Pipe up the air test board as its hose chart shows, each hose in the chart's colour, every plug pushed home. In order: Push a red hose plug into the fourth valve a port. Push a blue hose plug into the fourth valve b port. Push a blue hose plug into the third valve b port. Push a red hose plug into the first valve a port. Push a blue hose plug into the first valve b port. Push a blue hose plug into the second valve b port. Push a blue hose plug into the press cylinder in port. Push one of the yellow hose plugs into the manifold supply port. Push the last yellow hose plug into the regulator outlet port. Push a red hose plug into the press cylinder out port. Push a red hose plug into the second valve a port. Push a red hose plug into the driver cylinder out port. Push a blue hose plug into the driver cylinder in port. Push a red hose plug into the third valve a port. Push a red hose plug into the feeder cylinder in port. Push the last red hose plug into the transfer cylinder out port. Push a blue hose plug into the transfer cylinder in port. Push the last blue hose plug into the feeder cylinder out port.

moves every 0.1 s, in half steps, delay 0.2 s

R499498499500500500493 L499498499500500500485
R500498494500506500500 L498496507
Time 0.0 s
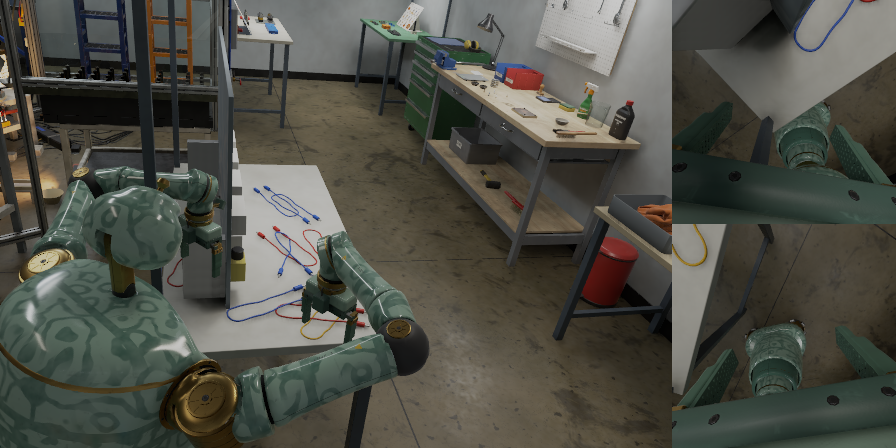C529 R515706484500600499579500438110e543652416 L435701533500600500579500439110e365660545

R505496487500516500487 L497492520500500500467
R508492476500530500500 L492486535
R511490468500544500481 L487480548500500500486
R512488461500556500500 L466480546500498500500
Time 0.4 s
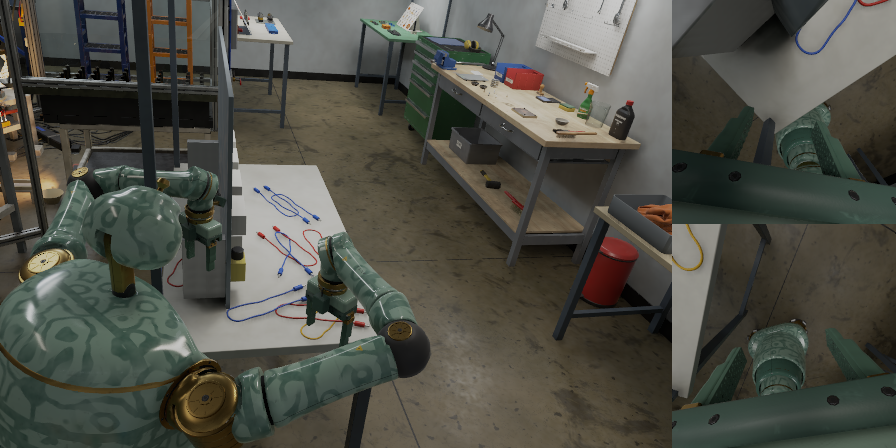C529 R516706482500600499574500432090e543652415 L435700536500600500579500439065e365659545

R515486452500566500481 L437484535500494500491
R516484447501572499500 L416488522503492500500
R517482445501574499488 L408488513501490501494
R516484450500568500500 L406494512501486501500
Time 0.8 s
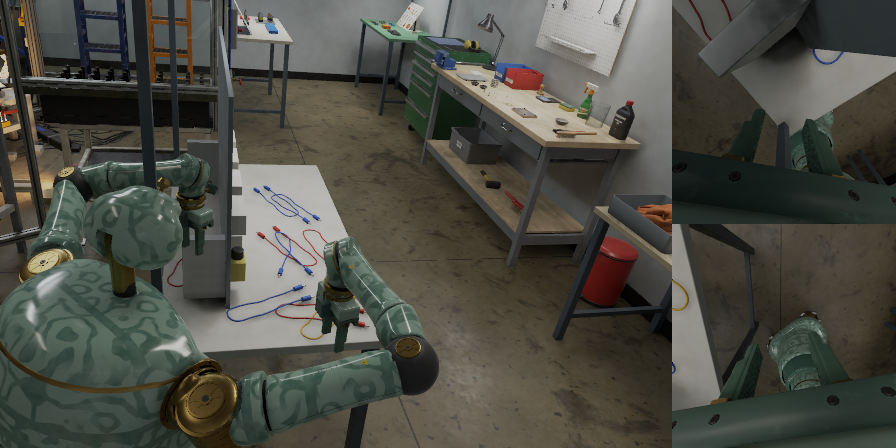C529 R519704474500600499539500408052e546652407 L425697544501600500580499441043e357659544

R515488458500558500494 L408502513500480500497
R511490468500544500500 L411514513500470500500
R508492476500530500500 L412526512501460501500
R503496486499518501500 L415538512504450502500
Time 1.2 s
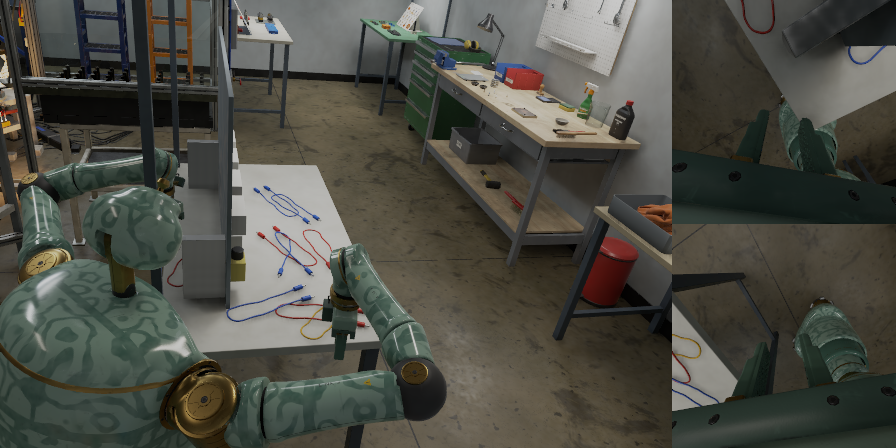C529 R523701464500600500493500400034e547654396 L406696547501600500587499451034e339662537

L420548512503442500500
L423552512503440500500
L423554512504438502500
L430548511504444502500
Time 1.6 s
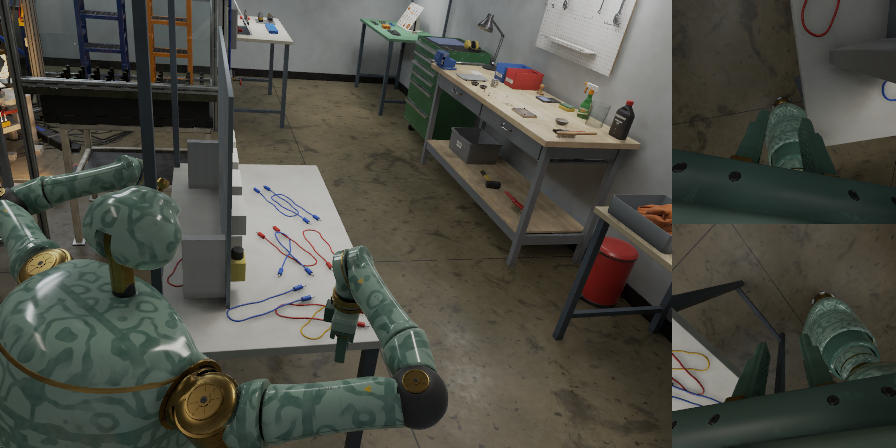C529 R523700462500600500482500402034e547654393 L389705550501600502599499486034e324669527

L442542508503452500500
R501498499 L456532509501464501500
L469522505501474501500
L482512501501484501500
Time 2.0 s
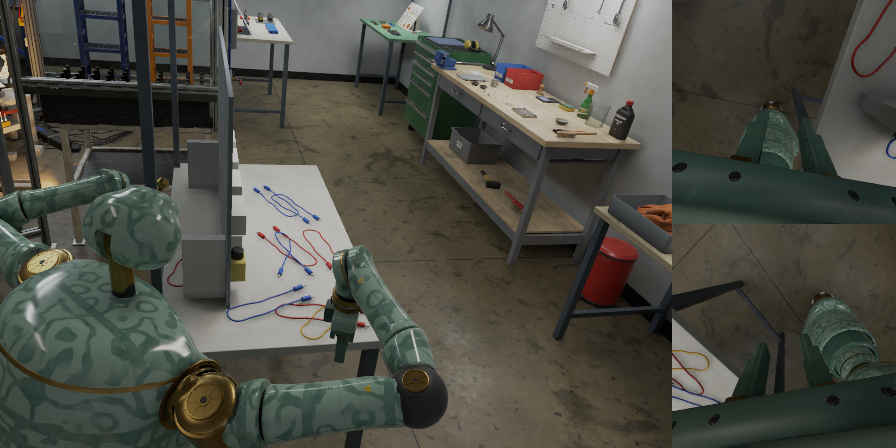C529 R523700462500600500482500402034e547654393 L375715552499600504597499524034e314675517

L492504500
hold
hold
hold
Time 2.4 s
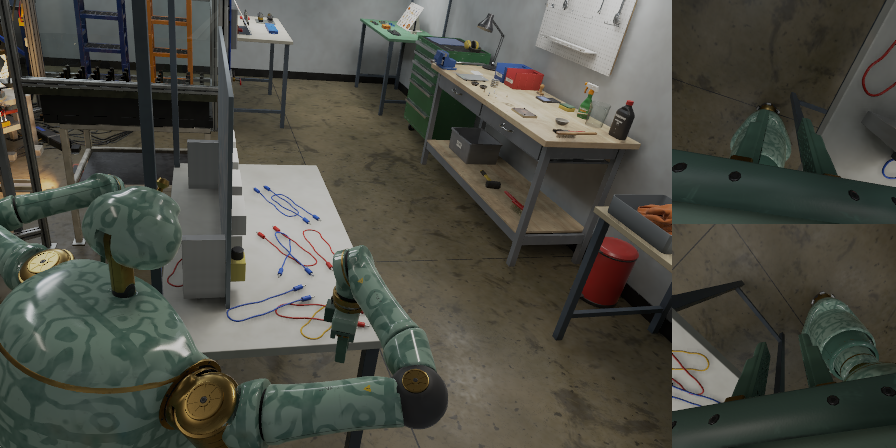C529 R524700461500600500482500402034e547654393 L372717552498600505594500534034e312676513

R497500500
R494500500501500501500
R490502498500500506500
R483504497501502510500
R476504498500502514500e502504496
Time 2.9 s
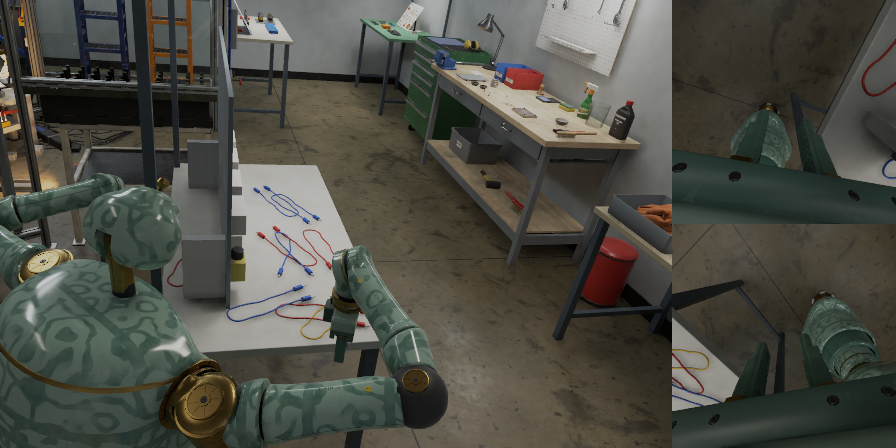C529 R523700462499600500482500402034e547654393 L372717552498600505594500534034e312676513

R469504496499502520500e500502494
R462502498501502524500e500504497
R456502497499504528500e503512494
R451496497501506533500e502510490
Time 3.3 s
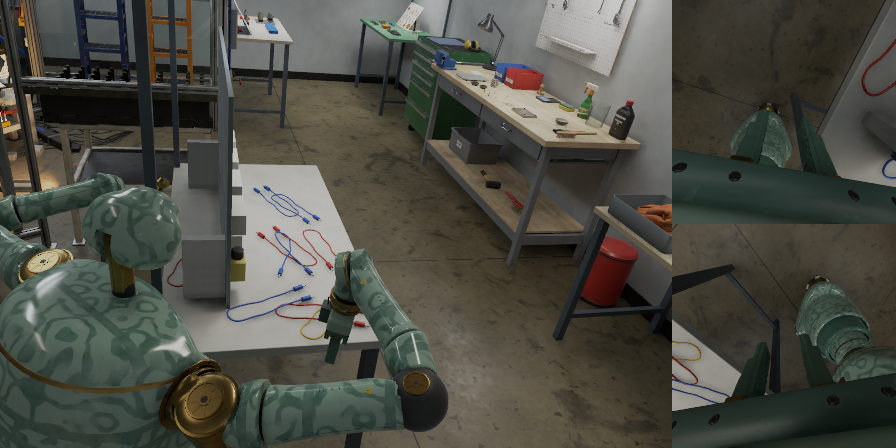C529 R517701461487599500481497402034e547655392 L372717552498600505594500534034e312676514

R445494497500508538500e502512490
R438488498499510542500e502514490
R434480500497514547500e503516492
R431470502497516549500e503518492
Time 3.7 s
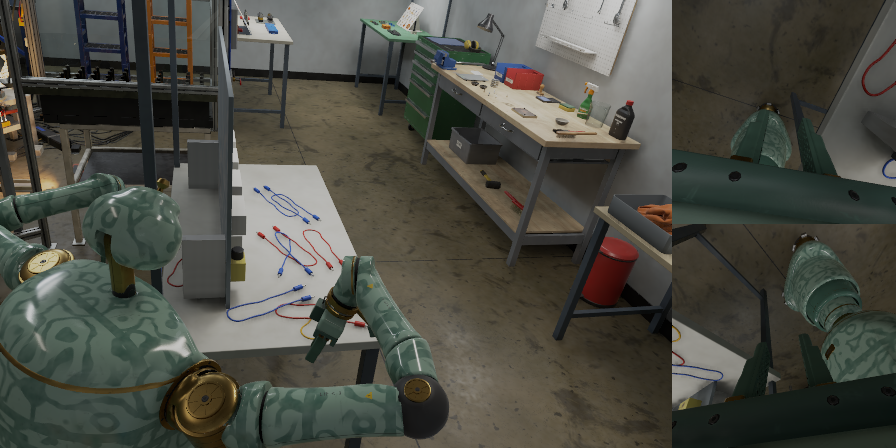C529 R507700461464593501478492403034e548657391 L372717552498600505594500534034e312676514

R433460505496518554500e503518489
R436450508494522558500e502518487
R440440512491526563500e502520484
R447430517488528566500e502520482
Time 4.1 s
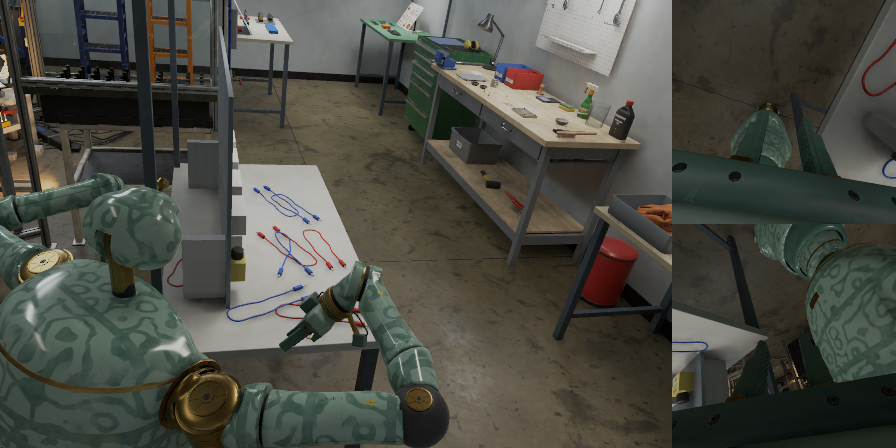C529 R493693461433575504471479407034e548661389 L372717552498600505594500534034e312676514

R458420523485530569500e502522484
R472410529481534570500e500520483
R489406535477536574500e499518482
R509406541472538576500
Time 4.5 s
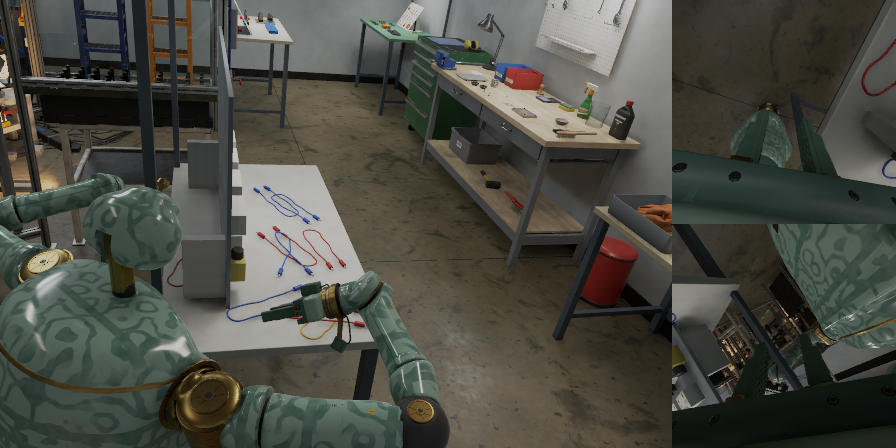C529 R483678466409538515467455417034e549664386 L372717552498600505594500534034e312676514

R528410547468538577500
R548418554464538578500
R566428558460538580500
R583442562457540579500e498516477
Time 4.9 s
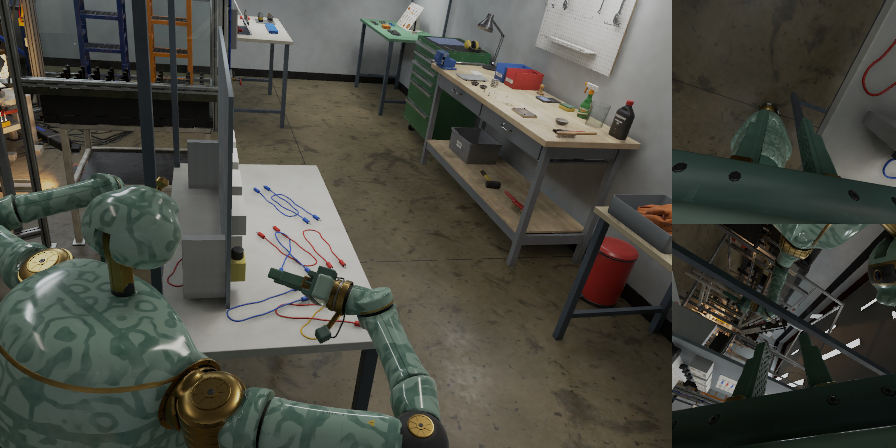C529 R485659475407494537480424438034e549668383 L372717552498600505594500534034e312676513

R592460565454542577500e496508482
R597480571451544571500
R590500569450544561500
R582520560446542551500
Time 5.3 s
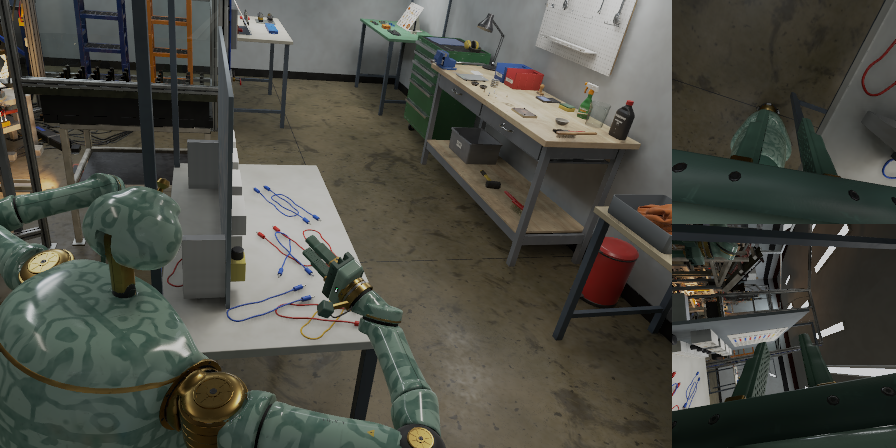C529 R503649489434467568514406468034e548671379 L372717552498600505594500534034e312676514

R572538550444540545500
R560552534444536542500
R546566520441530539500
R535574505440524538500e499496499
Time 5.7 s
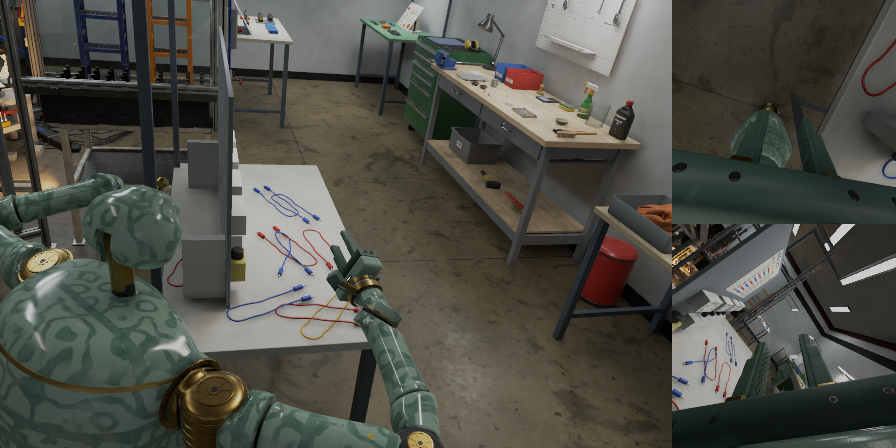C529 R519655501468481593543410497034e548672378 L372717552498600505594500534034e312676513

R523580492438520536500e500502494
R508584479440516532500e500504497
R497582467441512528500e499498499
R486576459443508524500e500500500
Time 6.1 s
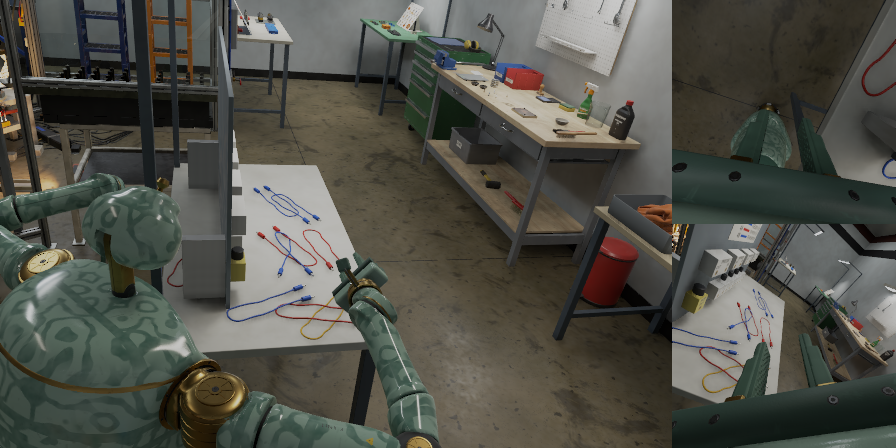C529 R525671502483518597567429524034e548673377 L372717552498600505594500534034e312676514

R479572451444504522500e500498500
R475566444446502518500e500496503
R472556441450500514500e500496503
R472548438453496511500e501502501
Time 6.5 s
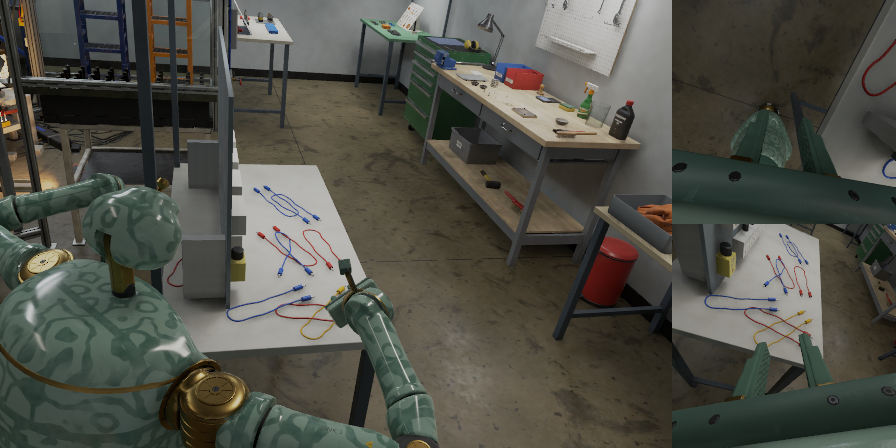C529 R522687492482552584578456544034e548673376 L372717552498600505594500534034e312676514

R472540438457494510500e501504501
R475532441463494507500e500500503
R478526444466494505500e500498503
R480520447469492505500e500496503
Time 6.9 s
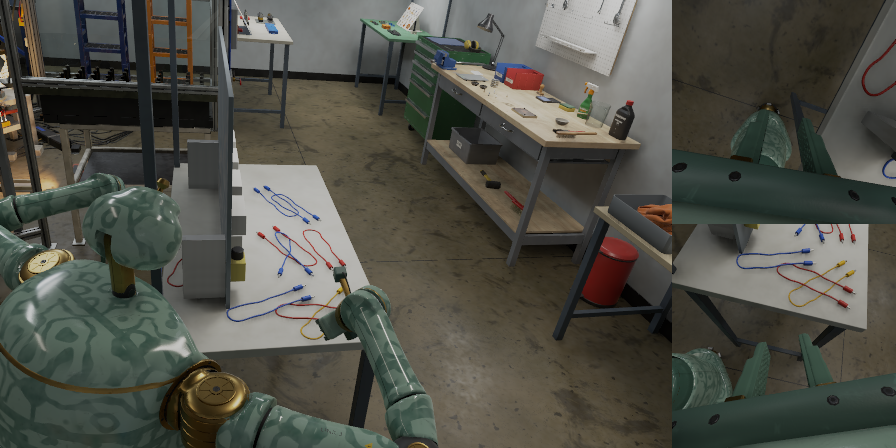C529 R516696479475574563580479557034e548673376 L372717552498600505594500534034e312676514

R483516453473492503500e501502504
R487512460479492501500
R491508467483494500500
R494506473486494500500
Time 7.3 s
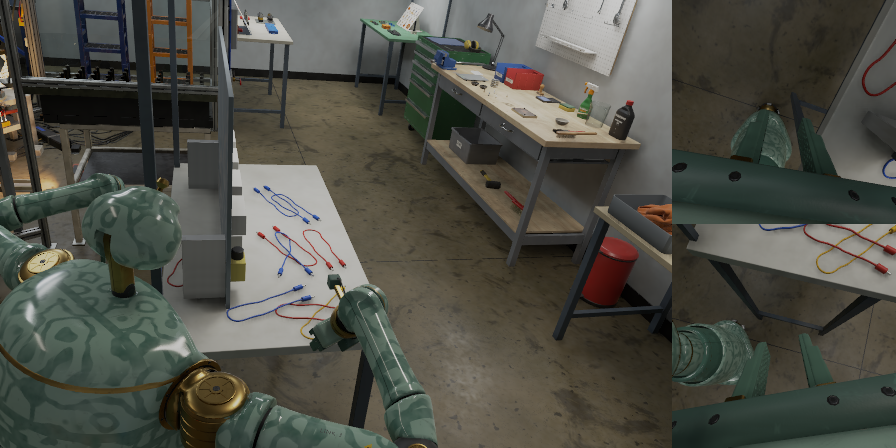C529 R512700468470584545577494563034e547673376 L372717552498600505594500534034e312676514

R494504479489496500500
R496502487493498501500
hold
hold
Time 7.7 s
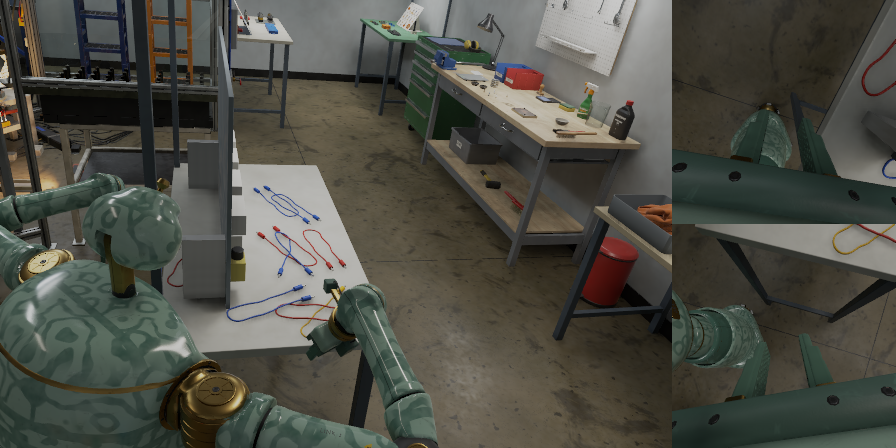C529 R511702463469588536575499566034e547672376 L372717552498600505594500534034e312676514

hold
R499492499e501504504 L499492499e497478497
R499478499e498498507 L499476499501500499500e495446491
R499462499501500499500e497484506 L500464497e495420491
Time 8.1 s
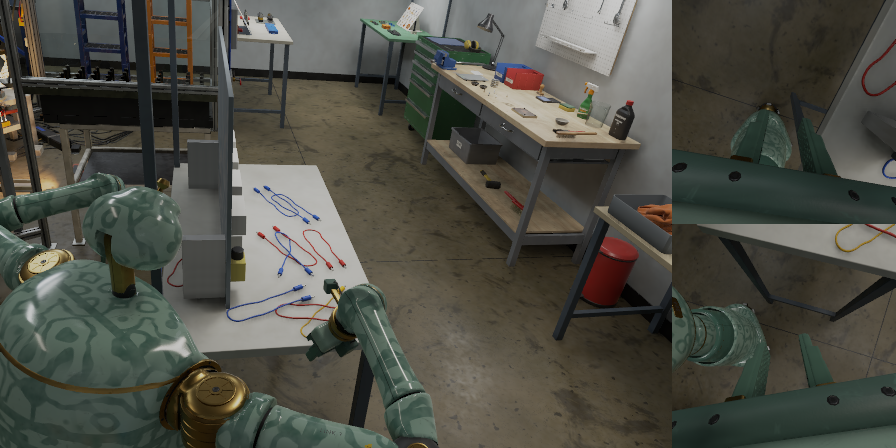C529 R511702463468588535575500566034e547672376 L372717552498600505594500534034e312676514

R499454499e494476505 L499456499e497412491
R499458499e494472505 L499460499e500410494
R500472500e494474503 L500470500e503410494
R501490501e497490503 L500490500499500501500e506426497
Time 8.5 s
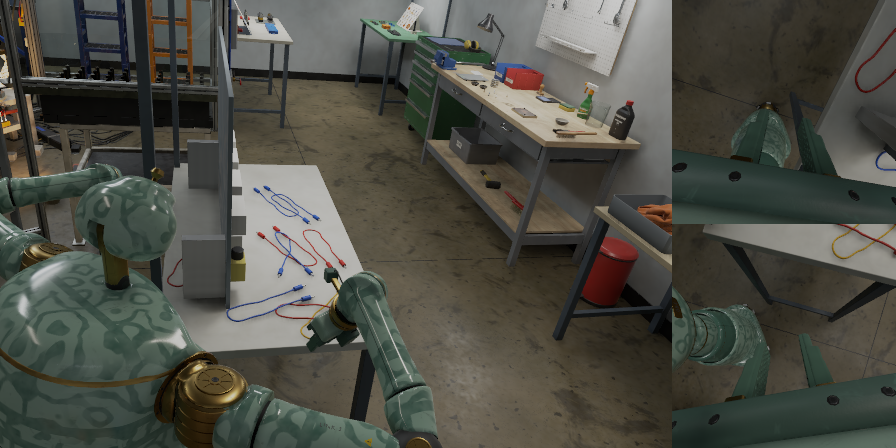C529 R510693463469588536575499566034e547670377 L372709552499600506594500534034e311662512

R503498500499500501500 Le507456499
L503500500
R500498500
L499498499
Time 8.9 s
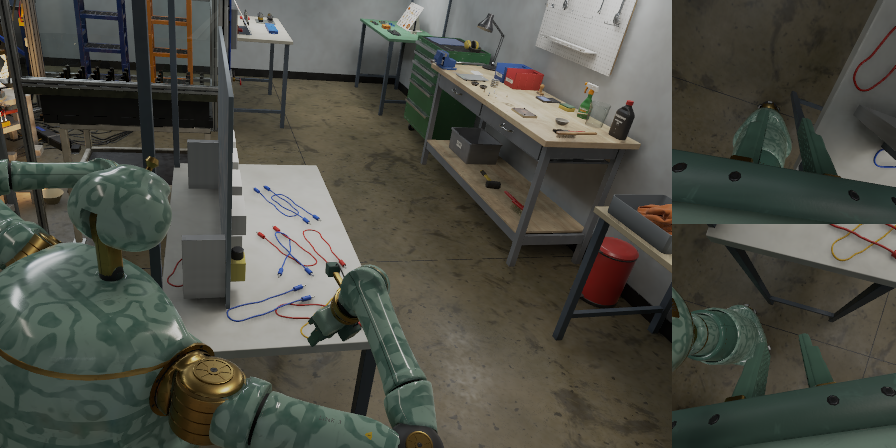C529 R511691463468588535575501567034e546667377 L372707552497600505594501534034e312648511

B499501499
B496504494
B491510486
B485518477
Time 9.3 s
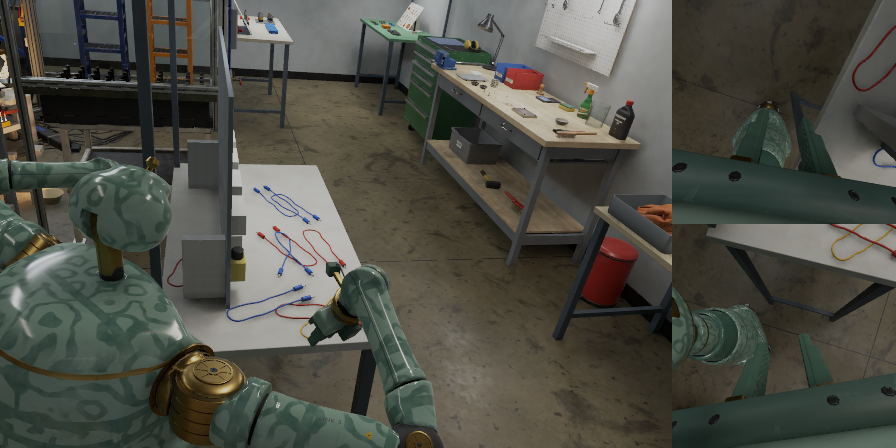C529 R511691463468588535575501566034e546667377 L372707552498600505594500534034e312648511

B479525468
B475530462
B472533458
B471534455
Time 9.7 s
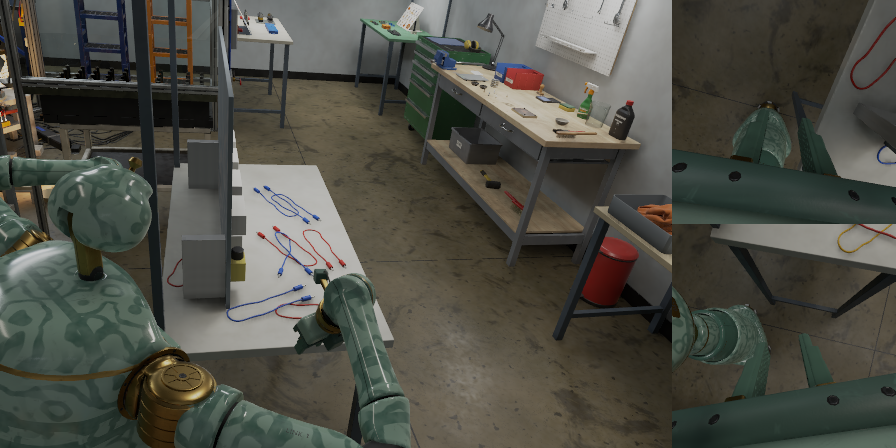C529 R503691455471588537580501561034e534667368 L371707555498600505596500526034e309648517

B471534456
B473532459
B476528464
B481522471
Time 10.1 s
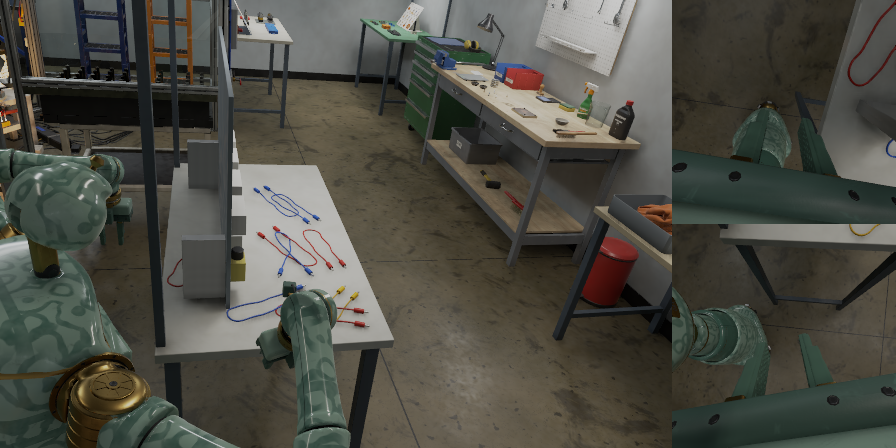C529 R489691443476588541587500550034e509667353 L371707558499600505599500514034e304648529

B487515480
B493508489
B497505496
B498507497
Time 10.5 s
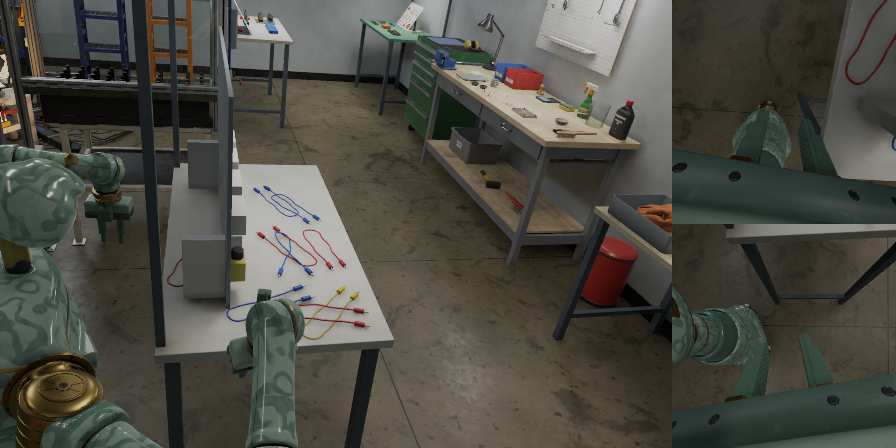C529 R479691436479588542590500543034e491667344 L370707561499600505600500506034e302648538

B497513494
B496520491
B494526488
B492532486
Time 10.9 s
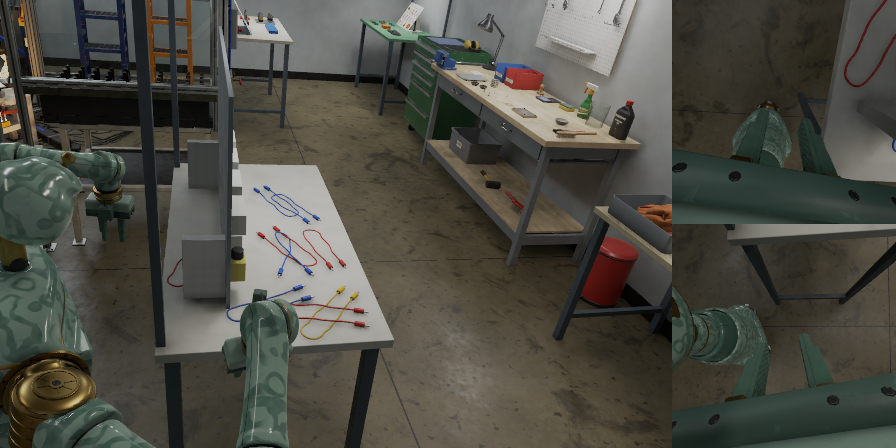C529 R477691437480588543591500542034e486667345 L370707563499600506600501505034e301648541

B491537483
B491542481
B490545480
B489548479
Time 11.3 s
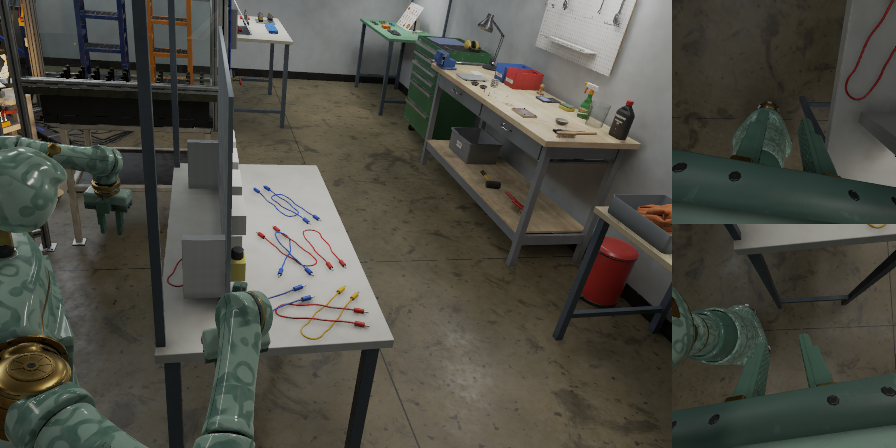C529 R466691442482588544593500538034e473667349 L365707573500600506600500500034e296648552

B489549477
B489550477
B489550478
B489549478
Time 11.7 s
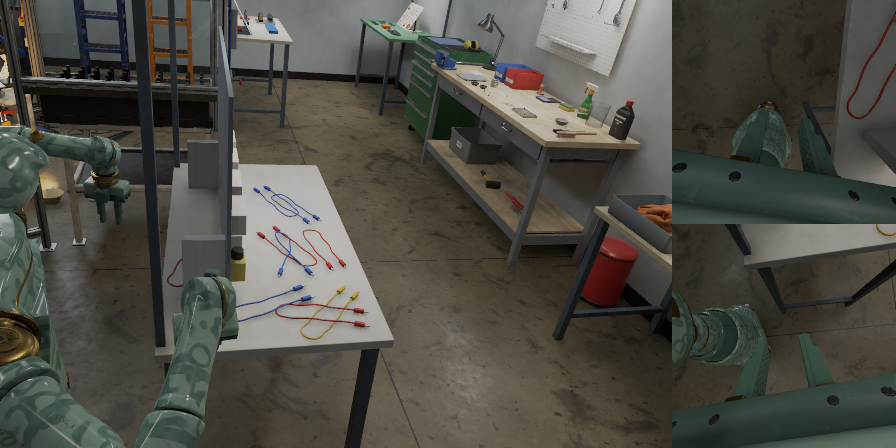C529 R452691450485588545595500532034e454667356 L360707587500600506600500494034e289648570

B489546479
B490542481
B491539482
B492534484
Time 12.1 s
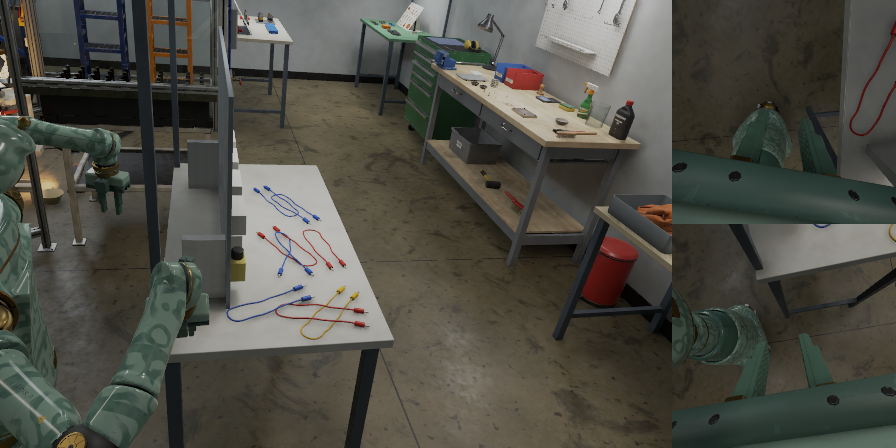C529 R439691459487588545597500526034e434667365 L355707601500600505599500488034e284648589

B493529487
B495523490
B496517493
B497510496
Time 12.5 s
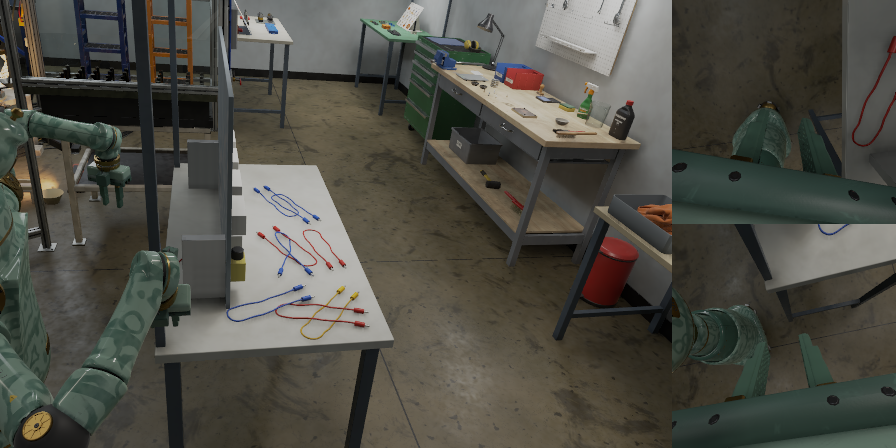C529 R430691465489588546598500522034e420667372 L352707611501600505599500484034e281648603

hold
hold
hold
hold
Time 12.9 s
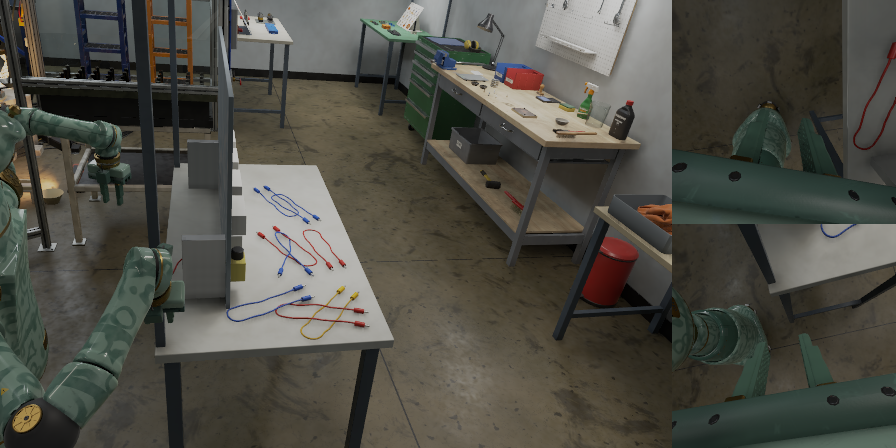C529 R428691467490588546598500521034e416667375 L352707614501600505598500483034e279648608

hold
hold
hold
hold
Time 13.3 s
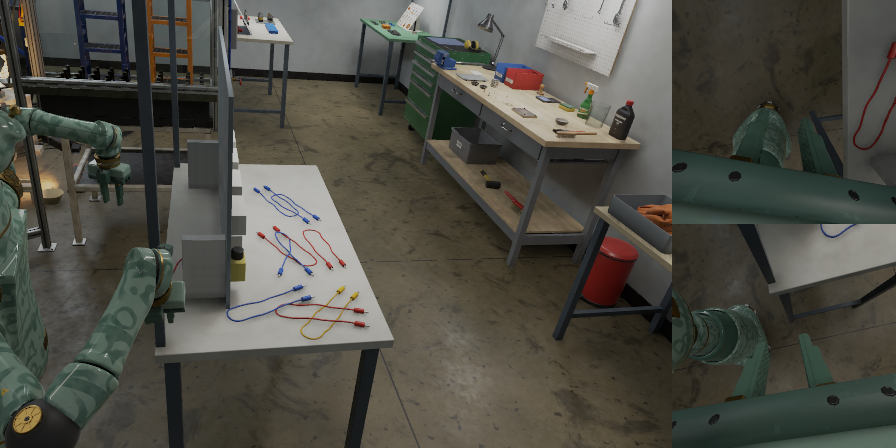C529 R428691467490588546598500521034e416667375 L352707614501600505598500483034e279648608

hold
R500498500500506500500 L515506505504500499500
R500500500500514500500 L535516511510498499500
R503500500500522500500 L556528519517496498500
R503500500500526500500 L572534523521496496500
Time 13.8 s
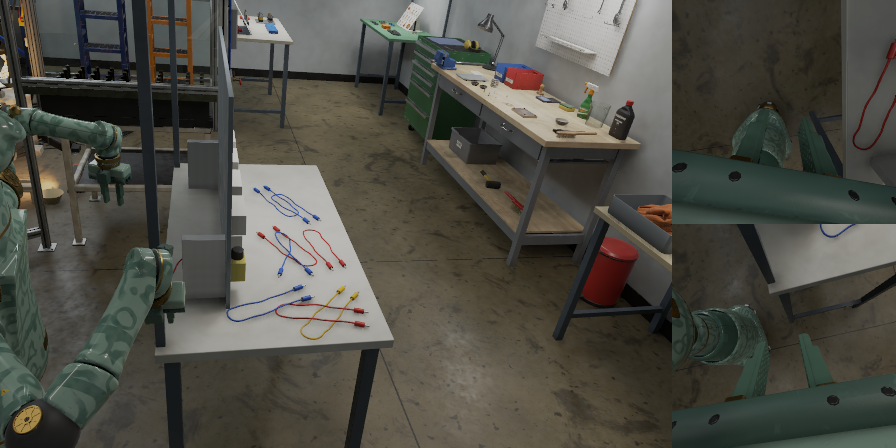C529 R428691467490588546598500519034e416667375 L353707614501600506598500483034e280649608

R503498500500532500500 L584540528526496495500
R503498500501536499500 L594542530528494495500
R503500500501536499500 L598542528530494494500
R503500500500536500500 L598542528531496495500
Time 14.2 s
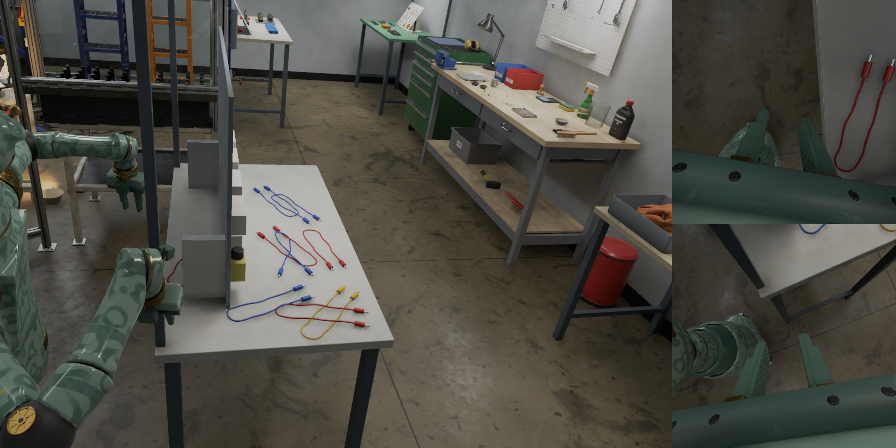C529 R429691467499588547600500500034e415666373 L367714619502598520599501485034e294672614

R504498499500536500500 L598542528531496495500
R503498500500536500500 L597542530530496497500
R501500499501534501500 L585544529527496497500
R501500499501530501500 L570548527523498495500
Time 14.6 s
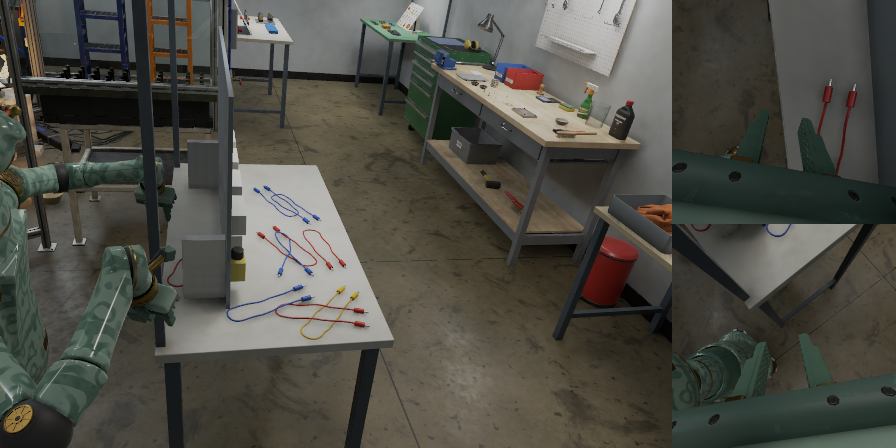C529 R430691467512588545597500474034e415665373 L387723625503592539599501490034e316691611

R501498499500526500500 L545550524516500496500
R500498500499520499500 L523548522511500497500
R500500500500516500500 L508540517
R499500499500510500500 L503528511
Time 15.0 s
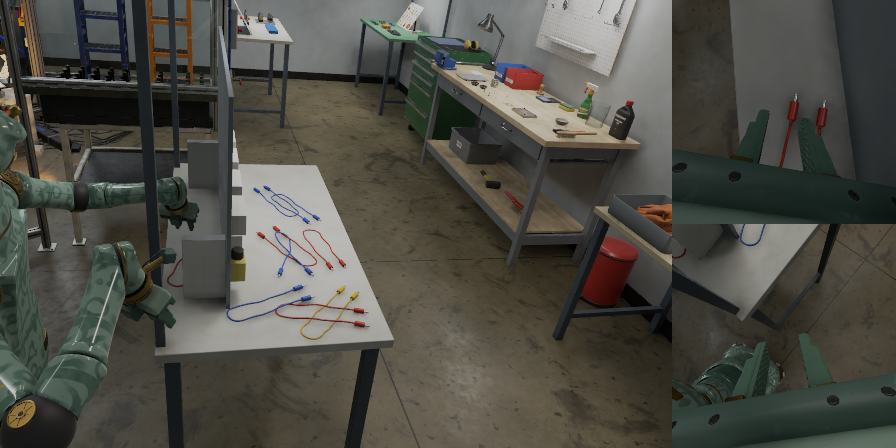C529 R430691467522588541588500453034e416663374 L402734631503585552600501492034e329701604

R499498499 L500514506
R499498499501502499500
hold
R500500500500500500500
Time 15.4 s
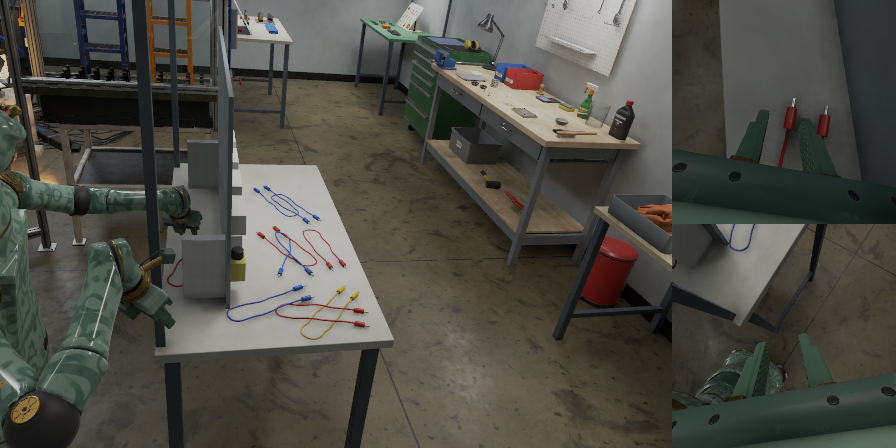C529 R430691467525588539584500446034e416663375 L403740634504584555600500492034e329703603

hold
L501500501499500499497
L507506504497500500500
L511512509496500501500
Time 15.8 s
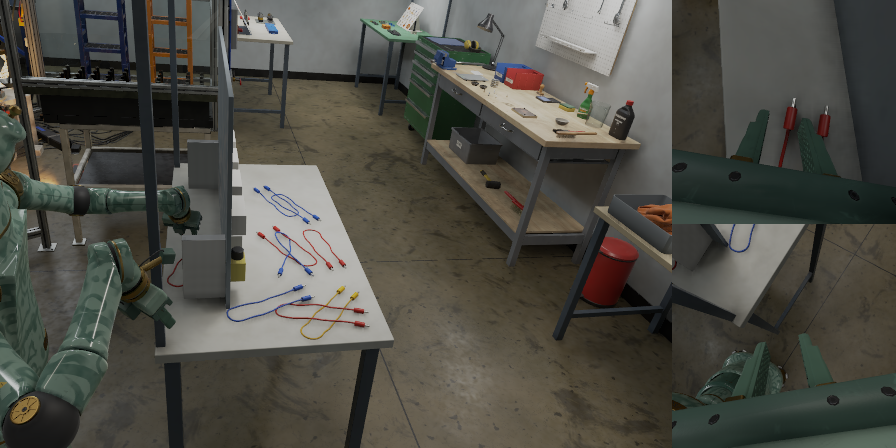C529 R431691467526588539584500446034e416663375 L403740634504584555600500492034e329703603

L515522508
L513528507497502500500
L507528504
L501524501
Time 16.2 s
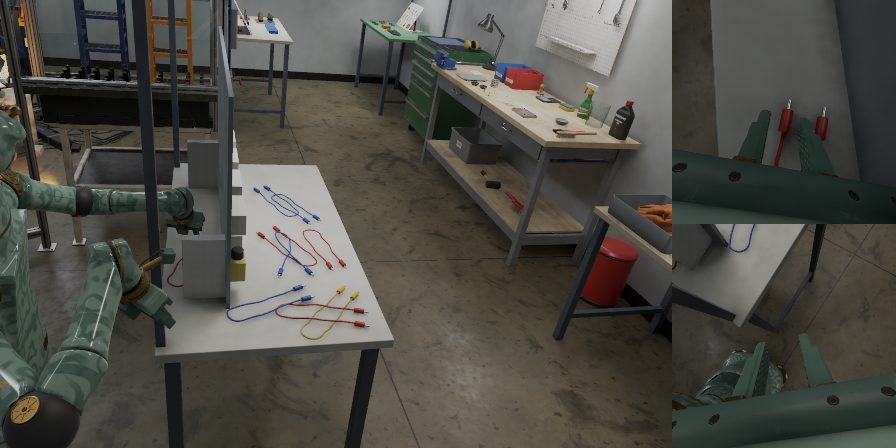C529 R431691467526588539584500446034e416663375 L405743635504585553600500492031e331703602

L499518499
L499512499
L500506500
hold
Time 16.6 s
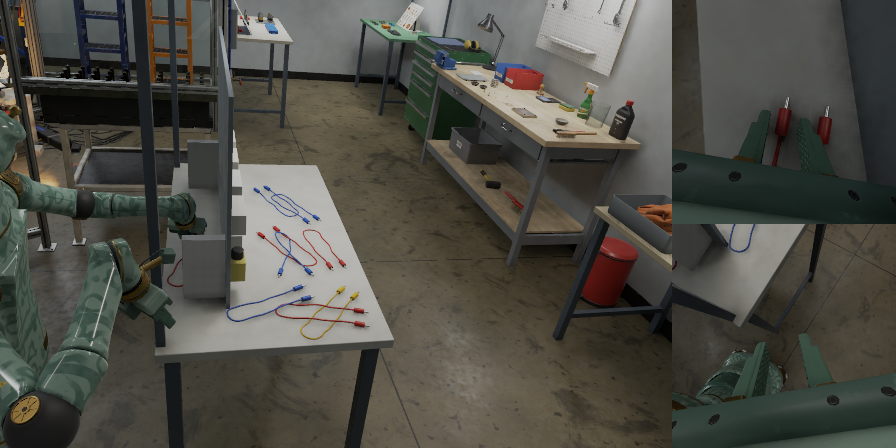C529 R430691467526588539584500446034e416663375 L406748636504585552600500492031e332705601

hold
L499498499500500500469
hold
hold
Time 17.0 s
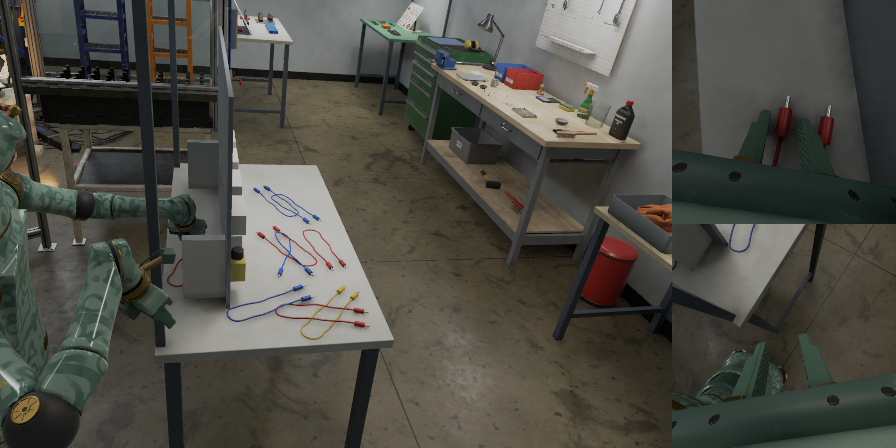C529 R431691467526588539584500446034e416663375 L407749636504585552600500492031e332705601

hold
hold
hold
hold
hold
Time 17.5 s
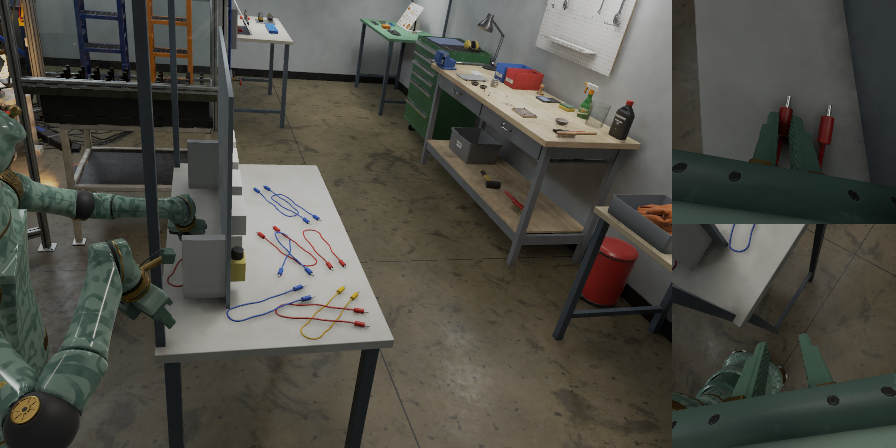C529 R431691467526588539584500446034e416663375 L406749636504585552600500492013e332705601

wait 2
R502498482500494500500 L499480501
R508494462501488499500 L499458501
R515490437503482497500 L499432499
R518490420503478497500 L500414497
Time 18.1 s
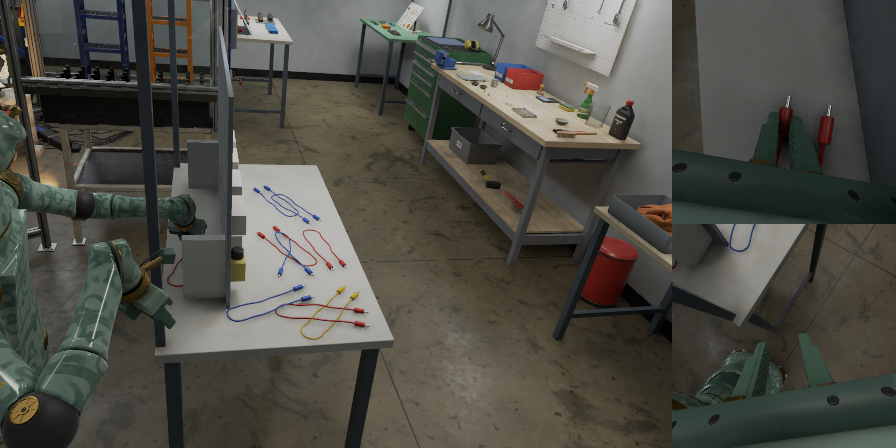C529 R431691466525588540585500447034e415663374 L406748636504585552600500491013e332705601

R521488406504474499500 L499400499
R524488397504470499500 L499392499500502500500e514462517
R524488400504470499500 L497388489503508500500e509458519
R519488410503472497500 L498388477503516500500
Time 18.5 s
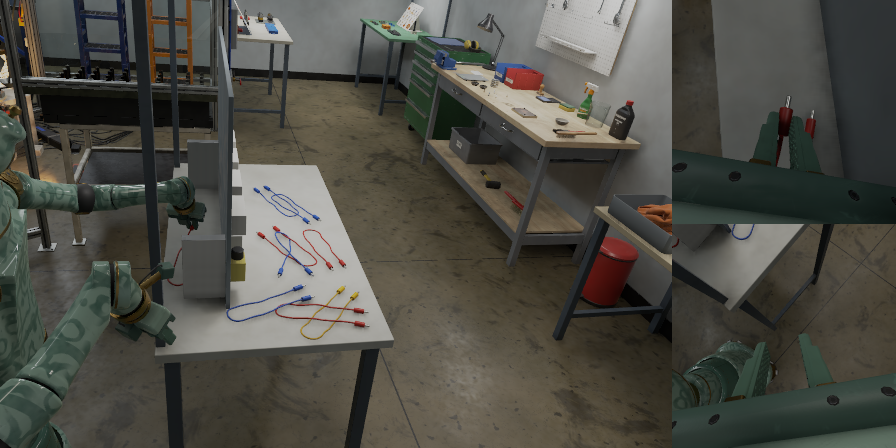C529 R435689450519587546592500460034e399662360 L406731635505585552600500491013e333700604

R516490424503478497500 L497396462506528500500
R513492438501482499500 L494402447509538497500e482448525
R510494455501486499500 L492410433510546496500e472450526
R507496469501490499500 L491414426510552496500e470450523
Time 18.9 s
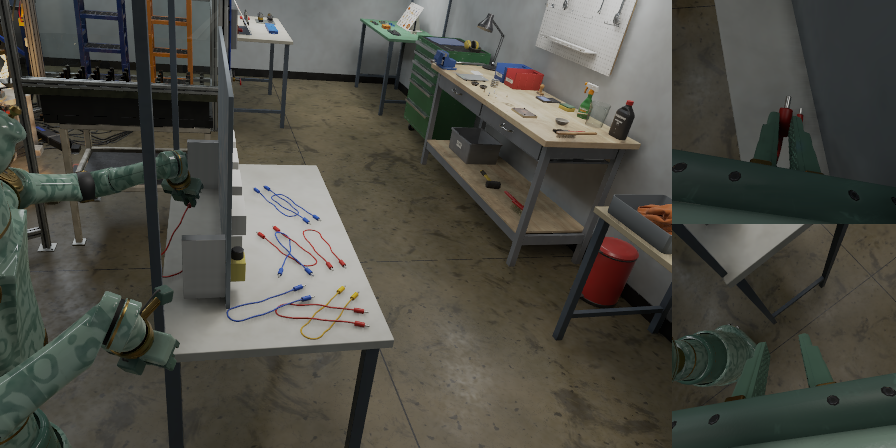C529 R440687431511584552598500479034e384659352 L406709631512584553598499479013e333692607

R503498483500496500500 L492418422510554496500e474454519
L492416419509554495500
L491420418507556493500
R499500501 L491418418509556492500
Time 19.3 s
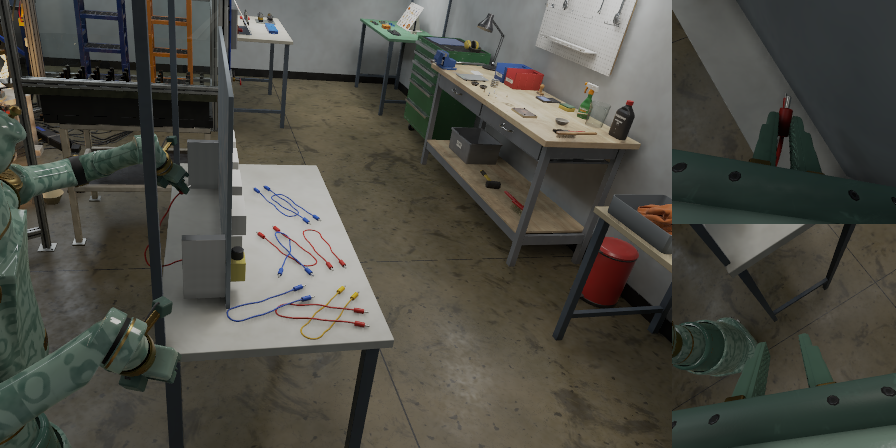C529 R441686424508584554599500486034e381659351 L404690616534578552584500446013e327681612

L491416418507556490500
L491416415506556489500e513484499
L491418415503556489500
L491418412503556489500
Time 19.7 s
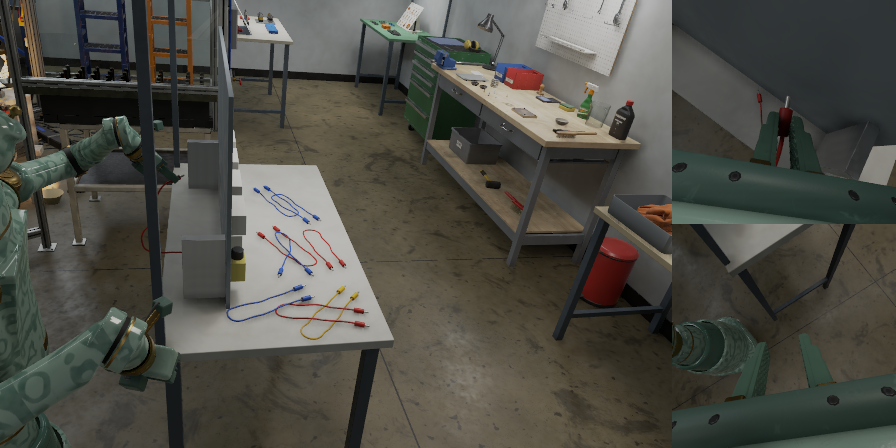C529 R441686424508584554599500486034e381659351 L402673599556573539557500418013e326675614

L490416411503556489500
L487416411502556487500e541478491
L487416411499556487500e548478487
L487416411499556487500e554476485
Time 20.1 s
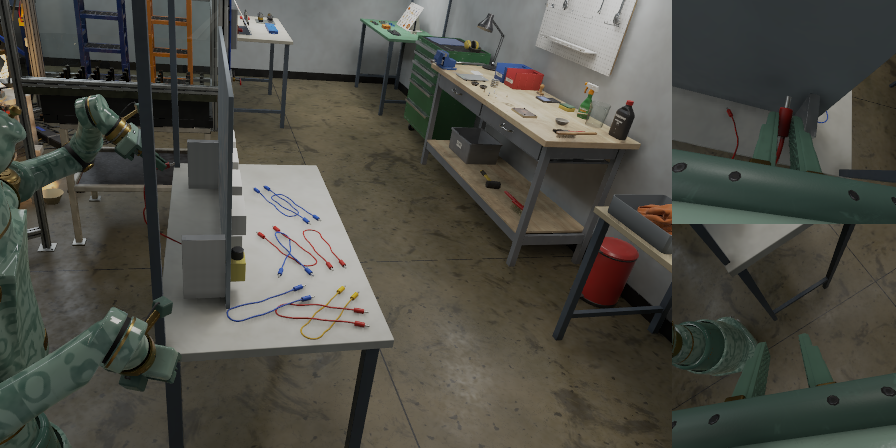C529 R441686424508584554599500486034e381658351 L400656581573567516521500402013e330671614

L486414409498556486500e560472479
L484416410496556487500e562470475
L484420416495552489500e562472472
L484428425495548489500e560474468
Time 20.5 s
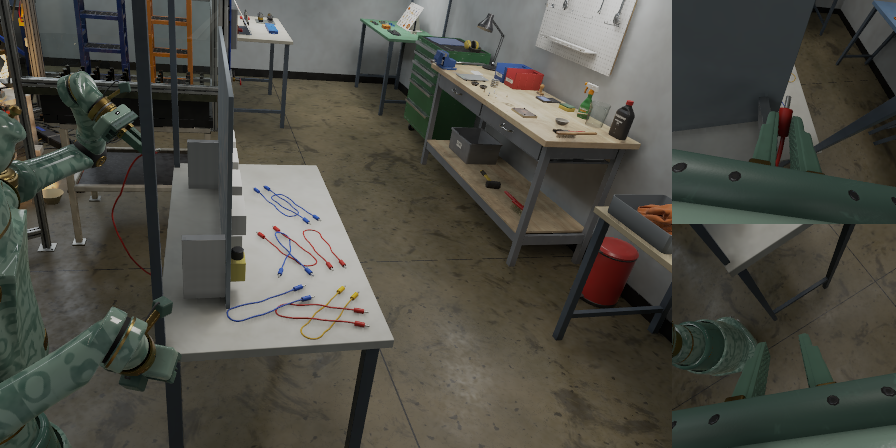C529 R441686424508584554599500486034e381658351 L397639562579560485482500402013e341665610

L485440434495540491500
L486450447496532493500
L490464463497524494500
L492474474496516496500
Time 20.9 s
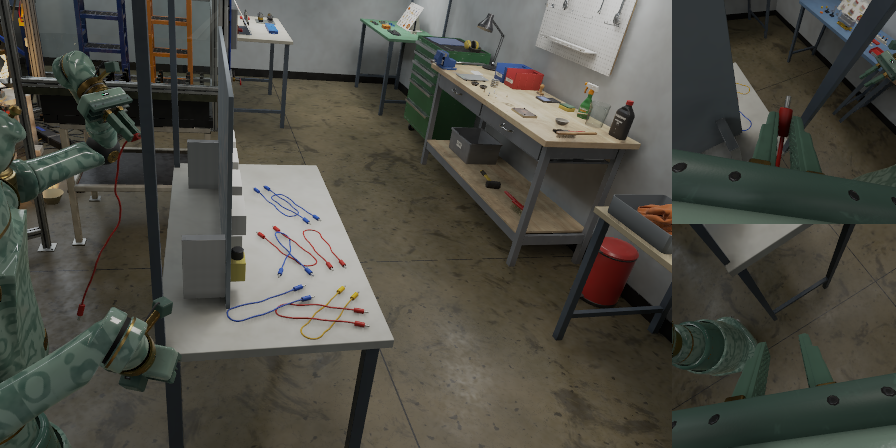C529 R441686424508584554599500486034e381658351 L394624547573553457449500414013e353659604

L496486487497508497500
hold
L499500499
hold
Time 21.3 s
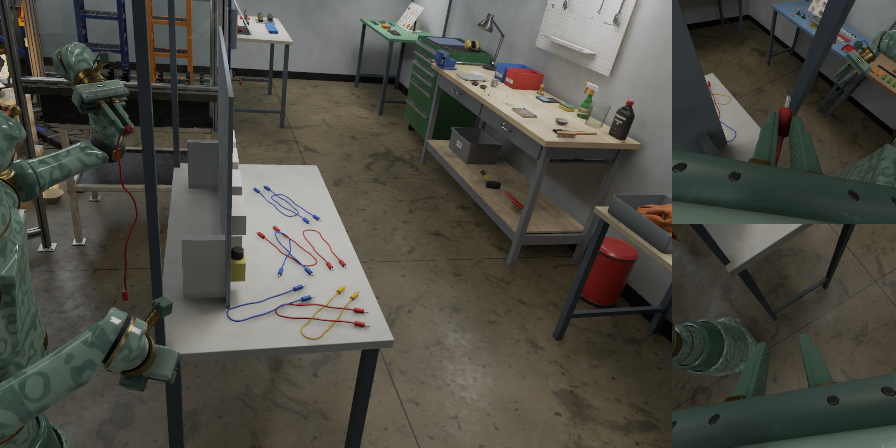C529 R441686424508584554599500486034e381658351 L393618541568550447439500421013e357656601

hold
hold
hold
hold
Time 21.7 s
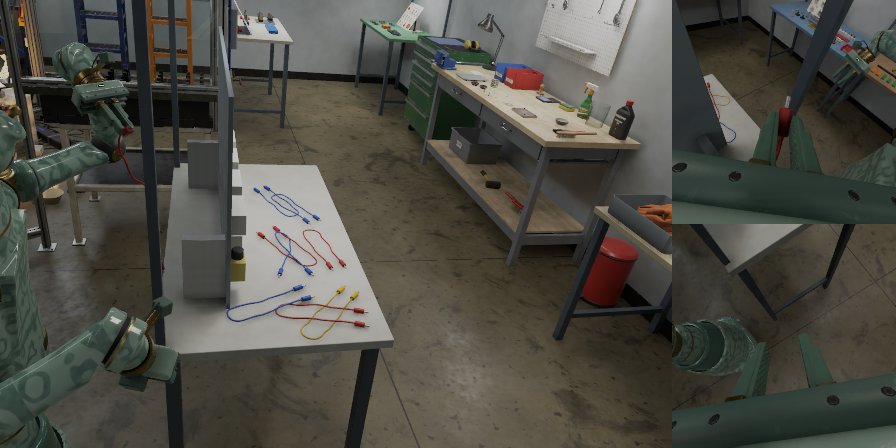C529 R441686424508584554599500486034e381658351 L393618540568550447439500421013e357656601

hold
hold
hold
hold
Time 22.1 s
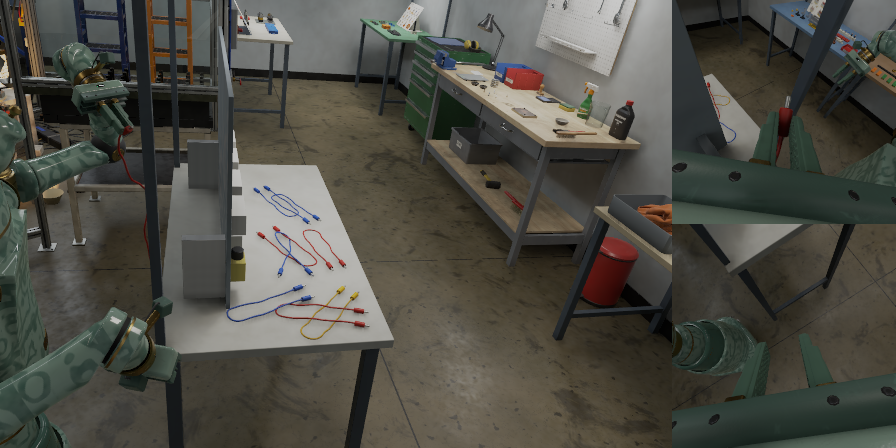C529 R441686424508584554599500486034e381658351 L393618540568550447439500421013e357656601

hold
hold
hold
hold
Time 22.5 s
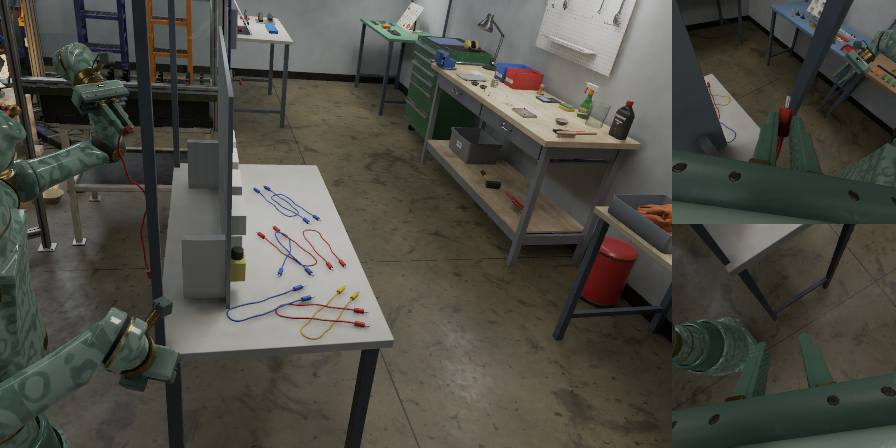C529 R441686424508584554599500486034e381658351 L393618540568550447439500421013e357656601

hold
hold
hold
hold
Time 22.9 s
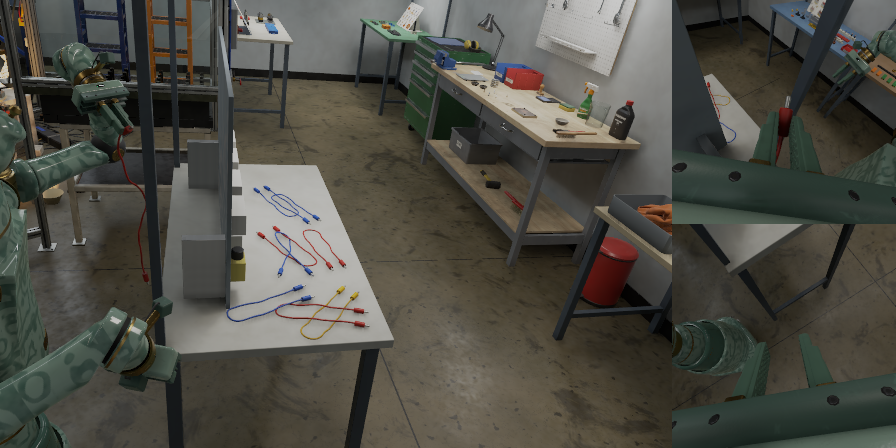C529 R441686424508584554599500486034e381658351 L393618540568550447439500421013e357656601

hold
hold
hold
hold
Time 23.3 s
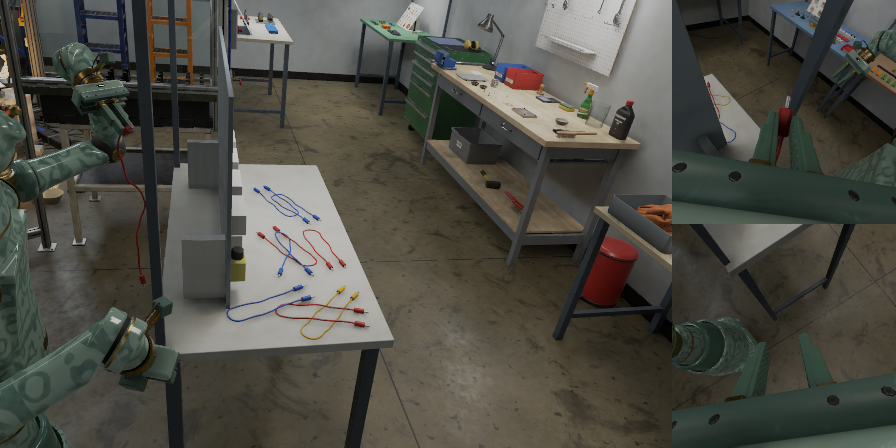C529 R441686424508584554599500486034e381658351 L393618540568550447439500421013e357656601

hold
hold
hold
hold
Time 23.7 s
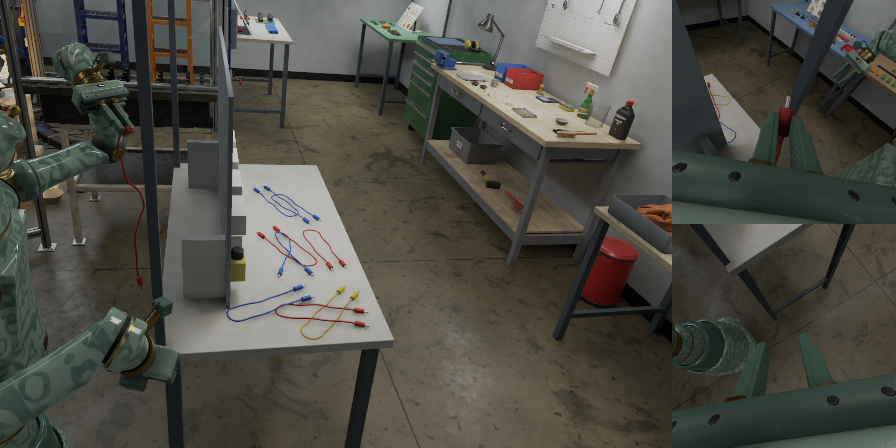C529 R441686424508584554599500486034e381658351 L393618540568550447439500421013e357656601

hold
hold
hold
hold
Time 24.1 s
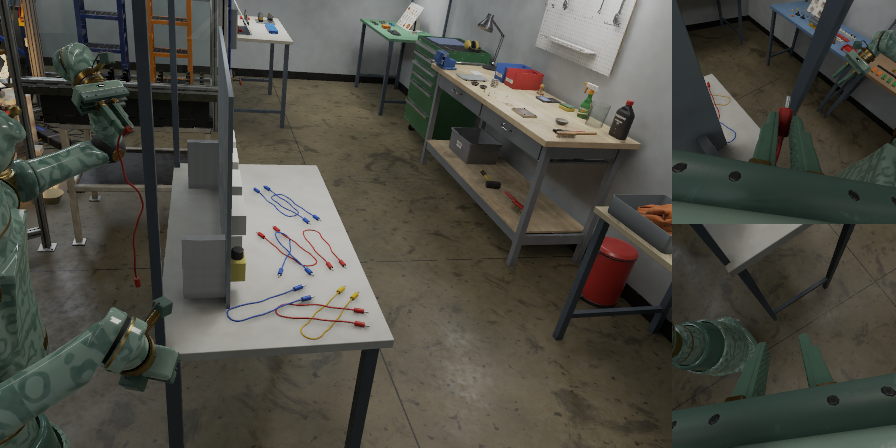C529 R441686424508584554599500486034e381658351 L393618540568550447439500421013e357656601

hold
hold
B500499502
B500495506
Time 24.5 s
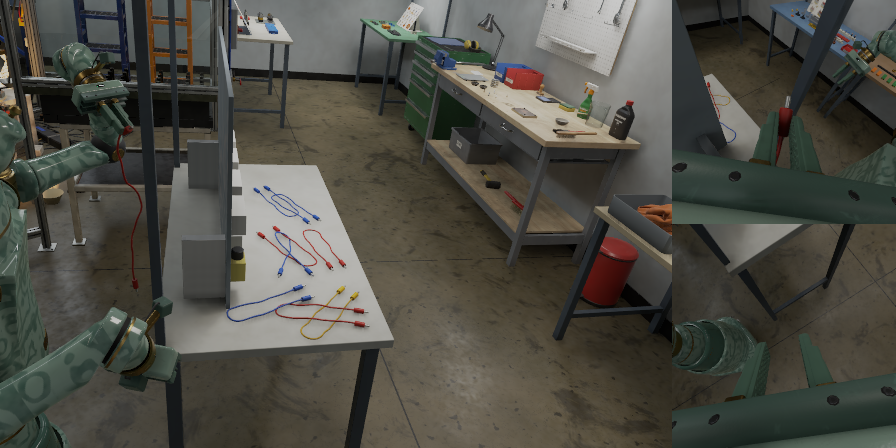C529 R441686424508584554599500486034e381658351 L393618540568550447439500421013e357656601

B500491510
B500487515
B500483520
B500479525
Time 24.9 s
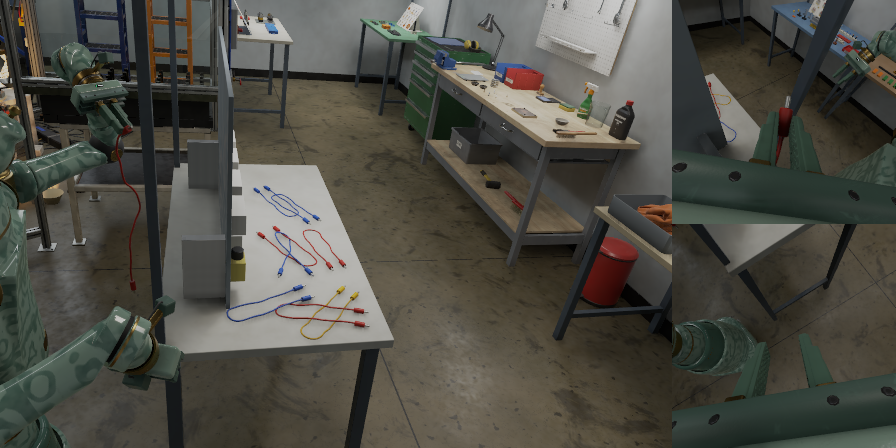C529 R443686425507584554599500488034e384658351 L392618540569550448440500420013e356656600

B500475530
B500471534
B500468539
B500464543
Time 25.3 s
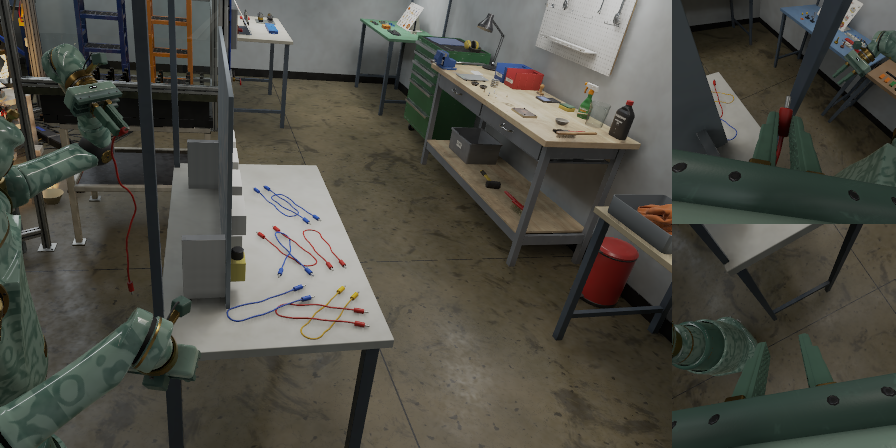C529 R449686426503584554600500495034e395658348 L391618537573550453446500416013e350656595

B500461546
B501458550
B501455553
B501452557
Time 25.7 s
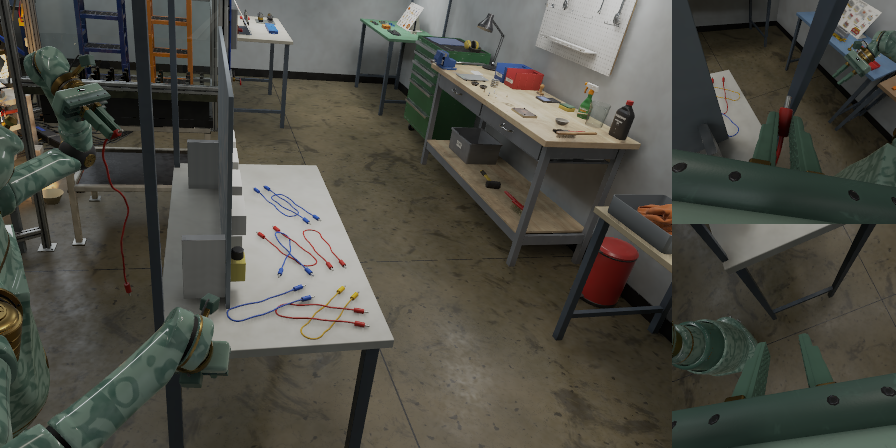C529 R460686428497584554600500507034e416658344 L389618532578550462457500410013e341656584

B501450559
B501448562
B502447564
B502445566
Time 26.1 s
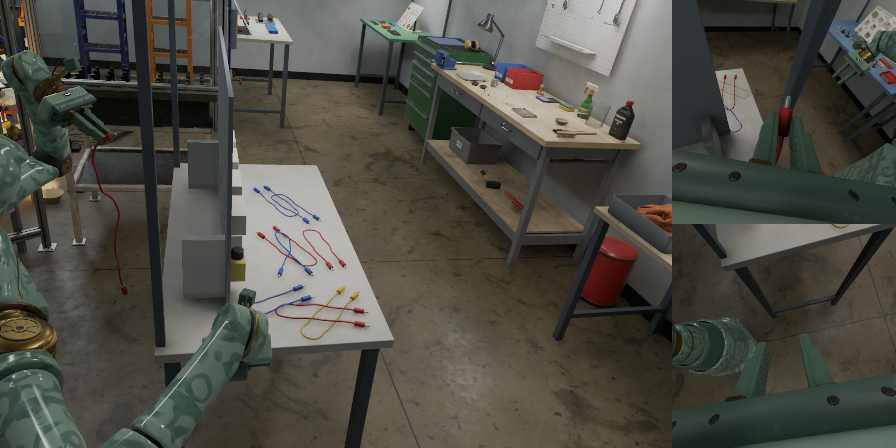C529 R474686434488584553597500523034e445658344 L387618525583550475472500404013e332656568

B502443567
B502442569
B502442569
L500500500499500501500 B502442569
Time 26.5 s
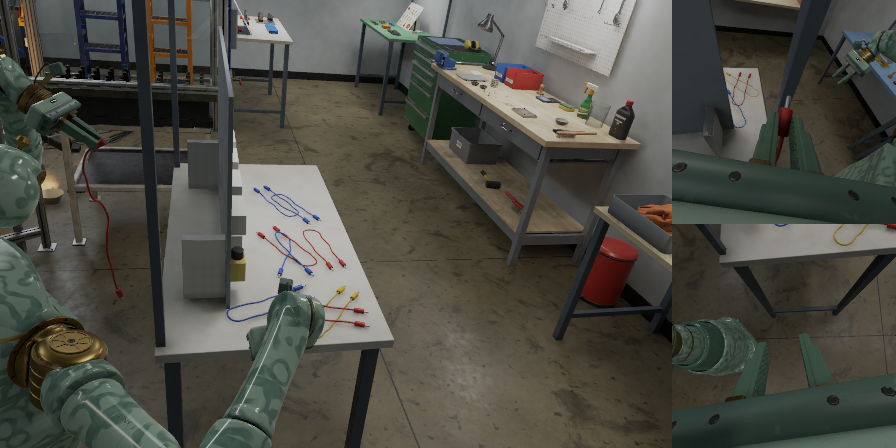C529 R489686444478584550591500541034e478658350 L386618516586550492491500400013e324656548

B502442569
B502442570
B502442569
B502443567
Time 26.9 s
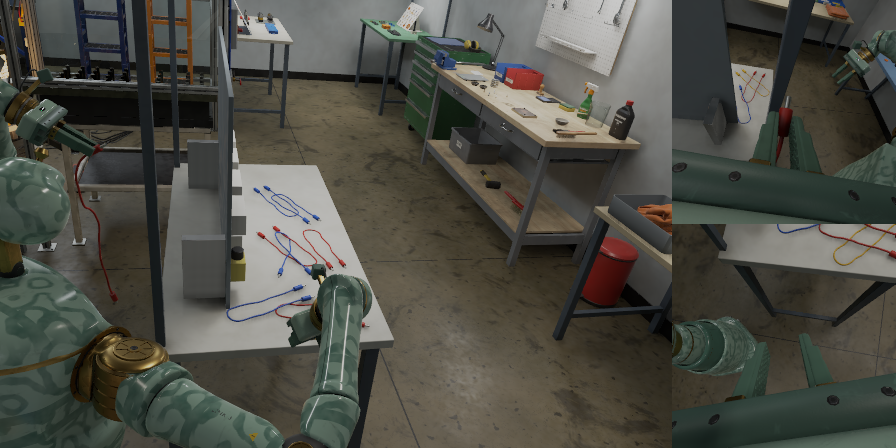C529 R503686457468584544581500559034e510658363 L387618507586550509511499401013e319656526

L499500501 B502444567
B502446565
B501447563
B501449560
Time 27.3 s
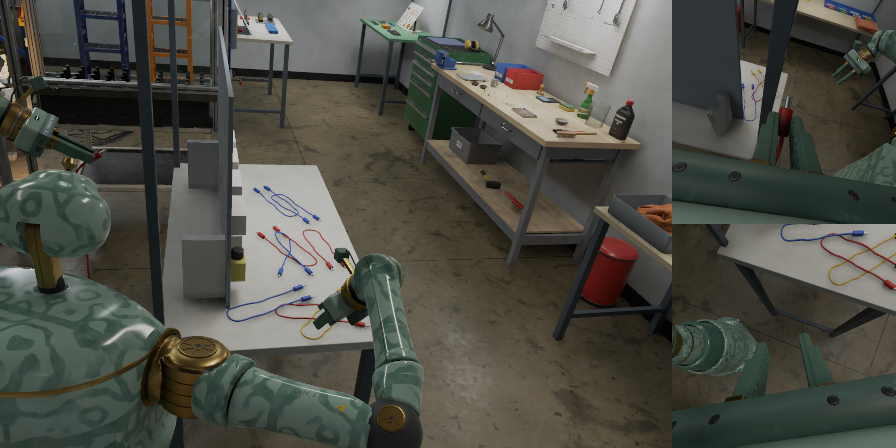C529 R514686473460584537568500574034e540658382 L391618498582550526530499405013e320656503

B501451557
B501454554
B501457552
B501460548
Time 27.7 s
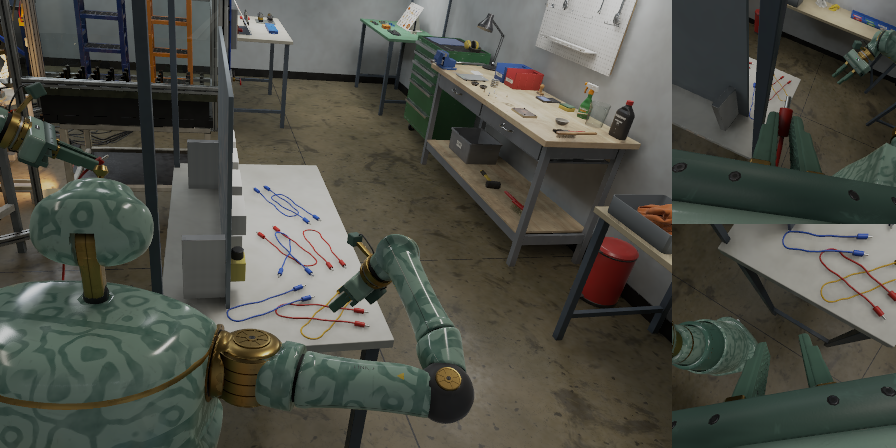C529 R521686488454584529554500584034e562658403 L395618491577550540547499412013e324656484

B500462545
B500466540
B500470536
B500473532
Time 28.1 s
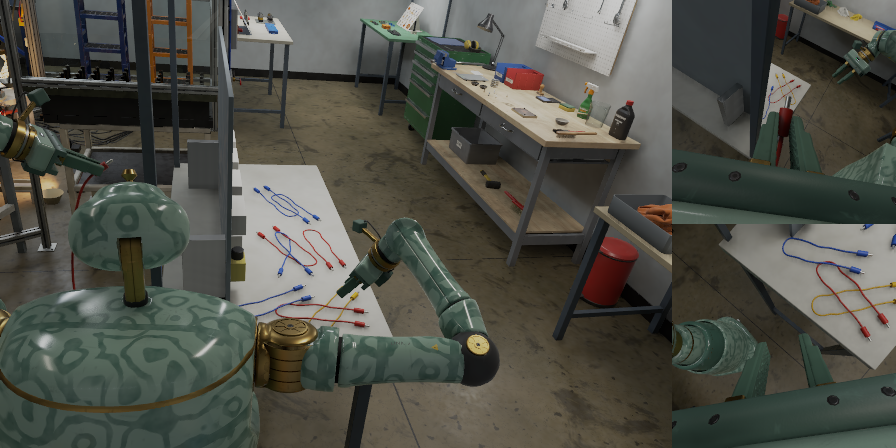C529 R524686501450584522541500591034e577658423 L399618486570550551559499419013e330656469

B500477527
B500481522
B500485518
B500489513
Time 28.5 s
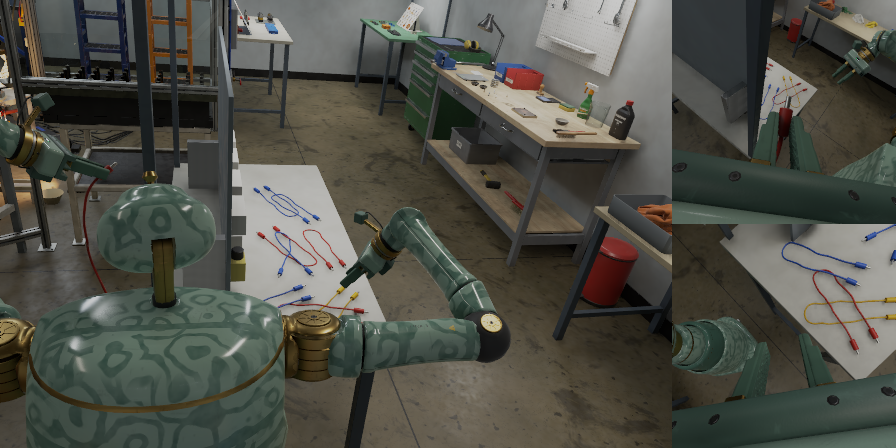C529 R525686510448584518532500595034e585658437 L402618483565550557566499425013e335656459

B500494508
hold
B500498501
B499496501
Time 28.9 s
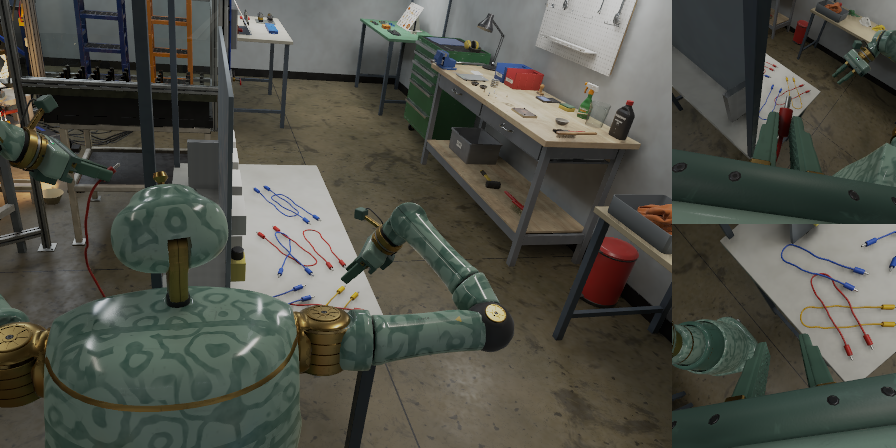C529 R525686514448584515528500596034e588658443 L403618482562550560569499428013e338656455

B498494503
B498491504
B497488505
B496486507
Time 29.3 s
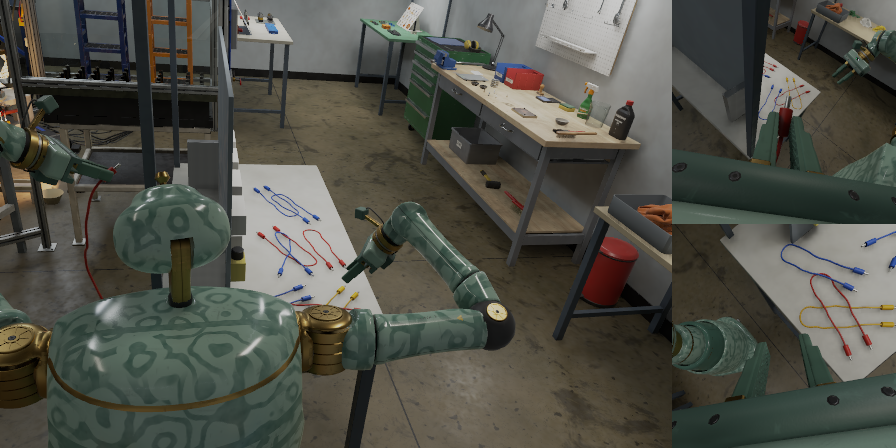C529 R526686514448584515528500596034e590658444 L404618482562550560570499428013e339656455

B496484508
B496481509
B495478510
B494475512
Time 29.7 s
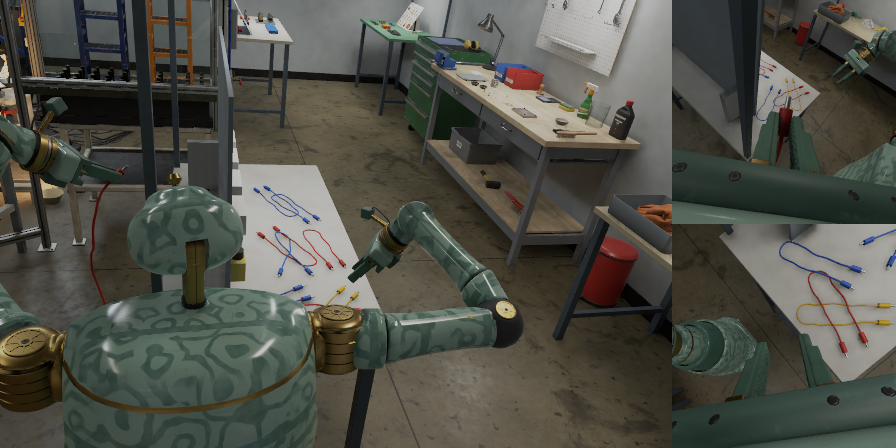C529 R530686515447584514526500597034e595658447 L408618481561550561571499430013e344656453

B493473513
L501498499 B493471514
B493469514
B492467515
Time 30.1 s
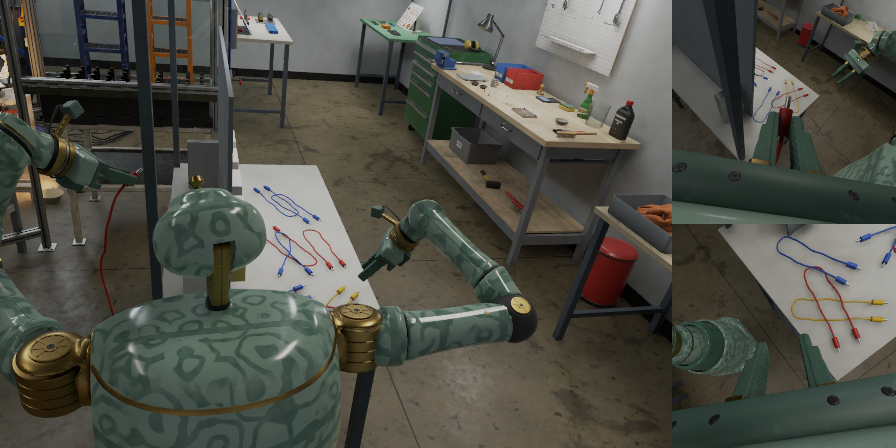C529 R536686518447584512523500597034e604658451 L416618479559550563573499432013e353656449

B492465517
B492463518
B491461518
B490459519
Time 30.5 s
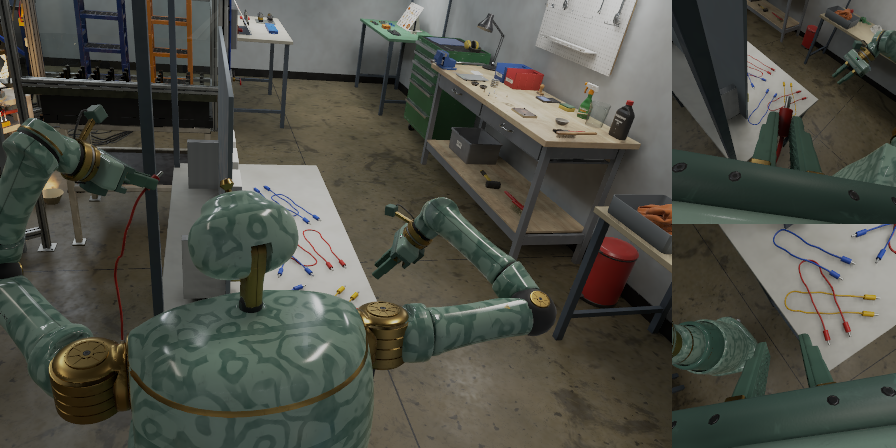C529 R545686521447584510518500598034e615658458 L427618478556550566576499435013e365656444

B490457520
B490456521
B489454522
B489453523
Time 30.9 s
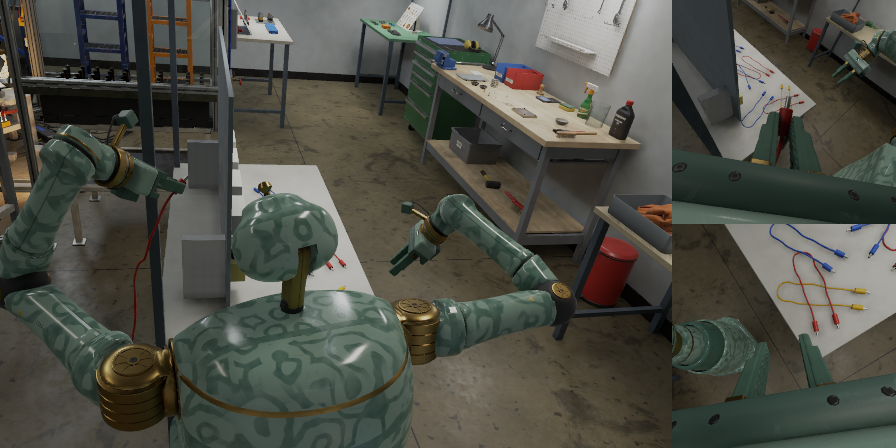C529 R556686527446584507513500599034e629658467 L440618476552550569580499440013e380656440

B489452523
B489451523
B489449523
B488448524
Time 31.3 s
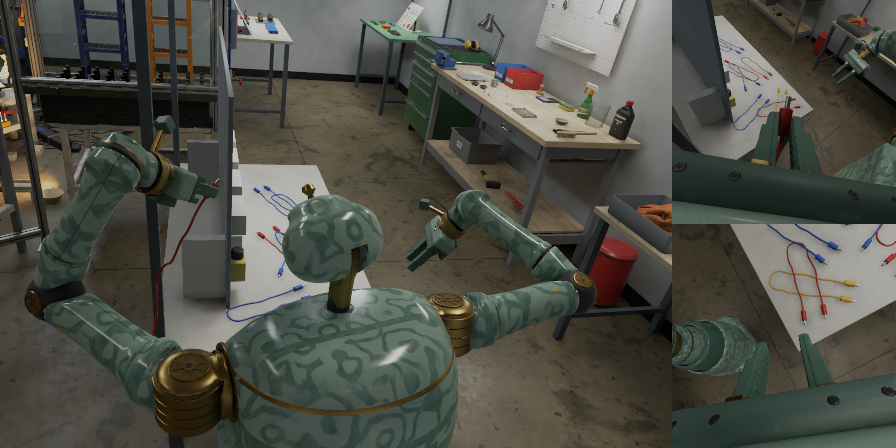C529 R567686533446584504506500600034e645658479 L455618475548550572584499445013e397656435

B488448525
B488448525
B488447525
B488446525
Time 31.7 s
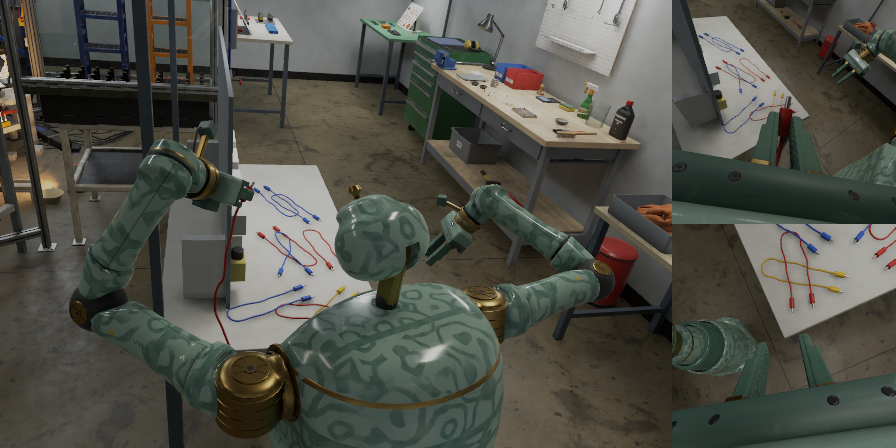C529 R580686541446584500499500600034e661658493 L472618476542550575587499451013e417656431

B488447525
B488447525
B488447525
B488446525
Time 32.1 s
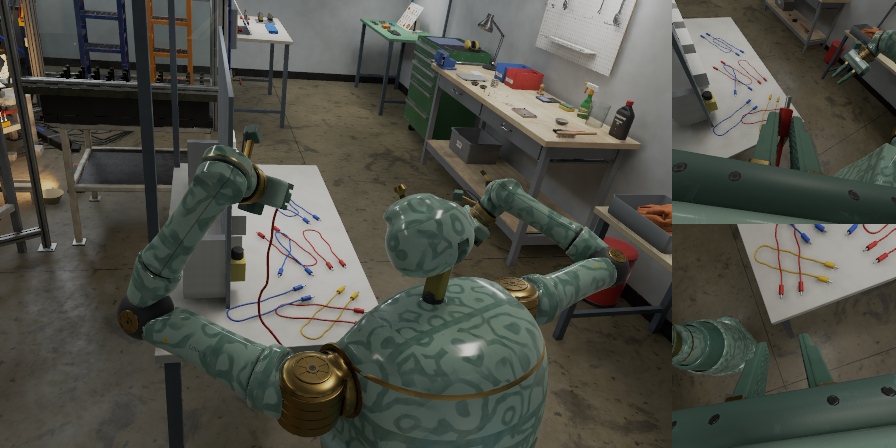C529 R592686551446584496492500600034e676658508 L489618478537550578591499458013e438656429

B488446525
B488447525
B488448525
B488449524
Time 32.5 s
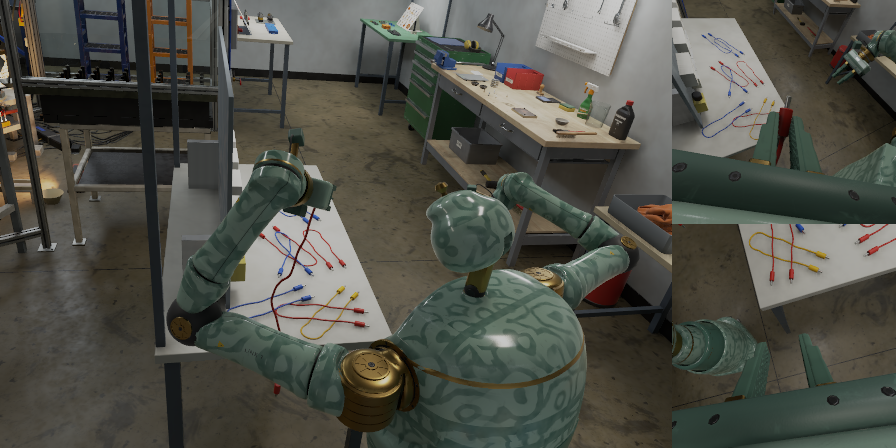C529 R603686561446584492484500599034e691658525 L506618481531550581594499465013e459656428

B488450524
B489451523
B489452523
B489452522
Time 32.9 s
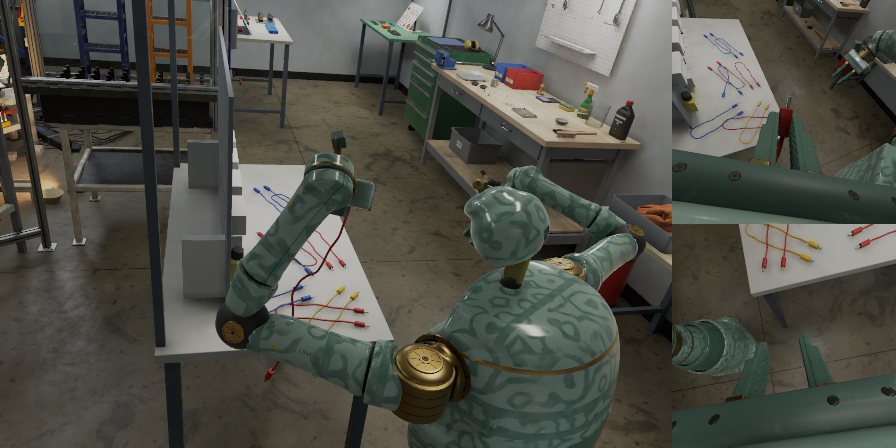C529 R614686572447584488477500597034e703658542 L523618484525550583596499471013e479656429

B490454521
B490456521
B490458521
B490459520
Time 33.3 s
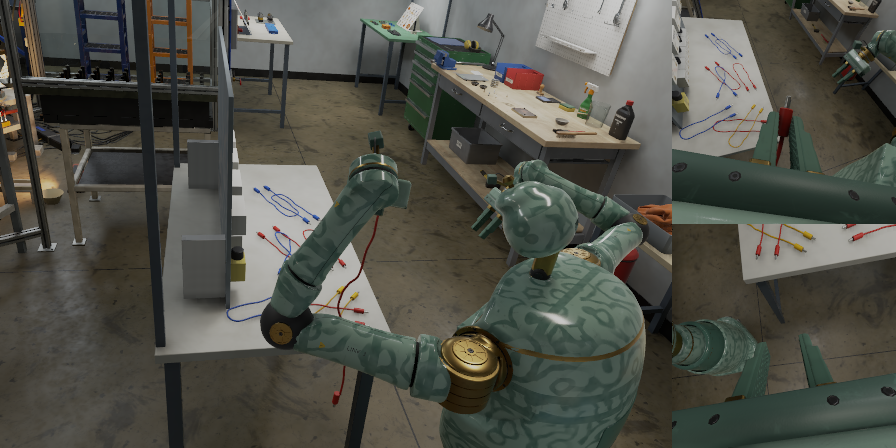C529 R623686582448584484471500596034e714658558 L538618489520550584597499478013e497656431

B491461518
B491462517
B492465516
B492466516
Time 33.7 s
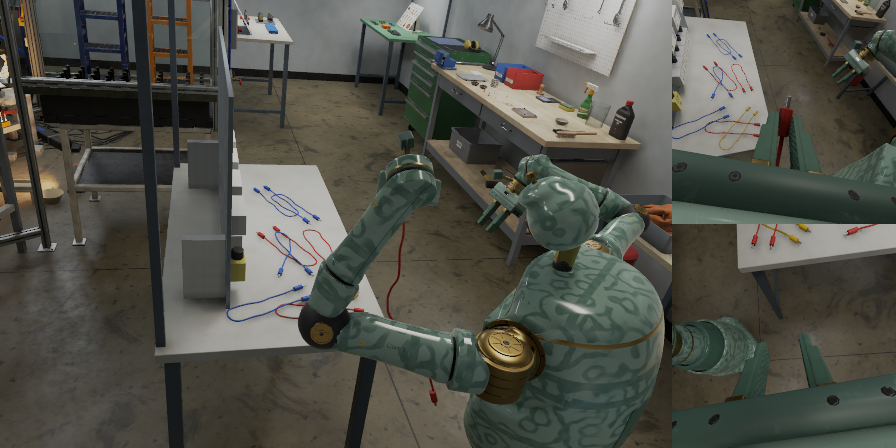C529 R629686592449584481466500594034e722658573 L550618494515550585599499483013e513656433

B493469515
B493471514
B494473512
B494476512
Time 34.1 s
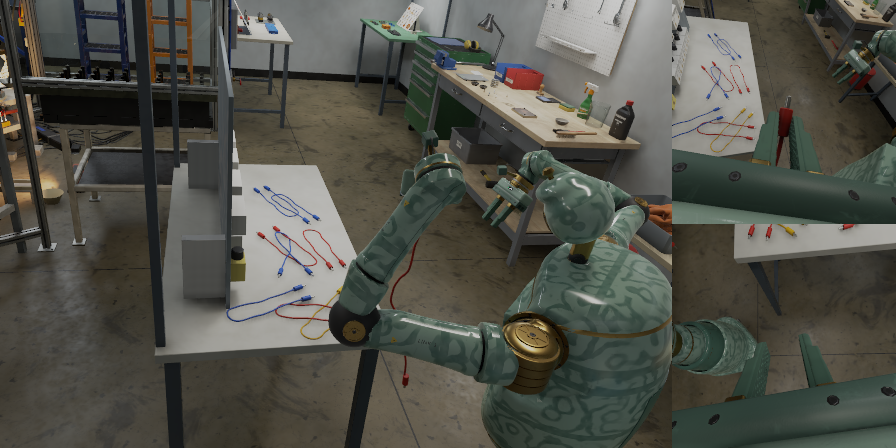C529 R635686600450584479461500592034e728658585 L560618498511550586599499488013e526656436

B495478511
B495481509
B496483508
B497486507
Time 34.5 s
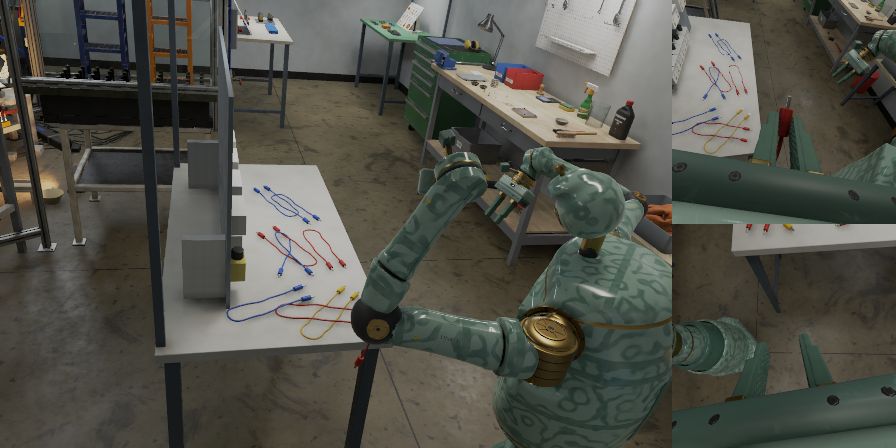C529 R639686606450584477458500591034e733658595 L567618502508550586600499492013e536656439

B497488505
B497490504
B498493503
hold
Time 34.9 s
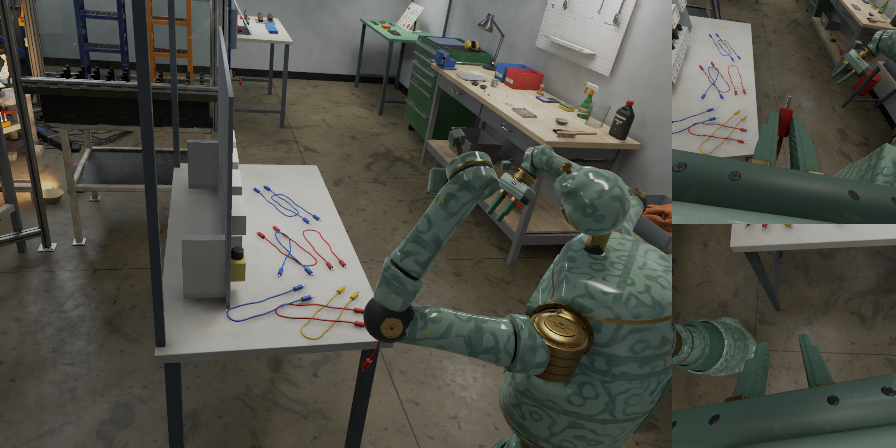C529 R641686610451584476456500590034e735658600 L572618505506550586600499494013e541656441

B500498501
B501497502
B503494503
B506490505
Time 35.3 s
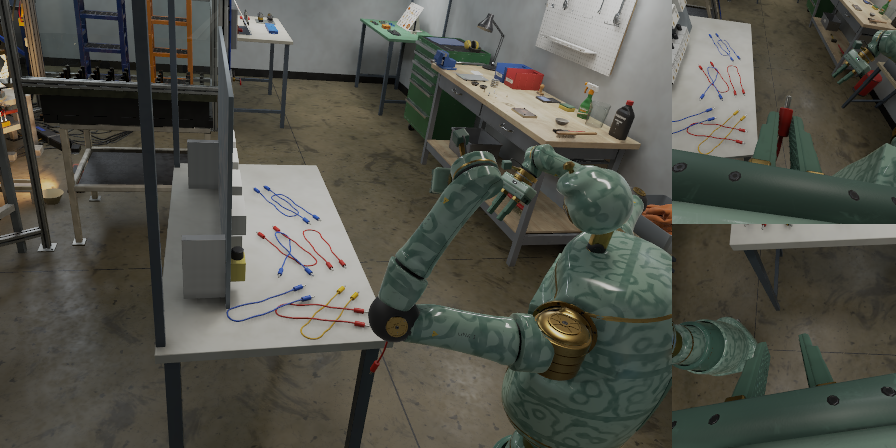C529 R641686611451584476456500590034e736658602 L573618505505550586600499494013e543656441

B508485507
B509481509
B511477511
B514473513
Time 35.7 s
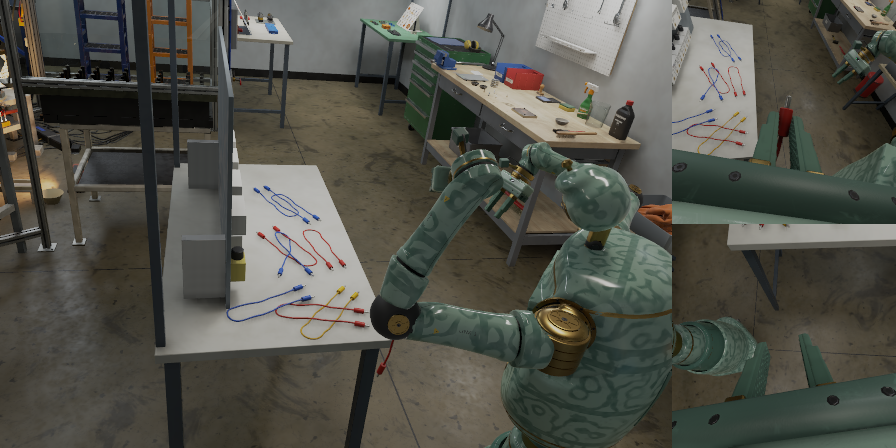C529 R640686615451584475454500589034e735658608 L573618508504550586600499496013e544656444

B516469515
B517466516
B519462518
B521458520
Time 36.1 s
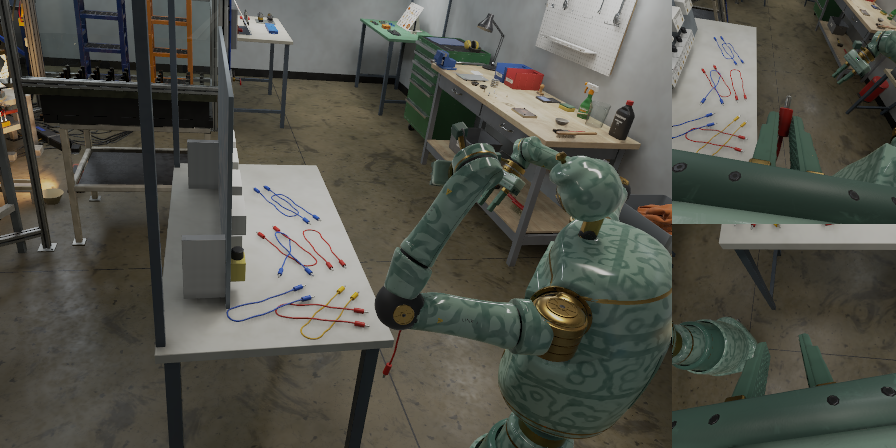C529 R637686626452584474451500587034e731658622 L574618517501550586600499499013e547656452

B523455522
B525452523
B526450524
B527447526
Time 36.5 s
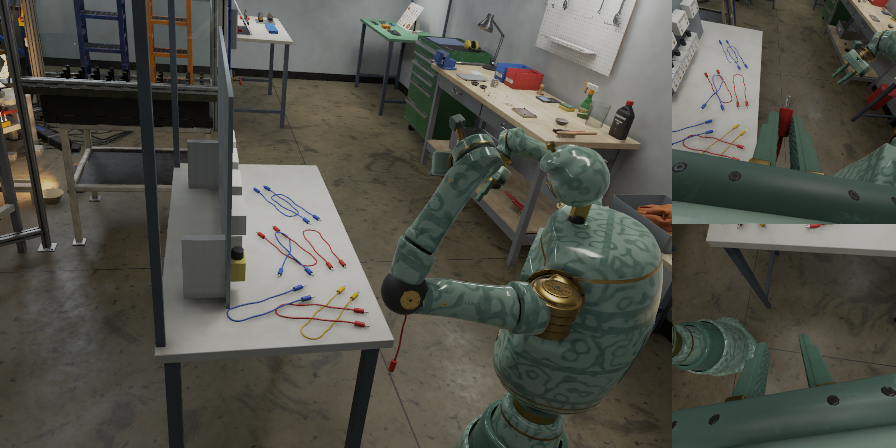C529 R631686643454584471446500584034e725658645 L574618531496550586600499505013e551656464

B528444527
B530441528
B532440529
B533438530
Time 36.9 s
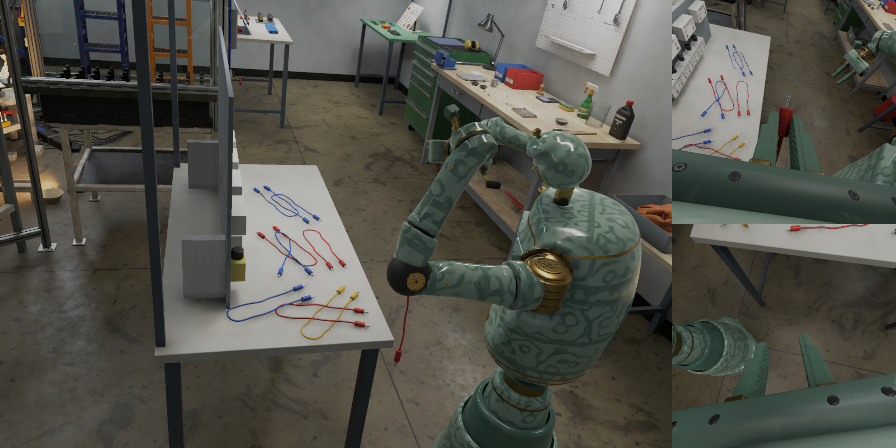C529 R621686664456584468440500580034e715658673 L573618548490550586599499512013e555656480

B533436530
B533435531
B534434532
B535433532
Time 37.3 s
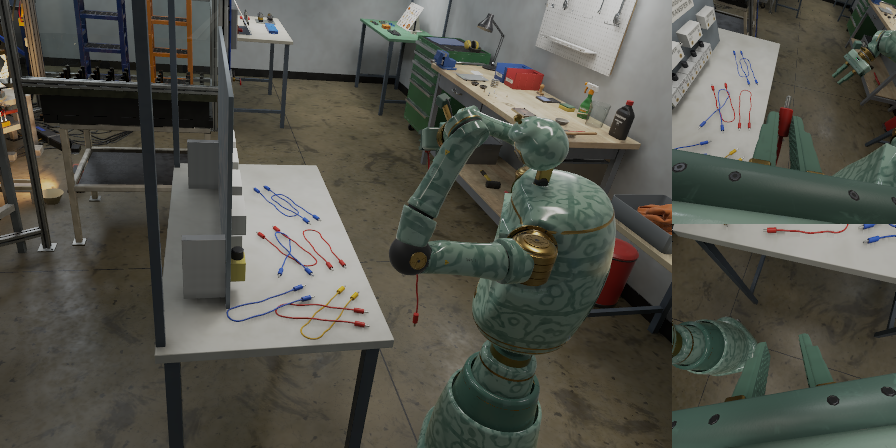C529 R608686689459584464433500575034e701658706 L570618569482550585598499521013e558656499

B536433532
B536432533
B535432533
B535433533
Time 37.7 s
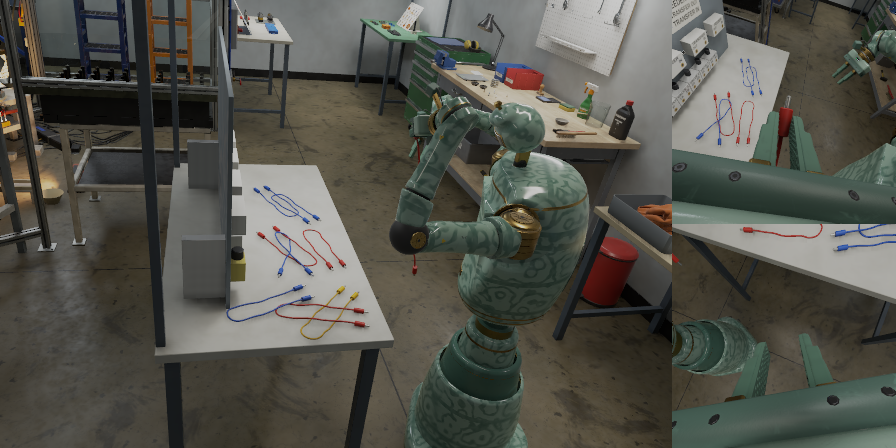C529 R591686714463584460427500568034e682658739 L565618591474550583595499530013e560656520

B535434532
B535433532
B534435531
B534435531
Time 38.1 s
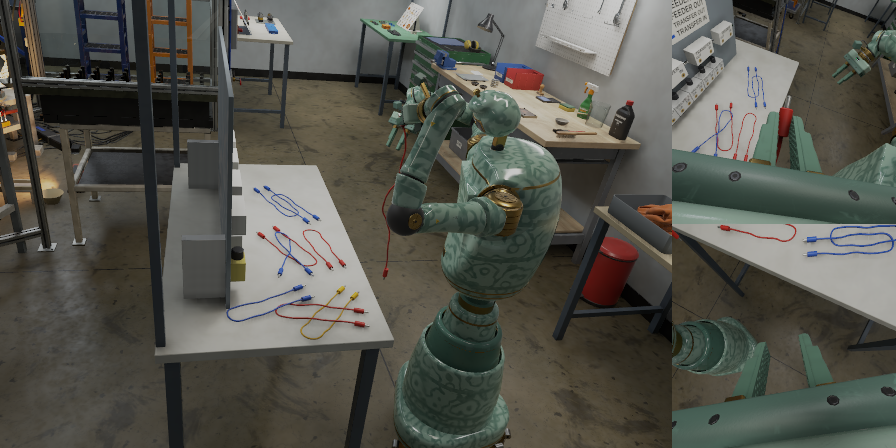C529 R572686737467584457420500561034e660658771 L558618612467550580592499539013e559656542

B533437530
B531439530
B531441529
B530443527
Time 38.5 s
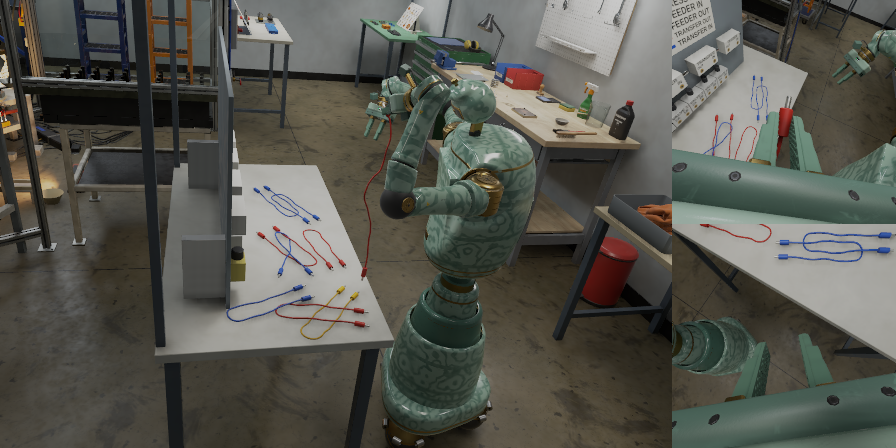C529 R552686758471584454415500553034e637658800 L549618632460550576588499547013e557656562

B528445526
B526448525
B525451524
B524454522
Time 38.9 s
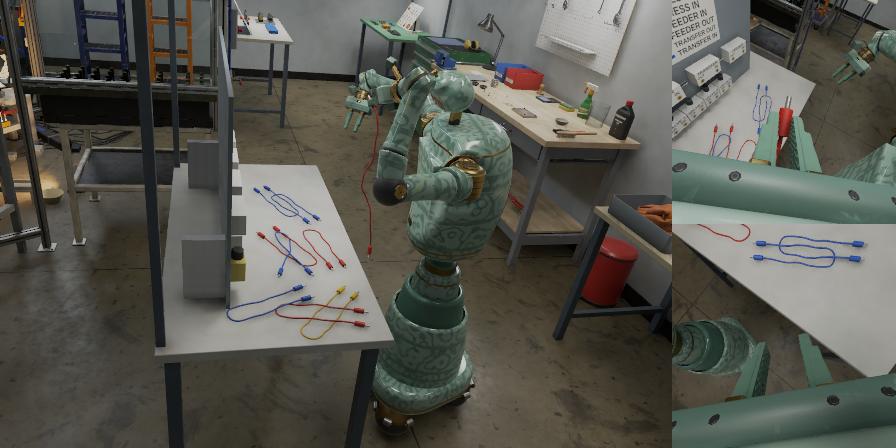C529 R532686775475584452411500546034e613658823 L539618649454550573584499554013e553656580

B522457520
B520461519
B518464518
B516468516
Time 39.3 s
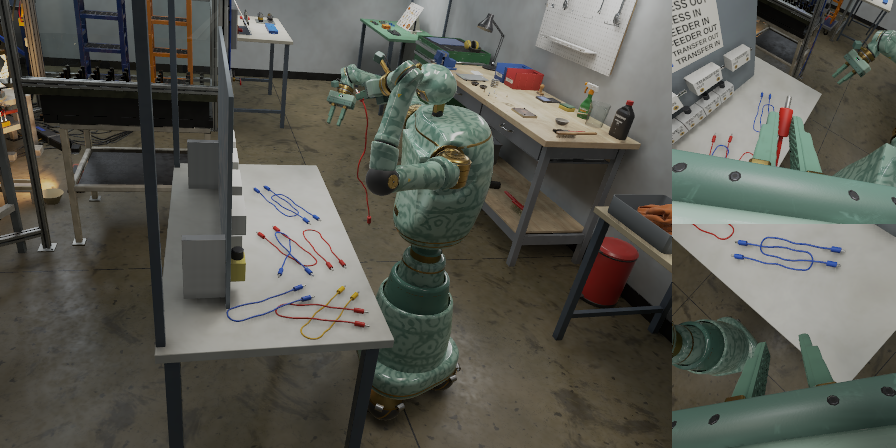C529 R515686787478584450408500540034e593658841 L531618662449550570580499560013e549656594

B514471513
B513475511
B511479510
B508484508
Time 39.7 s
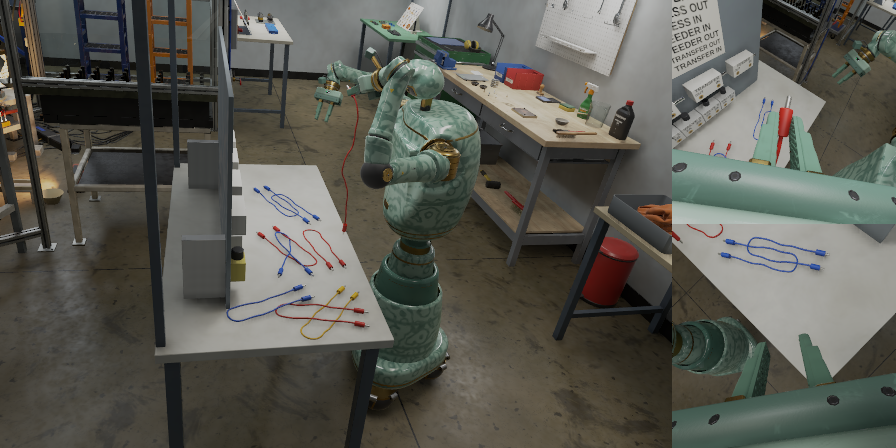C529 R503686795480584449407500536034e578658853 L524618671446550567577499563013e546656604

B506488506
B504492504
B502495502
hold
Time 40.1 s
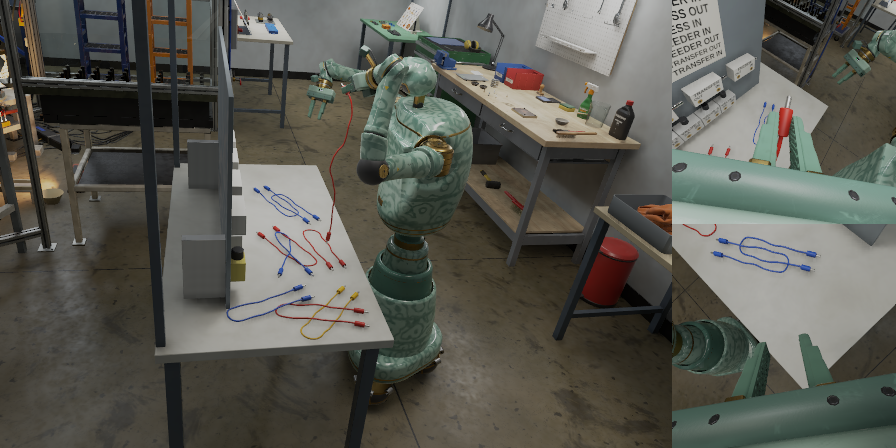C529 R496686799482584449406500534034e570658858 L521618676444550566576499565013e544656609

hold
hold
hold
hold
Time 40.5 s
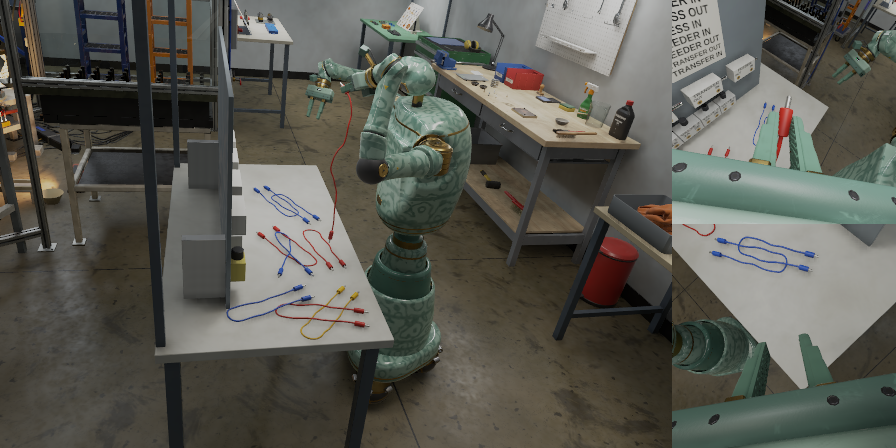C529 R495686800482584449406500533034e569658859 L520618676444550566576499565013e543656610

hold
hold
hold
hold
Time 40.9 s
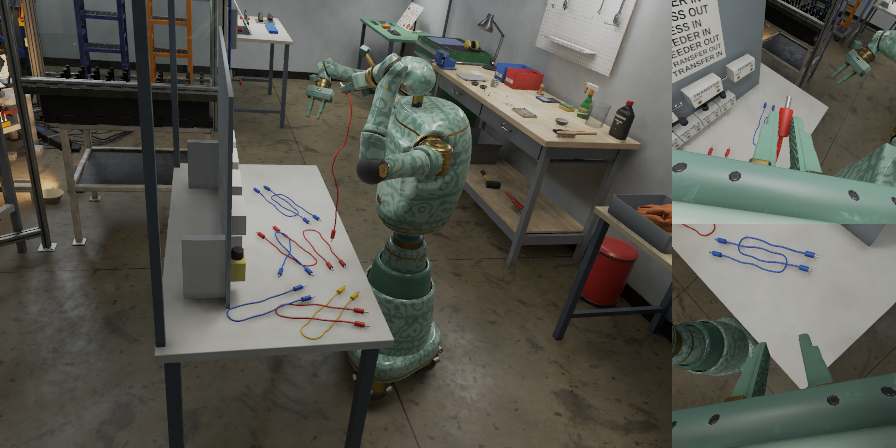C529 R495686800482584449406500533034e569658859 L520618676444550566576499565013e543656610

hold
hold
hold
hold
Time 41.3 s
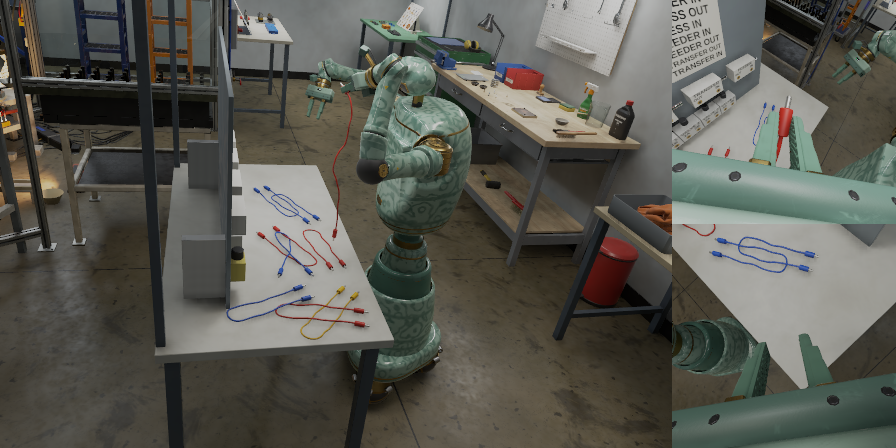C529 R495686800482584449406500533034e569658859 L520618676444550566576499565013e543656610

hold
hold
hold
hold
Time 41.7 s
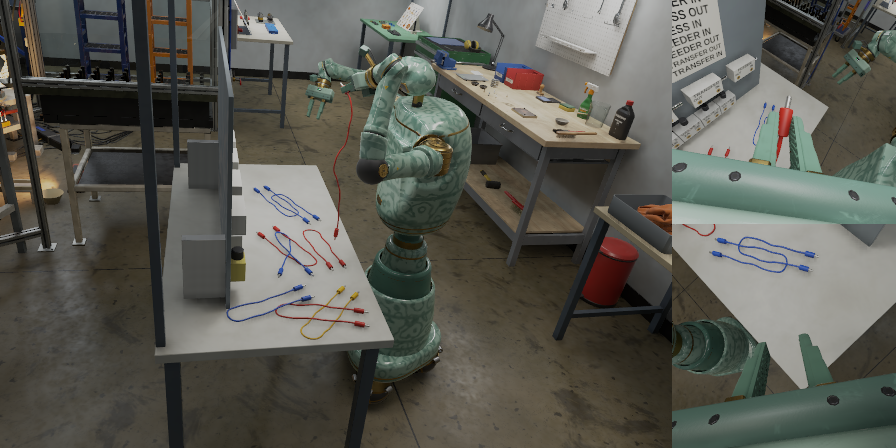C529 R495686800482584449406500533034e569658859 L520618676444550566576499565013e543656610

hold
hold
hold
hold
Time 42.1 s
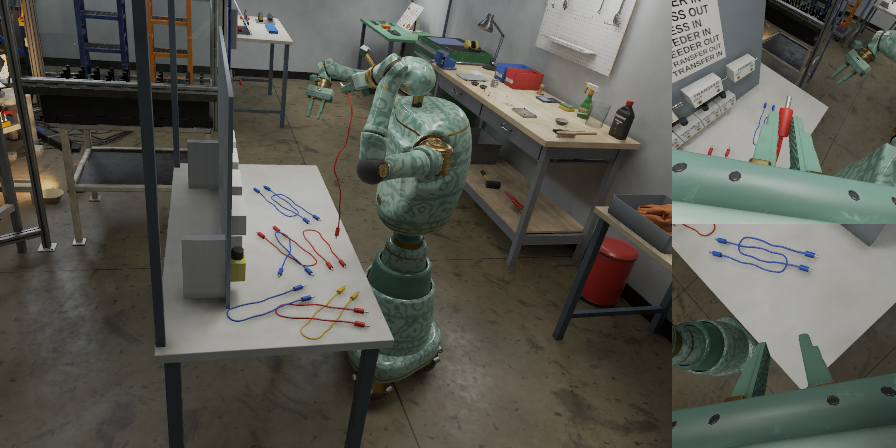C529 R495686800482584449406500533034e569658859 L520618676444550566576499565013e543656610

hold
hold
hold
hold
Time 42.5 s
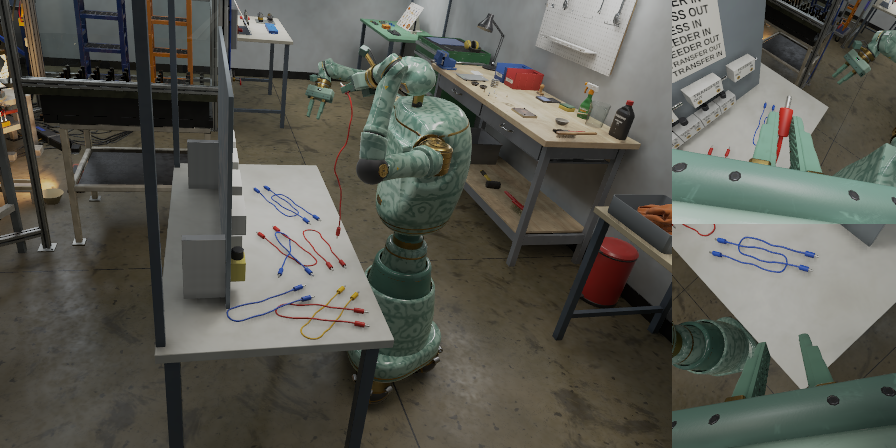C529 R495686800482584449406500533034e569658859 L520618676444550566576499565013e543656610

hold
hold
hold
hold
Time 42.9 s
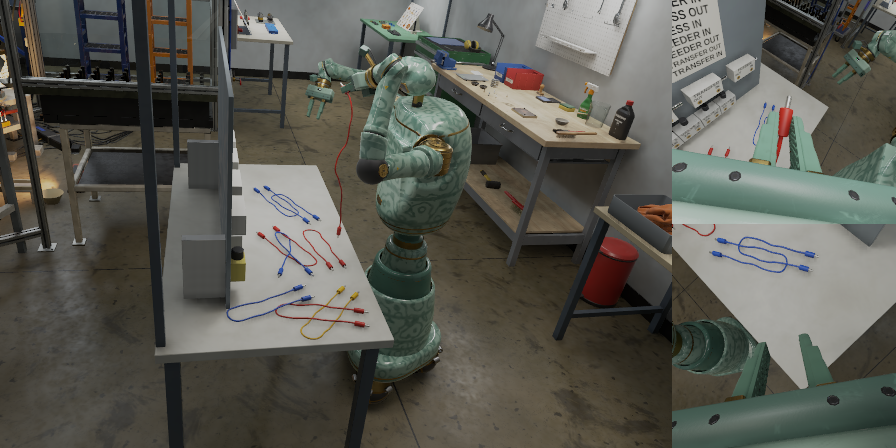C529 R495686800482584449406500533034e569658859 L520618676444550566576499565013e543656610

hold
hold
hold
hold
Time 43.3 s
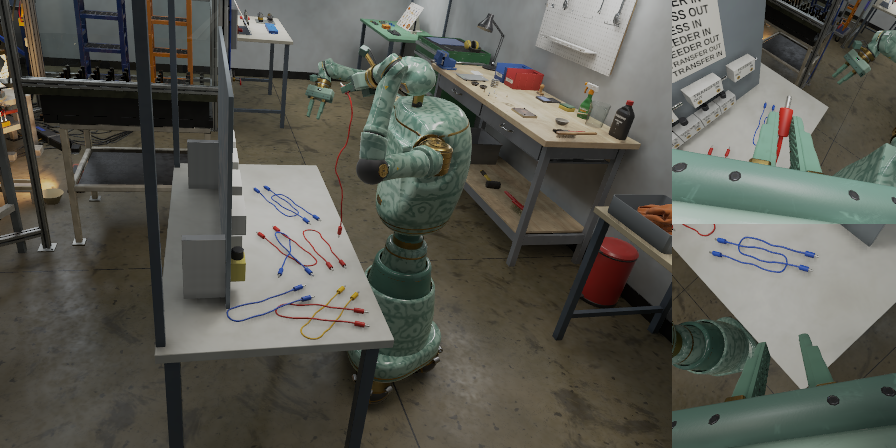C529 R495686800482584449406500533034e569658859 L520618676444550566576499565013e543656610

hold
hold
hold
hold
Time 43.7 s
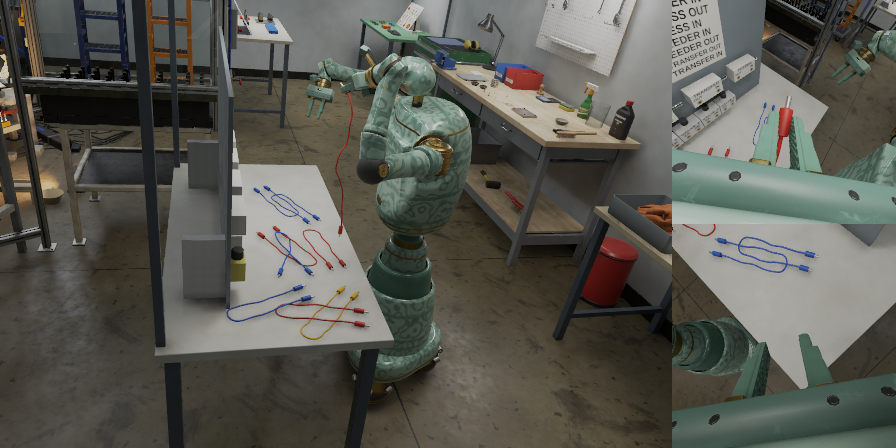C529 R495686800482584449406500533034e569658859 L520618676444550566576499565013e543656610

hold
hold
hold
hold
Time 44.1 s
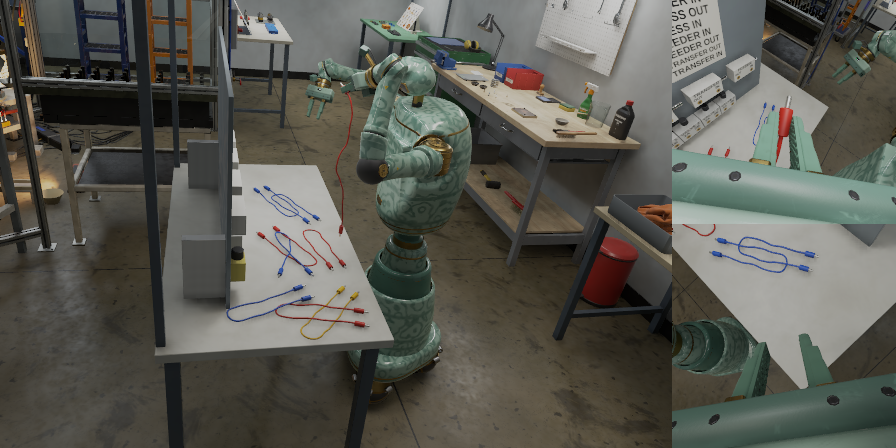C529 R495686800482584449406500533034e569658859 L520618676444550566576499565013e543656610

hold
hold
hold
hold
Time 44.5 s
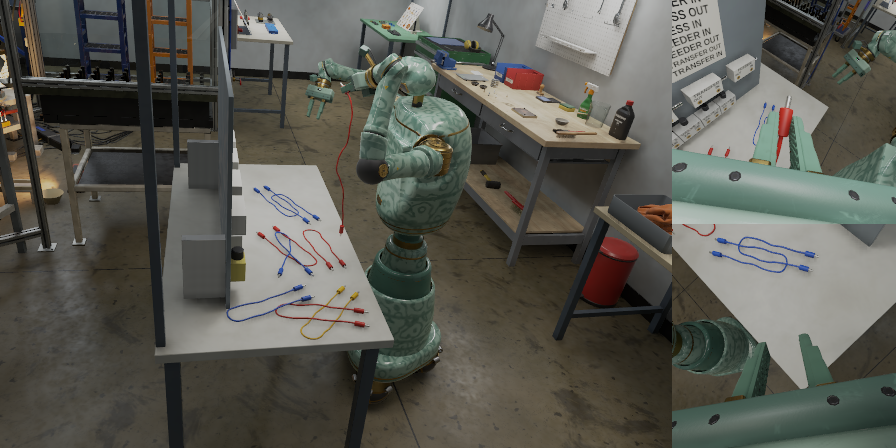C529 R495686800482584449406500533034e569658859 L520618676444550566576499565013e543656610

hold
hold
hold
hold
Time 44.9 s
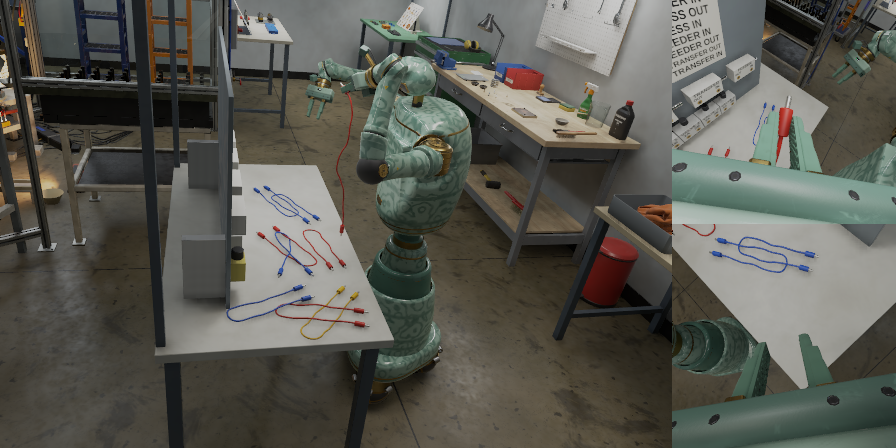C529 R495686800482584449406500533034e569658859 L520618676444550566576499565013e543656610

hold
hold
hold
hold
hold
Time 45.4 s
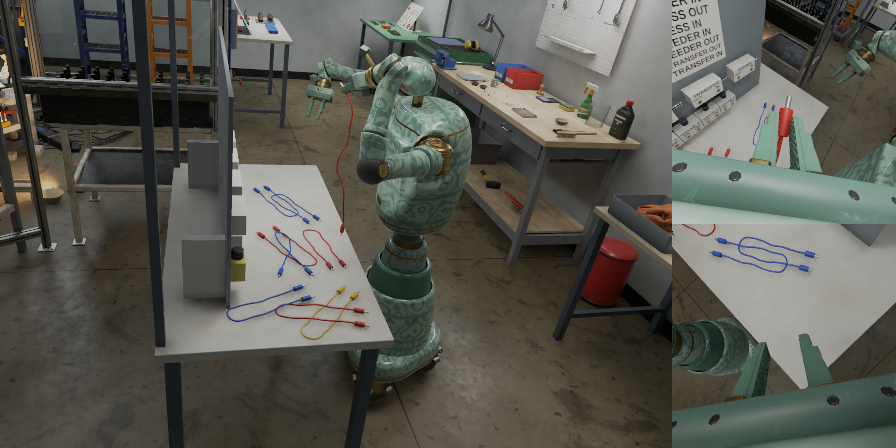C529 R495686800482584449406500533034e569658859 L520618676444550566576499565013e543656610

hold
B502499501
B507496502
B514492504
B520489506
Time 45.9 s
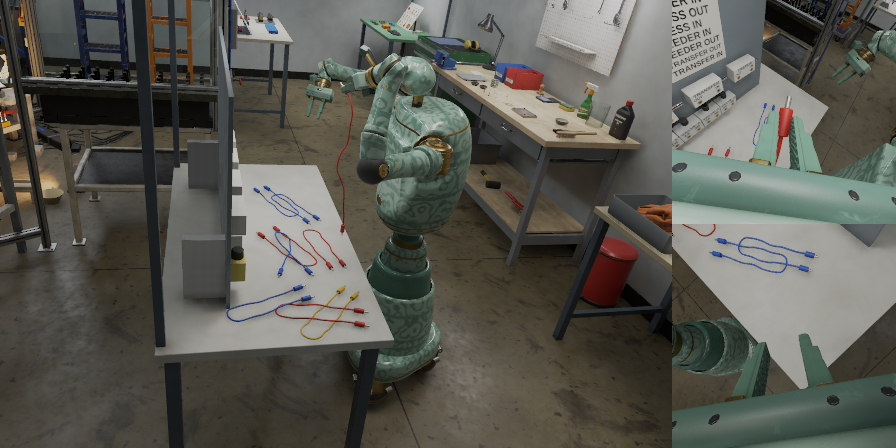C529 R495686800482584449406500533034e569658859 L520618676444550565576499566013e543656610

B523487507
B524486507
B522488507
B517491505
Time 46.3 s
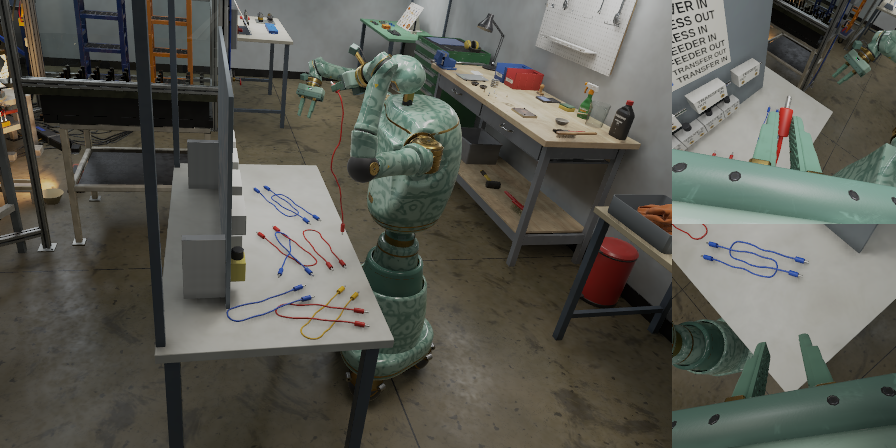C529 R484686801483584448405500532034e559658861 L511618678443550564574499567013e537656611

B510494503
hold
hold
hold
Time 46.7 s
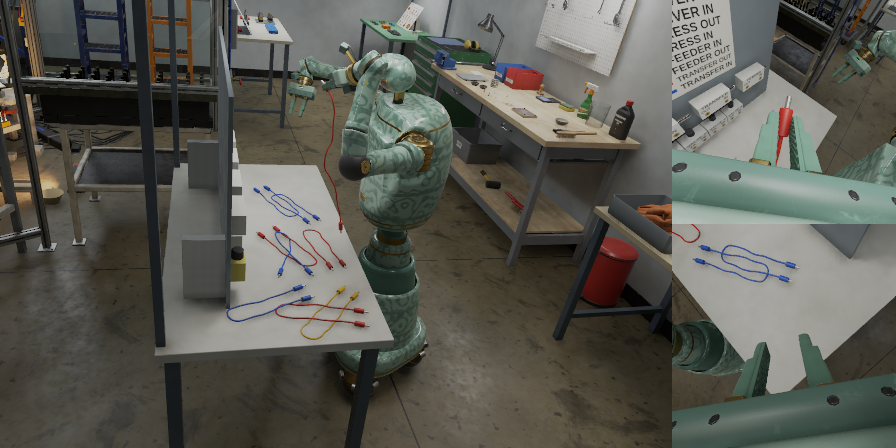C529 R476686802484584448405500530034e549658863 L505618679442551564574499568013e531656613

hold
hold
hold
hold
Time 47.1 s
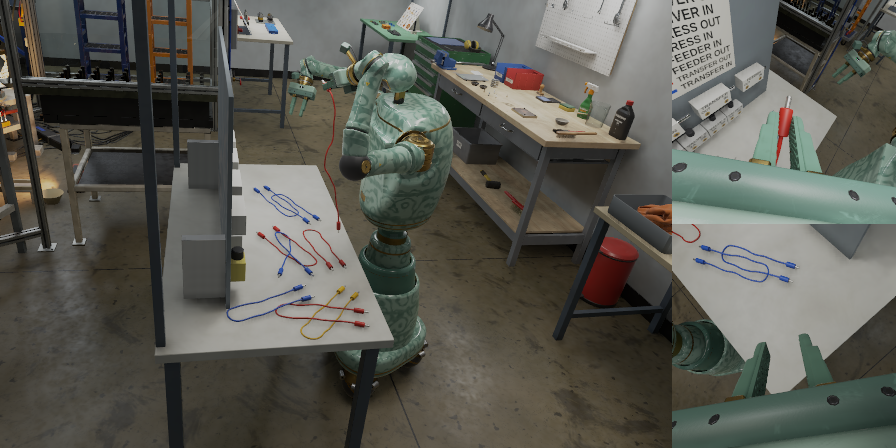C529 R477686802483584448405500530034e549658863 L505618679442550564574499568013e531656613

hold
L498500518
L495502541
L490504565
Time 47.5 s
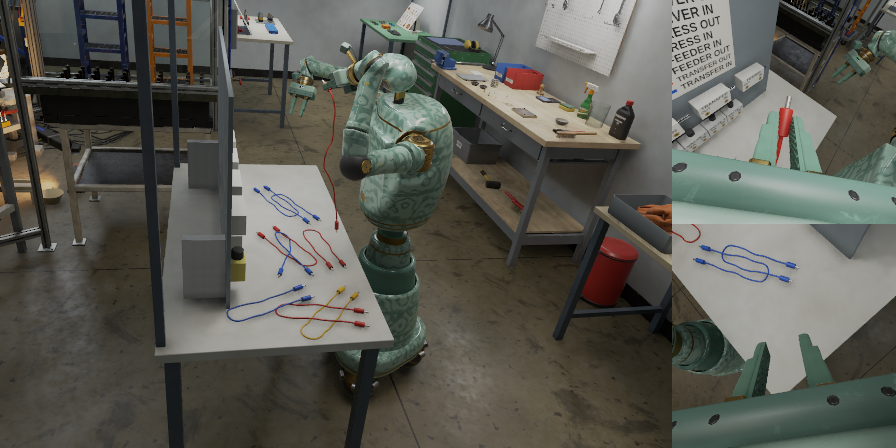C529 R477686802483584448405500530034e549658863 L505618679442550564573499568013e531656613

L488504580e456488555
L488504589
L488504592
L489504590e461488567
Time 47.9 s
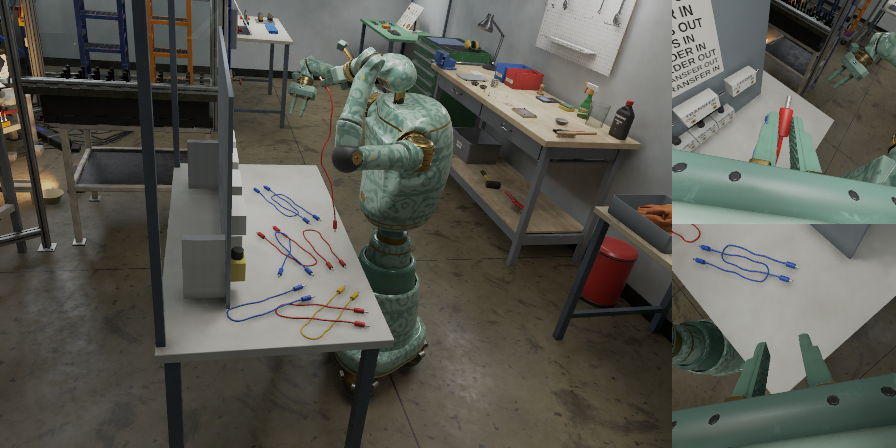C529 R477686802483584448405500530034e549658863 L503619693442551564573499568013e525654620

L488504589e463492571
L486506590e467492573
L486506590e471494574
L488504589e474498574
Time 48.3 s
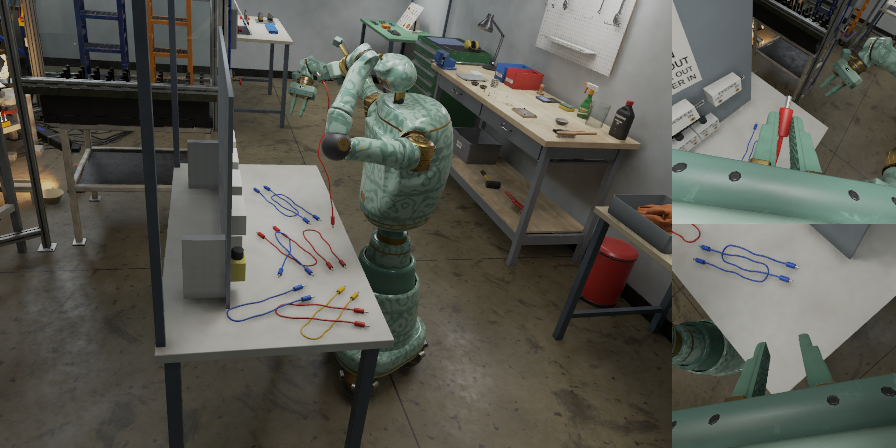C529 R477686802483584448405500530034e549658863 L500621712442551563573499568013e517650634

L488504589e478498579
L488504589
L486504590
L485504589e491502578
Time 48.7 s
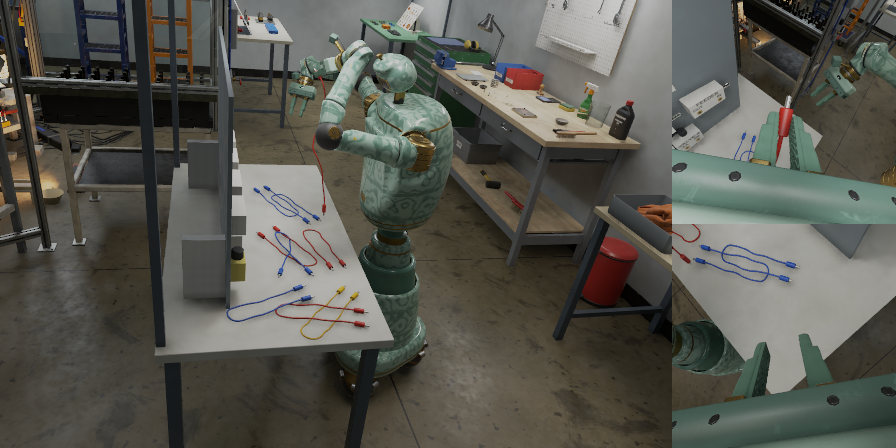C529 R477686802483584448405500530034e548659863 L497622731442551563573499568013e511649650

L485506589e493508583
L483512587e500498566
L482522583499498499500e505482540
L477542560496494496500e504486518
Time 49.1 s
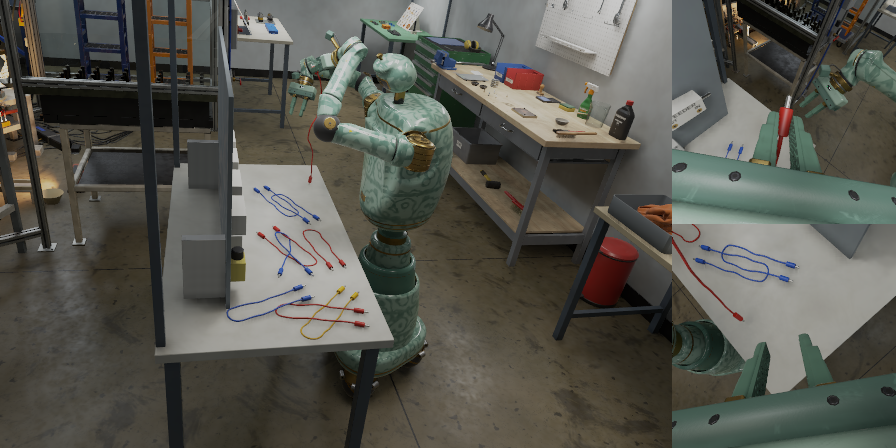C529 R477686802483584448405500530034e549659863 L493624750442551563573499568013e509648667

L469562535493492493500
L467574501492490491500
L470580474490488490500
L474580455490488490500
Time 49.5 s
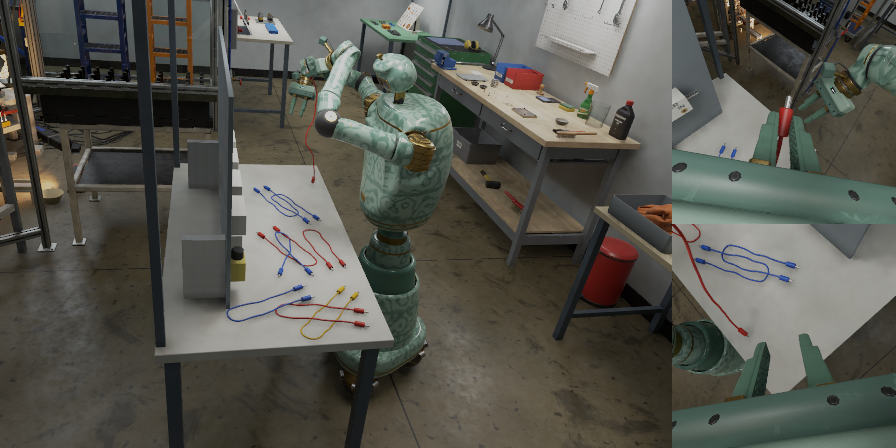C529 R477686802483584448405500530034e549659863 L488634762441556558570500571013e510647673

L477578450490488487500e494542459
L477576450490488487500
L476578448489488488500
L476576448489488488500
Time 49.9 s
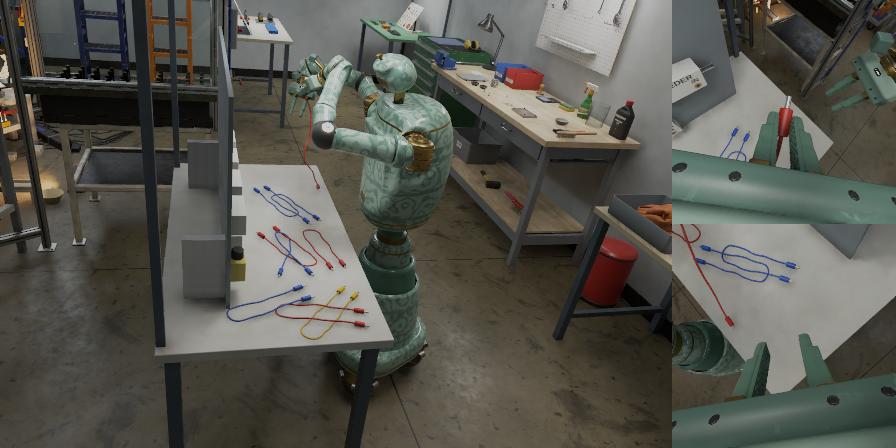C529 R477686802483584448405500530034e549659863 L482651753441564550564499577013e508655667

L479574448490488487500
L477576450490488487500e504540466
L477578450492486488500e507544469
L477576450492482488500e508538471
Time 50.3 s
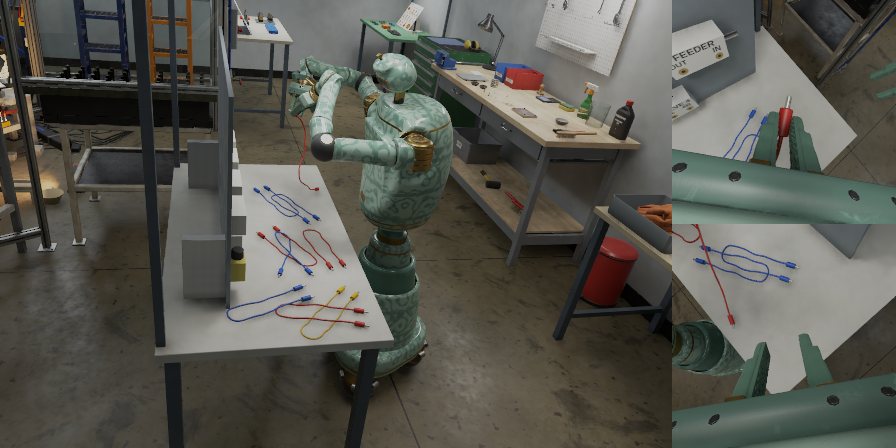C529 R477686802483584448405500530034e549659863 L477667742443572540557499582013e508662658

L477574450493480490500e508534471
L477576450493478490500e509534472
L477576450493476490500e509532475
L479574448496472490500e511530476
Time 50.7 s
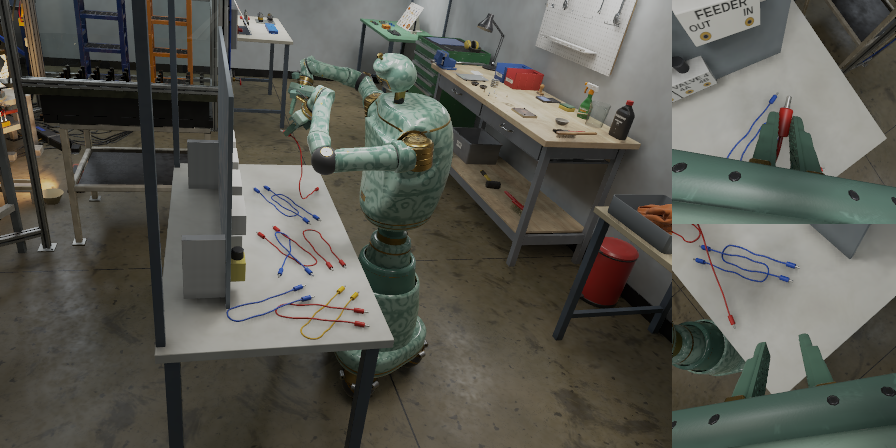C529 R477686802483584448405500530034e549658863 L472683732444578529546499589013e510671652

L477574447496470490500e510530479
L476574448496468490500e512530483
L476574448497468491500
L477574450497466491500
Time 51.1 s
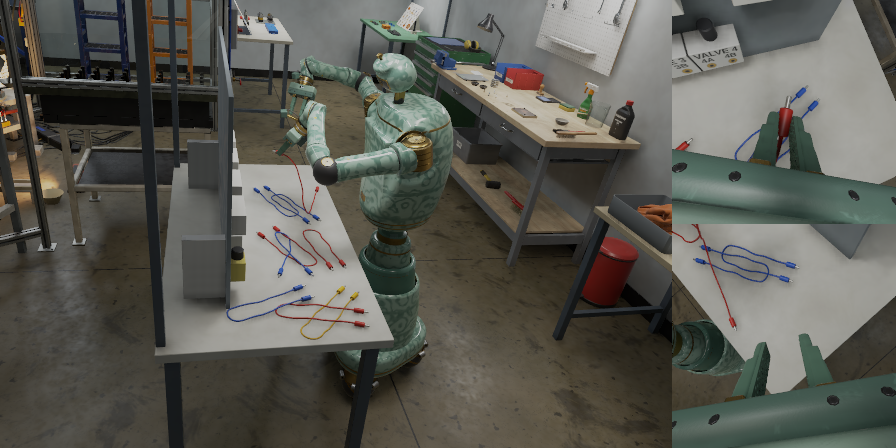C529 R477686802483584448405500530034e549659863 L467699721446583515527500596013e512678647

L479574448499466490500e514544495
L479574451500466492500
L476574451500468492500
L469570452499472493500
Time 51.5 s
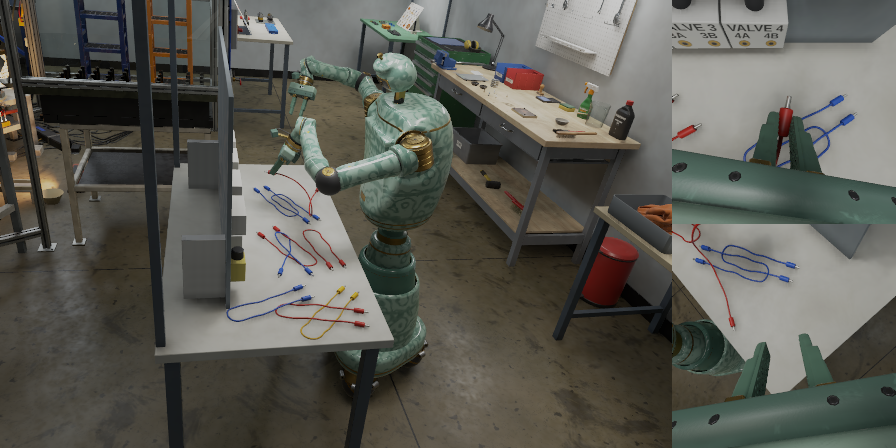C529 R477686802483584448405500530034e549658863 L462715710450587502502499600013e515685644

L459562456500476494500
L453548468500482497500
L454532477500490497500
L461516488
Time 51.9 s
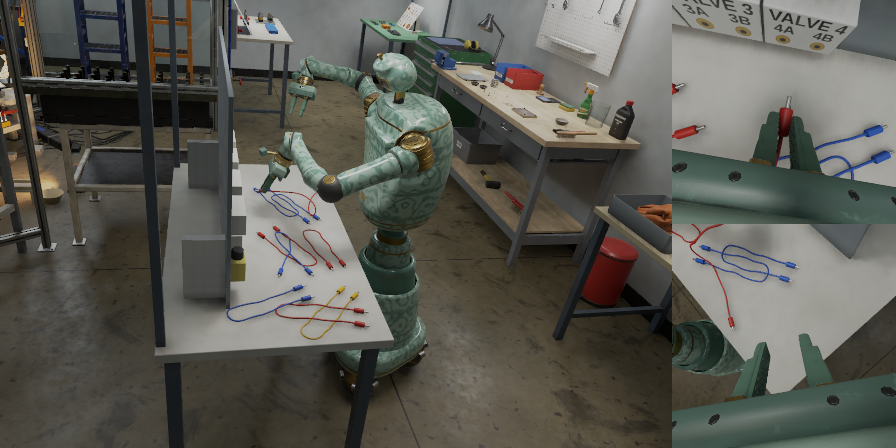C529 R477686802483584448405500530034e549658863 L454730700455589492482500598013e517692644

L471508492
L484500498
hold
L500496500
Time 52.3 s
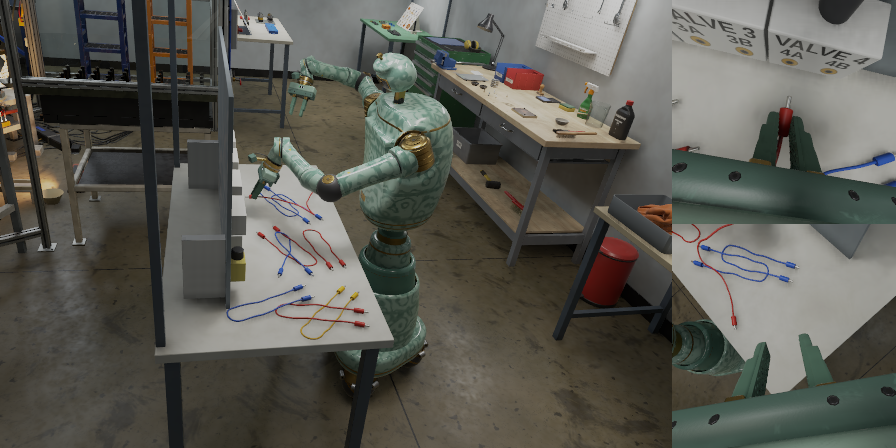C529 R477686802483584448405500530034e549658863 L447734697457590490479501598013e517693647

hold
hold
hold
L499498499
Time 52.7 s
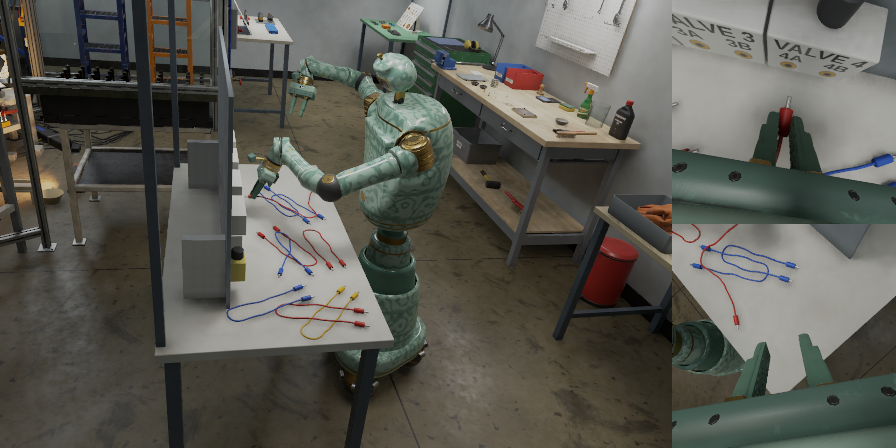C529 R477686802483584448405500530034e549658863 L446733697456589491480500598013e517693647

L494498497
L490498495
L492498494501498501500
L492498494
L492498494
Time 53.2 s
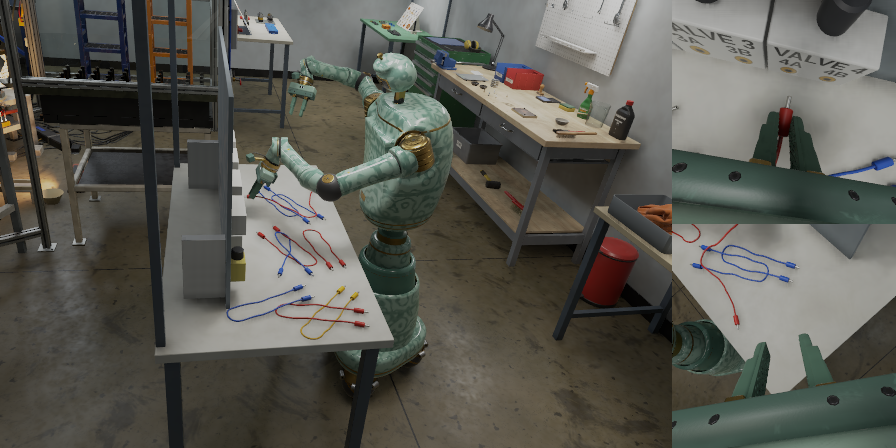C529 R477686802483584448405500530034e549658863 L445733697456589491480500598013e516693648

L492498494
L492498494
L492498494
L490496495
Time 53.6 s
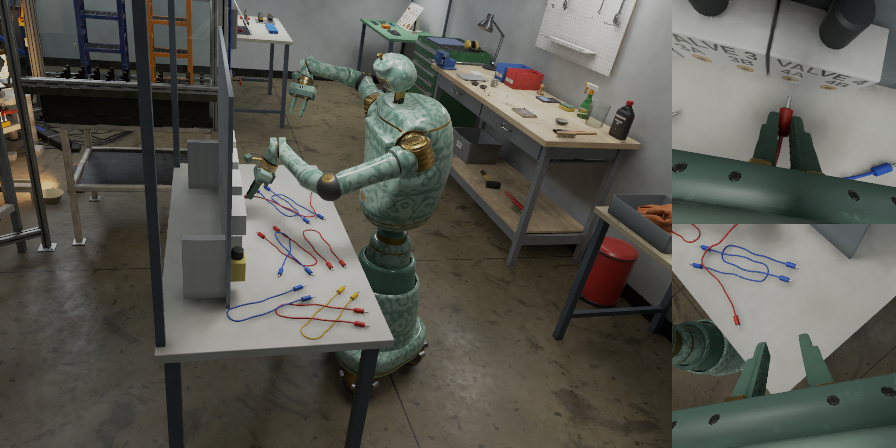C529 R477686802483584448405500530034e549658863 L443733695456589491479500598013e516692648

L490498495
L492498497
L492498497
L490498495
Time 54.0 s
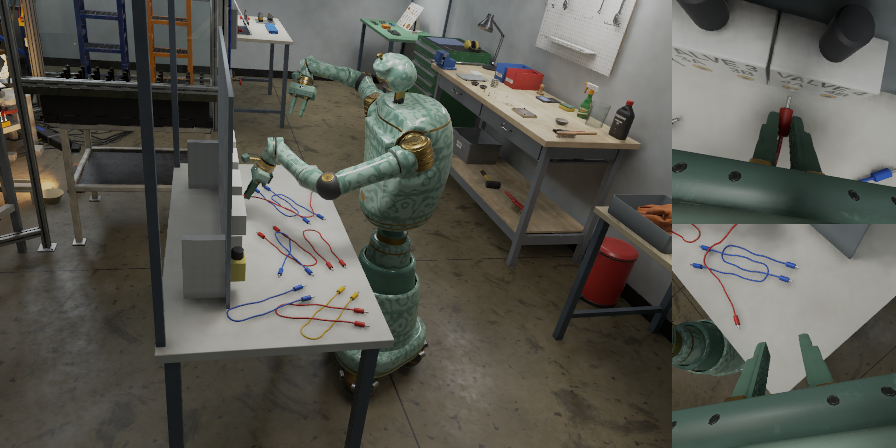C529 R477686802483584448405500530034e549658863 L441733695456589491479500598013e516692648

L490498495
L490498498
L490498498
L489500497
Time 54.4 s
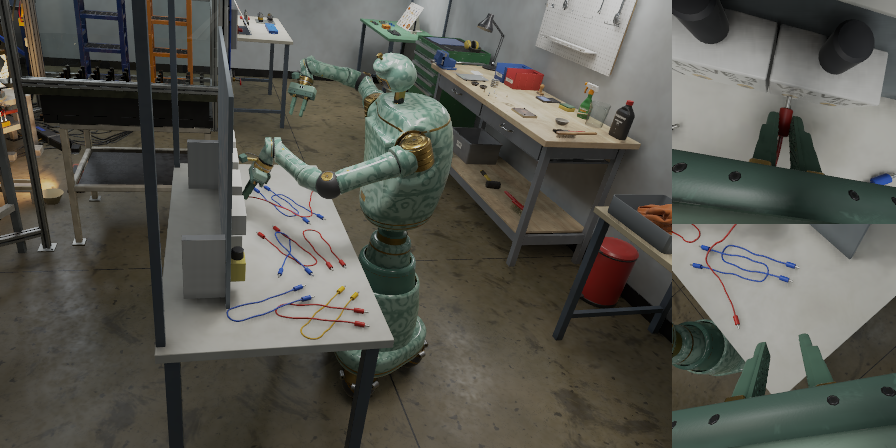C529 R477686802483584448405500530034e549658863 L439733694456589491479500598013e515691649

L489500497
L486500497
L486500497
L486500497
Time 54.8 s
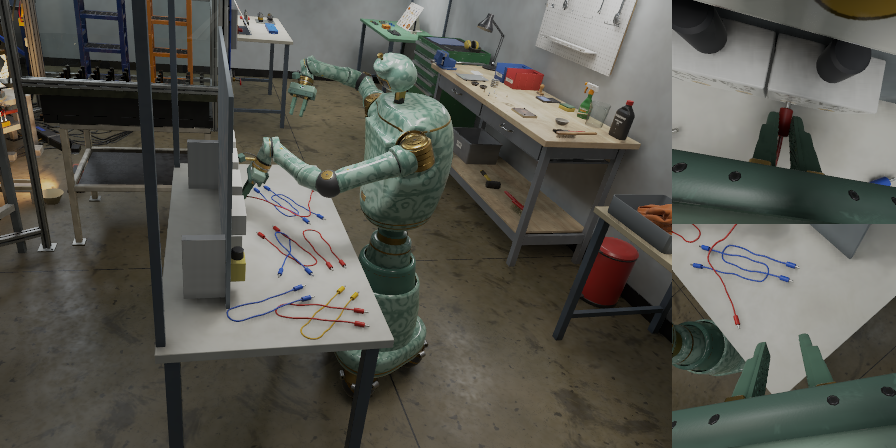C529 R477686802483584448405500530034e549658863 L437732693456589491479500598013e515690650

L482500495
L479500495
L482502495
hold
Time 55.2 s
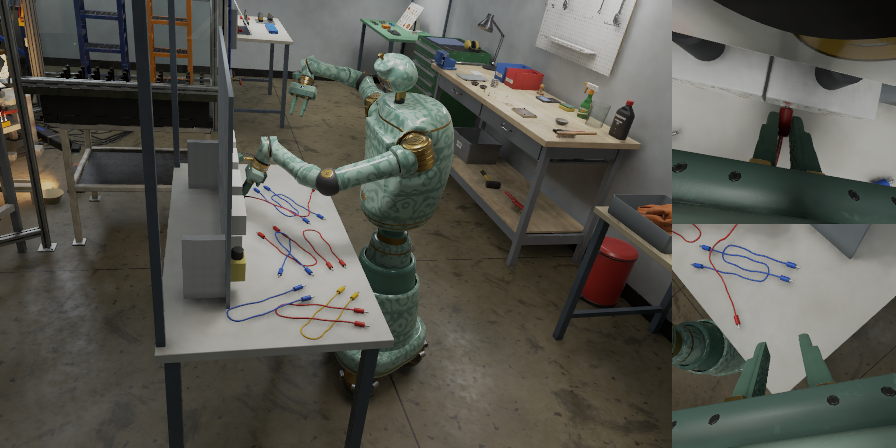C529 R477686802483584448405500530034e549658863 L436732693457590491479500598013e514690652

hold
L486500497
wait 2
L490500498
L494500497
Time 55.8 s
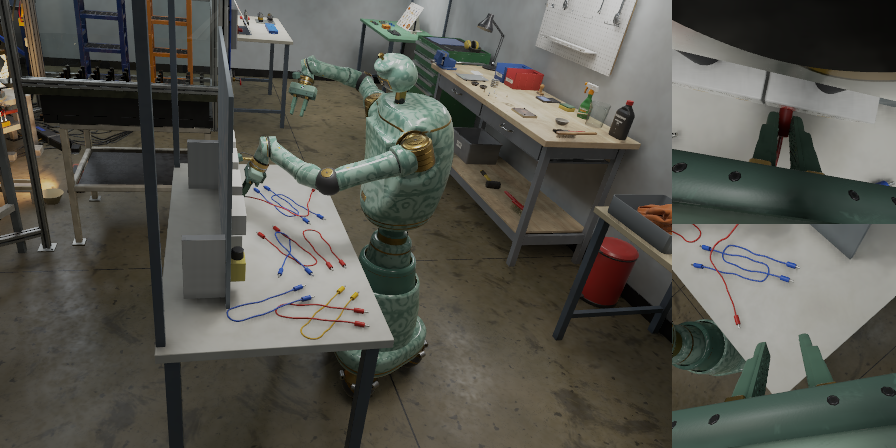C529 R478686802483584448405500530034e549658863 L435732693457590491479500598013e514690652

L499500499
L503500500
L504500502500500503500
hold
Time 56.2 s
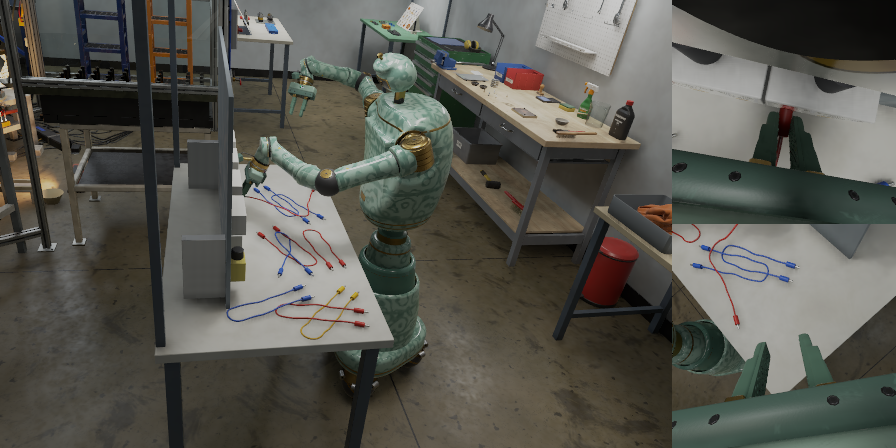C529 R477686802483584448405500530034e549658864 L435733693456589491479500598013e514690652

hold
L504498502500500500515
hold
hold
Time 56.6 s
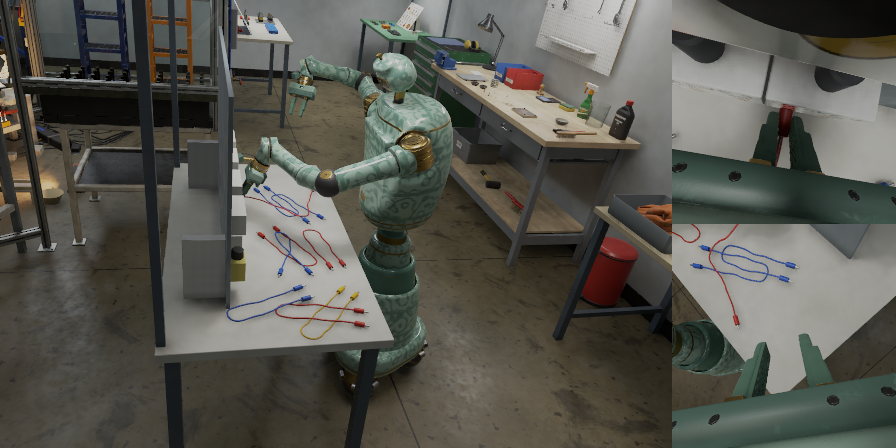C529 R477686802483584448405500530034e549658863 L435733693455589491479499598013e515690651

L501500499
L504494499
L511480500
L520462506500502500500
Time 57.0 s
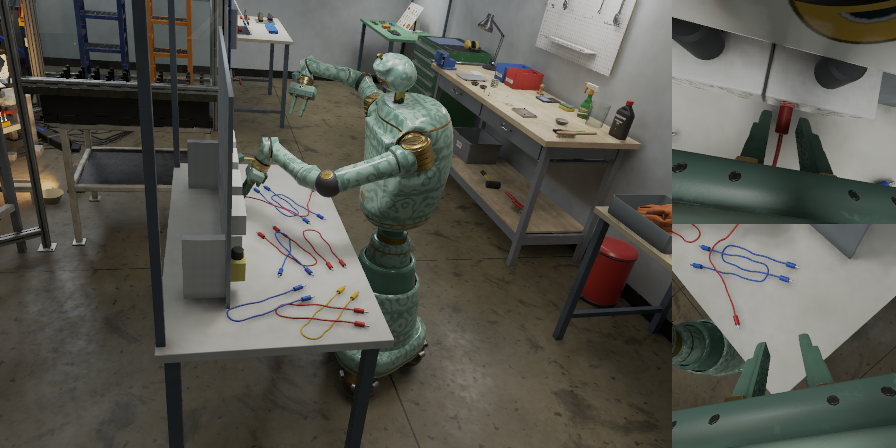C529 R477686802483584448405500530034e549658863 L436733693455589491479499598028e515690651

L529446516500506500500
L532448536499520501503
L528474570498546504500
L521502595500568506500
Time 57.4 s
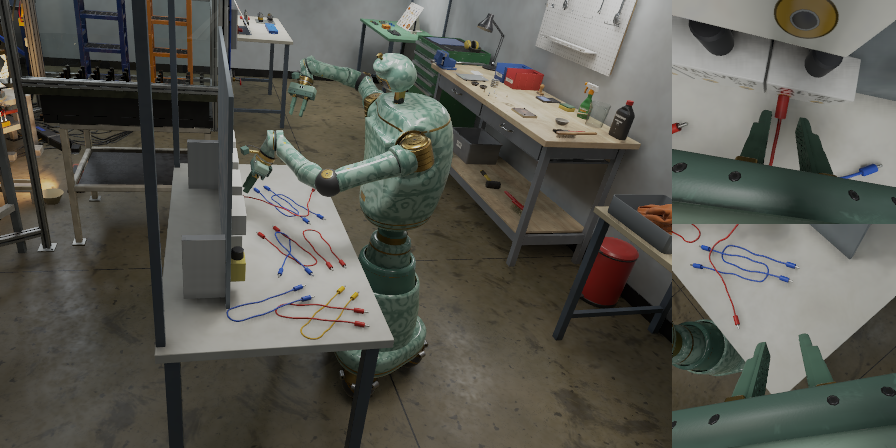C529 R477686802483584448405500530034e549658863 L441724696454589492482499598028e515689648

L518516609501576507500
L518520609503576506500
L520520611503578506500
L521522607504576507500
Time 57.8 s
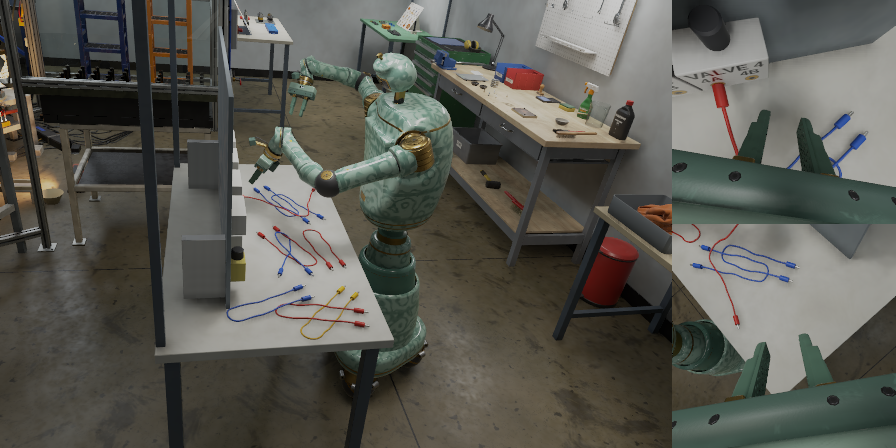C529 R477686802483584448405500530034e549658863 L445725715452587514529500596031e515691651

L517526597505566506500
L509534577506550503500
L500544550503528503500
L495544527501510501500
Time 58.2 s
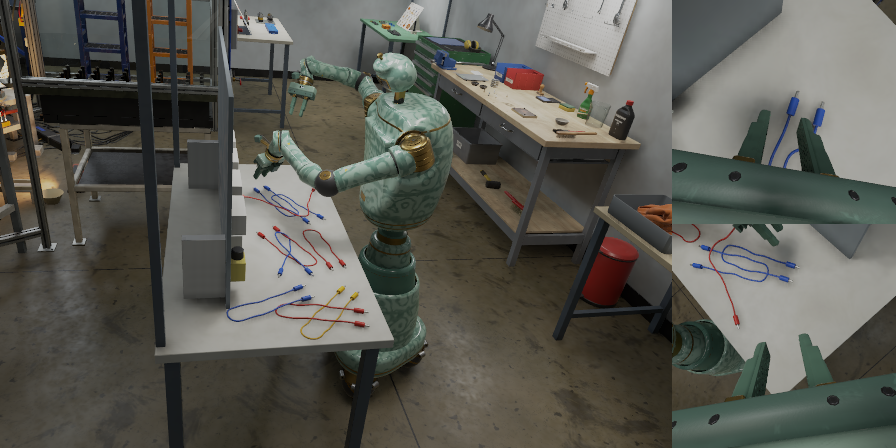C529 R477686802483584448405500530034e549658863 L448730736463585538572500570031e515694660

L494538514
L496524507501500501500
hold
hold
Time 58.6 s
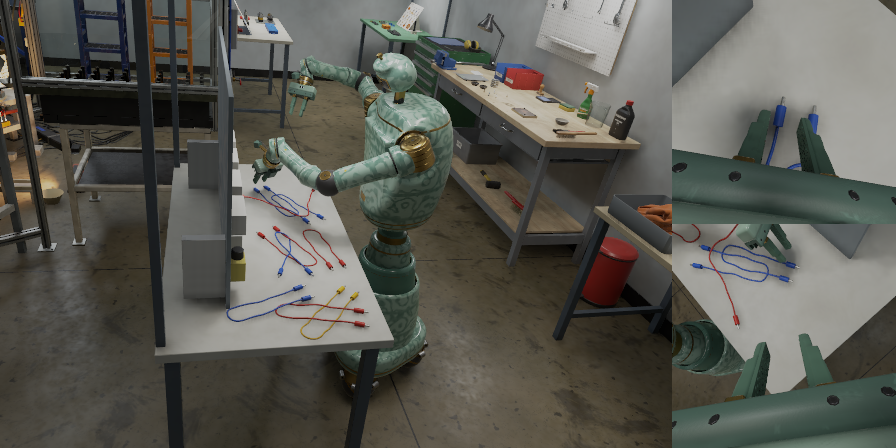C529 R477686802483584448405500530034e549658863 L447738742465584541577500564031e516697666

hold
L497510503501500501500
L493522507504502502500
L491530508
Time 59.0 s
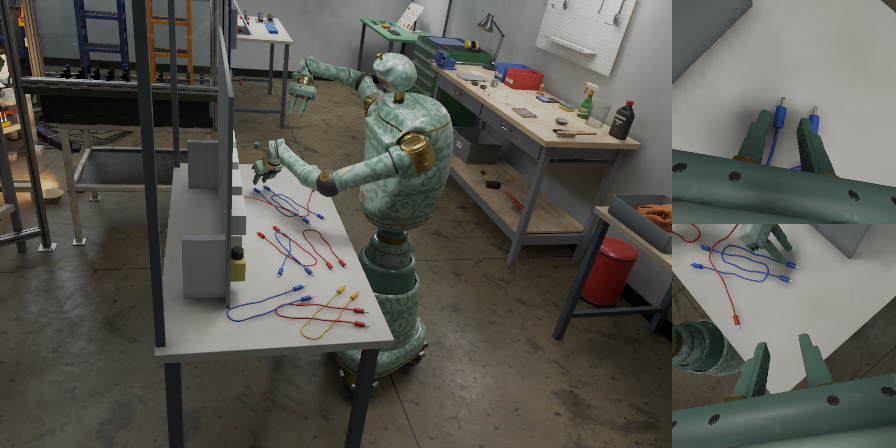C529 R477686802483584448405500530034e549658863 L447739742465584542577500564031e516698667

L490532507504502502500
L496532504
L499528501
L500520500
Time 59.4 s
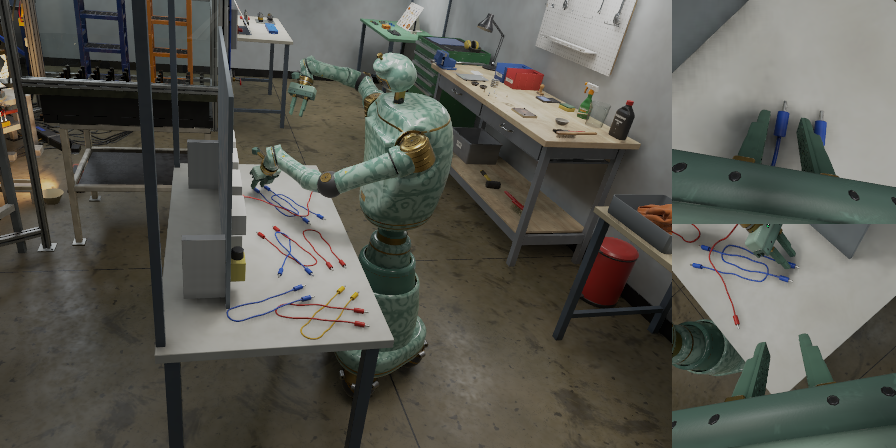C529 R477686802483584448405500530034e549658863 L445746744465582545578499563031e517700670

L501514499
hold
hold
hold
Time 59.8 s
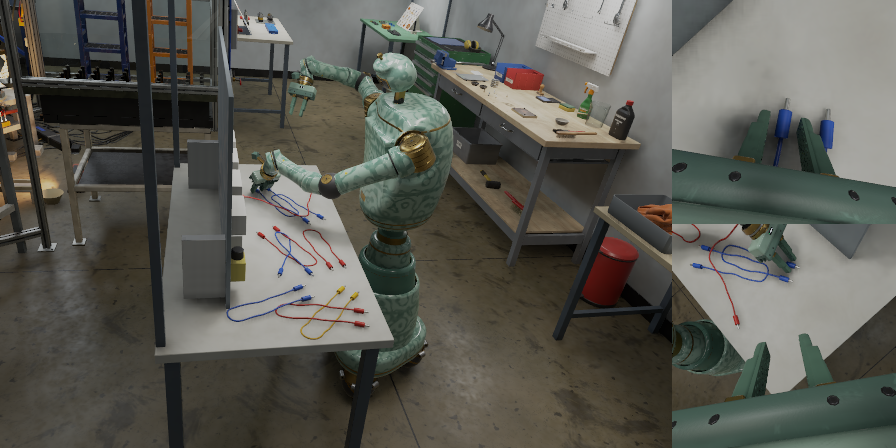C529 R477686802483584448405500530034e549658863 L445750744465582545578499562031e518702671

L500502500500500500469
hold
hold
hold
hold
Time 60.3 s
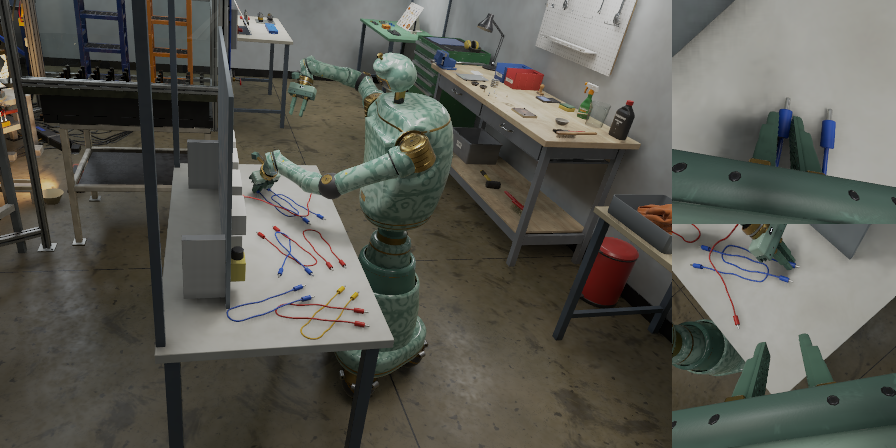C529 R477686801483584448405500530034e549658863 L445750744464582545578500562013e518702671

hold
L501484501
L501462501
L501434499
L502422493500494500500
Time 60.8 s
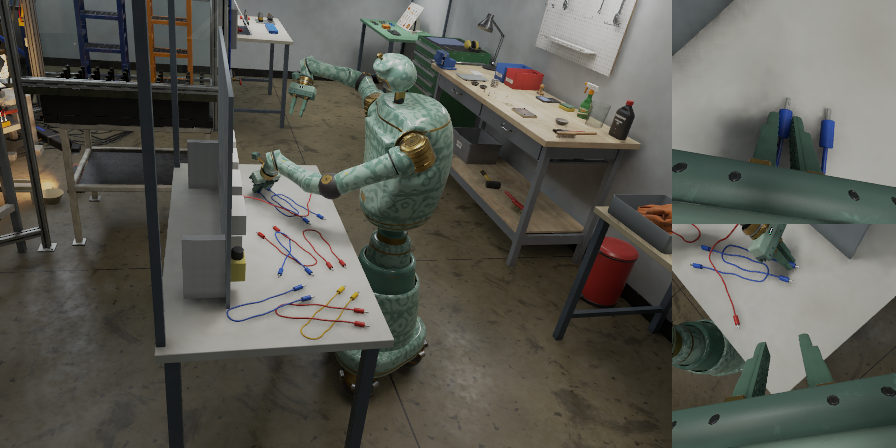C529 R477686802483584448405500530034e549658863 L445749744465582545578500563013e518702671

L506432475499476499500e488476464
L510452455499454499500
L513474441499442499500
L513486438499440499500
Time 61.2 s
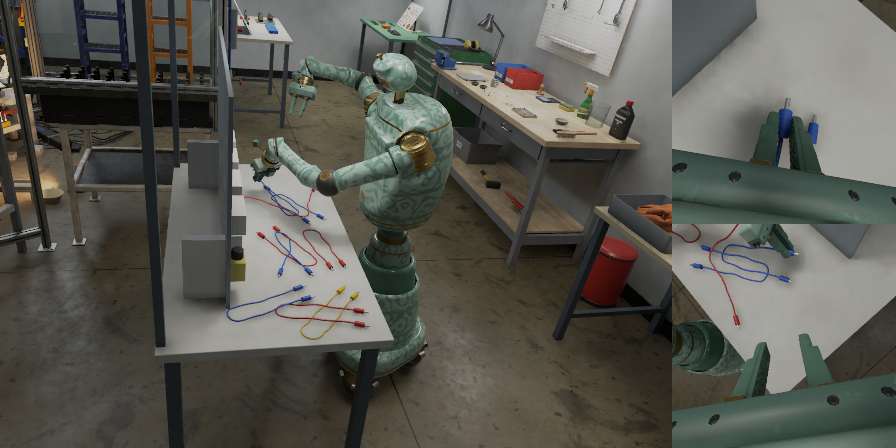C529 R477686802483584448405500530034e549658863 L445735742461582542573500568013e516697666

L515494437499438499500
L516496435500436500500
L517496434499436499500
L516496435499438499500
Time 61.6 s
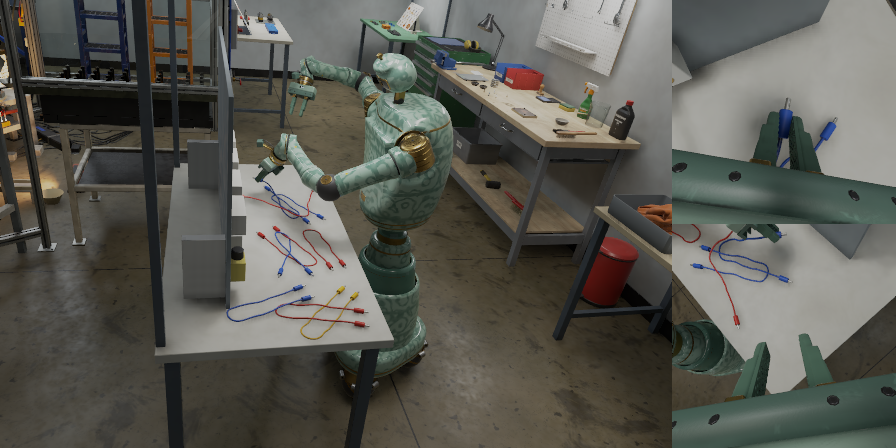C529 R477686802483584448405500530034e549658863 L448731729448583522539499592013e517698658

L507500435499442499500
L496504440499448499500
L476508457499466499500
L460512475497484500500
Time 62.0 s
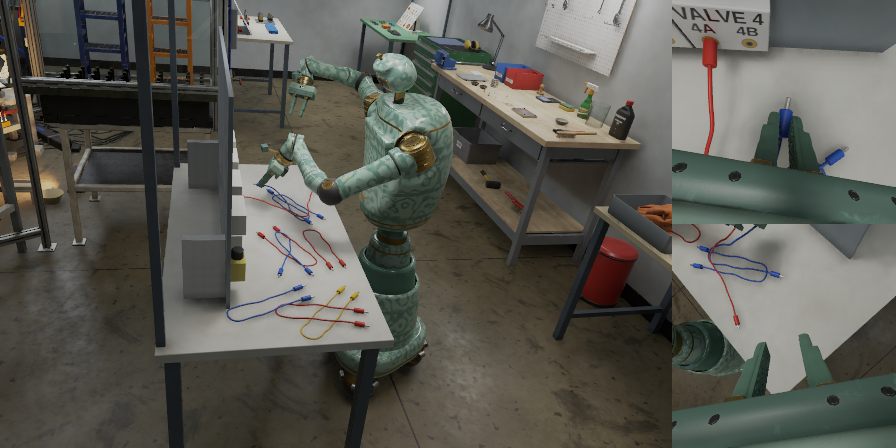C529 R477686802483584448405500530034e549658863 L451731716444583498496499600012e518701656

L459510486499494501500
L472508494
L486502497
L496500498
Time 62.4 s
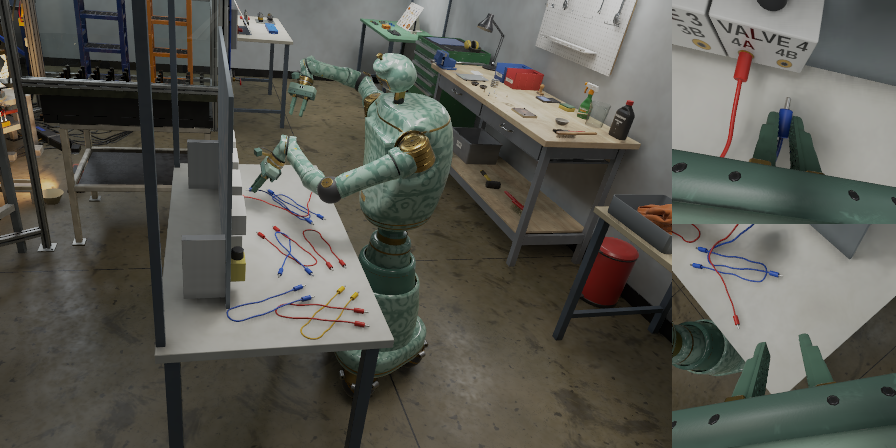C529 R477686802483584448405500530034e549658863 L444733709446583488479500598013e517700659

hold
hold
hold
hold
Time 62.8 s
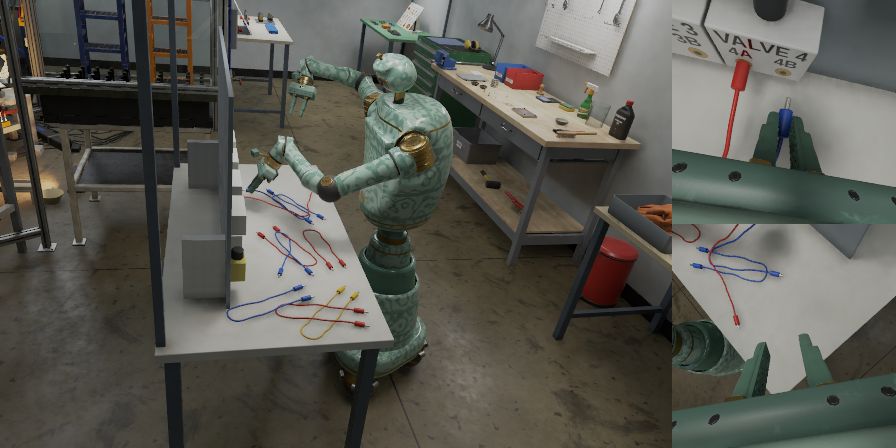C529 R477686802483584448405500530034e549658863 L442733709445583489479500598013e517699659

hold
L497498497500500497500
L493498493
L493498493500500497500
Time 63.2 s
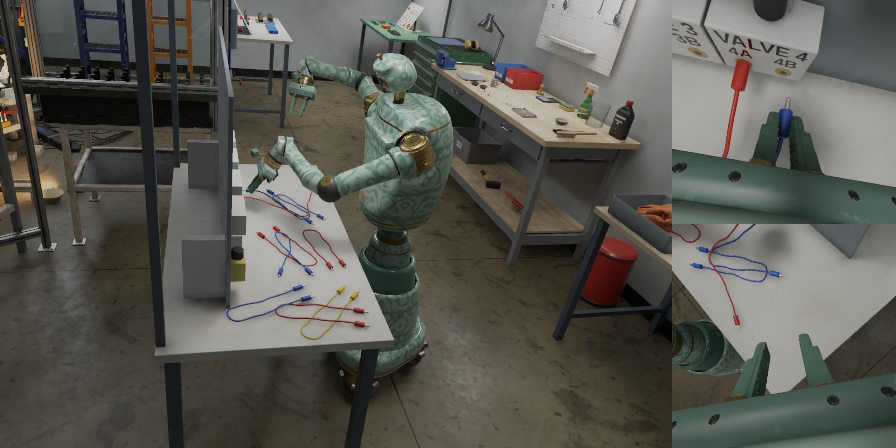C529 R477686802483584448405500530034e549658863 L442733709445583489479500598013e517699659

L493498493
L493498493501500499500
L493498493501498499500
L493498493500498497500
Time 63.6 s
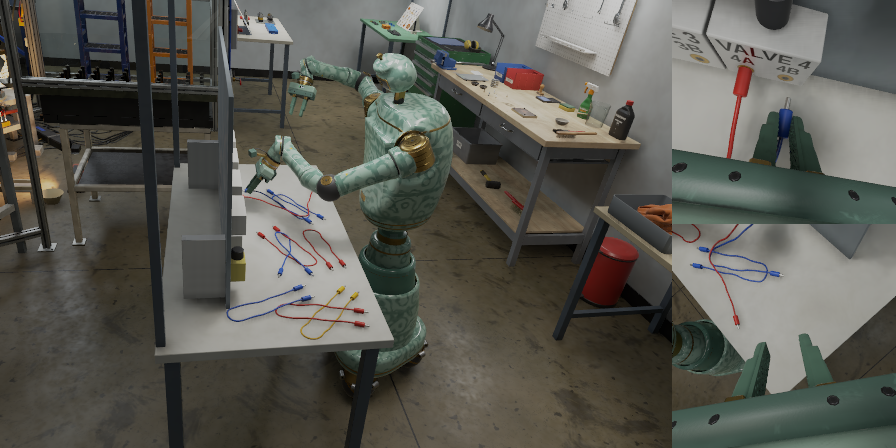C529 R477686802483584448405500530034e549658863 L441733707447584489479500598013e516698659

L493496493500500497500
L493498493
L492498494501500499500
L490498495
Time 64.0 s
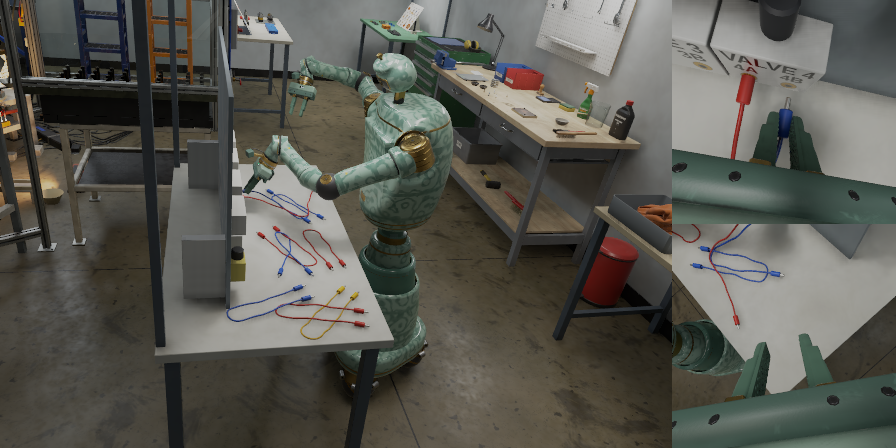C529 R477686802483584448405500530034e549658863 L439733706448585489479500598013e516697659

L490498498
L490500498
L492500497
L490498495
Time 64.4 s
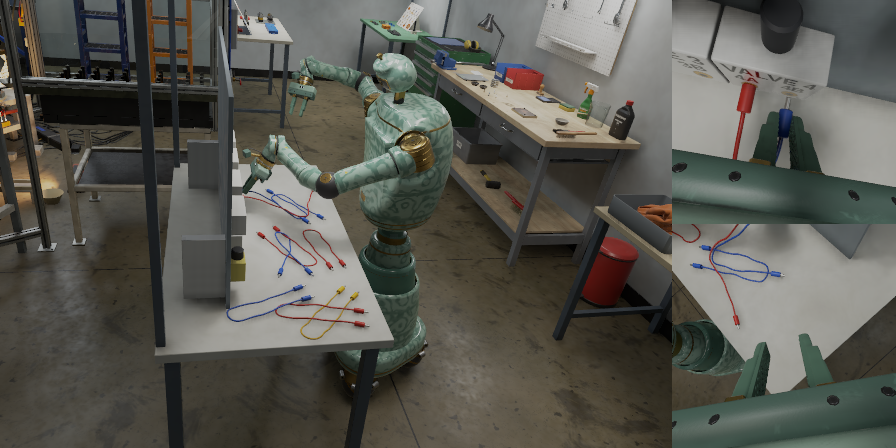C529 R477686802483584448405500530034e549658863 L437733705449585489479500598013e515696660

L489498497
L487500498
L486500497
L486500497
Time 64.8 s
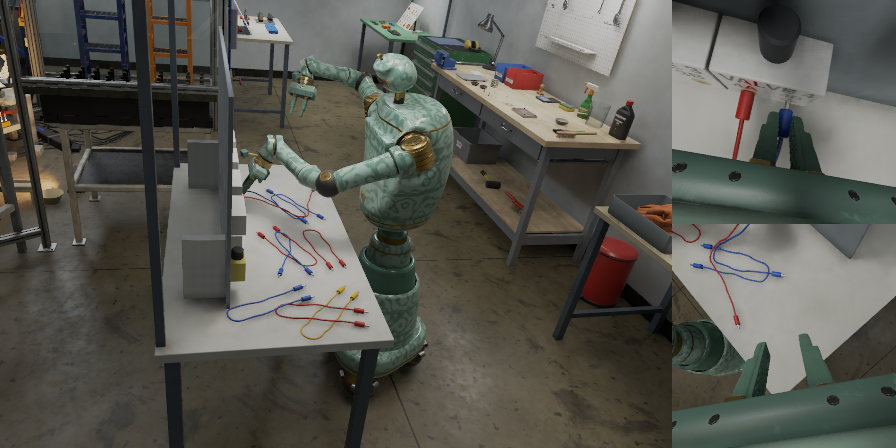C529 R477686802483584448405500530034e549658863 L435733704449586489479500598013e515695661

L486500497
L482500495
L480500497
hold
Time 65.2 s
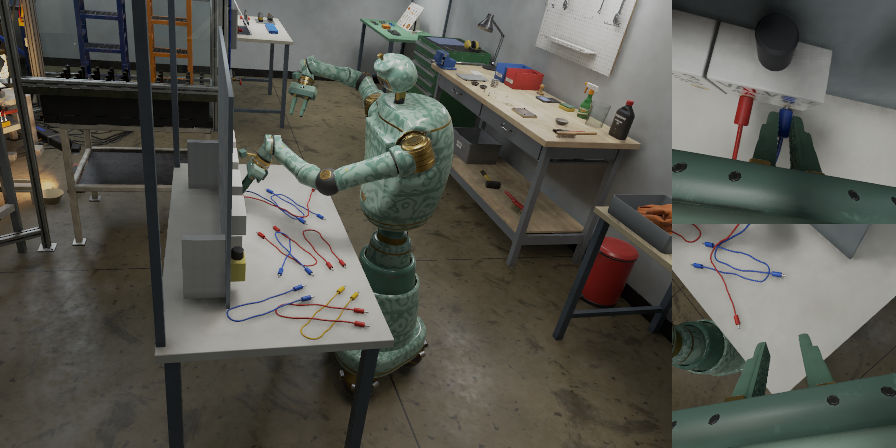C529 R477686802483584448405500530034e549658863 L434733704450586489479500598013e514694662

hold
L493500498e497494494
L497500500
L500500500
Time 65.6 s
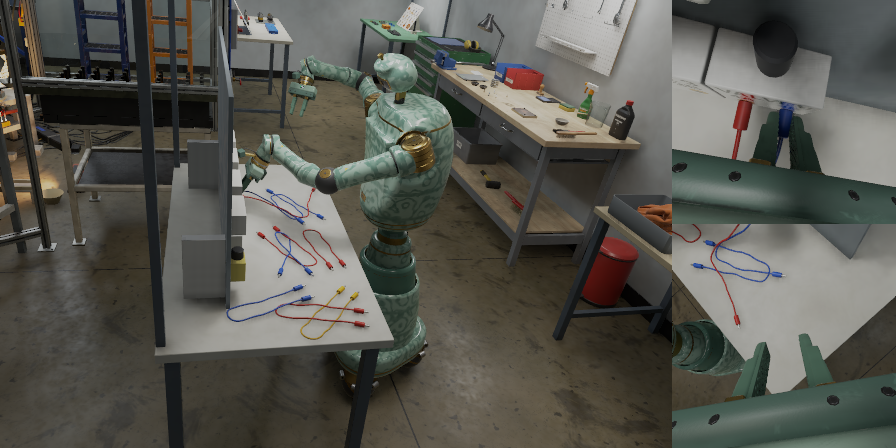C529 R477686802483584448405500530034e549658863 L433733704450586489479500598013e514694663

L504500502
hold
hold
hold
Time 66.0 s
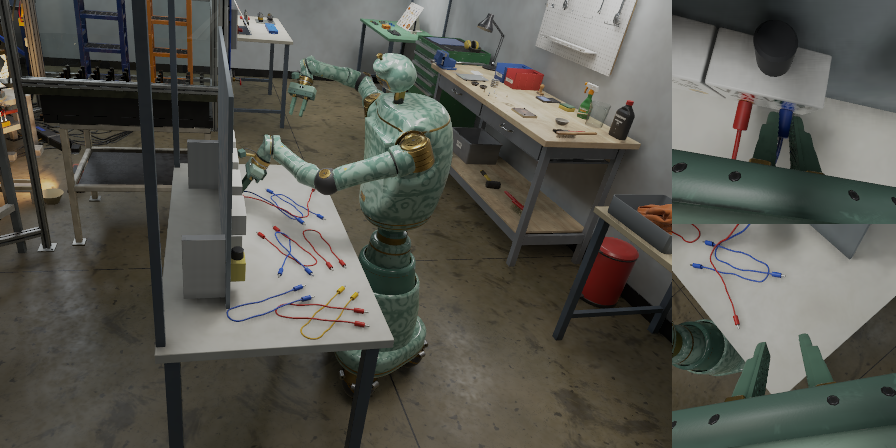C529 R477686802483584448405500530034e549658863 L433733704449585489479500598013e514694661

L504500502500500500515
hold
hold
hold
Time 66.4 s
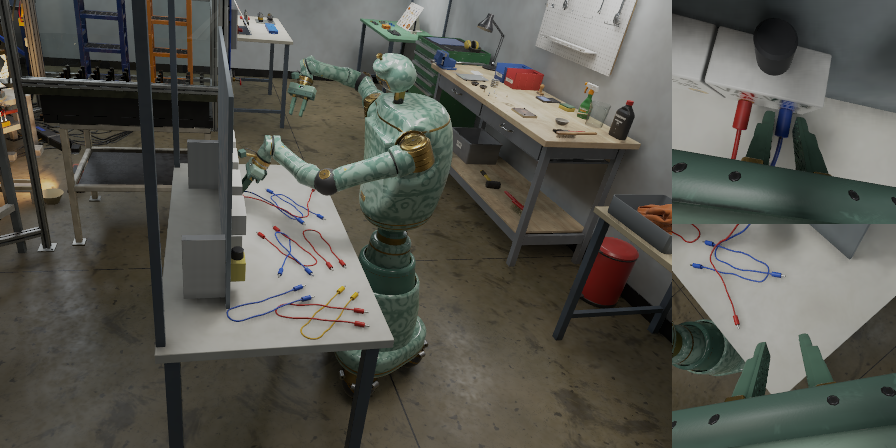C529 R477686802483584448405500530034e549658863 L433733704448585489479500598029e514694661

R502504490500498500500 L506490500
R505510473500494500500 L514476503
R507518449500488500500 L527458499500502500500
R508524429500482500500 L541442491499504499500
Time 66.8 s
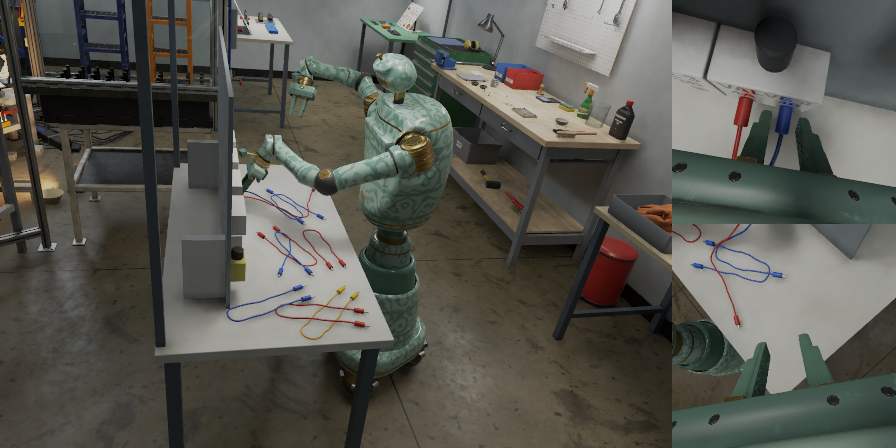C529 R477687800484584448404500529034e548659863 L434732704449585489479500598028e514694661

R510532411500478500500 L556440475499510499503
R513536400500476500500 L564448451500518500500
R514538393500474500500 L567458434500522500500
R513538391499472501500 L569464424500524500500
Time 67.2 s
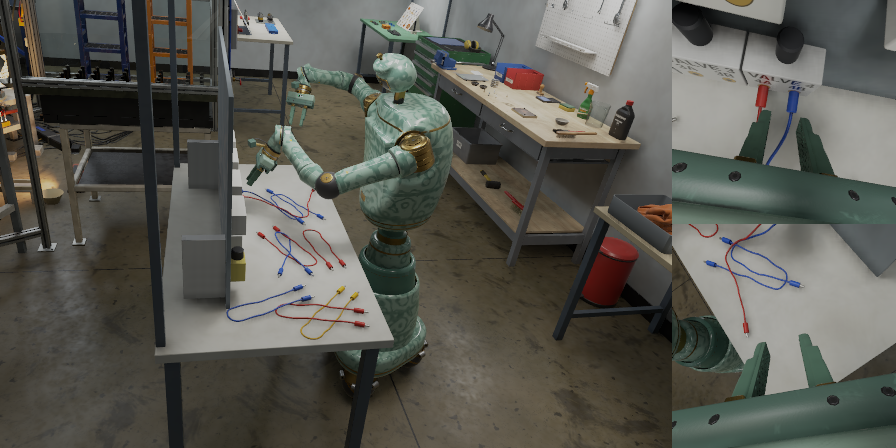C529 R479693785491584446401500516034e540661862 L444720701448585492484500599031e515694654

R514540393499474501500 L569468421499526499500
R513538394500474500500e411530447 L567470423499528499500
R513538394500474500500 L567468423499528499500
R513540394500474500500 L569470421500526497503
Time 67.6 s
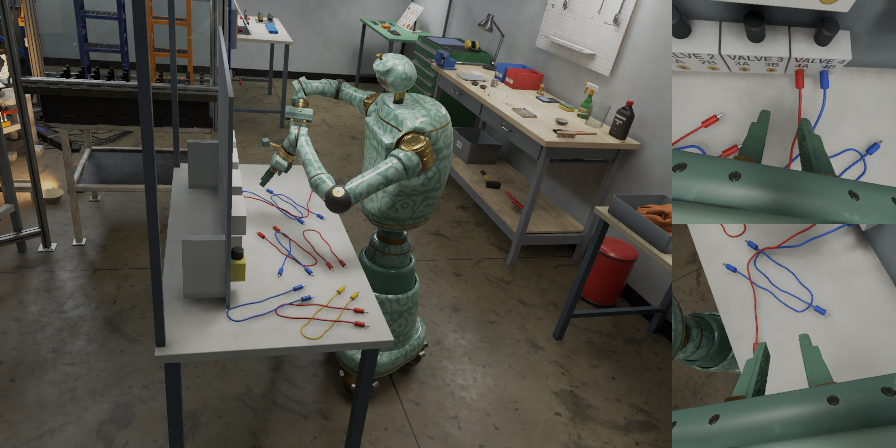C529 R482701762502584446400500497034e522667854 L458713686447585501502500600031e524695633

R513540394500474500500 L569470421500526497500
R511540396499474501500 L569468421500526500500
R511540396499474501500 L567470420500526500500
R513540397500474500500 L567468420500528500500
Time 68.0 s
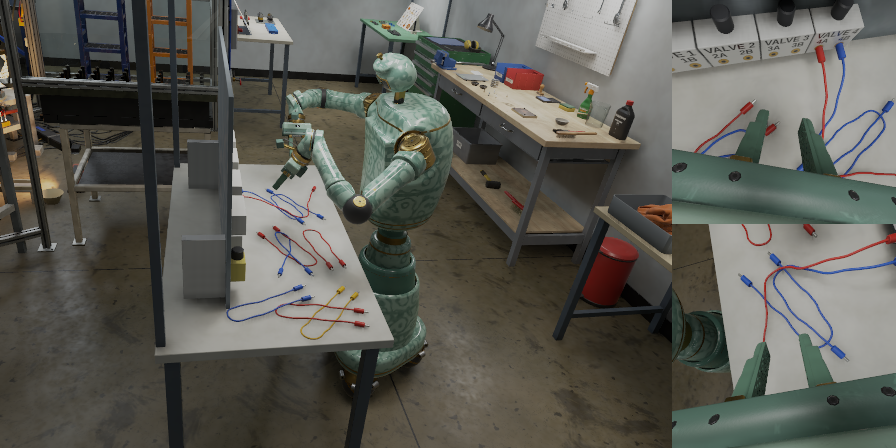C529 R485710740513584447403500477034e504674839 L472706670448585511522500598034e538693614

R511538396500474500500 L567468420499528499500
R511540396499474501500 L567468420501528499500
R511540396499474501500 L569470421501528499500e609462455
R513542397500474500500 L570468420500526500500
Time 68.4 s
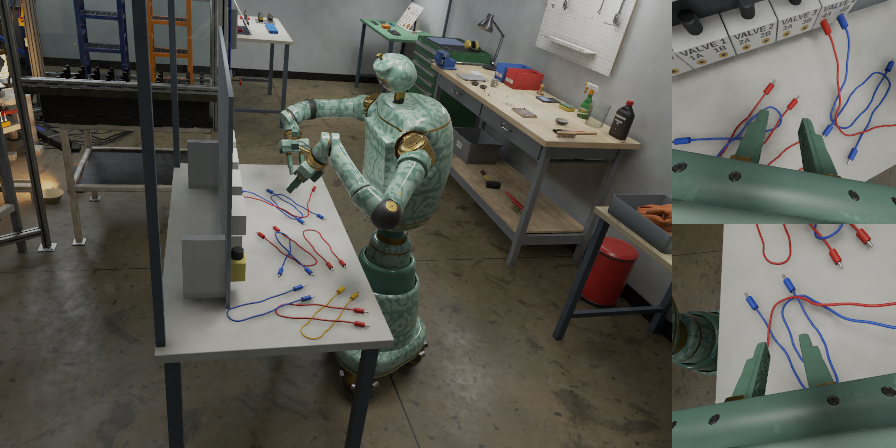C529 R488718718523584451409501458034e491682819 L486700653451584521540501592034e558687599

R511544404501478501500 L569470421500526500500
R512546414500480503500 L572468421501526499500
R512550431499486501500 L571468427501528499500
R511552454499492501500 L564468434500526500500e610332520
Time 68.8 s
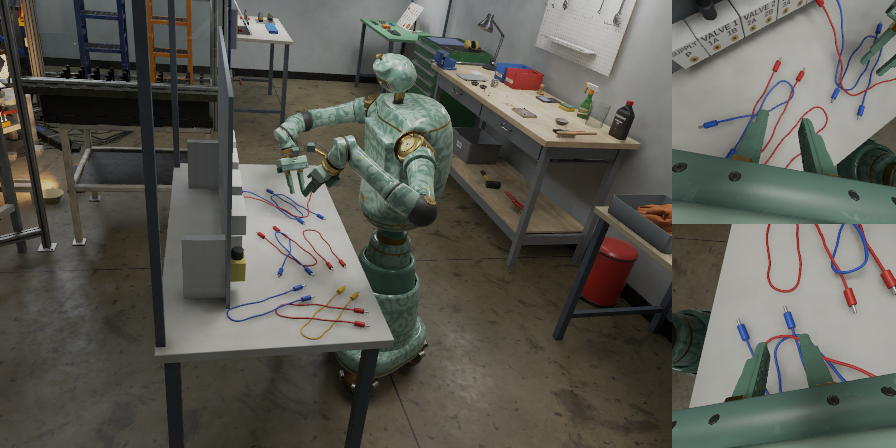C529 R491727697532584456418501443034e486688795 L500694637456584531557500582034e582677591

R509546475 L555472442499520501500e581376531
R505536487 L547476450501516501500
R503524494500500500500 L536484460500514500500
L526488470500510500500
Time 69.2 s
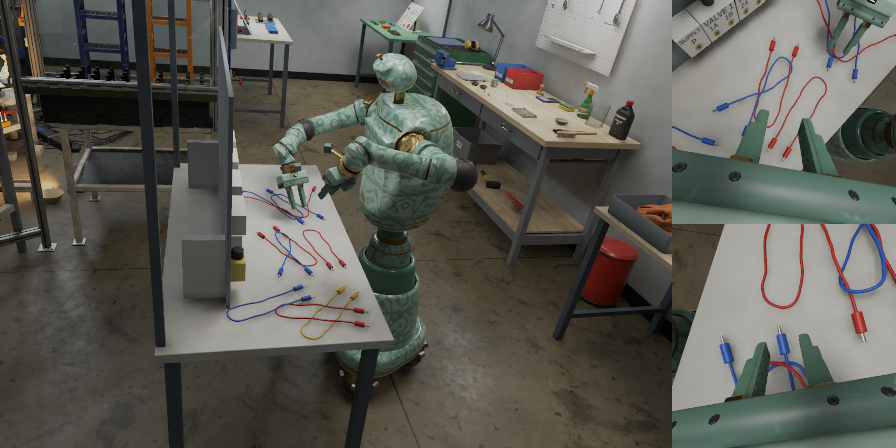C529 R493737688534584457422500438034e488694783 L513688624461584537570500572034e605648594

L517494484
L509496495
hold
hold
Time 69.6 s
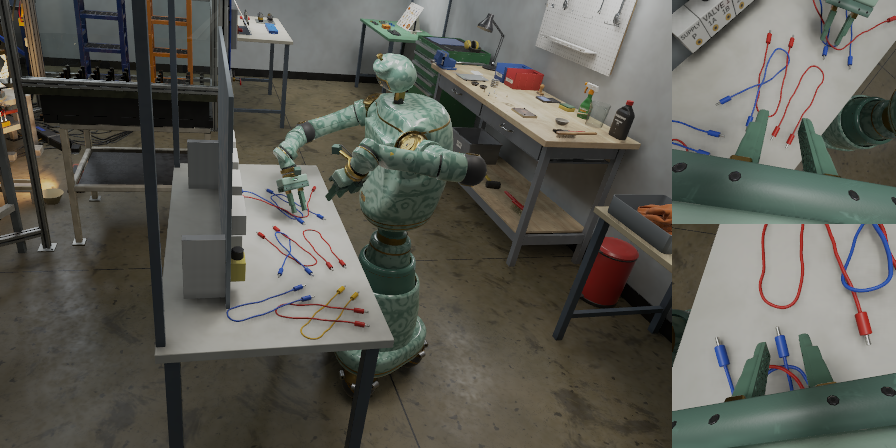C529 R494739687534584457422500438034e489696782 L518686619463584540574500568034e610643596

hold
L501500501500502500500
R500502500500500500497
R504510502501496501500
R511520503501492501500
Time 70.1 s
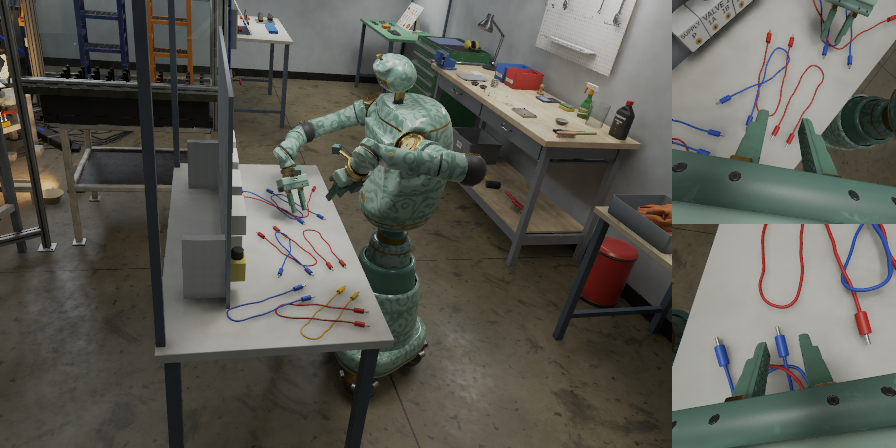C529 R494739687534584457422500438034e489696782 L518686619463584540574500567034e610643596

R513530505501492501500
R510534505501494501500
R507532504500496500500
R503528503
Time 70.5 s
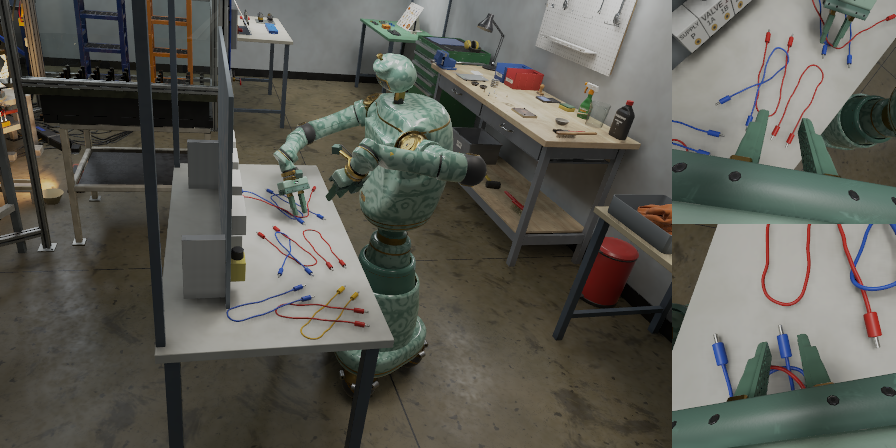C529 R495743687535584459424500434031e490698782 L518686619463584540574500567034e610643596

R500520500
R501514499
hold
hold
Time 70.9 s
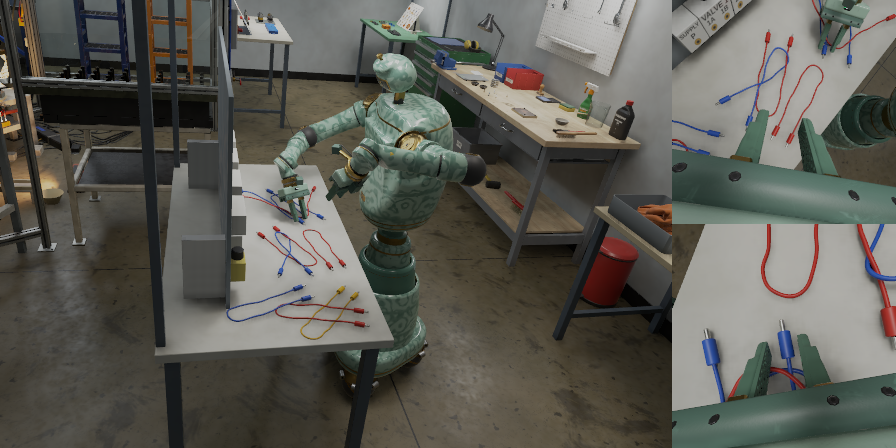C529 R496749688536584460426500433031e491701782 L518686619463584540574500567034e610643596

hold
R499498501500500500469
hold
hold
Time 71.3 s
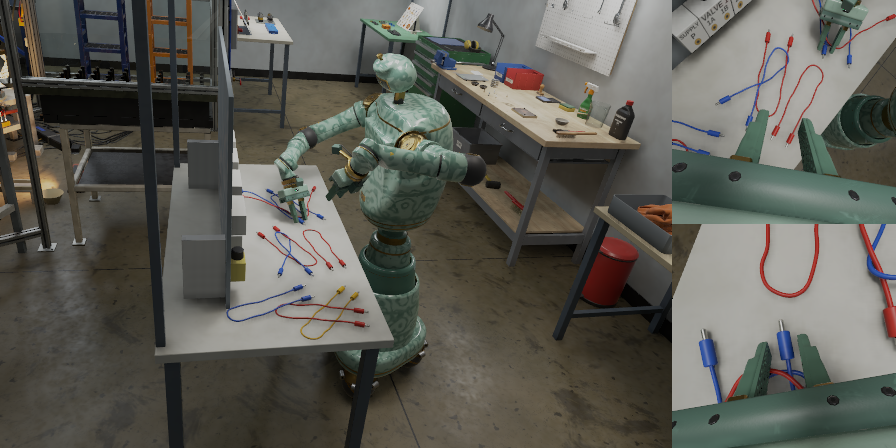C529 R496750688536584460426500433031e492701781 L518686619463584540574500567034e610643596

R501500501
hold
hold
hold
R501480499500508500500
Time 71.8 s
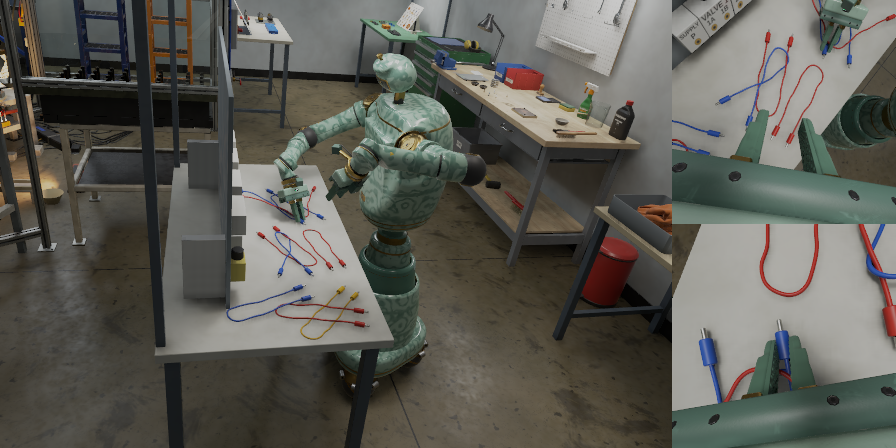C529 R496750688536584460426500433013e492701782 L518686619463584540574500567034e610643596

R499458499500518500500
R494436497499530501500
R490424495497540500500
R480432494496552498500
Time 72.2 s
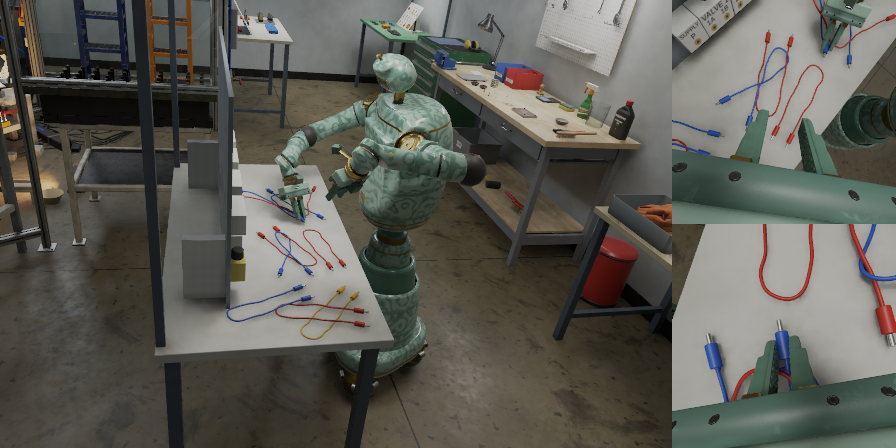C529 R496746688533584458422500438012e491700783 L518686619464584540574500567034e610643596

R471454492494560497500
R463476490494564497500
R461488490493564498500
R459496492492564500500
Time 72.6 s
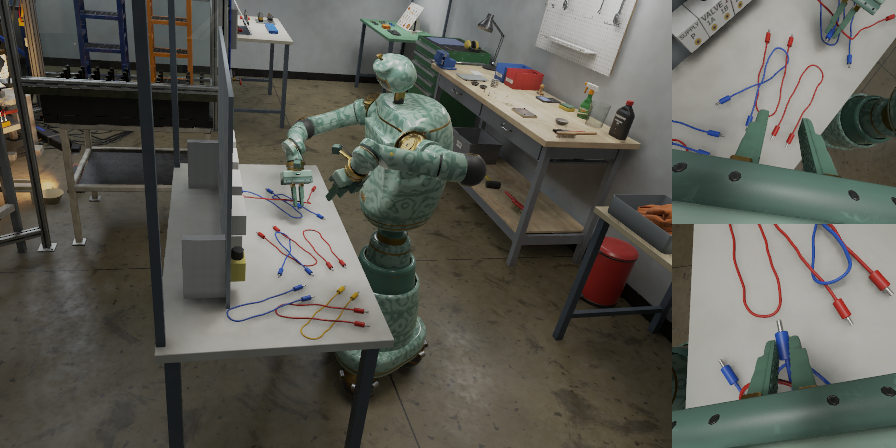C529 R492733686516583447405500470013e488694788 L518686619463584540574500567034e610643596

R458496493490564501500
R456496495491564503500
R458496496493564501500
R458498496494564503500
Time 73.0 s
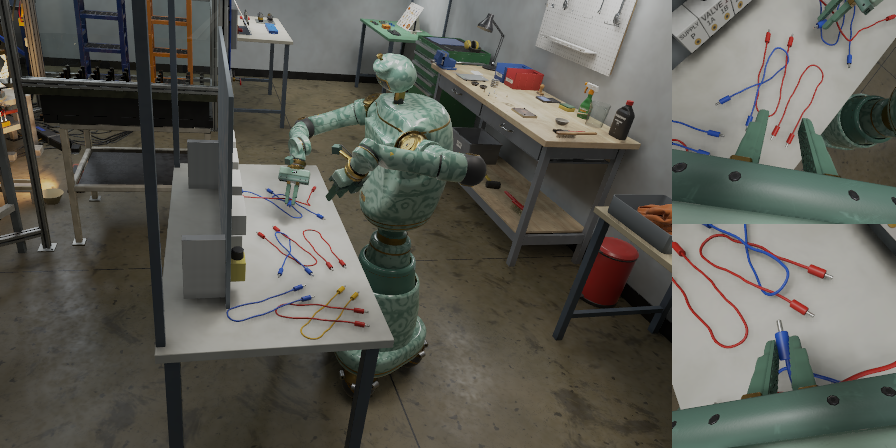C529 R483732684491580441401500516013e488695790 L518686619463584540574500567034e610643596

R458496499494564505500
R459496500494566505500
R459498500494566505500
R459498500496566507500
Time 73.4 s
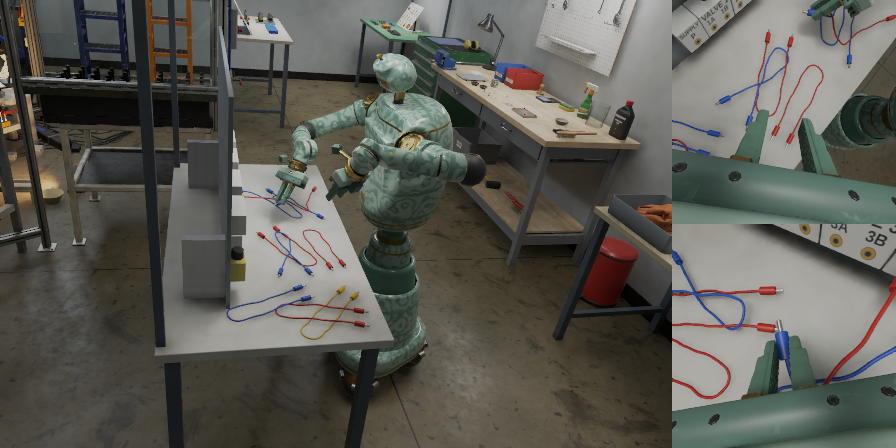C529 R474731684463577448419500558013e490697785 L518686619463584540574500567034e610643596

R459498503497564508500
R453500503498560507500e517506437
R449504501498552504500e514498440
R445508497498534504500e508490454
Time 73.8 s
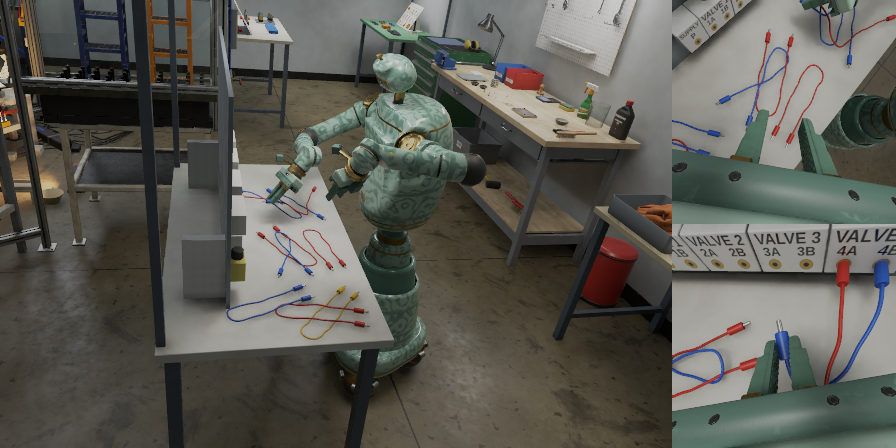C529 R465731683440574468454500589013e493701773 L518686619464584540574500567034e610643596

R446512493500518503500
R455510493
R470508495
R484504498
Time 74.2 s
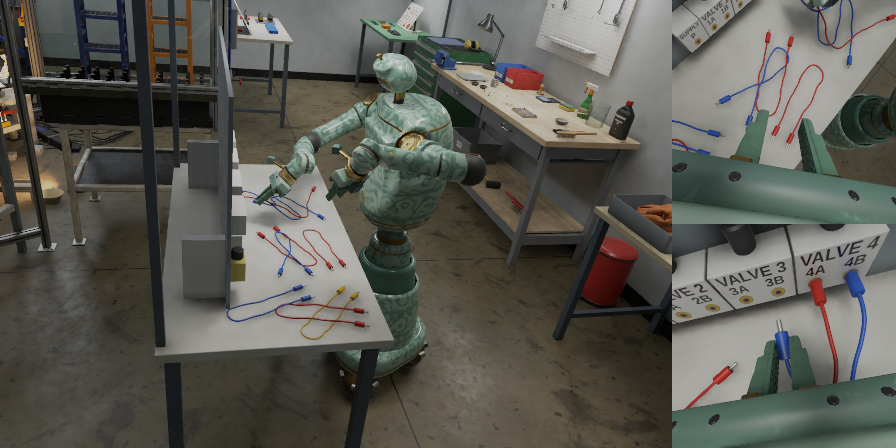C529 R453732683432572485479500598013e495700764 L518686618463584540574500567034e610643596

hold
hold
hold
hold
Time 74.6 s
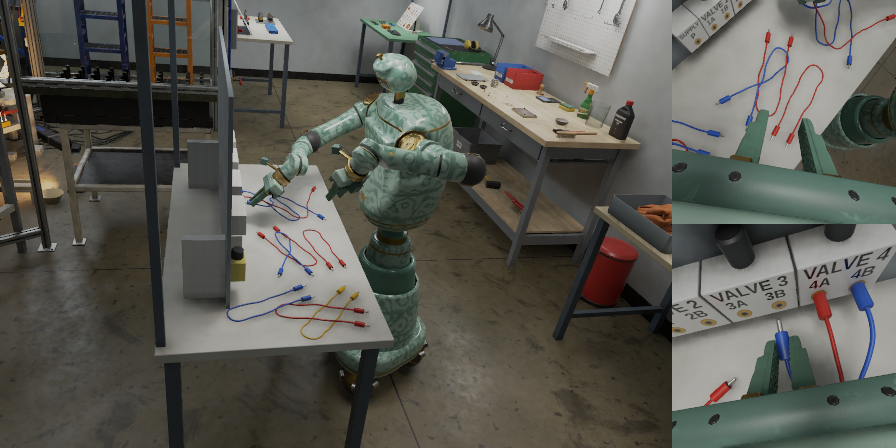C529 R449733682432572486480500598013e494698762 L518686619463584540574500567034e610643596

R501500499502500496500
R504500496503500489500
R507500496505500482500
R507500496503500477500
R506500497503500477500
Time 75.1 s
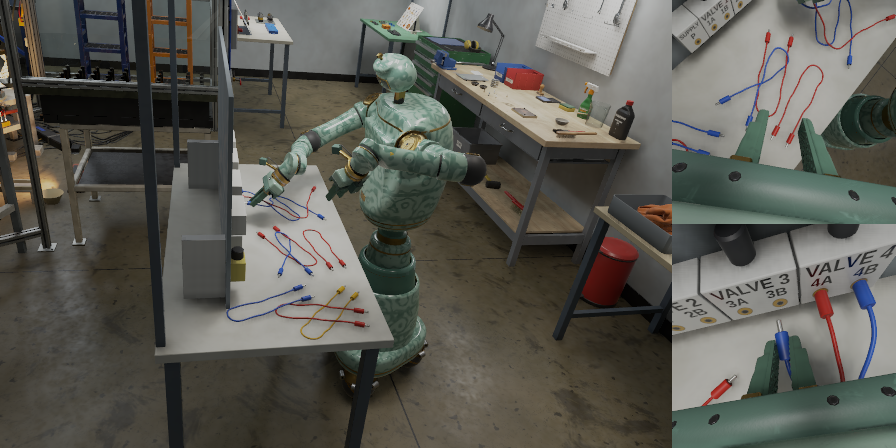C529 R450734681436575487479500598013e495698761 L518686619463584540574500567034e610643596

R506498497503500483500
R504498499502500487500
R501500499502500490500
R501498499
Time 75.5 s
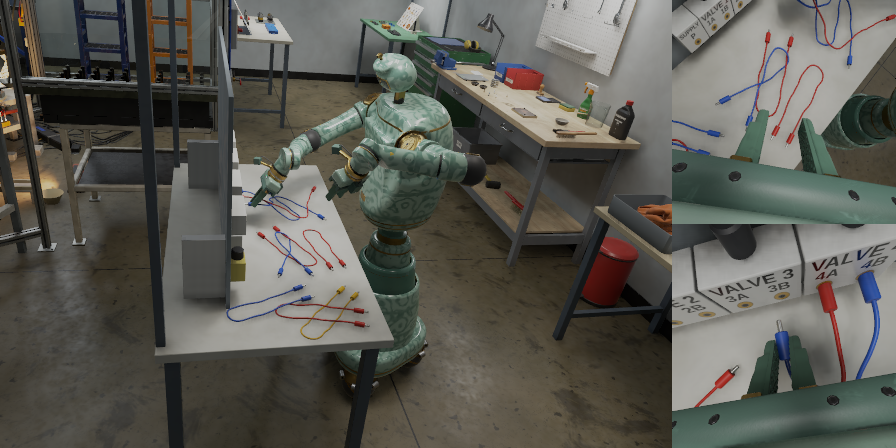C529 R451734680447584489479500598013e495696758 L518686619463584540574500567034e610643596

hold
hold
hold
hold
R499500501
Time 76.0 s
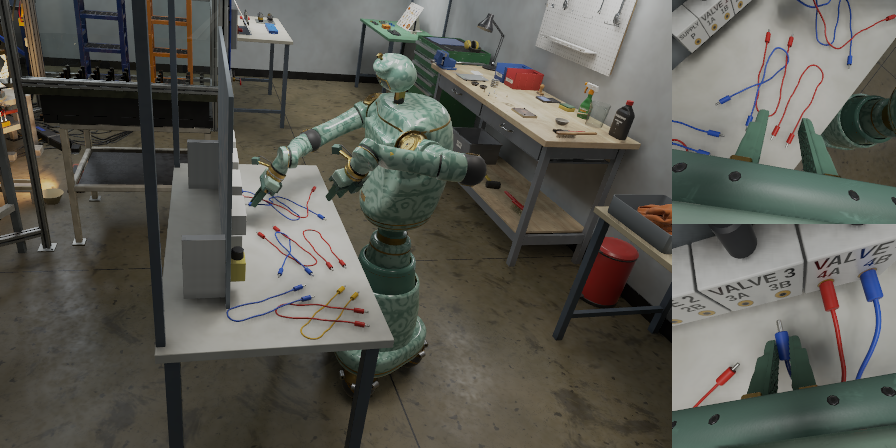C529 R451734680450586489479500598013e495695757 L518686619463584540574500567034e610643596

R494500503
R493498504
R490498504
R490498504
R490498504
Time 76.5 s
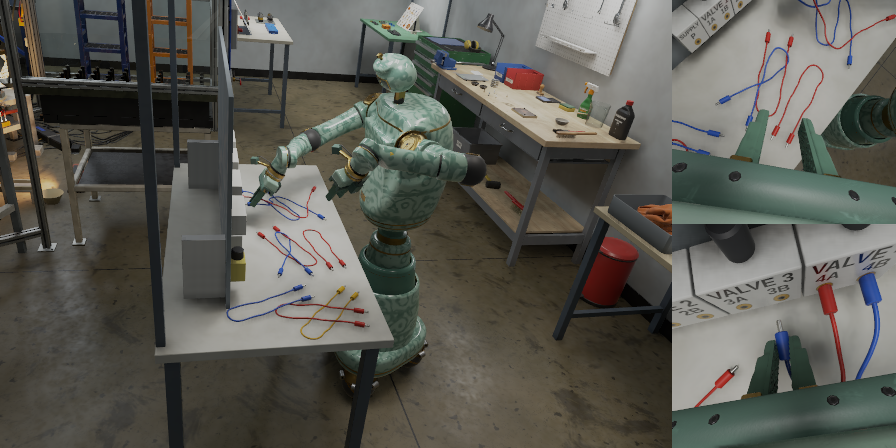C529 R450734681449586489479500598013e495695757 L518686619463584540574500567034e610643596

R490498504
R490498504
R490498504499502501500
R490498504
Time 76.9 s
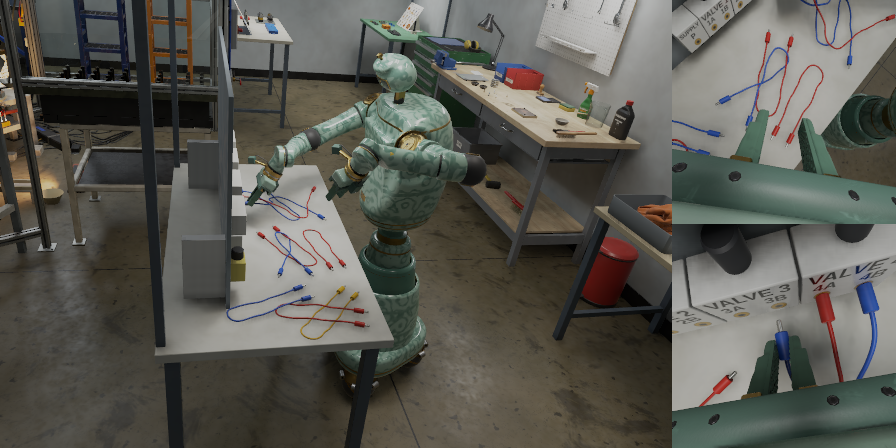C529 R447733681449586489479500598013e494694757 L518686619463584540574500567034e610643596

R490498501
R492498500
R490500498
R490500498
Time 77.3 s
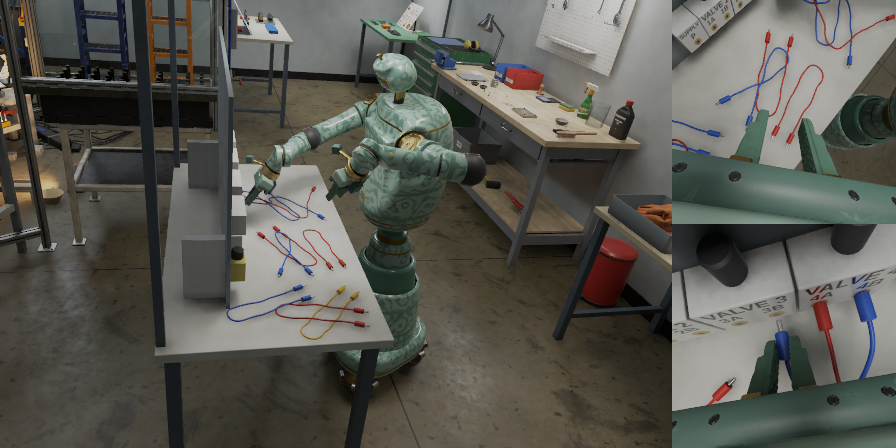C529 R445733682449585489480500598013e494694757 L518686619463584540574500567034e610643596

R490498498
R490498498
R490498498
R487498498
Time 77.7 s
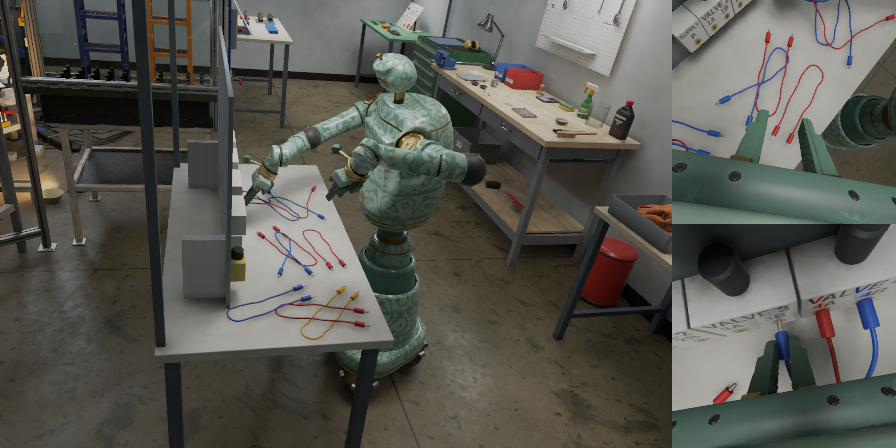C529 R443733681449585489480500598013e494693756 L518686619463584540574500567034e610643596

R484498498
R484500498
R484500498
R482500498
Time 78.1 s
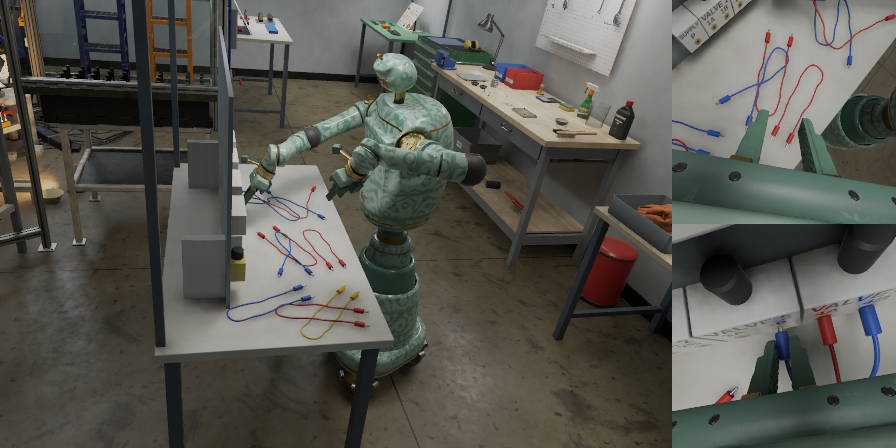C529 R441733681450586490480500598013e494692755 L518686619463584540574500567034e610643596

R479500498
hold
hold
hold
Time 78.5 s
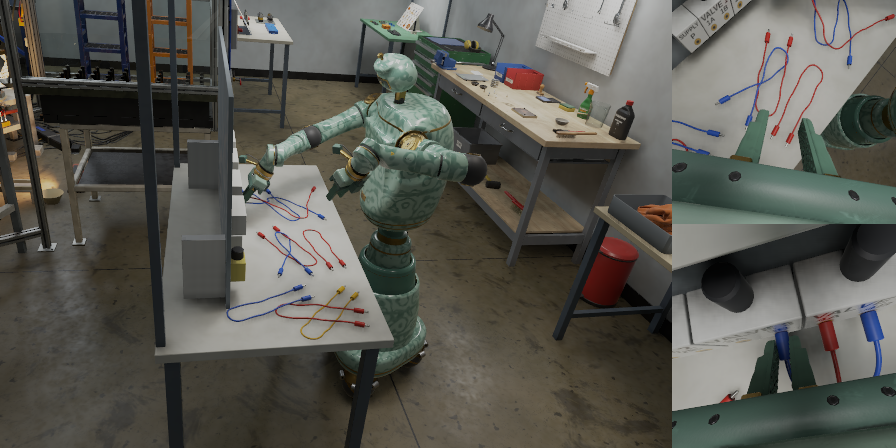C529 R440733680450586490480500598013e494691754 L518686619463584540574500567034e610643596

R492498500
R496498501
R499498501
R503498503
hold
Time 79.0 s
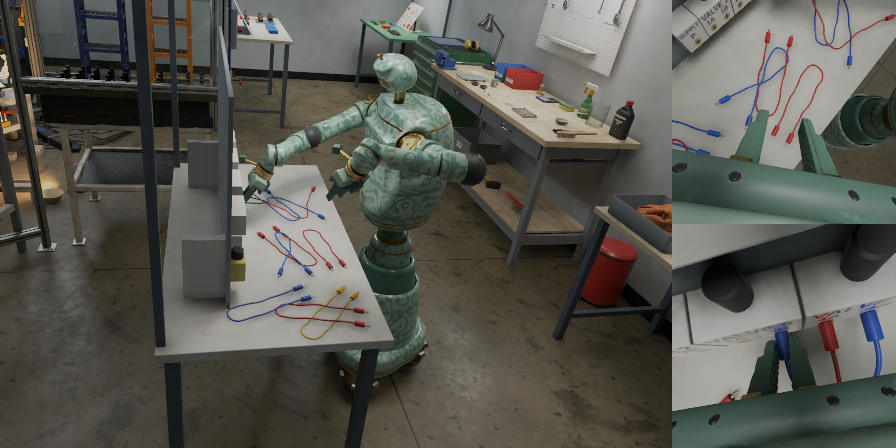C529 R440733680450586489480500598013e494691754 L518686619463584540574500567034e610643596

hold
L501498501
hold
R501498501500500500500
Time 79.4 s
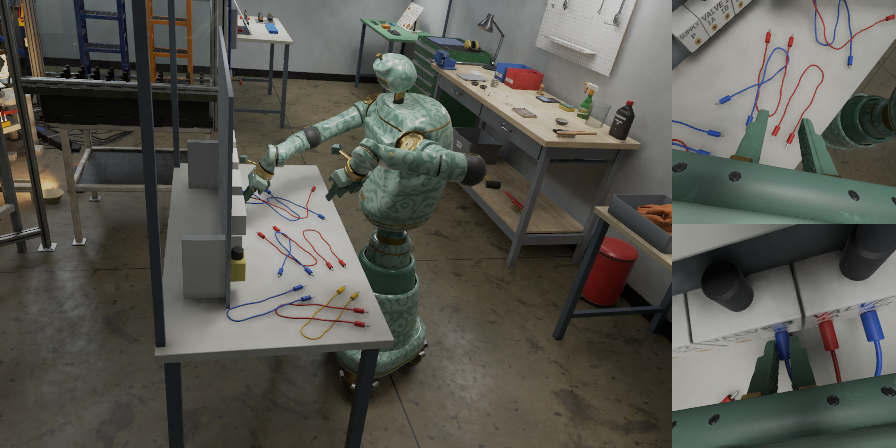C529 R440733680449585489480501598013e494691755 L518686618463584540574500567034e610643596

hold
hold
hold
R501498501500500500515
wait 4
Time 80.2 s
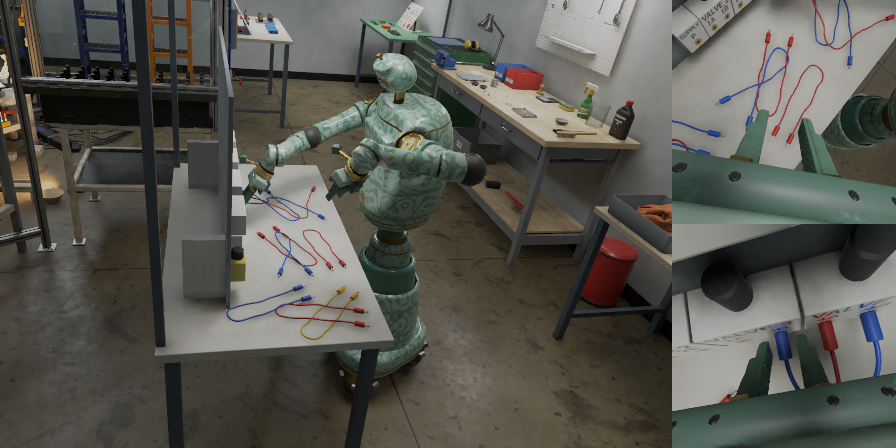C529 R440733681449585489479501598028e494691755 L518686619463584540574500567034e610643596

R511486503 L493506507
R521470508501500501500 L478518515500498500497
R531452518501498501500 L461532526
R539440532500494500503 L450542534
R538440558500488500500 L439550541
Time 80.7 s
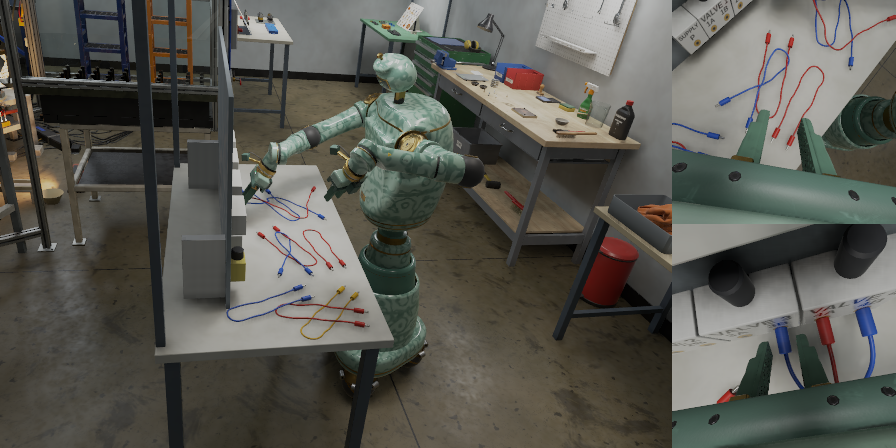C529 R442730681449585489479500598028e494692756 L516688620463584540574500567031e608645595

R534450583501480499503e478508596 L432554545500498500500
R530460601501476499500 L427558547
R528466605501474499500 L425556549499496501500
R528468608503474500500 L426556550
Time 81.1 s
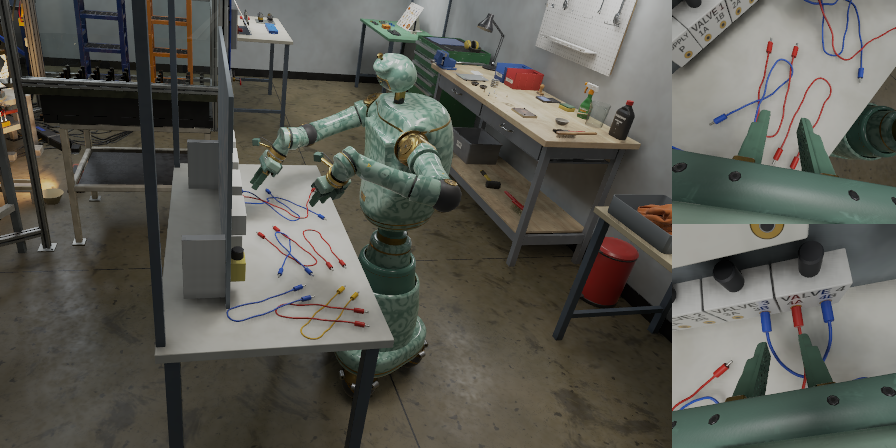C529 R450719692449585484470500596033e490694770 L504698627464584541574499567031e593667590

R527466607501474501500 L428556549
R528468605501474499500 L427560547
R530470607501474499500 L427560547499498501500
R528468608501474499500 L429558548
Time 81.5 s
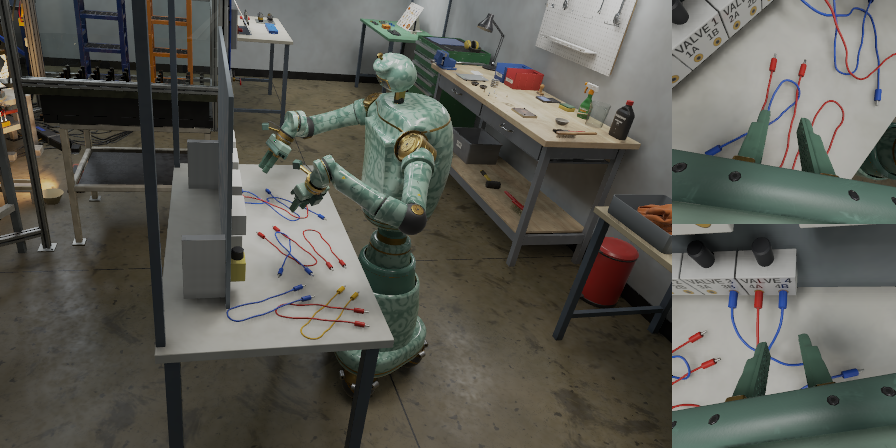C529 R455712714452584475453500588033e489694795 L488710637463584540573499568031e574688595

R528468605501474499500e541488610 L431558546499498501500
R527468607501472499500 L437560543
R527468607501472499500 L447562537
R527466607500472500500 L461556529499498501500
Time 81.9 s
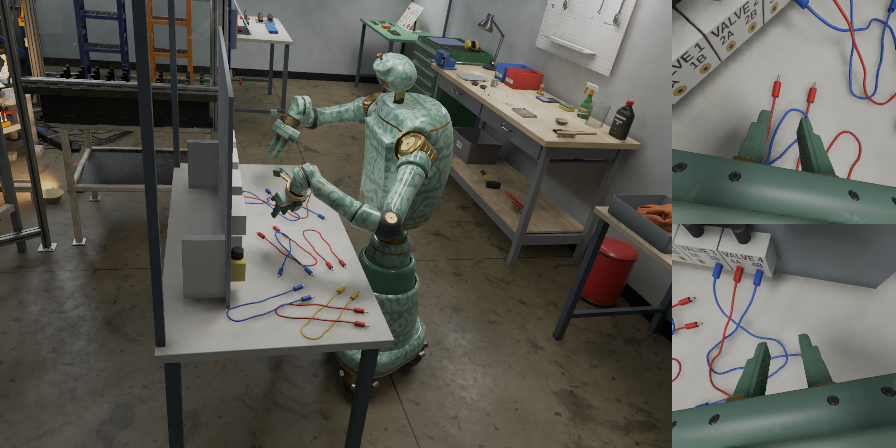C529 R461705736458584466437500578033e495692819 L473723647463584540572499569031e559699604

R527468607501472501500e577468596 L474552522
R527468607503472500500e585462593 L484542515
R527468607501474499500e591450585 L491532508
R527470598501476499500e593440575 L497516503
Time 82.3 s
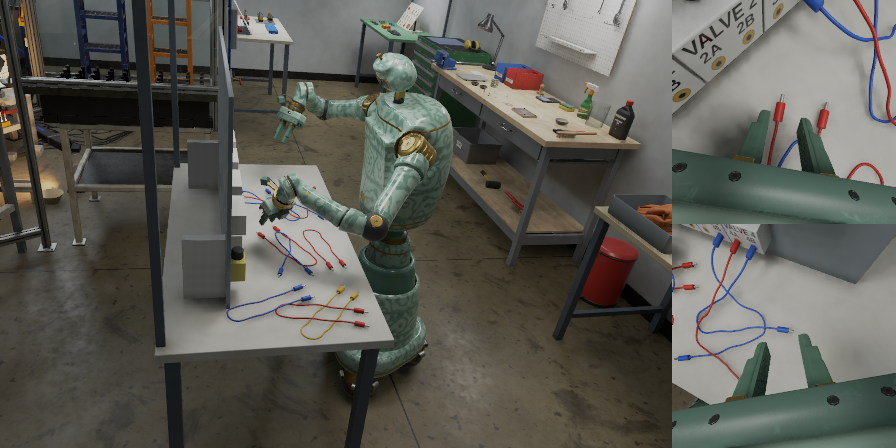C529 R466699759465584458423499564033e509686841 L464735654463584539572499570031e552706612

R527474587501478499500
R528476576501478499500
R522478564500480500500e598332534
R518478557500484500500e586344512
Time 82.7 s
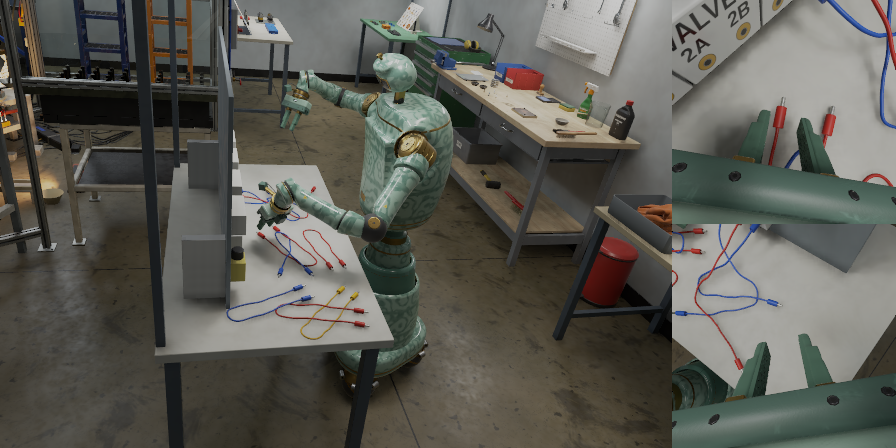C529 R471693779473584453413500550033e528674857 L462739655462584539572500570031e551708614

R515478560499488501500
R518482557500486500500
R518484557500486500500
R516486549500490500500
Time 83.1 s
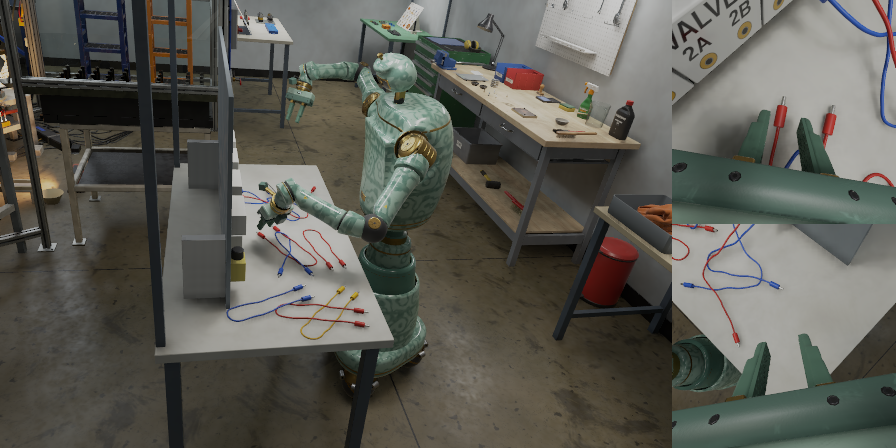C529 R475689792478584450408499539033e546646861 L463739655462584539572500570031e552708614

R512490533500492500500
R507494516
R503498506
hold
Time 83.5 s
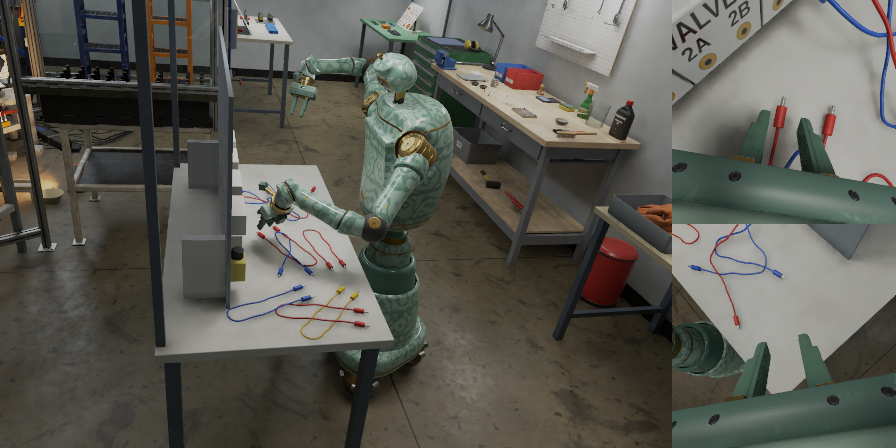C529 R478686802482583448405499531033e554642861 L463739655462584539572500570031e551708614

hold
L496508504
L491520508
L491530508
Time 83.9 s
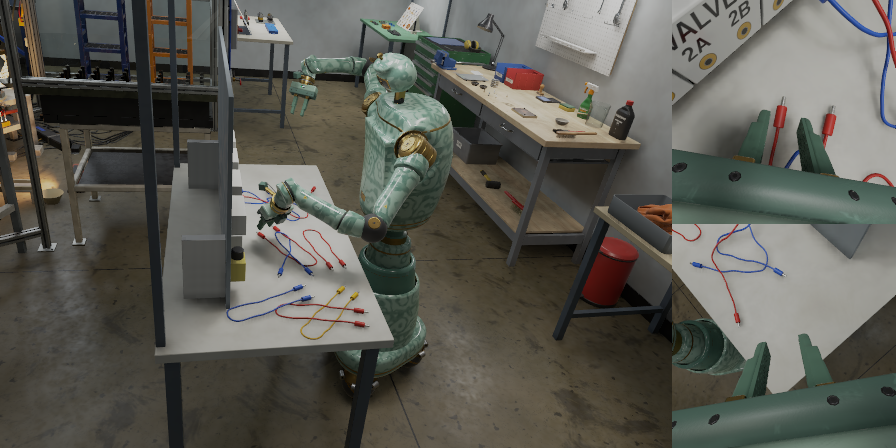C529 R478686802482584448405499531033e554641861 L462739655462584539572500570031e551708614

L493534507
L496532504
L499526501
L500518500
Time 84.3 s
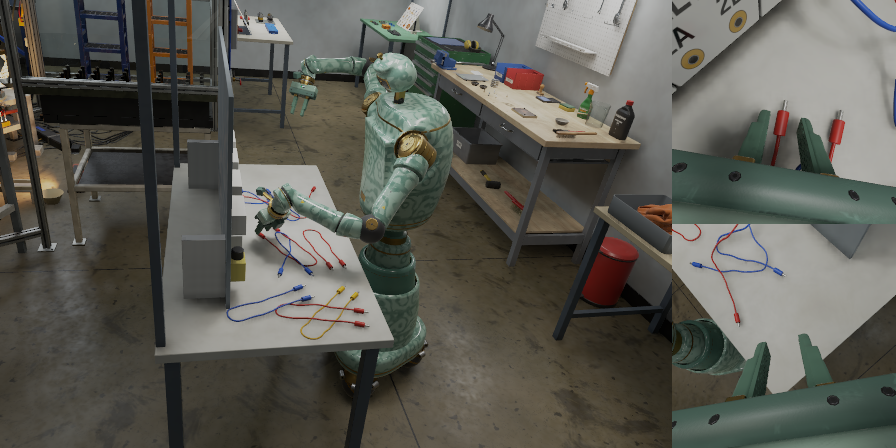C529 R478686802482584448405499531033e554641861 L460746656463584539572500570031e551710617

L501512499
L501508499
hold
hold
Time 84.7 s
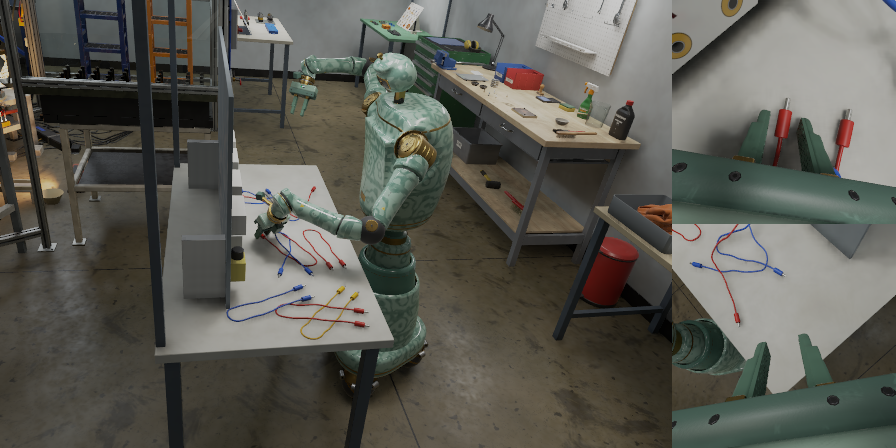C529 R478686802482584448405499531033e554641861 L460749656462584539572500570031e551712618

L500498500500500500469
hold
hold
hold
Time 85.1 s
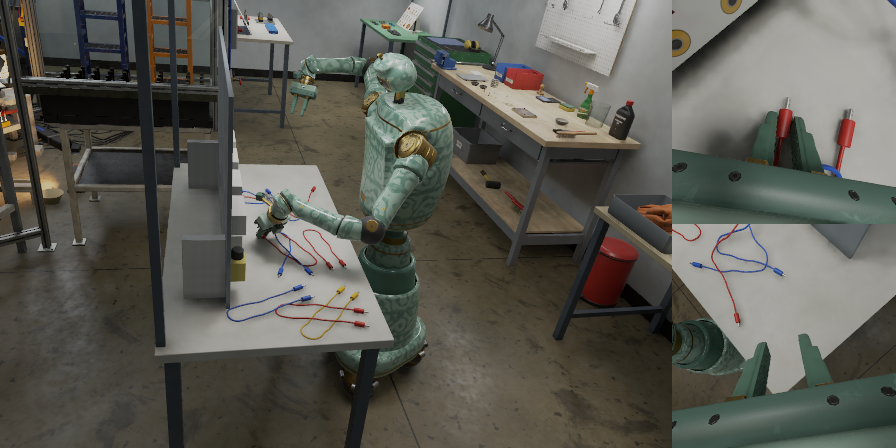C529 R478686802482584448405499531033e554641861 L460750656462584539572500570014e551712618

hold
hold
L501482501
L500462500
L501440499
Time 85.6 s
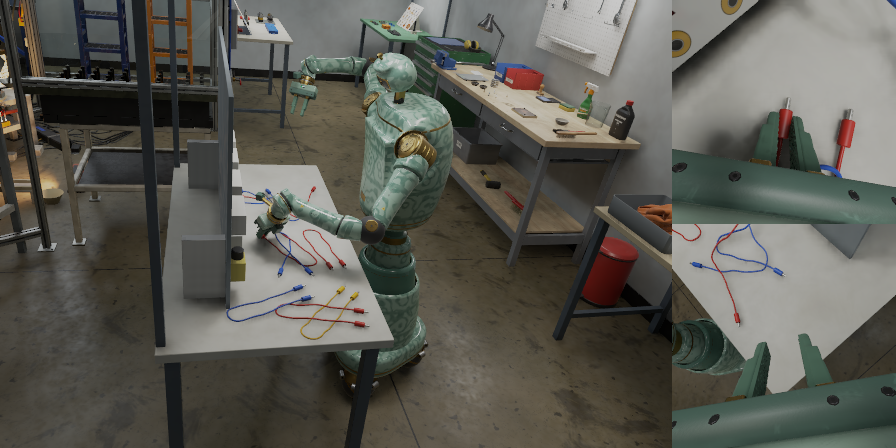C529 R478686802482584448405499531033e554641861 L460750656462584539572500570013e551712618

L503426497500496500500
L506432483500480500500e503478477
L511448468500460500500e521486475
L517470459501448499500
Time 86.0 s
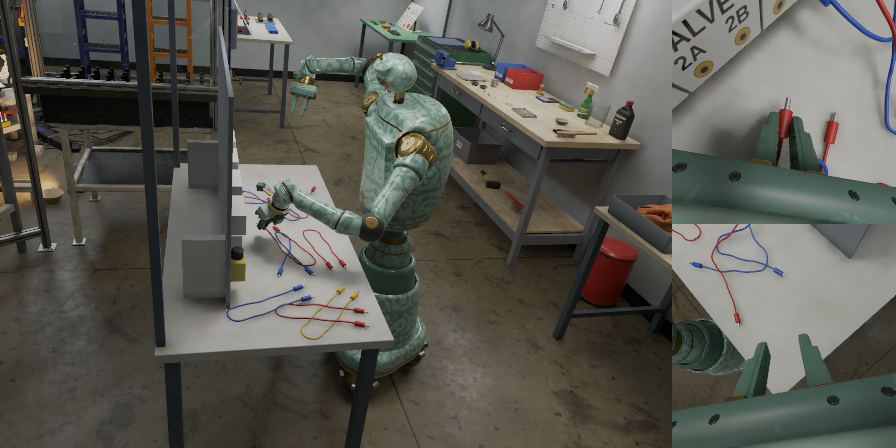C529 R478686802482584448405499531033e554641861 L461739656462584538571500571013e550708615

L518486455501444499500
L521494452500442500500
L521494452499442499500
L521494452499440499500
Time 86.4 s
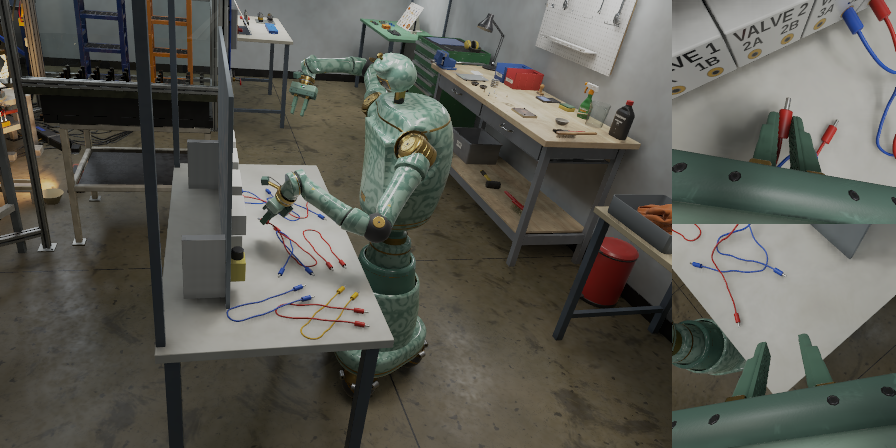C529 R478686802482584448405499531033e554641861 L463731648451584524543500590013e555705610

L520496451500442500500
L511500454500446500500
L496502457500452500500
L474506470499470499500
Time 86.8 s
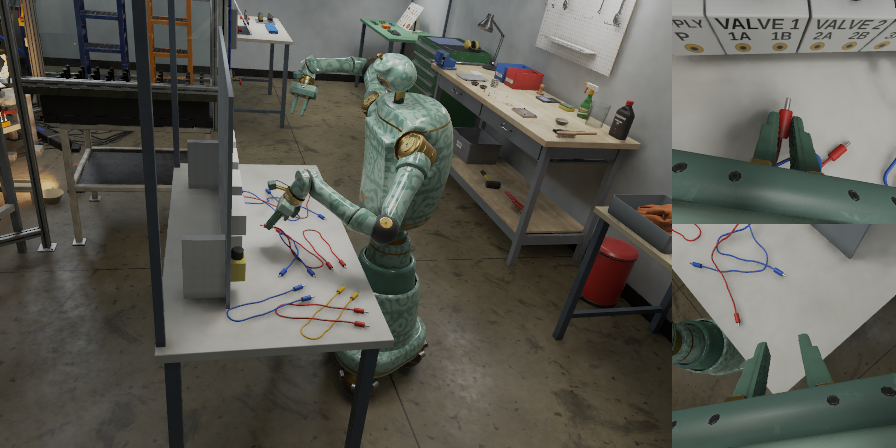C529 R478686802482584448405499531033e554641861 L468730638446584501502500600013e560704607

L461512482499488499500
L462510489
L473506495
L487502498
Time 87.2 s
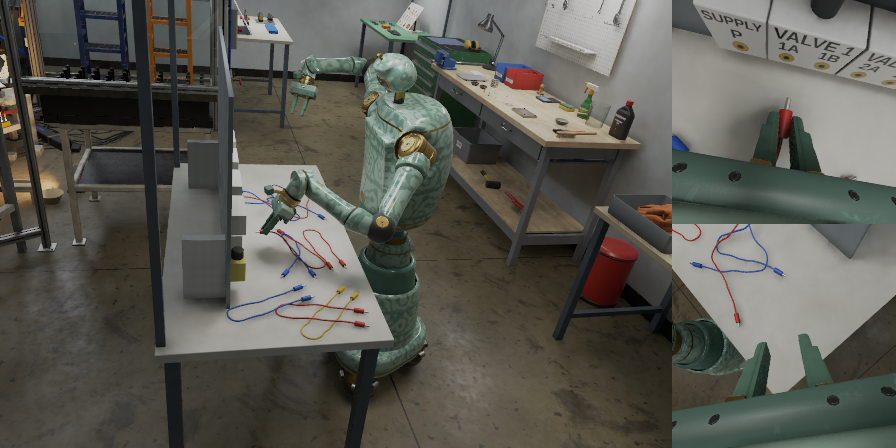C529 R478686802482584448405499531033e554641861 L463732631448585488479500598013e556705609

L496500498
hold
hold
hold
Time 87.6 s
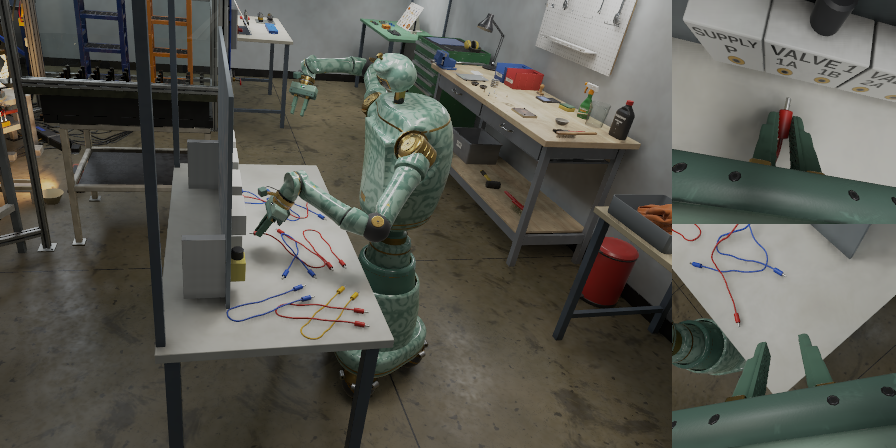C529 R478686802482584448405499531033e554641861 L460733630448584488479500598013e553705611

L497500500501500499500
L493500496503500497500
L492498494502500496500
L493498493
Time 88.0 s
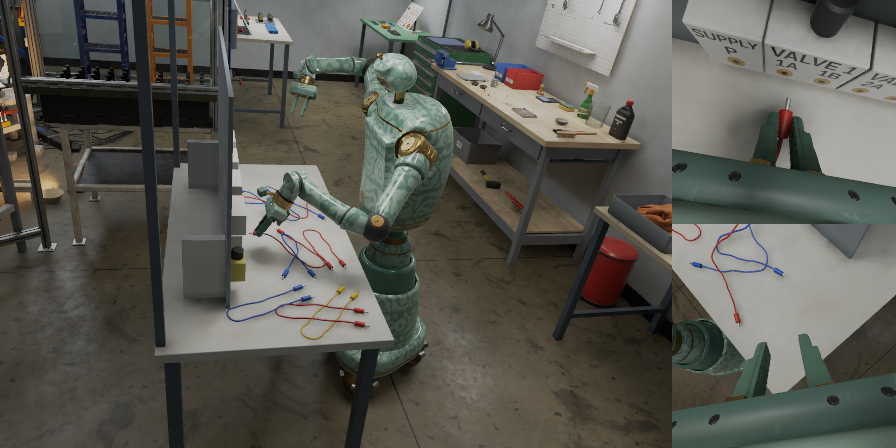C529 R478686802482584448405499531033e554641861 L459733630448585489479500598013e553705611

L492498494500500497500
L492500494502500496500
L492500494502500496500
L493498493500500497500
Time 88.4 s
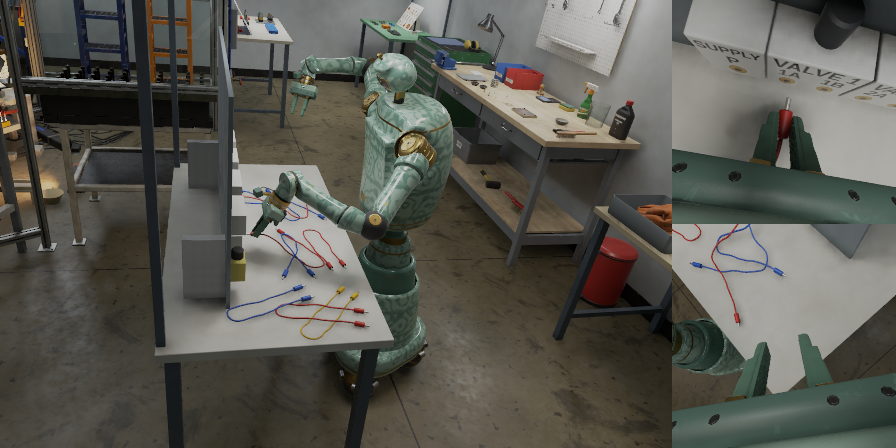C529 R478686802482584448405499531033e554641861 L457733629450586490479500598013e551704611

L493498493500500497500
L492498494
L490500495
L492500497501500499500
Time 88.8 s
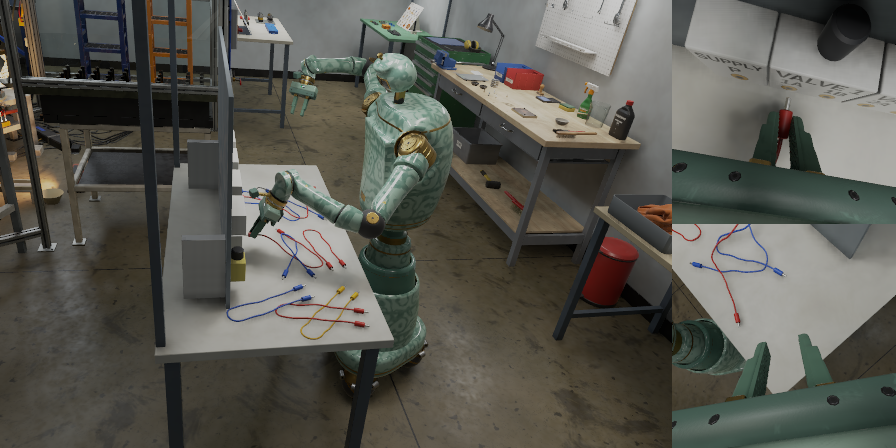C529 R478686802482584448405499531033e554641861 L456733627453588490479500598013e549703612

L490498498
L489498497
L489498497
L490500498
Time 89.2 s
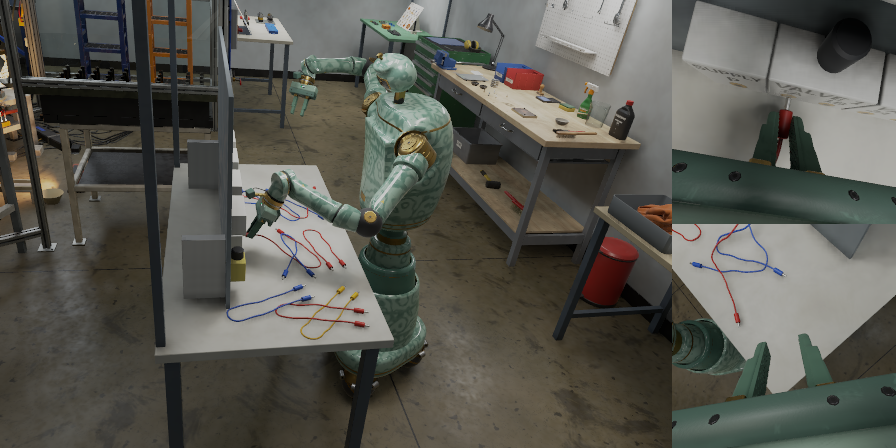C529 R478686802482584448405499531033e554641861 L453733627453588491479499598013e547703613

L487500498499500501500
L486500497
L484500498
L484500498
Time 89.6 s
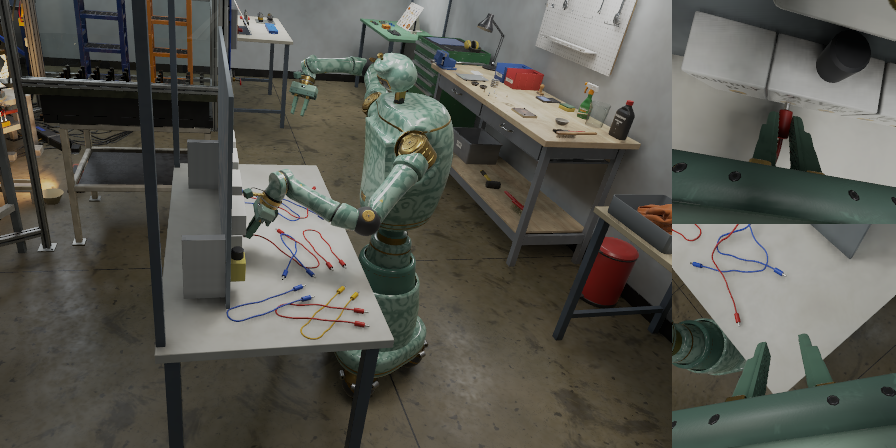C529 R478686802482584448405499531033e554641861 L451733626453588490479500598013e545702614

L482500495
L479500495
hold
hold
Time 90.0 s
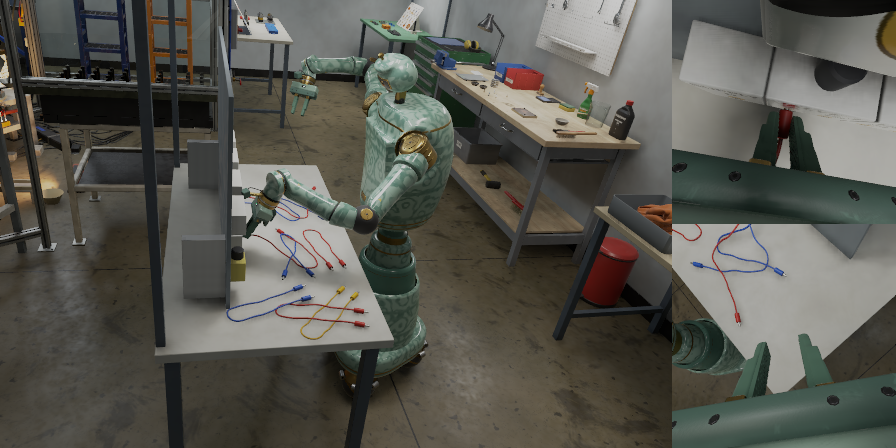C529 R479686802482584448405499531033e554641861 L450733626454588490479500598013e544702615

hold
L492500500
L496500498
L500498500
L504498502
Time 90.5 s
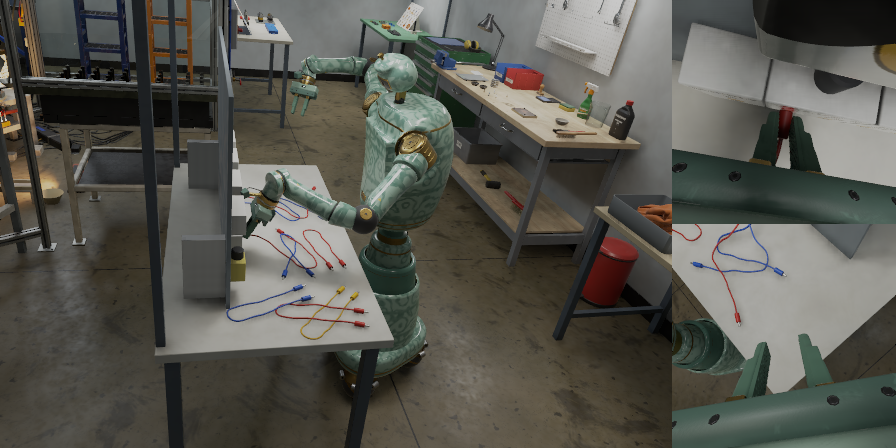C529 R479685802482584448405499531033e554641861 L450733626454588490479500598013e543702615

hold
hold
hold
L501498501
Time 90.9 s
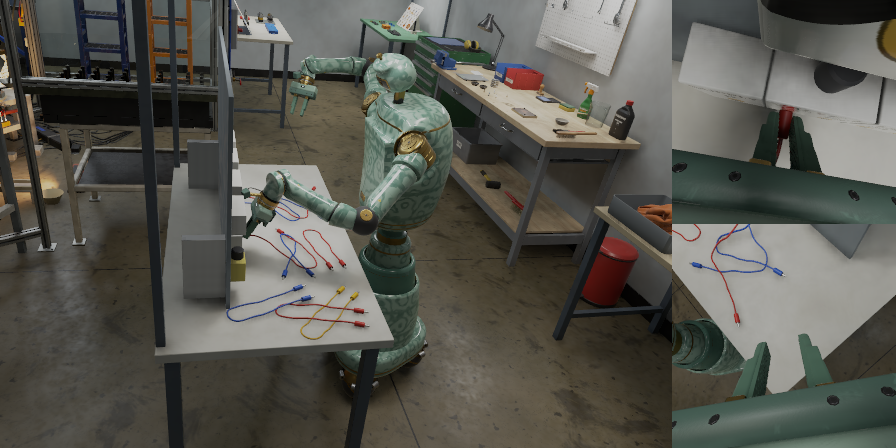C529 R478686802482584448405499531033e554641861 L450733626453588490479500598013e544702615

hold
L503498500
hold
L501498501
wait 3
L503498500500500500515
hold
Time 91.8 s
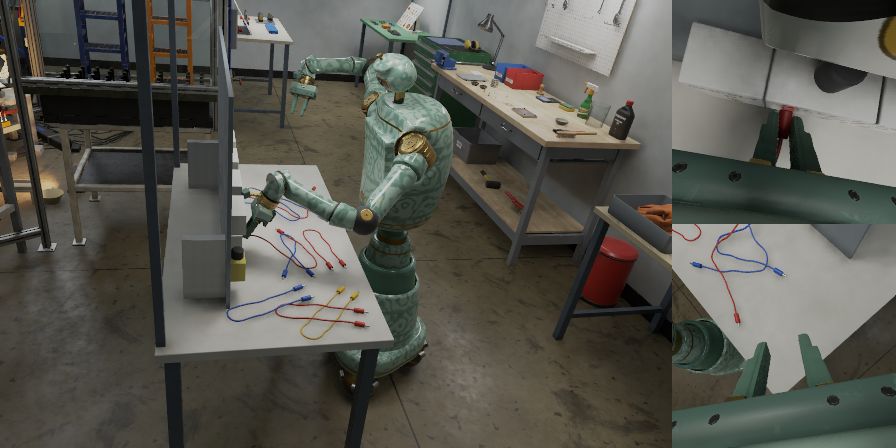C529 R478686802483584448405499531033e554641861 L450733626453588490479500598013e544702615

hold
L500500500
L503496500
L511482503
L524462502500498500500
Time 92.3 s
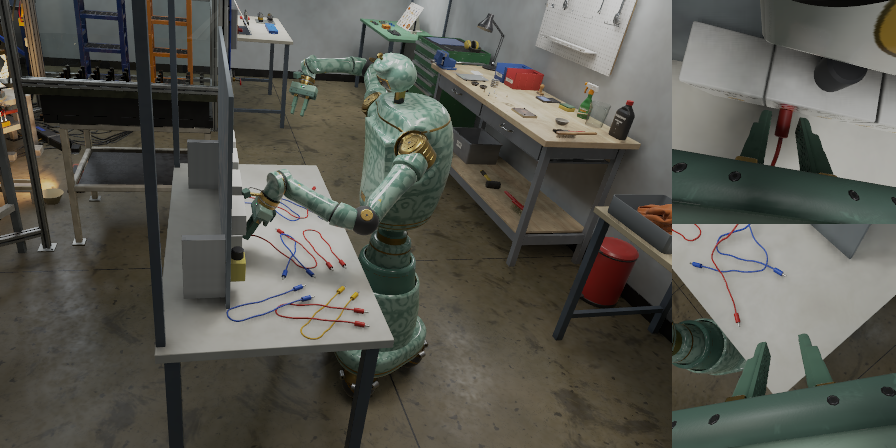C529 R478686802482584448405499531033e554641861 L450733626453588490479500598028e544702615

L540446498500488500500
L553444489500474500503
L562468466499450501500
L567494448498428504500
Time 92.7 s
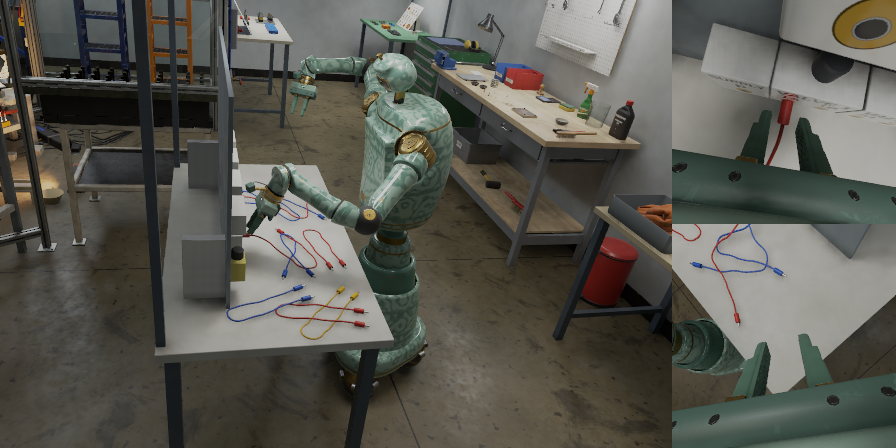C529 R478686802483584448405499531033e554641861 L455726626453588488475500597028e546700612

L570512440497416503500
L571514438497414503500
L572512440496414501500
L572516443496416501500
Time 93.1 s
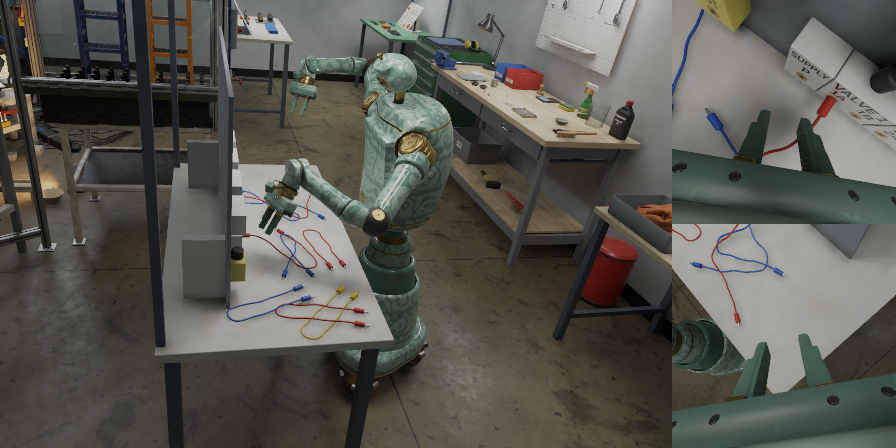C529 R478686802482584448405499531033e554641861 L468723617461586468435499576031e552698607

L567524448494424500500
L556536458494436500500e506484489
L535548476497460500500e507492493
L514554489e508508500
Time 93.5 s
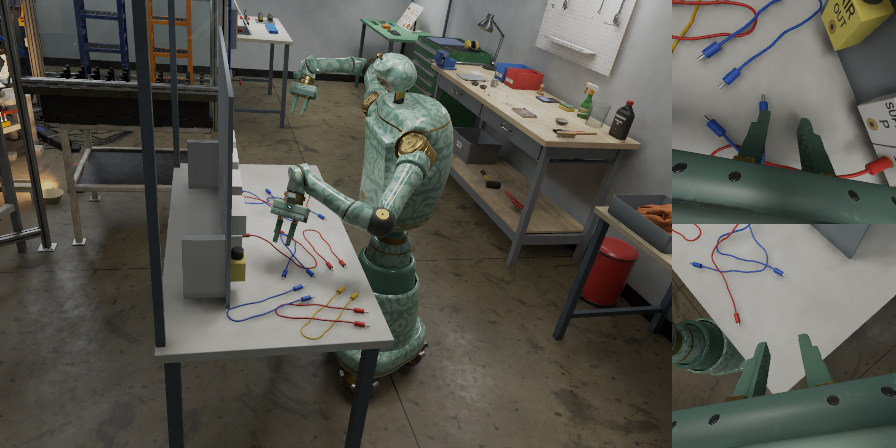C529 R478686802482584448405499531033e554641861 L483727606485585449404499528031e555696604

L506548497
L503532500500500500500
L501514501
hold
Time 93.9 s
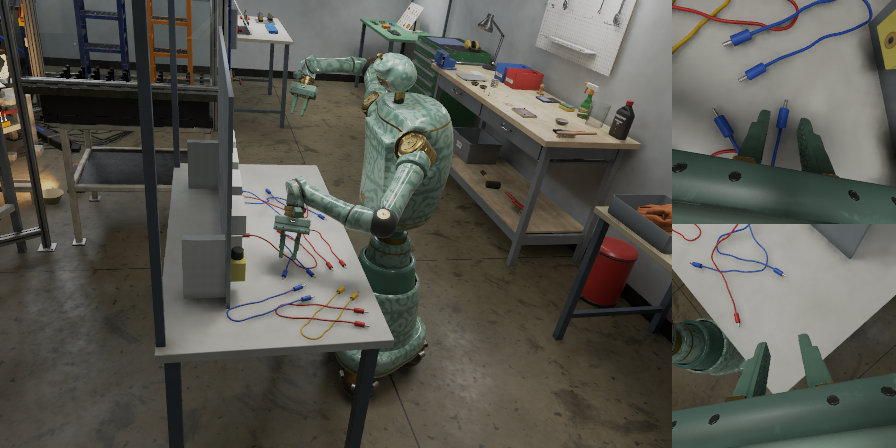C529 R478686802482584448405499531033e554641861 L487737602494584446401500510031e557697604

L500500500
hold
L500502497
L497508494501500499500
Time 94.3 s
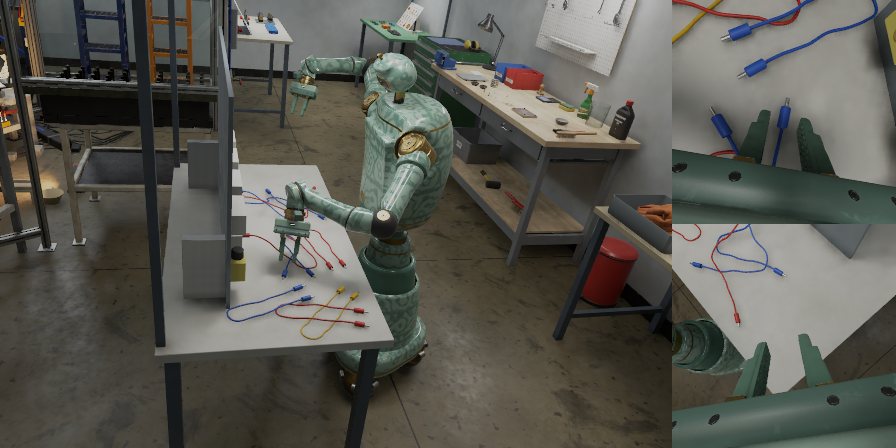C529 R478686802482584448405499531033e554641861 L487739602494584446401499510031e557698604

L495520491504500499500
L493530490507502499500
L496534490
L499532493503500500500
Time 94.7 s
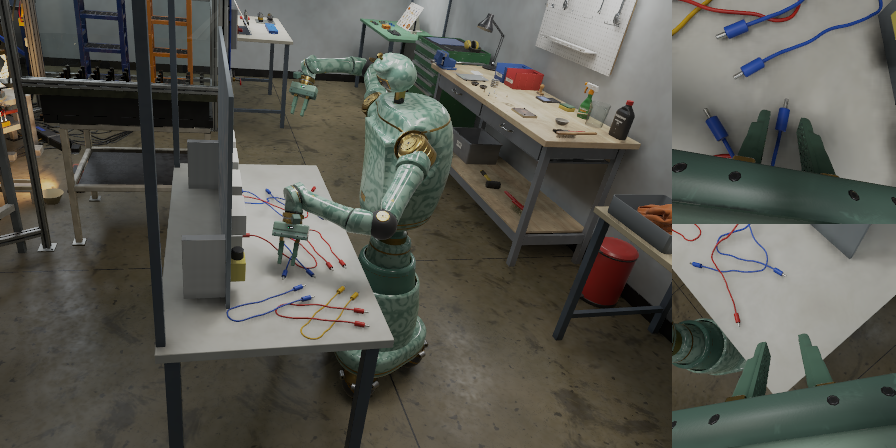C529 R478686802482584448405499531033e554641861 L486742601495585448401500510031e557699605

L500526497
L500520500
L501514501
L501506501
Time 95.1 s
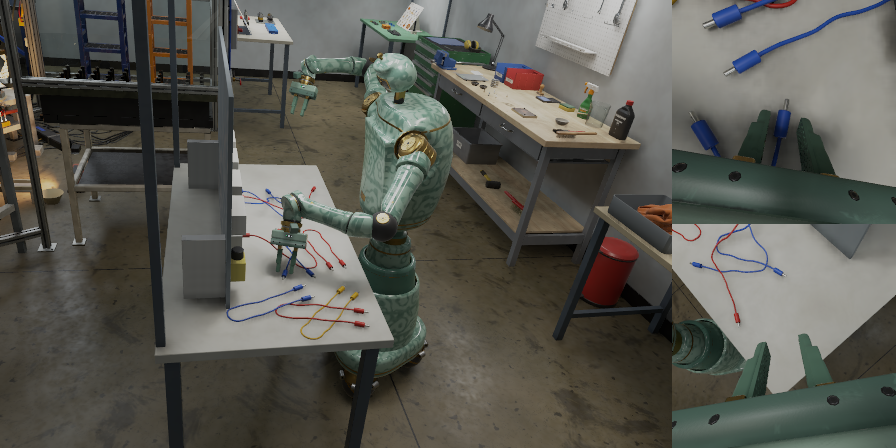C529 R478686802482584448405499531033e554641861 L486748600495586450401500510031e558701606

hold
L500498500500500500469
hold
hold
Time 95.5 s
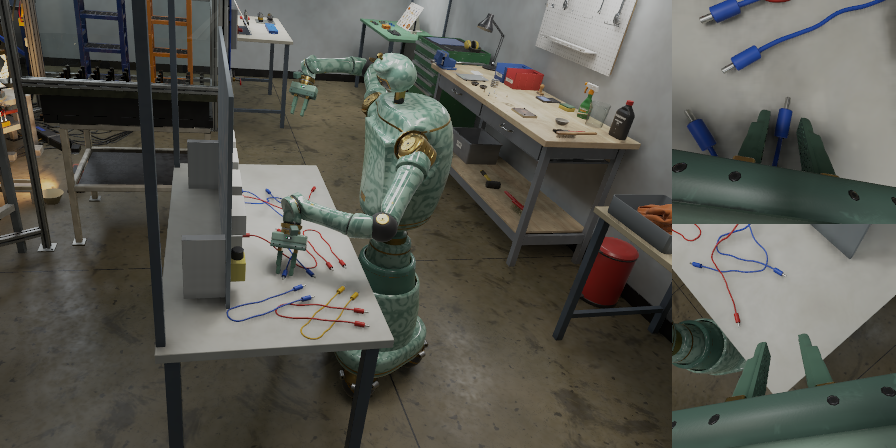C529 R478686802482584448405499531033e554641861 L486750600495586450401500511031e558701606

hold
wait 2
L500480500500506500500
L499460501500510500500
L497436503500516500500
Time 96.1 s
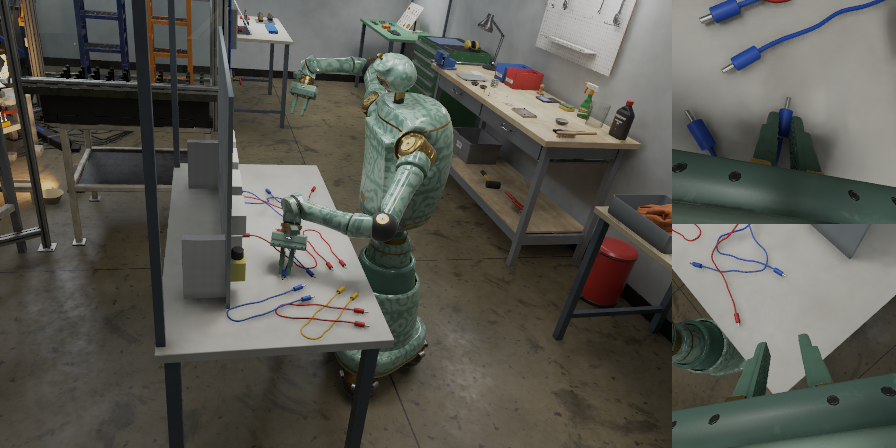C529 R478686802482584448405499531033e554641861 L486750600495586450401500510013e558701606

L496424507500524500500
L485432531500540500500
L474452557499554499500
L468474577499560499500
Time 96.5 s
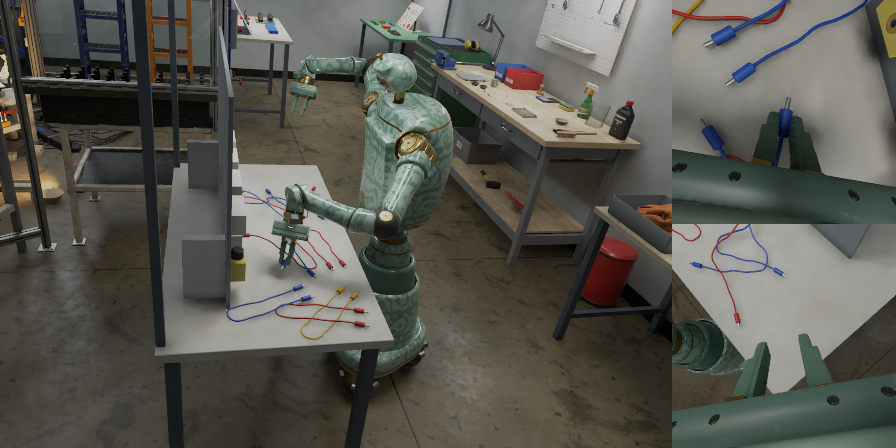C529 R478686802482584448405499531033e554641861 L485738601488586451403500523013e559697603

L467488584500562500500
L466494587500562503500
L468496588500564503500
L469496590500564503500
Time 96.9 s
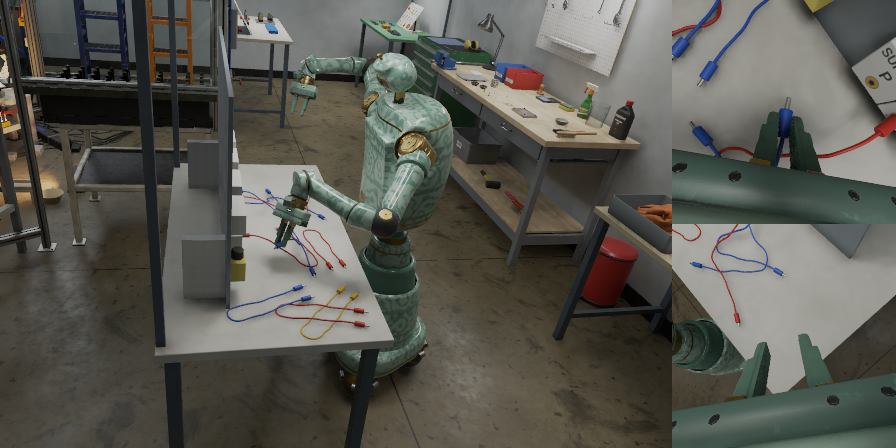C529 R478686802483584448405499531033e554641861 L479731615470586459420501560013e558697603

L468496588501562501500
L462498580501558501500
L456500564501550501500
L449506537501532501500
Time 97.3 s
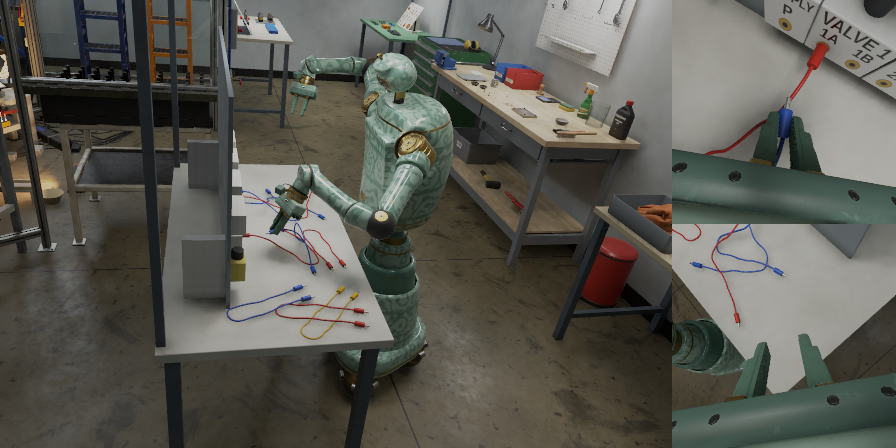C529 R478686802482584448405499531033e554641861 L472730634454585476455500589013e555699606

L447510511500514500500
L456510495
L471508492
L486504494
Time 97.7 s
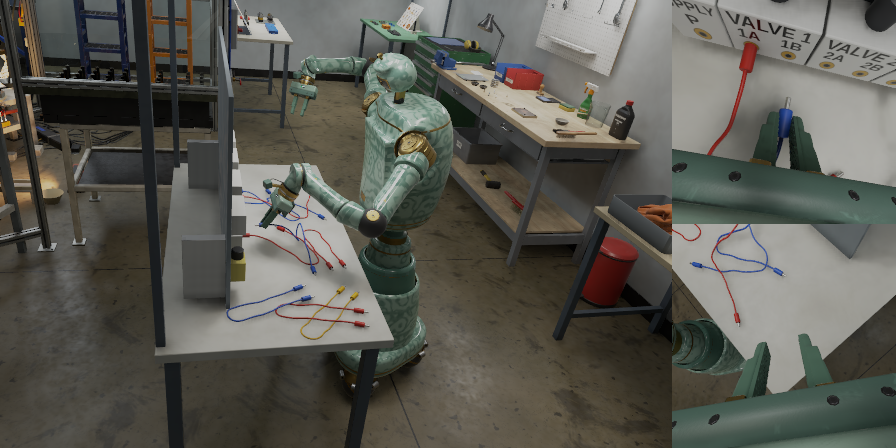C529 R478686802482584448405499531033e554641861 L462732642449585489479500598013e549701611

hold
hold
hold
hold
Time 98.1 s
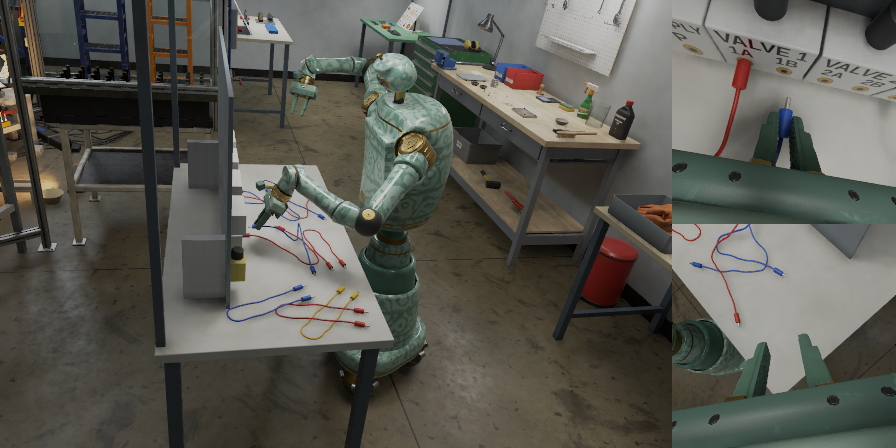C529 R478686802482584448405499531033e554641861 L457733641449585489479500598013e547702612

hold
L497498497
L493498493
L492498491500500503500
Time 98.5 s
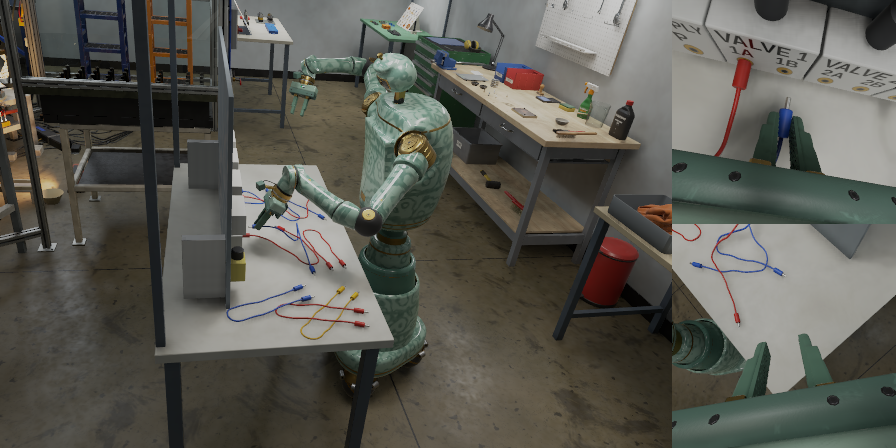C529 R478686802482584448405499531033e554641861 L457733641449585489479500598013e547702612

L493500493
L493500493
L492498494
L492498494
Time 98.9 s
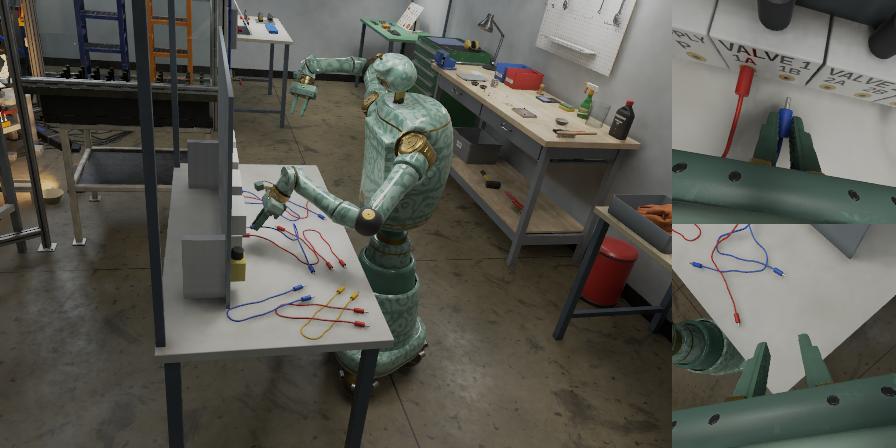C529 R478686802482584448405499531033e554641861 L456733640448585488479500598013e547702612

L493500493
L493500493
L492498494
L490498495
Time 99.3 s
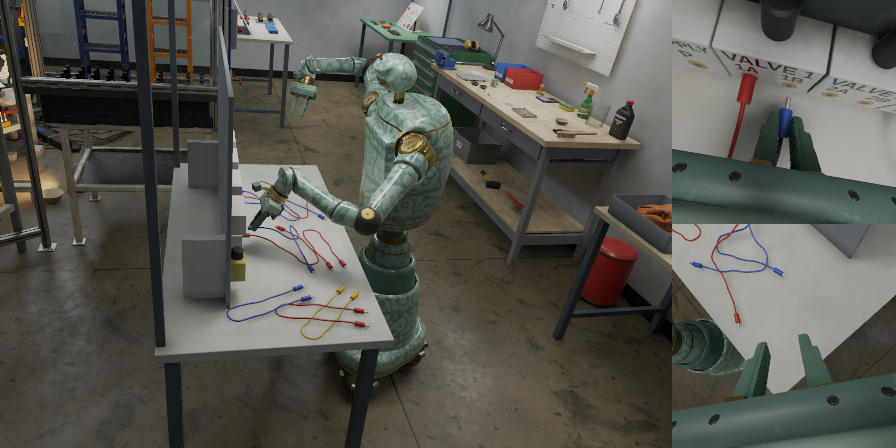C529 R478686802482584448405499531033e554641861 L454733638448585488479500598013e546701613

L489498497
L490500498
L490500498
L490498498
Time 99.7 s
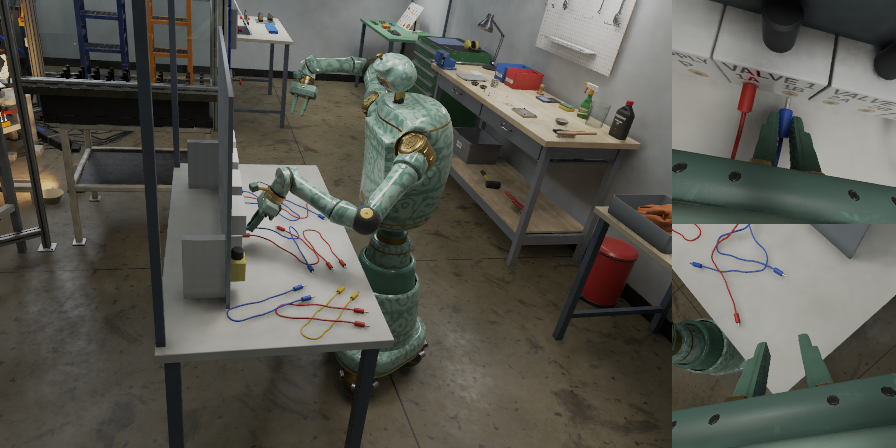C529 R478686802482584448405499531033e554641861 L452733637448585489479500598013e545701614

L489498497
L489498497
L487498495
L486498494
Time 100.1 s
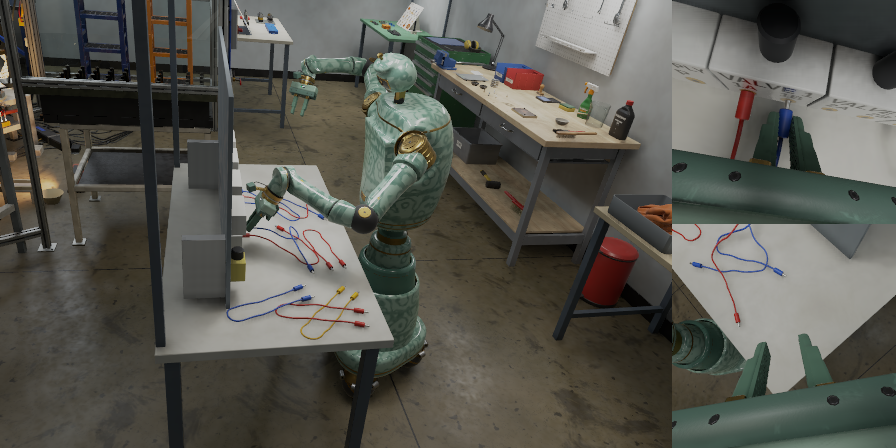C529 R478686802482584448405499531033e554641861 L450733637448585489479500598013e543701615

L486498494
L483500494
L480500494
L480500494
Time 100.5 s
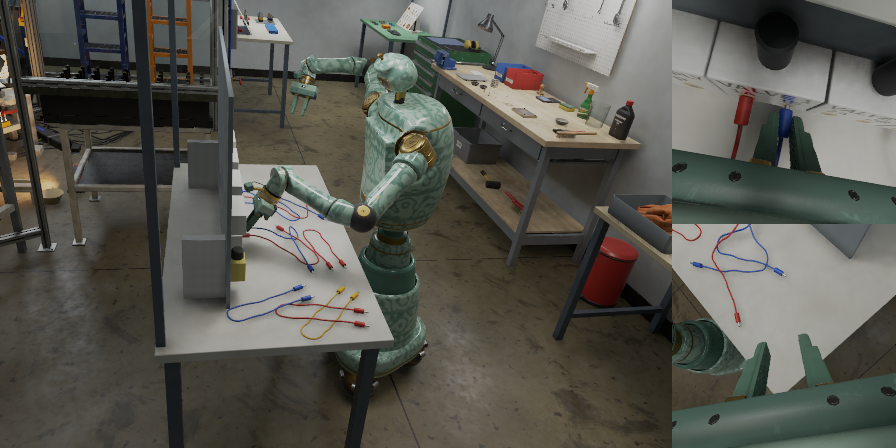C529 R479686803482584448405499531033e554641861 L449733637449585489479500598013e542701615

hold
hold
hold
L492498497
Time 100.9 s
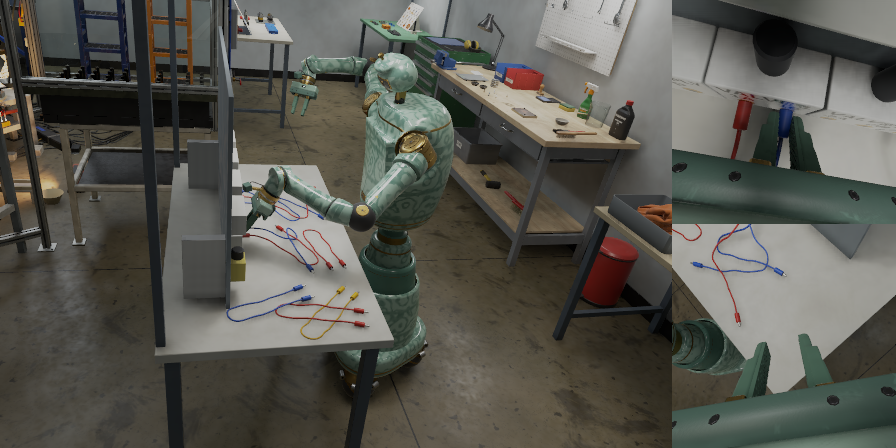C529 R479685802482584448405499531033e554641861 L448733637449585489479500598013e541700616

L496498496
L500498497
L503498500
L503498500
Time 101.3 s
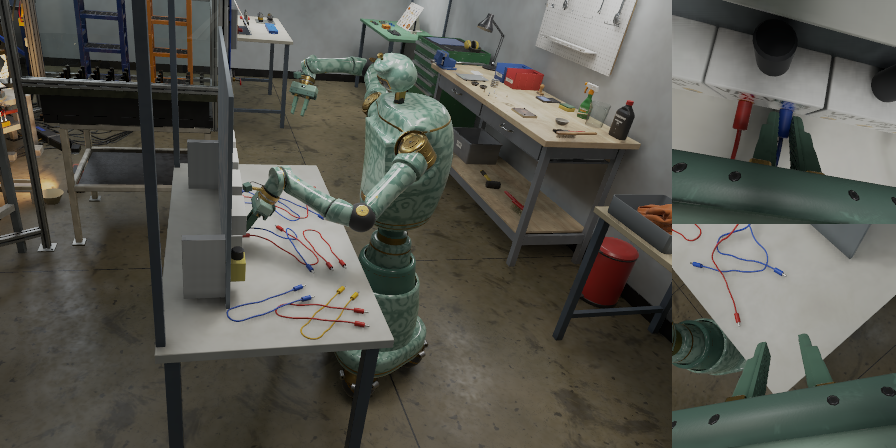C529 R478686802482584448405499531033e554641861 L448733637449585489479500598013e541700616

hold
hold
L503498500500500500515
hold
hold
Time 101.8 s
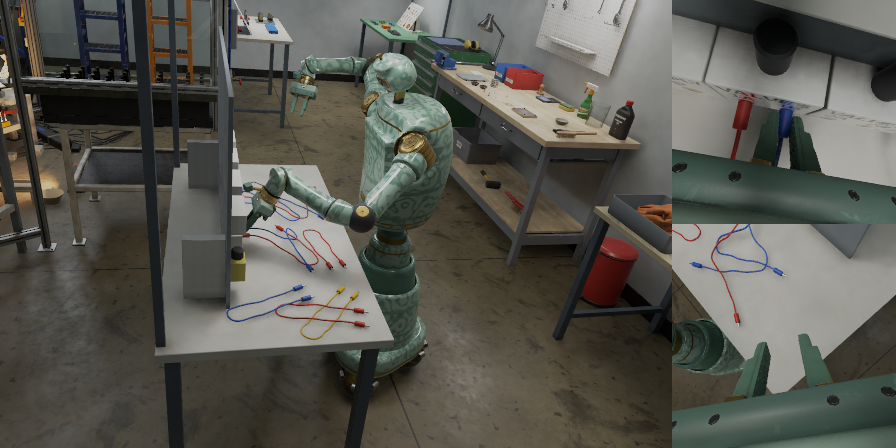C529 R478686802482584448405499531033e554641861 L448733637448585489479500598013e542701615

hold
L506492500
L516478502
L530458505
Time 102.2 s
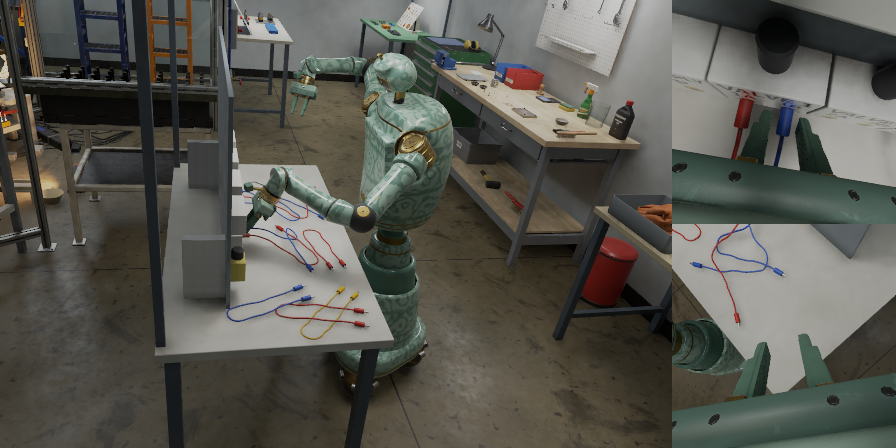C529 R478686802482584448405499531033e554641861 L448733636448585489479500598028e542701615

L545444510
L558440514
L567446516
L569456515
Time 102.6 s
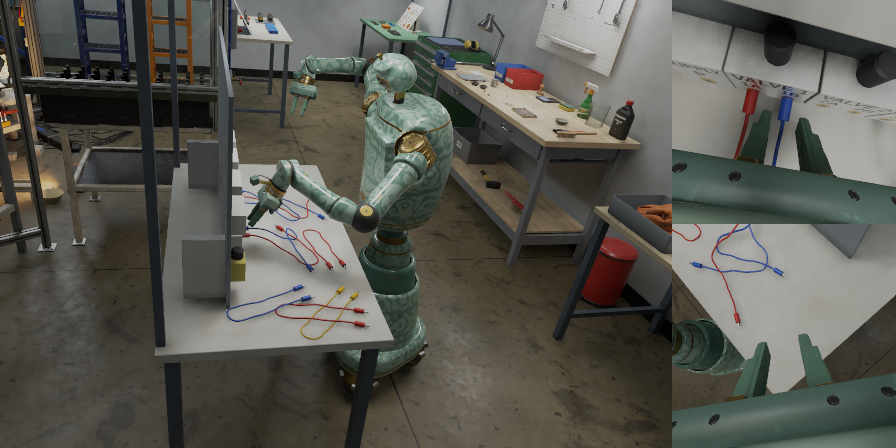C529 R478686802483584448405499531033e554641861 L454725638448584489479500598028e545698612

L562468513
L549478508
L537486507
L521490505
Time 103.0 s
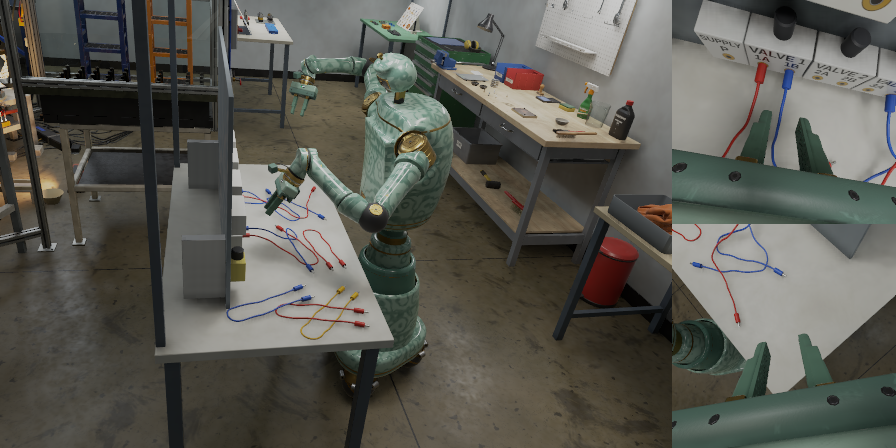C529 R478686802482584448405499531033e554641861 L467716641447584488479500598028e550694606

L510496505
hold
hold
hold
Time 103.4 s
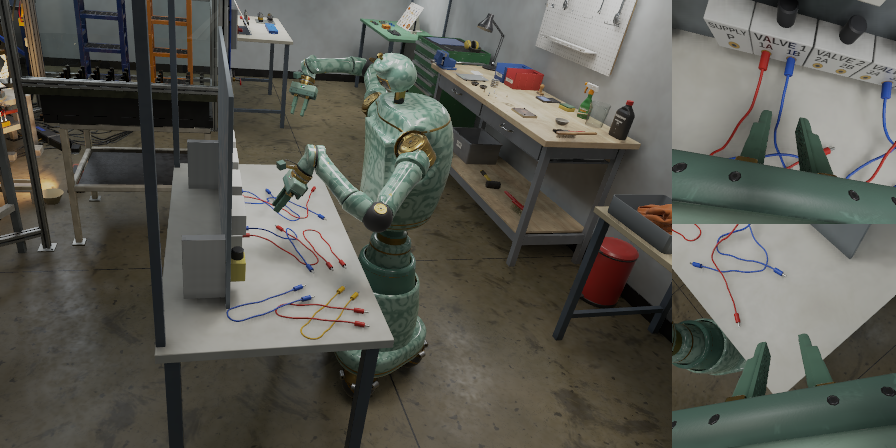C529 R478686802482584448405499531033e554641861 L472714642448585489479500598028e552692604

B500503500
B500511500
B500523500
L502500493 B500535500
B499544500
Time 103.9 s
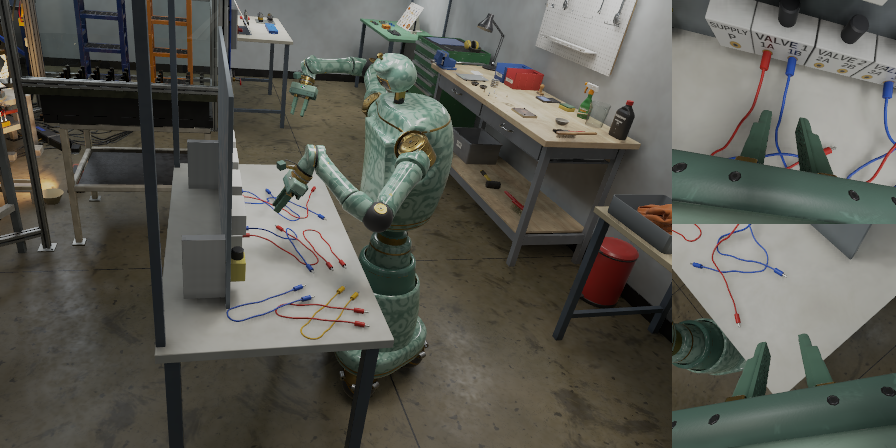C529 R478686801483583448405499531033e555641859 L473714641448585488479500598028e553692602

B499550500
B499553501
B500553501
B500550500
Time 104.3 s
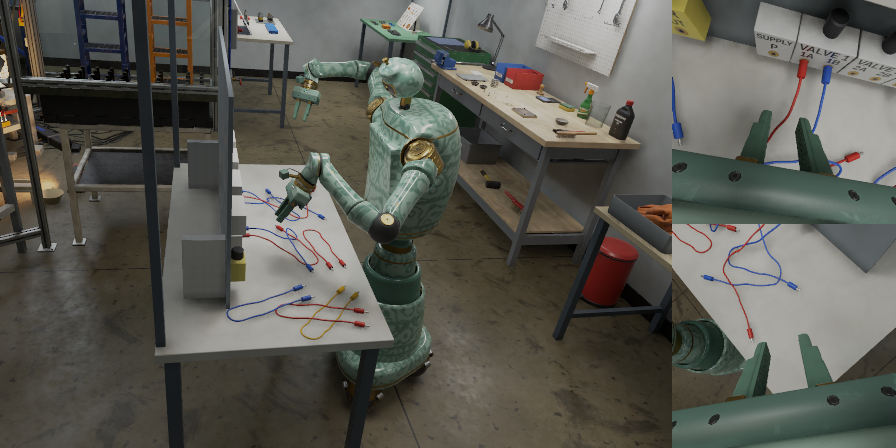C529 R482686784482584448405499531033e559641842 L477714623448585489479500598028e557692585

B499543500
B499533500
B500521500
hold
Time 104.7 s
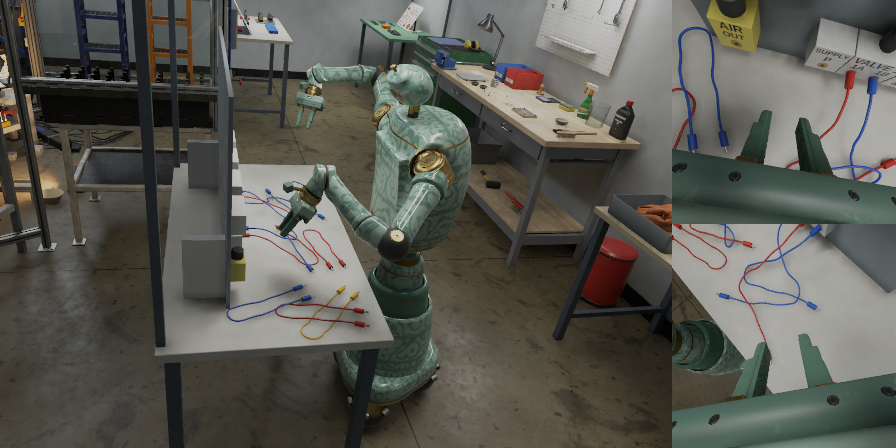C529 R487686763483584448405499530033e563641822 L481714602448585489479500598028e562692565

R498502504
hold
hold
hold
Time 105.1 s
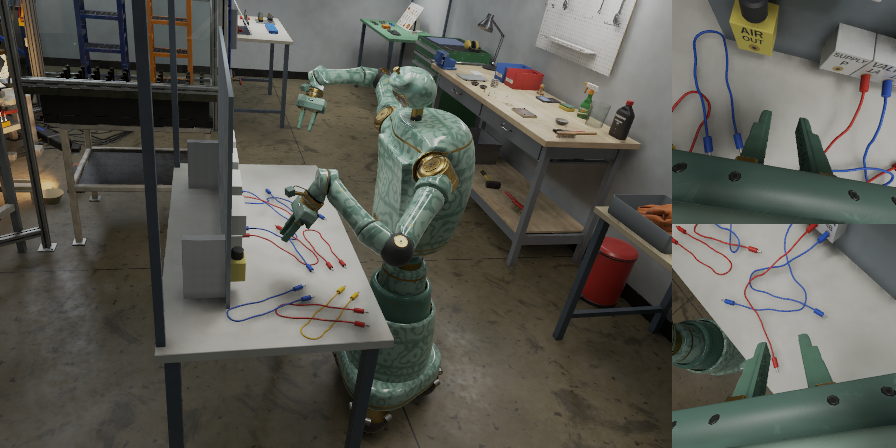C529 R488686758483584448405499530033e564641817 L483714598448585489479500598028e563692560

hold
hold
hold
hold
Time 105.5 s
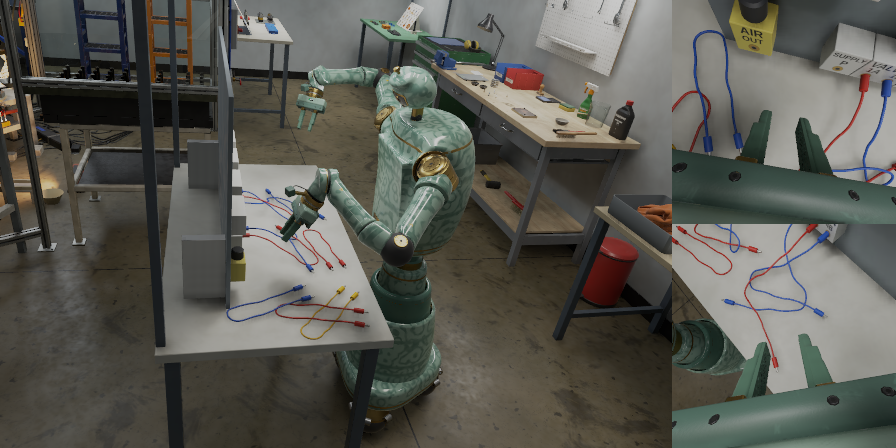C529 R488686758483584448405499530033e564641817 L483714598448585489479500598028e563692560

L501500499500502500500
L501502499500512500500
L503504497500526500500
L504508493501544499500
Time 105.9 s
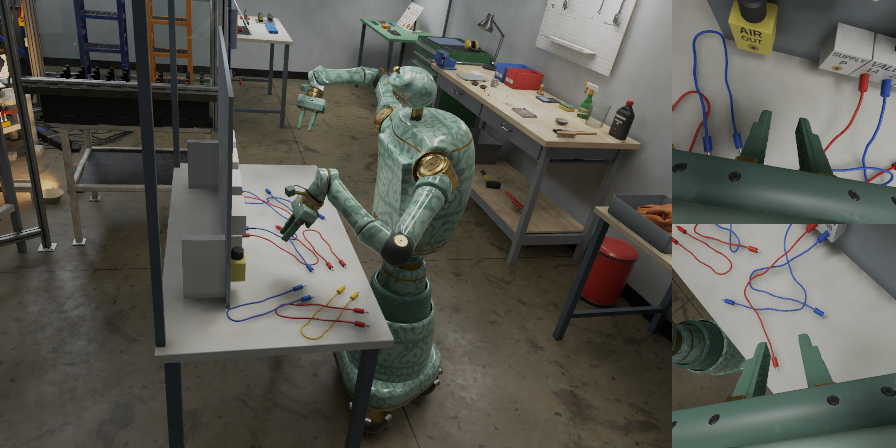C529 R488686758483584448405499530033e564641817 L483714598448585489479500598028e563692560

L506512492500558497503
L507514490500570497500
L509514489500576497500
L509514489499578499500
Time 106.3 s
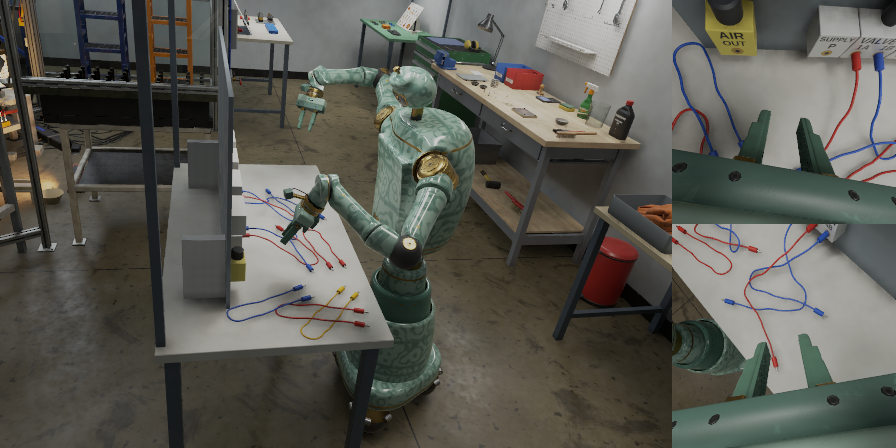C529 R488686758483584448405499530033e564641817 L483715597448585504508500600031e569693557

L510516488499578499500e504508502
L513516488499578499500e491510508
L515516486499578499500e480506511
L515514483497580500500e469502513
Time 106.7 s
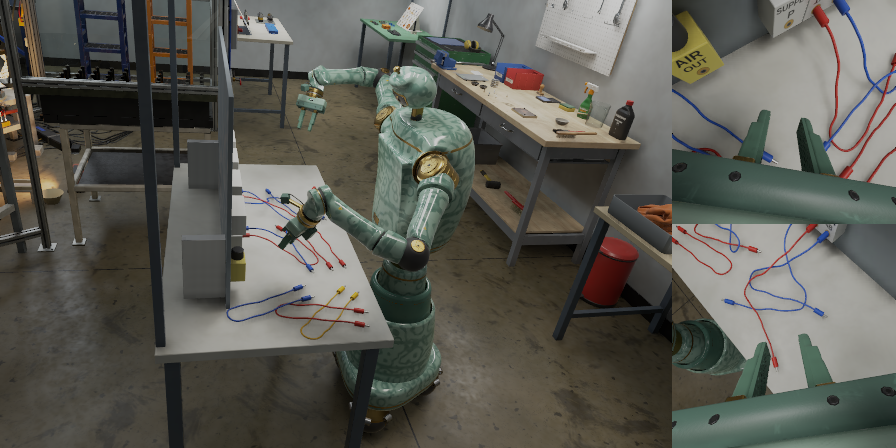C529 R488686758483584448405499530033e564641817 L485719594460586530559500581031e573693556

L515516483497580500500
L515514483497578500500
L516516482497578500500
L516516479497578500500
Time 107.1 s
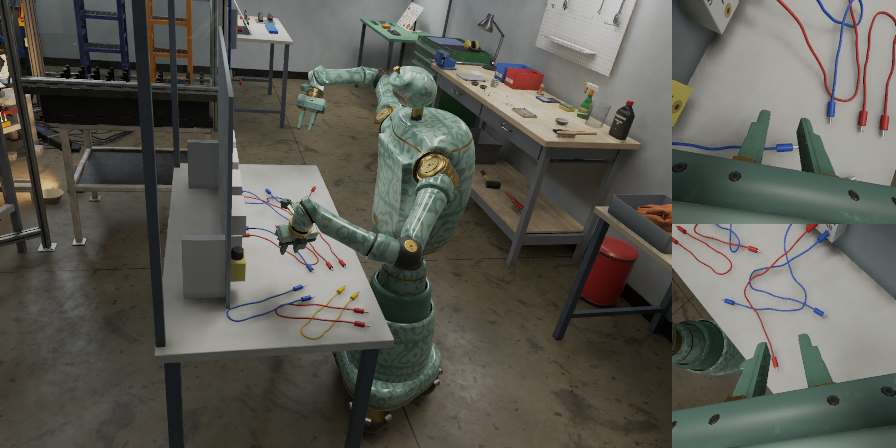C529 R488686758483584448405499530033e564641817 L488722591482587546594500535031e567694558

L515514478496576498500
L513514476496578501500
L513516476496576501500e457470516
L516522476496572501500e466466510
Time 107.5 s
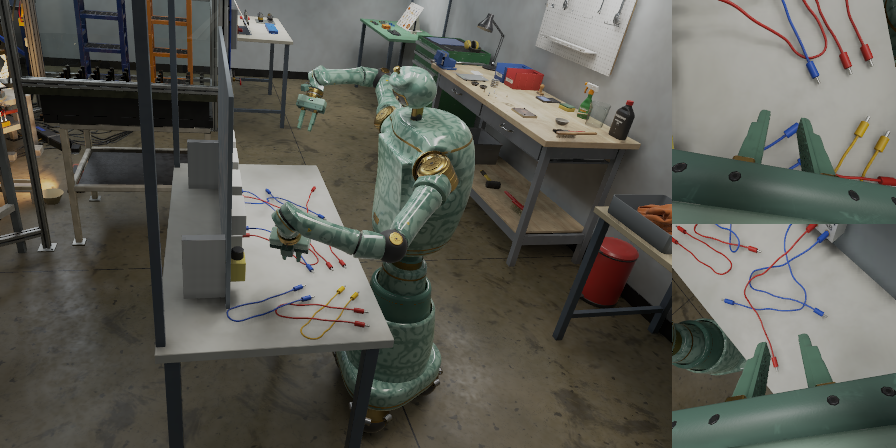C529 R488686758483584448405499530033e564641817 L491725587510588547598500479031e557691562

L518528481497564500500e477474508
L519540491499546501500e491496505
L517548500499526501500e504516504
L514540506499512501500
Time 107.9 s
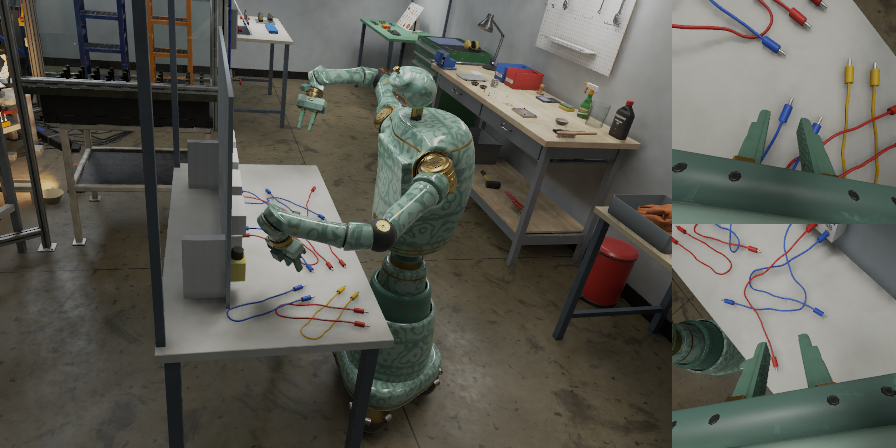C529 R488686758483584448405499530033e564641817 L494730582531589534574500433031e550685565

L510528507
L504514504
hold
hold
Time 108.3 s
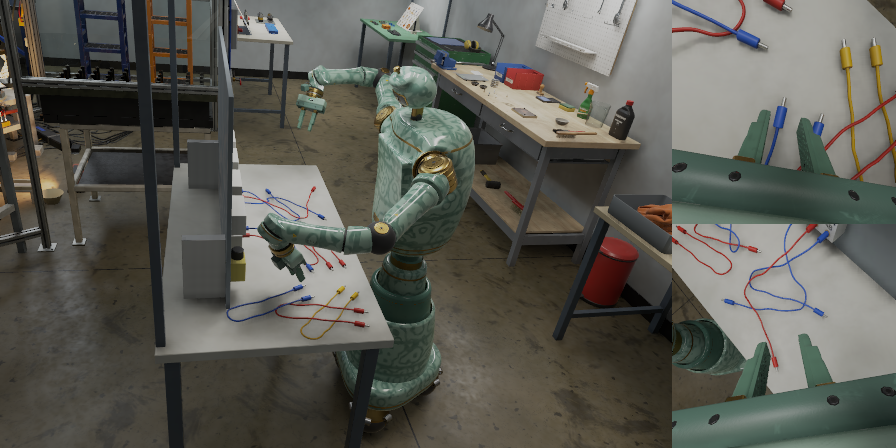C529 R488686758483584448405499530033e564641817 L497738583535589529565500424031e551688566

hold
L503510503501502499500
L504520504503506497500
L504530504503506497500
L504534502501504499500
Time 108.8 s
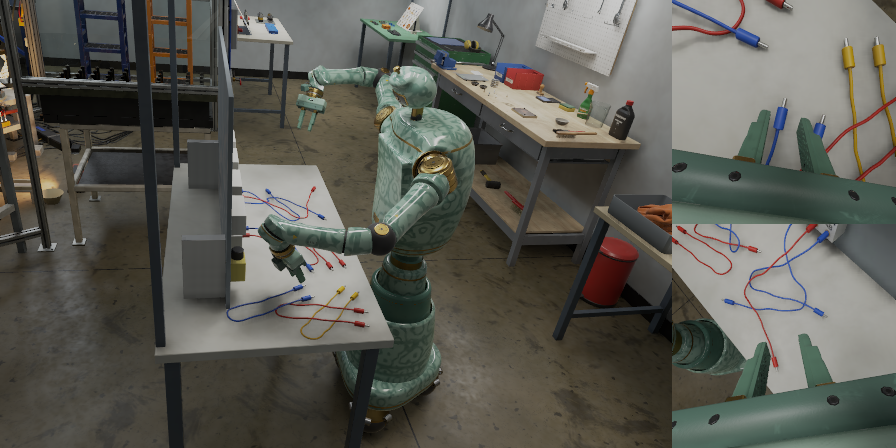C529 R488686758483584448405499530033e564641817 L497740583535589530565500424031e551689566

L504534502
L501528501500502500500
L500520500
L500512500
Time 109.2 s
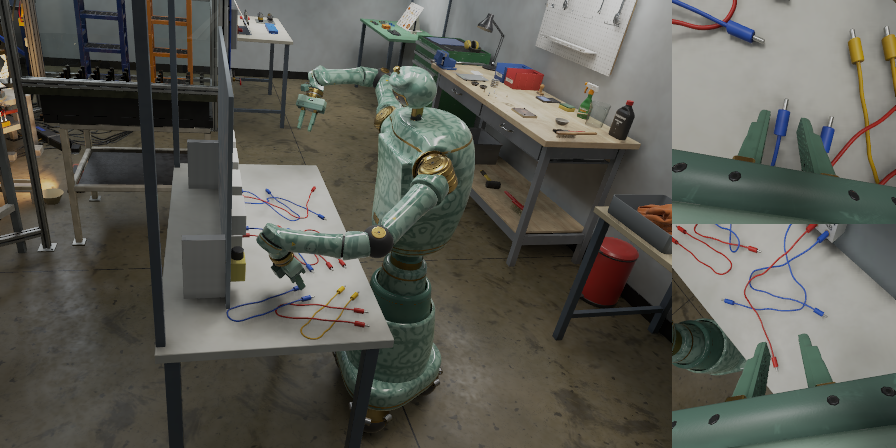C529 R488686758483584448405499530033e564641817 L498747584537588530562500422031e550693569

hold
hold
L501500501
L501500501500500500469
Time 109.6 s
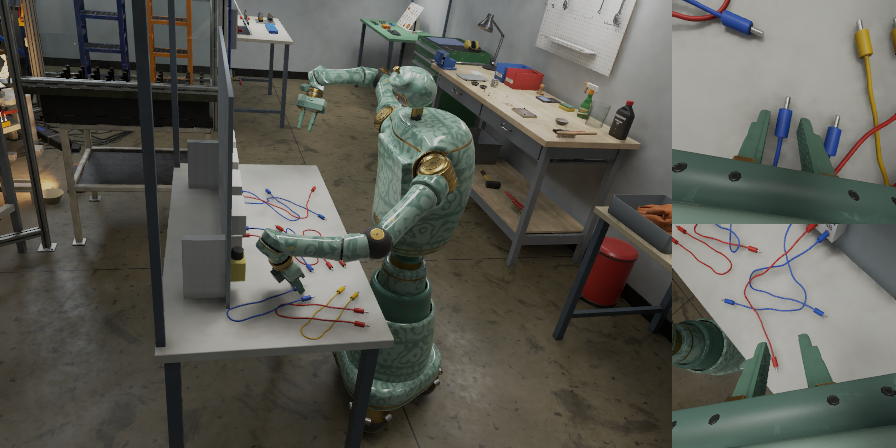C529 R488686758483584448405499530033e564641817 L498750584537588529562500421031e549695570

hold
hold
hold
hold
hold
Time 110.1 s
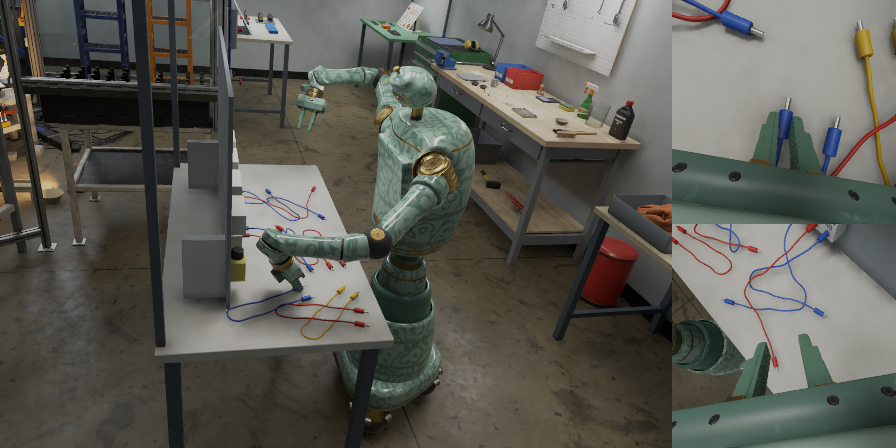C529 R488686758483584448405499530033e564641817 L498750584538588529562500421013e550695570

L500480500
L500458500500498500500
L497434506499494501500
L494420517500486500500
L486432541500466500500
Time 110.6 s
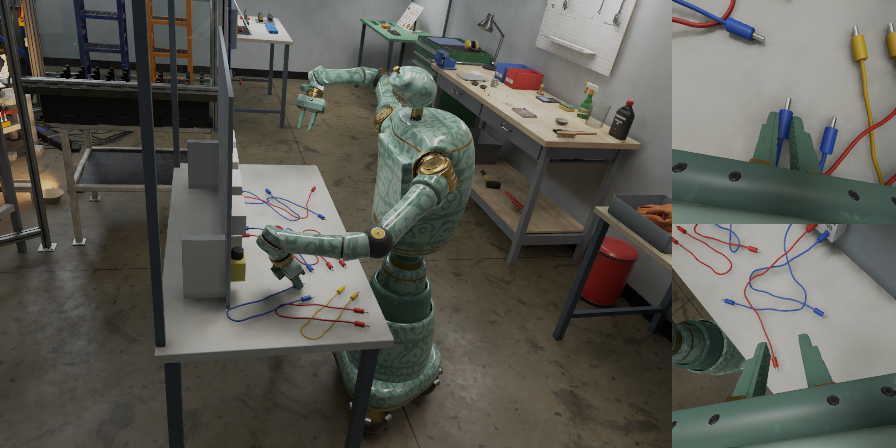C529 R488686758483584448405499530033e564641817 L498746584537588530562500422013e550693569

L477456563501446499500
L470478576501436499500
L468490577500434500500
L468496577501432501500
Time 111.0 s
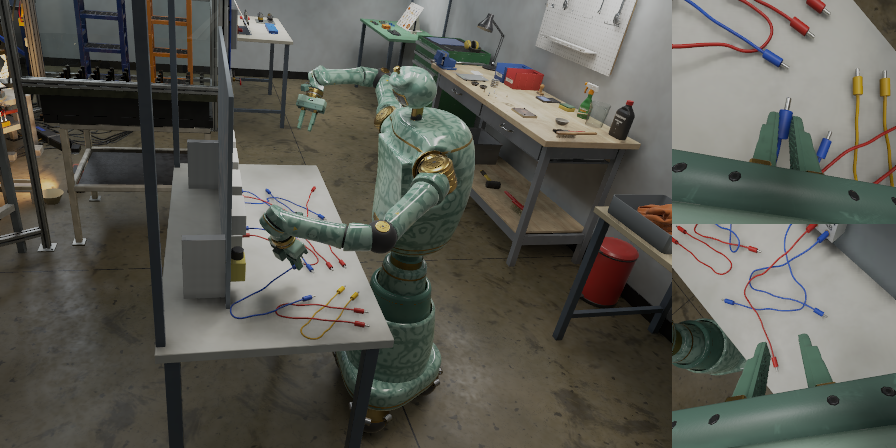C529 R488686758483584448405499530033e564641817 L495733592529588536578500438013e551686565

L470498576501432501500
L470498576501432501500
L467496575501432501500
L467496575501432501500
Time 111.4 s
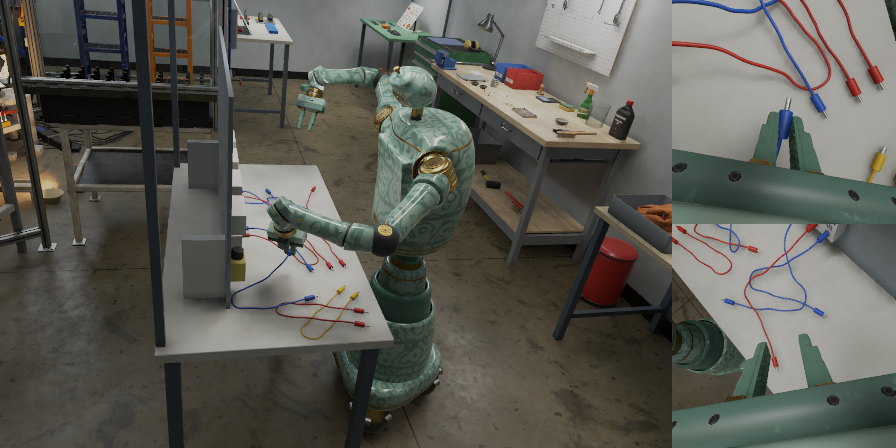C529 R488686758483584448405499530033e564641817 L488732607509588546598499481013e553689564

L467496573499434501500
L470498570499434501500
L470496570501432501500e478514523
L470496570501432501500e469514532
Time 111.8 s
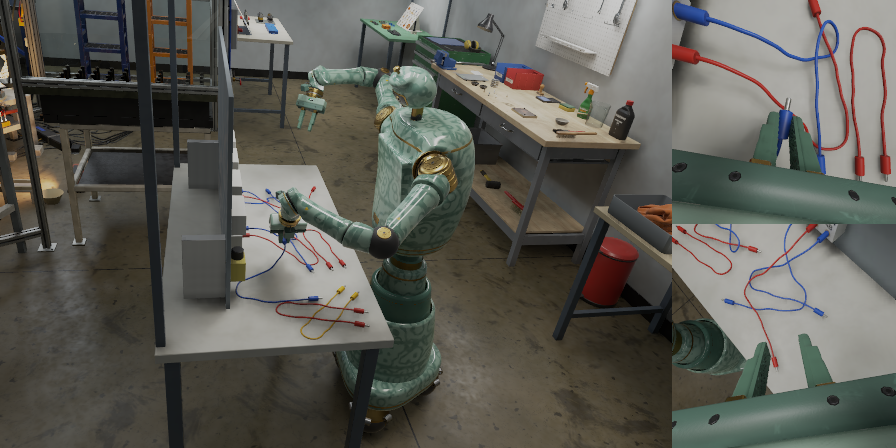C529 R488686758483584448405499530033e564641817 L481731623487589544596500529013e553691566

L470496570500434500500
L471496569500434500500
L471496569500432500500
L473496567499434501500
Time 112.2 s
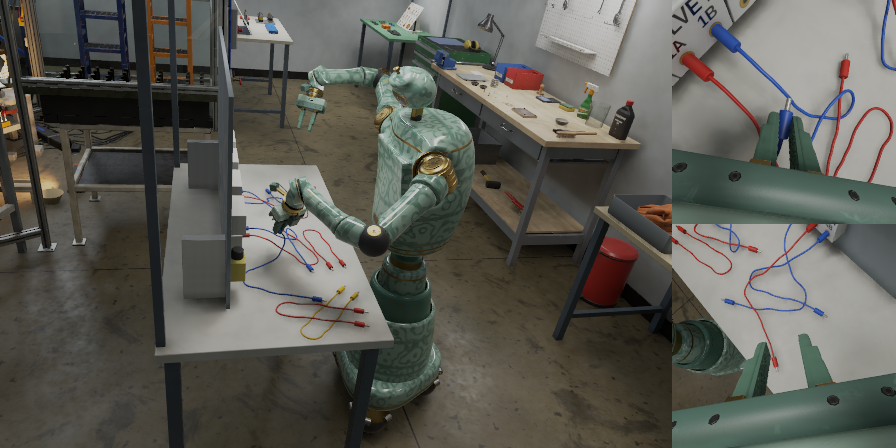C529 R488686758483584448405499530033e564641817 L475731637468589533571500570013e546693572

L473496564499434501500
L476496564500432500500
L476496564500434500500
L470498559500438500500
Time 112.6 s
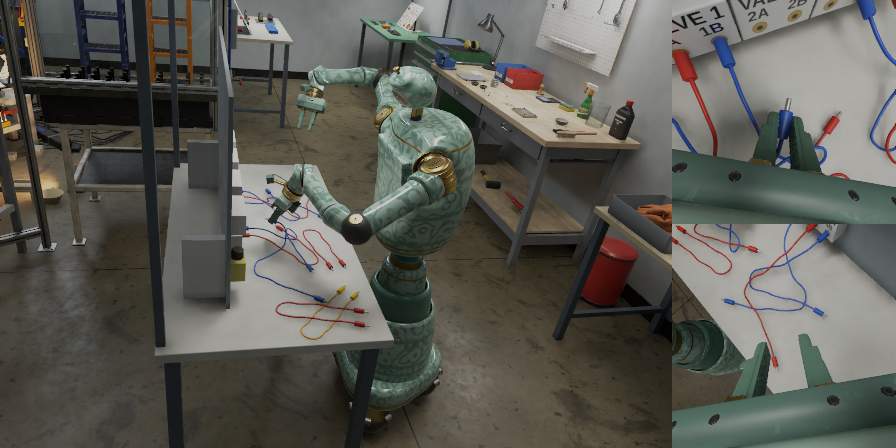C529 R488686758483584448405499530033e564641817 L469730651456589514531500595013e535693586

L463502548500446500500
L454508527500462500500
L447512508501480501500
L455510496501492501500
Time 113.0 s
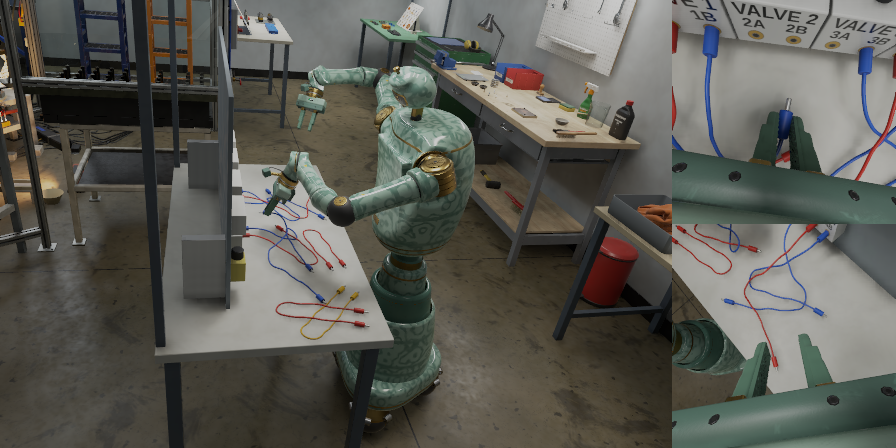C529 R488686758483584448405499530033e564641817 L462730663455589493487501599013e525690606

L469506493
L485504495
hold
hold
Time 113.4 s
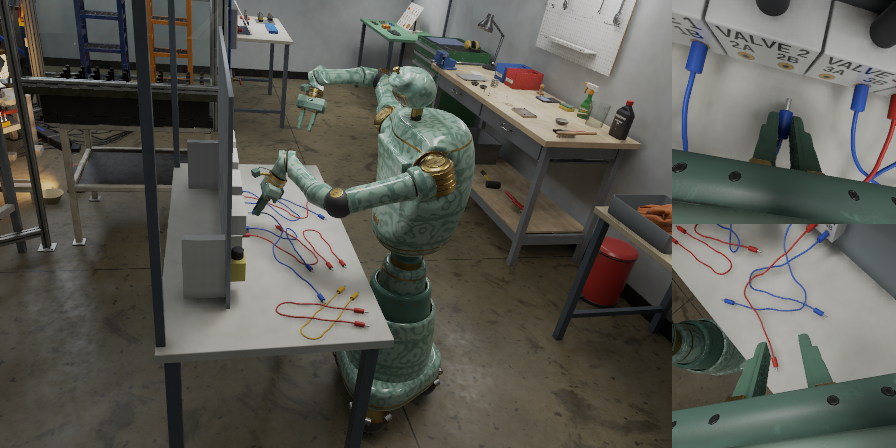C529 R488686758483584448405499530033e564641817 L453732664455589489477501597013e523689614

hold
L501498499
hold
L497498497
L493500493
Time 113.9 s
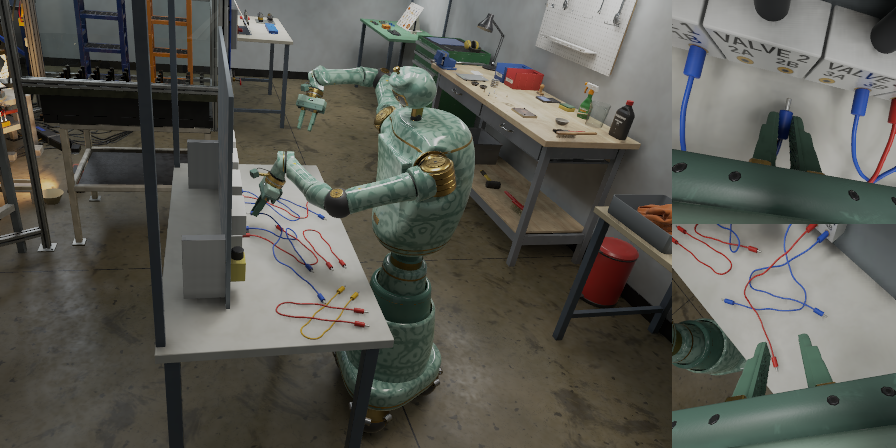C529 R488686758483584448405499530033e564641817 L452733664455589489477500597013e523689614

L492500491
L493500493
L493498493
L492498494
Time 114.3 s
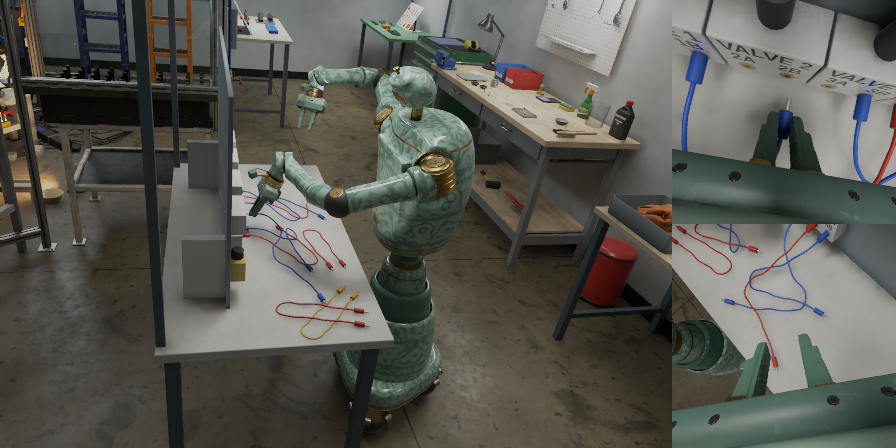C529 R488686758483584448405499530033e564641817 L451733662455589489477500597013e523689614

L490500493
L492500491500502500500
L493498493
L492498494
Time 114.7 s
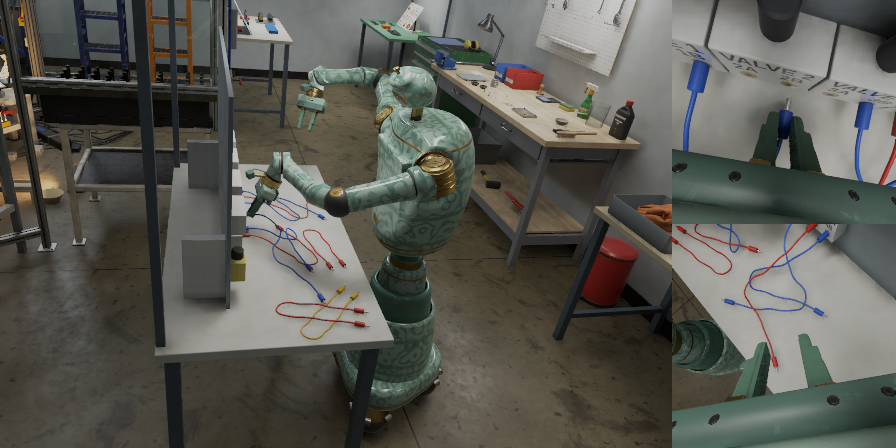C529 R488686758483584448405499530033e564641817 L449733661455589489477500597013e523688614

L490500495
L490500495
L490498495
L490498498
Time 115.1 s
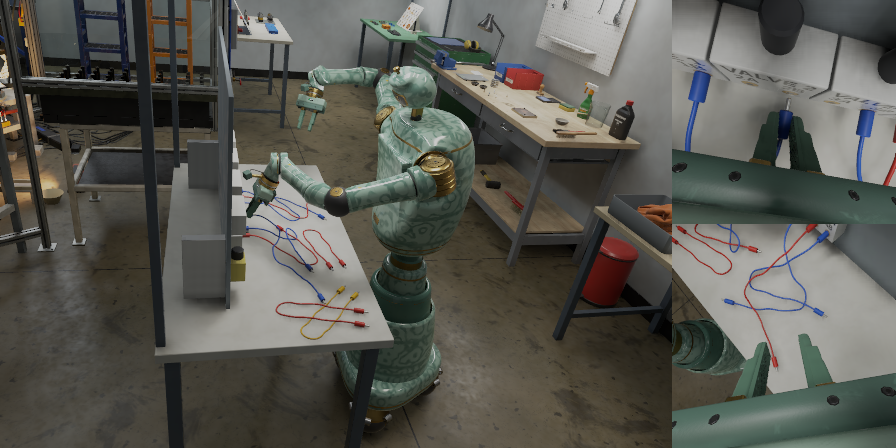C529 R488686758483584448405499530033e564641817 L447733660455589490478500598013e523688614

L490498498
L490500498
L489500497
L486500497
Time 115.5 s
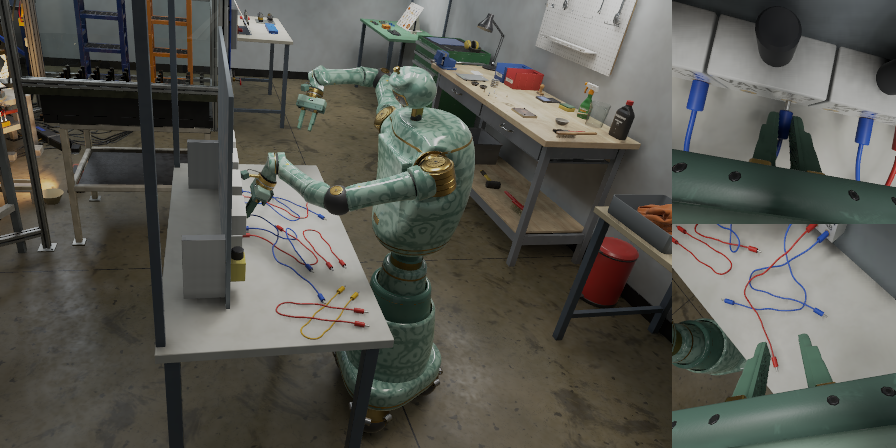C529 R488686758483584448405499530033e564641817 L445733659456589490478500598013e522687615

L485500495
L485500495
L482500495
L479500495
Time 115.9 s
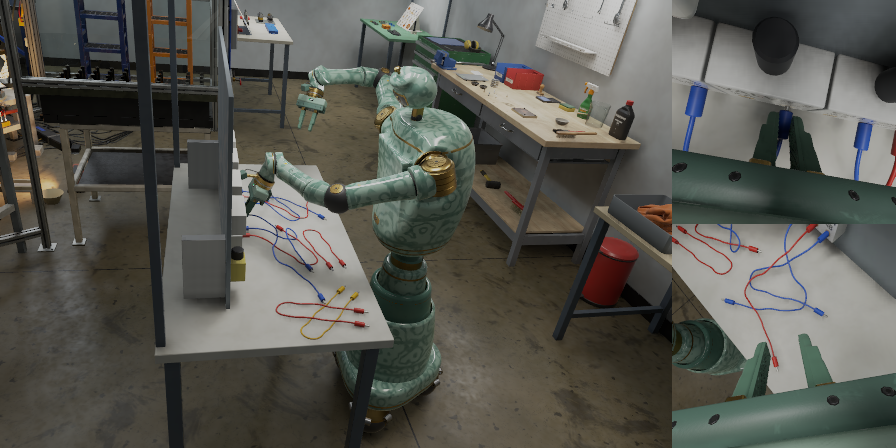C529 R489686758482584448405499530033e564641817 L444733659456589490478500598013e522687617

L482500495
hold
hold
hold
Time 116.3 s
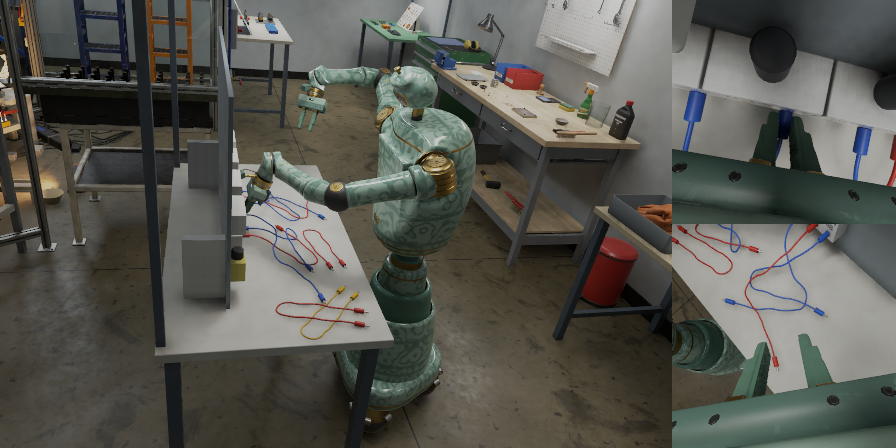C529 R489685758482584448405499530033e564641817 L442733659457590490478500598013e522686619

L492500497
L496500498
L501500499
L504500499
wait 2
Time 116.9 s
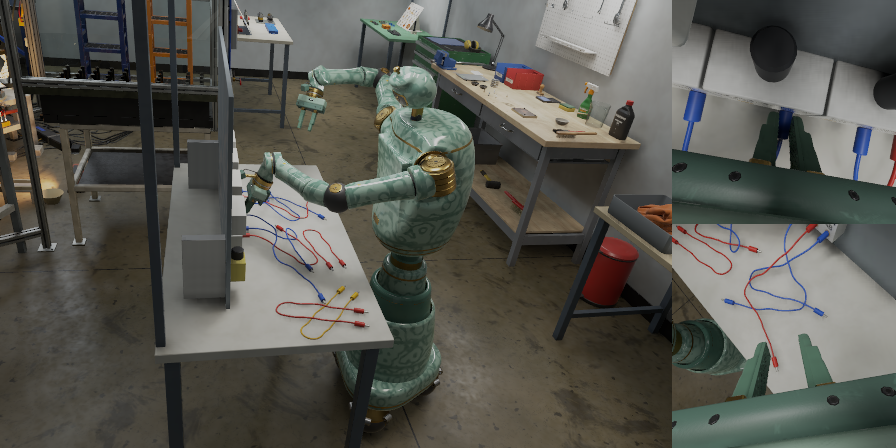C529 R488686758483584448405499530033e564641817 L442733659456589490478500598013e522687617

L504498502
Re497518506
Re495536510
Re493542510
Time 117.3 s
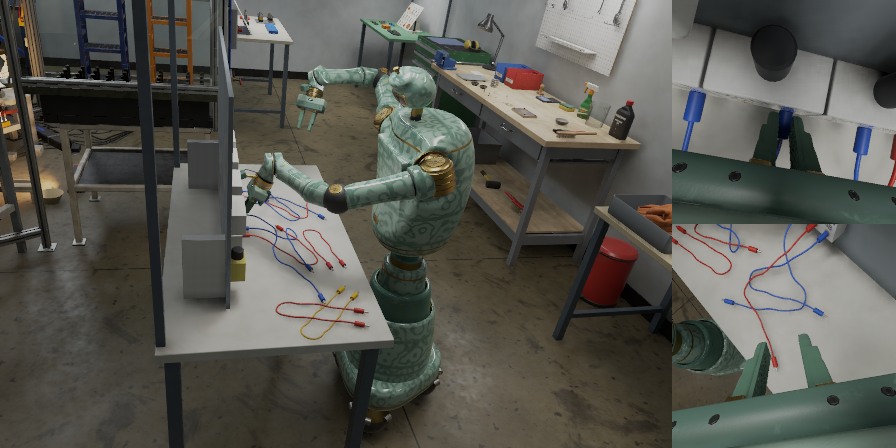C529 R488686758483584448405499531033e564641817 L442733659455589490478500598013e522687617

R503500500e494540508
Re491534505
Re490532504
R501498501500502500500e491528503
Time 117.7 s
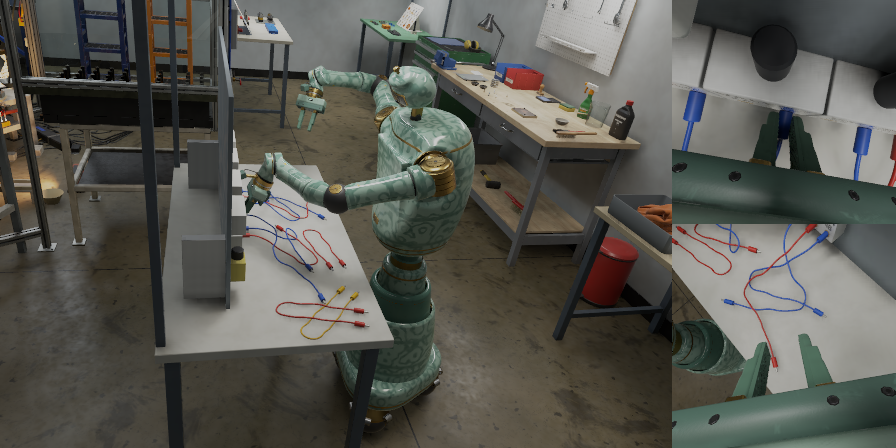C529 R488686758483584448405499530033e563649819 L442733659455589490478500598013e522687617

Re497522503
R503500500
hold
hold
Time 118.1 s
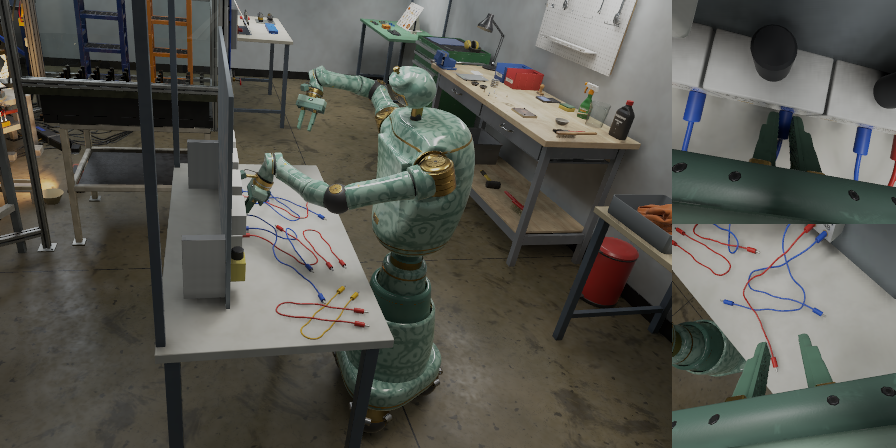C529 R488686759482584448405499531033e561655820 L442733659455589490478500598013e522687617

hold
L503498500500500500500
hold
hold
hold
L501498499
hold
hold
hold
L501498499500500500515
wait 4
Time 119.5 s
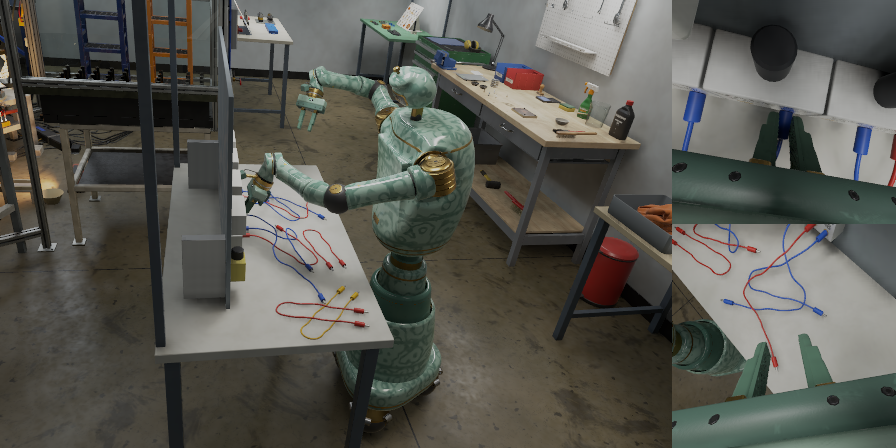C529 R488686759482584448405499531033e561655820 L442733659455589490478500598013e522687617

hold
hold
L501500501
L501498501
L511484503
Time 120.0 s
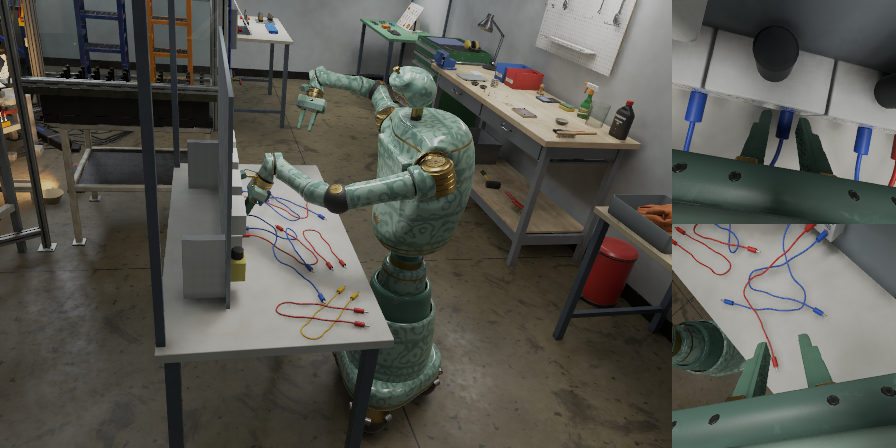C529 R488686758482584448405499531033e561655820 L442733658455589490478500598028e522687617

L521464502
L535446497500502500500
L547438486500506500503
L558442462500514500500
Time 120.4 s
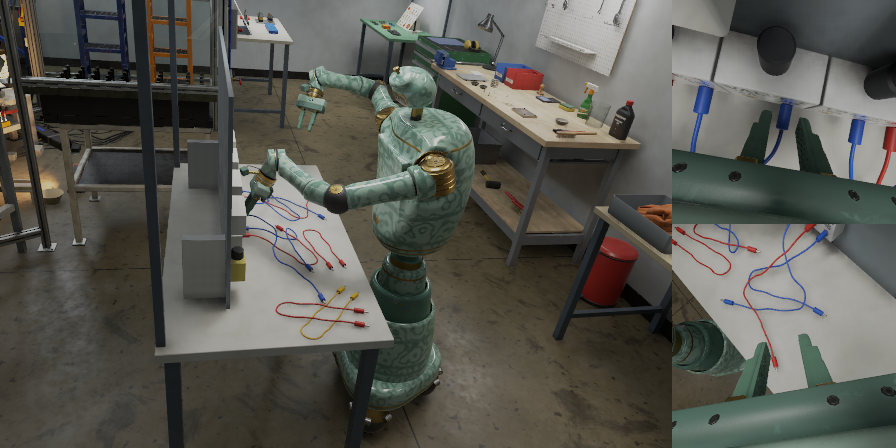C529 R488686758482584448405499531033e561655820 L445728659455589490478500598028e522686615

R501498499 L567450440500520500500
L570460426500524500500
L570466423500526500500
L570470423500526500500
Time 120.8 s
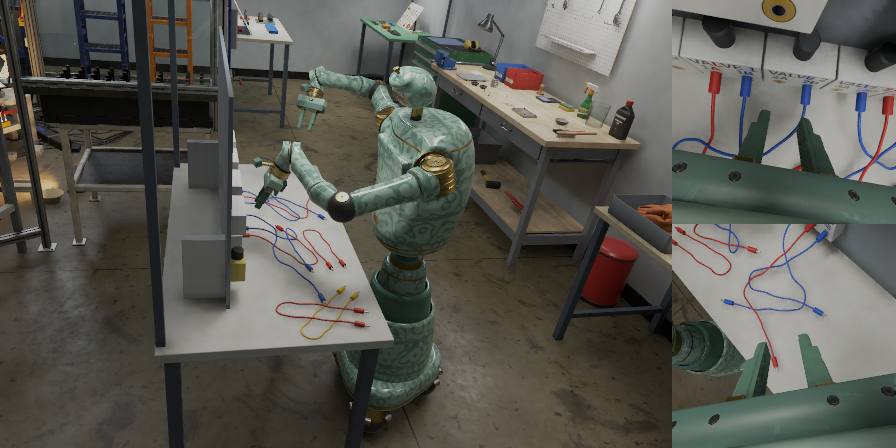C529 R488686758482584448405499531033e561655820 L458716650453588495490500599031e525685600

L570470423500526500503
L570470423500526500500
L570470423500528500500
L570470423500528500500
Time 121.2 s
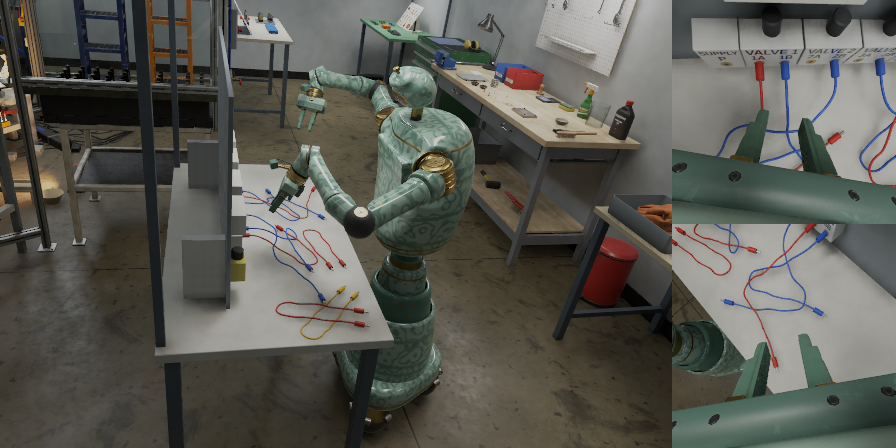C529 R488686758482584448405499531033e561655820 L472710635451587505509500600034e537684578

L570470423500526500500
L570470423501526501500
L570470420501528501500
L570470420500528500500
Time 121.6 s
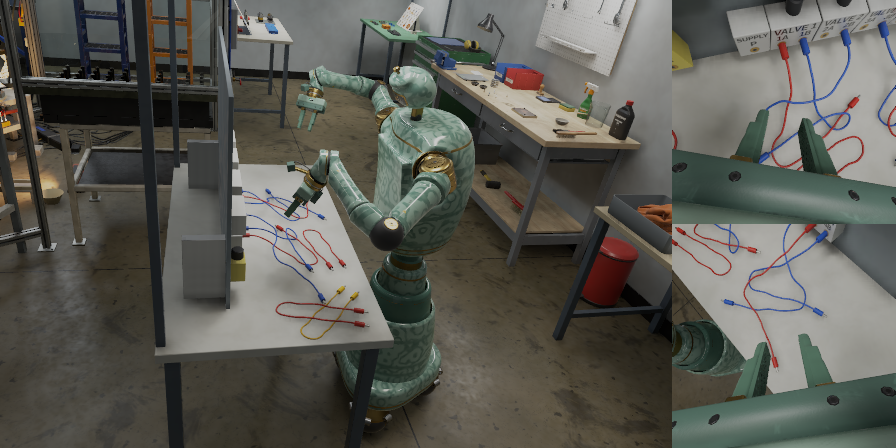C529 R488686758482584448405499531033e561655820 L487704619452587514528500596034e554682561

L569468421500528500500
L570468423501526501500
L572468421501526501500
L573470423501528501500
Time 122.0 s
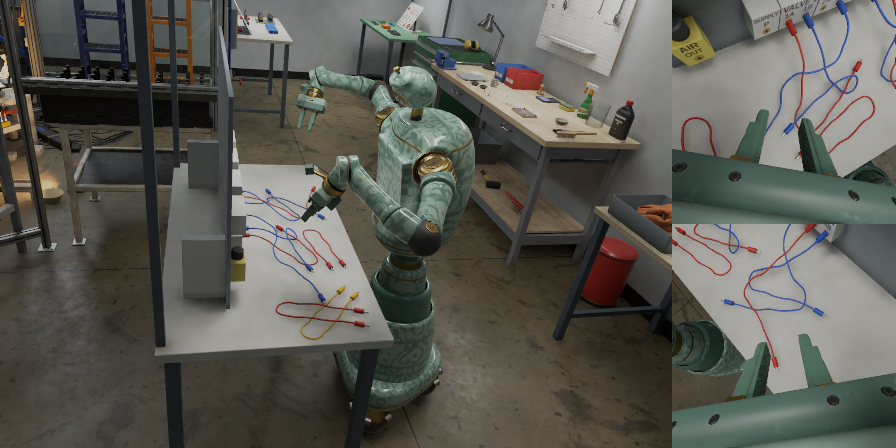C529 R488686758482584448405499531033e561655820 L501697602454586524546500589034e577676549

L571470424501528501500
L567470428501524501500
L563472435503522500500
L552476445503520500500
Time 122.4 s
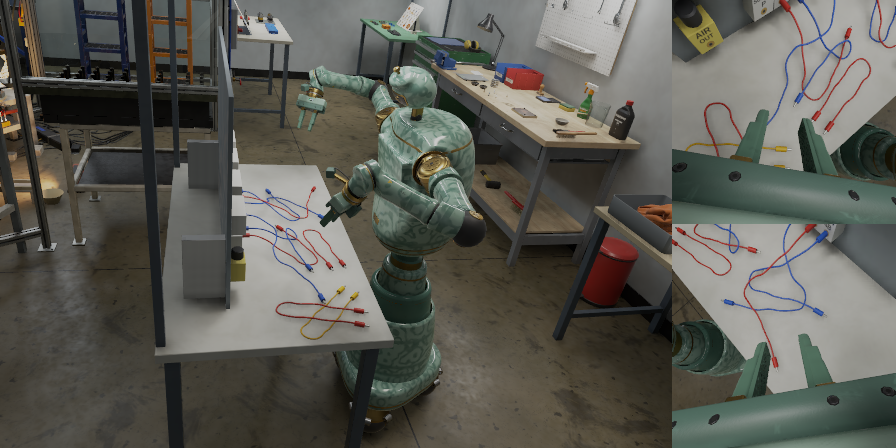C529 R488686758482584448405499531033e561655820 L516691587458585533562500578034e603664546

L542482454500516500500
L532486467500512500500
L523490478500508500500
L512496489
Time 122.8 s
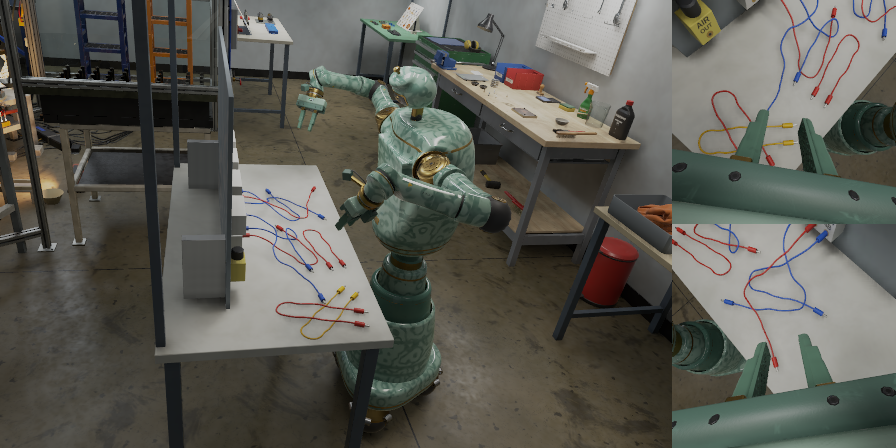C529 R488686758482584448405499531033e561655820 L526687576462584539572500570034e617654549

hold
hold
hold
hold
B500506500
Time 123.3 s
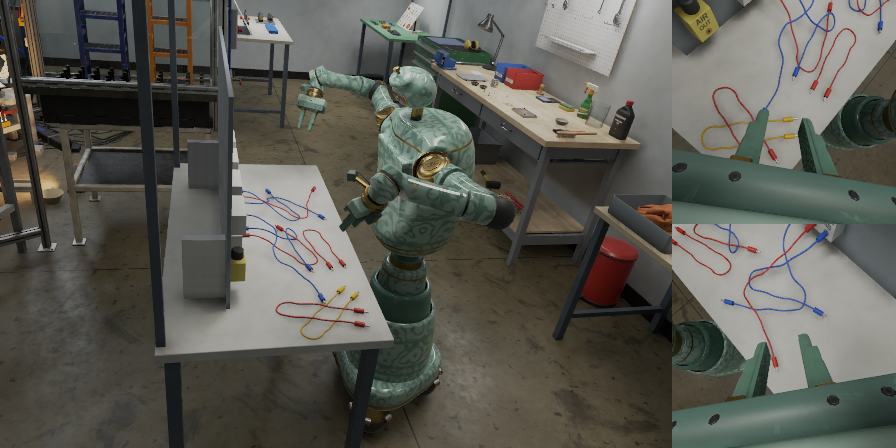C529 R488686758482584448405499531033e561655820 L528686574463584540573500568034e620652550

B500517500
L503500494 B499528500
B499537500
B499545500
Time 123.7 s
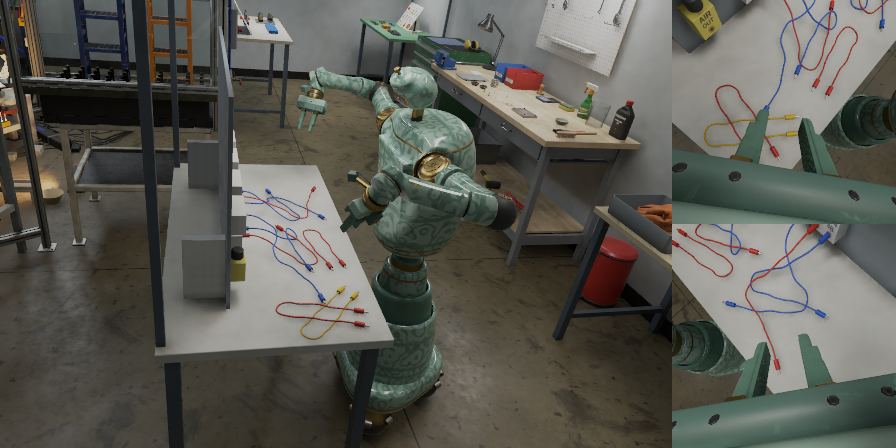C529 R489686755482584448405499531033e562655817 L529685570463584539573500568034e620652547

B500548500
B500547501
B499544501
B499538500
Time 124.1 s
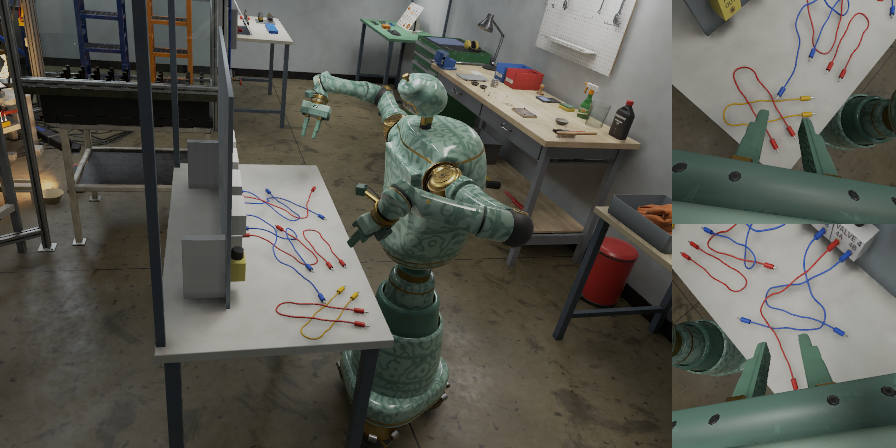C529 R494686736482584448405499531033e566655800 L534686551463584540573500568034e625652530

B500529500
B500517500
hold
hold
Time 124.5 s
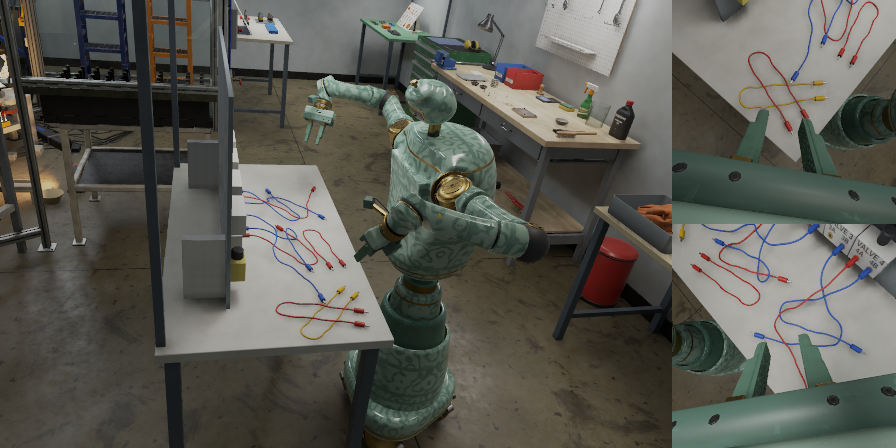C529 R497685721482584449405499531033e570655784 L538686537463584540573500568034e628652515

hold
hold
hold
hold
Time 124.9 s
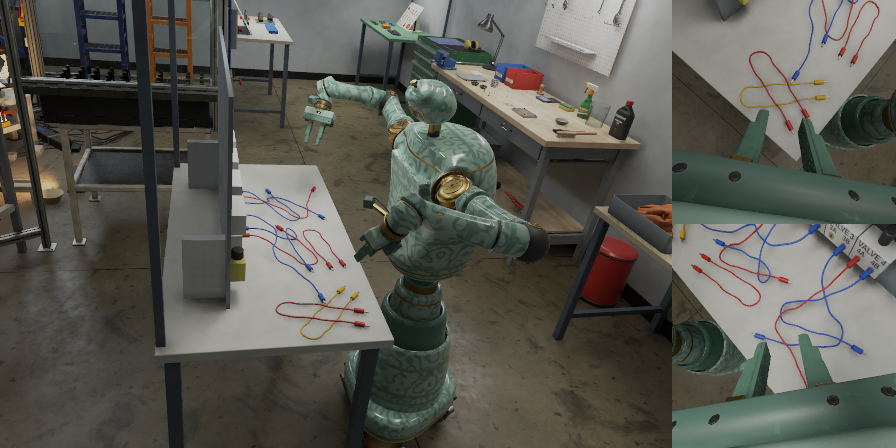C529 R497686721482584448405499531033e570655783 L537686537463584540573500568034e629652513

hold
R503504483500498500500
R505510462500494500500
R507518438500492500500
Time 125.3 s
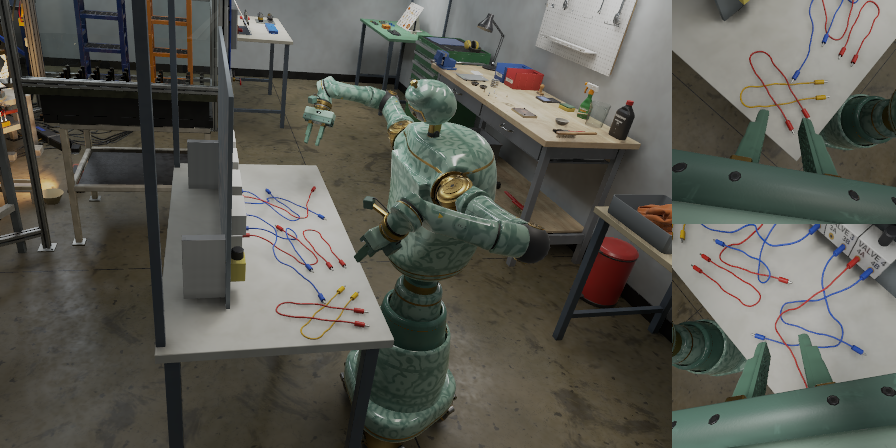C529 R497686721482584448405499531033e570655783 L537686537463584540573500568034e629652513

R509524422500490500500
R512528408500488500500
R516530400500486500500
R516530394500486500500
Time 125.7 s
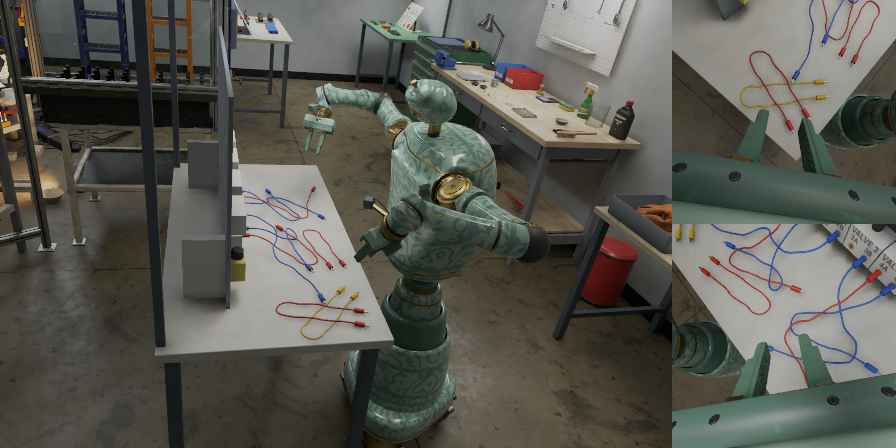C529 R499690707486584448403499525033e563658782 L537686537463584540573500568034e629652513

R513530394500486500500
R514532396500486500500
R514532396500486500500e408540444
R516530397500486500500
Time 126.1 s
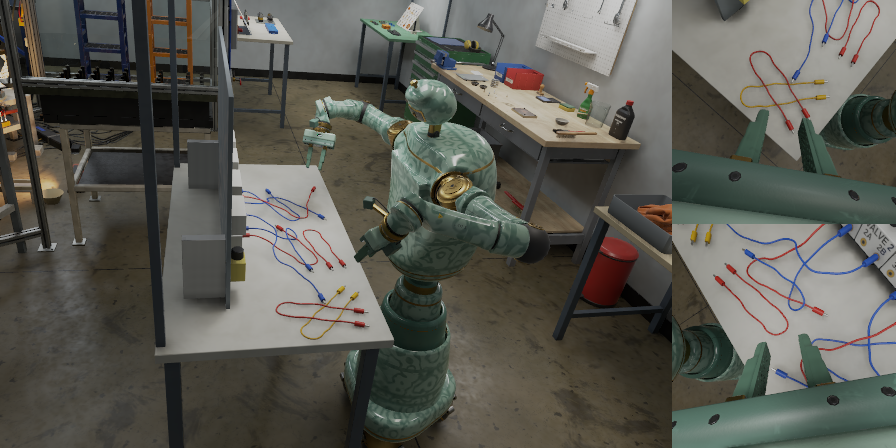C529 R502697685492584447401499514033e546666776 L537686537463584540573500568034e629652513

R516530394500486500500
R514532396500486500500
R513530397501486501500
R513530397501486501500
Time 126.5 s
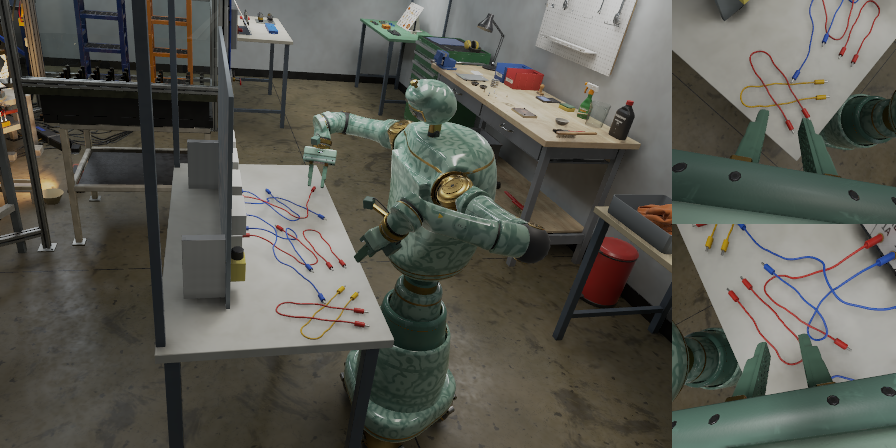C529 R506704663498585447400500504033e527675763 L537686537463584540573500568034e629652513

R514532396500486500500
R514532396500488500500
R514532399500488500500
R514532399501486501500
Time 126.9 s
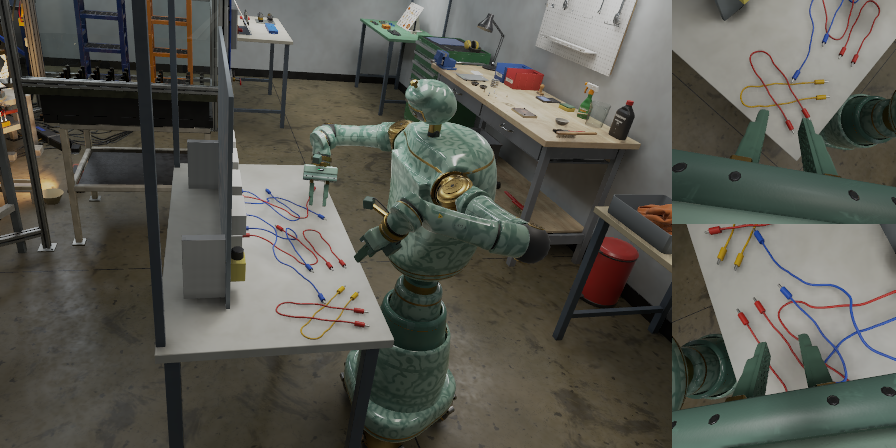C529 R509710641503585448400500493033e513682743 L537686537463584540573500568034e629652513

R513532397501486501500
R513532397501486501500
R513532397500486500500
R513532400500486500500e503526398
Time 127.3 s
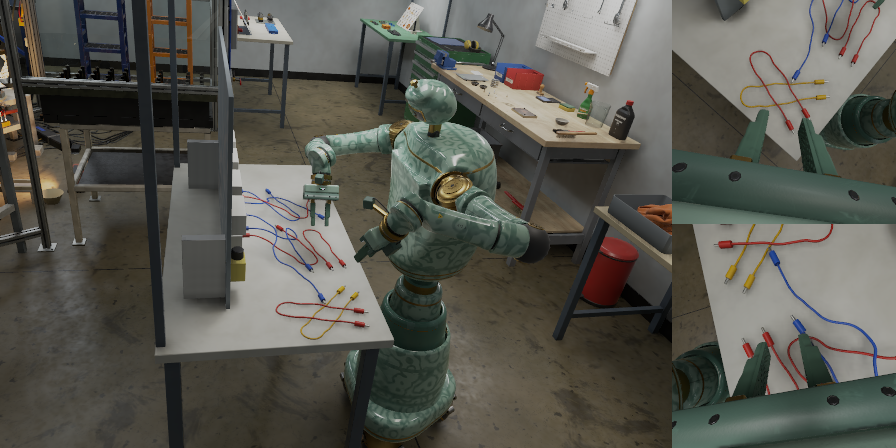C529 R512717620508586450401500484033e506687721 L537686537463584540573500568034e629652513

R511534398500488500500e510526397
R513534397501488501500e517520396
R513534400501486501500
R511538410500488503500
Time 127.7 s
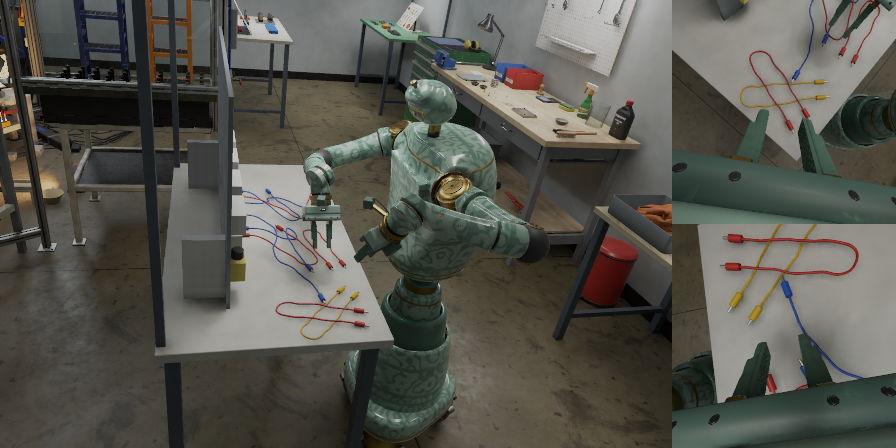C529 R515724598514586451404501474033e506692699 L537686537463584540573500568034e629652513

R511546424499492501500
R509550445499494501500
R505548462
R502540479
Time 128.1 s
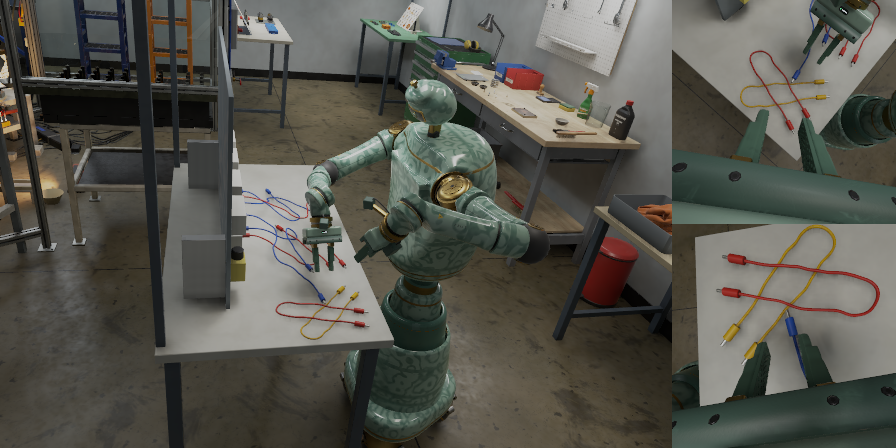C529 R519732580518587453406500466033e512694679 L537686537463584540573500568034e629652513

R502530490
R499518499
hold
hold
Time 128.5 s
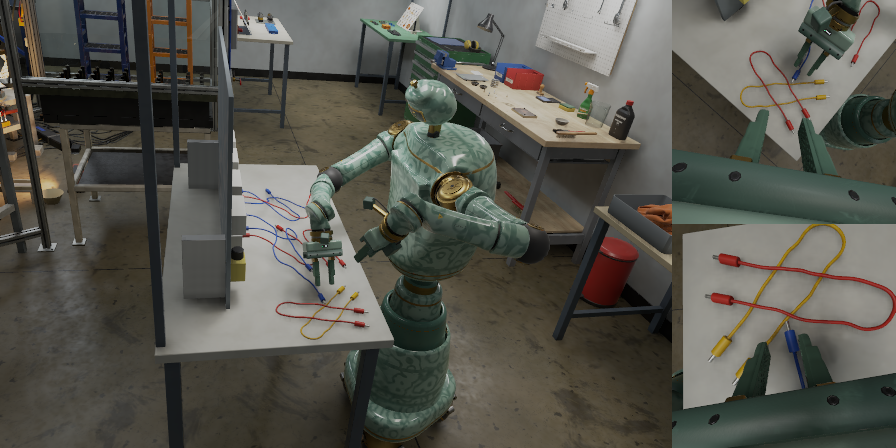C529 R520740575518586453406500465033e516698674 L537686537463584540573500568034e629652513

hold
R500510497501496499497
R499520493501494499495
R497530491500494500500
R496534493500494500500
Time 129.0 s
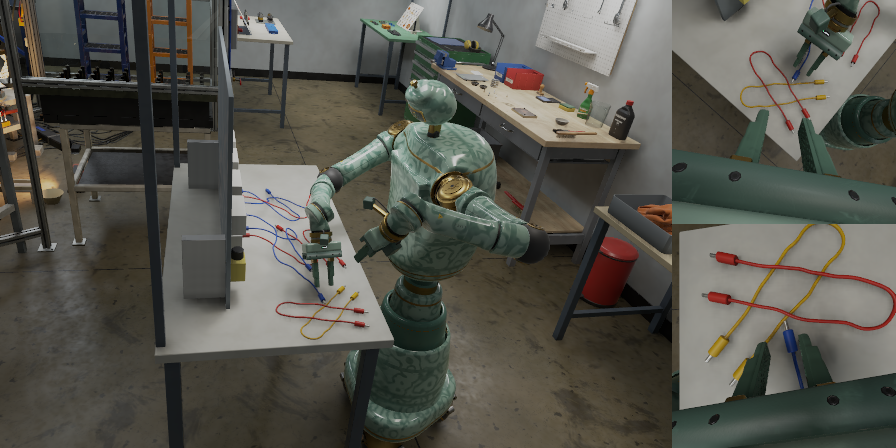C529 R519741575518587453407500464030e517698673 L537686537463584540573500568034e629652513

R499532496
R500526500
R501520501
R500512500
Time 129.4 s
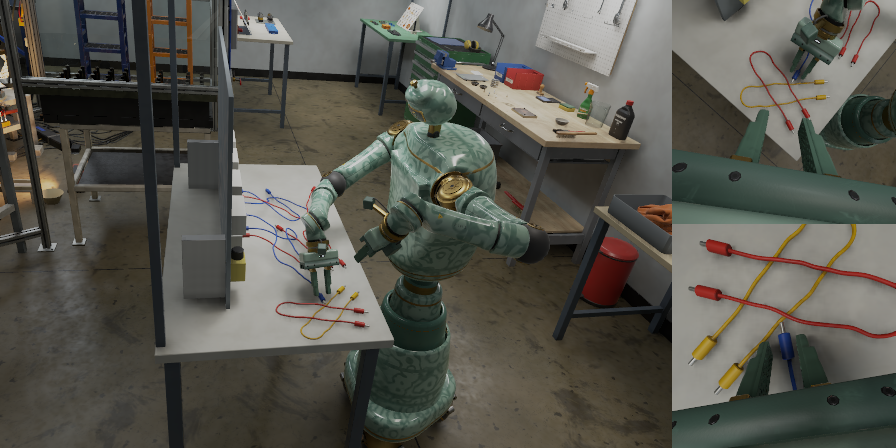C529 R519747573520587454408501460028e519701670 L537686537463584540573500568034e629652513

hold
R500502500499500501472
hold
hold
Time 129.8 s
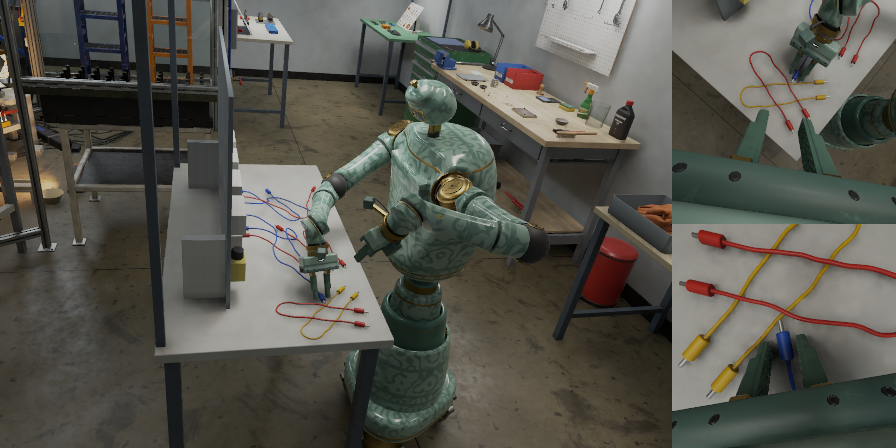C529 R519750573520586454408501461028e520702670 L537686537463584540573500568034e629652514

hold
hold
hold
hold
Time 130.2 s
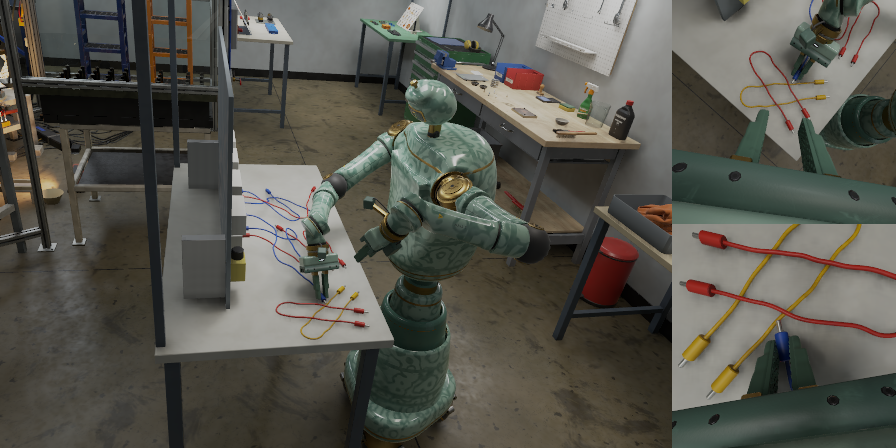C529 R519750573520586454408500460013e520702671 L537686537463584540573500568034e629652514

hold
R497484506500504500500
R493464513500508500500
R490438521500510500500
R487420527500514500500
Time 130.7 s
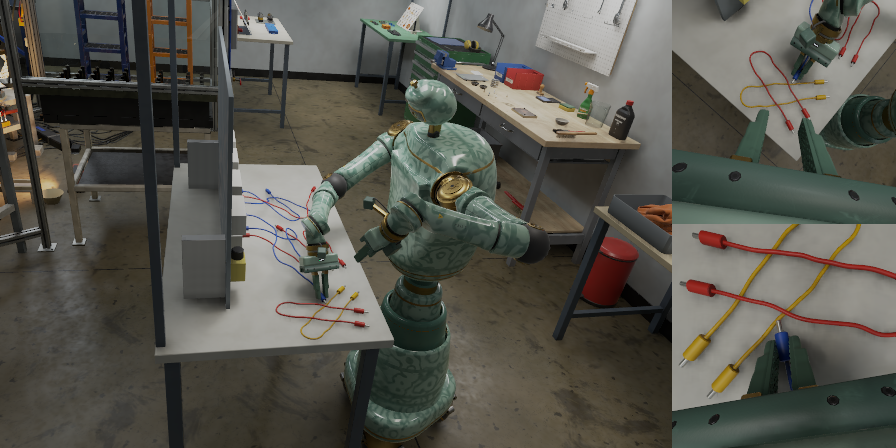C529 R519749573520586454408500461013e520702671 L537686537463584540573500568034e629652513

R481408538500520500500
R476406547499526499500
R469410560499532499500
R463418568499536499500 L500500503500502500500
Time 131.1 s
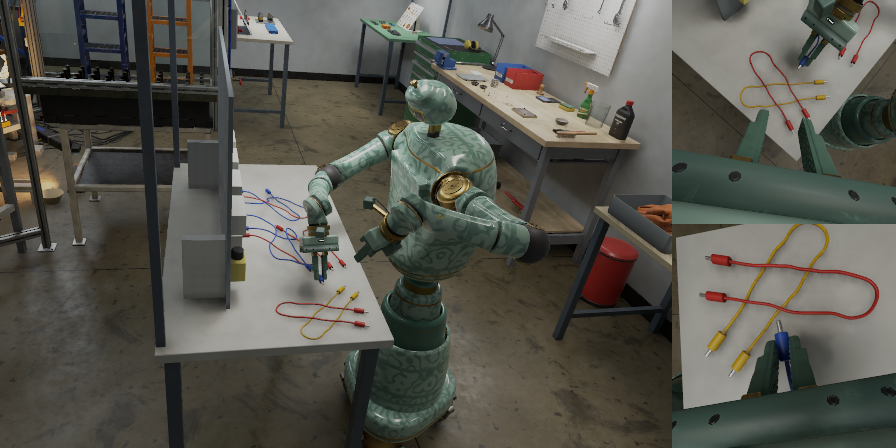C529 R515734579514586451404500472013e513696678 L537686537463584540573500568034e629652514

R458424575499538499500 L500510514500510500500
R457426577499538499500 L496524528500520500497
R457426579497540500500 L492540544500532500500
R457428579497540500500 L490550556500542500500
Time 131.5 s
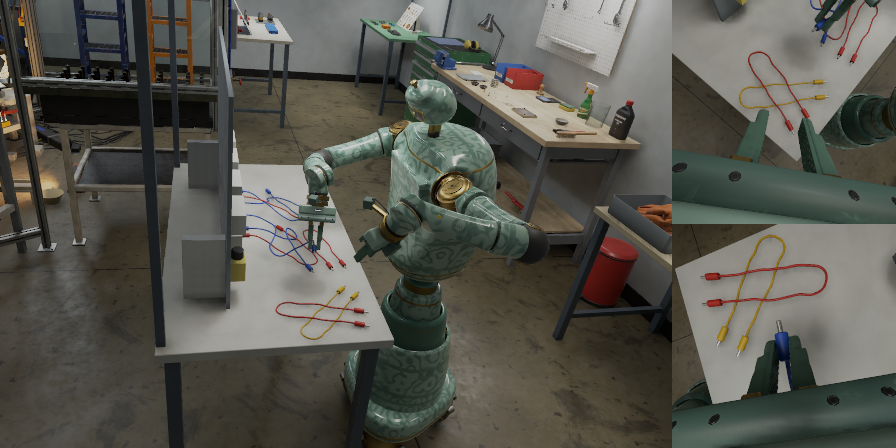C529 R508717593502586448400500497013e505687692 L537686538464584541575500566034e628652513

R455432584497540500500 L488560566500550500500
R455434586499542499500 L488566572500556500500
R456440591500542500500 L488568575500558500500
R458444595500542500500 L489568573500558500500
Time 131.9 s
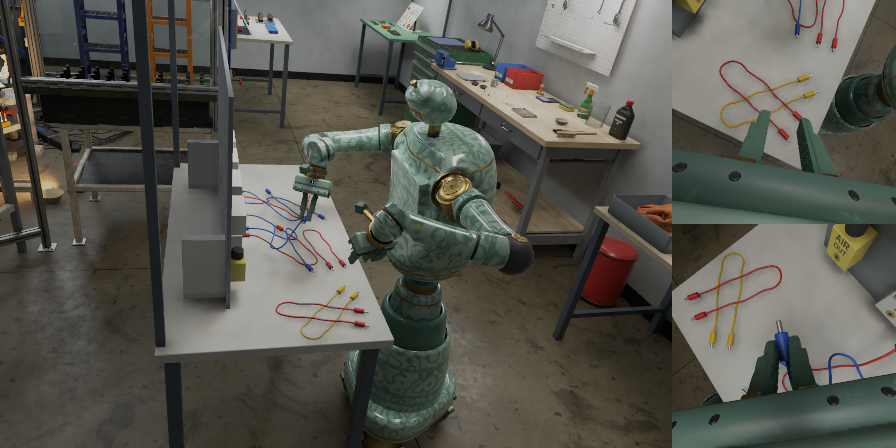C529 R498702609486584448403500525013e502677708 L535697549478584549591500542031e618660510

R458452598500542500500 L488568572500556500500
R459458602500544500500 L488568572500556500500
R459464605500544500500 L487568570501556501500
R460468606500542500500 L490568568501556501500
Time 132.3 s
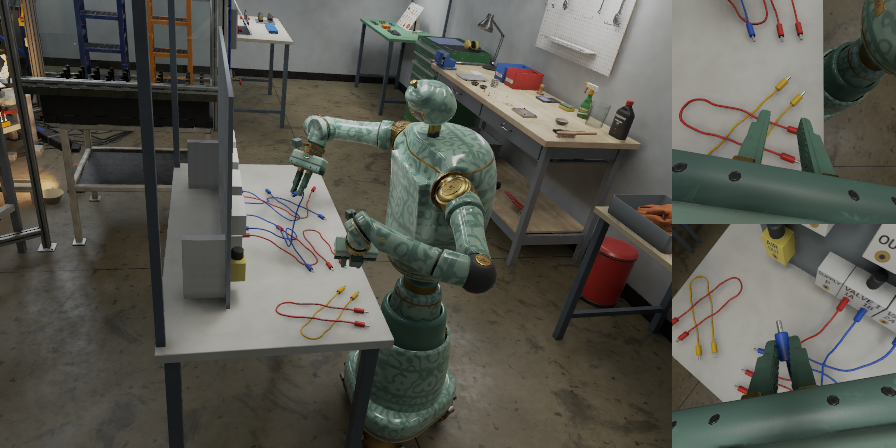C529 R489691629471584454415500553013e503666724 L532711564500584554600499501031e600675510

R465474602501540499500e529480569 L494568561499546501500
R469478595501538499500 L499566551499536501500
R474480580500532500500 L502560537500522500500
R478484564500526500500 L505550526500510500500
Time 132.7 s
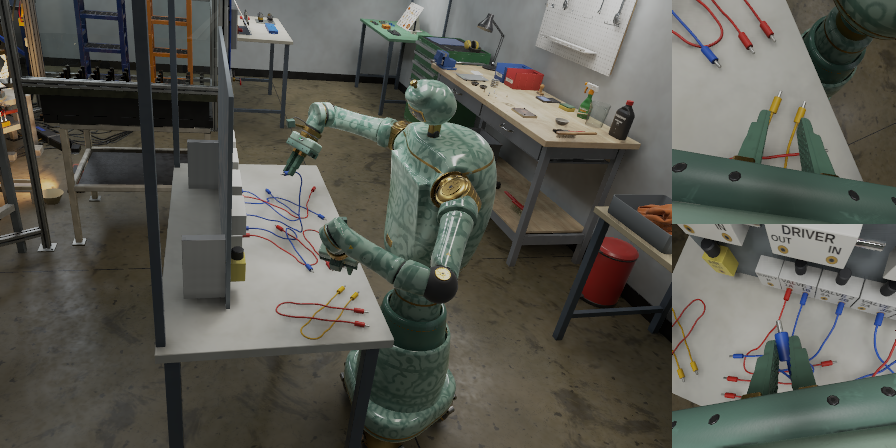C529 R480685650459584464435500576013e508660739 L530726578521584551593500462031e582689517

R485488548501518499500 L507538516
R489492532501512499500 L505526509
R495496515500506500500
R500498506 L501502501
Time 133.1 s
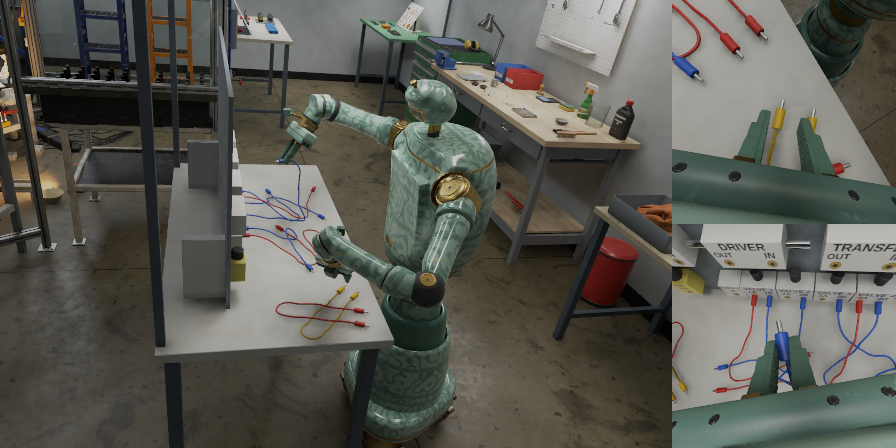C529 R475681664453584473451501587013e513657747 L530737584526584548588499452031e578696521

R501498501501502501500
hold
R501500499500500500500
hold
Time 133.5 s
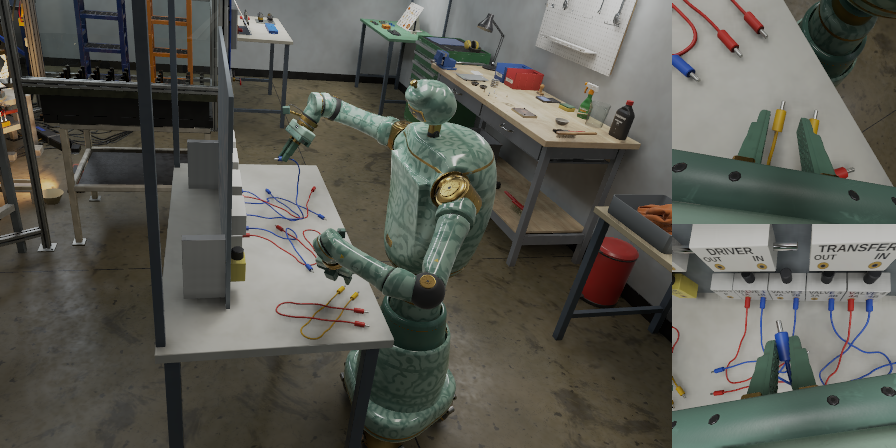C529 R475681666452584475453500589013e514657749 L531739585526584548588500453031e579697522

hold
L501510501499502501500
L501522504499504501500
L500532506499506501500
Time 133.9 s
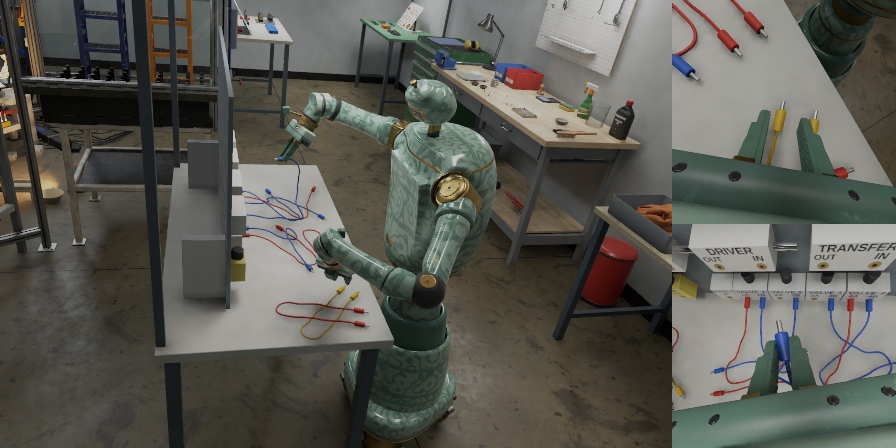C529 R475681666452584475453500589013e514657748 L531739585526584548588500453031e579697522

L501534504
L501532501499502501500
L501526501
L500520500
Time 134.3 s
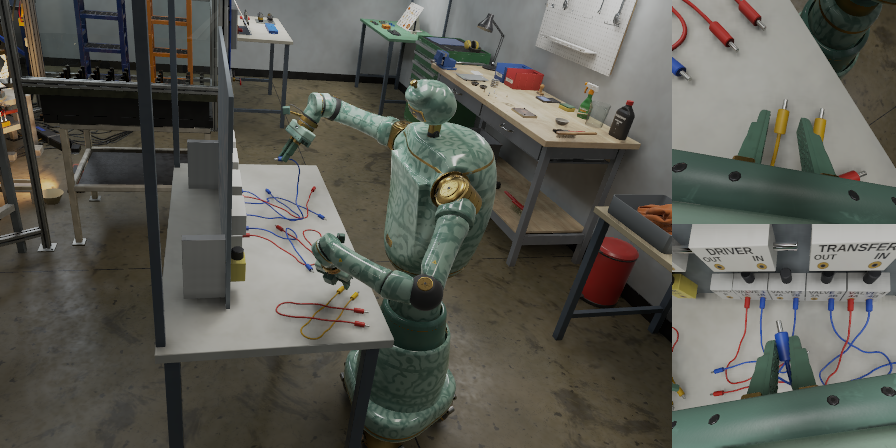C529 R475681666452584475453500589013e514657748 L531745585527584546587500450031e579700524

L500514500
hold
hold
L503498500500500500469
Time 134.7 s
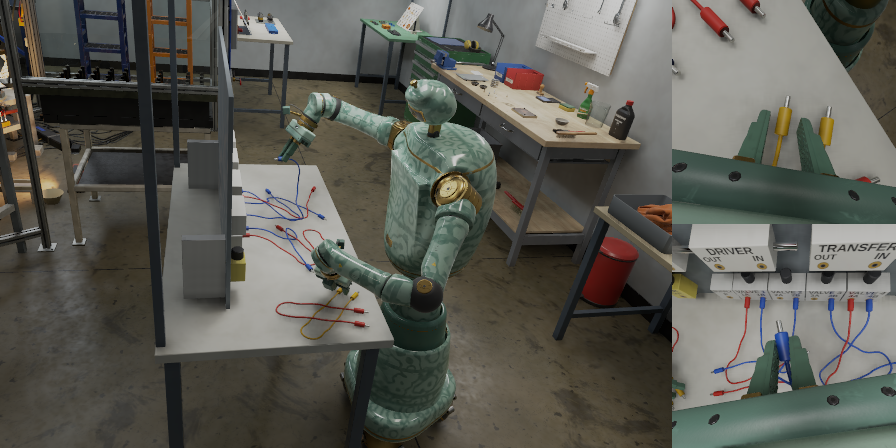C529 R475681666452584475453500589013e514657748 L531750585527585546586500450031e579702525

hold
hold
L500500500
hold
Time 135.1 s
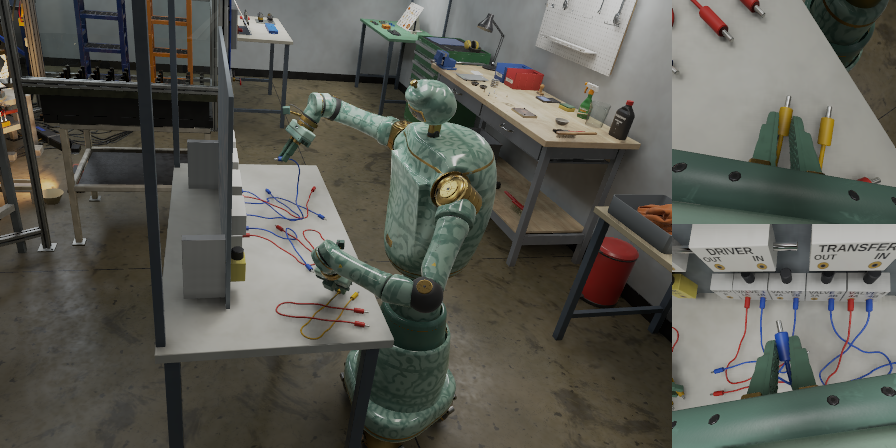C529 R475681666452584475453500588013e514657748 L531750585527585546586500450013e579702525

hold
L500480500500492500500
L499460501500482500500
R501498501 L493438504500468500500
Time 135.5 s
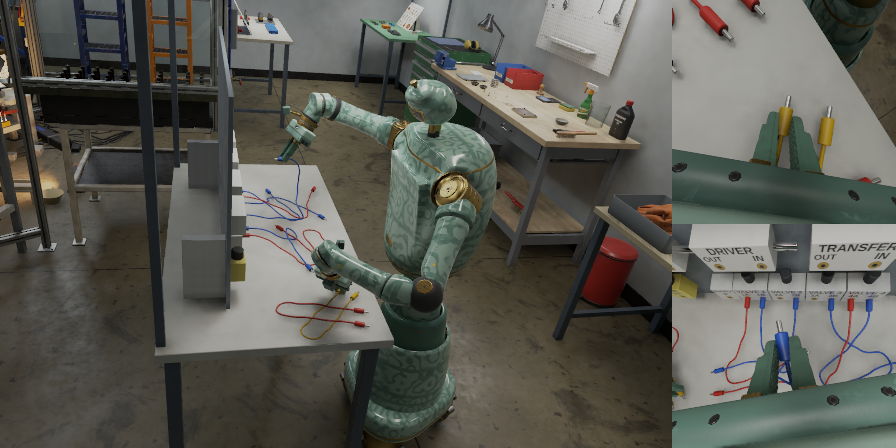C529 R475681666452584475453500588013e514657748 L531750585527585546586500450013e579703525

L487426510500456500500
L471434519500446500500
L458452529500440500500
L447472537500436500500
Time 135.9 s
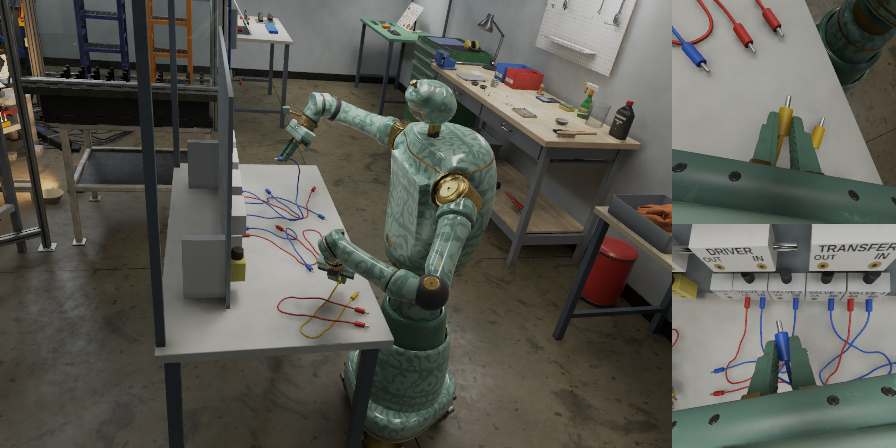C529 R475681666452584475453500588013e514657749 L529738586516585550595500470013e582697521

L441488539501436501500
L438496542501436501500
L437496541500436500500
L437496541499436501500
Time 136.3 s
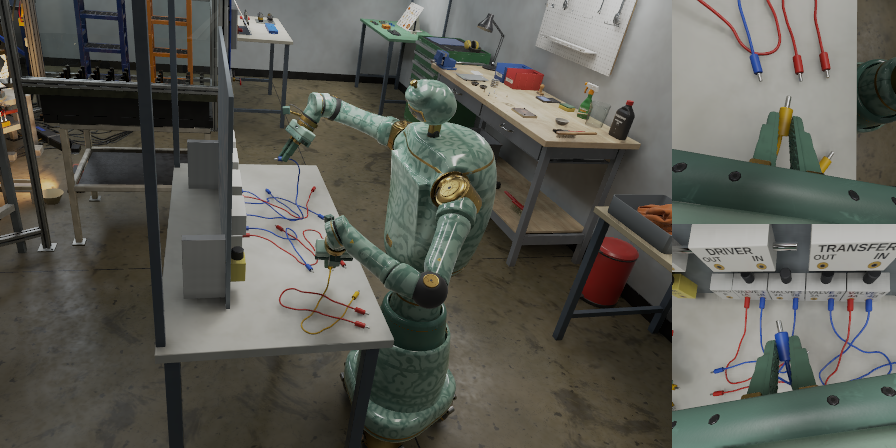C529 R475681666452584475453500589013e514657749 L519732593493585552599500514013e579696521

L438496539499436501500
L440496538499436501500
L438496536499436501500
L440496535499436501500
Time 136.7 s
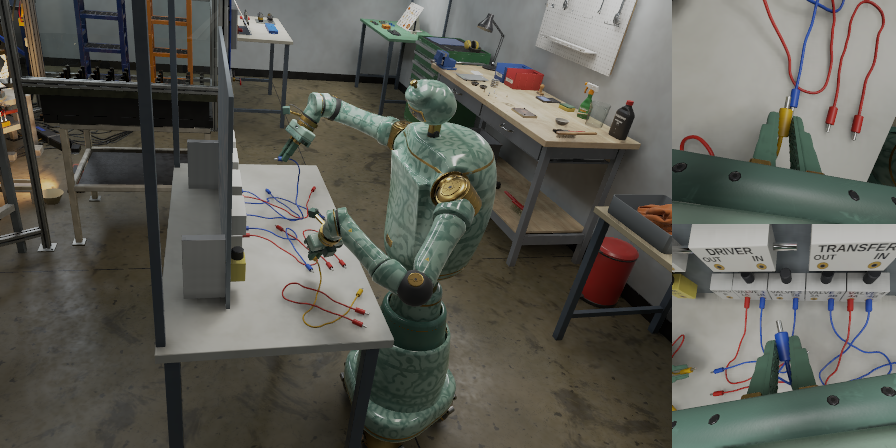C529 R475681666452584475453500589013e514657748 L505731601471585543582500557013e571699527

L442498535500436500500e439516566
L442496535500436500500
L442496535499436501500
L444496534497436500500
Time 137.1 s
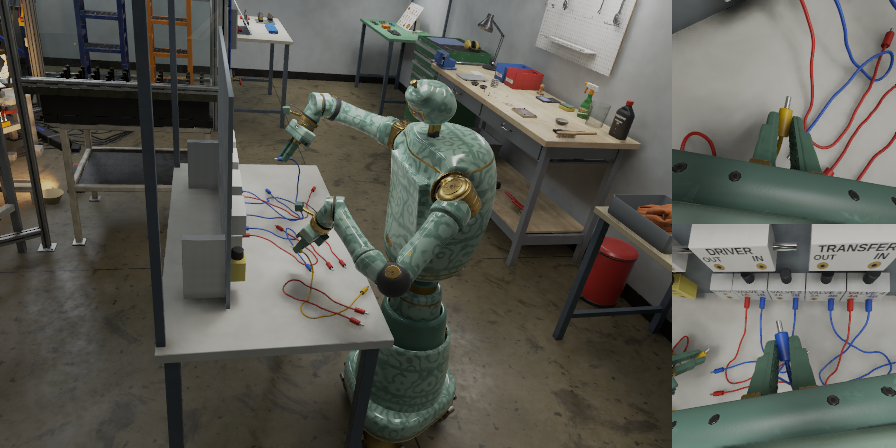C529 R475681666452584475453500589013e514657748 L493730609455585525548500588013e558702538

L444498534499436499500
L440500529499442499500
L436504522497450500500
L437508510499468501500
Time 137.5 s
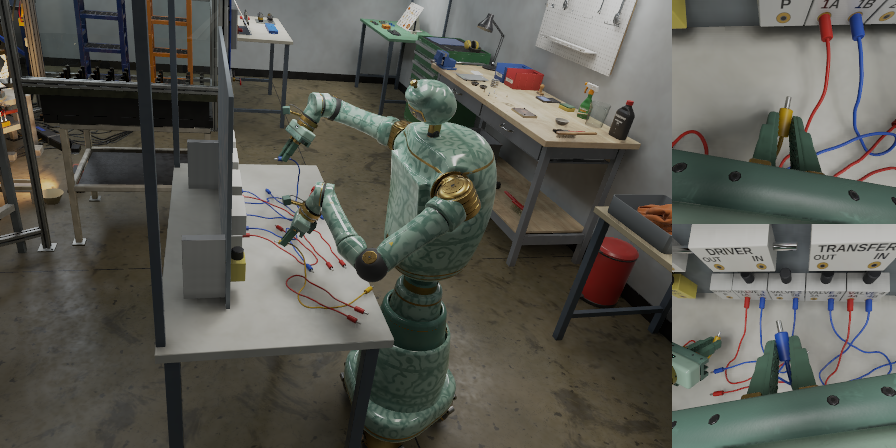C529 R475681666452584475454500589013e514657748 L480730616449586502504499600013e545702555

L443512498499484501500
L456510492
R501498499 L471506492
L487504495
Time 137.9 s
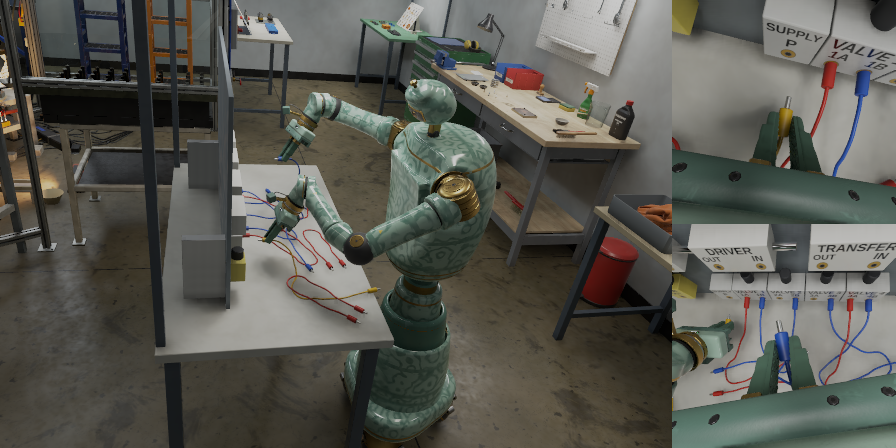C529 R475681666452584475453500589013e514657749 L467731618450586489478500598013e538699569

hold
hold
L500500500
hold
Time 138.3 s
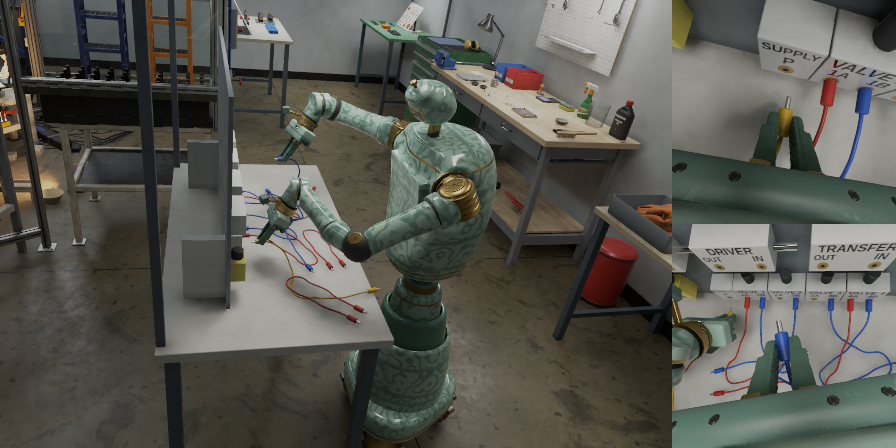C529 R475681666452584475453500588013e514657748 L463732617450586488478500598013e537698570

hold
hold
hold
L499498499
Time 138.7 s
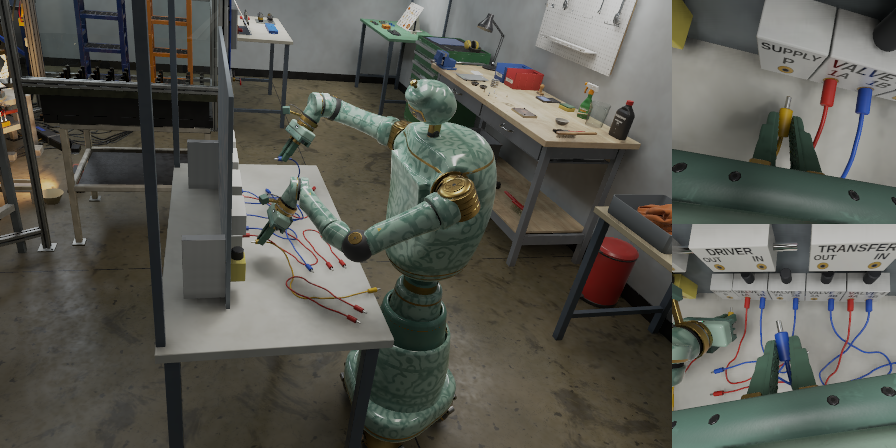C529 R475681666452584475453500588013e514657748 L463732617450586488478500598013e537698570

L496498496501500499500
L493498493
L492500491500500497500
L492500491500500497500
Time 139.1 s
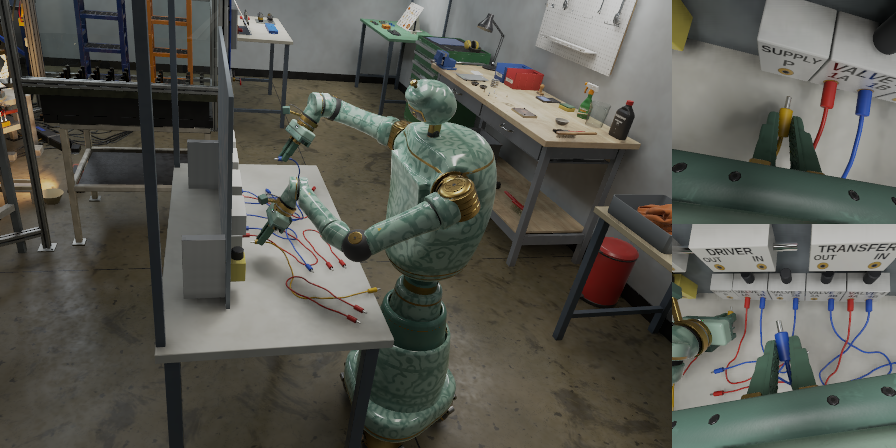C529 R475681666452584475453500588013e514657748 L462732617450586489478500598013e537698570

L492498494
L492498494501500499500
L492498494500500497500
L492498494
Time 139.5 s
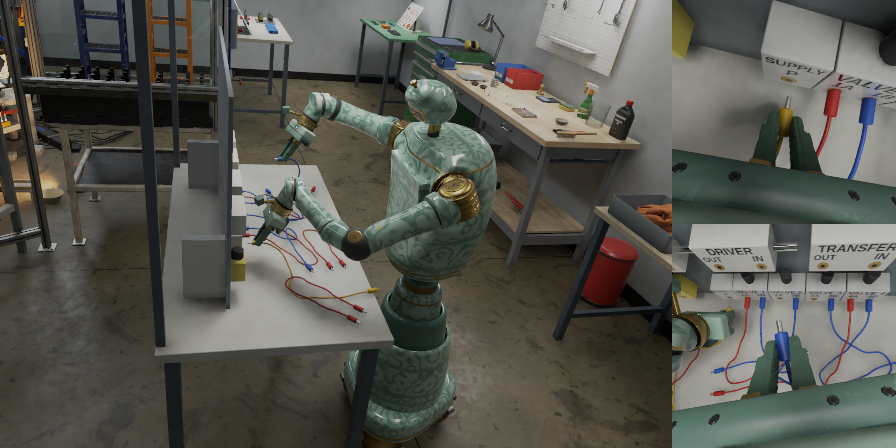C529 R475681666452584475453500588013e514657748 L460732615452587489478500598013e537697570

L492498494501500499500
L493498496
L492498497
L490500498
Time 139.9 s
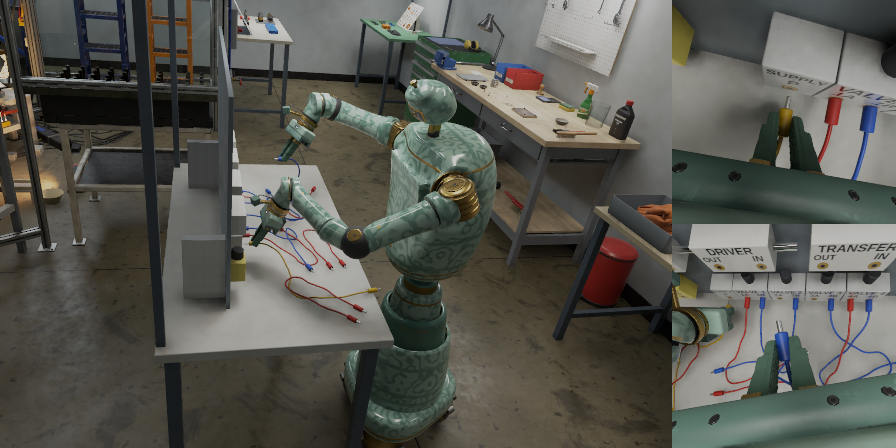C529 R475681666452584475453500588013e514657748 L458732614453588490478500598013e536696570

L490500498
L489498497
L489498497
L490498498
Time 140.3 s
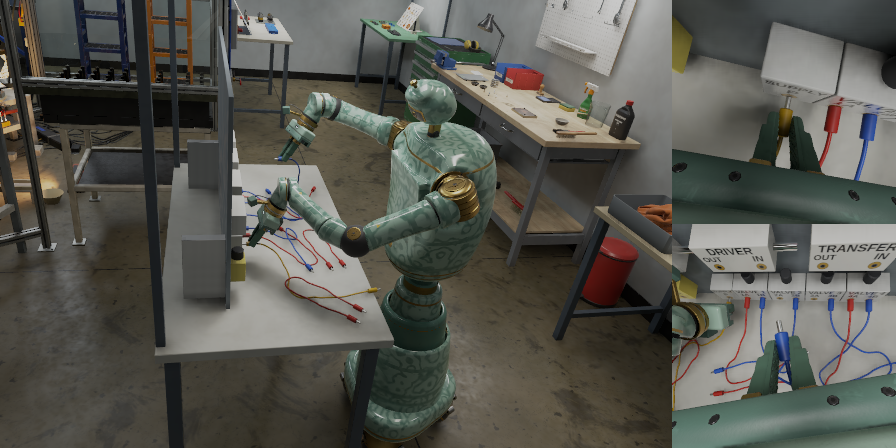C529 R475681666452584475453500589013e514657748 L456733613453588490478500598013e536696571

L489498497
L486498497
L485498495499500501500
L485498495
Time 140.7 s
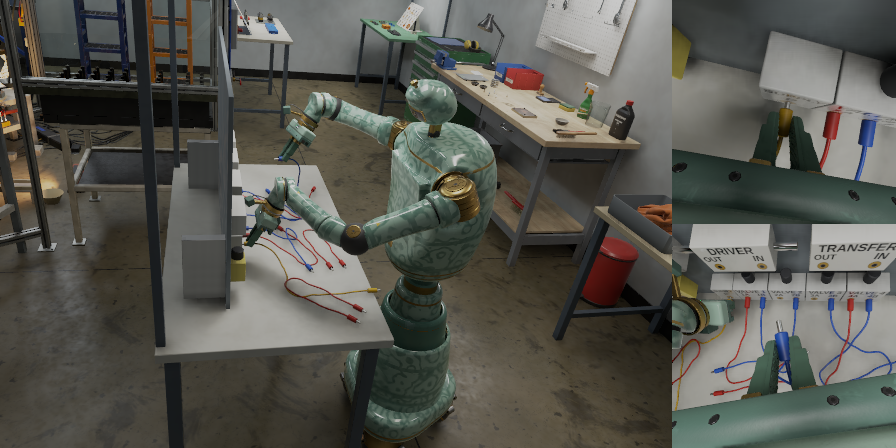C529 R475681666452584475453500588013e514657748 L454732613454588490478500598013e535695572

L482498495
L482500495
hold
hold
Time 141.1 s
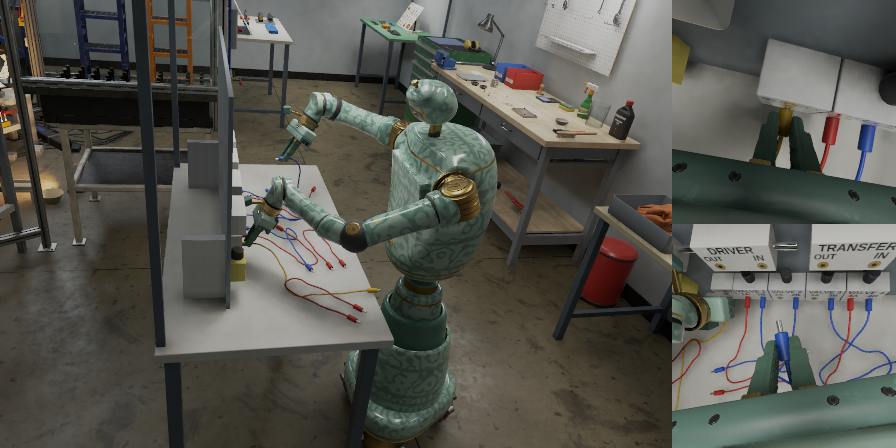C529 R475681666452584475453500588013e514657748 L453732613454588490478500598013e534694574

L494498497
L499498499
L501498499
L506498500
hold
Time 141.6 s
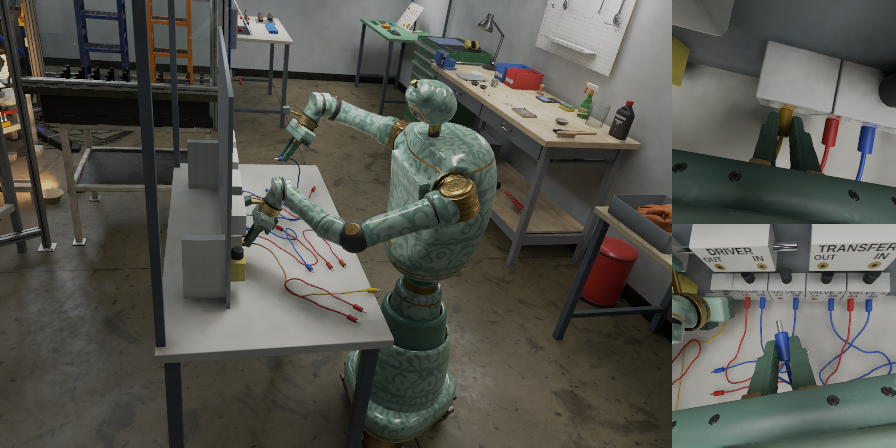C529 R475681666452584475453500588013e514657748 L453732613454588490478500598013e534694574

hold
hold
L503498500500500500500
hold
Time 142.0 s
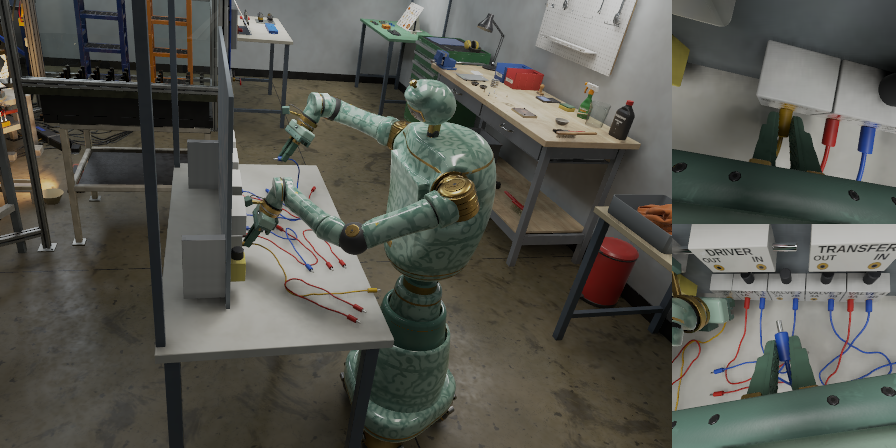C529 R474681666452584475453500589013e514657748 L453733613453588490478500598013e535694573

hold
hold
L503498500
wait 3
L503498500500500500515
hold
hold
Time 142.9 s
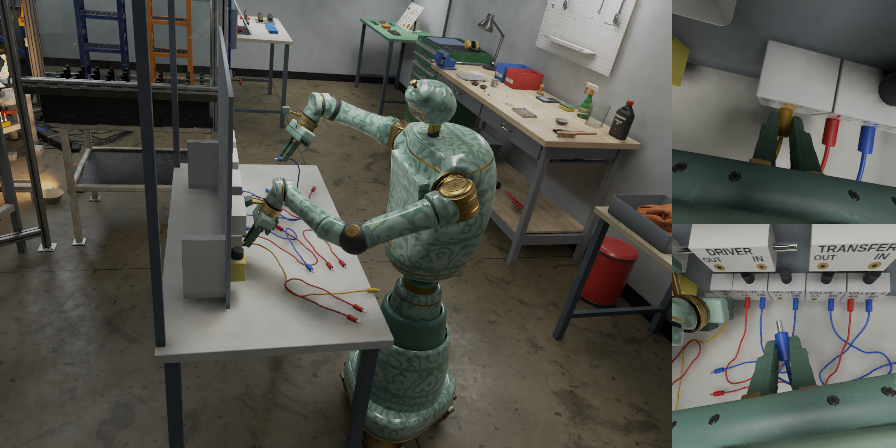C529 R475681666452584475453500588013e514657748 L453733613453588490478500598013e535694573

hold
L503496500
L513480502
L525462501
L538444494500502500500
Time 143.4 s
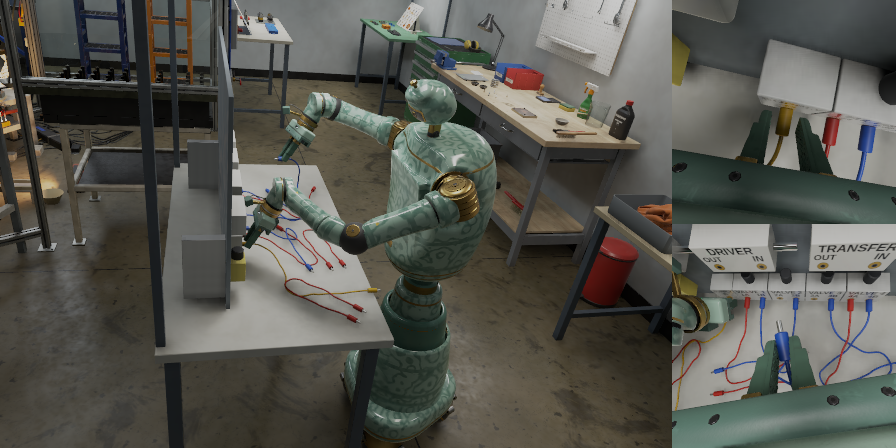C529 R475681666452584475453500588013e514657748 L453732613453588490478500598028e535694573

L550438483500508500503
L562440464500516500500
L570450443500524500500
L573460428500528500500
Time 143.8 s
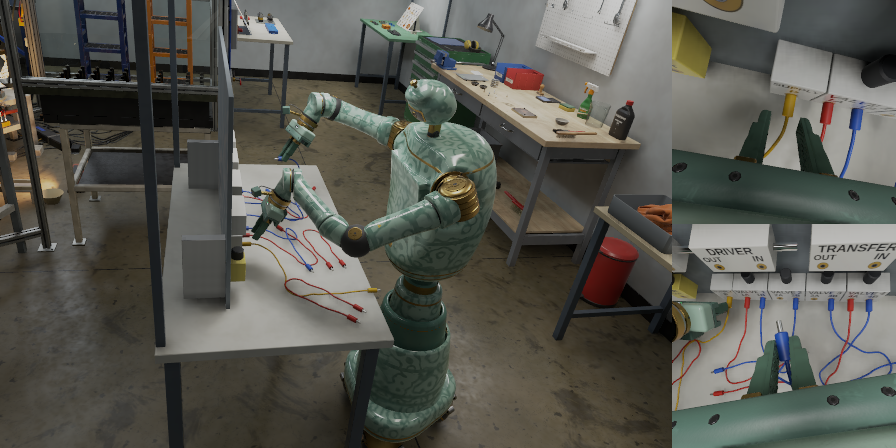C529 R475681666452584475453500588013e514657748 L461722612452587491481500598031e536694567

R502500496 L574464424499528501500
R502504482500502500500 L574466424499528501500
R504508463501504499500 L576468426499530499503
R506514439501508499500 L574468424500530500500
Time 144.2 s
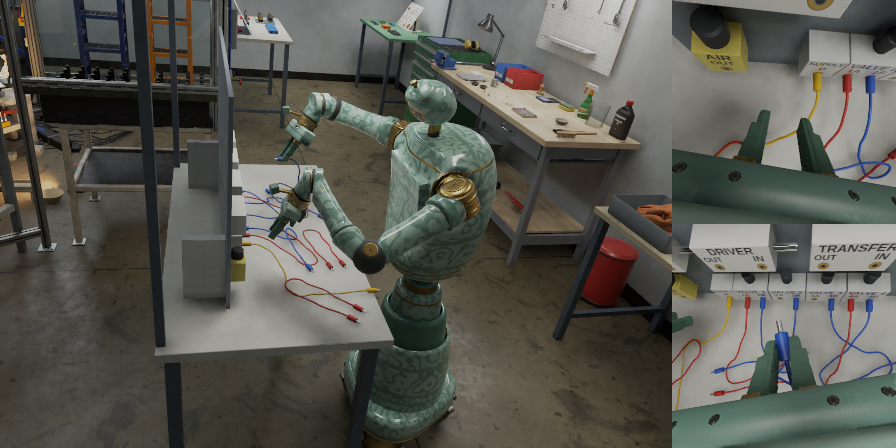C529 R475681666452584475453500588013e514657748 L475713598450586500499500600031e545694547

R506518422501510499500 L574468424500530500500
R508524410501510499500 L574466424500528500500
R510524403500510497500 L574466424500528500500
R509526398500512497500 L574466424500530500500e602474439
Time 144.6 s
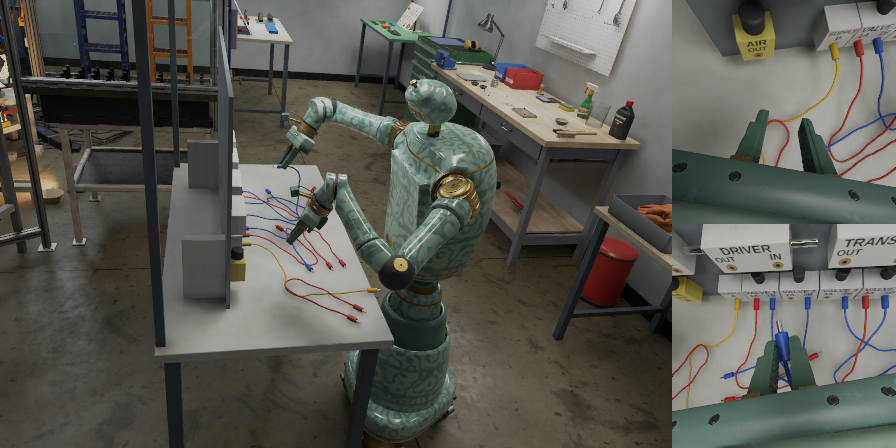C529 R476684654452585478458500591013e508655737 L491706583450586510521500598034e562691529

R509526398499512499500 L574466424500530500500e606472449
R509526398499512499500 L576466423503530500500e614462455
R510524400500510497500 L576466423503530500500
R511526398500510497500 L577466424501530501500
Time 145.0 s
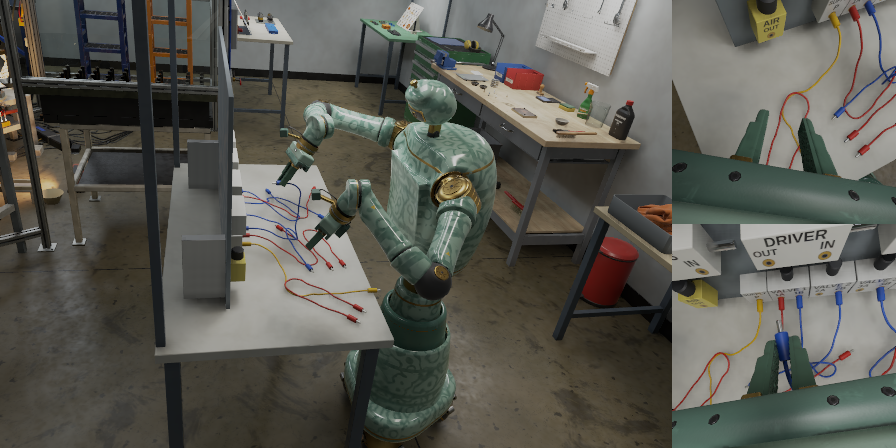C529 R477690633452586483466500594013e502653715 L506699567452585521540501591034e583686516

R508524401499512499500 L576466426501530501500
R498522414499510499500 L570468437500528500500e624344501
R486518427500508500500 L561470445500524500500e601340520
R470512448500504500500 L551472452501518501500
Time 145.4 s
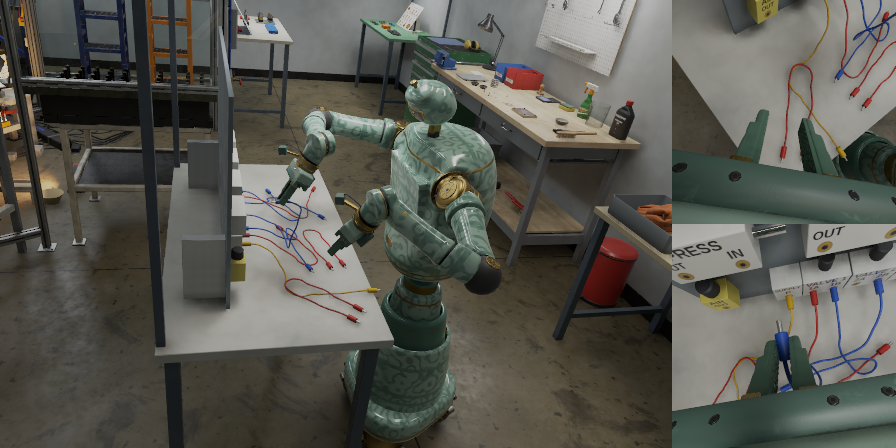C529 R479695612452587488474500597013e502653692 L522693552457585532559500581034e609670509

R457506466 L544476456501516501500
R458502482 L535484467501512501500
R468500492 L525490477500510500500
R480498499 L516494488
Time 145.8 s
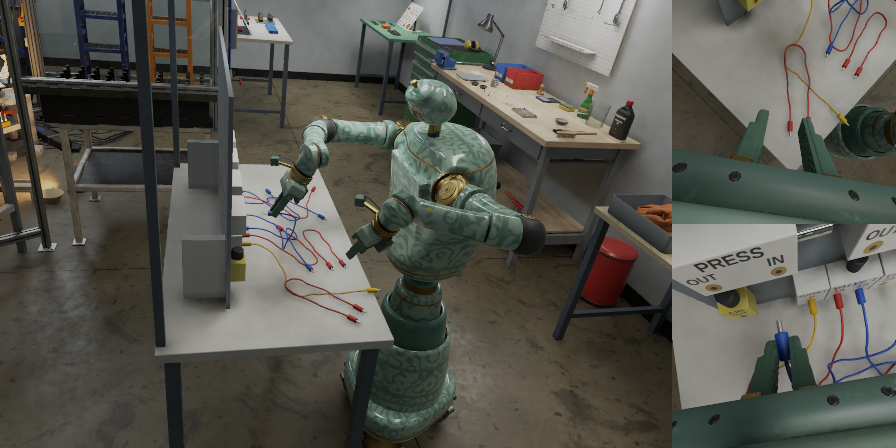C529 R474698600452587490478499598013e506656679 L533687541461584538570500571034e626646514

hold
R499500501500502500500
hold
hold
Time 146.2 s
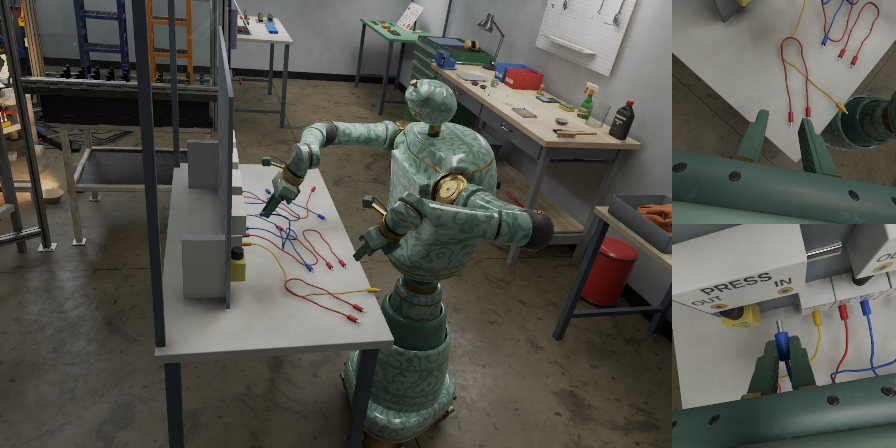C529 R469698599452587490478500598013e506657677 L537686538463584540573500568034e629644515

hold
hold
R501496501
hold
hold
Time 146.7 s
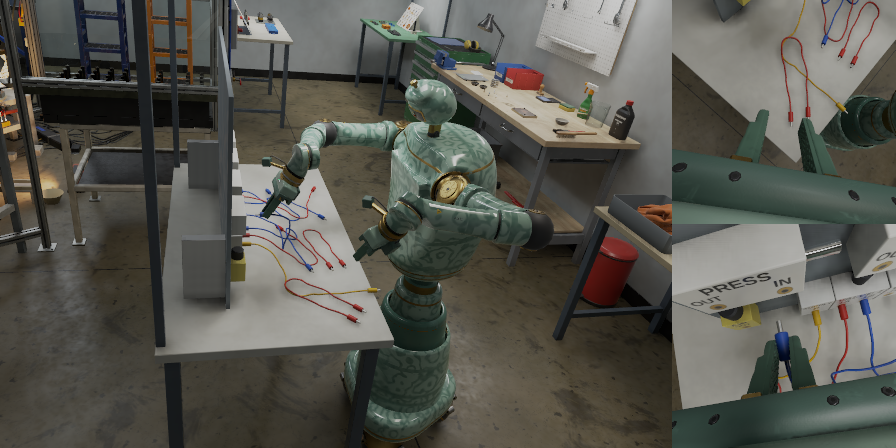C529 R469699599452587490479499598013e506657677 L537686538463584540573500568034e629644515

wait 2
R496500501
R491500503
R490500504
R490500507
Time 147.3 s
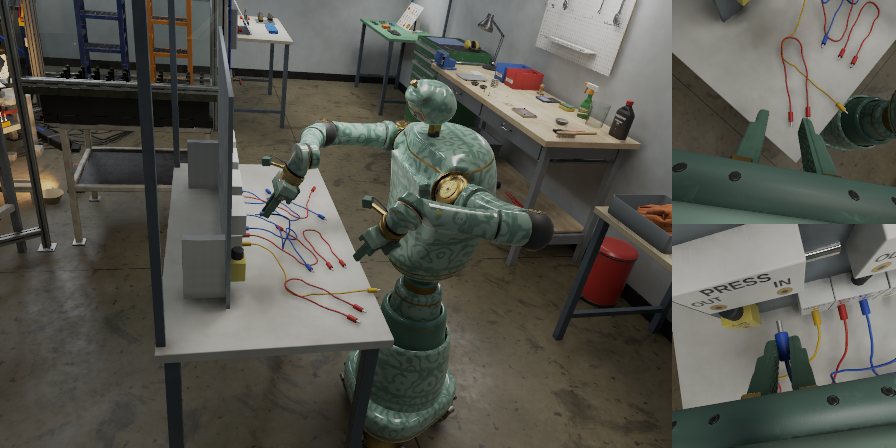C529 R469698599452587490479499598013e506657677 L537686538463584540573500568034e629644515

R490500507
R490500504499500501500
R490500504
R490500504
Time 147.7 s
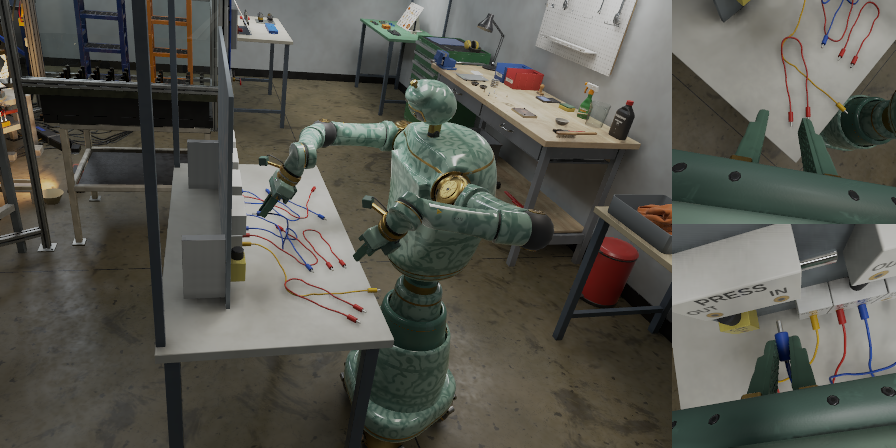C529 R467699600452587490479499598013e506657677 L537686538463584540573500568034e629644515

R490500504
R490502504
R490502504
R490500504
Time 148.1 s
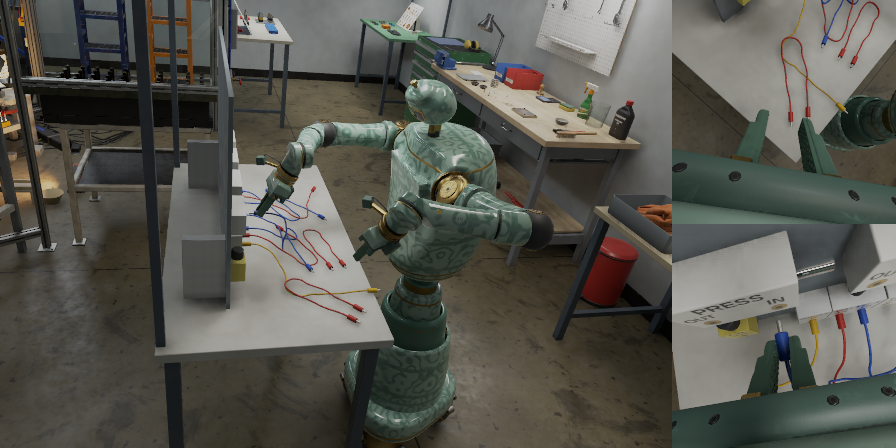C529 R464699601452587490479500598013e506658678 L537686538463584540573500568034e629644515

R490498501
R490498498
R490500498
R490500498
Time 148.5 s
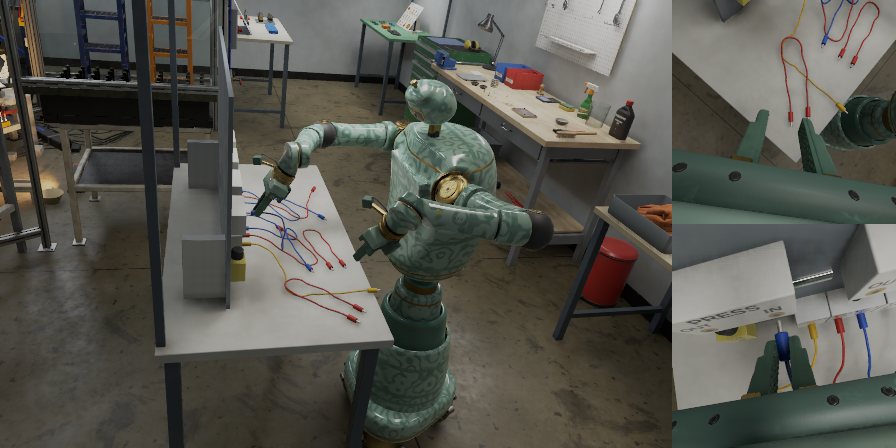C529 R462699601452587490479500598013e506658678 L537686538463584540573500568034e629644515

R490498498
R490498498
R487498498499500501500
R484498498
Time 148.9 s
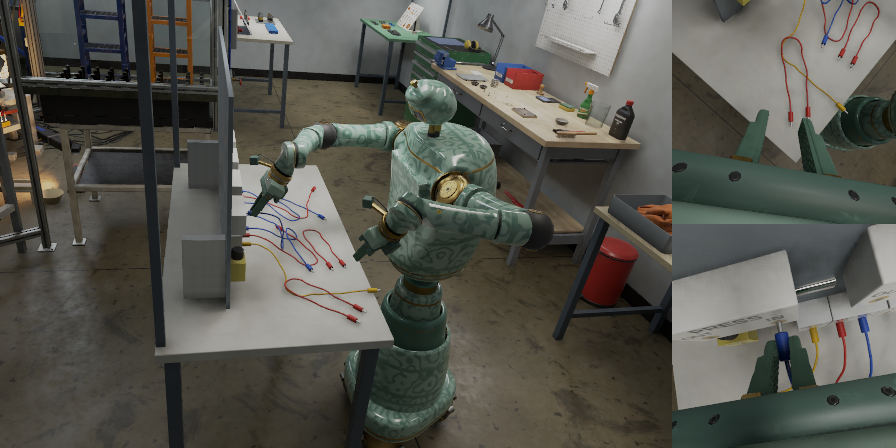C529 R460699600452587489478500598013e506659676 L537686538463584539573500568034e629644515

R482498498
R484498498
R482498498
R479500498
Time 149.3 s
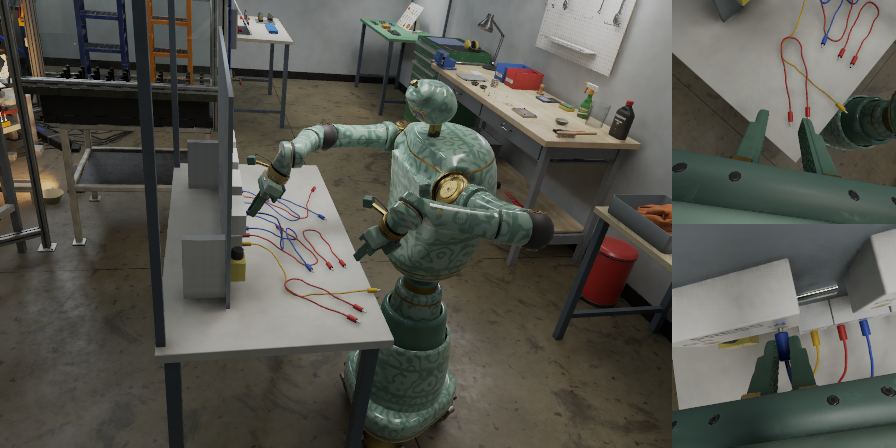C529 R459699600453587489478501598013e507659675 L537686538463584539573500568034e629644515

hold
R489498500500500503500
hold
hold
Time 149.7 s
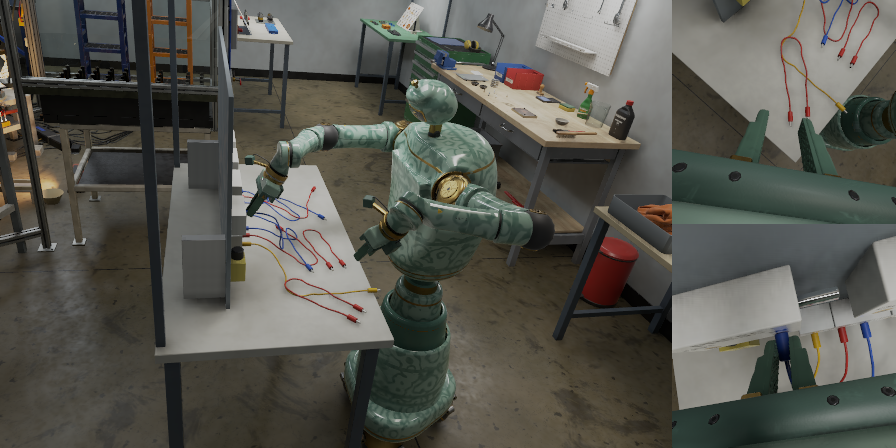C529 R457699600453588489478501598013e507659674 L537685538463584539573500568034e629644515

R492498500
R496498501
R500498503
R503498503
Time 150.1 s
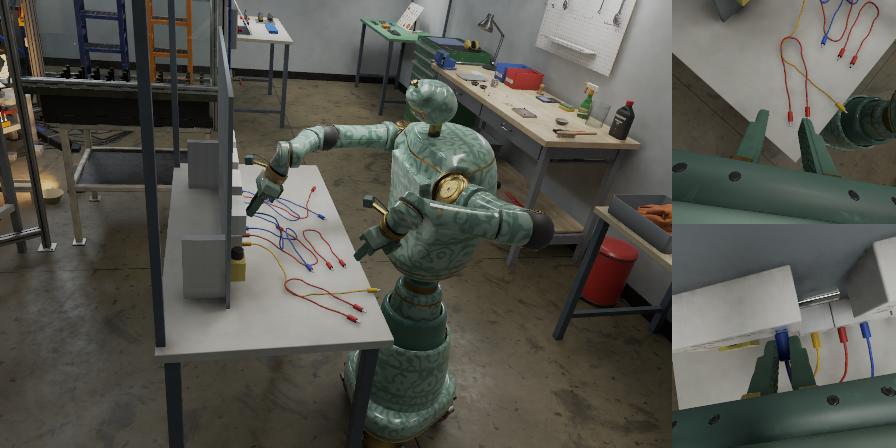C529 R457699600453588489478500598013e507659674 L537686538463584539573500568034e629644515

R504498502
hold
hold
Le497510497
Le497530491
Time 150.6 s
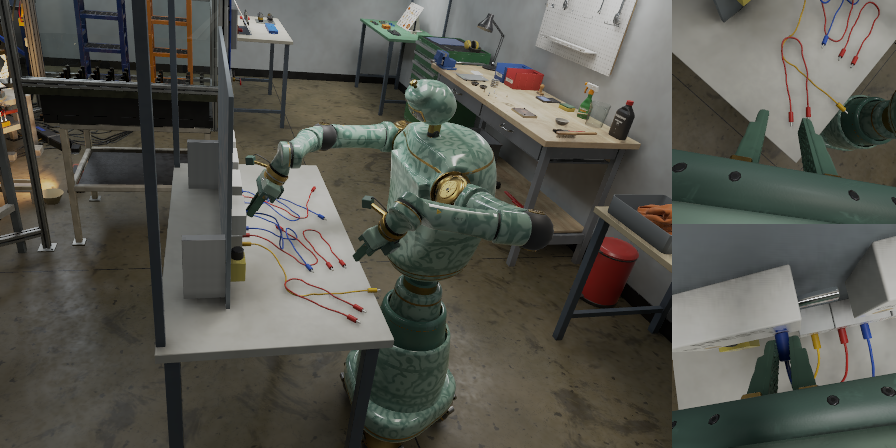C529 R457699600452587489478500598013e507659675 L537686538463584540573500568034e629644515

Le496538490
Le493540490
Le492538491
L501498501e495528494
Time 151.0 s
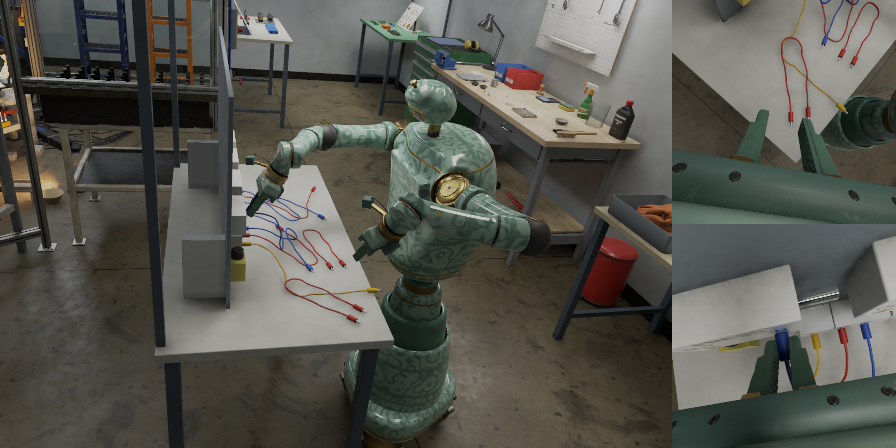C529 R457699600452587489478500598013e507659675 L537686538463584540573500568034e629648514

Le493524496
Le493522496
Le493522496
hold
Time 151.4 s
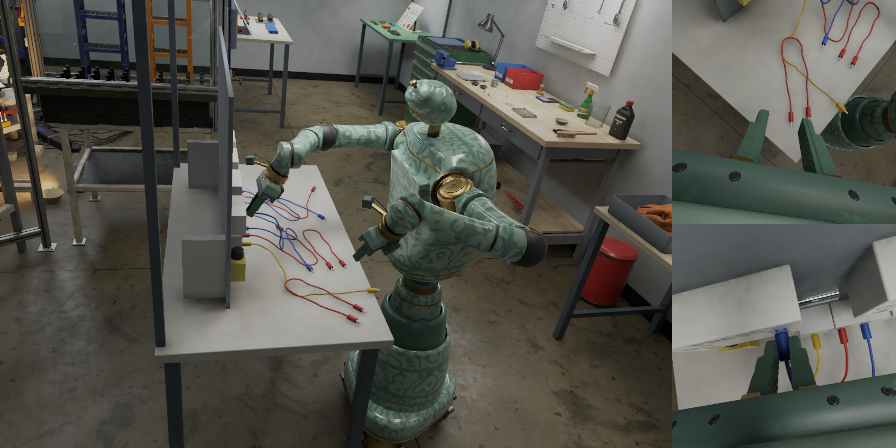C529 R457699600452587489478500598013e507659675 L537686538463584540573500568034e628655513

hold
hold
R501498501500500500500
hold
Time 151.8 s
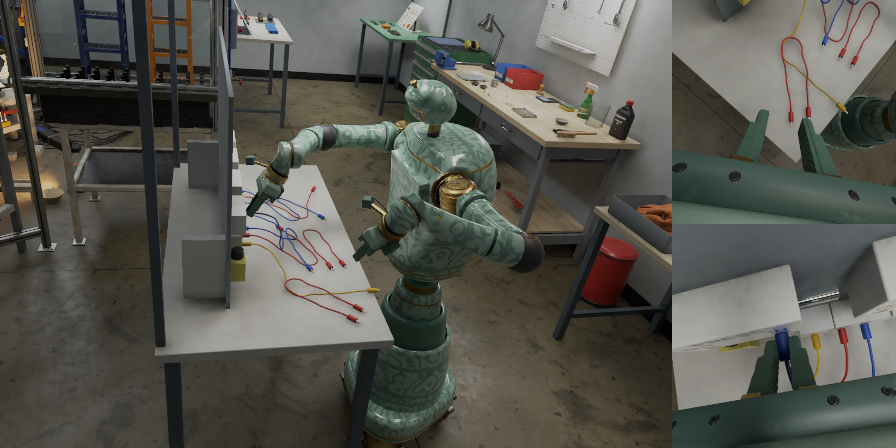C529 R457699600452587489478500598013e507659675 L537686538463584540573500568034e627658512

hold
hold
R501498501500500500515
hold
hold
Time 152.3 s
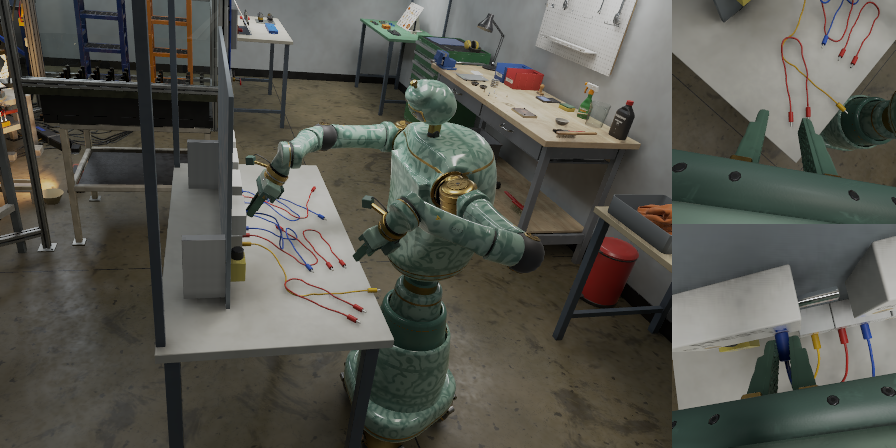C529 R457699600452587489478500598013e507659675 L537686538463584540573500568034e627658512

hold
R504494502 L501502504500506500500
R514478503 L505510517500518500500
R525460512 L509522533500532500497
R536448526500496500500 L513536548500550500500
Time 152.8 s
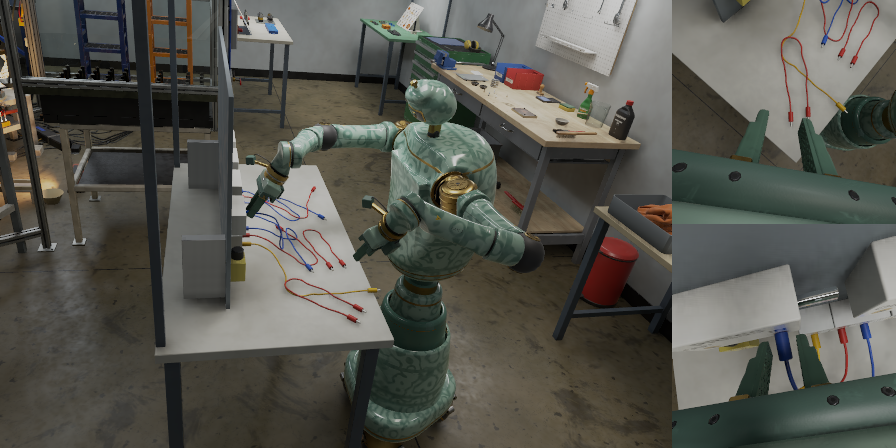C529 R458699600452587489478500598028e507659675 L537686538464584540574500567034e627658512

R541450546500488500503 L517544561500564500500
R536466573500480500500 L519552570500574500500
R531484594500476500500 L521554574500578500500
R527498604500472500500 L521556574501580499500
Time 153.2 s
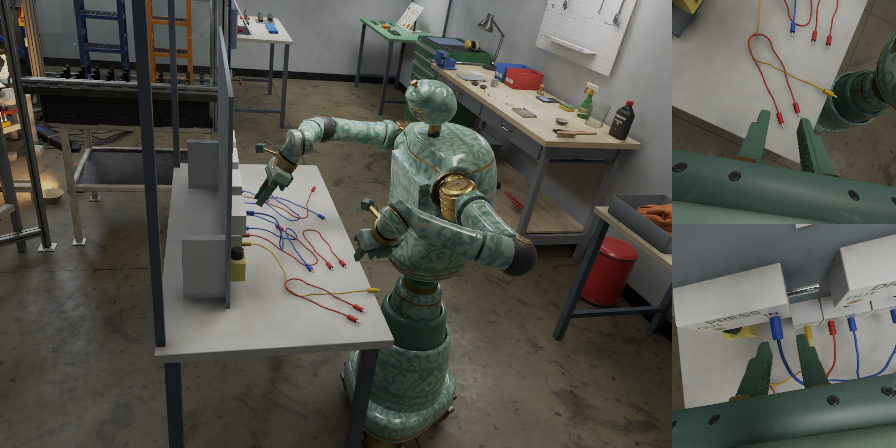C529 R464689605452586487474500597031e504654684 L539693547479584550592500538031e621660511

R527502607500470500500 L522556570501580499500
R527504607501472499500 L521556568500580500500
R527504607501472499503 L522556567500580500500
R525506605501470501500 L521556566500580500500e400542520
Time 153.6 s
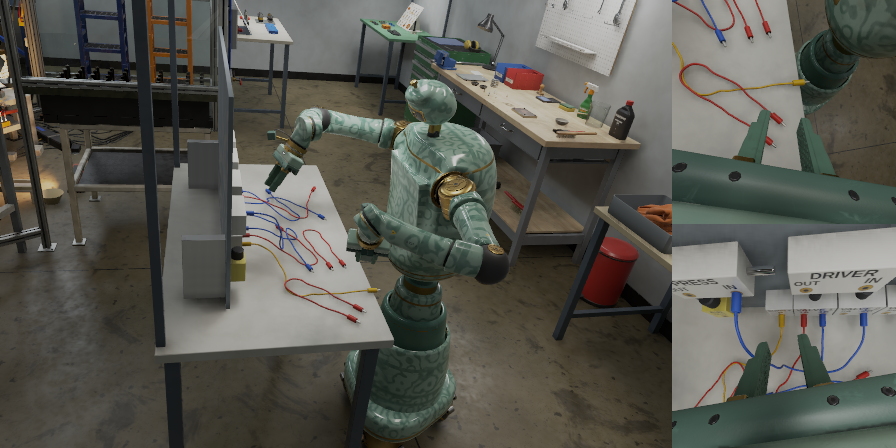C529 R470688626454586477456501590031e501656710 L543705562510584554598500482031e605667509

R525506605501470501500 L519556564500580500500
R528506605501472499500 L518556563500580500500
R528506605501472499500 L518558560500578500500
R528504605500470500500 L518560551501568501500
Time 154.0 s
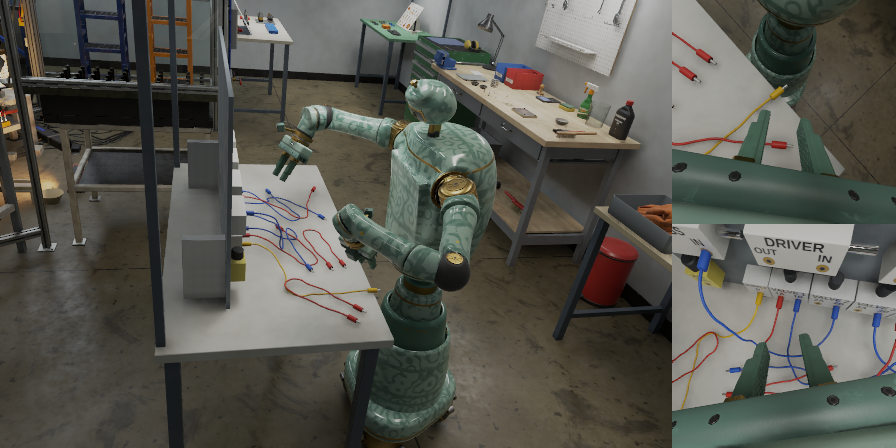C529 R475688647459585468438500579034e507661735 L547717576538584539571500430031e585676513

R527504607500470500500 L520562542501552501500
R530504607500470500500 L520558527499532501500
R530504607500470500500 L518550516499518501500
R528502605500470500500 L514538509
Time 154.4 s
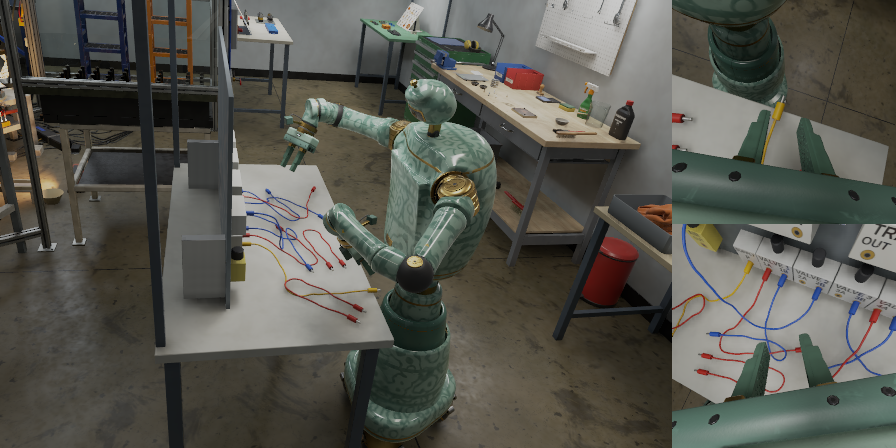C529 R480689669466585459423500564034e521666758 L551730587553584516529500404031e568687522

R527502604500472500500 L508524503
R526504597500474500500 L506510500
R524504587500476500500
R519502573500480500500
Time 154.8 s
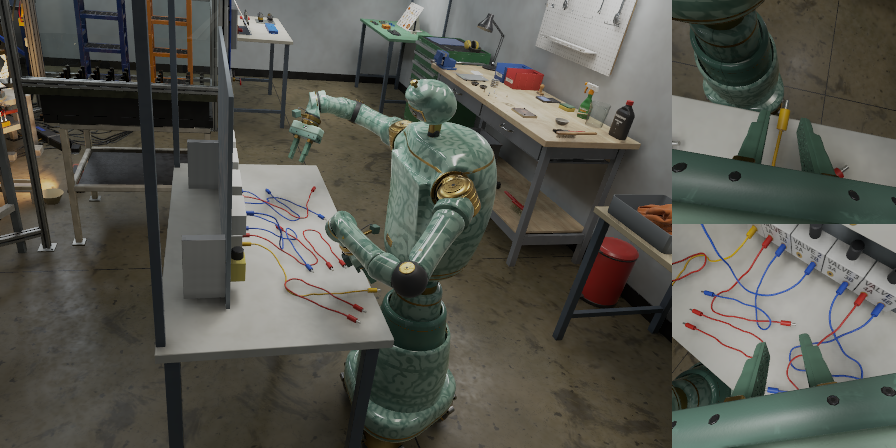C529 R486690691475584452412500547034e541665774 L554739590553584511521500402031e567693525

R515500557500484500500
R512502541501488499500
R508502526501492499500
R504500513
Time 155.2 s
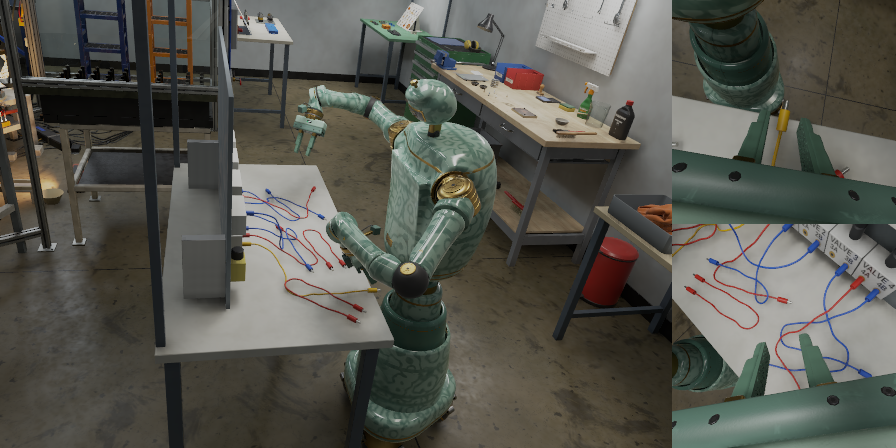C529 R490690707482584448406500533034e555661780 L554739590553584511521500402031e568693525

hold
hold
hold
hold
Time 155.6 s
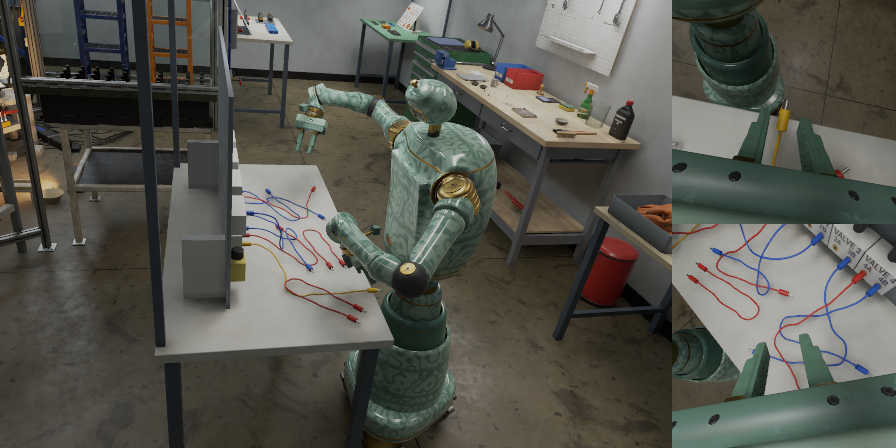C529 R490690710484584448405500530034e557660781 L554739590553584511521500402031e568693525

R500500500
hold
R501502499
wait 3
R500498500 L501510499501500501500
L506522497500502503500
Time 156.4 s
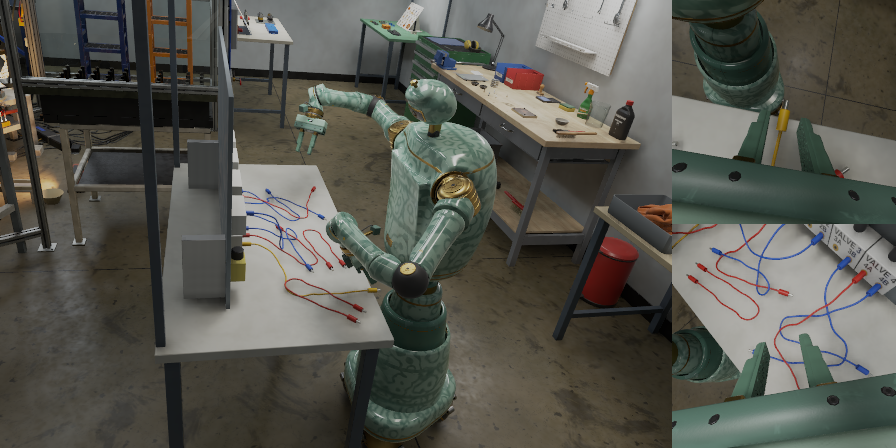C529 R490691710484584448405500530034e557660780 L554739589553584511521500402031e568693525

L507530496500502503500
L507534496500502503500
L504532499500500503500
L503528500
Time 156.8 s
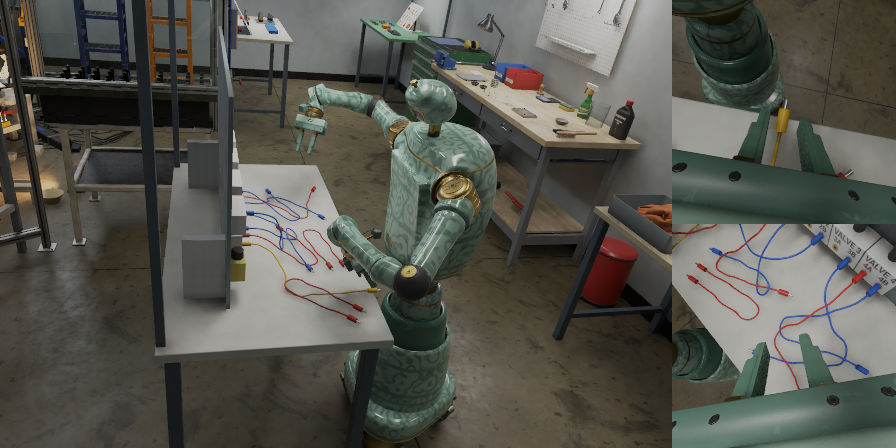C529 R490691710484584448405500530034e557661780 L555743589552585511520500402031e570695525

L500520500
L500512500
hold
L500502500
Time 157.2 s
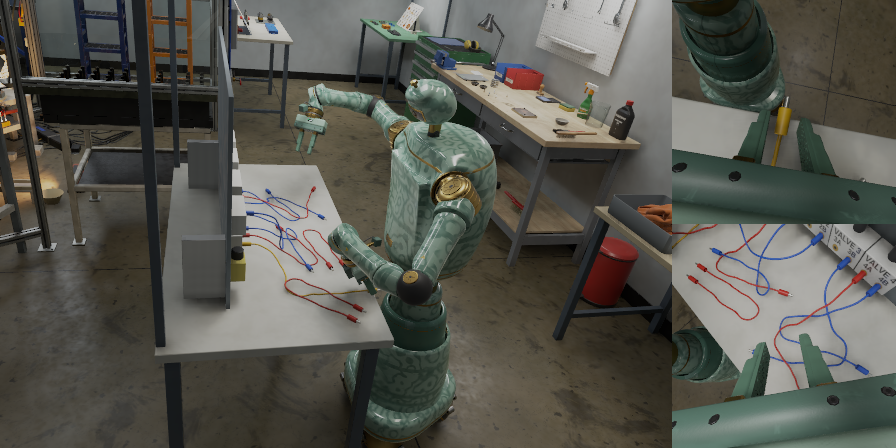C529 R490691710484584448405500530034e557661780 L555749589551585511520500402031e572699526

L500500500500500500469
hold
hold
hold
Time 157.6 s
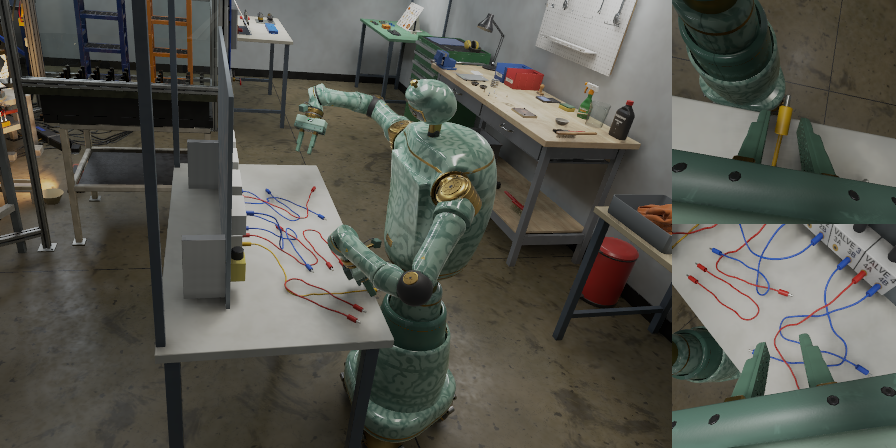C529 R490691710484584448405500530034e557661780 L555750589551585511520500402031e572699526

hold
hold
L501482501500490500500
L500462503500476500500
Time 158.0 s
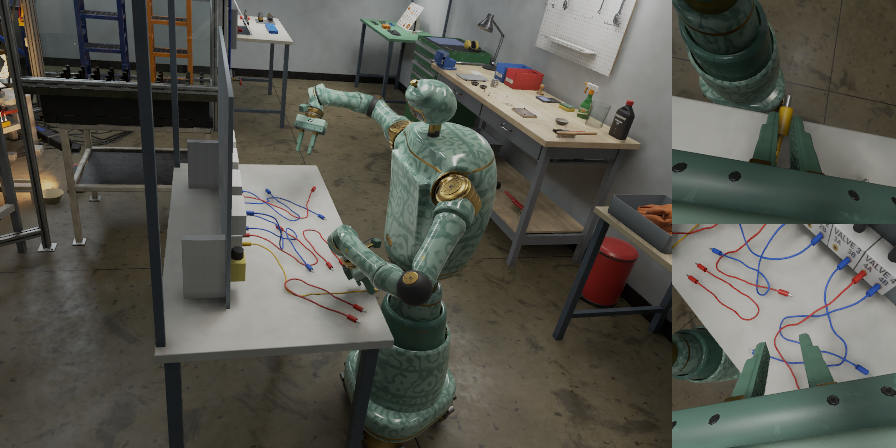C529 R490691710484584448405500530034e557661780 L555750589551585511520500402013e572699526

L497442503499462501500
L494432505500452500500
L481436507500442500500
L467450506501436499500
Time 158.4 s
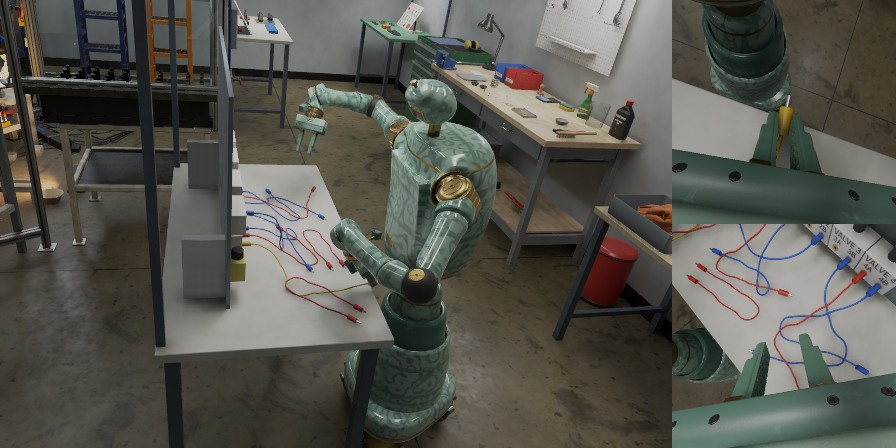C529 R490691710484584448405500530034e557661780 L555741589547586520540500408013e574695523

L455470504501434499500
L446484504500434500500e524498488
L442488503500434500500
L439484503500432500500
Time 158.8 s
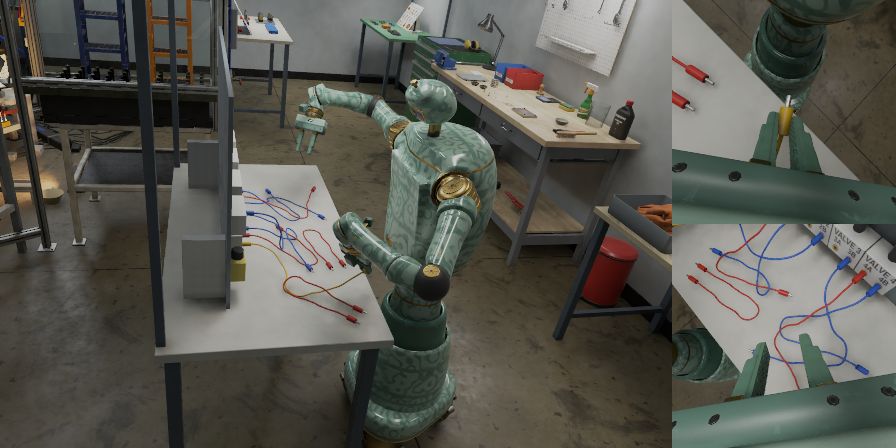C529 R490691710484584448405500530034e557661780 L547732591534585540576500435013e579688518

L439472500499432501500
L439462500499434501500
L438450498499434501500
L438444498500434500500
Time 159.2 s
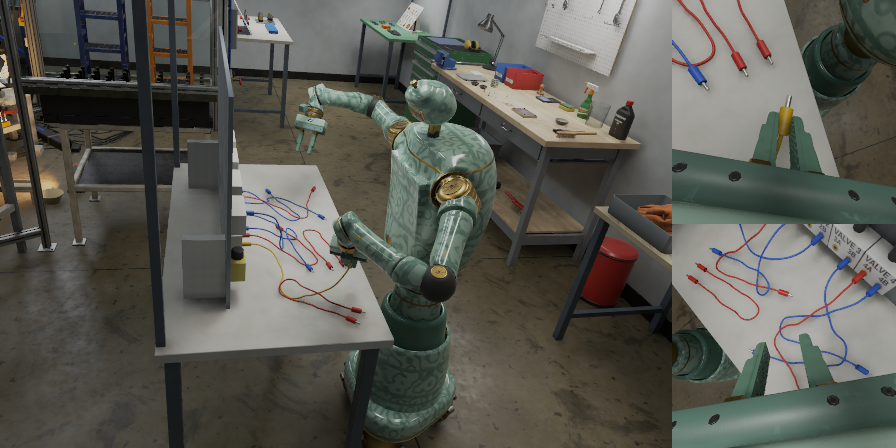C529 R490691710484584448405500530034e557661780 L534727591511586550598500479013e583687516

L438440495500434500500
L439444494499434501500
L438450495499434501500
L441456496500434500500
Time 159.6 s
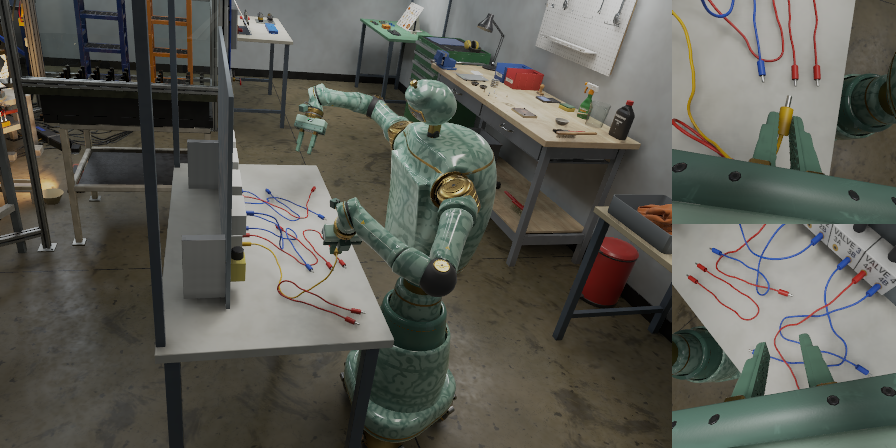C529 R490691710484584448405500530034e557661780 L521716590487586549596500527013e581682515

L441464493500434500500
L442472491500434500500
L442488491500432500500
L442506491500432500500
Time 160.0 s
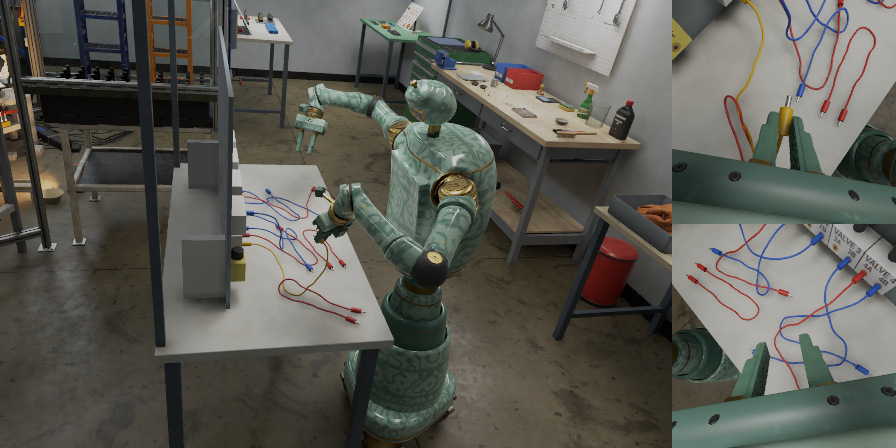C529 R490691710484584448405500530034e557661780 L508707589466586537573500568013e576678516

L444528490499434501500
L445546489499434499500
L447566490499432499500
L447580490500434500500
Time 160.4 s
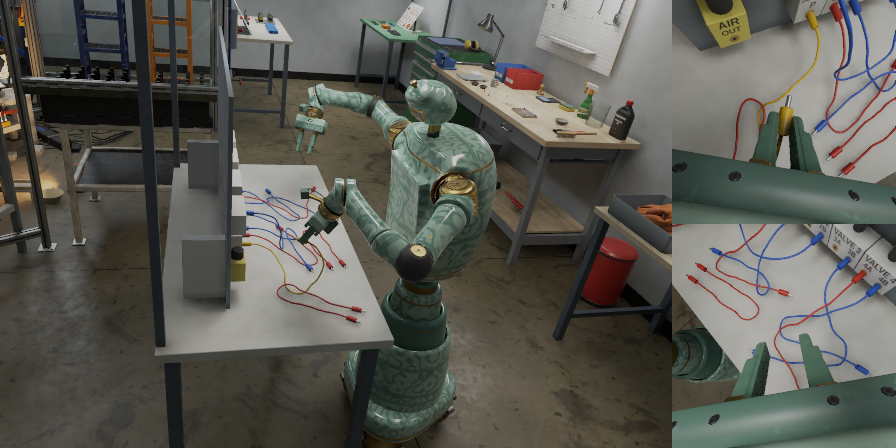C529 R490691710484584448405500530034e557661780 L496710587452586517533500594013e567677520

L445580489499442501500
L444570487500452500500
L444554487500468500500
L447536487500484500500
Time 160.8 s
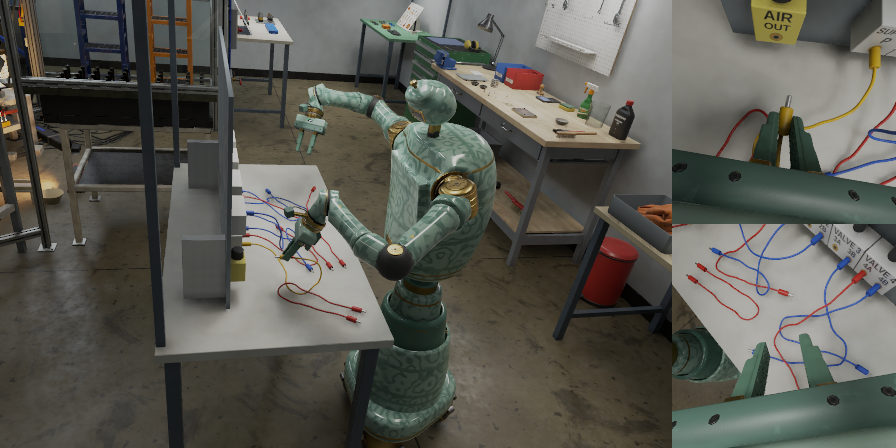C529 R490691710484584448405500530034e557661780 L484725584450587495489500599013e557683529

L458520490
L472512494
L487506495
hold
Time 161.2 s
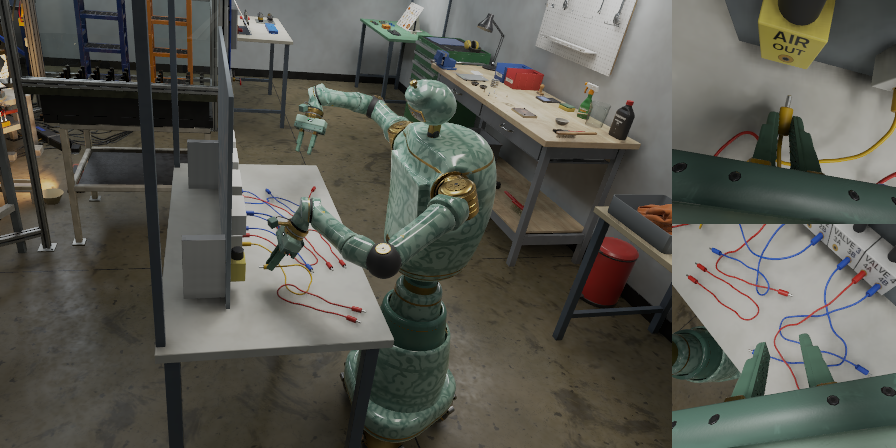C529 R490691710484584448405500530034e557661780 L474732582451587489477500597013e551687536

L501500499
hold
L500500500
L497500497
L493500496
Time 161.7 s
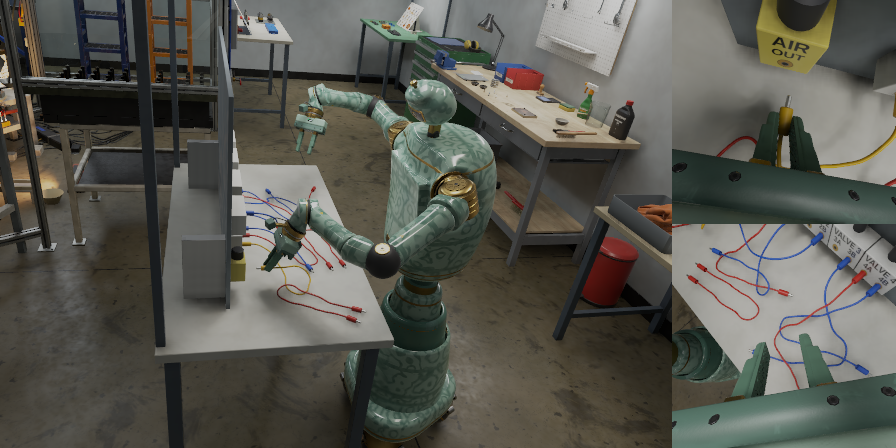C529 R490691710484584448405500530034e557661780 L473732581451587489478499597013e551687536

L492498494
L492498494499500501500
L492498491
L492500491
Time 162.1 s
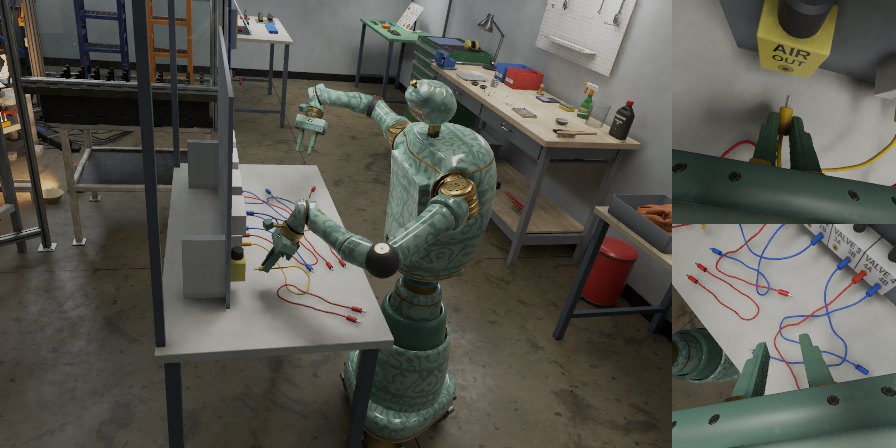C529 R490691710484584448405500530034e557661780 L471732580451587489478499597013e550687537

L493500493
L492500494
L492500494
L492498494
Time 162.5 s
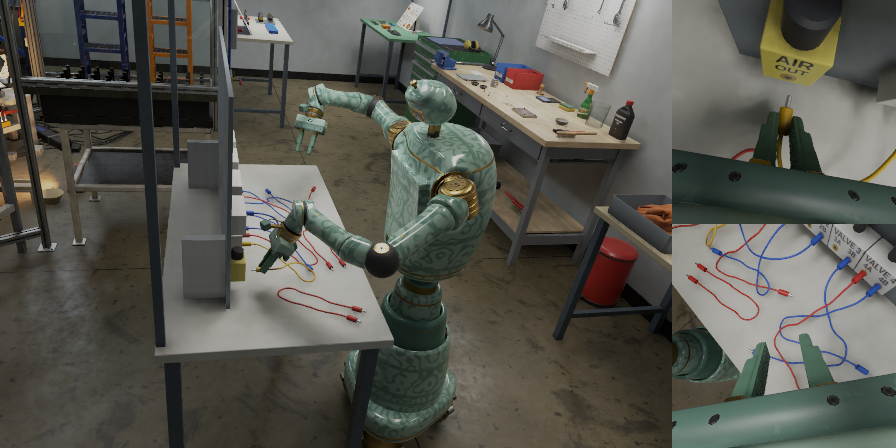C529 R490691710484584448405500530034e557661780 L469733579451586489478500597013e550687537

L493498493
L490498493
L490500495
L490500498
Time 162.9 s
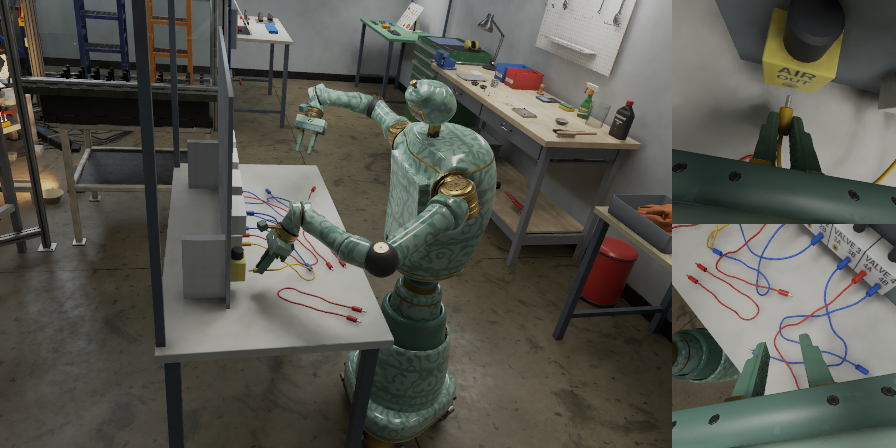C529 R490691710484584448405500530034e557661780 L467733577451586489478500597013e550687537

L492500497
L489498497
L489498497
L489498497
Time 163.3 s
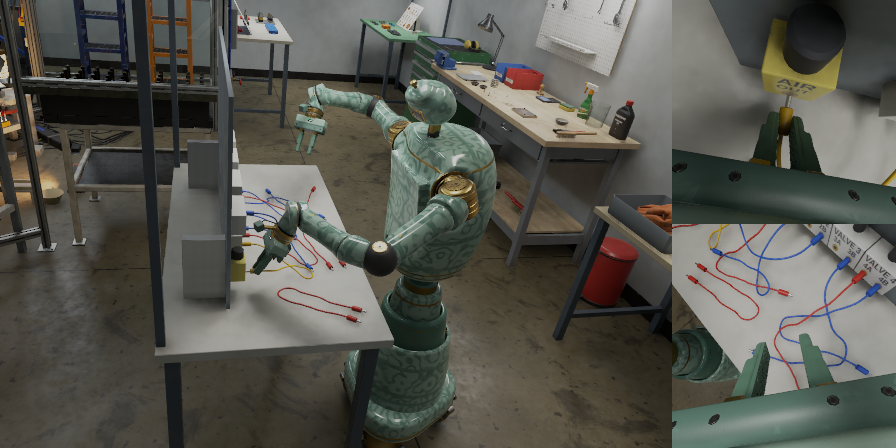C529 R490691710484584448405500530034e557661780 L465733577451586489478500598013e549687538

L487500495
L486500497
L485500495
L485500495499500501500
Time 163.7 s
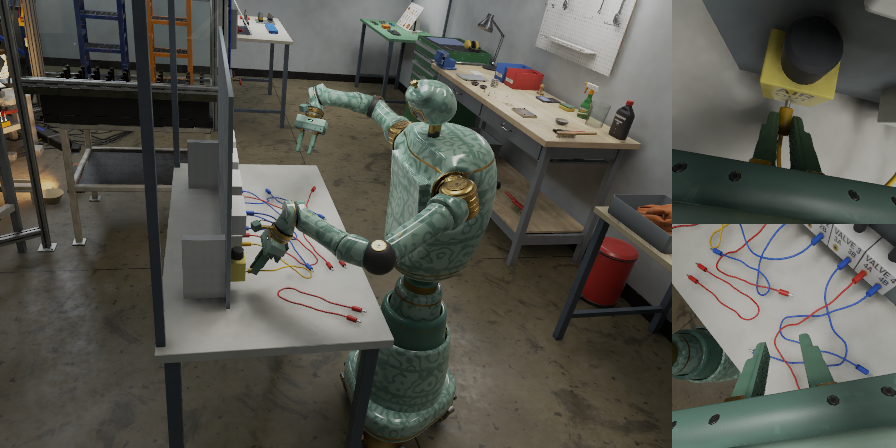C529 R491691710484584448405500530034e557661780 L463732576451587489478500598013e548687539

L482500495499500501500
L479502495
L480502494
L487500495
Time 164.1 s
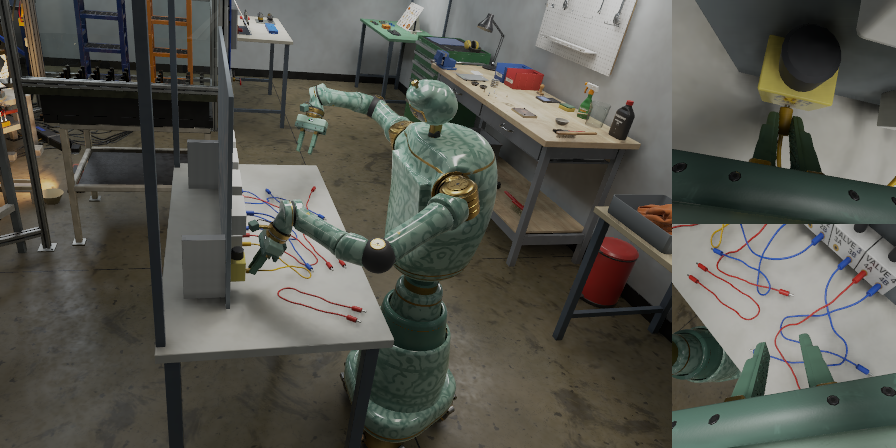C529 R491691710484584448405500530034e557661780 L462732576452587489478500598013e547687541

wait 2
L492500497
L496500498
L500500500
L503500500
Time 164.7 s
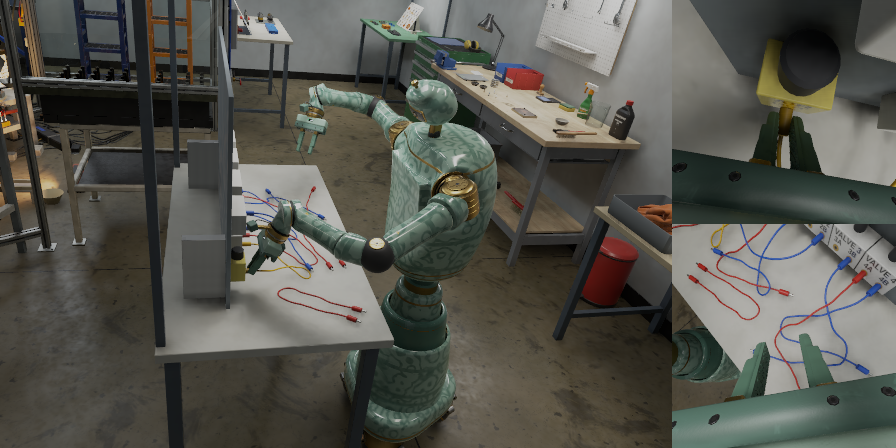C529 R491691710484584448405500530034e557661780 L461732576452587489478501598013e546687541

hold
L503500500
hold
hold
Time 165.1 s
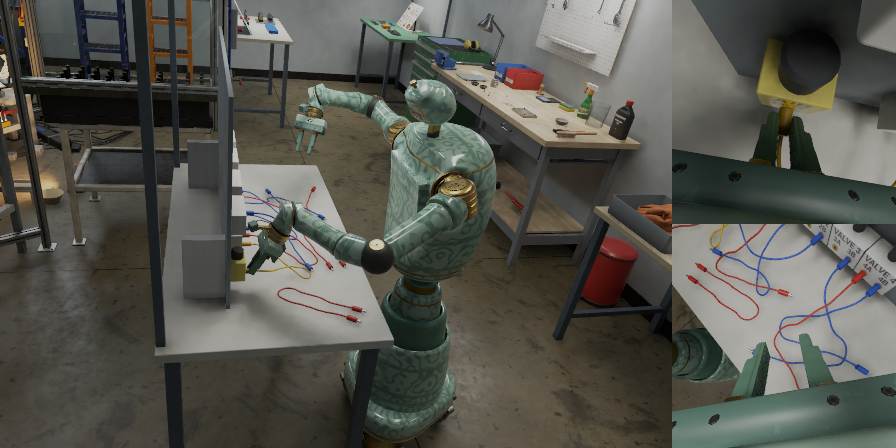C529 R490691710484584448405500530034e557661780 L461733576451586488478500598013e547687540

L503500500500500500515
hold
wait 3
L503498500
L506490500
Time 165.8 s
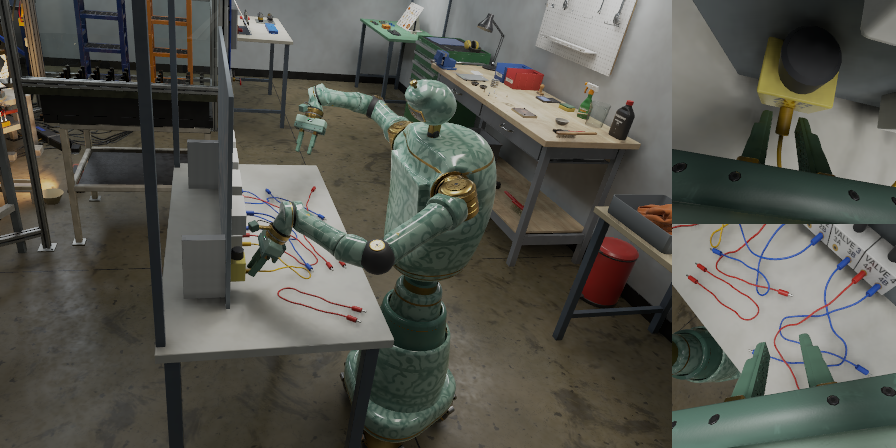C529 R490691710484584448405500530034e557661780 L462733576451586489478500598028e547687540

L513476502
L524458505
L532442508
L541428508
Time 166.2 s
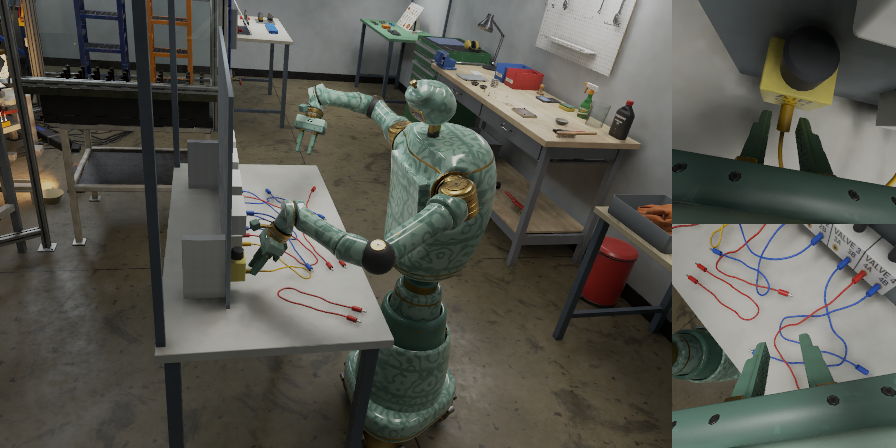C529 R490691710484584448405500530034e557661780 L463731576451586488478500598028e548686539

L546418511
L549412511
L549412511
L553414513
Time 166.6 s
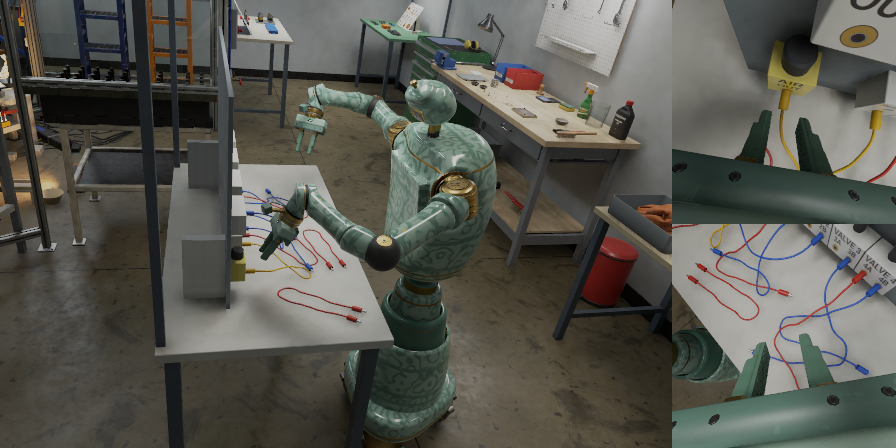C529 R490691710484584448405500530034e557661780 L471716578450586489478500598028e550680535

L559418513
L566430515
L570444513
L568458513
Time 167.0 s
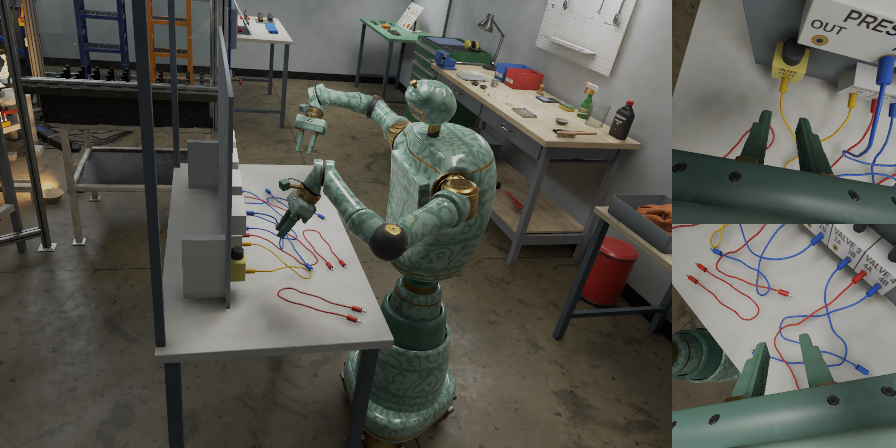C529 R490691710484584448405500530034e557661780 L482699581450586489478500598028e551669531

L558470512
L545480510
L534486507
L523492503
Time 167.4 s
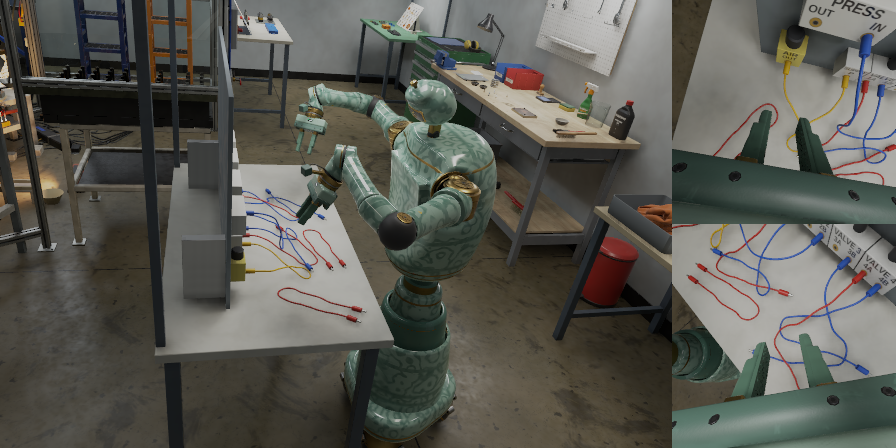C529 R490691710484584448405500530034e557661780 L495689584450586489478500598028e555659527

hold
hold
hold
hold
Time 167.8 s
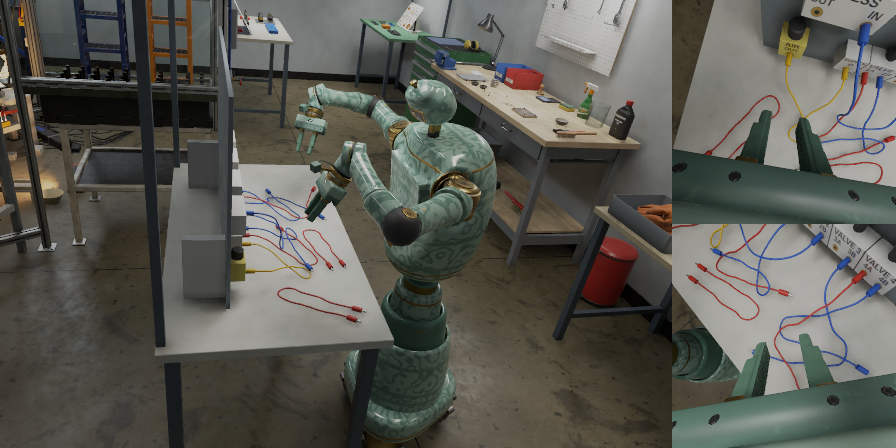C529 R490691710484584448405500530034e557661780 L500687585451586489478500598028e556656527

hold
B500494500
B500483500
L500498506 B499471499
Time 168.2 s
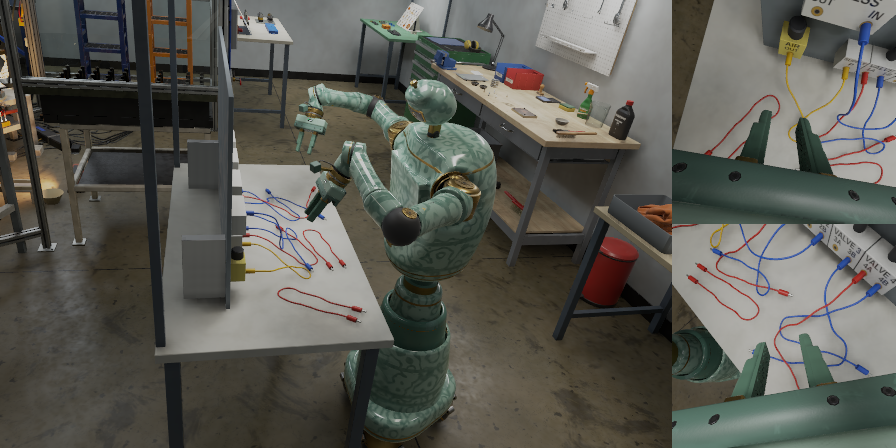C529 R490691710484584448405500530034e557661780 L500687585451586489478500598028e556656527

B499462499
B499456499
B500455499
B500458499
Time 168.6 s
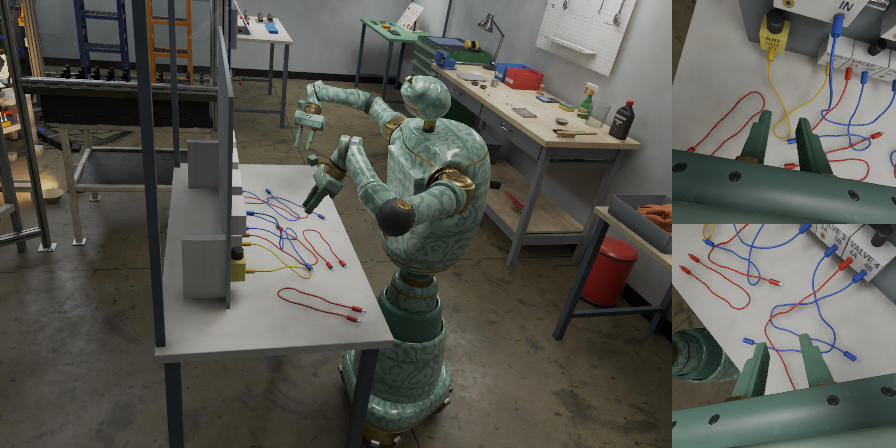C529 R488691723484584448405500530034e555661791 L498687598451586489478500598028e554656537

B499464500
B499474500
L504498496500500500500 B500485500
hold
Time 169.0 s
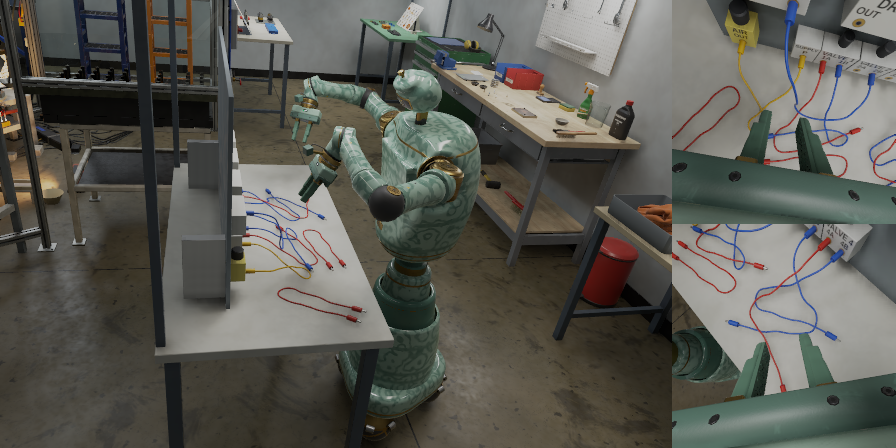C529 R484691740484584448405500530034e552661808 L494687615451586489478501598028e550656555

hold
hold
hold
hold
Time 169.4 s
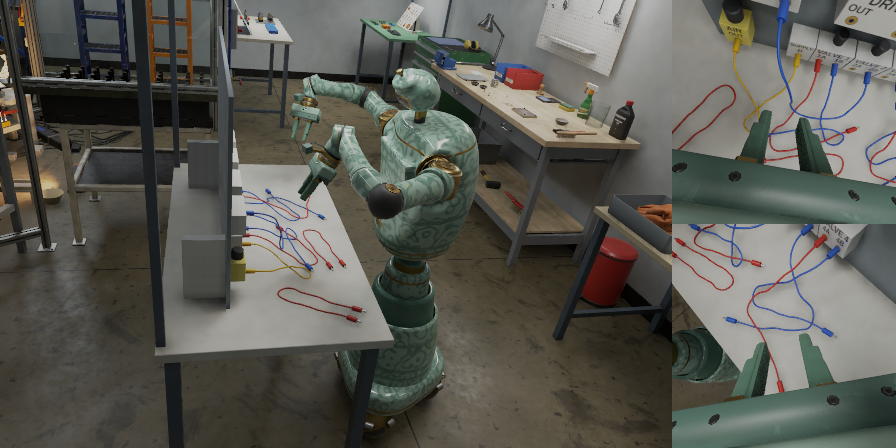C529 R484691742484584448405500530034e551661812 L494687616451587489478501598028e549656558

L500500500
hold
hold
hold
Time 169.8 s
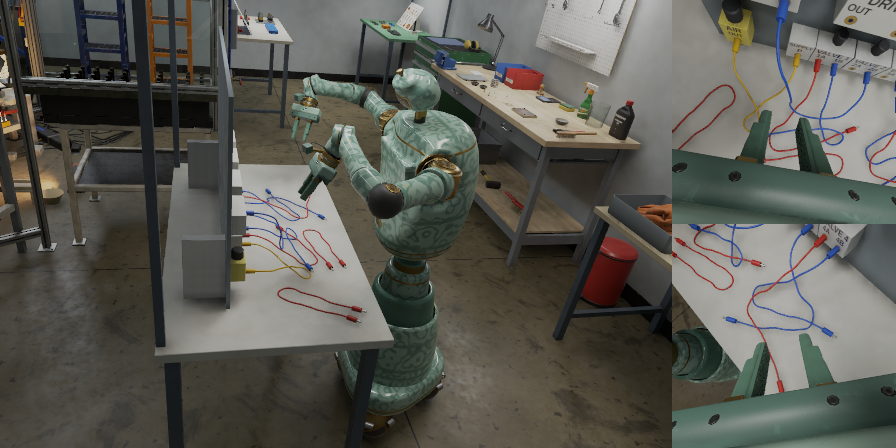C529 R484691742484584448405500530034e551661812 L494687616451586489478501598028e549656558

L506504495500514500500
L509510486500528500500
L515516478500546500500
L518522475500558500503
L523526470500570500500
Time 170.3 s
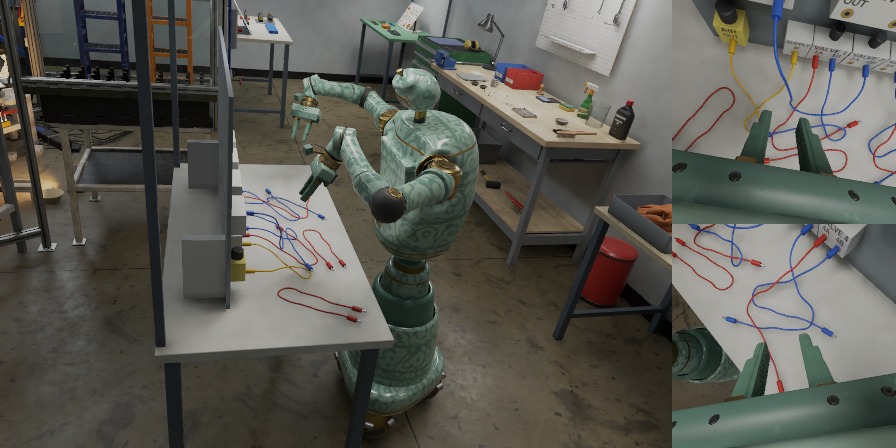C529 R484691742484584448405500530034e551661812 L494688615450587493488501599028e552659556

L526528467500578500500
L528530465500582500500
L529530464500580500500
L532530464499580499500
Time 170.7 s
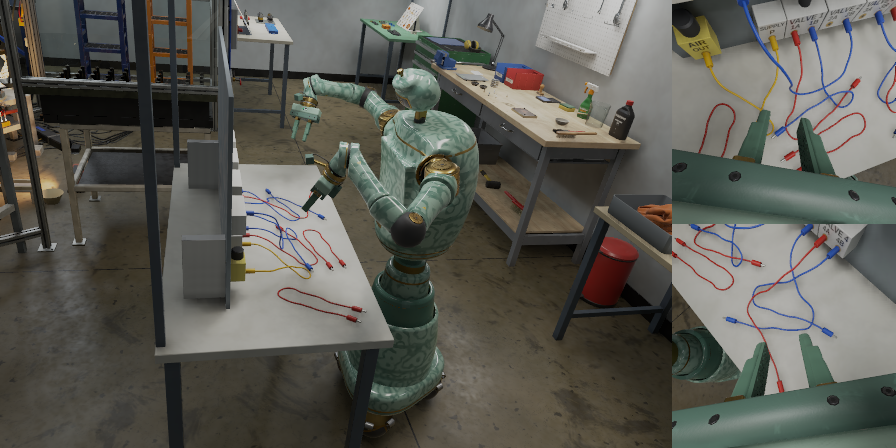C529 R484691742484584448405500530034e551661812 L499694609453587517536500593031e567671547

L532528464499582499500
L532530461500582500500
L534530460500580500500
L534530460499582501500
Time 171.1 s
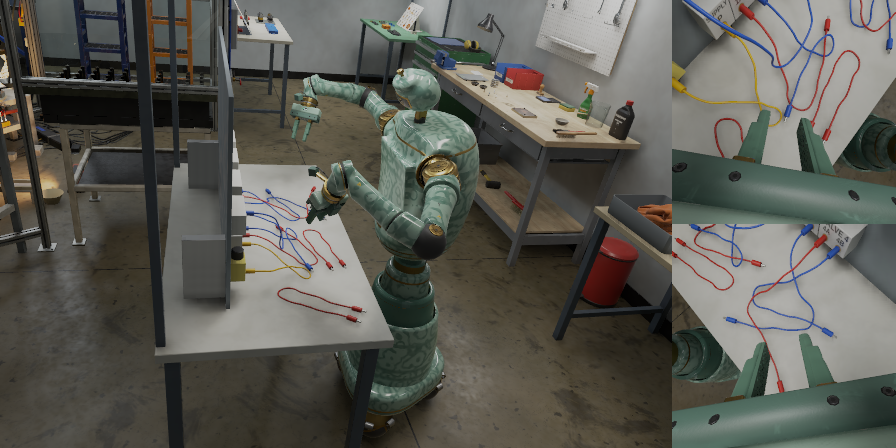C529 R484691742484584448405500530034e551661812 L505700602471587540581500558031e579675544

L535528459499582501500
L534530457497582500500
L534530454497582500500
L532530453497582500500
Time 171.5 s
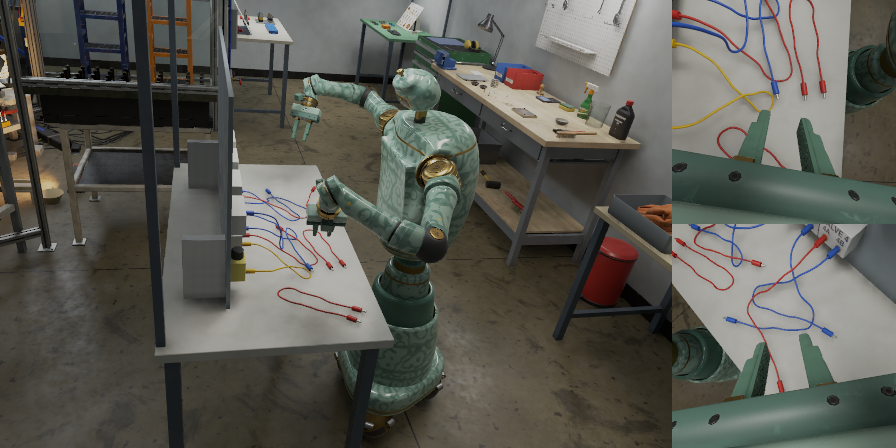C529 R484691742484584448405500530034e551661812 L512706593497587549600501504031e580677544

L532530453497580500500
L533530450497582500500e479482504
L531530449497582500500e482468501
L530530447497582500500e486468500
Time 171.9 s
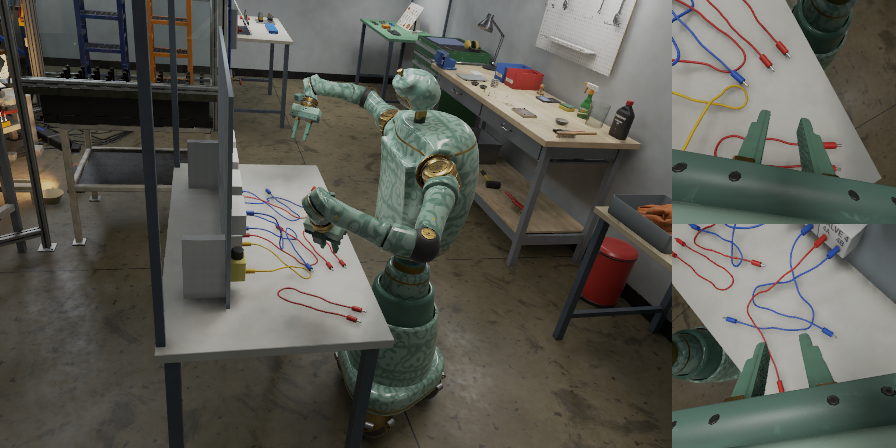C529 R484691742484584448405500530034e551661812 L519712583525587542585501448031e575678545

L530530447497582500500e492474500
L527528447499580501500e496476498
L527526447499580501500e503478497
L526528446499580501500e507484496
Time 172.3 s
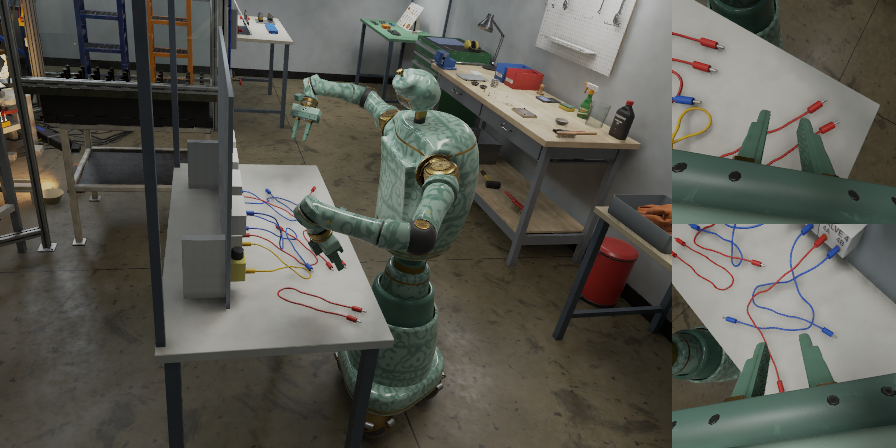C529 R484691742484584448405500530034e551661812 L526719573544588520541501409031e572673545

L524530447499580501500e516488493
L524536450500574500500e523498492
L523542454501564501500e533512491
L522548465501546501500
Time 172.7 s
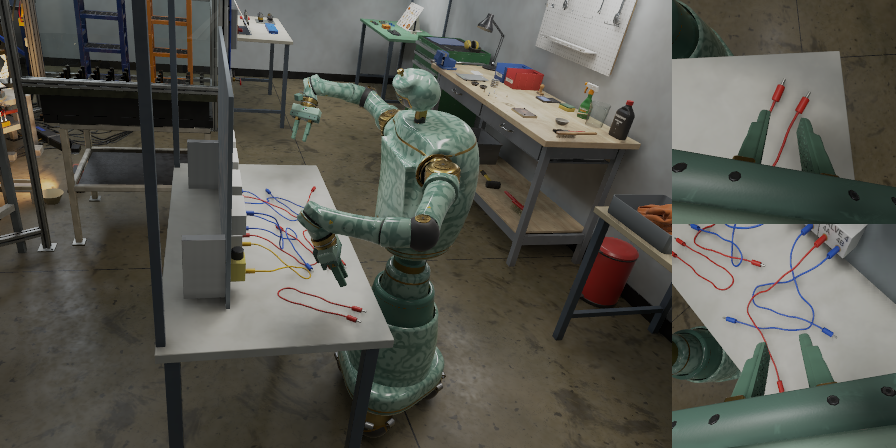C529 R484691742484584448405500530034e551661812 L531725561547588493484500401031e574669544

L520548478500526500500
L515540486
L510528493499502501500
L506514497
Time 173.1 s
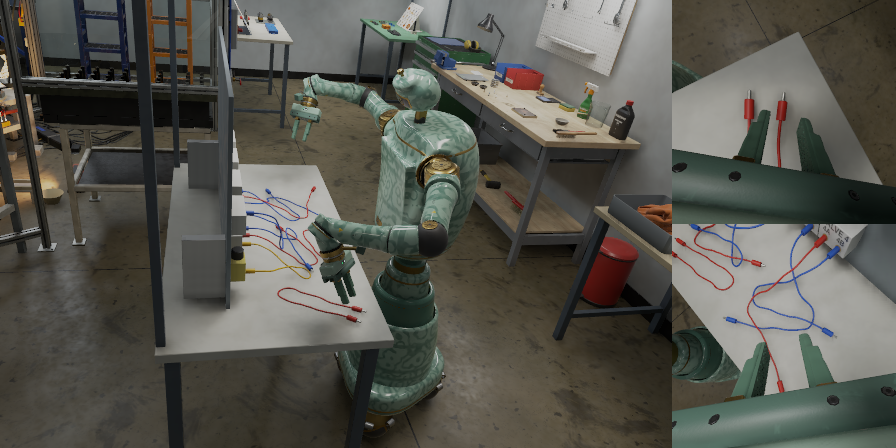C529 R484691742484584448405500530034e551661812 L536735554542588478452501412031e580673543

hold
hold
hold
L504506499501496501500
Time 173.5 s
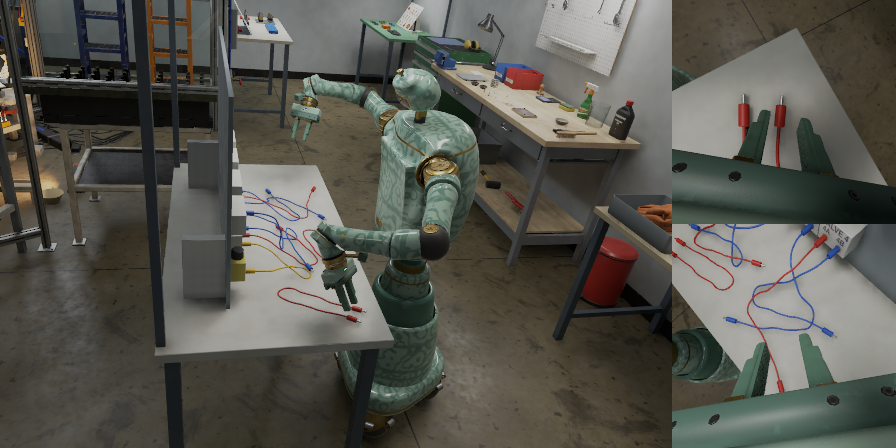C529 R484691742484584448405500530034e551661812 L537739553541588477451500413031e581674543

L507516499501490501500
L509526497501486501500
L511530497500486500500
L509532497500490500500
L503532500
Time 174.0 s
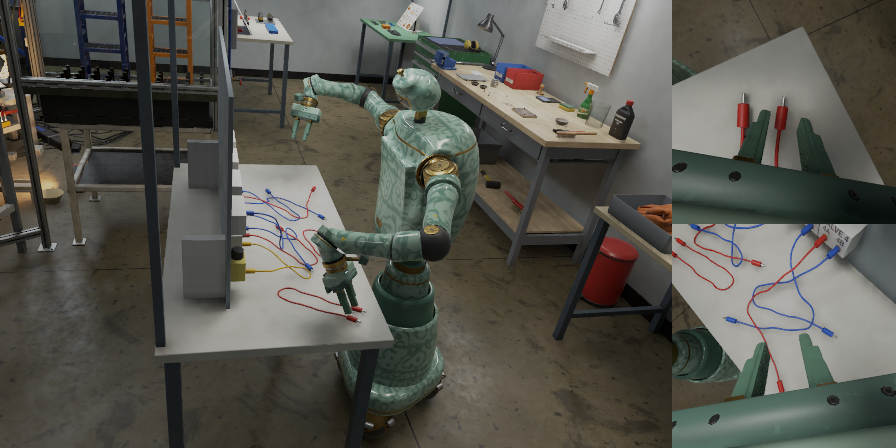C529 R484691742484584448405500530034e551661812 L538742552542589480456500410031e582675543

L500526500
L501516501
L501508501
hold
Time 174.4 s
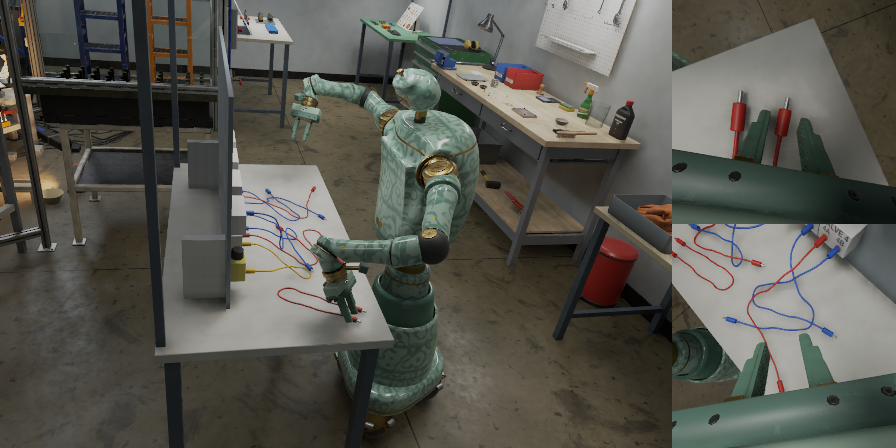C529 R484691742484584448405500530034e551661812 L539749552543588482460500408031e581678544

hold
L500498500500500500469
hold
hold
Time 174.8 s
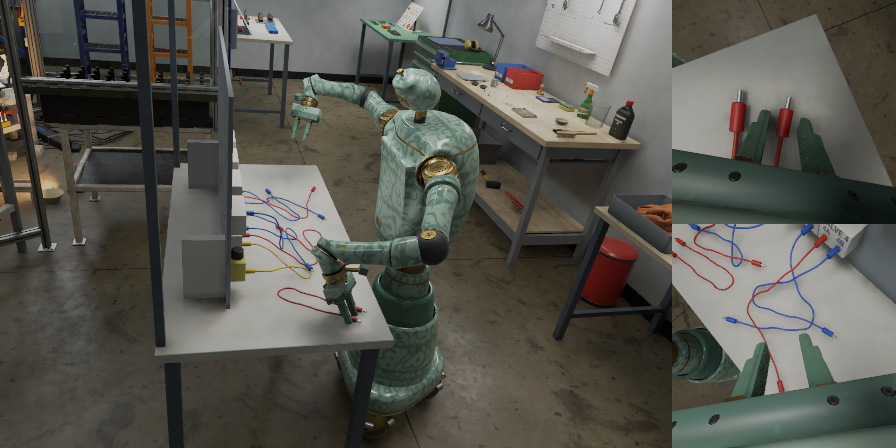C529 R484691742484584448405500530034e551661812 L539750552543589482460500408031e581678544

hold
hold
hold
L500480500500490500500
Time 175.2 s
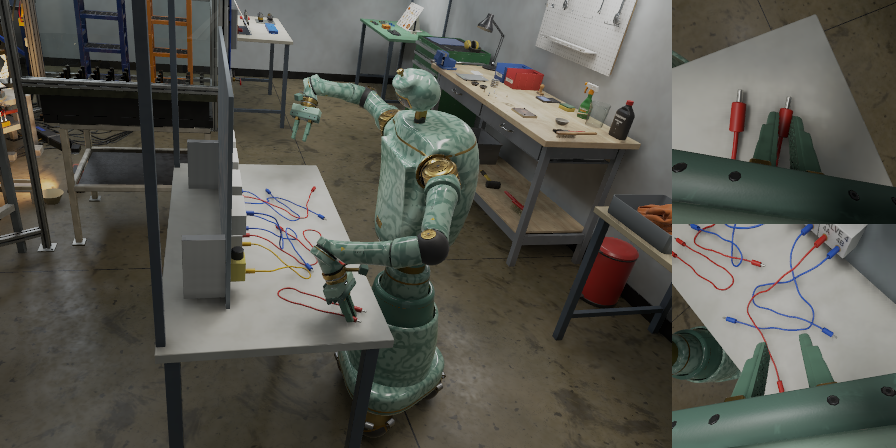C529 R484691742484584448405500530034e551661812 L539750552543589482460500408013e581678544

L501460501500480500500
L503434503500466500500
L503418506500456500500
L497410508500446500500
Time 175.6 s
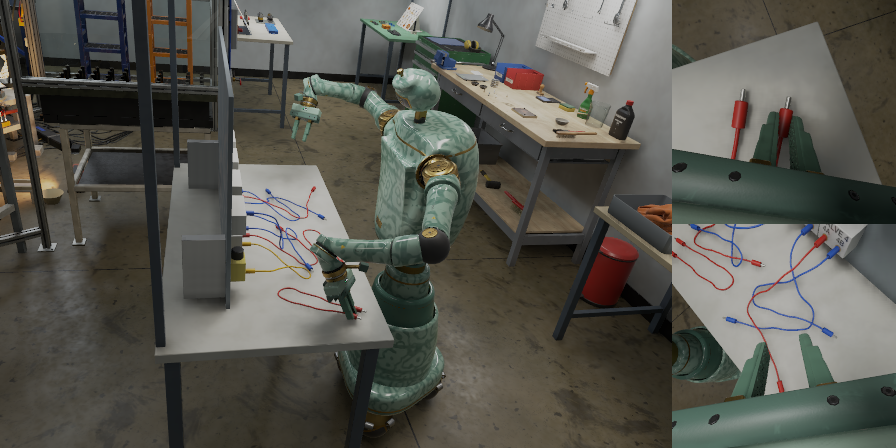C529 R484691742484584448405500530034e551661812 L539746552544589485467500406013e582677543

L491414514500440500500
L481434521500436497500
L474454525500436497500
L467470529501436499500
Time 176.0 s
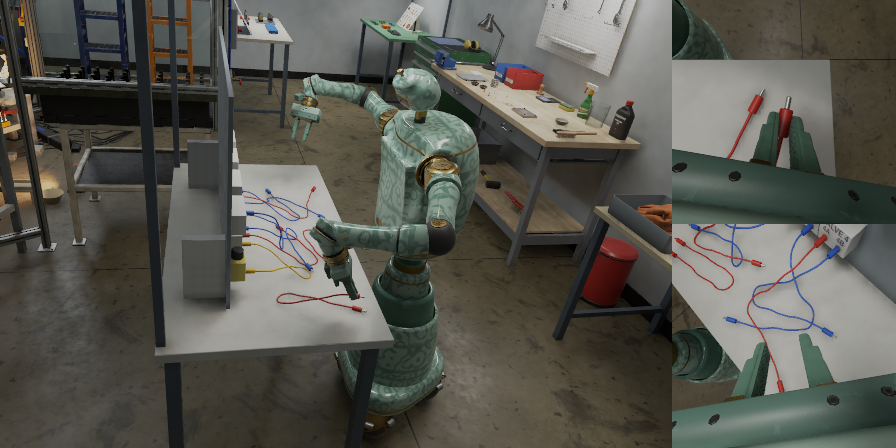C529 R484691742484584448405500530034e551661812 L538728554545589501503500400013e584669542

L464478532500436500500
L462482530500436500500
L462482530500436500500
L461480529499436501500
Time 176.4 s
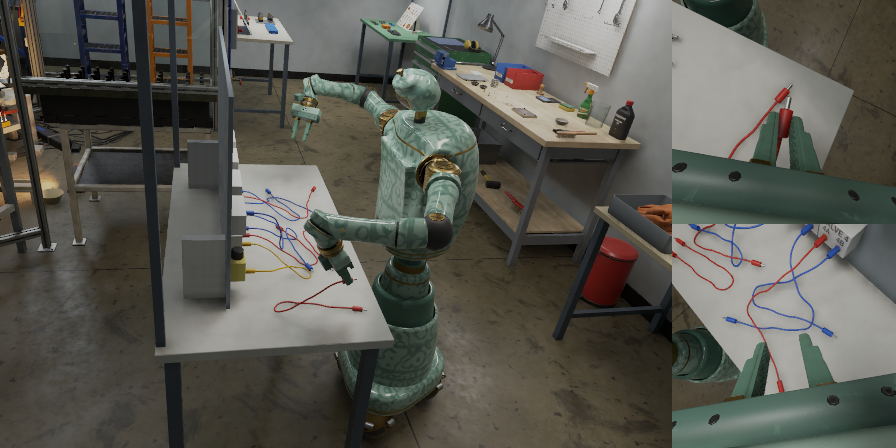C529 R484691742484584448405500530034e551661812 L531721560541589522548500412013e581666542

L461480529499436501500
L460482527501436501500
L460482527501436501500
L460482524499436501500
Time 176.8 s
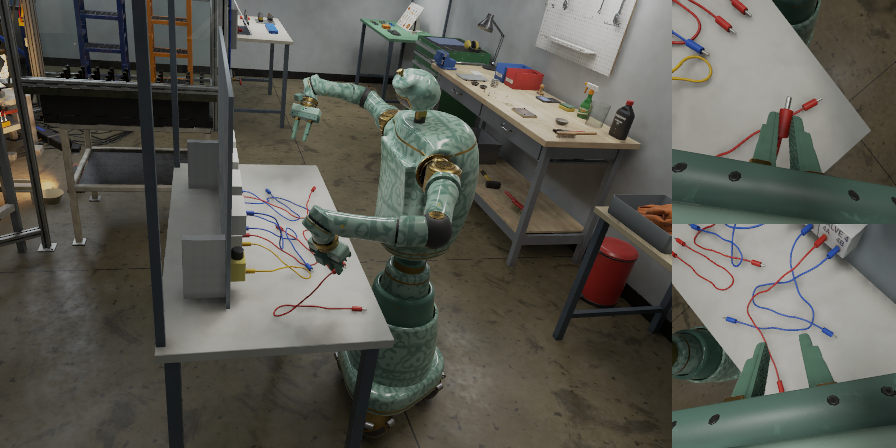C529 R484691742484584448405500530034e551661812 L523717566527589537582499443013e581665542

L460480524499436501500
L460480524501436501500e511488497
L460480524501436501500
L458480523500436500500
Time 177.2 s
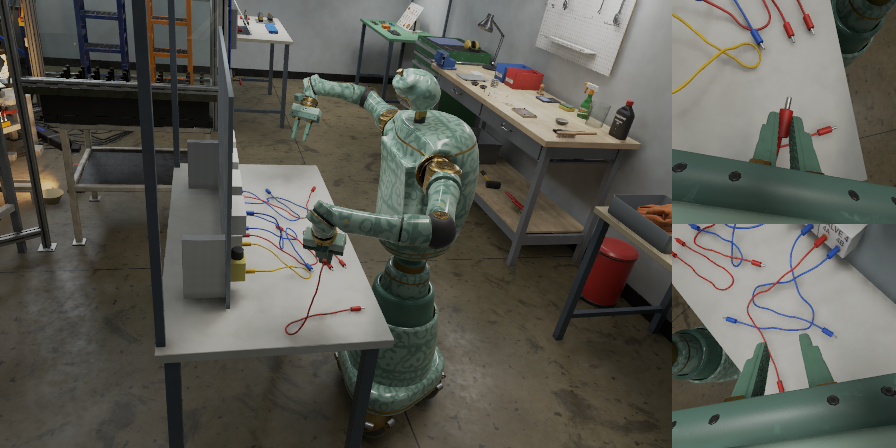C529 R484691742484584448405500530034e551661812 L514713571506589545599500487013e583664542

L458480523499436501500
L458480520499436501500
L461480520501436501500
L460480519501436501500
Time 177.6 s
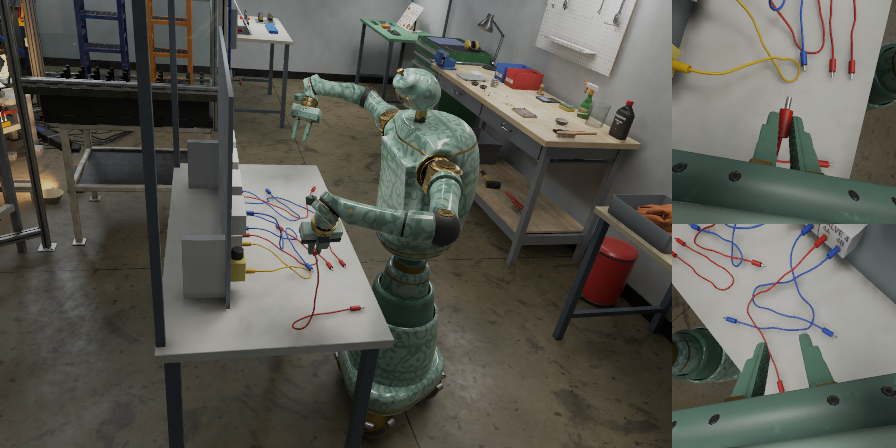C529 R484691742484584448405500530034e551661812 L505709576485589543594500533013e585662541

L460480519499436501500
L460482519499436501500
L463480519500436500500
L464482517500436500500e469480508
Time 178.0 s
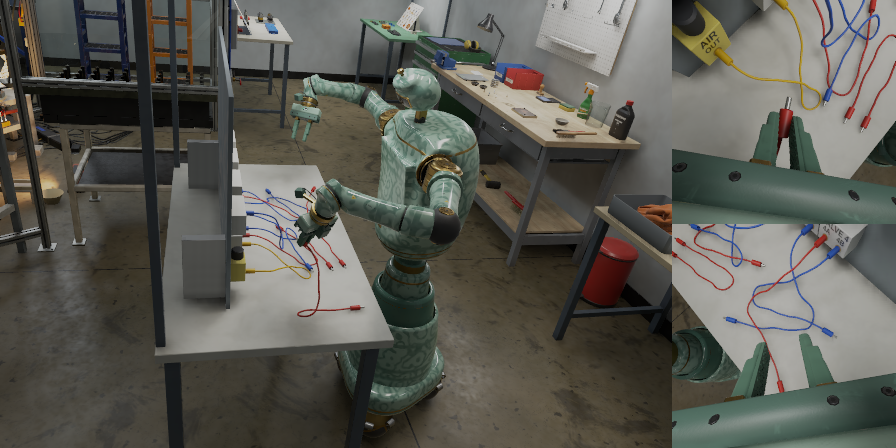C529 R484691742484584448405500530034e551661812 L497706580467589532569500572013e584661542

L464480517500436500500e461472512
L464480515500436500500
L464480515500436500500
L460484513500440500500
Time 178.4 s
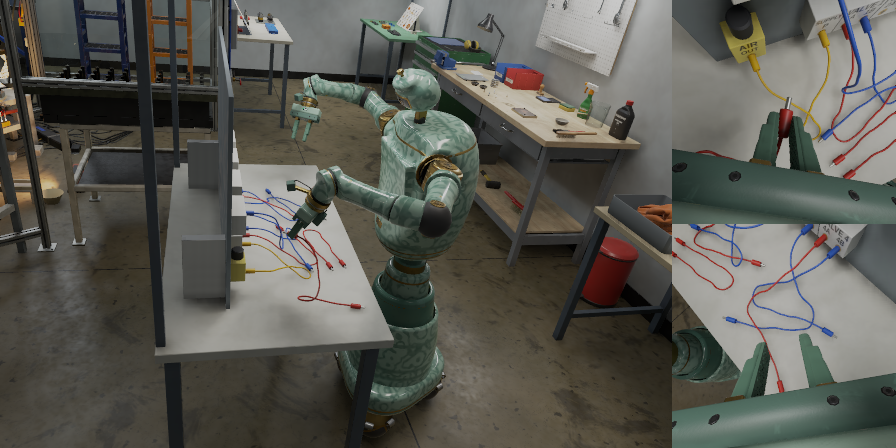C529 R484691742484584448405500530034e551661812 L489702584456589513529500596013e577657544

L452484510499446501500
L446490501500464500500
L445494494501480501500
L456498492
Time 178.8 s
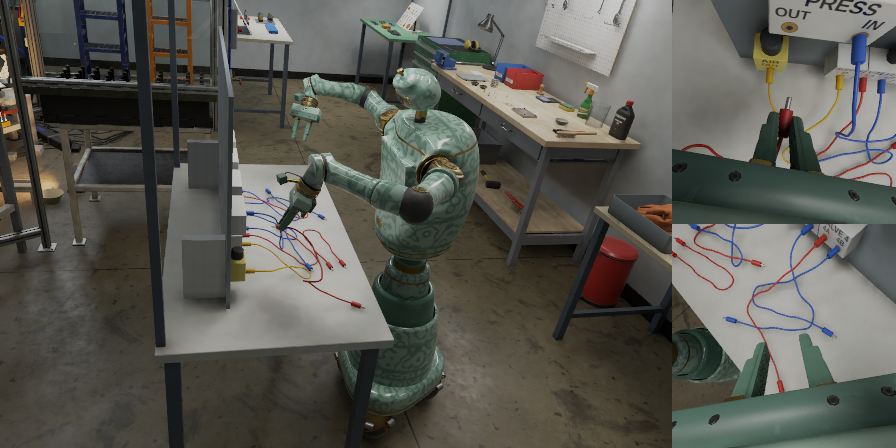C529 R484691742484584448405500530034e551661812 L480698586455589494487500599013e565651549

L469498493
L486498497
L496498498
hold
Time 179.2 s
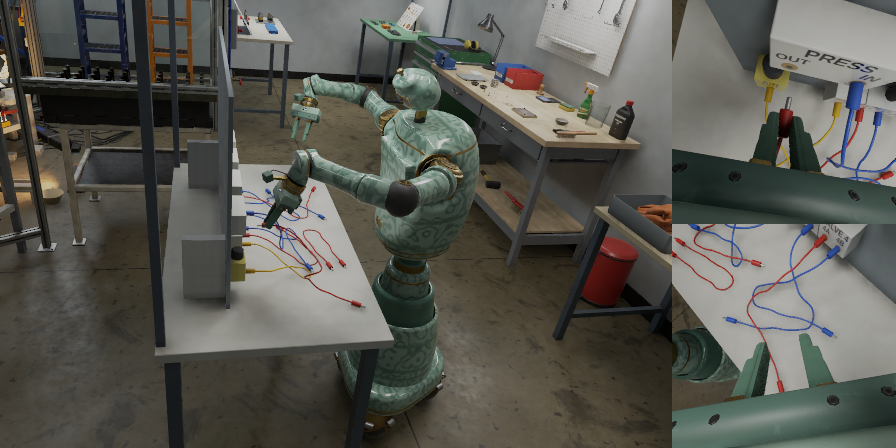C529 R484691742484584448405500530034e551661812 L470698585455589490478500598013e557650553

hold
hold
hold
L500500500
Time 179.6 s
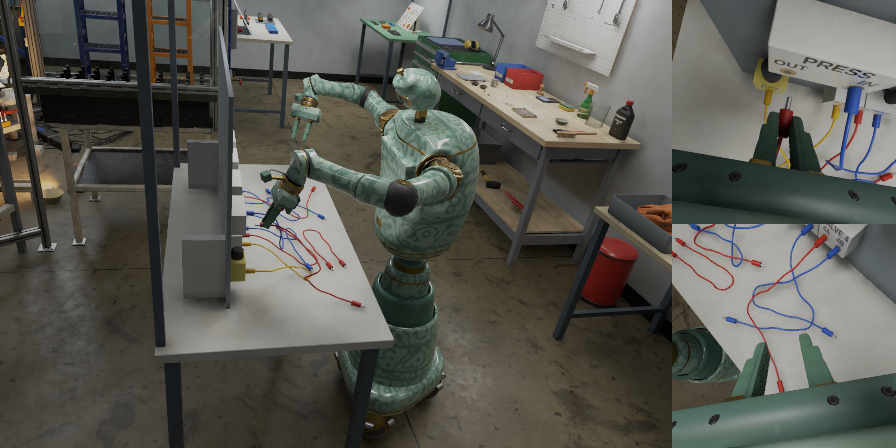C529 R484691742484584448405500530034e551661812 L470697585455589491478499598013e557650554

L496500496
L492500494
L492498494499500501500
L492498494
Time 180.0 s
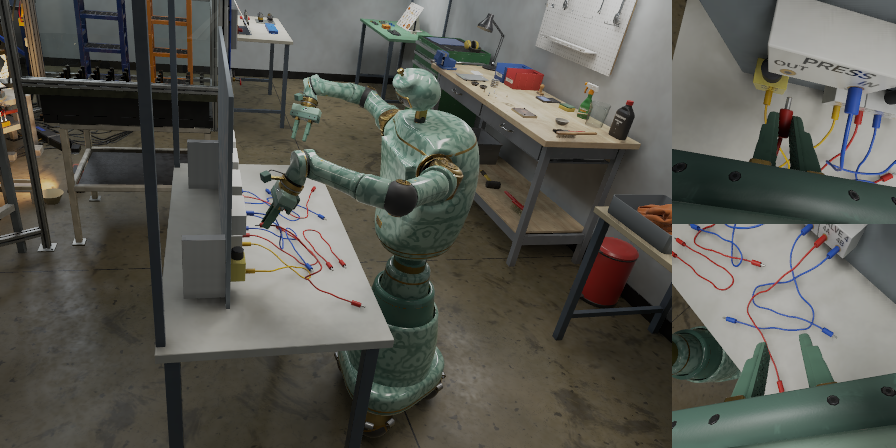C529 R484691742484584448405500530034e551661812 L469698584455589490478499598013e557650554

L492500494
L492500494
L493500496
L493498496
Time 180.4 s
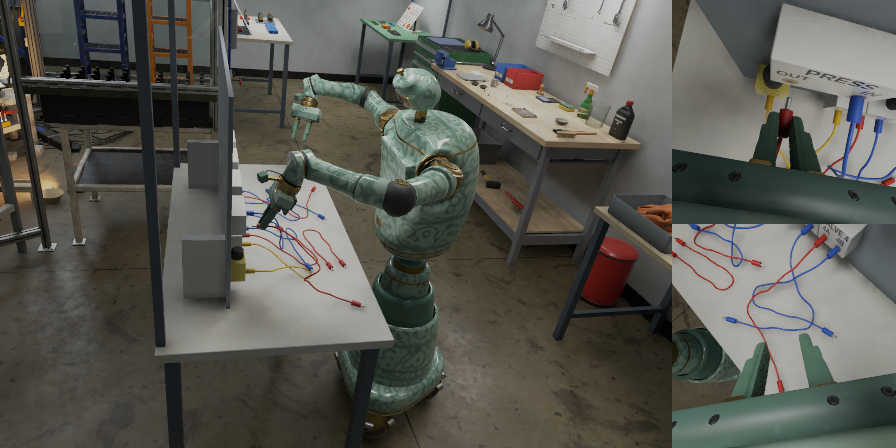C529 R484691742484584448405500530034e551661812 L467698583454588490478500598013e556651554

L490498495
L490498495
L492500497
L492500497
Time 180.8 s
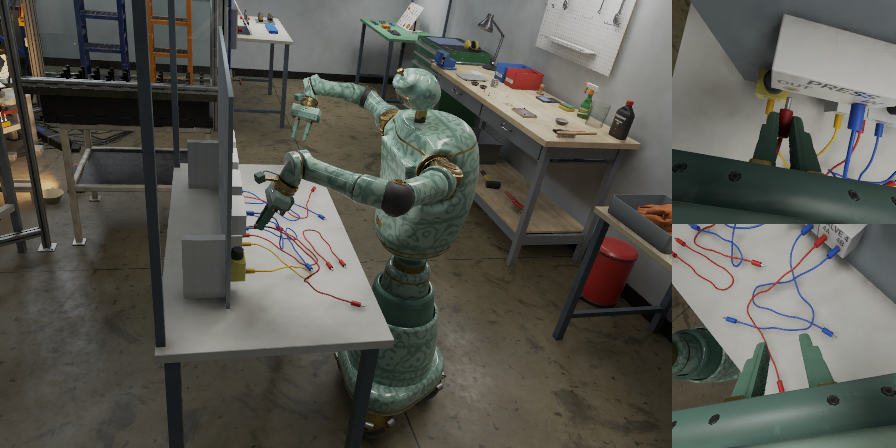C529 R484691742484584448405500530034e551661812 L465698582454588490478500598013e555651555

L490500498
L490498498
L490498498
L489500497
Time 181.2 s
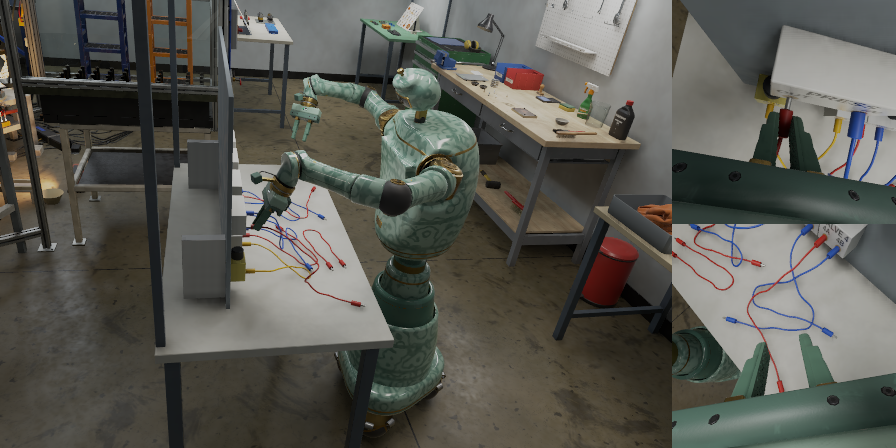C529 R484691742484584448405500530034e551661812 L463698581455589490478500598013e553651556

L486500497499498501500
L485500495
L486500497
L483500494
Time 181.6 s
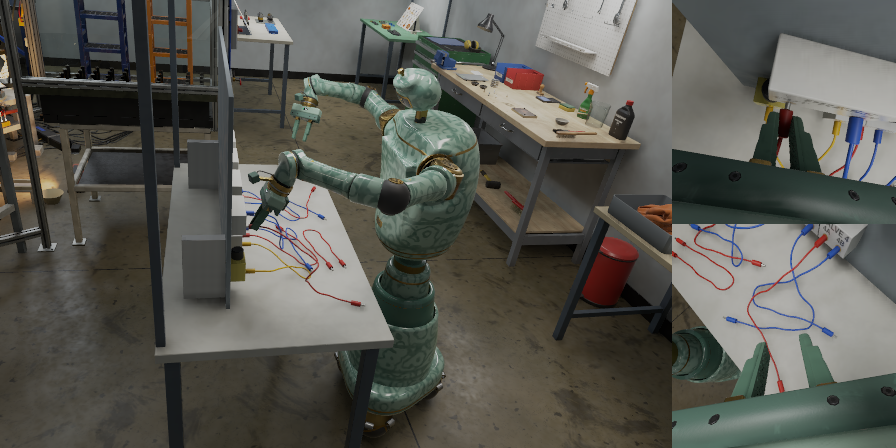C529 R484691742484584448405500530034e551661812 L462698581455589490478500598013e552651557

L480500494
L480500494
hold
L487500495
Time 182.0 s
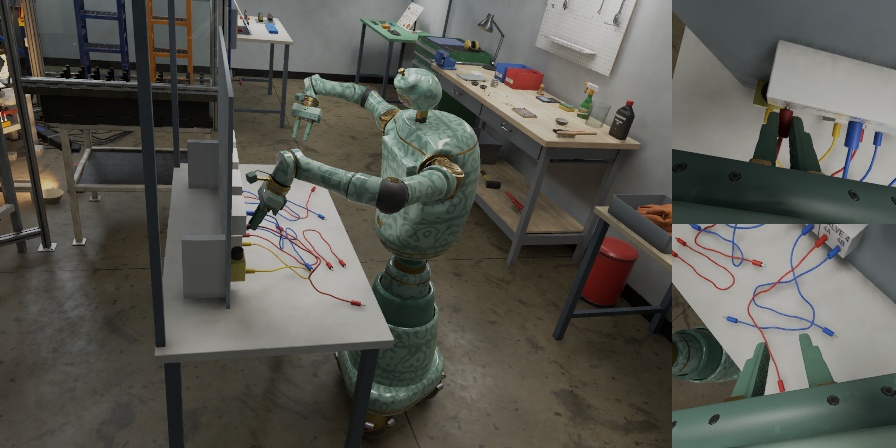C529 R485691742484584448405500530034e551661812 L460698581455589490478500598013e550652558

hold
hold
L492500497
L496500498
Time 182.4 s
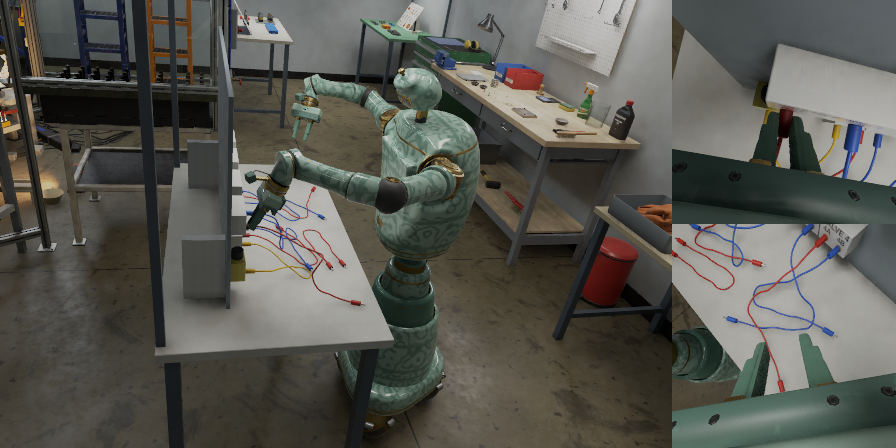C529 R485690742484584448405500530034e551661812 L460698581456589490478500597013e550652558

L501500499
L506500500
hold
hold
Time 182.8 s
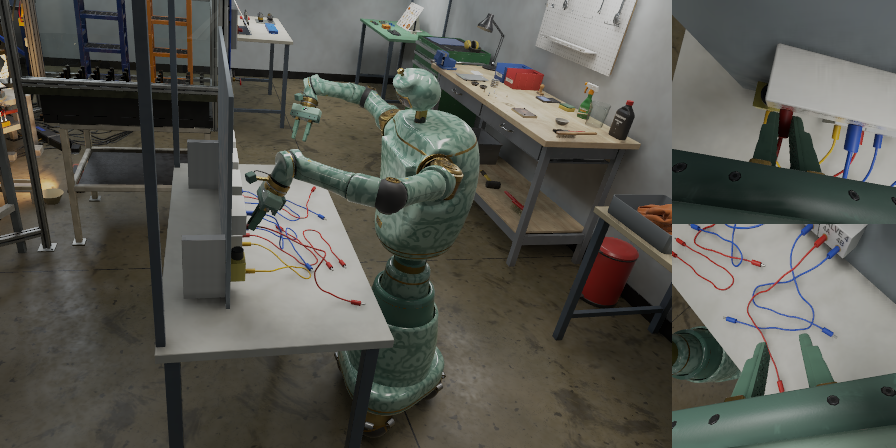C529 R484691742484584448405500530034e551661812 L460698581455589489478500597013e551652558

hold
hold
hold
hold
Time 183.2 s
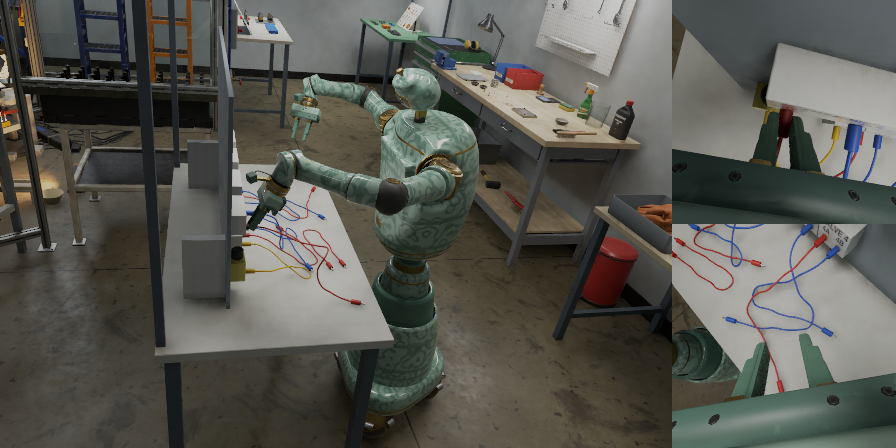C529 R484691742484584448405500530034e551661812 L460698581454588489478500597013e551652557

hold
hold
hold
hold
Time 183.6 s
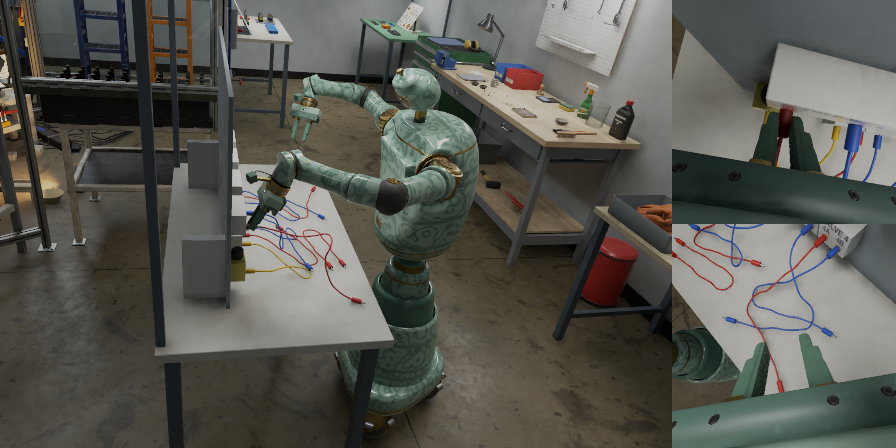C529 R484691742484584448405500530034e551661812 L460698581454588489478500597013e551652557

hold
hold
hold
hold
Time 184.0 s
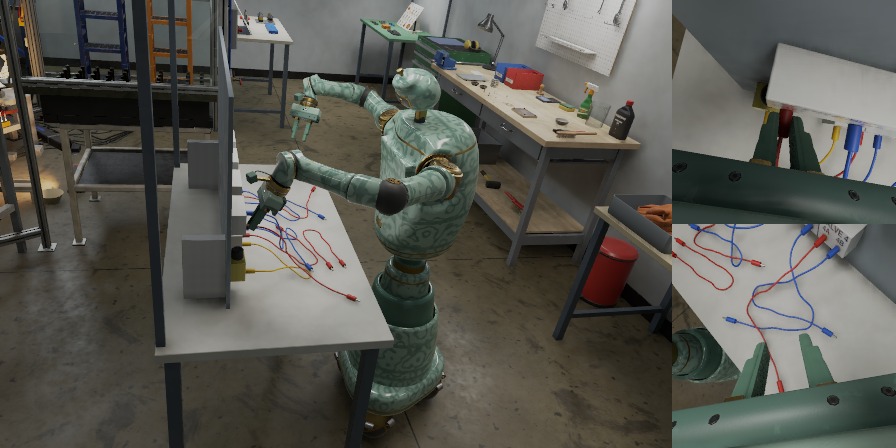C529 R484691742484584448405500530034e551661812 L460698581454588489478500597013e551652557

L503498500500500500500
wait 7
L501498501500500500515
hold
hold
L501500499
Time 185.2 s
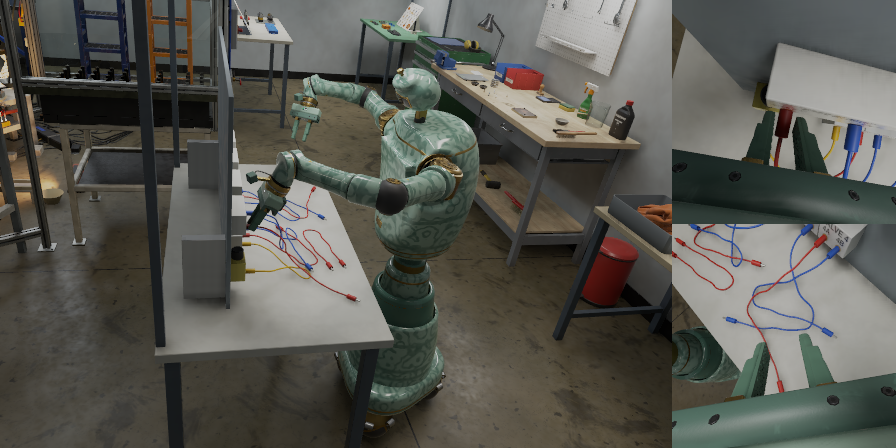C529 R484691742484584448405500530034e551661812 L460698581454588489478500597028e551652557

L501498499
L510484502500500497500
L523468503500502497500
L539454507500516500500
L555450509500532500500
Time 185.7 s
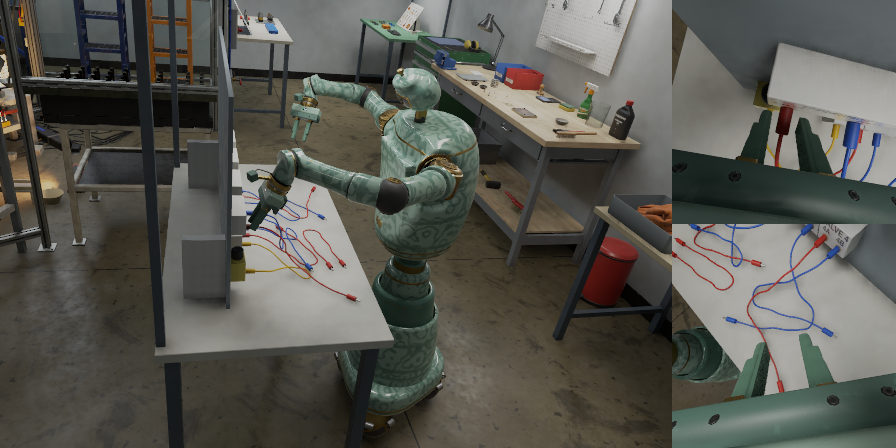C529 R484691742484584448405500530034e551661812 L461696581455588489478500597028e552651557

L559472507500554500500
L558502503500574497503
L558524500500584497500
L558528500501586499500
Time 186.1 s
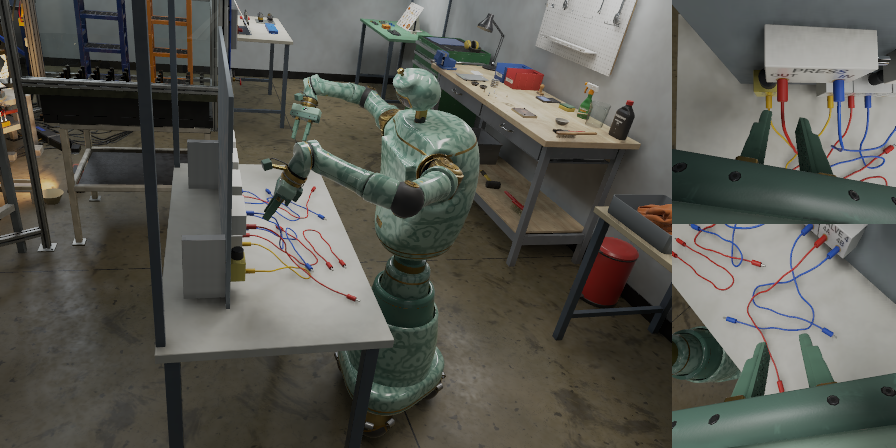C529 R484691742484584448405500530034e551661812 L472688583453588502507501600030e561650551

L559526502501584499500
L559524502501584499500
L561526500501586499500
L562526496501586499500
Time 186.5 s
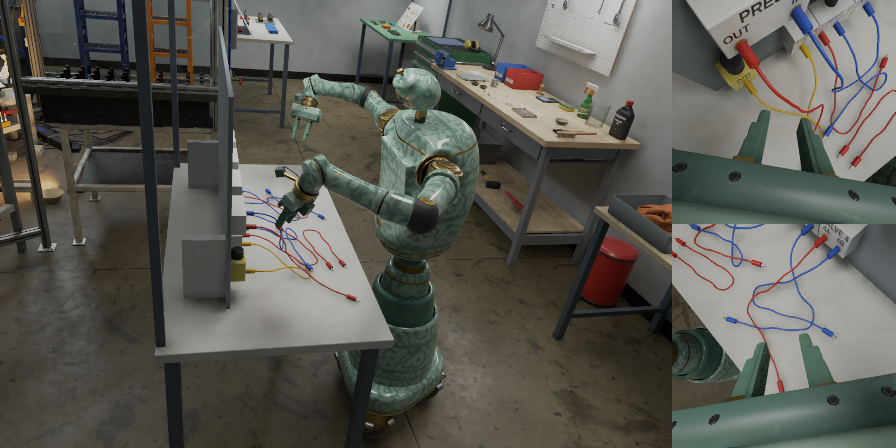C529 R484691742484584448405500530034e551661812 L484694583464589528563501578031e571657546

L564524495500586500500e506508497
L564522495500586500500
L564524495499586499500
L565526493500586497500
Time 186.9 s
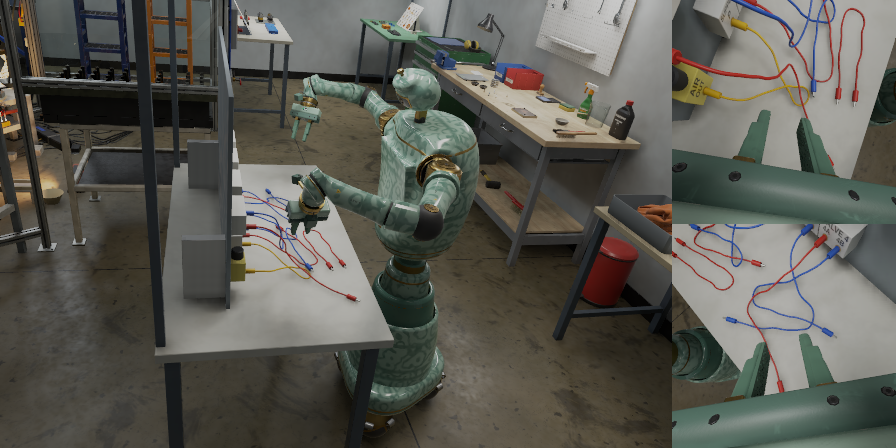C529 R484691742484584448405500530034e551661812 L497699582486589544596501528031e574661544

L565528491500586497500
L564530489499586499500
L563534488500586500500
L561538486501586499500
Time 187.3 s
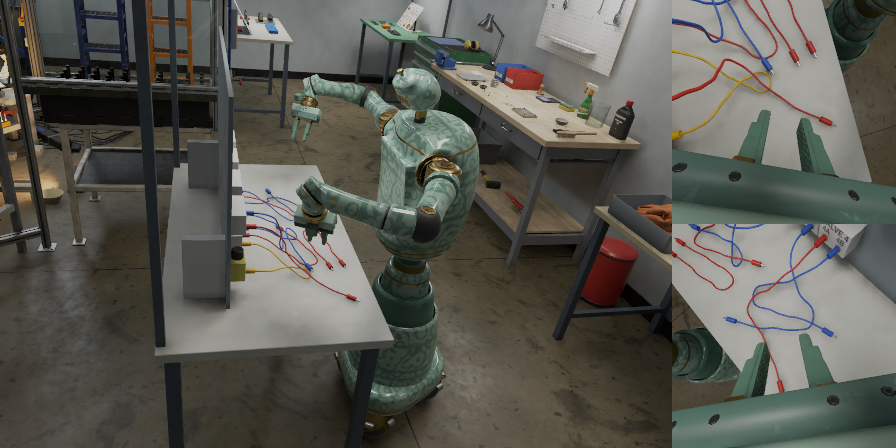C529 R484691742484584448405500530034e551661812 L510704581514589543594501467031e573663544

L561544483499586499500
L561550483499586499500
L558558483500584500500
L558564483500584500500
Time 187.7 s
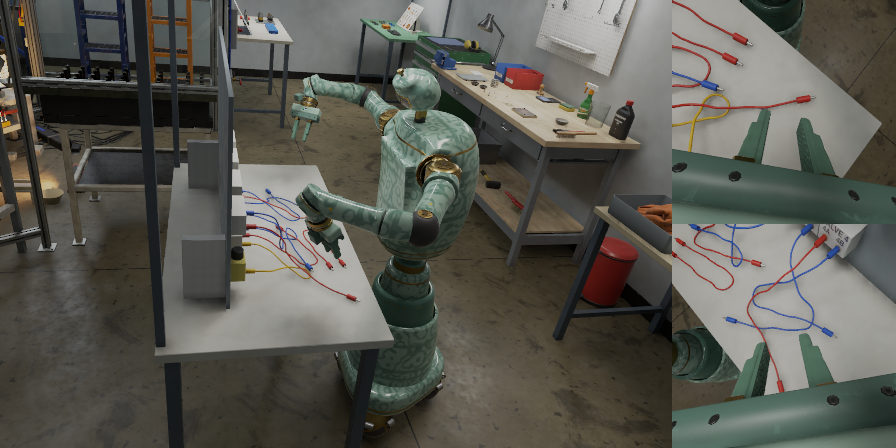C529 R484691742484584448405500530034e551661812 L523713578536590526558500418031e573666545

L554566485500576500500
L550568486500564500500
L540564490500544500500
L531558492500524500500
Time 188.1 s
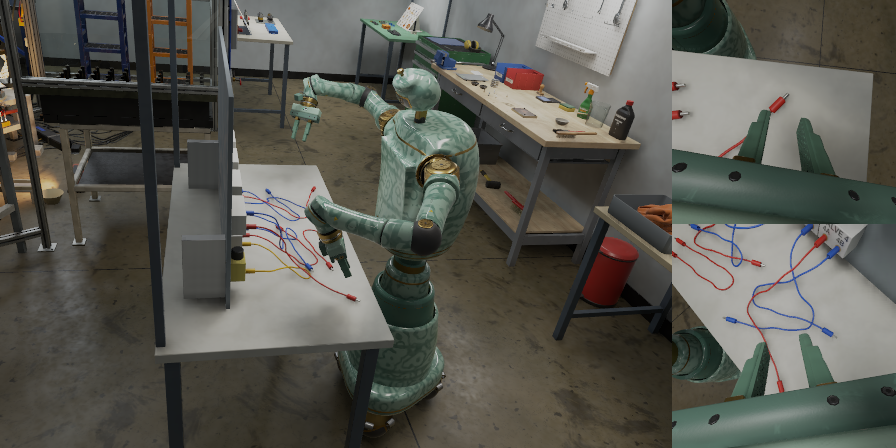C529 R484691742484584448405500530034e551661812 L534726574545589502504501400031e575672544

L520544495500510500500
L514532498
L506516500
hold
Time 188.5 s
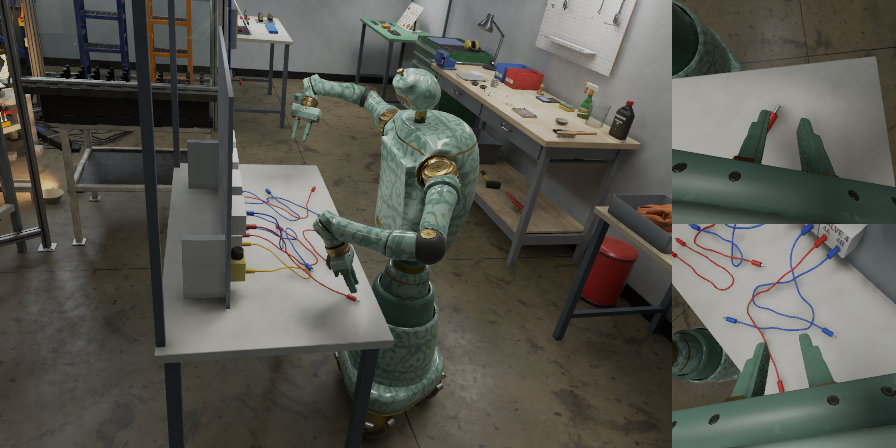C529 R484691742484584448405500530034e551661812 L540738573545589494487500401031e580678544

hold
hold
L500502503500508503500
L498508507500518503500
L495514513500530506500
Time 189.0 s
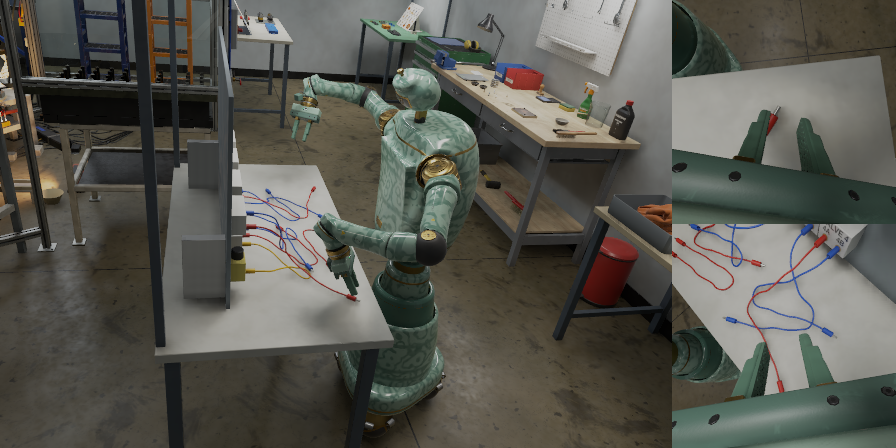C529 R484691742484584448405500530034e551661812 L541739573544589494487500401031e580679544

L492518515501536507500
L494522514503534509500
L495526513503528506500
L498528507501516504500
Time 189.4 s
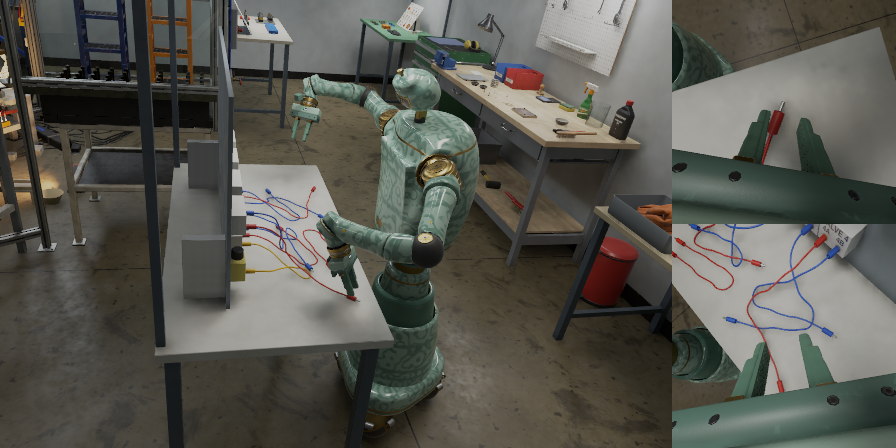C529 R484691742484584448405500530034e551661812 L539743575538591486465500406031e579682545

L500526503501506501500
L500522500500502500500
L500516500
hold
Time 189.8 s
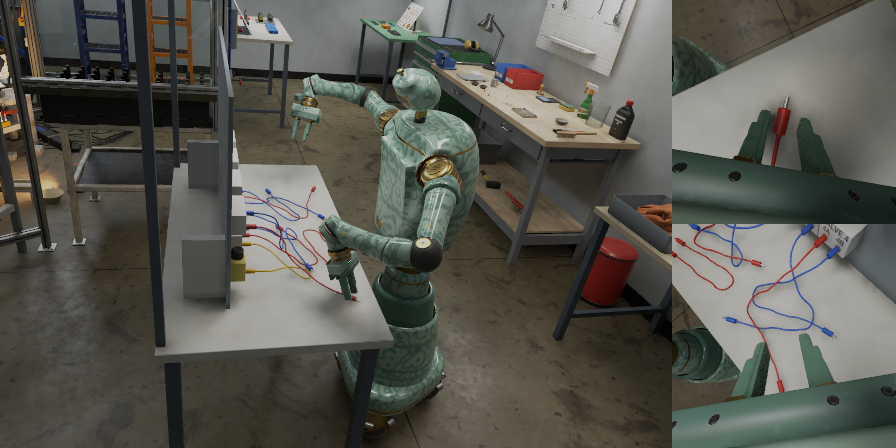C529 R484691742484584448405500530034e551661812 L539748577535592483456500410031e579686546

L500500500500500500469
hold
hold
hold
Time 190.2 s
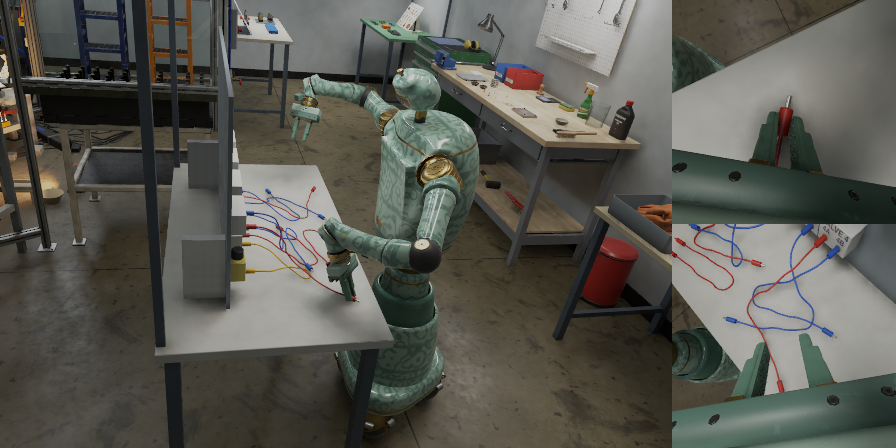C529 R484691742484584448405500530034e551661812 L539750577535592482455500411014e579687547

hold
L503500500
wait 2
L500500500
L500498500500498500500
L500486500500488500500
L501470501500476500500
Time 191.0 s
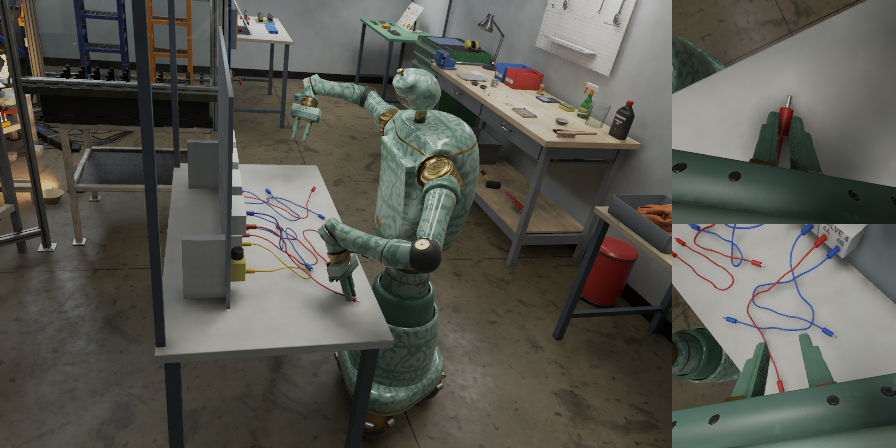C529 R484691742484584448405500530034e551661812 L539750577535592482455500411013e579687547

L501450504500464500500
L501436507500452500500
L494428514500442500500
L487428524500438500500
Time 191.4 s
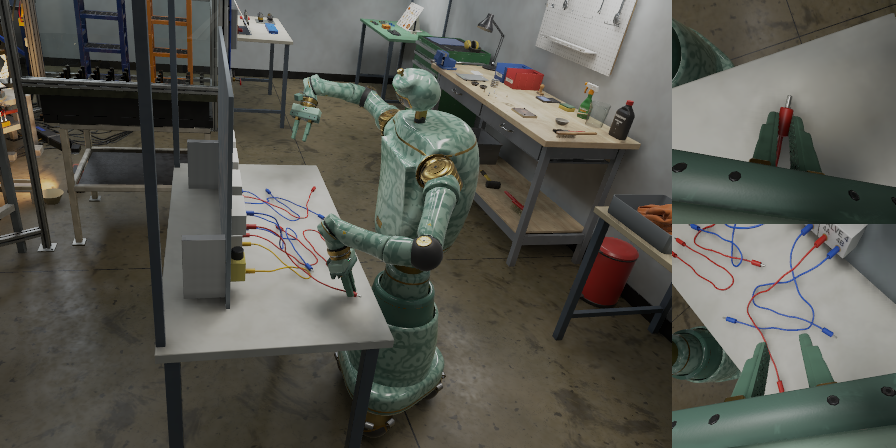C529 R484691742484584448405500530034e551661812 L539744577537592488470500405013e579684545

L474434536500436500500
L463442548501434499500
L456446555501434499500
L453450558501434499500
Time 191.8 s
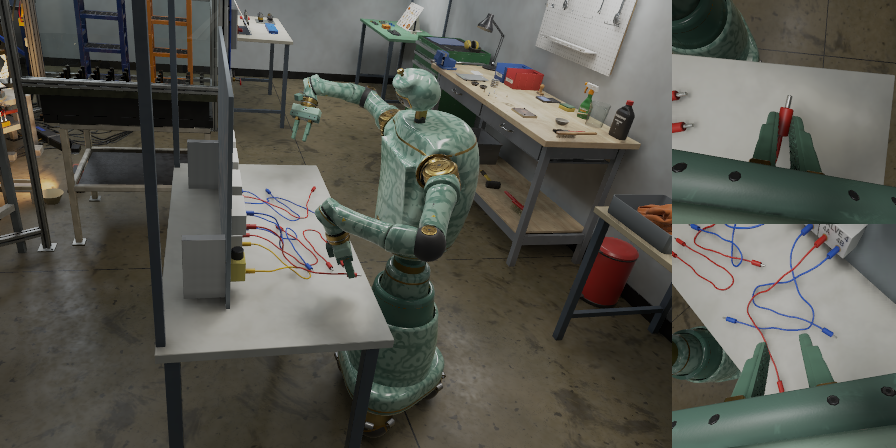C529 R484691742484584448405500530034e551661812 L536729582538592505513499401013e578675544

L453454558500436500500
L452456559500436500500
L452462557500434500500
L452466557500434500500
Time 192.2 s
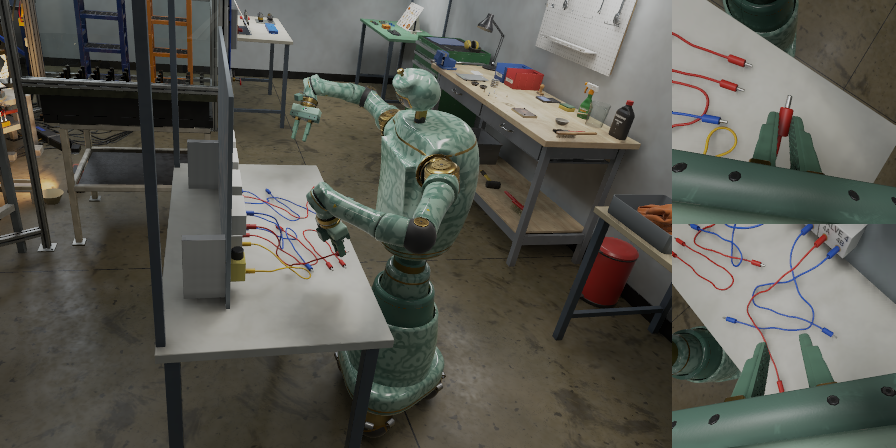C529 R484691742484584448405500530034e551661812 L526719594532592522558499418013e571671546

L452472557501434501500
L449474557501434501500
L450478555501436501500
L449480554501436501500
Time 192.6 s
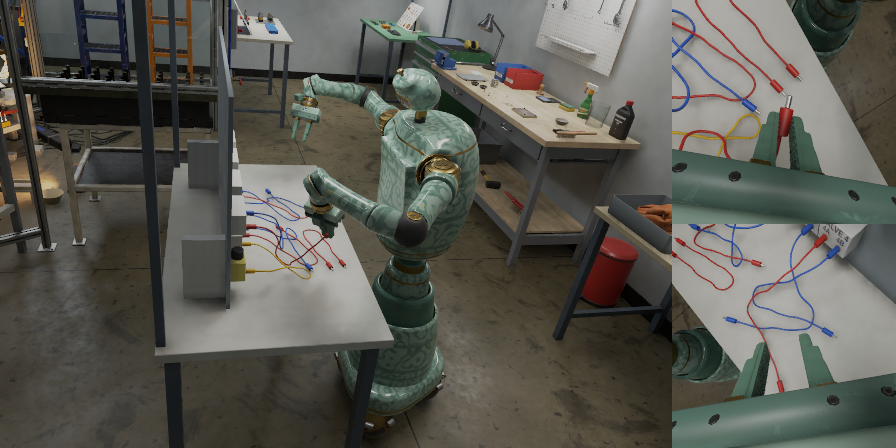C529 R484691742484584448405500530034e551661812 L516711606519592534589499454013e566669548

L449482554501436501500e474482513
L449482551499434501500e471480516
L449482551499434501500e467480520
L450482552501434501500
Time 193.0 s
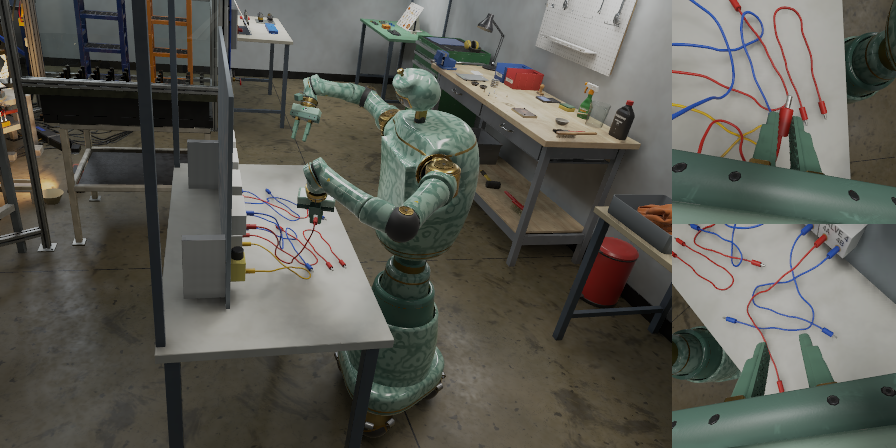C529 R484691742484584448405500530034e551661812 L505707617501592540600499500013e560666551

L451482550501436501500
L451484550500434503500
L451492550499434501500
L451504550499436501500
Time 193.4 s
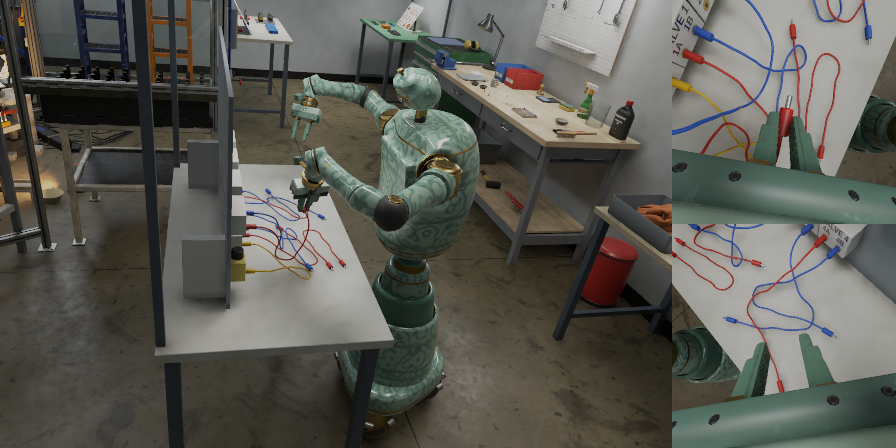C529 R484691742484584448405500530034e551660812 L494703628483592536589499546013e552662556

L451520547500436503500
L451532547500434503500
L452548545499434501500
L455560545499436501500
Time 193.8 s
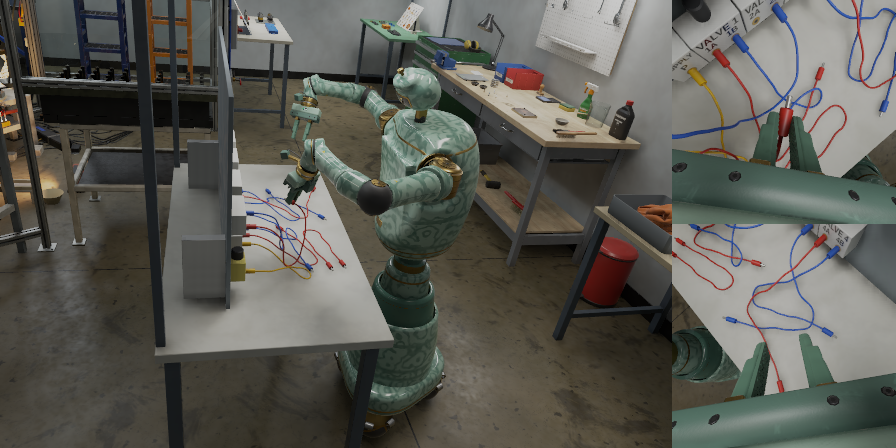C529 R484691742484584448405500530034e551660812 L483704638468592523558499582013e541657566

L455572545499434501500
L455576545500436503500
L451574538500444503500
L447566528499454501500
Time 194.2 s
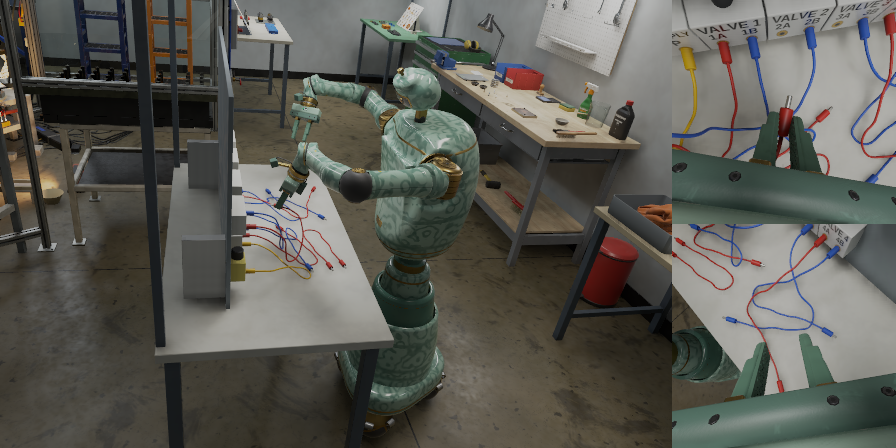C529 R484691742484584448405500530034e551660812 L473716648461592506513499599013e530657582

L445550511499468501500
L448532500499484501500
L458518493
L471510492
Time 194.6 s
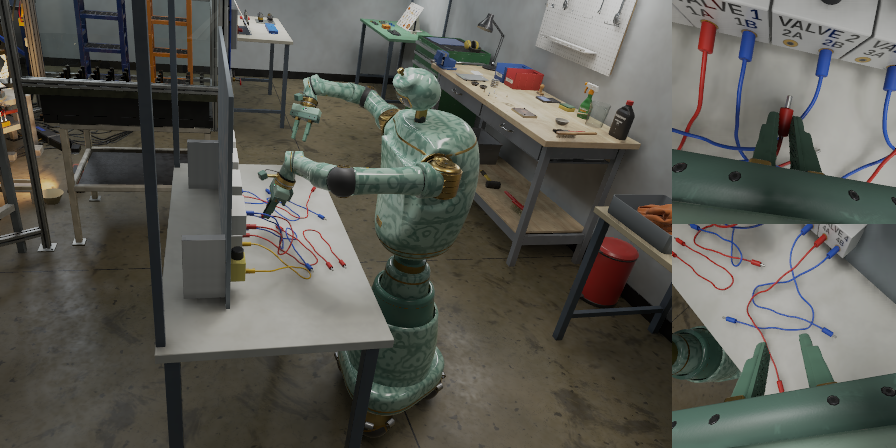C529 R484691742484584448405500530034e551660812 L462729654461592492479500598013e523664600

L485506492
hold
hold
hold
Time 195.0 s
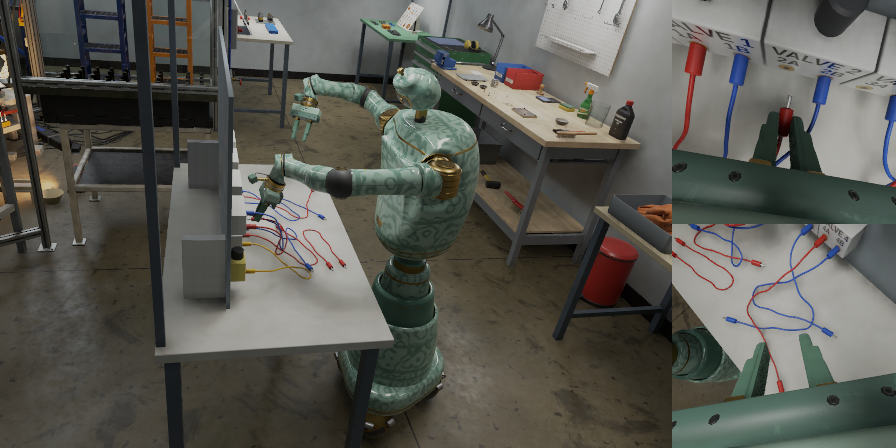C529 R484691742484584448405500530034e551660812 L455732653461592491477500597013e522667604

L499498499
L496498496
L495500494
L493500493
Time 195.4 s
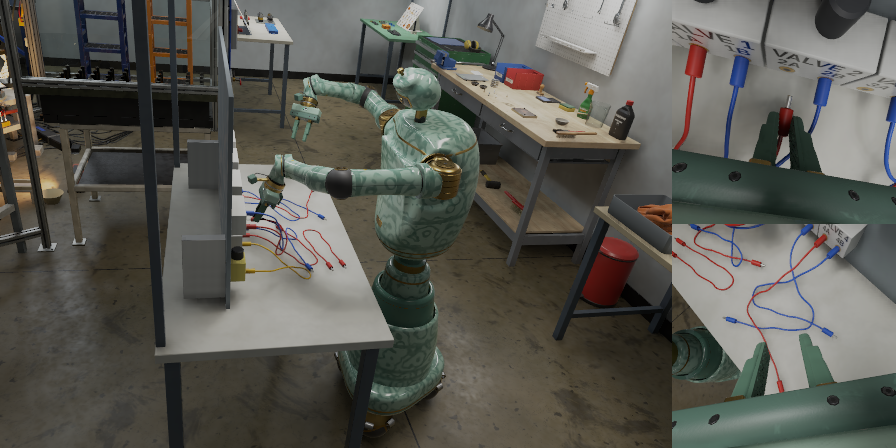C529 R484691742484584448405500530034e551660812 L455732652461592491477500597013e522667603

L490500493
L490500493
L493500493
L493498493
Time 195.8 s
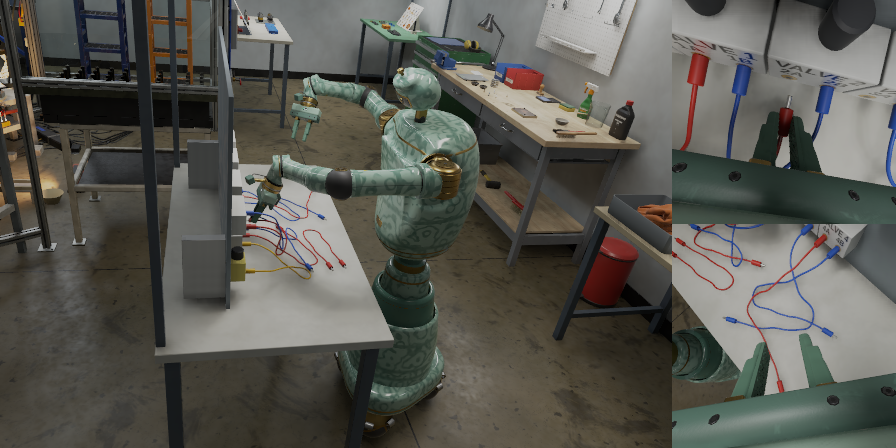C529 R484691742484584448405500530034e551660812 L453732651461592491477500597013e522668604

L492498494
L492500494
L492500494
L490498495
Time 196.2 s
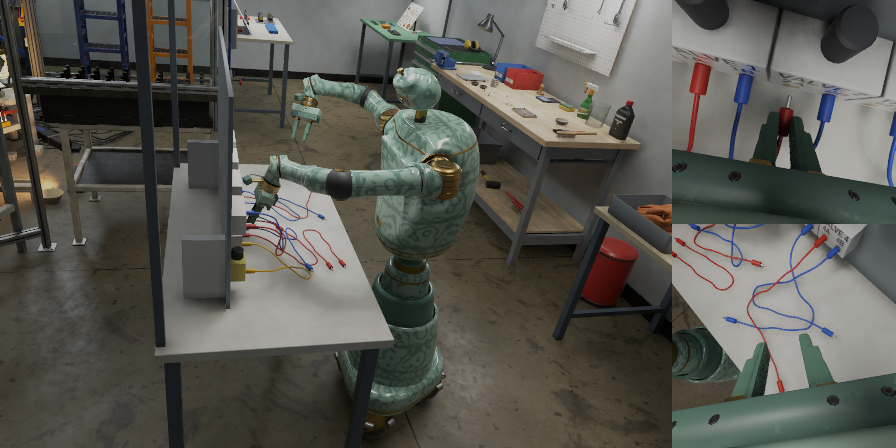C529 R484691742484584448405500530034e551660812 L451732650461592491477500597013e522668604

L490498498
L490500498
L490500495
L490498495
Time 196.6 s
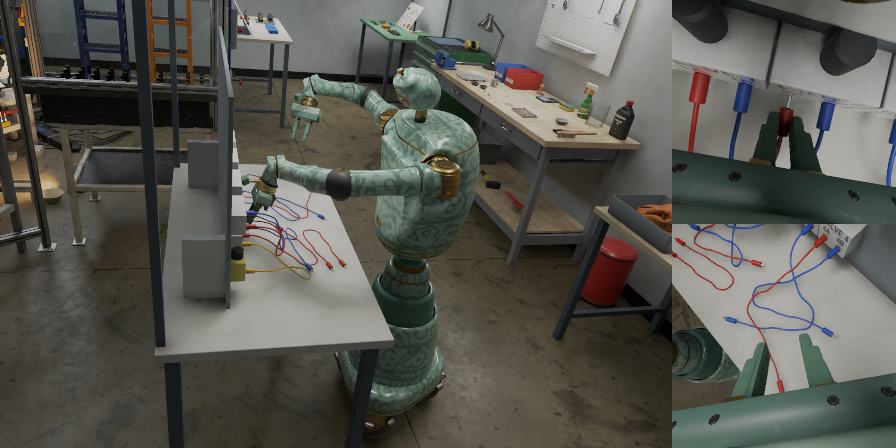C529 R484691742484584448405500530034e551660812 L449732649461592491477500597013e522669605

L487498495
L487500495
L485500495
L485500495
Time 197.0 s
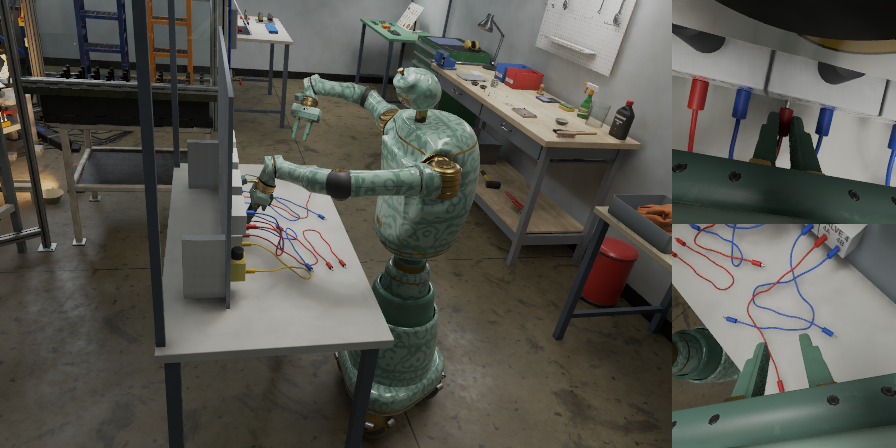C529 R484691742484584448405500530034e551660812 L447732648462592491478500597013e522669606

L483500494
L479500492
L479500492
hold
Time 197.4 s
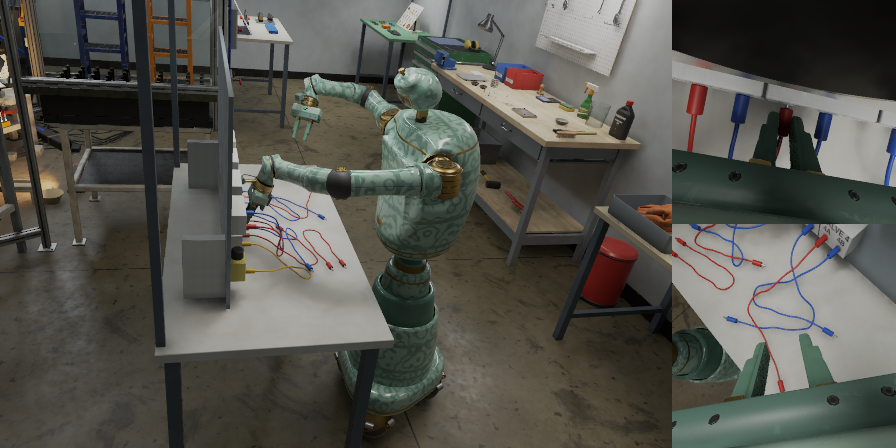C529 R485690742484584448405500530034e551660812 L446732648462592491478500597013e521670608

hold
hold
L490498495
L496498496
L500498497
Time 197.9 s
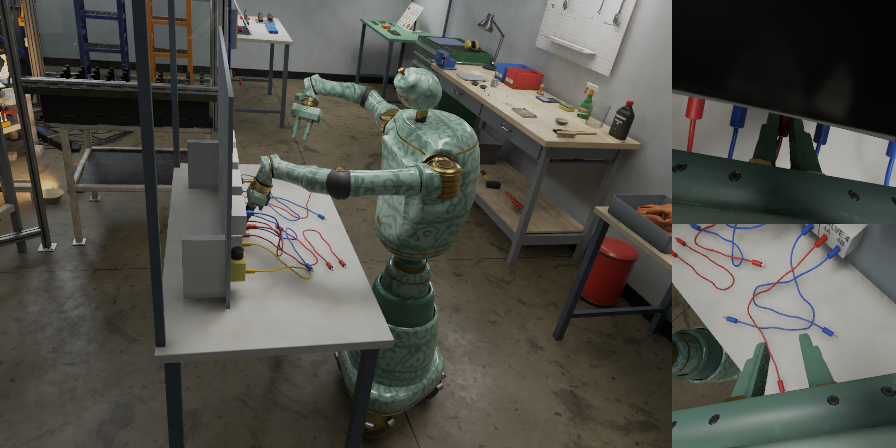C529 R485691742484584448405500530034e551660812 L445732648462592491478500598013e521670609

L504498499
L506498500
hold
hold
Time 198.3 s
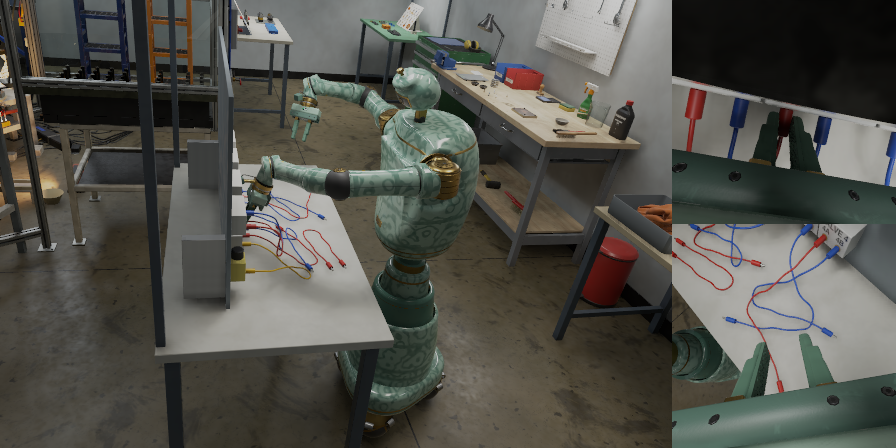C529 R484691742484584448405500530034e551660812 L445732648461592491478500597013e521670607

L503498500500500500500
hold
hold
hold
L501498499
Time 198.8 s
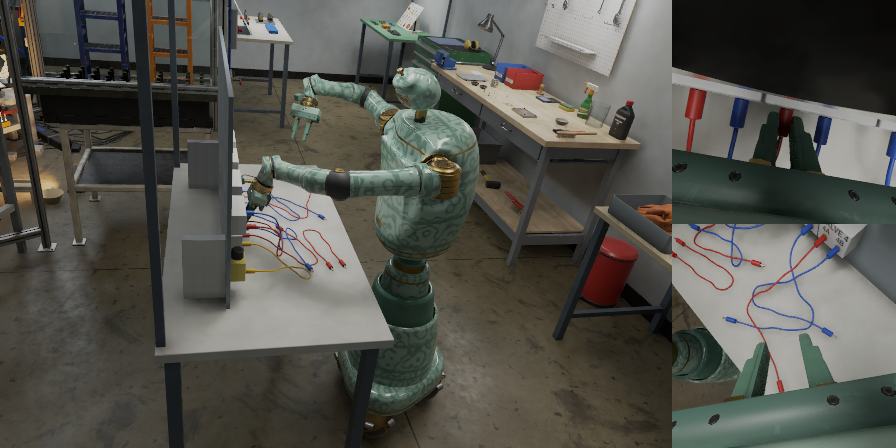C529 R484691742484584448405500530034e551660812 L445733648460591491478500598013e521670607

hold
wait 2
L503498500500500500515
hold
hold
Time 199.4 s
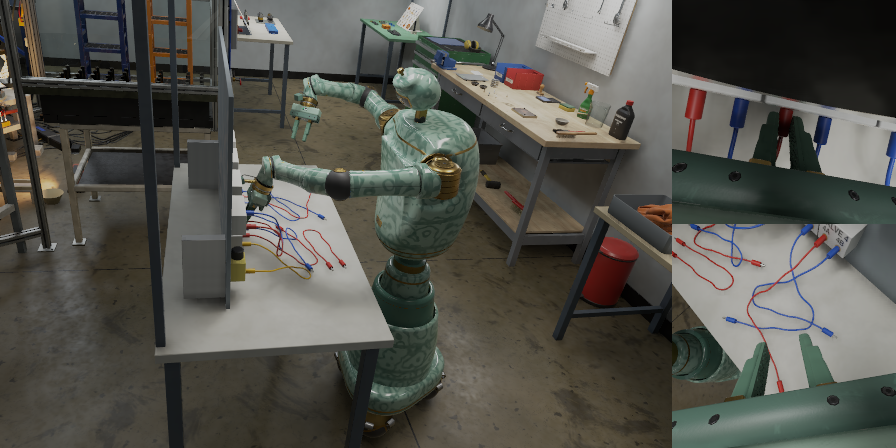C529 R484691742484584448405500530034e551660812 L445733648461592491478500598013e522670607

L506490500
L516474502500498500500
L523450503
L530432505
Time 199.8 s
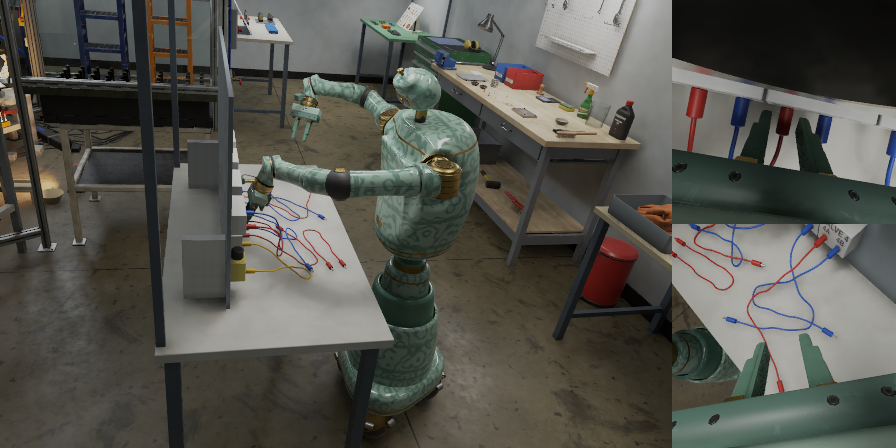C529 R484691742484584448405500530034e551660812 L446732648461592491478500598028e522670606

L537418507
L541408508
L542402510
L542402510
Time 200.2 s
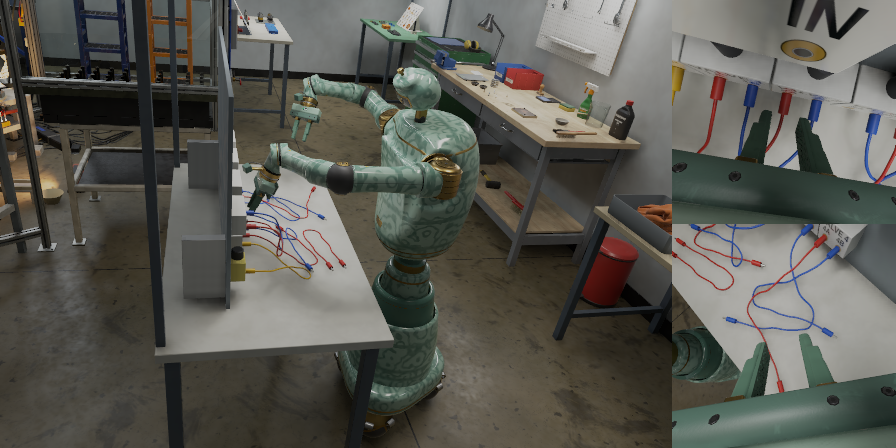C529 R484691742484584448405500530034e551660812 L452719649460591491477499597028e522661601

L543410514499512499500
L545426521499528499504
L543456531500548500500
L538490541500566503500
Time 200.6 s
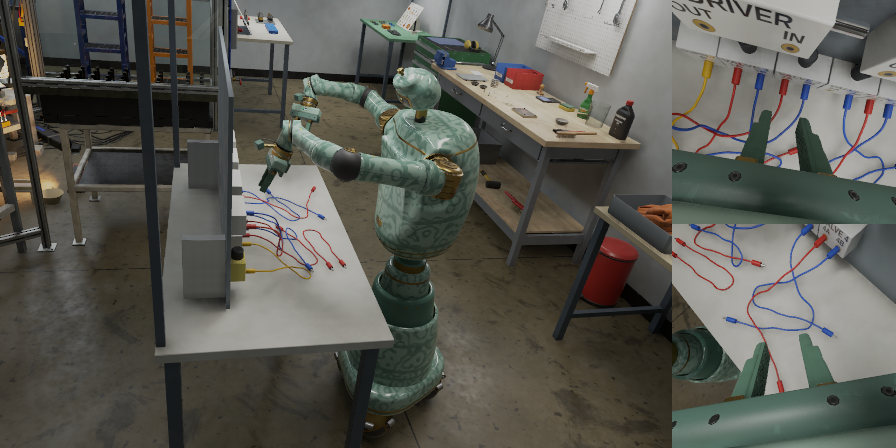C529 R484691742484584448405500530034e551660812 L460699652460591492480500598028e525649597

L537510545500576503500
L536514543501578501500
L537516545503578503500
L538520544503578503500
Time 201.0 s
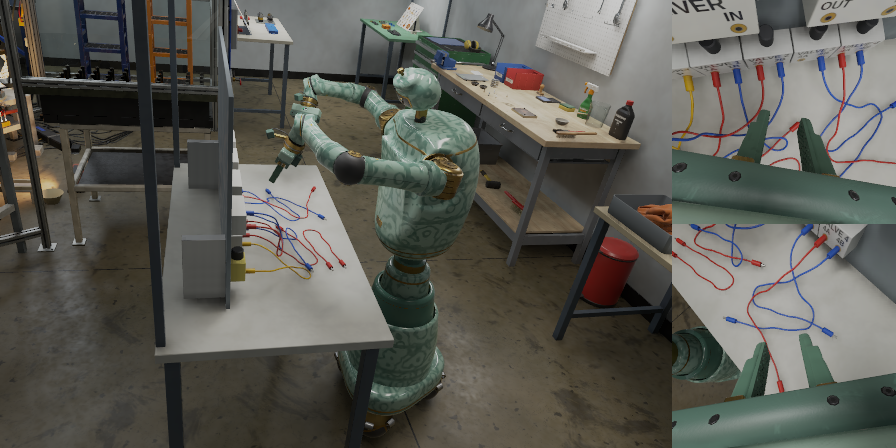C529 R484691742484584448405500530034e551660812 L469695660459591509523500597032e526651591

L532540536501564501500
L521572522501540501500
L511598512501520501500
L506604503
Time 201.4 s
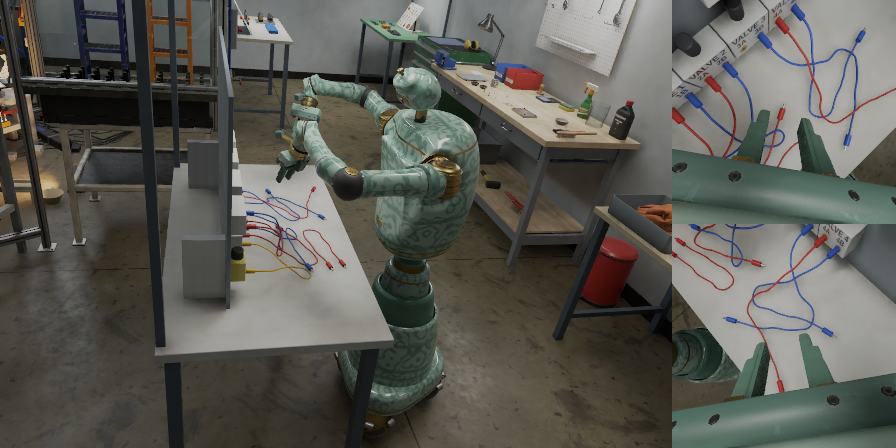C529 R484691742484584448405500530034e551660812 L476700668468590530570500572032e526662588

L503600500
L501592499
L500580500
L501568501
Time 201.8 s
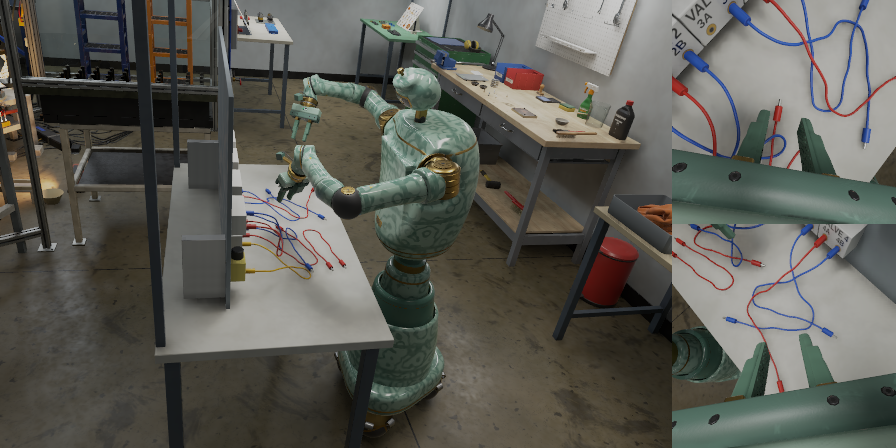C529 R484691742484584448405500530034e551660812 L477721670471590533576500565032e528677588

L503550500
L501536499
L501520499
hold
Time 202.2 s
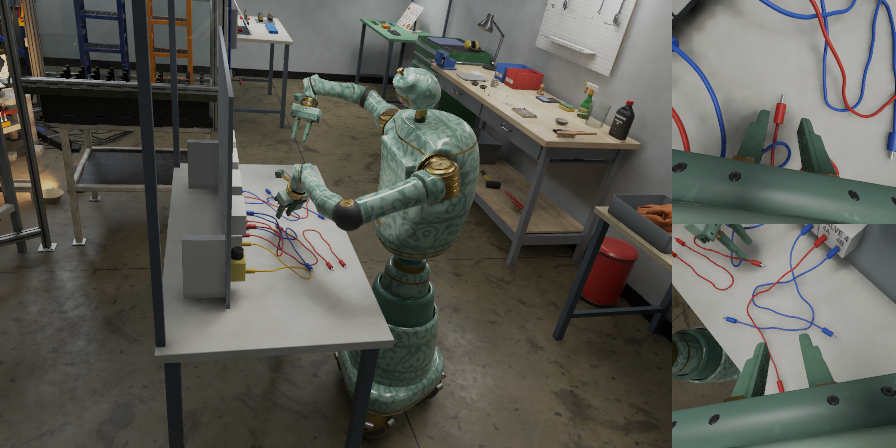C529 R484691742484584448405500530034e551660812 L477736670471590533576500565032e530686589

L500500500
hold
hold
L499504501
L494514505499500499497
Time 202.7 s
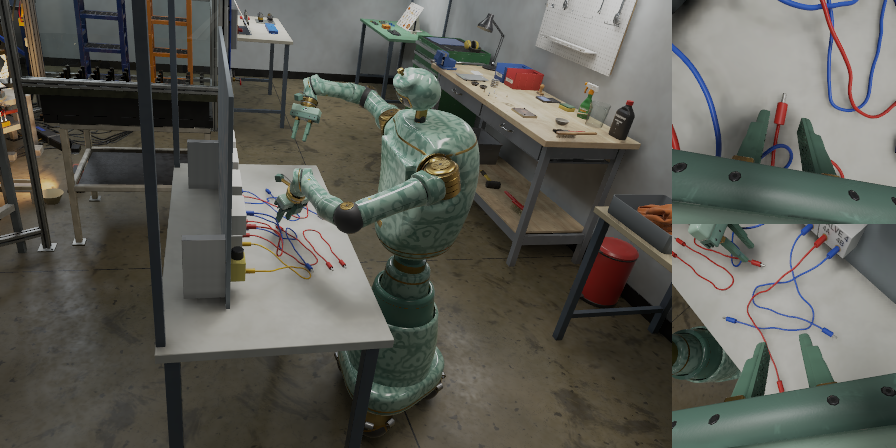C529 R484691742484584448405500530034e551660812 L477739670471590533576500566032e530687589

L491526508499500496500
L491534508
L494536505499498499500
L499530501
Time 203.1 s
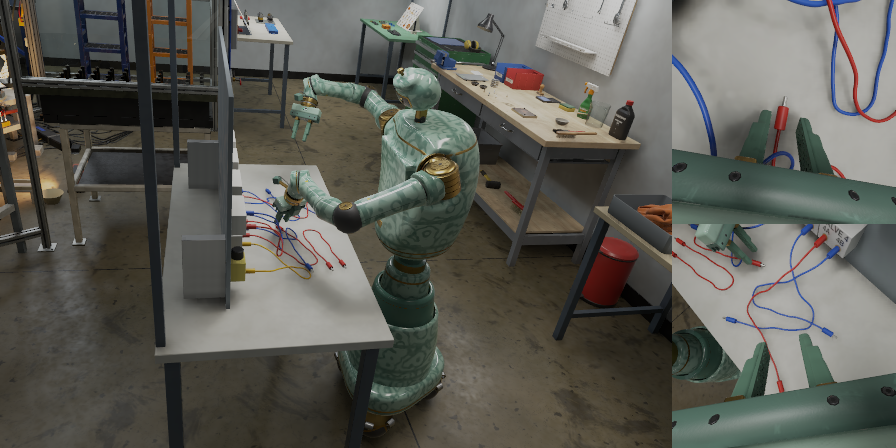C529 R484691742484584448405500530034e551660812 L476743671472590533576499566029e530689592

L501522501
L500516500
L500508500
hold
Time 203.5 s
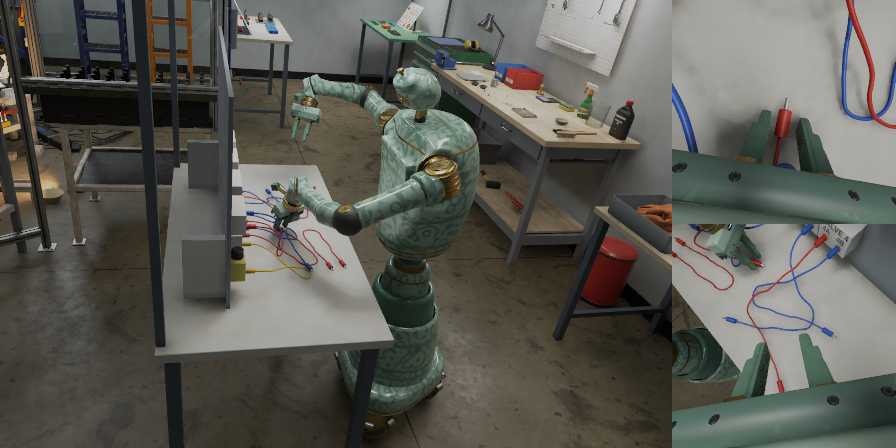C529 R484691742484584448405500530034e551660812 L475749671472591532575499566029e530692594

L501500499
L501500499500500500471
hold
hold
hold
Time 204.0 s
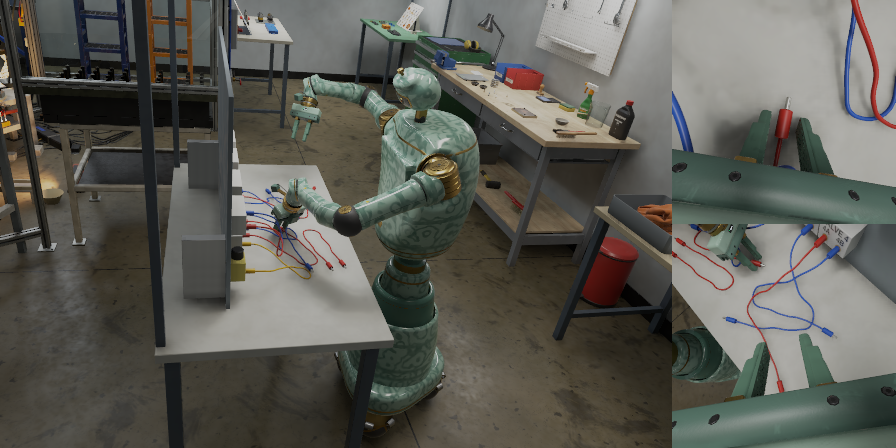C529 R484691742484584448405500530034e551660812 L475750671472591532575499566016e531693594

hold
hold
L500480500500498500500
L500458500500494500500
L499432499500490500500
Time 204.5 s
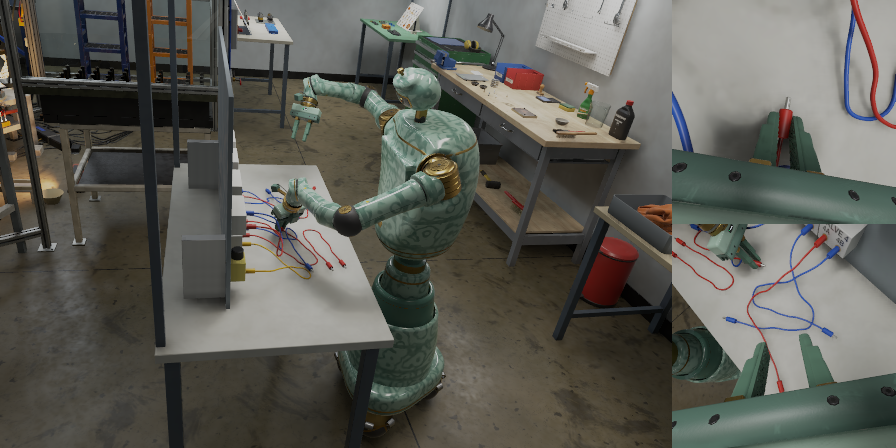C529 R484691742484584448405500530034e551660812 L475750671472591532575499566013e531693594

L500416497500488500500
L500398494500484500500
L499390490500482500500
L496386482500478500500
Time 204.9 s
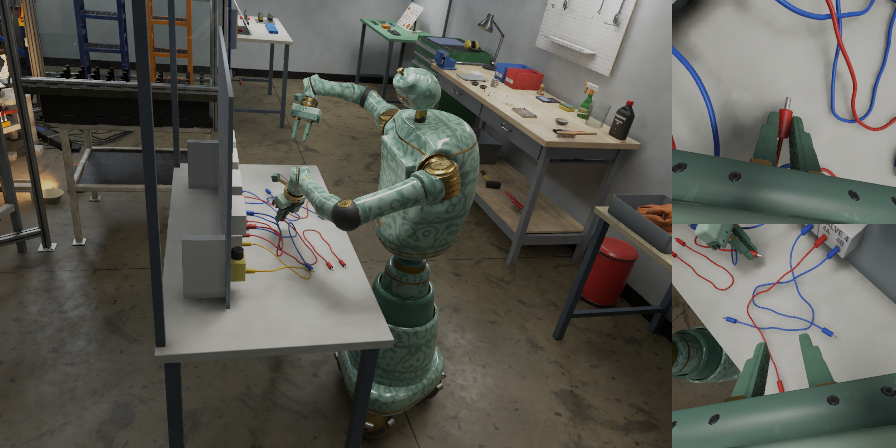C529 R484691742484584448405500530034e551660812 L475737671470590530571500571013e529686592

L495388472500476500500
L494390464500472500500
L494398459500470500500
L494420453500466500500
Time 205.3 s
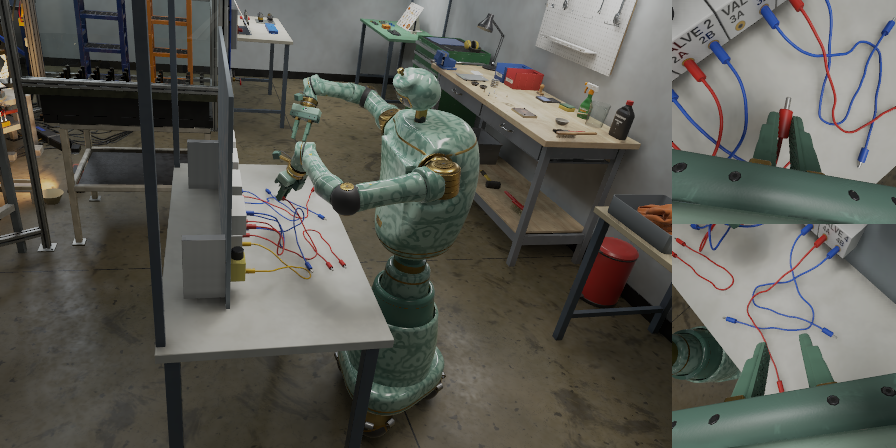C529 R484691742484584448405500530034e551660812 L474714667465590526559500581013e527671589

L494448447500464500500
L493472443500462503500
L493486443500460503500
L493492443499460501500
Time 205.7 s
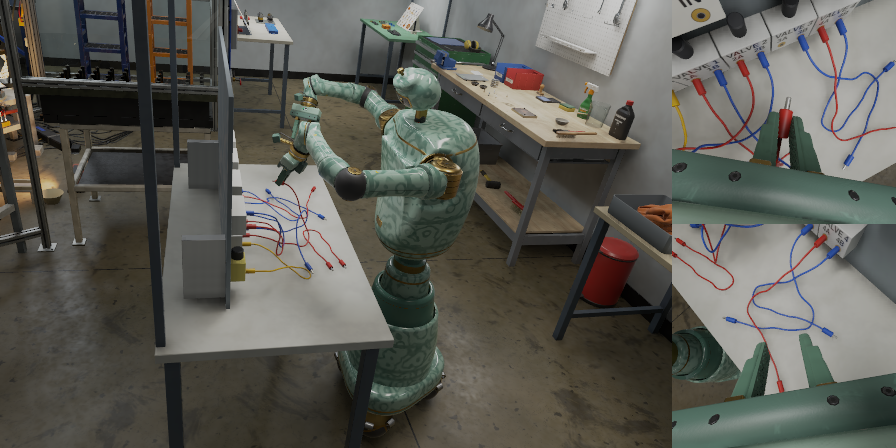C529 R484691742484584448405500530034e551660812 L473698658459590517538499592013e528658585

L494496445499460501500
L494500445500462503500
L493502446500462503500
L487506446499464501500
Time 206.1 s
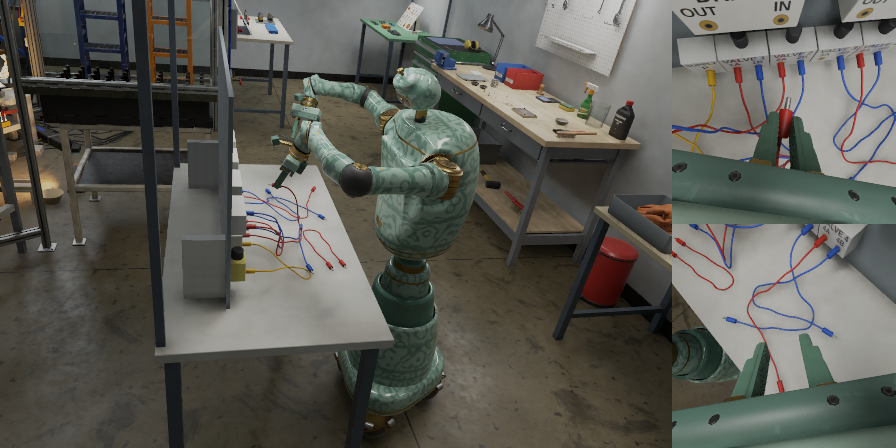C529 R484691742484584448405500530034e551660812 L471696646455589504510500600013e531653580

L479508451499468501500
L463508461500478500500
L453504473500488500500
L458502485
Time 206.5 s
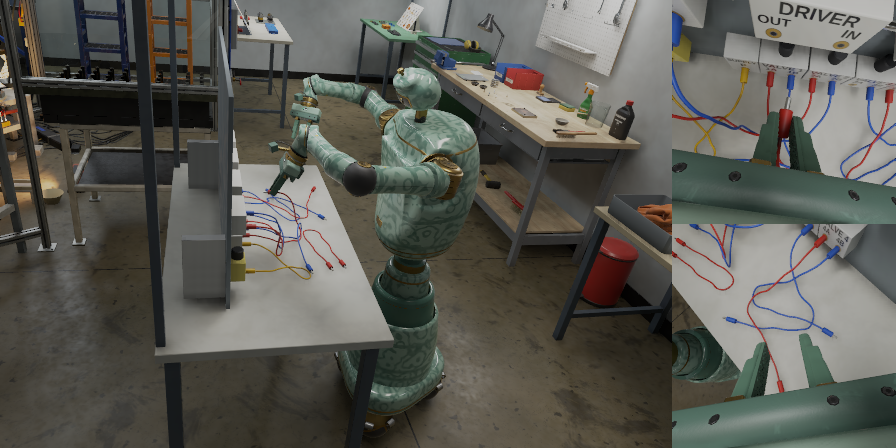C529 R484691742484584448405500530034e551660812 L469697635454588492484500599013e533651578

L471500492
L483498497
hold
hold
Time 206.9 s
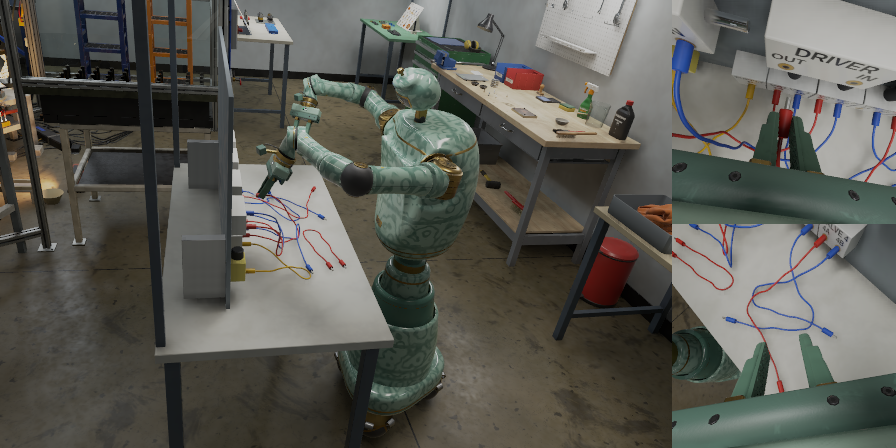C529 R484691742484584448405500530034e551660812 L460698631455588490479500598013e531653581

hold
hold
L501498499
L499498496
L495498494500498500500
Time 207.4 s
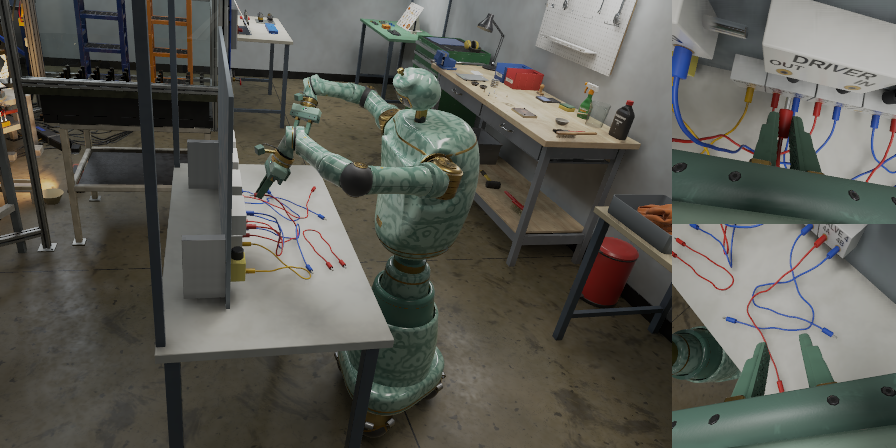C529 R484691742484584448405500530034e551660812 L459698631454588490479500598013e531653581

L493500493
L493500493
L493500493
L493498493
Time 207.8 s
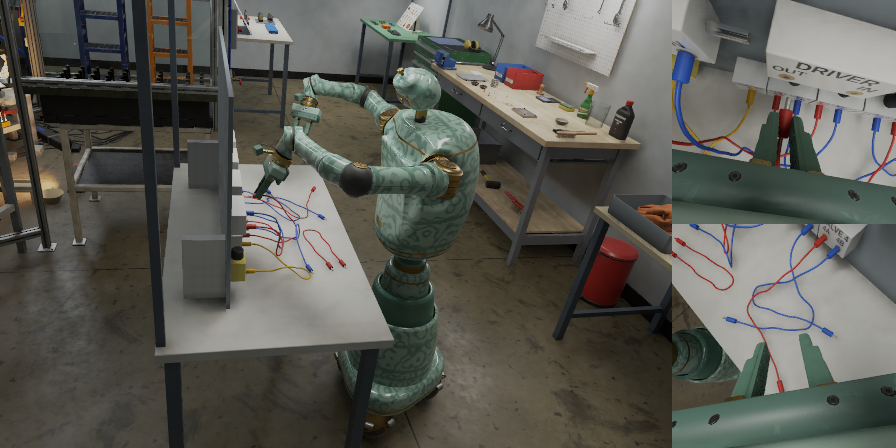C529 R484691742484584448405500530034e551660812 L458698629454588490478500598013e531653581

L493498493500500503500
L492500494
L492500494
L492498494
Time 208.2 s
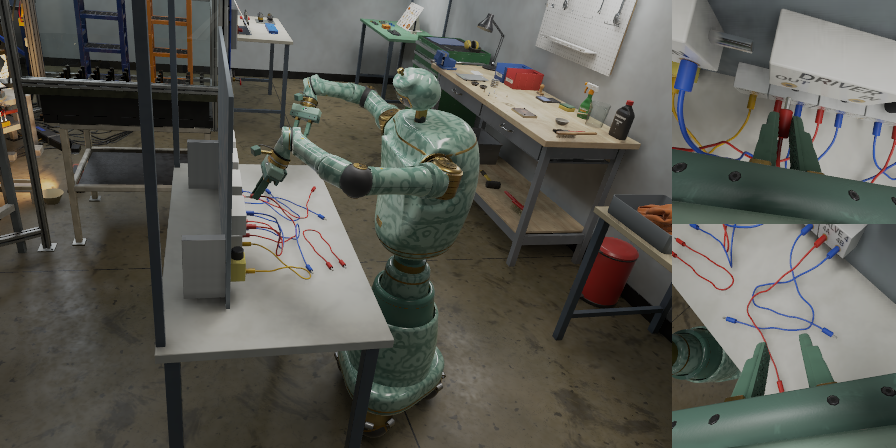C529 R484691742484584448405500530034e551660812 L456698628453588490478500598013e531654581

L492498497
L490500498
L490500498
L492498497
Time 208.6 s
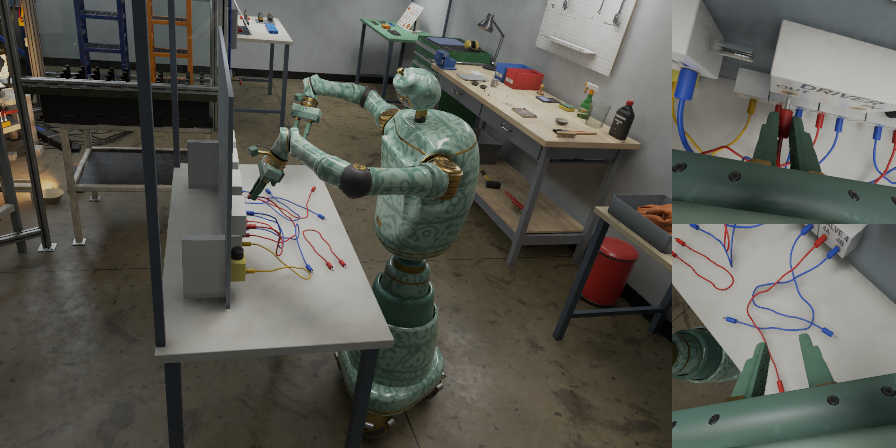C529 R484691742484584448405500530034e551660812 L454698627453588490478500598013e530654581

L492498497
L489498497
L489500497
L486500497
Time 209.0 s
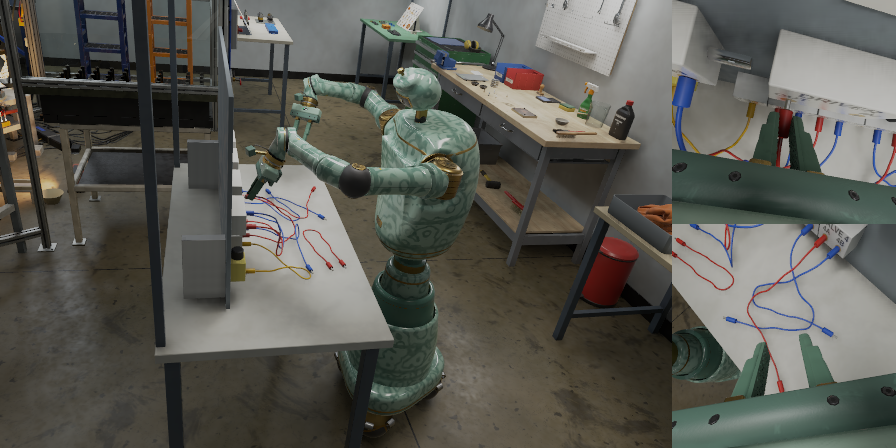C529 R484691742484584448405500530034e551660812 L452698627454588490478500598013e530655582

L486500497
L486500497
L482500495
L479500495
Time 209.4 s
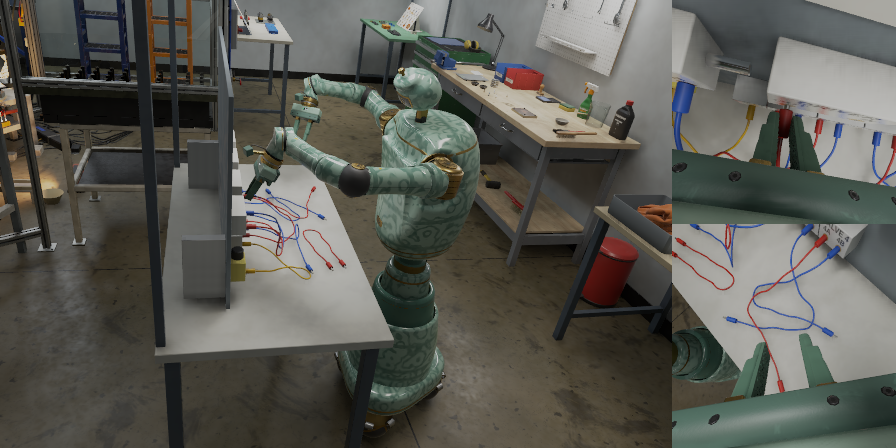C529 R485691742484584448405500530034e551660812 L451698626454588490478500598013e529655583

hold
hold
hold
L492500497
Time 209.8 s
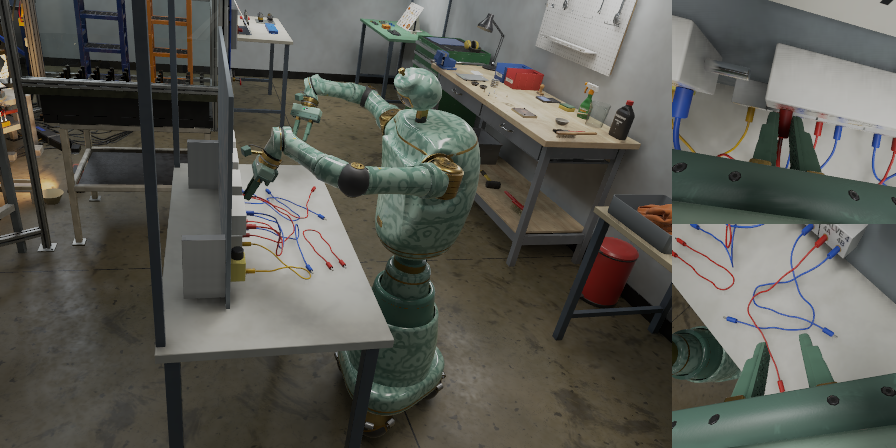C529 R485690742484584448405500530034e551660812 L450698626455588490478500598013e529655584

L496500498
L501500501
L504500502
hold
L504498502
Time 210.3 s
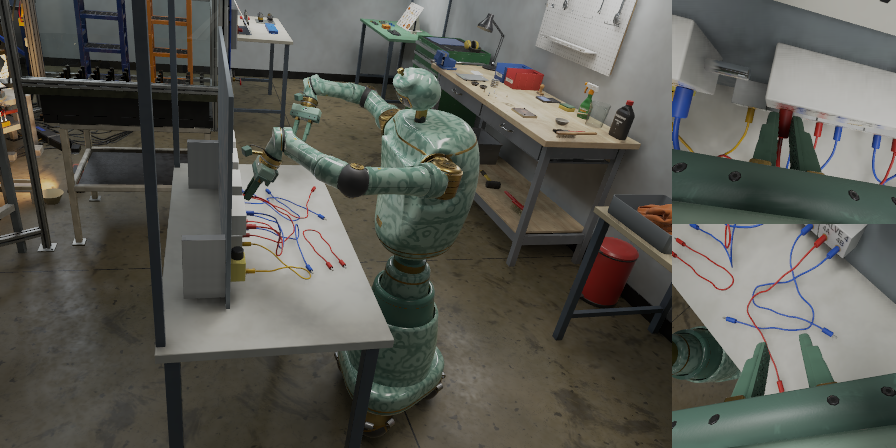C529 R484691742484584448405500530034e551660812 L450698626453588489478500598013e529655584

hold
hold
L504498502500500500515
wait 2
L503500500
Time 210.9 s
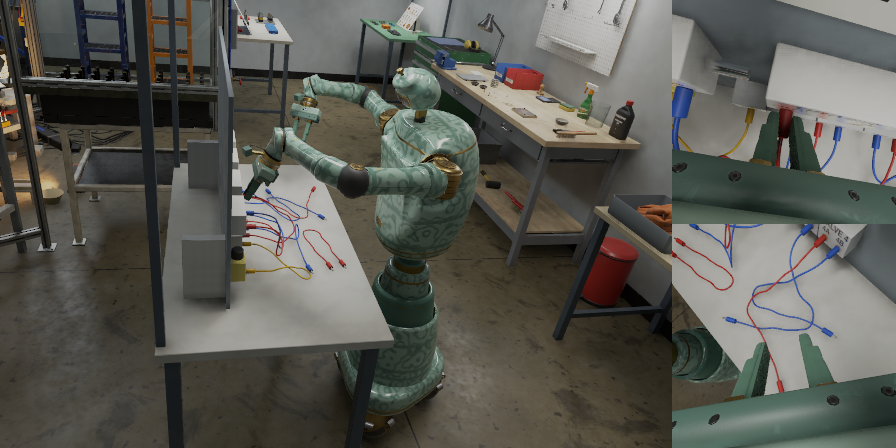C529 R484691742484584448405500530034e551660812 L450698626453588489478500598015e529655583

R502500490500498500500 L506492500
R505502473500496500500 L514476503
R510506449500492500500 L528458501500502500500
R513510427501488499500 L544446494500508500500
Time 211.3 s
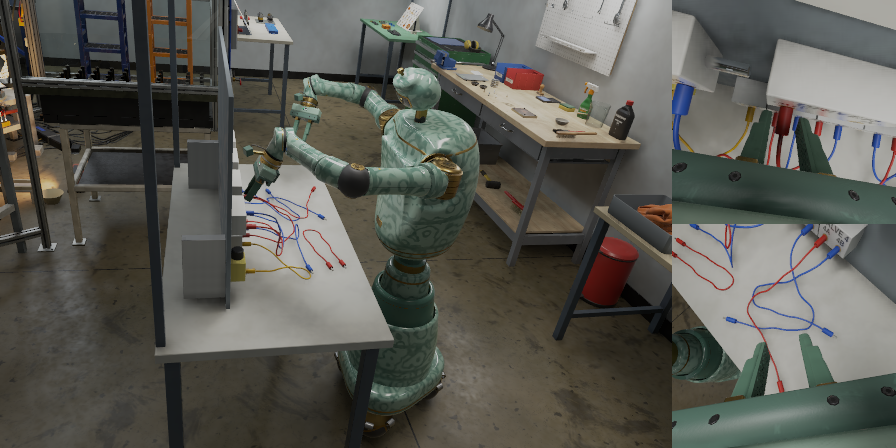C529 R484691741484584448405500530034e551660812 L451697626453588489478500598028e529655583

R515512408503484500497 L559452478500516500504
R517512396501482501500 L570470458500526500500
R519512392500482500500 L577490444500532500504
R520512390501482499500 L580500439500536500500
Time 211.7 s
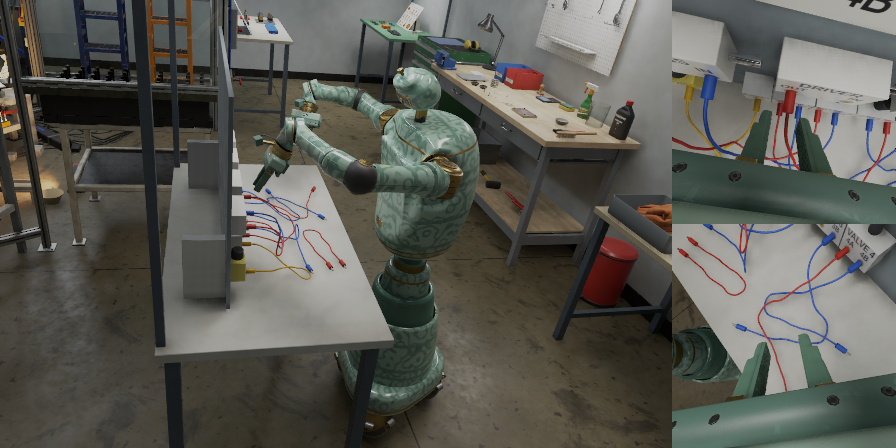C529 R487693727489585448402500522031e541664808 L459688625452587492484500599030e534650576

R520512390503480500500 L577504438500536500500
R520512390501480501500e417516427 L577508438501538501500
R519512392500482500500 L578508437501538501500
R519512392500482500500 L578506437499536501500
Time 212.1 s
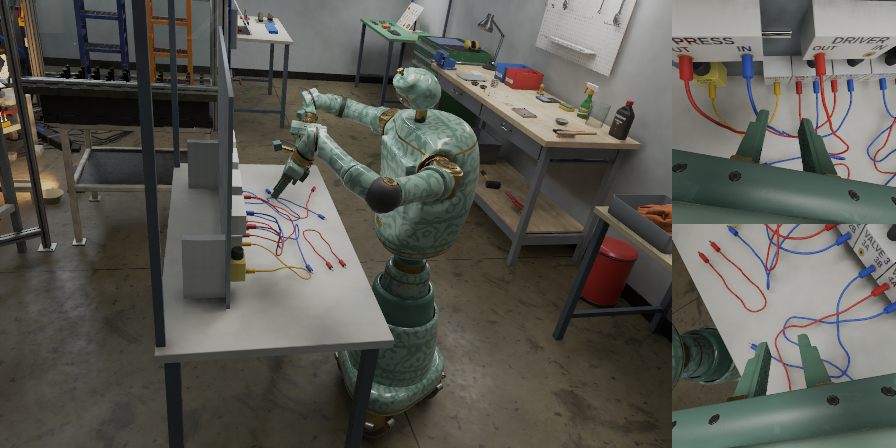C529 R491696704496586449400500508031e522670796 L475687613450587504508500600034e550654558

R520514390500482500500 L580506439500536500500
R519514392501482501500 L578508440501538501500
R519514392501482501500 L580506439501538501500
R519512392501480501500 L581506437501536501500
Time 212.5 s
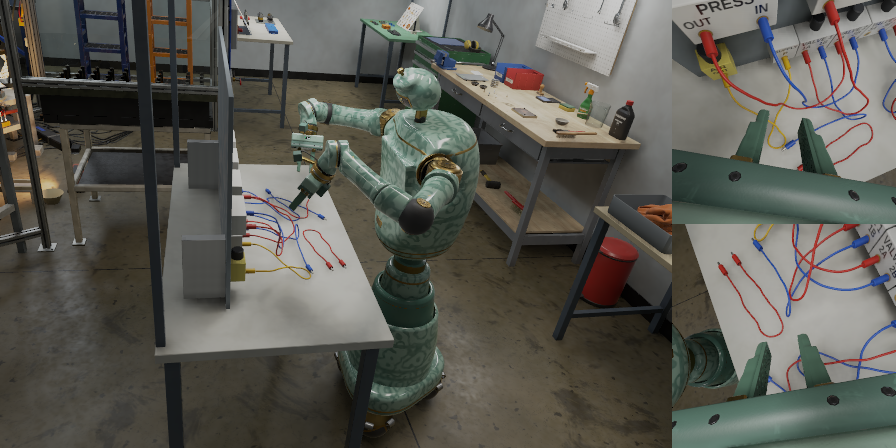C529 R495699681503586449400500494031e507673778 L491688600452586517534500594034e571659545

R517514393500480500500 L578506440501536501500
R517514393500482500500 L572506445503534500500
R517514393501482501500 L562504452501530499500
R517512393501482501500 L552504459500524500500
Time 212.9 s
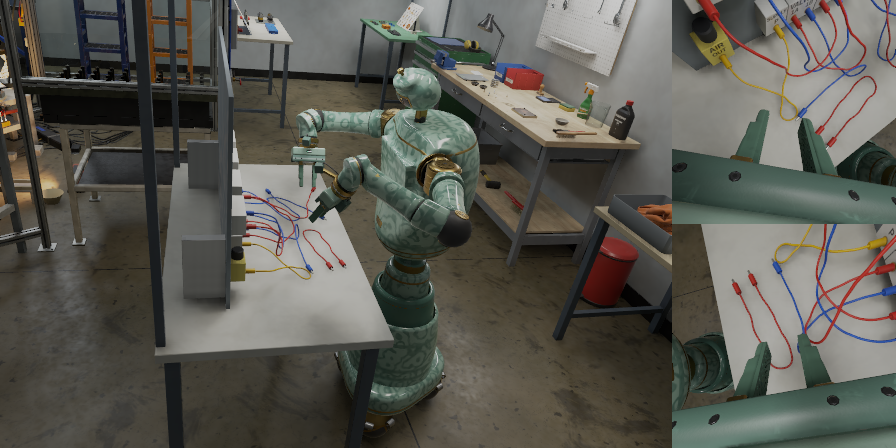C529 R499702659510587452402500480031e498674755 L507690588456585530557501582034e594662540

R517514393500482500500 L541504467500520500500
R517514393500482500500 L530502477500514500500
R516520394500482503500 L517500486500508500500
R514528399500484503500 L509500495
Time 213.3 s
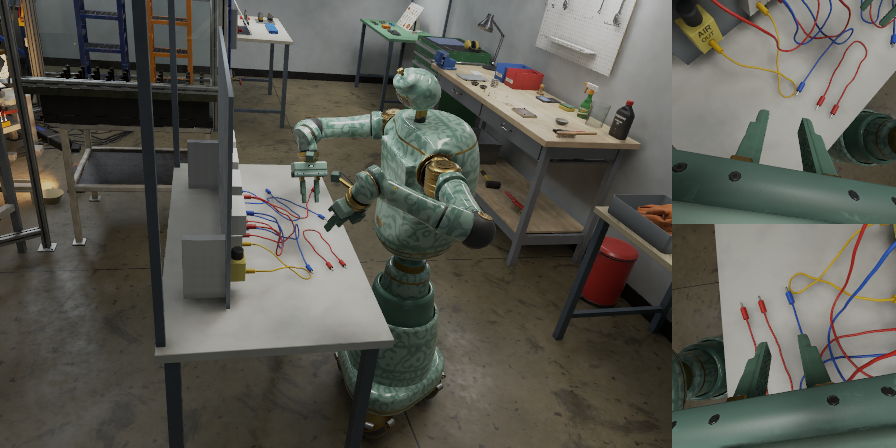C529 R503705636516588455406501467031e496675732 L519691579462584538571500570034e607661541

R511550418499486501500
R506580451499492501500
R502600479
R499600496499500501500
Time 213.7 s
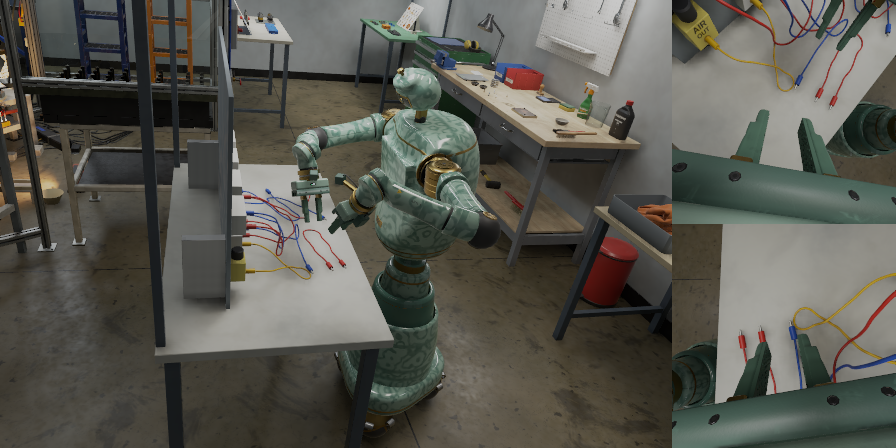C529 R507711615521588459411500455031e501677710 L521691577463584540574500567034e610661541

R497590503
R497576503
R497556503
R500540503500500500500
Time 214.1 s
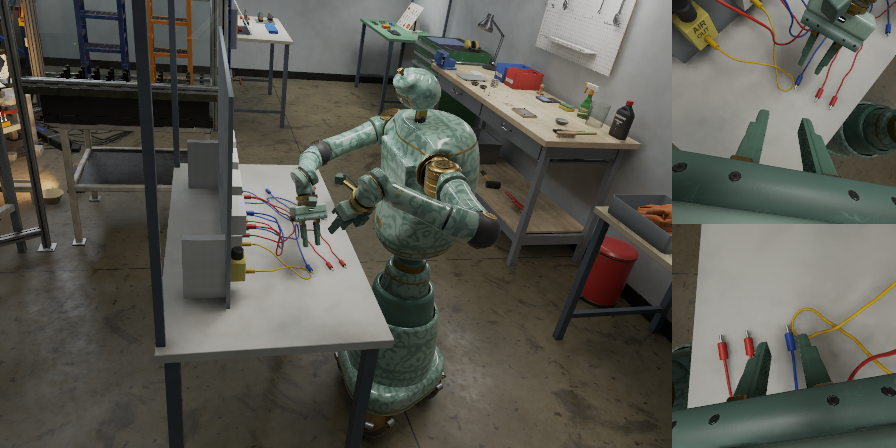C529 R508731612522588458412500453031e505689707 L521691577463584540574500567034e610661541

R500524503
hold
R501502501
hold
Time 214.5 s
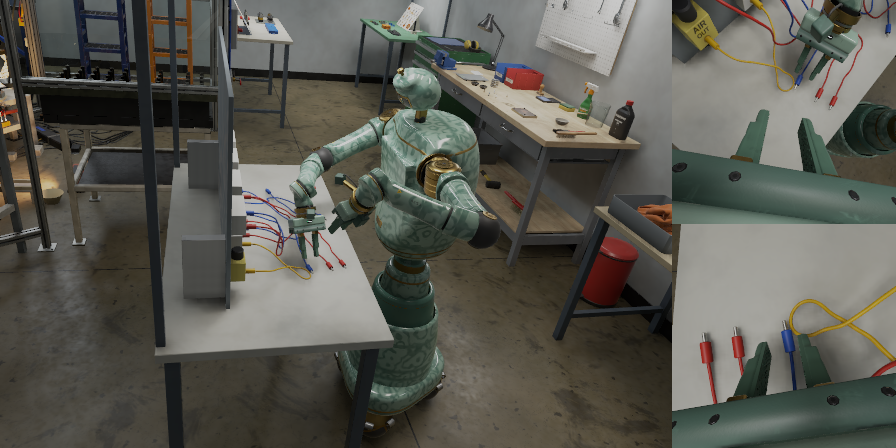C529 R507740612522588458411500454031e507694707 L521691577463584540574500567034e610661541

hold
R496510504500500500497
R493522510
R493532513501498501500
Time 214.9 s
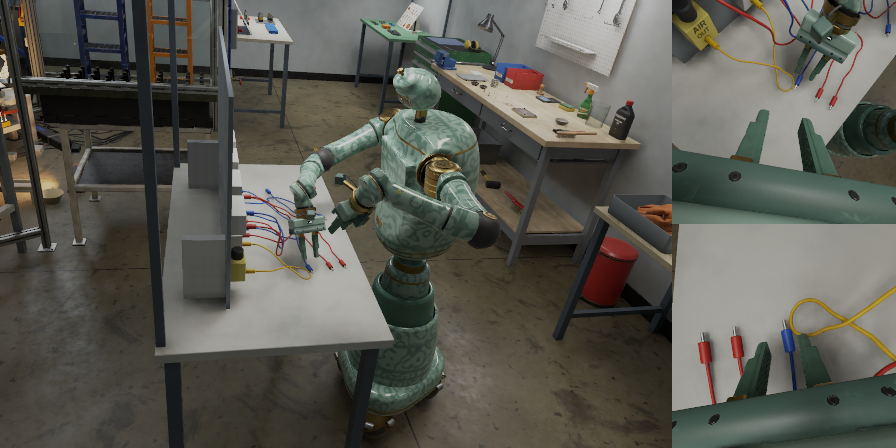C529 R507741612522588458411500454031e507694708 L521691577463584540574500567034e610661541

R494536508
R499534501
R504528493
R507514487
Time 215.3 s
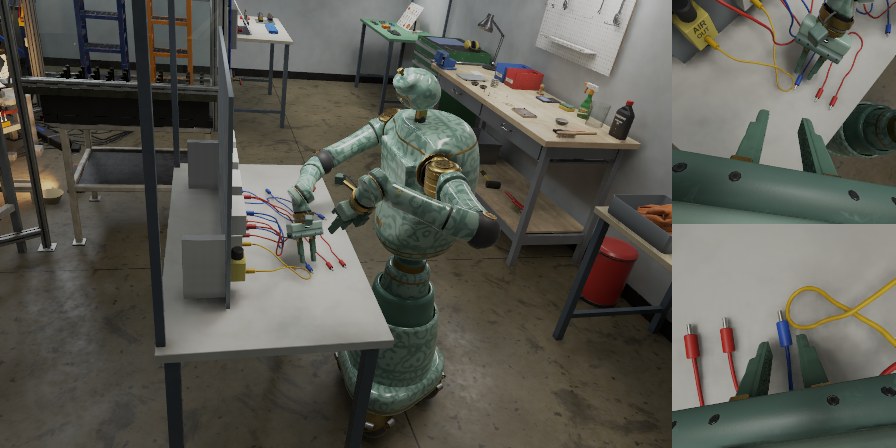C529 R506747614522589459412500453028e508697708 L521691577463584540574500567034e610661541

R510506485500500500500
R510504485
R509504486
R506504489
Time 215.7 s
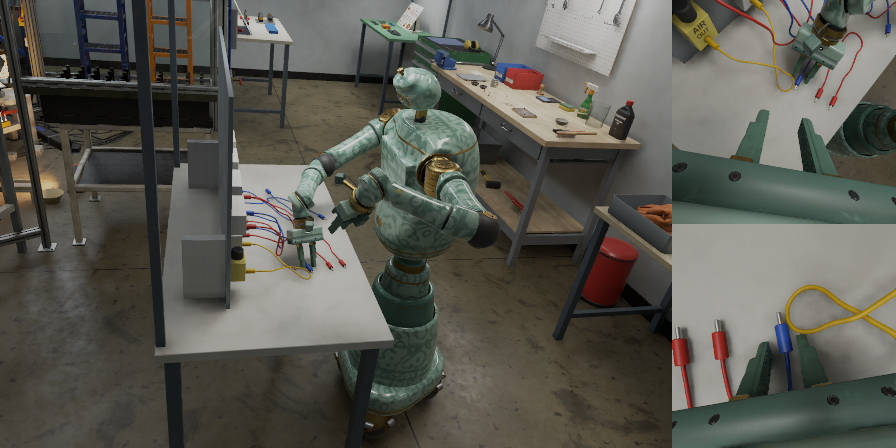C529 R507750612522589459412500453029e510698706 L521691578463584539574501567034e610661541

hold
R502504496500502500471
hold
hold
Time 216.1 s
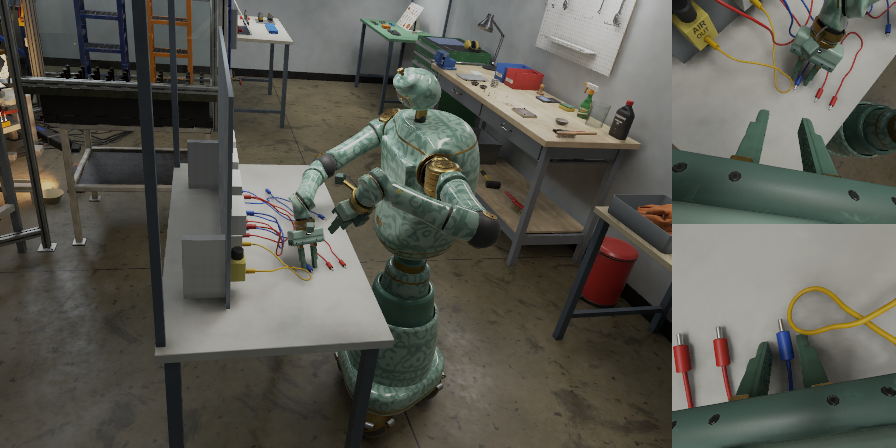C529 R508750611522589460412500452028e511698704 L521691578463584539574500567034e610661541

hold
hold
hold
hold
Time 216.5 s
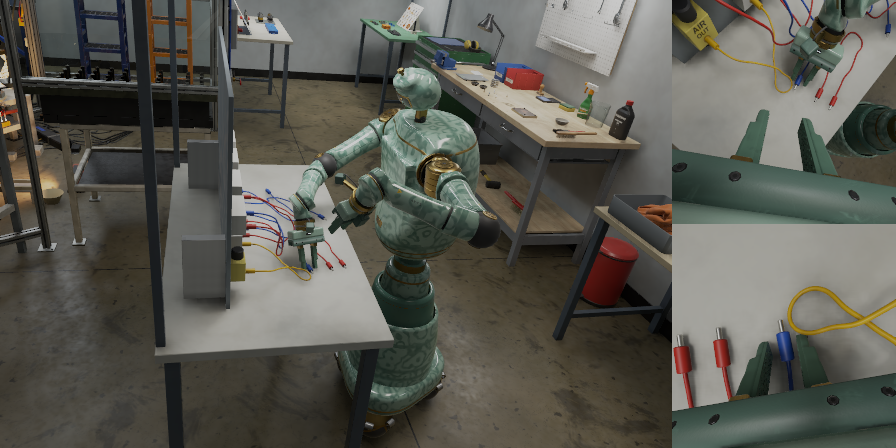C529 R508750611522589460412500453021e511698704 L521691578463584539574500567034e610661541

hold
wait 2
R499484499499504501500
R499462499499510501500
R499434499500516500500
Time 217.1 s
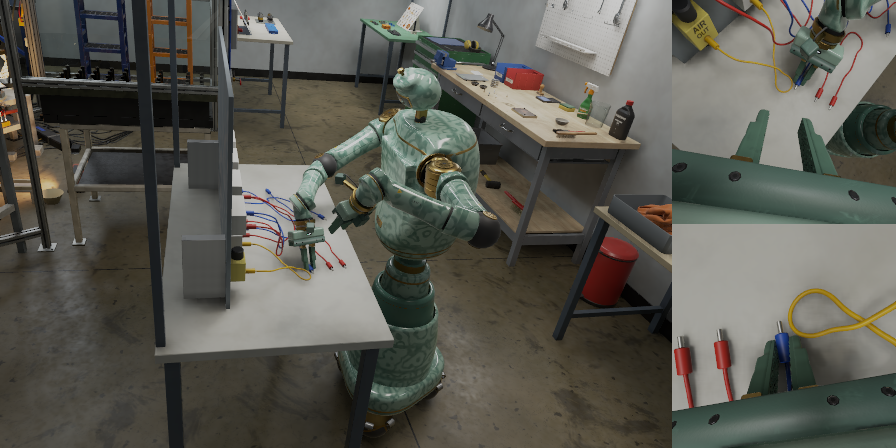C529 R508750610522589459412500453013e511698704 L521691578463584540574501567034e610661541

R497414500500522500500
R493398504499528499500
R484390509499534499500
R475390521499542499500
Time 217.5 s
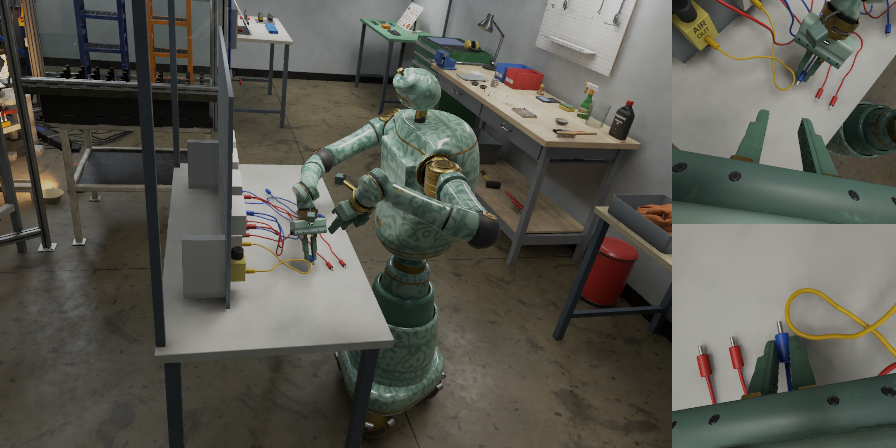C529 R507738610517589457407500463013e507693706 L521691577463584540574500567034e610661541

R467394529500548500500
R458404537500554500500
R451414544499558499500
R449436548499562499500
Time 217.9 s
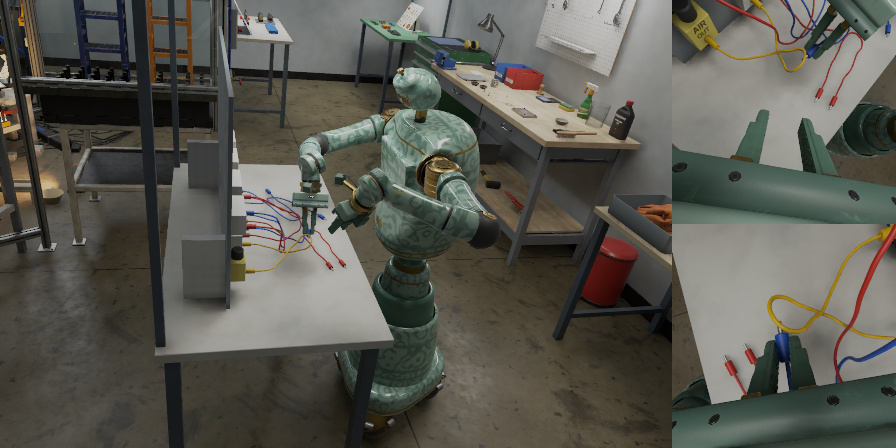C529 R503717614504588453400500492013e501680712 L521691577463584540574500567034e610661541

R449456551500564500500
R449472551500564500500
R448476552500564500500
R448480552500564500500
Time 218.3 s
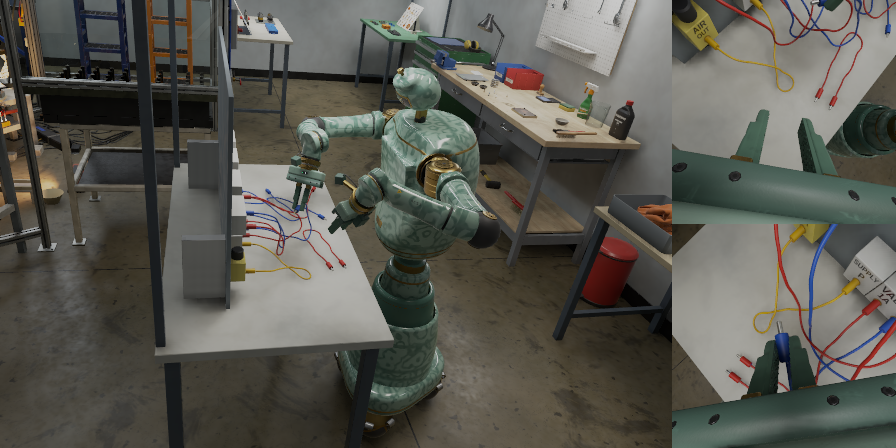C529 R492703623483588456406500535013e497667720 L521691577463584540574500567034e610661541

R449484554500564500500
R449490554500566500500
R449496554500564500500
R446502548500558500500
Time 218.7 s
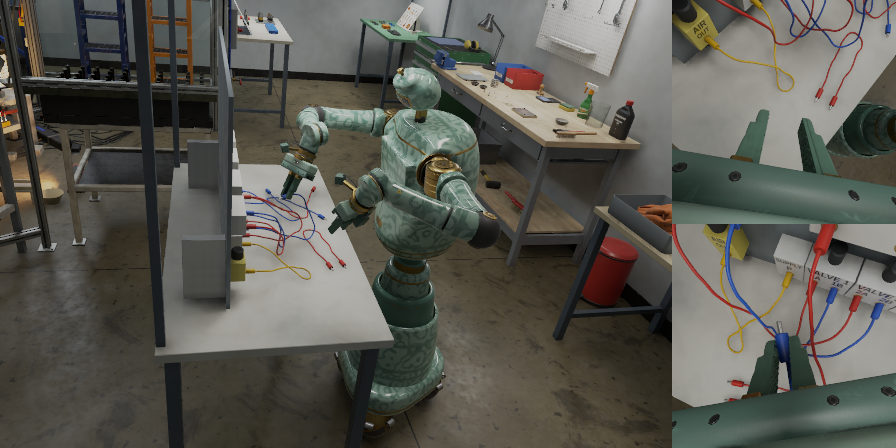C529 R481699634465588468432500574013e496658725 L521691577463584540574500567034e610661541

R442506541500552500500
R440504524500536500500
R443502507501518501500
R456502497
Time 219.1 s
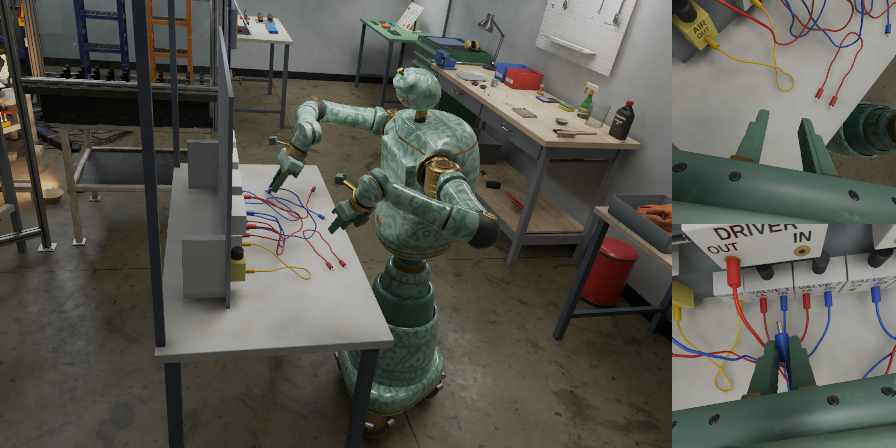C529 R469699644455588486469500595013e496653725 L521691577463584540574500567034e610661541

R470500495
R483498497499500501500
hold
hold
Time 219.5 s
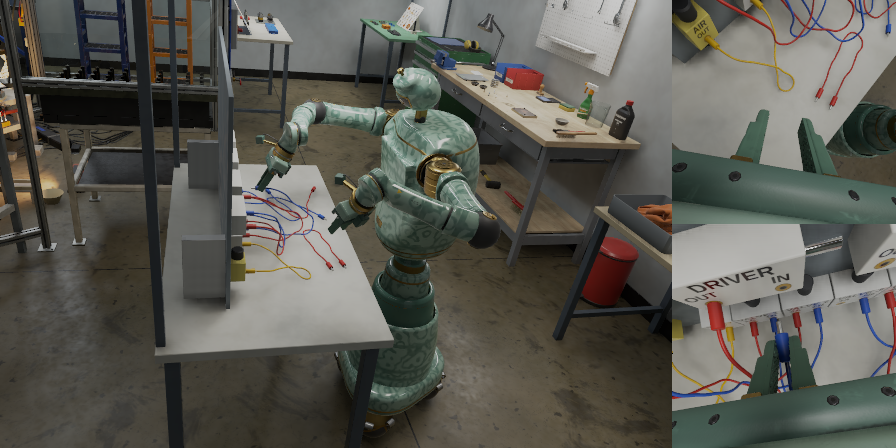C529 R459700645454588490477499597013e496654722 L521691577463584540574500567034e610661541

hold
R503500500
hold
R497498503
R493498504
R490498504
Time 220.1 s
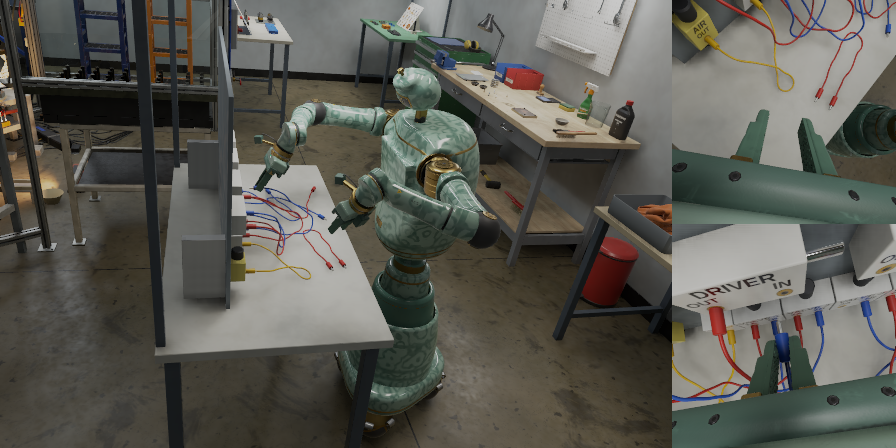C529 R458700644453588490478500597013e496654722 L521691577463584540574500567034e610661541

R490498504
R490498504
R490498504
R491498505
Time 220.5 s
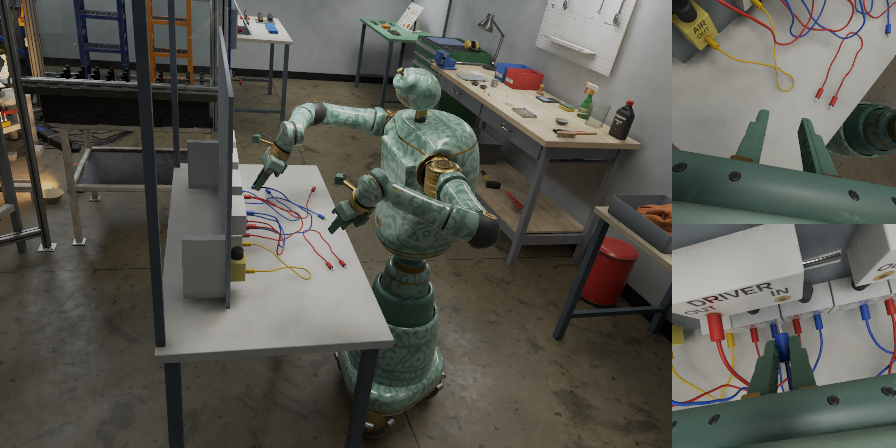C529 R456700645453588490478500597013e496655723 L521691577463584540574500567034e610661541

R491500505
R490500504
R489498503
R490498501
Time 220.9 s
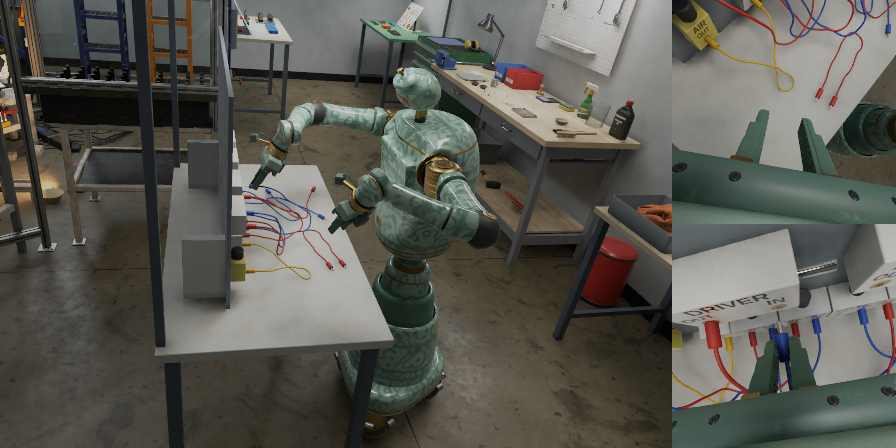C529 R454699646453588490478500597013e496655723 L521691577463584540574500567034e610661541

R490498501
R489500500
R490500498
R492498497
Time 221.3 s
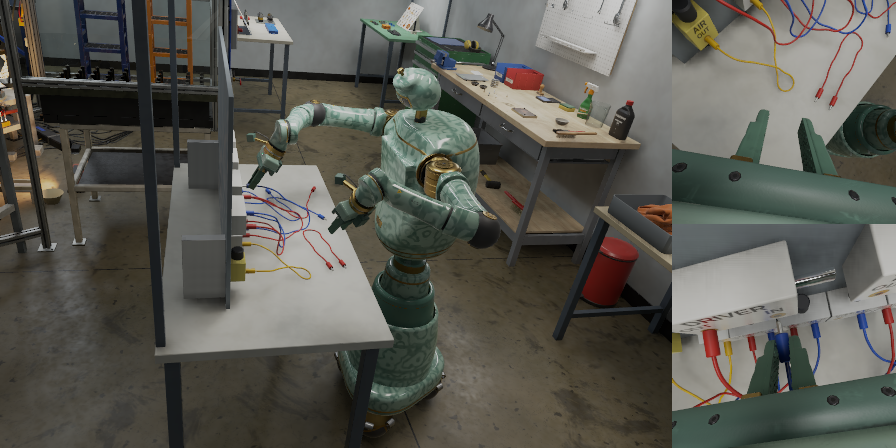C529 R452699646453588490478500597013e496656722 L521691577463584540574500567034e610661541

R490498498
R487498498
R486500497
R484500498
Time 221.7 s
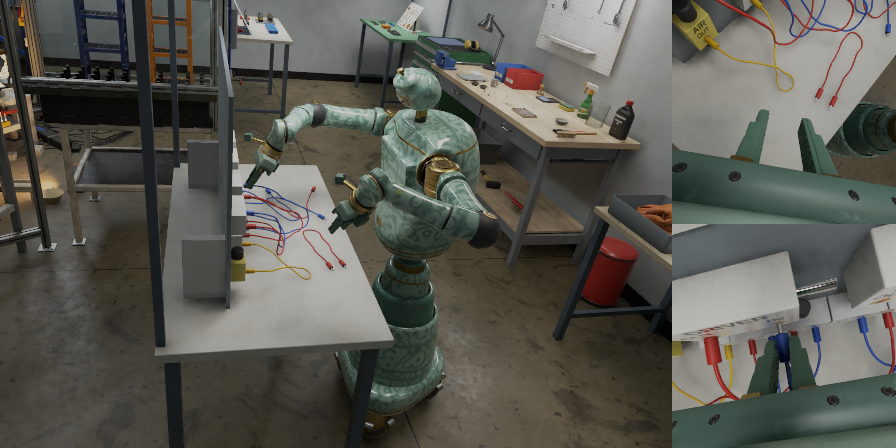C529 R450699646454588490477500597013e496656721 L521691577463584540574501567034e610661541

R484500498
R483500497
R480500497499502501500
hold
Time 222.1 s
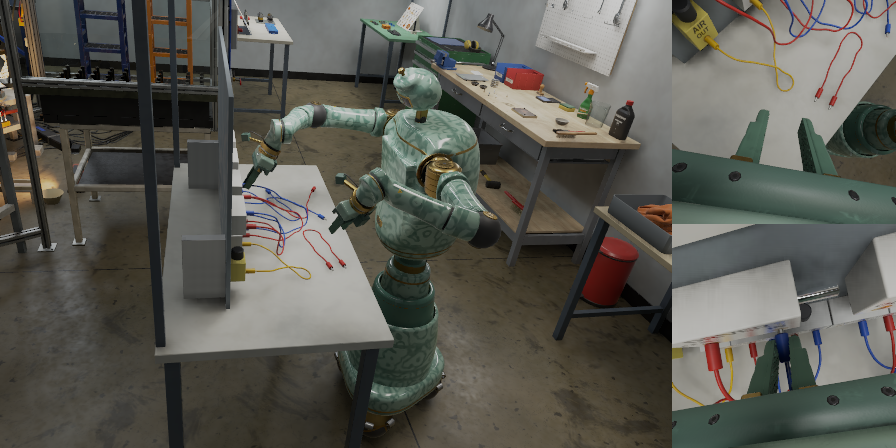C529 R448699645454588490477500597013e497656720 L521691578463584539574501567034e610661541

hold
R489500500
hold
hold
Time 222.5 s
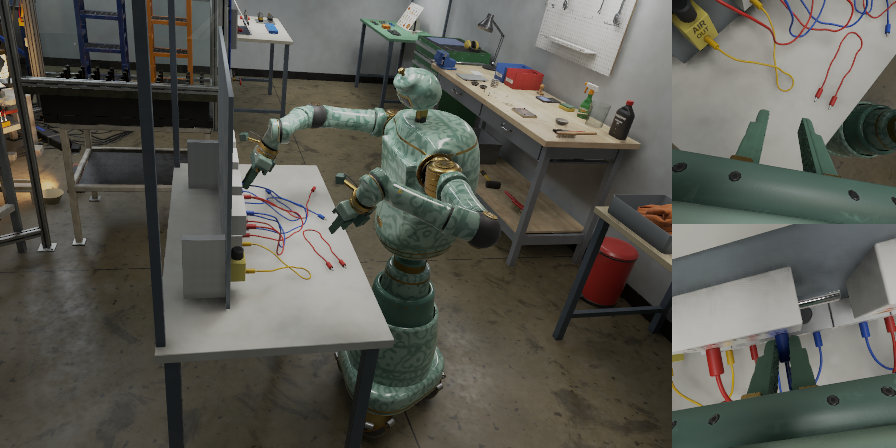C529 R447699645455589490478500598013e497656719 L521691578463584539574501567034e610661541

R492500500
R497500500
R501500501
R504500502
R506500503
hold
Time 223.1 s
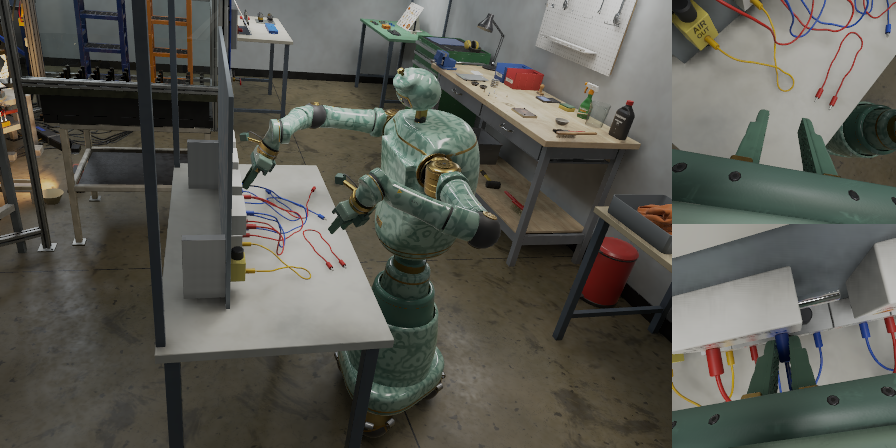C529 R447699645454588490478500598013e497656720 L521691577463584540574500567034e610661541

hold
R501498501500500500500
hold
hold
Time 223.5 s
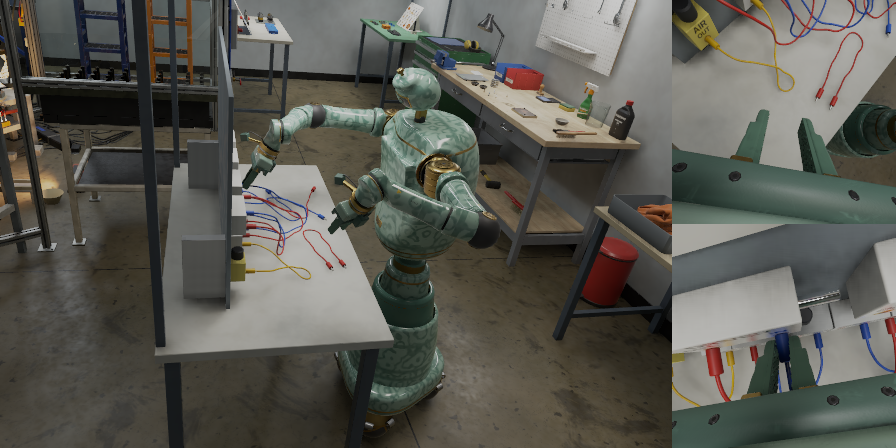C529 R447699645453588489478500598013e496656720 L521691577463584540574500567034e610661541

hold
R503498503500500500515
hold
hold
hold
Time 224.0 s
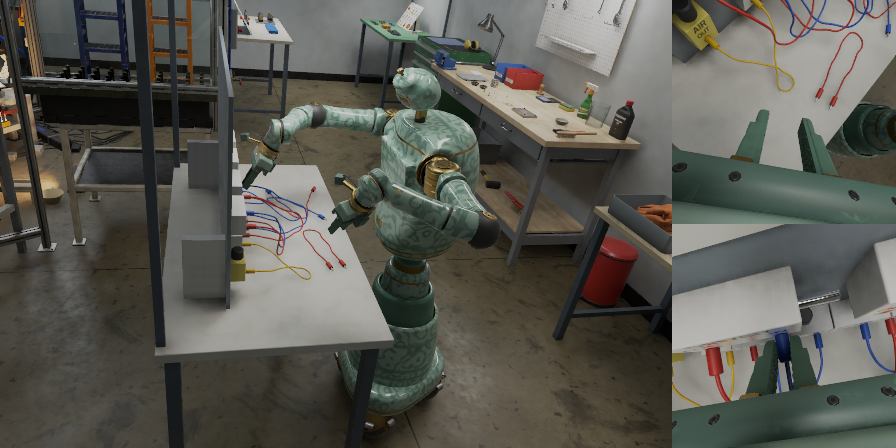C529 R447699645453588489478500597028e496657720 L521691577463584540574500567034e610661541

R501498499
R510486502501500499500
R521472505
R538458502500492500500
R557454496500480500503
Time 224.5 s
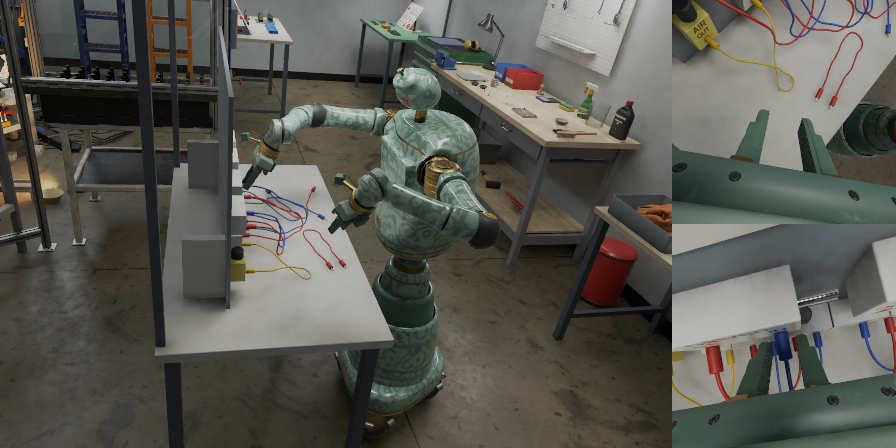C529 R448698645453588489478500598028e497656721 L521691577463584540574500567034e610661541

R578474484500458500500
R594508469500436503500
R603532460500424503500
R604540459499420501500
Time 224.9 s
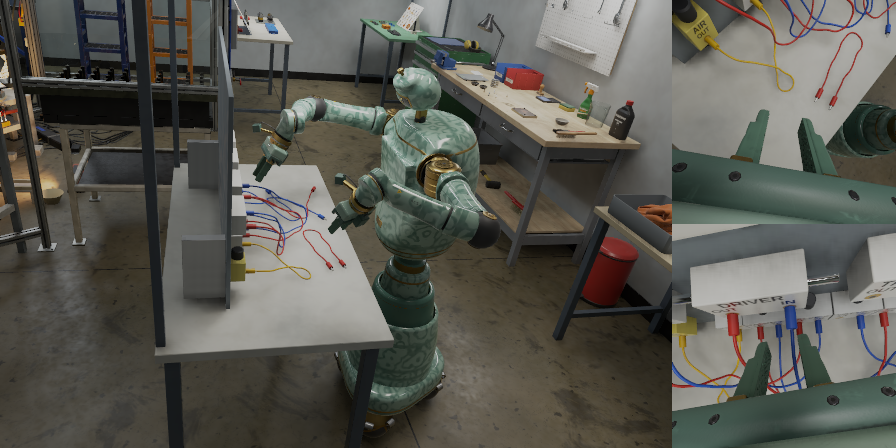C529 R459691644455588482463500593031e496652726 L521691577463584540574500567034e610661541

R604542459499420501500
R606542461499418501500
R607546462497418500500
R604550465497422500500
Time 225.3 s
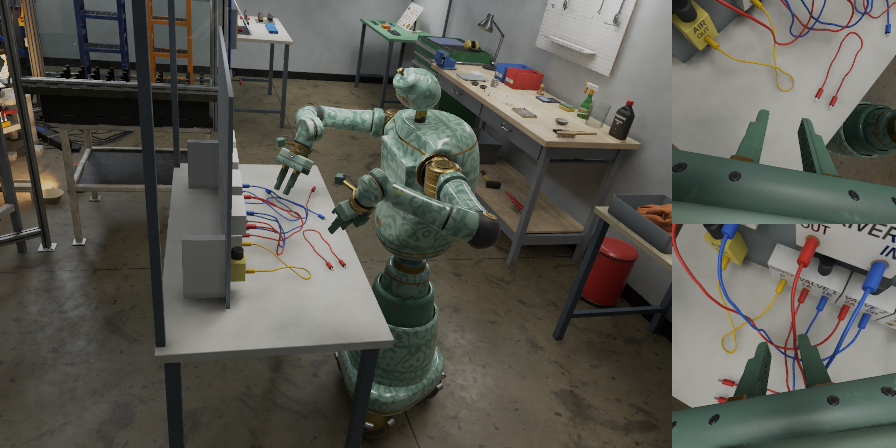C529 R480698636470587460420499559031e495662730 L521691577463584540574500567034e610661541

R600558466497426500500
R593568470497432500500
R584578475497438500500
R574584479497444500500
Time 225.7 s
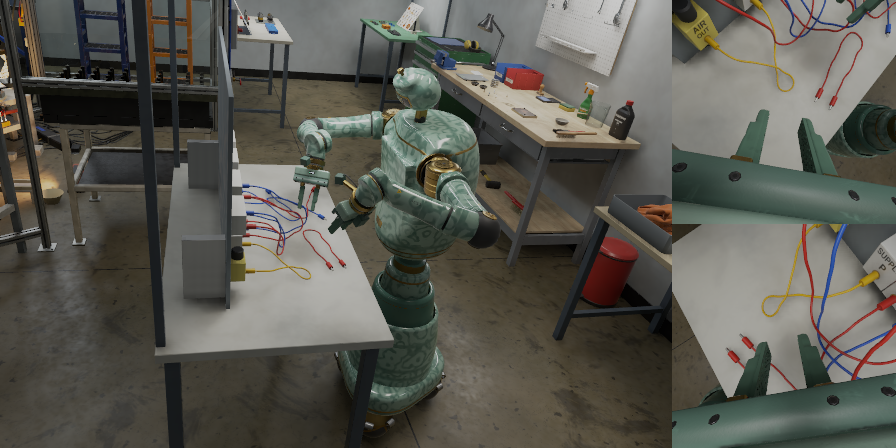C529 R502708629496586448400500507031e496675729 L521691577463584540574500567034e610661541

R561584480499456499500
R551582482499464499500e529564475
R539572483500476500500e527554480
R524560485500488500500
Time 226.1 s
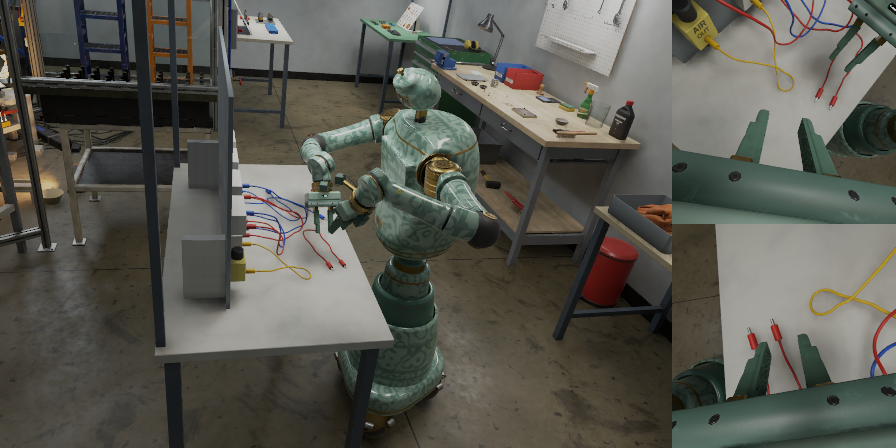C529 R518725624517585450405500467031e500689724 L521691577463584539574500567034e610661541

R515544486500494500500
R507532490
R503516494
hold
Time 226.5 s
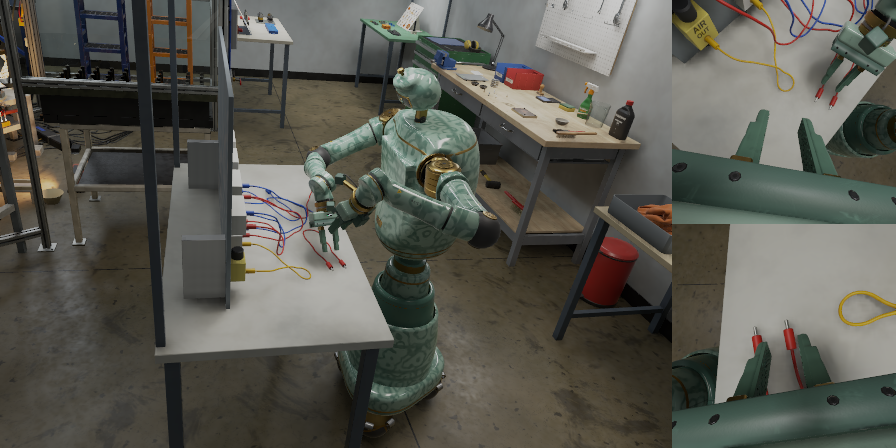C529 R524738620524584452410500456031e505698720 L521691577463584540574500567034e610661541

hold
R500510497497502500500
R500520492
R500530489496502498500
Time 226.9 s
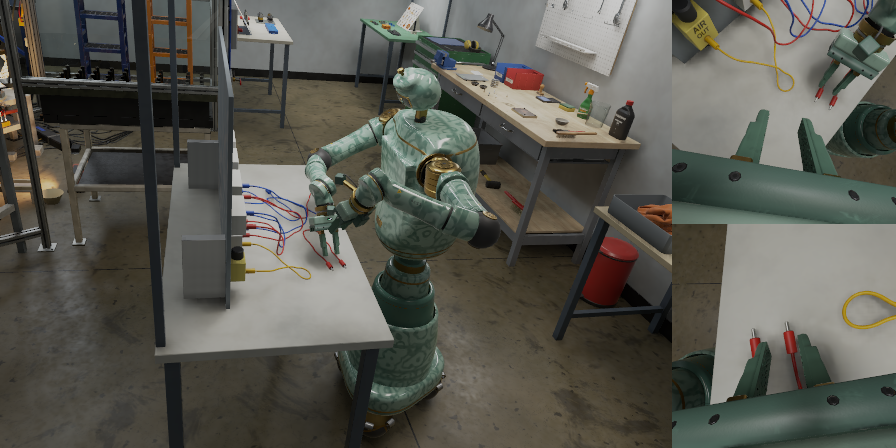C529 R524740620524584452410500456031e506700719 L521691577463584540574500567034e610661541

R500532492496500498500
R500530497
R501524499
R500520500
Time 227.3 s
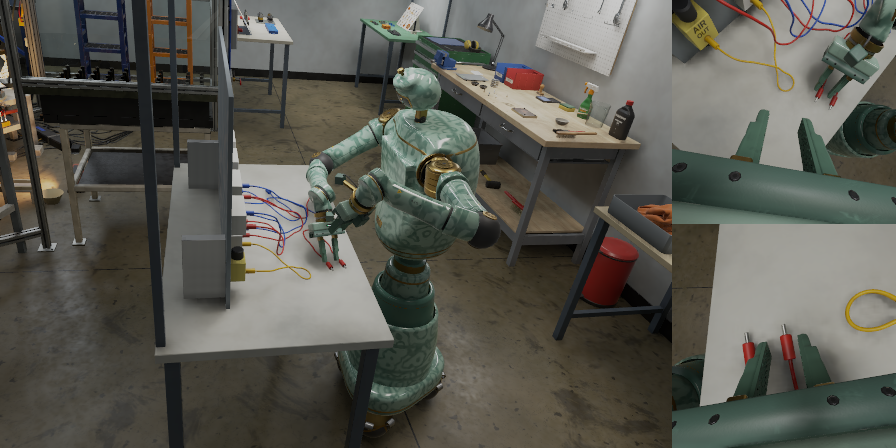C529 R524746618524583449410500457031e509704719 L521691577463584540574500567034e610661541

R500514500
hold
hold
R501506501500500500469
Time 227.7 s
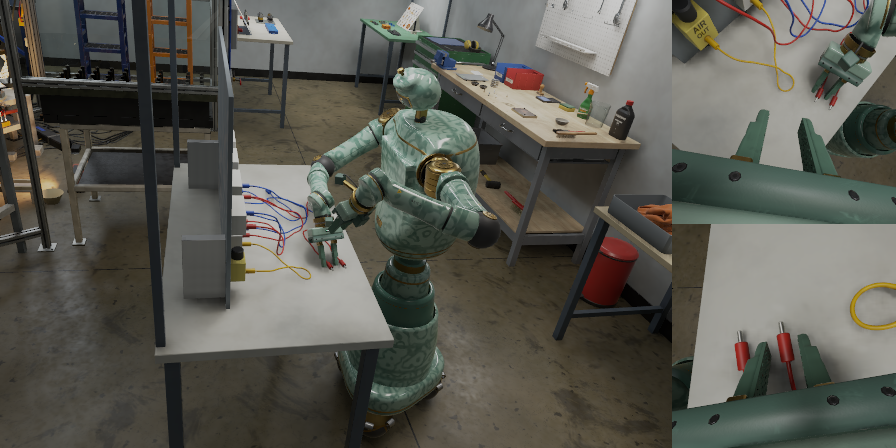C529 R524750617524582449410500456031e510706719 L521691577463584540574500567034e610661541

hold
hold
hold
hold
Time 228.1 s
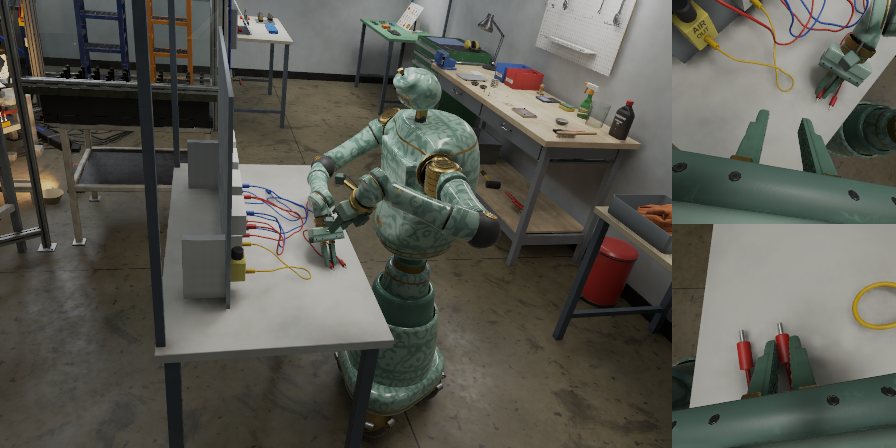C529 R525750618525582449410500456013e510706719 L521691578463584539574501567034e610661541

hold
R496486498501508501500
R496464498501516501500
R494434500500524500500
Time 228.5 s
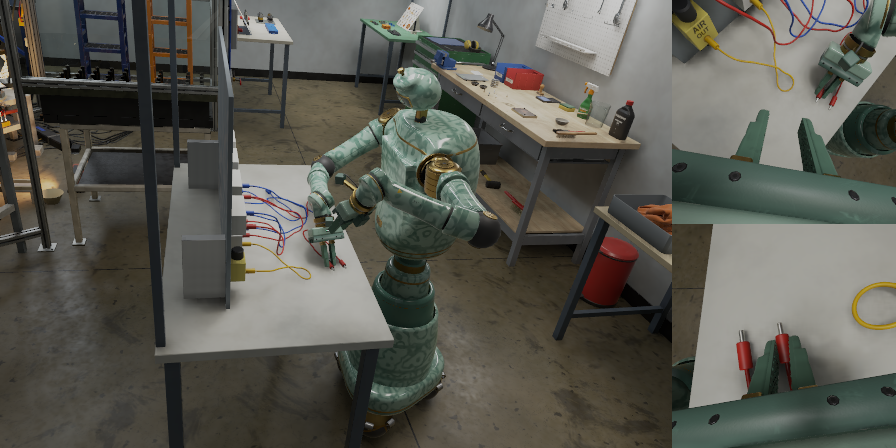C529 R524750618525582449410500457013e510706719 L521691578463584540574501567034e610661541

R489416505499530501500
R475404518500538500500
R462402530500542500500
R449406542500544500500
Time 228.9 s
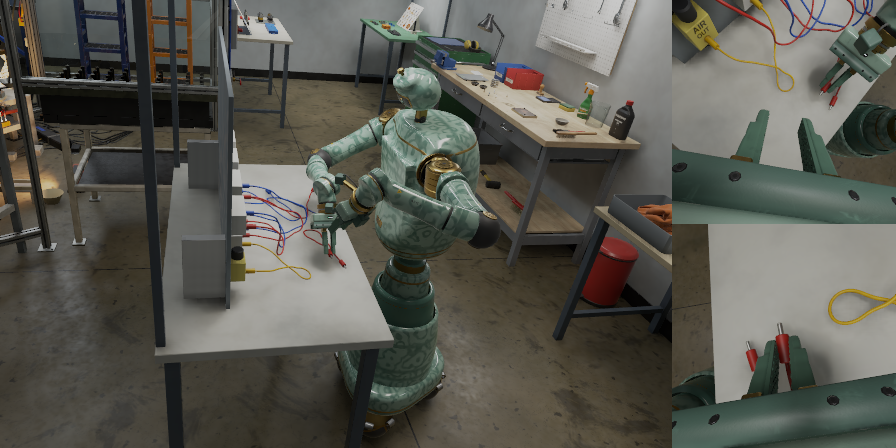C529 R522736618513583445403499475013e506700720 L521691577463584540574500567034e610661541

R443412551500546500500
R435424559501550499500
R426434564501554499500
R420446570501560499500
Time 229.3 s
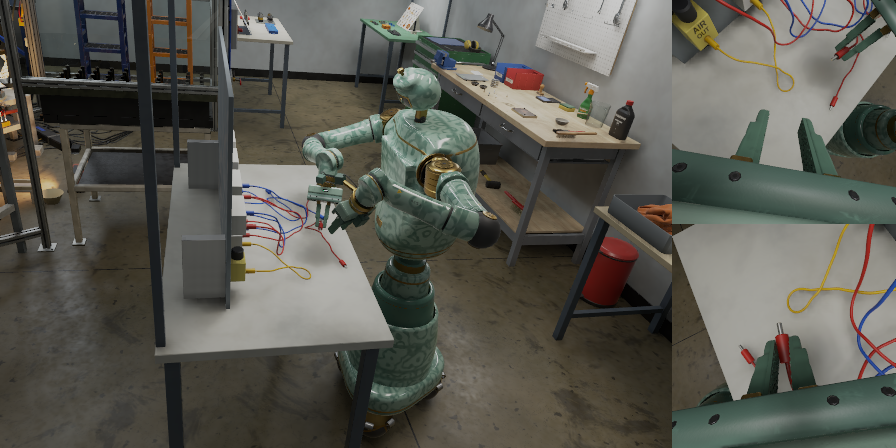C529 R511717627495583444400499508013e499688727 L521691577463584540574500567034e610661541

R416456577501564499500
R414462581501566499500
R414468584503566500500
R416484583503564500500e499468540
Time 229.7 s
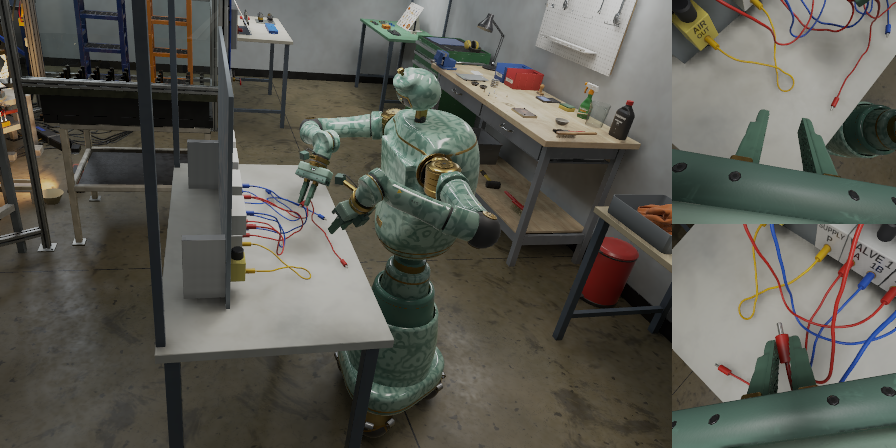C529 R494706642472583452413500550013e496676738 L521691577463584540574500567034e610661541

R419506580501562499500
R432542570501554499500
R442572561503546500500
R452592551500540500500
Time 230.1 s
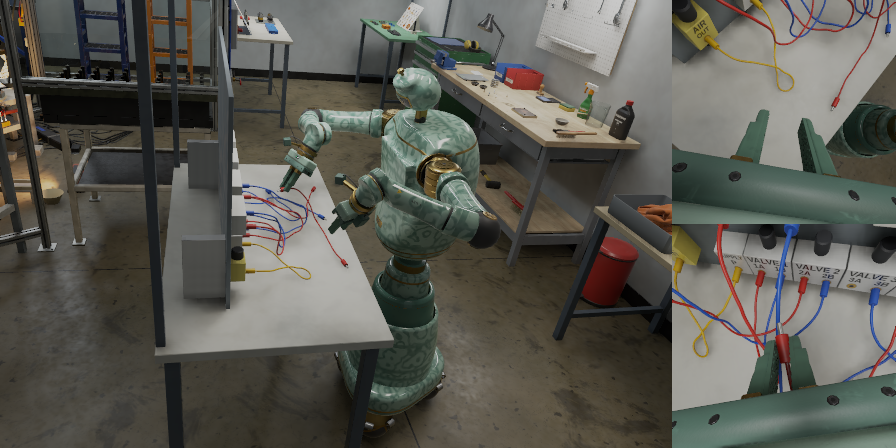C529 R477705658455584469444500583013e495670747 L521691577463584540574500567034e610661541

R455596545500536500500
R452588537501530499500
R447574528501524499500
R447554514500514500500
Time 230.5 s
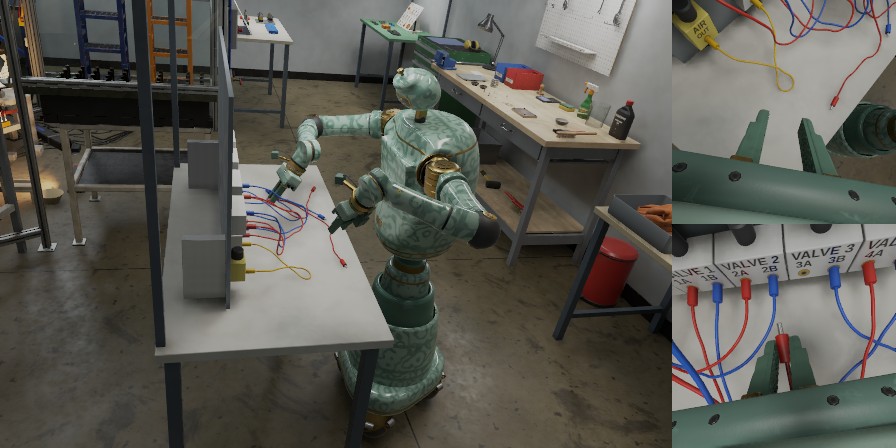C529 R466724668448584484469500595013e497678751 L521691577463584540574500567034e610661541

R448534503501506501500
R458518496
R470510495
R486504497499500501500
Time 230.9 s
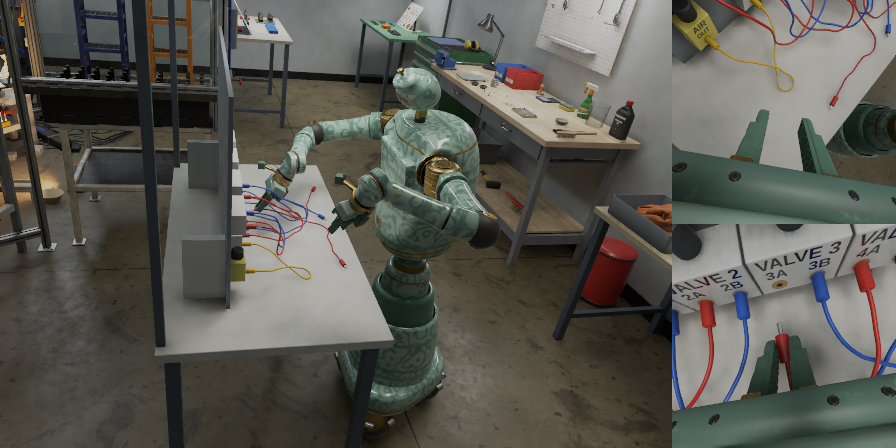C529 R455734671447584490479499598013e498684749 L521691577463584539574501567034e610661541

R496500498
hold
hold
hold
R497498500
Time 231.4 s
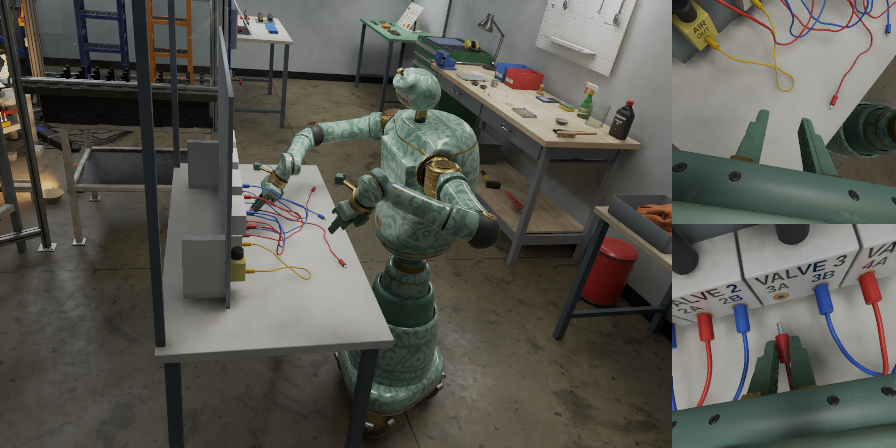C529 R452735670447584489479499598013e498685747 L521691577463584540574500567034e610661541

R493498501
R490496504
R490496504
R490496504
R491498503
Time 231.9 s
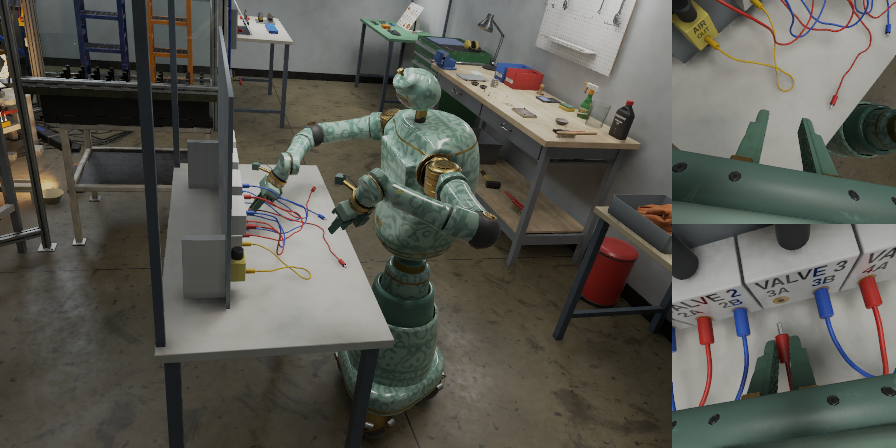C529 R451735670447584489479499598013e498684747 L521691577463584540574500567034e610661541

R491498503
R490496501
R490496501
R490498501
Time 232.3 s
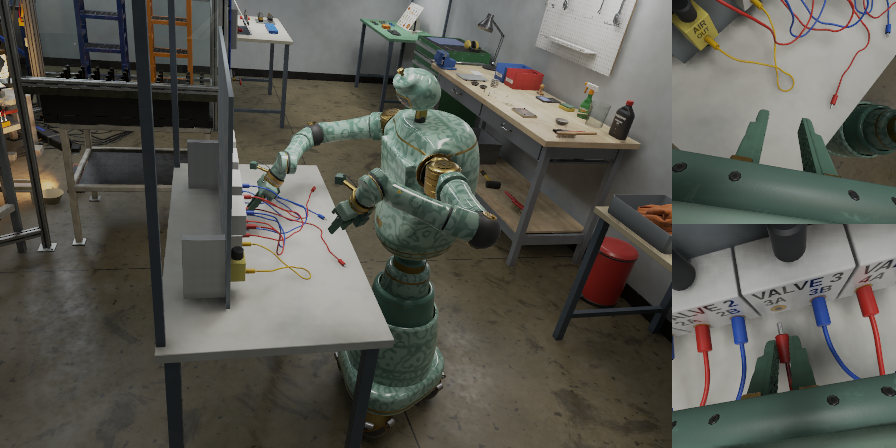C529 R448734671447584489479499598013e498684747 L521691577463584540574500567034e610661541

R490498501499500501500
R489498500
R490498498
R490500498
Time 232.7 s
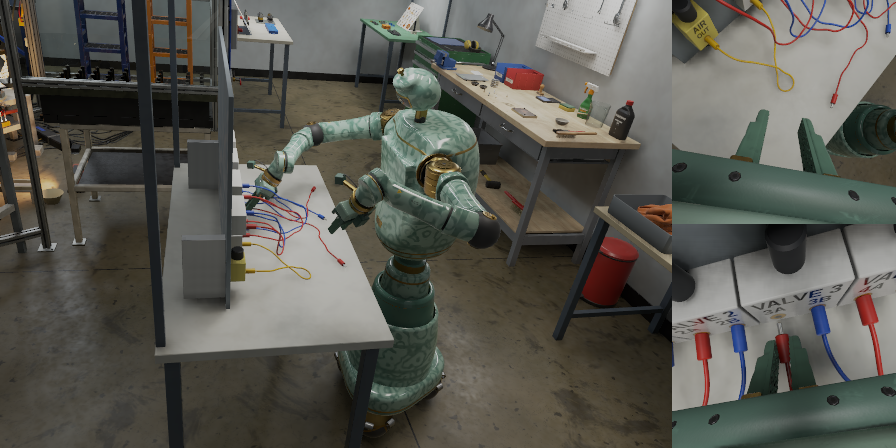C529 R446734671447584489479500598013e498684747 L521691577463584540574500567034e610661541

R490498498
R490498498
R487500498
R487500498
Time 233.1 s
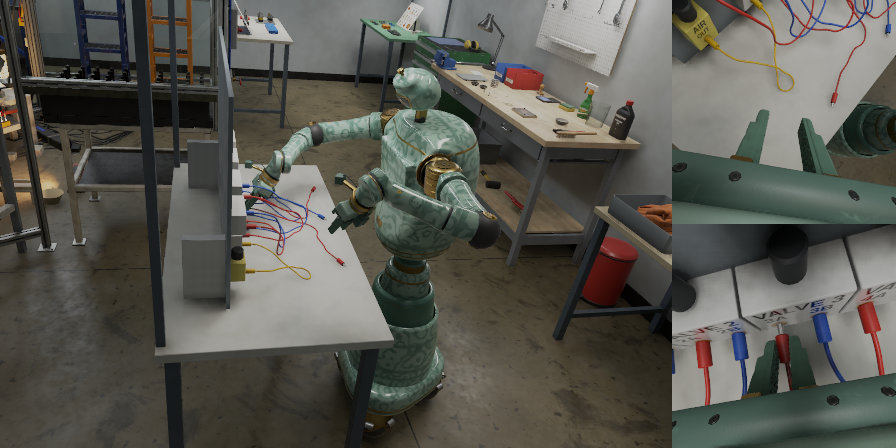C529 R444734670447584489479500598013e498684746 L521691577463584540574500567034e610661541

R486500497
R486500497
R483500497
R480500497
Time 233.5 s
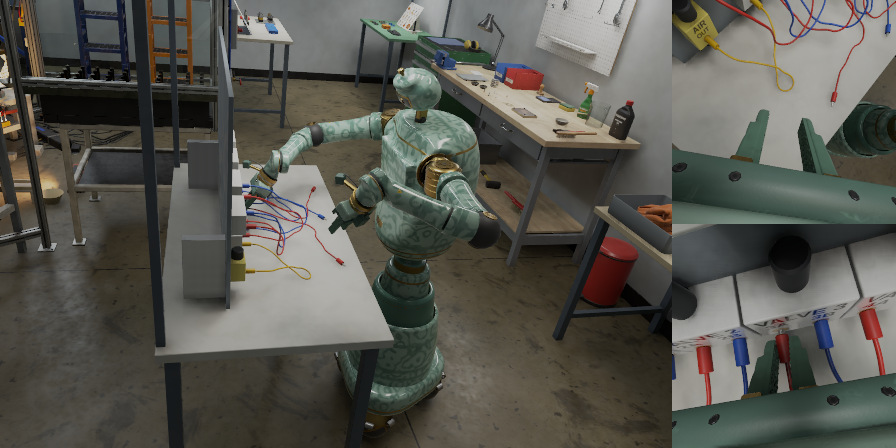C529 R443734670447584489479500598013e498684745 L521691578463584540574501567034e610661541

hold
hold
hold
R493500498
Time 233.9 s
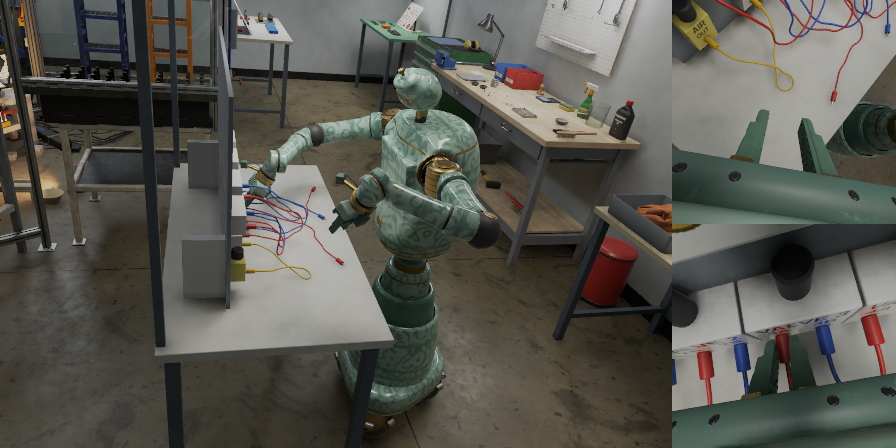C529 R441734670448584489479500598013e498684743 L521691578463584540574501567034e610661541

R497500500
R501500501
R504498502
hold
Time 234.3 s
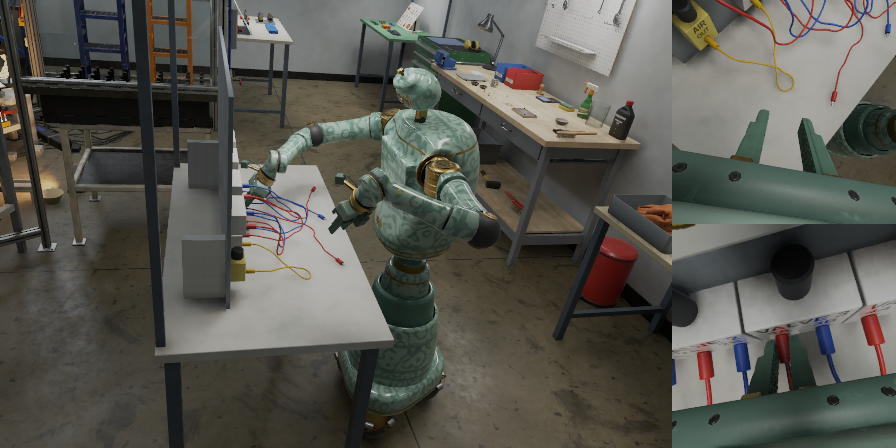C529 R441734670447584489479500598013e498684744 L521691577463584540574500567034e610661541

hold
R504498502500500500515
hold
hold
hold
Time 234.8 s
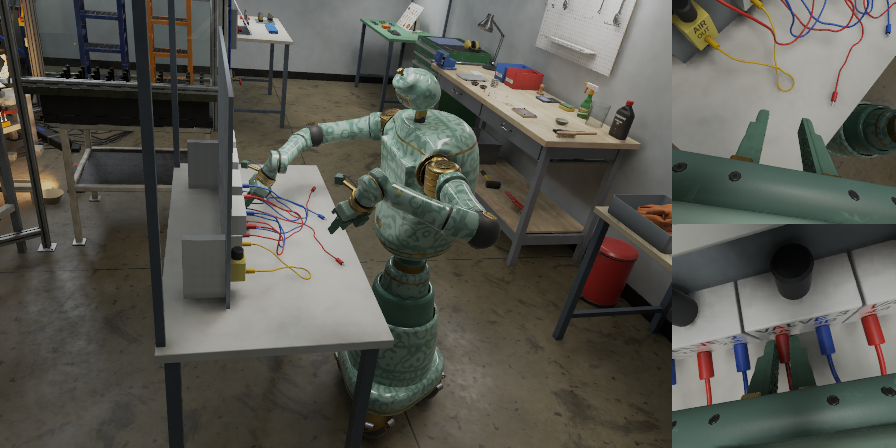C529 R441734670447584488479500598022e498684744 L521691577463584540574500567034e610661541

R503498500
R511486500
R521468505
R532448508
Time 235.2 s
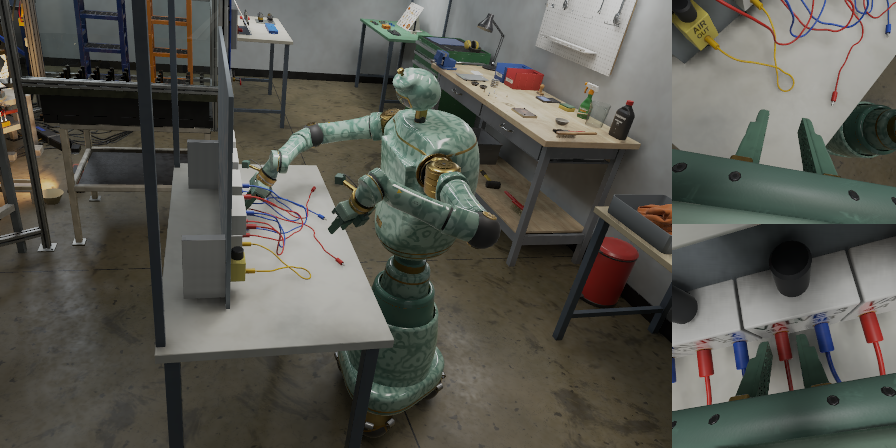C529 R442733670447584489479500598028e498684745 L521691577463584540574500567034e610661541

R544432508e494460522
R552418509
R556412510
R558410512
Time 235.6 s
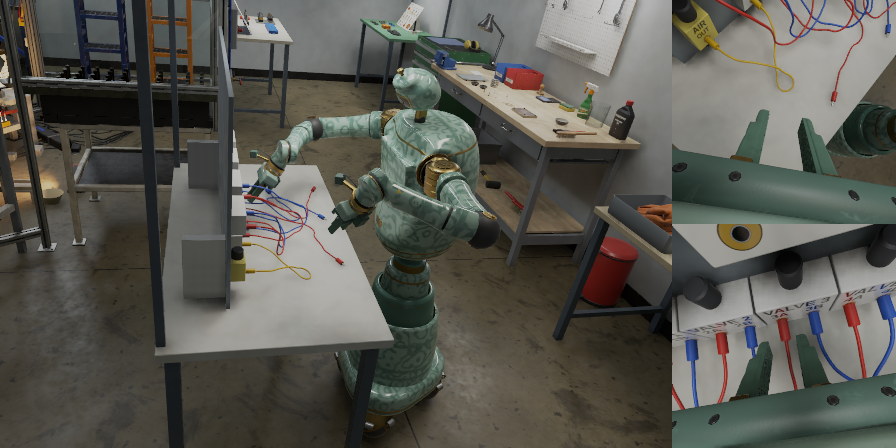C529 R449722671446583488479500598028e497679748 L521691577463584540574500567034e610661541

R559412510500498497500
R569422498500486497500
R580440482501470499503
R586478460503448497500
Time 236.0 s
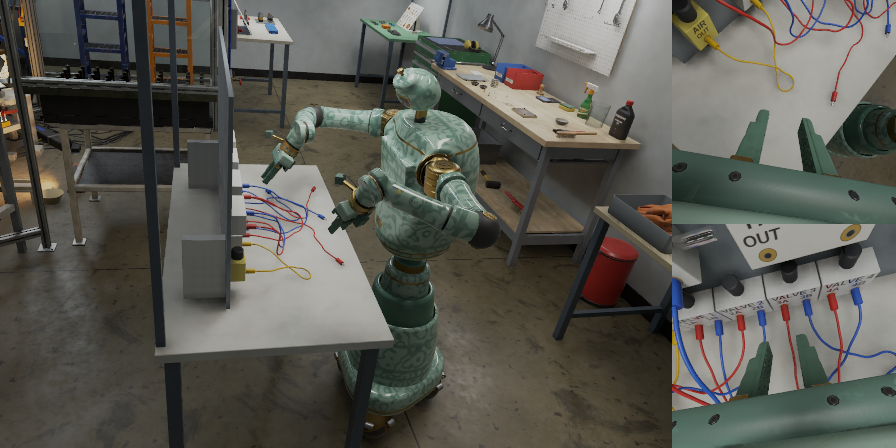C529 R462704673447584487477500597028e496668753 L521691577463584540574500567034e610661541

R587512440503430494500
R587532432503422494500
R587536432503420497500
R588538433503420497500
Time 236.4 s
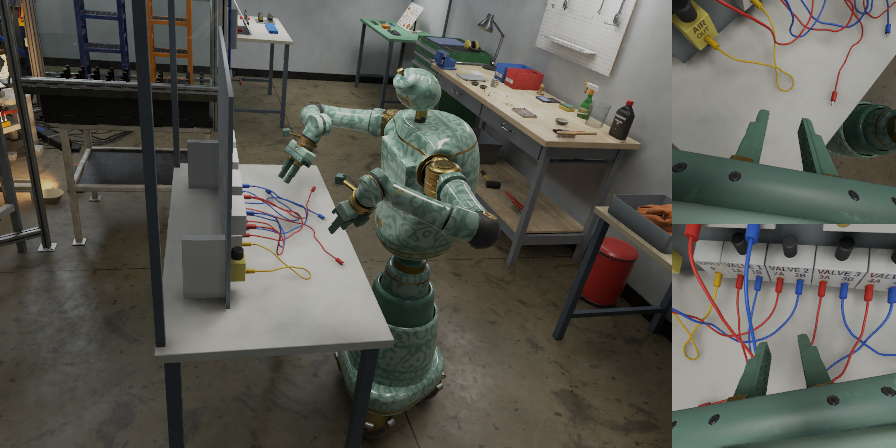C529 R479701664457585469441500580031e496666754 L521691577463584540574500567034e610661541

R590542435503420497500
R587550437503422497500e507564461
R582558441503424500500
R582560444503426500500
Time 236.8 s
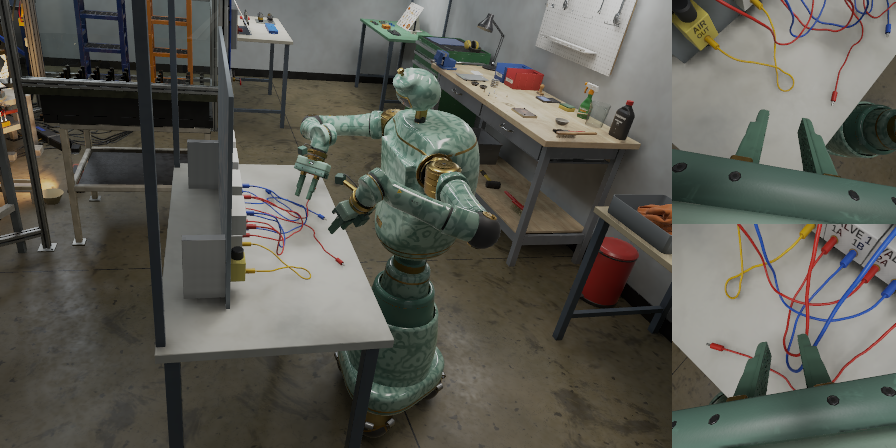C529 R498709651482586453406500535031e497677748 L521691577463584539574500567034e610661541

R581560446503428500500
R582558447504426499500
R582554447503426500500
R575554451503436500500e525542430
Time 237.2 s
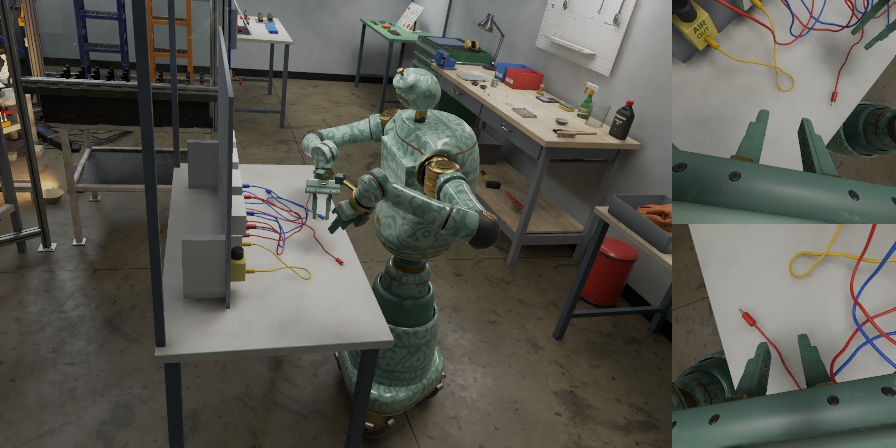C529 R515721639508588452402500483031e499689738 L521691577463584539574500567034e610661541

R561554459501450501500
R543552470501466501500
R529548478500482500500
R516538485499492501500
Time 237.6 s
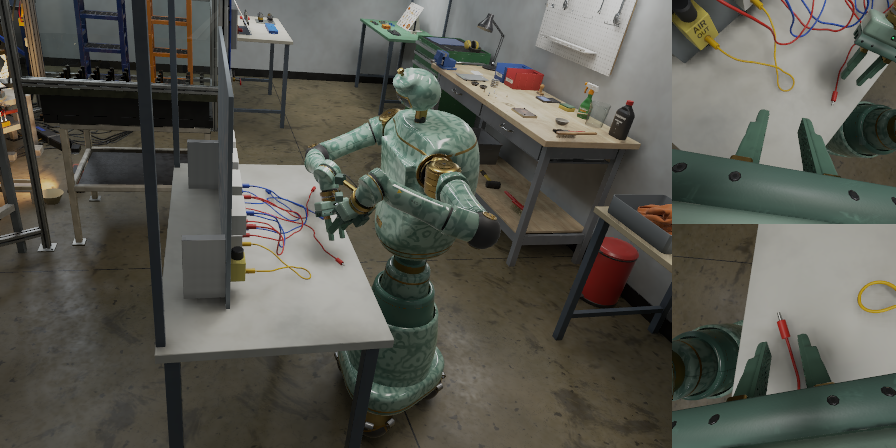C529 R529733630527588462418500443031e503697724 L521691577463584539574500567034e610661541

R509528492
R504514496
hold
hold
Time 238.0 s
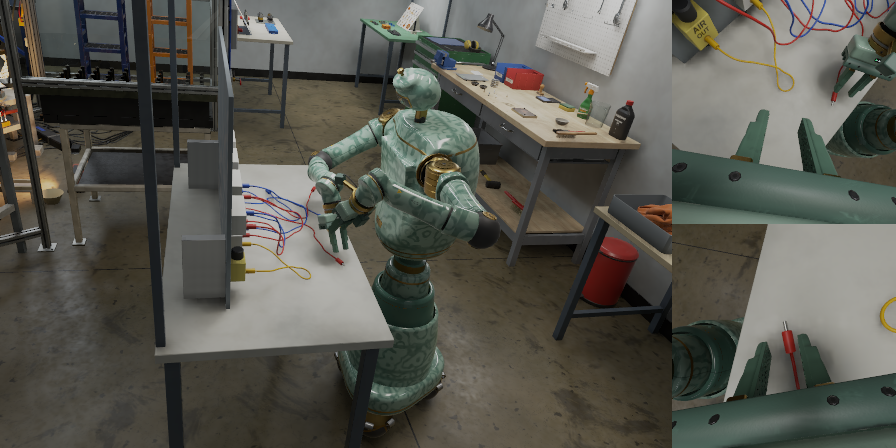C529 R532740627529588463422500438031e507702719 L521691577463584540574500567034e610661541

hold
hold
hold
R499498501
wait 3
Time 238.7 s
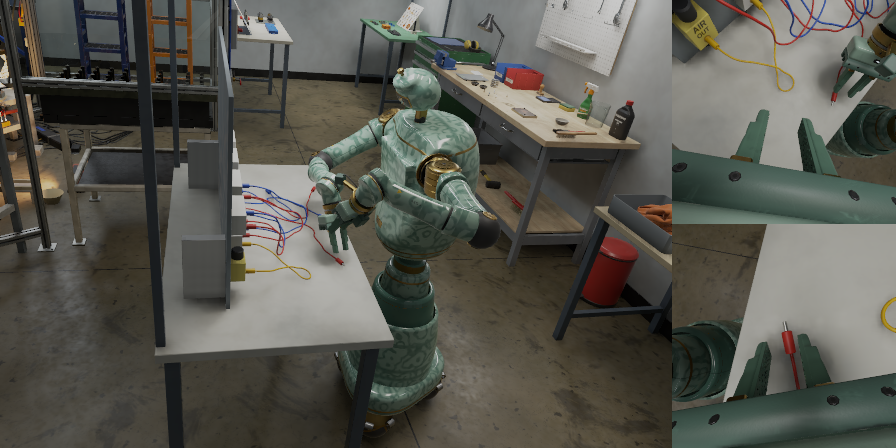C529 R532740627529588463421500438031e507702719 L521691577463584540574500567034e610661541

R503510497499500499500
R503522494
R504530493500500497500
R503534494499500496500
R500532497499500499500
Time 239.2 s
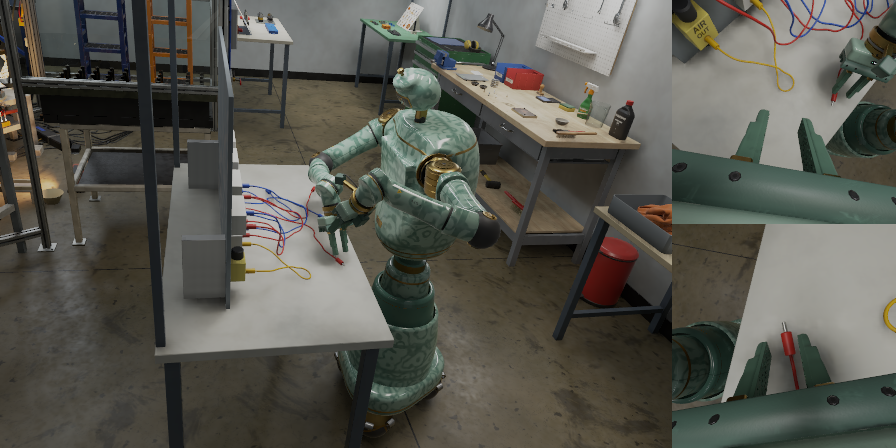C529 R532743626529588462421500438031e508704719 L521691577463584540574500567034e610661541

R500526500
R501518501
R501512501
R500506500
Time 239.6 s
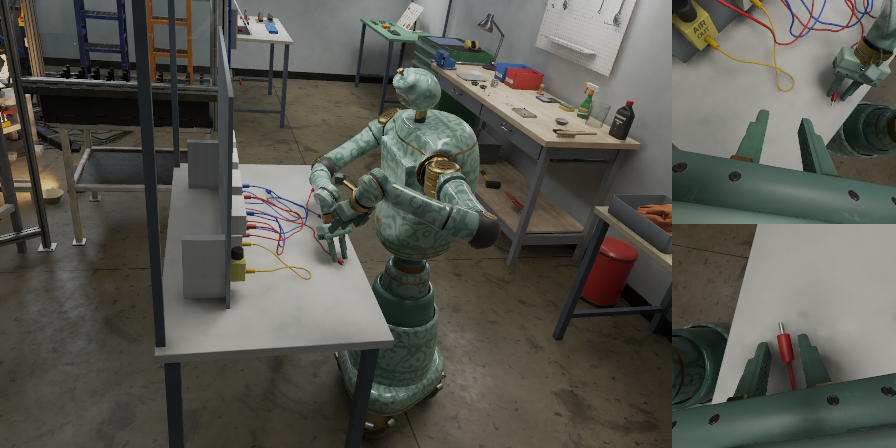C529 R533749625531587462421501438031e511707719 L521691577463584540574500567034e610661541

hold
hold
R500504500500500500468
hold
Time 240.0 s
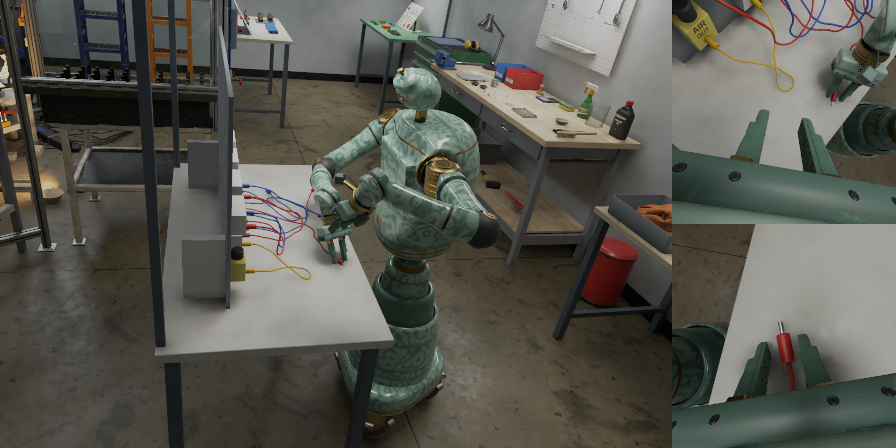C529 R533750625531587462421501438031e511708719 L521691578463584540574500567034e610661541

hold
hold
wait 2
R501486499500506500500
R501464499500512500500
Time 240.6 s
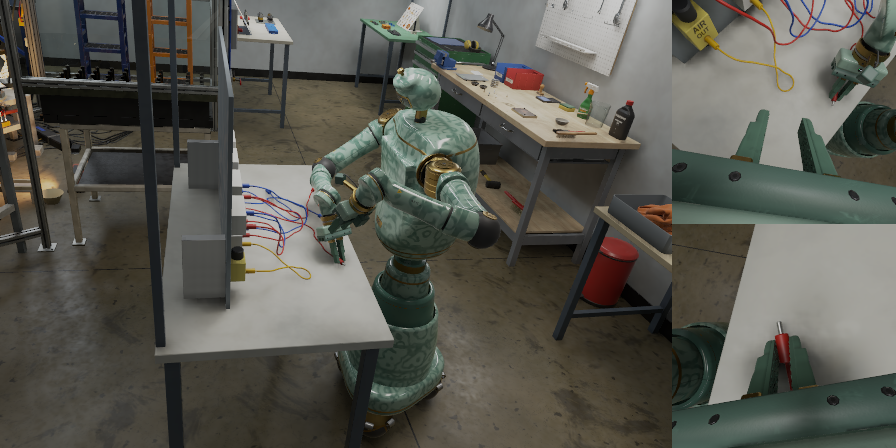C529 R533750625531587462421501438013e511708719 L521691578463584540574500567034e610661541

R499432499499518501500
R496412501500524500500
R488404511500530500500e470452509
R478410526500536500500
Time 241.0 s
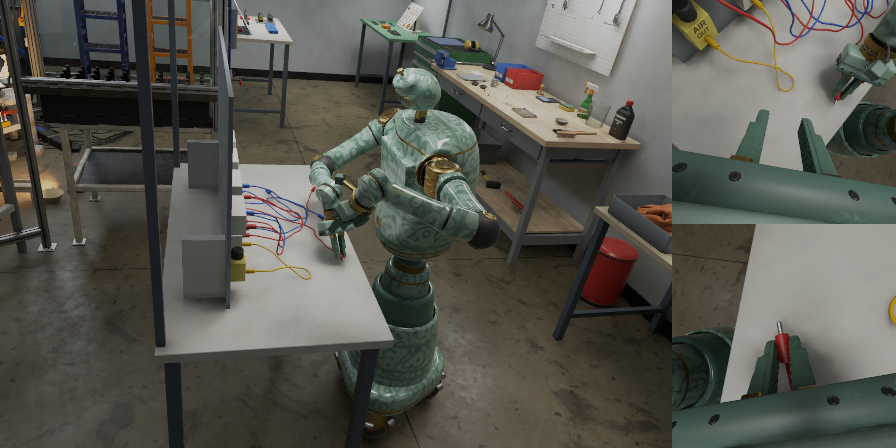C529 R532743625527587459417500445013e509705720 L521691577463584540574500567034e610661541

R462432550500538500500
R447454569500540500500
R438470580501540499500
R437476585501538499500
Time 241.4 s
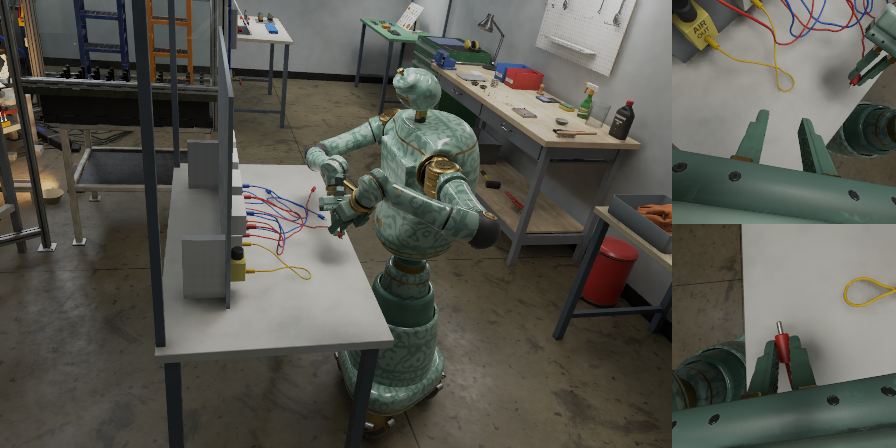C529 R527726631516587454406500467013e502695725 L521691577463584540574500567034e610661541

R437480587501538499500
R435480589503540500500e503480591
R434480590503540500500
R435482589503540500500
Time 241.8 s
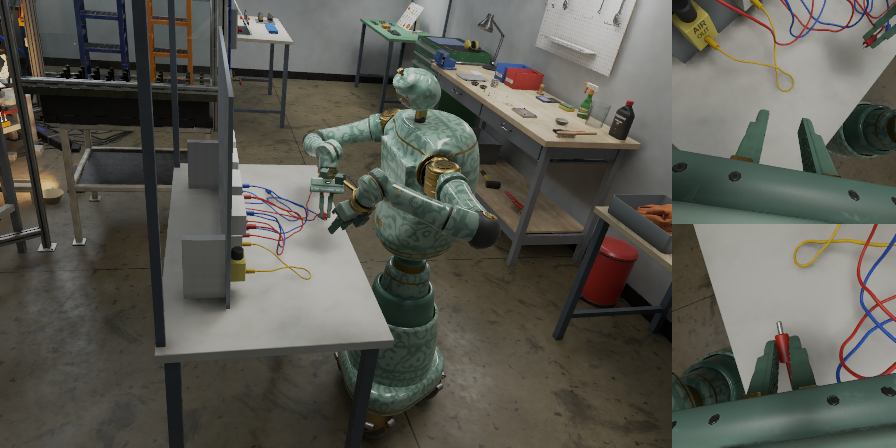C529 R514720648503587452400500495013e499689744 L521691577463584540574500567034e610661541

R435480589501540501500
R435480589501540501500
R435480592501540499500
R437480590501540499500
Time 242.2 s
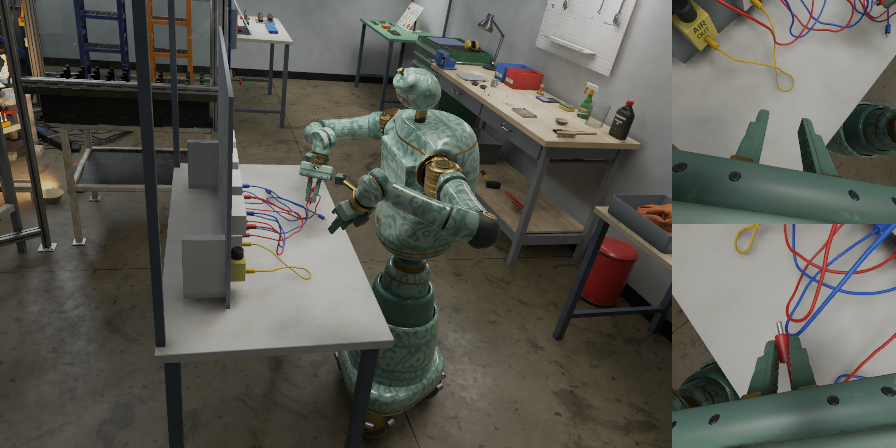C529 R500716666489588454403500524013e502684762 L521691577463584540574500567034e610661541

R437480590503540500500
R437478590503540500500
R437478590501540499500
R438480592500540500500
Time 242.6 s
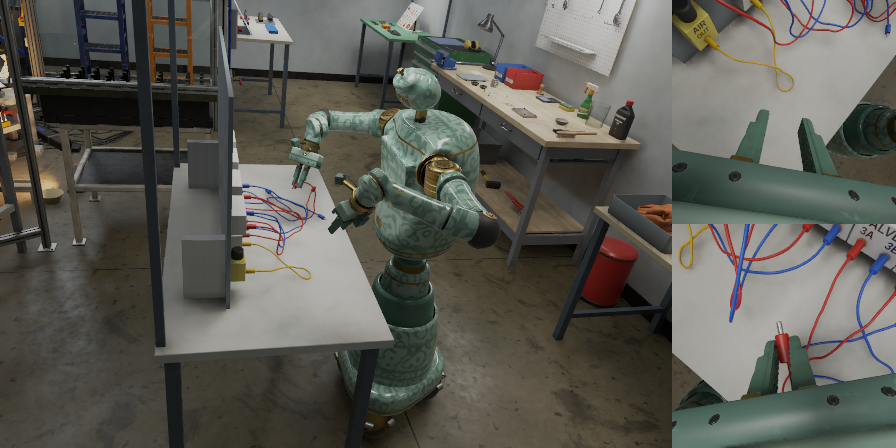C529 R487712685476588460414500551013e508678778 L521691577463584540574500567034e610661541

R438478592501540501500
R439478590503540500500
R439480590501540499500
R439480590501540499500
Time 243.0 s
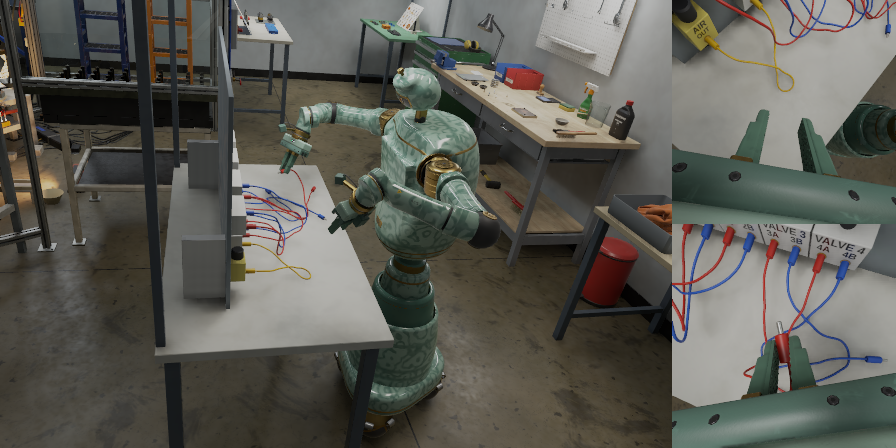C529 R473707703466589468432500574013e515673789 L521691577463584540574500567034e610661541

R438478592501538501500
R438478589501538501500
R437480579500536500500
R435482565501530499500
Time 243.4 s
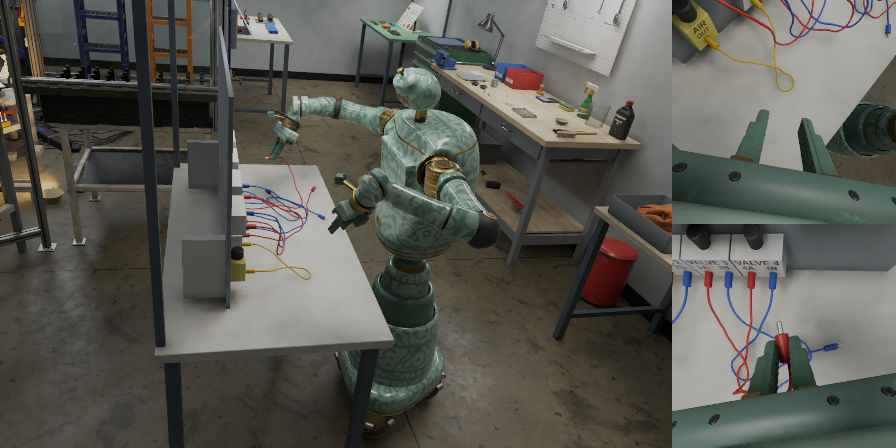C529 R460703722460589480456500590013e520670794 L521691577463584540574500567034e610661541

R435488539503520500500
R440494512501512501500
R453498497
R468498495
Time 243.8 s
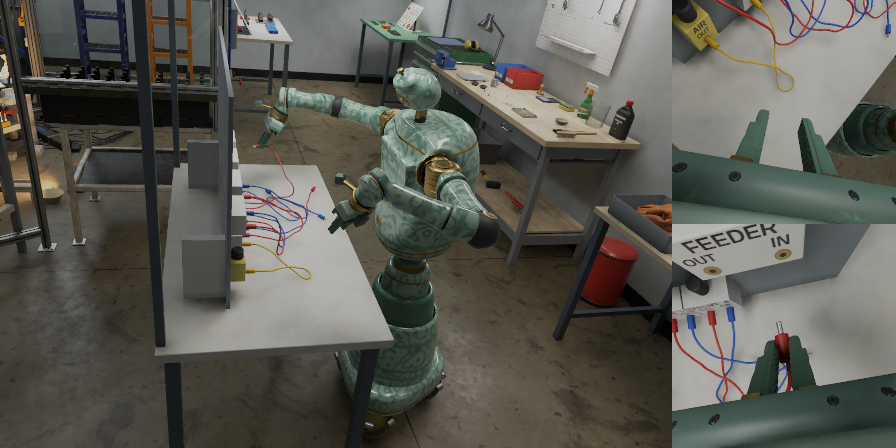C529 R446700736457590489476500597013e519668793 L521691578463584539574501567034e610661541

R485498495
hold
hold
hold
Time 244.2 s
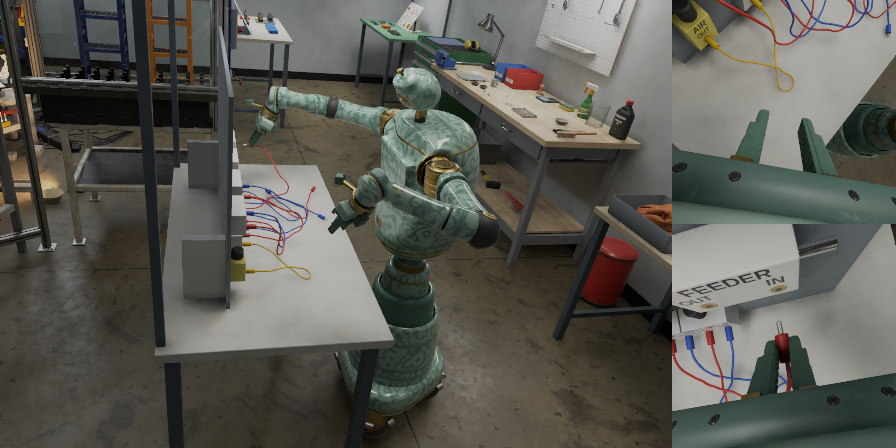C529 R438700735456589490478500598013e515669789 L521691577463584539574500567034e610661541

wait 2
R500500500
R496500501
R493498501
R491498503
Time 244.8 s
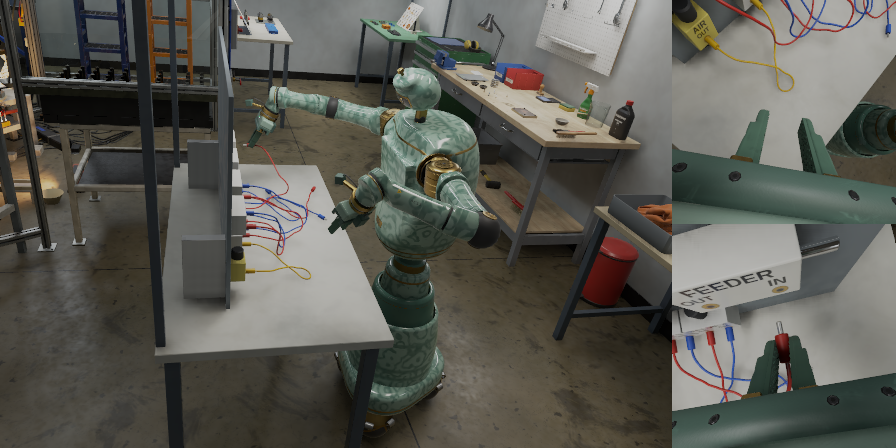C529 R438700735456589490478500598013e515669789 L521691577463584540574500567034e610661541

R491498503
R489498503
R489498503
R490498501
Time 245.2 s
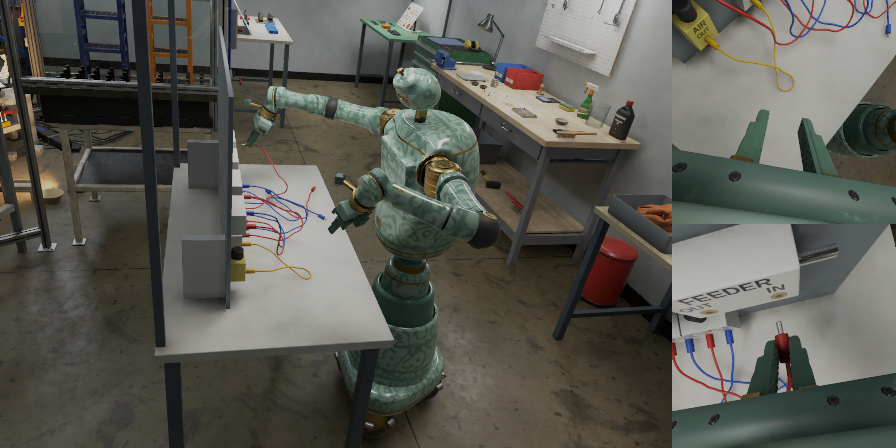C529 R437700735456589490478500598013e514669788 L521691577463584540574500567034e610661541

R491498503
R491498503
R490498501
R490498501
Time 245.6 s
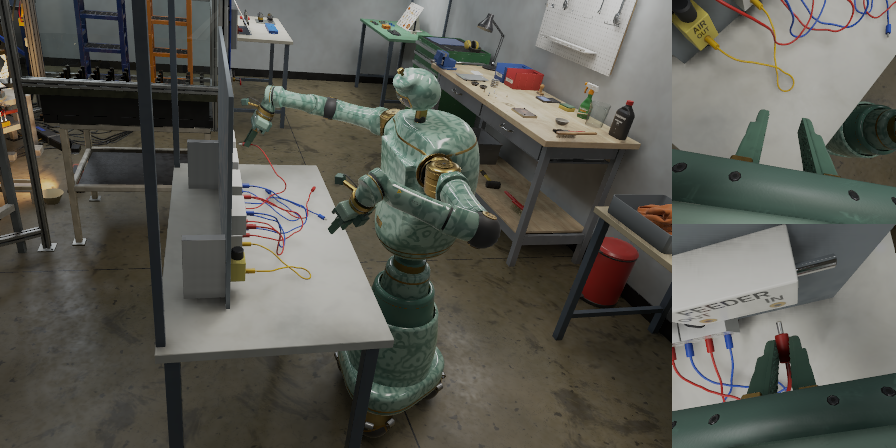C529 R434700736456589490478500598013e513669787 L521691577463584540574500567034e610661541

R490498501
R489500500
R490500498
R490498498
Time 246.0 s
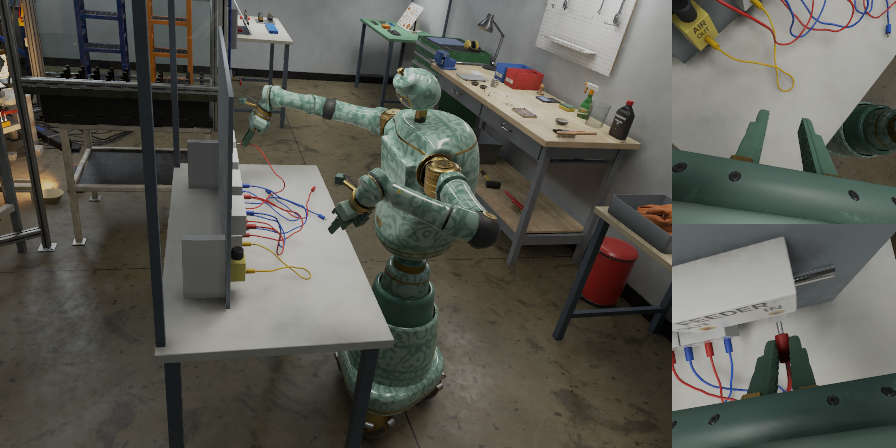C529 R432699736456589490478500598013e512669785 L521691577463584540574500567034e610661541

R490498498
R490498498
R490500498
R487500498
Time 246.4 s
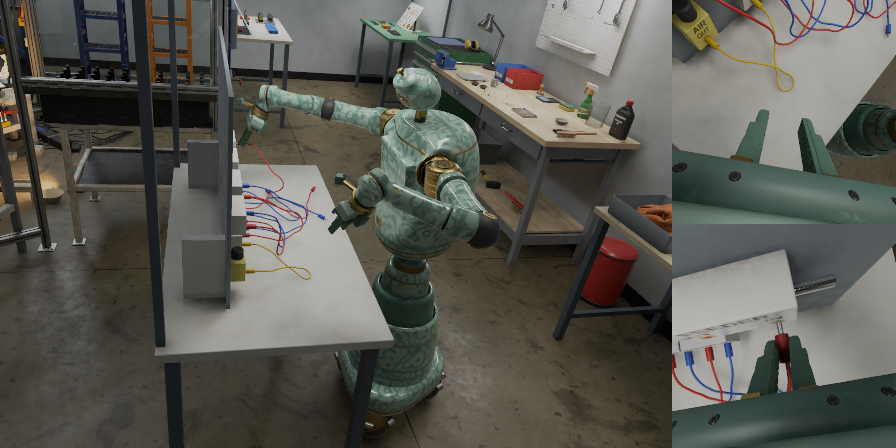C529 R430699736456589490478500598013e510669784 L521691577463584540574500567034e610661541

R486500500
R484500498
R486500500
R483500500
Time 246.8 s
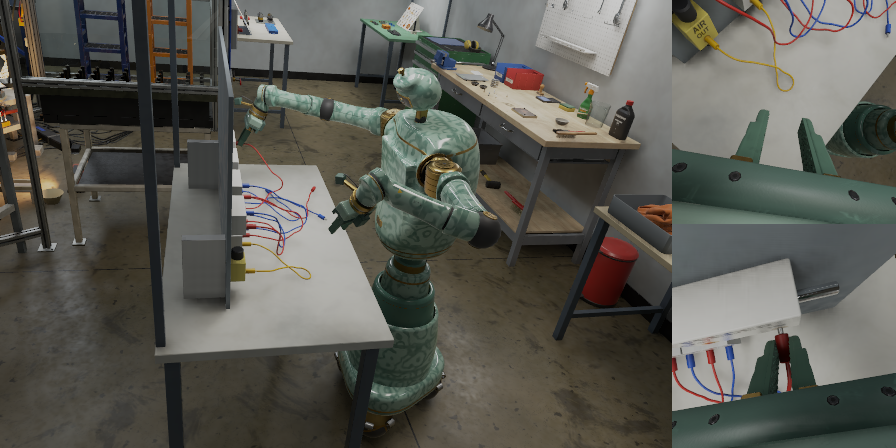C529 R428699735457590490478500598013e509669782 L521691577463584540574501567034e610661541

R480500499
R480500499
hold
hold
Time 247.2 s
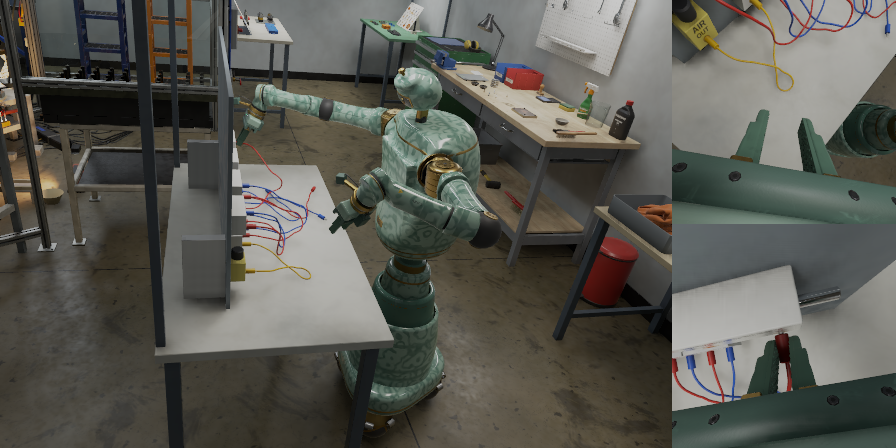C529 R426699735457590490478500597013e508669780 L521691578463584540574501567034e610661541

hold
R492500500
R496500501
R499500501
R503500503
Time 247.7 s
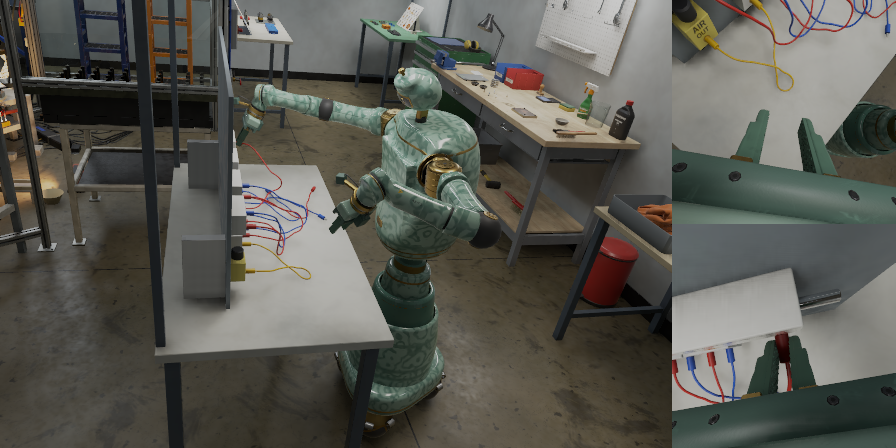C529 R426699735457590490478500597013e508669780 L521691578463584540574501567034e610661541

hold
hold
hold
R501500501500500500515
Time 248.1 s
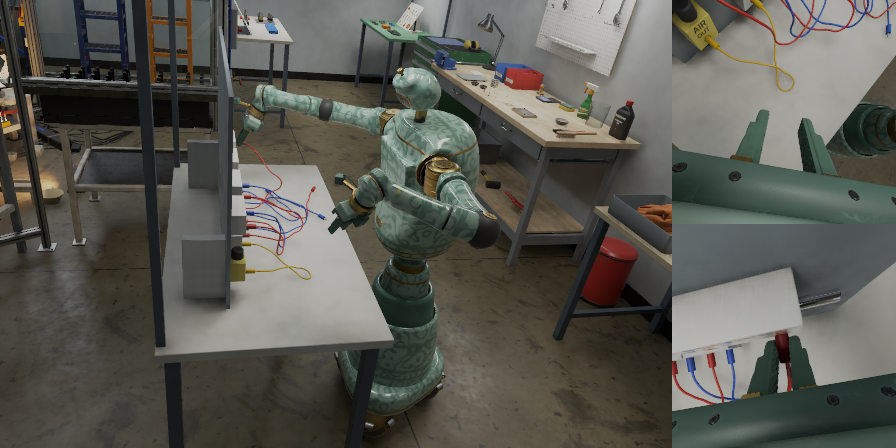C529 R426699735456589490478500598013e509669781 L521691577463584540574500568034e610661541

hold
hold
hold
R506490500
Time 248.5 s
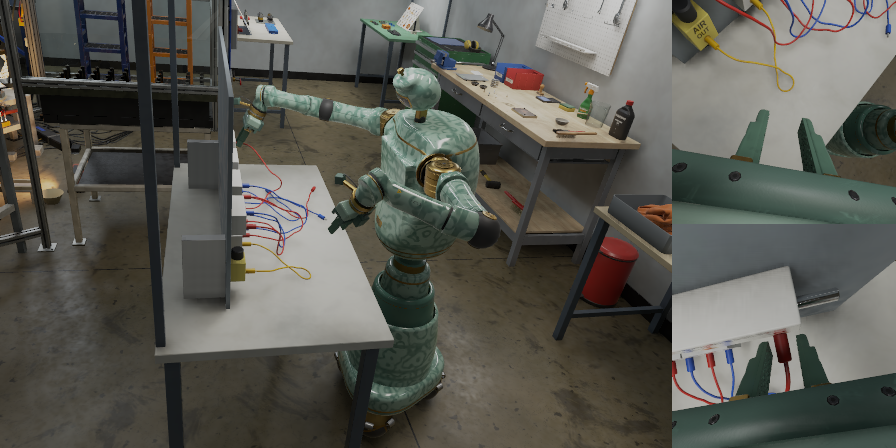C529 R427700735456589490478500598028e509669781 L521691578463584540574500567034e610661541

R513476502
R525458504500498500500
R539444507500494500500
R559450510499482501505
R582470511499462501500
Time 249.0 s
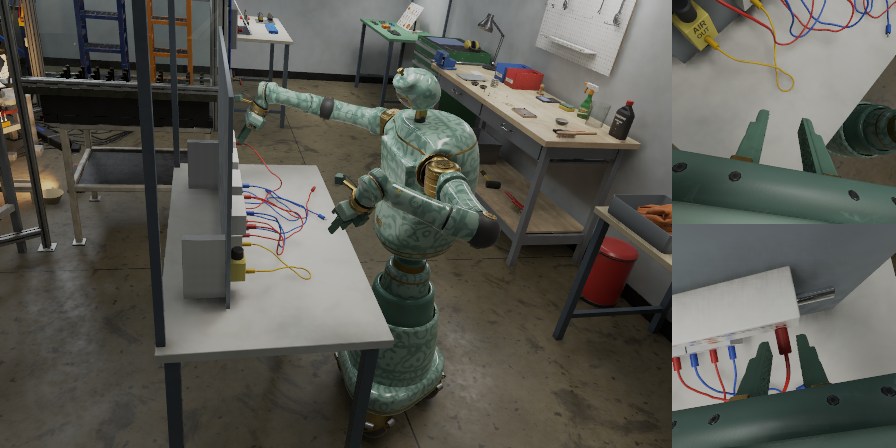C529 R429695735456589490477500597028e510667783 L521691577463584540574500567034e610661541

R597492510498448504500
R604502509498440504500
R607508509497438503500
R604508509497438503500
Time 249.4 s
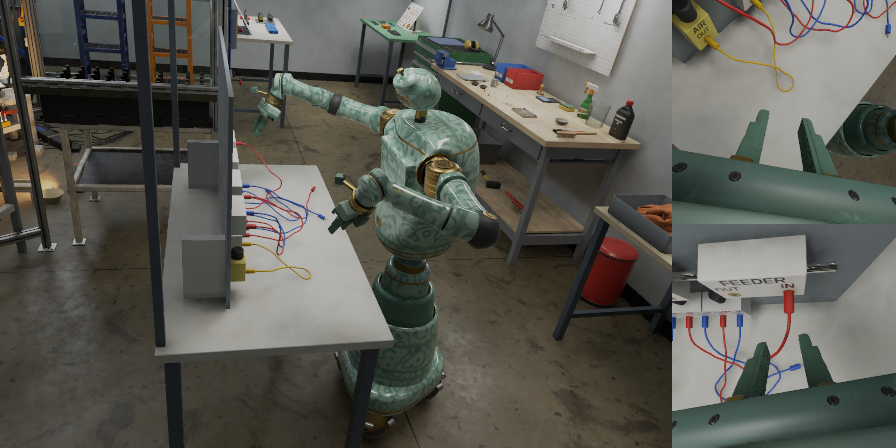C529 R445688737457588479456500590033e520666794 L521691577463584540574500567034e610661541

R603508507496440501500
R599508508496442501500
R587506508496450501500
R572504506497458500500
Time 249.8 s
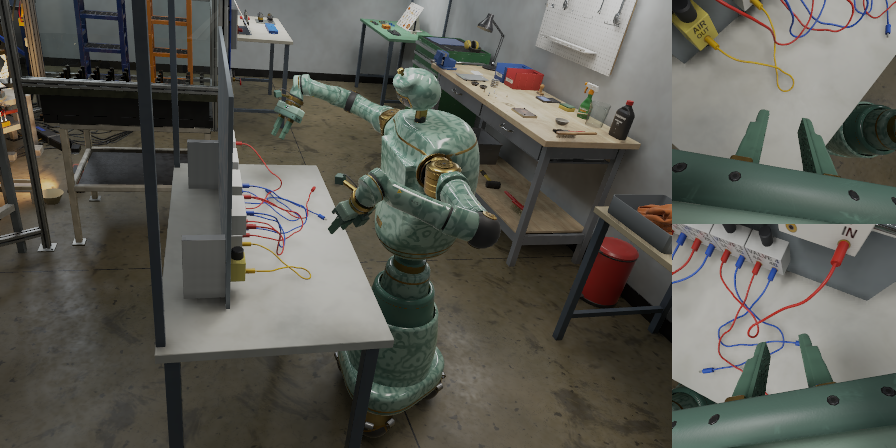C529 R466689739467586460422499563033e537665806 L521691577463584540574500567034e610661541

R555504506497468500500
R540504504499476499500
R525504504499486499500
R511502500499494499500
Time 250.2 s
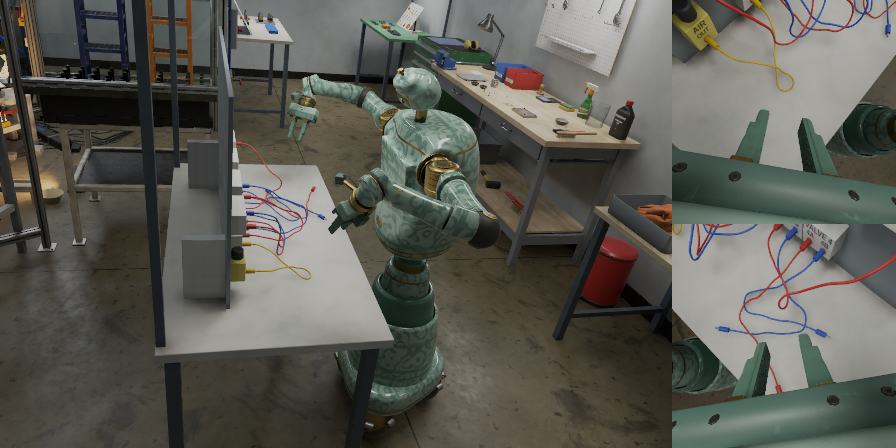C529 R481690741480584450407499536033e549661811 L521691577463584540574500567034e610661541

hold
hold
hold
B500498500
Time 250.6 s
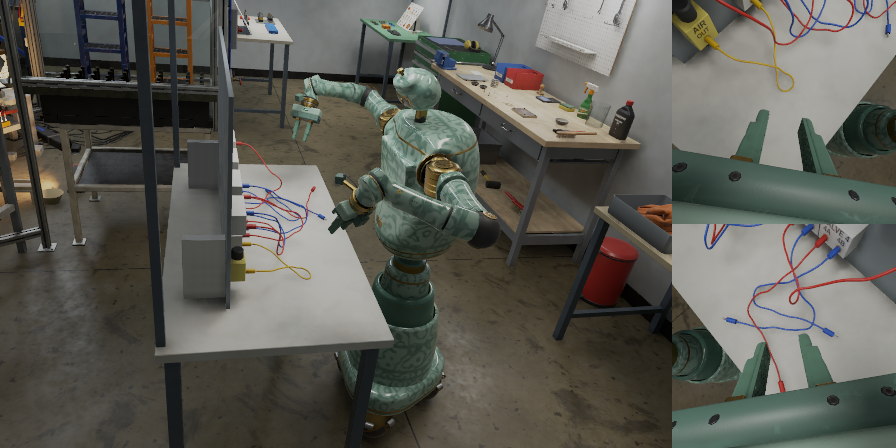C529 R485691741483584448405500530033e552660812 L521691577463584540574500567034e610661541

R501498501 B500491500
B500481500
B500471500
B500462500
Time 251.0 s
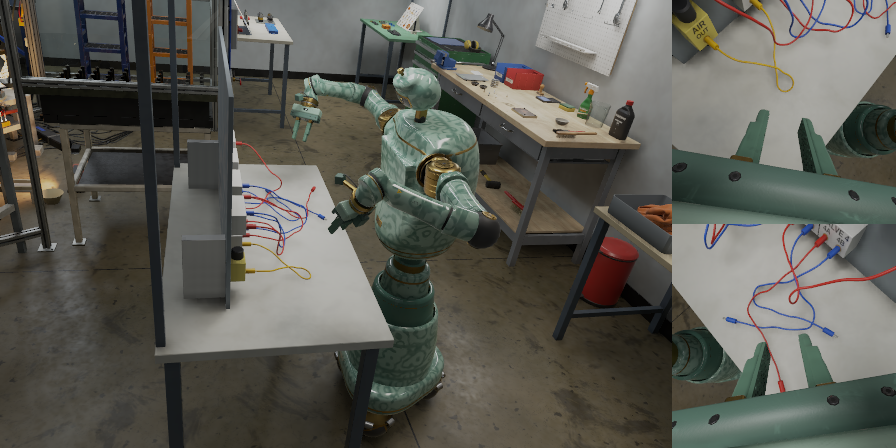C529 R485691742483584449405500530033e551660813 L521691578463584540574500567034e610661543

B500455500
B500450500
B500448500
B500447500
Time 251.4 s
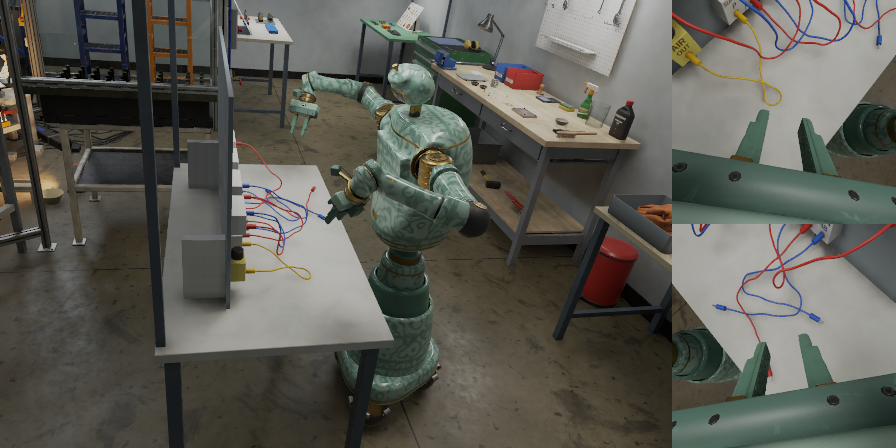C529 R481691757483584448405500531033e548660828 L517691593463584540574500567034e606661557

B499448500
B499451499
B500456499
B500464500
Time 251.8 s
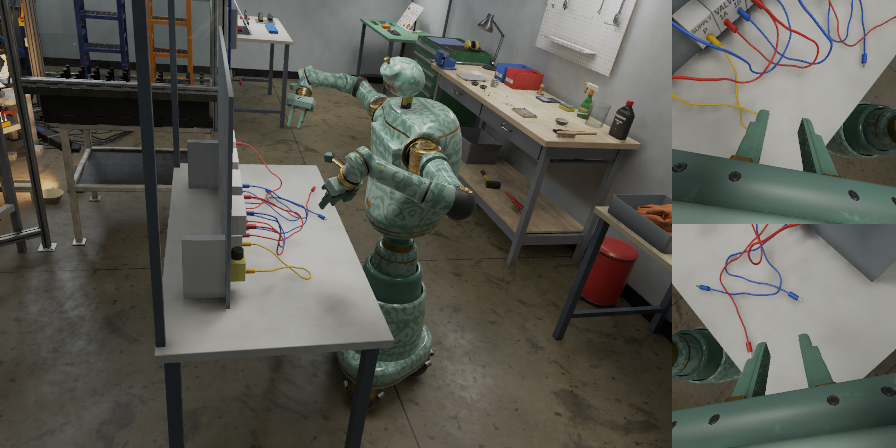C529 R477691779484584448405500530033e544660850 L513691615463584539574500567034e602661579

B500473500
B500483500
hold
hold
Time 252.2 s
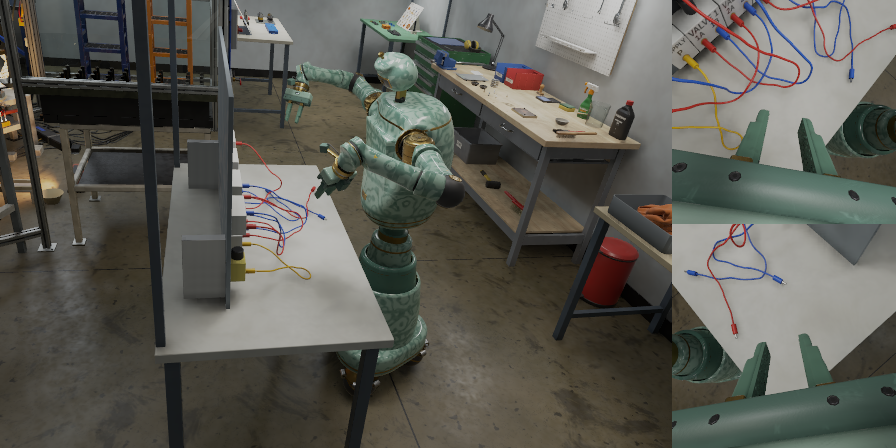C529 R473691795483584448405500531033e541660865 L509691631463584539574501567034e598661594

hold
hold
hold
hold
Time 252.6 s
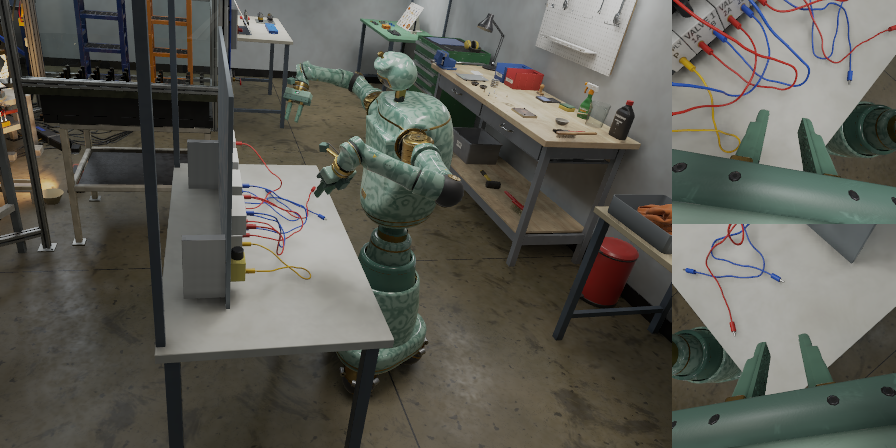C529 R473691796483584448405500531033e540660867 L509691632463584540574500567034e598661596

hold
L500504517500504500500
L499510540500508500500
L497518564499514499500
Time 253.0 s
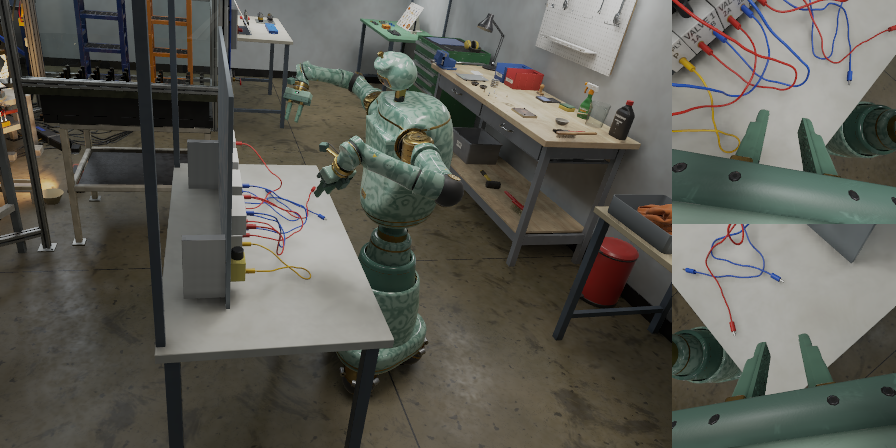C529 R473691796483584448405500531033e540660867 L509691632463584540574500567034e598661596

L496524578499518499500
L495528593499522499500
L496530600500522500500
L496532606500524500500
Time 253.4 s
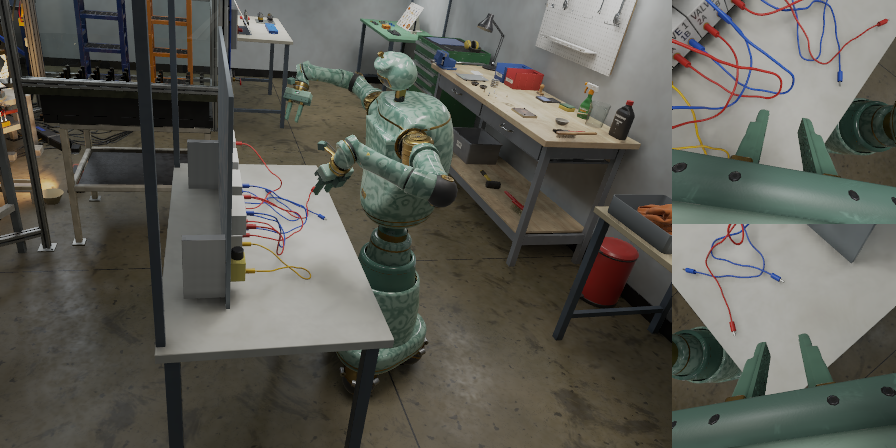C529 R473691796483584448405500531033e540660866 L508694644468585542580500560034e592662595

L496532606500524500500
L496532606499524499500
L496532606499524499500e400516523
L494530605500524500500
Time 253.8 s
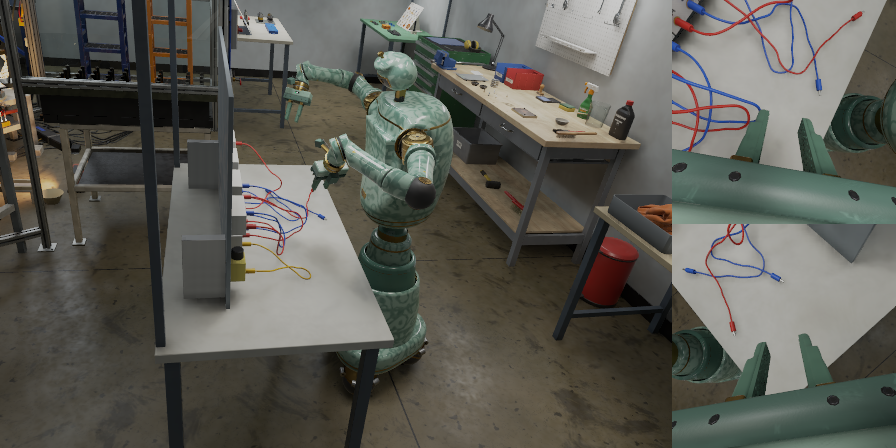C529 R473691796483584448405500531033e540660866 L507701665476585546589500546034e576666595

L494530605499524501500
L496532603499524501500
L496532606500524500500
L494532605500524500500
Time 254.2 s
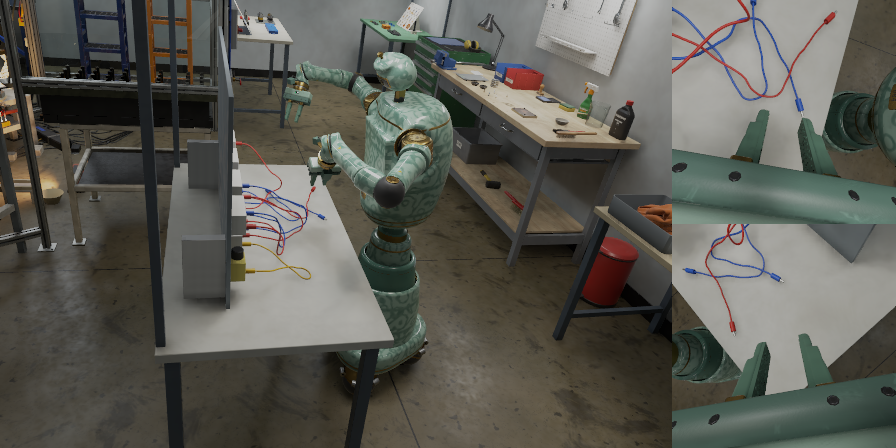C529 R473691796483584448405500531033e540660866 L506708687485586548596500529034e555670602

L494532605499524501500
L496530603497524500500
L496530603499524499500
L493532603500522500500
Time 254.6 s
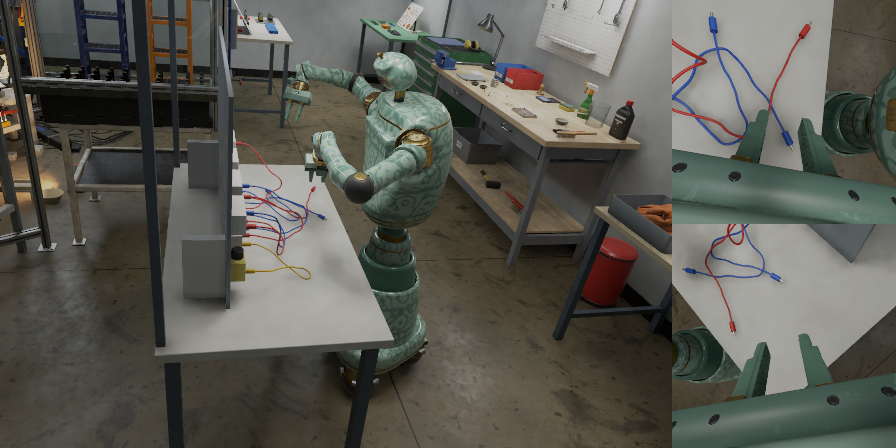C529 R473691796483584448405500531033e540660866 L504715710494587549599500512034e535675616

L493532603499522501500
L493532603499524501500
L494532602499524501500
L496538592500520503500
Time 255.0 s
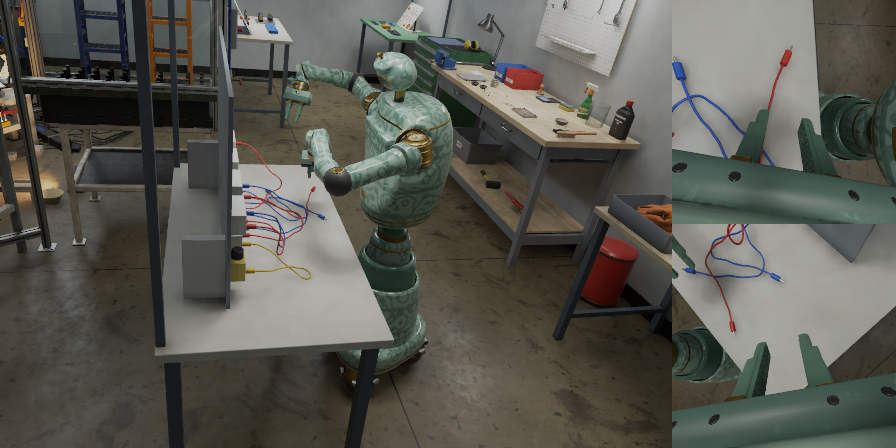C529 R473691796483584448405500531033e540660866 L503722731503588548600499495034e520680636

L496544578500516503500
L498548557500510500500
L500548538500504500500
L501538521
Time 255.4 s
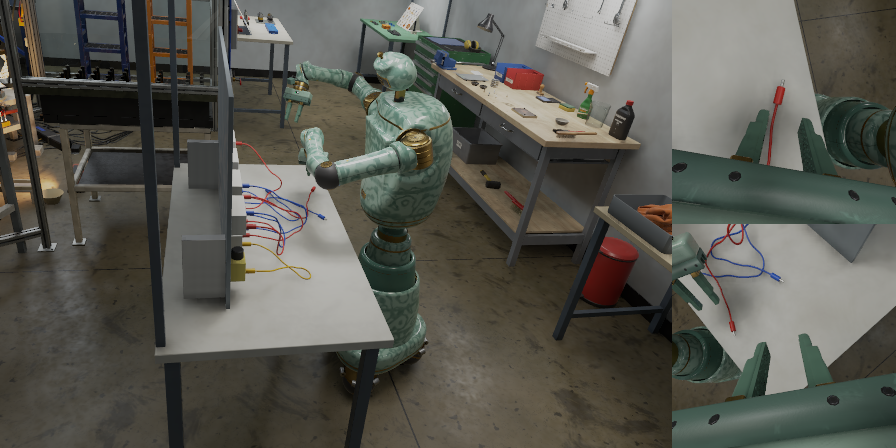C529 R473691796483584448405500531033e540660866 L502730751510588546598500479034e514685655

L501528510500500503500
L501516504
hold
hold
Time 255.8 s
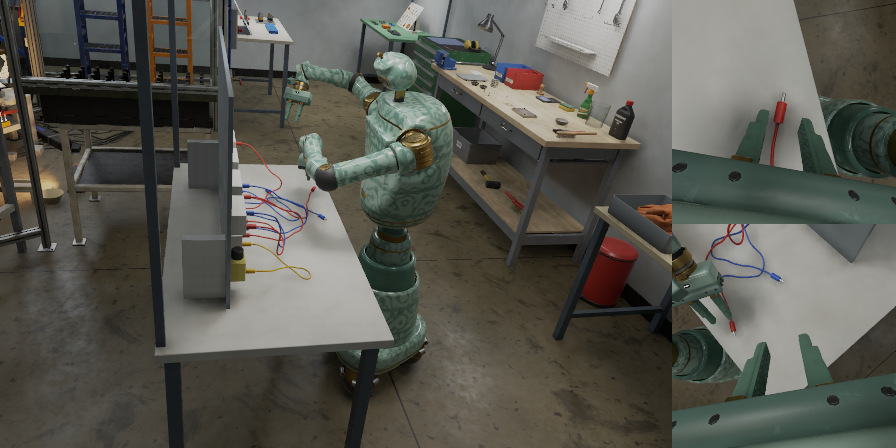C529 R473691796483584448405500531033e540660866 L503738757511588546597500477034e514691662

hold
L501510504500500500497
L501520510501502499496
L503530511
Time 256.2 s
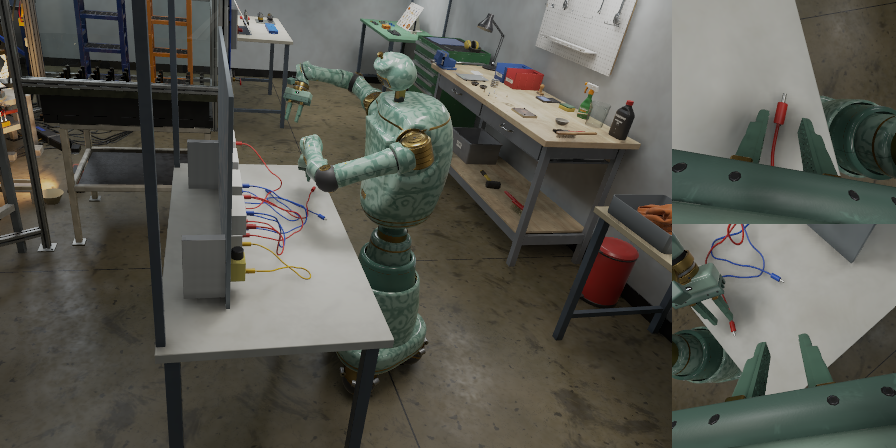C529 R473691796483584448405500531033e540660866 L502739757511588546597500477032e514691662

L501534510
L501534507
L501528501
L501520499
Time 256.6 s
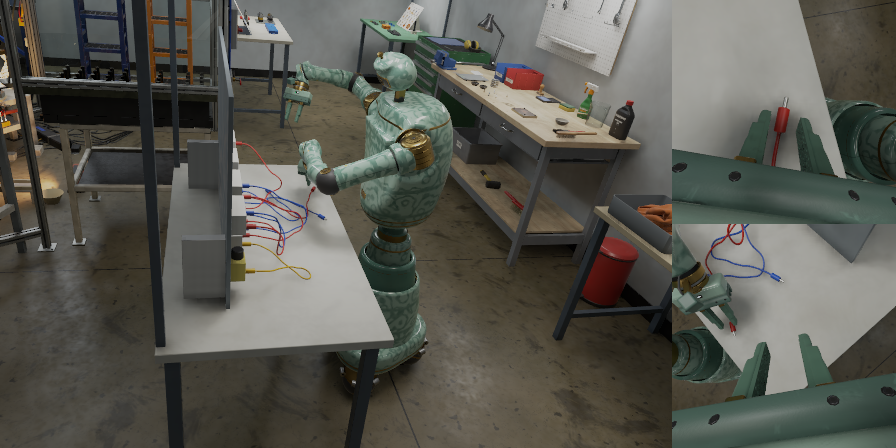C529 R473691796483584448405500531033e540660866 L503746760512588546597499476030e516695664

L501514499
L500506500
hold
hold
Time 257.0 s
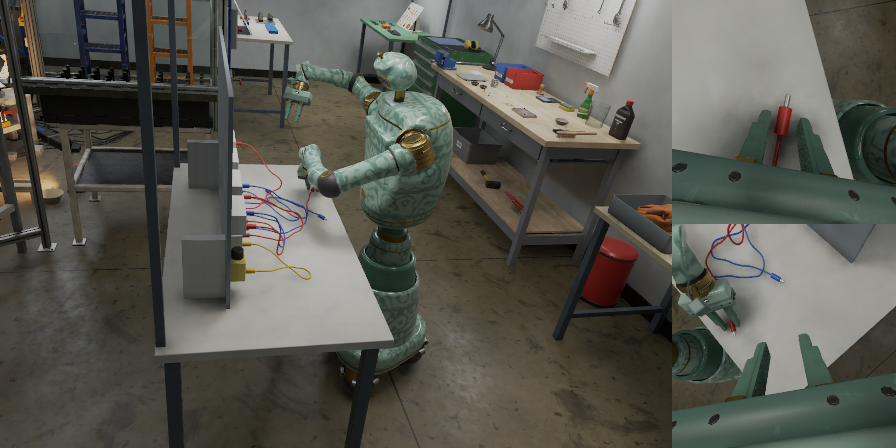C529 R473691796483584448405500531033e540660866 L503750759512588546597500476030e517698665

L500498500500500500470
hold
hold
hold
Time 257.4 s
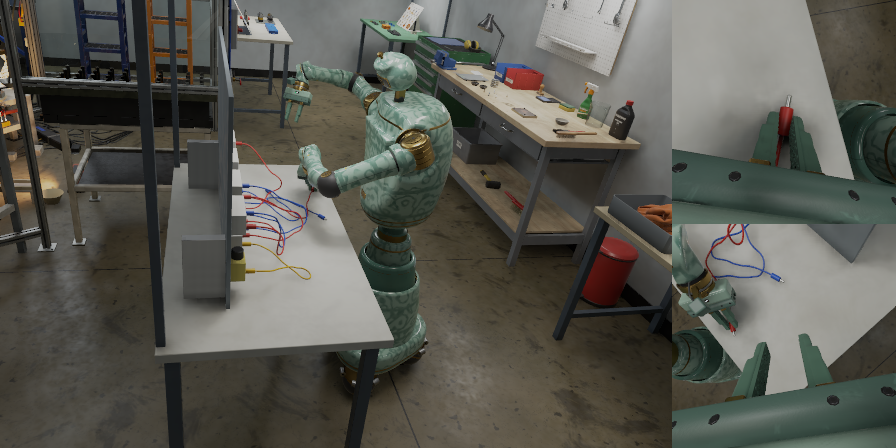C529 R473691796483584448405500531033e540660866 L503750760512588546597500476014e517698665

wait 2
L500482500500496500500
L500460500500490500500
L500436500500482500500
L499420499500476500500
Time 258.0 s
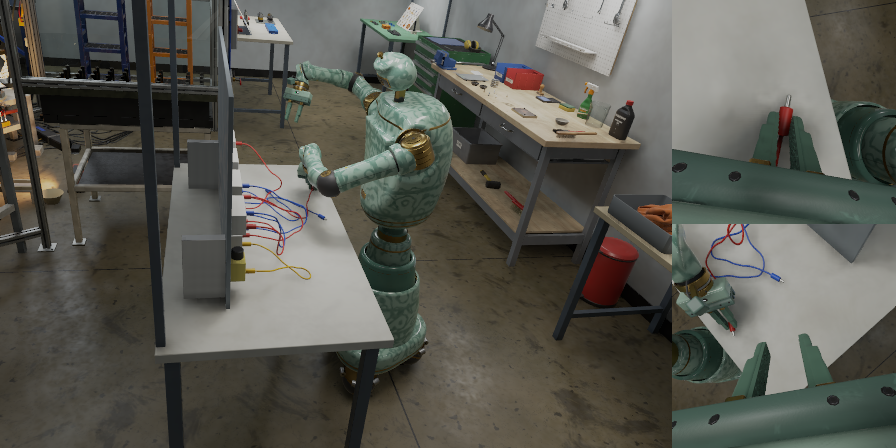C529 R473691796483584448405500531033e540660866 L502748760511588546598500478013e517697665

L490408487500468500500e485446478
L480408470500458500500
L468422445500448500500
L458442424499442499500
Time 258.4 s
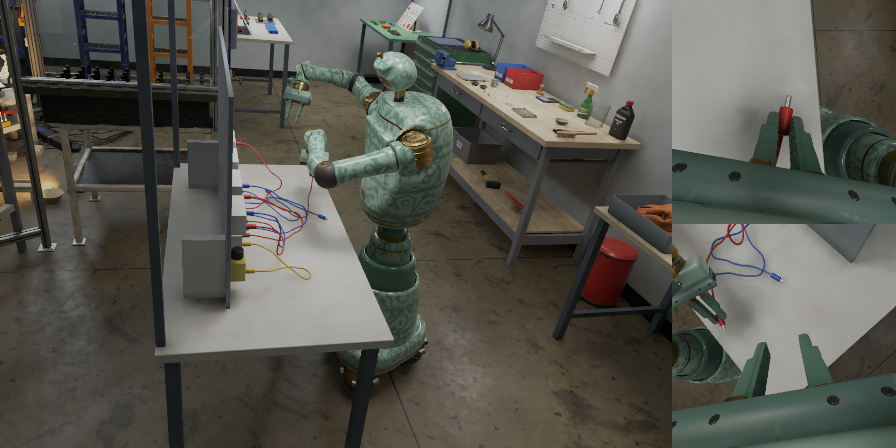C529 R473691796483584448405500531033e540660866 L501730758501588548600500498013e513688662

L452454411499440499500
L450460407499440499500
L452460405500440500500
L452458405500442500500
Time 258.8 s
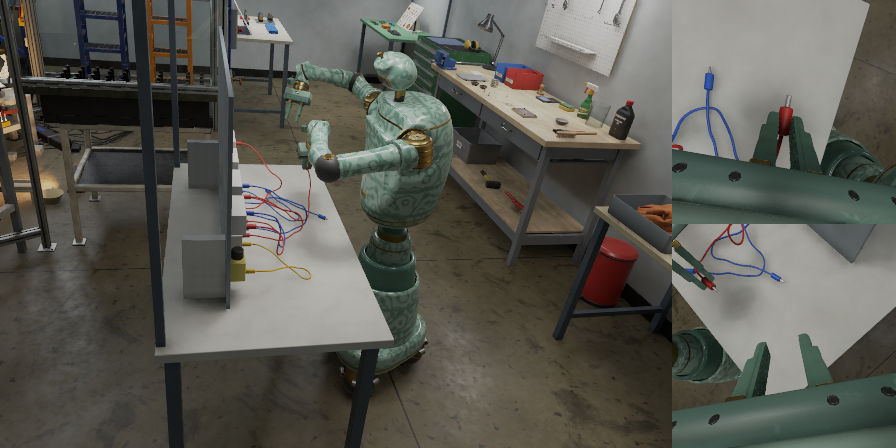C529 R473691796483584448405500531033e540660866 L492718742481588544592500539013e514676649

L450458404499442499500
L450458404499440499500
L453462404497440500500
L453464401497438500500
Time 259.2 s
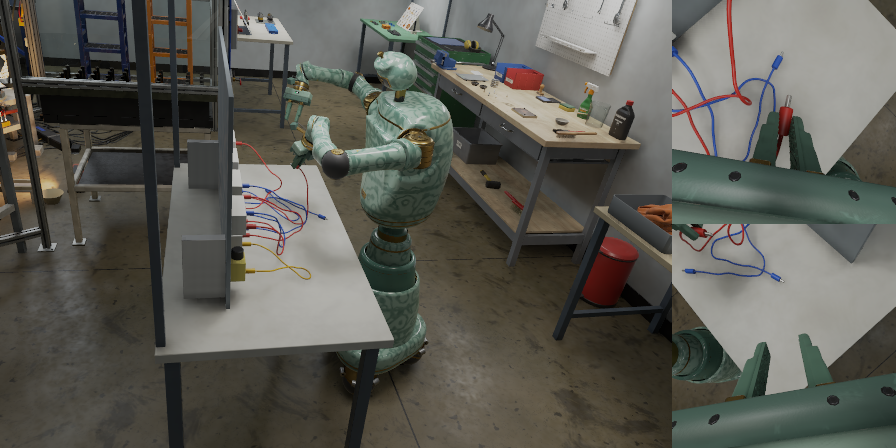C529 R473691796483584448405500531033e540660866 L482709722465588533567500574013e518666635

L452466400499438499500
L453470398499438499500
L453476398497438500500
L455480400497438500500
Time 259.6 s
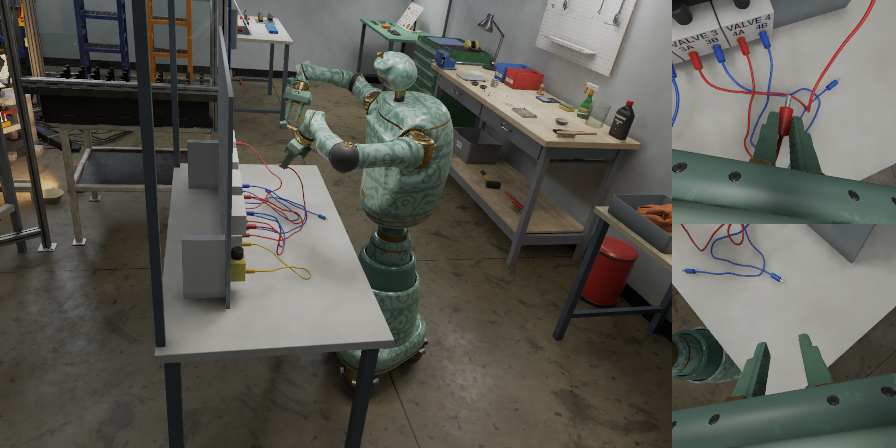C529 R473691796483584448405500531033e540660866 L472702701455588514529500596013e524657627

L450484409500446500500
L446490425500458500500
L445494448499474501500
L447496467497486500500
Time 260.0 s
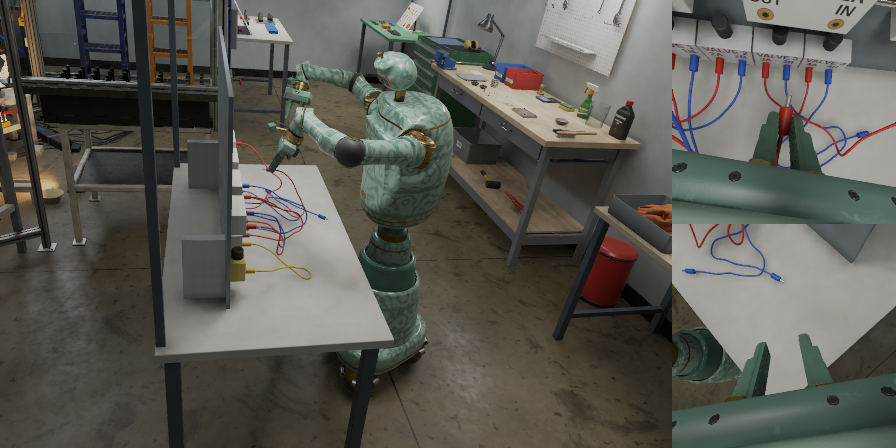C529 R473691796483584448405500531033e540660866 L462698682453588495488499599013e527651624

L458498485
L471500492
L486500497
hold
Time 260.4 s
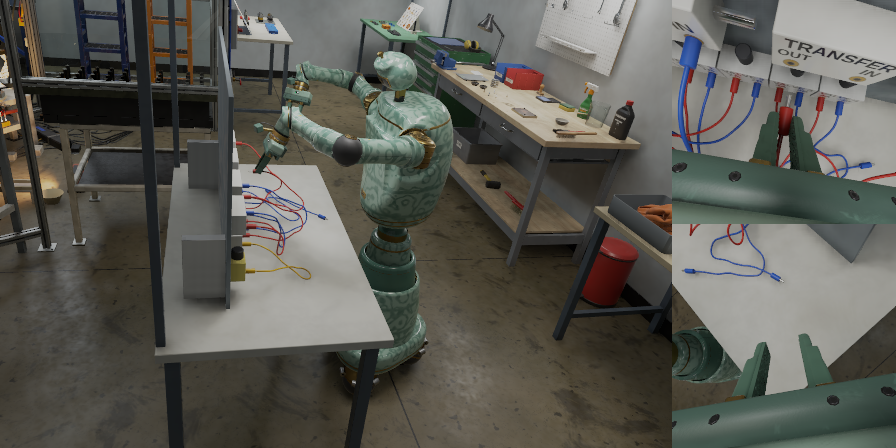C529 R473691796483584448405500531033e540660866 L452697675454588489478501598013e525651626

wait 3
L500500500
L500500503
hold
hold
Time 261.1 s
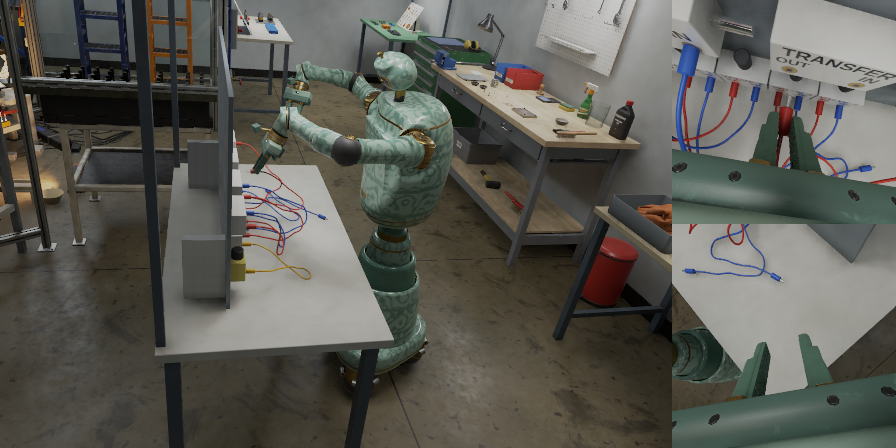C529 R473691796483584448405500531033e540660866 L451697675454588489479501598013e524651627

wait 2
L500498497
L497498497
L493500496
L492500494
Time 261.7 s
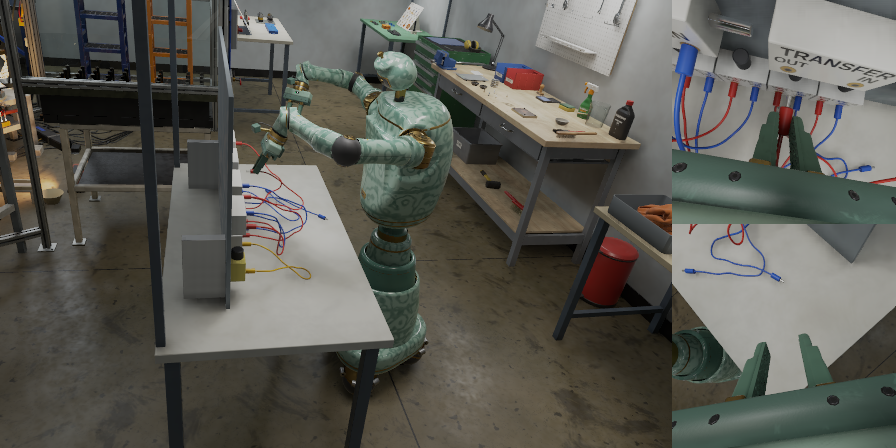C529 R473691796483584448405500531033e540660866 L451697675454588489479501598013e524651627

L492500494501500501500
L492498494
L492498494
L492498494500498500500
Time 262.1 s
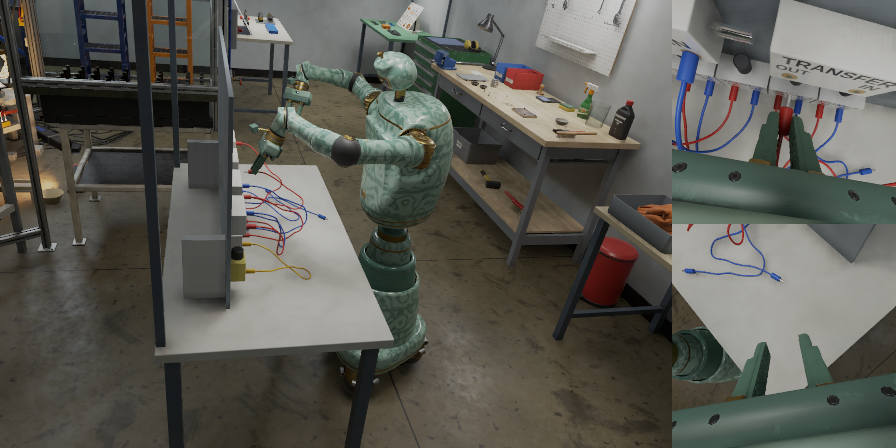C529 R473691796483584448405500531033e540660866 L449697674454588490479500598013e524652627

L492500494
L492500494
L490500495
L492498497
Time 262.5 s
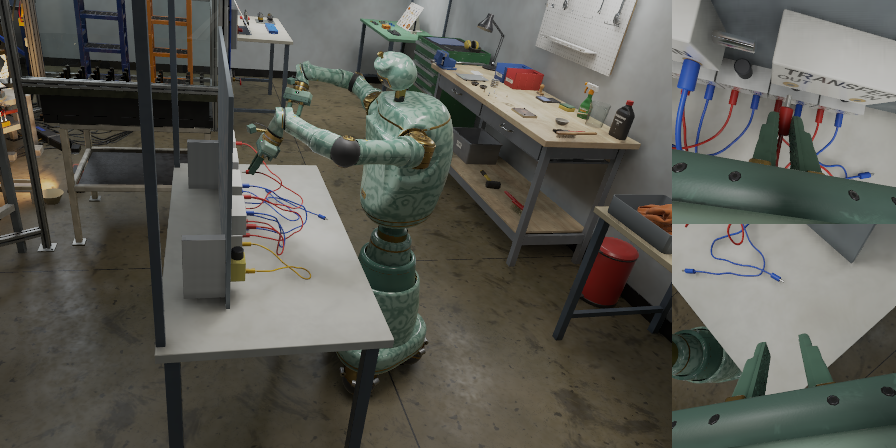C529 R473691796483584448405500531033e540660866 L447697673454588490478500598013e524652628

L490498498
L490498498
L490500498
L492498497
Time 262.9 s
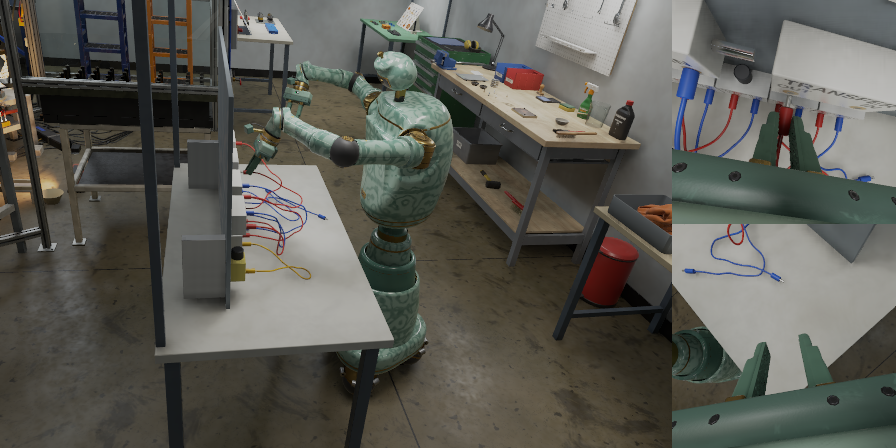C529 R473691796483584448405500531033e540660866 L445697672454588490478500598013e523653629

L490498495
L487500495
L485500495
L485500495
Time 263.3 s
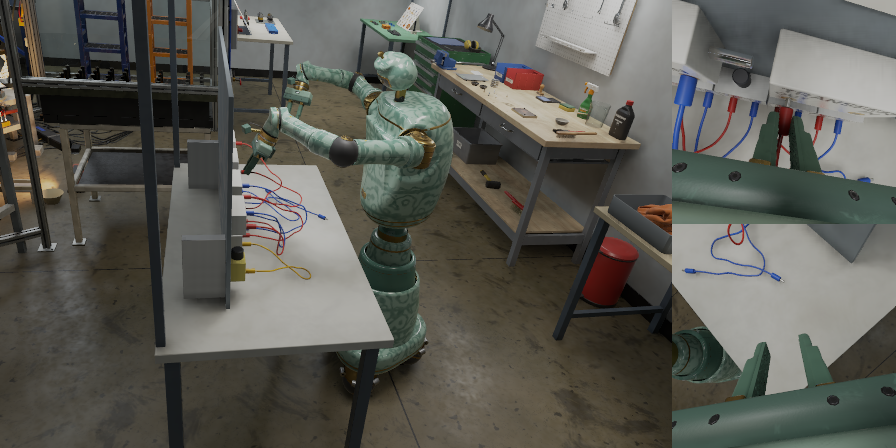C529 R473691796483584448405500531033e540660866 L443697672454588490478500598013e522653630

L485500495
L480500494
L479500492
hold
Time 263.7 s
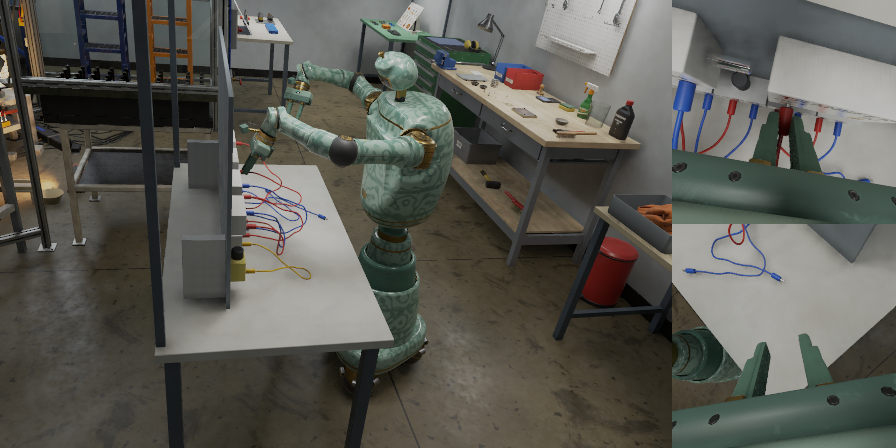C529 R474691796483584448405500531033e540660866 L442697671455589490478500598013e522653631

hold
L490500495
L494500497
L499500499
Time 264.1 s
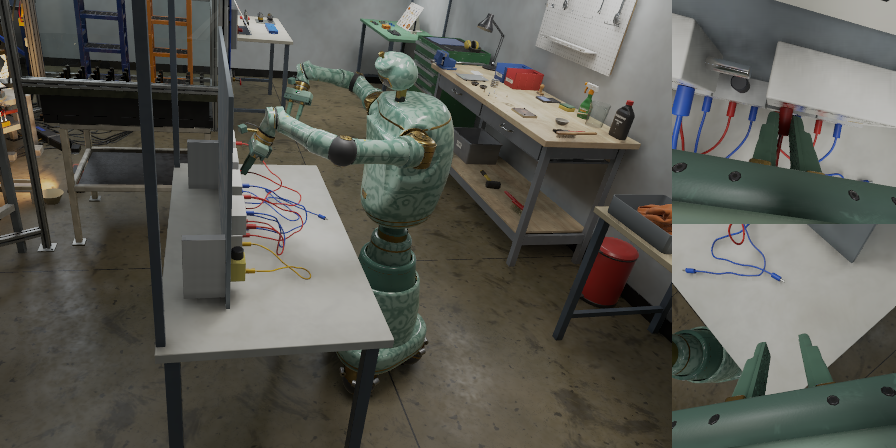C529 R474691796483584448405500531033e540660866 L441697671455589490478500598013e521654632

L503498500
L503498500
hold
hold
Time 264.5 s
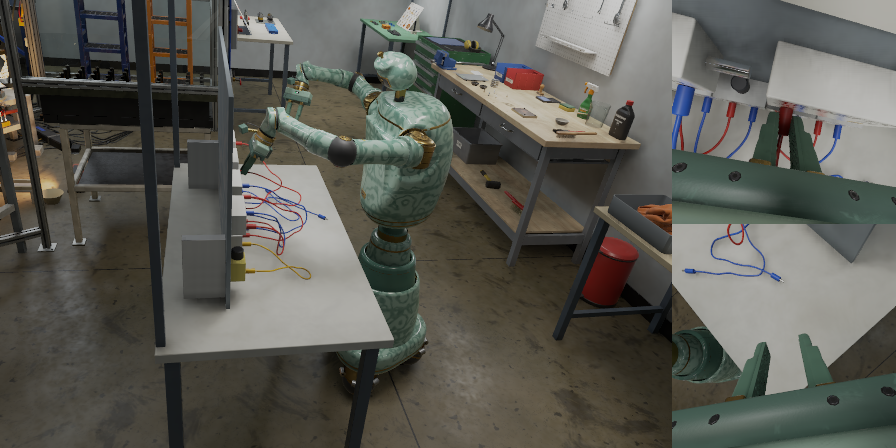C529 R473691796483584448405500531033e540660866 L441697671454588490478500598013e521653631

L504498499
hold
L506498500
hold
hold
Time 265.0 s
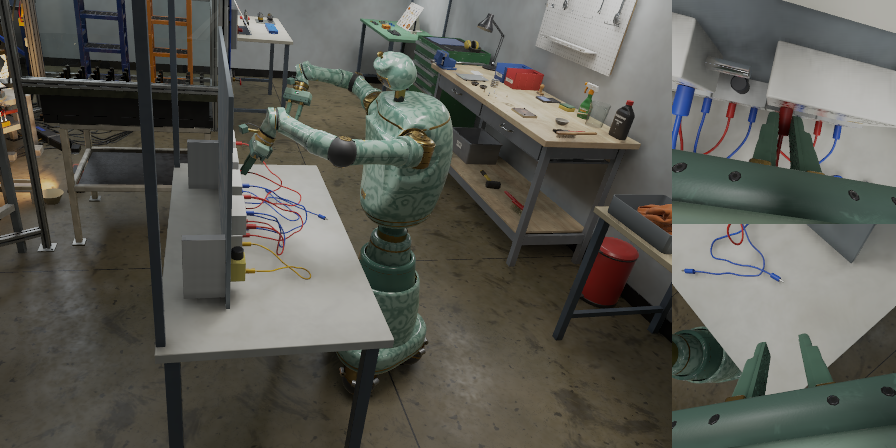C529 R473691796483584448405500531033e540660866 L441697671453588490478500598013e522654630

L503498500500500500500
hold
hold
hold
L501498499
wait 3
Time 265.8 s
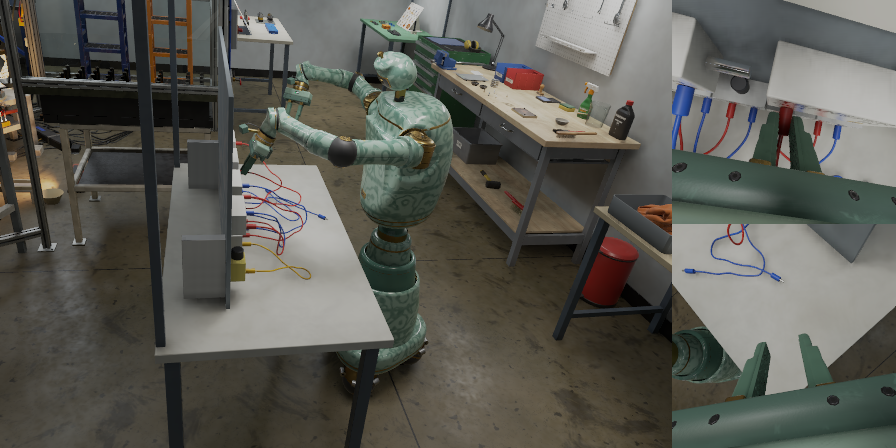C529 R473691796483584448405500531033e540660866 L441697671453588490478500598013e522654630

L503498500500500500515
hold
hold
L500500500
L503496500
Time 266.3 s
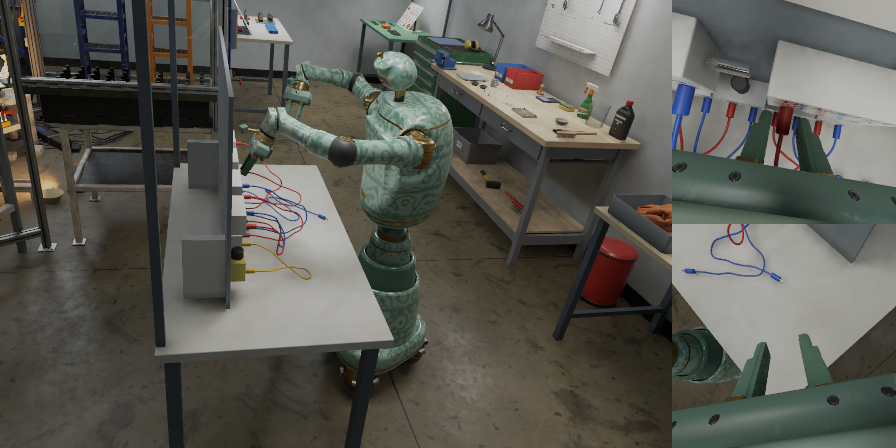C529 R473691796483584448405500531033e540660866 L441697671453588490478500598028e522654630

L513482502
L524462508
L539448524499506499500
L548444542497512497504
L556460568496522498500
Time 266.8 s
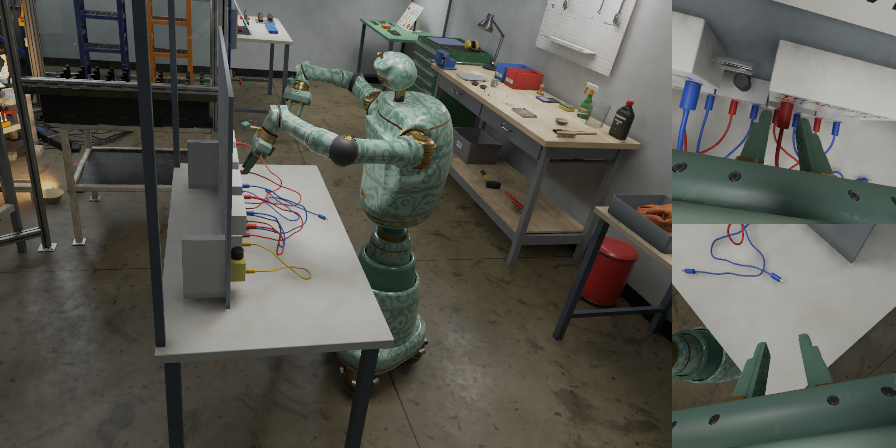C529 R473691796483584448405500531033e540660866 L443694672453588490478500598028e523651630

L560482592494530497504
L558498602493534496500
L555506608493536496500
L551516606492536497500
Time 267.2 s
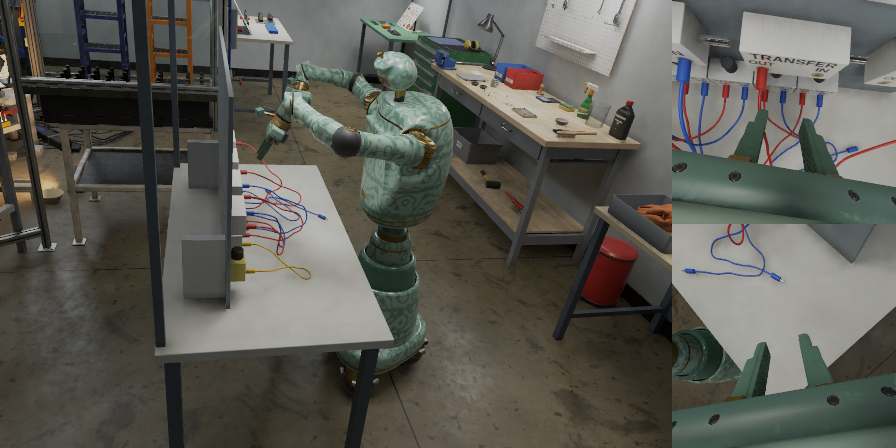C529 R473691796483584448405500531033e540660866 L454686685453588494492503600036e523645631

L548524606493536498504
L541536604493536498500
L532546604493536498500
L526556600494534500500
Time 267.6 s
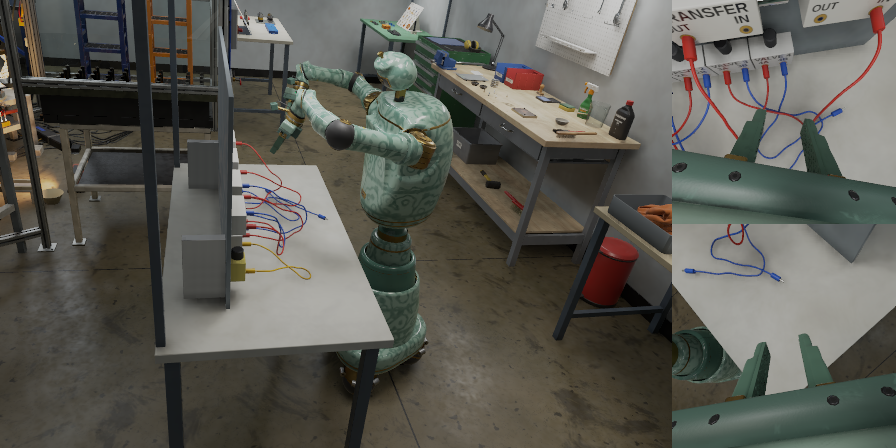C529 R473691796483584448405500531033e540660866 L465689707454589501518509598040e518644641

L521562595494532500500
L516568592496530501500
L510574587496530501500
L499588569496524501500
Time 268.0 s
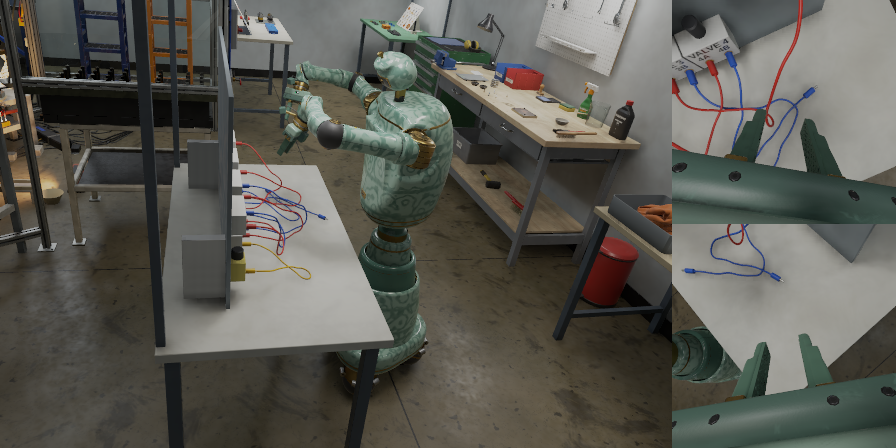C529 R473691796483584448405500531033e540660866 L470700728456589507542514590040e512650655

L487596548497518503500
L477596525500510503500
L472588505501506501500
L470576495
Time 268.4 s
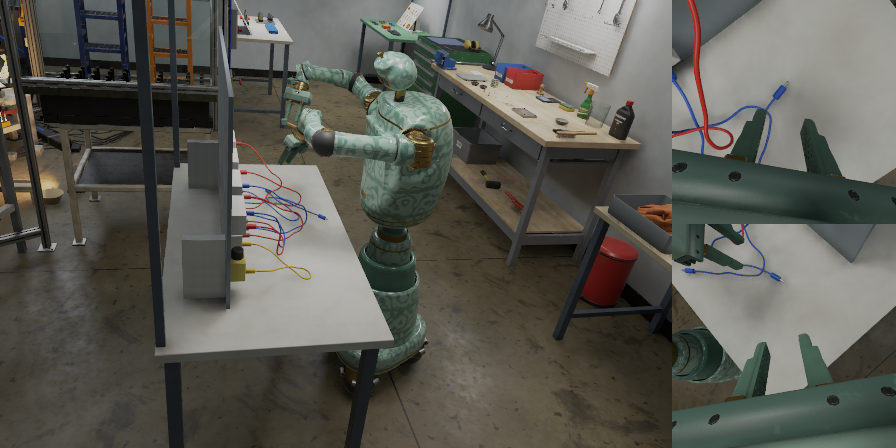C529 R473691796483584448405500531033e540660866 L470718743457590511557517581040e509663667

L476560492
L482544492
L486530494
L494514497
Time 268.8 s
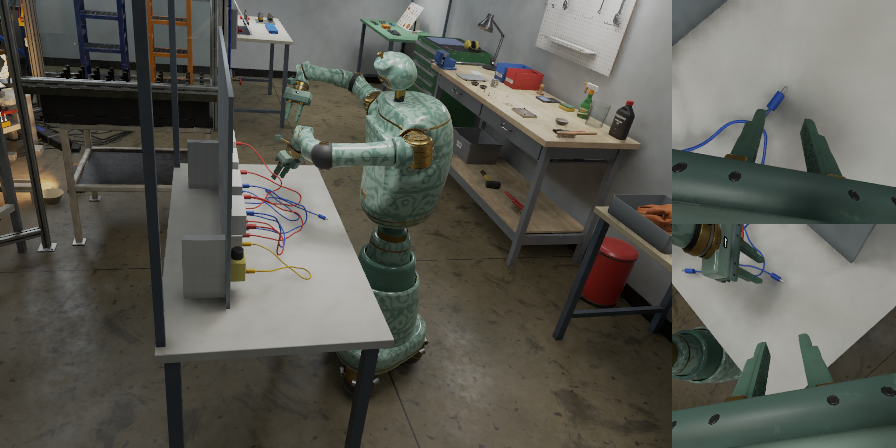C529 R473691796483584448405500531033e540660866 L465734744457590513559517579040e510675669

L497504497
hold
hold
hold
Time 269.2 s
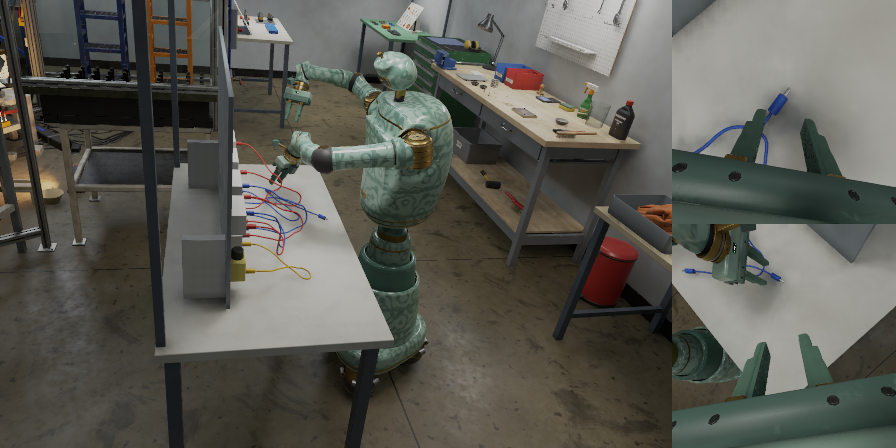C529 R473691796483584448405500531033e540660866 L463739743457589513559517579040e510677669

hold
hold
L501498499
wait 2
L500500500
L497504500497498497500
L493508501495496494497
L487514501492494491500
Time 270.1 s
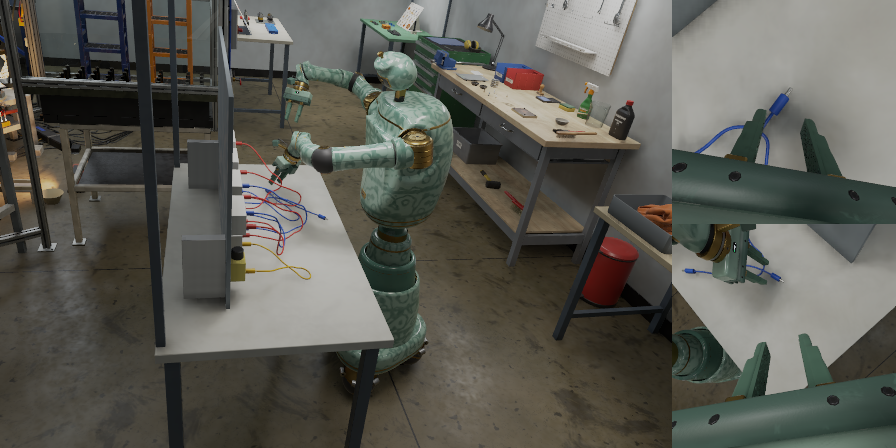C529 R473691796483584448405500531033e540660866 L463739743457589512559517579040e510677669

L483520502492494488500
L482524501493494490500
L486526500493494493500
L490526498
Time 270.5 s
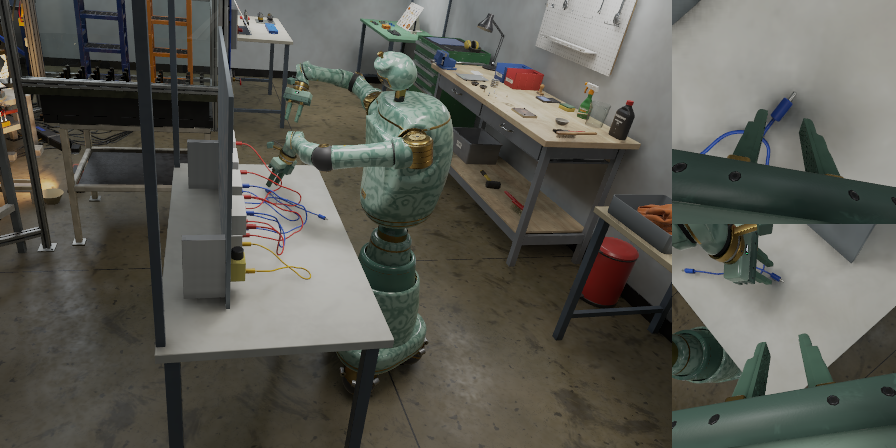C529 R473691796483584448405500531033e540660866 L459742743463593506556517581037e510678675

L493524498499500499500
L496518498
L497512500
hold
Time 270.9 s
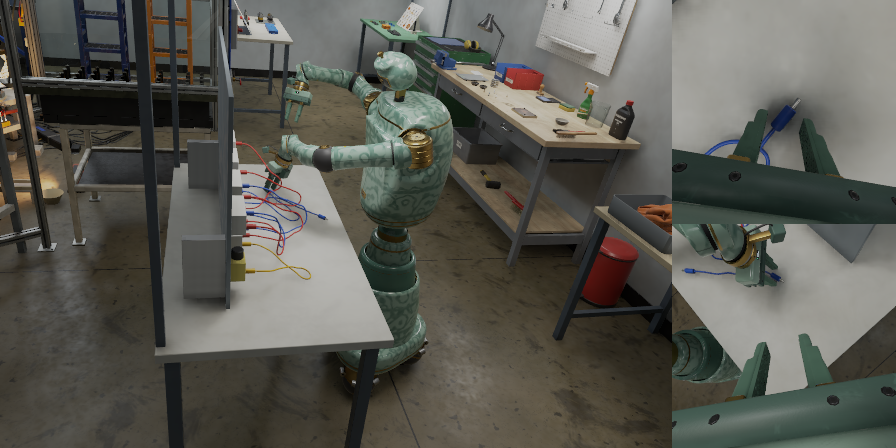C529 R473691796483584448405500531033e540660866 L457748743466594503556518581037e511681680

L500502500500500500483
hold
L501502499
L501502499500500500490
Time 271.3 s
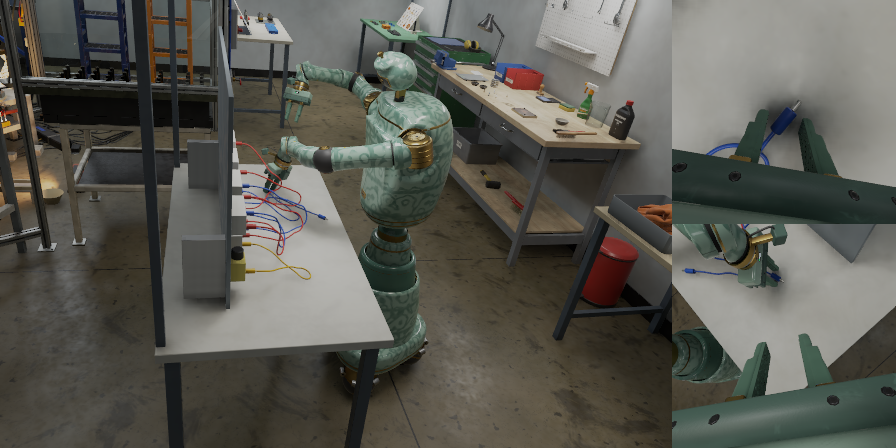C529 R473691796483584448405500531033e540660866 L457749743466594503556518581021e511682681

L501500499500500500480
hold
hold
hold
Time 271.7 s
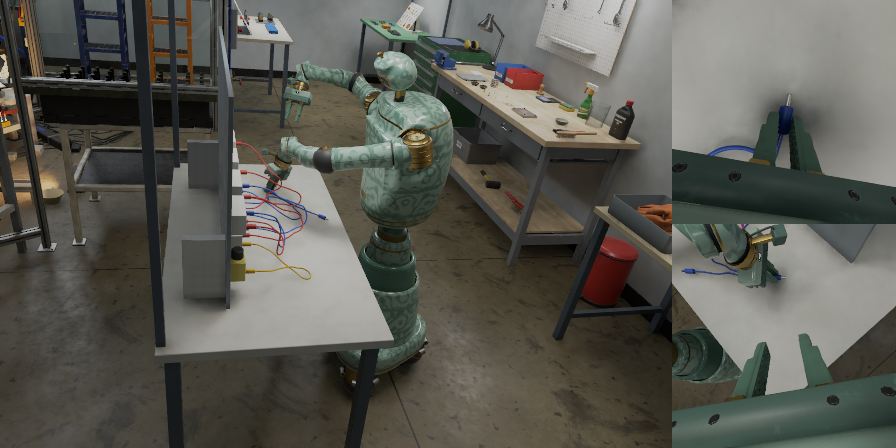C529 R473691796483584448405500531033e540660866 L457749743466594503556518581014e511682681

hold
L510482502500498500500
L521464505500496500500
L534442507500494500500
L542426507500492500500
L547410506500488500500
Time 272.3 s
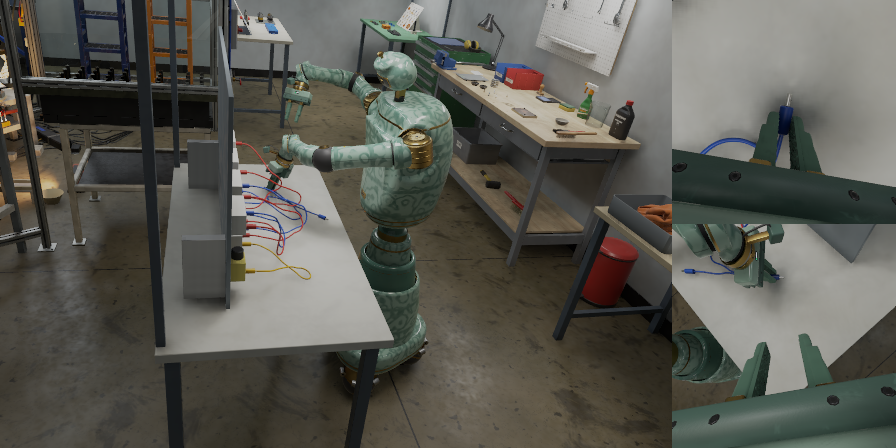C529 R473691796483584448405500531033e540660866 L459746744466594503555518582013e511680679

L544402500500486500500
L530396485501482499500
L514396468503480497500
L497398453504476496500
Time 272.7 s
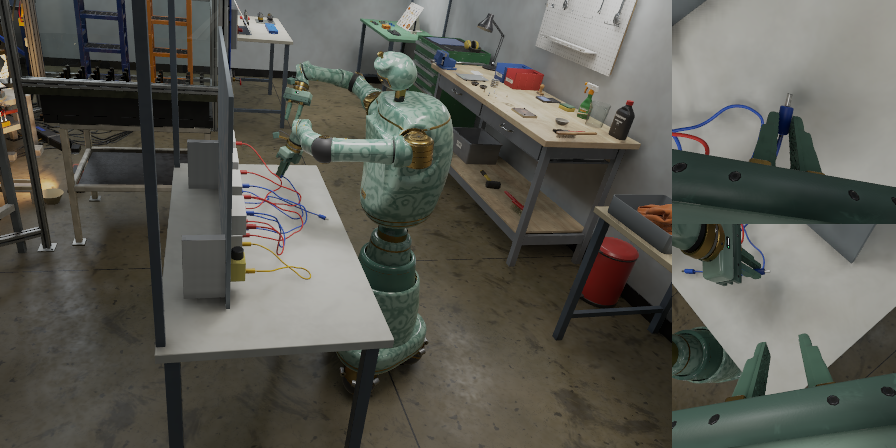C529 R473691796483584448405500531033e540660866 L468728745465594501548518586013e509669676

L486406442506474497500
L479426429507470499500
L475446416508464500500
L473462410510462499500
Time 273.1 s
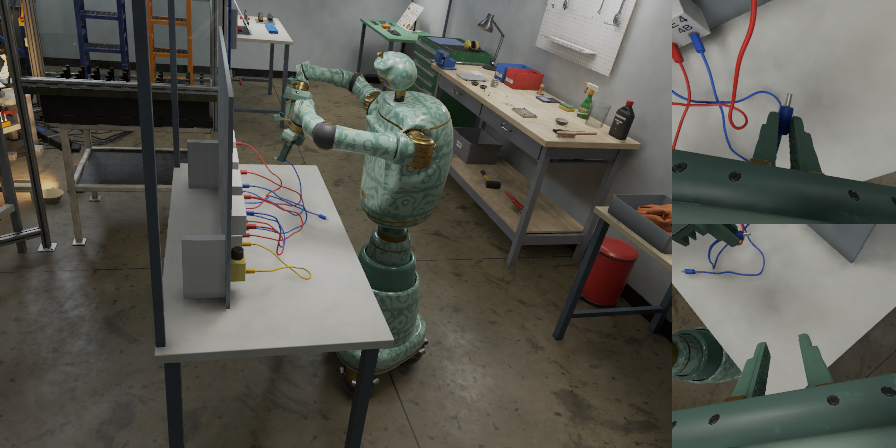C529 R473691796483584448405500531033e540660866 L468708736466594498534514593013e509655668

L474472409508462500500
L473480410508462500500
L473486413508462503500
L467492418508466503500
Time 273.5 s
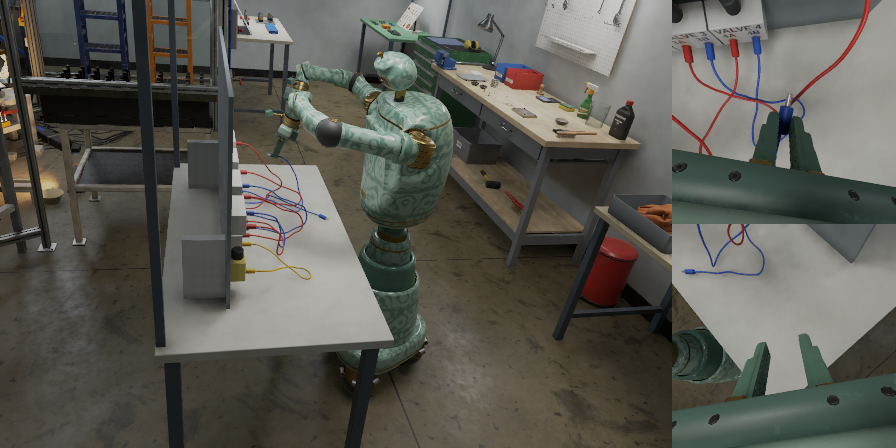C529 R473691796483584448405500531033e540660866 L463699718467594496508507599013e512648655

L460496428506472503500
L453498448504480502500
L449498469501490501500
L457500483
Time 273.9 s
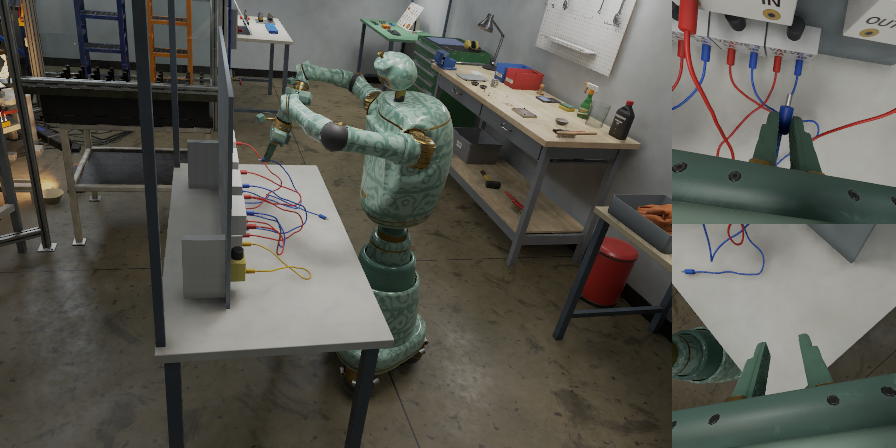C529 R473691796483584448405500531033e540660866 L456697701466594494483501599013e515648645

L469500491
L485498495
hold
hold
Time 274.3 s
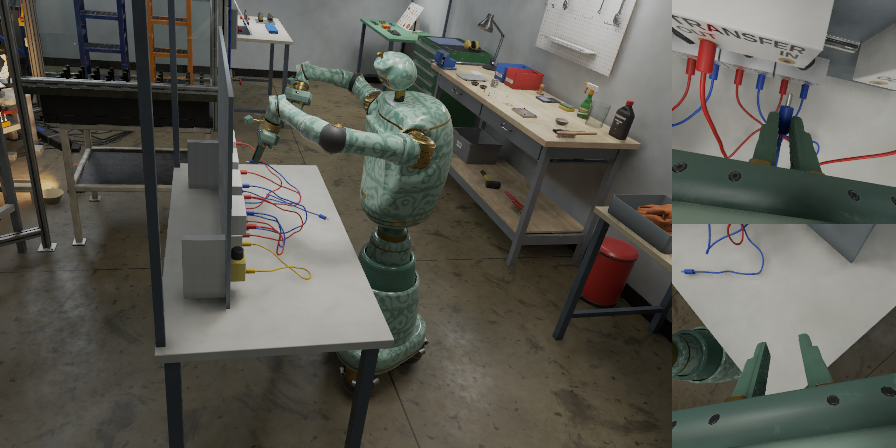C529 R473691796483584448405500531033e540660866 L447697696467594493479500598013e514650647

L501500501
hold
hold
L500498500
L496500496
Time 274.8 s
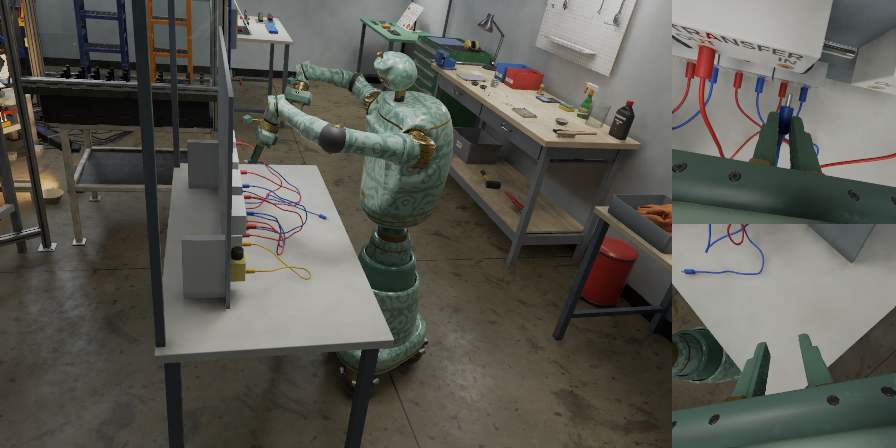C529 R473691796483584448405500531033e540660866 L446697696466594493479500598013e514650647

L493500493
L493500493
L493500493
L492500494501498499500
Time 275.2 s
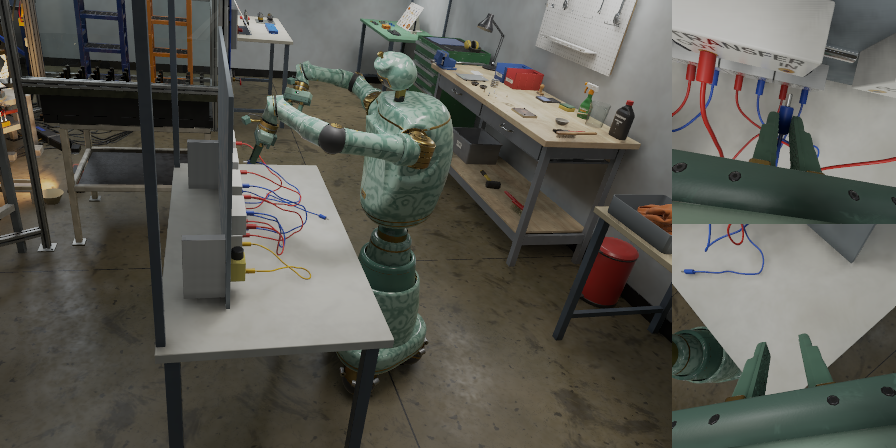C529 R473691796483584448405500531033e540660866 L445697695466594493479500598013e514650647

L492500494
L493500493
L493500493
L492498491499500499500
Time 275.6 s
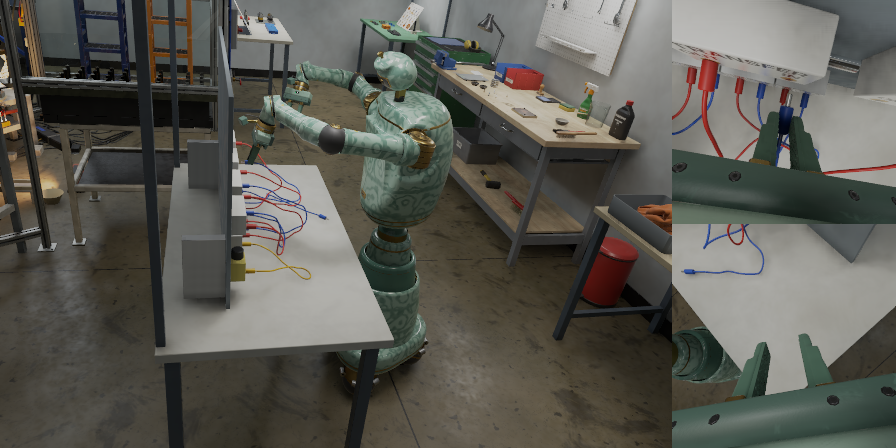C529 R473691796483584448405500531033e540660866 L443697693467594493478500598013e514651648

L492498494
L490498495
L489500497
L490500498
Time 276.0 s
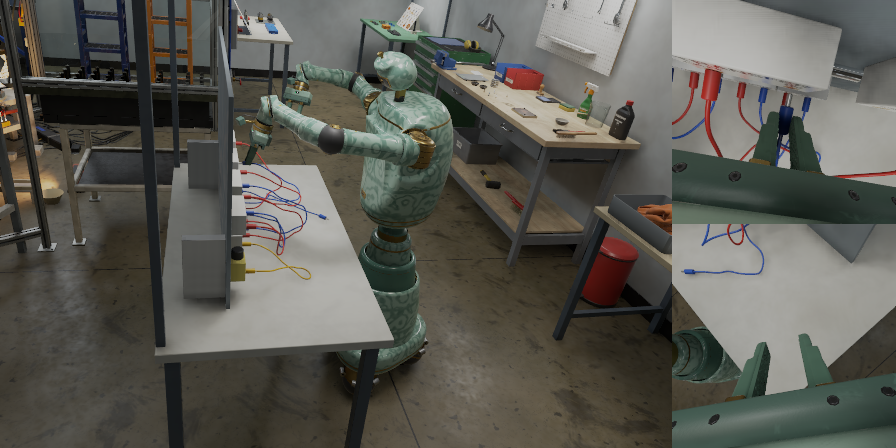C529 R473691796483584448405500531033e540660866 L441697692468594492479500598013e513651649

L490498498
L489498497
L486500497
L486500497
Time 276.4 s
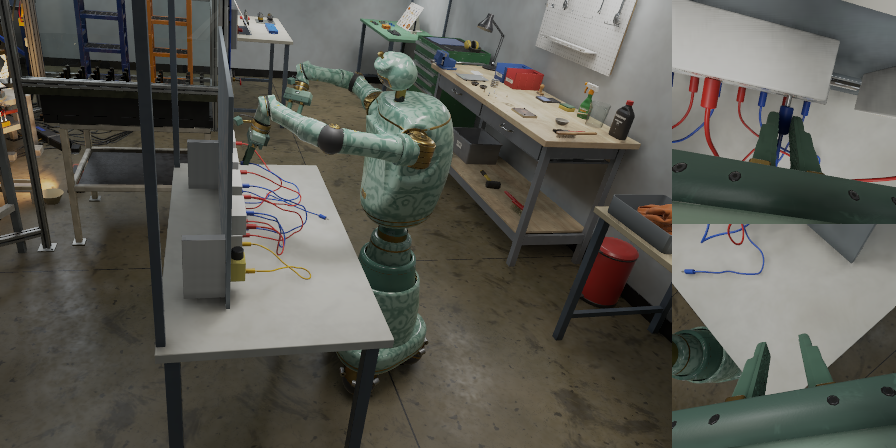C529 R473691796483584448405500531033e540660866 L439697692468594492478500598013e513652650

L486500497
L486500497
L482500495
L479500495
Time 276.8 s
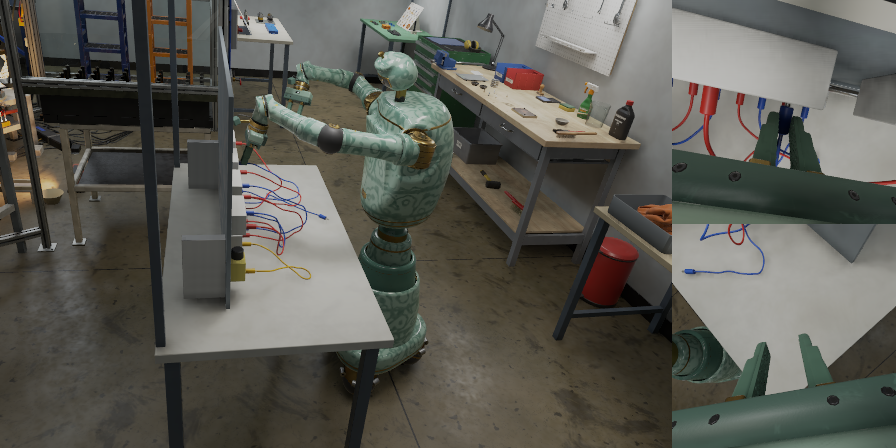C529 R474691796483584448405500531033e540660866 L438697691469595493478500598013e512652652

L479502495
hold
L485500495
hold
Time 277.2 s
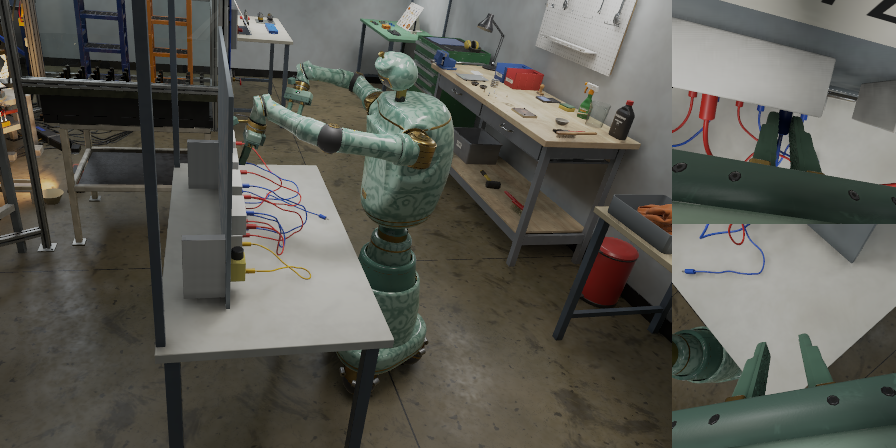C529 R474691796483584448405500531033e540660866 L437697691469595493478501598013e512652654

hold
L490500498500500506500
L494500500
L500500500
L503500500
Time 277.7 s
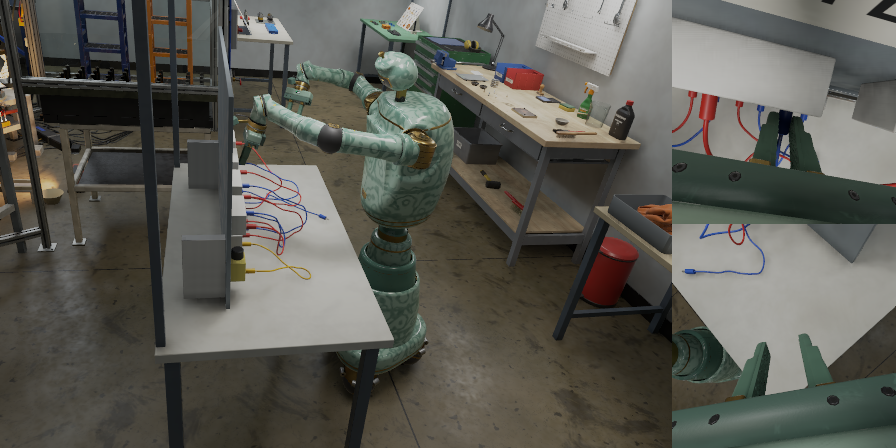C529 R474691796483584448405500531033e540660866 L437697691469595493478500598013e512653653

L504500502
hold
hold
L503500503500500500515
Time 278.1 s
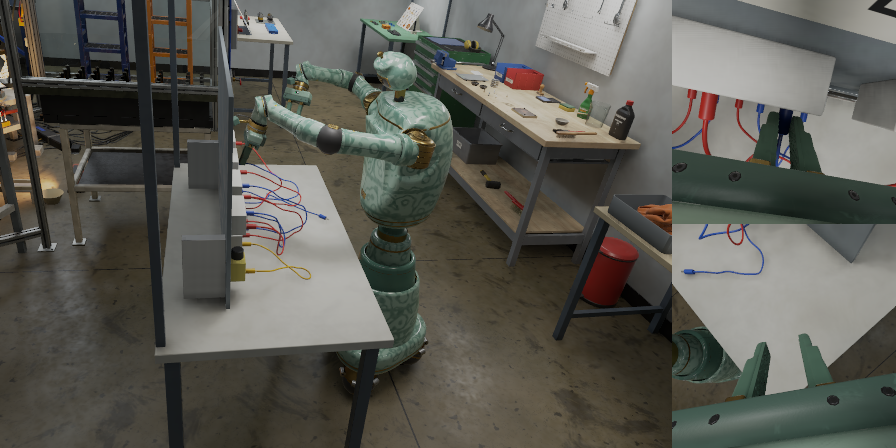C529 R473691796483584448405500531033e540660866 L437697691467594493478500598013e512652651

hold
L503500500
hold
R502500496 L501496499
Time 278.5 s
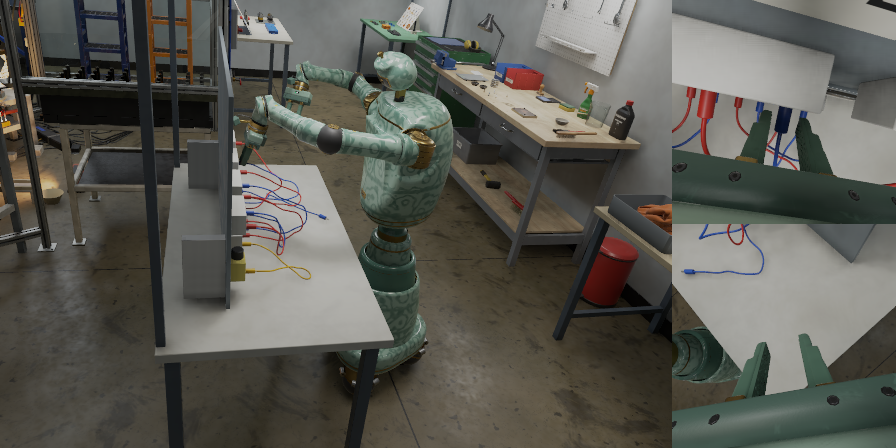C529 R473691796483584448405500531033e540660866 L437697691467594493478500598028e512652651

R508506485500494500500 L507482502
R515514466501486499500 L516462502500502500500
R523524443503480500500 L531446492500506500500
R530530424504474499500 L546442479500512503503
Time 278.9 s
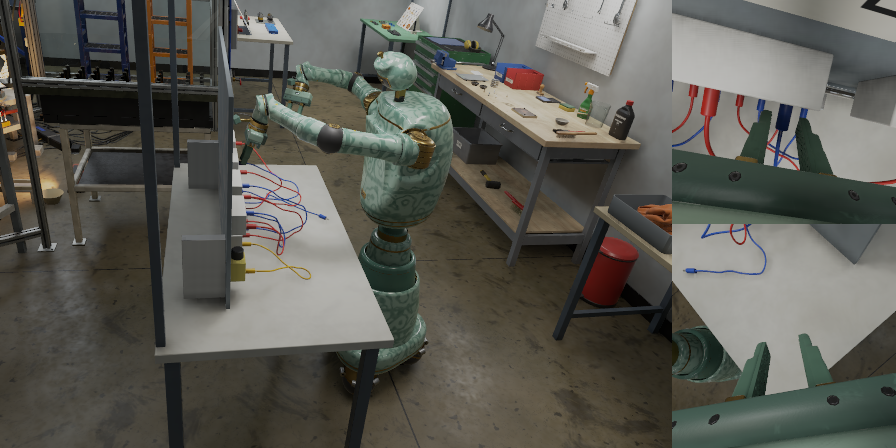C529 R474692794485584448404500528033e540660866 L438695691467594493479500598028e513652651

R536536410504468499500 L563458457500522506500
R540538402504466499500 L575482437500530506500
R542540399504464502500 L580500427500534506500
R541540401504464502500 L581506426500536506500
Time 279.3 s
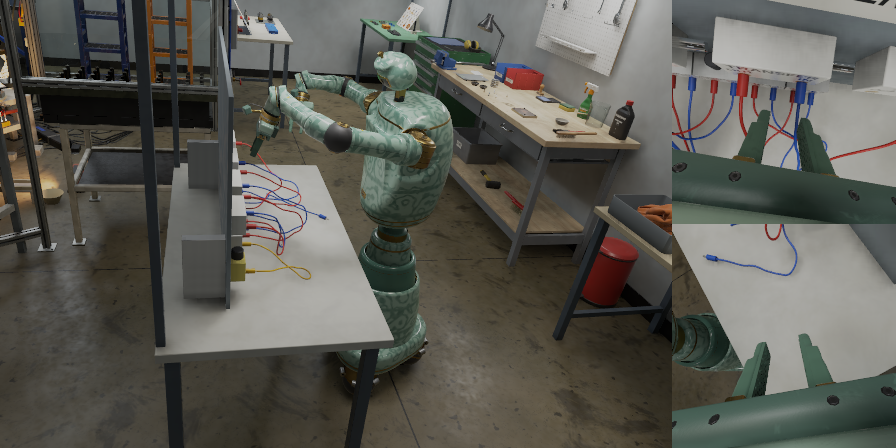C529 R481699778496586448400500508033e530665863 L449686686463593496490500600031e518646640

R541542401506464500500 L583508427500536506500
R541540401504464499500 L583508427501536504503
R540540402504464502500e426536419 L581508426503536506500
R538540403503464503500 L583508425503536506500
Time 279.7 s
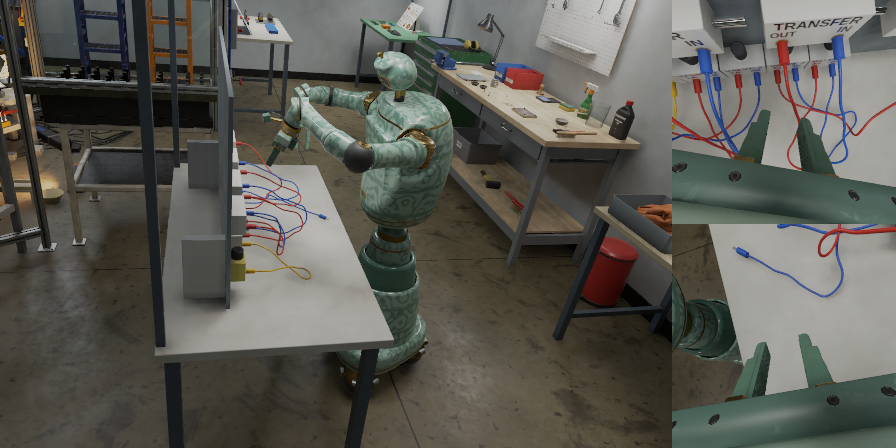C529 R489708757509588452402500482033e513675851 L465687671458591506516501599031e533651617

R540540402503464503500 L584508426503536506500
R540542402504466502500 L583508427503538506500
R538542403504466502500 L583508427503538506500
R538540403503464503500 L583508427504536504500
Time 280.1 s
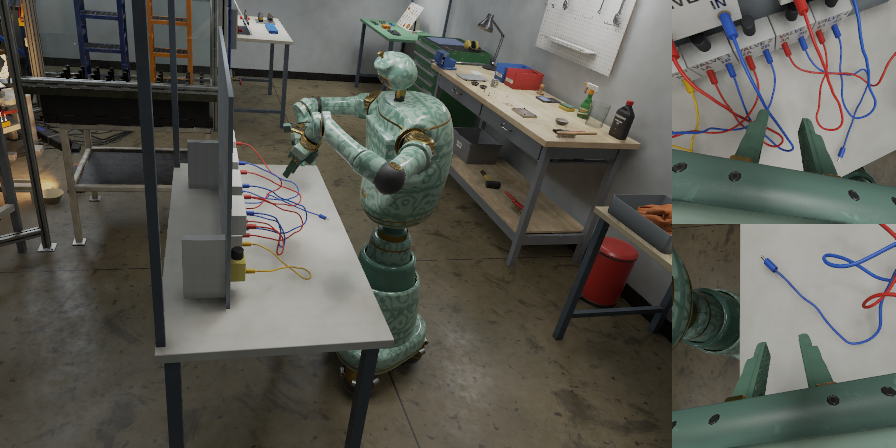C529 R498716736520589459410500456033e498683832 L482688655457588519541500591034e556658601

R538540403503464503500 L580506433504534504500
R537542405503466503500 L572506440504532504500
R533546416503470503500 L561506448506526503500
R532550429503476503500 L551504458504522502500
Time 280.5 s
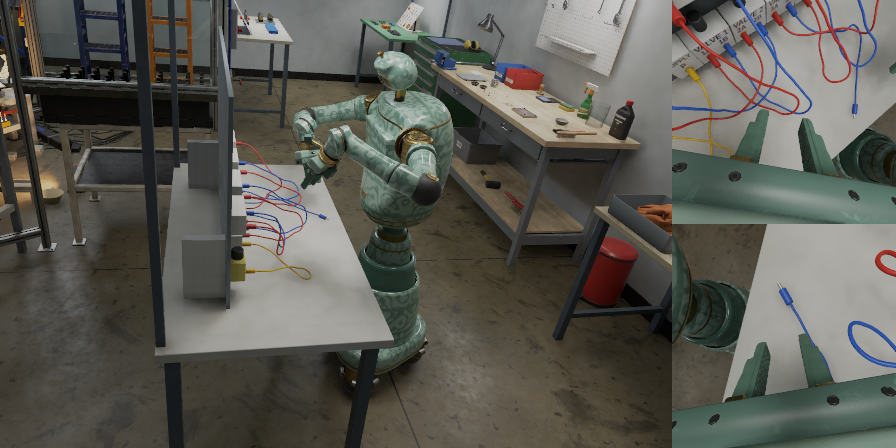C529 R506725716528590468425500434033e490689808 L499690641460586532562501578034e582662595

R525550448500484503500 L538502470503516503500
R519548468499492501500e518540464 L525502479501510501500
R513542485 L513500490
R509530492 L504500499500502500500
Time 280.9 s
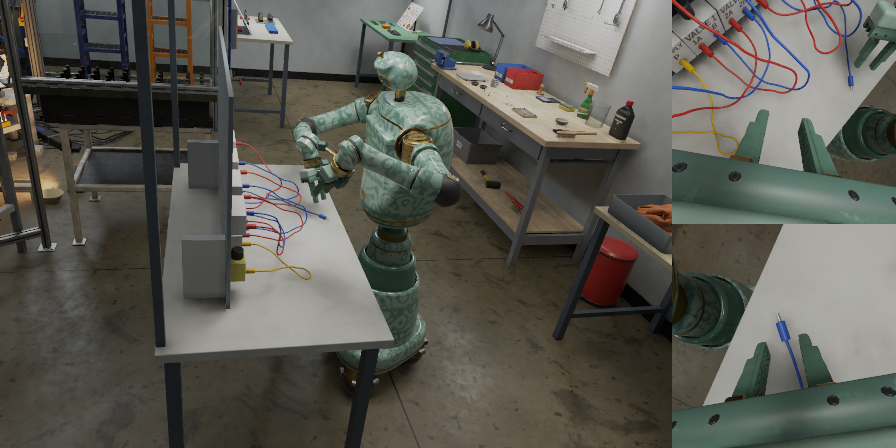C529 R513735702532591474436500423033e490695789 L509691633463584540573500568034e597661595

R504516496
L500500500
hold
hold
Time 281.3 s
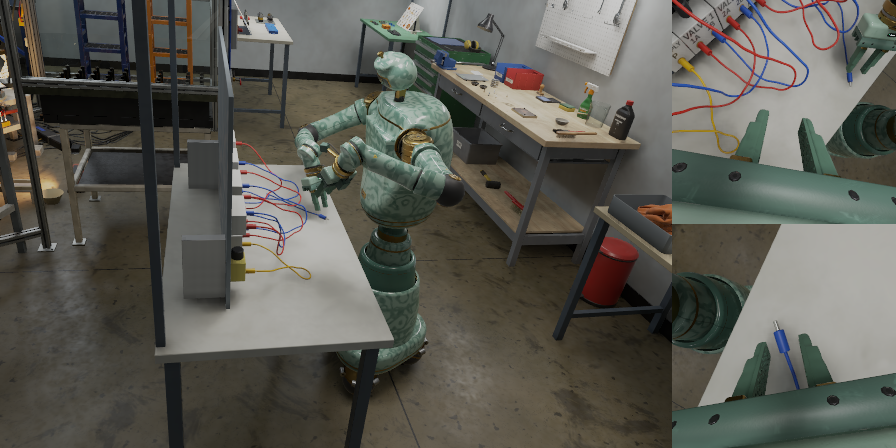C529 R514741700532591474437500423033e493700787 L510691632463584540574500567034e599661596

R504504502500494500497
R508512503499490499500
R511522503497486497500
R511528503497484497500
R508530500
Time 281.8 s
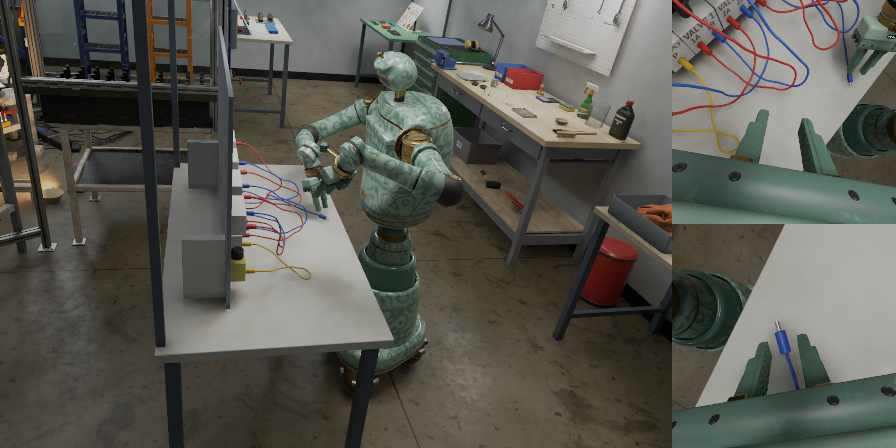C529 R515742700533591475440500420030e493701787 L509691632463584540574500567034e599661596

R506532500500496500500
R501526501
R500518503
R500510500500500500500
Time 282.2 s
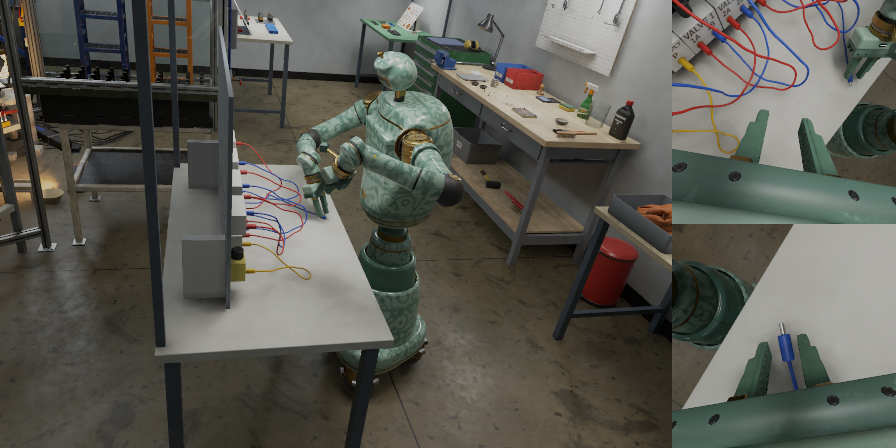C529 R517748700536590476446500416030e495705787 L509691632463584540574500567034e599661596

R500504500
hold
R500504500500500500469
hold
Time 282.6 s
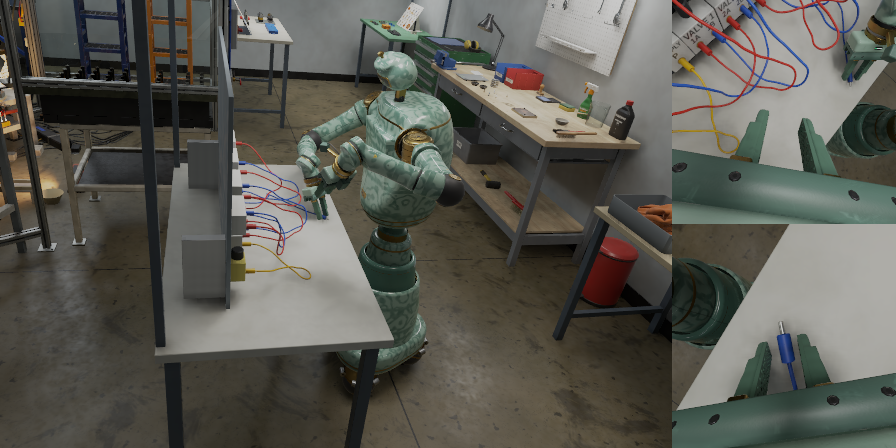C529 R517750701536590476446500416030e496706787 L509691632463584540574500567034e599661596

hold
hold
hold
hold
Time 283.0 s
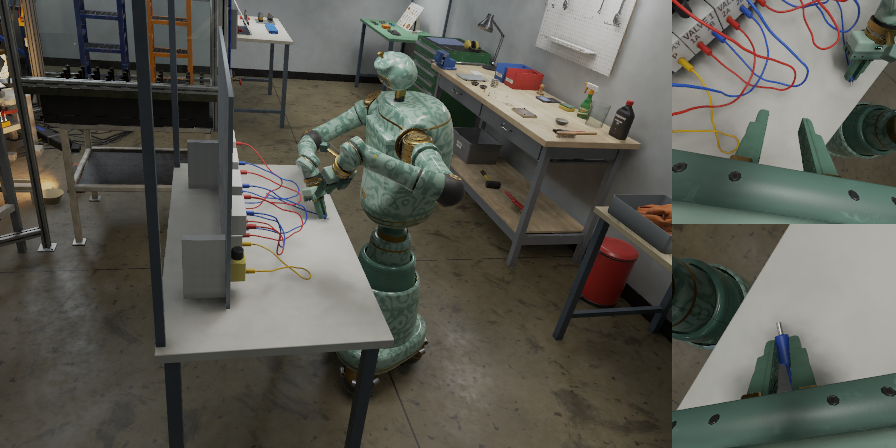C529 R517750701537590477446500416013e496706787 L509691632463584540574500567034e599661596

R500486497500506500500
R500464497500512500500
R500436497499520501500
R499418499499528501500
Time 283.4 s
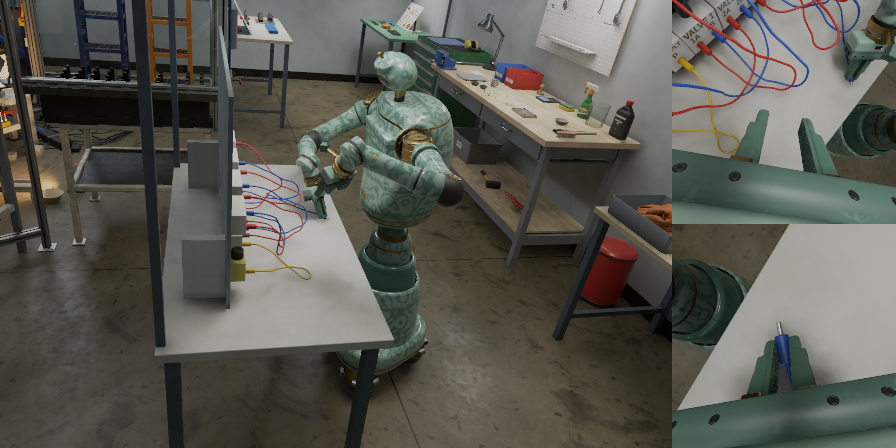C529 R517750701536590476445500417013e496706787 L509691632463584540574500567034e599661596

R489406500499538499500e474452513
R476406501499546499500
R462424506499554499500
R446444510500560500500
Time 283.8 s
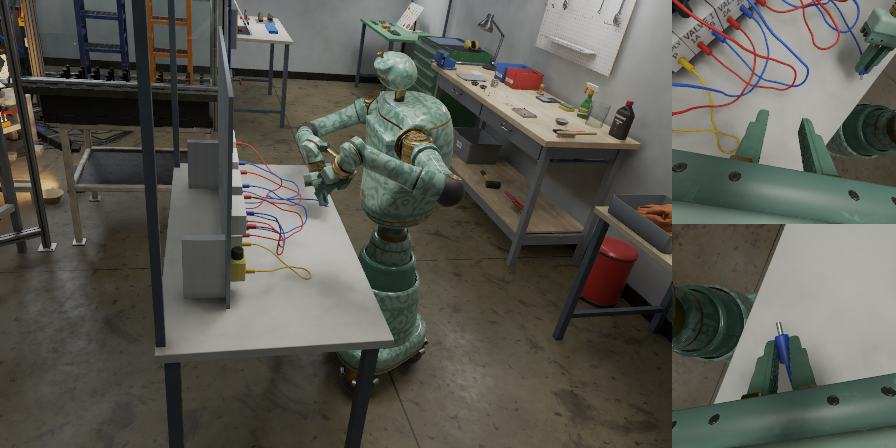C529 R515734700530590469429499430013e491697789 L509691632463584540574500567034e599661596

R439460514500560500500 L501498501
R436464514500560500500
R434464515500562500500
R434460515500562500500
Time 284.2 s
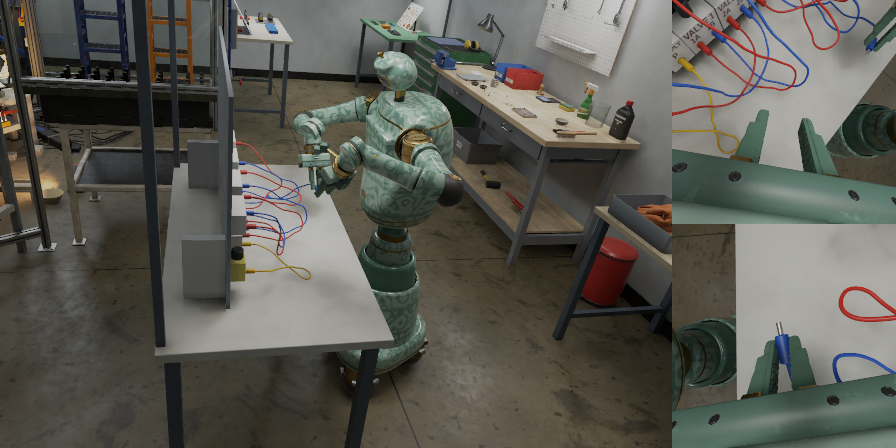C529 R505721702515590460407500464013e487688795 L509691632463584540574500567034e599661596

R434458515500562500500e491460517
R434456518500562500500e493460510
R434458518500562500500e493456507
R434460518500562500500
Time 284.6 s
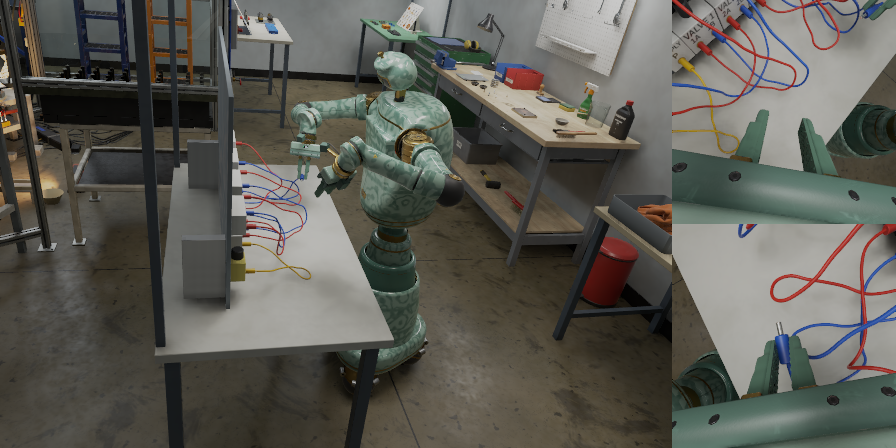C529 R491713705496590457400500509013e485679799 L509691632463584540574500567034e599661596

R436464519500562500500
R434468521500562500500
R434474521500560500500
R437478521500560500500
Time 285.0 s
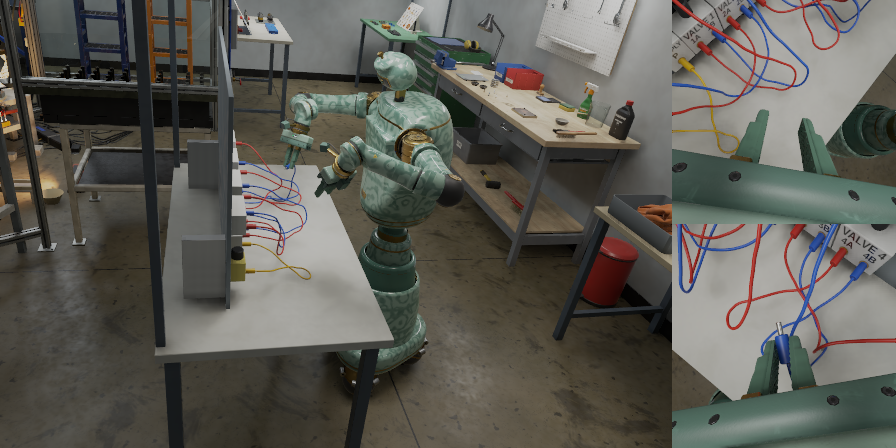C529 R477705708478591464414500551013e484669800 L509691632463584540574500567034e599661596

R439484522500562500500
R439490522500560500500
R434494518500556500500
R430494514501546501500
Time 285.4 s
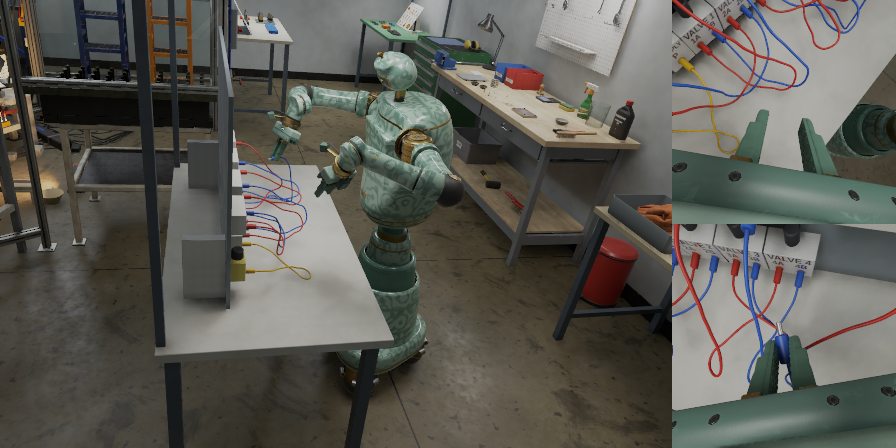C529 R463701713465591477445500583013e483661798 L509691632463584540574500567034e599661596

R435496504501530501500
R442498497499516501500
R456500495
R470498495
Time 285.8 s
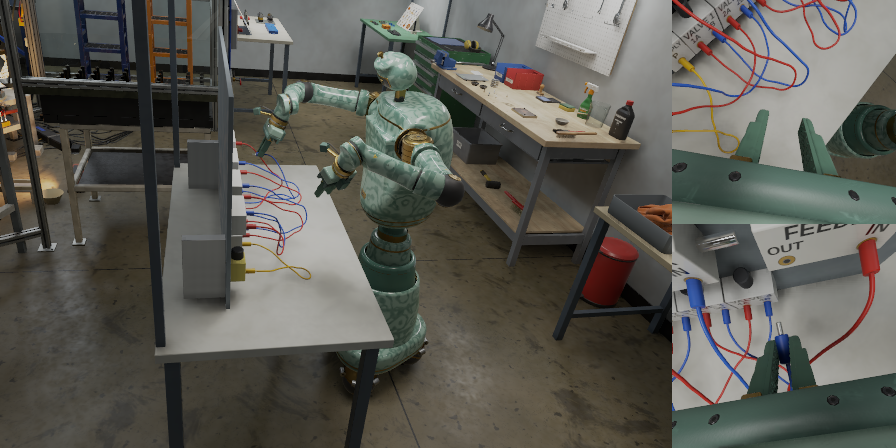C529 R449700715459591491476499597013e483656793 L509691632463584540574500567034e599661596

R486498497
hold
hold
hold
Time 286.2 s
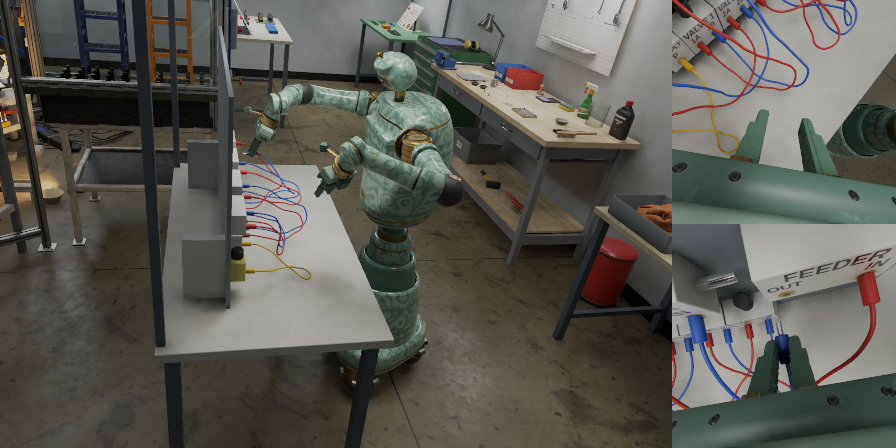C529 R442700714459591491478500598013e483658790 L509691632463584540574500567034e599661596

hold
hold
hold
R503500500
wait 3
R499498501
R494498503
R493498504
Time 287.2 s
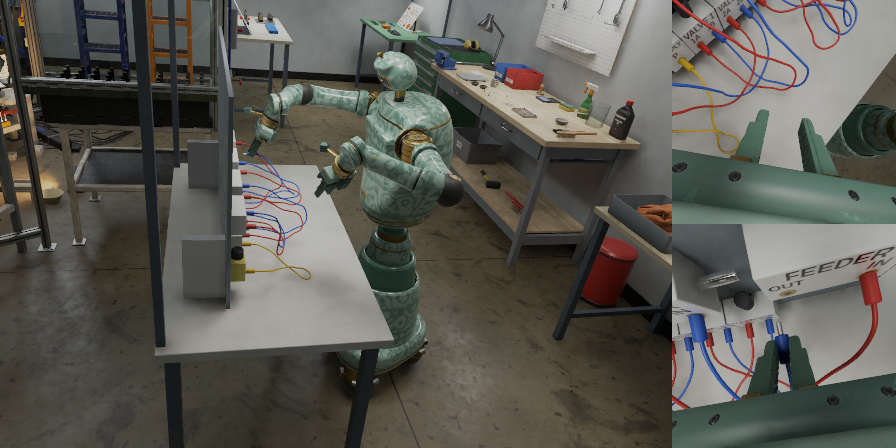C529 R442700714459591491478500598013e483658790 L509691632463584540574500567034e599661596

R493498507
R493498507
R490498507
R490498507
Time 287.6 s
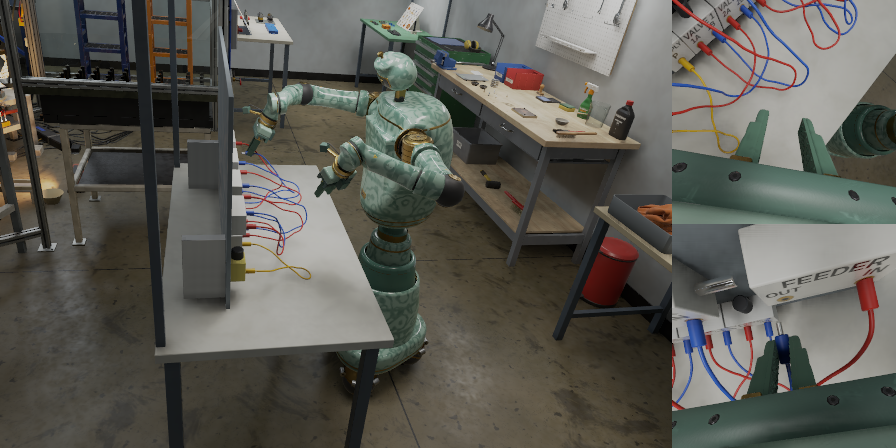C529 R441700715459591491478500598013e483658790 L509691632463584540574500567034e599661596

R491498505
R493496507
R493496507
R491498505
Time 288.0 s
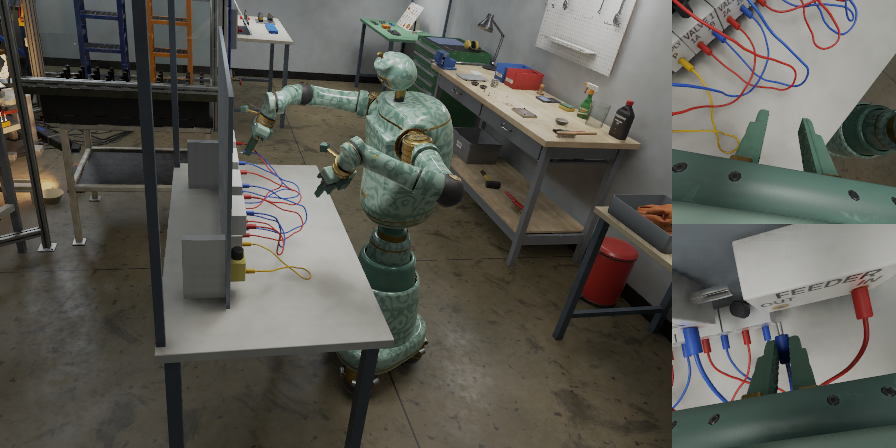C529 R439700716459591491478500598013e483658791 L509691632463584540574500567034e599661596

R491498503
R492498500501500499500
R490498498
R490498498
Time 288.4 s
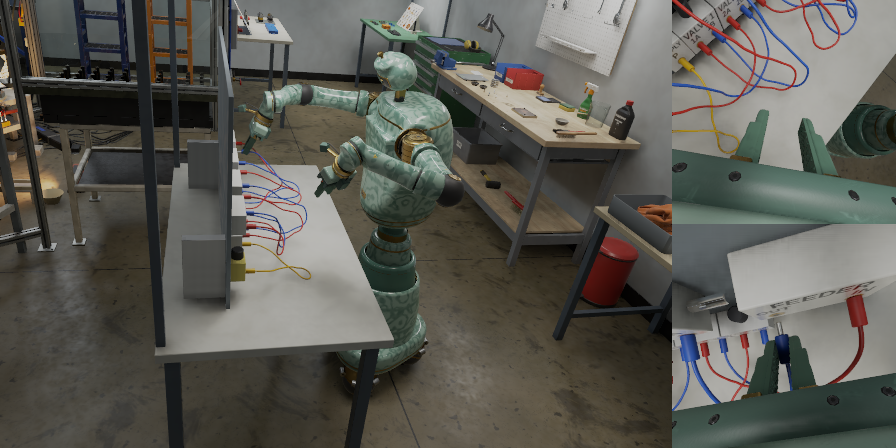C529 R437700717459591491478500598013e483658791 L509691632463584540574500567034e599661596

R490500498
R490500498
R490498498
R490498498
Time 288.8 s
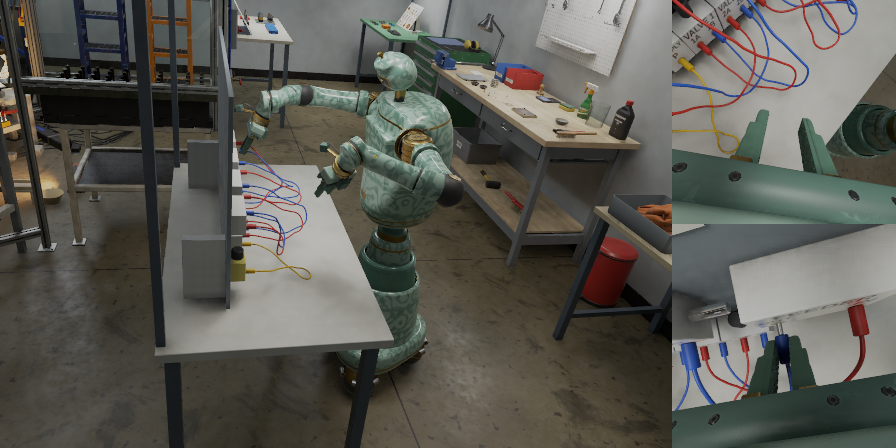C529 R434700716459591491478500598013e483658789 L509691632463584540574500567034e599661596

R487500498
R484500498
R484500498
R484500498
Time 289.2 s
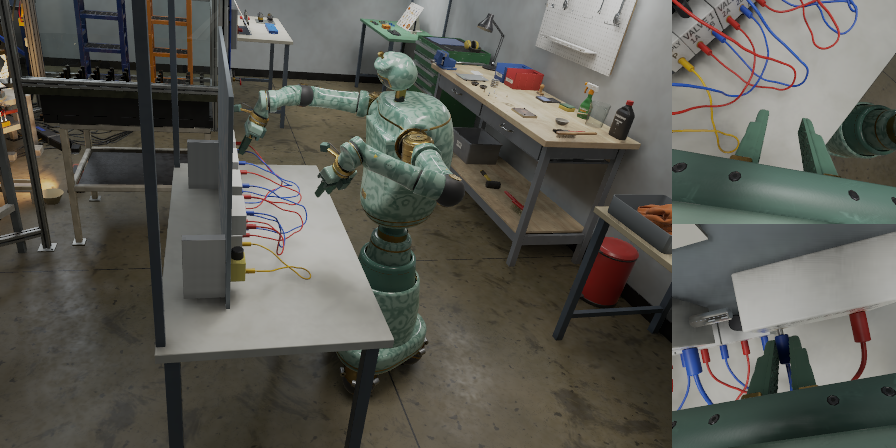C529 R433699716460591491478499598013e483659788 L510691632463584540574500567034e599661596

R480500497
R480500497
R484500498
hold
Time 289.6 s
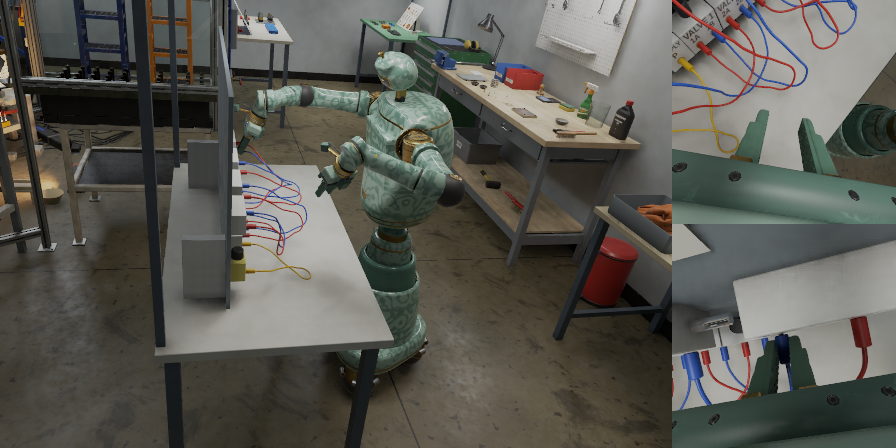C529 R431699716460591491478499598013e483659786 L510691632463584540574500567034e599661596

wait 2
R492500500
R496500501
R500500500
R503498500
R504498502
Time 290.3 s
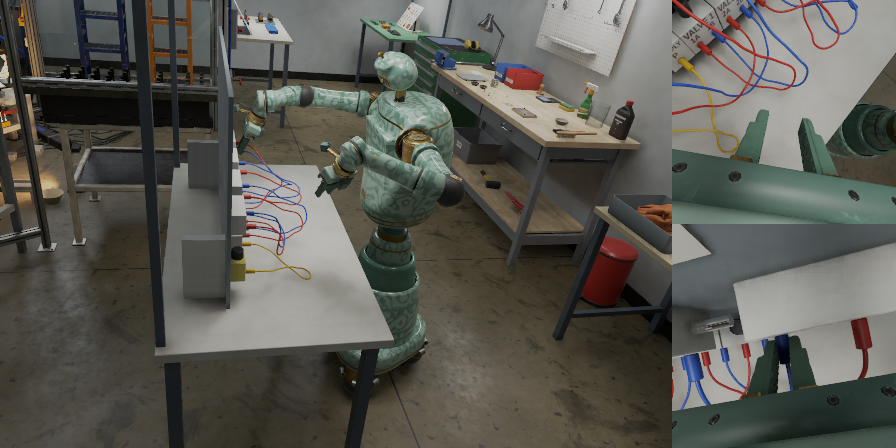C529 R431699716460591491478499598013e483659786 L510691632463584540574500567034e599661596

hold
hold
R504498502500500500515
hold
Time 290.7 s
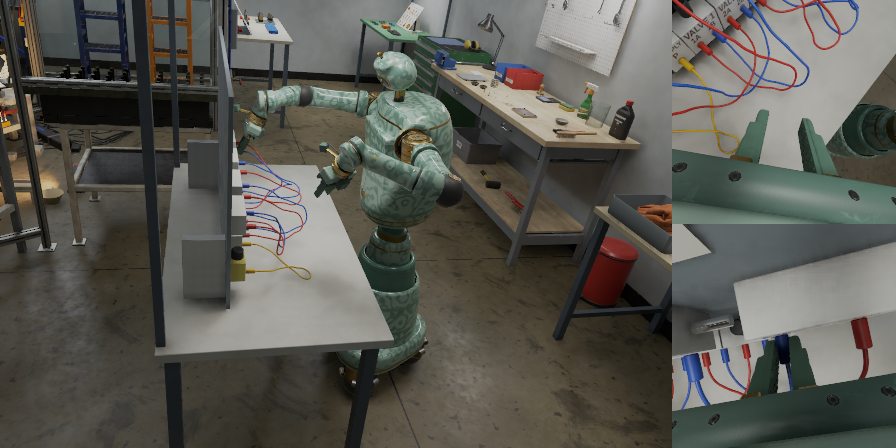C529 R431700716459591491478500598013e483659787 L509691632463584540574500567034e599661595

hold
hold
R500498500
R507484502
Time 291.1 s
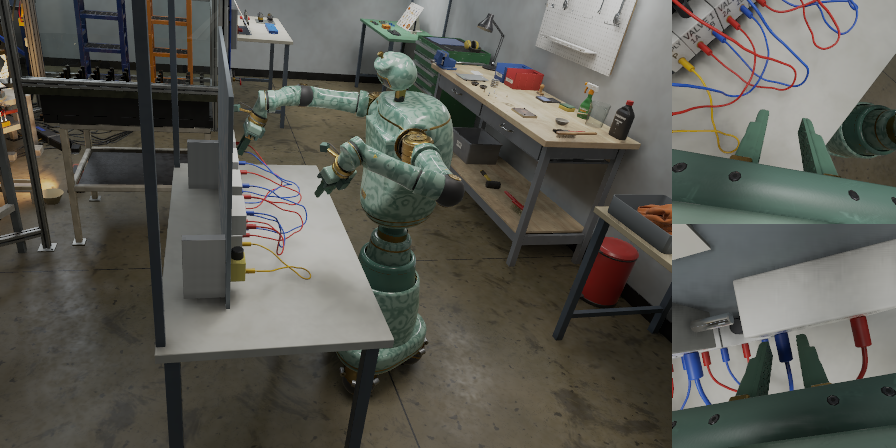C529 R432699716459591491478500598028e483659787 L509691632463584540574500567034e599661596

R518466505
R531448518499496501500
R539444535499490501503
R542458559500480503500
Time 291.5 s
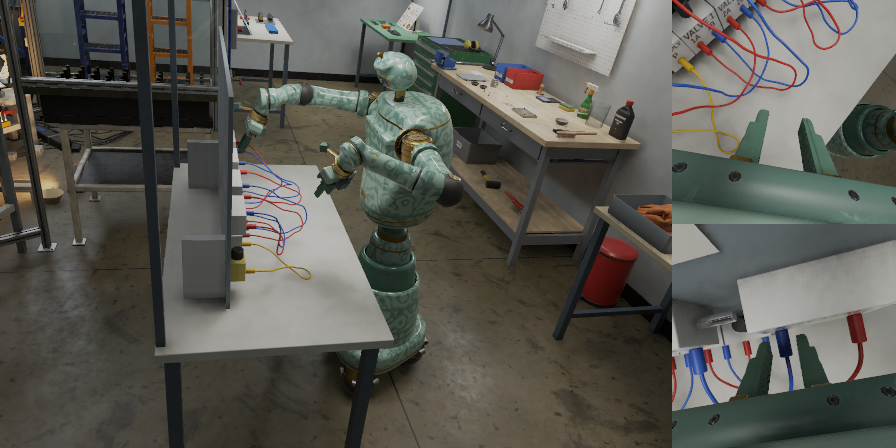C529 R433696716459591491478500598028e483657788 L509691632463584540574500567034e599661596

R546478581500470503500
R547496593500466503500
R545502597498464504500
R544506596497464503500
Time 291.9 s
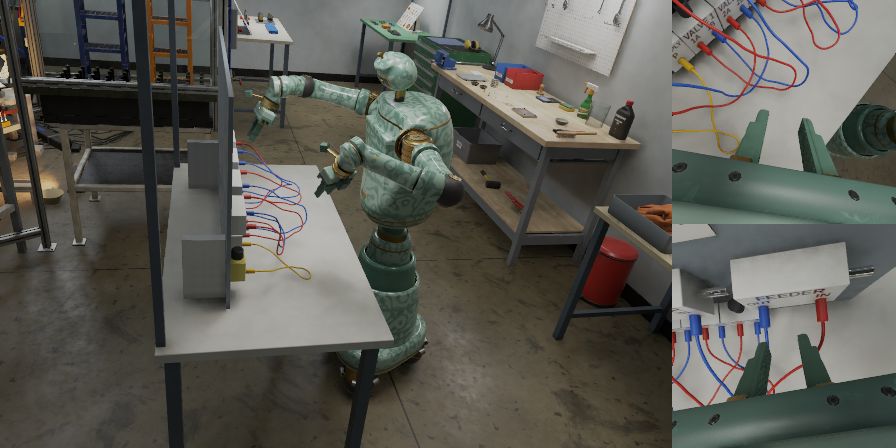C529 R442688727458590485465500594031e485654805 L509691632463584540574500567034e599661596

R544506596499464501503e552538613
R544506596500464503500
R545506597500462503500
R547506596499462501500
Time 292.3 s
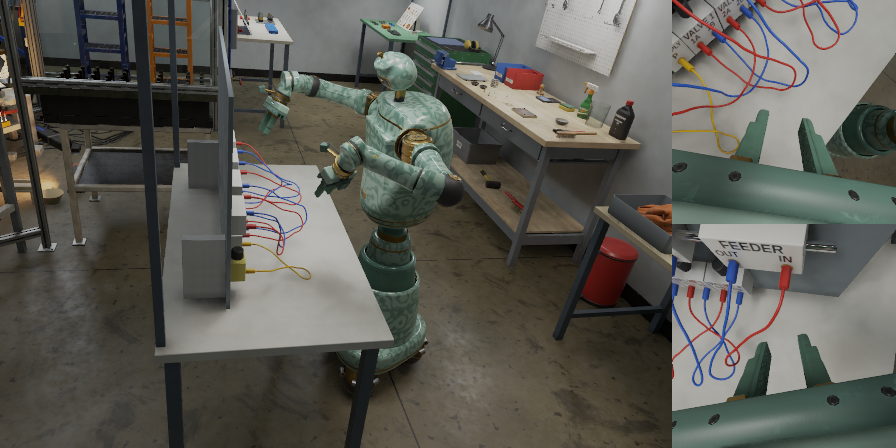C529 R451688747461588472442500581035e493660830 L509691632463584540574500567034e599661596

R547506596497464503500
R547506596497464503500
R547504596497464500500
R544504590497464500500
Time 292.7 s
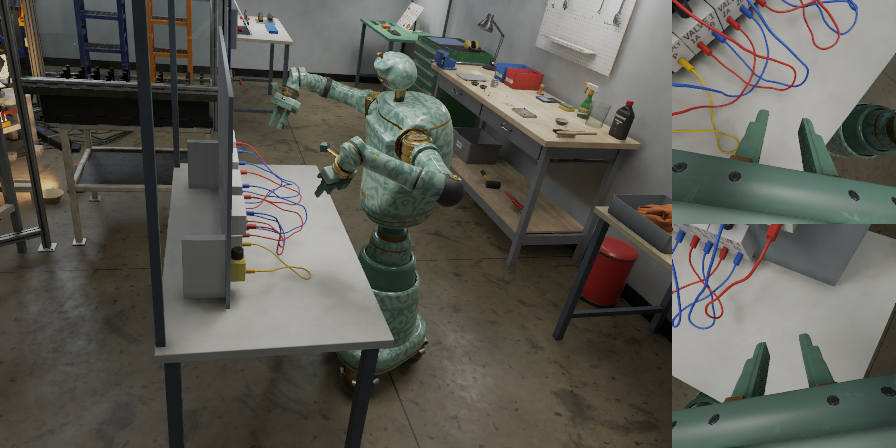C529 R460689767468586461423500563034e510665850 L509691632463584540574500567034e599661596

R540504583497468500500
R535504572499474501500
R528502559499478501500
R520502542497484500500
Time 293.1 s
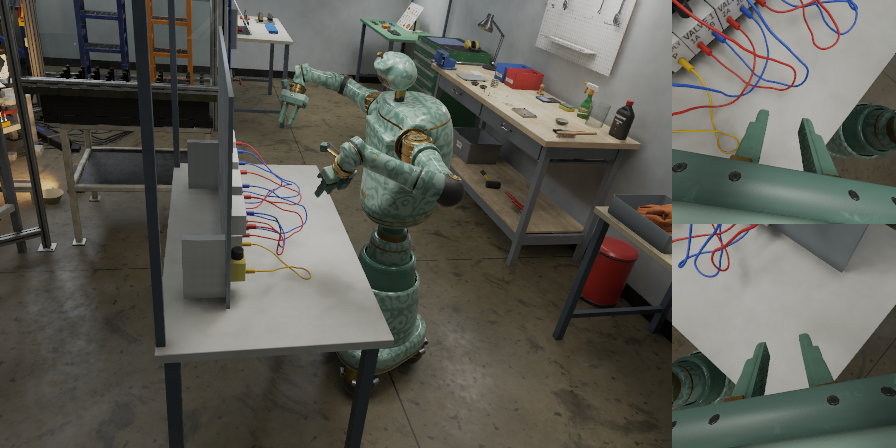C529 R469690786477585452410500543034e530663863 L509691632463584540574500567034e599661596

R513502529499490499500
R507500516501494499500
hold
R500500500500500500500
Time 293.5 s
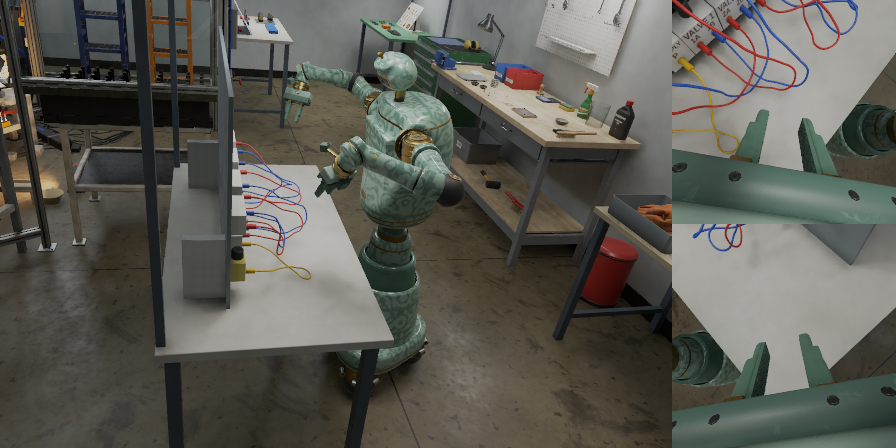C529 R473691795483584448405500531034e540660866 L509691632463584540574500567034e599661596

hold
hold
hold
hold
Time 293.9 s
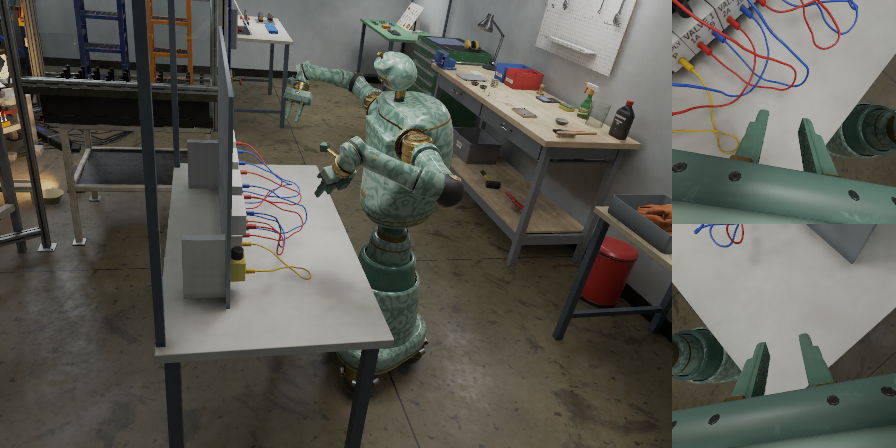C529 R473691796483584448405500530034e540660867 L509691632463584540574500567034e599661596

hold
hold
hold
hold
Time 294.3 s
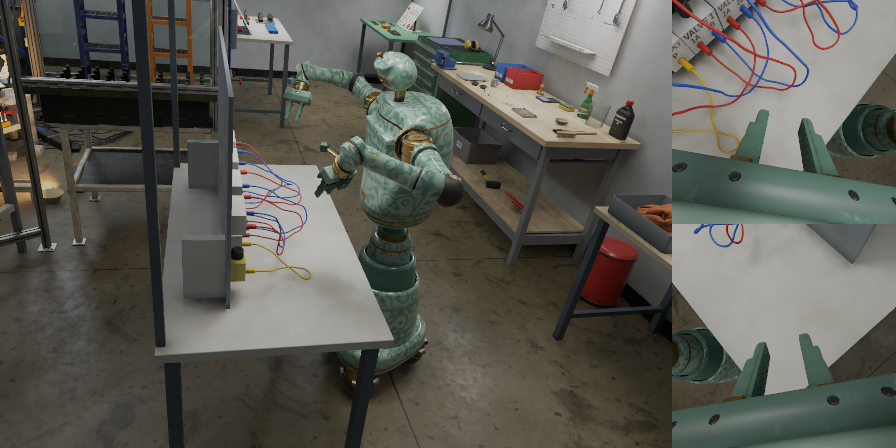C529 R473691796483584448405500530034e540660867 L509691632463584540574500567034e599661596

hold
hold
hold
hold
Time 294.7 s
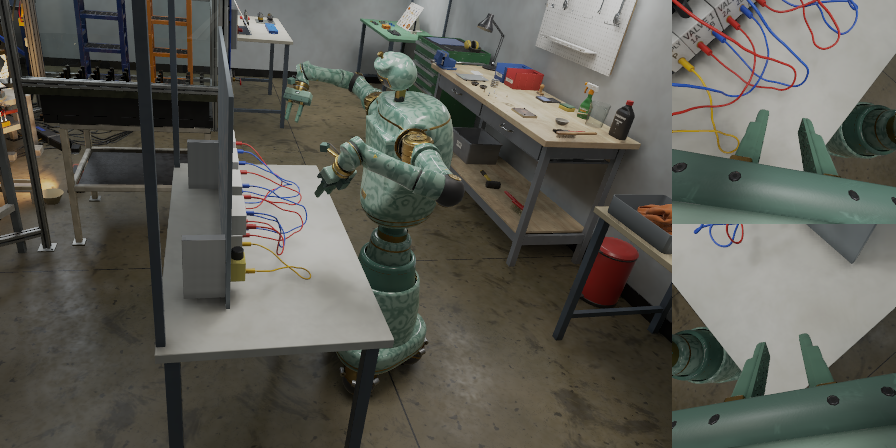C529 R473691796483584448405500530034e540660867 L509691632463584540574500567034e599661596

done
